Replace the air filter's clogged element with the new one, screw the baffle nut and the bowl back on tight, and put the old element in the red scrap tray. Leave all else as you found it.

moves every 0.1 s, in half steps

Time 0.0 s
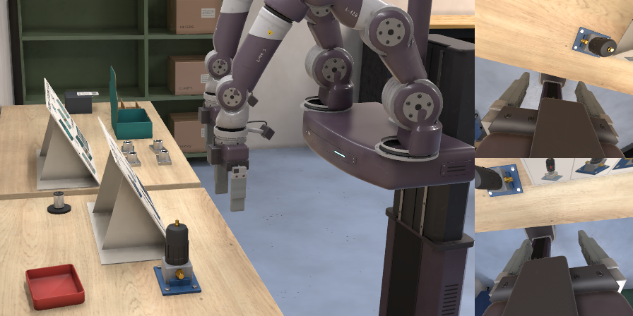C518 R489648696500600500467500594094e516525699 L498646614501600500466500594094e538532614

R503498499 L503498499
B505497498
B516490492
B528483486
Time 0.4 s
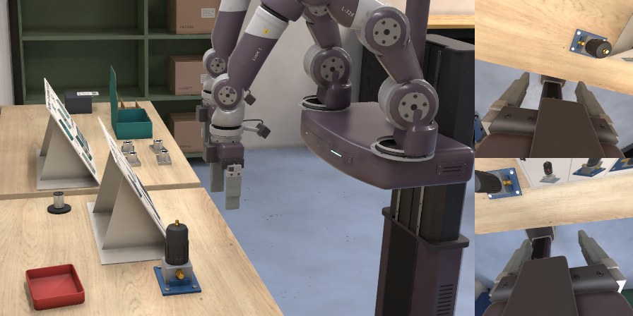C518 R486647698499600500468499595094e513525700 L494645616500600501467499595094e534532615

B537478482
B539476481
R495502503 B534479484
B522486489
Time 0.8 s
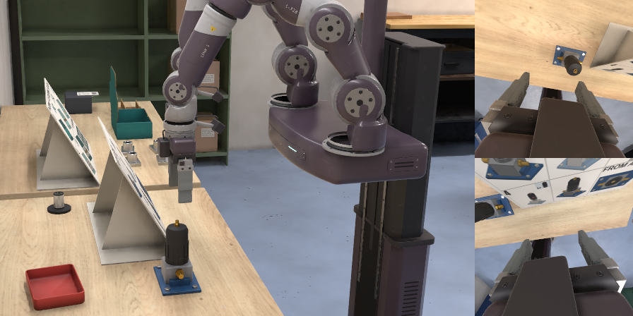C518 R466648708501600500473500596094e497525708 L470646626501600500472500596094e513532622

L517494498
hold
hold
hold
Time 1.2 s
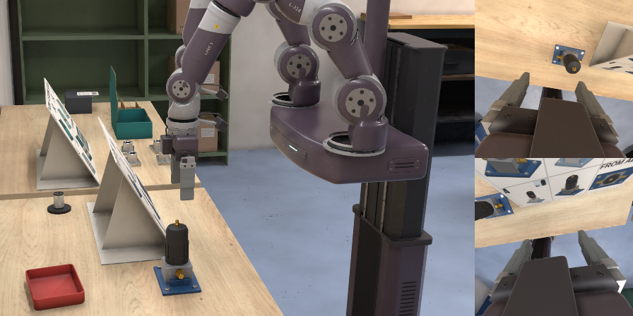C518 R470647708499600500474500596094e495525709 L473645626500600500473500596094e511531624

hold
hold
hold
hold
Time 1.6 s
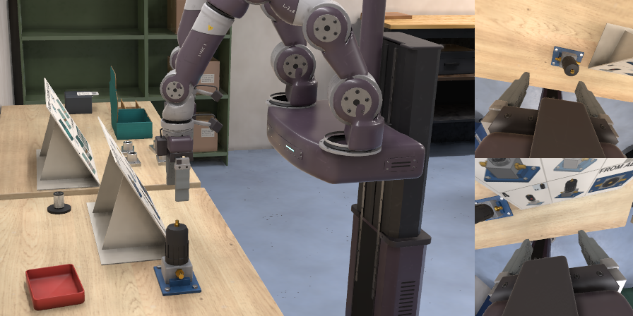C518 R467648708500600500474500596094e495525710 L470646626501600500473500596094e511532624

hold
hold
E503499
E519494
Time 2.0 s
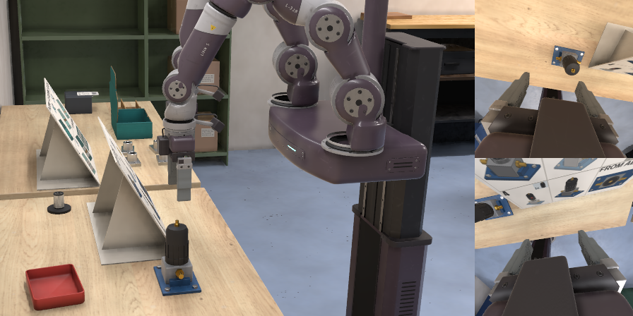C518 R468648708500600500474500596094e495525710 L471646626501600500473500596094e511532624

E547486
E579476
E609468
E632461
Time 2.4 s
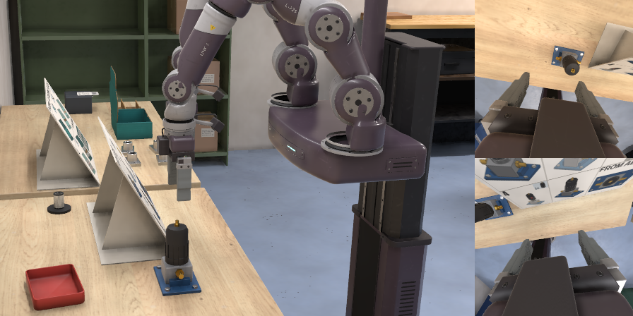C518 R468648708500600500474500596094e495525710 L471646626501600500473500596094e511532624

E645457
E647456
E638459
E619464
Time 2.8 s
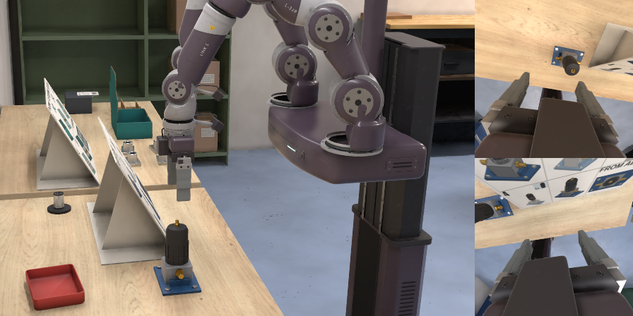C518 R468648708500600500474500596094e495525710 L471646626501600500473500596094e511532624

E591473
E557483
hold
hold
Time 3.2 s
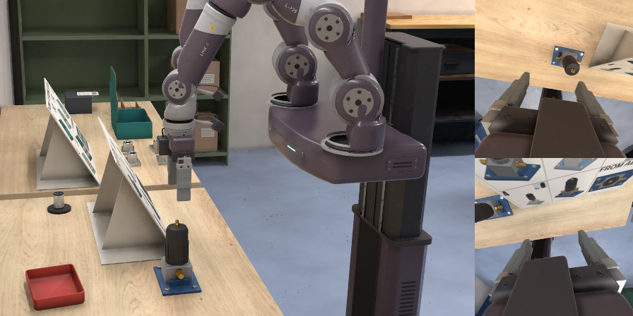C518 R468648708500600500474500596094e495525710 L471646626501600500473500596094e511532624

hold
hold
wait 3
E492500
E477500
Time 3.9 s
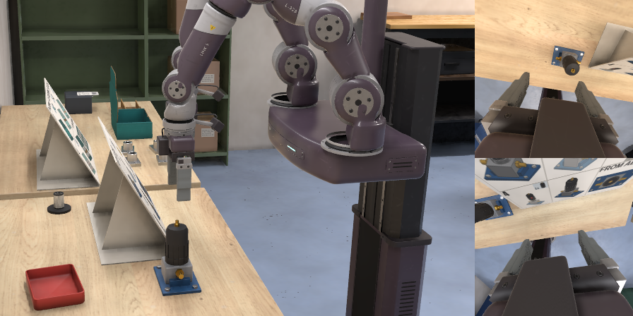C518 R468648708500600500474500596094e495525710 L471646626501600500473500596094e511532624

E455500
E431500
E407500
E385500
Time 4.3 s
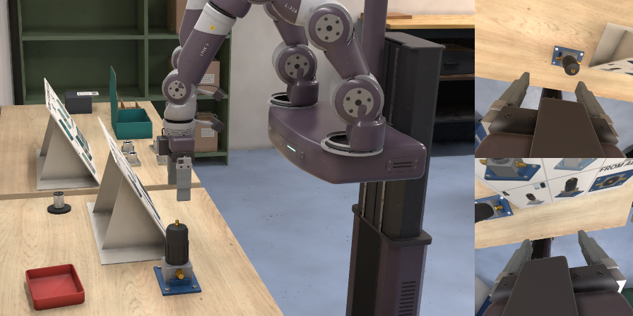C518 R468648708500600500474500596094e495525710 L471646626501600500473500596094e511532624

E366500
E350500
E337500
E329500
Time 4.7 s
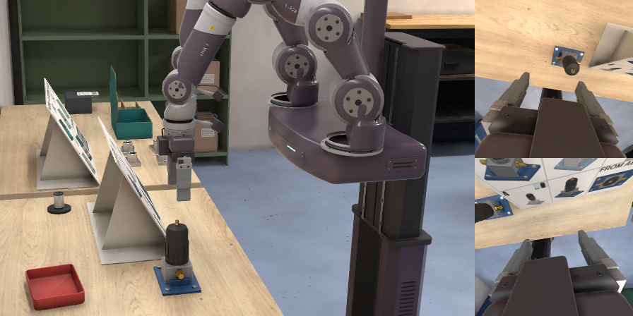C518 R468648708500600500474500596094e495525710 L471646626501600500473500596094e511532624

E324500
E323500
E326500
E334500
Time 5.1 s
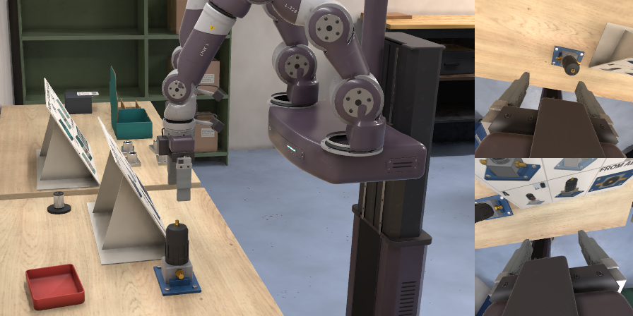C518 R468648708500600500474500596094e495525710 L471646626501600500473500596094e511532624

E346500
E360500
E379500
E400500
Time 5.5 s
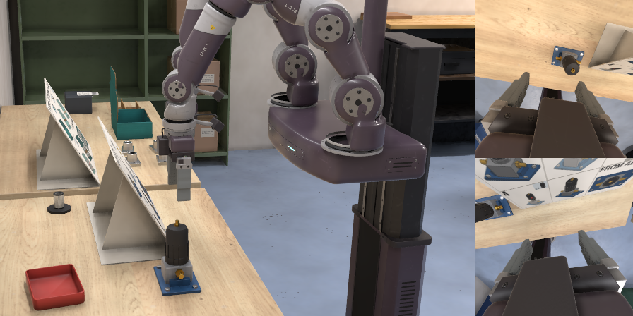C518 R468648708500600500474500596094e495525710 L471646626501600500473500596094e511532624

E424500
E449500
hold
hold
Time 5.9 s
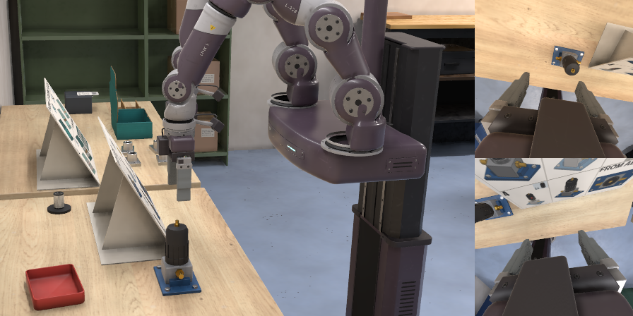C518 R468648708500600500474500596094e495525710 L471646626501600500473500596094e511532624

hold
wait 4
E504501
E521507
E549515
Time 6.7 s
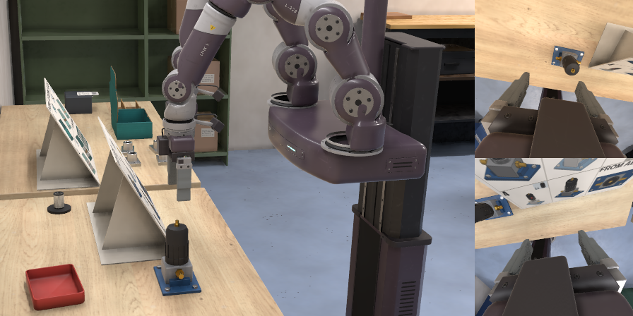C518 R468648708500600500474500596094e495525710 L471646626501600500473500596094e511532624

E582525
E612534
E634541
E647545
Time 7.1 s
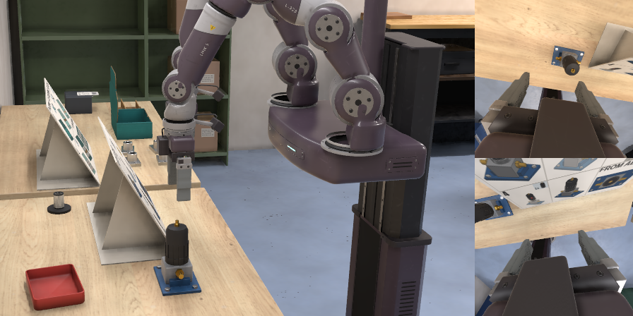C518 R468648708500600500474500596094e495525710 L471646626501600500473500596094e511532624

E650546
E642544
E623538
E596530
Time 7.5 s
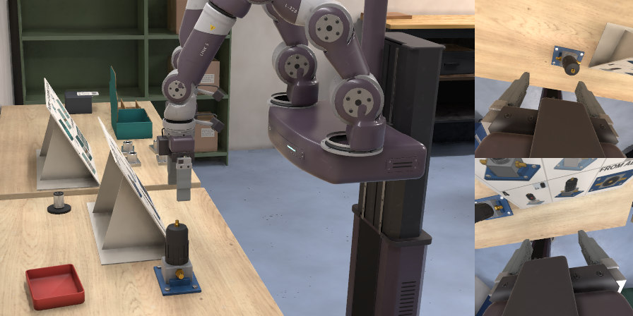C518 R468648708500600500474500596094e495525710 L471646626501600500473500596094e511532624

E563519
hold
hold
hold
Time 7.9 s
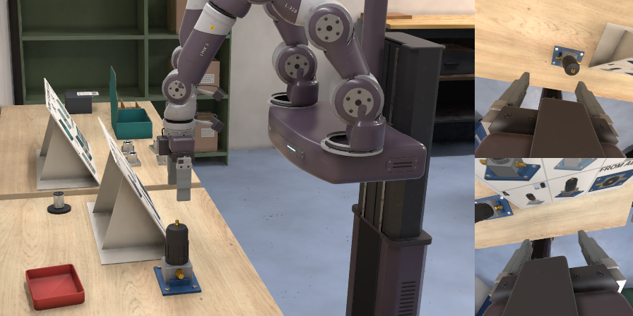C518 R468648708500600500474500596094e495525710 L471646626501600500473500596094e511532624

hold
hold
hold
L496498497500502502500
L471502493501506508500
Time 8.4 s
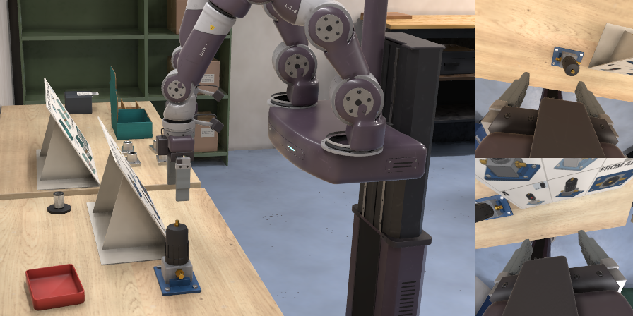C518 R468648708500600500474500596094e495525710 L469646626499600500474500597094e511532624

L443506488500512512500
L431508485499516516500
L430508485499518518500
L431506485499516518500
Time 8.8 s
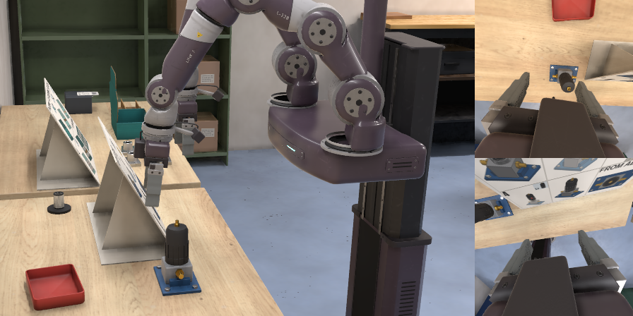C518 R468648708500600500474500596094e495525710 L454648623488599501486498599094e506536622

L431506485499516518500
L429506487499516518500
L427506489499516518500
L427506489501516518500
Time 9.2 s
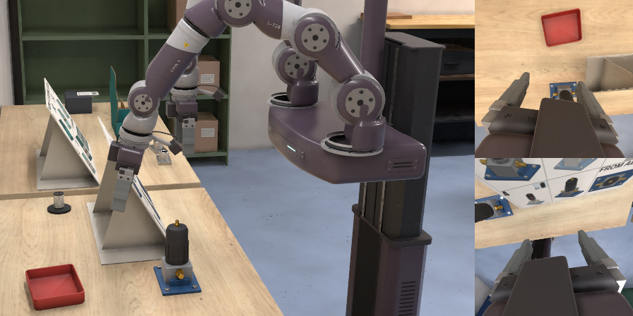C518 R468648708500600500474500596094e495525710 L440650620478597502497497600094e500543620

L427508489501516518500
L429508487499516518500
L430506485498516520500
L429504487498516520500
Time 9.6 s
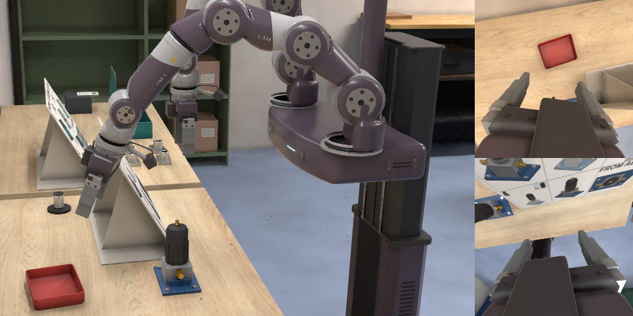C518 R468648708500600500474500596094e495525710 L424652617466594505510498600094e495551617

L435502490499516518500
L460500495500510512500
hold
hold
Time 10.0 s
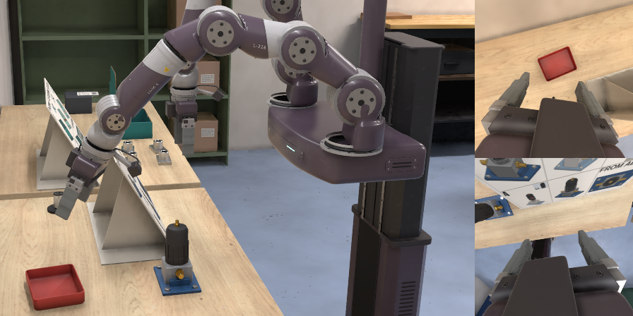C518 R468648708500600500474500596094e495525710 L415653616459591507517500599094e492556616

hold
hold
hold
L540496493499506494500
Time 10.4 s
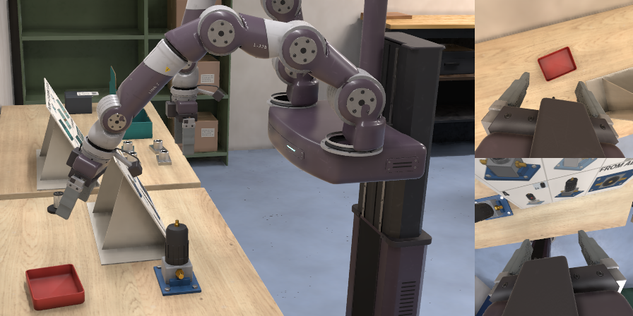C518 R468648708500600500474500596094e495525710 L416653616459591508518500598094e492556616

L579492490496510489500
L594488489494510487500
L596488489495512485500
L596488489495512485500
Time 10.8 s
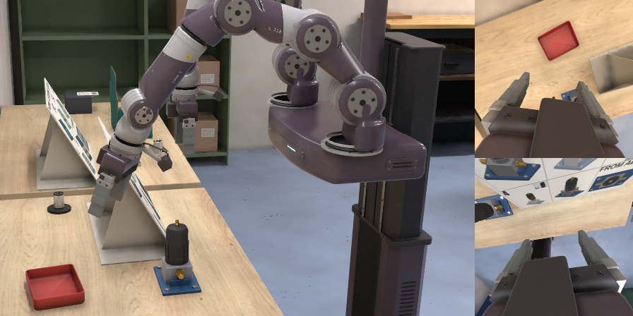C518 R468648708500600500474500596094e495525710 L436650614469595507526501596094e499546614

L594492489495512485500
L594494489495512485500
L596494487495512485500
L596494487495510485500
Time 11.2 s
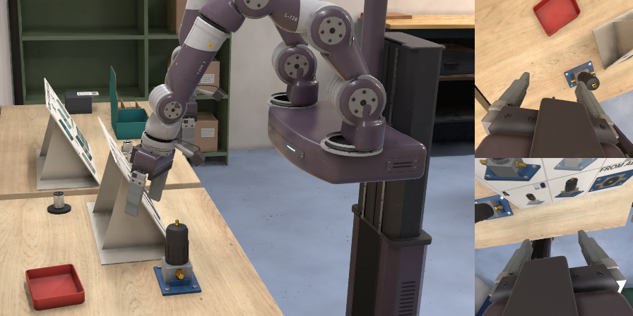C518 R468648708500600500474500596094e495525710 L453649611478597506534502594094e507537613

L594494487495510485500
L592494486495512485500
L594492487495512483500
L596492489495512483500
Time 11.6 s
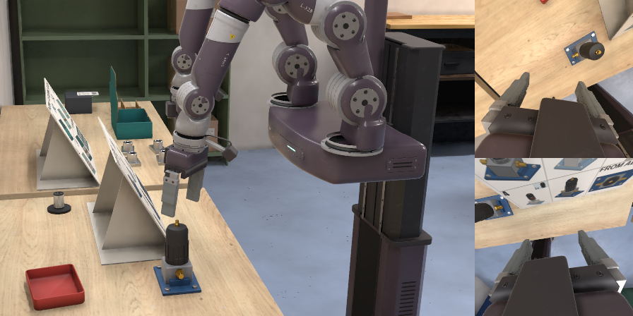C518 R468648708500600500474500596094e495525710 L476647608490599503543501590094e515531612

L593492491495510485500
L594492489495510485500
L589494490496510487500
L556496494498508491500
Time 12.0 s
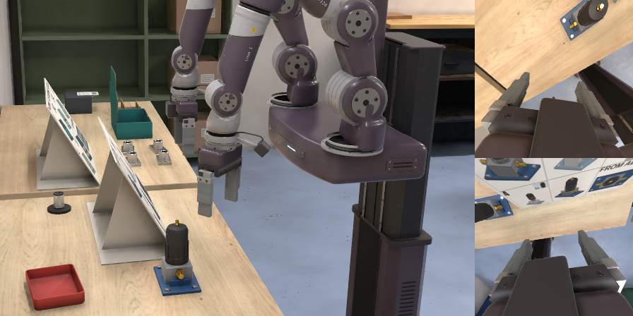C518 R468648708500600500474500596094e495525710 L494646606499600501550500587094e523526612

L519498497
hold
hold
hold
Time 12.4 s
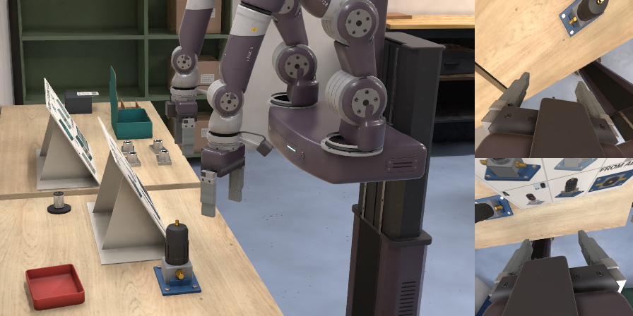C518 R468648708500600500474500596094e495525710 L495646606500600500550500586094e524526612

L504498501 B499499504
B497497510
B495494517
B494492525
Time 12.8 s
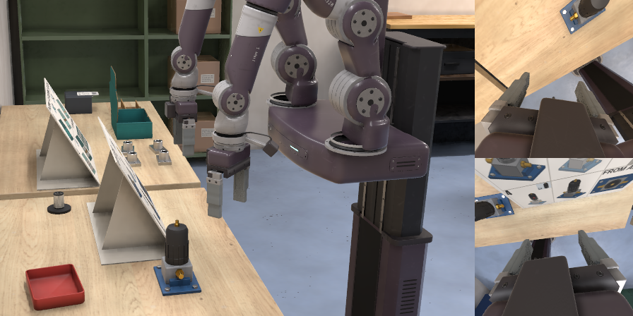C518 R468648706500600500470500595094e494525709 L499646605500600500547500588094e526526613

B492490533
B490489539
B488486545
B486484551
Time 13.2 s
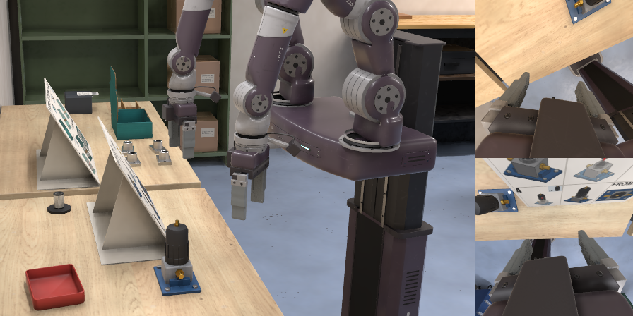C518 R467648701500600500460500592094e493525707 L509646604500600500537500593094e536526615

B485483557
B484481562
B483479567
B482478571
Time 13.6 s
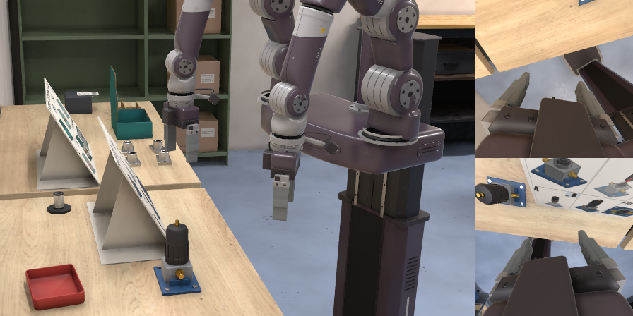C518 R467647691500600500441500581094e492525703 L529646606500600500516500599094e551526621

B481477574
B480476577
B480475579
B480474581
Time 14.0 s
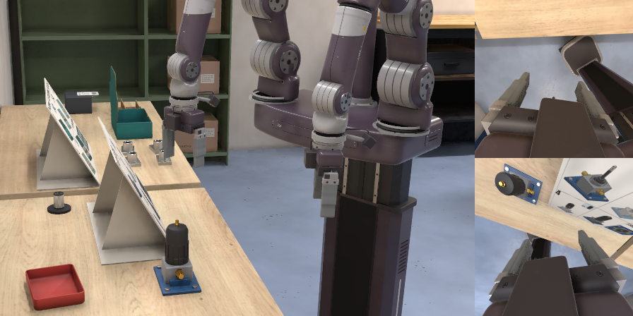C518 R470647680500600500423500564094e491525698 L551646612500600500492500600094e568526632

B480474581
B479474582
B480475581
B480475580
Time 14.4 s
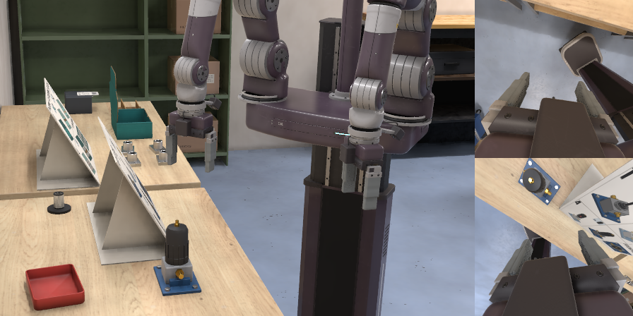C518 R474648671500600500411500546094e491525692 L568646623500600500470500595094e583526648

B480475579
B481476577
B482478573
B482479569
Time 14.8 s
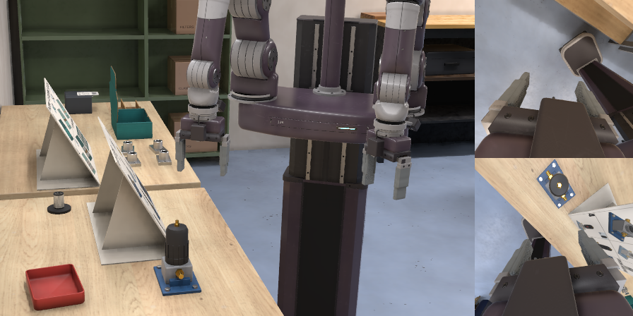C518 R482648663500600500403500523094e493525687 L584646638500600500448500586094e593526666

B483480565
B484481561
B486483555
B487485549
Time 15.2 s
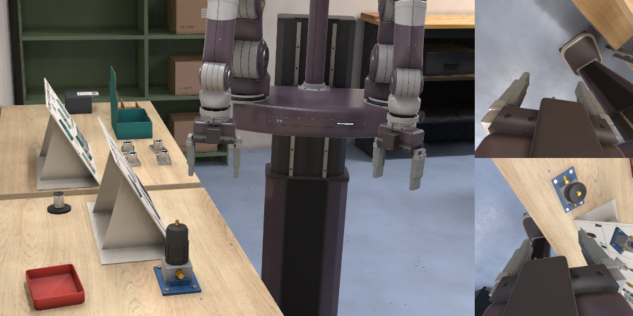C518 R489647658500600500400500504094e496525683 L594646652500600500433500574094e597526681

B489487543
B491489536
B492491529
B494493523
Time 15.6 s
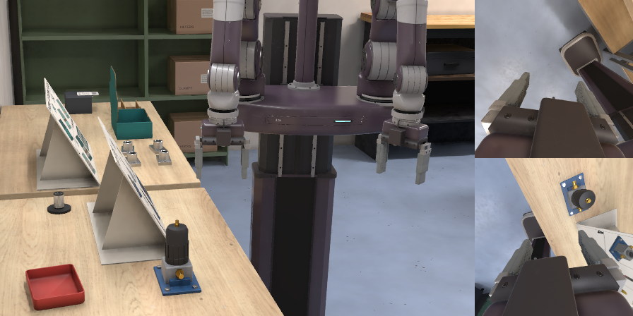C518 R494648655500600500400500492094e497525681 L599646663500600500425500566094e598526691

B496495516
B498497508
hold
hold
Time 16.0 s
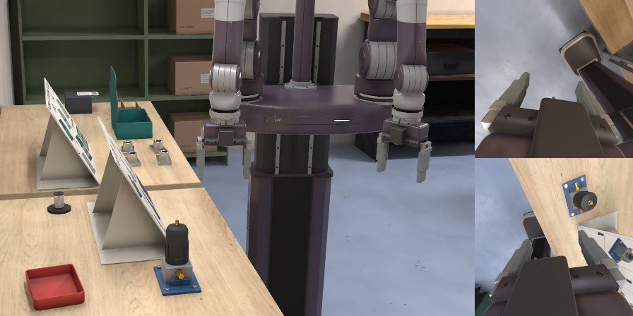C518 R494648654500600500401500490094e498525681 L600646665500600500423500564094e598526694

E498500
E483500
E455500
E421500
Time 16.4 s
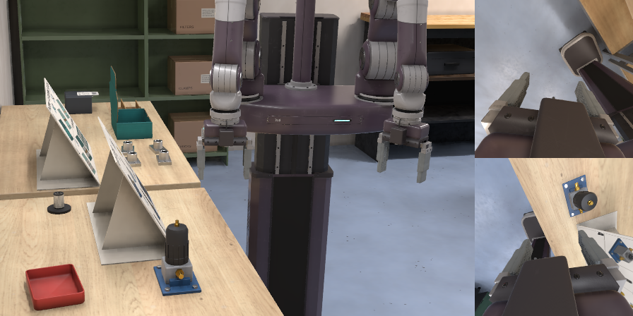C518 R494648654500600500401500490094e497525681 L600646664500600500423500564094e598526694

E392500
E373500
E368500
E380500
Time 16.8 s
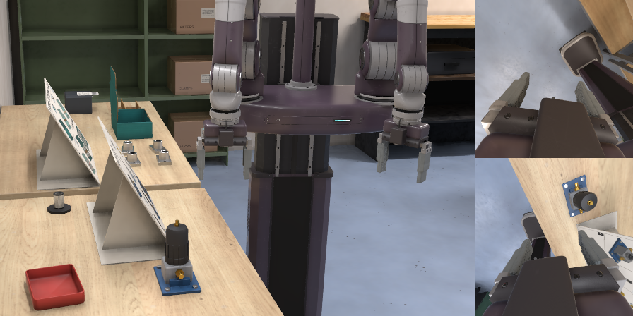C518 R494648654500600500401500490094e497525681 L600646664500600500423500564094e598526693

E405500
E439500
hold
hold
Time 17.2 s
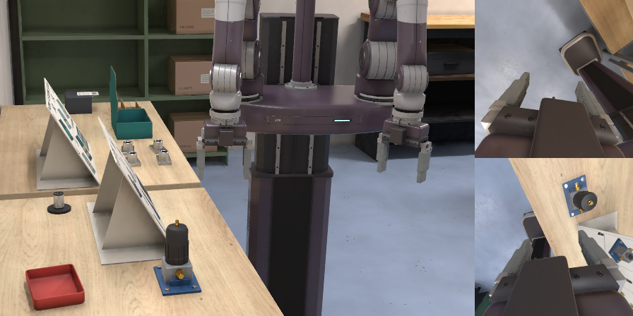C518 R494648654500600500401500490094e497525681 L600646664500600500423500564094e598526694

hold
hold
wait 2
R481512493500510500500
R461526485500522500500
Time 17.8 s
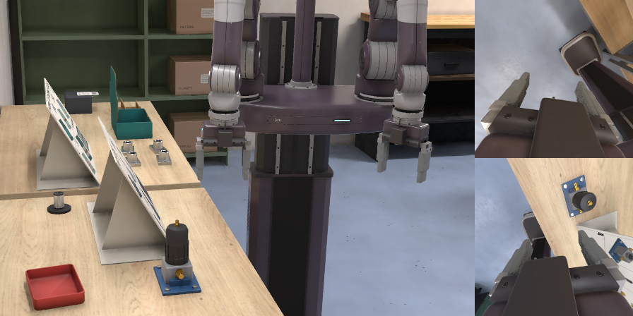C518 R494648654500600500400500491094e496527679 L600646664500600500423500564094e598526693

R453530482500526500500
R452532481499526502500
R452532481499526502500
R452530481499526502500
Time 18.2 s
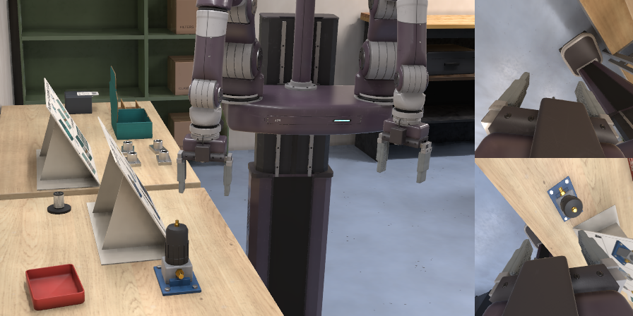C518 R482656649500600501401500513094e489533673 L600646664500600500423500564094e598526694

R452528481499526502500
R452528481499526502500
R452528481499526502500
R453526482499524502500
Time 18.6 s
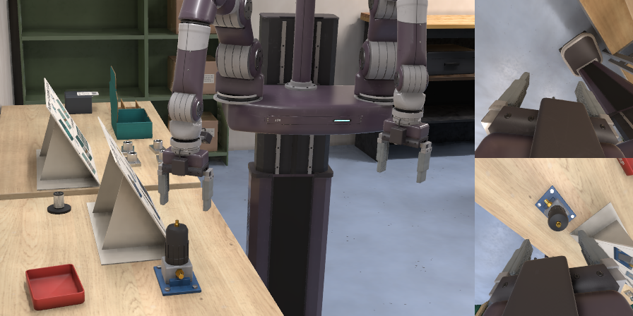C518 R472663644500600501405500532094e481541668 L600646664500600500423500564094e598526694

R470514490499514502500
hold
hold
hold
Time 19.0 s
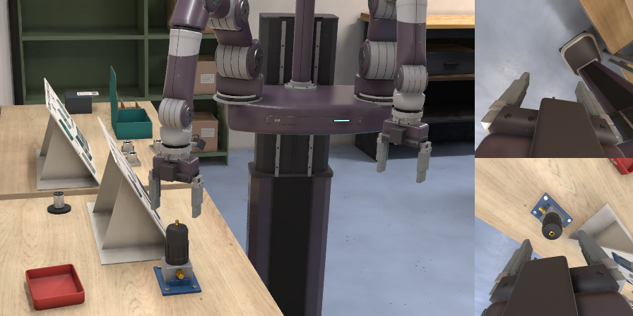C518 R468665643500600500408500538094e478543667 L599646664500600500423500564094e598526694

hold
hold
hold
hold
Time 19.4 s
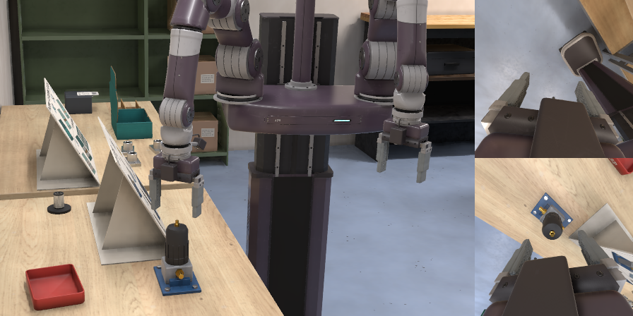C518 R468665643500600500408500538094e478543667 L600646664500600500423500564094e598526694

R503496502
hold
hold
hold
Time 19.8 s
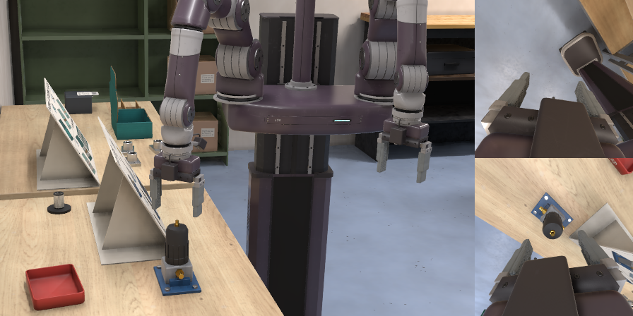C518 R468665643500600500408500538094e479543667 L600646664500600500423500564094e598526694

R500502503500516500500
R500506503498530499500
R502506501498534499500
R502506501500534500500
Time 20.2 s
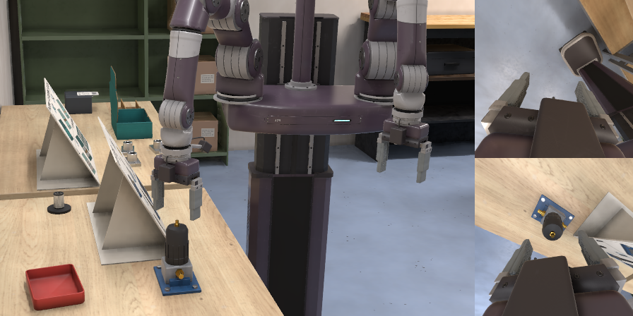C518 R468666643500600500418500557094e478544667 L599646664500600500423500564094e598526694

R502506501499534502500
R499506502499534502500
R500506503500534500500
R500506503500534500500
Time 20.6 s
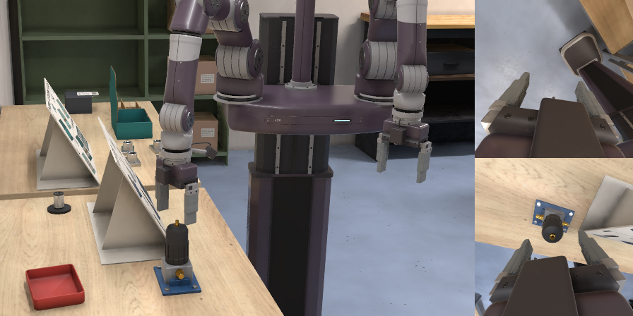C518 R468668643500600500436500577094e478545666 L600646664500600500423500564094e598526694

R500506503500534500500
R502506501500534500500
R502506501500534500500
R502506501500534500500
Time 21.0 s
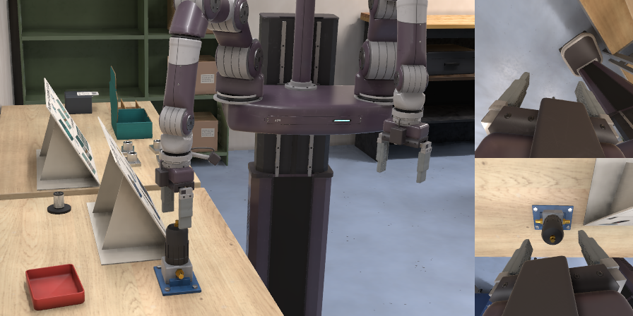C518 R468670643500600500459500591094e478547665 L600646664500600500423500564094e598526694

R502506501500534500500
R502506501498534499500
R502506501497532500500
R500504503499532502500
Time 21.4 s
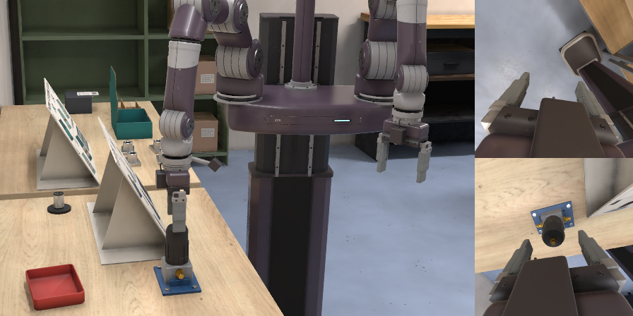C518 R468672643500600500484500599094e477548664 L599646664500600500423500564094e598526694

R500504503500534500500
R500506500500534500500
R500508503500534500500
R500506503500534500500
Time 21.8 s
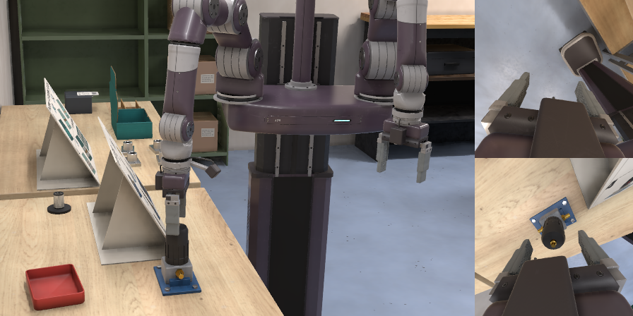C518 R468674643500600500511500599094e477550663 L600646664500600500423500564094e598526694

R499506502500534500500
R499506502500532500500
R500502503499518502500
hold
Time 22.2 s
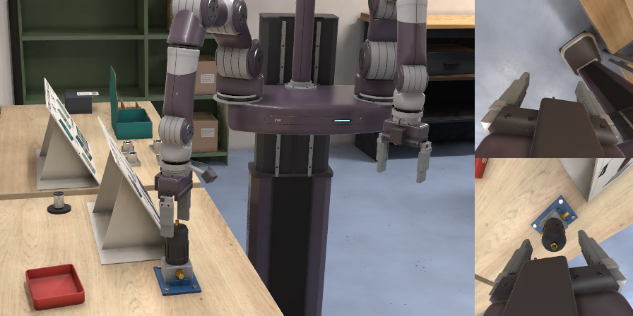C518 R468675643499600500529500596094e477551663 L599646664500600500423500564094e598526694

R502498501500500500500
R502498501
hold
R502500501498500499487
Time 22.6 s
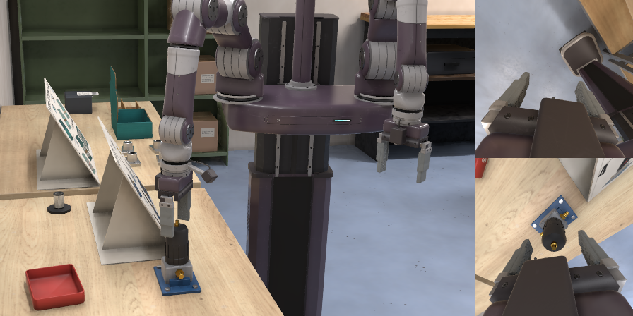C518 R468675643500600500529500596094e477551663 L600646664500600500423500564094e598526694

R503512502
R504526501500500500487
R506532499
R506532499500500500494
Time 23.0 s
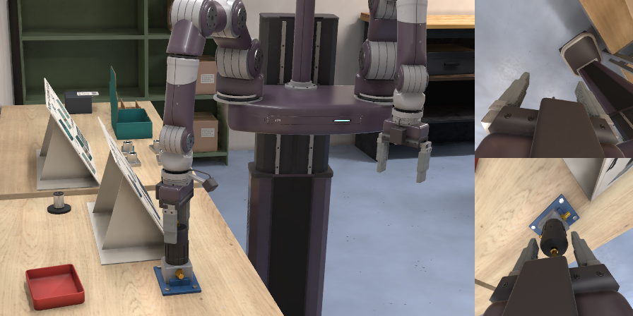C518 R469681642500600500529500596062e476555661 L599646664500600500423500564094e598526694

R503528502
R500522503
R500512503
hold
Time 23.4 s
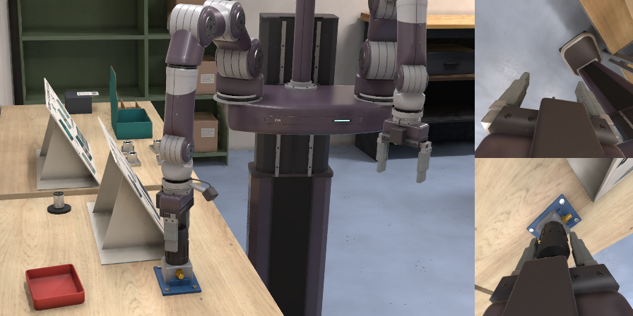C518 R469685642500600500529500596062e475560659 L599646664500600500423500564094e598526694

hold
hold
R502496501499500502460
R502498501499500502460
R502498501500498500460
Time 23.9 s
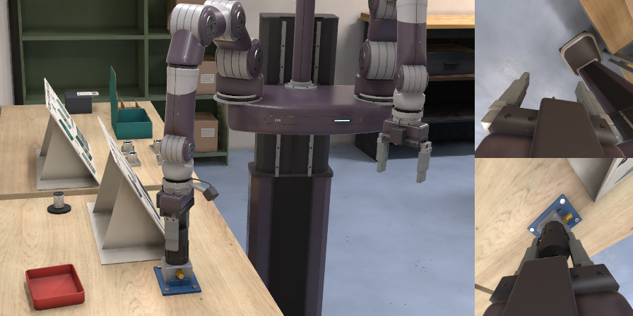C518 R469685642500600500529500596054e476560659 L599646664500600500423500564094e598526694

R502498504500500500490
R502498504500500500490
R502498504500500500490
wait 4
R502498501500496500500
R502498501500492500500
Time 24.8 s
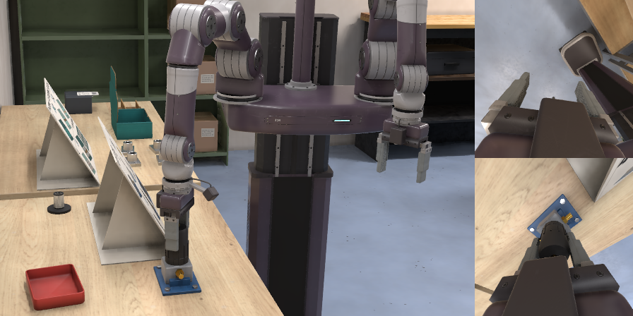C518 R469685642500600500529500596054e476560659 L599646664500600500423500564094e598526694

hold
hold
R500498503500492500500
R500500503500490500500
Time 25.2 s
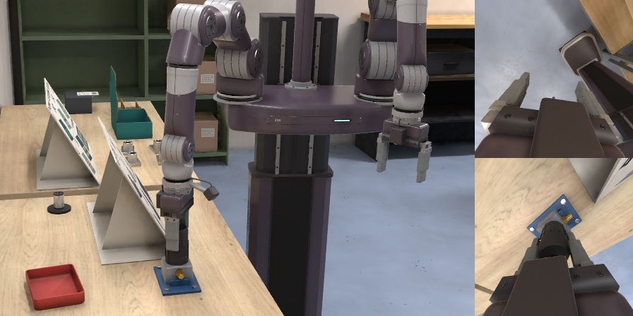C518 R469685642500600500525500597054e476560659 L599646664500600500423500564094e598526694

R500500503500492500500
hold
hold
R500498503500494500500
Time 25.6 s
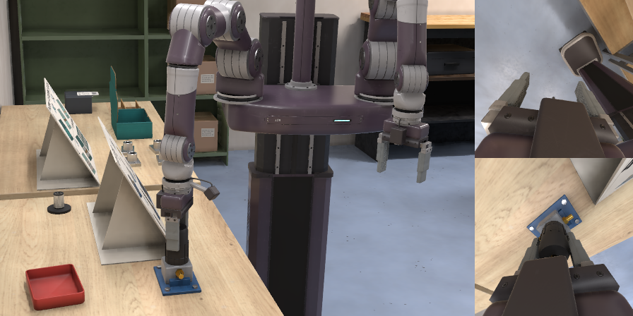C518 R469685642500600500523500597054e476560659 L600646664500600500423500564094e598526694

R502498501500490500500
hold
hold
R500498503500478500500
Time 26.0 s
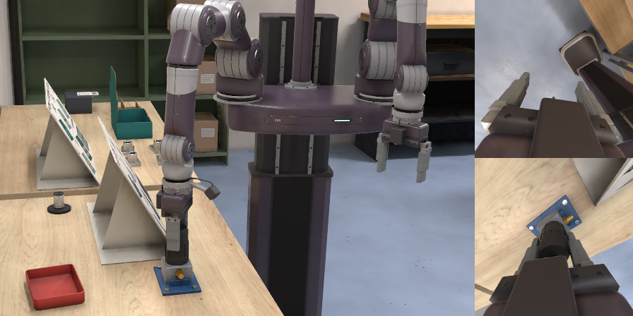C518 R469685642500600500520500598054e476560659 L599646664500600500423500564094e598526694

R502498501500458500500
R502498501500452500500
R502500501500452500500
R502500501500454500500
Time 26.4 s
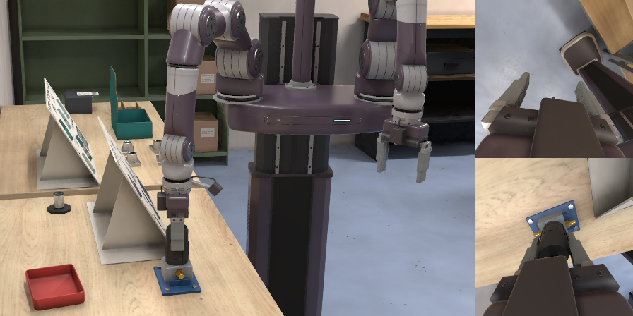C518 R469685642500600500491500600054e476560659 L599646664500600500423500564094e598526694

R502500501500454500500
R502500501500456500500
R502500501500460500500
R502500501500474500500
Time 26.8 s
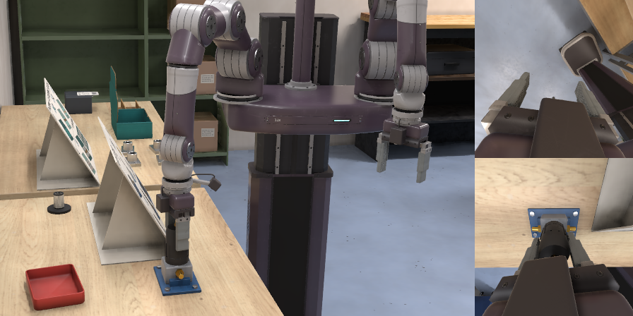C518 R469685642500600500458500591054e476560659 L599646664500600500423500564094e598526693

hold
hold
R502500501500462500500
R502500501500424500500
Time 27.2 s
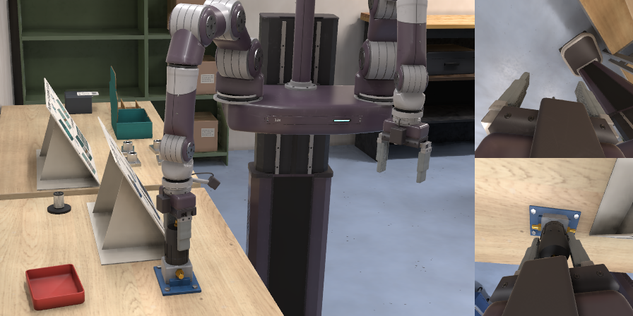C518 R469685642500600500441500580054e476560659 L599646664500600500423500564094e598526693

R502500501499410502500
R502500501499410502500
R502500501500410500500
R503500500500410500500
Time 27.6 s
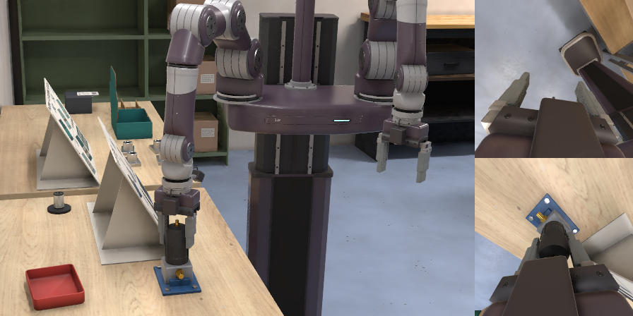C518 R469685642500600500403500524054e476560659 L599646664500600500423500564094e598526693

R503500500499410502500
R503500500499410502500
R503500500499410502500
R503500500499410502500
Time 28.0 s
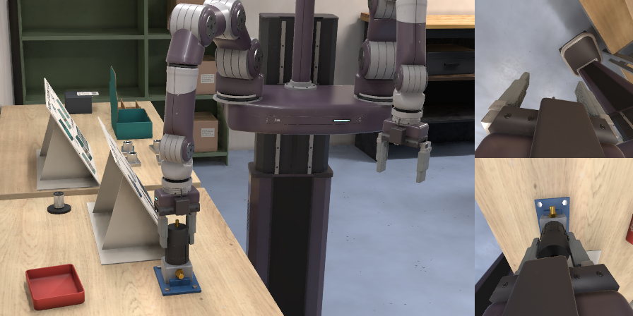C518 R468685642501600500410500456054e476560660 L599646664500600500423500564094e598526693

R503500500499410502500
R503500500499410502500
R503500500499408502500
R503500500497408500500
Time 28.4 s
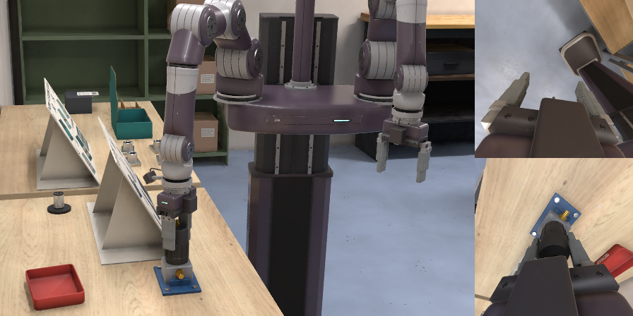C518 R468685642500600500451500413054e476560660 L599646664500600500423500564094e598526693

R503500500497410500500
R503500500497416500500
R503500500497448500500
hold
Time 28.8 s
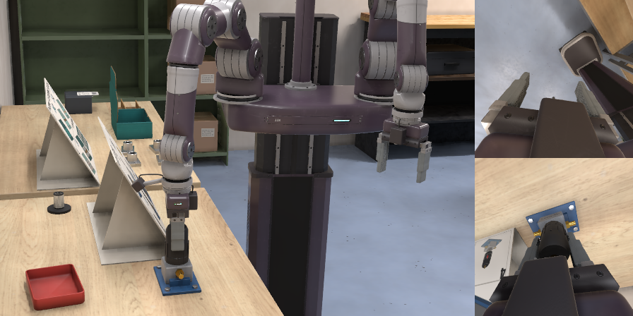C518 R469685642500600500515500401054e476560660 L599646664500600500423500564094e598526694

R503500500497498500500
hold
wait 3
R503500500497500500504
R502500501
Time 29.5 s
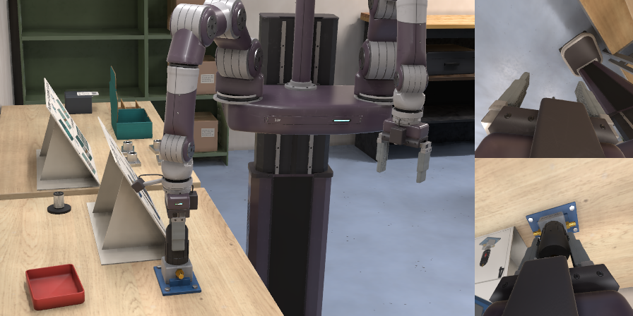C518 R469685642500600500517500401054e476560660 L599646664500600500423500564094e598526694

R502500501500502500500
hold
R500498503
hold
hold
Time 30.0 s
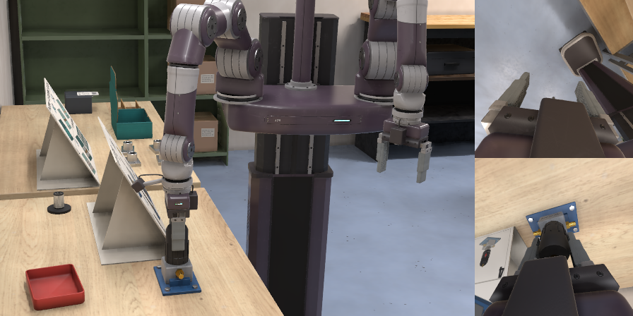C518 R469685642500600500517500401054e476560660 L600646664500600500423500564094e598526694

hold
hold
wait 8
R500498503500494500500
R500498503500480500500
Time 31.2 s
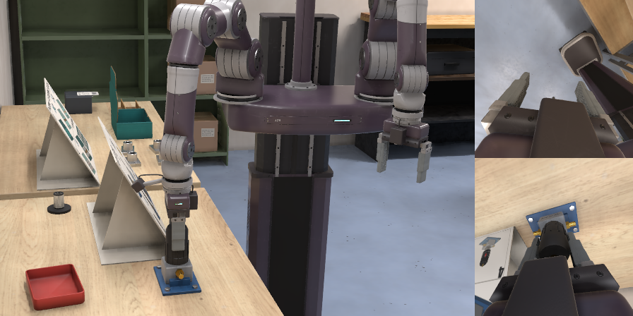C518 R469685642500600500517500401054e476560660 L600646664500600500423500564094e598526694

R500498503500472500500
R502498501500470500500
R502498501500470500500
R502498501500470500500
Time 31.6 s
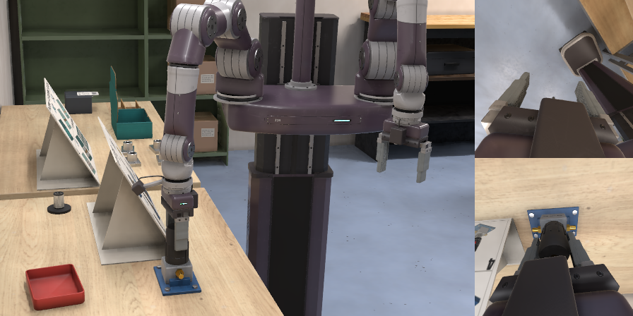C518 R469685642500600500537500407054e476560660 L599646664500600500423500564094e598526694

R502498501500470500500
R500498503500470500500
R500498503500470500500
R500498503500478500500
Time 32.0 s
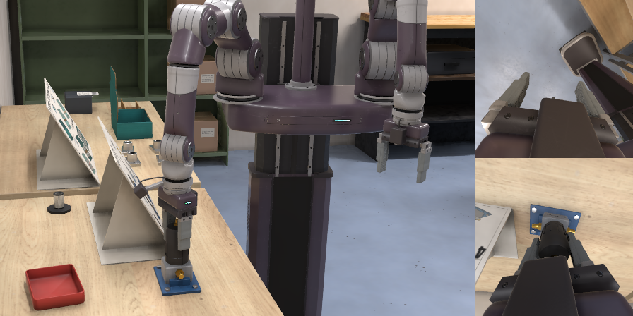C518 R469685642500600500557500418054e476560660 L600646664500600500423500564094e598526694

R500498503500490500500
hold
hold
R500498503500500500515
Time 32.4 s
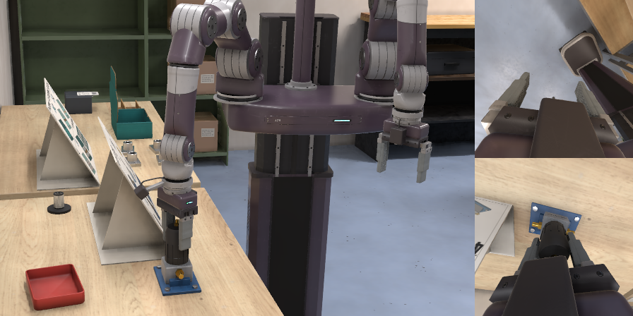C518 R469685642500600500563500423054e476560660 L600646664500600500423500564094e598526694

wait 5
R502498501
hold
hold
hold
hold
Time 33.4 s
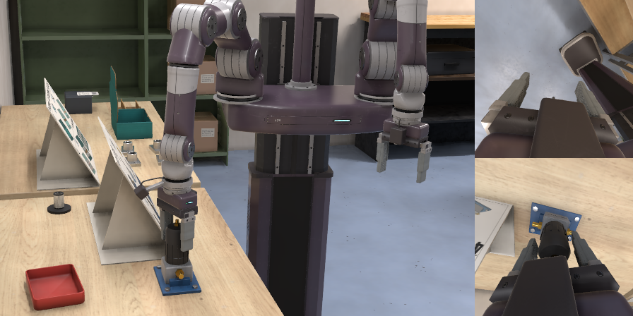C518 R469685642500600501563500423069e476560660 L599646664500600500423500564094e598526694

R502498501500514500500
R502498501500538500500
R500498503500554500500
R500498503500560500500
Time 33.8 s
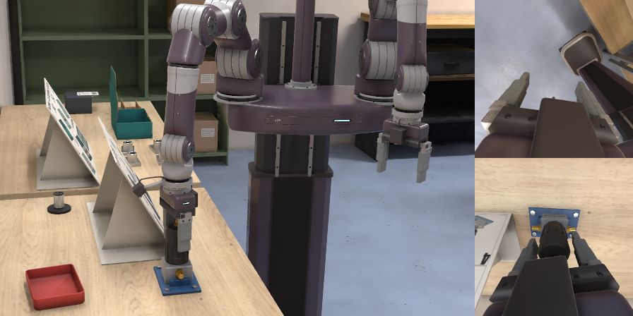C518 R469685642500600501547500412069e476560660 L600646664500600500423500564094e598526694

R502498501500562500500
R502498501500560500500
R502498501500560500500
R500498503500558500500
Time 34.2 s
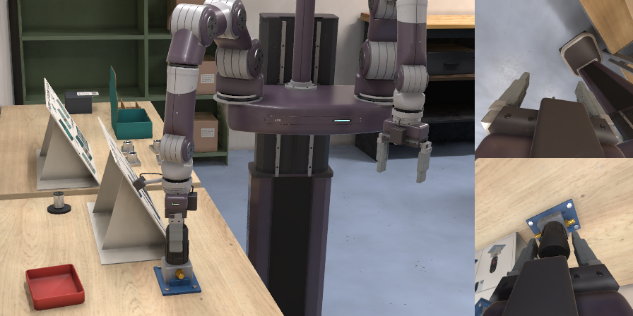C518 R469685642501600501502501400069e476560660 L599646664500600500423500564094e598526694

R500498503500558500500
R502498501500560500500
R502498501500560500500
R502498501500560500500
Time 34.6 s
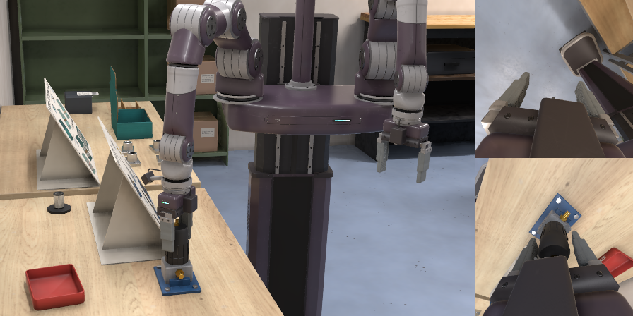C518 R469685642501600500457501410069e476560660 L599646664500600500423500564094e598526694

R500498503500560500500
R500498503500558500500
R502498501500558500500
R502498501500558500500
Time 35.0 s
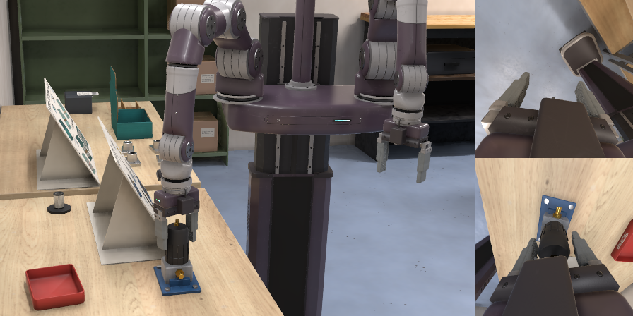C518 R468685642501600500418501443069e476560660 L599646664500600500423500564094e598526694

R500498503500560500500
R500498503500560500500
R502498501500560500500
R502498501498560499500
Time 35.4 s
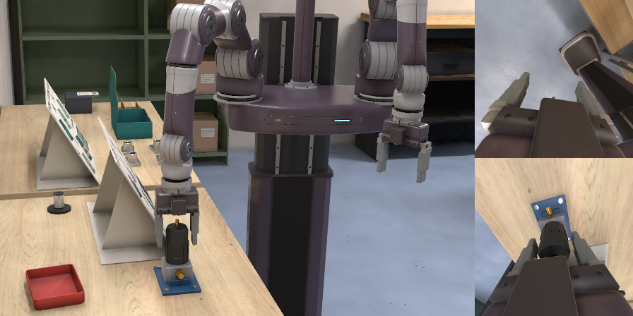C518 R468685642501600500401501487069e476560660 L599646664500600500423500564094e598526694

R502498501498558499500
R500498503500558500500
R500498503500560500500
R502498501500560500500
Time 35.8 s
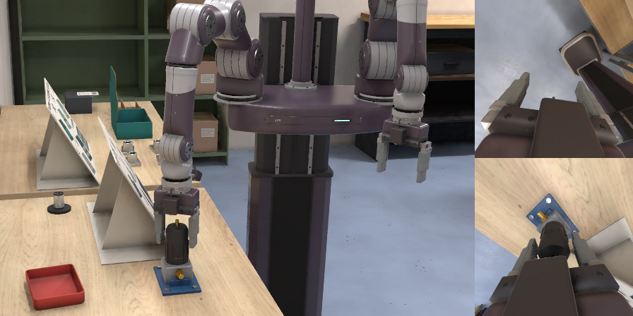C518 R468685642501600499405501532069e475560660 L599646664500600500423500564094e598526694

R500498500500560500500
R502498501500560500500
R500498503500558500500
R502498501500544500500
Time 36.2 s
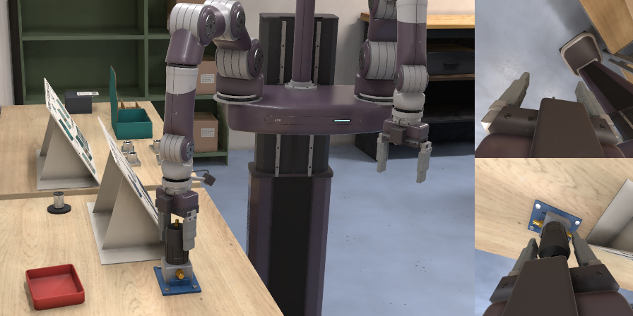C518 R469685642500600499426501567069e475560659 L599646664500600500423500564094e598526694

R502498501500520500500
hold
hold
hold
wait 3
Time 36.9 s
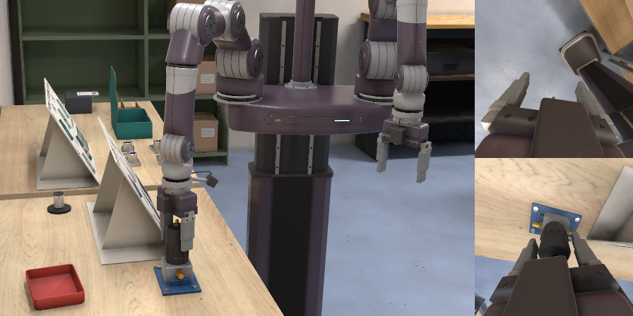C518 R469685642500600499436501577069e475560659 L599646664500600500423500564094e598526694

R500498503500500500495
hold
R502498501500500500495
hold
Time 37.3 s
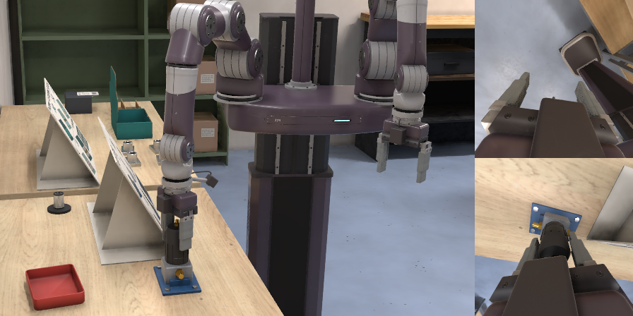C518 R469685642500600499436501577059e475560659 L599646664500600500423500564094e598526694

R502498501500500500495
R500498503
R502498501498500499495
hold
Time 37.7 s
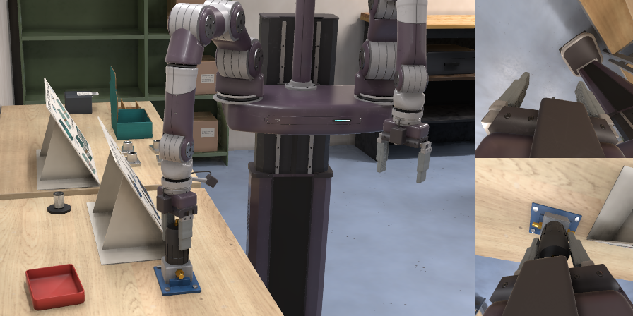C518 R469685642500600499437501577055e475560659 L599646664500600500423500564094e598526694

R502498501500500500495
R502498501500500500504
hold
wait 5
R500498503
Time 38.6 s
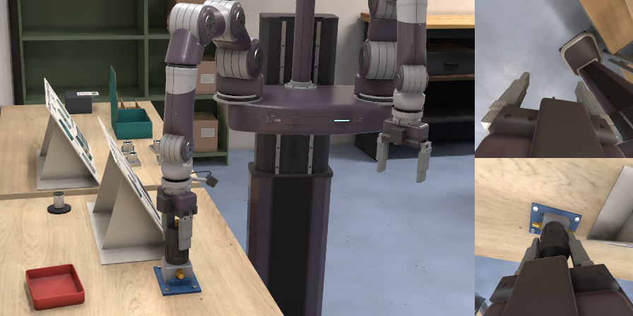C518 R469685642500600499437501577054e475560659 L599646664500600500423500564094e598526694

hold
hold
hold
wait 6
R500498503499482502500
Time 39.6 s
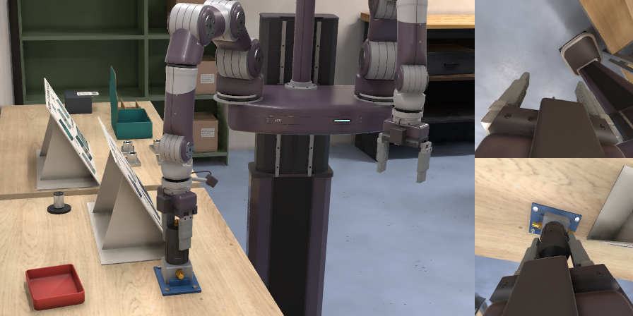C518 R469685642500600499437501577054e475560659 L600646664500600500423500564094e598526694

R500498503499450502500
R502498501500430500500
R500498503500424500500
R500498503500422500500
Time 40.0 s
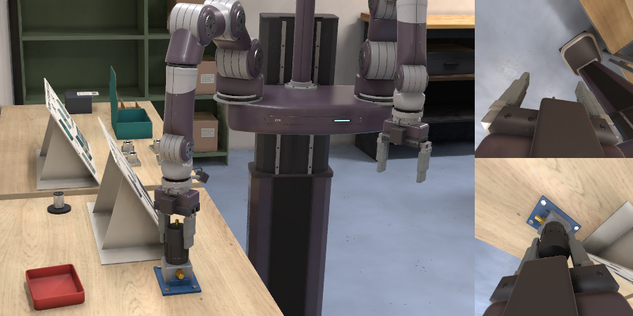C518 R468685642501600499411501547054e475560659 L599646664500600500423500564094e598526694

R502498501499424502500
R502498501499424502500
R502498501499422502500
R502496501499422502500
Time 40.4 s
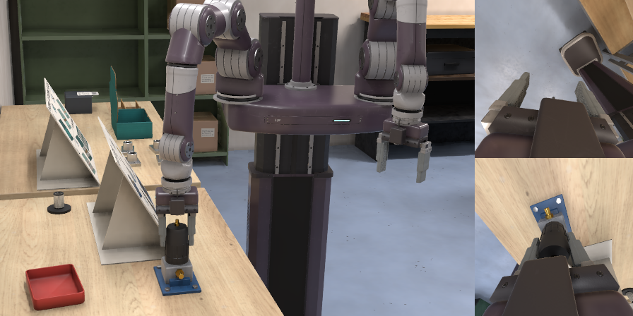C518 R469685642501600499402501481054e476560660 L599646664500600500423500564094e598526694

R500496503499424502500
R500496503499422502500
R500496503499422502500
R500496503499424502500
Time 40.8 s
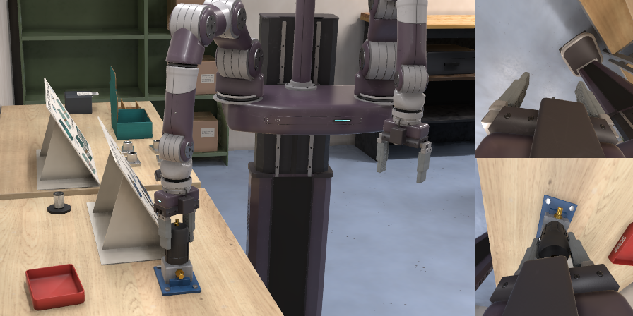C518 R469685642501600500430501429054e476560660 L600646664500600500423500564094e598526694

R502496501499424502500
R502496501499424502500
R502496501499422502500
R500496503499422502500
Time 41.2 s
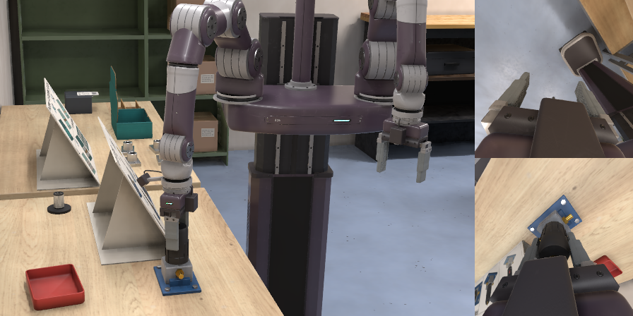C518 R469685642501600501474501403054e476560660 L599646664500600500423500564094e598526694

R500496503497422500500
R500496503497424500500
R500496503497424500500
R502496501497424500500
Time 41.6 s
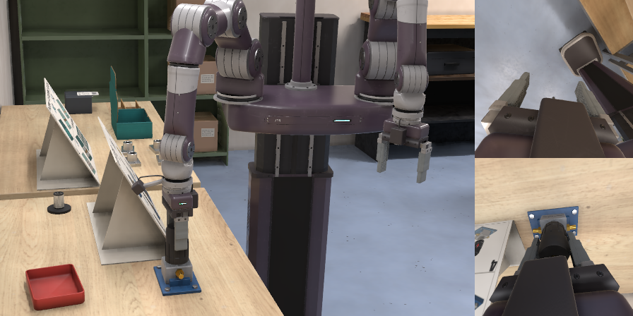C518 R469685642501600501540501408054e476560661 L600646664500600500423500564094e598526694

R502496501497440500500
R502496501497472500500
hold
hold
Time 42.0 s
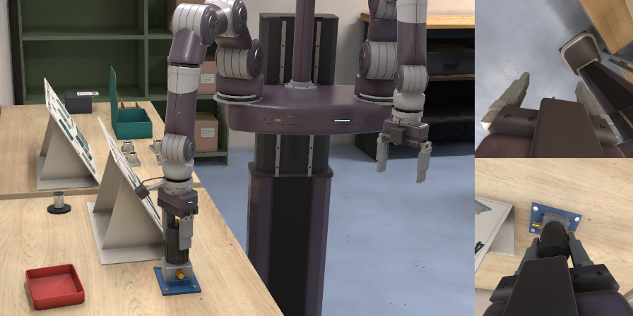C518 R469685642500600501564501423054e477560661 L599646664500600500423500564094e598526694

R502498501500500500500
hold
R500496503
hold
R502498501
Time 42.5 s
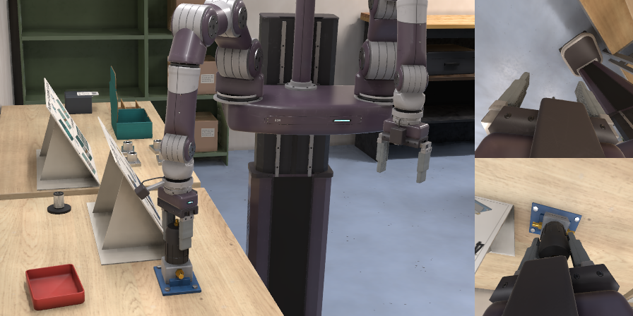C518 R469685642500600501564501423054e477560661 L600646664500600500423500564094e598526694

hold
hold
hold
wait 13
R502498501500500500515
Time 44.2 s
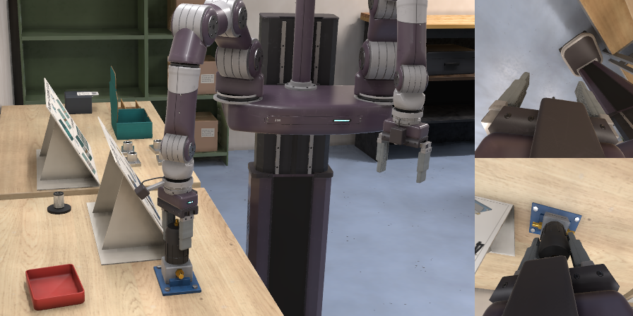C518 R469685642500600501564501423054e477560661 L599646664500600500423500564094e598526694

hold
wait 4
R500498503
hold
hold
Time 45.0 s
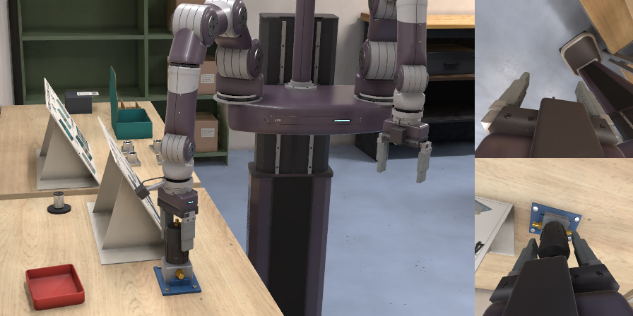C518 R469685642500600501564501423069e477560661 L600646664500600500423500564094e598526694

hold
hold
R502498501500506500500
R502498501500528500500
R500498503500550500500
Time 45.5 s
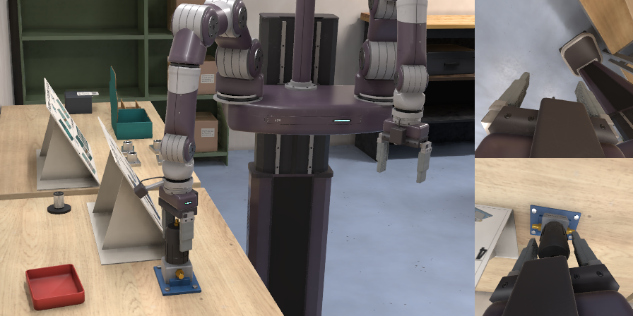C518 R469685642500600501556501417069e477560661 L599646664500600500423500564094e598526694

R500498503500558500500
R500498503500560500500
R500498503500560500500
R502498501500560500500
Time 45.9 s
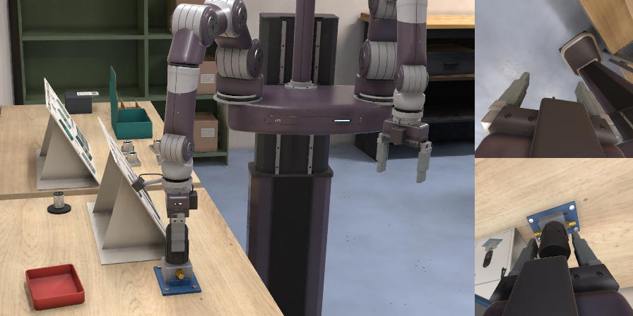C518 R469685642501600501508501400069e476560661 L599646664500600500423500564094e598526694

R502498501500560500500
R502498501500560500500
R500498503500560500500
R500498503500558500500
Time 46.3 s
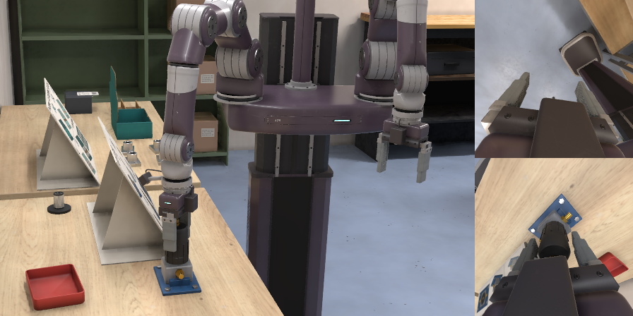C518 R469685642501600501467501406069e476560661 L600646664500600500423500564094e598526694

R500498503500558500500
R502498501500560500500
R502498501500560500500
R502498501500558500500
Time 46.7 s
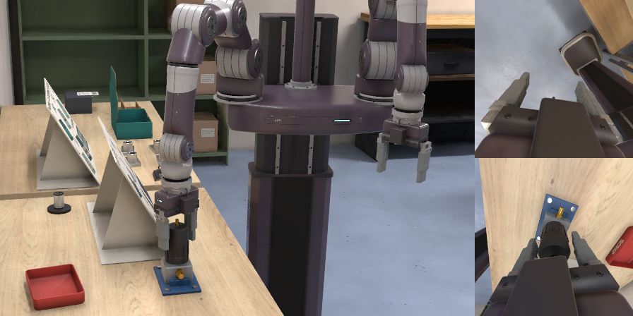C518 R469685642501600500428501430069e476560661 L599646664500600500423500564094e598526694

R502498501500558500500
R502498501500560500500
R502498501498560499500
R500498503498560499500
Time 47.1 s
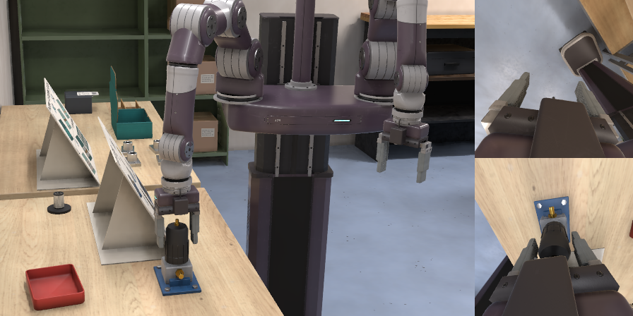C518 R469685642502600499403501476069e476560661 L600646664500600500423500564094e598526694

R500498503500560500500
R502498501500558500500
R502498501500558500500
R502498501500560500500
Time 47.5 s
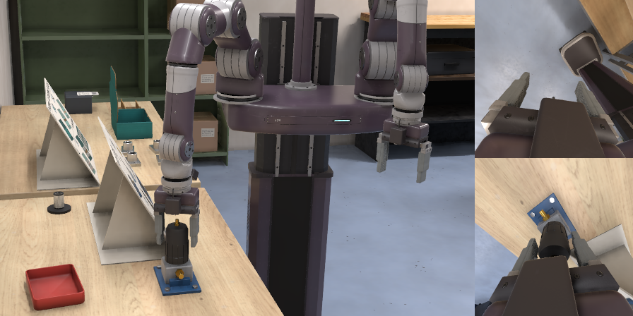C518 R469685642501600499401501516069e476560660 L599646664500600500423500564094e598526694

R500498503500560500500
R500498503500560500500
R502498501500558500500
R502498501498560499500
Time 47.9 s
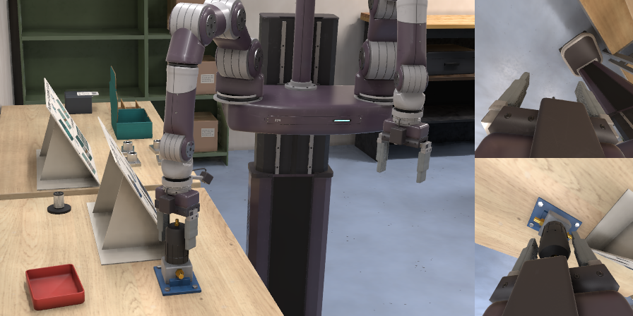C518 R469685642501600499422501563069e476560660 L599646664500600500423500564094e598526694

R502498501498554499500
R499498502500530500500
hold
R502498501500500500500
hold
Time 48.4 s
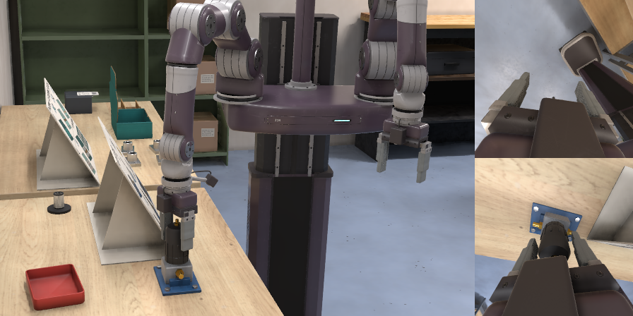C518 R469685642501600498436502577069e475560660 L599646664500600500423500564094e598526694

hold
hold
hold
R502498501500500500495
hold
R500498503500500500495
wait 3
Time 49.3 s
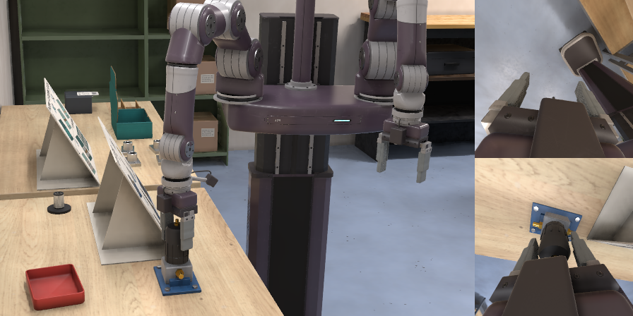C518 R469685642501600498436502577064e475560660 L599646664500600500423500564094e598526694

R502498501500500500495
hold
R502498501500500500495
R500498503500500500495
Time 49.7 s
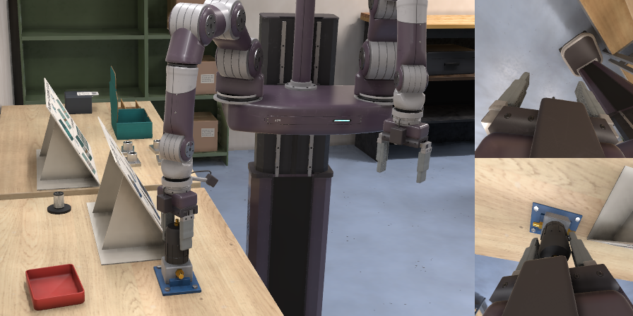C518 R469685642501600499436501577059e475560660 L600646664500600500423500564094e598526694

hold
R502498501499500502495
hold
R502498501500500500495
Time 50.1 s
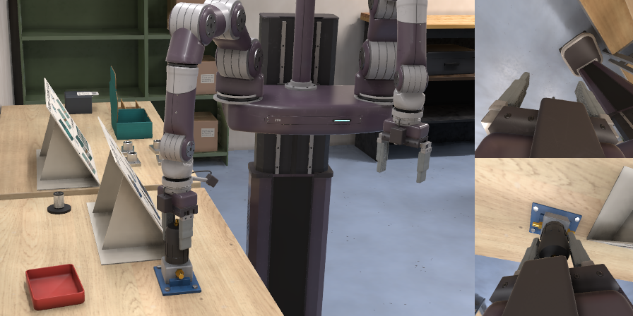C518 R469685642500600498436501577055e476559660 L599646664500600500423500564094e598526694

R502498501500500500504
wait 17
R500498503500492500500
R500498503500464500500
R500498503500436500500
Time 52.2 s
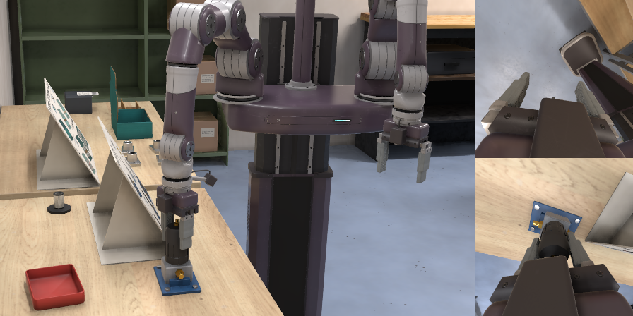C518 R469685642500600498431501573054e475560660 L600646664500600500423500564094e598526694

R500498503500424500500
R500498503500424500500
R502498501500424500500
R502498501500422500500
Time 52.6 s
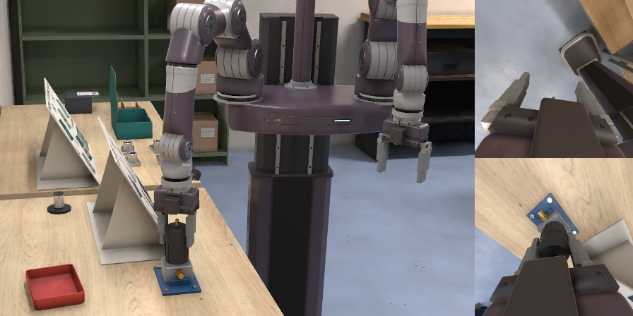C518 R469685642501600499401501516054e476560660 L600646664500600500423500564094e598526694

R502498501500422500500
R500498503500424500500
R500498503500424500500
R500498503500422500500
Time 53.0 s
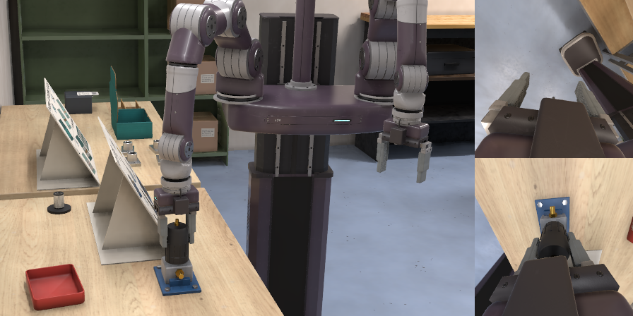C518 R468685642502600500409501458054e476560661 L600646664500600500423500564094e598526694

R502496501500422500500
R502496501500424500500
R502496501499424502500
R500496503499424502500
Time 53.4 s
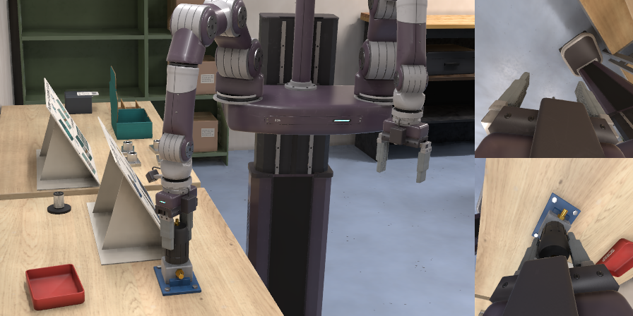C518 R469685642501600501449501414054e476560661 L599646664500600500423500564094e598526694

R500496503500422500500
R500496503499422502500
R500496503499424502500
R500496503498424499500
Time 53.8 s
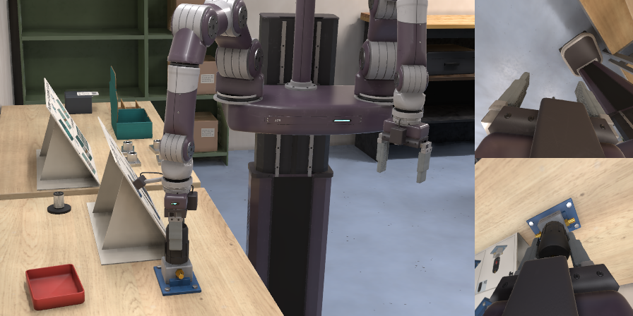C518 R469685642500600501506501400054e477560661 L600646664500600500423500564094e598526694

R500496503498422499500
R502496501499424502500
R502496501499432502500
R502496501498460499500
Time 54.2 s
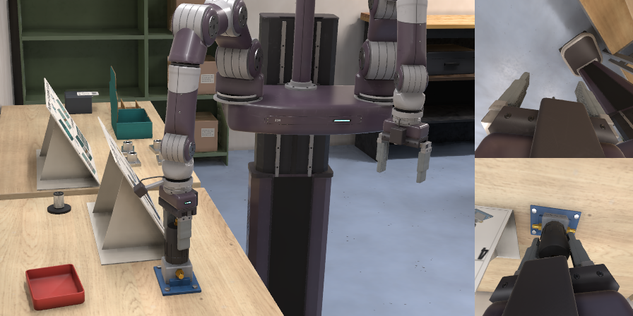C518 R469684642500600501559501419054e477560661 L599646664500600500423500564094e598526694

R502498501498486499500
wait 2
R502498501500500500500
hold
R500496503
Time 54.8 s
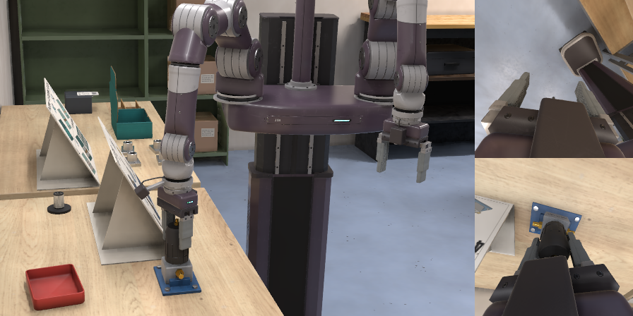C518 R469684642500600501564501423054e477560661 L599646664500600500423500564094e598526694

hold
R502498501
hold
hold
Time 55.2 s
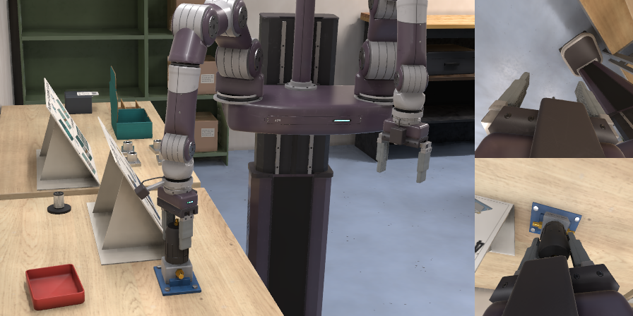C518 R469684642500600501564501423054e477560661 L599646664500600500423500564094e598526694

hold
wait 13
R502498501500500500515
hold
hold
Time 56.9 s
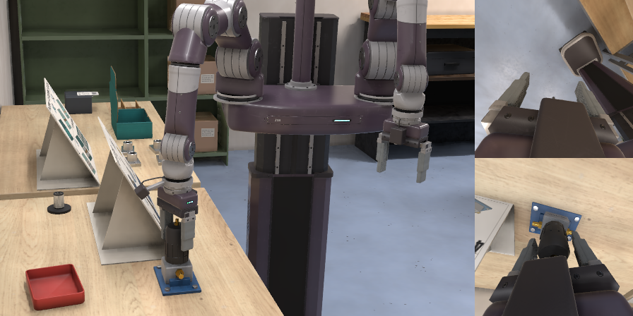C518 R469684642500600501564501423069e477560661 L599646664500600500423500564094e598526694

hold
hold
hold
R500498503
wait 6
R500496503
hold
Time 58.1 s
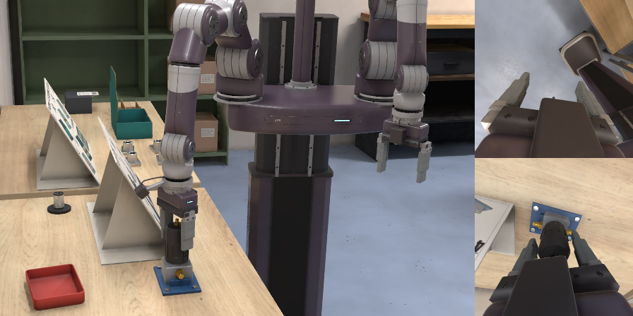C518 R469684642500600501564501423069e477560661 L599646664500600500423500564094e598526694

hold
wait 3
R502498501498500499500
hold
R502498501497500500500
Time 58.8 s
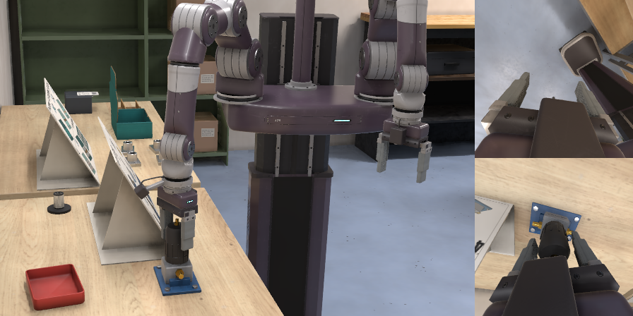C518 R469684642500600501564500423069e477560661 L600646664500600500423500564094e598526694

hold
R502498501
hold
hold
R502498501498514499500
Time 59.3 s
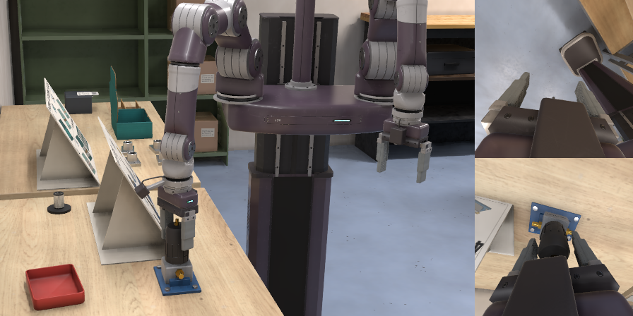C518 R469684642500600500563500422069e477560661 L600646664500600500423500564094e598526694

R500498503498538499500
R500498503500554500500
R502498501500560500500
R502498501500560500500
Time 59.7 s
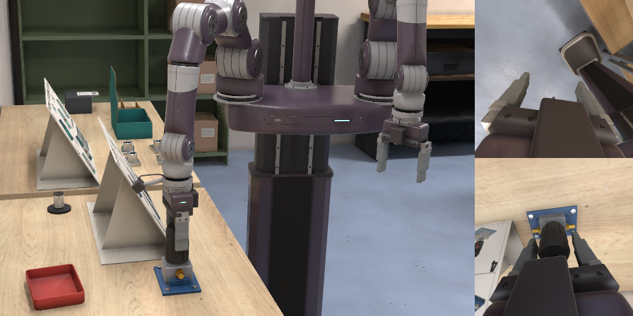C518 R469684642500600499526499403069e477560661 L599646664500600500423500564094e598526694

R500498503500560500500
R500498503500560500500
R500498503500560500500
R500498503500558500500
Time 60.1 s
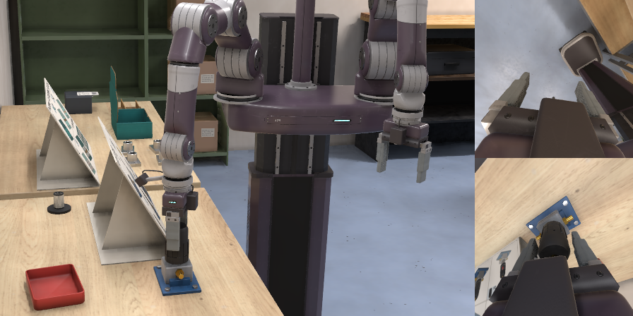C518 R469684642500600499486499401069e477560661 L599646664500600500423500564094e598526694

R500498503500558500500
R502498501500560500500
R502498501501560498500
R502498504501560498500
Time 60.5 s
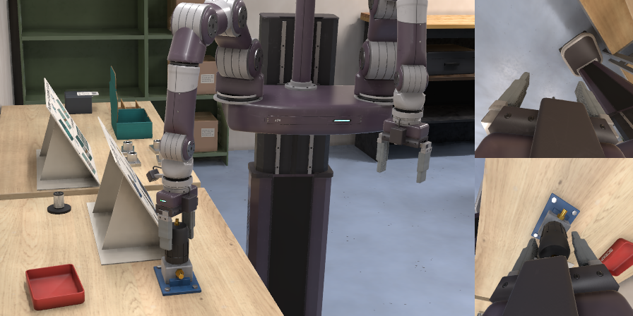C518 R469684642500600500438500421069e476560661 L600646664500600500423500564094e598526694

R500498503500560500500
R502498501500560500500
R502498501500558500500
R500498503500558500500
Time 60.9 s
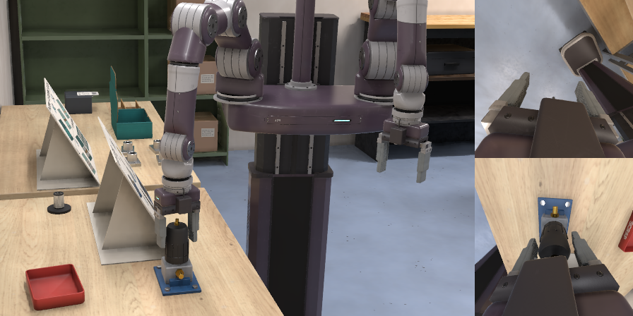C518 R469684642500600500410500457069e476560661 L600646664500600500423500564094e598526694

R500498503500560500500
R500498503500560500500
R502498501500560500500
R502498501500558500500
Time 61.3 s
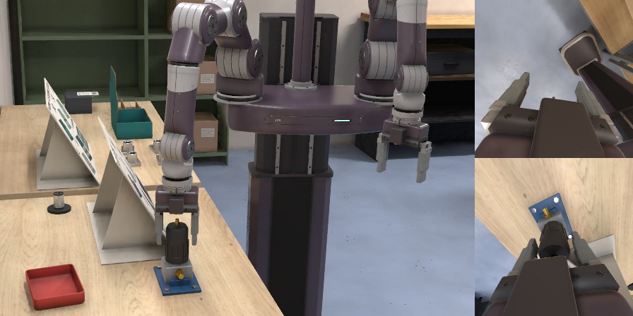C518 R468684642500600500400500497069e476560661 L599646664500600500423500564094e598526694

R502498501500560500500
R500498503500560500500
R500498503498560499500
R502498501498560499500
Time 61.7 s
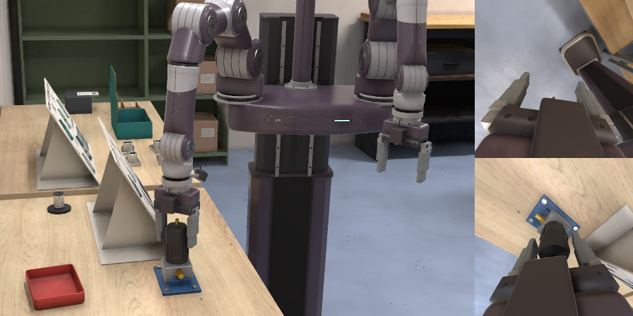C518 R469684642500600499412501548069e476560661 L600646664500600500423500564094e598526694

R502498501500558500500
R502498501500558500500
R502498501500546500500
R502498501500522500500
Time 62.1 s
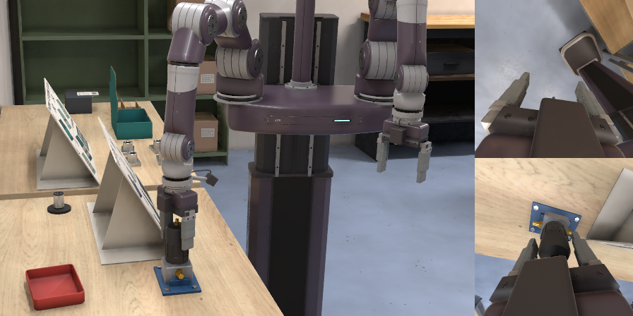C518 R469684642500600500436500577069e476560661 L600646664500600500423500564094e598526694

hold
hold
R500498503
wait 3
R500498503500500500495
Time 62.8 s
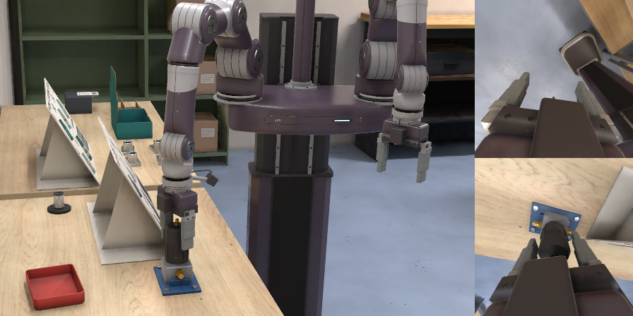C518 R469684642500600500436500577069e476560661 L600646664500600500423500564094e598526694

hold
R502498501500500500495
hold
R502498501499500502495
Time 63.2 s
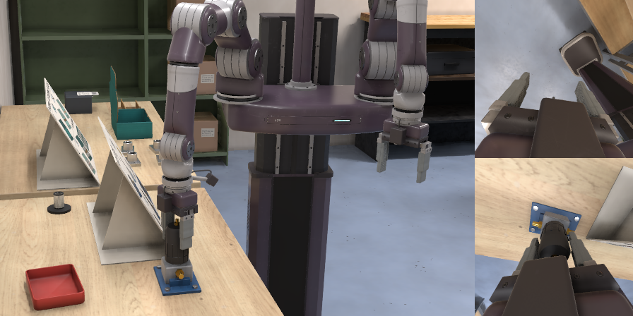C518 R469684642500600500436500577055e476560661 L599646664500600500423500564094e598526694

hold
R500498503500500500495
hold
R500498503500500500495
R500498503500500500504
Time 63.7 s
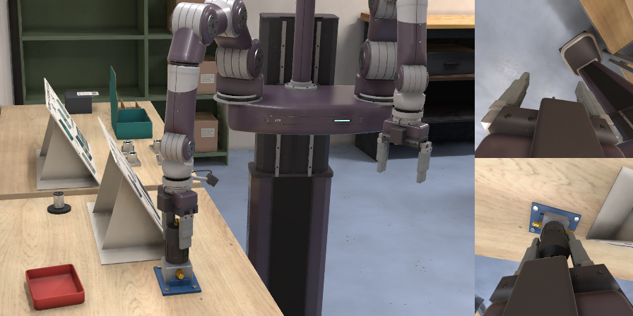C518 R469684642500600500436500577054e476560661 L600646664500600500423500564094e598526694

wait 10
R502498501
hold
hold
hold
hold
hold
R500498503500482500500
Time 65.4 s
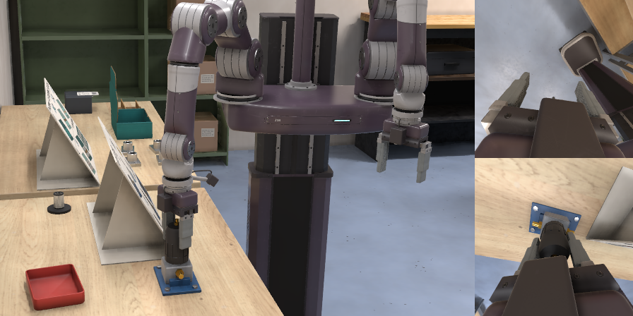C518 R469684642500600500436500577054e476560661 L599646664500600500423500564094e598526694

R500498503500450500500
R500498503500428500500
R502498501500424500500
R502498501500424500500
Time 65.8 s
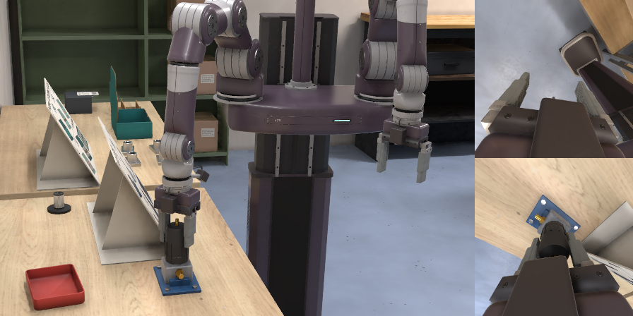C518 R469684642500600500408500539054e476560661 L600646664500600500423500564094e598526694

R502498501500422500500
R502498501500422500500
R502498501500422500500
R502498501499424502500
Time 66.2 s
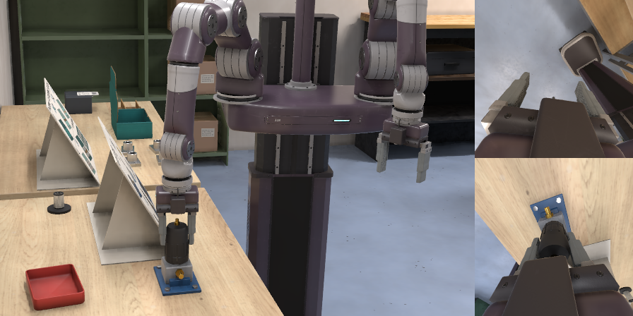C518 R468684642500600500402500480054e476560661 L599646664500600500423500564094e598526694

R502498501499424502500
R500498500499422502500
R500498500499422502500
R500498500499424502500
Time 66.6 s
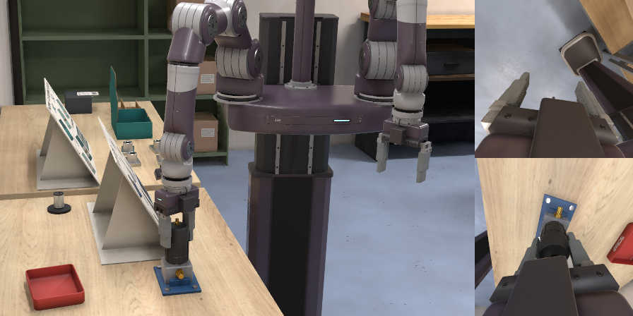C518 R468684642500600500431500428054e476560661 L599646664500600500423500564094e598526694

R500498503499424502500
R500498503499422502500
R500498503499422502500
R502498501499424502500
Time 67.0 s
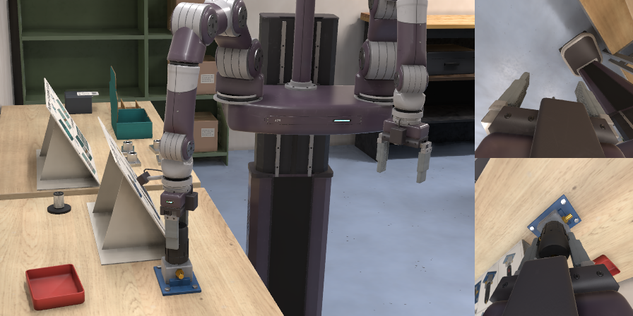C518 R469684642500600500483500402054e476560661 L600646664500600500423500564094e598526694

R502498501497422500500
R502498501498424499500
R502498501497424500500
R502498501497422500500
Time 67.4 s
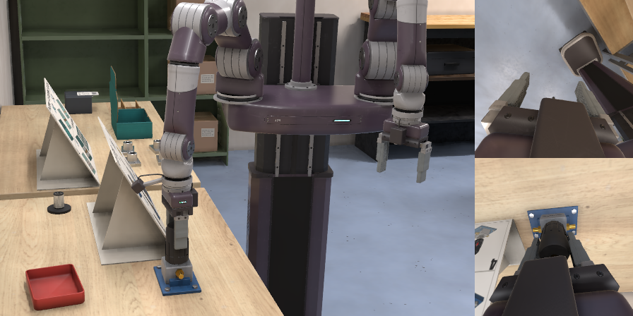C518 R469684642500600500541500409054e477560661 L600646664500600500423500564094e598526694

R502498501498440499500
R502498501498472499500
hold
hold
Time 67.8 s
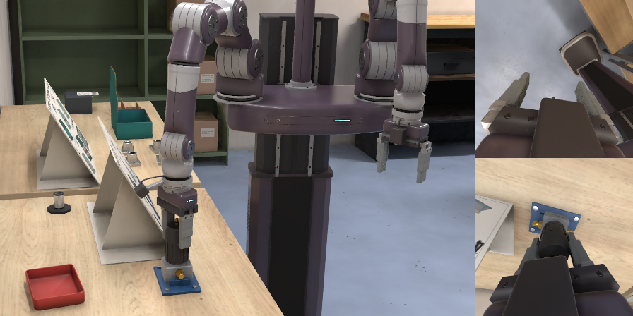C518 R469684642500600500564500424054e477560661 L600646664500600500423500564094e598526694

R500498503500500500500
hold
R502496501
hold
R500498503
hold
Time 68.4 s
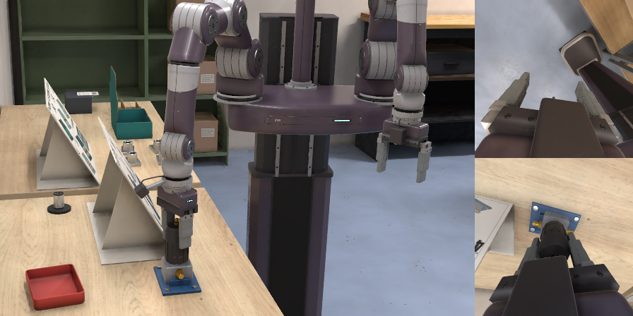C518 R469684642500600500565500424054e477560661 L600646664500600500423500564094e598526694

hold
hold
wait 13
R500498503500500500515
hold
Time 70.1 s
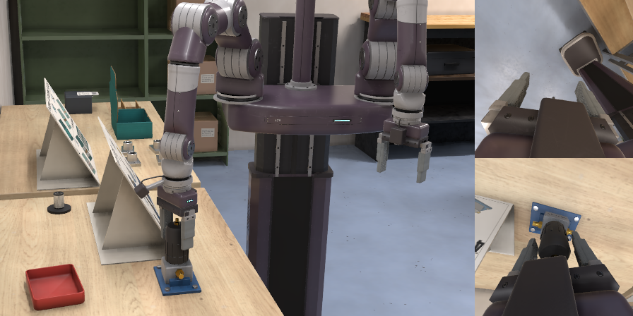C518 R469684642500600500565500424069e477560661 L600646664500600500423500564094e598526694

hold
hold
hold
hold
R502498501
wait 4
R502498501500514500500
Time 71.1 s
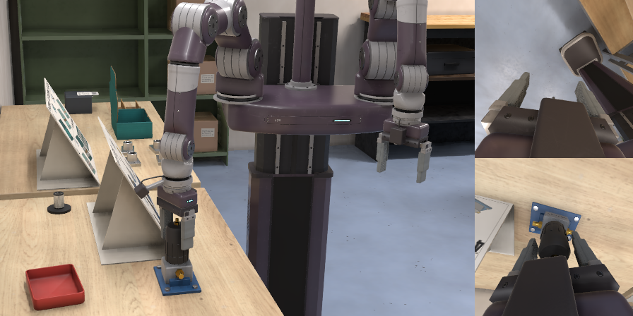C518 R469684642500600500563500423069e477560661 L600646664500600500423500564094e598526694

R502498501500538500500
R500498503500556500500
R500498503500560500500
R502498501500560500500
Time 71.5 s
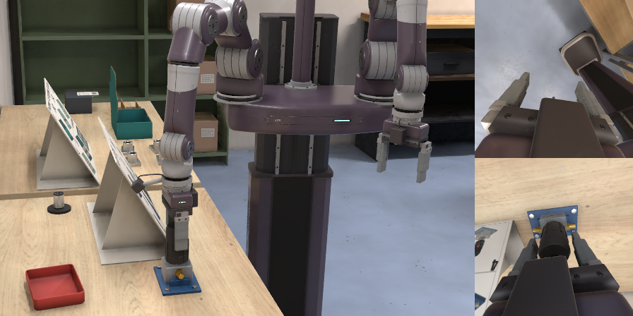C518 R469684642501600500532500405069e477560661 L600646664500600500423500564094e598526694

R502498501500558500500
R502498501500558500500
R500498503500560500500
R500498503500560500500
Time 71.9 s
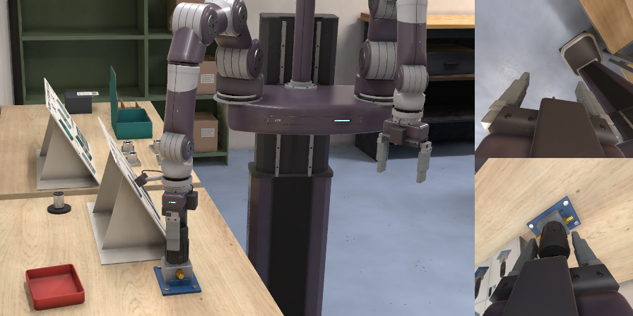C518 R469684642501600500486500401069e476560661 L600646664500600500423500564094e598526694

R502498501500560500500
R503498502500560500500
R503498502500560500500
R500498503500558500500
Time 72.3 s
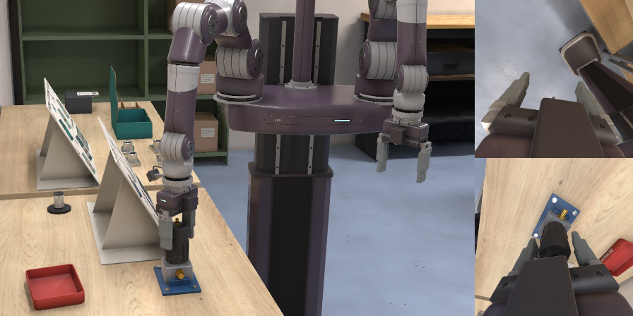C518 R469684642501600500439500421069e477560661 L600646664500600500423500564094e598526694

R500498503500558500500
R502498501500560500500
R502498501500560500500
R500498503500560500500
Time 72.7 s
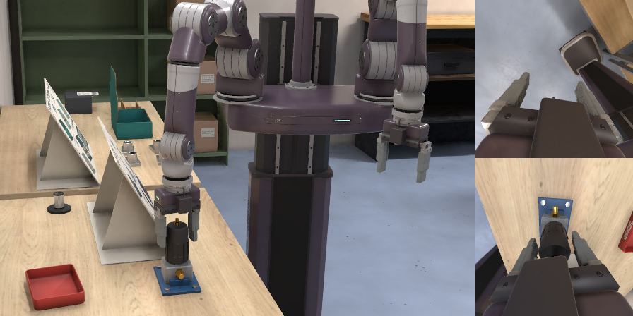C518 R469684642501600500412500452069e477559661 L599646664500600500423500564094e598526694

R500498503500560500500
R500498503498560499500
R500498503498560499500
R500498503500558500500
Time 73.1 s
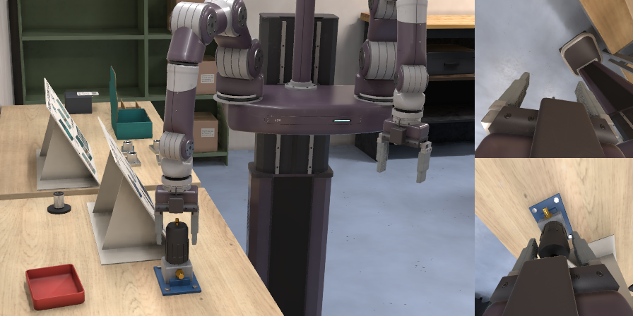C518 R468684642501600499400501502069e476559661 L599646664500600500423500564094e598526694

R502498501500558500500
R500498500500560500500
R500498500500560500500
R502498501500558500500
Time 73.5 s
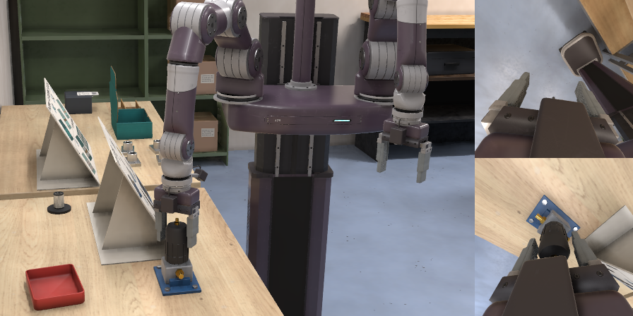C518 R468684642500600499412501547069e476559661 L600646664500600500423500564094e598526694

R503498502500560500500
R500498503500560500500
R500498503498544499500
R502498501498520499500
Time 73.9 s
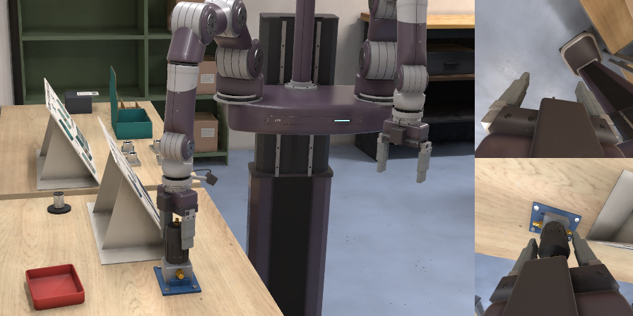C518 R469684642500600499435501576069e476559661 L600646664500600500423500564094e598526694

hold
hold
hold
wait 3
R500498503500500500495
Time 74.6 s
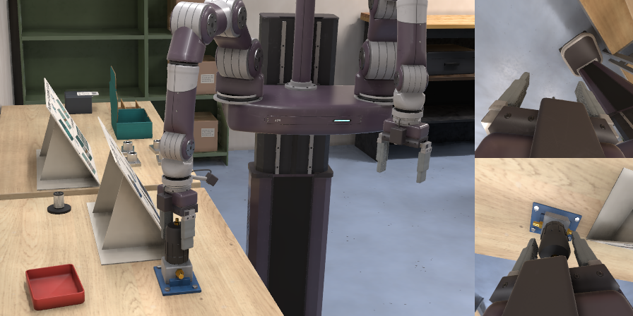C518 R469684642500600499435501576069e476559661 L599646664500600500423500564094e598526694

hold
R500498503500500500495
hold
R502498501500500500495
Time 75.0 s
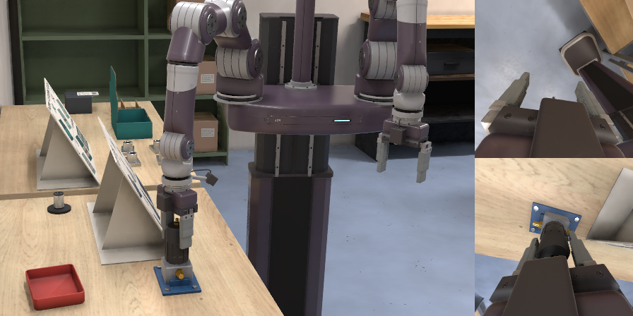C518 R469684642500600499435501576059e476559661 L599646664500600500423500564094e598526694

hold
R502498501500500500495
hold
R502498501500500500495
R502498501500500500504
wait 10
R500498503
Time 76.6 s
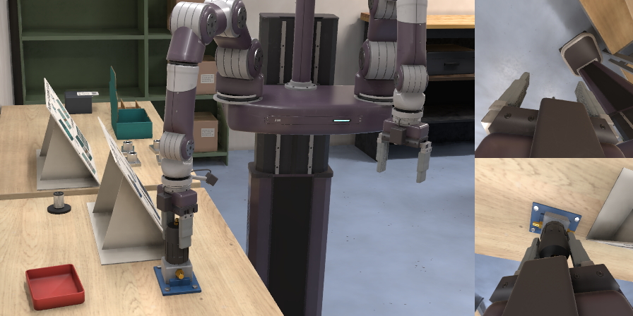C518 R469684642500600499435501576054e476559661 L599646664500600500423500564094e598526694

hold
hold
hold
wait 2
R503498502500482500500
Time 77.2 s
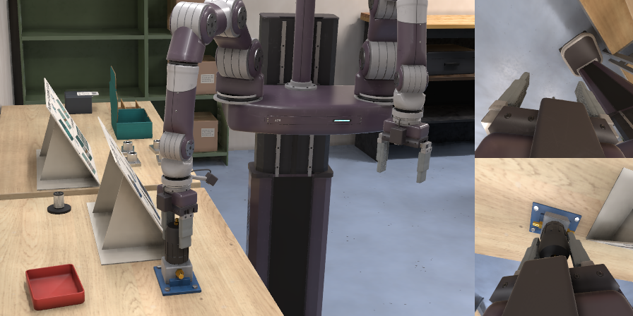C518 R469684642500600499434501575054e476559661 L600646664500600500423500564094e598526694

R502498501500450500500
R502498501500430500500
R502498501499424502500
R500498503499422502500
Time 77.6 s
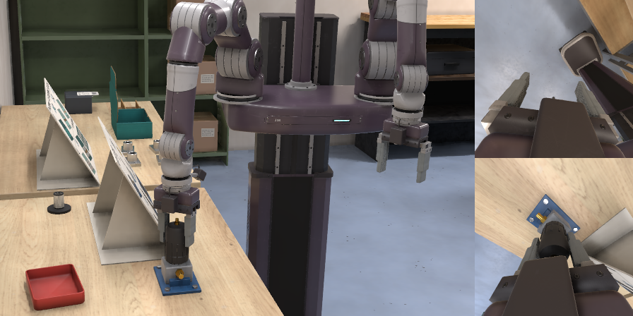C518 R469684642501600499405501531054e476559661 L599646664500600500423500564094e598526694

R500498503499422502500
R502498501499424502500
R502498501499424502500
R502498501499422502500
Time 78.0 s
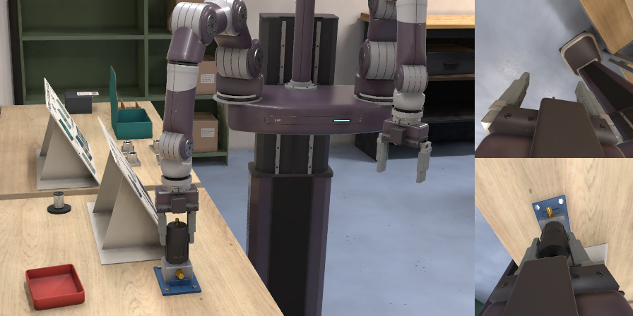C518 R469684642501600499404501473054e476559662 L599646664500600500423500564094e598526694

R500498503499422502500
R500498503499422502500
R500498503499422502500
R500498503499422502500
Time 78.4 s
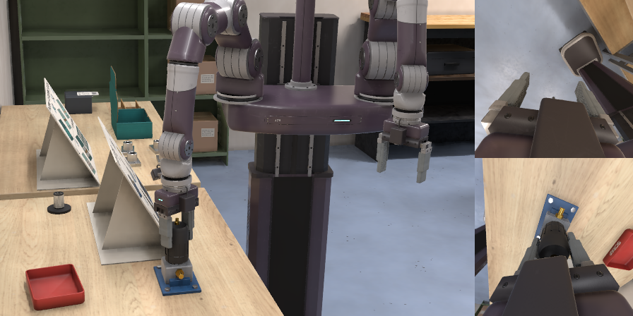C518 R469684642502600500436501423054e476560662 L600646664500600500423500564094e598526694

R500498503499424502500
R500498503499424502500
R500498503499424502500
R500498503499422502500
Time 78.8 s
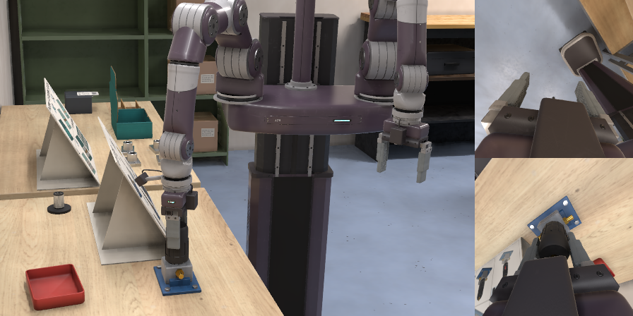C518 R469684642501600501491501400054e477560662 L600646664500600500423500564094e598526694

R500498503497422500500
R500498503497422500500
R502498501497424500500
R502498501497424500500
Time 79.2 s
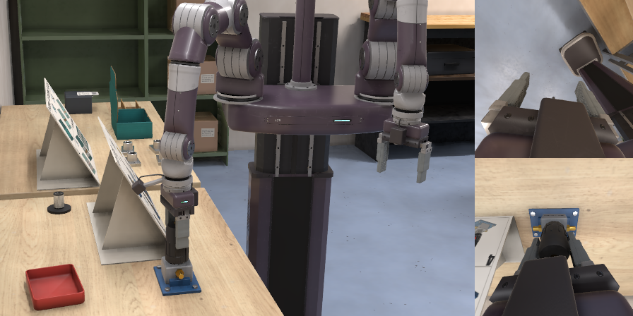C518 R469684642500600501548501412054e477560662 L600646664500600500423500564094e598526694

R502498501497440500500
R502498501497472500500
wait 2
R500498503500500500500
hold
R500496503
hold
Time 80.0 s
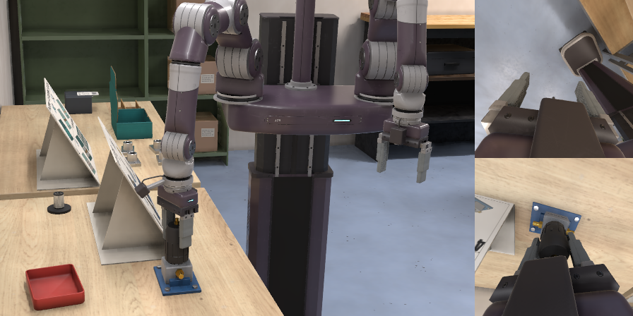C518 R469684642500600501565501424054e477560662 L600646664500600500423500564094e598526694

R500498503
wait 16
R500498503500500500515
hold
hold
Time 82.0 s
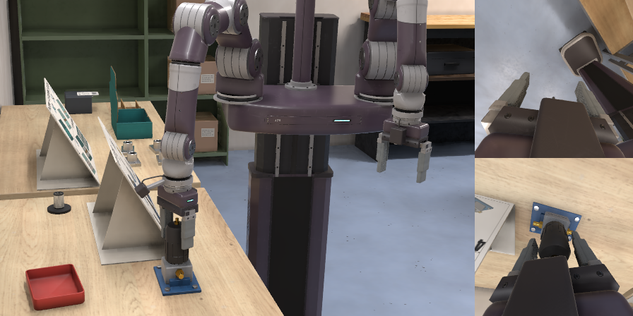C518 R469684642500600501565501424069e477560662 L599646664500600500423500564094e598526694

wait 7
R502498501
hold
hold
R500498503500506500500
R500498503500528500500
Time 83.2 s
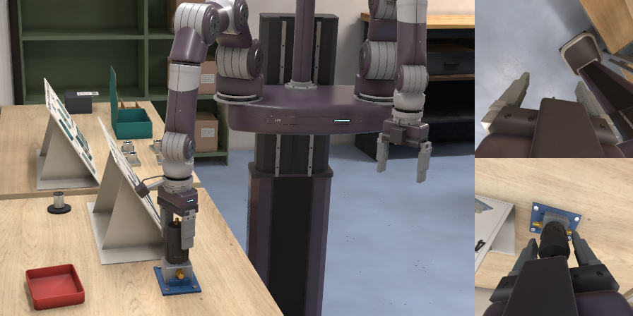C518 R469684642500600501563501423069e477560662 L600646664500600500423500564094e598526694

R502498501500550500500
R502498501500560500500
R500498503500560500500
R499498502500558500500
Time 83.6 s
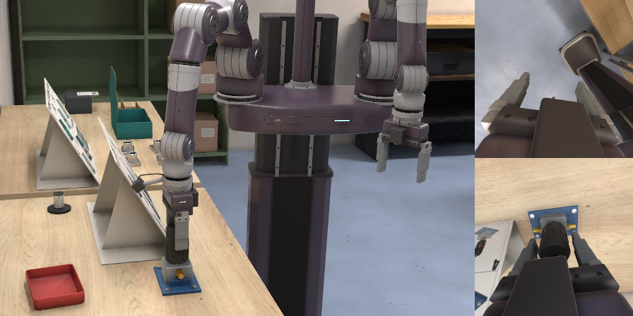C518 R469684642500600501526501403069e477560662 L600646664500600500423500564094e598526694

R502498501500560500500
R502498501500560500500
R502498501500558500500
R500498503500560500500
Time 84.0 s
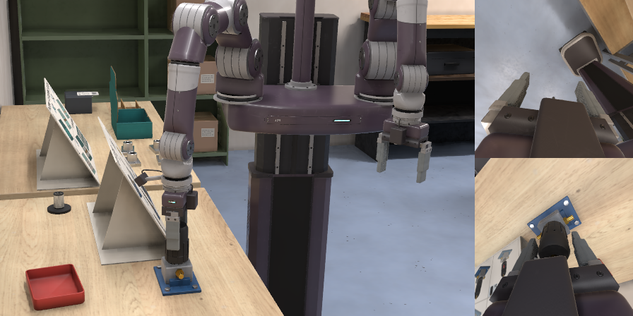C518 R469684642501600501480501402069e477560663 L600646664500600500423500564094e598526694

R500498503500560500500
R502498501500558500500
R502498501500560500500
R502498501500560500500
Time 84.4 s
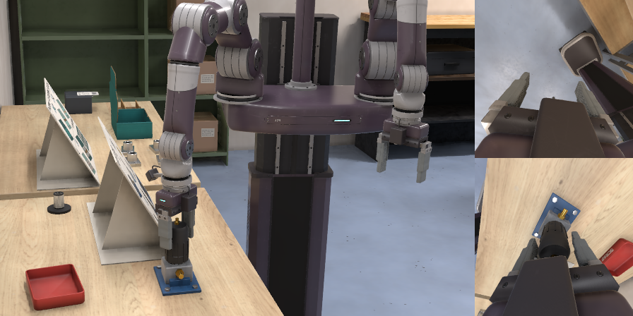C518 R469684642501600501438501421069e477560663 L599646664500600500423500564094e598526694

R500498503500560500500
R500498503500560500500
R502498501500558500500
R502498501500558500500
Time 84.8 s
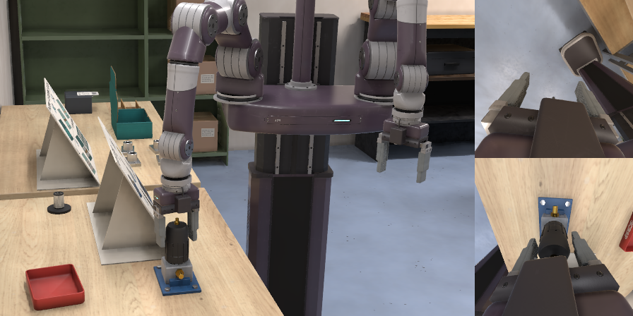C518 R468684642501600500409501458069e477560662 L599646664500600500423500564094e598526694

R503498502498560499500
R503498502498560499500
R502498501500560500500
R502498501500560500500
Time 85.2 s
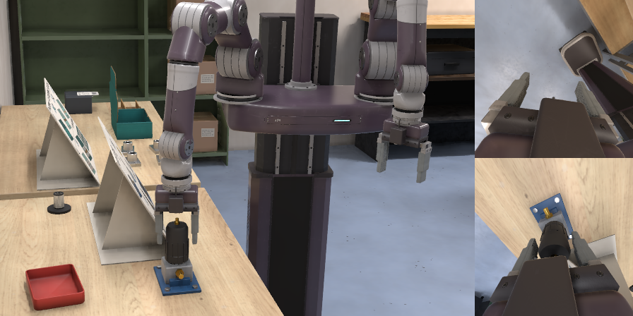C518 R469684642502600499400502497069e476559662 L600646664500600500423500564094e598526694

R502498501500558500500
R499498502500558500500
R499498502500560500500
R500498503500560500500
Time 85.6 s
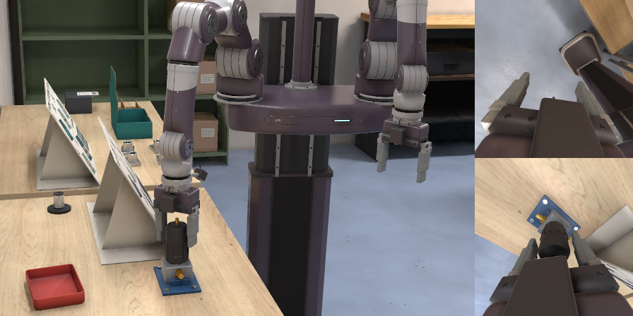C518 R469684642501600499412501547069e476559662 L600646664500600500423500564094e598526694

R502498501500560500500
R502498501498554499500
R500498503498530499500
R500498503500510500500
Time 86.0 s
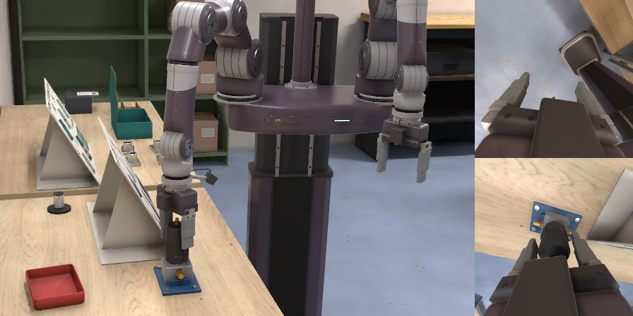C518 R469684642501600498435502576069e476559662 L600646664500600500423500564094e598526694

hold
hold
hold
hold
hold
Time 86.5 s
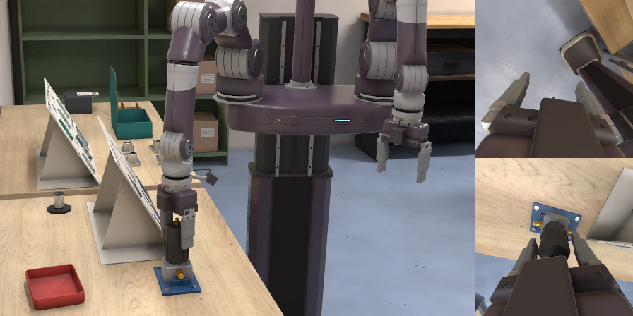C518 R469684642501600498435502576069e476559662 L600646664500600500423500564094e598526694

R502498501500500500495
hold
R500498503500500500495
hold
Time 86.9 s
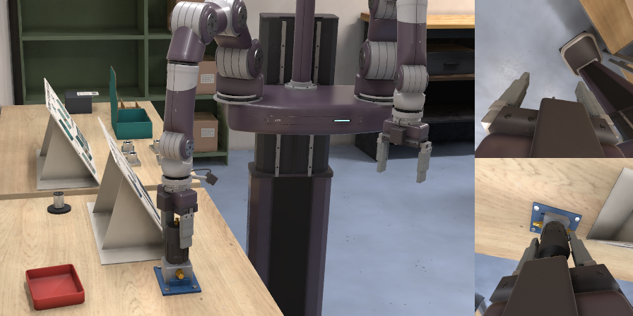C518 R469684642501600498435502576059e476559662 L600646664500600500423500564094e598526694

R500498503500500500495
R502498501
R502498501500500500495
hold
R502498501500500500495
R502498501500500500504
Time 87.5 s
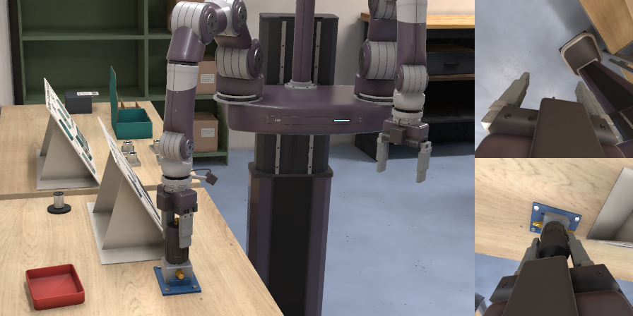C518 R469684642501600498435502576055e476559661 L599646664500600500423500564094e598526694

hold
hold
hold
hold
hold
hold
R500498503
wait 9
R502498501500492500500
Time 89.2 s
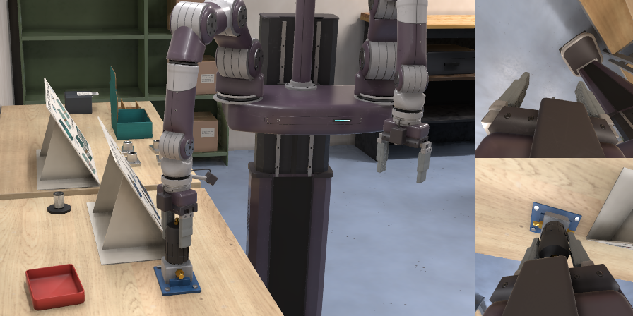C518 R469684642501600498435502576054e476559662 L600646664500600500423500564094e598526694

R502498501500462500500
R500498503500434500500
R500498503499426502500
R502498501499424502500
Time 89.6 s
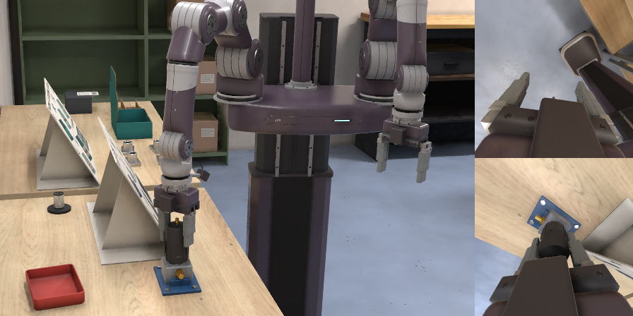C518 R469684642501600499413502550054e476559662 L600646664500600500423500564094e598526694

R502498501500422500500
R502498501500422500500
R502498501500424500500
R500498503500424500500
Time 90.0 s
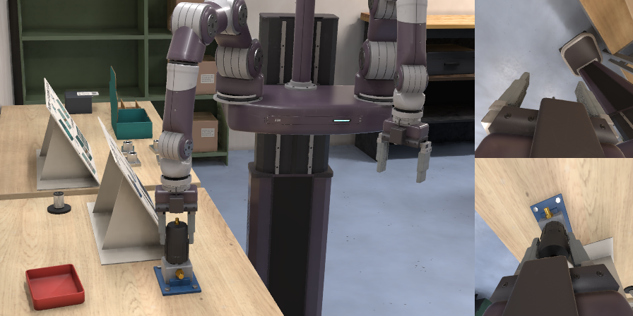C518 R469684642502600500401502485054e476560662 L599646664500600500423500564094e598526694

R500498503499424502500
R500498503499422502500
R500498503499422502500
R502498501499424502500
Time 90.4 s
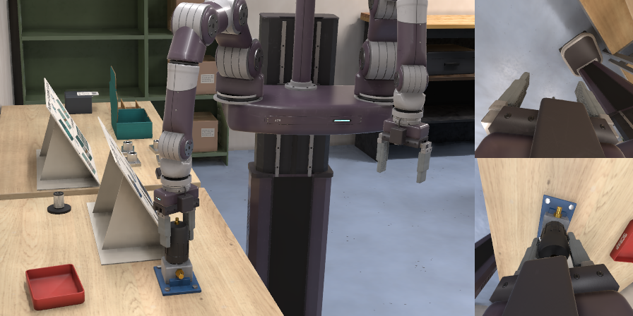C518 R469684642502600500427502432054e477560663 L600646664500600500423500564094e598526694

R502498501499424502500
R500498503499422502500
R500496503499422502500
R500496503499422502500
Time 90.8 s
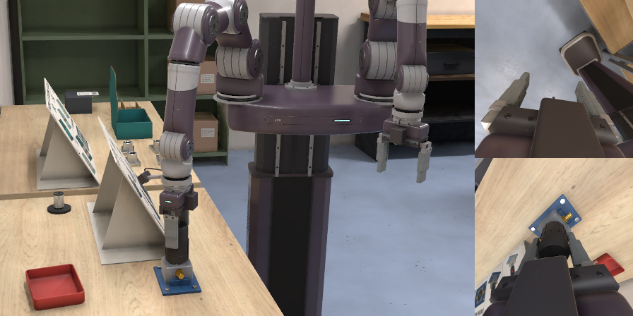C518 R469684642501600501478502402054e477560663 L600646664500600500423500564094e598526694

R500498503497424500500
R502498501500424500500
R502498501500424500500
R502498501500424500500
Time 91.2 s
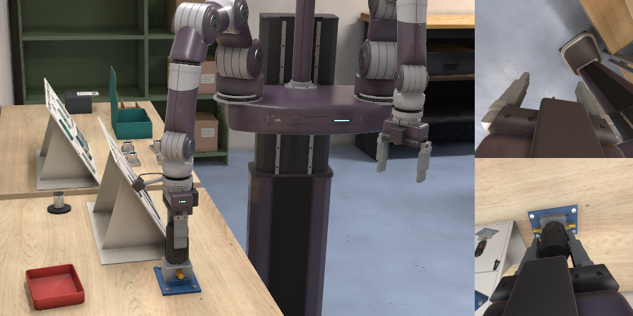C518 R469684642500600501537501407054e478560663 L599646664500600500423500564094e598526694

R500498503500432500500
R500498503500460500500
hold
R502498501499498502500
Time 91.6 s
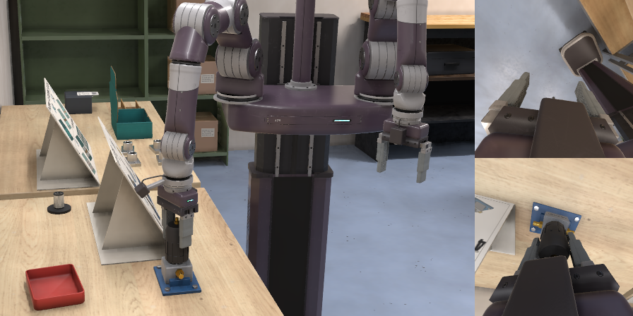C518 R469684642500600501565501424054e478560662 L600646664500600500423500564094e598526694

hold
hold
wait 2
R500496503
hold
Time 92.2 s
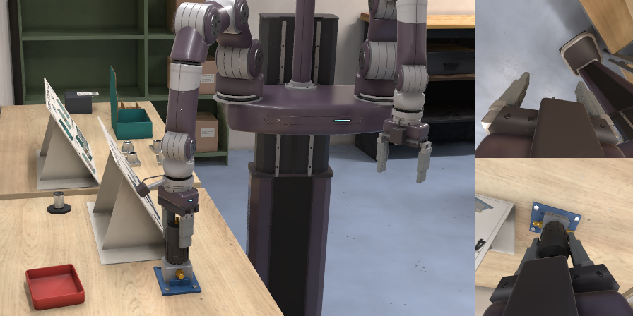C518 R469683642499600501565501424054e478560663 L599646664500600500423500564094e598526694

hold
R502496501
hold
R500496503
R500496503
R502496501
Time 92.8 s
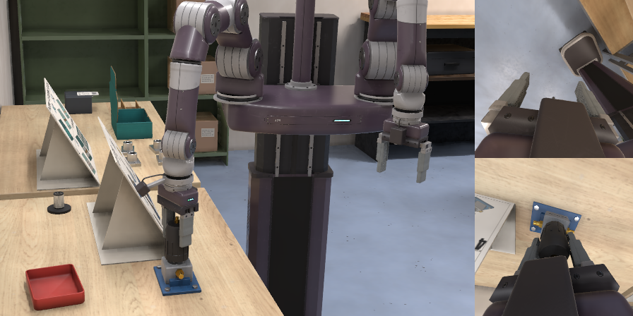C518 R469683642499600501565501424054e478559663 L600646664500600500423500564094e598526694

R502496501
R502494501
hold
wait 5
R500498503
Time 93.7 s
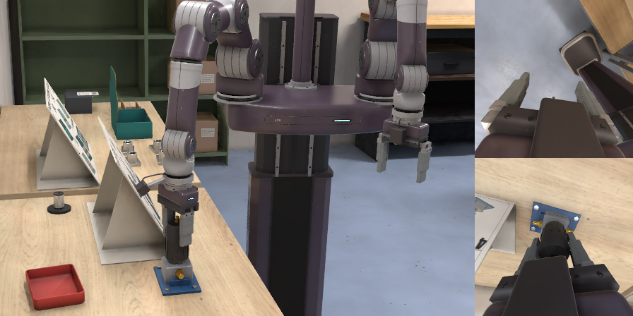C518 R469682642499600501565501424054e478559663 L599646664500600500423500564094e598526694

R500500503
hold
R502500501
R502502501
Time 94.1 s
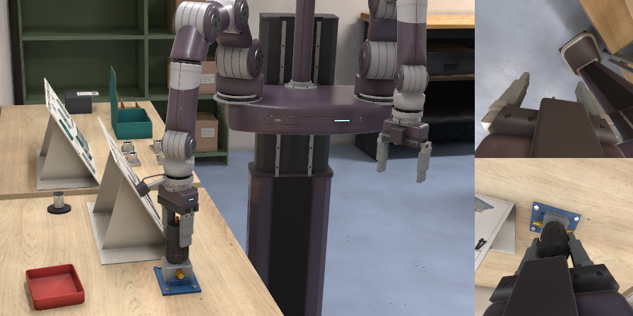C518 R469683642499600501565501424054e478559663 L599646664500600500423500564094e598526694

hold
R500500503
hold
hold
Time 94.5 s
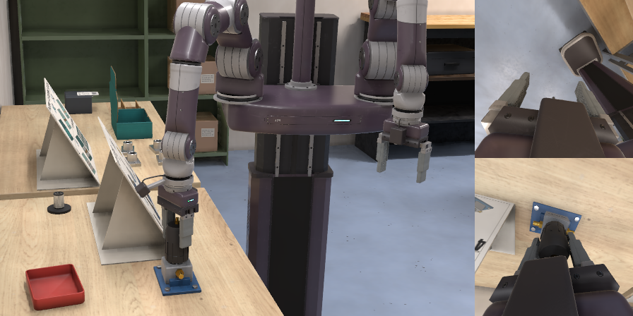C518 R469684642499600501565501424054e478560663 L599646664500600500423500564094e598526694

R502498501500500500515
hold
hold
hold
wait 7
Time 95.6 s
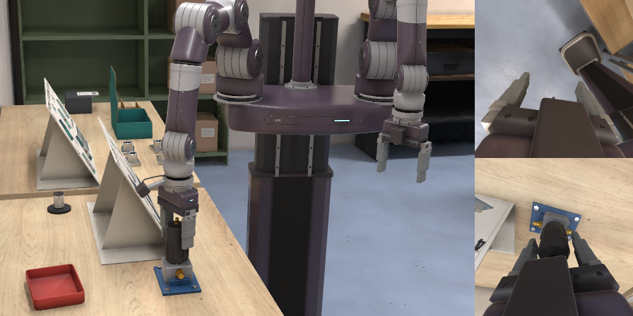C518 R469684642499600501565501424069e478560662 L600646664500600500423500564094e598526694

R500498503500500500495
hold
R502498501500500500495
hold
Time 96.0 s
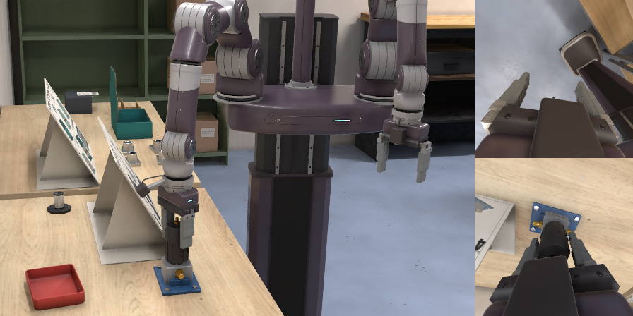C518 R469684642499600501565501424059e478560662 L599646664500600500423500564094e598526694

R502498501500500500495
hold
R500498503500500500495
hold
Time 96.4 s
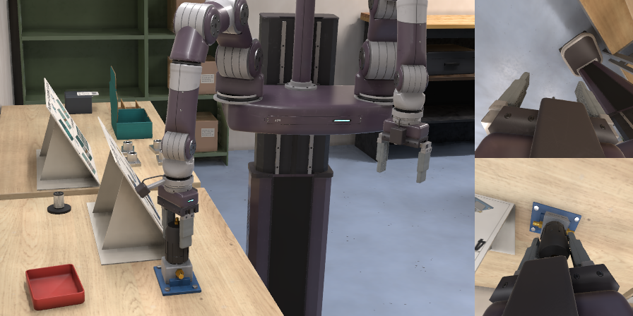C518 R469684642499600501565501424055e478560662 L600646664500600500423500564094e598526694

R500498503499500502495
R502498501499500502504
hold
hold
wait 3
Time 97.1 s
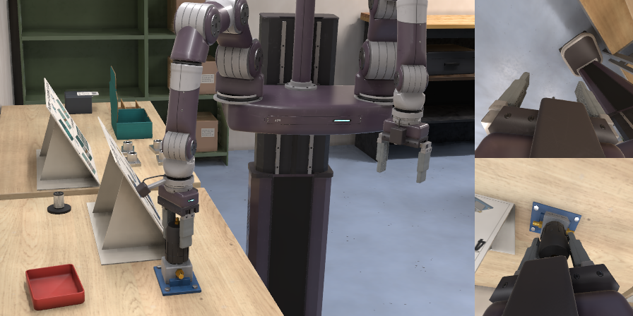C518 R469683642499600501565502424054e478560662 L600646664500600500423500564094e598526694

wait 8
R502498501500500500515
hold
hold
R500498503
hold
hold
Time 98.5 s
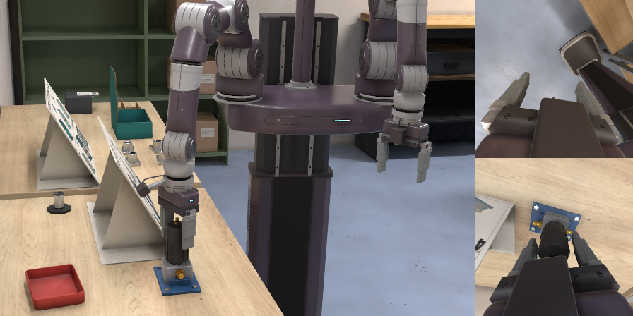C518 R469683642499600501565502424069e478560662 L600646664500600500423500564094e598526694

hold
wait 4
R502498501500506500500
R502498501500528500500
R500498503499550502500
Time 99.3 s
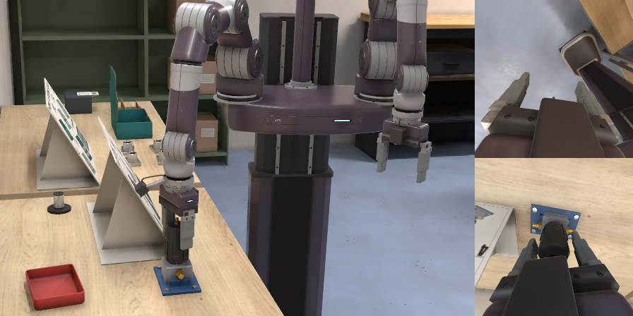C518 R469684642499600501558502418069e478560662 L600646664500600500423500564094e598526694

R500498503499560502500
R502498501499560502500
R502498501500558500500
R502498501500560500500
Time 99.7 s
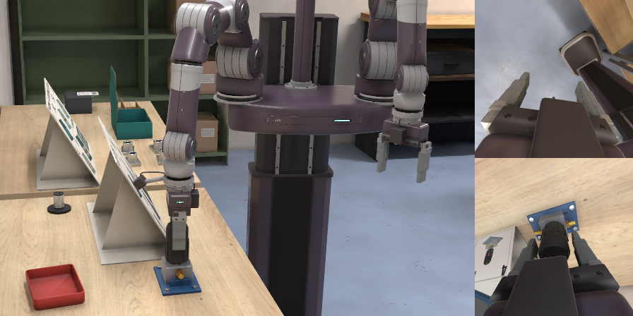C518 R469684642499600501515502401069e478560663 L600646664500600500423500564094e598526694

R500498503499560502500
R500498503499558502500
R502498501497558500500
R502498501497560500500
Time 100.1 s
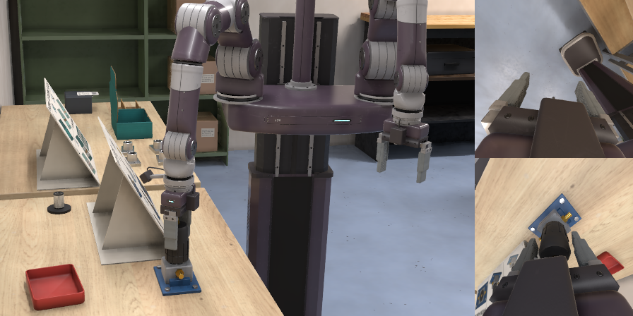C518 R469684642499600501469500405069e478560663 L600646664500600500423500564094e598526694

R500498503500560500500
R500498503500560500500
R502498501500560500500
R502498501500560500500
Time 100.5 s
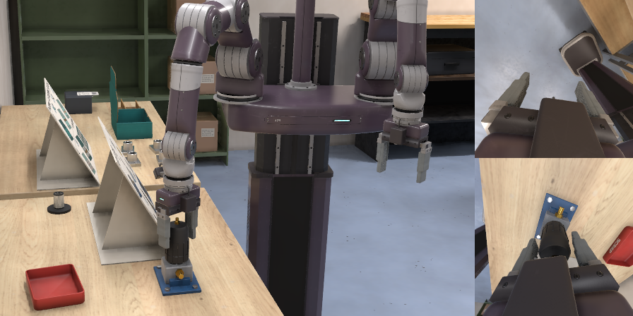C518 R469683642499600501425500433069e478560664 L599646664500600500423500564094e598526694

R500498503499558502500
R500498503499558502500
R502498501500560500500
R502498501500560500500
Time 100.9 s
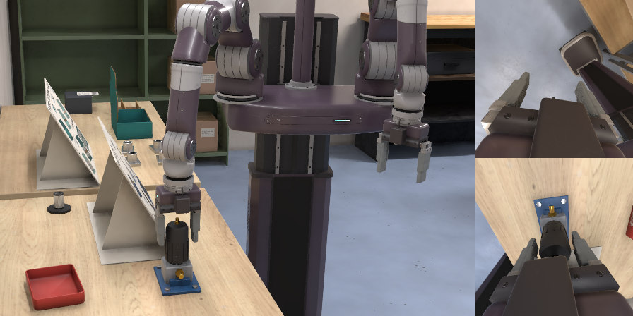C518 R469684642499600501403499474069e479560664 L600646664500600500423500564094e598526694

R500498503499560502500
R500498503499560502500
R502498501498558499500
R502498501498558499500
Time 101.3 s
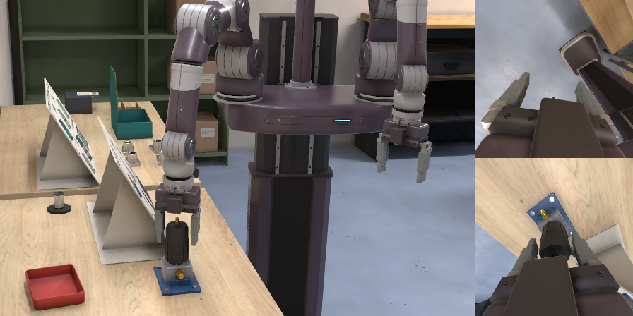C518 R469684642499600501402499520069e479560664 L600646664500600500423500564094e598526694

R500498503499560502500
R500498503499560502500
R502498501500558500500
R502498501500560500500
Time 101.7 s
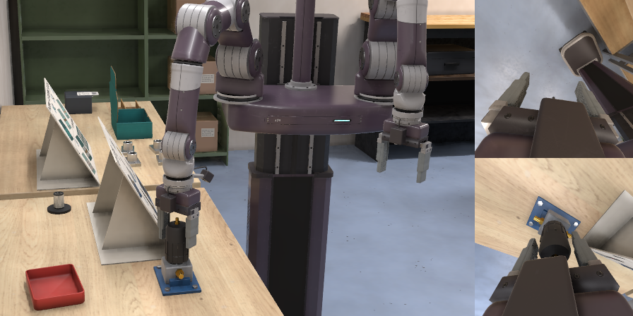C518 R469684642499600501421499562069e479560664 L600646664500600500423500564094e598526694

R500498503499554502500
R500498503499530502500
R502498501
hold
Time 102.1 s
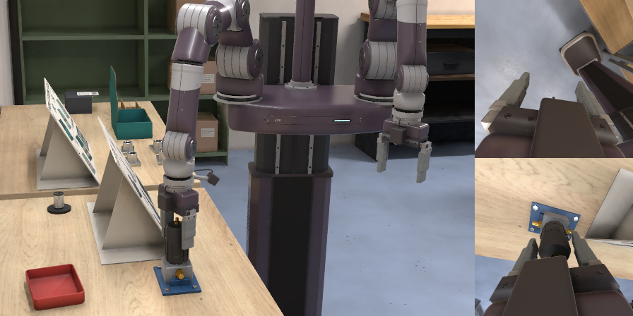C518 R469684642499600501435498576069e479560664 L600646664500600500423500564094e598526694

hold
R500498503
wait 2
R500498503500500500495
hold
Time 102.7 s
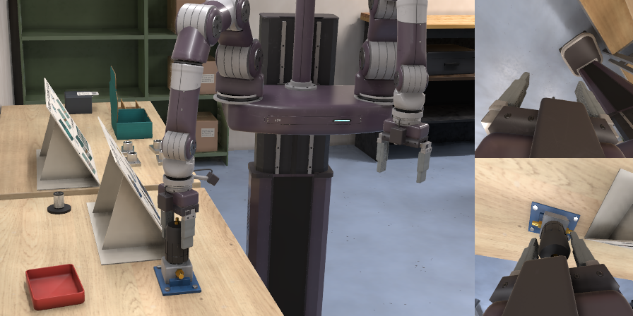C518 R469683642499600501435498576064e479560664 L600646664500600500423500564094e598526694

R502498501500500500495
hold
R502498501498500499495
R500498503
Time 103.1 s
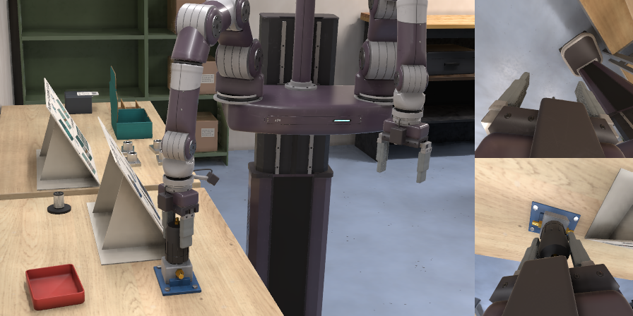C518 R469683642499600501435499576055e479560665 L599646664500600500423500564094e598526694

R500498503500500500495
hold
R502498501500500500495
R502498501500500500504
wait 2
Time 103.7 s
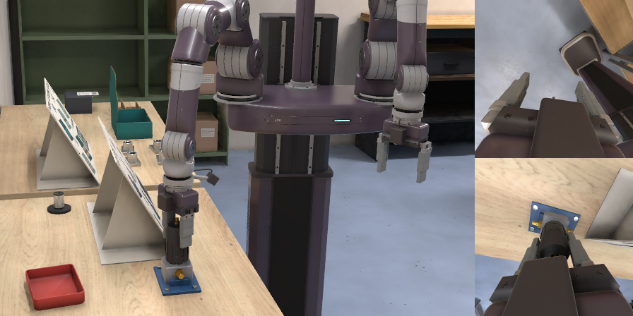C518 R469683642499600501435499576054e479560664 L600646664500600500423500564094e598526694

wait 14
R500498503500498500500
R500498503500486500500
R502498501500474500500
R502498501500470500500
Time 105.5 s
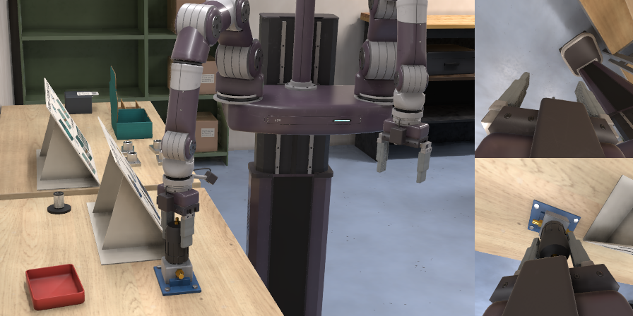C518 R469683642499600501427499568054e479560664 L599646664500600500423500564094e598526694

R500498503500472500500
R500498503500472500500
R502498501500470500500
R502498501500470500500
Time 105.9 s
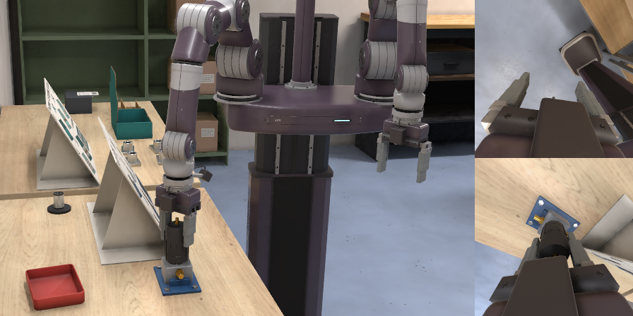C518 R469683642499600501413499550054e479560664 L600646664500600500423500564094e598526694

R500498503500470500500
R500498503500470500500
R502498501500472500500
R502498501501470498500
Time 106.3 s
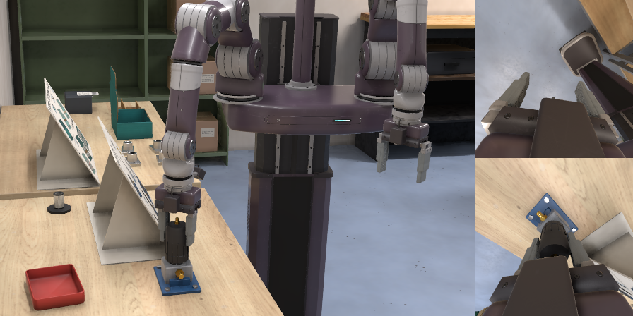C518 R469683642499600501404499529054e479560664 L600646664500600500423500564094e598526694

R502498501501470498500
R502498501500470500500
R502498501500470500500
R502498501500470500500
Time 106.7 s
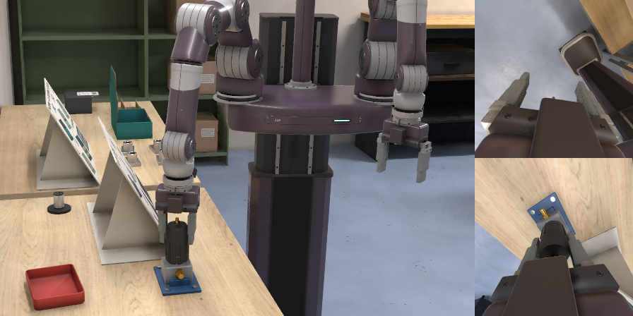C518 R469683642499600501400499505054e478560664 L599646664500600500423500564094e598526694

R502498501500472500500
R500498503500472500500
R500498503500474500500
R502498501500484500500
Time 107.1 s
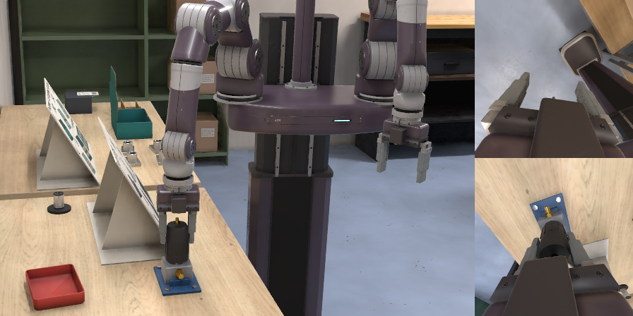C518 R469683642499600501401499484054e478560664 L600646664500600500423500564094e598526694

hold
hold
R500498503498494499500
R502498501500466500500
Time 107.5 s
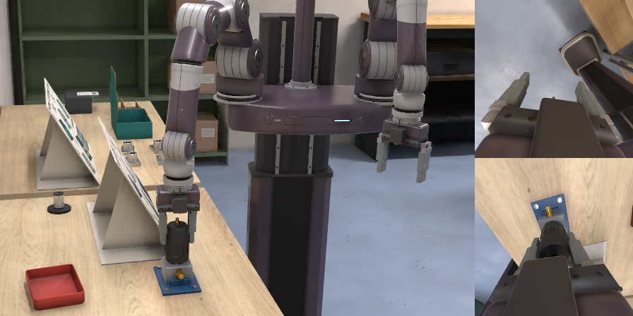C518 R469683642499600501402499479054e478560664 L599646664500600500423500564094e598526694

R502498501500440500500
R502498501501430498500
R502498501501428498500
R502498501500428500500
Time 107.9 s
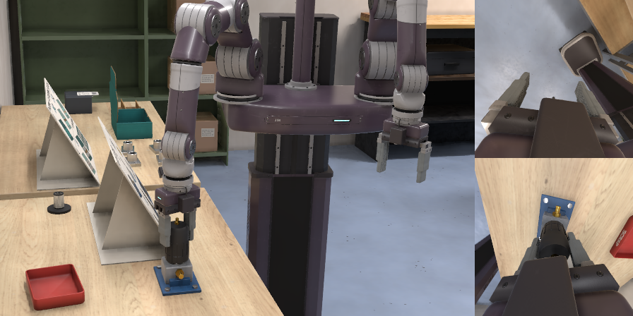C518 R468683642499600501425500434054e478560663 L599646664500600500423500564094e598526694

R500498503500428500500
R502498501501428498500
R502498501501430498500
R502498501500430500500
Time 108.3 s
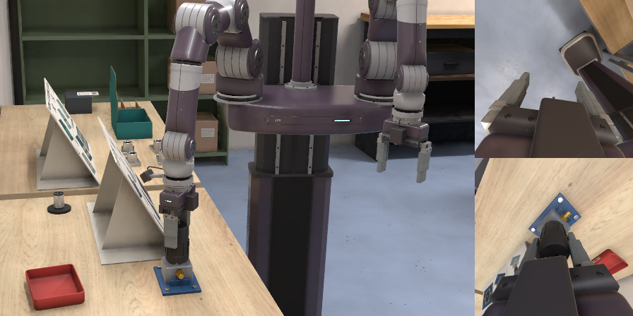C518 R469683642499600501464501407054e478560663 L600646664500600500423500564094e598526694

R502498501500428500500
R500498503500428500500
R500498503501428498500
R502498501501428498500
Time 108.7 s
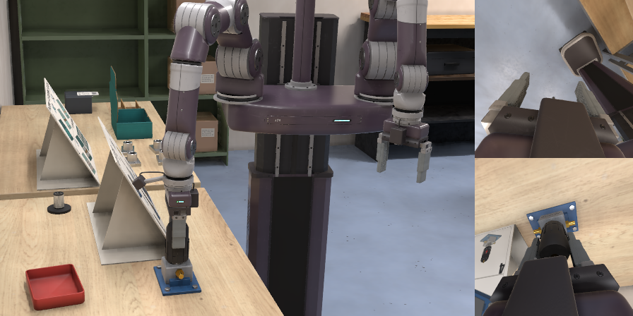C518 R469683642499600501526502403054e478560662 L600646664500600500423500564094e598526694

R502498501500428500500
R502498501500436500500
R502498501500464500500
hold
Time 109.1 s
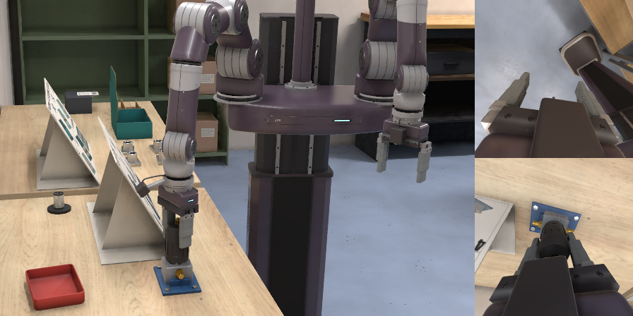C518 R469683641499600501565502424054e478559662 L600646664500600500423500564094e598526694

hold
R500498503500500500500
hold
R502496501
hold
R502496501
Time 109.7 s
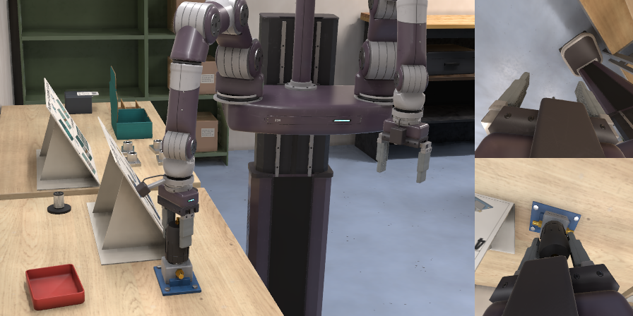C518 R469683641499600501565502424054e478559662 L599646664500600500423500564094e598526694

hold
R502496501
R502494501
hold
R500496503
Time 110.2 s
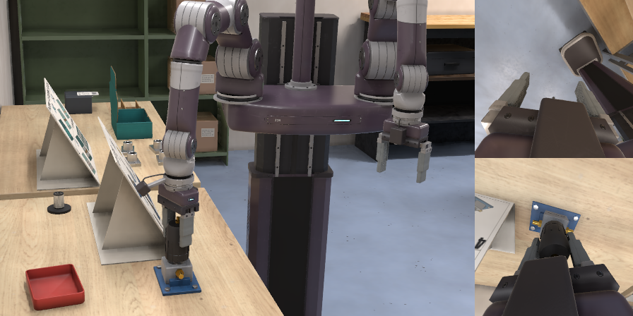C518 R469683641499600501565502424054e478559662 L600646664500600500423500564094e598526694

hold
R500496503
R502496501
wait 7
R500500503
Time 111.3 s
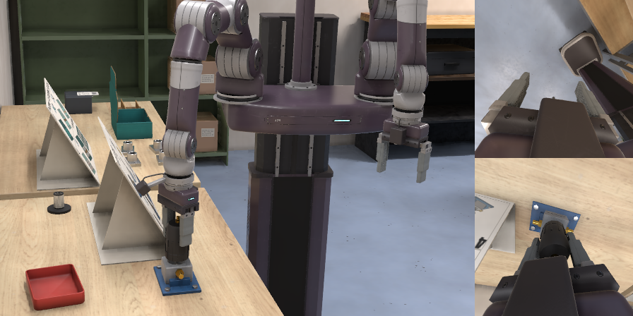C518 R469682641499600501565502424054e478558662 L599646664500600500423500564094e598526694

hold
R502500501
R502500501
R500502503
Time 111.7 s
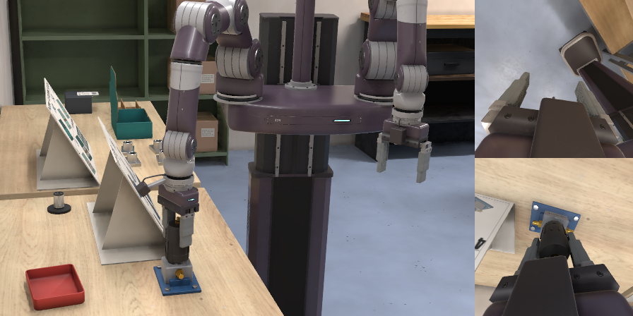C518 R469683641499600501565502424054e478559662 L599646664500600500423500564094e598526694

hold
hold
R502498501500500500515
hold
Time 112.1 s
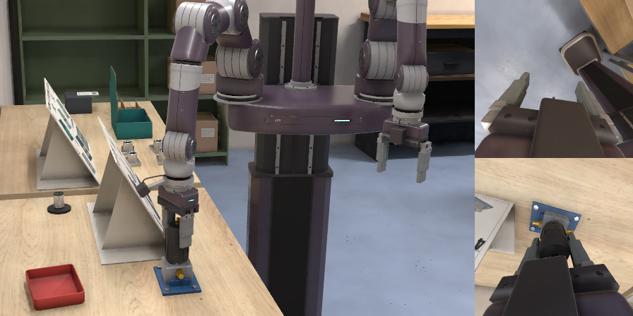C518 R469683641499600501565502424063e478559662 L599646664500600500423500564094e598526694

hold
R500498503
hold
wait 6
R502498501500506500500
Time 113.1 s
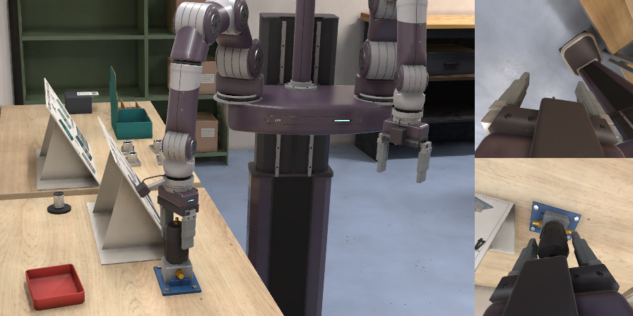C518 R469683641499600501564502424069e478559662 L600646664500600500423500564094e598526694

R502498501500528500500
R500498503499550502500
R500498503499560502500
R502498504500560500500
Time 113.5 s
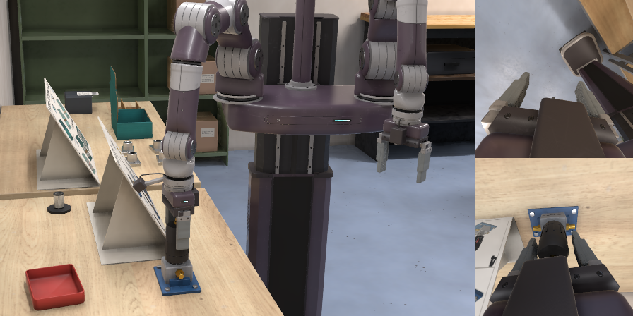C518 R469683641499600501532502405069e478559662 L600646664500600500423500564094e598526694

R502498504500560500500
R502498501499560502500
R502498501499558502500
R502498501499560502500
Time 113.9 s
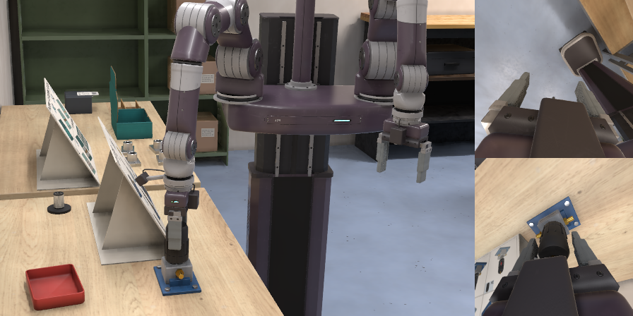C518 R469683642499600501486501401069e478560662 L600646664500600500423500564094e598526694

R500498503500560500500
R500498503500558500500
R500498503499560502500
R502498501497560500500
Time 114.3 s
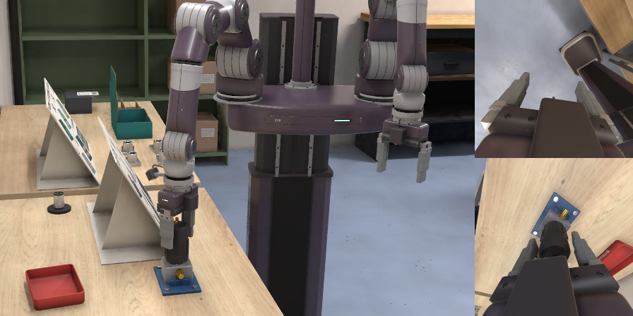C518 R469683642499600501443500418069e478560663 L599646664500600500423500564094e598526694

R502498501497560500500
R500498503500560500500
R502498501500560500500
R502498501500560500500
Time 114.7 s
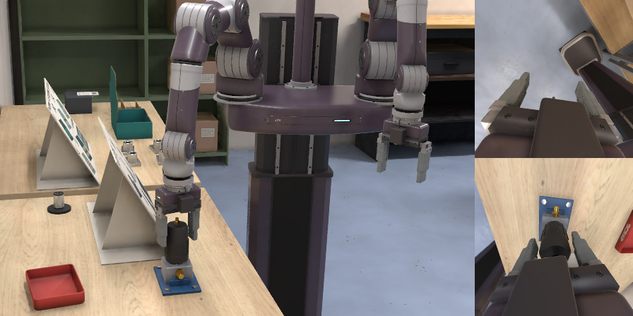C518 R469683642499600501412500453069e478560663 L600646664500600500423500564094e598526694

R502498501499558502500
R500498503499558502500
R500498503500558500500
R502498501500560500500
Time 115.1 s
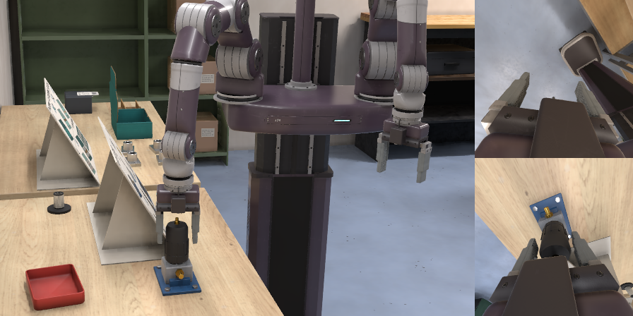C518 R469683642499600501400499497069e478560663 L600646664500600500423500564094e598526694

R502498501499560502500
R500498503497558500500
R500498503498560499500
R500498503500560500500
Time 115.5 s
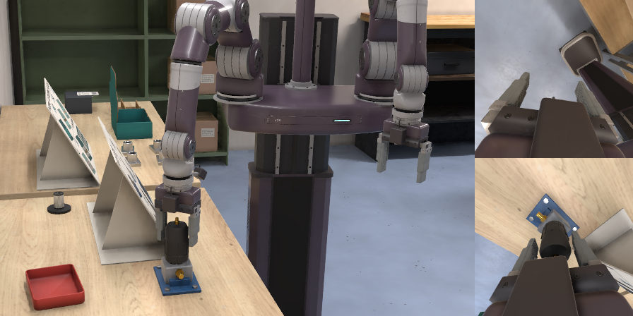C518 R469683642499600501409499542069e478560664 L600646664500600500423500564094e598526694

R500498503499560502500
R502498501499560502500
R502498501500554500500
R502498501500530500500
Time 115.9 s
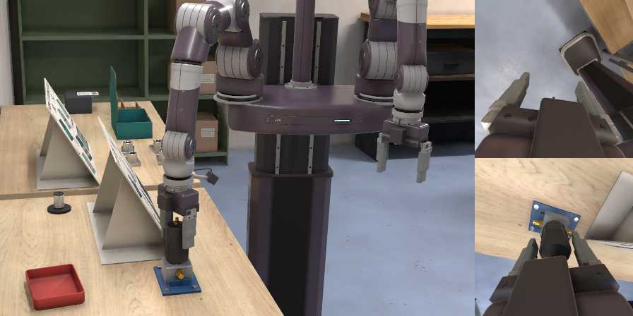C518 R469683642499600501432499574069e478560664 L600646664500600500423500564094e598526694

hold
hold
R500498503500500500500
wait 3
R500498500498500499495
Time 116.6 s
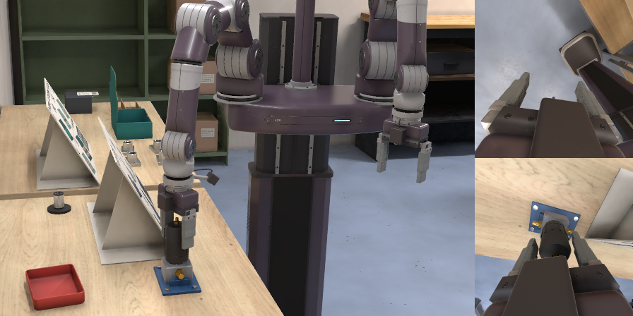C518 R469683642499600501435498576069e478560664 L600646664500600500423500564094e598526694

hold
R500498503500500500495
hold
R502498501499500502495
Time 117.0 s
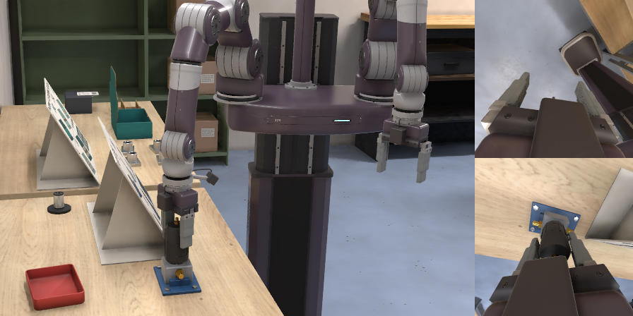C518 R469683642500600501435499576059e478560664 L599646664500600500423500564094e598526694

R502498501
R502498501500500500495
hold
R502498501500500500495
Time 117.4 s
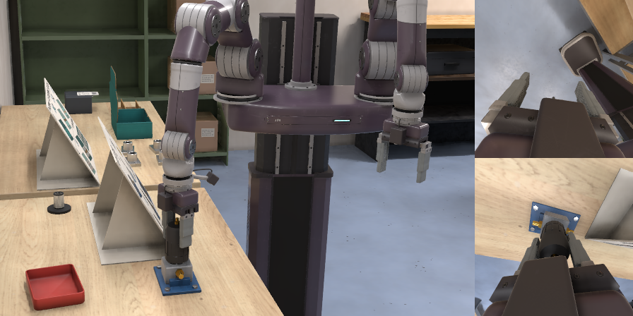C518 R469683642499600501435499576055e478560664 L599646664500600500423500564094e598526694

R502498501500500500504
hold
hold
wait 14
R500498503498492499500
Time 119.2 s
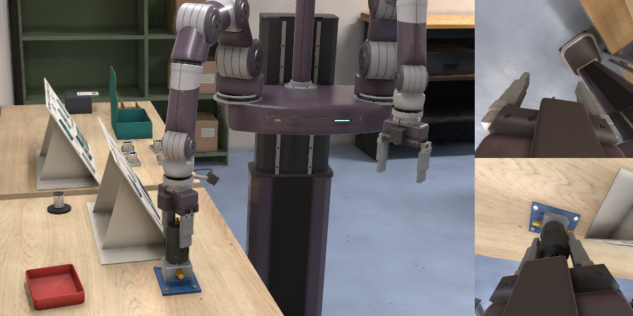C518 R469683642499600501435498576054e478560664 L599646664500600500423500564094e598526694

R500498503500464500500
R502498501500436500500
R502498501500424500500
R502498501501422498500
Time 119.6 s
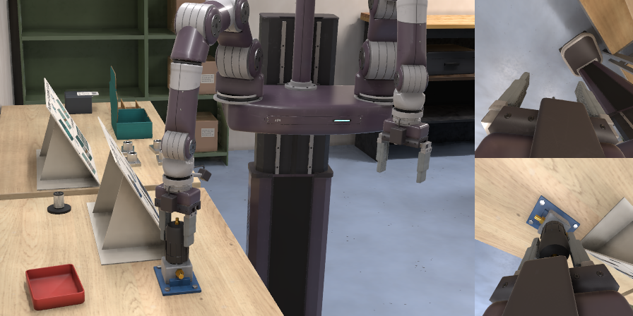C518 R469683642499600501410499543054e478560664 L599646664500600500423500564094e598526694

R502498501501424498500
R502498501500424500500
R500498503500424500500
R500498503500422500500
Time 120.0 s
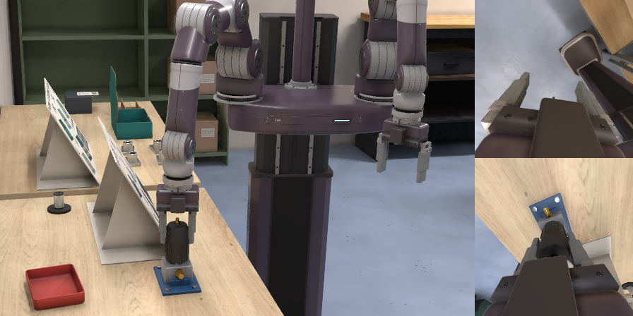C518 R469683642499600501401499485054e478560663 L599646664500600500423500564094e598526694

R500498503501422498500
R502498501501424498500
R502498501500424500500
R502498501500422500500
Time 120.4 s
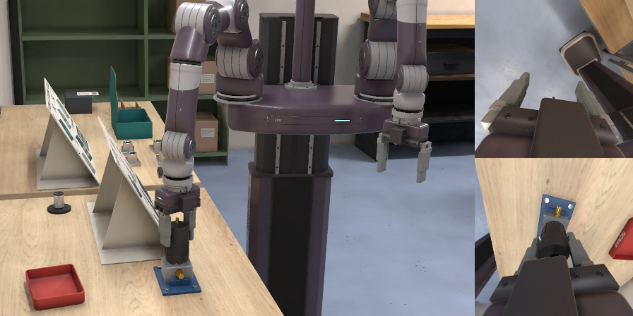C518 R469683642499600501422500438054e478560663 L599646664500600500423500564094e598526694

R500496503500422500500
R500496503500422500500
R500498500500424500500
R502498501501424498500
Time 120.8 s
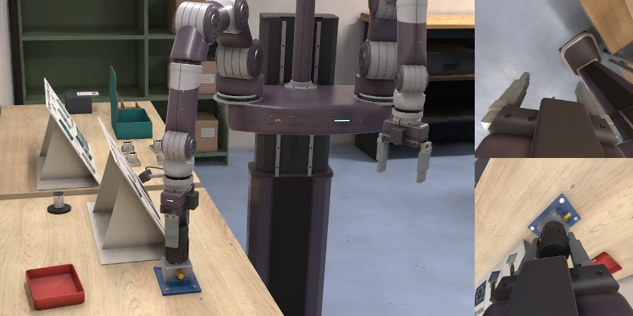C518 R469683642499600501478501402054e478559662 L600646664500600500423500564094e598526694

R500498503501424498500
R500498503500422500500
R502498501500422500500
R502496501500424500500
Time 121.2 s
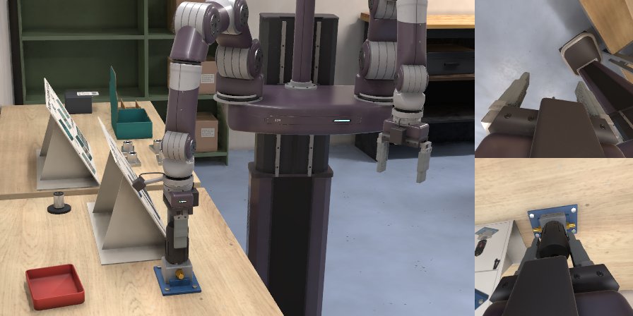C518 R469683642499600501537502407054e478559662 L599646664500600500423500564094e598526694

R502496501500432500500
R500498500500460500500
R500498503
hold
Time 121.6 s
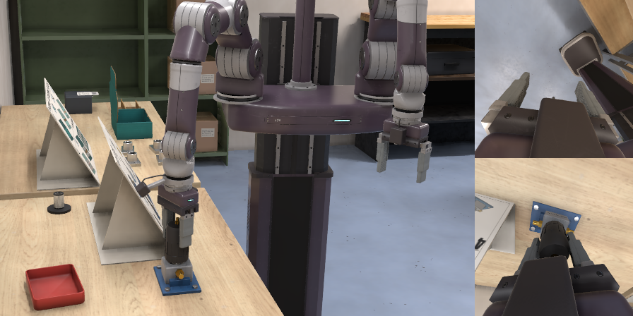C518 R469683642499600501565502424054e478559662 L600646664500600500423500564094e598526694

hold
R502498501500500500500
hold
R500496503
hold
R502496501
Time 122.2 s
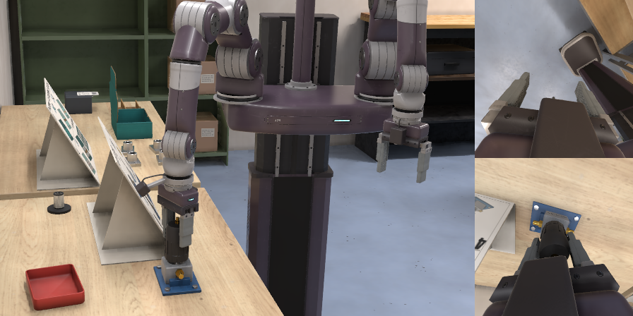C518 R469683642499600501565502424054e478559662 L600646664500600500423500564094e598526694

R502496501
R502494501
hold
hold
R500496503
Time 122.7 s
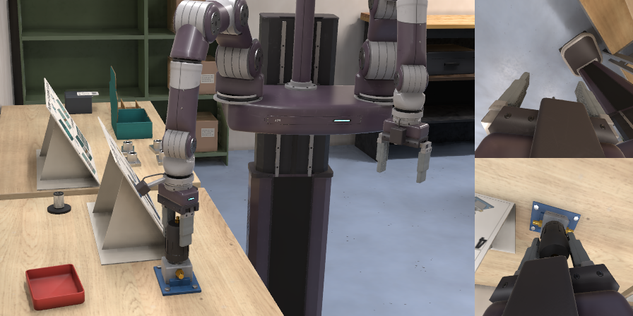C518 R469682641499600501565502424054e478558662 L600646664500600500423500564094e598526694

hold
R500496503
hold
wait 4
R502496501500500500490
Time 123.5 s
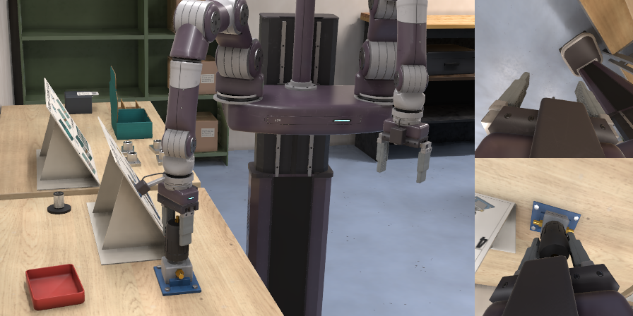C518 R469682642499600501565502424054e478558662 L599646664500600500423500564094e598526694

R502494501
R500490503
R502486504
R503486502
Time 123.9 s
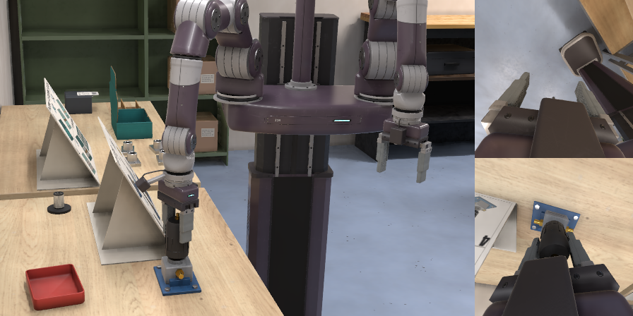C518 R469680642499600501565502424054e478557663 L599646664500600500423500564094e598526694

R502486501
R499486502
R499486502
R500488503
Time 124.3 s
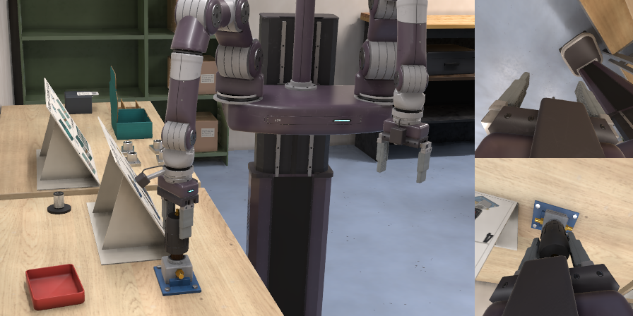C518 R469677642499600501565502424054e478554664 L599646664500600500423500564094e598526694

R502488501
R502486501
R502486501
R500486503
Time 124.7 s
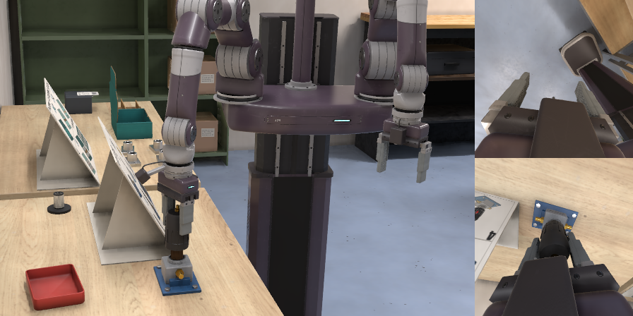C518 R469675642499600501565502424054e479552665 L600646664500600500423500564094e598526694

R500486503
R500486503
R502488501
R502488501
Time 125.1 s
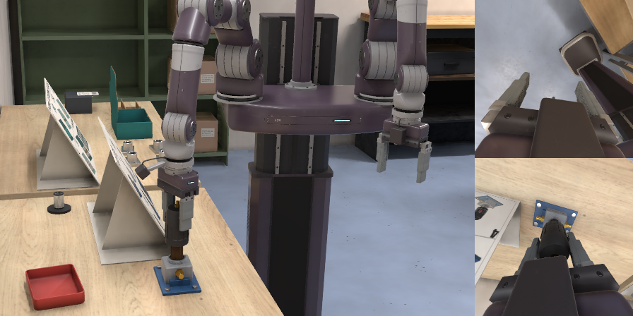C518 R469673642499600501565502424054e479550666 L599646664500600500423500564094e598526694

R500486503
R500486503
R502486501
R502486501
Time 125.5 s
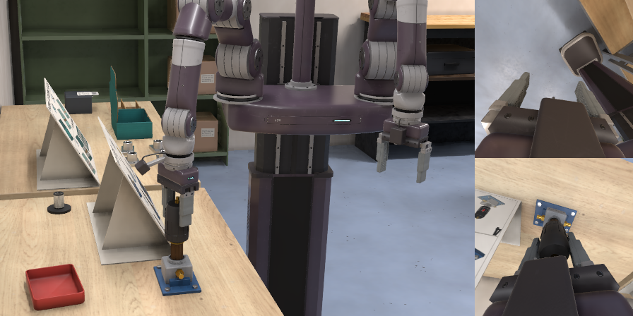C518 R469670642499600501565502424054e480548667 L599646664500600500423500564094e598526694

R500488503
R500488503
R500486503
R502486501
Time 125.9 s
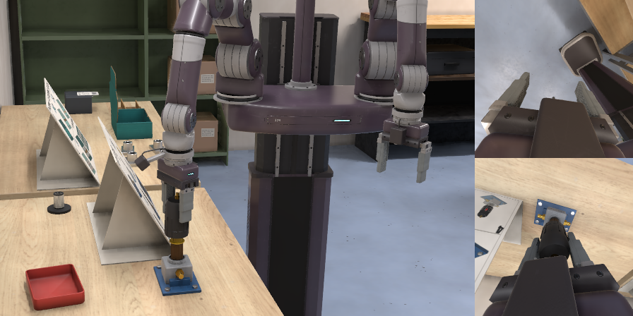C518 R469668642499600501565502424054e480546668 L599646664500600500423500564094e598526694

R502486501
R500486503
R500486503
R500486500
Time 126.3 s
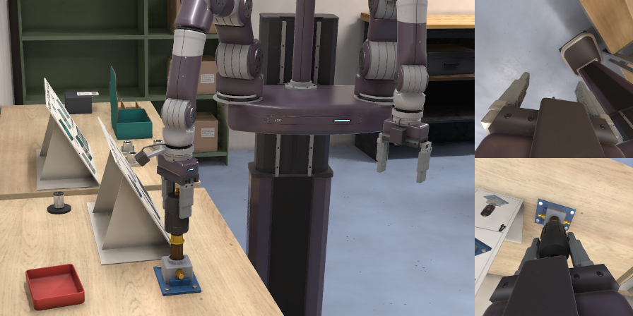C518 R469665642499600501565502424054e480544669 L600646664500600500423500564094e598526694

R500488500
R500488503
R500486503
R502486501
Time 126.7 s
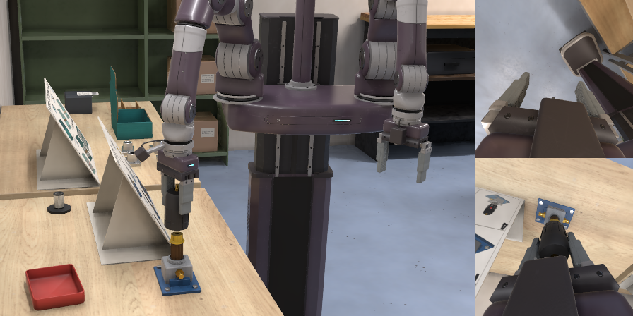C518 R469662642499600501565502424054e481543670 L599646664500600500423500564094e598526694

R502486501
R502488501
R500488503
R500486503
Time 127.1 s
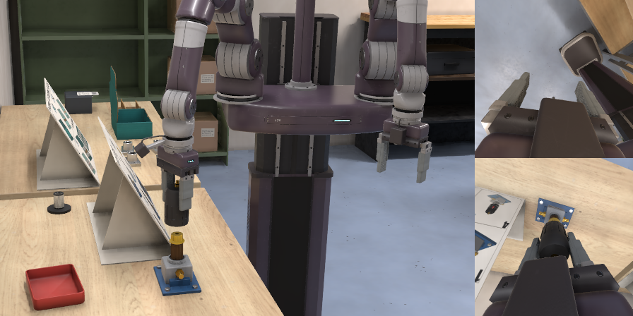C518 R469660641499600501565502424054e481541671 L600646664500600500423500564094e598526694

R502486504
R502488504
R502486501
R502486501
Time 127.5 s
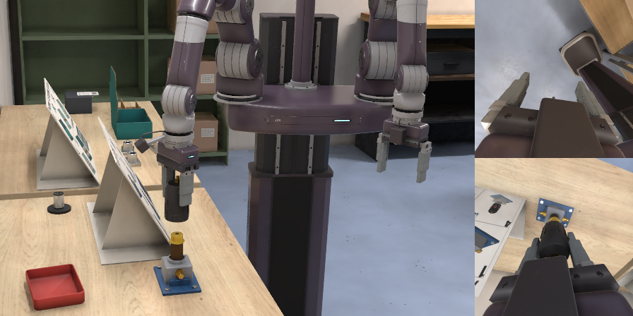C518 R469657642499600501565502424054e482539673 L600646664500600500423500564094e598526694

R500488503
R499486502
hold
R502494501
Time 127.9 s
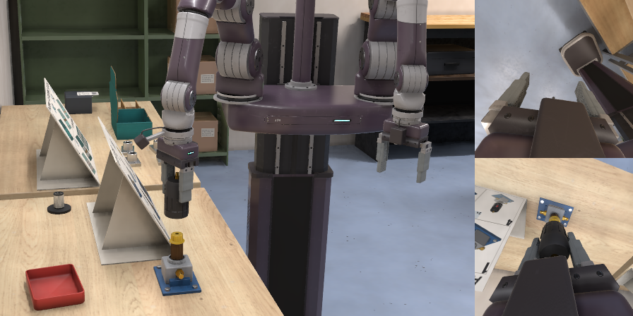C518 R468656642499600501565502424054e482537674 L600646664500600500423500564094e598526694

hold
hold
R504498501
R520500487
R536502473
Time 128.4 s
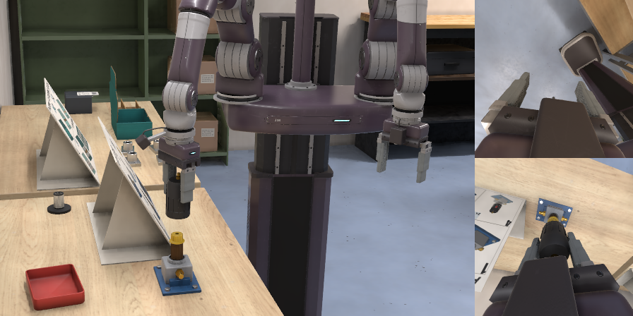C518 R469656641499600501565502424054e483538673 L599646664500600500423500564094e598526694

R545504464498500499500
R547504465
R546500467
R546502467
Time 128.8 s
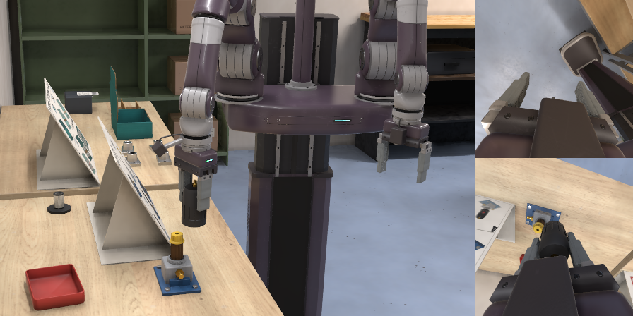C518 R480657632499600501565502424054e489540668 L600646664500600500423500564094e598526694

R542518469
R538536471497500498500
R536544473
R534544473
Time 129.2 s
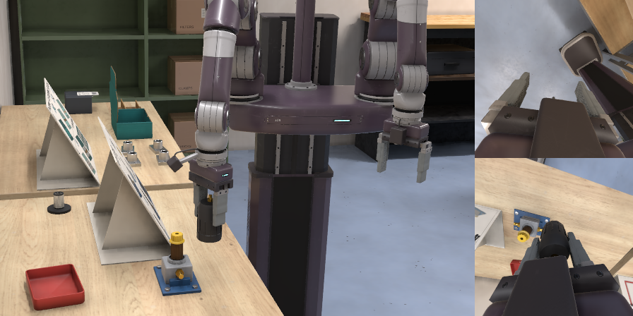C518 R489664625500600501565501424054e494547662 L600646664500600500423500564094e598526694

R534542473
R531544476
R520550487
R507554498
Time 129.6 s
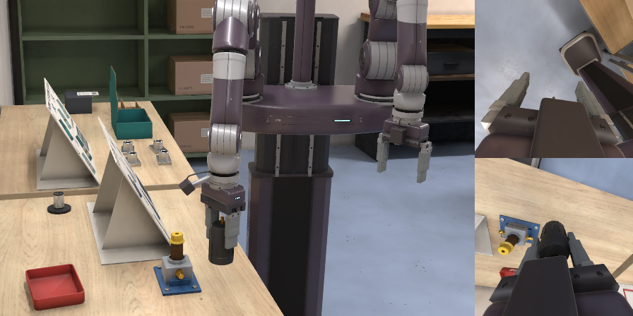C518 R495673620500600500565500424054e498557656 L600646664500600500423500564094e598526694

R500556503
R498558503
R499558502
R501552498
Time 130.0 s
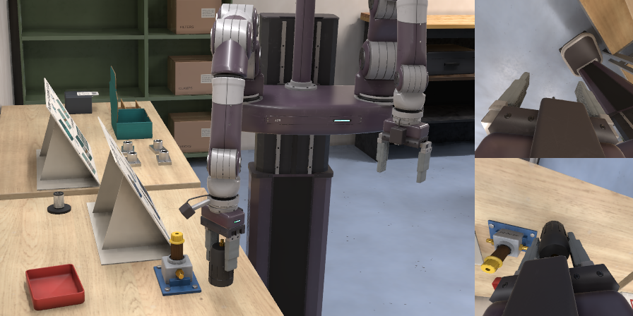C518 R495688620500600501565500424054e497568652 L600646664500600500423500564094e598526694

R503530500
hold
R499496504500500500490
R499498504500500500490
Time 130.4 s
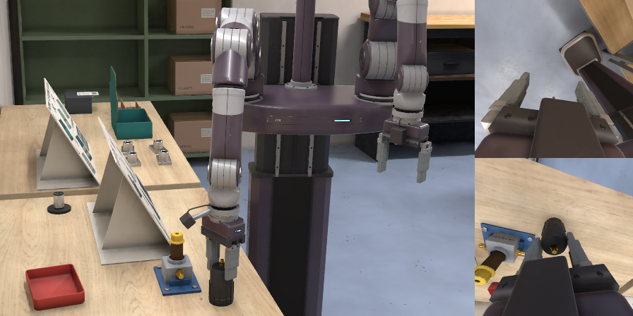C518 R495691619500600500565500424051e497571651 L600646664500600500423500564094e598526694

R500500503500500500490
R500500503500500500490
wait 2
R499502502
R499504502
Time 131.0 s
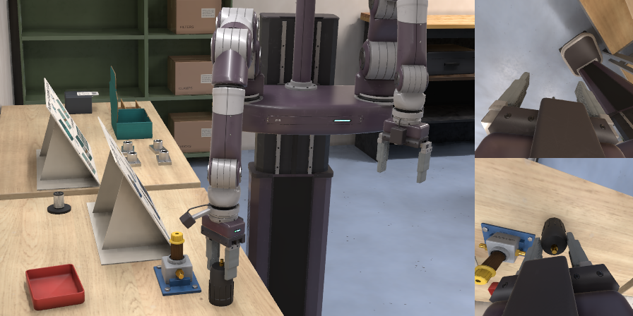C518 R495692619500600500565500424051e497571651 L600646664500600500423500564094e598526694

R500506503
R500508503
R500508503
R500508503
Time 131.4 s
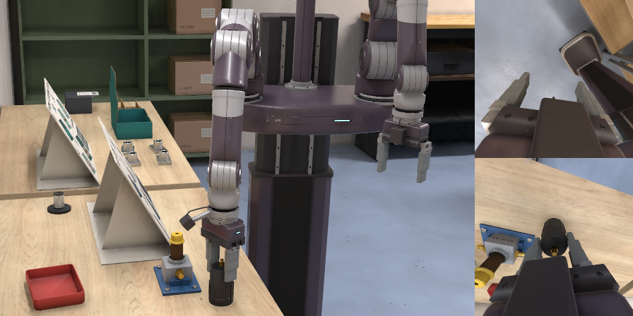C518 R495693619500600500565500424051e497573651 L600646664500600500423500564094e598526694

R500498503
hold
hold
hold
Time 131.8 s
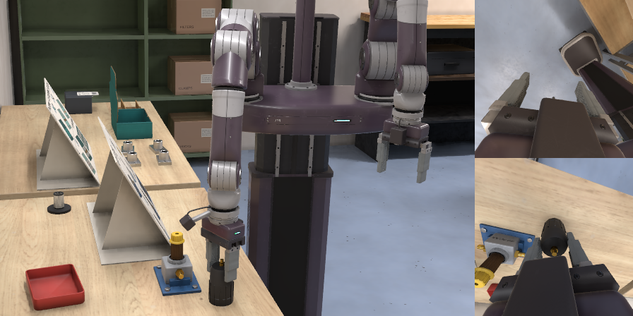C518 R495693619500600500565500424051e497572651 L600646664500600500423500564094e598526694

hold
hold
R499498502500500500523
hold
hold
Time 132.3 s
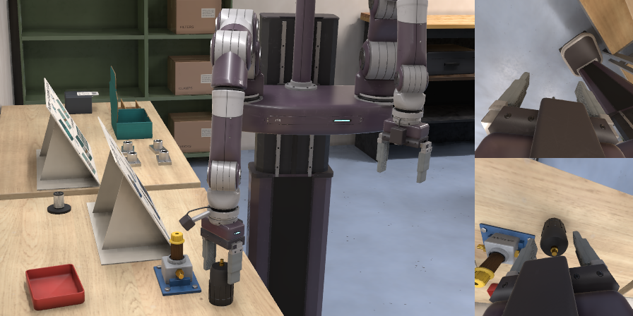C518 R495693619500600500565500424074e497572651 L600646664500600500423500564094e598526694

hold
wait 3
R500488503
R502474504
R502460504
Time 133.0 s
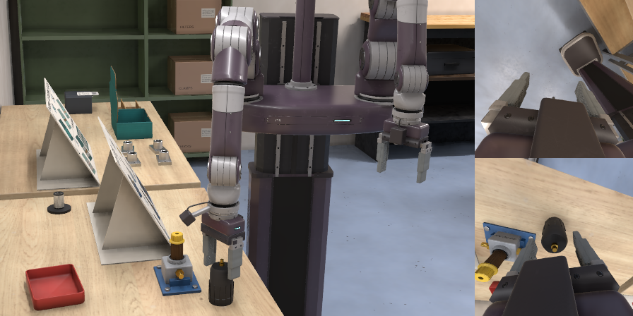C518 R495689620500600500565500424074e497570651 L600646664500600500423500564094e598526694

R502448501
R502446501
R500452503
R499468502
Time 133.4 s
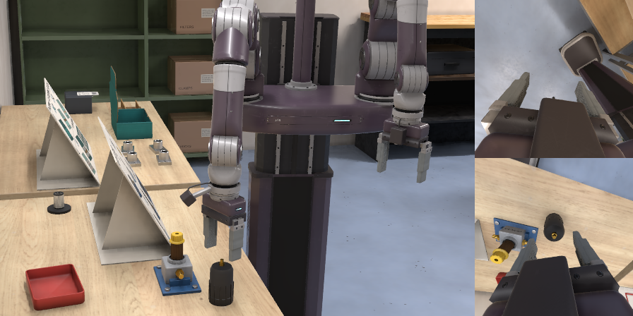C518 R495679620500600500565500424074e498561654 L600646664500600500423500564094e598526694

R499486502
hold
hold
R496494505500514500500
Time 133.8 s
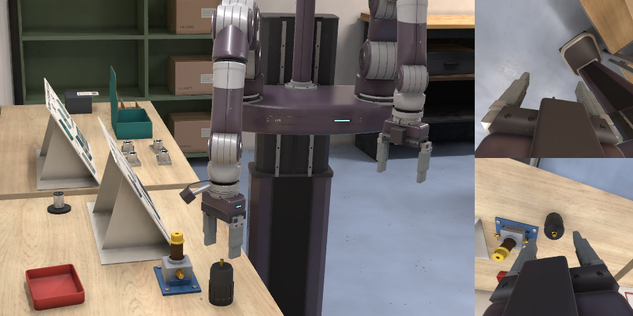C518 R495678620500600500564500423074e498559655 L600646664500600500423500564094e598526694

R491490508500528500500
R490490510500534500500
R490490510500534500500
R488488509500534500500
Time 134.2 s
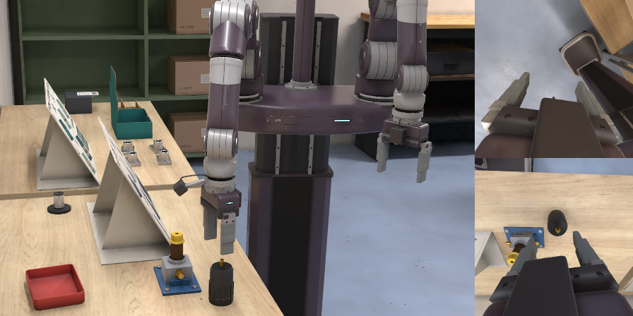C518 R493676621500600500542500409074e496557656 L600646664500600500423500564094e598526694

R490488510500532500500
R490488510500532500500
R490488510500534500500
R490488510500534500500
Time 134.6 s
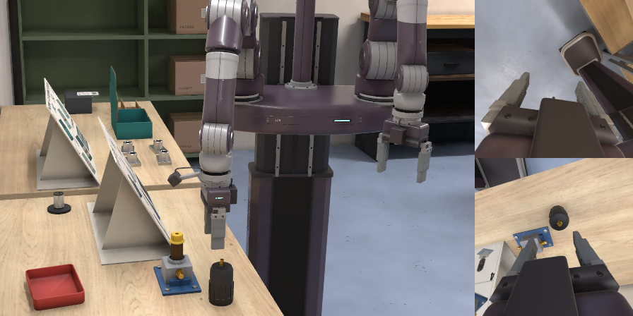C518 R491674623500600500520499402074e495555657 L600646664500600500423500564094e598526694

R489490511500532500503
R486494512500532500500
R486496512502534501493
R487498513502536501500
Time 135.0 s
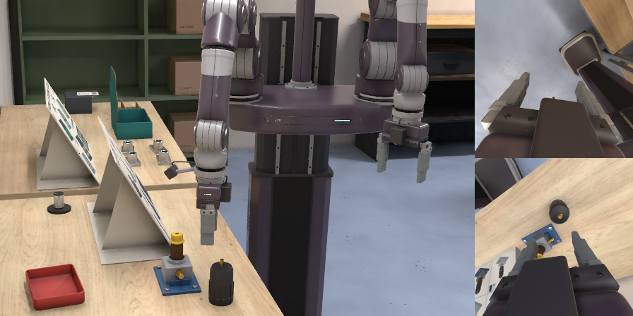C518 R487672625500600500491500400070e493553659 L600646664500600500423500564094e598526694

R486500515500536500500
R486500515500534500500
R486498515500534500497
R486498515500536500500
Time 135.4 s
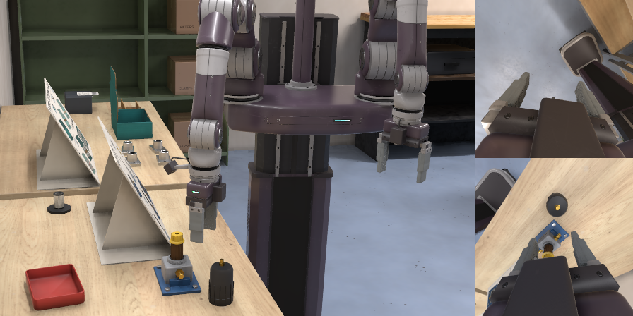C518 R484673628500600500464500407067e490553660 L600646664500600500423500564094e598526694

R486498515500536500500
R488500516500534500500
R488500516500534500496
R487500513500536500500
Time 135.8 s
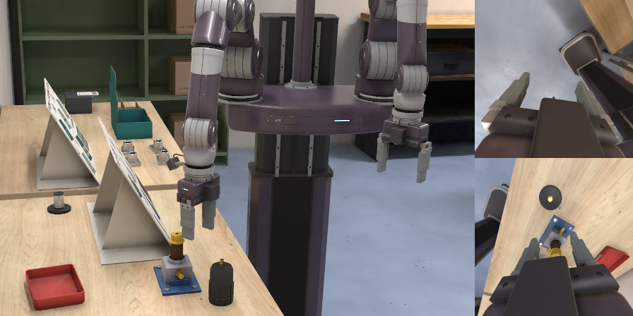C518 R481673631500600500440500420063e488552661 L600646664500600500423500564094e598526694

R486498512500536500500
R485498513500534500500
R486498515500534500496
R486498515500534500500
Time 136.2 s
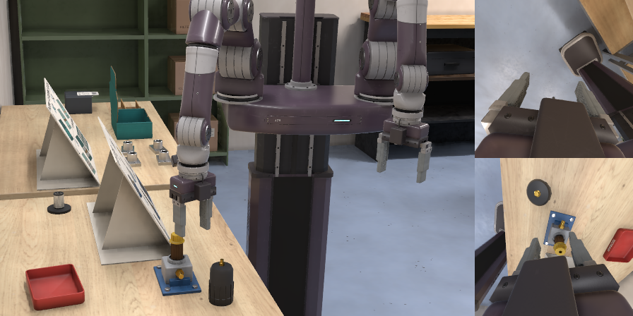C518 R478673634500600500420500439059e486552662 L600646664500600500423500564094e598526694

R488498516502536501500
R488498516502536501500
R486500515500534500497
R486500515500534500500
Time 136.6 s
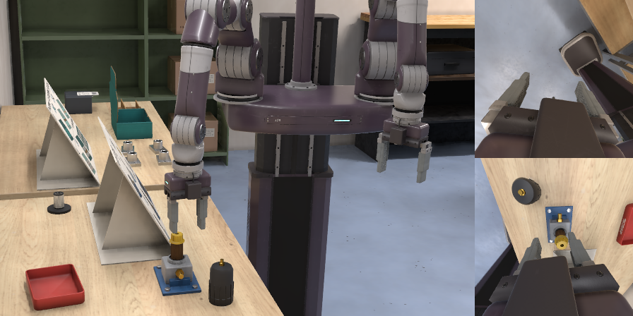C518 R474673637500600500407500463056e483551663 L600646664500600500423500564094e598526694

R487498513499536502500
R487498513499536502500
R486498515500534500496
R486498515500534500500
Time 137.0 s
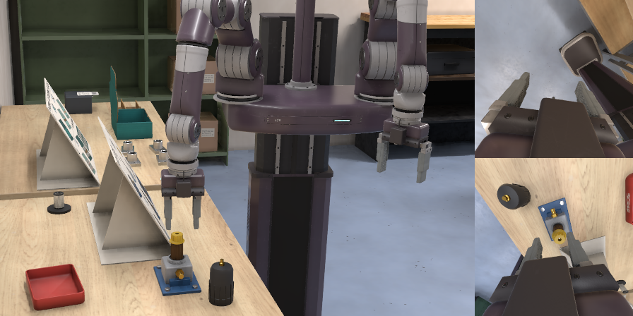C518 R472673639500600500401500487052e481551665 L600646664500600500423500564094e598526694

R486498515500536500500
R486498515500536500500
R490498513500532500500
R495498509500520500500
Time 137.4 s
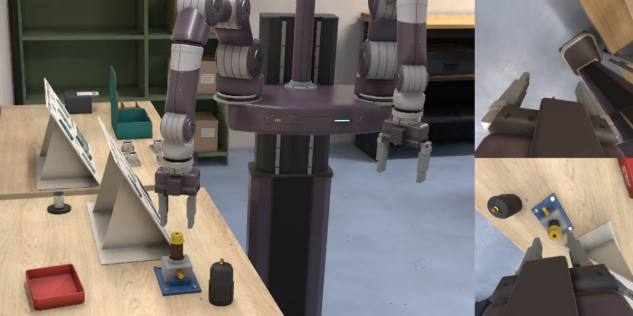C518 R469673642500600500401500513052e479550666 L599646664500600500423500564094e598526694

R499498504500506500503
hold
R502498501500500500495
R500498503
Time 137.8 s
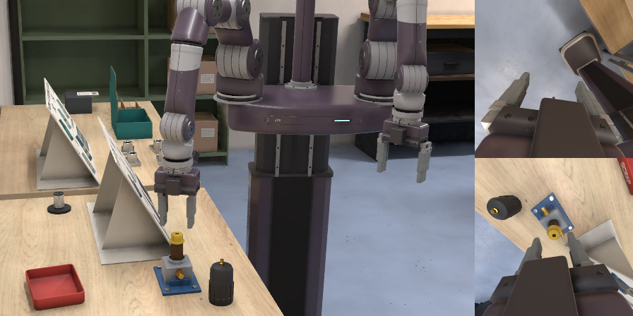C518 R469673642500600500401500517050e479550666 L600646664500600500423500564094e598526694

hold
hold
hold
R502510501500500500496
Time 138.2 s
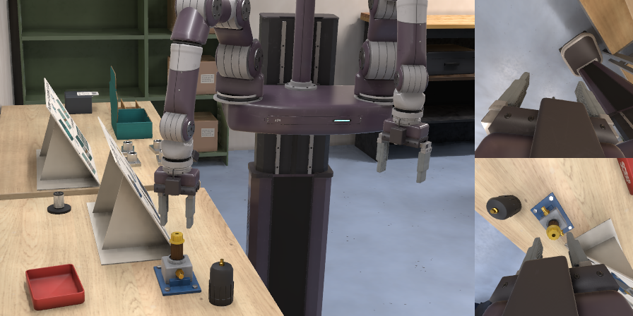C518 R468673642500600500401500517046e478550666 L600646664500600500423500564094e598526694

R502522501500500500492
R500526503
R500524503
R500522503
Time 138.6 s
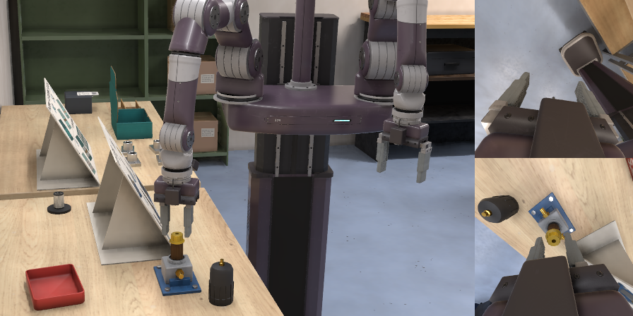C518 R468679642500600500401500517042e477555664 L599646664500600500423500564094e598526694

R500516503499498502500
R502508501
R500502500500500500503
hold
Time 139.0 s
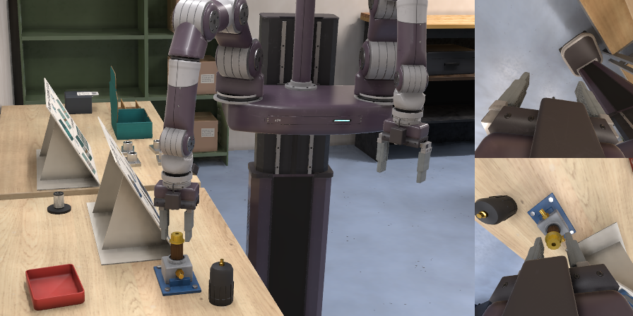C518 R468681642500600500401500516045e477558663 L600646664500600500423500564094e598526694

R500498503500500500495
hold
hold
hold
hold
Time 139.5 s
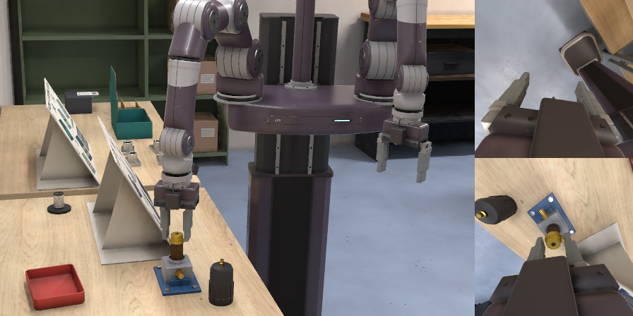C518 R468681642500600500401500516040e477558663 L600646664500600500423500564094e598526694

R502498501499516502496
R502498501499530502492
R502498501500534500500
R502498501500532500500
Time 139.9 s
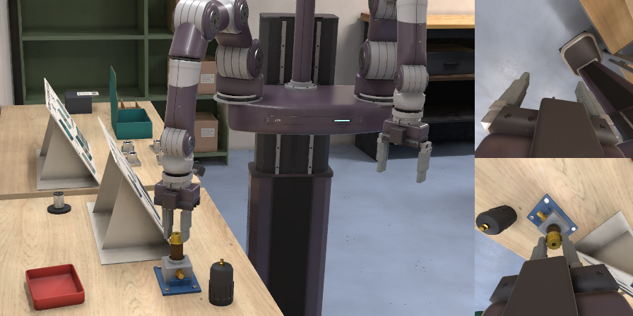C518 R468681642499600500407499536032e477558663 L600646664500600500423500564094e598526694

R502498501500520500500
hold
hold
R500498503500498500468
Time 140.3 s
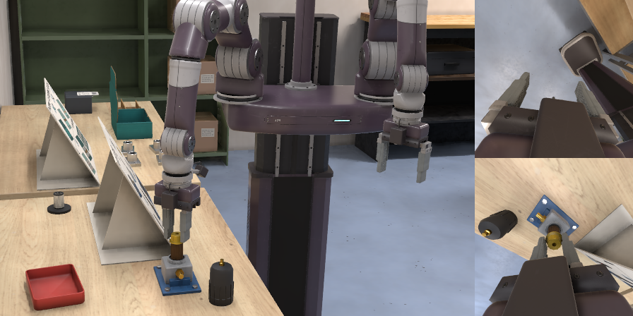C518 R468681642499600500409499542032e477558663 L600646664500600500423500564094e598526694

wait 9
R499498504
hold
hold
hold
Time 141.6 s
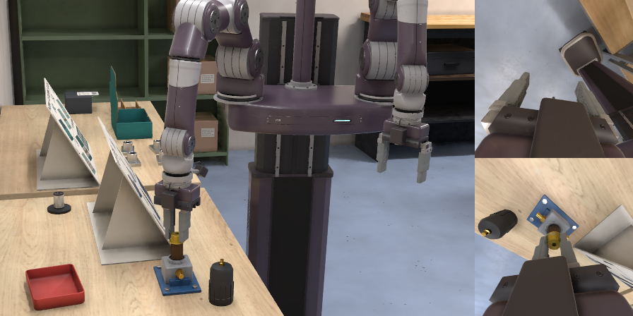C518 R468681642499600500409499541026e477558663 L600646664500600500423500564094e598526694

R499498504500496500500
R500498503500494500500
hold
hold
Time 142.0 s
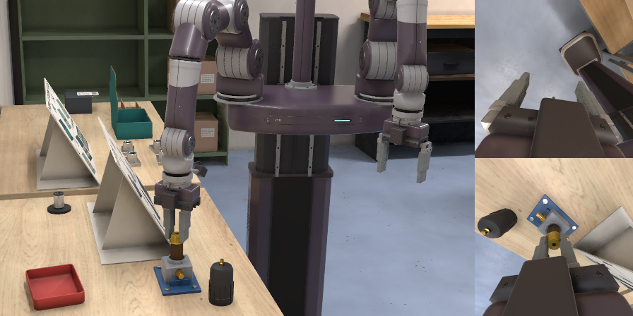C518 R468681642499600500408499539026e477558663 L600646664500600500423500564094e598526694

R499498504500494500500
R498498503500490500500
hold
hold
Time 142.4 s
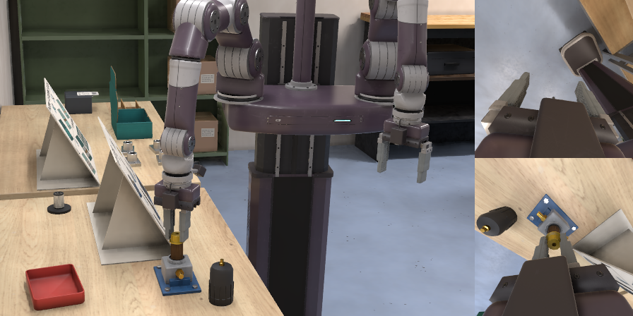C518 R468681642499600500407499536026e477558663 L600646664500600500423500564094e598526694

hold
R498498503500494500500
R498498503500492500500
hold
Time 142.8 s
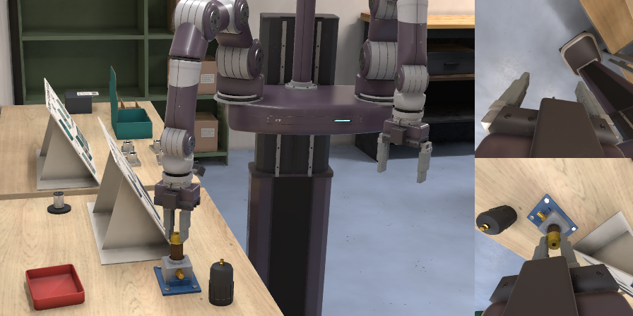C518 R468681642499600500406499533026e477558663 L600646664500600500423500564094e598526694

hold
R498498503500478500500
R498498503500460500500
R498498503500454500500
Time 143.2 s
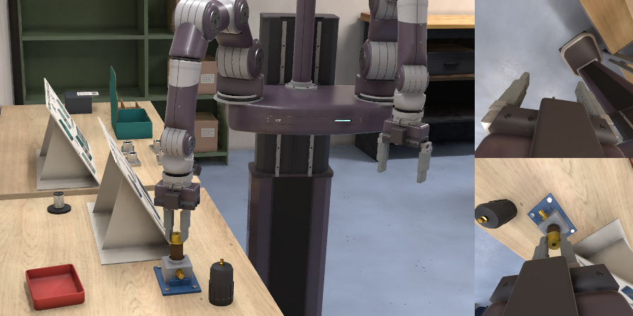C518 R468681642499600500402499518026e477558663 L600646664500600500423500564094e598526694

R498498503500454500500
R498498503500454500500
R498498503500452500500
R498498503500454500500
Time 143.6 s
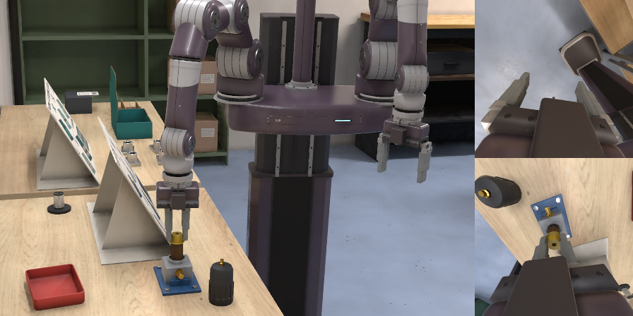C518 R469681642499600500401499483026e477558663 L600646664500600500423500564094e598526694

R498498503500458500500
R498498503500472500500
hold
hold
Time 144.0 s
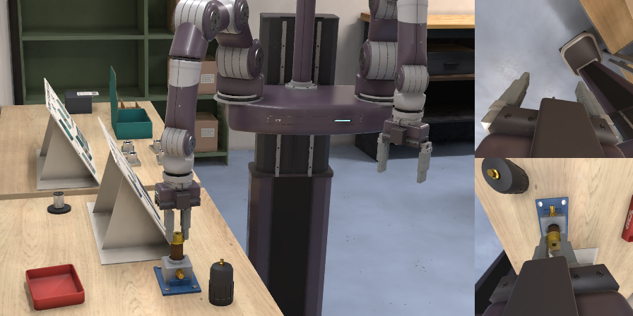C518 R469681642499600500407499464026e477557663 L600646664500600500423500564094e598526694

R498498503500480500500
R499498502500464500500
R499498502500474500500
hold
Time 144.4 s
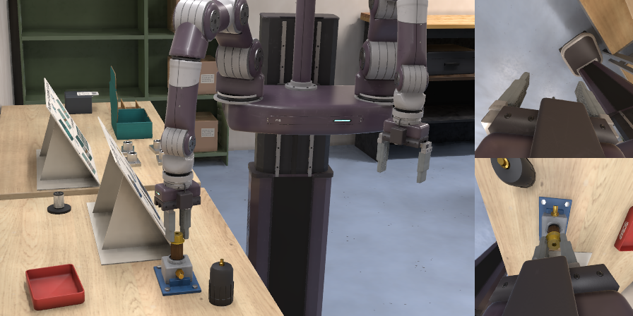C518 R469681642500600500414499449026e477557663 L600646664500600500423500564094e598526694

hold
R499498502500500500506
hold
hold
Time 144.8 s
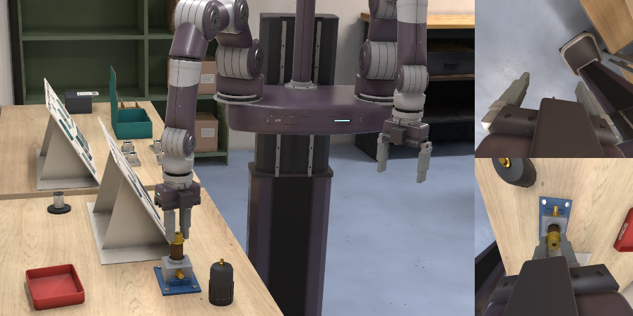C518 R469681642500600500415499448027e477557663 L600646664500600500423500564094e598526694

hold
hold
R500498503
hold
hold
hold
R502498501
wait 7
R502498501500492500500
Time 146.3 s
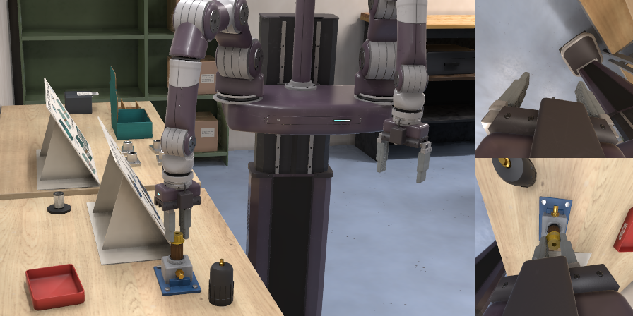C518 R469681642500600500415499448027e478557663 L599646664500600500423500564094e598526694

R502498501500480500500
R500498503500472500500
R500498503500470500500
R500498503500470500500
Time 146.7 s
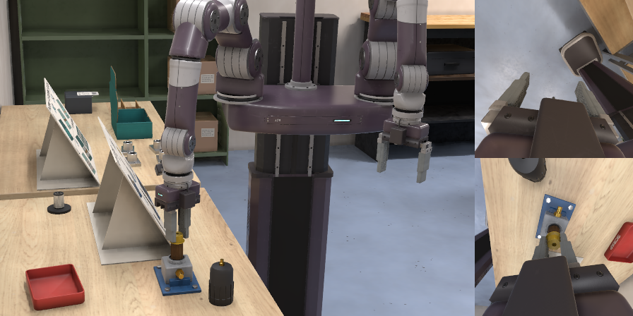C518 R469681642500600500426499433027e477557663 L600646664500600500423500564094e598526694

R500498503500470500500
R500498503500470500500
R502498501500470500500
R502498501500470500500
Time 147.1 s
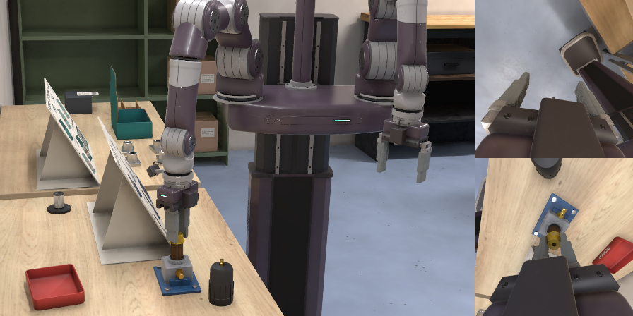C518 R469681642500600499446499416027e477557663 L600646664500600500423500564094e598526694

R499498502500470500500
R499498502500472500500
R502498501500472500500
R502498501500470500500
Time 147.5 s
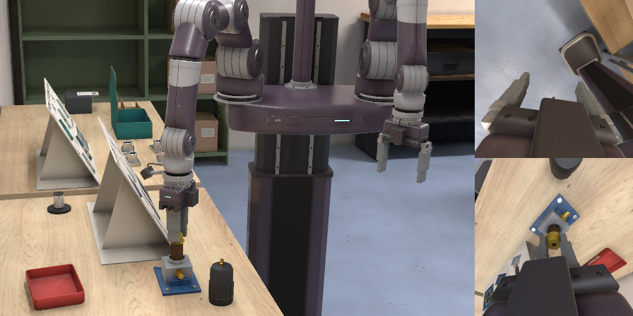C518 R469681642500600499466499406027e477557663 L600646664500600500423500564094e598526694

R502498501500470500500
R502498501500470500500
R500498503500470500500
R500498503502470501500
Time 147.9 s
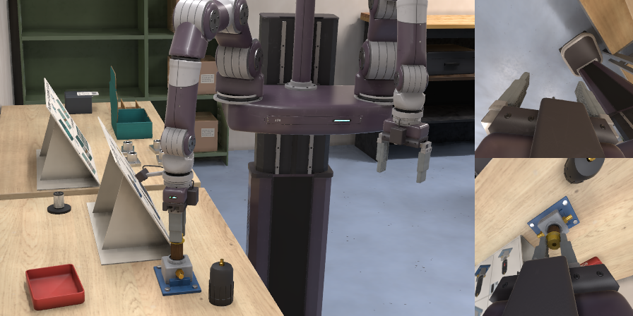C518 R469681642500600499489499401027e477557663 L600646664500600500423500564094e598526694

R500498503502470501500
R500498503500478500500
R502498501500490500500
hold
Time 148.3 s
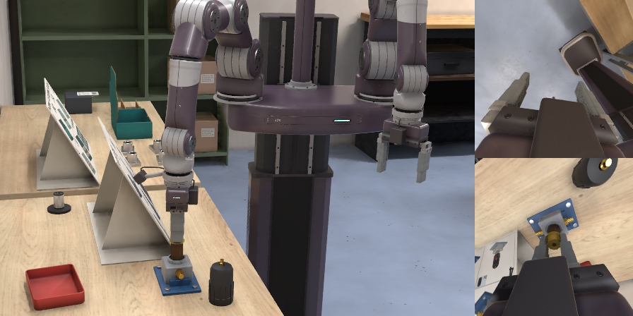C518 R469681642500600500503500400027e478557663 L599646664500600500423500564094e598526694

hold
R502498501500486500500
R500498503500462500500
R500498503500446500500
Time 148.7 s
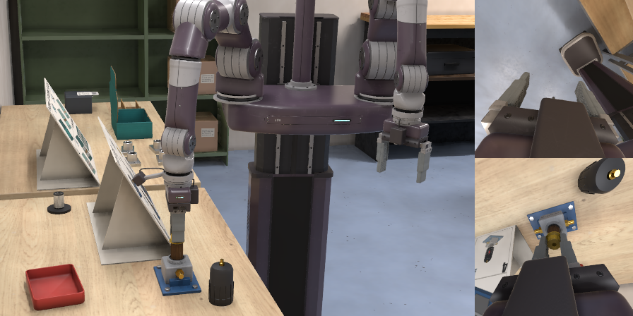C518 R469681642500600500522500402027e477557663 L600646664500600500423500564094e598526694

R500498503500440500500
R500498503500440500500
R500498503500442500500
R500498503500454500500
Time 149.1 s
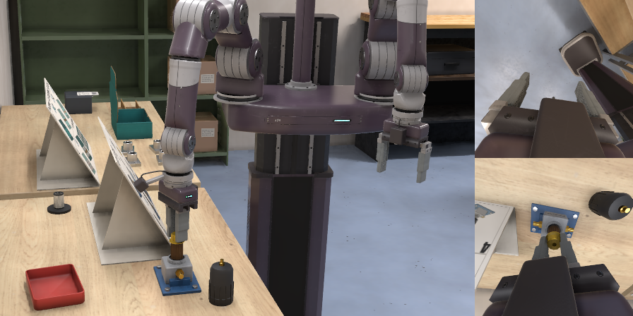C518 R469681642500600500562500422027e477557663 L600646664500600500423500564094e598526694

R500498503500478500500
hold
hold
R500498503500500500515
hold
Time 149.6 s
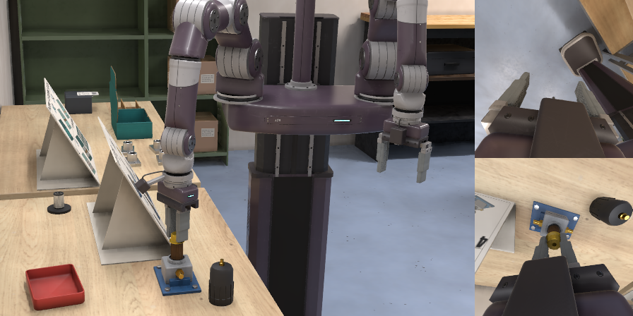C518 R469681642500600500566500425035e477557663 L600646664500600500423500564094e598526694

hold
hold
R502498501
hold
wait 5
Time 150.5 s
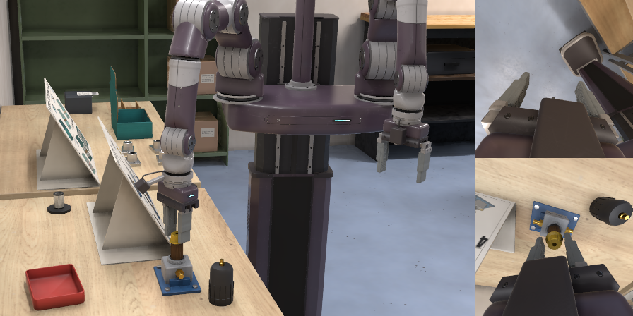C518 R469681642500600500566500425042e477557663 L599646664500600500423500564094e598526694

R502498501500514500500
R502498501500538500500
R500498503500554500500
R499498502500560500500
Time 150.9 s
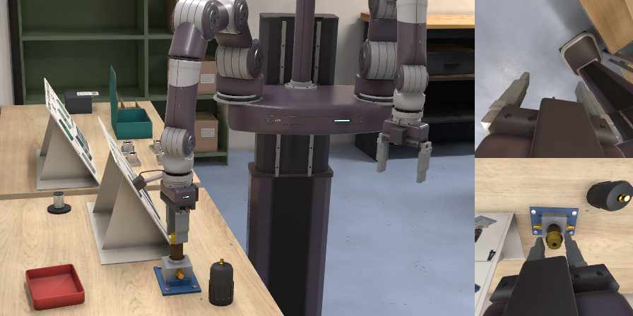C518 R469681642500600500541500409042e477557663 L600646664500600500423500564094e598526694

R500498500499560502500
R502498501499560502500
R500498503500560500500
R500498503500560500500
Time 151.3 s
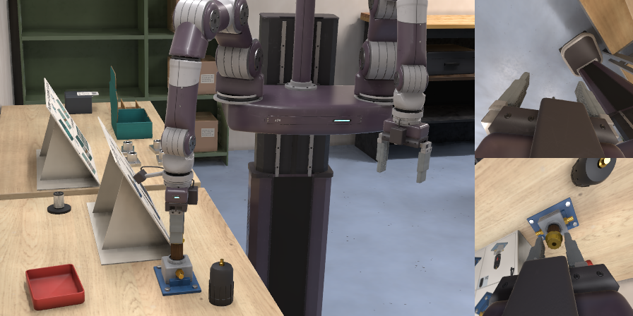C518 R469681642499600500494500400042e477557663 L600646664500600500423500564094e598526694

R502498501500560500500
R500498500500560500500
R499498502500558500500
R500498503500558500500
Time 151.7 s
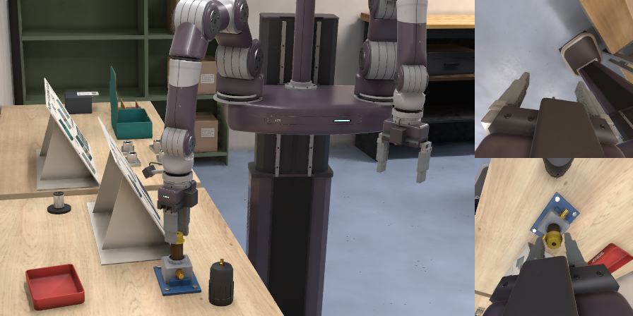C518 R468681642499600500451500413042e477557663 L600646664500600500423500564094e598526694

R502498501499560502500
R502498501499560502500
R502498501498560499500
R500498503498560499500
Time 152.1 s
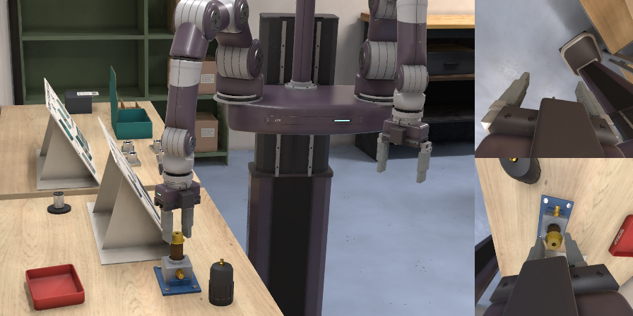C518 R468681642499600500417499445042e478558663 L600646664500600500423500564094e598526694

R500498503500558500500
R502498501500558500500
R502498501500560500500
R500498503500560500500
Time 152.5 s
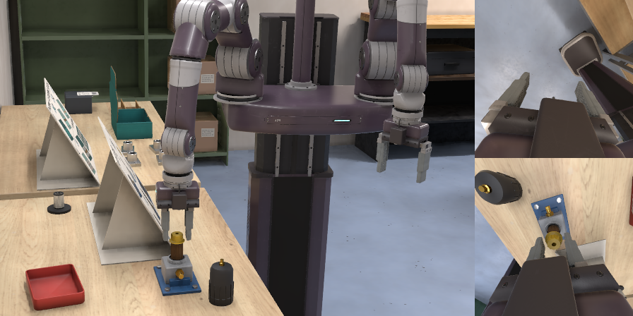C518 R468681642499600500401499488042e478558663 L600646664500600500423500564094e598526694

R500498503500558500500
R502498501500560500500
R502498501500560500500
R500498503500560500500
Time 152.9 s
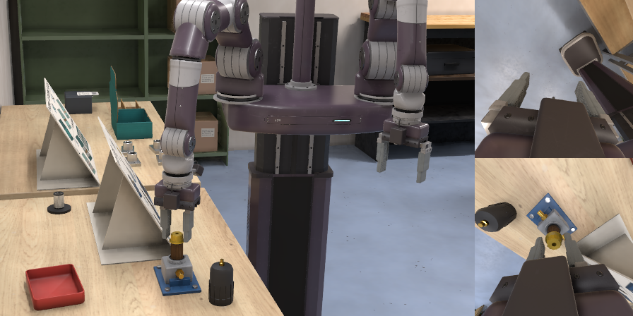C518 R468681642499600501406499534042e478558663 L600646664500600500423500564094e598526694

R500498503500560500500
R503498502498558499500
R503498502497558500500
R500498503499546502500
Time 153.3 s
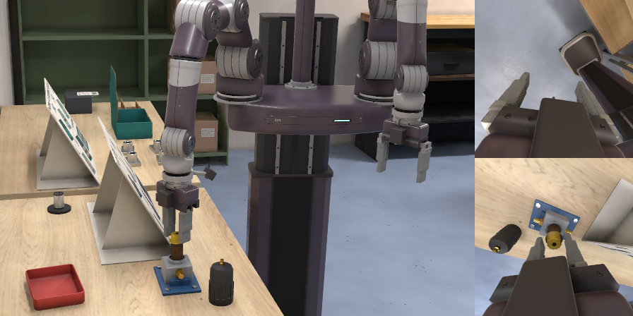C518 R469681642499600500427500568042e478558664 L599646664500600500423500564094e598526694

hold
R502498501500504500500
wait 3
R500498503
hold
hold
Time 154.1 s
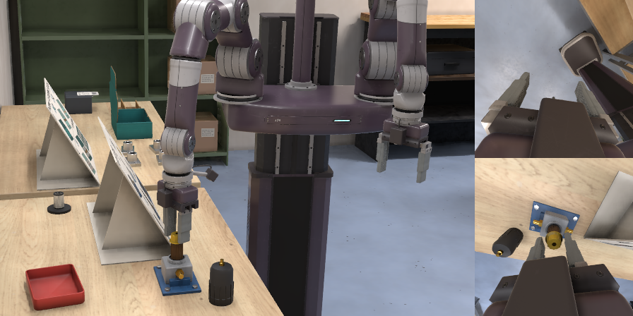C518 R469681642499600500434499575042e478558664 L600646664500600500423500564094e598526694

R500498503500500500496
hold
R502498501500500500496
hold
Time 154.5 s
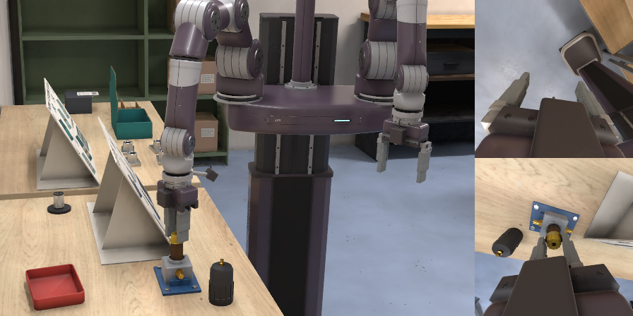C518 R469681642499600500434499575033e478558664 L599646664500600500423500564094e598526694

R502498501500500500496
hold
R500498503500500500496
hold
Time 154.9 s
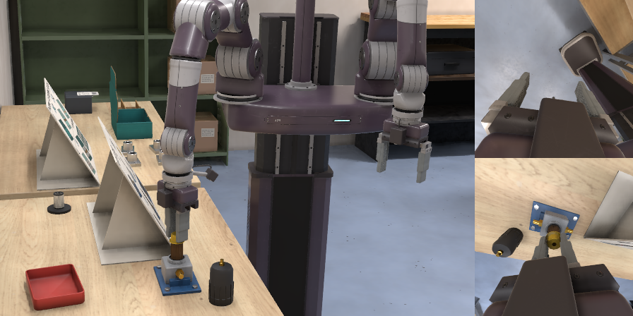C518 R469681642499600501434499575027e478558663 L600646664500600500423500564094e598526694

R500498503500500500496
hold
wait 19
R502498501500482500500
R502498501500450500500
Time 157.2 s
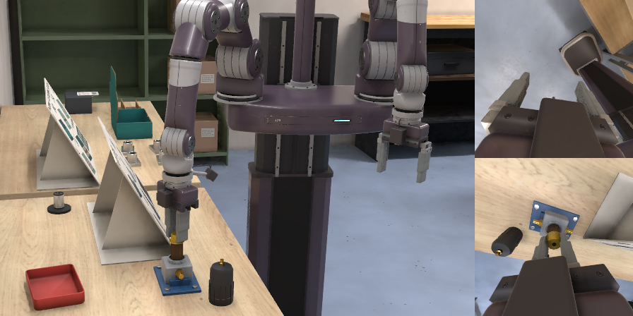C518 R469681642499600501429499571027e478558663 L600646664500600500423500564094e598526694

R502498501500430500500
R500498503500424500500
R500498503500422500500
R500498503500424500500
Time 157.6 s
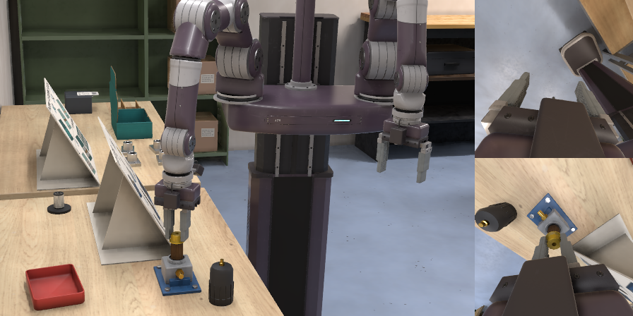C518 R469681642499600500404499529027e478558663 L600646664500600500423500564094e598526694

R502498501500424500500
R502498501500422500500
R502498501500422500500
R502498501500424500500
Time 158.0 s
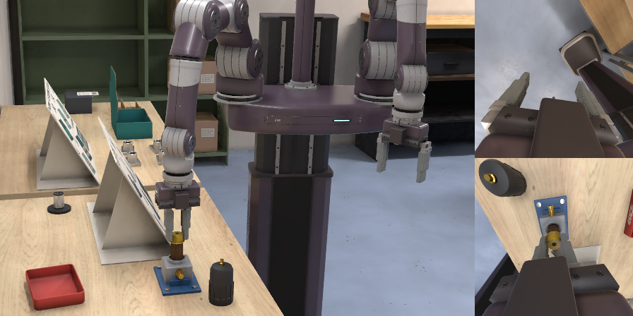C518 R468681642499600500405499470027e478557663 L599646664500600500423500564094e598526694

R502498501500424500500
R502498501500422500500
R502498501500422500500
R502498501500422500500
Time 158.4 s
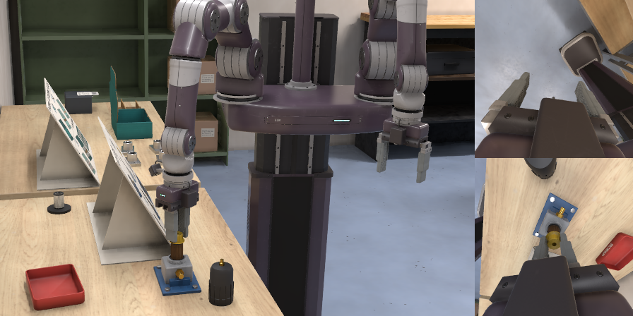C518 R469681642500600499444499417027e478557663 L599646664500600500423500564094e598526694

R502498501500422500500
R502498501500424500500
R502498501500424500500
R502498501500422500500
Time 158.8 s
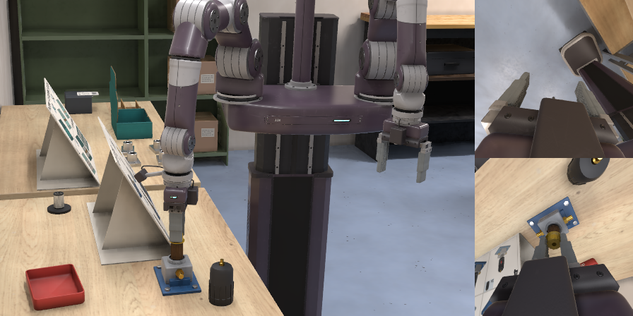C518 R469681642500600499500499400027e477557663 L599646664500600500423500564094e598526694

R500498503500422500500
R500498503500422500500
R500498503500422500500
R502498501500442500500
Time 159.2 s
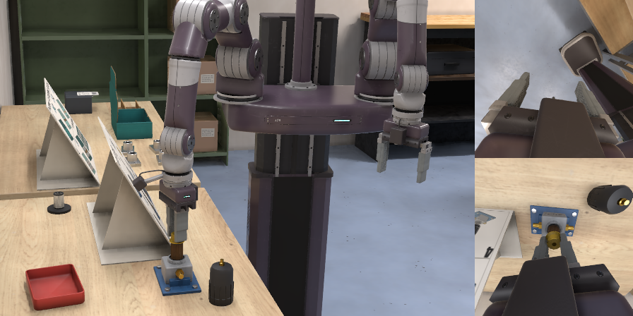C518 R469681642500600499557499418027e477557663 L600646664500600500423500564094e598526694

R502498501499474502500
hold
hold
R502498501500500500500
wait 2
R502496501
hold
R502498501
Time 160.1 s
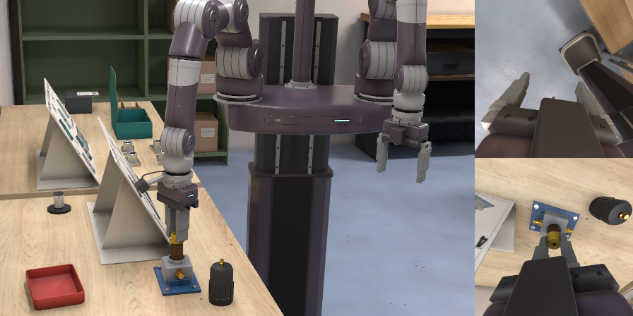C518 R469681642500600499566499425027e477557663 L599646664500600500423500564094e598526694

hold
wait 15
R502498501500500500515
hold
hold
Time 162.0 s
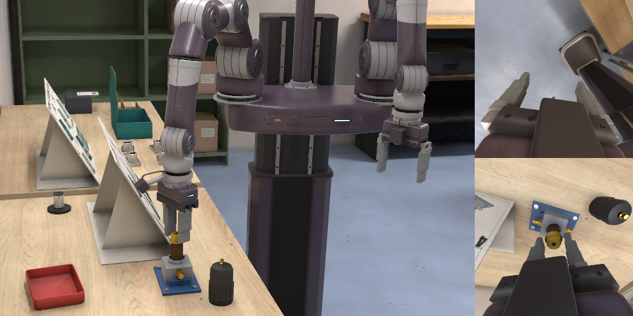C518 R469681642500600499566499425042e477557663 L600646664500600500423500564094e598526694

hold
hold
hold
R500498503
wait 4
R502498501500514500500
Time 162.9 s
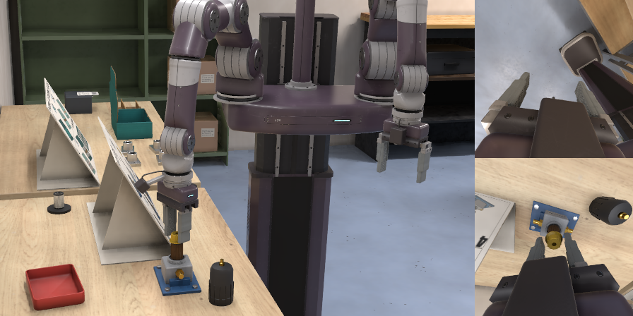C518 R469681642500600499566499425042e477557663 L600646664500600500423500564094e598526694

R502498501500538500500
R500498503500554500500
R500498503500560500500
R500498503499562502500
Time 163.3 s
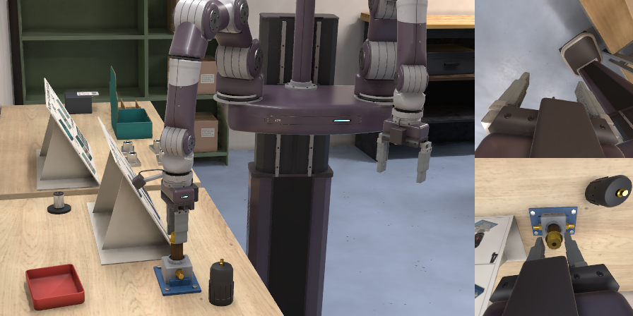C518 R469681642500600499535499406042e477557663 L600646664500600500423500564094e598526694

R502498501499560502500
R502498501500558500500
R500498503500560500500
R500498503500560500500
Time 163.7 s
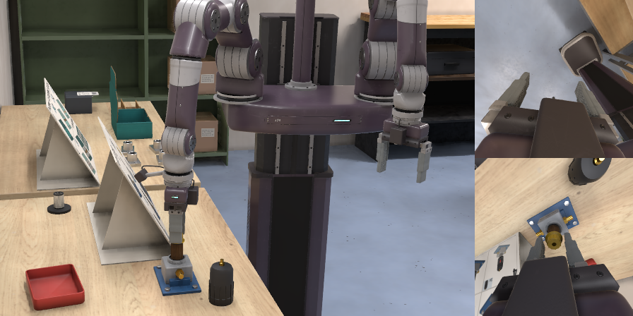C518 R469681642499600499489499401042e478557663 L600646664500600500423500564094e598526694

R499498502500560500500
R500498503500560500500
R502498501500560500500
R502498501500560500500
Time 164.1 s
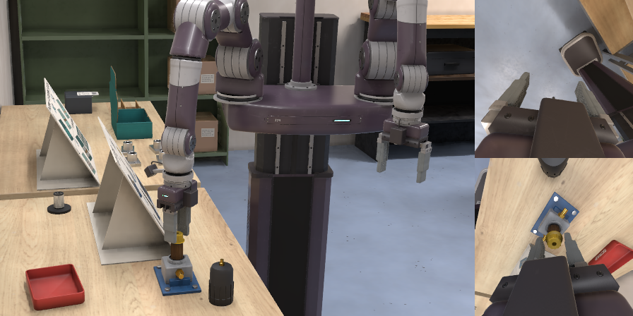C518 R468681642499600500445499416042e478557663 L599646664500600500423500564094e598526694

R500498503500558500500
R500498503500560500500
R500498503500560500500
R502498501499560502500
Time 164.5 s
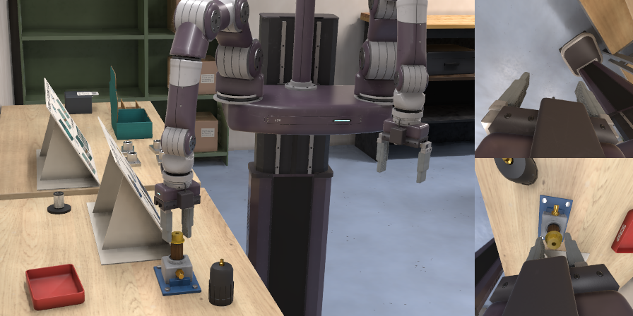C518 R468681642499600500417499445042e478558664 L600646664500600500423500564094e598526694

R502498501499560502500
R502498501498560499500
R500498503498560499500
R500498503500560500500
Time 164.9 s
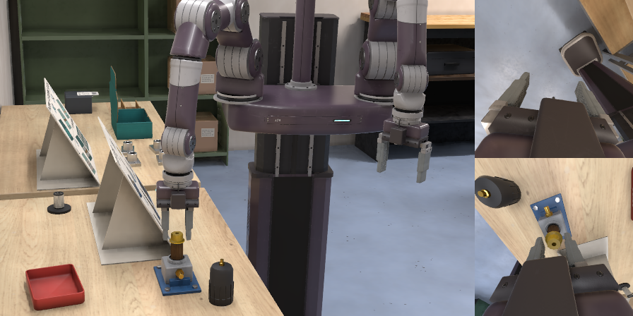C518 R468681642499600500401499489042e478558664 L600646664500600500423500564094e598526694

R502498501500558500500
R502498501500558500500
R502498501500560500500
R502498501500560500500
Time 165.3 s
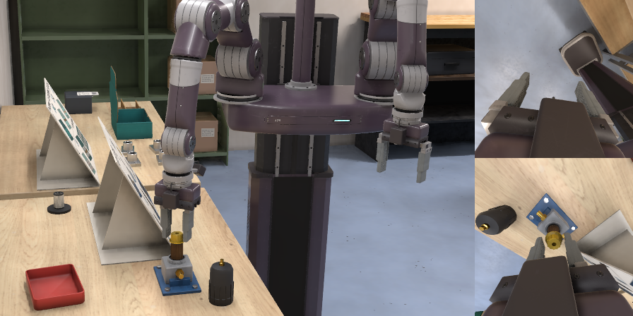C518 R468681642499600501406499534042e478558664 L600646664500600500423500564094e598526694

R500498503500560500500
R500498503500560500500
R500498503500546500500
hold
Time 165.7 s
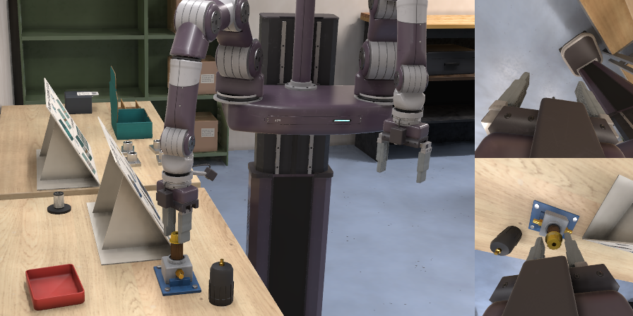C518 R468681642499600501433499574042e478558664 L599646664500600500423500564094e598526694

R503498502497504500500
hold
R500498503
hold
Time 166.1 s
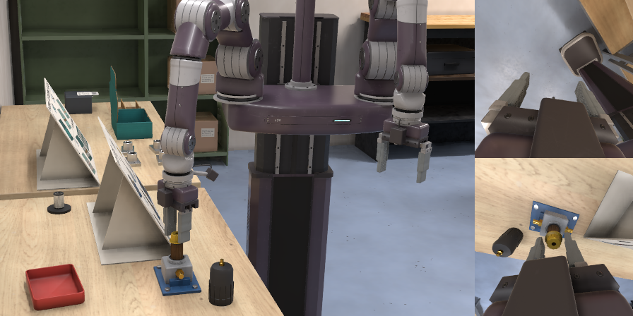C518 R469681642499600500434499575042e478558664 L600646664500600500423500564094e598526694

hold
hold
R502498501500500500496
hold
R502498501500500500496
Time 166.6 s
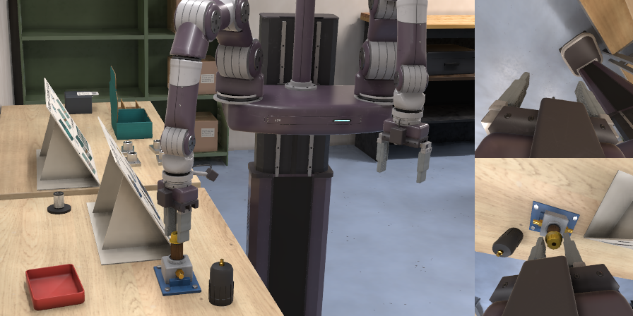C518 R469681642499600500434499575038e478558664 L600646664500600500423500564094e598526694

hold
R500498503500500500496
hold
R500498503500500500496
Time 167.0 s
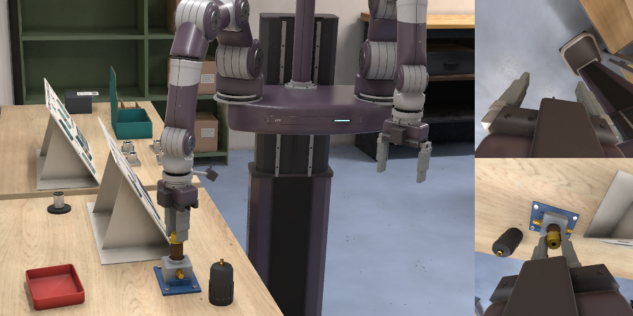C518 R469681642500600500434499575027e478558664 L600646664500600500423500564094e598526694

hold
R500498503500500500496
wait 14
R502498501
hold
hold
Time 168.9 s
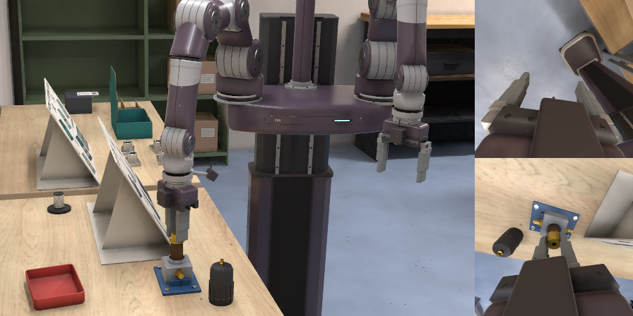C518 R469681642500600501434499575027e478558664 L599646664500600500423500564094e598526694

hold
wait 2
R500498503500482500500
R500498503500450500500
R500498503500430500500
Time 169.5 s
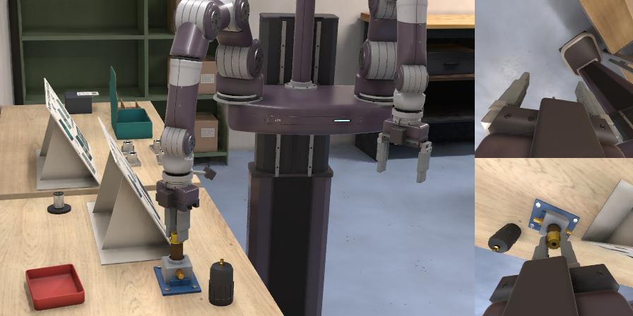C518 R469681642500600500422499562027e478558664 L600646664500600500423500564094e598526694

R500498503502422501500
R500498503502422501500
R500498503500424500500
R502498501500422500500
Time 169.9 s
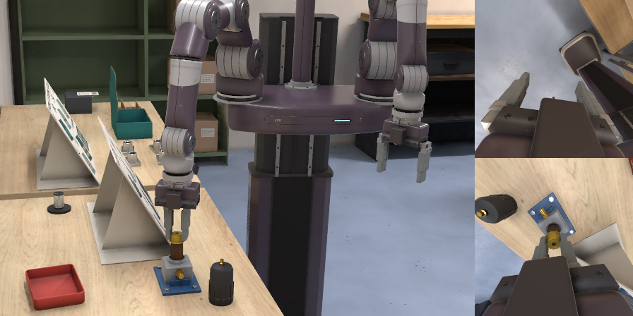C518 R468681642499600500400499507027e478558664 L600646664500600500423500564094e598526694

R502498501500422500500
R500498500500424500500
R499498502500424500500
R499498502500422500500
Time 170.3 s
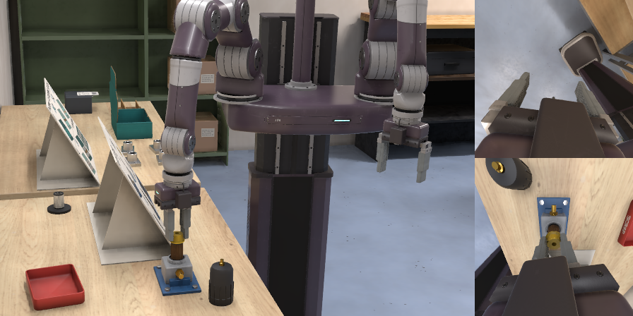C518 R468681642499600500410499456027e478558664 L600646664500600500423500564094e598526694

R502498501500424500500
R502498501500424500500
R502498501500422500500
R500498503500422500500
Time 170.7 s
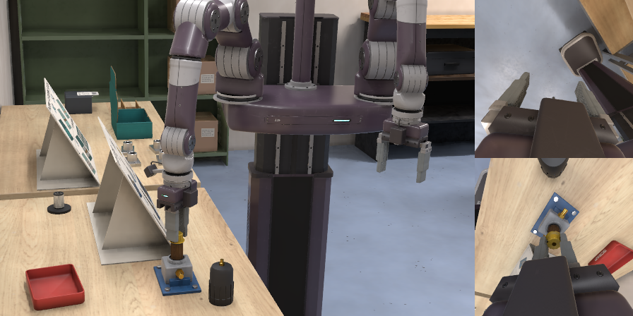C518 R468681642500600500457499410027e478557664 L599646664500600500423500564094e598526694

R500498503500422500500
R500498503500422500500
R502498501500424500500
R502498501499424502500
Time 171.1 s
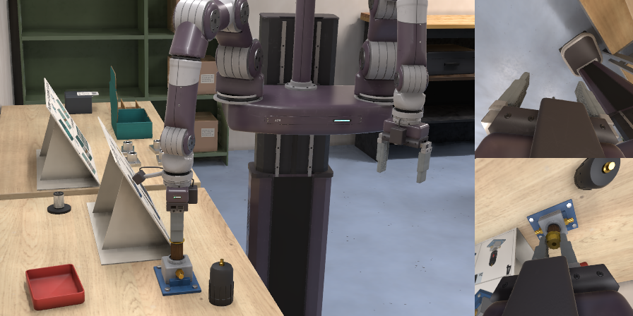C518 R469681642500600499515499401027e478557664 L600646664500600500423500564094e598526694

R502498501500422500500
R502498501500422500500
R502498501500442500500
R500498503500472500500
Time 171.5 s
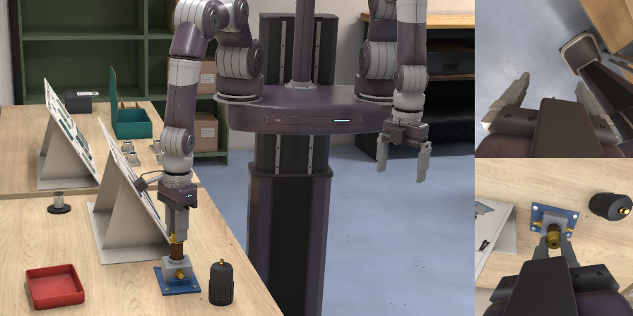C518 R469681642500600499564499423027e477557664 L599646664500600500423500564094e598526694

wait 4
R500496503
hold
R500498503
hold
hold
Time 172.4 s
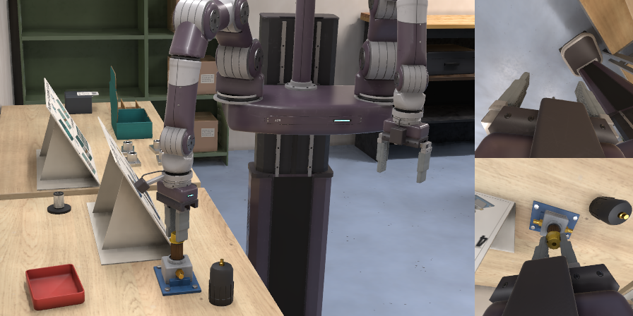C518 R469681642500600499566499425027e477557664 L600646664500600500423500564094e598526694

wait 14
R500498503500500500515
hold
hold
hold
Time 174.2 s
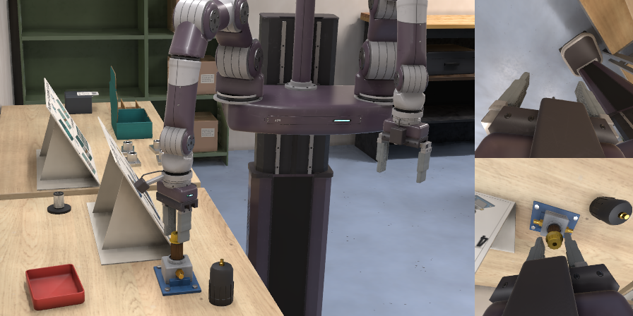C518 R469681642500600500566499425042e477557664 L599646664500600500423500564094e598526694

hold
hold
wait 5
R502498501500508500500
R502498501500530500500
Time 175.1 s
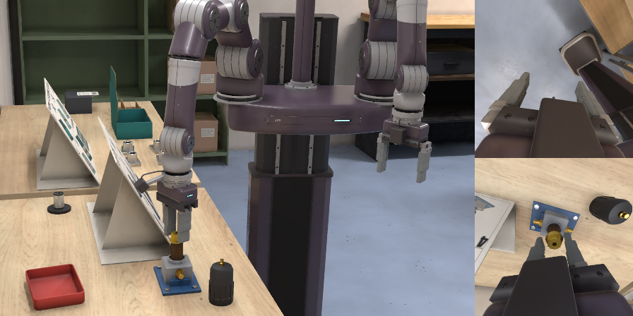C518 R469681642500600500564499424042e477557664 L600646664500600500423500564094e598526694

R502498501500552500500
R502498501500560500500
R500498503499560502500
R500498503499558502500
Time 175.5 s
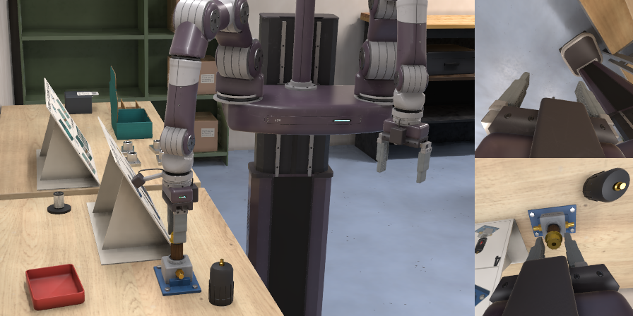C518 R469681642500600499527499404042e478557664 L599646664500600500423500564094e598526694

R502498501500560500500
R502498501500560500500
R500498503500560500500
R500498503500560500500
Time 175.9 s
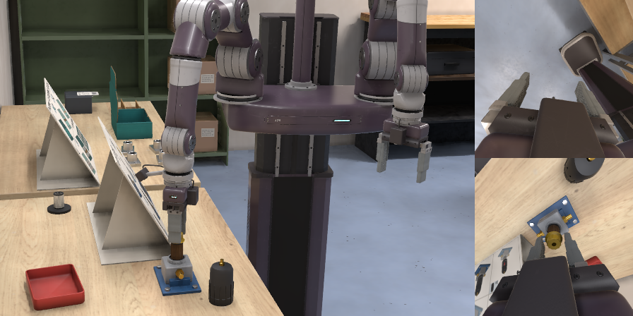C518 R469681642499600499481499402042e478557664 L600646664500600500423500564094e598526694

R502498501500560500500
R502498501500560500500
R500498503500560500500
R500498503500560500500
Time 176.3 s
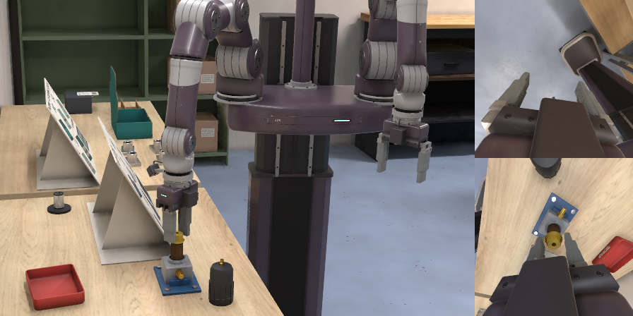C518 R468681642499600500443499418042e478557664 L600646664500600500423500564094e598526694

R500498503500560500500
R500498503499558502500
R502498501499558502500
R503498502498560499500
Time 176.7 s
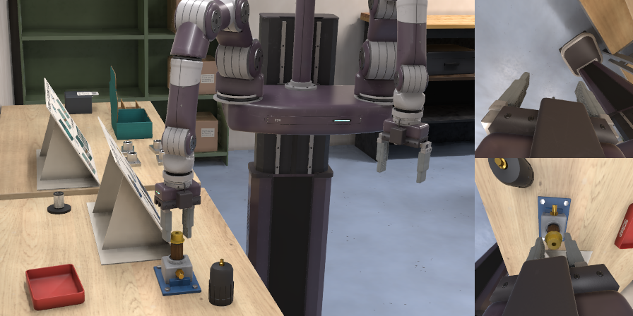C518 R468681642498600500410499457042e478558664 L599646664500600500423500564094e598526694

R502498501498560499500
R500498503500560500500
R500498503500560500500
R502498501500560500500
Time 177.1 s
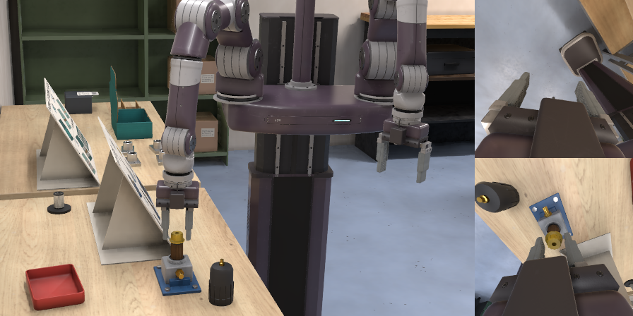C518 R468681642499600500400499502042e478558664 L599646664500600500423500564094e598526694

R502498501500560500500
R502498501500560500500
R500498503500558500500
R500498503500558500500
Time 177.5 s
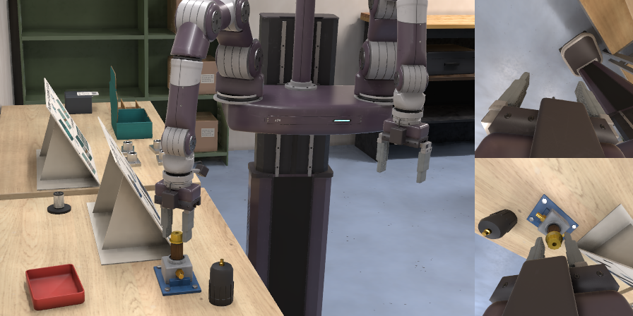C518 R469681642499600501409499542042e478558664 L600646664500600500423500564094e598526694

R500498503500560500500
R500498503499552502500
R502498501497528500500
R502498501498508499500
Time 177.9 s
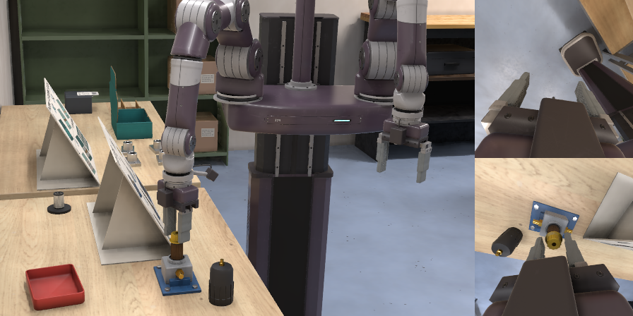C518 R469681642499600500433499575042e478558664 L600646664500600500423500564094e598526694

hold
hold
hold
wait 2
R500498503500500500496
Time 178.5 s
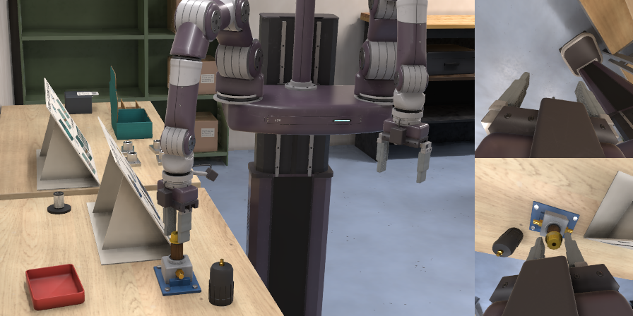C518 R469681642499600500434499575042e478558664 L600646664500600500423500564094e598526694

hold
R502498501
R502498501500500500496
hold
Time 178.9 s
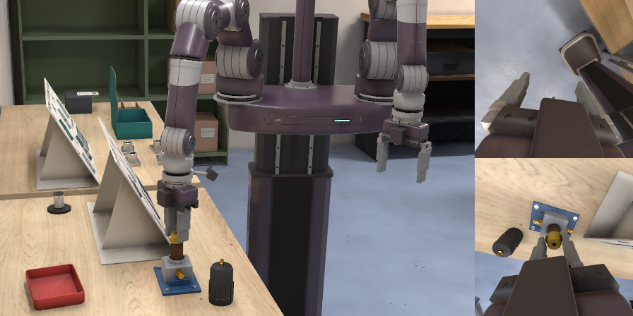C518 R469681642499600501434499575034e478558664 L600646664500600500423500564094e598526694

R500498503500500500496
hold
R502498501500500500496
hold
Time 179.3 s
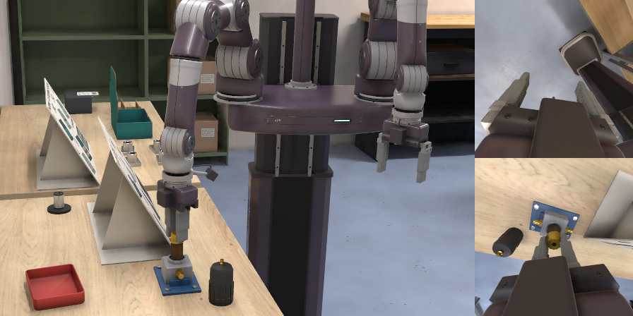C518 R469681642500600501434499575027e478558664 L600646664500600500423500564094e598526694

R500498503500500500496
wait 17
R502498501
hold
hold
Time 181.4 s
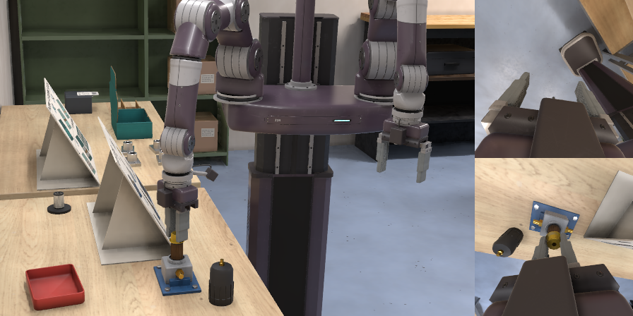C518 R469681642500600501434499575027e478558664 L599646664500600500423500564094e598526694

R502498501499498502500
R500498503499476502500
R502498501500444500500
R500498503500428500500
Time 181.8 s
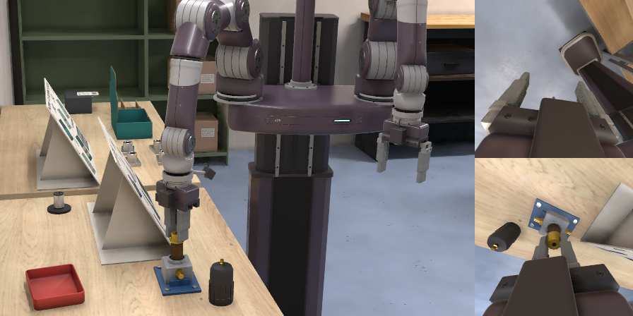C518 R469681642499600500419499559027e478558664 L600646664500600500423500564094e598526694

R500498503500424500500
R500498503500422500500
R502498501502422501500
R502498501502424501500
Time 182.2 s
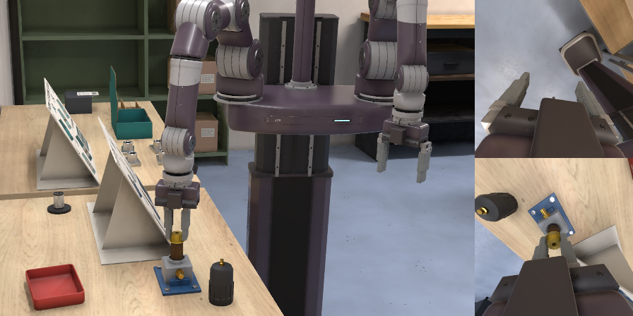C518 R468681642499600500400499504027e478558664 L600646664500600500423500564094e598526694

R502498501500424500500
R500498503500422500500
R500498503500422500500
R500498503500424500500
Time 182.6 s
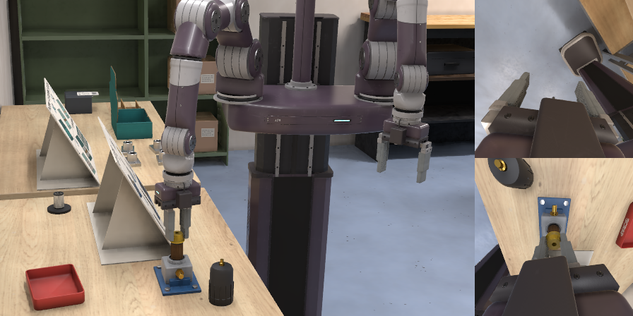C518 R468681642499600500412499453027e478557664 L600646664500600500423500564094e598526694

R500498503500424500500
R500498503500422500500
R502498501500422500500
R502498501500422500500
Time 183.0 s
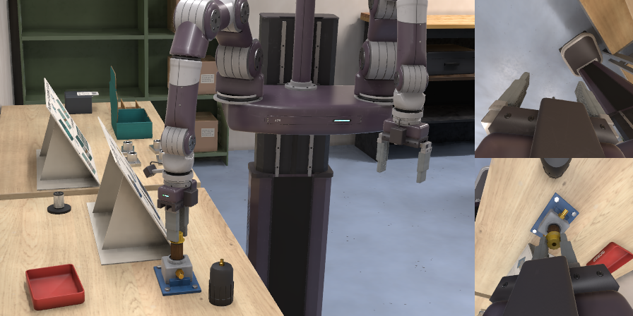C518 R469681642500600499460499408027e478557664 L599646664500600500423500564094e598526694

R502498501500422500500
R502498501500422500500
R500498503500424500500
R500498503500424500500
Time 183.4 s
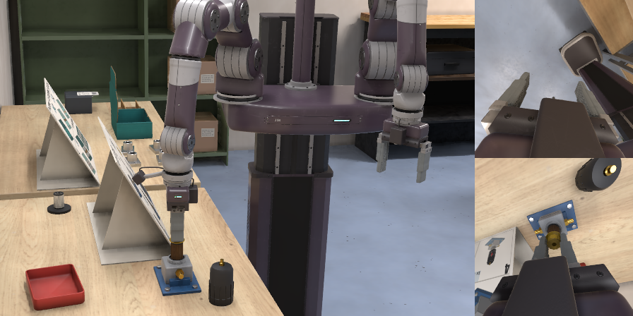C518 R469681642500600499511499401027e478557664 L599646664500600500423500564094e598526694

R502498501500422500500
R502498501500424500500
R502498501500446500500
hold
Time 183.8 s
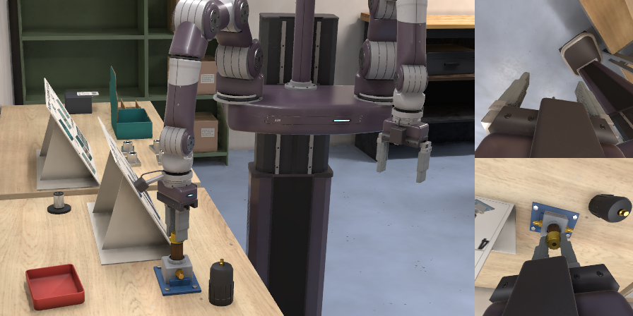C518 R469681642501600499565499424027e478557664 L599646664500600500423500564094e598526694

hold
R502498501500500500500
hold
R502496501
hold
R502498501
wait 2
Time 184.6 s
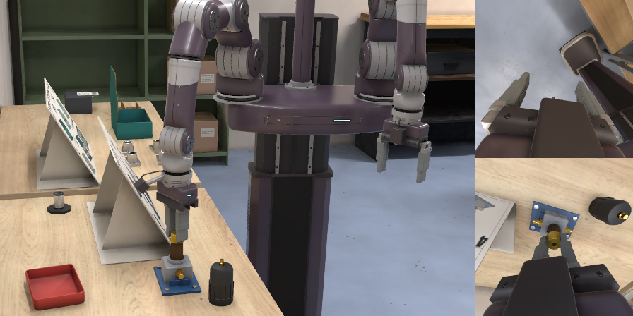C518 R469681642501600499566499425027e477557664 L599646664500600500423500564094e598526694

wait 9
R500498503
hold
hold
hold
hold
R500498503500500500515
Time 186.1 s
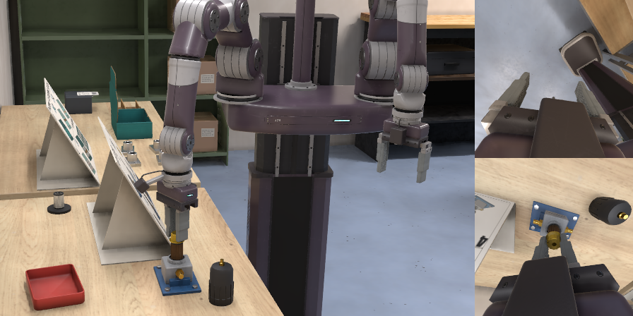C518 R469681642501600499566499425027e477557664 L600646664500600500423500564094e598526694

hold
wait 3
R502498501
hold
hold
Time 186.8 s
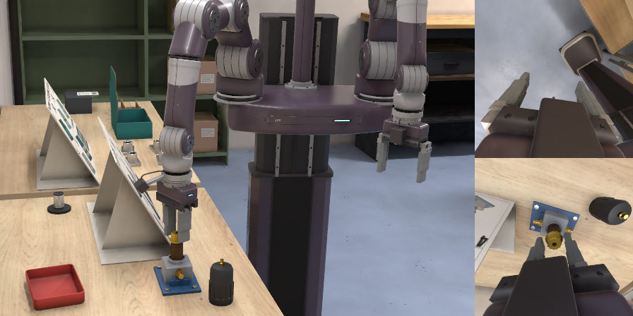C518 R469681642501600500566499425042e477557664 L600646664500600500423500564094e598526694

hold
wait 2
R500498503500514500500
R502498501500538500500
R502498501500554500500
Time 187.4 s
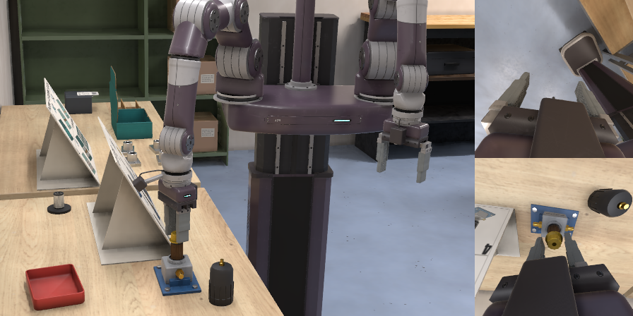C518 R469681642501600499551499414042e477557664 L599646664500600500423500564094e598526694

R500498503500560500500
R500498503499560502500
R502498501499560502500
R502498501500560500500
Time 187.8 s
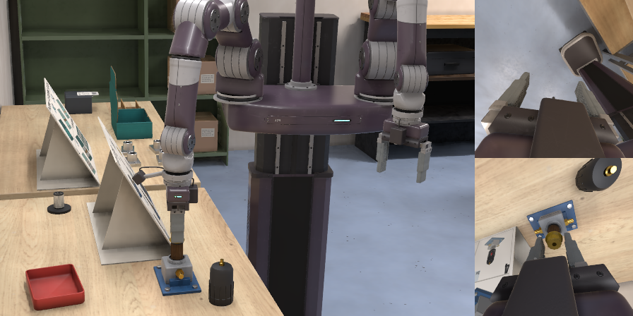C518 R469681642500600499512499401042e478557664 L599646664500600500423500564094e598526694

R499498502500560500500
R499498502500560500500
R502498501500560500500
R502498501500558500500
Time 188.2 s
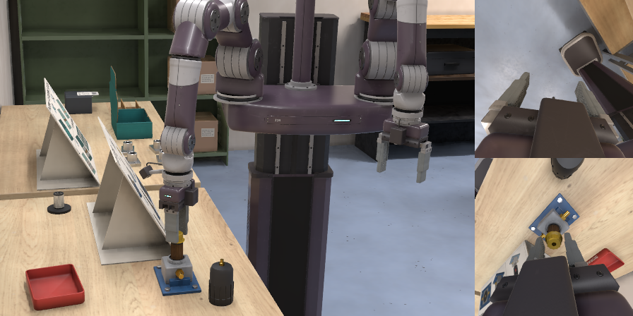C518 R468681642500600499461499408042e478557664 L599646664500600500423500564094e598526694

R502498501500558500500
R500498503500560500500
R500498503499560502500
R500498503499560502500
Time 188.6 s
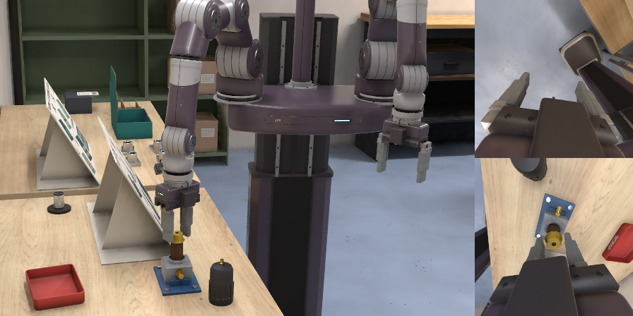C518 R468681642499600499424498435042e478557664 L599646664500600500423500564094e598526694

R502498501498560499500
R502498501498560499500
R500498503500560500500
R500498500500560500500
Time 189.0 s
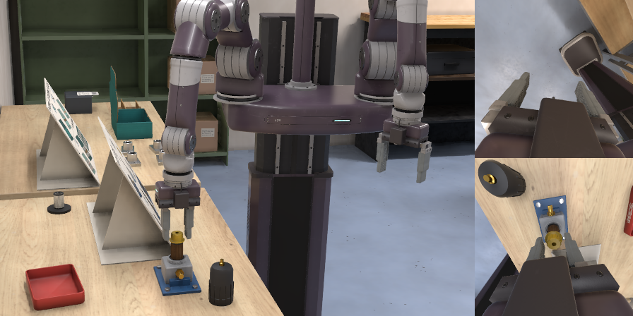C518 R468681642499600499403498476042e478557664 L599646664500600500423500564094e598526694

R500498500500560500500
R500498503500560500500
R502498504500558500500
R503498502500560500500
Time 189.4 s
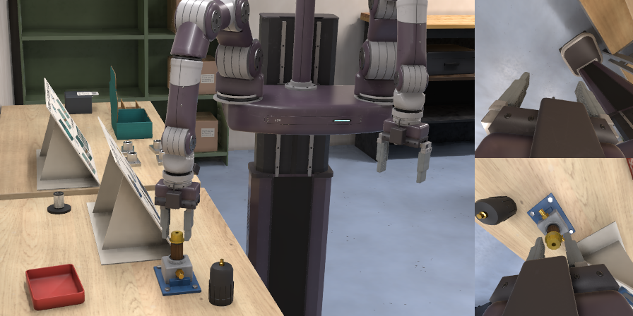C518 R468681642498600500403498523042e478558664 L600646664500600500423500564094e598526694

R502498501500560500500
R502498501500560500500
R500498503500560500500
R502498504499560502500
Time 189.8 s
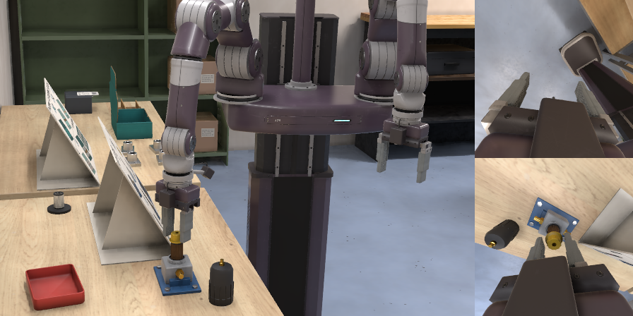C518 R468681642498600501423498564042e478558664 L600646664500600500423500564094e598526694

R502498504497544500500
R502498501498520499500
hold
hold
R500498503
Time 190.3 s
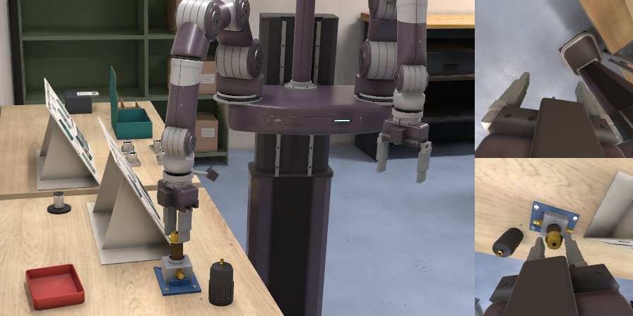C518 R469681642499600500434499575042e478558664 L599646664500600500423500564094e598526694

hold
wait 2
R500498503500500500496
hold
R502498501500500500496
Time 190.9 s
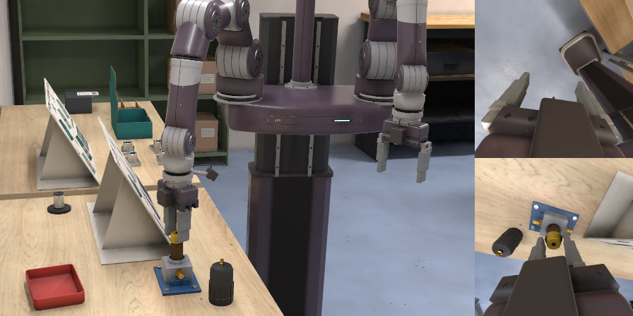C518 R469681642499600501434499575038e478558664 L600646664500600500423500564094e598526694

hold
R502498501500500500496
hold
R500498503500500500496
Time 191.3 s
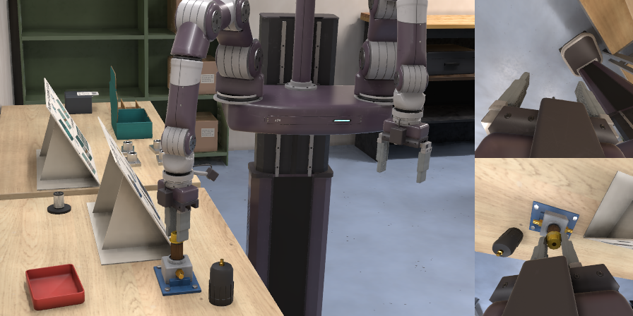C518 R469681642499600501434499575027e478558664 L600646664500600500423500564094e598526694

hold
R500498503500500500496
hold
hold
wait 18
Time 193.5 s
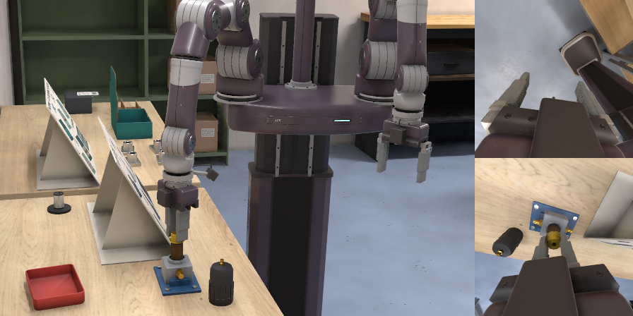C518 R469681642499600501434499575027e478558664 L600646664500600500423500564094e598526694

R500498503500482500500
R499498502500450500500
R500498500500430500500
R500498500499424502500
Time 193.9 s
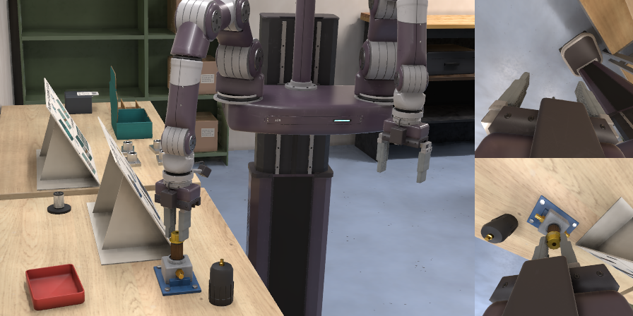C518 R469681642499600500410499543027e478558664 L600646664500600500423500564094e598526694

R500498500499422502500
R499498502500424500500
R499498502500422500500
R502498501500422503500
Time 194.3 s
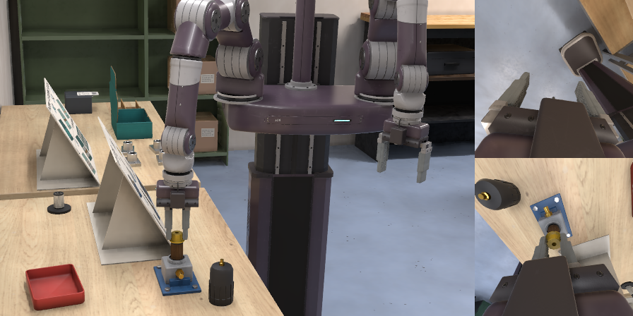C518 R468681642499600499401499484027e478557664 L600646664500600500423500564094e598526694

R502498501499422502500
R502498501500422500500
R500498503502424501500
R500498503500424500500
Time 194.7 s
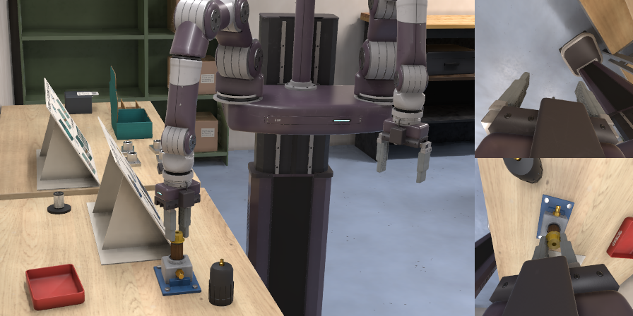C518 R468681642499600499427499432027e478557664 L599646664500600500423500564094e598526694

R500498503500422500500
R500498503500422500500
R500498503500424500500
R500498503500422500500
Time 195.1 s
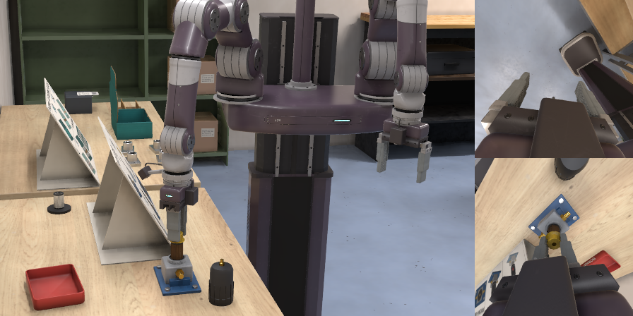C518 R469681642500600499478499402027e477557664 L600646664500600500423500564094e598526694

R502498501500422500500
R502498501499424502500
R502498501500424500500
R502498501500422500500
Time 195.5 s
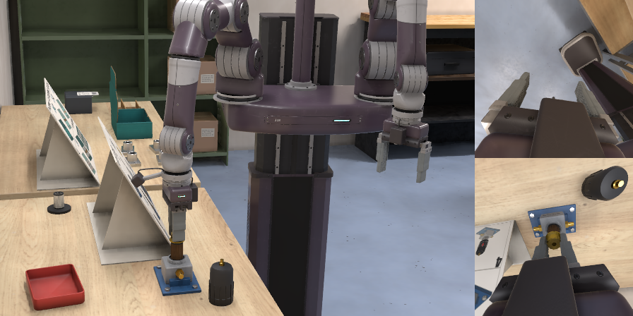C518 R469681642501600499537499407027e477557664 L599646664500600500423500564094e598526694

R502498501499422502500
R502498501500440500500
R502498501500474500500
hold
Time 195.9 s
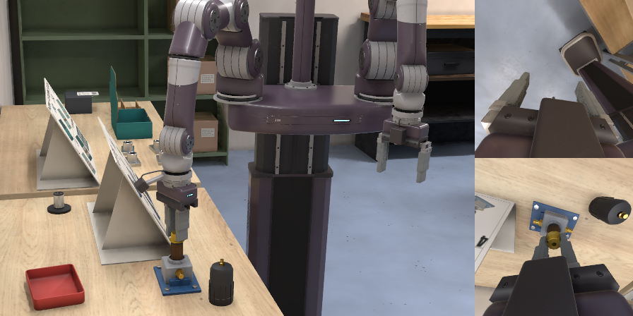C518 R469681642501600500566499425027e477557664 L599646664500600500423500564094e598526694

hold
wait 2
R500496503
hold
R502498501
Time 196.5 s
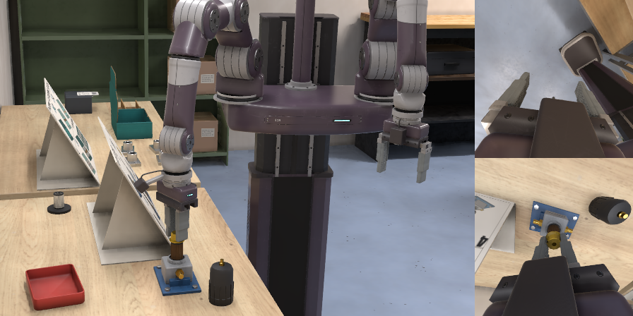C518 R469681642501600500566499425027e477557664 L600646664500600500423500564094e598526694

hold
hold
hold
hold
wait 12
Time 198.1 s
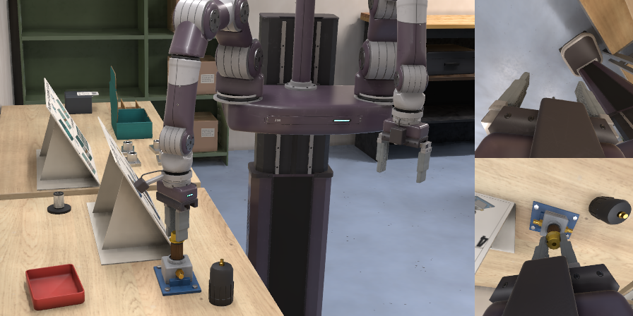C518 R469681642501600500566499425027e477557664 L599646664500600500423500564094e598526694

R502498501500500500515
hold
hold
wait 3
R500498503
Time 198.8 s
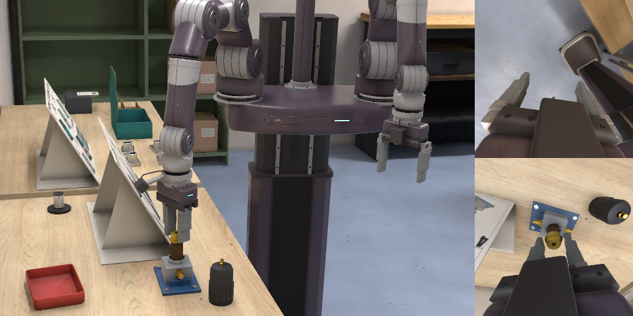C518 R469681642501600500566499425042e477557664 L600646664500600500423500564094e598526694

hold
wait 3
R502498501500506500500
R502498501500528500500
R500498503500550500500
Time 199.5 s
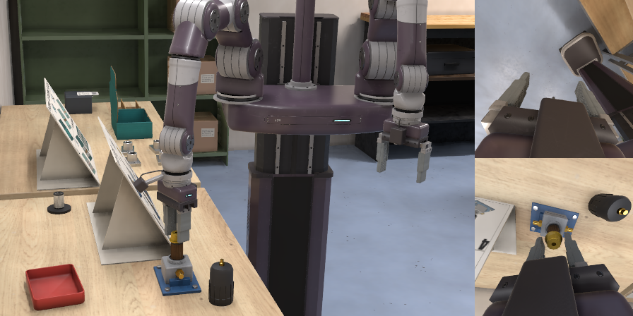C518 R469681642501600500558499419042e477557664 L600646664500600500423500564094e598526694

R500498503500558500500
R500498503499560502500
R502498501499560502500
R502498501500560500500
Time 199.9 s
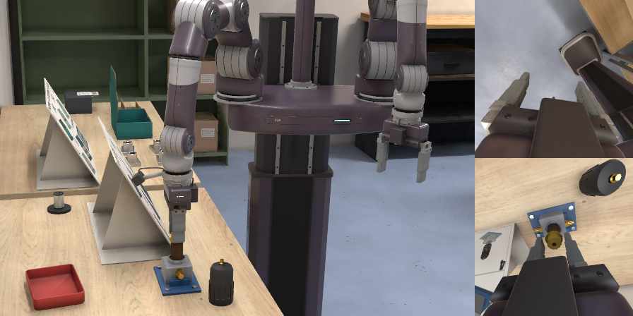C518 R469681642500600499516499401042e478557664 L599646664500600500423500564094e598526694

R502498501500560500500
R500498503500560500500
R500498503500560500500
R500498503500560500500
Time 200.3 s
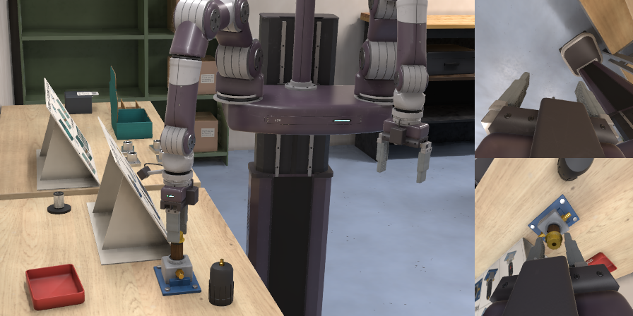C518 R469681642500600499476499403042e478557664 L600646664500600500423500564094e598526694

R502498501500560500500
R502498501500560500500
R500498503500558500500
R500498503500560500500
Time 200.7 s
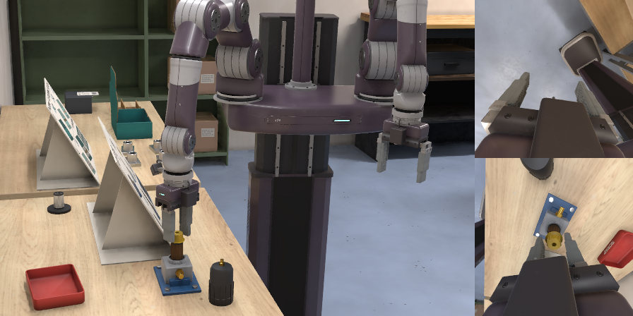C518 R469681642499600499431499428042e478557664 L600646664500600500423500564094e598526694

R500498503499560502500
R500498503499560502500
R502498501498560499500
R502498501498560499500
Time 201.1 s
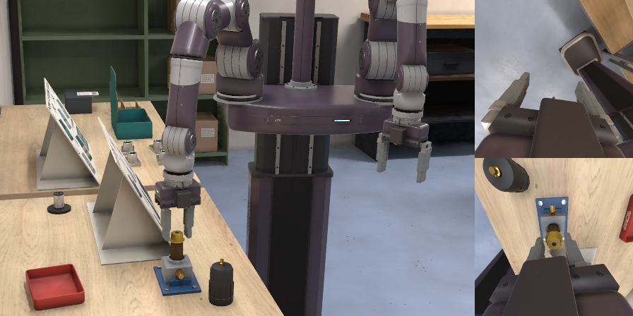C518 R468681642499600499406499467042e478557664 L600646664500600500423500564094e598526694

R500498503500560500500
R500498503500560500500
R500498503500558500500
R500498503500558500500
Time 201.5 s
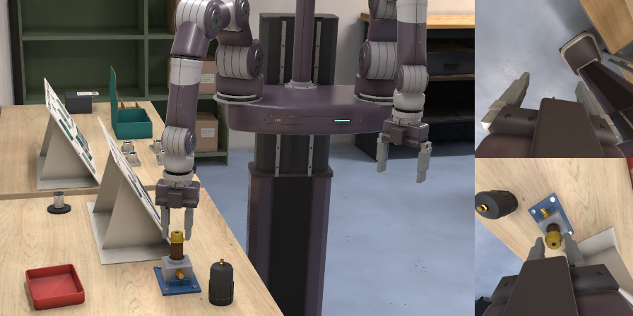C518 R468681642498600500401499513042e478557664 L600646664500600500423500564094e598526694

R502498501500560500500
R502498501500560500500
R502498501500560500500
R500498503500560500500
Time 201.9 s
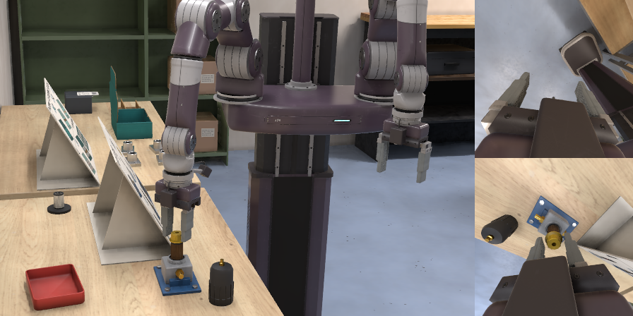C518 R468681642498600501417498556042e479558664 L600646664500600500423500564094e598526694

R500498503500554500500
R502498501498530499500
hold
R500498503499500502500
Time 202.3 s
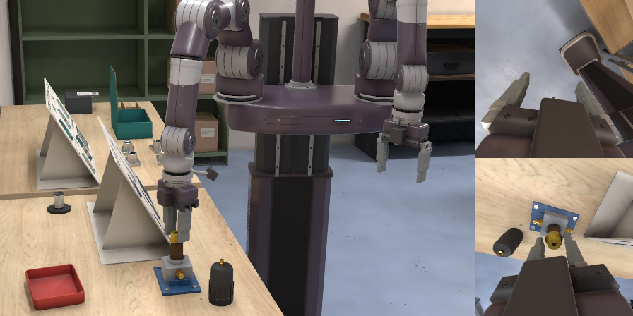C518 R469681642499600500434499575042e478558664 L600646664500600500423500564094e598526694

hold
R502498501500500500500
hold
hold
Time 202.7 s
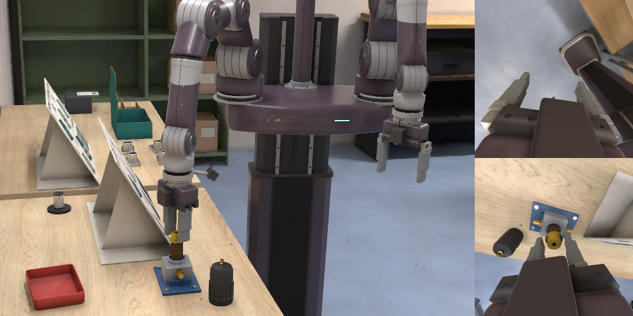C518 R469681642499600500434499575042e478558664 L600646664500600500423500564094e598526694

R500498503500500500496
hold
R500498503500500500496
hold
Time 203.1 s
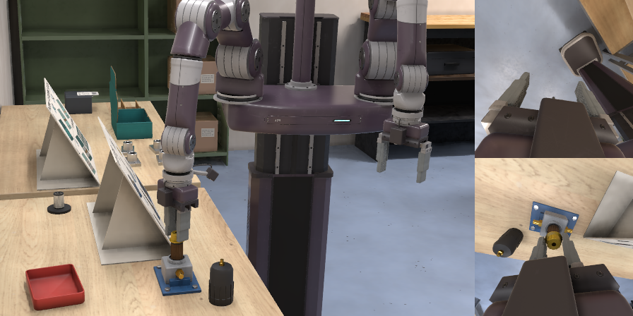C518 R468681642499600501434499575034e478558664 L600646664500600500423500564094e598526694

R502498501500500500496
hold
R502498501500500500496
hold
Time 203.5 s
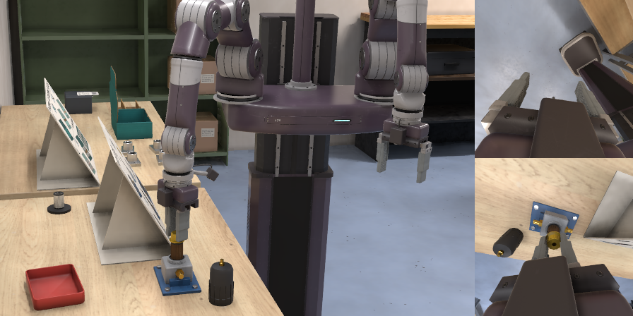C518 R469681642499600501434499575027e478558664 L600646664500600500423500564094e598526694

R500498503500500500496
hold
hold
hold
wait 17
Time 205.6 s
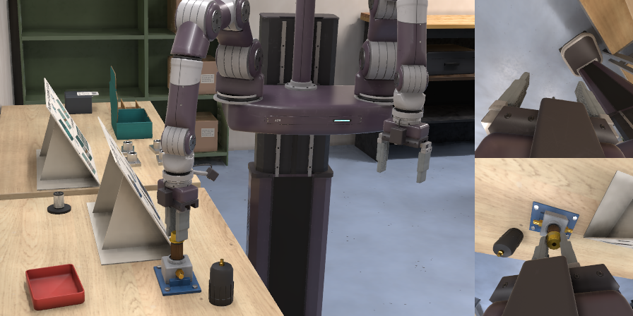C518 R469681642499600501434499575027e478558664 L600646664500600500423500564094e598526694

R502498501500494500500
R502498501500470500500
R502498501500448500500
R500498503500442500500
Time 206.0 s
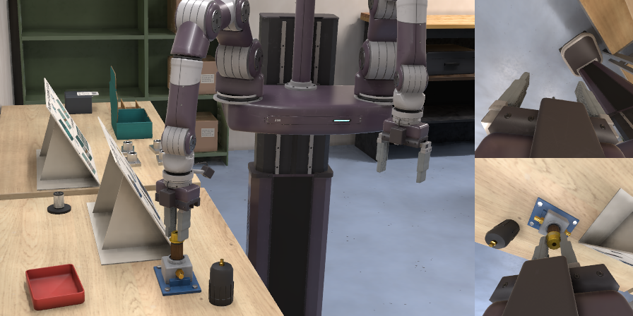C518 R469681642499600500416499555027e478558664 L599646664500600500423500564094e598526694

R500498503500442500500
R500498503500440500500
R502498501500440500500
R502498501500440500500
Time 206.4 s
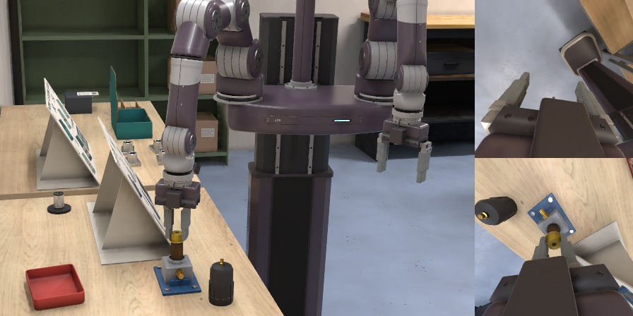C518 R468681642499600500401499512027e478557664 L599646664500600500423500564094e598526694

R502498501500440500500
R502498501500440500500
R502498501500440500500
R502498501500442500500
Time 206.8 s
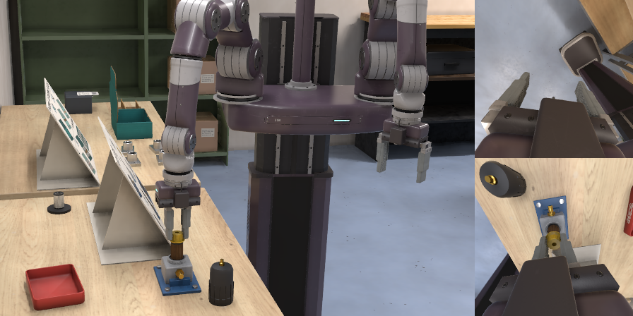C518 R468681642499600499406499466027e478557664 L599646664500600500423500564094e598526694

R502498501500448500500
R502498501500468500500
hold
hold
R502498501500500500500
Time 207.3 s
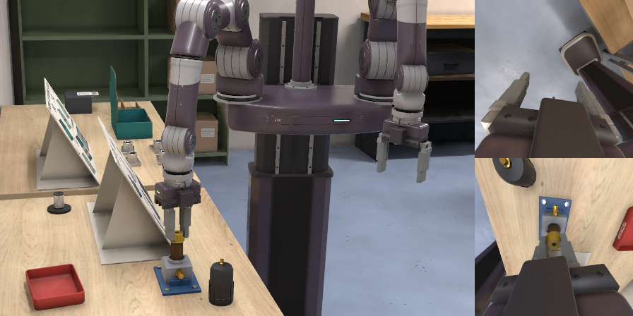C518 R469681642499600499414499448027e478557664 L599646664500600500423500564094e598526694

hold
R502496501
hold
R502498501
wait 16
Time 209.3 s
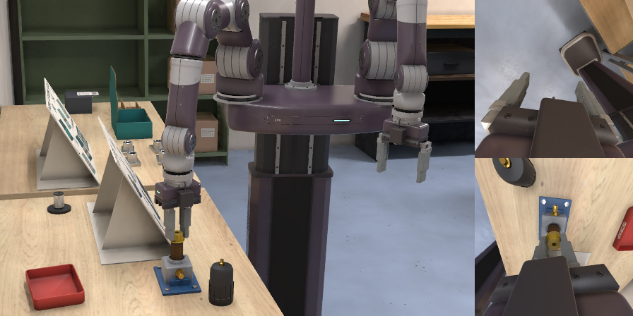C518 R468681642499600499414499448027e478557664 L599646664500600500423500564094e598526694

R502498501500500500515
hold
hold
R500498503
hold
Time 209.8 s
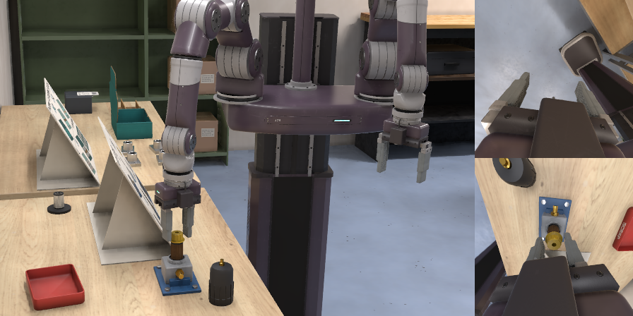C518 R468681642499600499414499448042e478557664 L600646664500600500423500564094e598526694

hold
hold
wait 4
R500498503500500500496
hold
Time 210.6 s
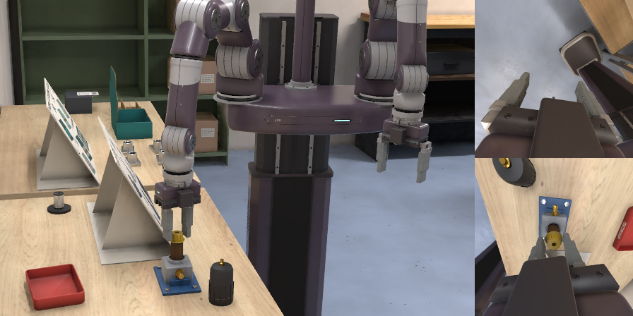C518 R468681642499600499414499448038e478557664 L600646664500600500423500564094e598526694

R502498501500500500496
hold
R502498501500500500496
R500498503
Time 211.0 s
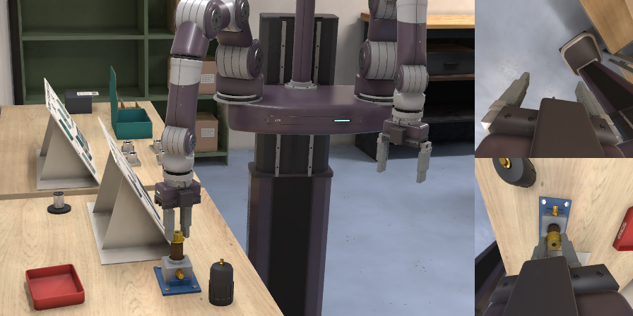C518 R469681642499600499414499448030e478557664 L600646664500600500423500564094e598526694

R500498503500500500496
hold
R502498501499500502496
hold
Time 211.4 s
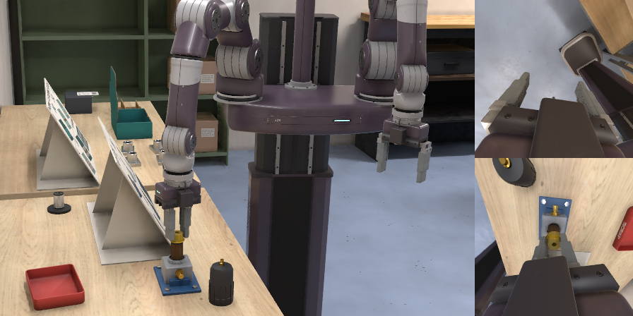C518 R469681642499600499414499448027e478557664 L599646664500600500423500564094e598526694

hold
hold
R500498503498500499500
hold
R500498503500500500500
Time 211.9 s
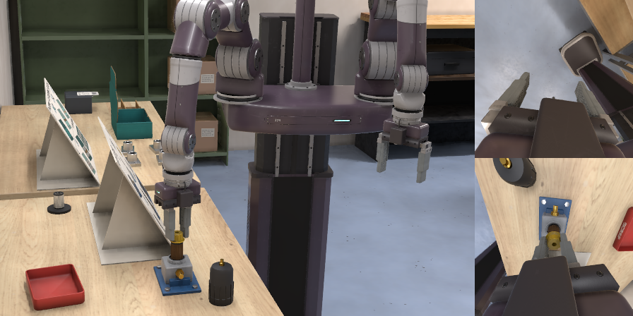C518 R469681642499600499414499448027e478557664 L600646664500600500423500564094e598526694

hold
R502498501
hold
hold
hold
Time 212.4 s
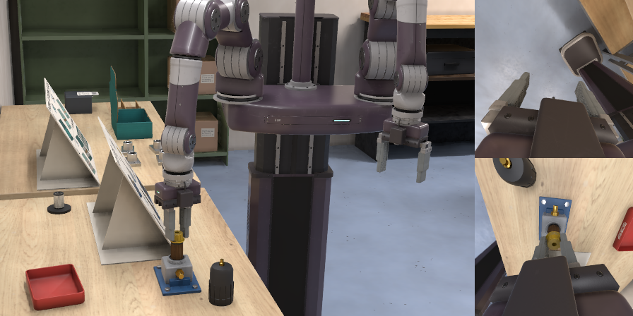C518 R469681642499600499414499448027e478557664 L599646664500600500423500564094e598526694

hold
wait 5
R502498501500496500500
R502498501500486500500
R500498503500476500500
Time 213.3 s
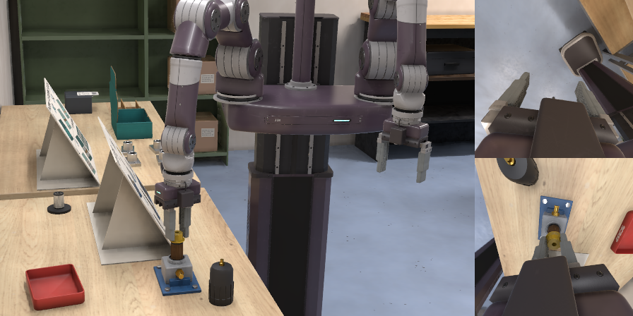C518 R469681642499600499418499442027e478557664 L599646664500600500423500564094e598526694

R500498503500470500500
R500498503502470501500
R500498503502470501500
R500498503500470500500
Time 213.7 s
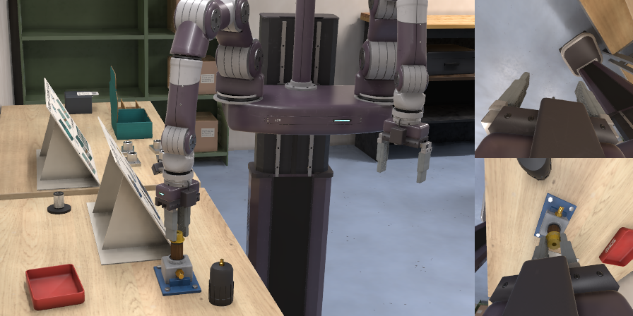C518 R469681642499600499434499425027e478557664 L600646664500600500423500564094e598526694

R500498503500470500500
R500498503500470500500
R502498501500470500500
R502498501500470500500
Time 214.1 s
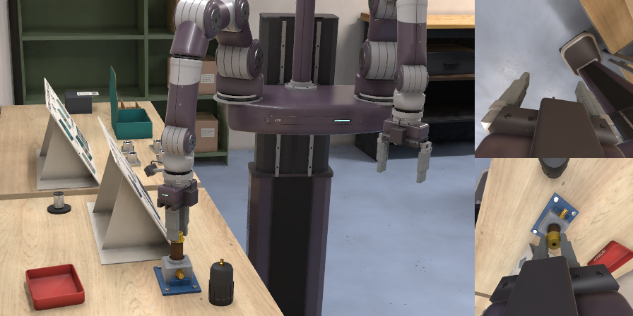C518 R469681642499600499454499411027e478557664 L599646664500600500423500564094e598526694

R502498501500470500500
R502498501502472501500
R502498501500472500500
R502498501500470500500
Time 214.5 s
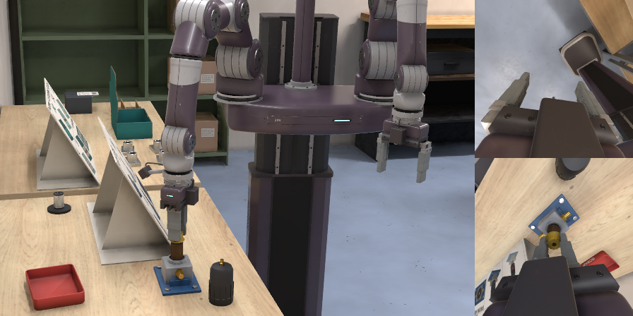C518 R469681642500600499472499404027e478557664 L599646664500600500423500564094e598526694

R500498503500470500500
R500498503500470500500
R500498503499470502500
R500498503500474500500
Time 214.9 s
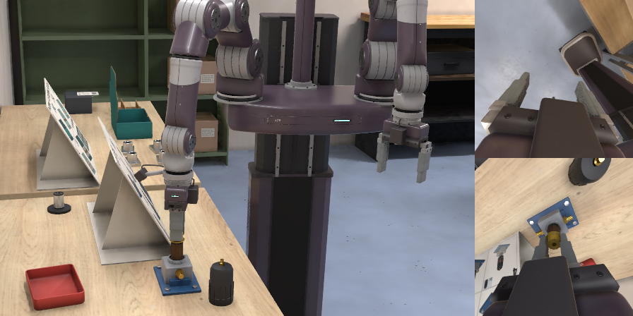C518 R469681642499600499498499400027e478557664 L600646664500600500423500564094e598526694

R500498503500486500500
hold
hold
R500498503500494500500
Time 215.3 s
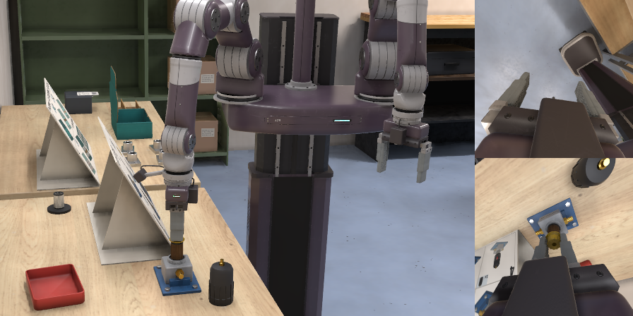C518 R469681642500600499502499400027e478557664 L600646664500600500423500564094e598526694

R500498503502470501500
R500498503500450503500
R500498503500442500500
R500498503500440500500
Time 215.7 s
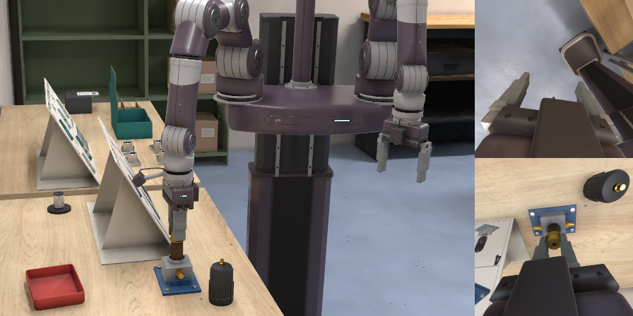C518 R469681642499600499534500406027e478557663 L600646664500600500423500564094e598526694

R500498503502440501500
R502498501502446501500
R502498501500468500500
hold
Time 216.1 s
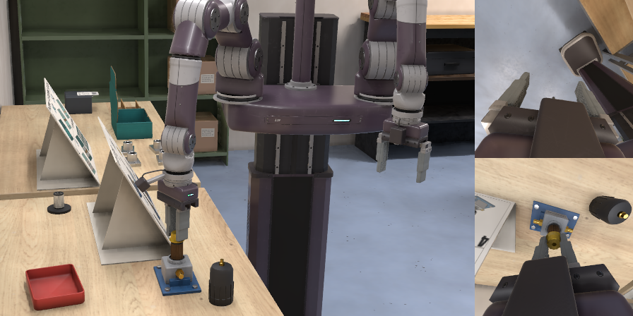C518 R469681642499600499566500425027e478557663 L599646664500600500423500564094e598526694

hold
R502498501500500500515
hold
hold
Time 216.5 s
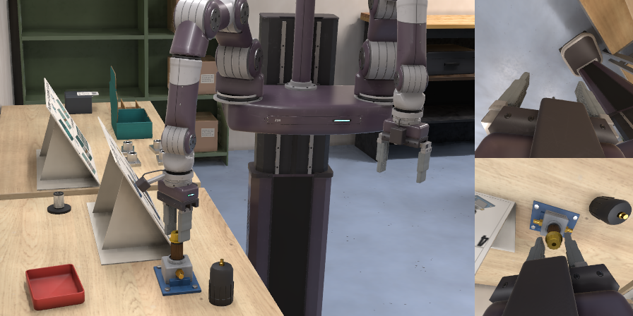C518 R469681642499600500566500425042e478557663 L600646664500600500423500564094e598526694

hold
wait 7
R500498503500506500500
R500498503500528500500
R500498503500550500500
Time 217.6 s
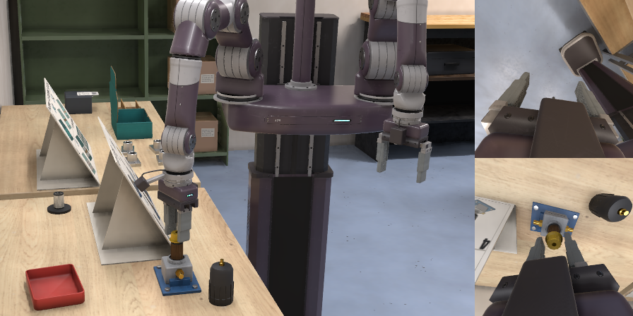C518 R469681642499600500559500419042e478557663 L600646664500600500423500564094e598526694

R500498503498558499500
R502498501497560500500
R502498501500560500500
R500498503500560500500
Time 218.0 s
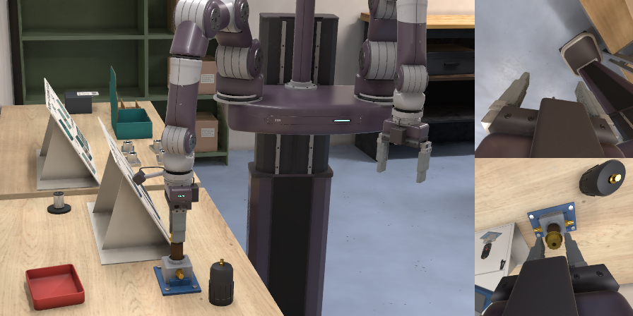C518 R469681642500600499516499401042e478557663 L599646664500600500423500564094e598526694

R500498503500560500500
R500498503500558500500
R502498501498560499500
R502498501498560499500
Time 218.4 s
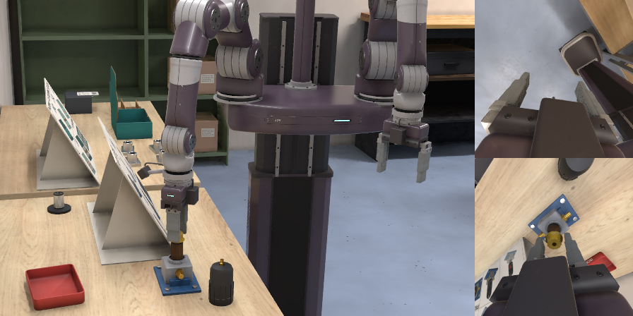C518 R469681642499600499470499405042e478557664 L600646664500600500423500564094e598526694

R500498503500558500500
R502498501500560500500
R502498501500560500500
R502498501498560499500
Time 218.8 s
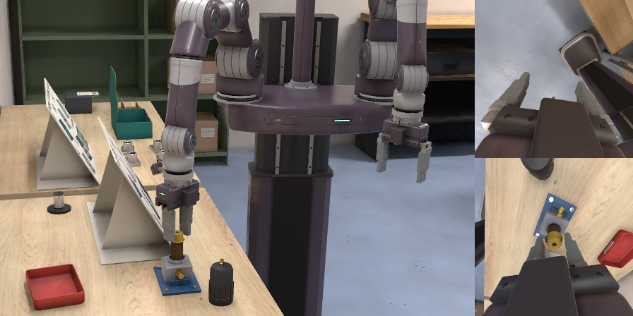C518 R469681642499600499431499428042e478557664 L600646664500600500423500564094e598526694

R502498501498560499500
R500498503500558500500
R500498503500558500500
R500498503500560500500
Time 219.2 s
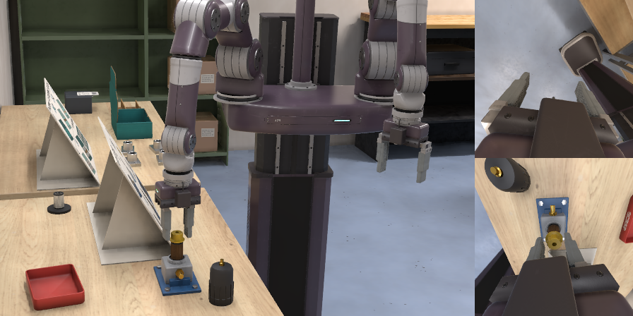C518 R469681642499600499406499466042e478557664 L599646664500600500423500564094e598526694

R500498503498560499500
R502498501498560499500
R502498501500560500500
R500498503500558500500
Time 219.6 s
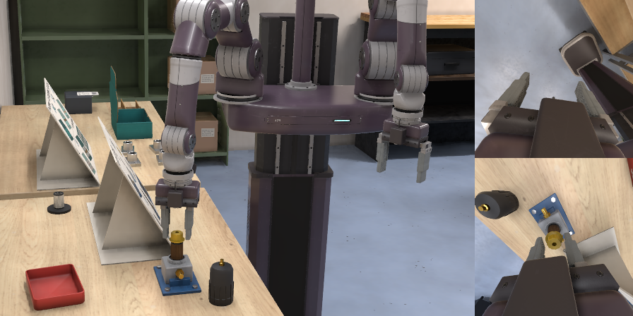C518 R469681642499600499401499513042e478557664 L599646664500600500423500564094e598526694

R500498503499558502500
R500498500497560500500
R500498500498560499500
R500498503500560500500
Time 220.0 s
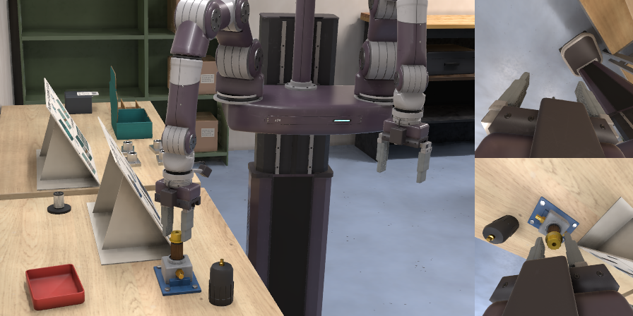C518 R468681642498600499414499551042e478557664 L600646664500600500423500564094e598526694

R500498503500554500500
R502498501498530499500
R502498501498510499500
hold
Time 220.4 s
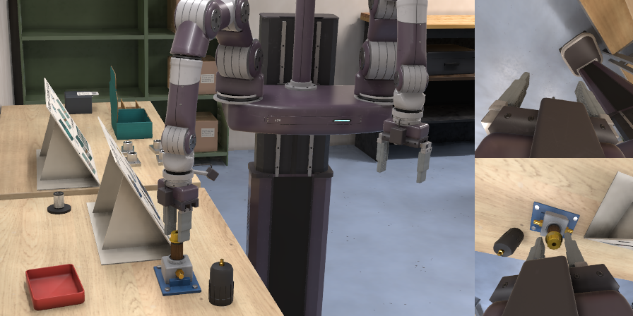C518 R469681642499600499434500575042e478557664 L600646664500600500423500564094e598526694

hold
hold
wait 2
R502498501500500500496
hold
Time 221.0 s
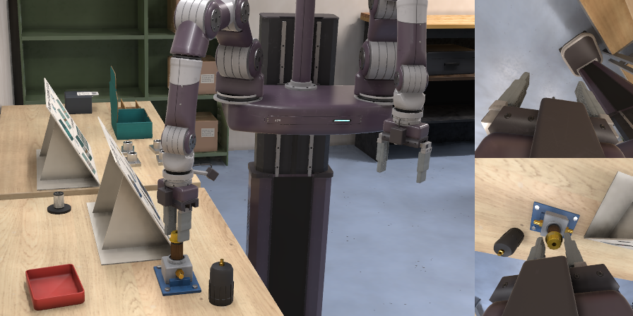C518 R469681642499600499434500575038e478557664 L600646664500600500423500564094e598526694

R500498503500500500496
hold
R500498503500500500496
hold
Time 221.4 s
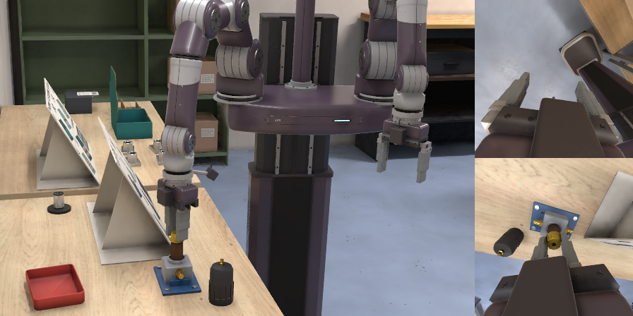C518 R469681642499600499434500575030e478557664 L600646664500600500423500564094e598526694

R502498501500500500496
hold
R502498501500500500496
hold
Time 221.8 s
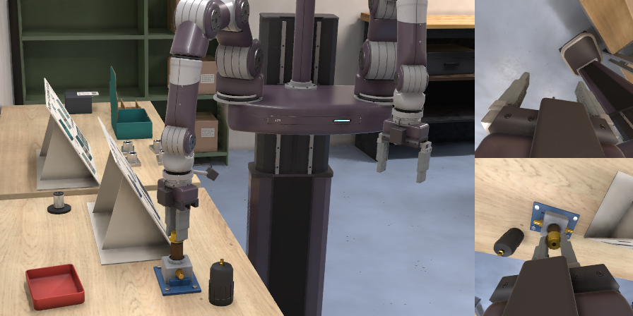C518 R469681642499600499434500575027e478557664 L599646664500600500423500564094e598526694

hold
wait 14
R500498503
hold
hold
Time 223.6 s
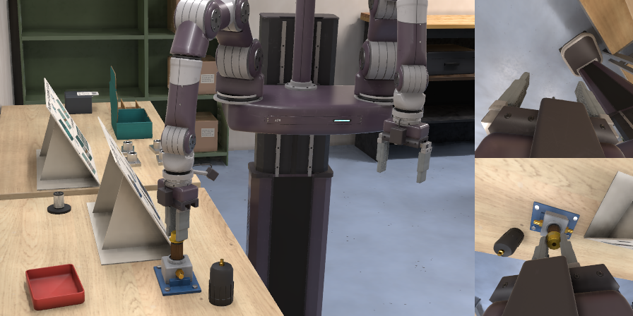C518 R469681642499600499434500575027e478557664 L600646664500600500423500564094e598526694

hold
R500498503499492502500
R500498503499462502500
R502498501502436501500
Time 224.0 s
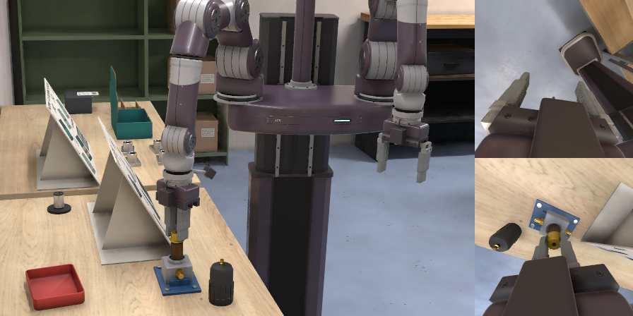C518 R469681642499600499421500561027e478557664 L600646664500600500423500564094e598526694

R502498501502426501500
R500498503502422501500
R500498503502422501500
R502498501500424500500
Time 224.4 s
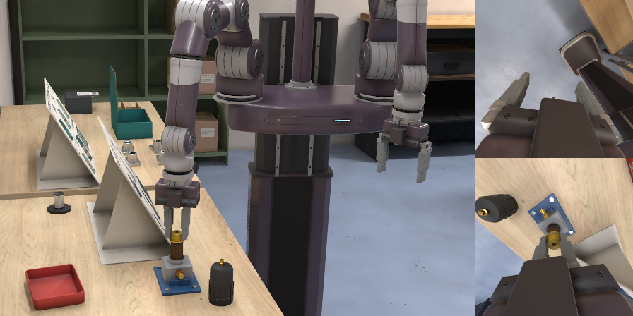C518 R468681642499600499401499513027e478557664 L600646664500600500423500564094e598526694

R502498501500424500500
R500498503502422501500
R500498503500422503500
R502498501499424502500
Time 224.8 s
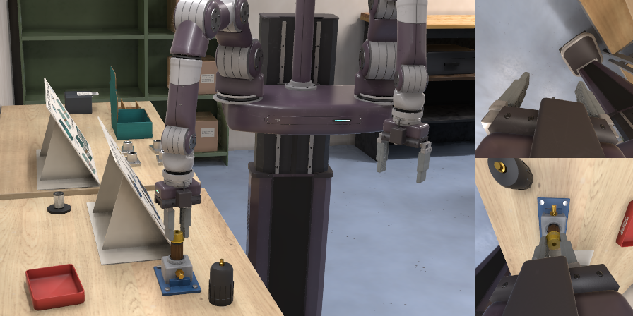C518 R468681642499600499411499455027e478557664 L599646664500600500423500564094e598526694

R502498501500424500500
R500498503502424501500
R500498503502422501500
R500498503500424500500
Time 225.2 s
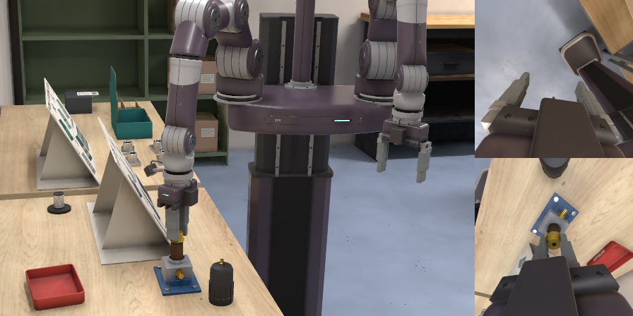C518 R469681642499600499458499409027e478557663 L600646664500600500423500564094e598526694

R502498501500424500500
R502498501500422500500
R500498503502422501500
R500498503500424503500
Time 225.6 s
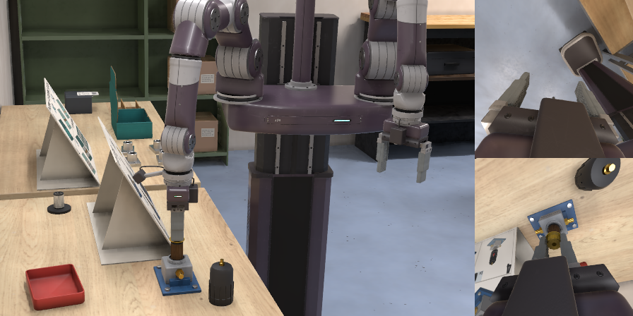C518 R469681642499600500517500401027e478557663 L600646664500600500423500564094e598526694

R502496501499424502500
R502498501500424500500
R500498503500430500500
R500498503500460500500
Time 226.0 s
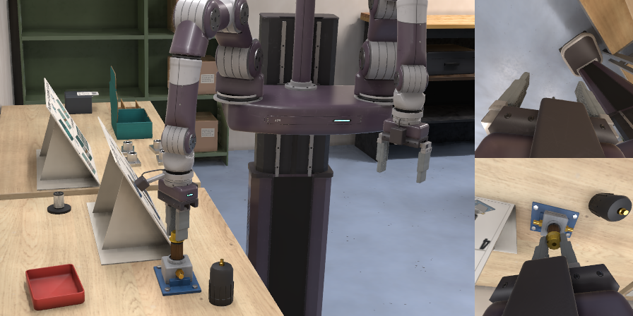C518 R469680642499600499565500424027e478556663 L599646664500600500423500564094e598526694

R500498503500488500500
hold
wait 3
R502496501
hold
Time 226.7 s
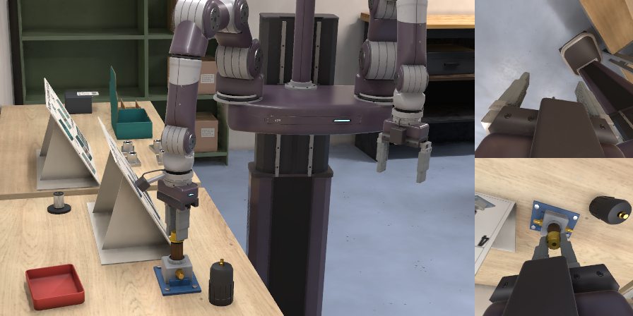C518 R469680642499600499566500425027e478556663 L599646664500600500423500564094e598526694

R500496503
hold
R502496501
hold
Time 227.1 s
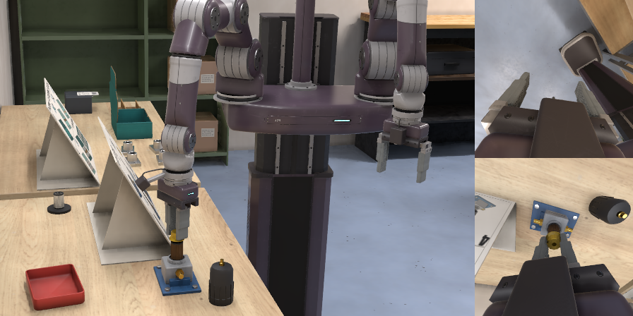C518 R469680642499600499566500425027e478556663 L599646664500600500423500564094e598526694

R500496500
R499496502
R500496503
hold
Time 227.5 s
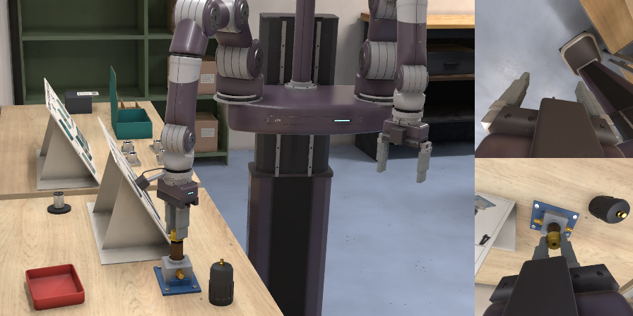C518 R469680642499600499566500425027e478556663 L600646664500600500423500564094e598526694

hold
R502496501
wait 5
R500498503500500500504
R500494503
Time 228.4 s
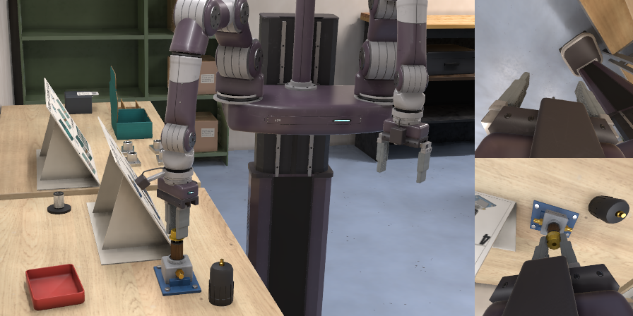C518 R469679642499600499566500425027e478555663 L599646664500600500423500564094e598526694

R500488503
R502482504
R502478504
R502474504
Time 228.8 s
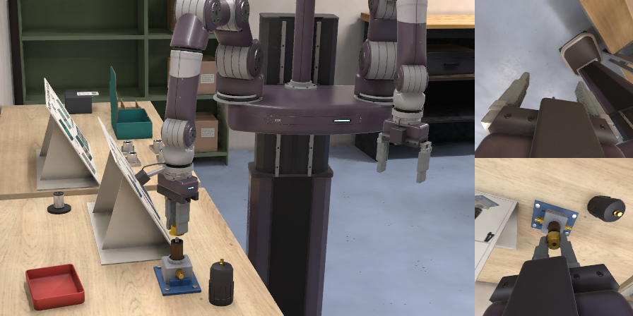C518 R469677642499600499566500425026e478552665 L599646664500600500423500564094e598526694

R503474502500502500500
R508482503500512500500
R515490507500524500500
R519494507500530500500
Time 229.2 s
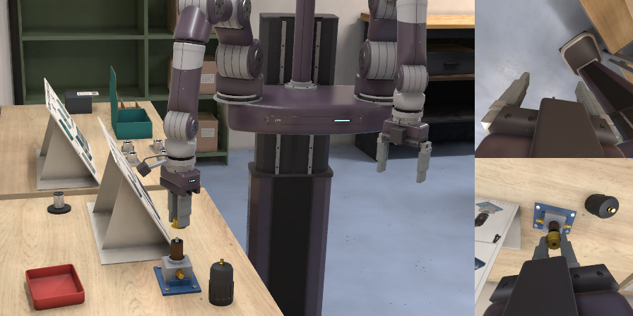C518 R470672643499600499558500419026e480549666 L599646664500600500423500564094e598526694

R521494509501532498500
R520494510501532498500
R520494510501532498500
R520494510500530500500
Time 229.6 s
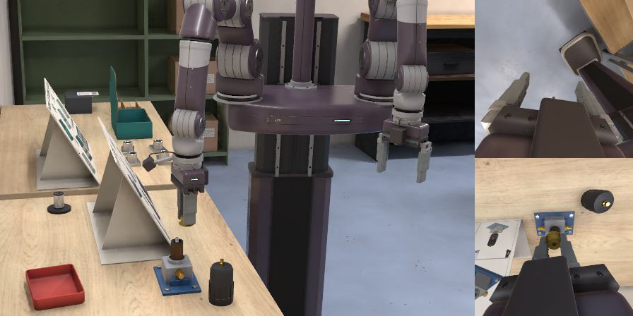C518 R475671644500600500536500407026e483548667 L600646664500600500423500564094e598526694

R520496510500530500500
R521502512501534498500
R523506510500536500500
R524508508498536499500
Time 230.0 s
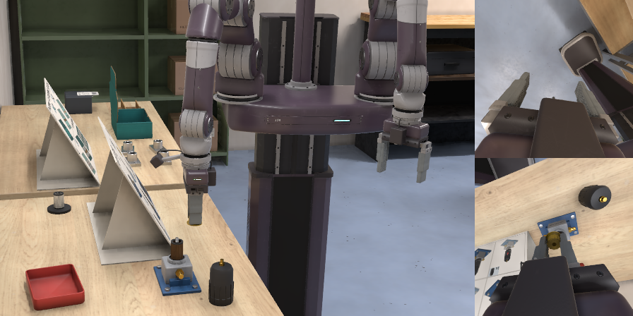C518 R479672646500600500515500401026e485548666 L600646664500600500423500564094e598526694

R524508508498538499500
R524510508500536500500
R523510510500536500500
R524510508500538500500
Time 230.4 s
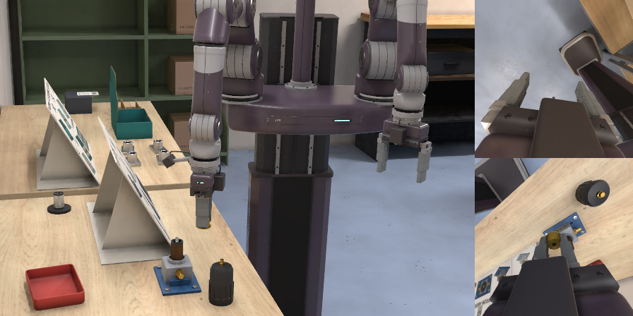C518 R484674648500600500482500402026e489549665 L600646664500600500423500564094e598526694

R524508508500536500500
R524508511500536500500
R523510510500538500500
R523510510498538499500
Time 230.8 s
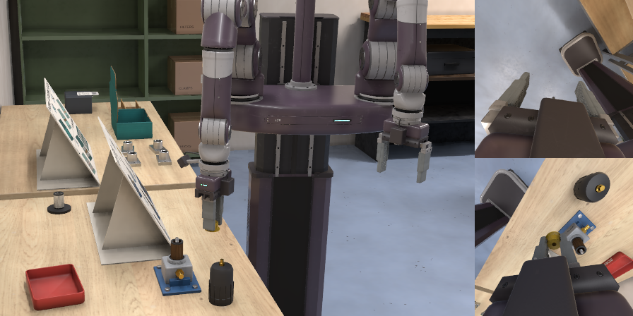C518 R489677649500600500458500409026e492551664 L600646664500600500423500564094e598526694

R524512511498536499500
R523520510500532500500
R519530507500528500500
R519536507500524500500
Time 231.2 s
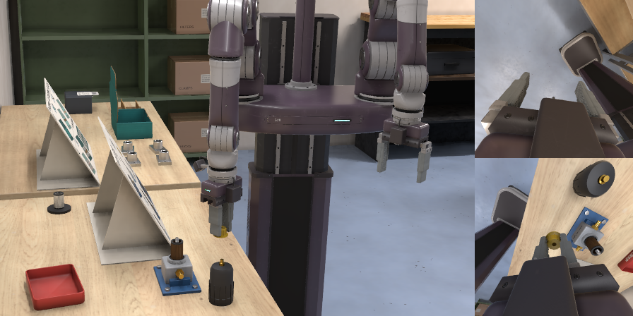C518 R494682651500600500434500425026e495555661 L600646664500600500423500564094e598526694

R518536509500524500500
R518534509500526500500e516534482
R518534509498524499500 Le500500500
R511540506498514499500e509540485
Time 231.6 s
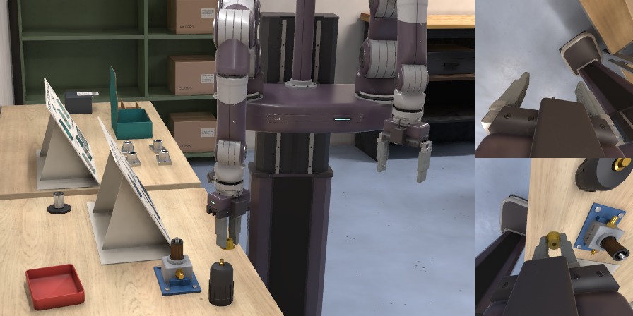C518 R498691653500600500421500439026e499563658 L600646664500600500423500564094e598526693

R505544504
R500548500
R499548502
R499528504
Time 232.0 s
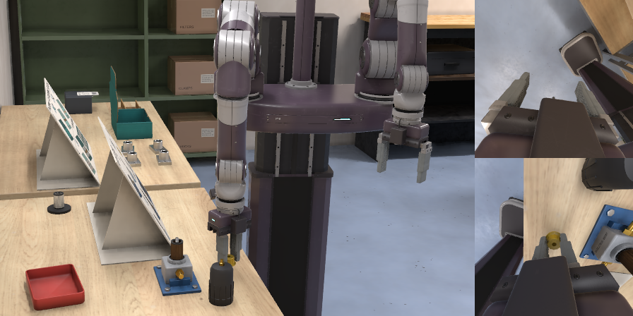C518 R499702653500600500420500440026e499574654 L600646664500600500423500564094e598525693

hold
hold
hold
hold
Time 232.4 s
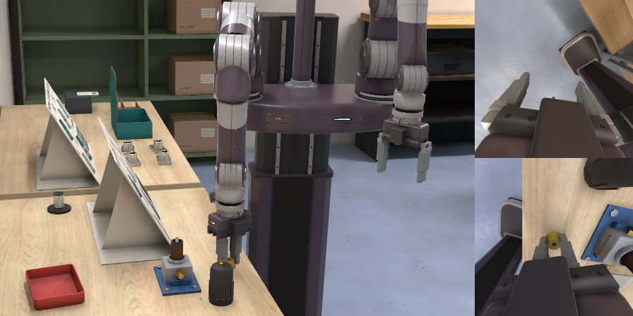C518 R499703653500600500420500440026e499575654 L600646664500600500423500564094e598525693

hold
R500498500
R501498498
hold
hold
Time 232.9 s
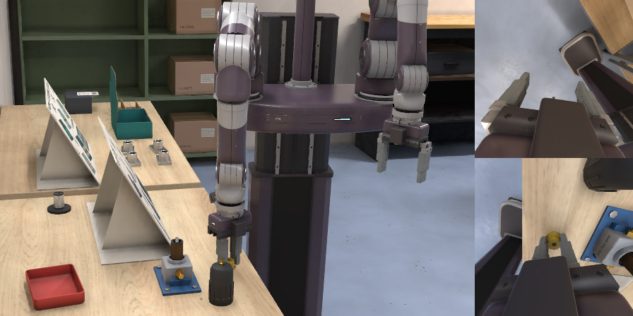C518 R499703653500600500420500440026e499575654 L600646664500600500423500564094e598525693

hold
R499502502
R499506502
R499506502
R502506501
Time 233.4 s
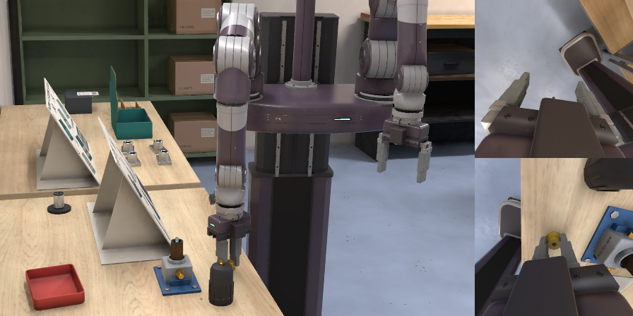C518 R499704653500600500420500440026e499576654 L600646664500600500423500564094e598525693

R502508501
R500508503
R500506503
R500504503
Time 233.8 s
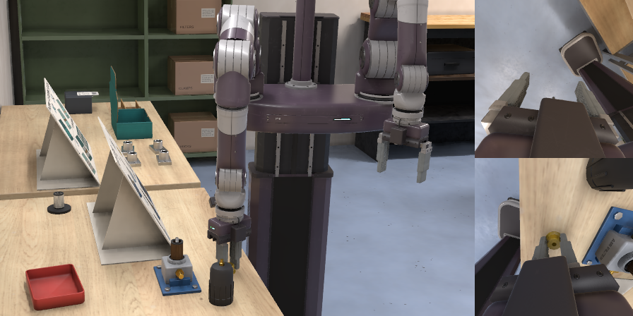C518 R499706653500600500420500440026e499578654 L600646664500600500423500564094e598525693

R500502503
R500502503
R502502501
R502502501
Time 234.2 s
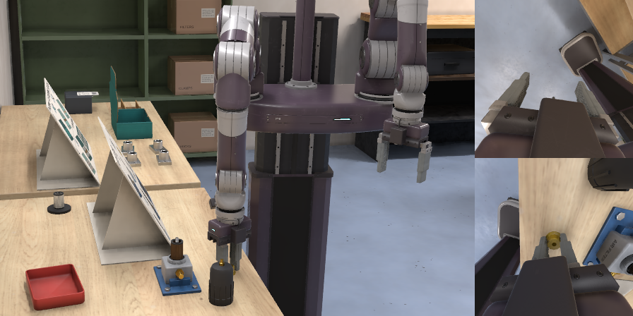C518 R499707653500600500420500440026e499579654 L600646664500600500423500564094e598525693

R499502502
hold
R500498503
hold
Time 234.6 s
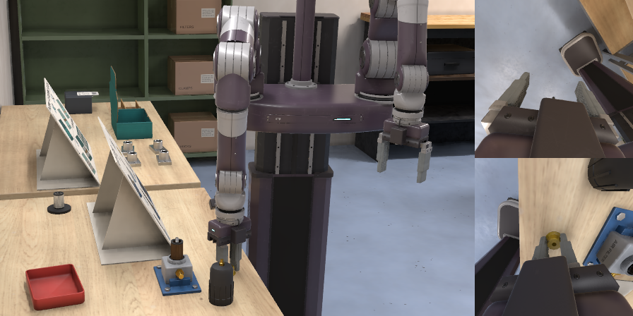C518 R499707653500600500420500440026e499579654 L600646664500600500423500564094e598525693

hold
hold
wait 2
R500498500500500500518
hold
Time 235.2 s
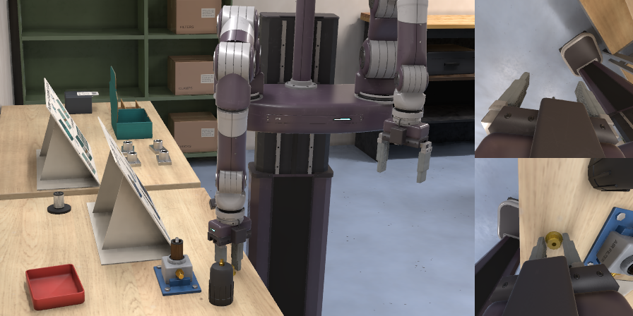C518 R499707653500600500420500440045e499579654 L600646664500600500423500564094e598525693

hold
hold
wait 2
R500492503
R500482503499500502505
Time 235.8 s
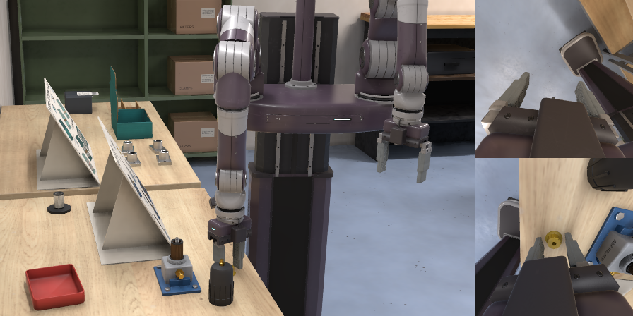C518 R499706653500600500420500440044e499579654 L600646664500600500423500564094e598525693

R500468503
R502456501500500500500
R502462501501500498497
hold
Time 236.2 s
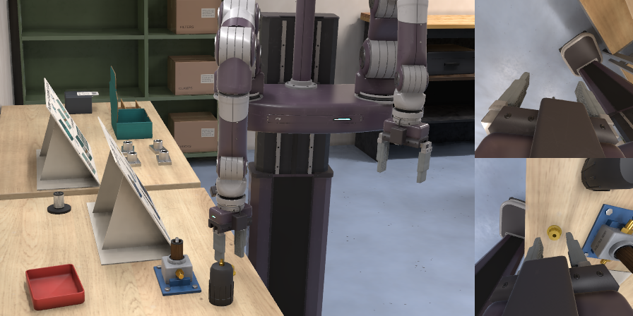C518 R499698653500600500420500440046e499571655 L600646665500600500423500564094e598525693

R499496502
hold
hold
hold
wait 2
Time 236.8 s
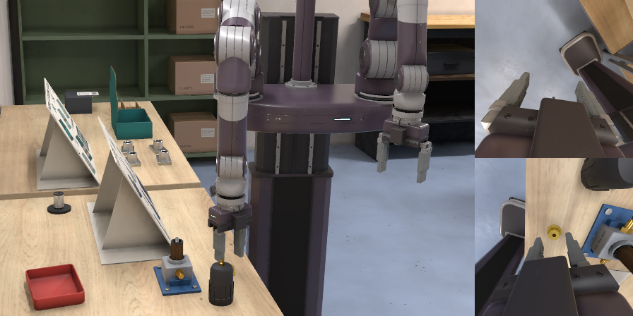C518 R499698653500600500420500440046e499571655 L600646664500600500423500564094e598525693

R496476499499510502500
R490456497499520502500
R488450499500524500500
R487450497500524500500
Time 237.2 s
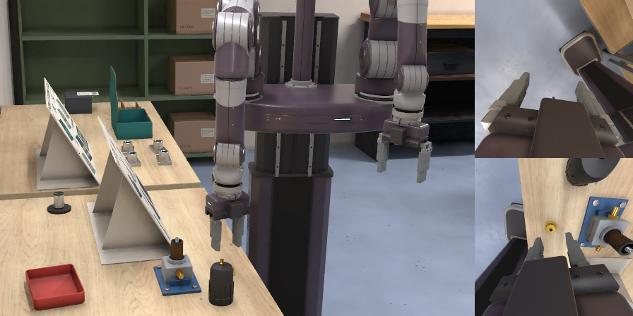C518 R497691652500600499413499451046e498563658 L600646664500600500423500564094e598525693

R487452497500524500500
R485454496500526500500e490462530
R476464492501530498500e484472531 Le500500500
R466472489502534501500
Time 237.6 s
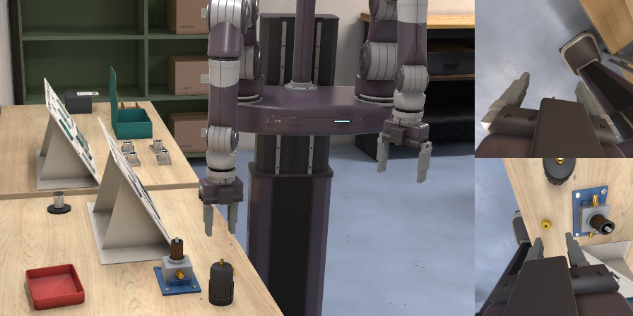C518 R492680650500600499404500473046e495555664 L600646664500600500423500564094e598526693

R463474486502536501500
R463476486500536500500e475486516
R461476485500536500500 Le500500500
R463478489500534500500
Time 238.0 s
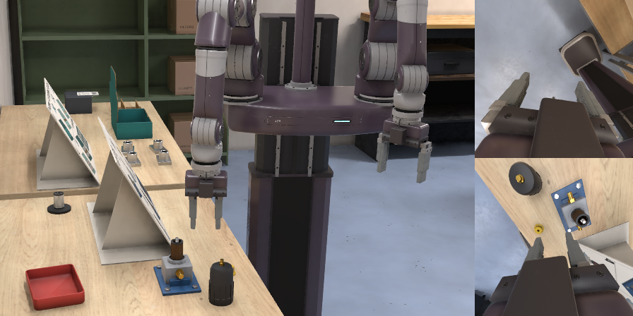C518 R484675647500600500400500501046e489551666 L600646664500600500423500564094e598526693

R465486490499532502500
R469498494502530501500
R471502492500530500500
R471502492499530502504
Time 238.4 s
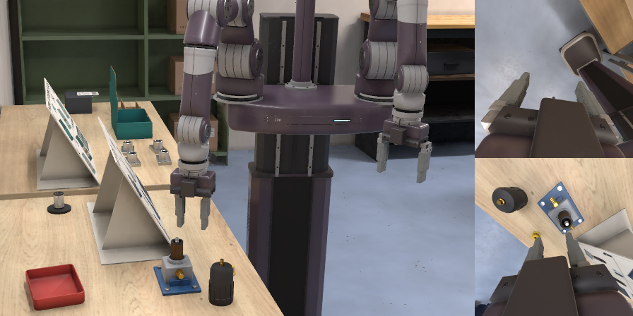C518 R476675645500600500403500525046e484551666 L600646664500600500423500564094e598525693

R471502492499528502500
R471502492500528500500
R471502492500528500500
R473502492499528502500
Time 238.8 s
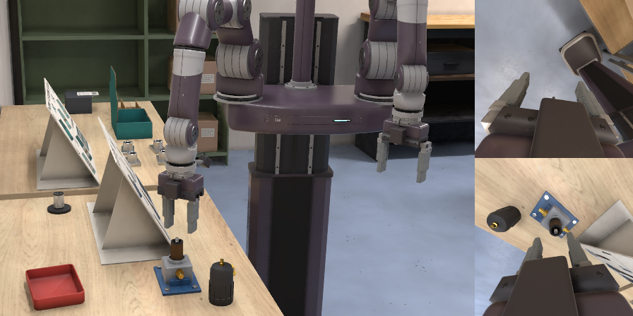C518 R470676643500600500410500543050e480553666 L600646664500600500423500564094e598525693

R485502496499516502500
R496498499500504500500
R502498501500500500503
hold
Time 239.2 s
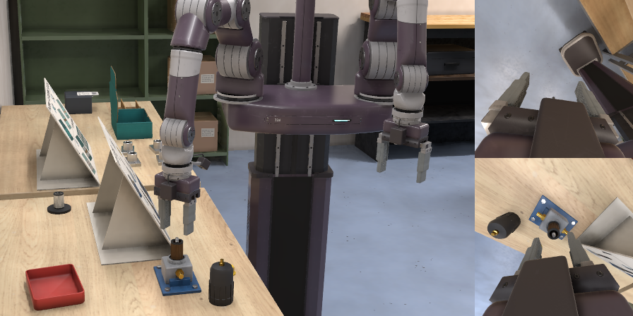C518 R468676642500600500413500549054e478553666 L599646664500600500423500564094e598525693

R500498503500500500494
R500498503
hold
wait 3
R502498504
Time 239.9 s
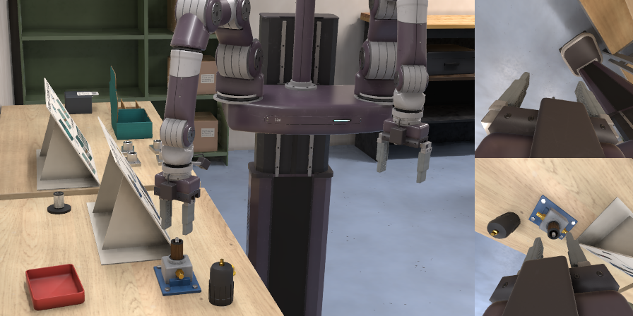C518 R468676642500600500413500549048e478554666 L600646664500600500423500564094e598525693

hold
hold
hold
R502510501
R502522501500500500503
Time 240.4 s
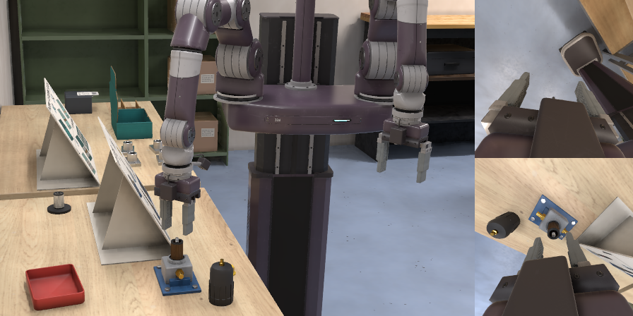C518 R469677642500600500413500549048e478554665 L600646664500600500423500564094e598525693

R502528501
R500528500499500502495
R499526502
R502526501500500500496
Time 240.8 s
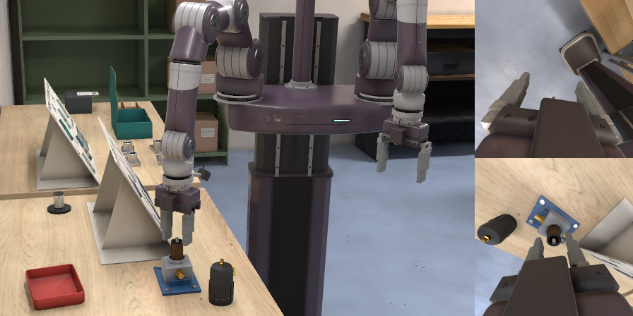C518 R469684642499600500413499549046e477560663 L599646664500600500423500564094e598525693

R502528501
R502526501
R502514501
hold
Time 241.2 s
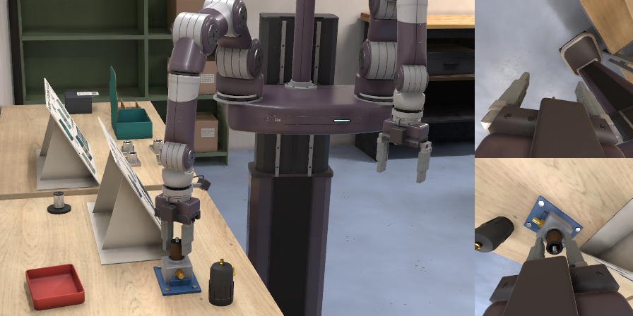C518 R469690642500600500413499549042e477565661 L599646664500600500423500564094e598525693

hold
R502498504499500502503
R500498503
R502498501498500499497
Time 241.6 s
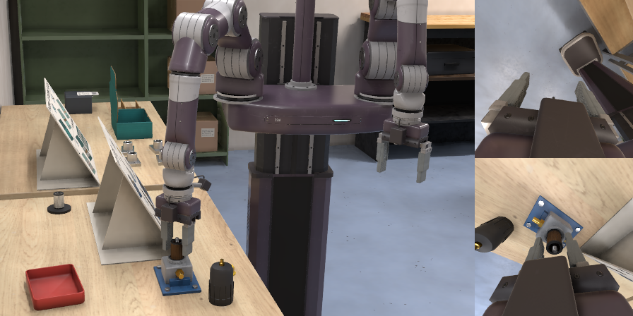C518 R469689642499600500413499549045e477565661 L600646664500600500423500564094e598525693

hold
R500498503500500500500
hold
hold
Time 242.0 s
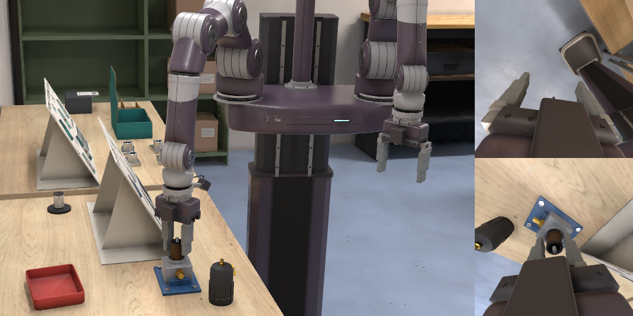C518 R469689642500600500413500549040e477565661 L600646664500600500423500564094e598525693

hold
hold
R502498501500500500496
hold
R500498503500500500496
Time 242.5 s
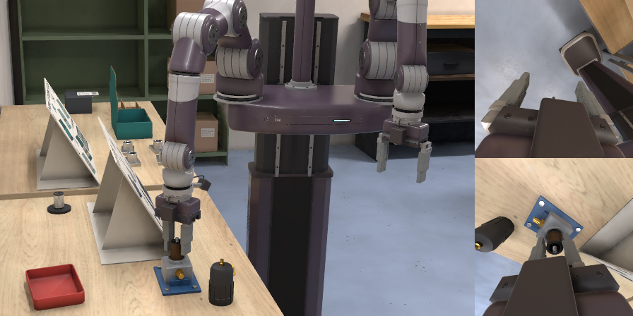C518 R469689642500600500413500549032e477565661 L600646664500600500423500564094e598525693

hold
R502498501500500500496
hold
R500498500500500500496
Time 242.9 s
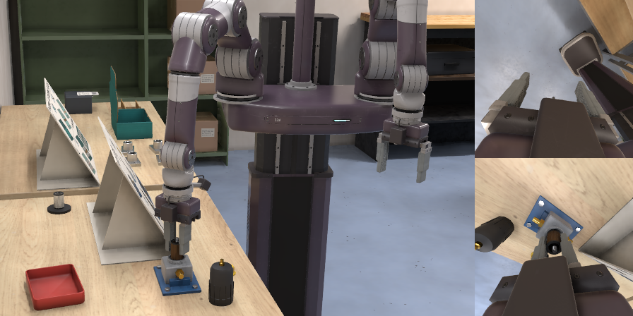C518 R469689642500600500413500549028e477565661 L599646664500600500423500564094e598525693

hold
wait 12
R502496501
R502492501
R502488501
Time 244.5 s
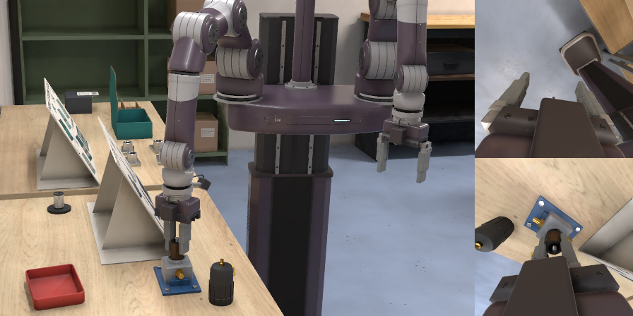C518 R469689642500600500413500549028e477564661 L599646664500600500423500564094e598525693

R502488501
R502486501
R502486501
R500488503
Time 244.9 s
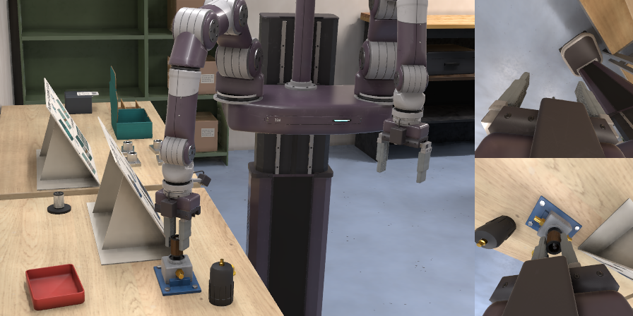C518 R469686642500600500413500549028e477562662 L600646664500600500423500564094e598525693

R500486503
R502486501
R502486501
R502488501
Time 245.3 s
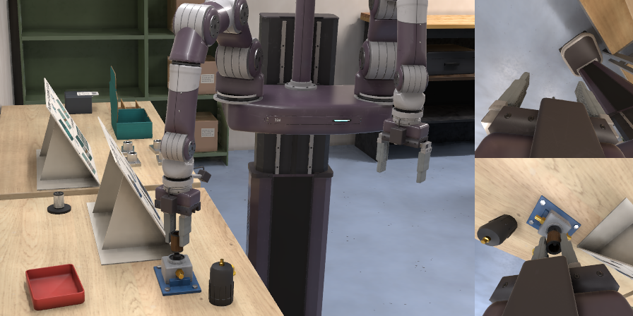C518 R469684642500600500413500549028e478560663 L599646664500600500423500564094e598525693

R502488501
R499486502
R499486502
R500488503
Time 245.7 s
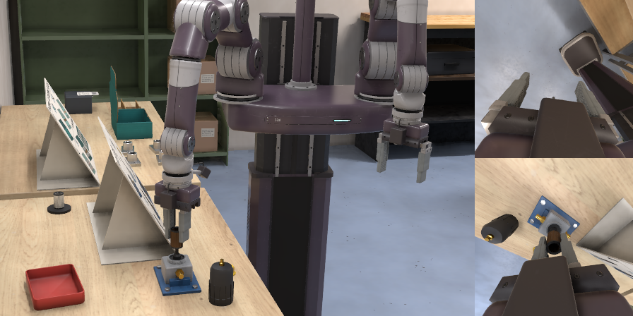C518 R469681642500600500413500549028e478558664 L600646664500600500423500564094e598525693

R502488501
R502486501
R500486503
R500488503
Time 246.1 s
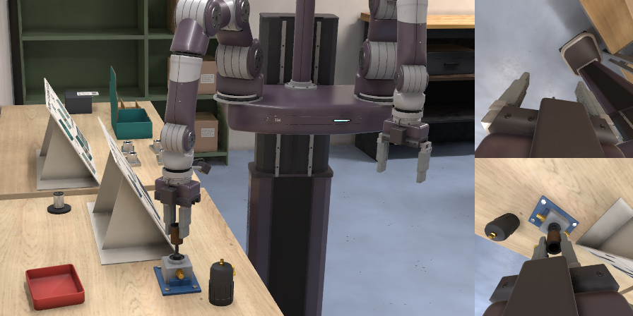C518 R469679642500600500413500549028e478556665 L600646664500600500423500564094e598525693

R502488501
R502486501
R500486503
R500488503
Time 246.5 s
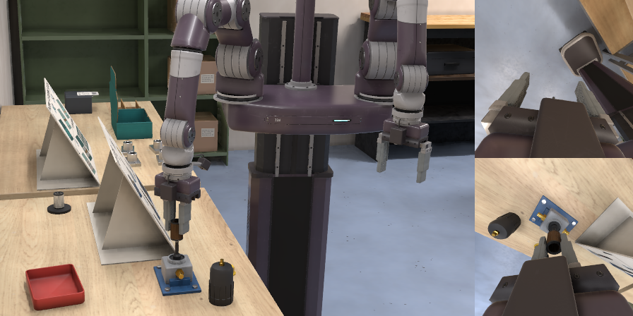C518 R469676642500600500413500549028e479553666 L600646664500600500423500564094e598525693

R502488501
R502486501
R502486501
R502486501
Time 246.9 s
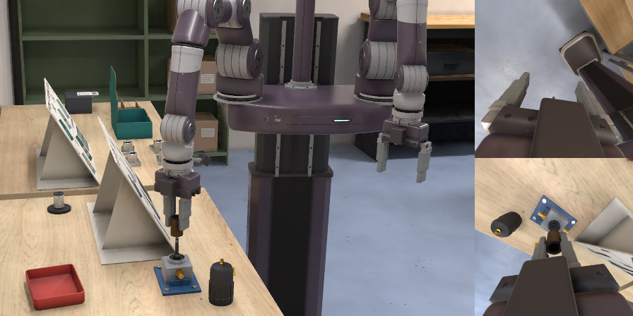C518 R469674642500600500413500549028e479551666 L599646664500600500423500564094e598525693

hold
hold
R500498503
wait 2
R485496493500502500500
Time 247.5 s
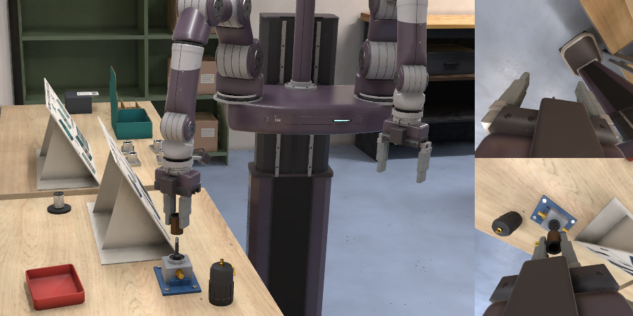C518 R469673642500600500413500549028e479551667 L599646664500600500423500564094e598525693

R459496481499504502500
R445496473499506502500
R442498470500506500500
R444498472499506502500
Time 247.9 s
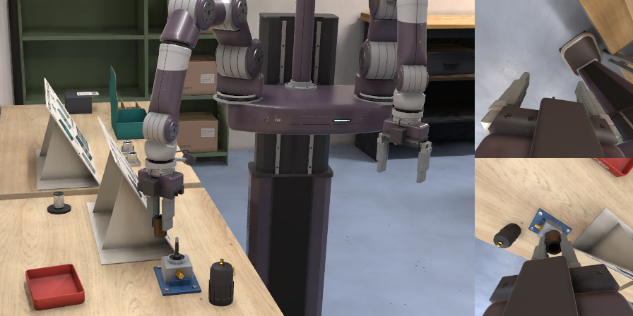C518 R458672636500600500415500553028e473554666 L599646664500600500423500564094e598525693

R444496474499506502500
R446498476496506502500
R446504478494506505500
R446510481492506507500
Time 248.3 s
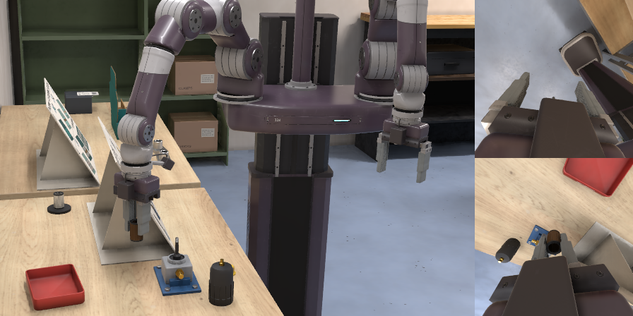C518 R445673630499600498418500557028e467558665 L599646664500600500423500564094e598525693

R448512482492506507500
R447510480492506507500
R446508478491506508500
R446508481489504507500
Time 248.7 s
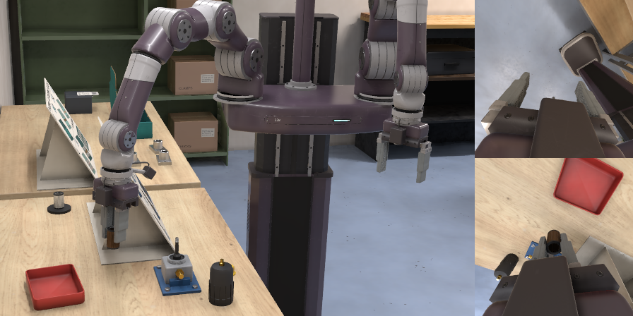C518 R435676626495600493420500560028e462564665 L599646664500600500423500564094e598525693

R445508483491504505500
R448514485492506507500
R447522490495506506500
R449526491495506506500
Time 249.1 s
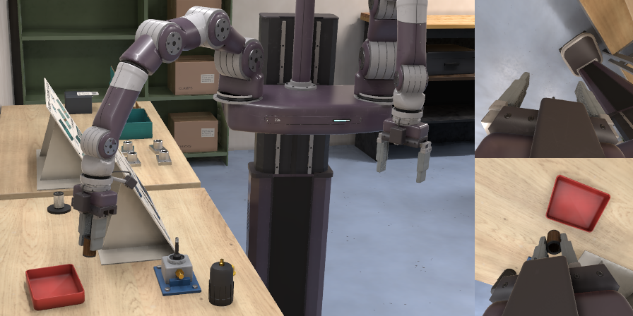C518 R421680622490599488423500563028e456572665 L599646664500600500423500564094e598525693

R449526491494506505500
R449528491494506505500
R447528490494506505500
R465520493496504505500
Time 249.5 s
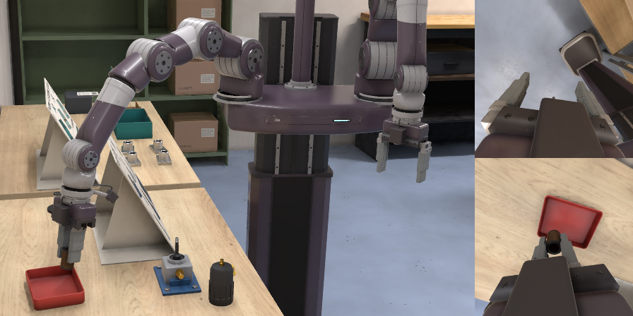C518 R409687619487598485426500567028e451583666 L599646664500600500423500564094e598525693

R487506497498502503500
hold
hold
hold
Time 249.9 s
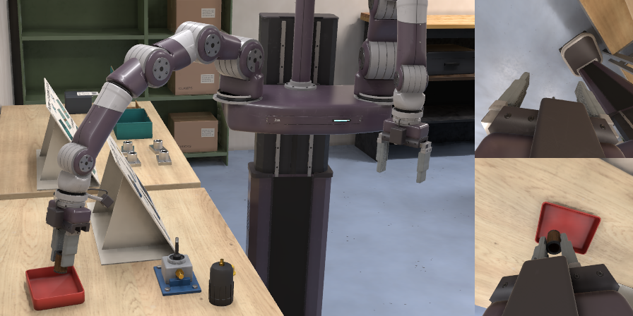C518 R407688619486598484426500568028e450585666 L599646664500600500423500564094e599525693

hold
R502512504
R504526505501500498500
R502532504502500497500
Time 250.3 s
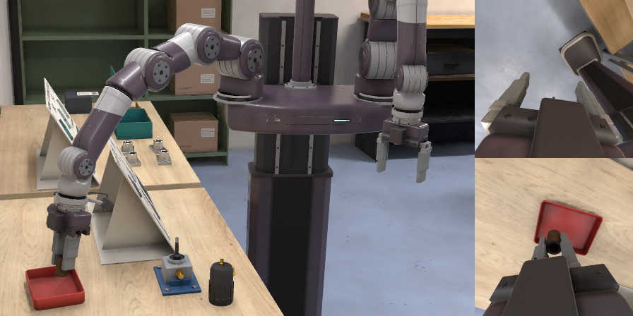C518 R407691619486598485426500567028e450588666 L599646664500600500423500564094e598525693

R500530503
R502530504501500498500
R502528504503500500500
R502516504
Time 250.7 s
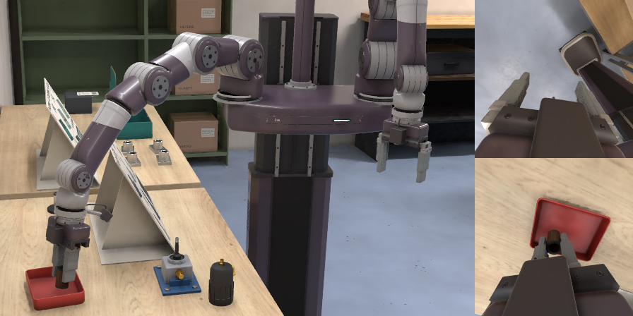C518 R407698619488598487426500567028e450596666 L599646664500600500423500564094e598525693

R502502504500500500500
hold
hold
R502498501
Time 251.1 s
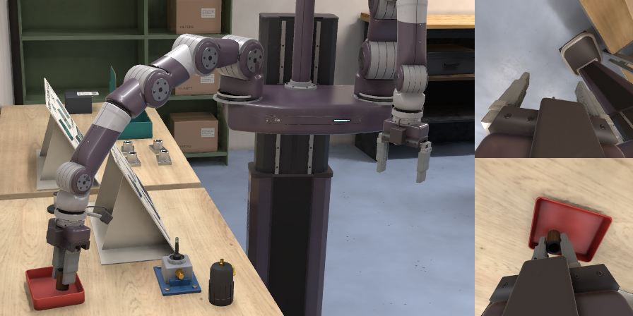C518 R407699620488598487426500567028e450597666 L599646664500600500423500564094e598525693

R502500501
R502502501
hold
R503500502
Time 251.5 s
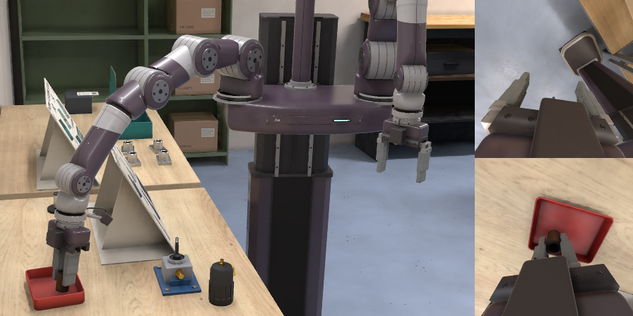C518 R407700619488598487426500567028e450598666 L599646664500600500423500564094e598525693

R503502502
R502502501
R502502501
R503502502
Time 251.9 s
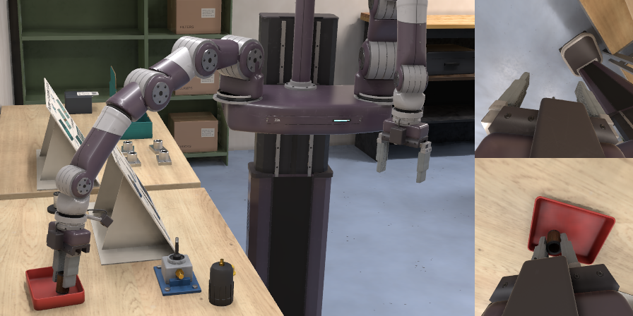C518 R407701619488598487426500567028e450599666 L599646664500600500423500564094e598525693

R503502502
hold
R500500503
R500502503
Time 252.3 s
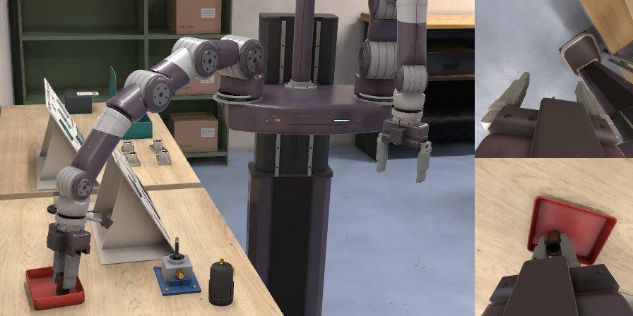C518 R407702620488598487426500567028e450599666 L599646664500600500423500564094e598525693

R502502501
R502500501
R503500502
R502502501
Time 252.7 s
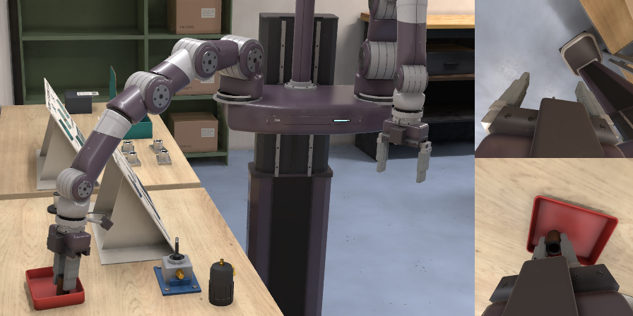C518 R407702619488598487426500568028e450600666 L599646664500600500423500564094e598525693

R502502501
R502496501
hold
hold
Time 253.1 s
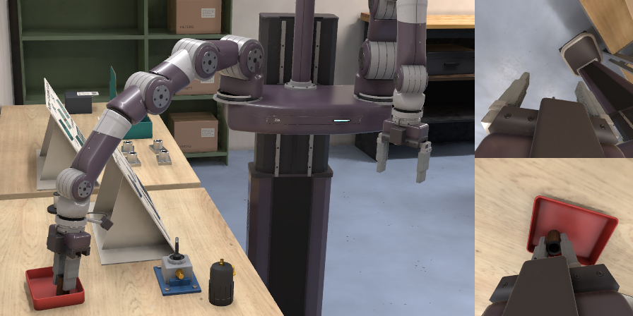C518 R407702619488598487426500567028e450601666 L599646664500600500423500564094e598525693

hold
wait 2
R503498502500500500514
R502498501500500500508
R502498501500500500496
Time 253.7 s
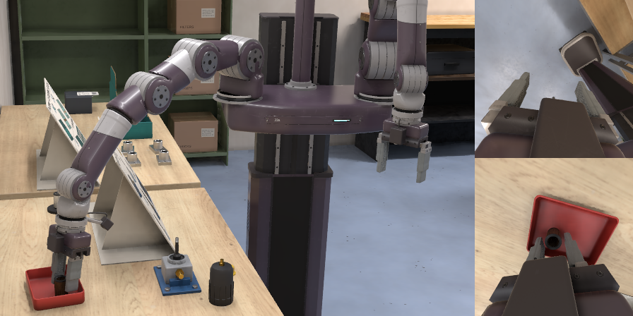C518 R407702619488598487426500567036e450601666 L599646664500600500423500564094e598525693

hold
R502496504500500500508
hold
hold
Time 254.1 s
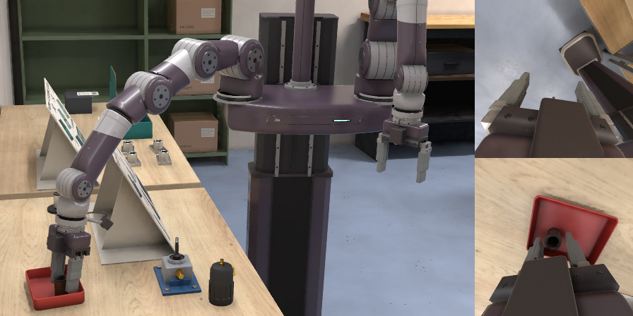C518 R407702620488599487426500567046e450600666 L599646664500600500423500564094e598525693

R502498501
R502492501
R505478504
R505462506499500502505
R507446508
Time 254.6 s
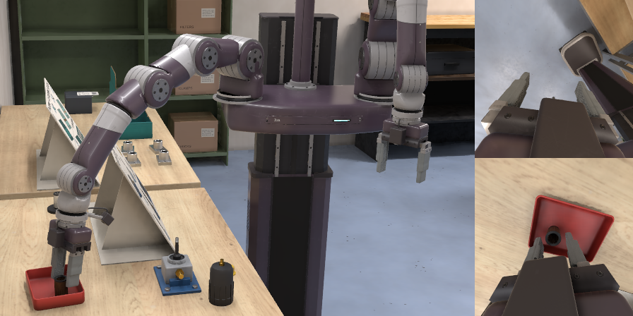C518 R408698620488598487426500567048e450595666 L599646664500600500423500564094e598525693

R508432509
R510430510501500498497
R510442510
R506468505
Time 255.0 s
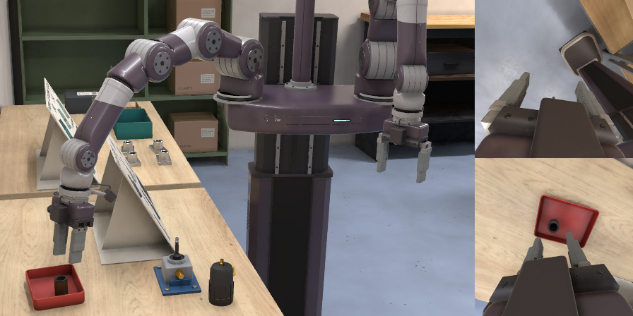C518 R409685621488598487426500568048e451580667 L599646664500600500423500564094e598525693

hold
hold
hold
hold
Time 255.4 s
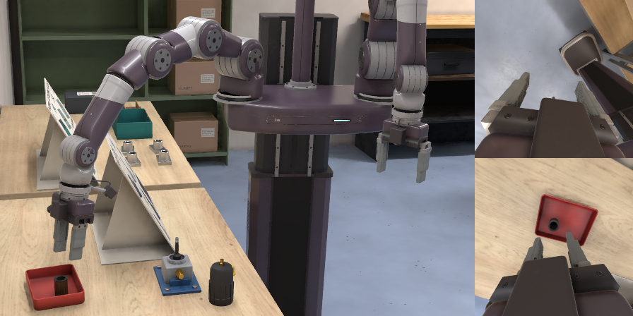C518 R410684621488598487426500568048e451580667 L599646664500600500423500564094e598525693

hold
hold
R487478520500514500505
R472462539501528498500
R470456545501530498497
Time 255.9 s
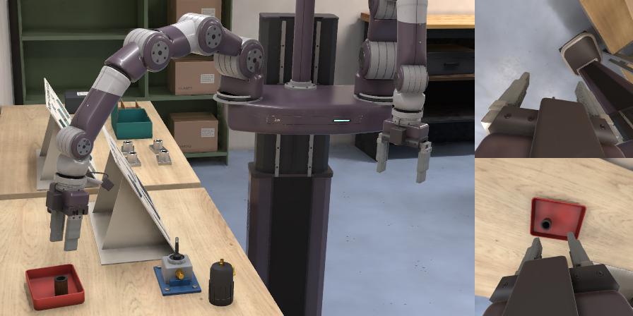C518 R407680625488599489434500575053e450576669 L599646664500600500423500564094e598525693

R470454545501532498500
R473456542502532497500
R474460543502532497500
R474474556502532497500
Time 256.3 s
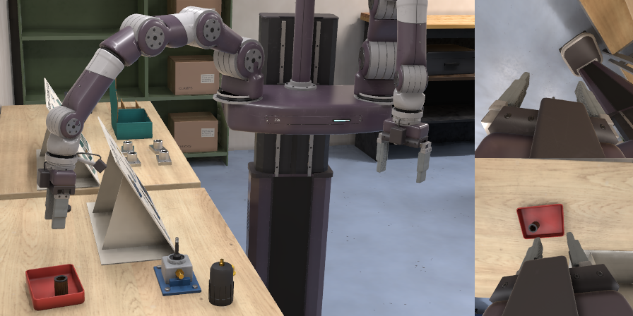C518 R399670636487599493457500590050e447569674 L599646664500600500423500564094e598525693

R476488567501534496500
R477494576501534493500
R479494577502534494500
R481494577502534494500
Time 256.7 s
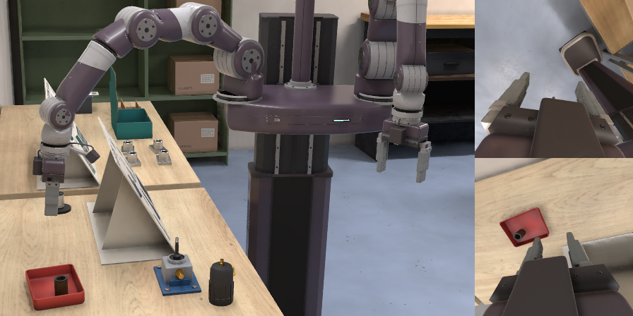C518 R394670652491600497482501598050e443565682 L599646665500600500423500564094e598525693

R480490575501534496500
R480492575501534496500
R479492577502534494500
R480494575502534494500
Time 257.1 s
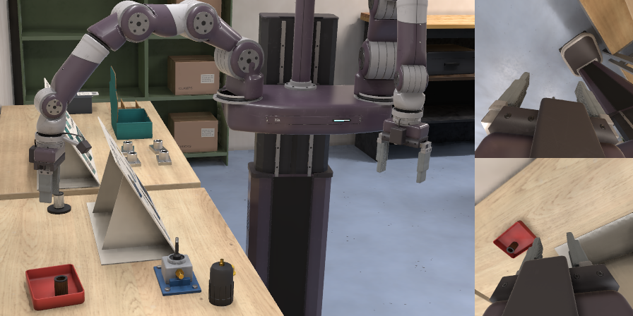C518 R389668669494600499508501600050e438563691 L599646664500600500423500564094e599526693

R481494574501532496500
R485496575501530496500
R489500577500526497500
R491502577501524498500
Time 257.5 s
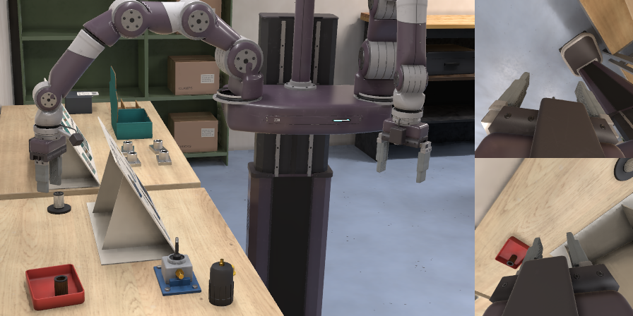C518 R385668686497600500530501595050e435562700 L599646664500600500423500564094e599526693

R491500577501524498500
R492502579500524500500
R493504581500526500500
R493502581500526497500
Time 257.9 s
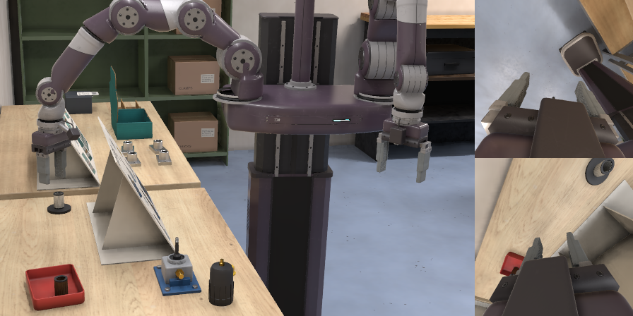C518 R383669703498600500548501588050e432562710 L599646665500600500423500564094e599526693

R492500579500524497500
R492502579501524498500
R494504574500524500500
R499502544500514500500
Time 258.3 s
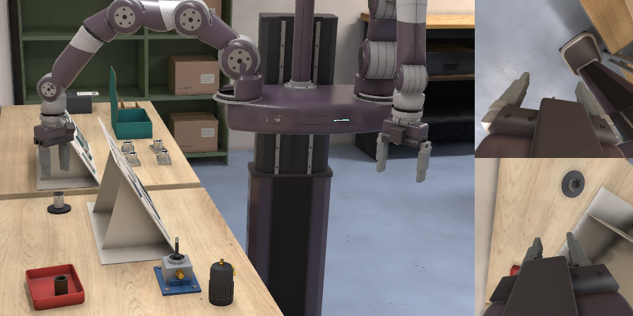C518 R381670719500600499563501577050e431563720 L599646665500600500423500564094e599526693

R502500514
hold
R501498498
hold
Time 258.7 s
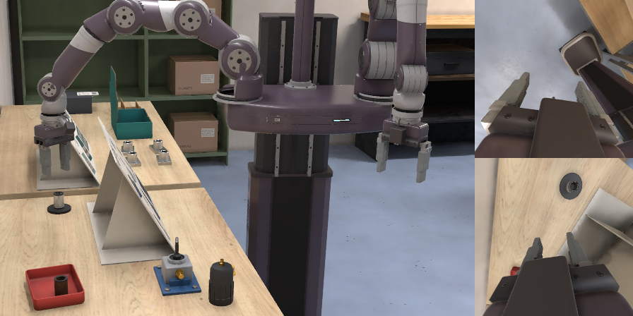C518 R381670720500600500563500577050e431563721 L599646665500600500423500564094e599526693

hold
hold
R501498498
hold
hold
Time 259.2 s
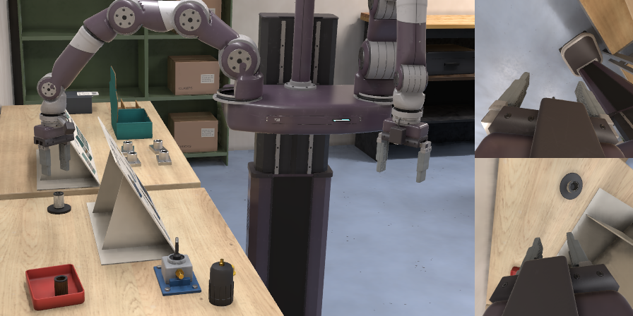C518 R381670719500600500563500577050e430564721 L599646665500600500423500564094e599526693

hold
R498504519500502500500
R493510538
R491512544500502500500
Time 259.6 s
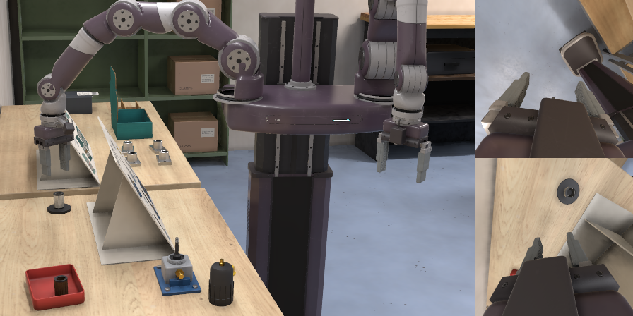C518 R380672723500600500564500577050e430565724 L599646664500600500423500564094e599526693

R491514544502504501500
R491514544
R494514544500502500500
R494512544500502500500
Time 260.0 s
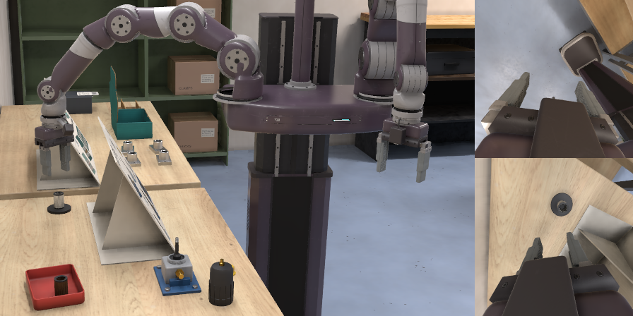C518 R378676734500600500566500575050e428570729 L599646665500600500423500564094e599526693

R493514542502502501500
R495524536502502501500
R497534530
R495538526
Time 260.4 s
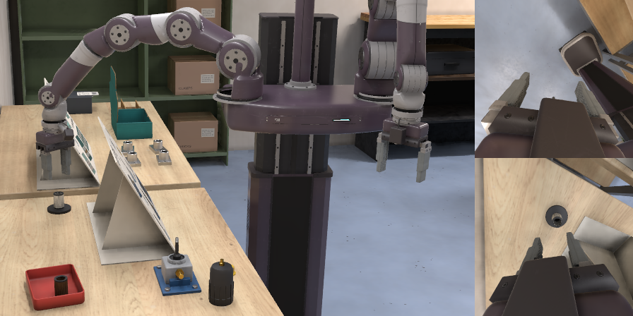C518 R376681741500600500566500575050e427576734 L599646665500600500423500564094e599526693

R494534524
R499520514
R501506506
hold
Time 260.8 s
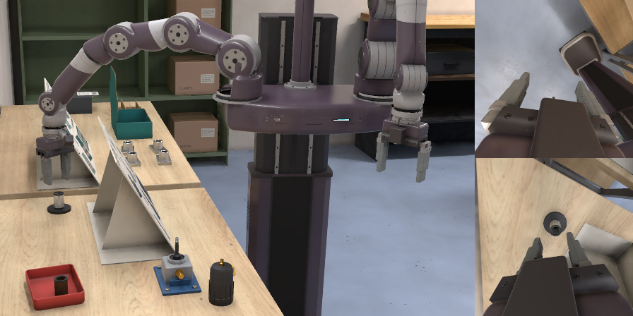C518 R375686745500600500566500575050e426582736 L599646665500600500423500564094e599526693

hold
R502516504
R501532508500500500503
R501540508
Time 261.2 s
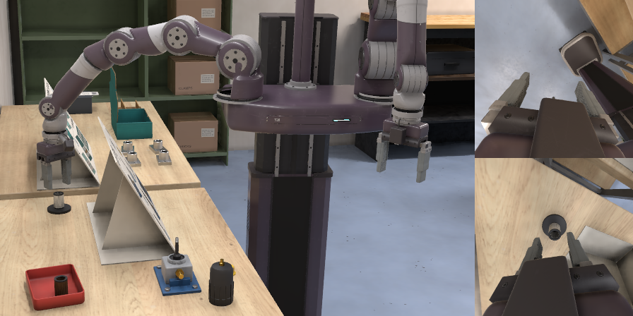C518 R375690746500600500566500575052e426586737 L599646665500600500423500564094e599526693

R501538506499500502496
R503536502
R502532501502500501496
R503526500
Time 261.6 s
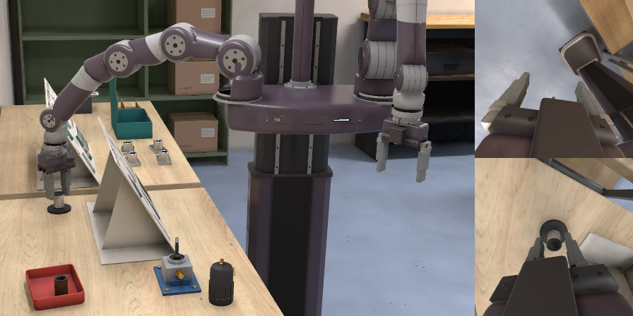C518 R375699747500600501566500575044e426594737 L599646665500600500423500564094e599526693

R503520500
R503512500
R502502501
hold
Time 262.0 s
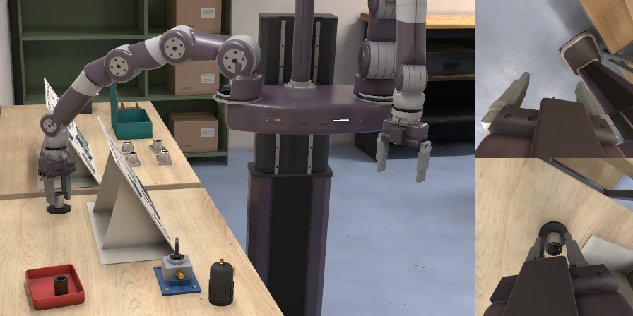C518 R375702747500600501566500575044e426597737 L599646665500600500423500564094e599526693

R503496500500500500503
hold
hold
R502498501500500500495
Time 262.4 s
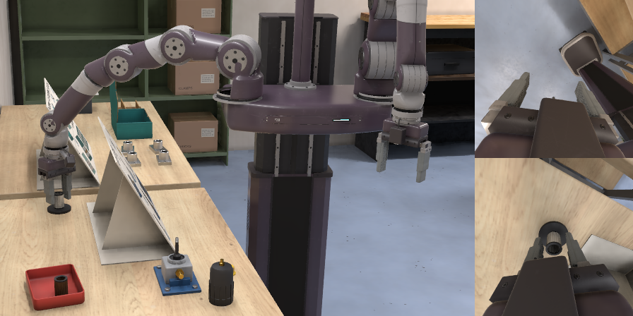C518 R375702747500600501566499575047e426597737 L599646665500600500423500564094e599526693

hold
R503498500
hold
hold
R502498497499500502496
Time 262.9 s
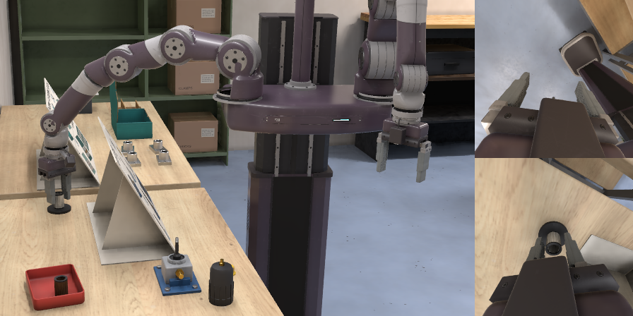C518 R375702747500600501566500575038e426597737 L599646665500600500423500564094e599526693

hold
R504498498500500500500
hold
R503498500500500500496
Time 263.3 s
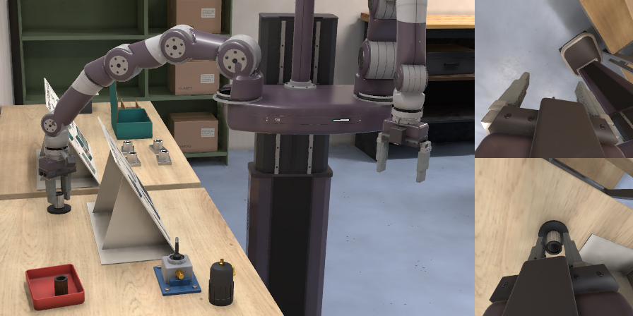C518 R376702746500600500566500575034e426597737 L599646665500600500423500564094e599526693

hold
R503498500500500500496
hold
R500498500500500500496
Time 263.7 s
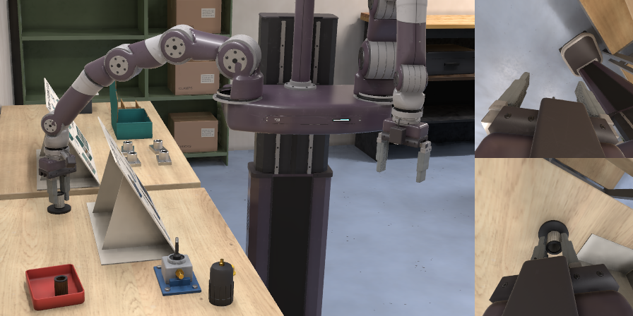C518 R376702746500600500566500575028e426597737 L599646665500600500423500564094e599526693

hold
hold
R503498500
R503498500500500500496
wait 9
R503496500
R503492500
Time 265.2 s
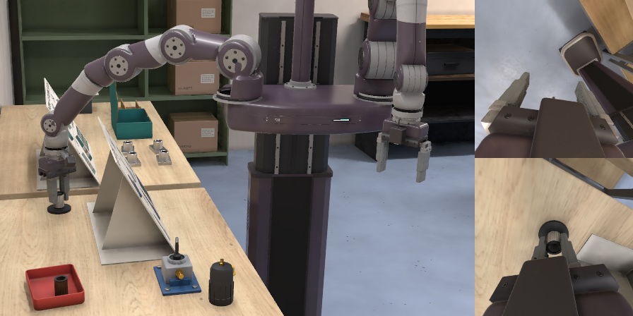C518 R376702746500600500567500575028e426597737 L599646665500600500423500564094e599526693

R501488498
R500486500
R503486500
R503488500
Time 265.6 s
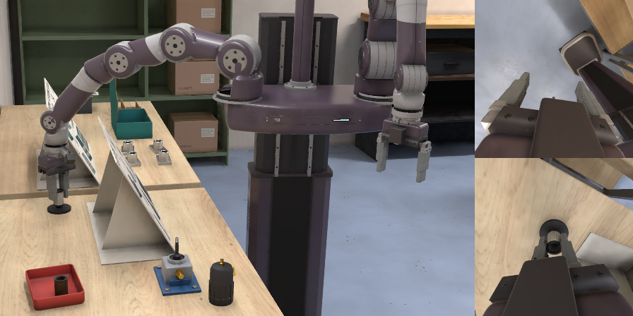C518 R376699746500600500567500575028e426595737 L599646665500600500423500564094e599526693

R501488498
R500486500
R503486500
R503486500
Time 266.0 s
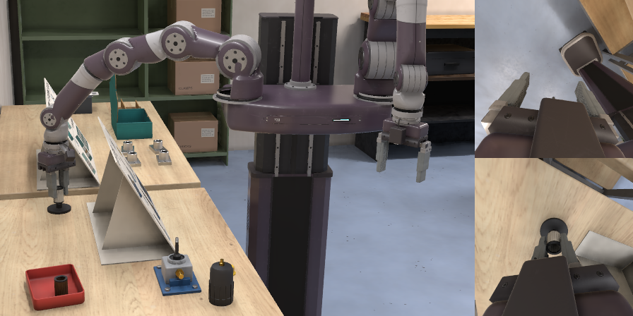C518 R376697746500600500567500575028e426592737 L599646665500600500423500564094e599526693

R503486500
R503486500
R502488501
R502488501
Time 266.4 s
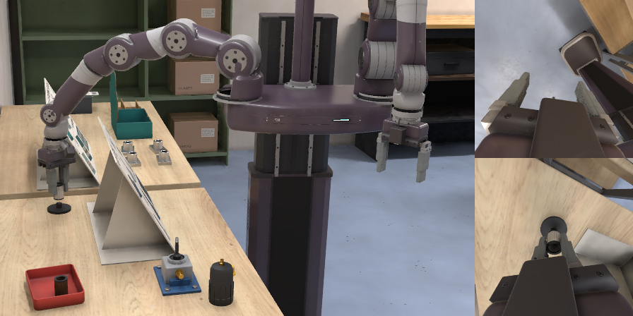C518 R376695746500600500567500575028e426590737 L599646665500600500423500564094e599526693

R502486501
R503486500
R503486500
R500486500
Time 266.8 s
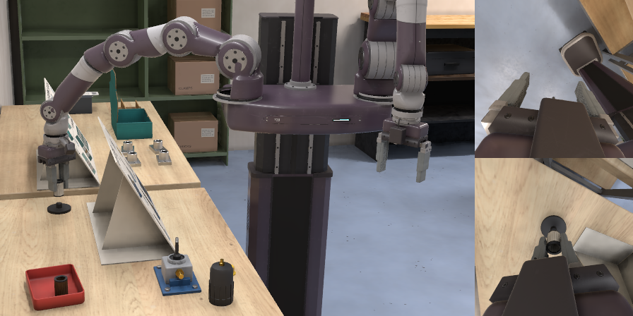C518 R376692746500600500567500575028e426587737 L599646665500600500423500564094e599526693

R500486500
R503486500
R503486500
R500488500
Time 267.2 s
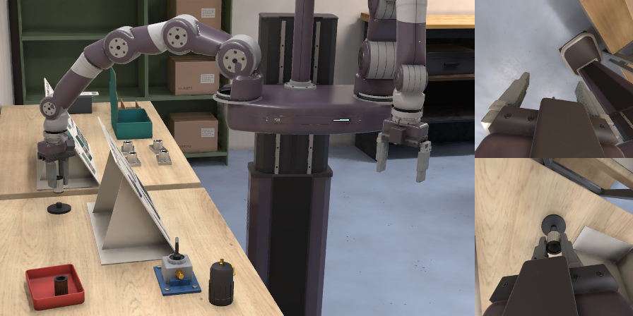C518 R376690746500600500567500575028e426585737 L599646665500600500423500564094e599526693

hold
hold
R503498500
hold
R503488492
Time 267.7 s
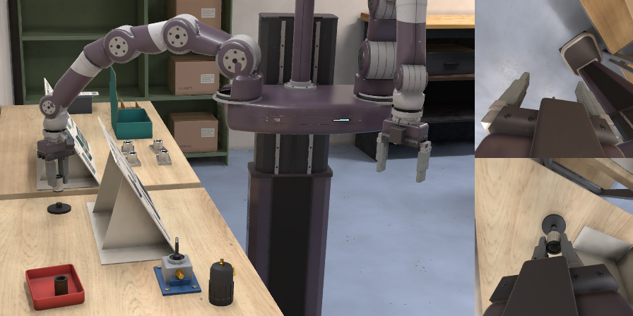C518 R375689746500600500567500575028e426584737 L599646665500600500423500564094e599526693

R504466478
R505448464
R507442458
R508446453500498500500
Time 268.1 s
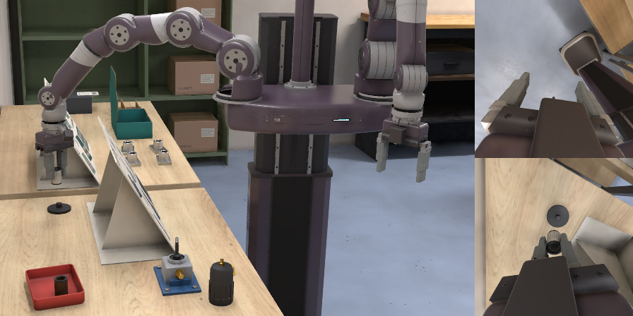C518 R376681740499600501566500575028e427575733 L599646665500600500423500564094e599526693

R513462447498496499500
R514474443498494499500
R514478440498494499500
R515478441500494500500
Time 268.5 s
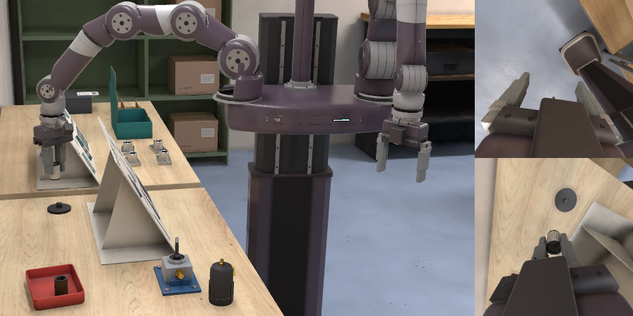C518 R378673729499600500564500577028e429567725 L599646665500600500423500564094e598526693

R515478441500494500500
R515480438498492499500
R514488433500484500500
R513494427499478502500
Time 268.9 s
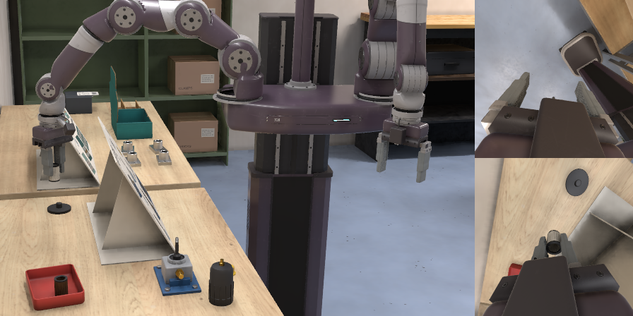C518 R381670715499600500559500581028e431563717 L599646665500600500423500564094e599526693

R512494426499476502500
R512494429500478503500
R511494430502478501500
R509494429500476500500
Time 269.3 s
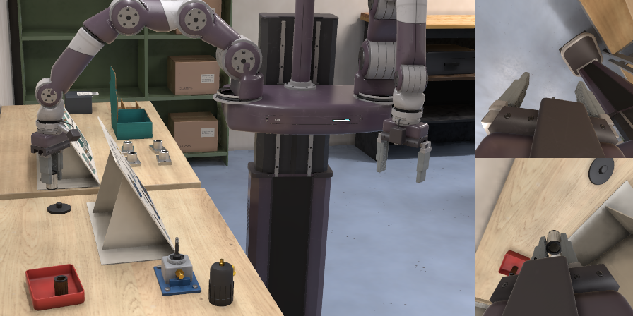C518 R384669696498600501542500591028e433562707 L599646665500600500423500564094e598526693

R511494427499476502500
R512494426499476502500
R511492427499478502500
R515494428500476503500
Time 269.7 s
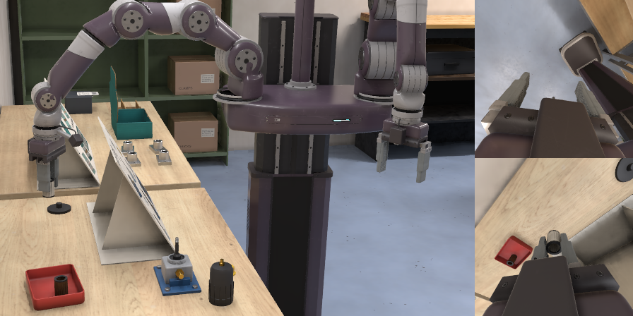C518 R385668682497600501526500596028e435563697 L599646664500600500423500564094e598526693

R522496429499472504500
R525498431498468506500
R526498434498468506500
R524498433498468506500
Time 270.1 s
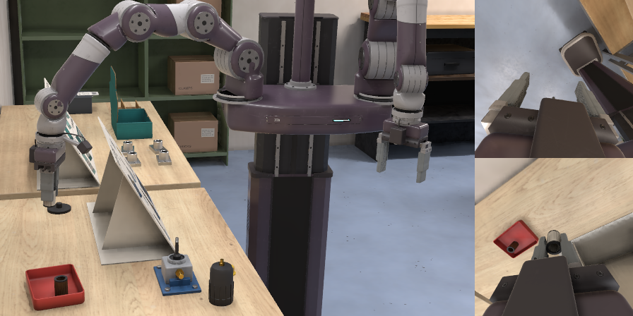C518 R391668664493600500501500600028e439563689 L599646664500600500423500564094e598526693

R524498433499468504500
R526498434499468504500
R527500432498468506500
R525500431498468506500
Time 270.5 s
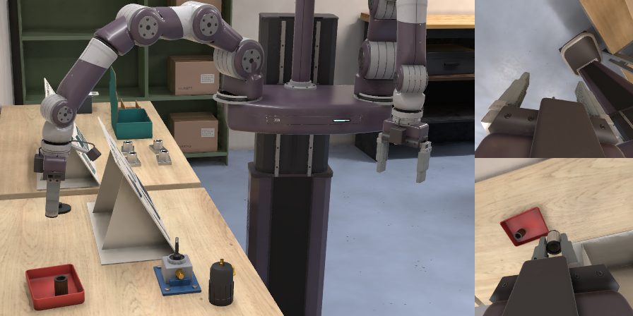C518 R396668648489599497477500597028e444564680 L599646664500600500423500564094e598526693

R524500433498468506500
R521500443498472503500
R512498471499486502500
R504498495499496502500
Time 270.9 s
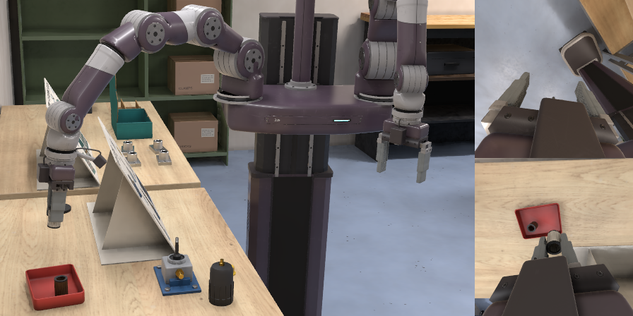C518 R400669636487599495459500591028e447566675 L599646664500600500423500564094e598525693

hold
hold
hold
R521498483500488500500
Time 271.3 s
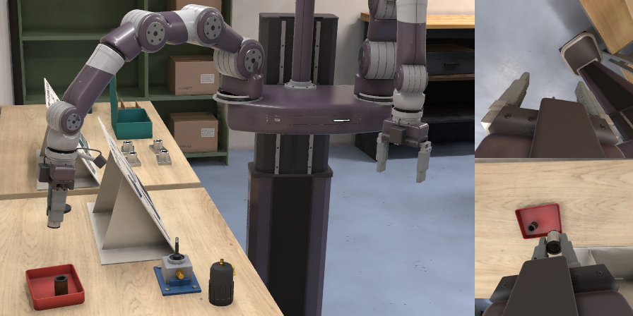C518 R400669637487599494458500591028e447566675 L599646664500600500423500564094e598525693

R538500467501474498500
R545502459501470498500
R545502459500470497500
R545500459500472497500
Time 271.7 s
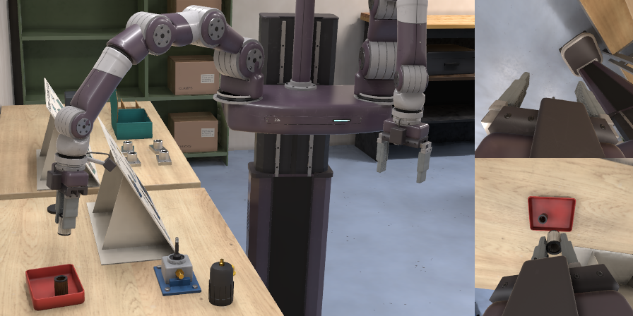C518 R408670628489599493440500580028e451567670 L600646664500600500423500564094e598525693

R547500463501472498500
R559500482502476497500
R573502501505480494500
R577500509505482494500
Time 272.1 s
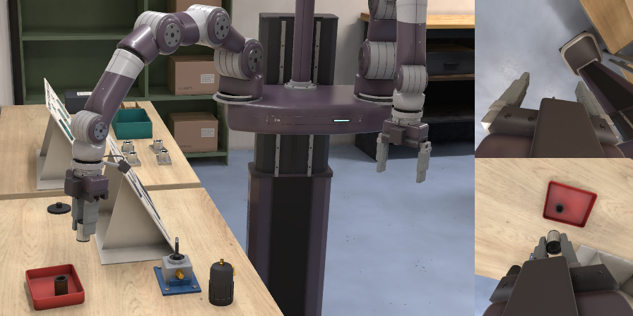C518 R419670623492599493427500569028e457565667 L599646664500600500423500564094e598525693

R576498513506482495500
R569498518506486495500
R560498524505492494500
R558500527504492495500
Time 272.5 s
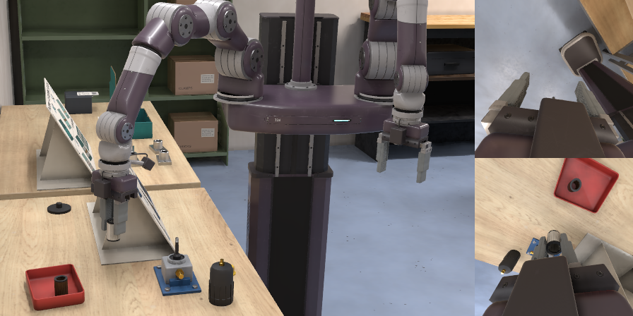C518 R435671625497600496420499560028e463560666 L600646664500600500423500564094e598525693

R558498527504492498500
R559498528505494496500
R559498528504494495500
R558500527502494497500
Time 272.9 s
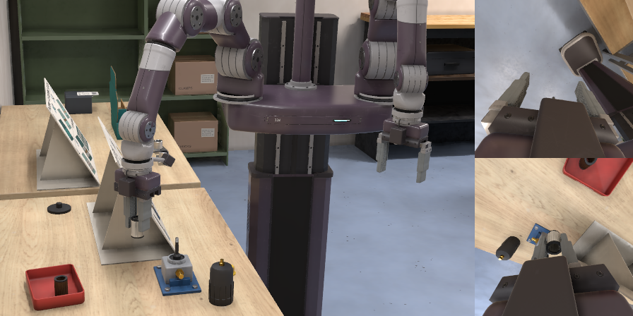C518 R449671632499600499416500555028e469555666 L599646664500600500423500564094e598525693

R558504527501494498500
R558504530500496500500
R558502530500496500500
R557502531500496500500
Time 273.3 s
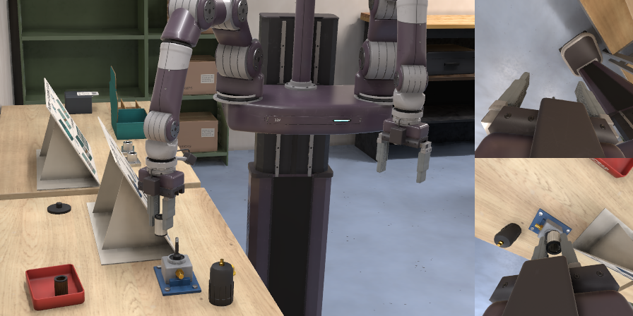C518 R461672638499600500414499551028e476552667 L599646664500600500423500564094e598525693

R554502529501496498500
R532500517
hold
hold
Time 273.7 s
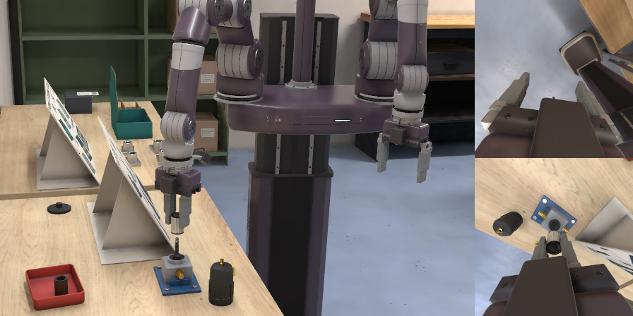C518 R469672641500600500413500550028e479551667 L600646664500600500423500564094e598525693

R499498502
hold
hold
hold
R502498504
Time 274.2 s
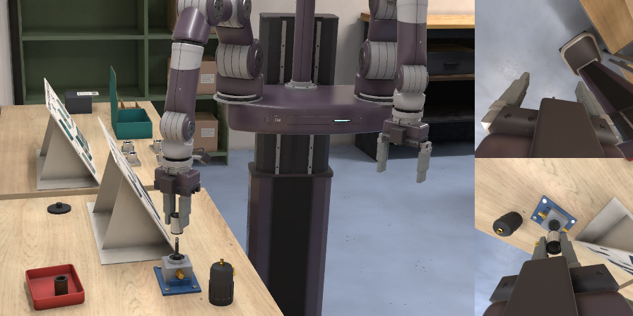C518 R469672641500600500413500550028e479551667 L600646664500600500423500564094e598525693

hold
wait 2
R502500501
R502506501
R500508503
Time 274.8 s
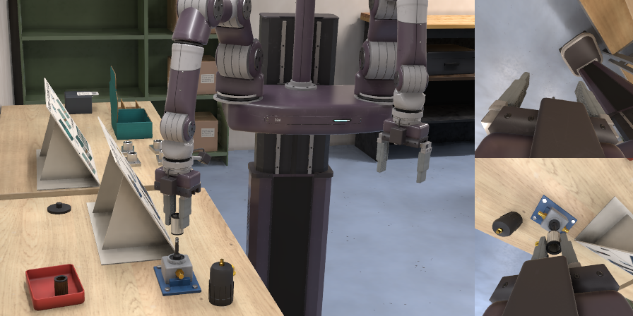C518 R469673642500600500413500550028e479551667 L600646664500600500423500564094e598525693

R500510503
R502510501
R502508501
R502508504
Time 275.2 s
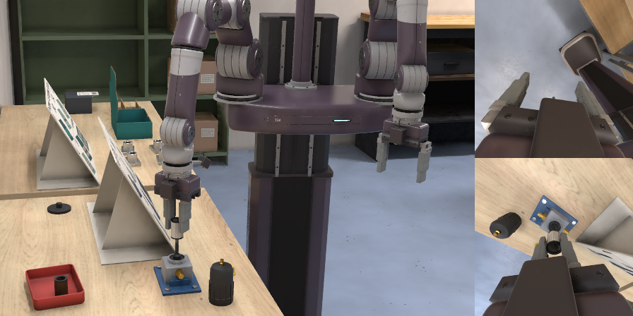C518 R469676641500600500413500550028e479553666 L599646664500600500423500564094e598525693

R502510504
R500510503
R502508501
R502508501
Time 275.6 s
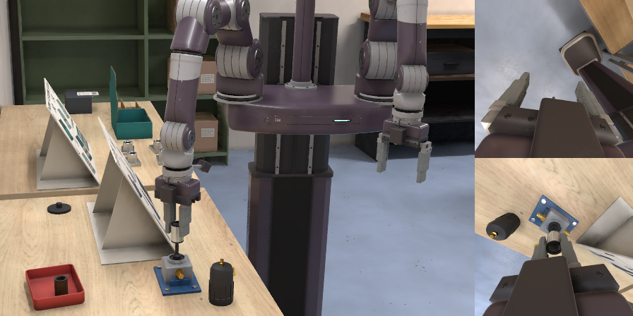C518 R469678642500600500413500550028e478555665 L599646664500600500423500564094e598525693

R500508503
R500508503
R500510503
R500510503
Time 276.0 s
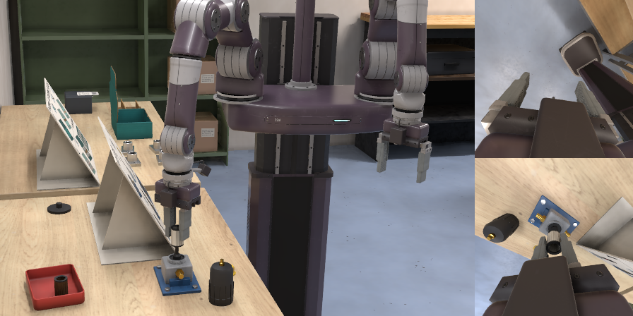C518 R469681642500600501413500550028e478557664 L600646664500600500423500564094e598525693

R502508501
R502508501
R502510501
R499510502
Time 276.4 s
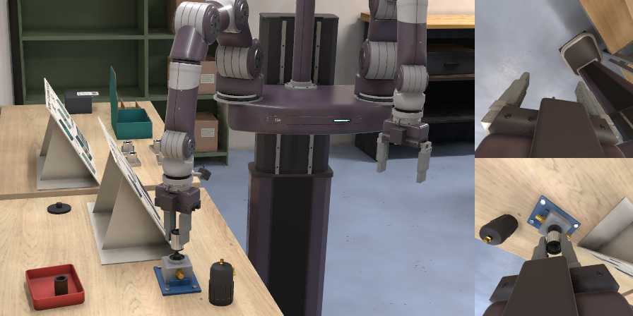C518 R469683642500600500413500550028e478560663 L600646664500600500423500564094e598525693

R500508503
R502506504
R502504501
R502502501
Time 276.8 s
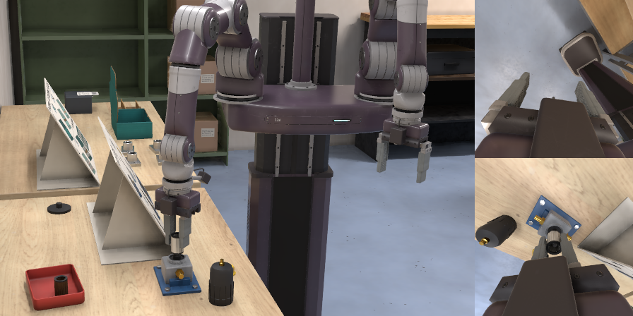C518 R469685642500600500413500550028e477561662 L599646664500600500423500564094e598525693

R502502501
R500502503
R500502503
R500504503
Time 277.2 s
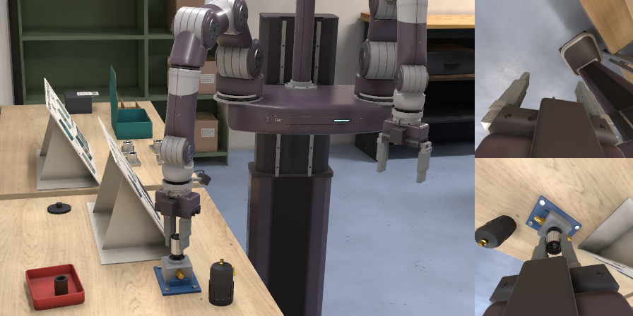C518 R469686642500600500413500550028e477562662 L600646664500600500423500564094e598525693

hold
R502502501
R502502501
R500502503
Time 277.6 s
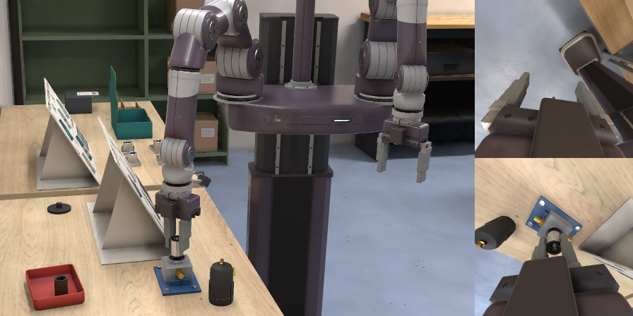C518 R469687642500600500413500550028e477563662 L600646664500600500423500564094e598525693

R500504503
hold
R502504501
hold
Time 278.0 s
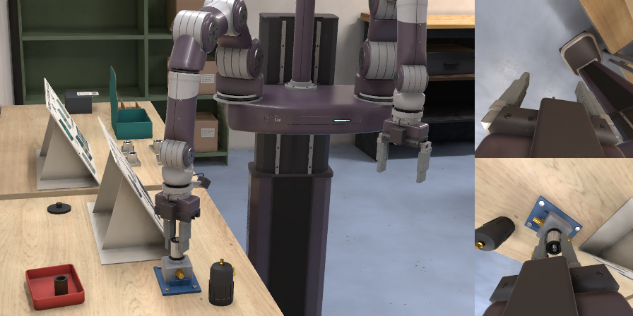C518 R469688642500600500413500550028e477564661 L599646664500600500423500564094e598525693

R502502501
R502502501
R502502501
R502502501
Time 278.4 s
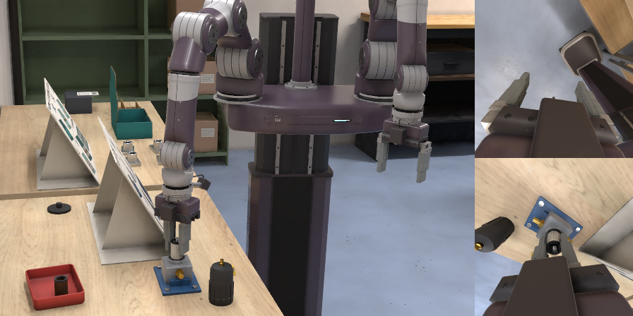C518 R469689642500600500413500550028e477565661 L599646664500600500423500564094e598525693

R502504501
R502504501
R502498501
hold
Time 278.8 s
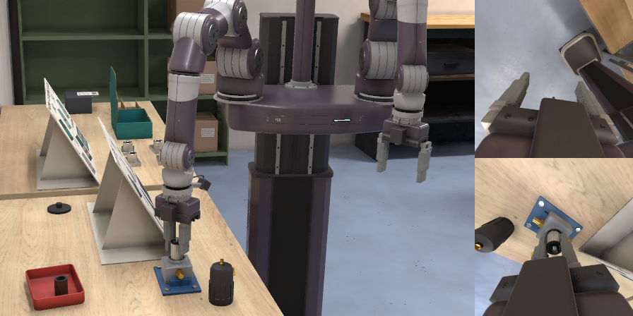C518 R469689642500600500413500550028e477565661 L600646665500600500423500564094e598526693

hold
hold
hold
hold
R502498501500500500516
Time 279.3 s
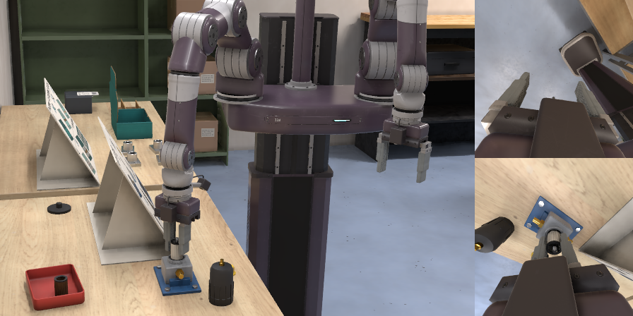C518 R469689642500600500413500550028e477565661 L599646664500600500423500564094e598525693

hold
hold
hold
hold
hold
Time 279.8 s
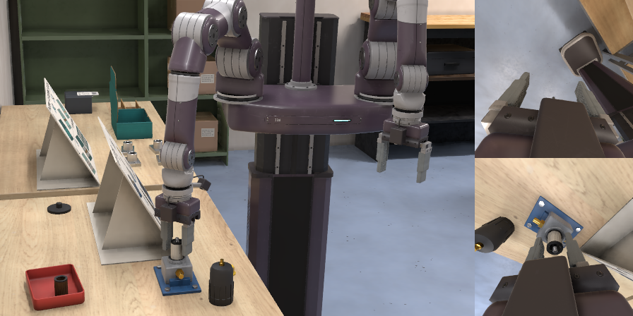C518 R469689642500600501413500550044e477565661 L600646664500600500423500564094e598525693

R502494501
R502482501497498500505
R502472501
R500462503500500500500
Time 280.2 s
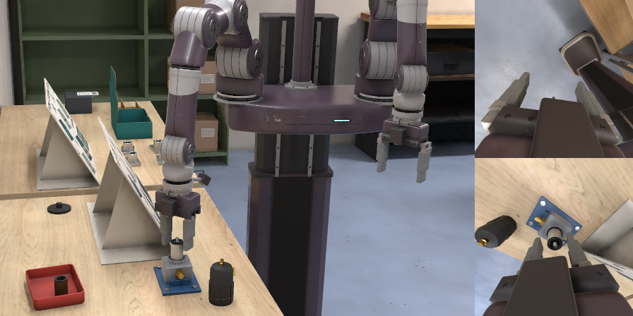C518 R469686642500600499413500549049e477562662 L599646664500600500423500564094e598525693

R500456503502502501497
R500456503
R499462502501500498500
R499480502
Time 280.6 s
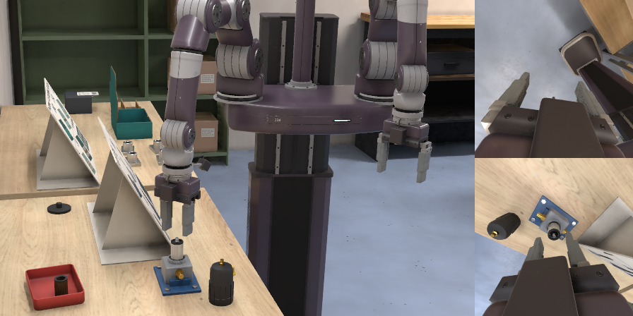C518 R468676642500600500413500550046e478554665 L600646664500600500423500564094e598525693

R502494501
hold
hold
R500498503
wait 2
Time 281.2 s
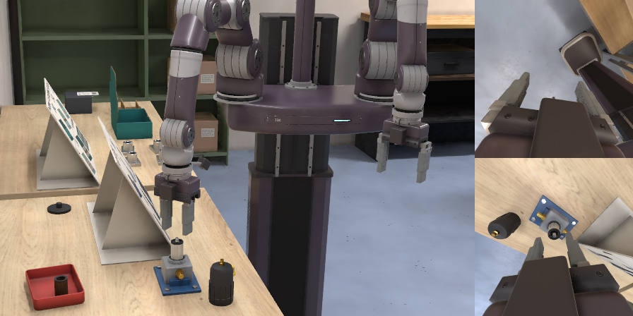C518 R469676642500600500413500550046e478554665 L600646664500600500423500564094e598525693

R518498509499484502500
R536498515499468502500
R541498516500464500500
R541498516500464500500
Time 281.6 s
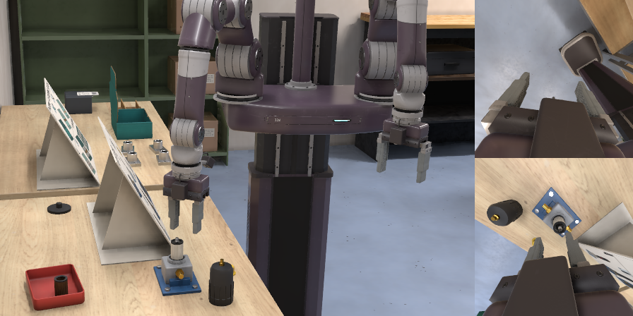C518 R474676644499600500405499532046e482553665 L600646664500600500423500564094e598525693

R541496519500462500500
R541498519500464500500
R536508515500466500500
R532516514500466500500
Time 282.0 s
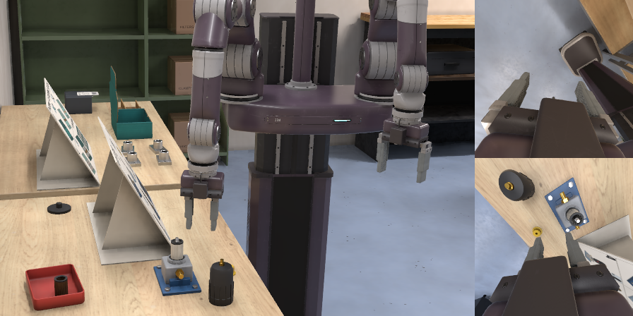C518 R483677648499600500400499505046e488552665 L600646664500600500423500564094e598525693

R533518513500468500500
R533518513500468500500
R532518514501468498500
R531518516500468497500
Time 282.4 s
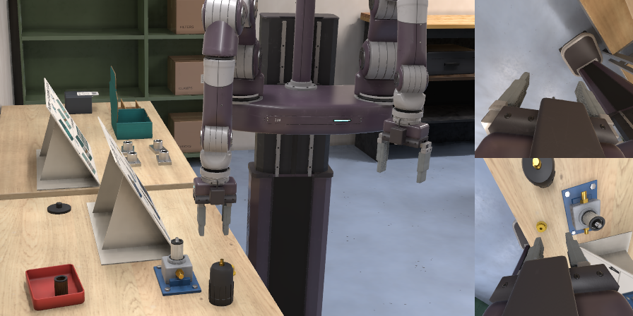C518 R490682650499600500402499480046e493555663 L600646664500600500423500564094e598525693

R529518515498468499500e522516497
R527520514500468500500 Le500500500
R521526512500474500500
R514534508500478500500
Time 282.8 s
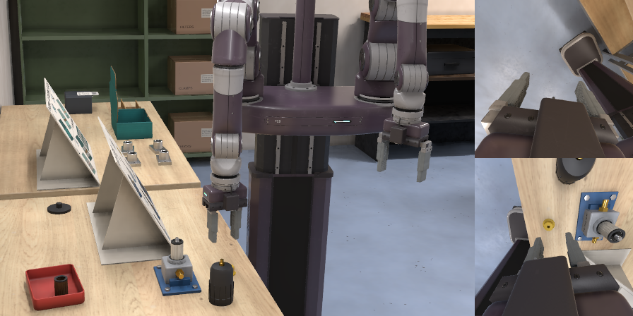C518 R495685652500600500409500459046e497560663 L600646664500600500423500564094e598525693

R509540507500480500500
R509538507499482502500
R511538506499482502500
R511534506498482499500
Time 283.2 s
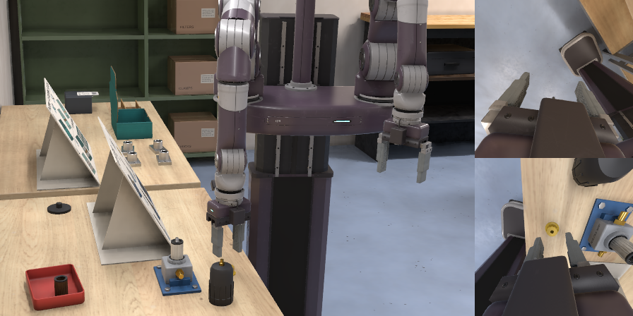C518 R498696653499600500417499444046e500569665 L600646664500600500423500564094e598525693

R506520505498488499500
hold
hold
hold
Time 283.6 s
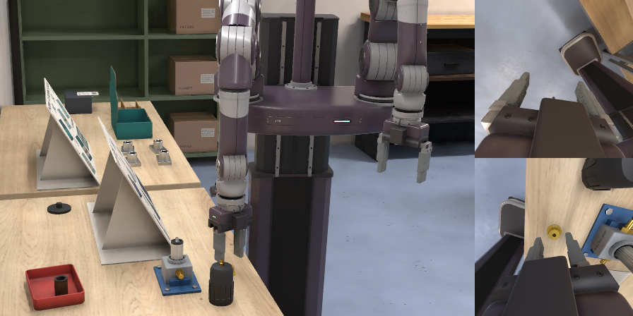C518 R499699654500600499420499440046e500572665 L600646664500600500423500564094e598525693

hold
hold
R500500500
hold
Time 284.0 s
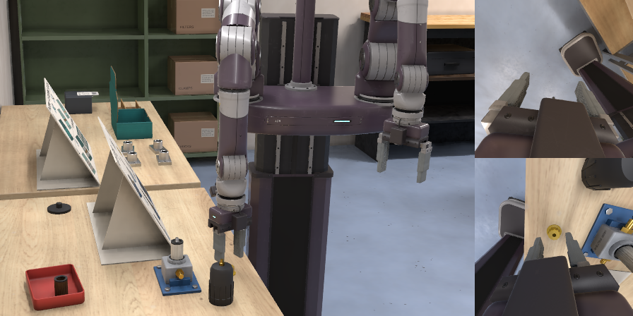C518 R499699653500600499420499440046e500572664 L600646664500600500423500564094e598525693

hold
R499498502
hold
R499500502500500500503
R500510500
R503520500500502500496
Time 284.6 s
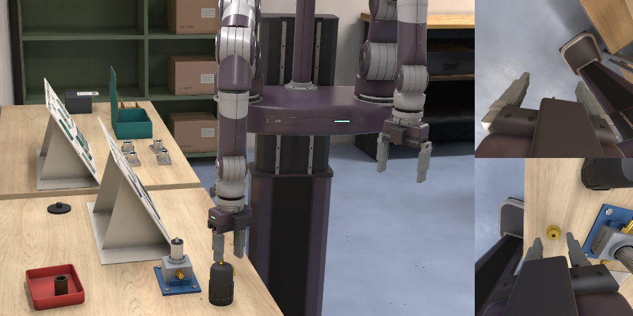C518 R499700653500600499420499440049e500573664 L600646664500600500423500564094e598525693

R501524498
R500524500501500498496
R500522503501500498496
R499518502500500500496
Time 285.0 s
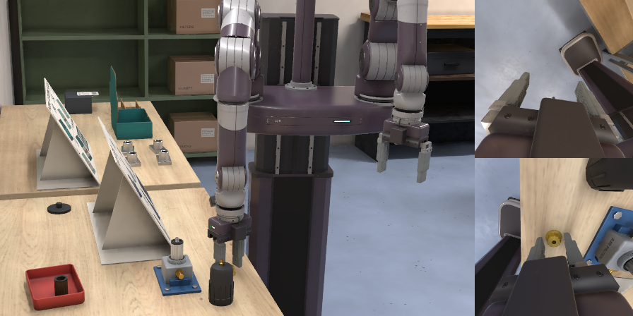C518 R499705653500600500420500441041e499579661 L600646664500600500423500564094e598525693

R499510502499500502497
R500502503
hold
hold
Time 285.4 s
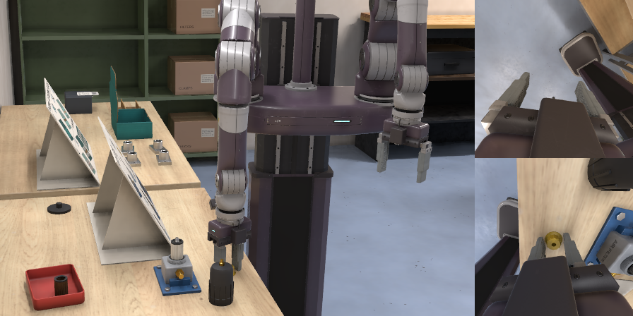C518 R499707653500600500420500441038e500580663 L600646665500600500423500564094e598525693

hold
R502498501500500500496
hold
R502498501500500500495
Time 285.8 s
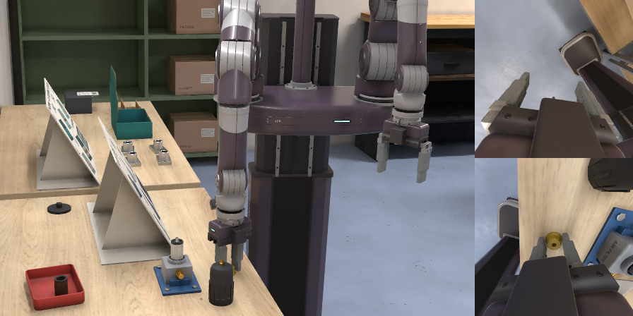C518 R499707653500600500420500441034e500580663 L600646664500600500423500564094e598525693

hold
R500498503500500500495
hold
R499498502498500499495
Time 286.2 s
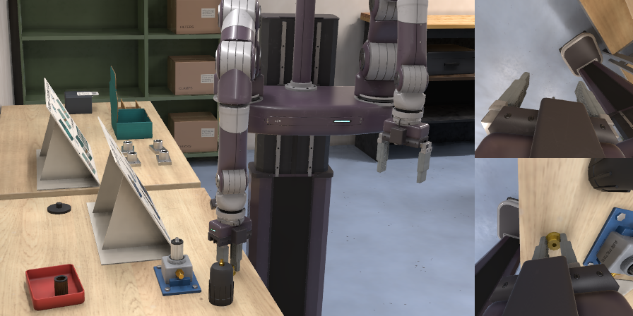C518 R499707653500600500420500441027e500580663 L600646664500600500423500564094e598525693

hold
R502498501500500500500
R502498501
hold
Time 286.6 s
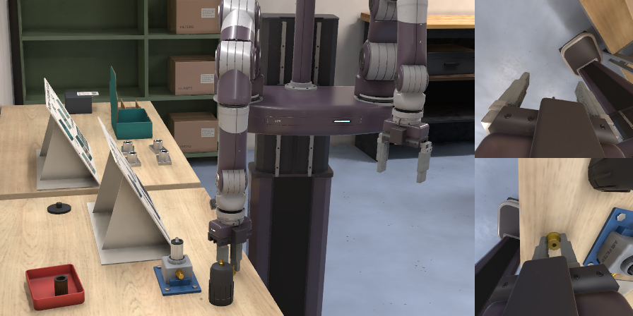C518 R499707653500600500420500441027e500580662 L600646664500600500423500564094e598525693

hold
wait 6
R500480503
R500460503
R499450502500496500500
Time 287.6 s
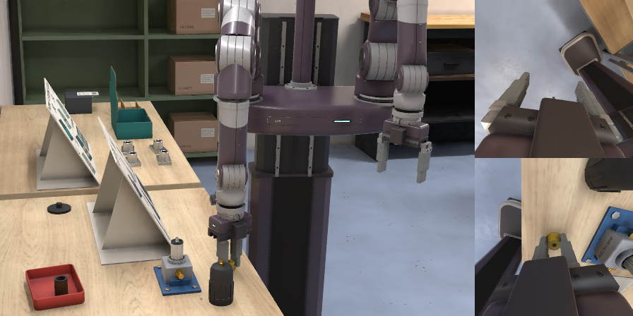C518 R499703653500600500420500441027e500576662 L600646664500600500423500564094e598525693

R496446499500492500500
R494444501500490500500
R493446499502490501500
R487452497502482501500
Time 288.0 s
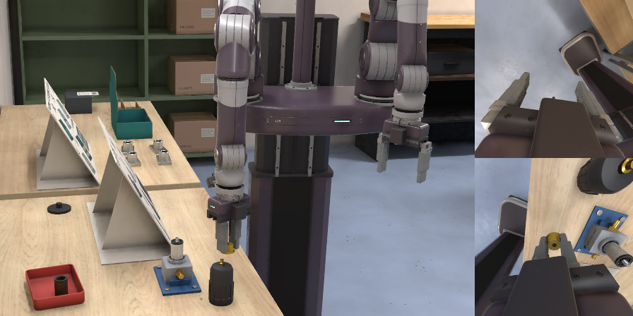C518 R498691652500600499424499435027e499564663 L600646664500600500423500564094e598526693

R478458496500474500500
R475462496500470500500
R476462494502470501500
R476462494502470501500
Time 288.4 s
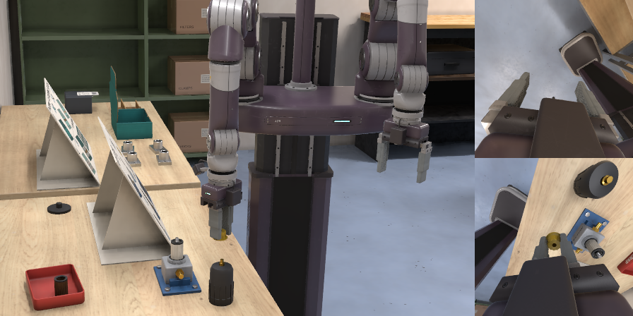C518 R494683651500600499437499422027e495555661 L600646664500600500423500564094e598526693

R478464496500468500500
R476474494500466500500
R476486492502464501500
R476492492502464501500
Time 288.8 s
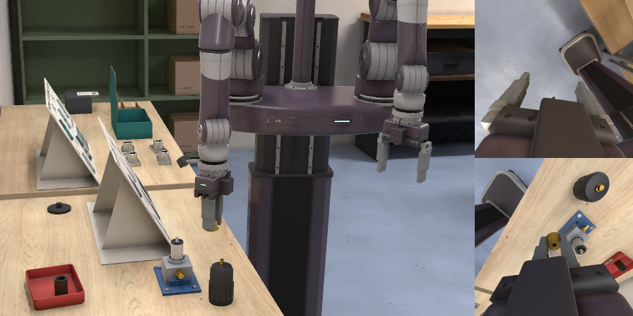C518 R488676649500600500462500408027e490549658 L600646664500600500423500564094e598525693

R478492493500464500500
R478490493500466500500
R481490493500468500500
R482494497500472500500
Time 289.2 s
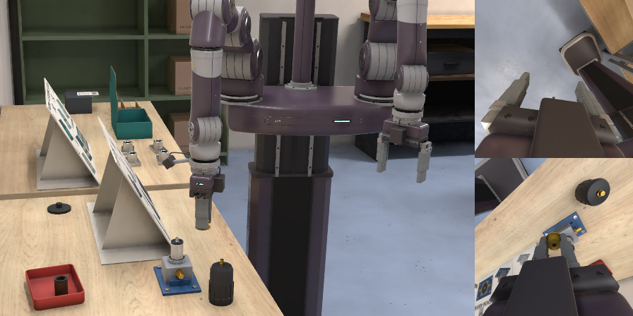C518 R483675647500600500487500401027e486548657 L600646664500600500423500564094e598525693

R485496496500478500500
R486494495500480500500
R485490493500476500500
R482490494501470498500e485496503 Le501500498
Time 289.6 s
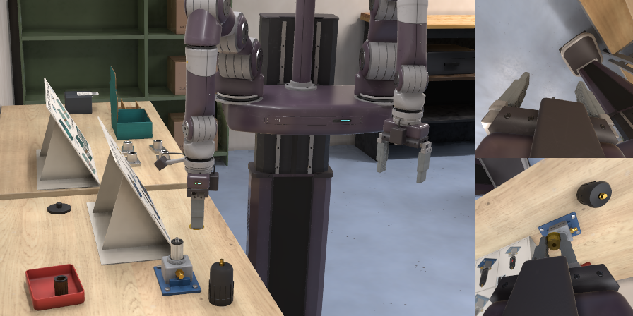C518 R480674646499600499503499400027e483547657 L600646664500600500423500564094e598525692

R480492490501468498500
R481494495501464498500
R482496494498466499500
R482502494500468500500
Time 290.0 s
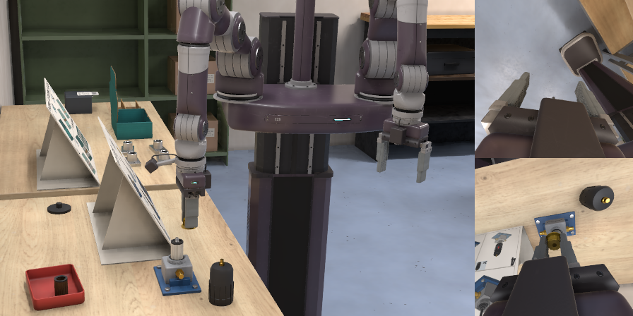C518 R475673644500600500530500405027e480547658 L599646665500600500423500564094e598525693

R481502493500468500500
R481500493499468502500
R481498495499468502500
R481498495500468500500
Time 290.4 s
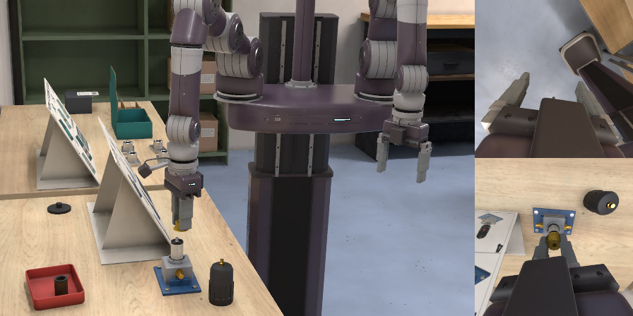C518 R471674643500600500550500413027e477548658 L599646664500600500423500564094e598525693

R485504496500472500500
R494514501500480500500
R500516500500488500500
R502508501
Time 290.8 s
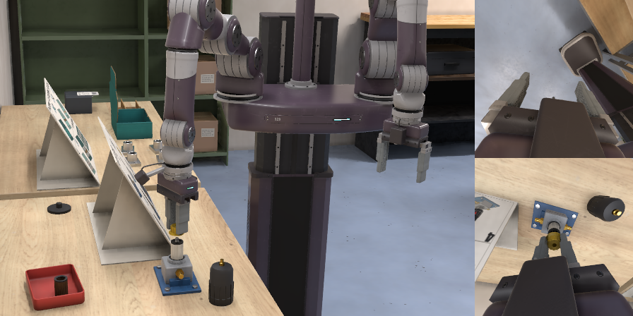C518 R469677642500600500566500425027e475551657 L599646664500600500423500564094e598525693

hold
hold
hold
hold
hold
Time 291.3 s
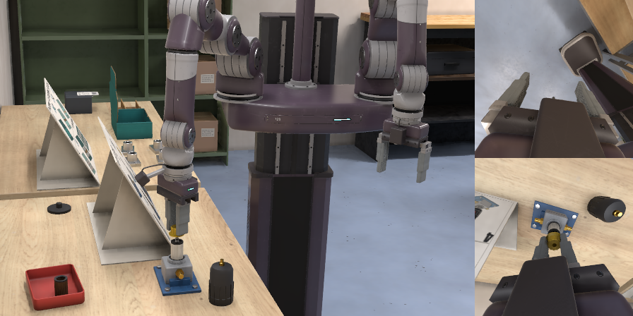C518 R469677642500600500566500425027e475551657 L599646664500600500423500564094e598525693

R502502501
R502504501
R502506501
R502506501
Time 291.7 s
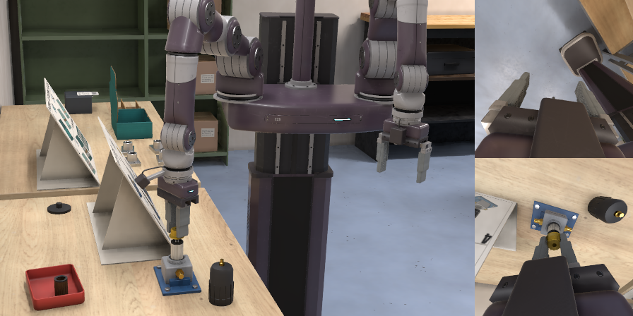C518 R469678642500600500566500425027e475552656 L599646664500600500423500564094e598525693

hold
R500500503
R500500503
R500500503
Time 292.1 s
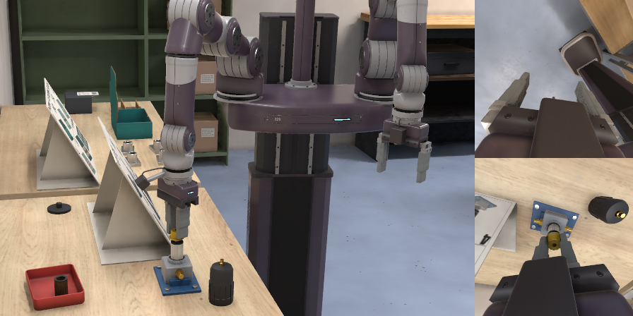C518 R469679642500600500566500425027e475553656 L599646664500600500423500564094e598525693

hold
R500500503
hold
R500500503
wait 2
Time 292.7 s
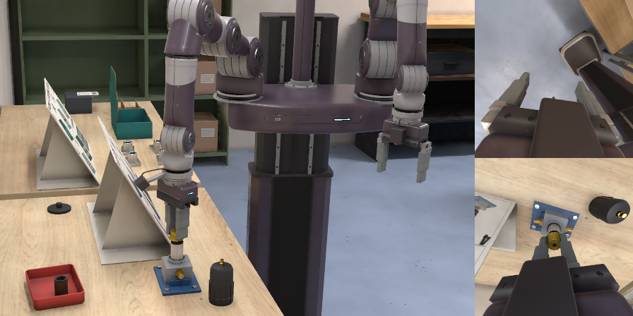C518 R469680642500600500566500425027e475554656 L599646664500600500423500564094e598525693

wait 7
R503500502
hold
hold
R502500501
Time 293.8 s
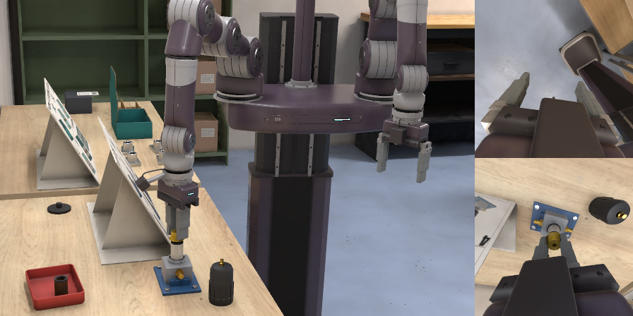C518 R469680642500600500566500425027e475554656 L599646664500600500423500564094e598525693

hold
R502500501
R502500501
R502500501
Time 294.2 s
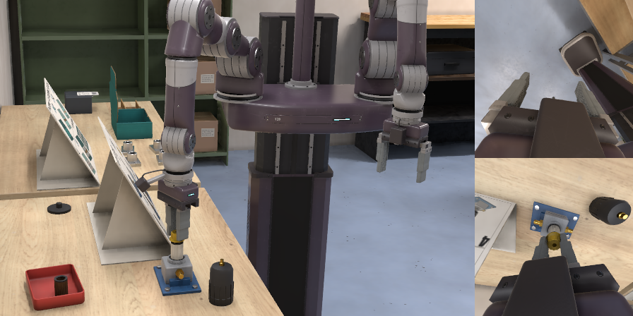C518 R469680642500600500566500425027e475554656 L599646664500600500423500564094e598525693

R502500501
R502500501
hold
hold
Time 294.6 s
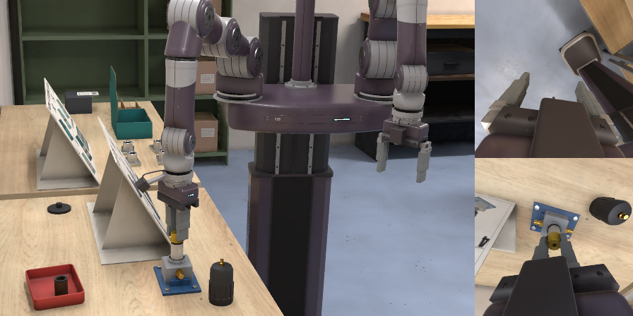C518 R469681642500600500566500425027e475555656 L599646664500600500423500564094e598525693

R502500501500514500500
R502500501500542500500
R502500501500562500500
R502500501500568500500
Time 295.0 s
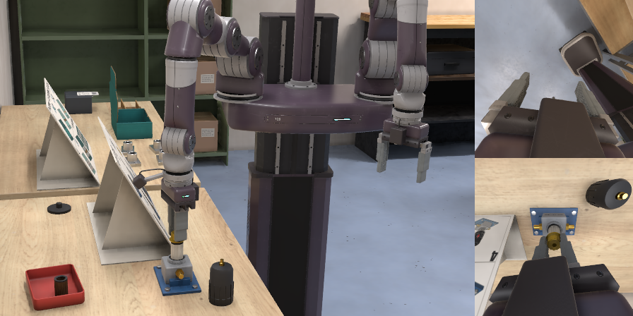C518 R469681642500600500543500410027e475555655 L600646664500600500423500564094e598526693

R502500501499568502500
R502500501499568502500
R502500501498568499500
R502500501498568499500
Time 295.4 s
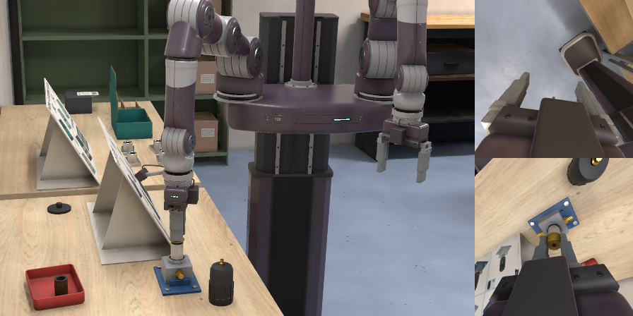C518 R469681642500600500486500401027e475555656 L599646664500600500423500564094e598525693

R500500503500570500500
R500500503500570500500
R500500503500570500500
R502500504500568500500
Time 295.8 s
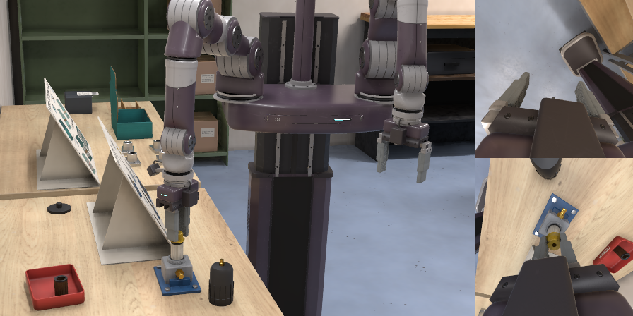C518 R469681642500600500443500418027e475555656 L600646664500600500423500564094e598525693

R502500504500568500500
R502500504500568500500
R502500504500568500500
R502500504500568500500
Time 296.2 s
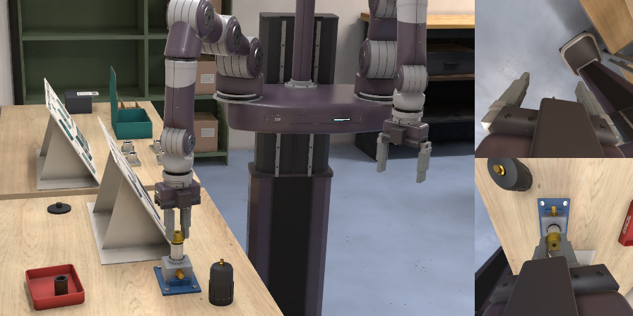C518 R469681642500600500407500463027e475555656 L599646664500600500423500564094e598525693

R504500505500570500500
R504500505500568500500
R504500505500568500500
R504500505500570500500
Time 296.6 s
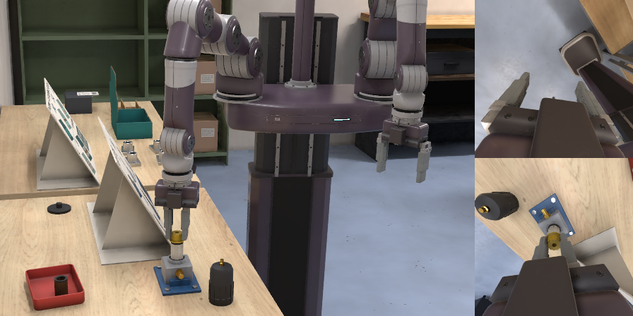C518 R468681642500600500401500515027e475555656 L599646664500600500423500564094e598525693

R504500505500568500500
R504500505500568500500
R505500506500568500500
R506500505500568500500
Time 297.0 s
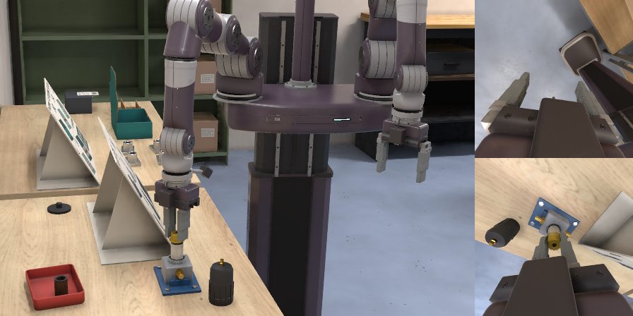C518 R468681642500600500422500562027e474555656 L599646664500600500423500564094e598525693

R506500505500568500500
R506500505500568500500
R506500505500568500500
R506500505500568500500
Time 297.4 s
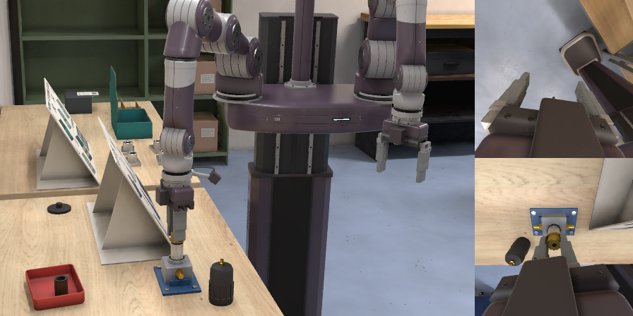C518 R468681642499600500463500593027e475555656 L599646664500600500423500564094e598525693

R506500505500568500500
R508500503500568500500
R508500503500568500500
R508500503500568500500
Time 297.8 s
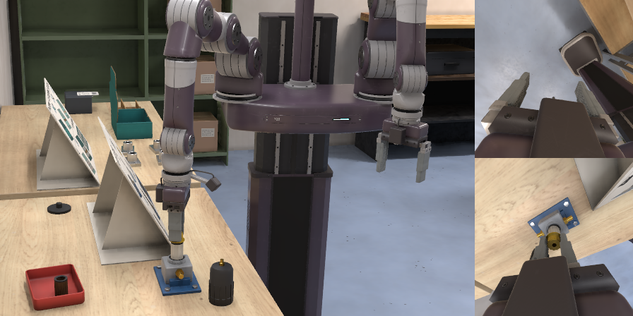C518 R468681642499600500509500600027e475555656 L599646664500600500423500564094e598525693

R506500502500568500500
R506500502498568499500
R507500500498568499500
R507500500500568500500
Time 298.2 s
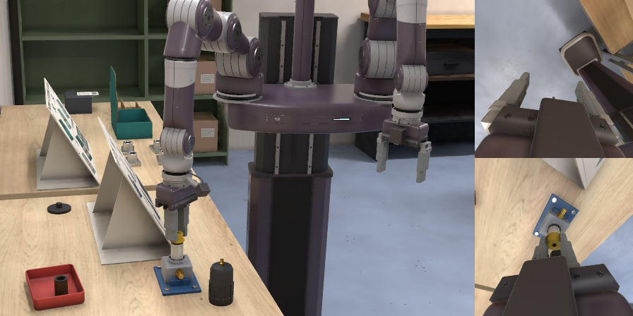C518 R469681642500600500562500578027e475555656 L599646664500600500423500564094e598526693

R507500501500568500500
R507500501498570499500
R506500499498568499500
R506500499500568500500
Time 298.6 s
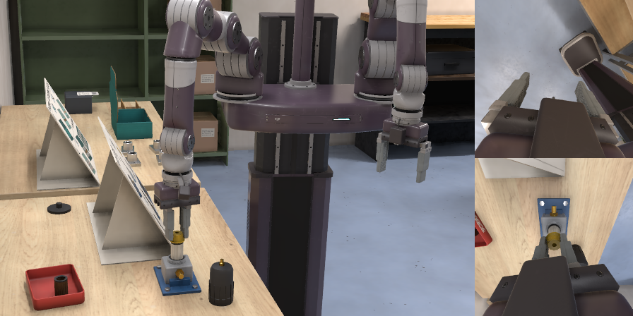C518 R469681642500600500593500537027e475555656 L599646664500600500423500564094e598526693

R506500499500552500500
R506500499498524499500
hold
hold
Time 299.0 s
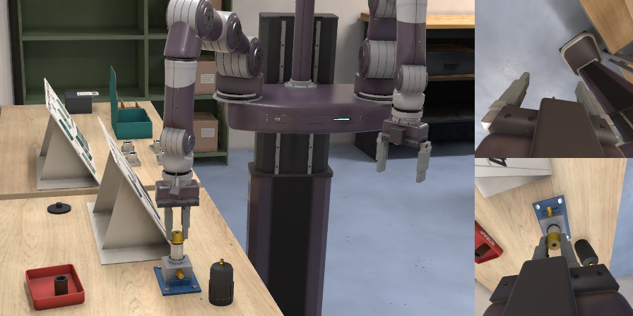C518 R469681642500600500598500520027e475555656 L599646664500600500423500564094e598526693

R506500499500500500500
hold
hold
hold
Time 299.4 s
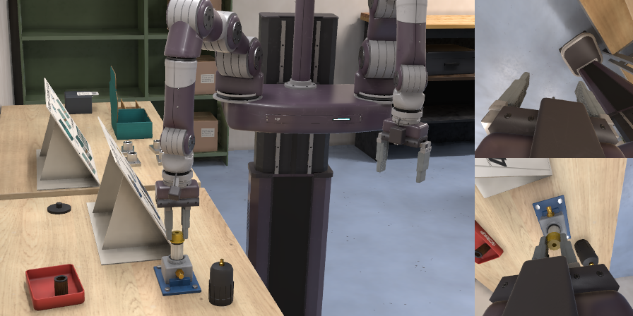C518 R469681642500600501598500520027e475555656 L599646665500600500423500564094e598526693

R503496500
R503494500
hold
hold
hold
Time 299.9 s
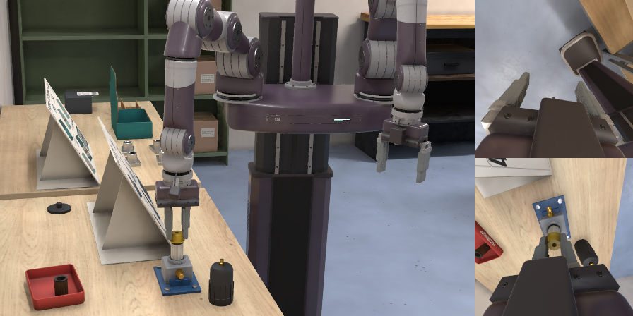C518 R469681642500600501598500519027e475555656 L599646664500600500423500564094e598525693

hold
hold
R503496500
R503498500
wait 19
R502498501500500500515
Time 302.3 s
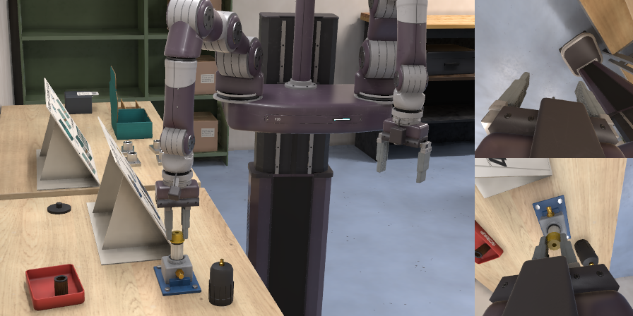C518 R469681642500600501598500519027e475555656 L599646664500600500423500564094e598526693

hold
hold
hold
hold
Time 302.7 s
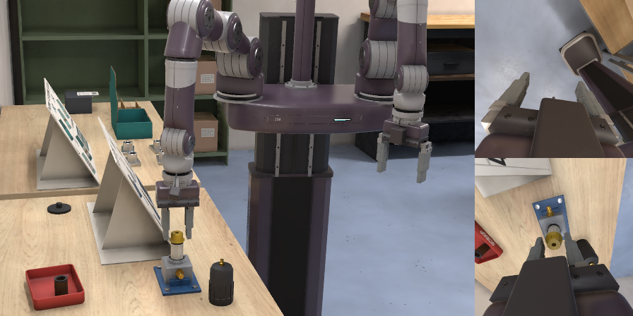C518 R469681642500600501598500519042e475555656 L600646664500600500423500564094e598525693

hold
hold
hold
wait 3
R500498503500486500500
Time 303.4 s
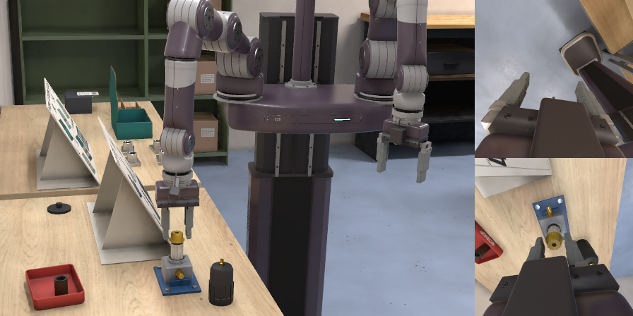C518 R469681642500600501598500521042e474555656 L599646664500600500423500564094e598525693

R500498503500462500500
R500498503500446500500
R502498501500440500500
R502498501500440500500
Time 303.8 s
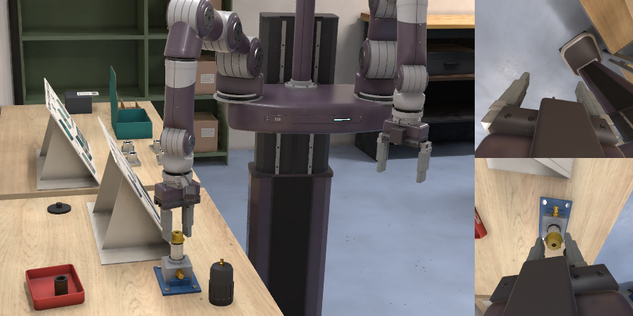C518 R469681642500600501581500559042e475555656 L599646664500600500423500564094e598525693

R502498501500440500500
R500498503500440500500
R500498503500440500500
R500498503500440500500
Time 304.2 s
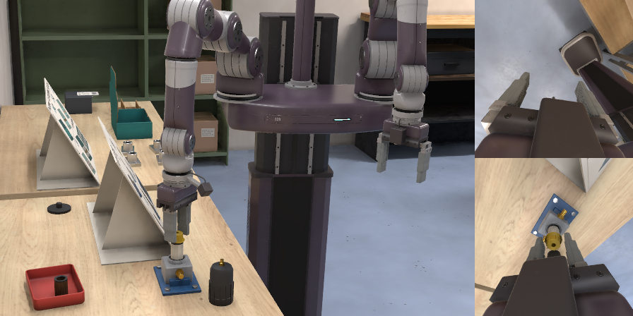C518 R469681643499600501546500589042e475555656 L599646664500600500423500564094e598525693

R502498501500440500500
R502498501500442500500
R502498501500442500500
R500498503500440500500
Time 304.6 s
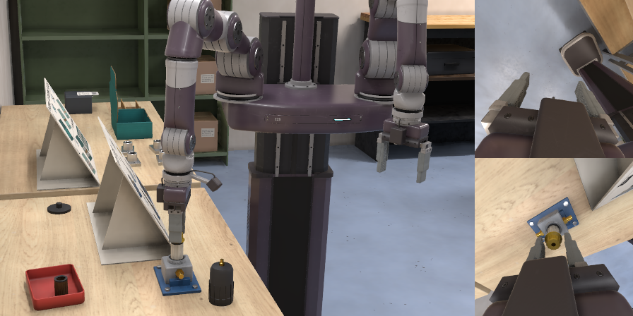C518 R469681642499600500501500600042e475555656 L600646664500600500423500564094e598525693

R500498503500440500500
R500498503500440500500
R502498501500440500500
R502498501500442500500
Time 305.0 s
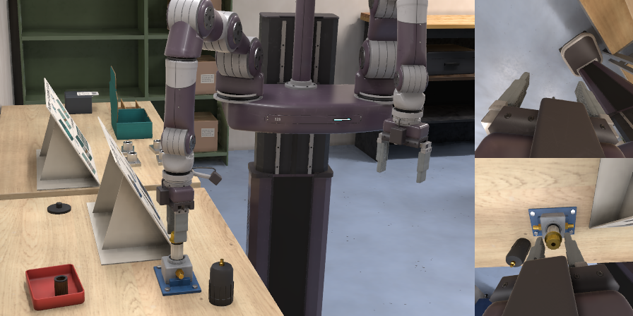C518 R469681642499600500461500592042e475555656 L599646664500600500423500564094e598525693

R502498501500442500500
R500498503500440500500
R500498503500440500500
R500498503500440500500
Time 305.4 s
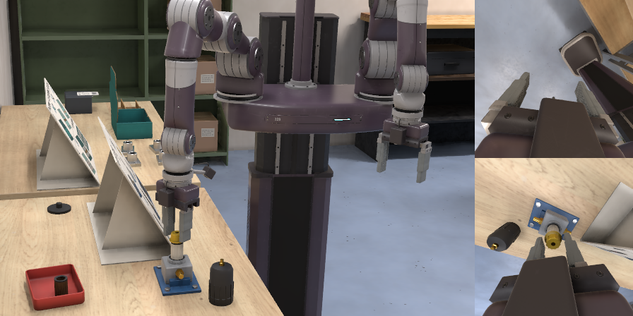C518 R468681643499600500421499561042e475555656 L599646664500600500423500564094e598525693

R500498500500440500500
R500498500500440500500
R502498501500442500500
R502498501500440500500
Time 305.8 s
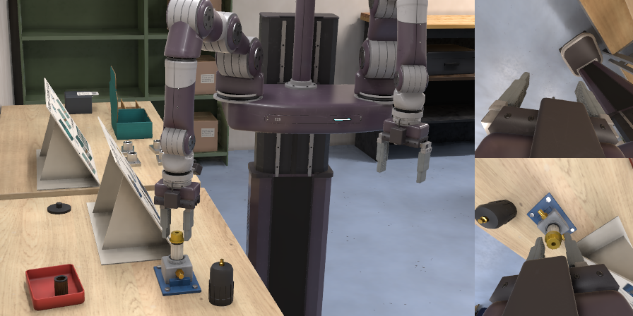C518 R468681642499600500402500519042e474555656 L599646664500600500423500564094e598525693

R502496501500440500500
R502496501500440500500
R502498501500454500500
R499498502500478500500
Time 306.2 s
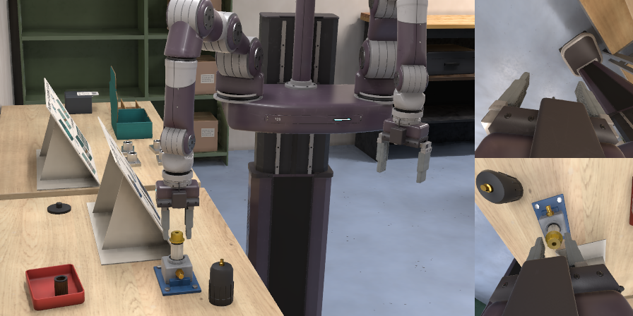C518 R468681642500600500402500481042e474555656 L600646664500600500423500564094e598525693

hold
hold
R503498502
hold
hold
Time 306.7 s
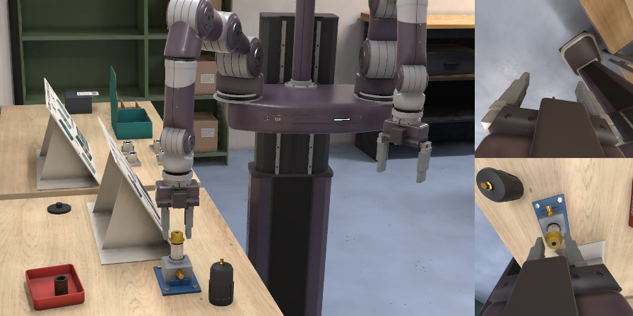C518 R468681642500600500402500480042e474555656 L599646664500600500423500564094e598525693

hold
R500498503498500499496
hold
R502498501500502500496
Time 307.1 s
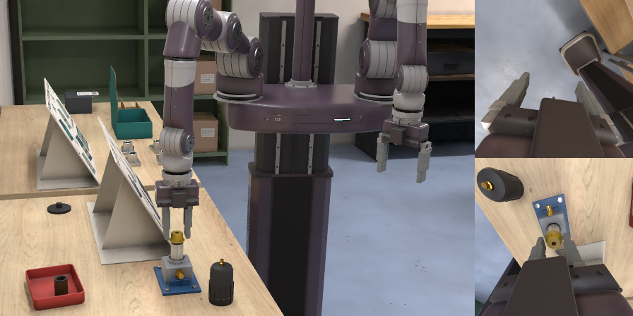C518 R468681642500600499402500480038e474555656 L599646664500600500423500564094e598525693

hold
R502498501499500502496
hold
R500498503500500500496
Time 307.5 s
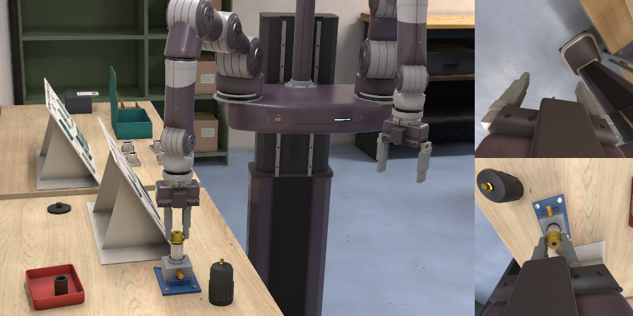C518 R469681642500600499402499481030e474555656 L600646664500600500423500564094e598525693

hold
R500498503500500500496
hold
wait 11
R502498501
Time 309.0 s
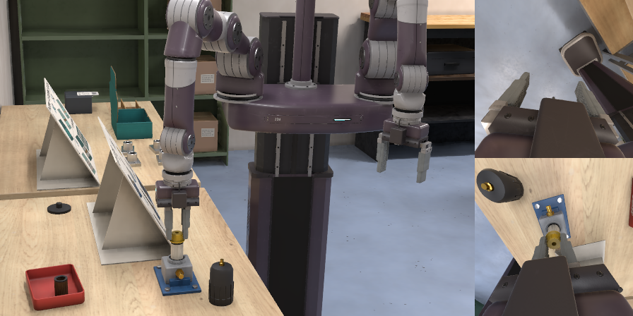C518 R468681642500600499402500481027e474555656 L600646664500600500423500564094e598525693

hold
hold
hold
hold
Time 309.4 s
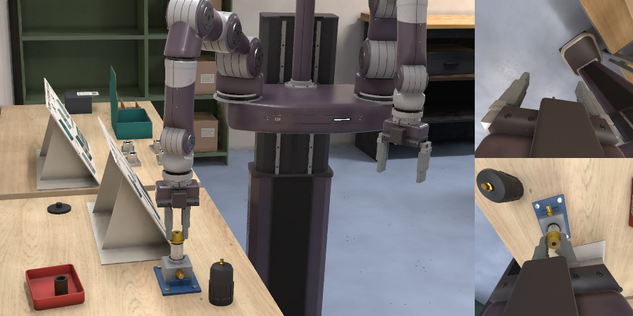C518 R468681642500600499402500481027e474555656 L599646664500600500423500564094e598525693

hold
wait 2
R502498501500506500500
R502498501500518500500
R502498501500528500500
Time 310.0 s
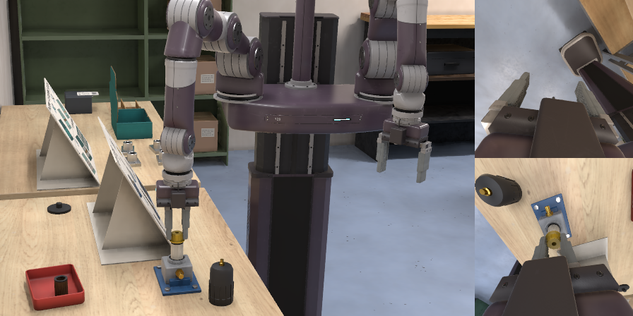C518 R468681642500600499401500490027e474555656 L599646664500600500423500564094e598525693

R500498503500530500500
R500498503500530500500
R500498503500530500500
R500498503500530500500
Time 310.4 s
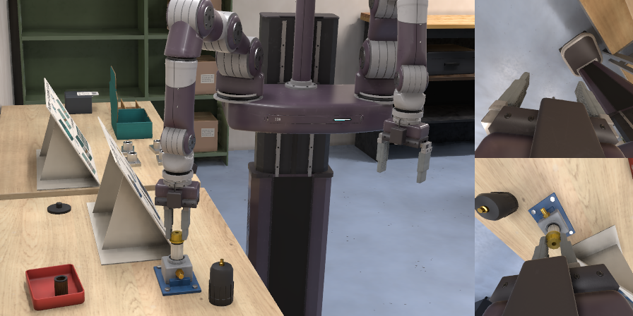C518 R469681642500600499401500513027e474555656 L600646664500600500423500564094e598525693

R500498503500530500500
R500498503500530500500
R500498503500530500500
R499498502500530500500
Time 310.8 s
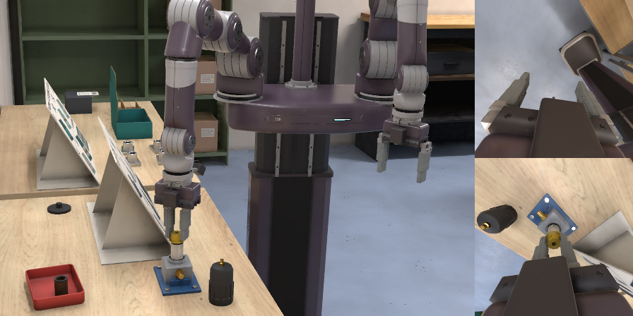C518 R469681642499600499407500536027e475555656 L600646664500600500423500564094e598525693

R500498503500530500500
R500498503500530500500
R500498503500530500500
R499498502500530500500
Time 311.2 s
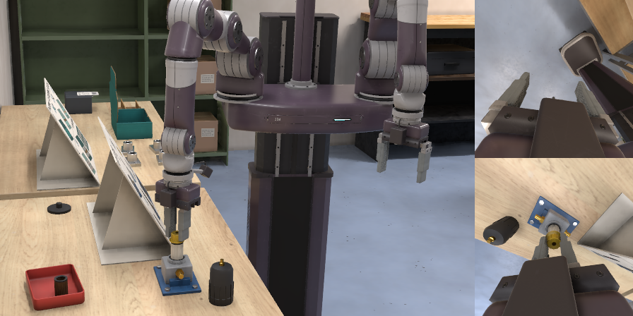C518 R469681642499600500418500557027e475555656 L600646664500600500423500564094e598525693

R502498501500530500500
R502498501500530500500
R502498501500528500500
R502498501500522500500
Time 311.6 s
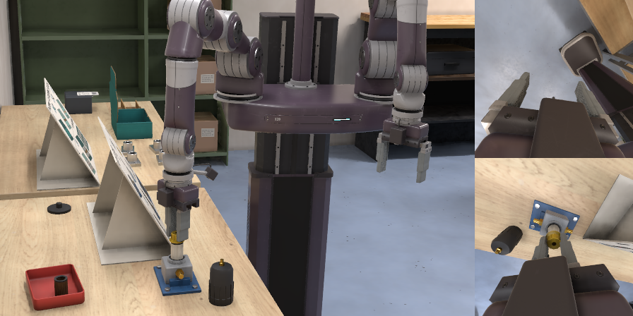C518 R469681642499600500432500573027e475555656 L599646664500600500423500564094e598525693

hold
hold
R502498501500506500500
R502498501500534500500
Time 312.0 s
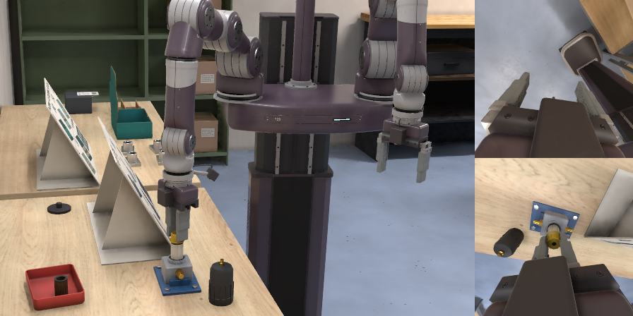C518 R469681642499600500435500576027e475555656 L599646664500600500423500564094e598525693

R502498501500564500500
R502498501500576500500
R500498503500578500500
R500498503500578500500
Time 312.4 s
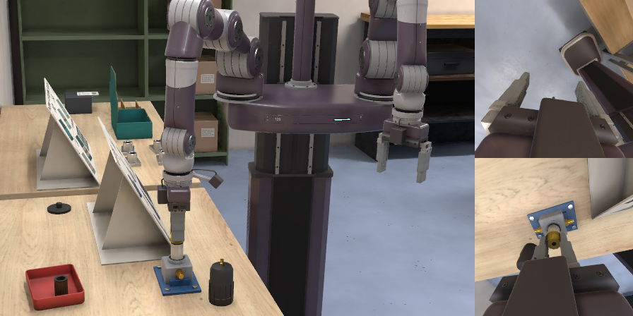C518 R469681642499600500492500600027e475555656 L600646664500600500423500564094e598525693

R499498502500576500500
R500498503500578500500
R500498503500578500500
R499498502500578500500
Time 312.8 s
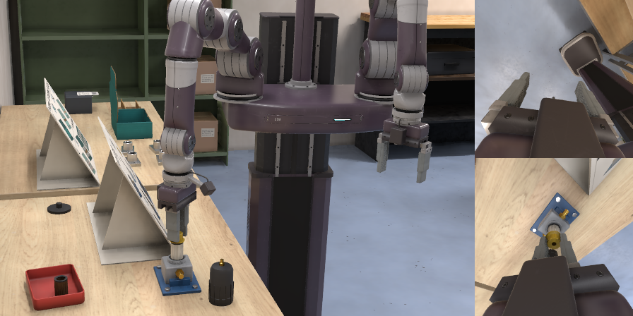C518 R469681642500600500550500587027e475555656 L600646664500600500423500564094e598525693

R499498502500578500500
R502498501500578500500
R502498501500578500500
R502498501500578500500
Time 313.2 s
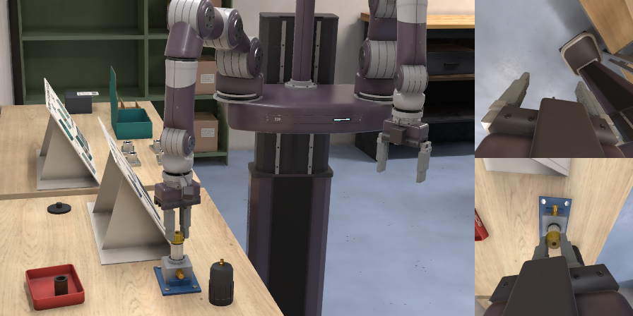C518 R469681642500600500590500543027e475555656 L599646664500600500423500564094e598525693

R502498501500578500500
R502498501500572500500
R502498501500544500500
hold
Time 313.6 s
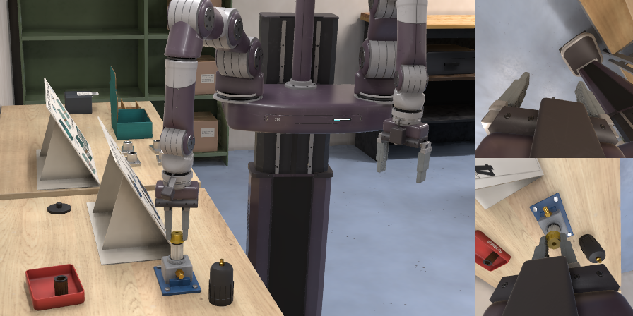C518 R469681642500600501600500503027e475555657 L599646664500600500423500564094e598525693

R502498501500502500500
hold
R502498501500500500515
hold
hold
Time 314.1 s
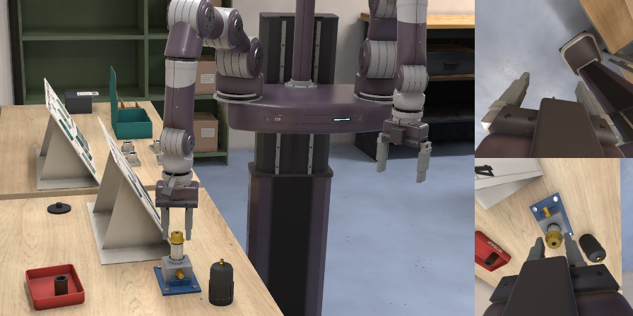C518 R469681642500600501600500502042e475555656 L599646664500600500423500564094e598525693

hold
hold
hold
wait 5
R500498503500486500500
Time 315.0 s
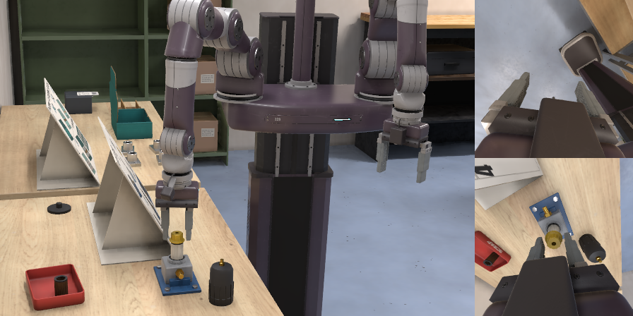C518 R469681642500600501600500504042e475555656 L599646664500600500423500564094e598525693

R500498503500462500500
R500498503500446500500
R502498504500440500500
R502498504500440500500
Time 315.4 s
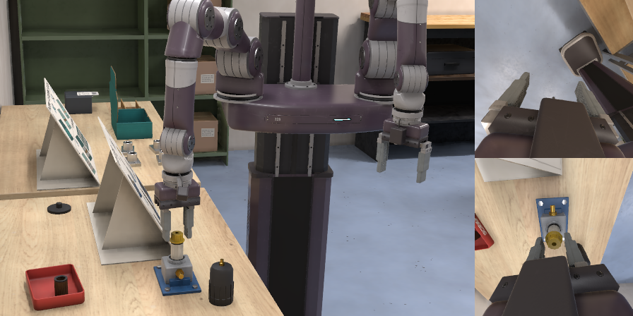C518 R469681642500600501592500538042e475555657 L599646664500600500423500564094e598525693

R500498503500440500500
R500498503500440500500
R500498503500440500500
R502498501500440500500
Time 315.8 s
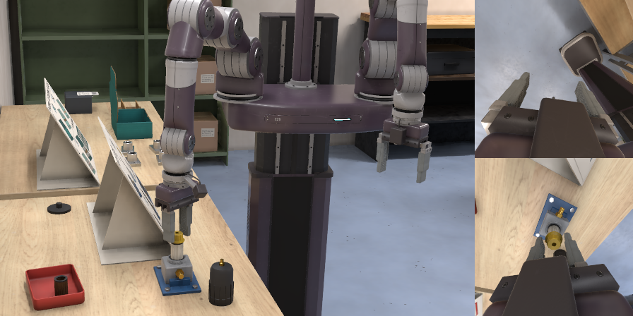C518 R469681642500600501560500580042e475555657 L599646664500600500423500564094e598525693

R502498501500442500500
R500498503500440500500
R500498503500440500500
R502498501500440500500
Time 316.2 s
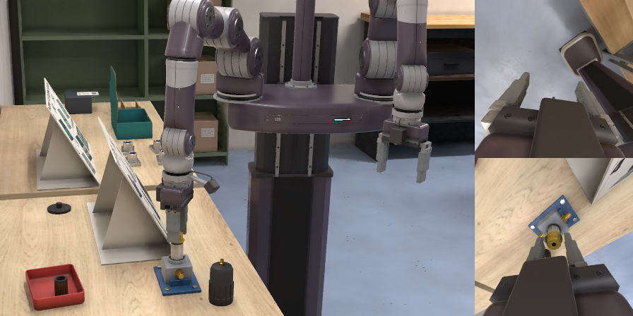C518 R469681642499600501518500598042e475555657 L599646664500600500423500564094e598525693

R502498501500440500500
R500498503500442500500
R500498503500442500500
R502498501500440500500
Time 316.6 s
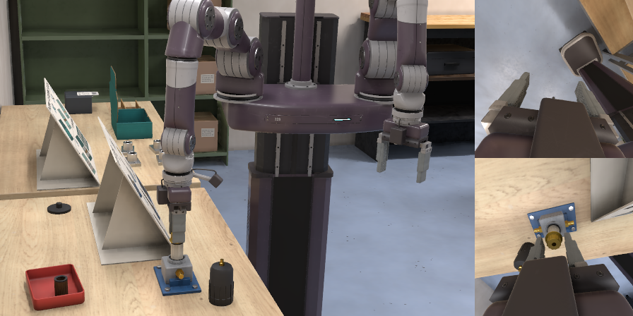C518 R469681642499600500472499596042e475555657 L599646664500600500423500564094e598525693

R502498501500440500500
R502498501500440500500
R500498503500442500500
R500498503500442500500
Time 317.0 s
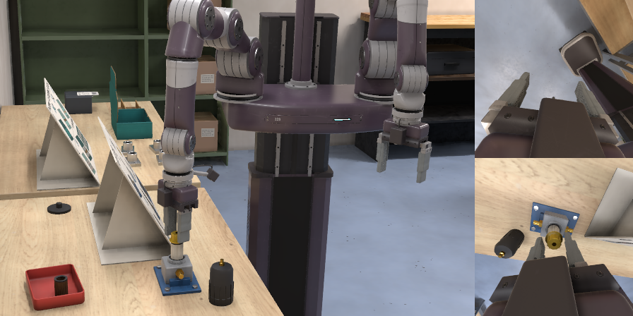C518 R469681642499600500432499574042e475555656 L600646664500600500423500564094e598525693

R502498501500440500500
R502498501500440500500
R500498503500440500500
R500498503500440500500
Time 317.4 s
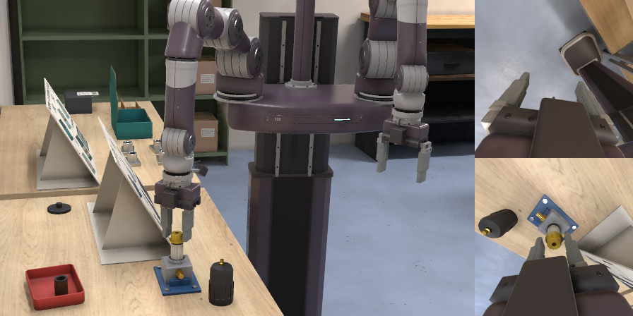C518 R469681642499600500409500540042e475555656 L600646664500600500423500564094e598525693

R502498501500442500500
R502498501500442500500
R502498501500454500500
R500498503500478500500
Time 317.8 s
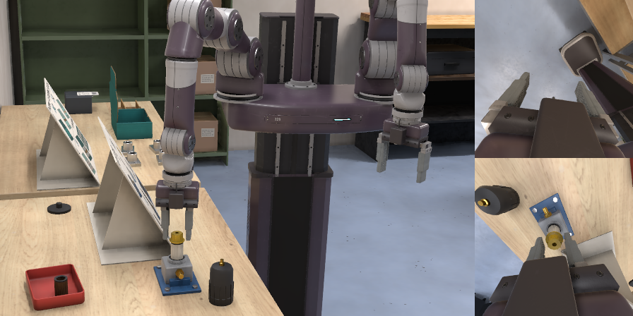C518 R469681642500600499400500498042e475555656 L599646664500600500423500564094e598525693

hold
hold
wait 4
R502498501500500500496
hold
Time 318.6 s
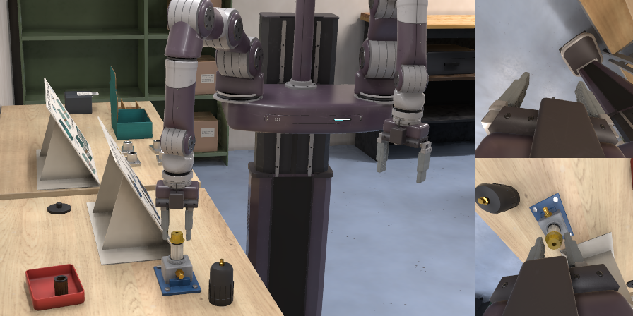C518 R468681642500600500400500498042e475555656 L599646664500600500423500564094e598525693

R502498501500500500496
hold
R500498503499500502496
hold
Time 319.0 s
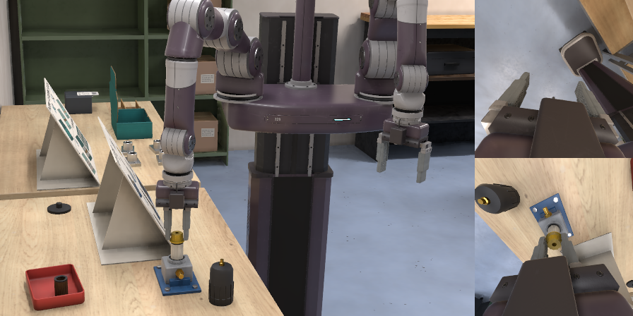C518 R469681642500600500400500498030e475555656 L599646664500600500423500564094e598525693

R502498501500500500496
hold
R502498501500500500496
hold
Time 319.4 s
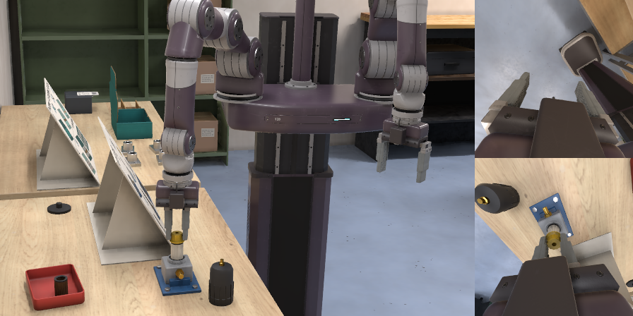C518 R468681642499600500400499498027e475555656 L599646664500600500423500564094e598525693

hold
hold
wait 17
R502498501500518500500
R502498501498550499500
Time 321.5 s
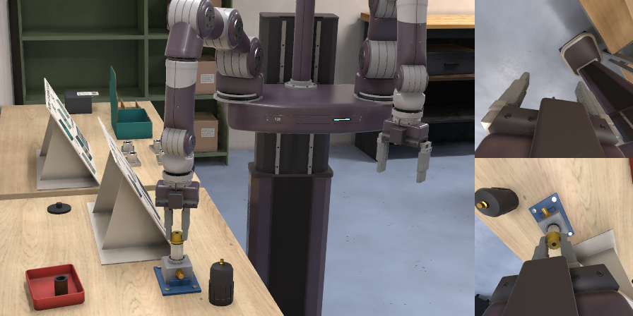C518 R468681642499600500400499503027e475555656 L599646664500600500423500564094e598525693

R502498501498570499500
R502498501500576500500
R502498501500578500500
R500498503500578500500
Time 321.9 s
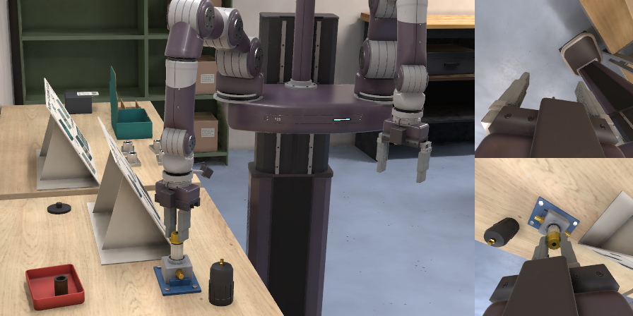C518 R469681642499600500422500563027e475555656 L599646664500600500423500564094e598525693

R500498503500578500500
R500498503500578500500
R500498503500576500500
R500498503500578500500
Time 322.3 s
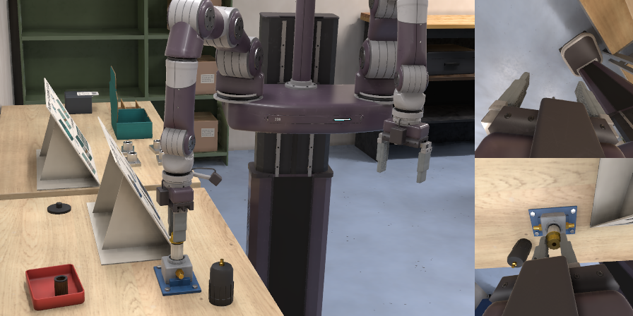C518 R469681642499600500471500596027e475555657 L600646664500600500423500564094e598525693

R500498503500578500500
R500498503500576500500
R500498503500576500500
R500498503500578500500
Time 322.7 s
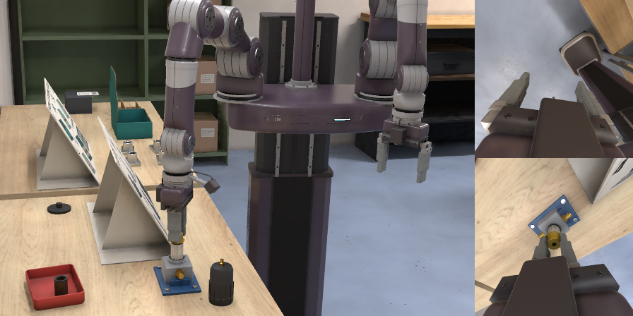C518 R469681642500600500530500595027e475555657 L600646664500600500423500564094e598525693

R500498503500578500500
R500496503500576500500
R500496503500576500500
R502496501500576500500
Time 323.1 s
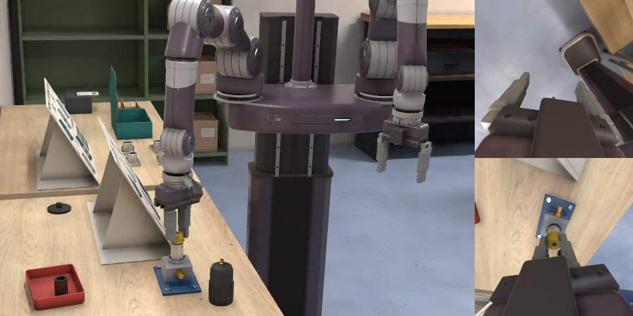C518 R469681642500600500578500562027e475555657 L600646664500600500423500564094e598525693

R502496501500578500500
R502496501500578500500
R500496503500576500500
R500496503500560500500
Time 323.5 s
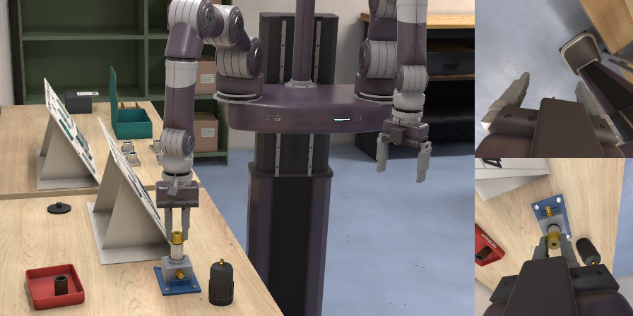C518 R469681642500600500600500509027e475555657 L599646664500600500423500564094e598525693

R500496503500528500500
hold
hold
R500498503500500500515
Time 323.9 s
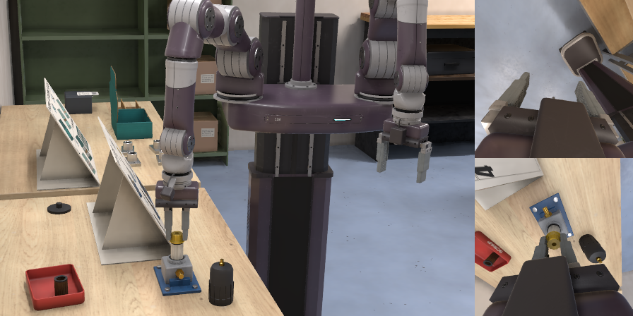C518 R469681642500600500600500502029e475555657 L600646664500600500423500564094e598525693

hold
hold
hold
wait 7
R502498501500486500500
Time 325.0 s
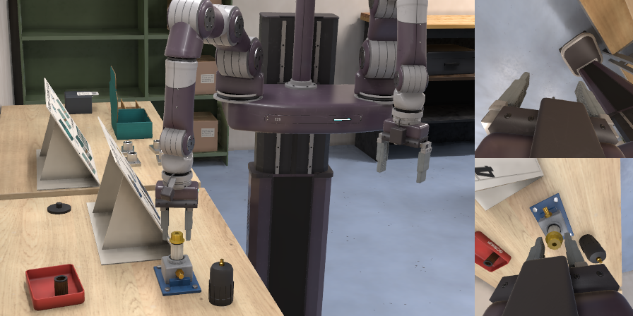C518 R469681642500600501600500502042e475556657 L599646664500600500423500564094e598525693

R502498501500462500500
R502498501500446500500
R502498501500440500500
R500498503500440500500
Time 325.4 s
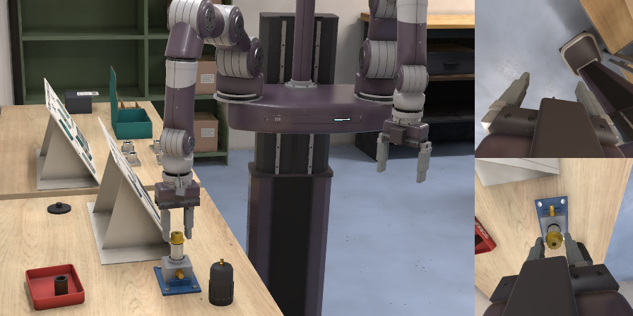C518 R469681642500600501592500539042e475556657 L599646664500600500423500564094e598525693

R500498503500440500500
R500498503500440500500
R502498504500440500500
R500498503500442500500
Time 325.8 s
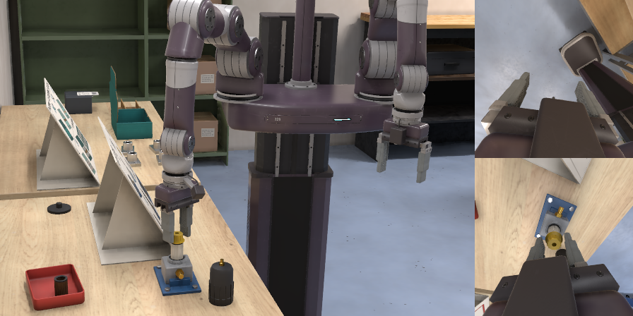C518 R469681642500600501565500576042e475556657 L599646664500600500423500564094e598525693

R502498501500440500500
R502498501500440500500
R502498501500440500500
R502498501500442500500
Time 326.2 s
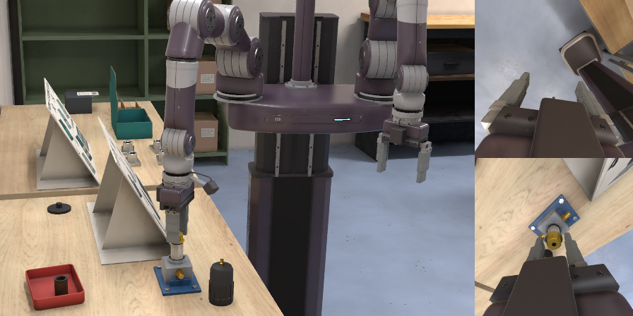C518 R469681642499600501524499597042e475556657 L599646664500600500423500564094e598525693

R500498503500442500500
R500498503500440500500
R500498503500440500500
R502498501500442500500
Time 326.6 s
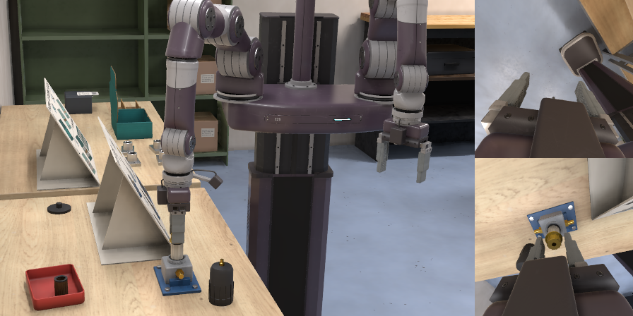C518 R469681642499600500478499598042e475556657 L599646664500600500423500564094e598525693

R502498501500440500500
R500498503500440500500
R500498503500440500500
R502498501500442500500
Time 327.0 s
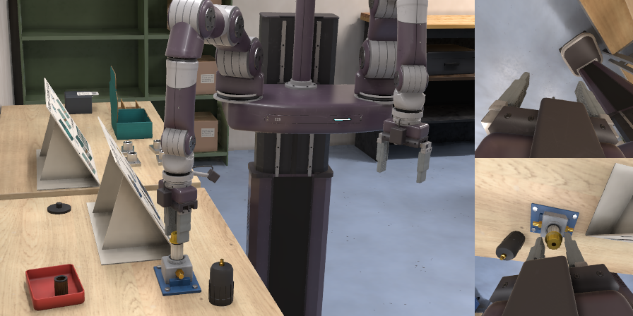C518 R469681642499600500441499581042e475555657 L600646664500600500423500564094e598525693

R502498501500442500500
R500498503500440500500
R499498502500440500500
R500498500500440500500
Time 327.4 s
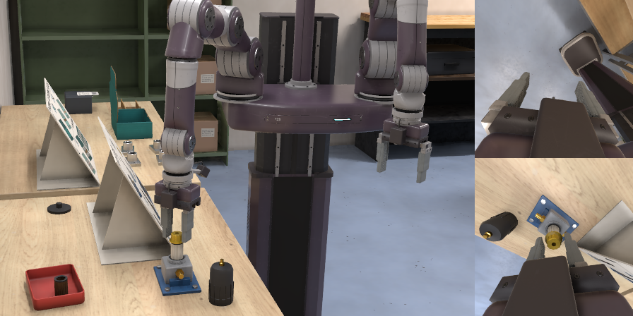C518 R468681642499600500409499541042e475555657 L600646664500600500423500564094e598525693

R502498501500440500500
R502498501500440500500
R502496501500454500500
R500496503500480500500
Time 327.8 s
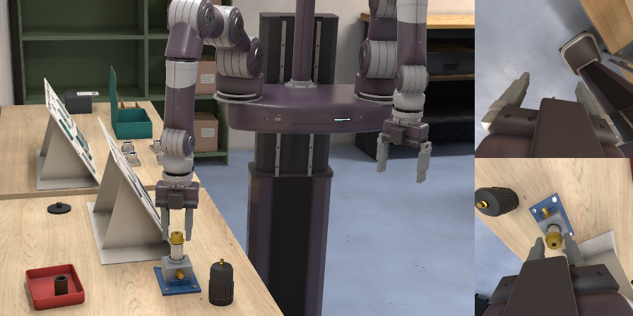C518 R468681642500600500400500500042e475555657 L599646664500600500423500564094e598525693

R500498503
hold
hold
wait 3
R502498501500500500496
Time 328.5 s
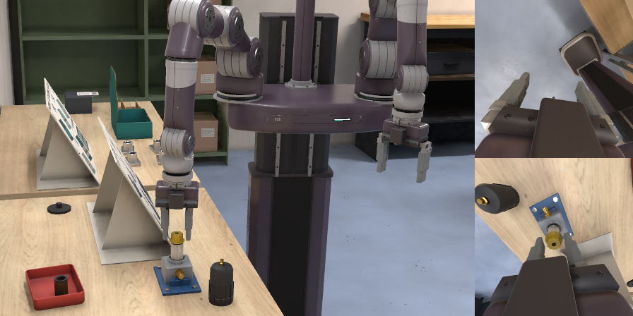C518 R468681642500600500400500498042e475555657 L599646664500600500423500564094e598525693

hold
R502498501499500502496
hold
R502498504500500500496
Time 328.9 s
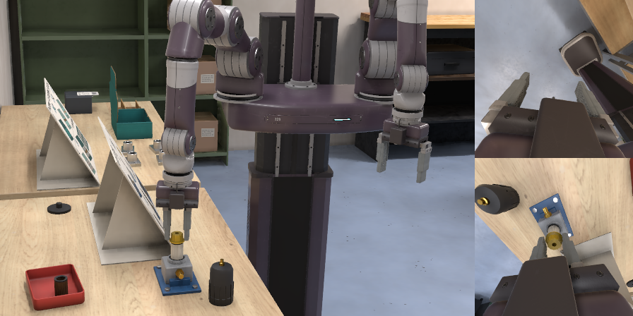C518 R469681642499600499400499498033e475555657 L599646664500600500423500564094e598525693

hold
R500498503500500500496
hold
R502498501500500500496
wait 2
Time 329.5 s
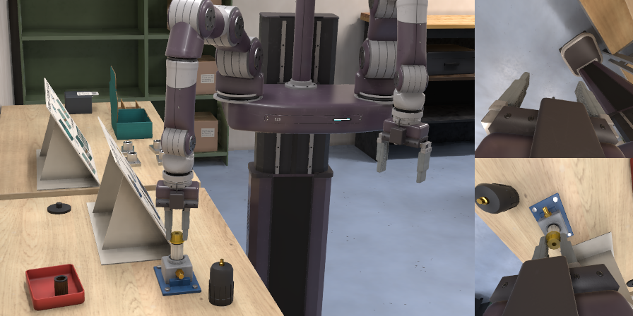C518 R468681642499600500400499498027e475555657 L599646664500600500423500564094e598525693

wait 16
R500498503
hold
hold
R500498503500518500500
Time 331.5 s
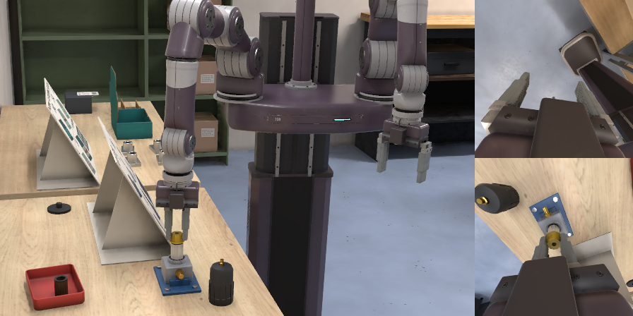C518 R468681642499600500400499498027e475555657 L600646664500600500423500564094e598525693

R502498501498548499500
R502498501498570499500
R502498501500576500500
R502498501500578500500
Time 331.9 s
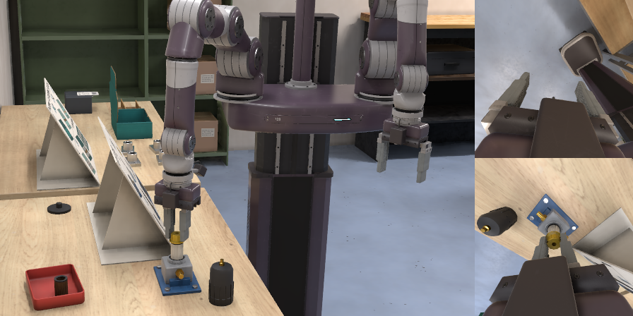C518 R469681642499600500410499544027e475555657 L600646664500600500423500564094e598525693

R502498501500578500500
R500498503500578500500
R500498503500576500500
R500498503500576500500
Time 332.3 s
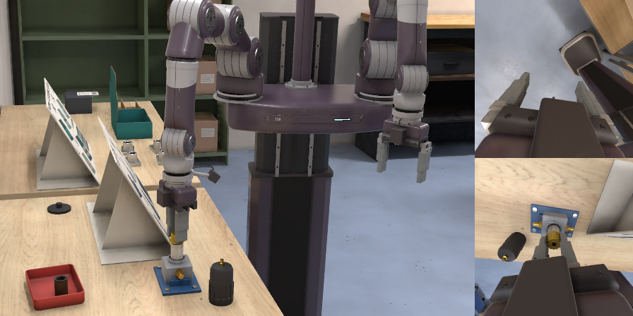C518 R469681642499600500444500583027e475556657 L600646664500600500423500564094e598525693

R500498503500578500500
R500498503500576500500
R500498503500576500500
R500498503500578500500
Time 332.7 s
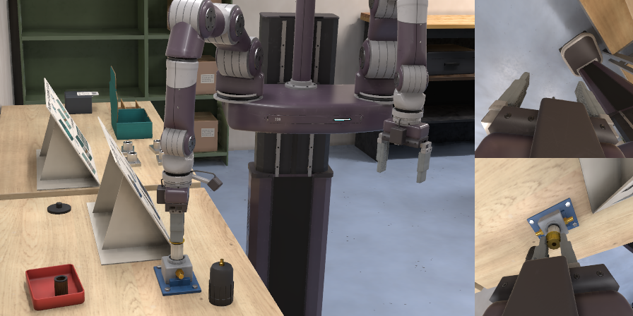C518 R469681642500600500507500600027e475556657 L600646664500600500423500564094e598525693

R500498503500578500500
R500498503500578500500
R500498503500576500500
R502498501500576500500
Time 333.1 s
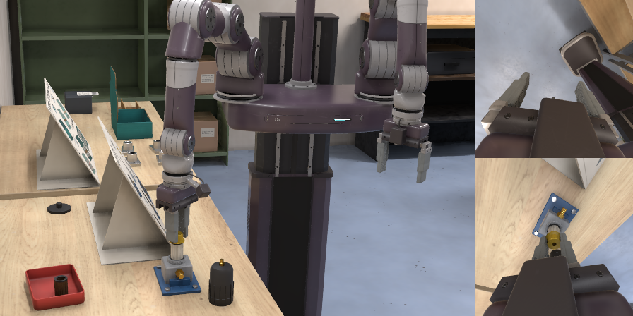C518 R469681642500600501562500578027e475556658 L600646664500600500423500564094e598525693

R502498501500578500500
R502498501500578500500
R502498501500576500500
R500498503500576500500
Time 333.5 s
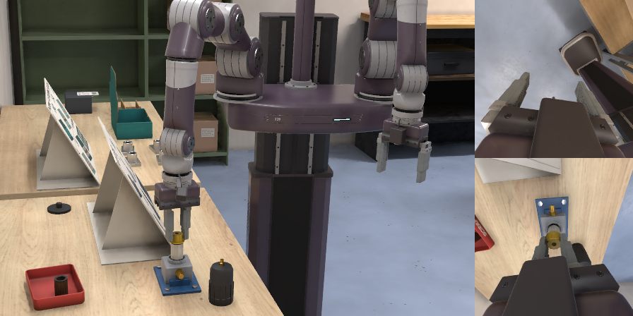C518 R469681642500600501596500529027e475556658 L599646664500600500423500564094e598525693

R500498503500560500500
R502498501500528500500
hold
hold
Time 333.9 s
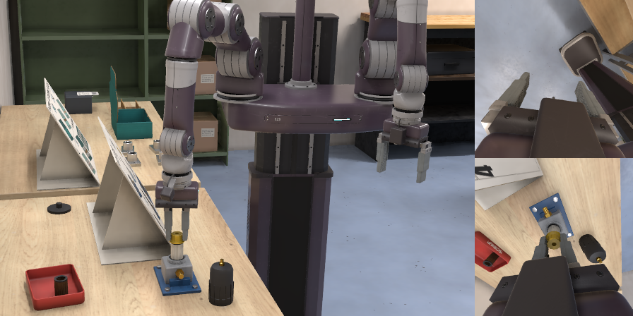C518 R469681642500600501600500502027e475556658 L599646664500600500423500564094e598525693

hold
R502498501500500500515
hold
hold
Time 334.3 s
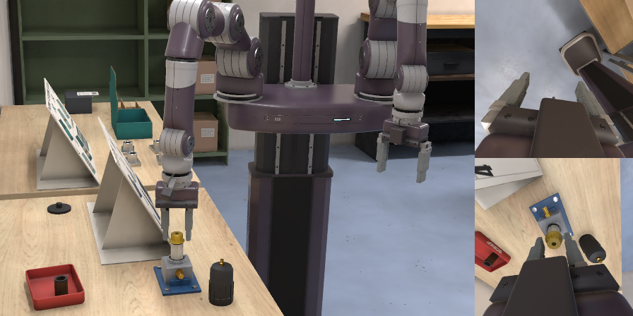C518 R469681642501600501600499502042e475556658 L600646664500600500423500564094e598525693

hold
hold
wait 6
R500498503500486500500
R500498503500462500500
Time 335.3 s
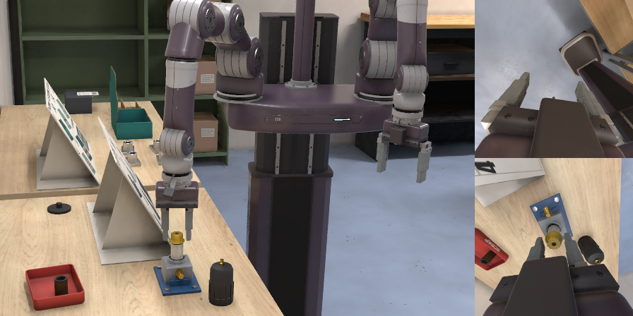C518 R469681642501600501600499507042e475556658 L599646664500600500423500564094e598525693

R500498503500446500500
R500498503500440500500
R502498501500440500500
R502498501500440500500
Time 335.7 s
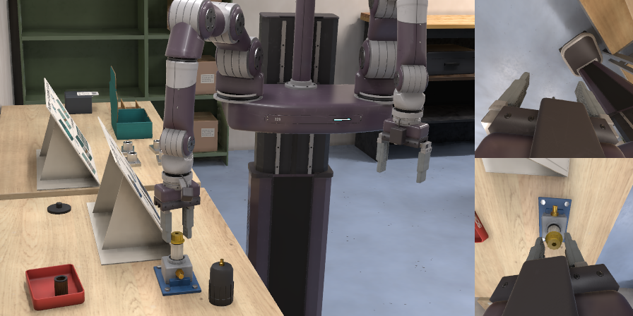C518 R469681642500600501587499549042e475556658 L599646664500600500423500564094e598525693

R500498503500440500500
R500498503500440500500
R500498503498440499500
R502498501498442499500
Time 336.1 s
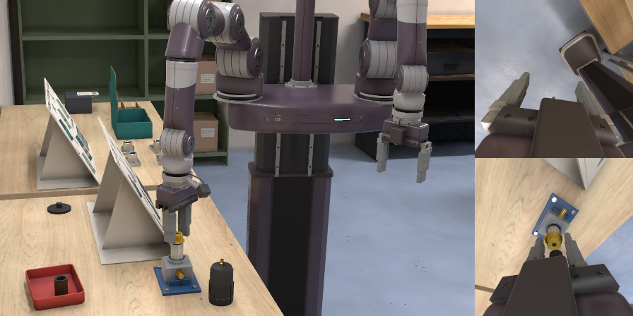C518 R469681642500600501551499586042e475556658 L600646664500600500423500564094e598525693

R502498501500442500500
R502498501500440500500
R500498503499440502500
R500498503499440502500
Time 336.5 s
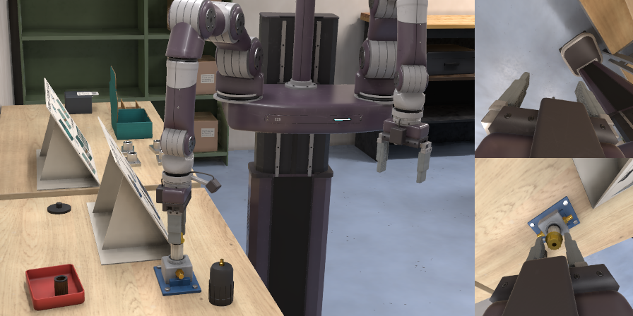C518 R469681642499600500507500600042e475556658 L599646664500600500423500564094e598525693

R502498504500440500500
R500498503500440500500
R502498501500442500500
R502498501500440500500
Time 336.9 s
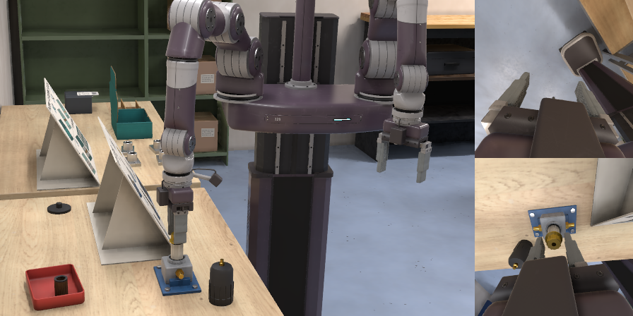C518 R469681642499600500462500592042e475556658 L599646664500600500423500564094e598525693

R502498501502440501500
R500498500502442501500
R500498500500442500500
R500498503500440500500
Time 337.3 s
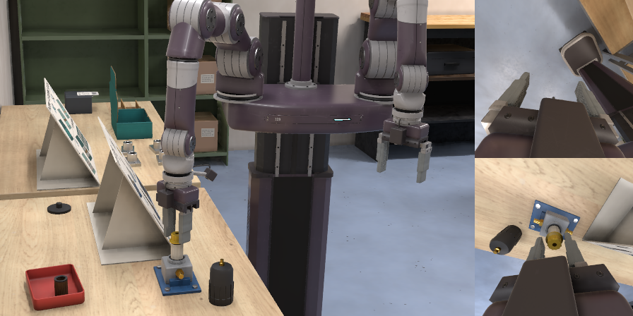C518 R469681642499600500424499565042e476556658 L600646664500600500423500564094e598525693

R500498503500440500500
R500498503500440500500
R500498503500440500500
R502498501500442500500
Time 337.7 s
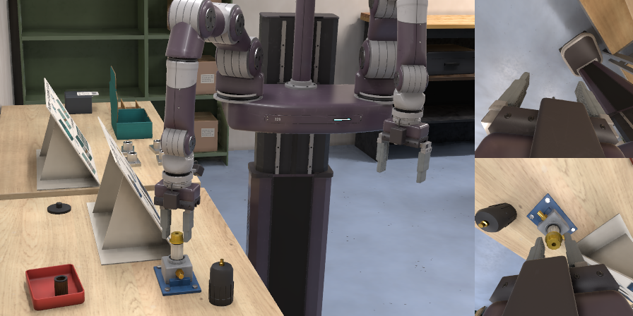C518 R468681642499600500404499529042e475556658 L599646664500600500423500564094e598525693

R502498501500442500500
R502498501500454500500
R500498503500478500500
hold
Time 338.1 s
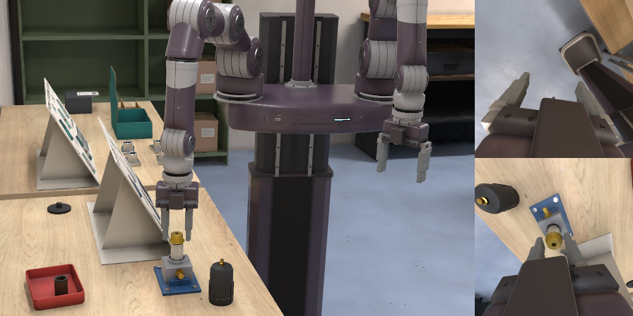C518 R468681642499600500400499497042e475556657 L600646664500600500423500564094e598525693

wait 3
R502498501
hold
hold
R502498501500500500496
hold
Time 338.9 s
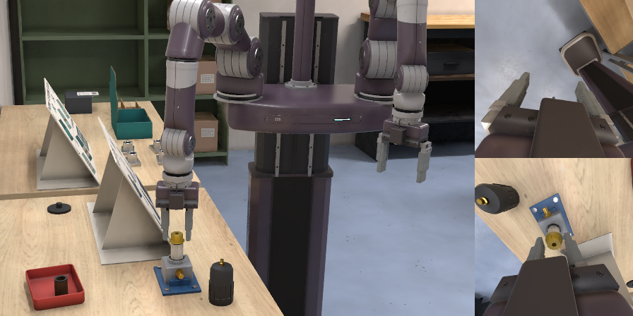C518 R468681642499600500400499498040e475556657 L599646664500600500423500564094e598525693

R500498503500500500496
R500498503500500500496
R502498504499500502496
R502498501499500502496
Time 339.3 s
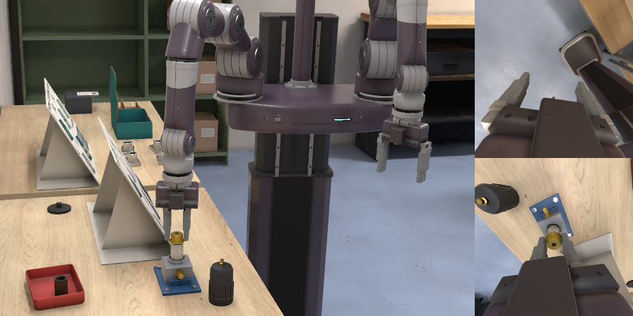C518 R468681642499600500400499498032e475556657 L599646664500600500423500564094e598525693

R502498501500500500496
R502498501500500500496
R500498503500500500496
hold
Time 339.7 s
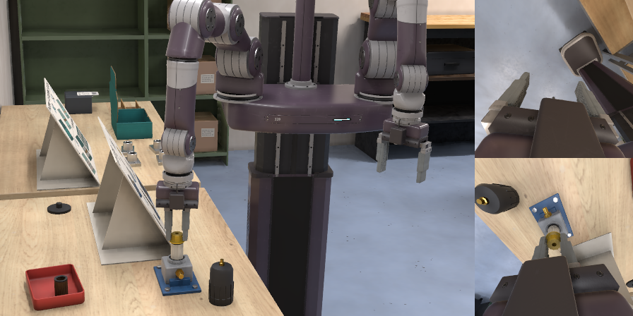C518 R468681642499600500400499498027e475556657 L599646664500600500423500564094e598525693

R502498501500500500496
hold
hold
hold
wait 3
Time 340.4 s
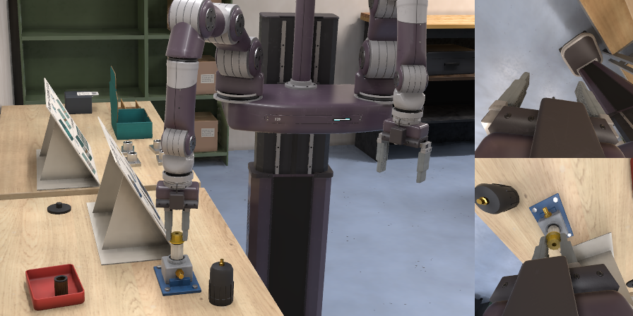C518 R468681642499600500400499498027e475556657 L599646664500600500423500564094e598525693

hold
hold
hold
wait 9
R500498503500518500500
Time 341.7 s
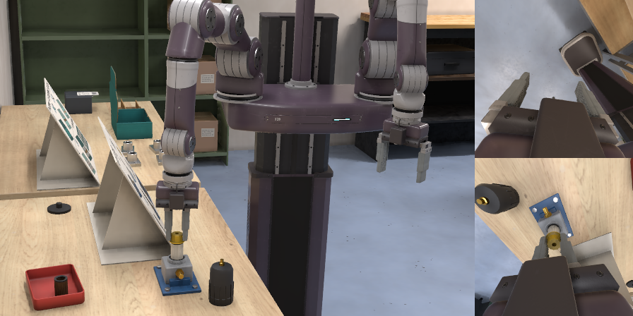C518 R468681642499600500400499498027e475556657 L599646664500600500423500564094e598525693

R500498503500550500500
R500498503500570500500
R500498503500576500500
R500498503500578500500
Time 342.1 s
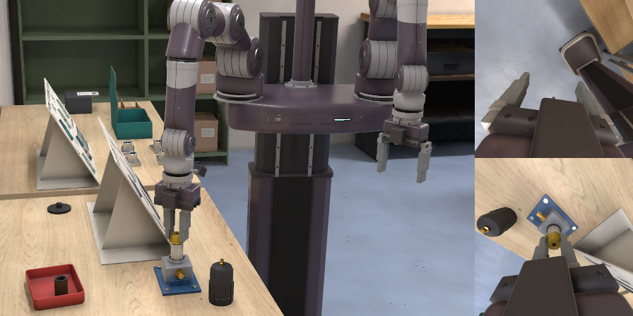C518 R468681642499600500410499544027e475556658 L600646664500600500423500564094e598525693

R500498503500578500500
R500498503500576500500
R500498503499576502500
R500498503499576502500
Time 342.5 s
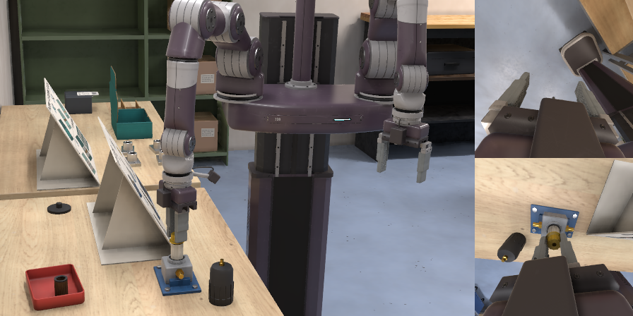C518 R469681642499600500450499587027e476556658 L600646664500600500423500564094e598525693

R500498503500578500500
R500498503500578500500
R500498503500576500500
R502498501500576500500
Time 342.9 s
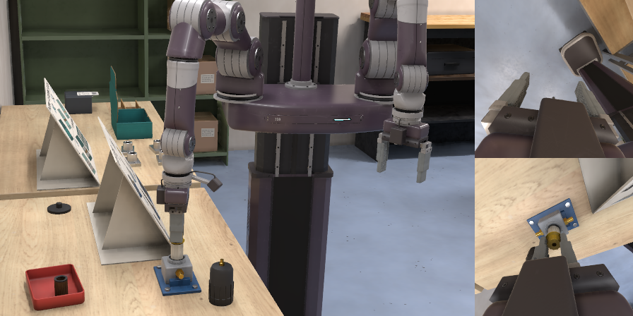C518 R469682642499600501501499600027e476556658 L600646664500600500423500564094e598525693

R503498502500578500500
R503498502500578500500
R503498502500578500500
R500498503500576500500
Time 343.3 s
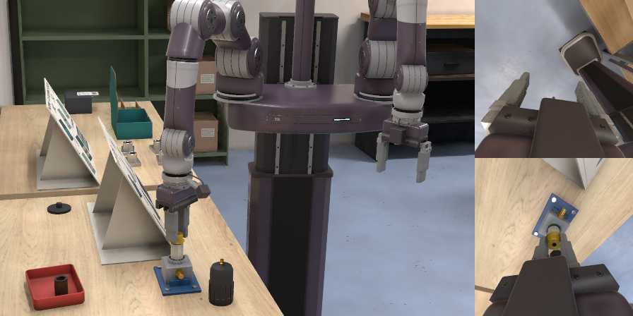C518 R469682642500600501557499582027e476556659 L599646664500600500423500564094e598525693

R500498503500576500500
R502498501499576502500
R503498502499578502500
R502498501500578500500
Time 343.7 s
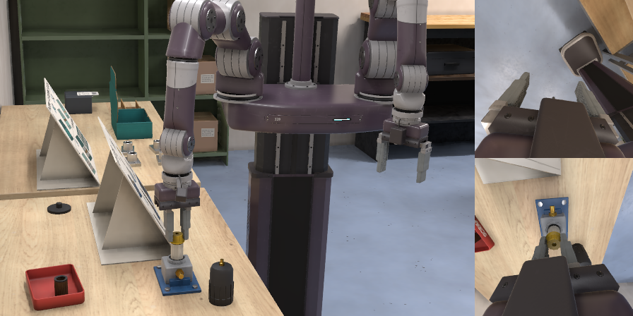C518 R469682642500600501593499536027e476556659 L599646664500600500423500564094e598525693

R500498503500560500500
hold
R500498503500506500500
hold
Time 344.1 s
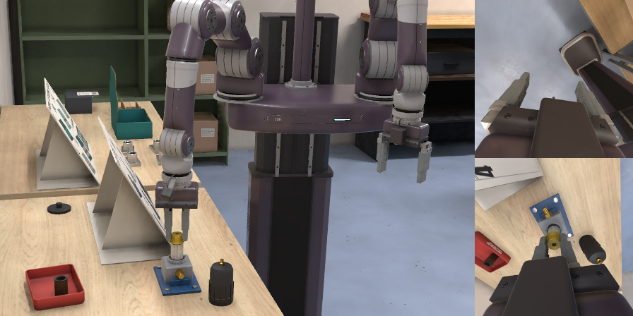C518 R469682642501600501600499502027e476556659 L600646664500600500423500564094e598525693

hold
R500498503500500500515
hold
hold
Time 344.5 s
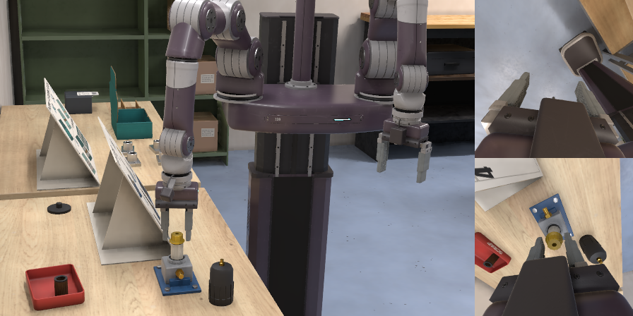C518 R469682642501600501600499502042e475556659 L600646664500600500423500564094e598525693

hold
hold
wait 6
R502498501500486500500
R502498501500462500500
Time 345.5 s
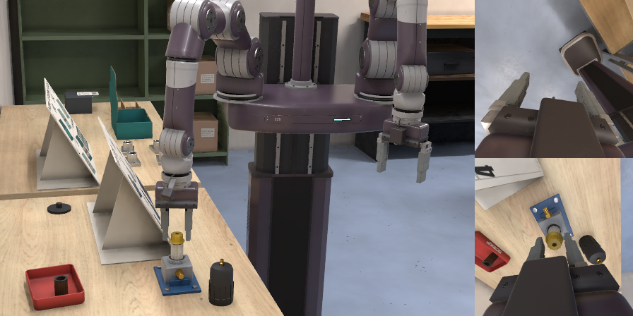C518 R469682642501600501600499506042e476557659 L599646664500600500423500564094e598525693

R502498501500444500500
R502498501500440500500
R500498503500440500500
R500498503500440500500
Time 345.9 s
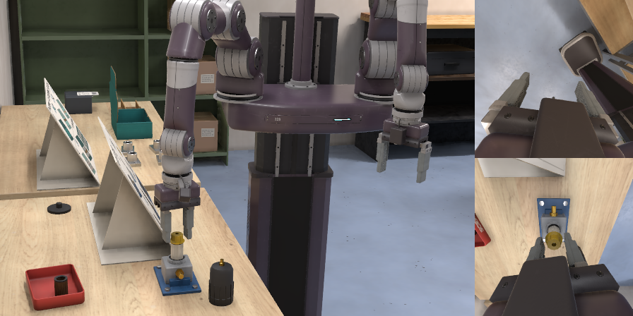C518 R469682642500600501587499549042e476557659 L600646664500600500423500564094e598525693

R502498501500440500500
R502498501500442500500
R500498503500442500500
R500498503498440499500
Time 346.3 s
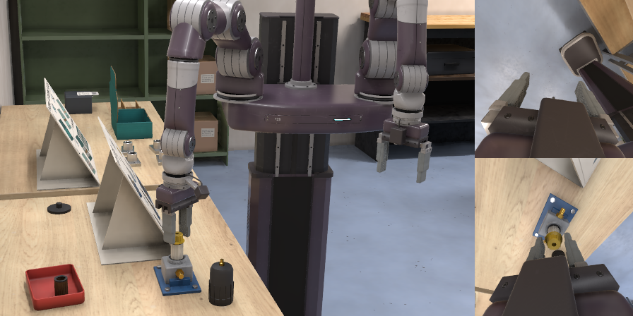C518 R469682642499600501556499583042e476557659 L600646664500600500423500564094e598525693

R500498500498440499500
R500498500500440500500
R502498501500440500500
R502498504500442500500
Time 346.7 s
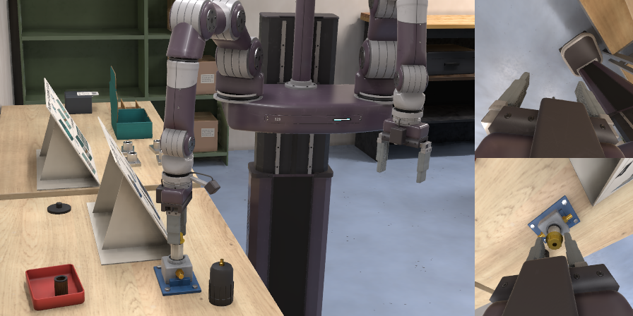C518 R469682642499600501519499598042e476556659 L599646664500600500423500564094e598525693

R502498504500440500500
R500498503500440500500
R500498503499442502500
R502498501499442502500
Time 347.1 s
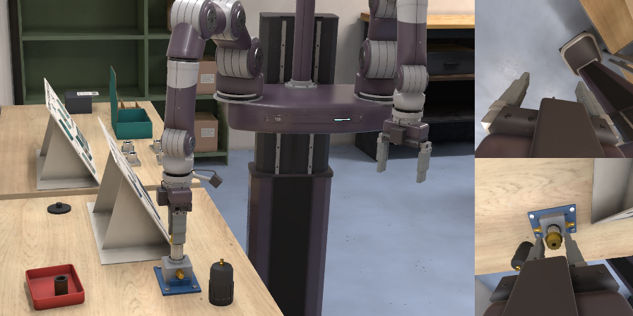C518 R469682642499600500467500595042e476556659 L599646664500600500423500564094e598525693

R502498501500440500500
R500498503500440500500
R500498503500440500500
R500498500500440500500
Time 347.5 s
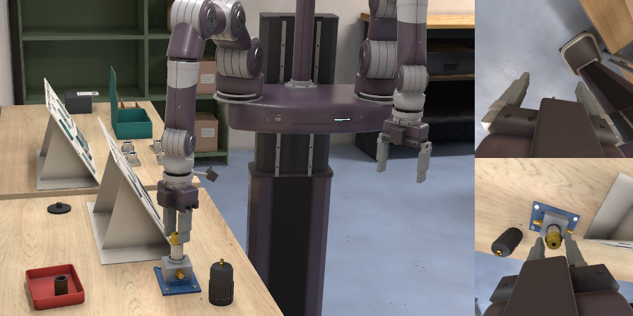C518 R469682642499600499428500570042e476556659 L600646664500600500423500564094e598525693

R500498500502440501500
R500498503502442501500
R502498501500442500500
R502498501500440500500
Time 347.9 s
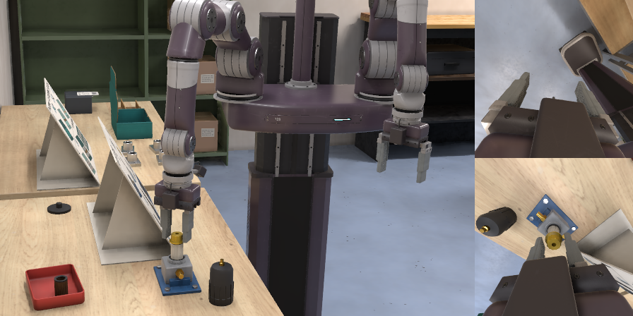C518 R468682642499600499405499531042e476556658 L600646664500600500423500564094e598525693

R500498503500440500500
R502498501500454500500
R502498501500478500500
hold
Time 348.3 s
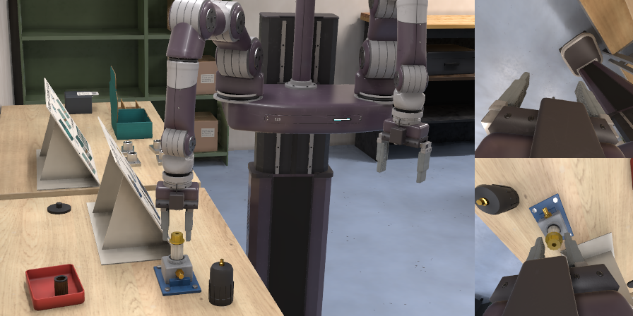C518 R468682642499600499400499498042e476556658 L599646664500600500423500564094e598525693

hold
hold
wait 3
R500498503500500500496
hold
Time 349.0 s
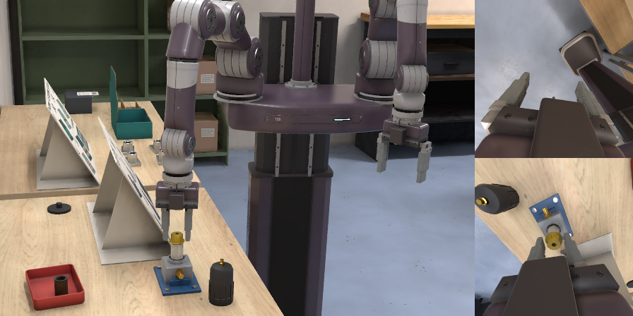C518 R468682642499600499400499498038e476556658 L600646664500600500423500564094e598525693

R502498501500500500496
R502498501499500502496
R500498503499500502496
R500498503498500499496
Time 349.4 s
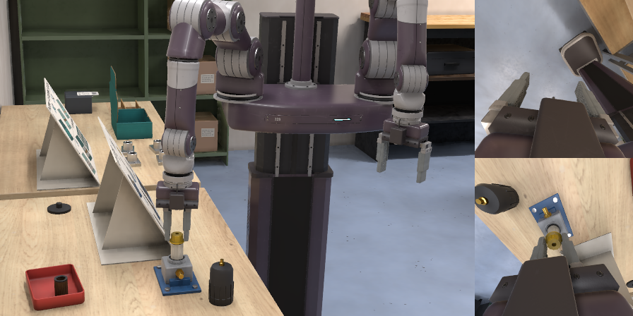C518 R468682642499600499400499498030e476556658 L600646664500600500423500564094e598525693

R502498501498500499496
R502498501500500500496
R502498501500500500496
hold
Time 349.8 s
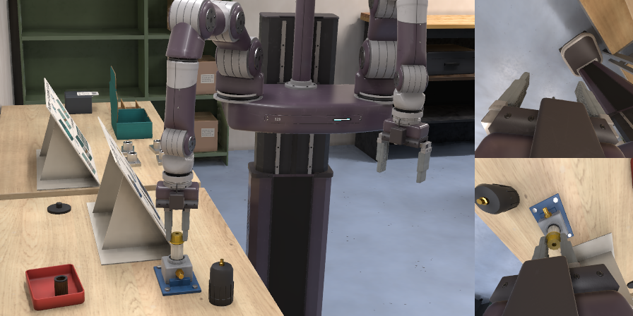C518 R468682642499600499400499498027e475556658 L599646664500600500423500564094e598525693

R502498501500500500496
hold
hold
hold
hold
hold
hold
hold
R500498503
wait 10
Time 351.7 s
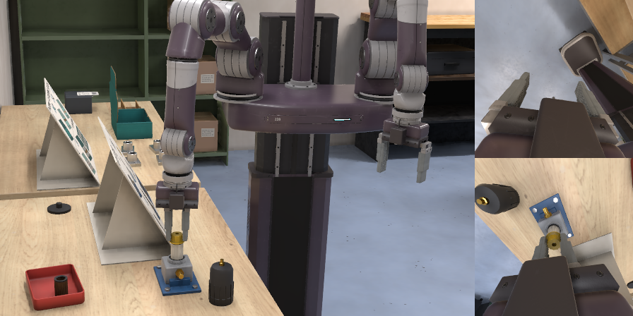C518 R468682642499600499400499498027e475556658 L600646664500600500423500564094e598525693

R500498503500518500500
R500498503500550500500
R500498503500572500500
R500498503500576500500
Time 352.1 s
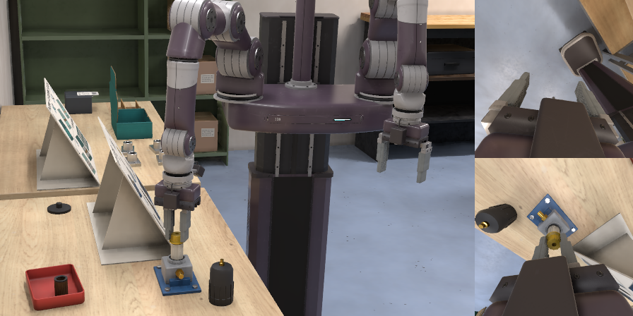C518 R468682642499600499405499530027e476556658 L600646664500600500423500564094e598525693

R500498503500576500500
R500498503500578500500
R500498503500566500500
R500498503500482500500
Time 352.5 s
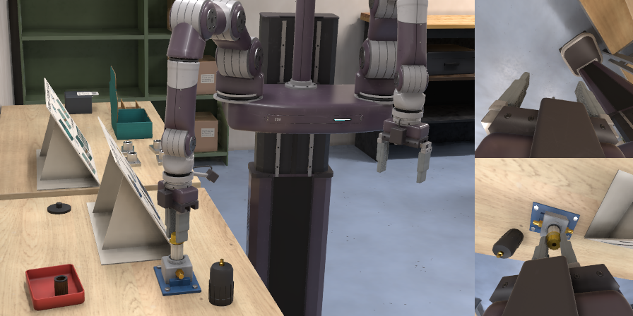C518 R469682642499600500433499574027e476556659 L600646664500600500423500564094e598525693

hold
hold
hold
hold
R500498503500500500515
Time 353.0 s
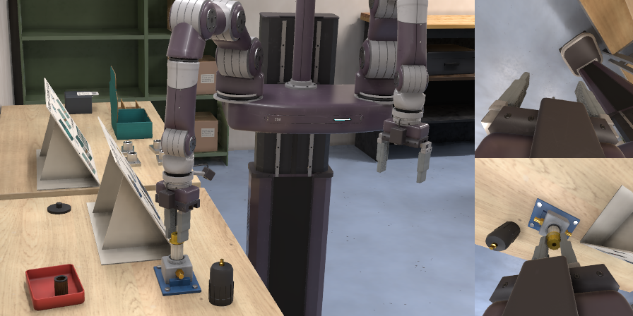C518 R469682642499600499422499563027e476556659 L600646664500600500423500564094e598525693

hold
hold
hold
hold
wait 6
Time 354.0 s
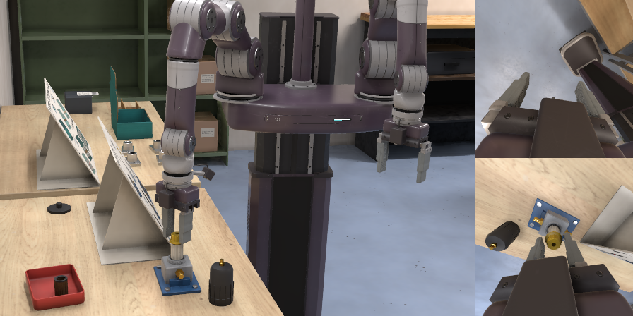C518 R468682642499600500422499563042e476556659 L599646664500600500423500564094e598525693

R502498501500494500500
R502498501500472500500
R502498501500450500500
R502498501500440500500
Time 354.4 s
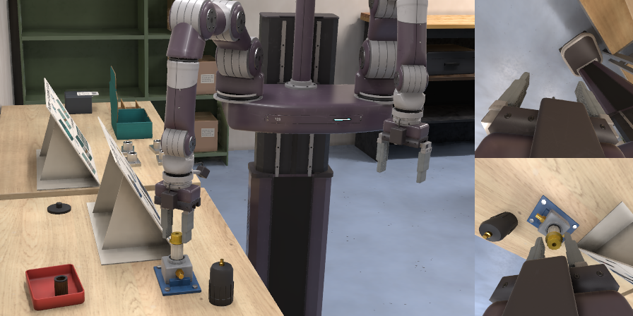C518 R469682642499600500411499545042e476556658 L600646664500600500423500564094e598525693

R500498503500440500500
R500498503500440500500
R502498501500440500500
R502498501500440500500
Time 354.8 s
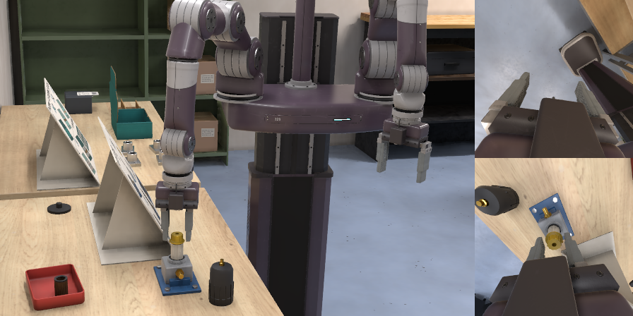C518 R469682642500600499400500494042e476556658 L599646664500600500423500564094e598525693

R502498501499440502500
R500498503499446502500
R500498503500470500500
R499498502500492500500
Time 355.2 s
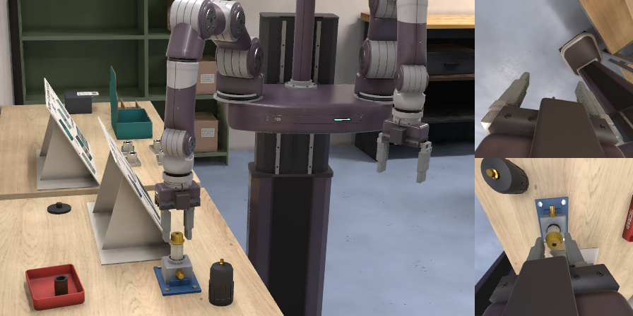C518 R468682642500600499407499464042e476556658 L600646664500600500423500564094e598525693

hold
R502498501
hold
hold
hold
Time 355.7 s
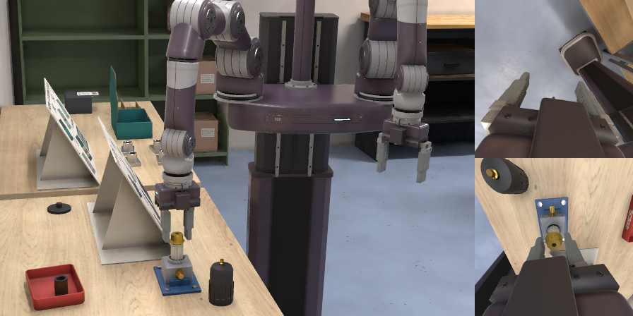C518 R468682642499600499407499464042e476556658 L599646664500600500423500564094e598525693

R500498503500500500496
hold
R502498501500500500496
hold
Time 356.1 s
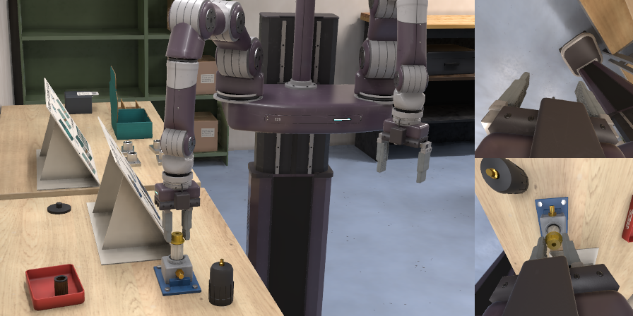C518 R468682642499600499407499464034e476556658 L599646664500600500423500564094e598525693

R502498501500500500496
hold
R500498503498500499496
hold
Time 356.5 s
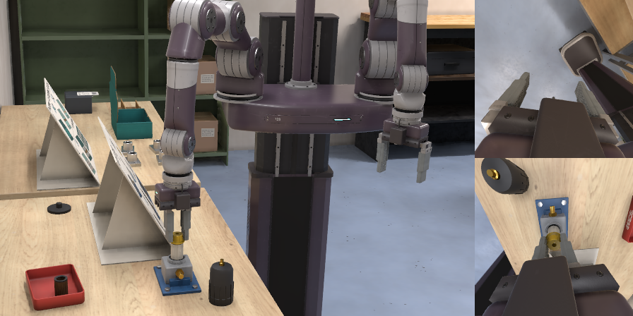C518 R469682642500600499407499464027e475556658 L600646664500600500423500564094e598525693

R500498503500500500496
hold
hold
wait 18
R500498503500502500500
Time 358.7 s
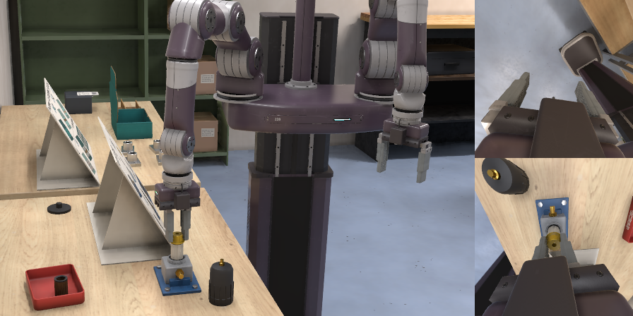C518 R469682642500600499407500464027e475556658 L600646664500600500423500564094e598525693

R500498503500510500500
R500498503500518500500
R500498503500494500500
hold
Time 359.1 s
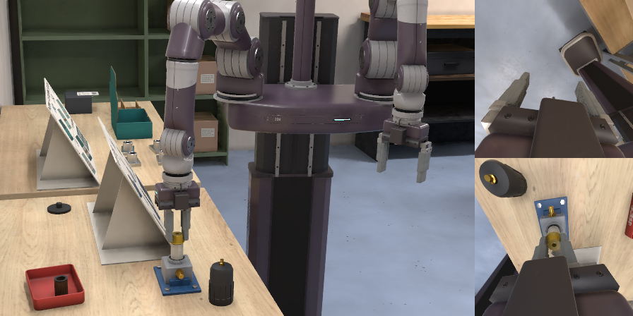C518 R469682642500600499406500467027e475556658 L600646664500600500423500564094e598525693

hold
hold
hold
R500498503500500500515
hold
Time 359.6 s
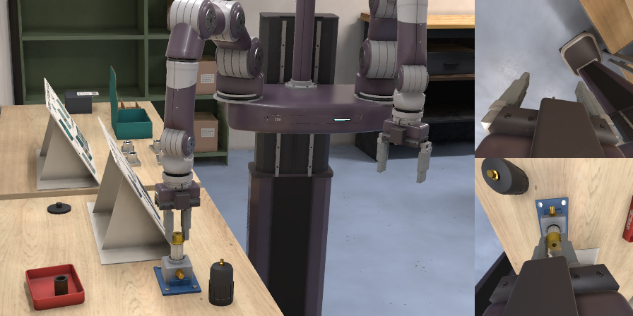C518 R469682642500600499407500464041e475556659 L600646664500600500423500564094e598525693

hold
hold
hold
hold
R502498501
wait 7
R502498501500500500492
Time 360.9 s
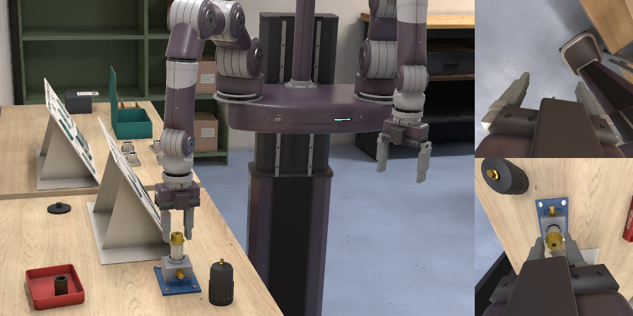C518 R469682642500600499407500464042e475556658 L599646664500600500423500564094e598525693

hold
hold
R500498503
R500498503500500500466
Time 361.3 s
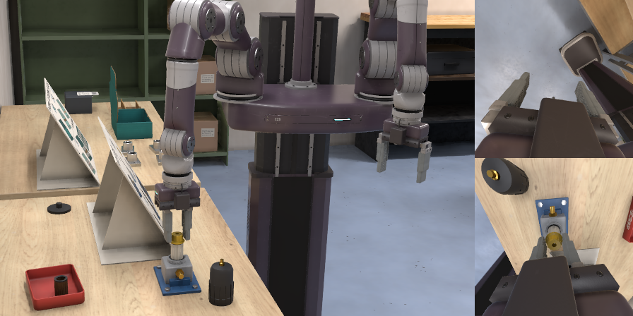C518 R469682642500600499407500464027e475556658 L600646664500600500423500564094e598525693

hold
hold
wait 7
R502498501500510500500
R502496501500518500500
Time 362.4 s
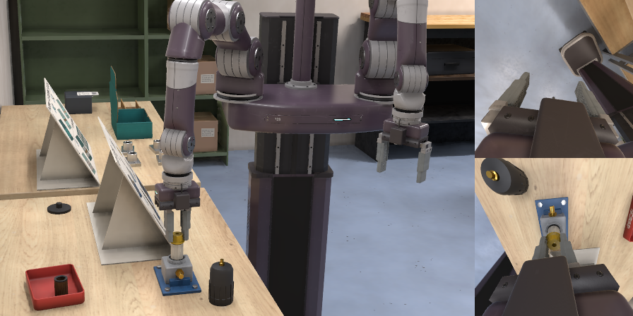C518 R469682642500600499406500467026e475556658 L599646664500600500423500564094e598525693

R502496501500512500500
hold
hold
R502498501500512500500
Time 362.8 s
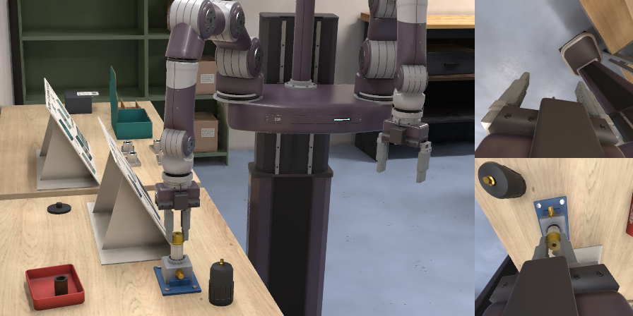C518 R469682642500600499404500472026e475556658 L599646664500600500423500564094e598525693

R502498501500520500500
hold
R502498501500504500500
hold
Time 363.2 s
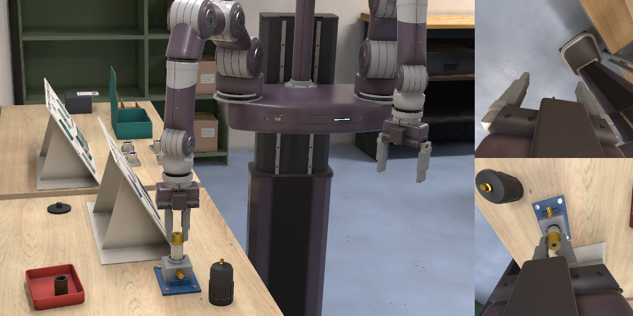C518 R469682642500600499402500480026e475556658 L599646664500600500423500564094e598525693

hold
R502498501500510500500
R503498502498518499500
R503498502498514499500
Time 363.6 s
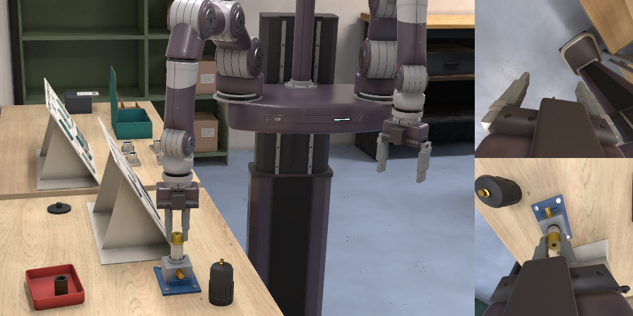C518 R469682642500600499401500488026e475556658 L599646664500600500423500564094e598525693

hold
hold
R503498502500512500500
R503498502500520500500
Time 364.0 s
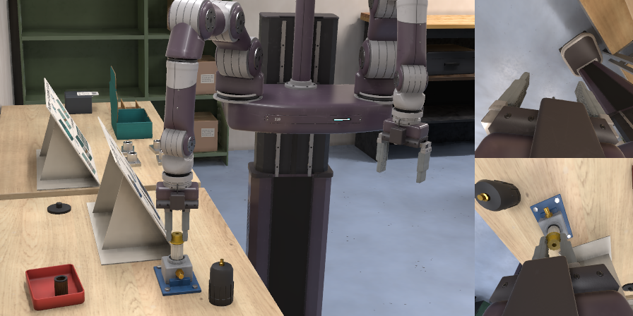C518 R469682642500600499400500494026e475556658 L599646664500600500423500564094e598525693

hold
hold
R503498502500502500500
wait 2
R503498502500510500500
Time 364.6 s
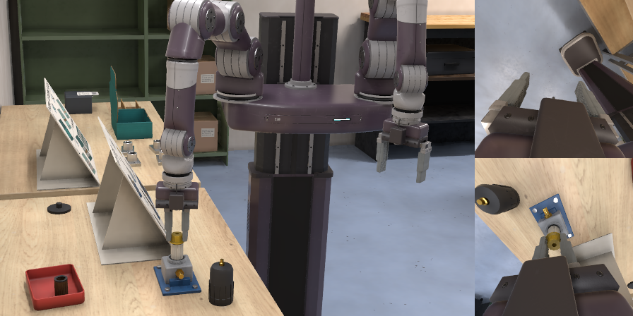C518 R469682642500600499400500498026e475556658 L599646664500600500423500564094e598525693

R503498502500518500500
R503498502498514499500
hold
hold
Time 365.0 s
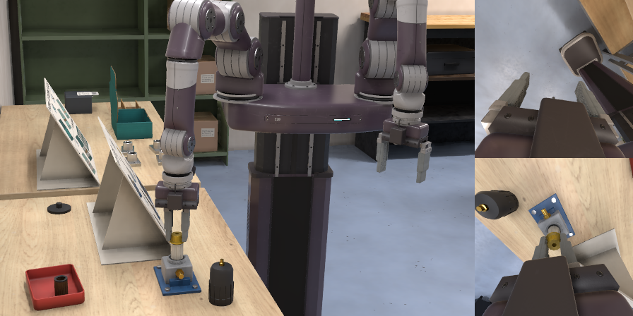C518 R468682642500600499400500506026e475556658 L599646664500600500423500564094e598525693

hold
R503498502500512500500
R503498502500520500500
hold
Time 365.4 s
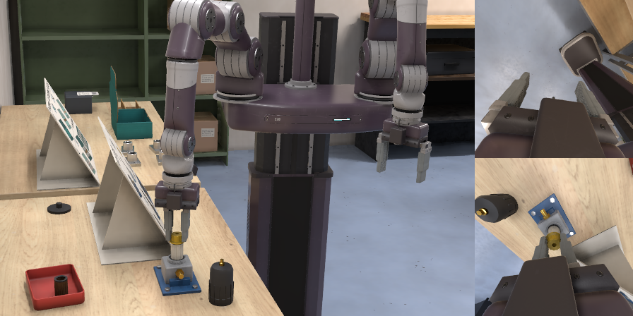C518 R468682642499600499401500513026e475556658 L599646664500600500423500564094e598525693

hold
hold
R503498502500502500500
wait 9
R503498502500504500500
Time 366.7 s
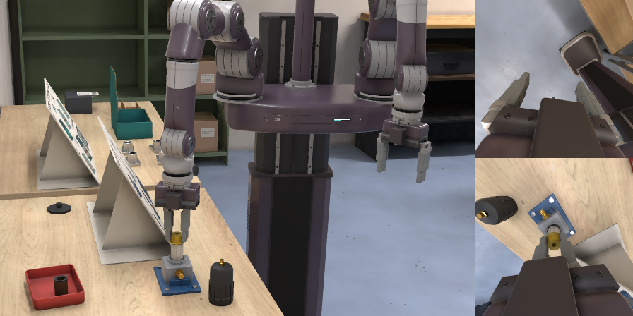C518 R468682642499600499401500515026e475556658 L599646664500600500423500564094e598525693

R503498502500506500500
R502498501498508499500
R502498501500500500500
R502498501500496500500
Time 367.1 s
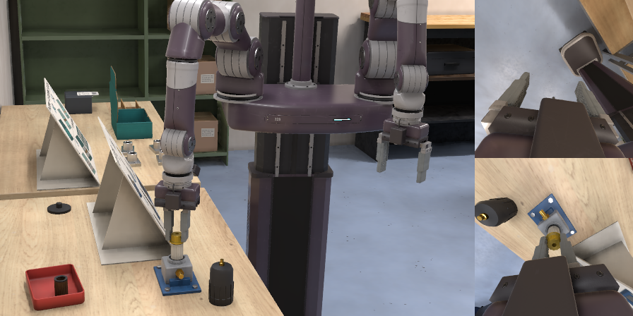C518 R468682642499600499402500518026e475556658 L600646664500600500423500564094e598525693

hold
hold
hold
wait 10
R502498501500504500500
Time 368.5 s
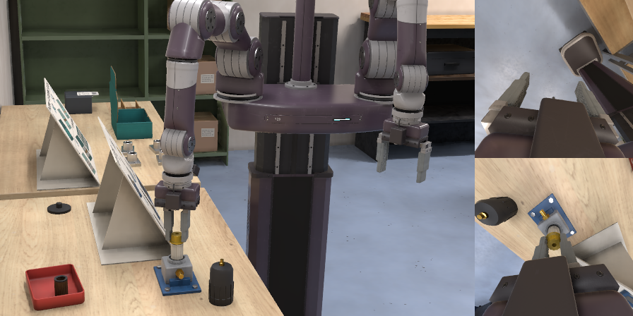C518 R468682642500600499401500517026e475556658 L599646664500600500423500564094e598525693

R502498501500506500500
R502498501500506500500
hold
hold
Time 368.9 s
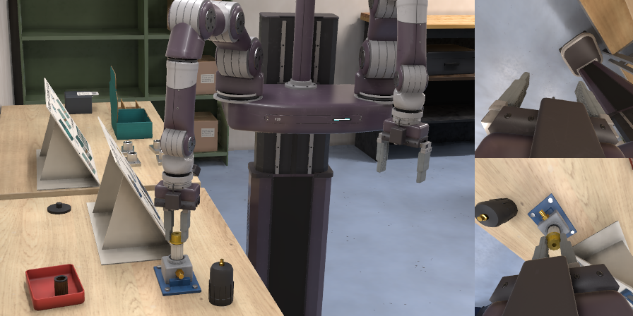C518 R468682642499600499402500520026e475556658 L599646664500600500423500564094e598525693

R502498501500506500500
R503498502500508500500
R503498502500506500500
hold
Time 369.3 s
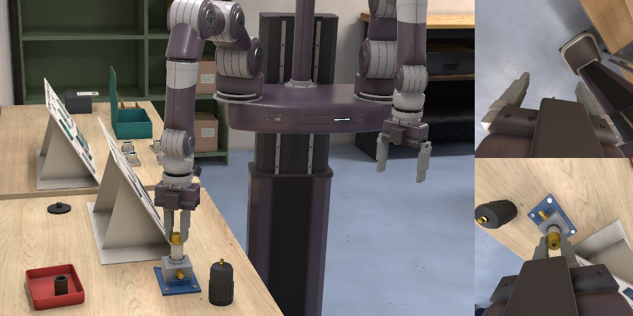C518 R468682642499600499403500523026e475556658 L599646664500600500423500564094e598525693

hold
R503498502500506500500
R500498503500508500500
R500498503500506500500
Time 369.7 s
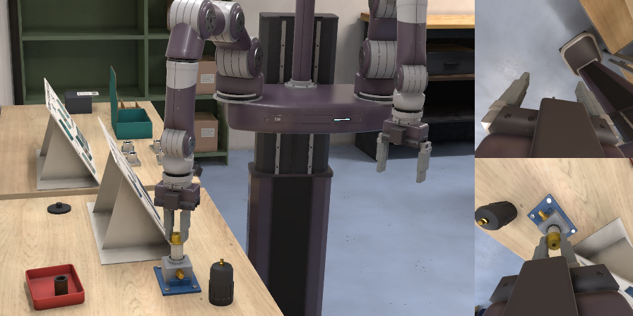C518 R468682642499600499403500525026e475556658 L599646664500600500423500564094e598525693

hold
hold
R503498502500502500520
hold
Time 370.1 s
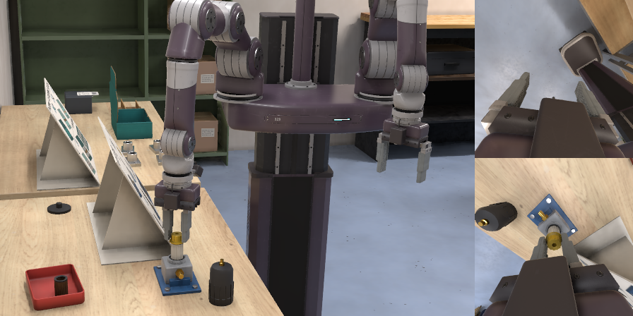C518 R469682642499600499404500527045e475556658 L599646664500600500423500564094e598525693

hold
hold
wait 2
R499492502500500500508
R499482502
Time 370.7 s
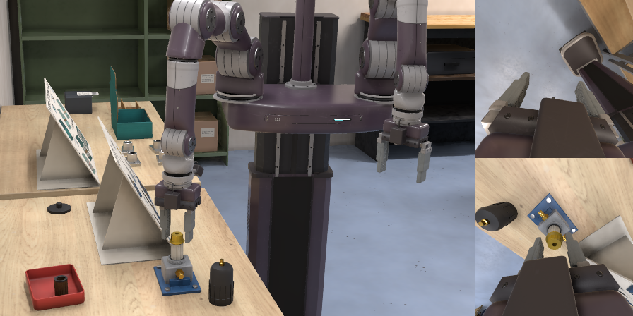C518 R469682642499600499404500527046e476556658 L599646664500600500423500564094e598525693

R502468501500500500513
R503458502
R503464502
R502482501
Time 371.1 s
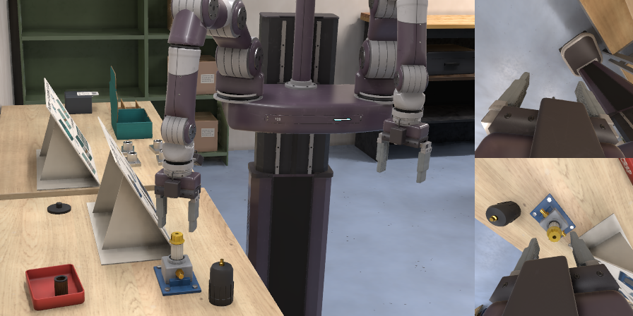C518 R469674642499600499404500527064e477549661 L600646664500600500423500564094e598525693

hold
hold
hold
R510498497500486500506
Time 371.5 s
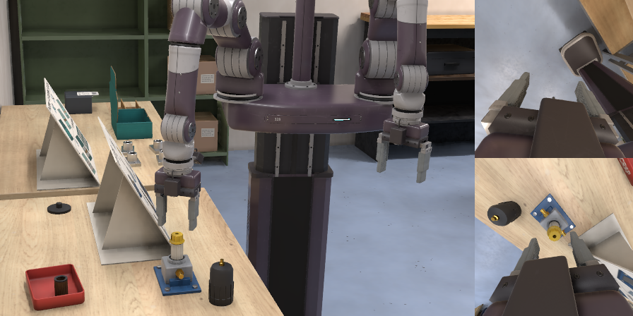C518 R469674642499600499404500527064e477549661 L599646664500600500423500564094e598525693

R519496489500472500500
R521496486500466500500
R522498484500466500500
R521498486500468500500
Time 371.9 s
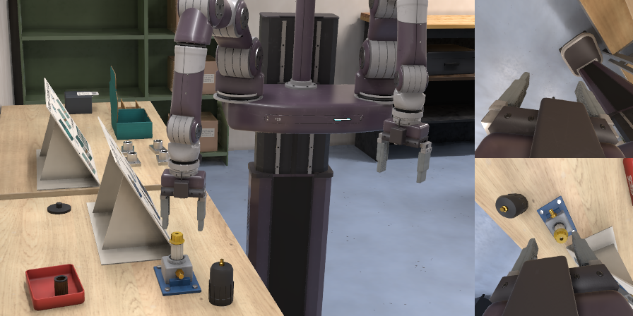C518 R472673639500600499400500507070e480549660 L600646664500600500423500564094e598525693

R520498487500468500500
R518498486500466500500
R520500487500466500500
R521500486500468500500
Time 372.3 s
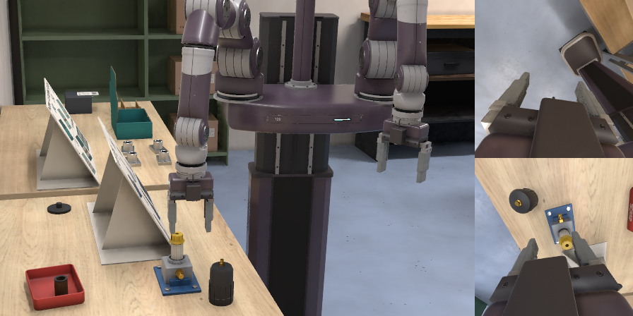C518 R477674635500600500402500478070e484550658 L600646664500600500423500564094e598525693

R521498483500468500500
R519496485500466500500
R519498485498466499505
R521502483498466499500
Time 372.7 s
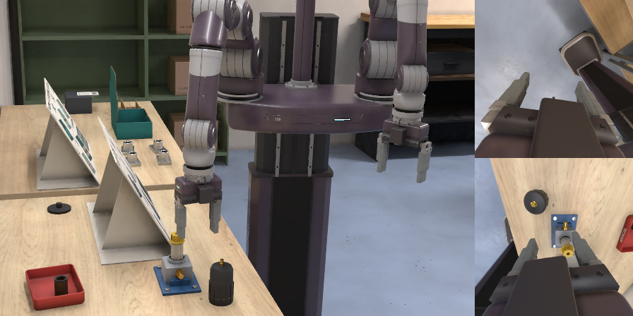C518 R481674631500600500412500453074e487551657 L600646664500600500423500564094e598525693

R522504482500464500500
R523506483500462500500
R525508484500464500500
R525508484500464500500
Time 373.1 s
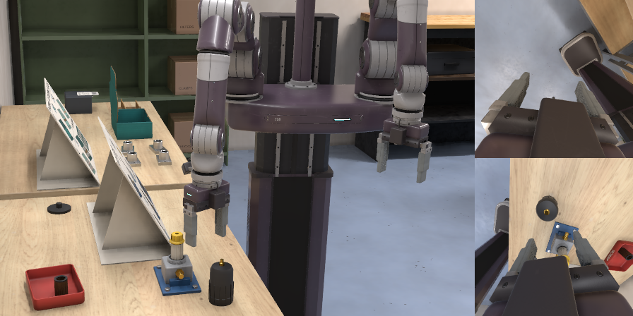C518 R486675627500600500428500430075e491554654 L600646664500600500423500564094e598525693

R525508484497462500504
R526508482497462500500
R525508481500464500500
R523510483500462500500
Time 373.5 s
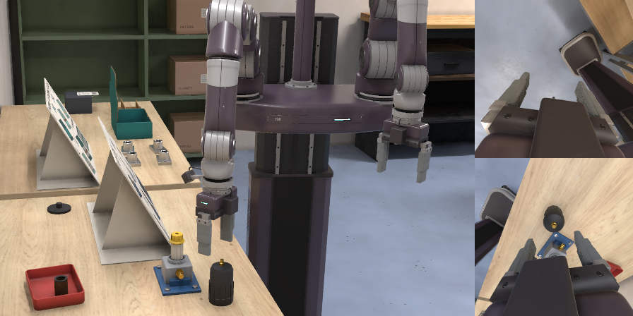C518 R491677623500600499448499414079e495557652 L600646664500600500423500564094e598525693

R521508483500464500500
R513502490498480499500
R504500498498494499503
R500498503
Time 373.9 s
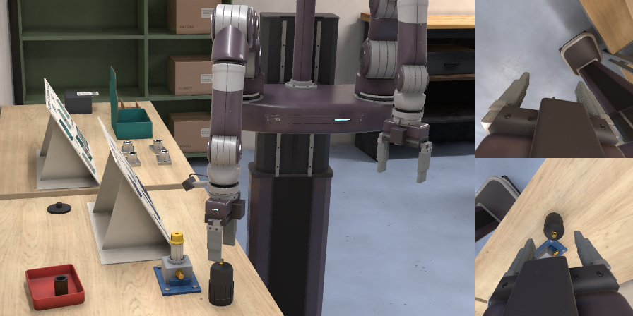C518 R495679620500600500467500406082e497559651 L600646664500600500423500564094e598525693

R500498503500500500496
hold
hold
R502518501
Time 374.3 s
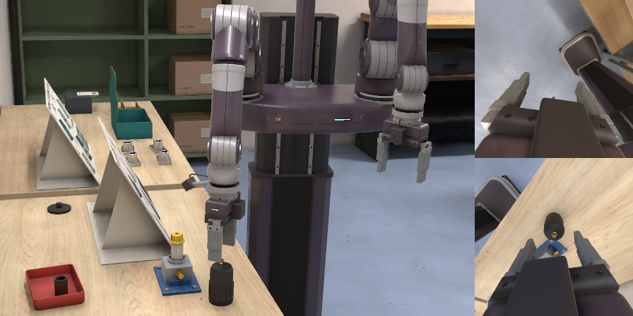C518 R495679620500600500467500406078e497559651 L600646664500600500423500564094e598525693

R502538501
R500546500
R498546499499502502494
R499542502
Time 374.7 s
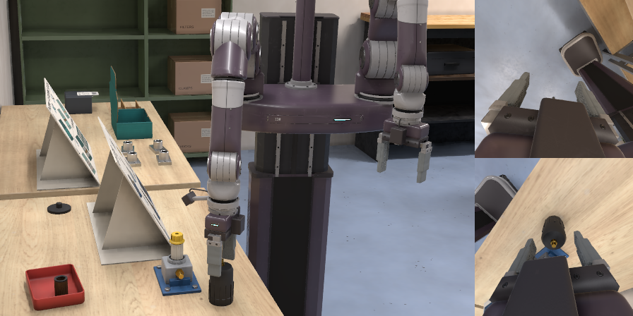C518 R495689619500600500466500406072e497567648 L600646664500600500423500564094e598525693

R499536502498500499496
R500530500
R502522501
R500512503
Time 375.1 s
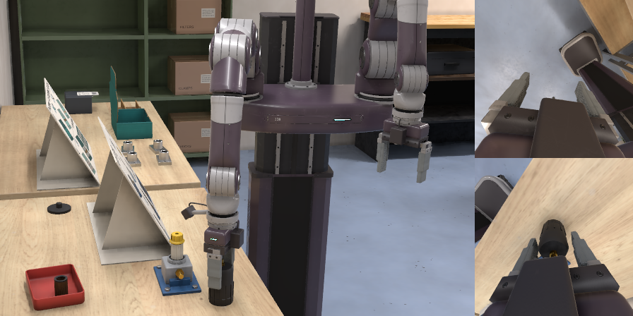C518 R495696619500600500466500406068e497574647 L600646664500600500423500564094e598525693

R500502503
hold
hold
R500504503500500500496
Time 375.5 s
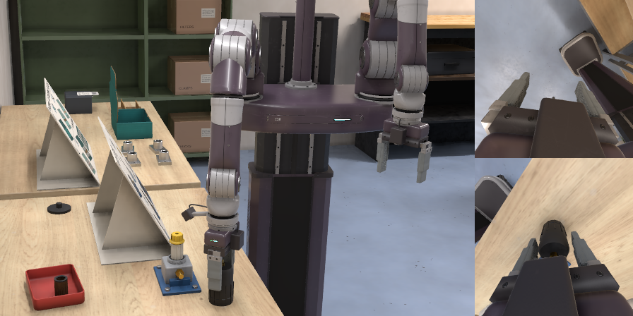C518 R495697619500600499466500406067e497575647 L600646664500600500423500564094e598525693

R500512503500500500492
R500514503
R500512503
hold
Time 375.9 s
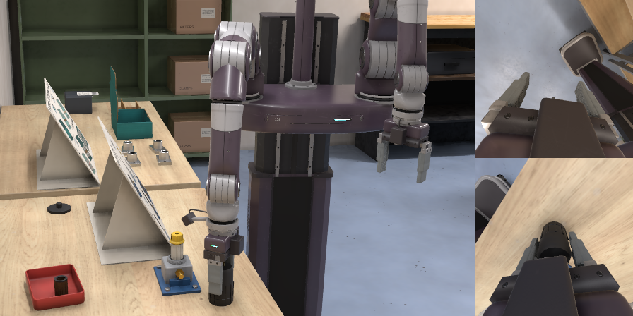C518 R495700620500600500466500406060e497577646 L600646664500600500423500564094e598525693

hold
R502498501500500500460
R502498501500500500460
R502498501499500502490
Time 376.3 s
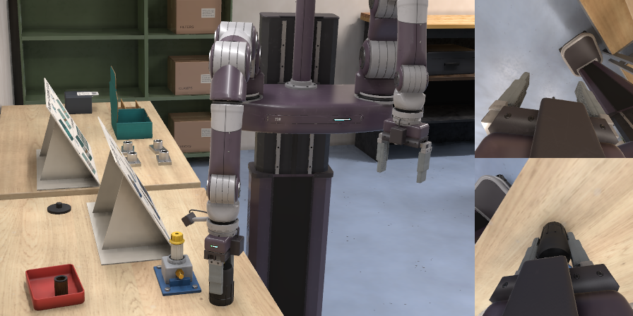C518 R495700620500600500466500406053e497578646 L600646664500600500423500564094e598525693

R500498503499500502490
R500498503500500500490
hold
hold
hold
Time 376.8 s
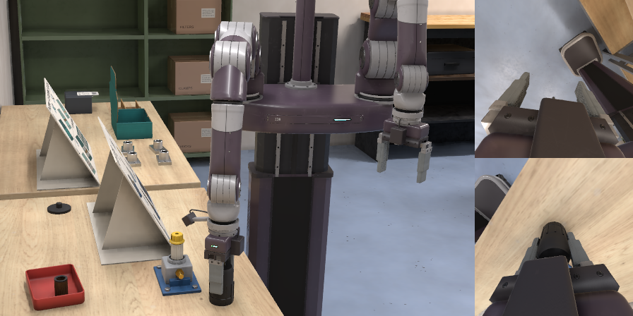C518 R495700620500600500466500406053e497577646 L600646664500600500423500564094e598525693

hold
hold
R500490503
R500478503500498500500
R500466503500492500500
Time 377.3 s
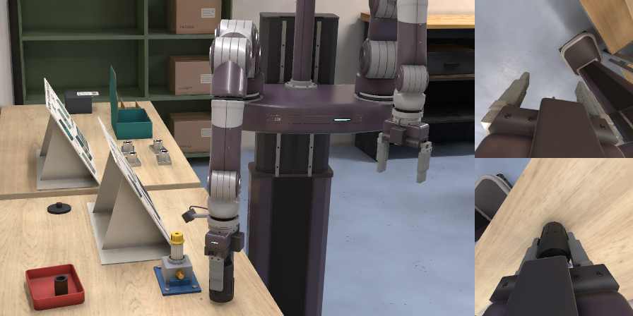C518 R495697620500600499468499405053e497575647 L600646664500600500423500564094e598525693

R502456501500486500500
R502454501501482498500
R500456503501480498500
R499458504500482500500
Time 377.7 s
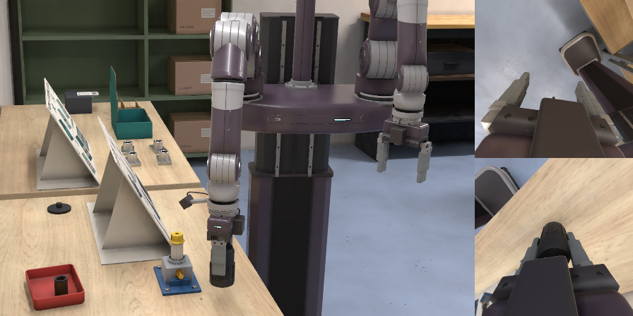C518 R495688620501600500481500402053e497567648 L600646664500600500423500564094e598525693

R498460503500482500500
R498462503502482501500
R496462505502482501500
R496462505500482500500
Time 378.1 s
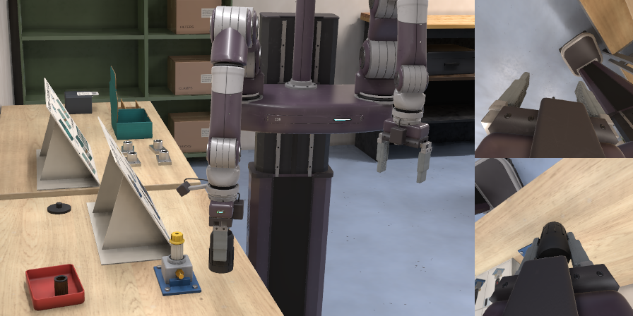C518 R495679620500600500495500400053e497560651 L600646664500600500423500564094e598525693

R495462506500482500500
R495462506500482500500
R495462506500484500500
R496464505500484500500
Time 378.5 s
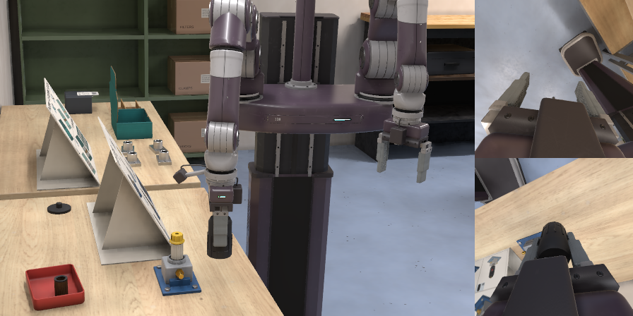C518 R493672621500600499507499400053e496553654 L600646664500600500423500564094e598525693

R496466505500484500500
R496478505500490500500
hold
hold
R502498501
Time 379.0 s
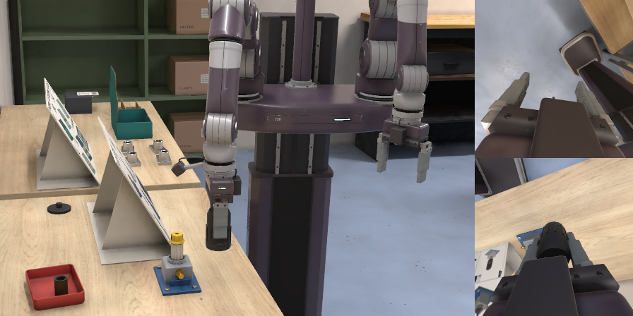C518 R493668622500600500515499401053e496549656 L600646664500600500423500564094e598525693

hold
hold
R486494515500488500500
R472490526500478500500
R468486531500476500500
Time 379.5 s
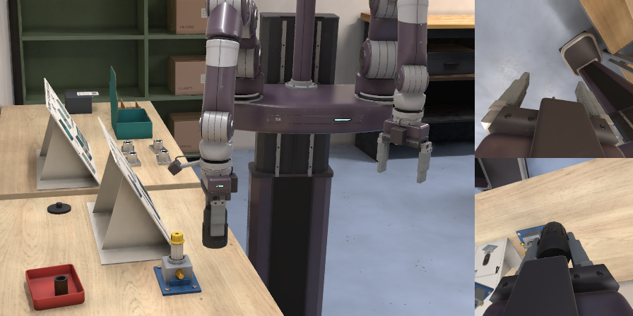C518 R490667624501600499523499403053e494547657 L600646664500600500423500564094e598525693

R468486531502474501500
R468486531502474501500
R468490528502476501500
R469494527500480500500
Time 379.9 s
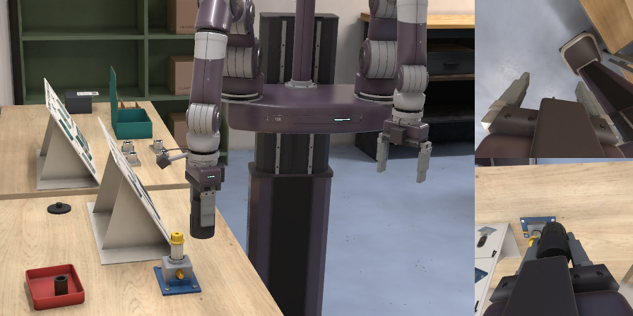C518 R484665630500600500540500408053e489544661 L600646664500600500423500564094e598525693

R470498525500482500500
R470500525500482500500
R471500528500484500500
R471498528500484500500
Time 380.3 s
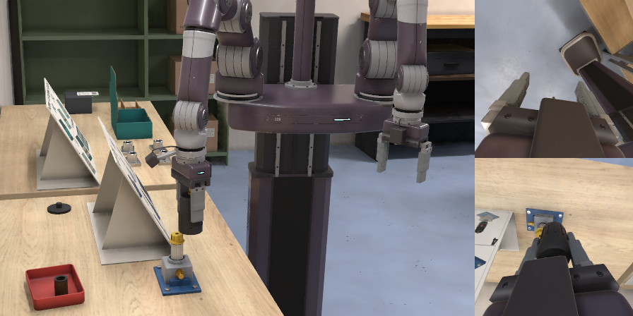C518 R476665636501600500554499416053e484543663 L600646664500600500423500564094e598525693

R472498526502484501500
R472500526500484503500
R474502523499484502500
R485508516
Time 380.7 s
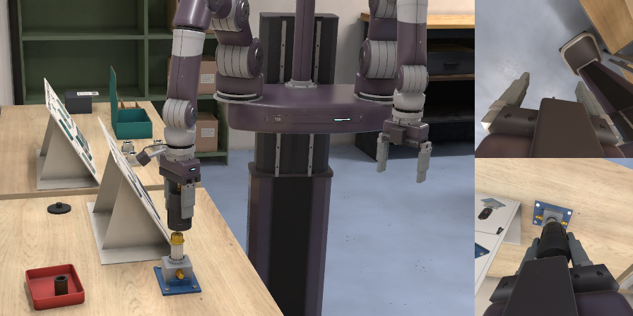C518 R469665641500600500564500423053e479543666 L600646664500600500423500564094e598525693

R495512506
R502508501
R502502501500500500500
hold
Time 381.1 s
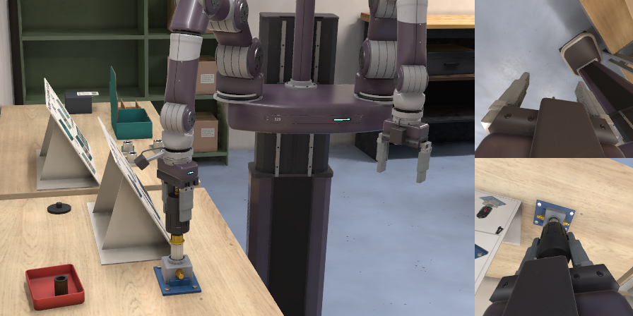C518 R469667642500600500565500424053e478544665 L599646664500600500423500564094e598525693

hold
hold
R502500501
R503504500
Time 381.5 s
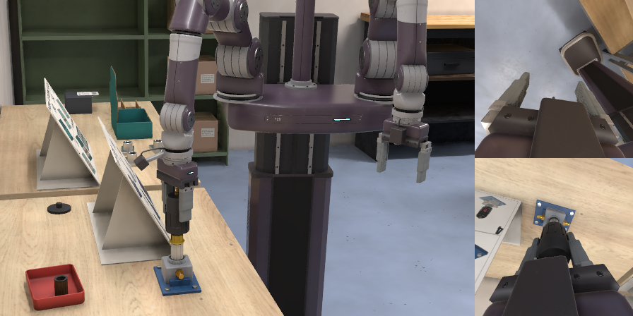C518 R469668642500600500565500424053e478544665 L599646664500600500423500564094e598525693

R503508502
R502508504
R500508503
R500508503
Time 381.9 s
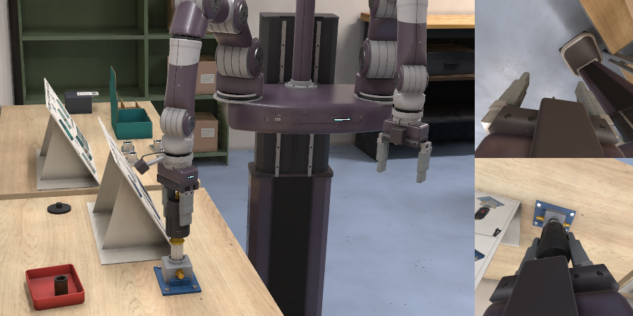C518 R469670642501600500565500424053e478546664 L599646664500600500423500564094e598525693

R502508501
R502508501
R500510503
R500510503
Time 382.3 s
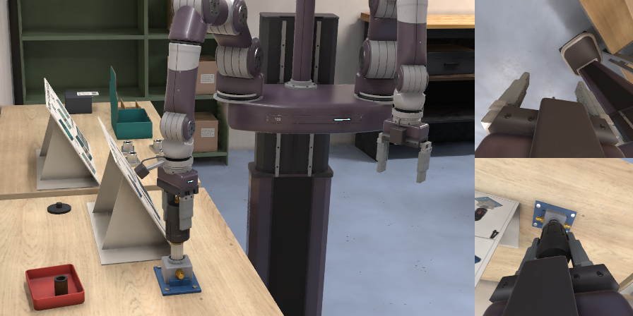C518 R469673642501600500565500424053e477548662 L600646664500600500423500564094e598525693

R500508503
R500508503
R500508503
R502508501
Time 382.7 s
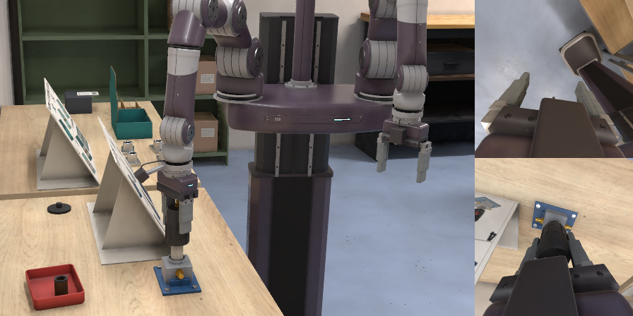C518 R469675642501600500565500424053e477551661 L599646664500600500423500564094e598525693

R502508501
R502508501
R502508501
R502508501
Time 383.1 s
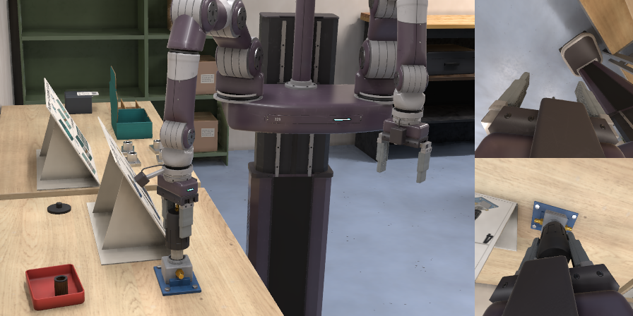C518 R469678642501600500565500424053e476553660 L599646664500600500423500564094e598525693

R502508501
R502506501
R500508503
R502508504
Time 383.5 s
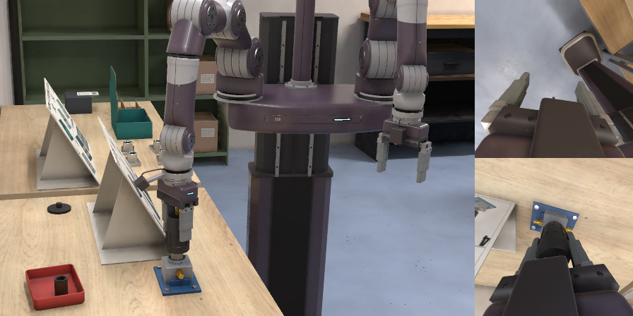C518 R469680642501600500565500424053e476555660 L600646664500600500423500564094e598525693

R502508504
R502508501
R500510500
R502510501
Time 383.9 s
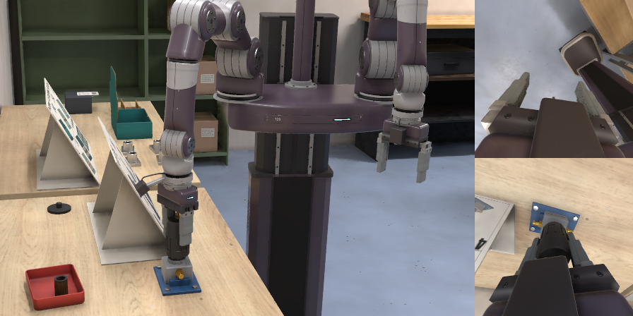C518 R469683642501600500565500424053e476557659 L599646664500600500423500564094e598525693

hold
R500500503
hold
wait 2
R502498501
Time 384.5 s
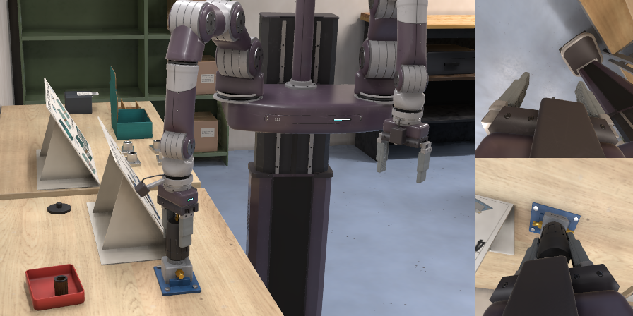C518 R469683642500600500565500424053e475558658 L599646664500600500423500564094e598525693

R502500501
R500502503
R499504504
hold
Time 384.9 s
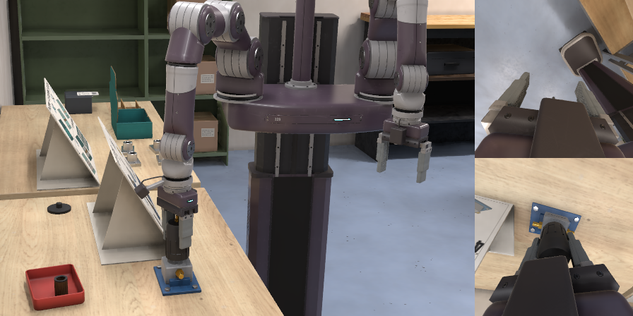C518 R469684642501600500565500424053e475559658 L599646664500600500423500564094e598525693

hold
R502500501
hold
hold
R500500503
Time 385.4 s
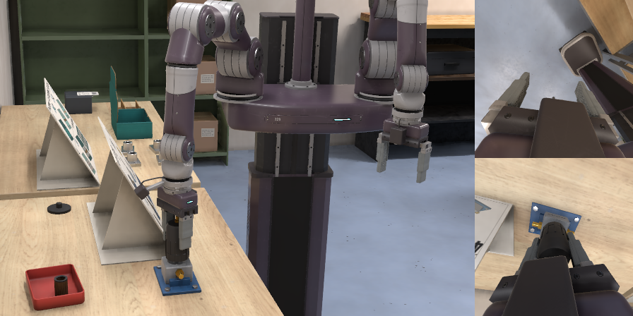C518 R469685642500600500565500424053e475559658 L599646664500600500423500564094e598525693

hold
hold
R503500502
hold
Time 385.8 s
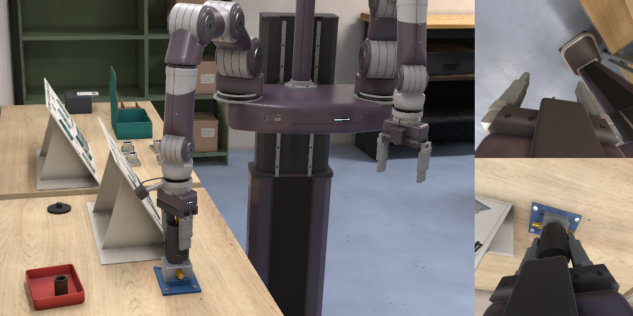C518 R469685642500600500565500424053e475560658 L599646664500600500423500564094e598525693

hold
R502500504
hold
R503496502
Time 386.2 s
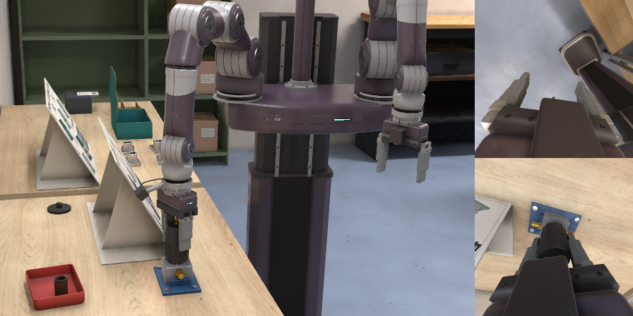C518 R469686642500600500565500424053e475560658 L599646664500600500423500564094e598525693

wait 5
R504498505
hold
R504500505
R504502505
R504502505500504500500
R504500505500528500500
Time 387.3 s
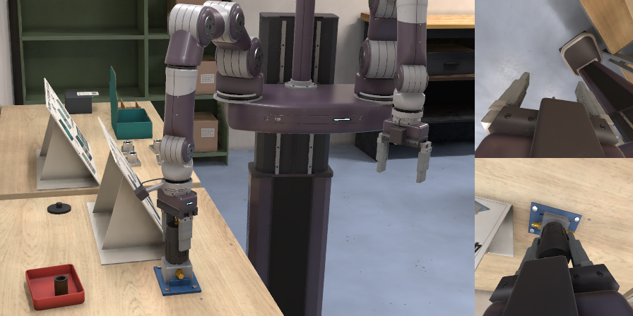C518 R469686642500600500562500421053e475560658 L599646664500600500423500564094e598525693

R504500505500554500500
R504500505500566500500
R504502505500570500500
R505500504500568500500
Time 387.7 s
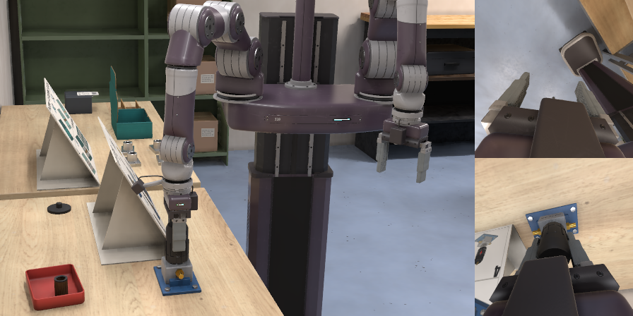C518 R469686642500600500517500401053e475560658 L599646664500600500423500564094e598525693

R505500504500568500500
R505500504500570500500
R505500504500570500500
R505500504500568500500
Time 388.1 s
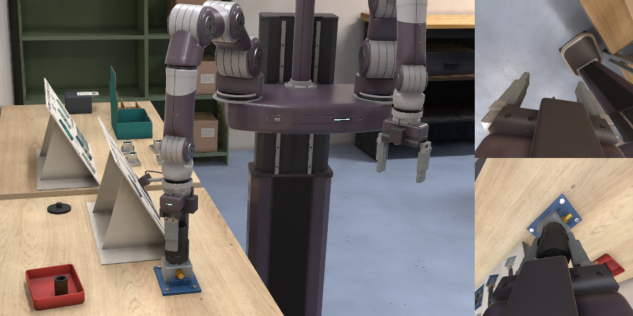C518 R468686642500600500465500406053e475560658 L599646664500600500423500564094e598525693

R505500504500568500500
R505500504500568500500
R505500504500568500500
R503500502500570500500
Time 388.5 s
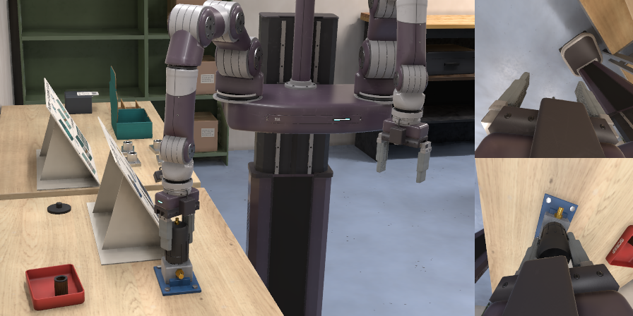C518 R468686642500600500427500431053e475560658 L599646664500600500423500564094e598525693

R503500502500570500500
R503500502500568500500
R503500502500568500500
R503500502500568500500
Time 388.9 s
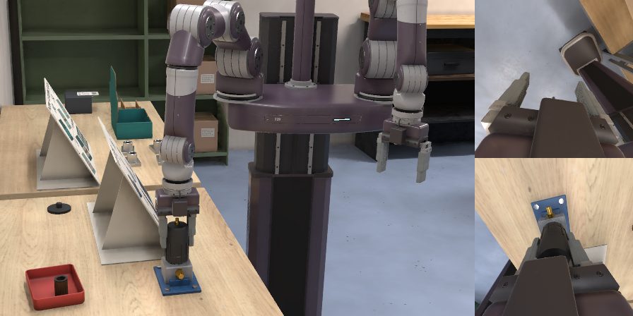C518 R468686642500600500401500483053e475560658 L599646664500600500423500564094e598525693

R503500502500568500500
R503500502500570500500
R503500502500570500500
R503500502500568500500
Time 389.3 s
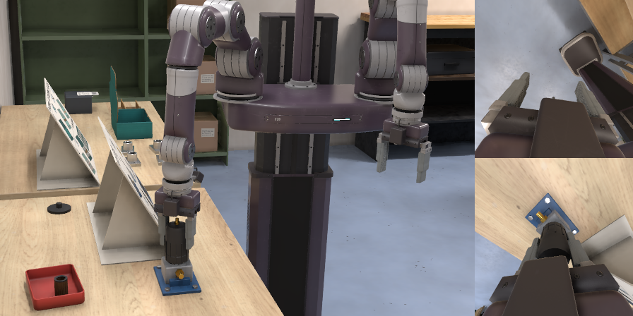C518 R469686642500600500406500535053e476560658 L599646664500600500423500564094e598525693

R503500502500568500500
R503500502500568500500
R503500502500568500500
R503500502500570500500
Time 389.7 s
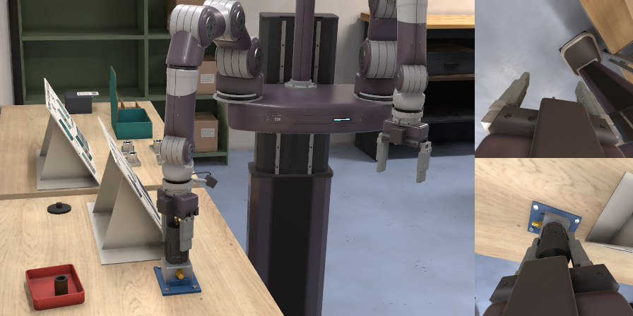C518 R469686642500600500436500577053e476560658 L599646664500600500423500564094e598525693

R502500504500570500500
R502500504500568500500
R502500504500568500500
R502500504500570500500
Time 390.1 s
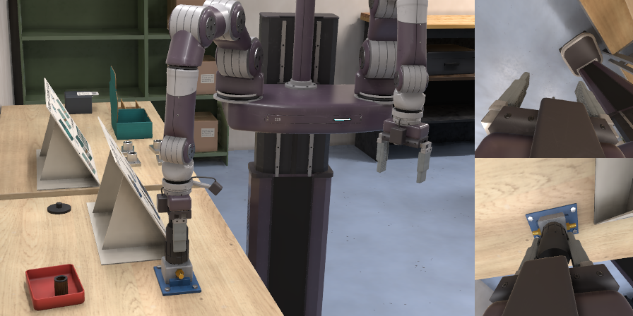C518 R469686642500600500483500599053e476560658 L600646664500600500423500564094e598525693

R502500504500570500500
R502500504500568500500
R502500504500568500500
R502500504500568500500
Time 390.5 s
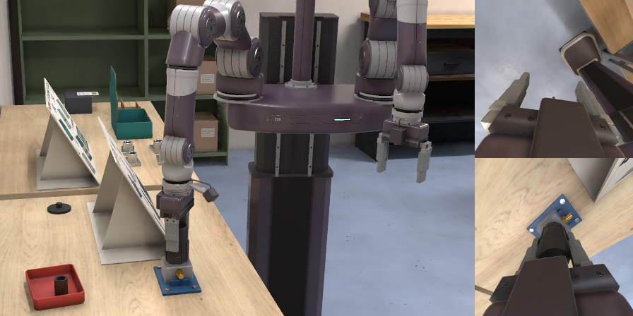C518 R469686642500600500535500594053e476560659 L599646664500600500423500564094e598525693

R502500504500570500500
R502500504500570500500
R502500504500568500500
R502500504500568500500
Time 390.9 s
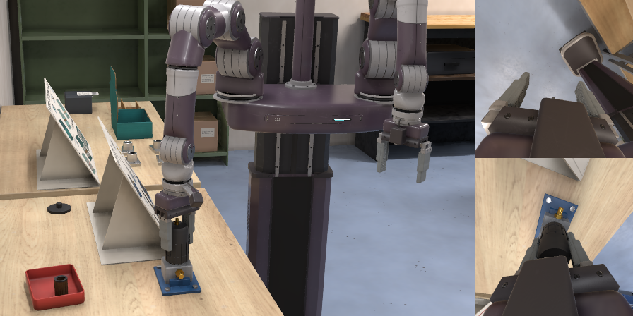C518 R469686642500600500573500569053e476561659 L599646664500600500423500564094e598525693

R502502504500570500500
R502502504500570500500
R502500504500564500500
R502500504500538500500
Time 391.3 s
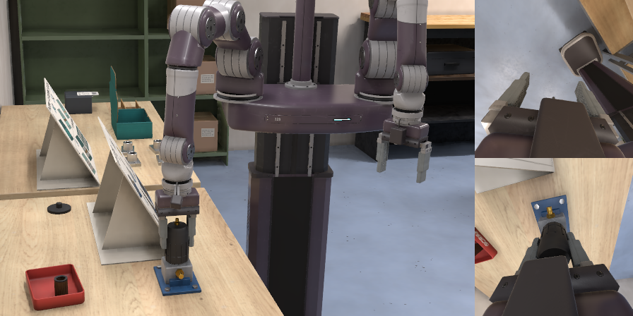C518 R469686642500600500598500521053e475561658 L599646664500600500423500564094e598525693

R504500505500514500500
hold
hold
R502496504
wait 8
R502498504
hold
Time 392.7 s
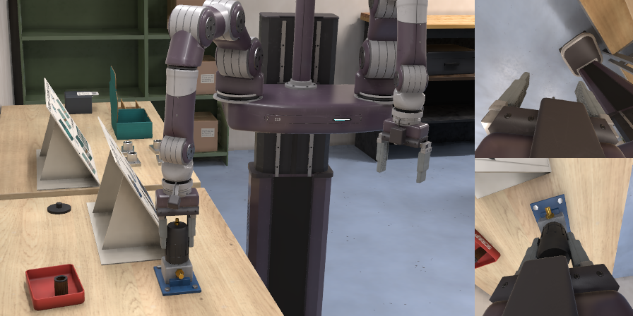C518 R469686642500600500598500519053e475560659 L599646664500600500423500564094e598525693

hold
R502498504500500500504
hold
hold
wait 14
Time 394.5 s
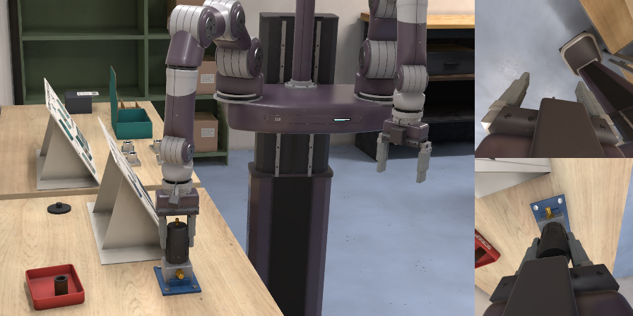C518 R469686642500600500598500518053e475561659 L599646664500600500423500564094e598525693

R500498503500500500514
hold
hold
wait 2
R502498501
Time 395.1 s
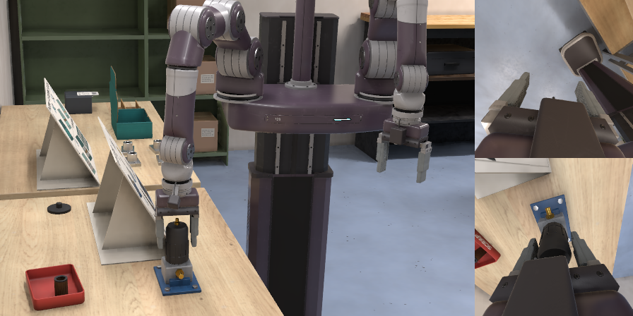C518 R469686642500600500598500518067e475561659 L599646664500600500423500564094e598525693

hold
hold
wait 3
R502498501500486500500
R502498501500462500500
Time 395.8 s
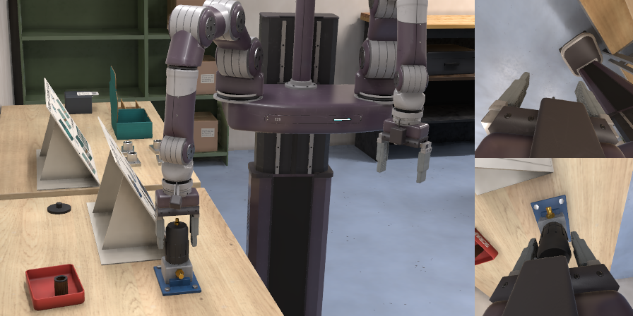C518 R469686642500600500596500527067e475561658 L599646664500600500423500564094e598525693

R502498501500446500500
R500498503500440500500
R500498503500438500500
R500498503498440499500
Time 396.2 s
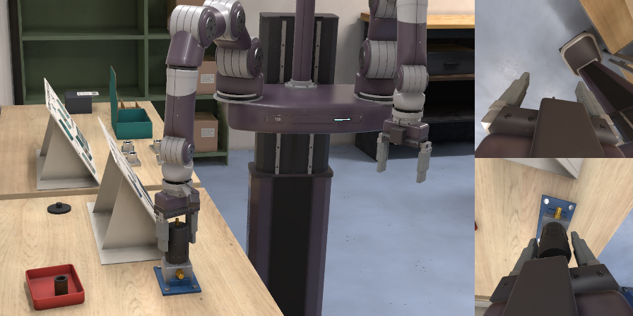C518 R469686642500600501578500563067e476561659 L600646664500600500423500564094e598525693

R502498501498440499500
R500498500500440500500
R500498500500440500500
R502498501500442500500
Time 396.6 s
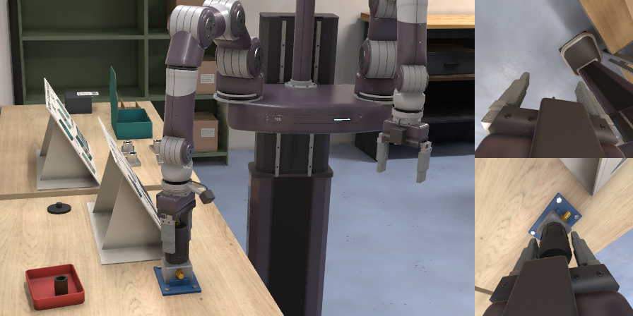C518 R469686642501600500536499593067e475561659 L599646664500600500423500564094e598525693

R502498501499442502500
R502498501500440500500
R500496503500440500500
R500498503500440500500
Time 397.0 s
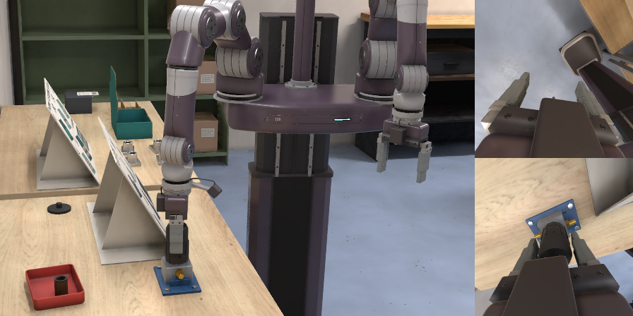C518 R469686642500600500490500600067e476561659 L600646664500600500423500564094e598525693

R502498504500442500500
R500498503500442500500
R500498503500440500500
R500498503500440500500
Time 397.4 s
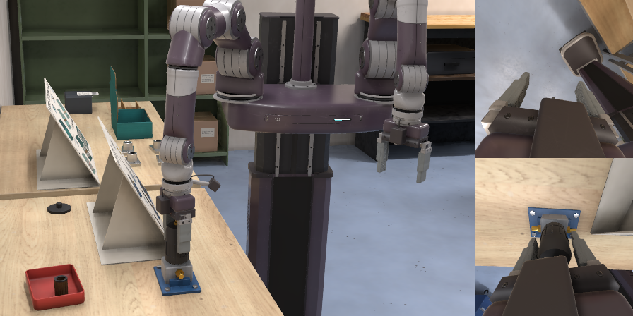C518 R469686642500600500447500585067e476561659 L600646664500600500423500564094e598525693

R502498501500440500500
R502498501500442500500
R500498503500440500500
R500498503500440500500
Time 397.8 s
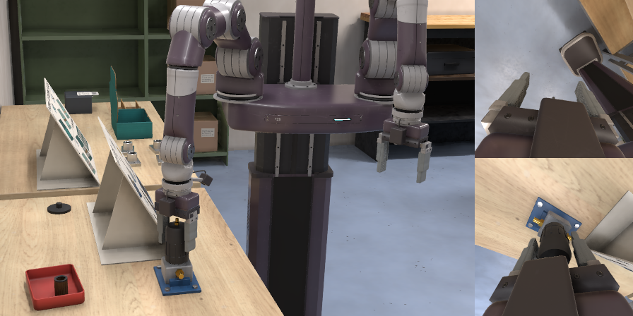C518 R469686642500600500418500557067e476561659 L600646664500600500423500564094e598525693

R502498501500440500500
R502498501500442500500
R500498503500440500500
R500498503500440500500
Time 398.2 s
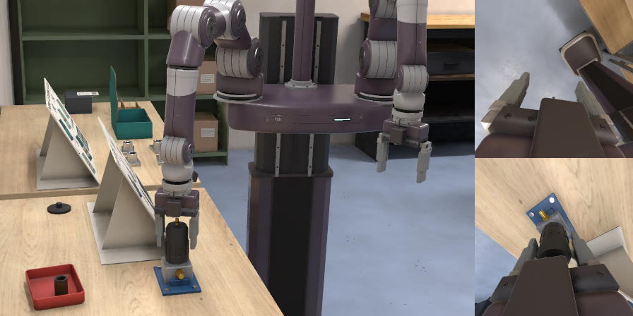C518 R468686642500600500400500508067e476561659 L600646664500600500423500564094e598525693

R502498501500442500500
R502498501500456500500
R500498503500478500500
hold
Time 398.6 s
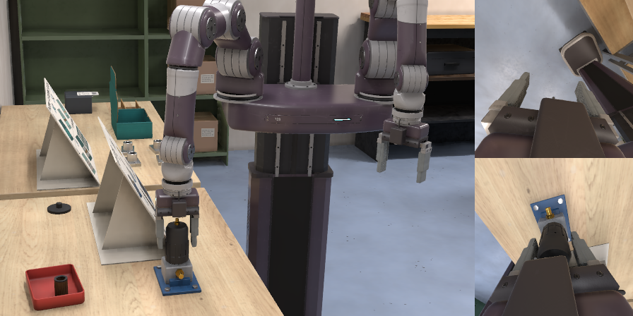C518 R468686642500600500402500481067e476561659 L600646664500600500423500564094e598525693

hold
hold
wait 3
R502498501500500500495
hold
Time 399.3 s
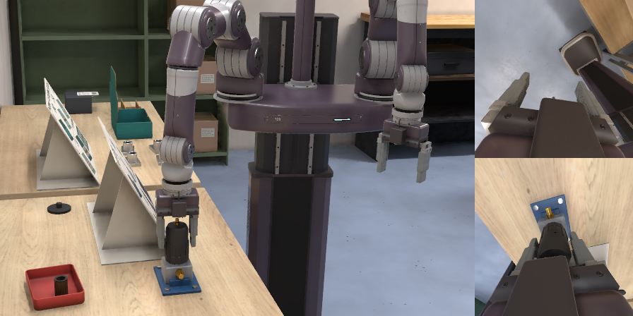C518 R469686642500600501402500481062e476561659 L599646664500600500423500564094e598525693

R500498503500500500495
hold
R502498501500500500495
R502498501
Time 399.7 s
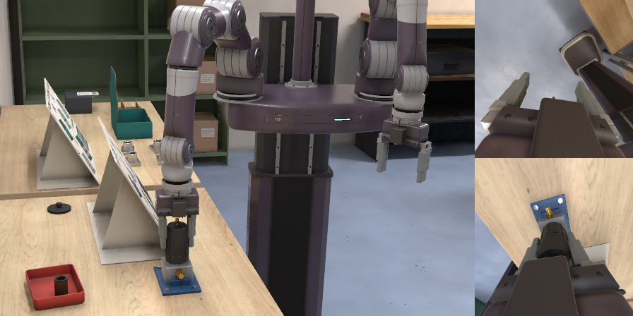C518 R468686642500600501402500481053e476561659 L599646664500600500423500564094e598525693

R502498501497500500495
hold
R502498501500500500495
R502498501500500500504
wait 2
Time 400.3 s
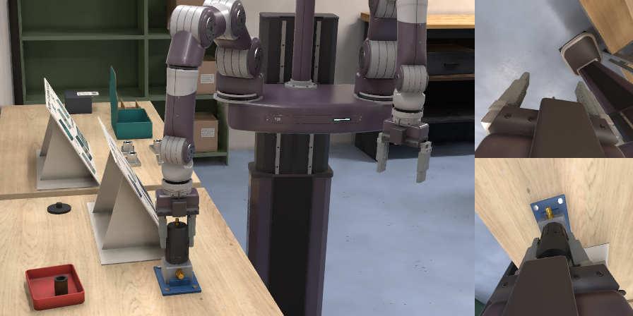C518 R468686642500600500402500481053e476561659 L599646664500600500423500564094e598525693

hold
hold
hold
R500498503
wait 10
R500498503500508500500
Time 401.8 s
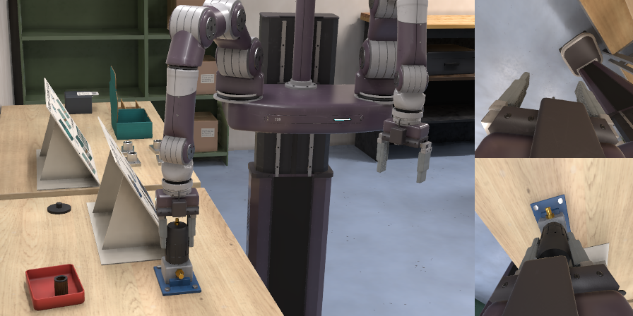C518 R468686642500600500402500481053e476561659 L600646664500600500423500564094e598525693

R502498501500520500500
R502498501500528500500
R502498501500530500500
R502498501500530500500
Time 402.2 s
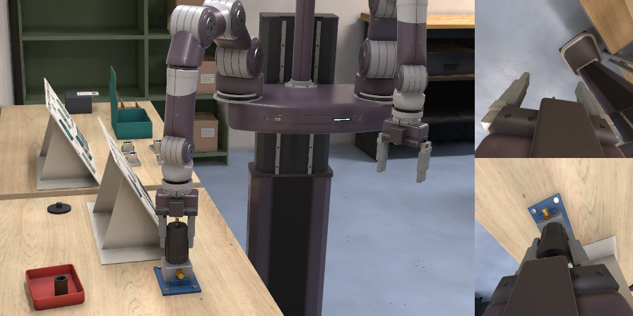C518 R469686642500600500400500497053e476561659 L599646664500600500423500564094e598525693

R502498501500530500500
R502498501500530500500
R502498501500530500500
R500498503500530500500
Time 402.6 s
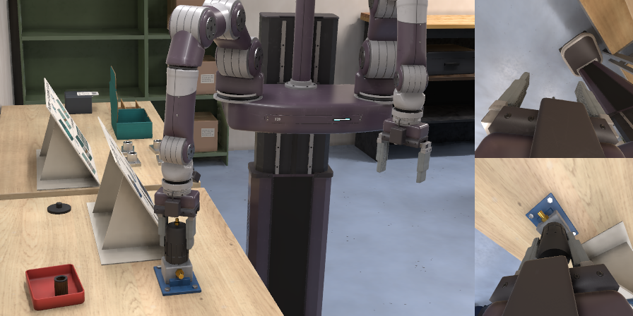C518 R469686642500600500403500523053e476561659 L599646664500600500423500564094e598525693

R500498503500530500500
R500498503500530500500
R502498501500530500500
R502498501500530500500
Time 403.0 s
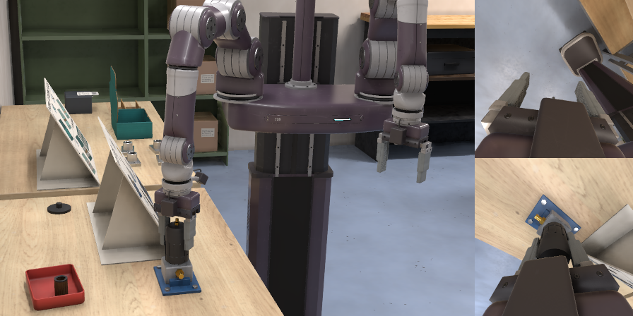C518 R469686642500600500411500545053e476561659 L600646664500600500423500564094e598525693

R502498501500530500500
R500498503500528500500
R500498503500528500500
R500498503500530500500
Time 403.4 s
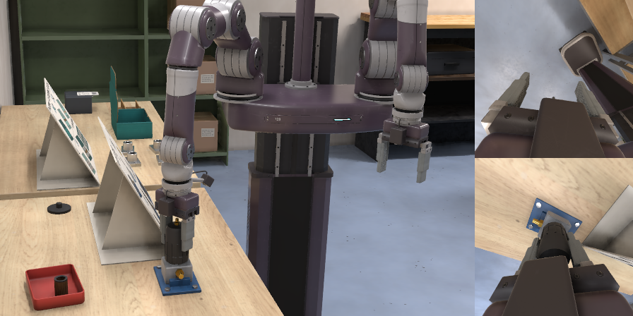C518 R469686642500600500421500562053e476561659 L600646664500600500423500564094e598525693

R503498502500530500500
R503498502500524500500
hold
hold
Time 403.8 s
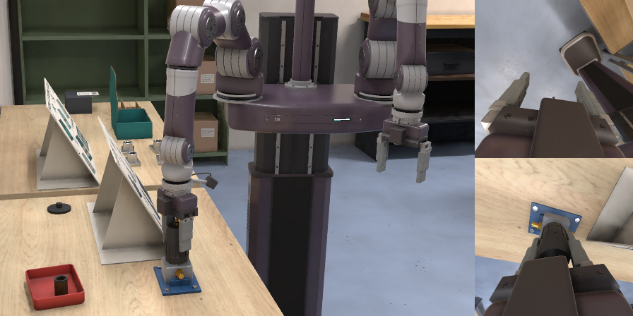C518 R469686642500600500435500576053e476561659 L599646664500600500423500564094e598525693

R500498503500506500500
R500498503500530500500
R502498501500558500500
R503498502500570500500
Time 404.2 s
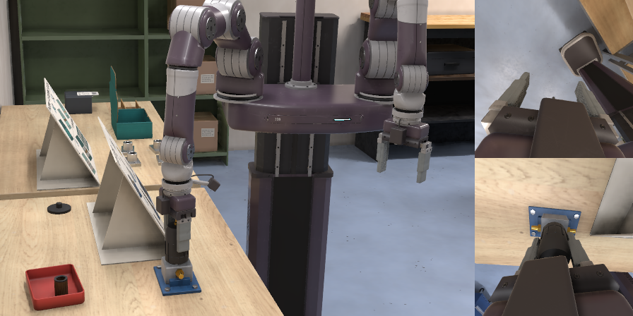C518 R469686642500600500449500586053e476561659 L600646664500600500423500564094e598525693

R503498502500570500500
R500498503500572500500
R500498503500572500500
R500498503500572500500
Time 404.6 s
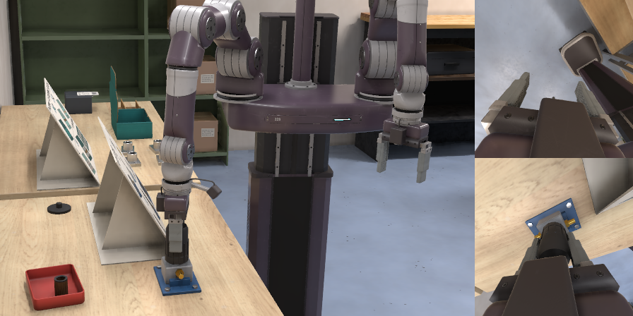C518 R469686642500600500508500600053e475561659 L600646664500600500423500564094e598525693

R500498503500572500500
R502498501500572500500
R502498501500572500500
R502498501500572500500
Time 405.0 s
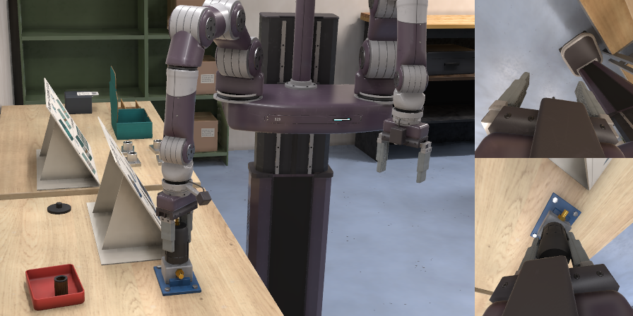C518 R469686642500600500560500580053e476561659 L599646664500600500423500564094e598525693

R500498503500572500500
R500498503500572500500
R500498503500572500500
R502498501500566500500
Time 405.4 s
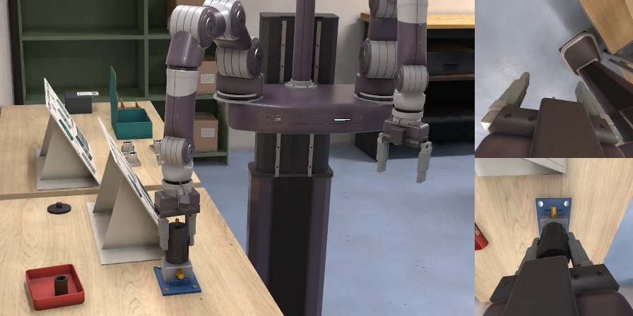C518 R469686642500600500593500536053e475561659 L600646664500600500423500564094e598525693

R502498501500540500500
hold
hold
R502498501500500500515
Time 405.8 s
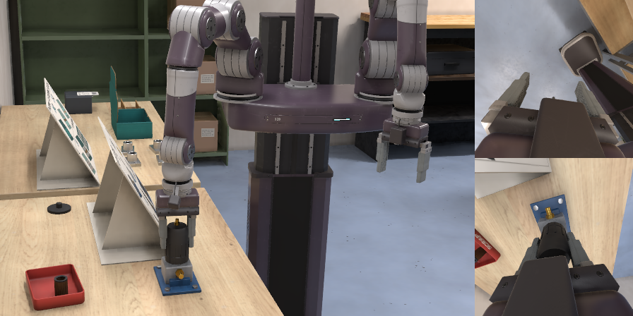C518 R469686642500600500598500519053e476561659 L599646664500600500423500564094e598525693

hold
hold
hold
hold
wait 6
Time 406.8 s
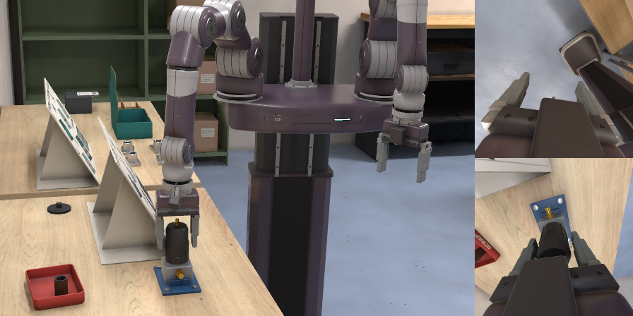C518 R469686642500600500598500519068e476561659 L599646664500600500423500564094e598525693

R500498503500486500500
R500498503500462500500
R500498503500446500500
R502498501500440500500
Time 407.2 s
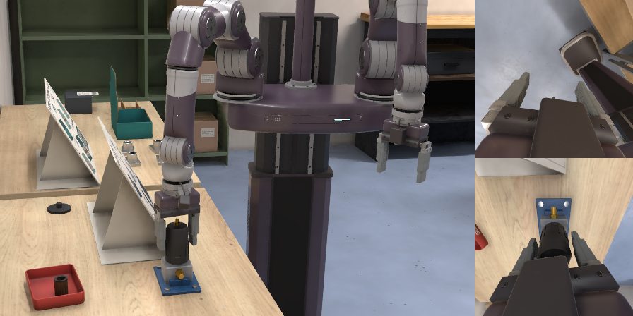C518 R469686642500600500588500548068e476561659 L599646664500600500423500564094e598525693

R502498501500440500500
R502498501498440499500
R502498501498440499500
R500498503500440500500
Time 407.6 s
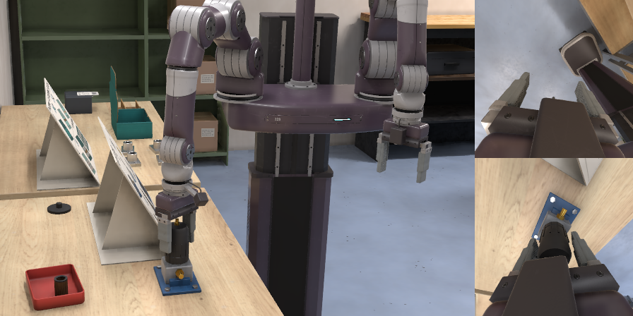C518 R469686642500600500557500582068e475561659 L599646664500600500423500564094e598525693

R500498503500440500500
R500498503500440500500
R500498503500440500500
R502498501500440500500
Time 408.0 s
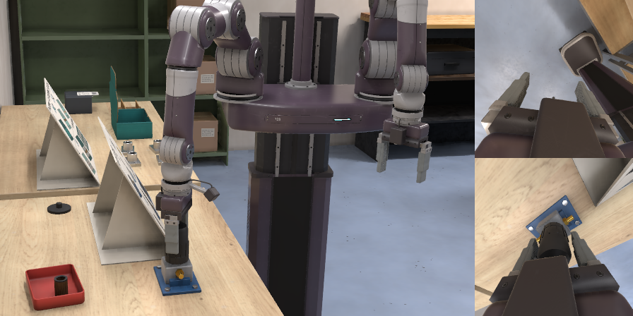C518 R469686642500600500514500599068e475561659 L599646664500600500423500564094e598525693

R502498501500440500500
R502498501500442500500
R500498503500442500500
R502498504500440500500
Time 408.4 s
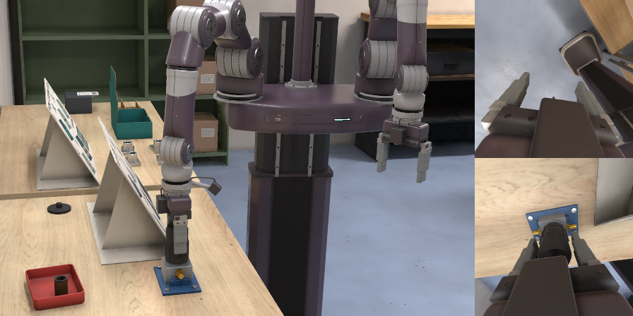C518 R469686642500600500468500595068e476561659 L600646664500600500423500564094e598525693

R502498504500440500500
R502498501498440499500
R502498501498440499500
R500498503500440500500
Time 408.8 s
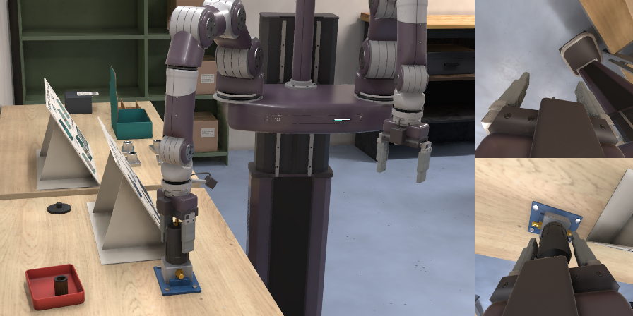C518 R469686642501600500429501570068e476561660 L599646664500600500423500564094e598525693

R500498503500442500500
R500498503500442500500
R502498501499440502500
R502498501499440502500
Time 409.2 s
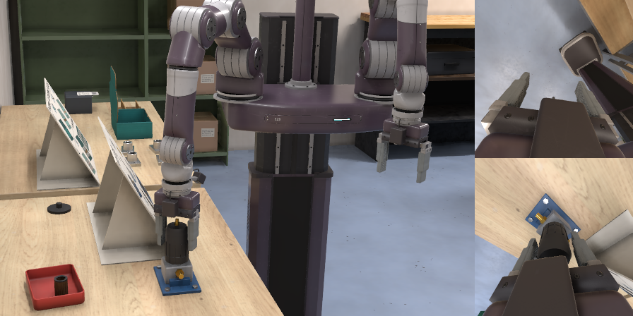C518 R469686642500600500405500531068e476561660 L599646664500600500423500564094e598525693

R502498501500440500500
R502498501500440500500
R500498503500442500500
R499498502500456500500
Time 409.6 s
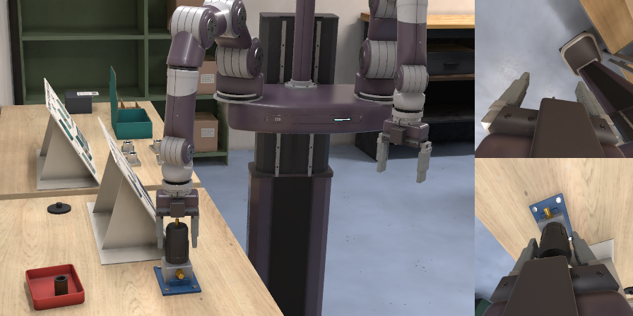C518 R469686642501600500401501487068e476561660 L600646664500600500423500564094e598525693

R500498500500480500500
hold
hold
R500498503
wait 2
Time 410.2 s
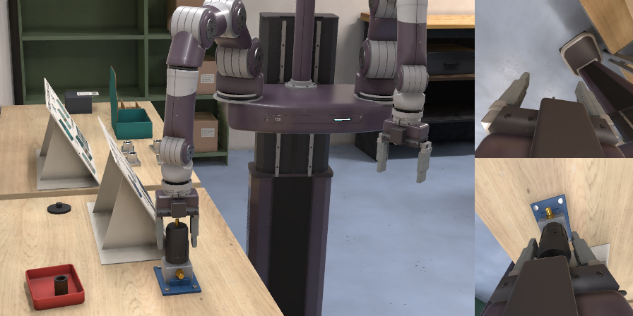C518 R468686642501600500402501482068e476561660 L599646664500600500423500564094e598525693

hold
R500498503500500500495
hold
R502498501500500500495
hold
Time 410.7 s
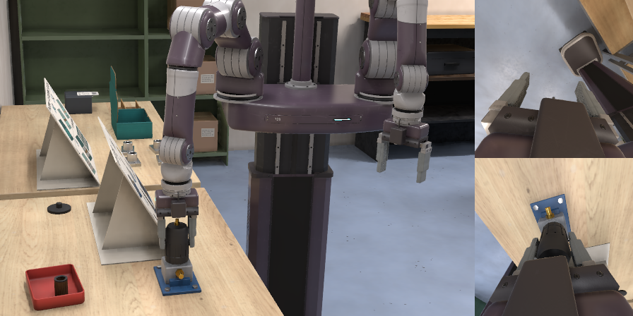C518 R468686642501600501402501482058e476561660 L599646664500600500423500564094e598525693

R500498503499500502495
R500498503
R500498503500500500495
hold
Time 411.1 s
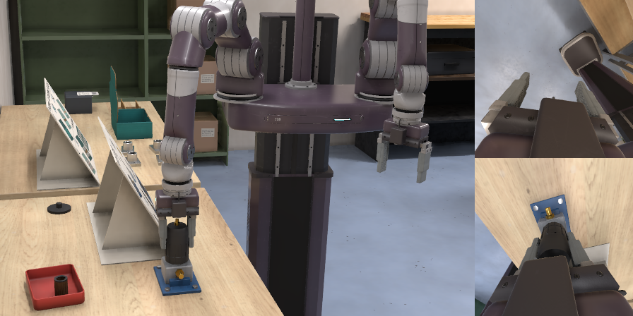C518 R468686642500600500402500482053e476561660 L600646664500600500423500564094e598525693

R500498503500500500495
hold
R500498503500500500504
hold
hold
R502498501
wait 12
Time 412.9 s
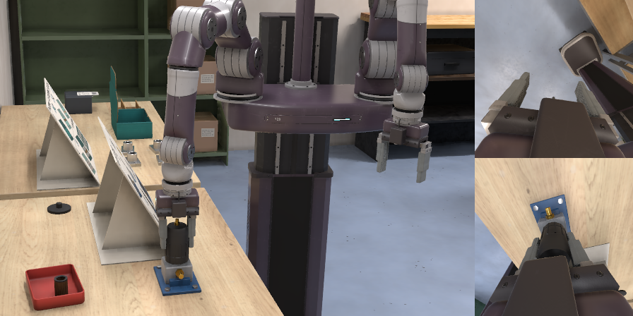C518 R469686642500600500402500482053e476561660 L599646664500600500423500564094e598525693

R502498501500518500500
R500498503500550500500
R500498503500570500500
R500498503500576500500
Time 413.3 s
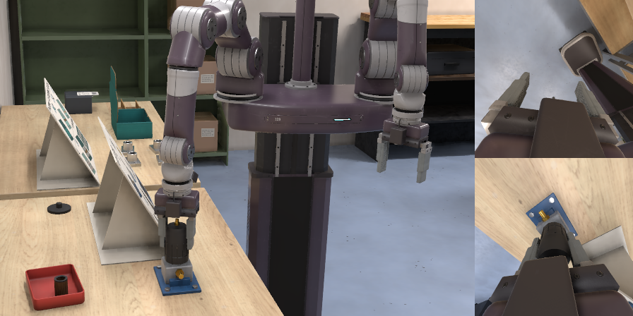C518 R469686642500600500402500521053e476561660 L600646664500600500423500564094e598525693

R500498503500578500500
R500498503500576500500
R502498501500576500500
R502498501500578500500
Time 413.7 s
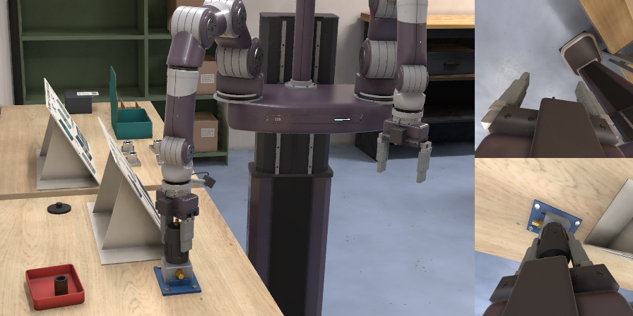C518 R469686642500600500431500573053e476561660 L599646664500600500423500564094e598525693

R500498503500578500500
R500498503500576500500
R500498503500576500500
R502498501500576500500
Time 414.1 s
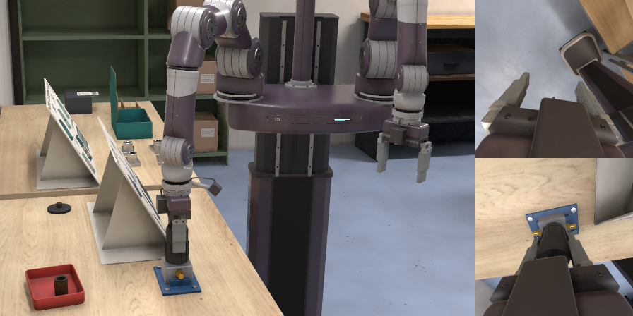C518 R469686642500600500477500597053e476561660 L600646664500600500423500564094e598525693

R502498501500578500500
R502498501500578500500
R502498501500576500500
R500498503500576500500
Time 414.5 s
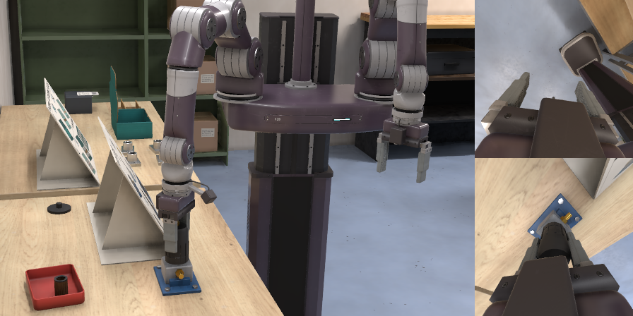C518 R469686642500600500542500591053e476561660 L599646664500600500423500564094e598525693

R500498503500576500500
R502498501500578500500
R502498501500578500500
R502498501500578500500
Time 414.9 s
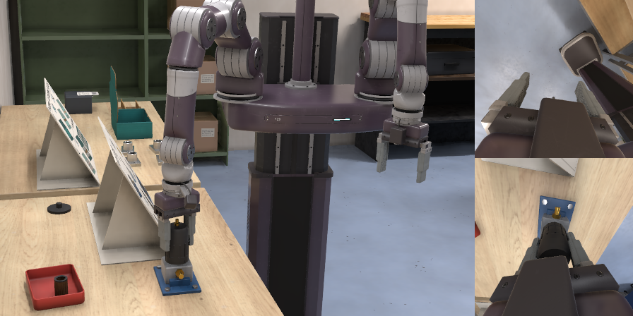C518 R469686642500600500586500551053e476561660 L599646664500600500423500564094e598525693

R500498503500576500500
R500498503500560500500
R500498503500528500500
hold
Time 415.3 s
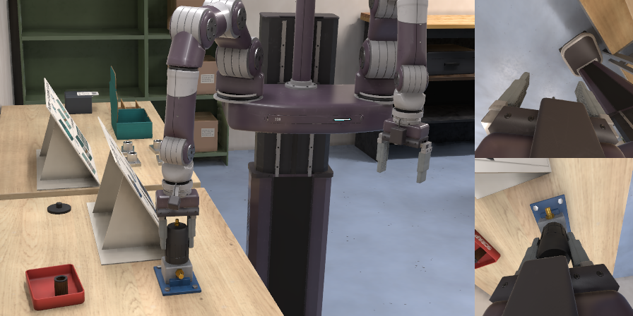C518 R469686642500600500598500518053e476561660 L600646664500600500423500564094e598525693

hold
R500498503500500500514
hold
hold
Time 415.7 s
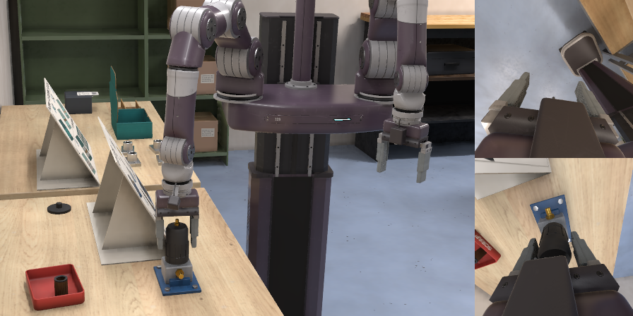C518 R469686642500600500598500518067e476561660 L600646664500600500423500564094e598525693

hold
R502498501
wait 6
R502498501500486500500
R502498501500462500500
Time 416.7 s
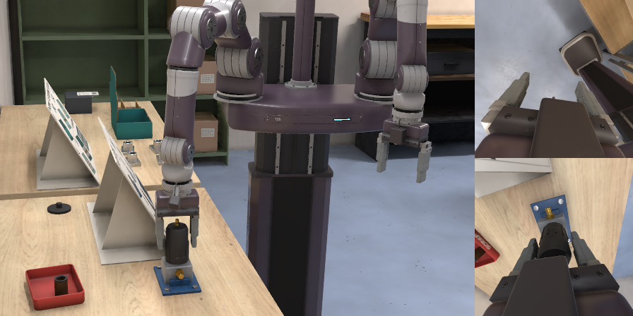C518 R469686642500600500597500522067e476561660 L599646664500600500423500564094e598525693

R502498501500446500500
R500498503500440500500
R500498503500440500500
R500498503498440499500
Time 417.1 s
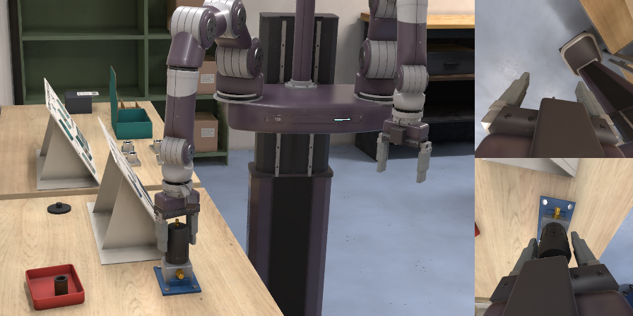C518 R469687642500600500582500558067e476561660 L600646664500600500423500564094e598525693

R502498501498440499500
R502498501500440500500
R502498501500440500500
R502498501500440500500
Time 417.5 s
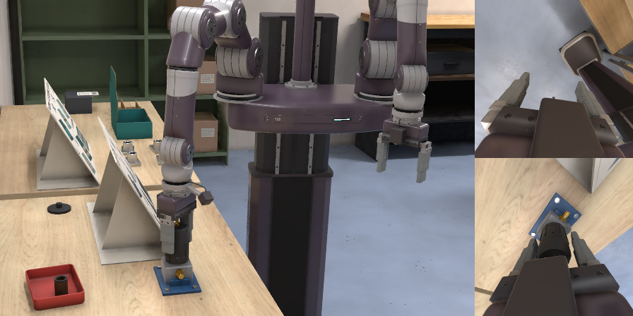C518 R469687642501600500542500591067e476562660 L599646664500600500423500564094e598525693

R500498500500442500500
R502498501500442500500
R500498503500440500500
R500498503500440500500
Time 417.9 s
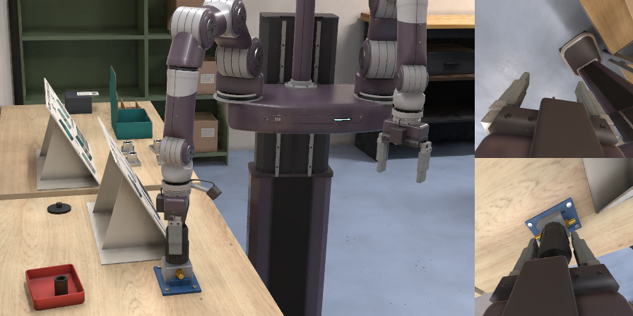C518 R469686642500600500497500600067e476562660 L599646664500600500423500564094e598525693

R500498503500440500500
R500498503498440499500
R500498503498440499500
R502498501499442502500
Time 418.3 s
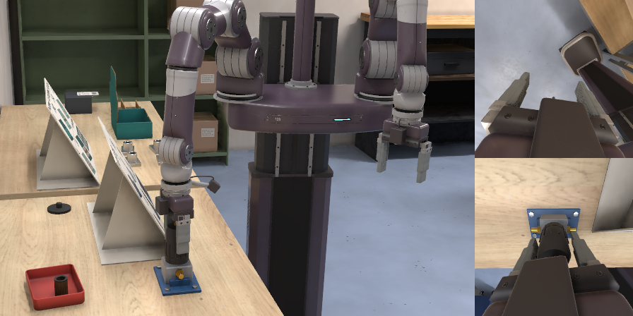C518 R469687642501600500452500588067e476562661 L600646664500600500423500564094e598525693

R502498501499440502500
R502498501500440500500
R500498503500440500500
R500498503500440500500
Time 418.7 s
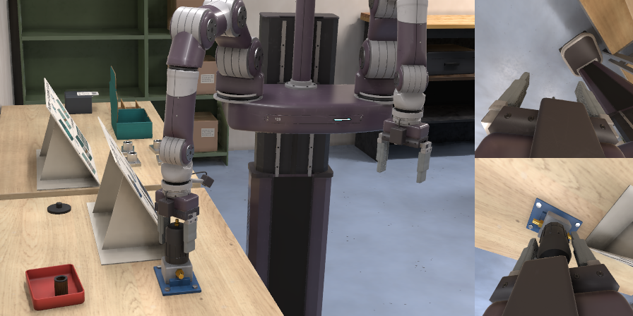C518 R469687642501600500421500562067e476562661 L600646664500600500423500564094e598525693

R502498501500442500500
R502498501500440500500
R500498503500440500500
R500498503500440500500
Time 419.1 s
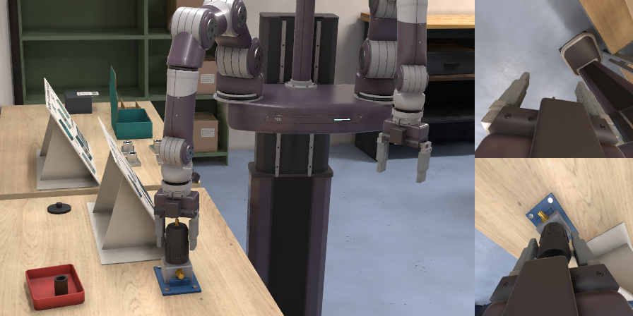C518 R468687642501600500401501514067e476562661 L600646664500600500423500564094e598525693

R502498501500442500500
R502498501500456500500
R500498503499480502500
hold
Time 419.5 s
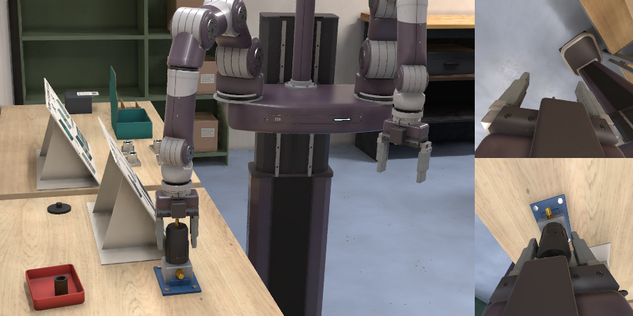C518 R468687642500600500402500482067e476562661 L599646664500600500423500564094e598525693

R500498503500500500500
hold
R502498501
hold
hold
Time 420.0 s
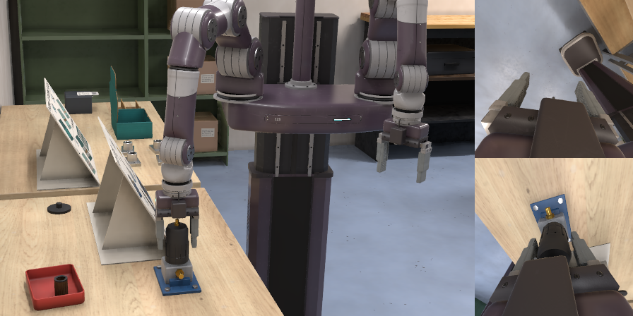C518 R469687642500600500402500482067e476562661 L600646664500600500423500564094e598525693

hold
R500498503500500500495
hold
R502498501500500500495
hold
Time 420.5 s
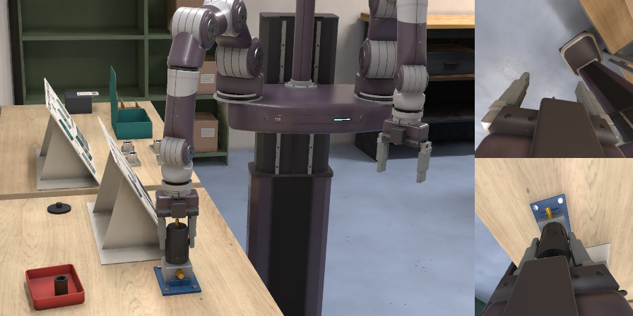C518 R469687642500600500402501482057e476562661 L599646664500600500423500564094e598525693

R502498501500500500495
hold
R500498503500500500495
hold
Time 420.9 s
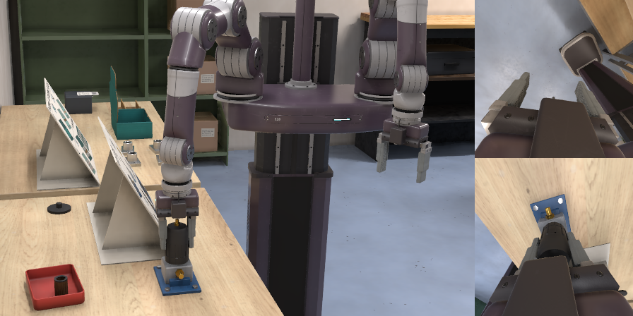C518 R469687642500600501402501482053e476562661 L599646664500600500423500564094e598525693

R500498503500500500495
hold
hold
R500498503500500500504
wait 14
R502498501500518500500
R502498501500550500500
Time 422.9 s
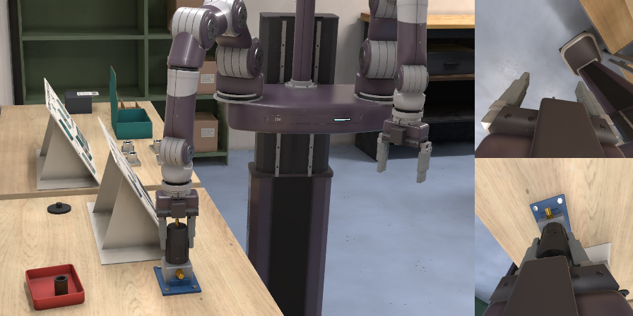C518 R469687642500600501401501487053e476562661 L600646664500600500423500564094e598525693

R502498501500570500500
R500498503500576500500
R500498503500578500500
R500498503500578500500
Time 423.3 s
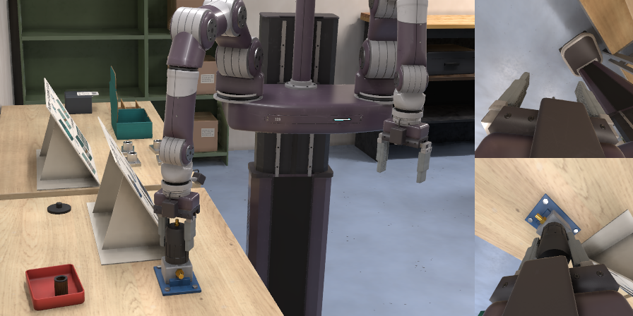C518 R469687642501600500410501543053e476562661 L600646664500600500423500564094e598525693

R502498501500576500500
R503498502500576500500
R503498502500578500500
R502498501500576500500
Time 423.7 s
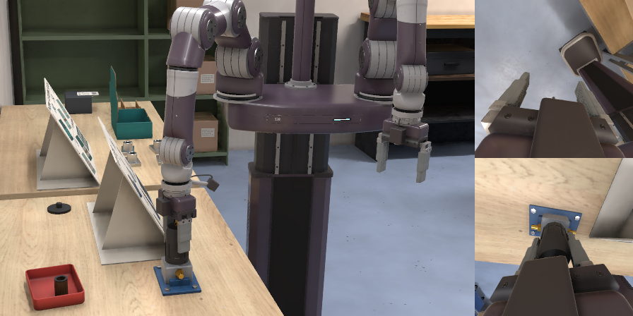C518 R469687642501600500450500587053e476562661 L599646664500600500423500564094e598525693

R500498503500576500500
R500498503500576500500
R500498503500578500500
R500498503500578500500
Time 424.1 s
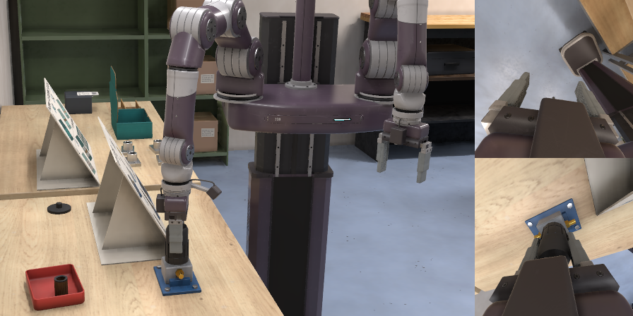C518 R469687642500600499507501600053e476562660 L600646664500600500423500564094e598525693

R500498503500576500500
R502498501500576500500
R502498501500576500500
R500498503500578500500
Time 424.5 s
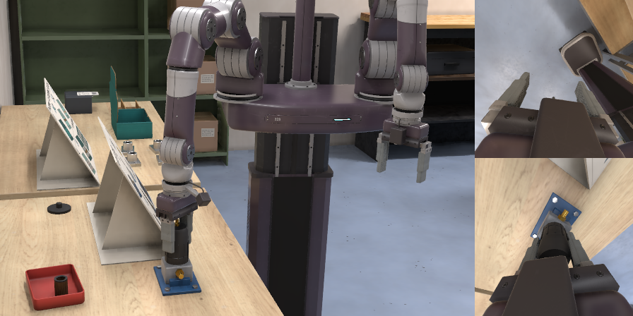C518 R469687642500600499561500579053e476562660 L599646664500600500423500564094e598525693

R500498503500578500500
R502498501501576498500
R502498501501578498500
R502498501500560500500
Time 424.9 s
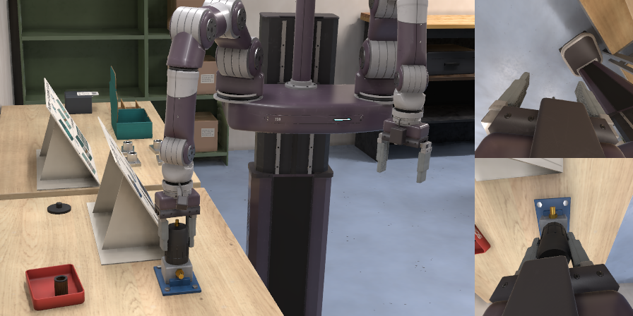C518 R469687642500600499593500537053e476562659 L600646664500600500423500564094e598525693

R502498501500528500500
hold
hold
R502498501500500500514
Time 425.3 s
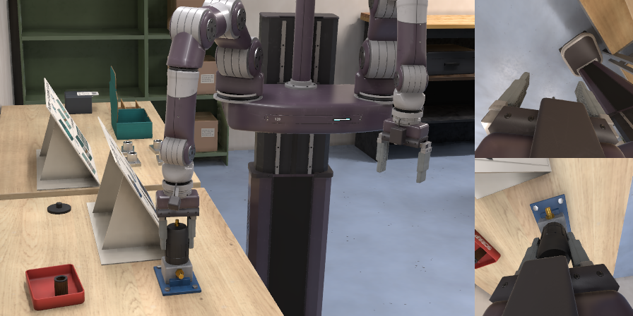C518 R469687642500600500598500518053e476562659 L599646664500600500423500564094e598525693

hold
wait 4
R500498503
hold
hold
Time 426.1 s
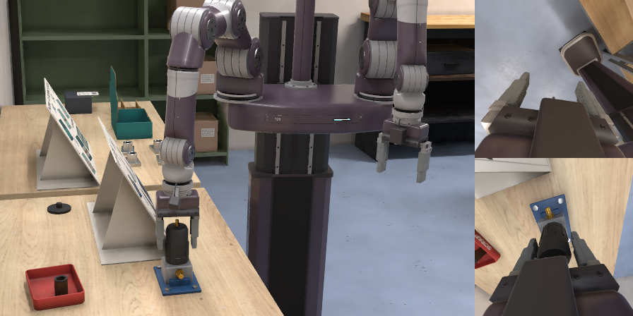C518 R469687642500600500598500518067e476562659 L600646664500600500423500564094e598525693

hold
hold
R502498501500486500500
R502498501500462500500
R500498503500446500500
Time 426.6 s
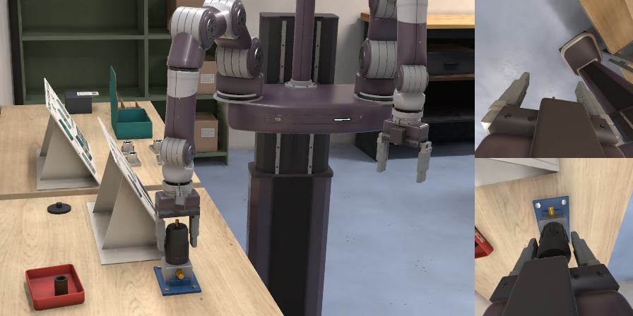C518 R469687642500600500593500537067e476562659 L600646664500600500423500564094e598525693

R500498503500440500500
R502498501500440500500
R502498501498440499500
R502498501498440499500
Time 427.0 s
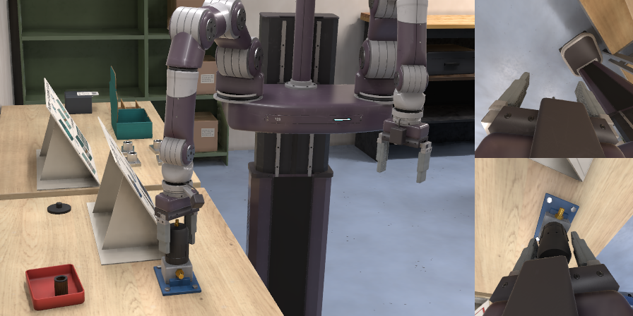C518 R469687642500600499570500571067e476562660 L600646664500600500423500564094e598525693

R500498503500440500500
R500498503500440500500
R502498501500442500500
R502498501500442500500
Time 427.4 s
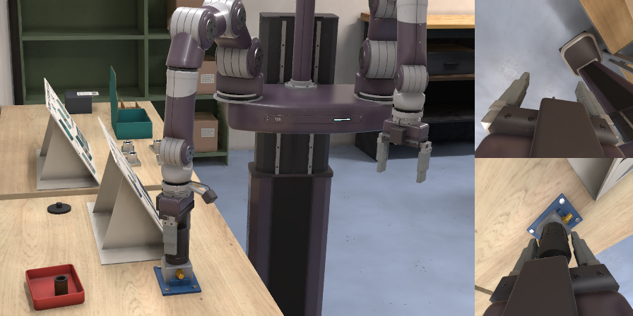C518 R469687642501600500526500597067e476562660 L599646664500600500423500564094e598525693

R502498501500440500500
R502498501500440500500
R500498503500440500500
R500498503500440500500
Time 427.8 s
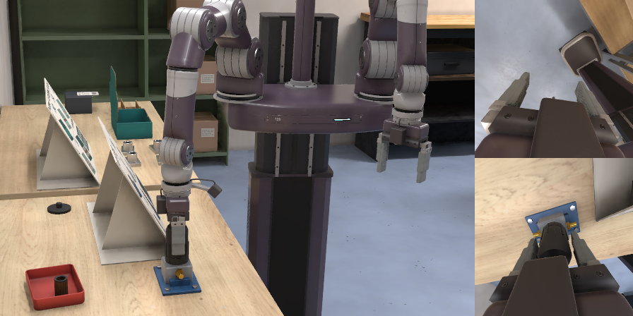C518 R469687642501600500479500598067e476562660 L600646664500600500423500564094e598525693

R500498503498442499500
R502498501498440499500
R502498501499440502500
R500498503499440502500
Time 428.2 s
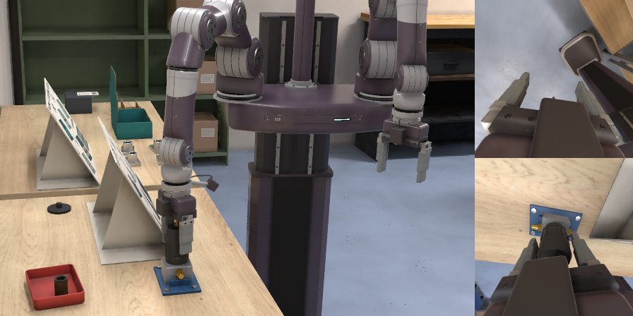C518 R469687642501600500438501578067e476562661 L599646664500600500423500564094e598525693

R500498503500440500500
R500498503500440500500
R500498503500440500500
R502496501500440500500
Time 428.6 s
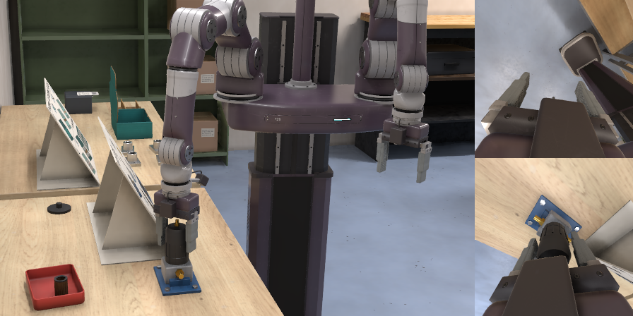C518 R469687642501600500409501542067e476562661 L599646664500600500423500564094e598525693

R502498501500442500500
R500498503500442500500
R502498504500440500500
R500498503500440500500
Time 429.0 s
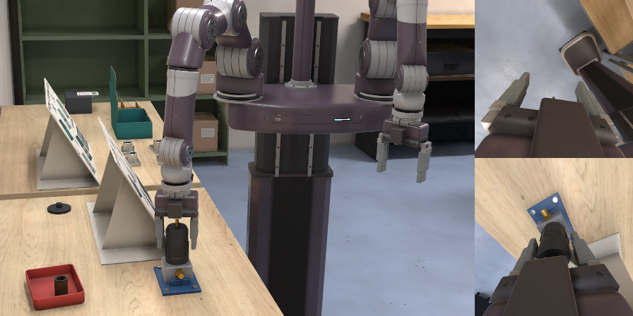C518 R469687642501600500400501503067e476562661 L599646664500600500423500564094e598525693

R500498503500454500500
R502498501500480500500
R502498501
hold
hold
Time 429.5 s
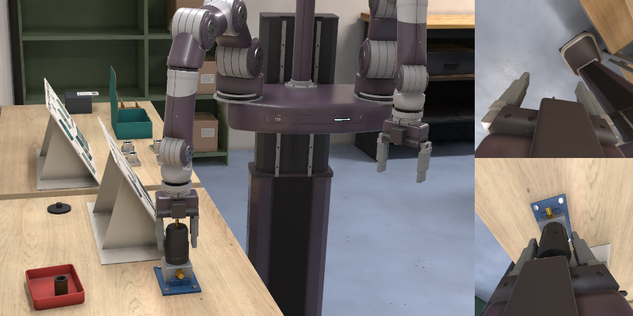C518 R469687642501600501402501482067e476562661 L599646664500600500423500564094e598525693

hold
hold
R502498501
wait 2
R500498503499500502495
hold
R502498501500500500495
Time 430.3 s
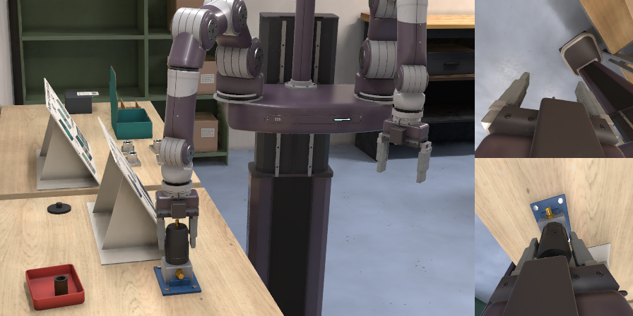C518 R469687642501600500402501482062e476562661 L599646664500600500423500564094e598525693

R502498501500500500495
R502498501500500500500
R500498503500500500495
R500498503500500500495
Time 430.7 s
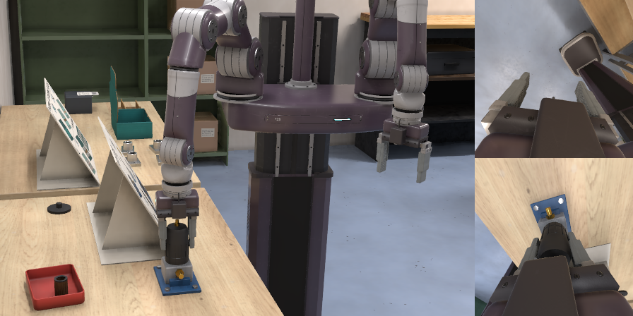C518 R469687642501600501402501482055e476562661 L600646664500600500423500564094e598525693

R500498503500500500495
R503498502500500500495
hold
R502498501500500500495
hold
R500498503500500500504
hold
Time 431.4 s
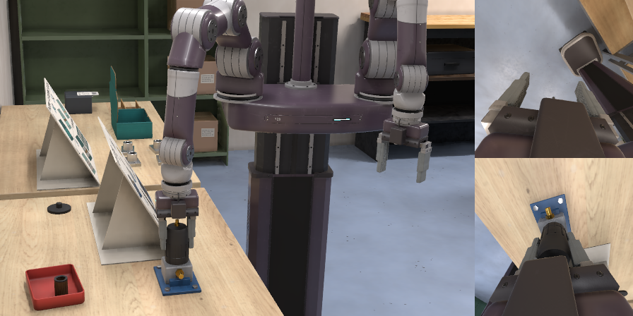C518 R469687642501600501402501482053e476562661 L600646664500600500423500564094e598525693

hold
hold
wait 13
R502498501500518500500
R502498501500550500500
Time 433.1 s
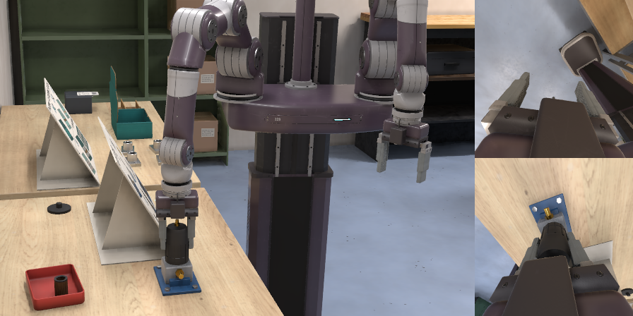C518 R469687642501600501400501493053e476562661 L599646664500600500423500564094e598525693

R502498501500570500500
R502498501500576500500
R500498503500578500500
R500498503500576500500
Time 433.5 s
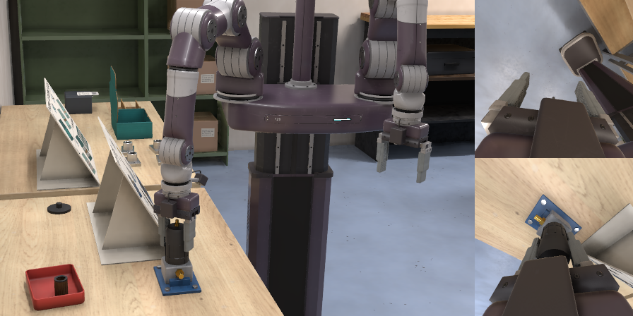C518 R469687642501600500413501550053e476562661 L600646664500600500423500564094e598525693

R502498501500576500500
R502498501500578500500
R502498501500576500500
R500498503500578500500
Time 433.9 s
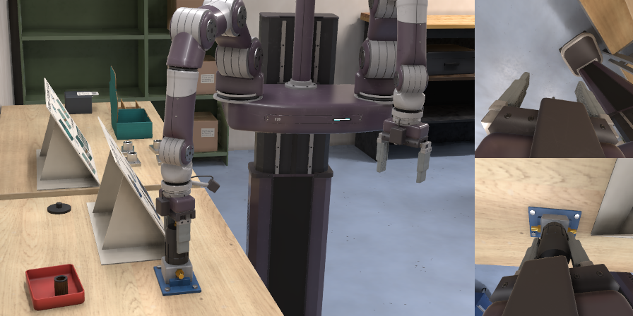C518 R469687642501600500450501586053e476562661 L599646664500600500423500564094e598525693

R500498503500578500500
R500498503500576500500
R502498501500576500500
R502498501500578500500
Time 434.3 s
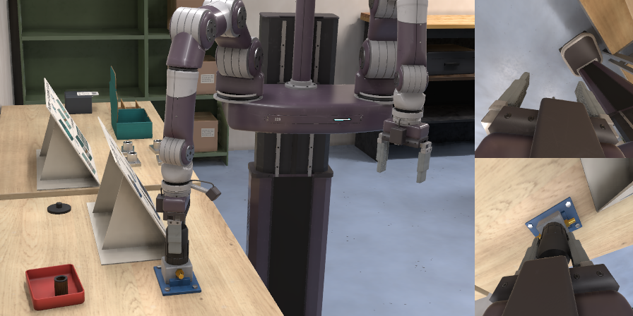C518 R469687642500600499515501599053e476562660 L599646664500600500423500564094e598525693

R502498501500576500500
R500498503500576500500
R500498503500578500500
R500498503500578500500
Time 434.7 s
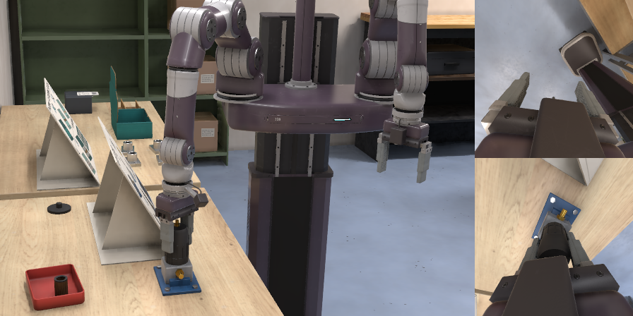C518 R469687642500600499562501578053e476562660 L600646664500600500423500564094e598525693

R500498503500576500500
R502498501500576500500
R502498501500578500500
R500498503500560500500
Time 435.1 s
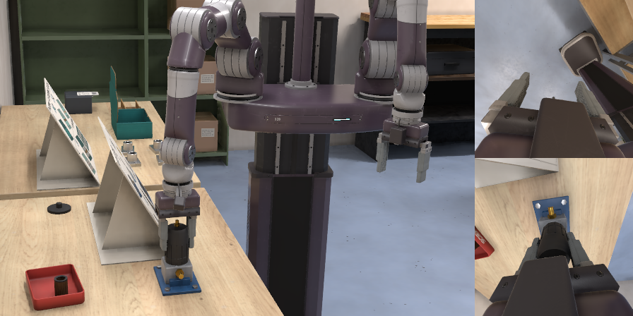C518 R469687642499600499597501525053e476562660 L599646664500600500423500564094e598525693

R500498503500528500500
hold
hold
R500498503500500500514
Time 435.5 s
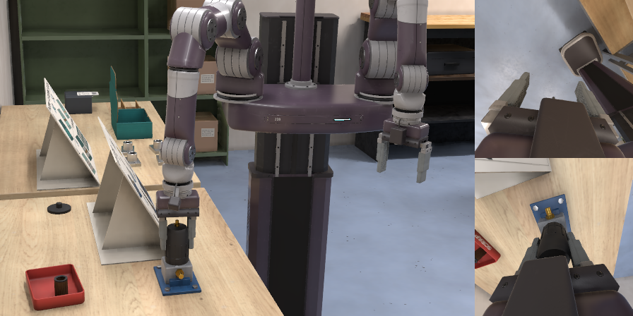C518 R469687642499600499598501518058e476562660 L600646664500600500423500564094e598525693

hold
hold
hold
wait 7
R502498501500486500500
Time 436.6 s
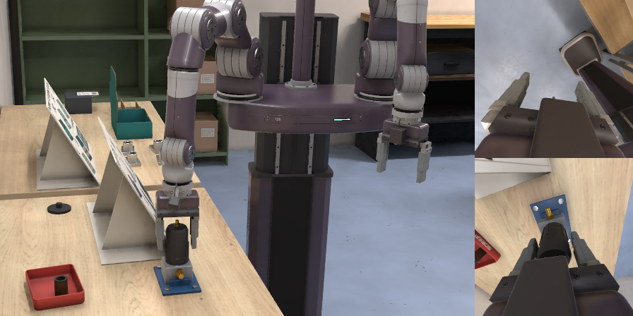C518 R469687642499600500598501518067e476562660 L599646664500600500423500564094e598525693

R502498501500462500500
R502498501500446500500
R502498501500440500500
R502498501500440500500
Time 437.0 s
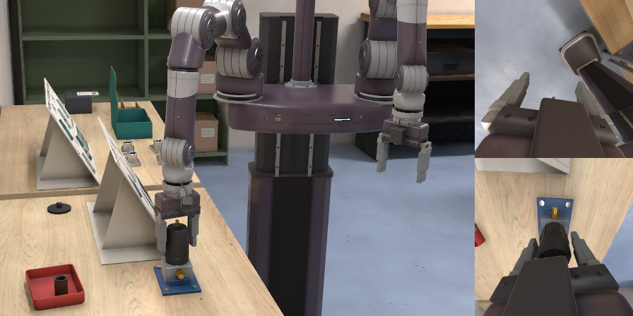C518 R469687642500600500585501553067e476562660 L599646664500600500423500564094e598525693

R500498503498440499500
R500498503498440499500
R502498501500440500500
R502498501500440500500
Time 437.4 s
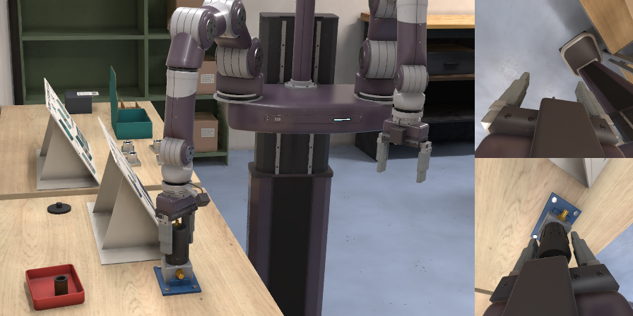C518 R469687642500600499552501585067e476562660 L599646664500600500423500564094e598525693

R502498501500440500500
R502498501500440500500
R500498503500440500500
R500498503500442500500
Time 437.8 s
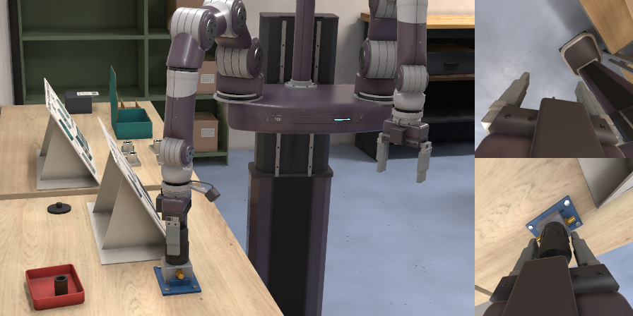C518 R469687642501600499508501600067e476562660 L600646664500600500423500564094e598525693

R502498501500440500500
R503498502500440500500
R502498504500440500500
R500498503500440500500
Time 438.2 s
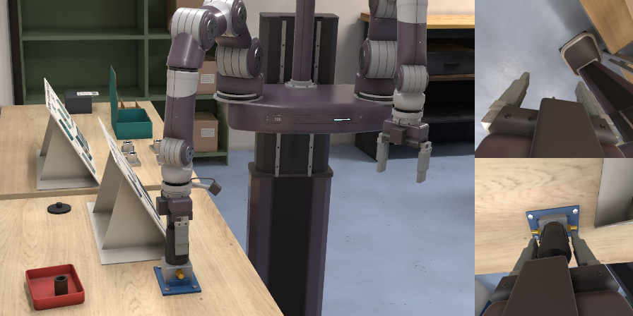C518 R469687642501600500468500595067e476562661 L599646664500600500423500564094e598525693

R499498502498442499500
R500498503498442499500
R500498503500440500500
R502498501500440500500
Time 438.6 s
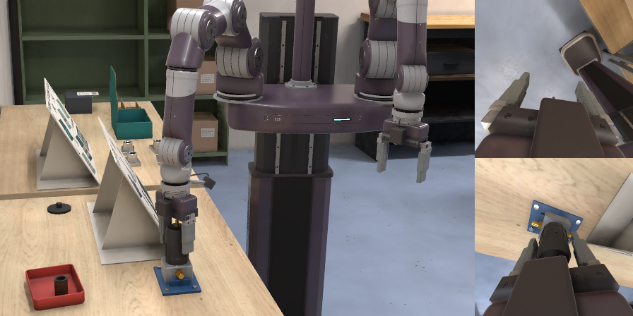C518 R469687642502600500425501566067e476563661 L599646664500600500423500564094e598525693

R503498502500440500500
R503498502499440502500
R500498503499440502500
R500498503500440500500
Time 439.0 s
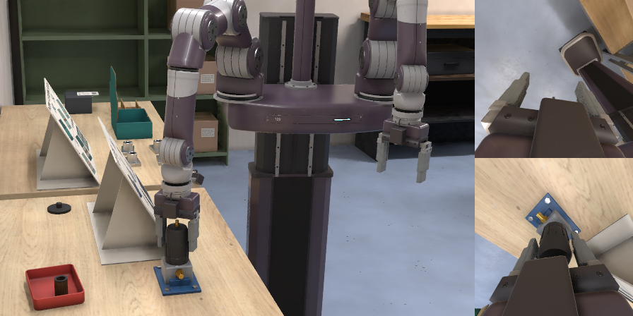C518 R469687642501600500403501525067e476563661 L600646664500600500423500564094e598525693

R500498503500442500500
R502498501500442500500
R502498501500454500500
R500498503500478500500
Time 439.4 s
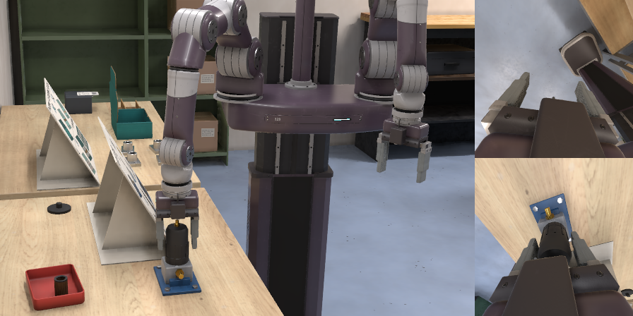C518 R469687642501600501401501484067e477563662 L599646664500600500423500564094e598525693

R499498502
hold
hold
hold
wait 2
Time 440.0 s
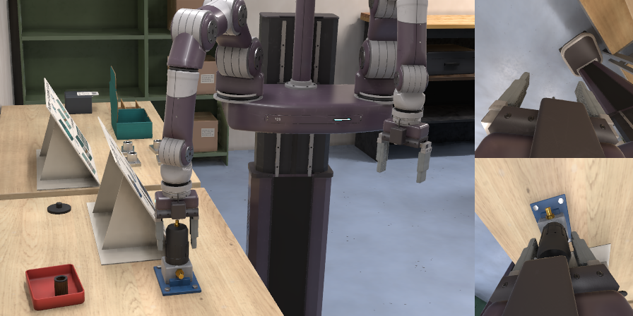C518 R468687642501600501402501482067e476563662 L600646664500600500423500564094e598525693

R503498502500500500495
hold
R500498503500500500495
hold
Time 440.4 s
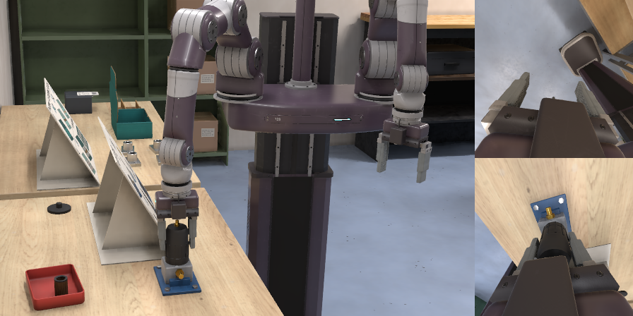C518 R469687642501600501402501482058e476563662 L600646664500600500423500564094e598525693

R502498501500500500495
R502498501
R502498501500500500495
hold
R502498501499500502495
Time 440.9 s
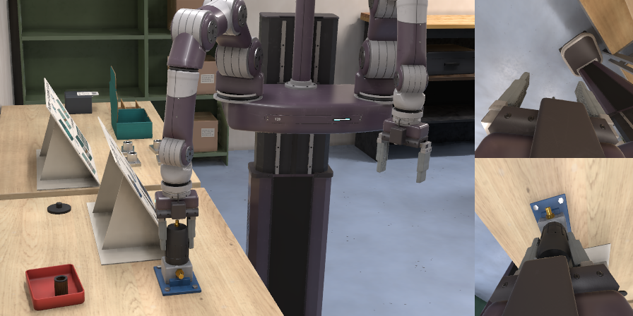C518 R469687642501600501402501482053e476563661 L599646664500600500423500564094e598525693

R502498501499500502504
hold
R500498503
R500498503500500500500
hold
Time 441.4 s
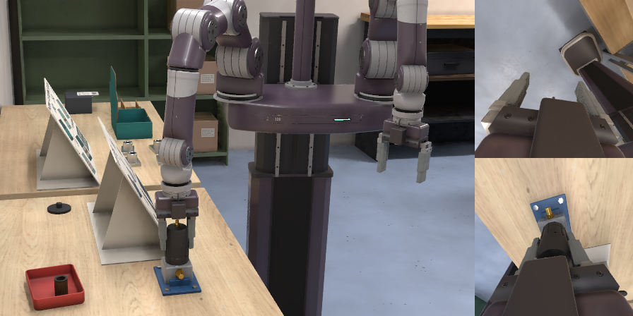C518 R468687642501600501402501482053e476563662 L600646664500600500423500564094e598525693

hold
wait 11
R500498503500518500500
R502498501500550500500
R502498501500572500500
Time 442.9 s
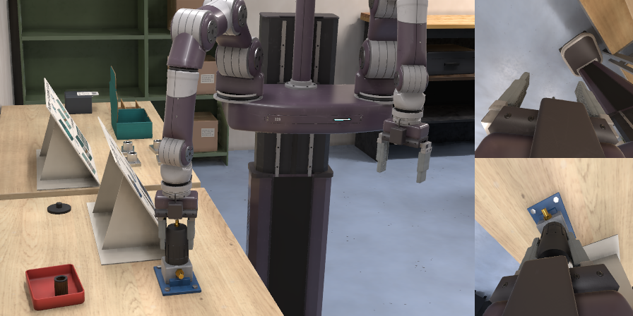C518 R469687642501600501400501507053e476563662 L599646664500600500423500564094e598525693

R502498501500578500500
R502498501500576500500
R502498501500576500500
R502498501500578500500
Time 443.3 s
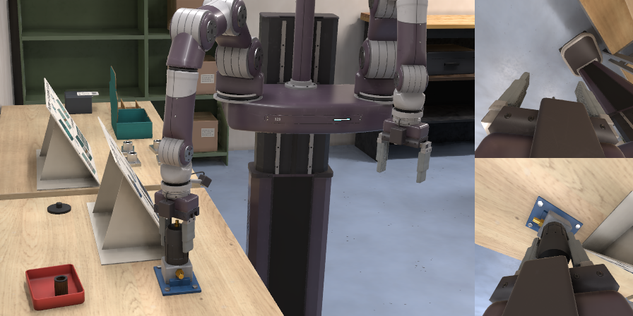C518 R469687642502600500417501556053e476563661 L599646664500600500423500564094e598525693

R502498501500578500500
R502498501500494500500
hold
hold
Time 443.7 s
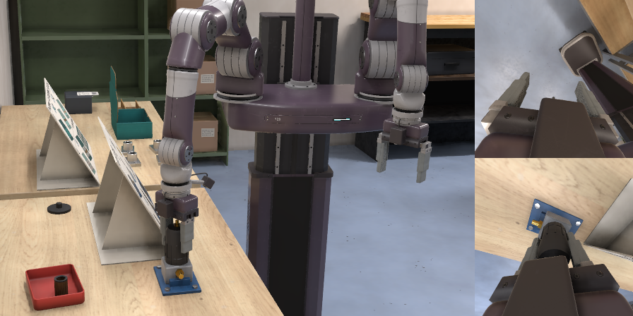C518 R469687642501600500425501566053e476563661 L599646664500600500423500564094e598525693

hold
hold
R502498501500500500514
hold
hold
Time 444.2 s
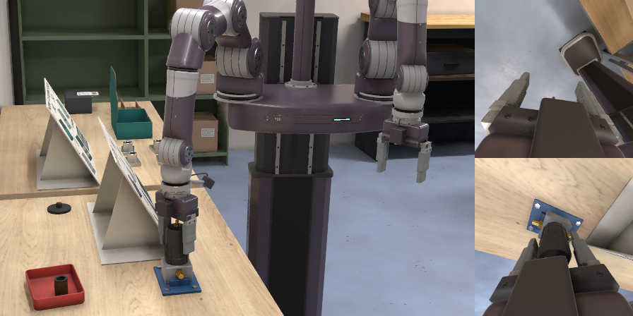C518 R469687642502600500425501567067e476563661 L600646664500600500423500564094e598525693

hold
R500498503
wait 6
R502498501500490500500
R502498501500466500500
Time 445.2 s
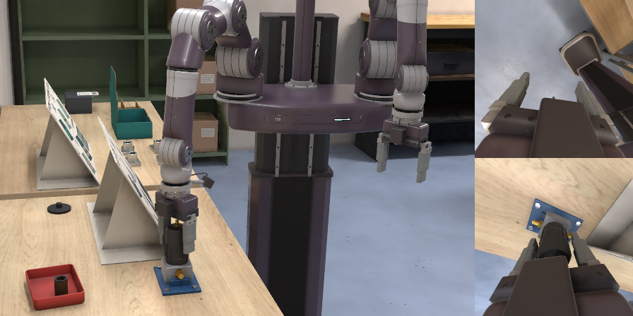C518 R469687642502600500423501564067e476563661 L599646664500600500423500564094e598525693

R500498503500448500500
R500498503500442500500
R502498501500440500500
R502498501500440500500
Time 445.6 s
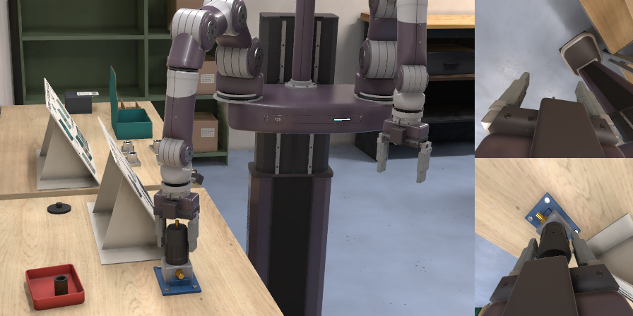C518 R469687642501600501403501526067e476563661 L599646664500600500423500564094e598525693

R500498503500440500500
R500498503498440499500
R500498503498442499500
R500498503499450502500
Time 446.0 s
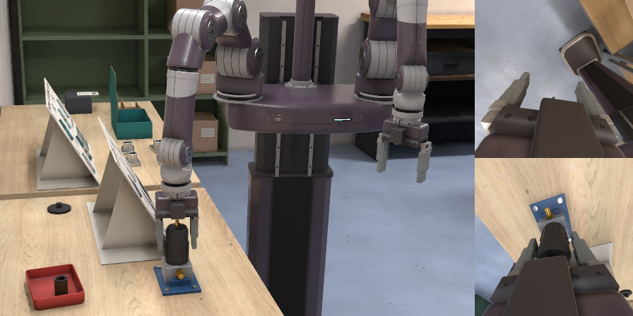C518 R469687642502600501402502480067e476563661 L600646664500600500423500564094e598525693

R500498503499474502500
R502498501500494500500
hold
hold
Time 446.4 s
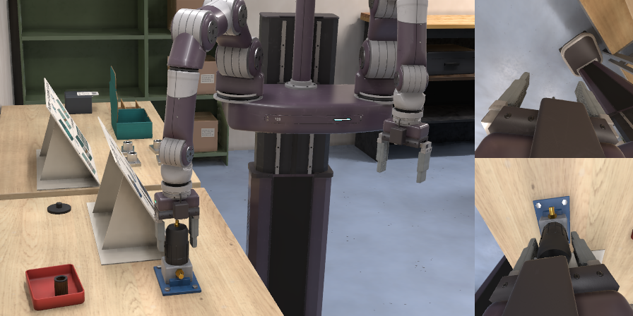C518 R469687642501600501405501469067e477563661 L599646664500600500423500564094e598525693

R500498503
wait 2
R500498503500500500495
hold
R502498501500500500495
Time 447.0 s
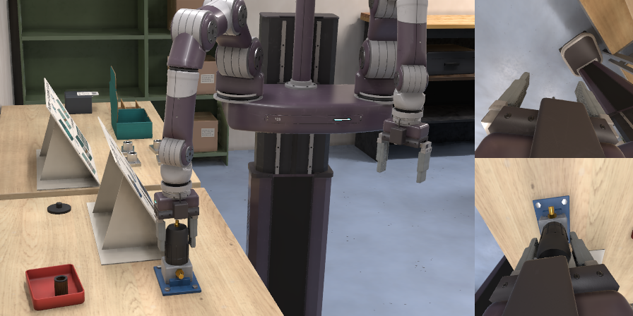C518 R468687642501600501405501469058e476563661 L600646664500600500423500564094e598525693

hold
R502498501500500500495
hold
R502498504500500500495
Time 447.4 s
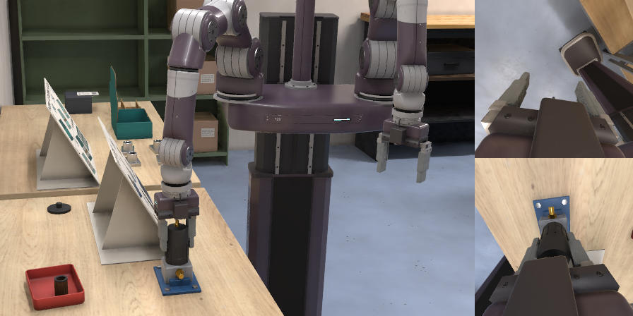C518 R469687642501600501405501469053e476563661 L599646664500600500423500564094e598525693

hold
R502498504500500500495
R500498503500500500504
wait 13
R502498501
hold
hold
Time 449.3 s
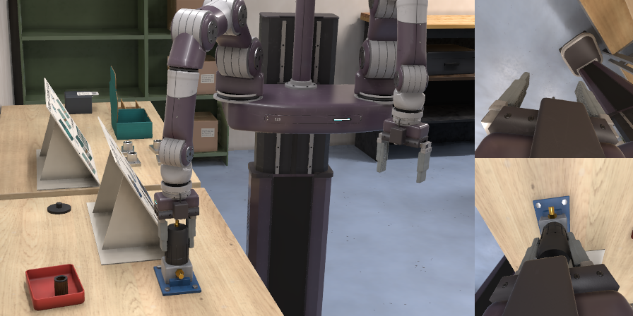C518 R469687642501600501405501469053e477563661 L599646664500600500423500564094e598525693

R502498501500504500500
R502498501500512500500
R502498501500500500500
hold
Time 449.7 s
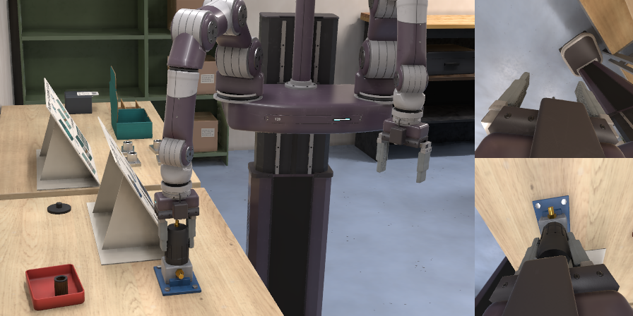C518 R469687642501600501405501470053e477563661 L599646664500600500423500564094e598525693

hold
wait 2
R502498501500498500514
hold
hold
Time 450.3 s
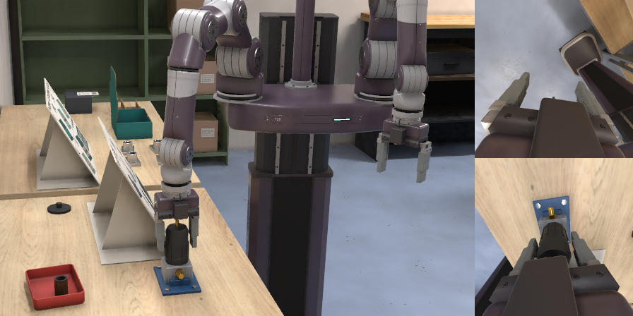C518 R469687642501600501405501470067e477563661 L599646664500600500423500564094e598525693

hold
hold
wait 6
R500500503499500502495
R500500503496500502460
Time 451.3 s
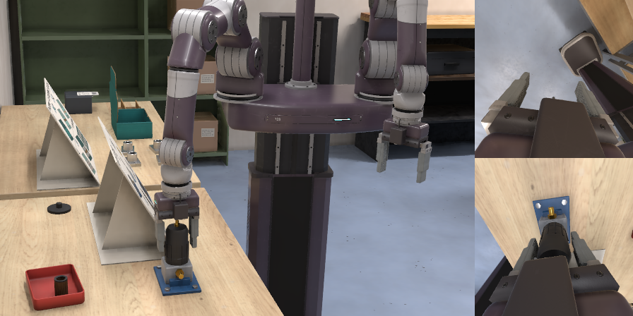C518 R469687642501600501405501469062e477563661 L599646664500600500423500564094e598525693

R502498501496500502460
R502498501499500502490
R502498501499500502490
R502498501499500502490
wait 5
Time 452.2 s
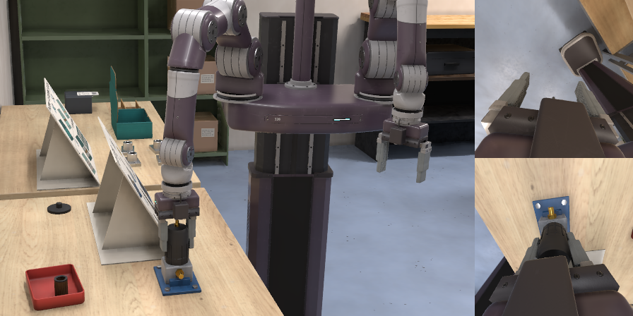C518 R469687642501600500405501469053e477563661 L599646664500600500423500564094e598525693

R502498501499510502500
R502498501499518502500
R502498501499514502500
hold
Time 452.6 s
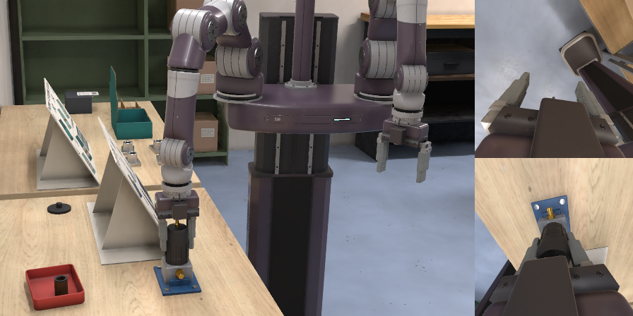C518 R469687642501600500403501476053e477563661 L599646664500600500423500564094e598525693

hold
R502498501499514502500
R500498500499522502500
hold
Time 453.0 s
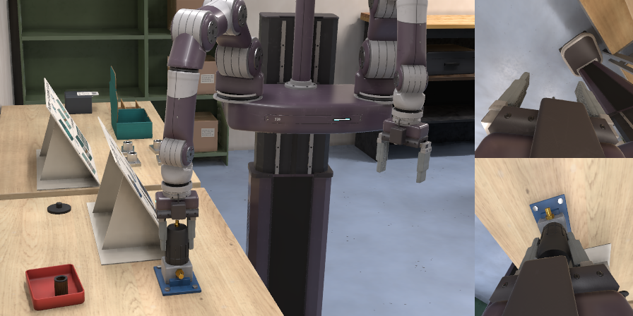C518 R469687642501600500401501483053e477563661 L599646664500600500423500564094e598525693

hold
R502498501499506502500
hold
R502498501499506502519
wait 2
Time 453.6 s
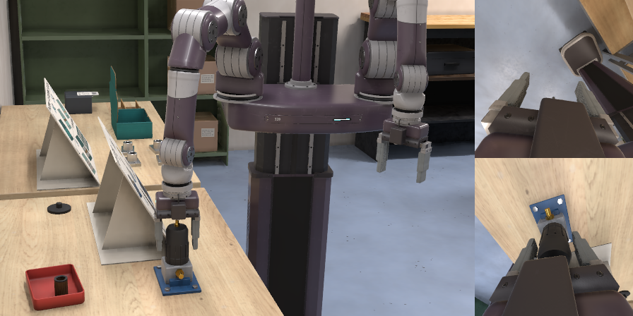C518 R469687642500600500401500484072e477563661 L599646664500600500423500564094e598525693

hold
hold
hold
R499494502500502500512
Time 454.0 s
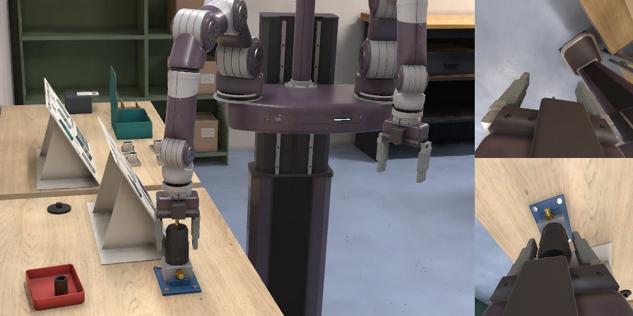C518 R469687642500600500401500486072e477563661 L599646664500600500423500564094e598525693

R500478500499504502500
R502462501499506502506
R503458502499518502500
R500460503500530500503
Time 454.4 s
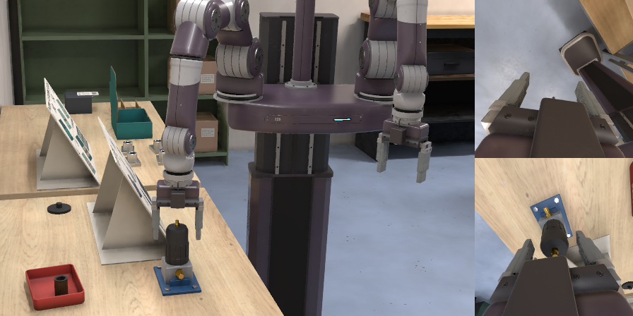C518 R469681642499600499400499493086e478557664 L599646664500600500423500564094e598525693

R500460503500534500500
R502458501500534500500
R503458502500534500500
R502460504500534500505
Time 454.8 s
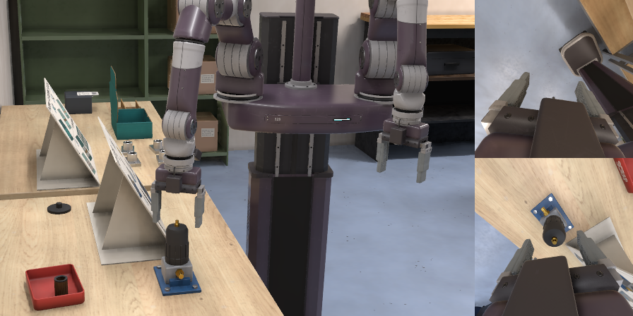C518 R469671642498600499403499523094e480550667 L599646664500600500423500564094e598525693

R502460501501534498500
R502462501501532498500
R502476501500520500500
hold
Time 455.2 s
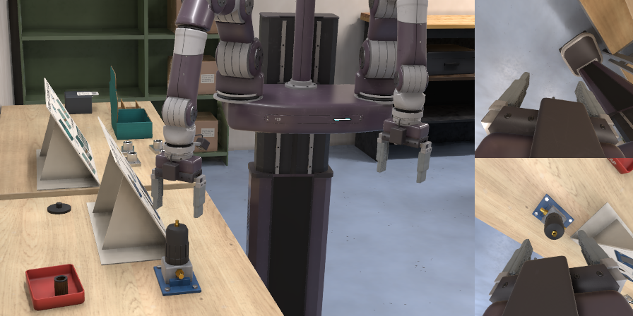C518 R469665642499600499409499541094e481544670 L600646664500600500423500564094e598525693

hold
R517480508501494498500
R535460514501488498500
R541452516500484500500
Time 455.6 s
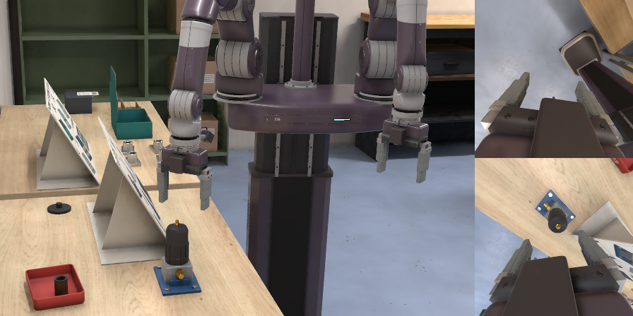C518 R473659643499600500407499536094e484540672 L599646664500600500423500564094e598525693

R541454516501484498500
R544464519501484498500
R550478521500486497500
R554484524501486498500
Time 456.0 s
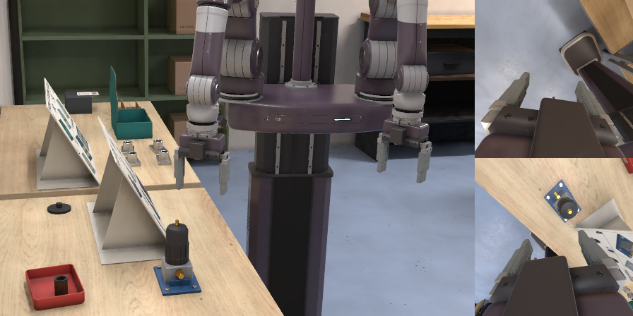C518 R482653647500600500403500526094e490533678 L600646664500600500423500564094e598526693

R556482526500486500500
R556482526500486500500
R556482526501486498500
R554482524501486498500
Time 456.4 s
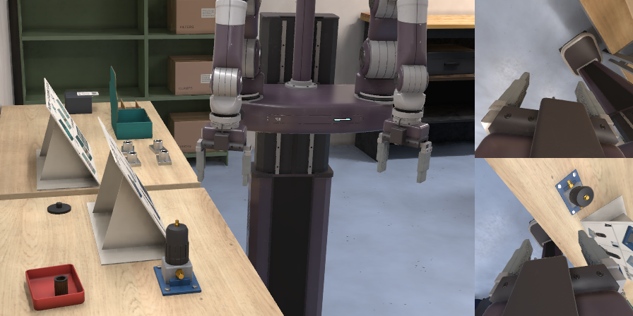C518 R496649652499600500401499515094e498529682 L600646664500600500423500564094e598525693

R551484522501486498500
R533488513
hold
hold
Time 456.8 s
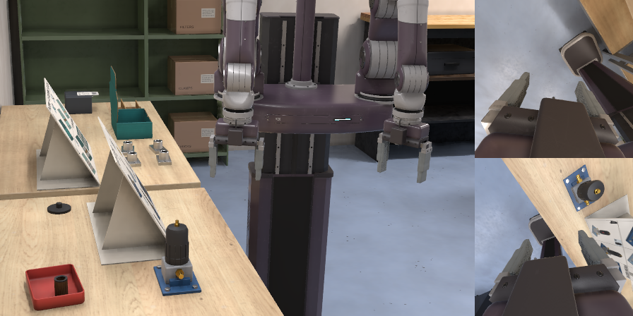C518 R501647654499600500401499510094e502527685 L600646664500600500423500564094e598526693

R500500503
hold
hold
hold
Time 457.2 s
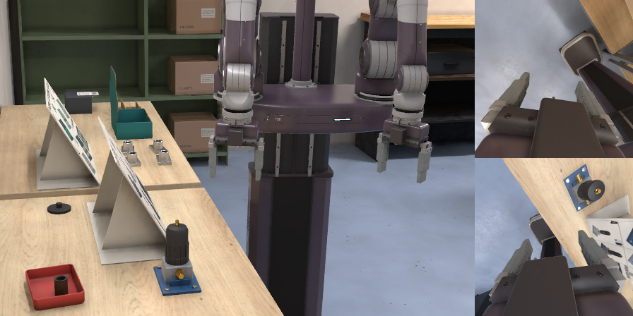C518 R501647654500600500400500510094e502527685 L600646664500600500423500564094e598526693

hold
hold
hold
hold
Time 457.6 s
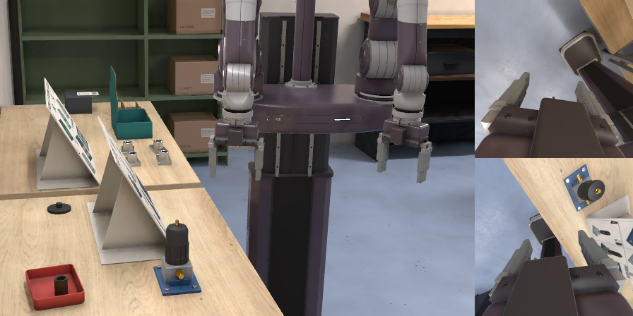C518 R501647654500600500400500510094e502527685 L600646664500600500423500564094e598526693

done
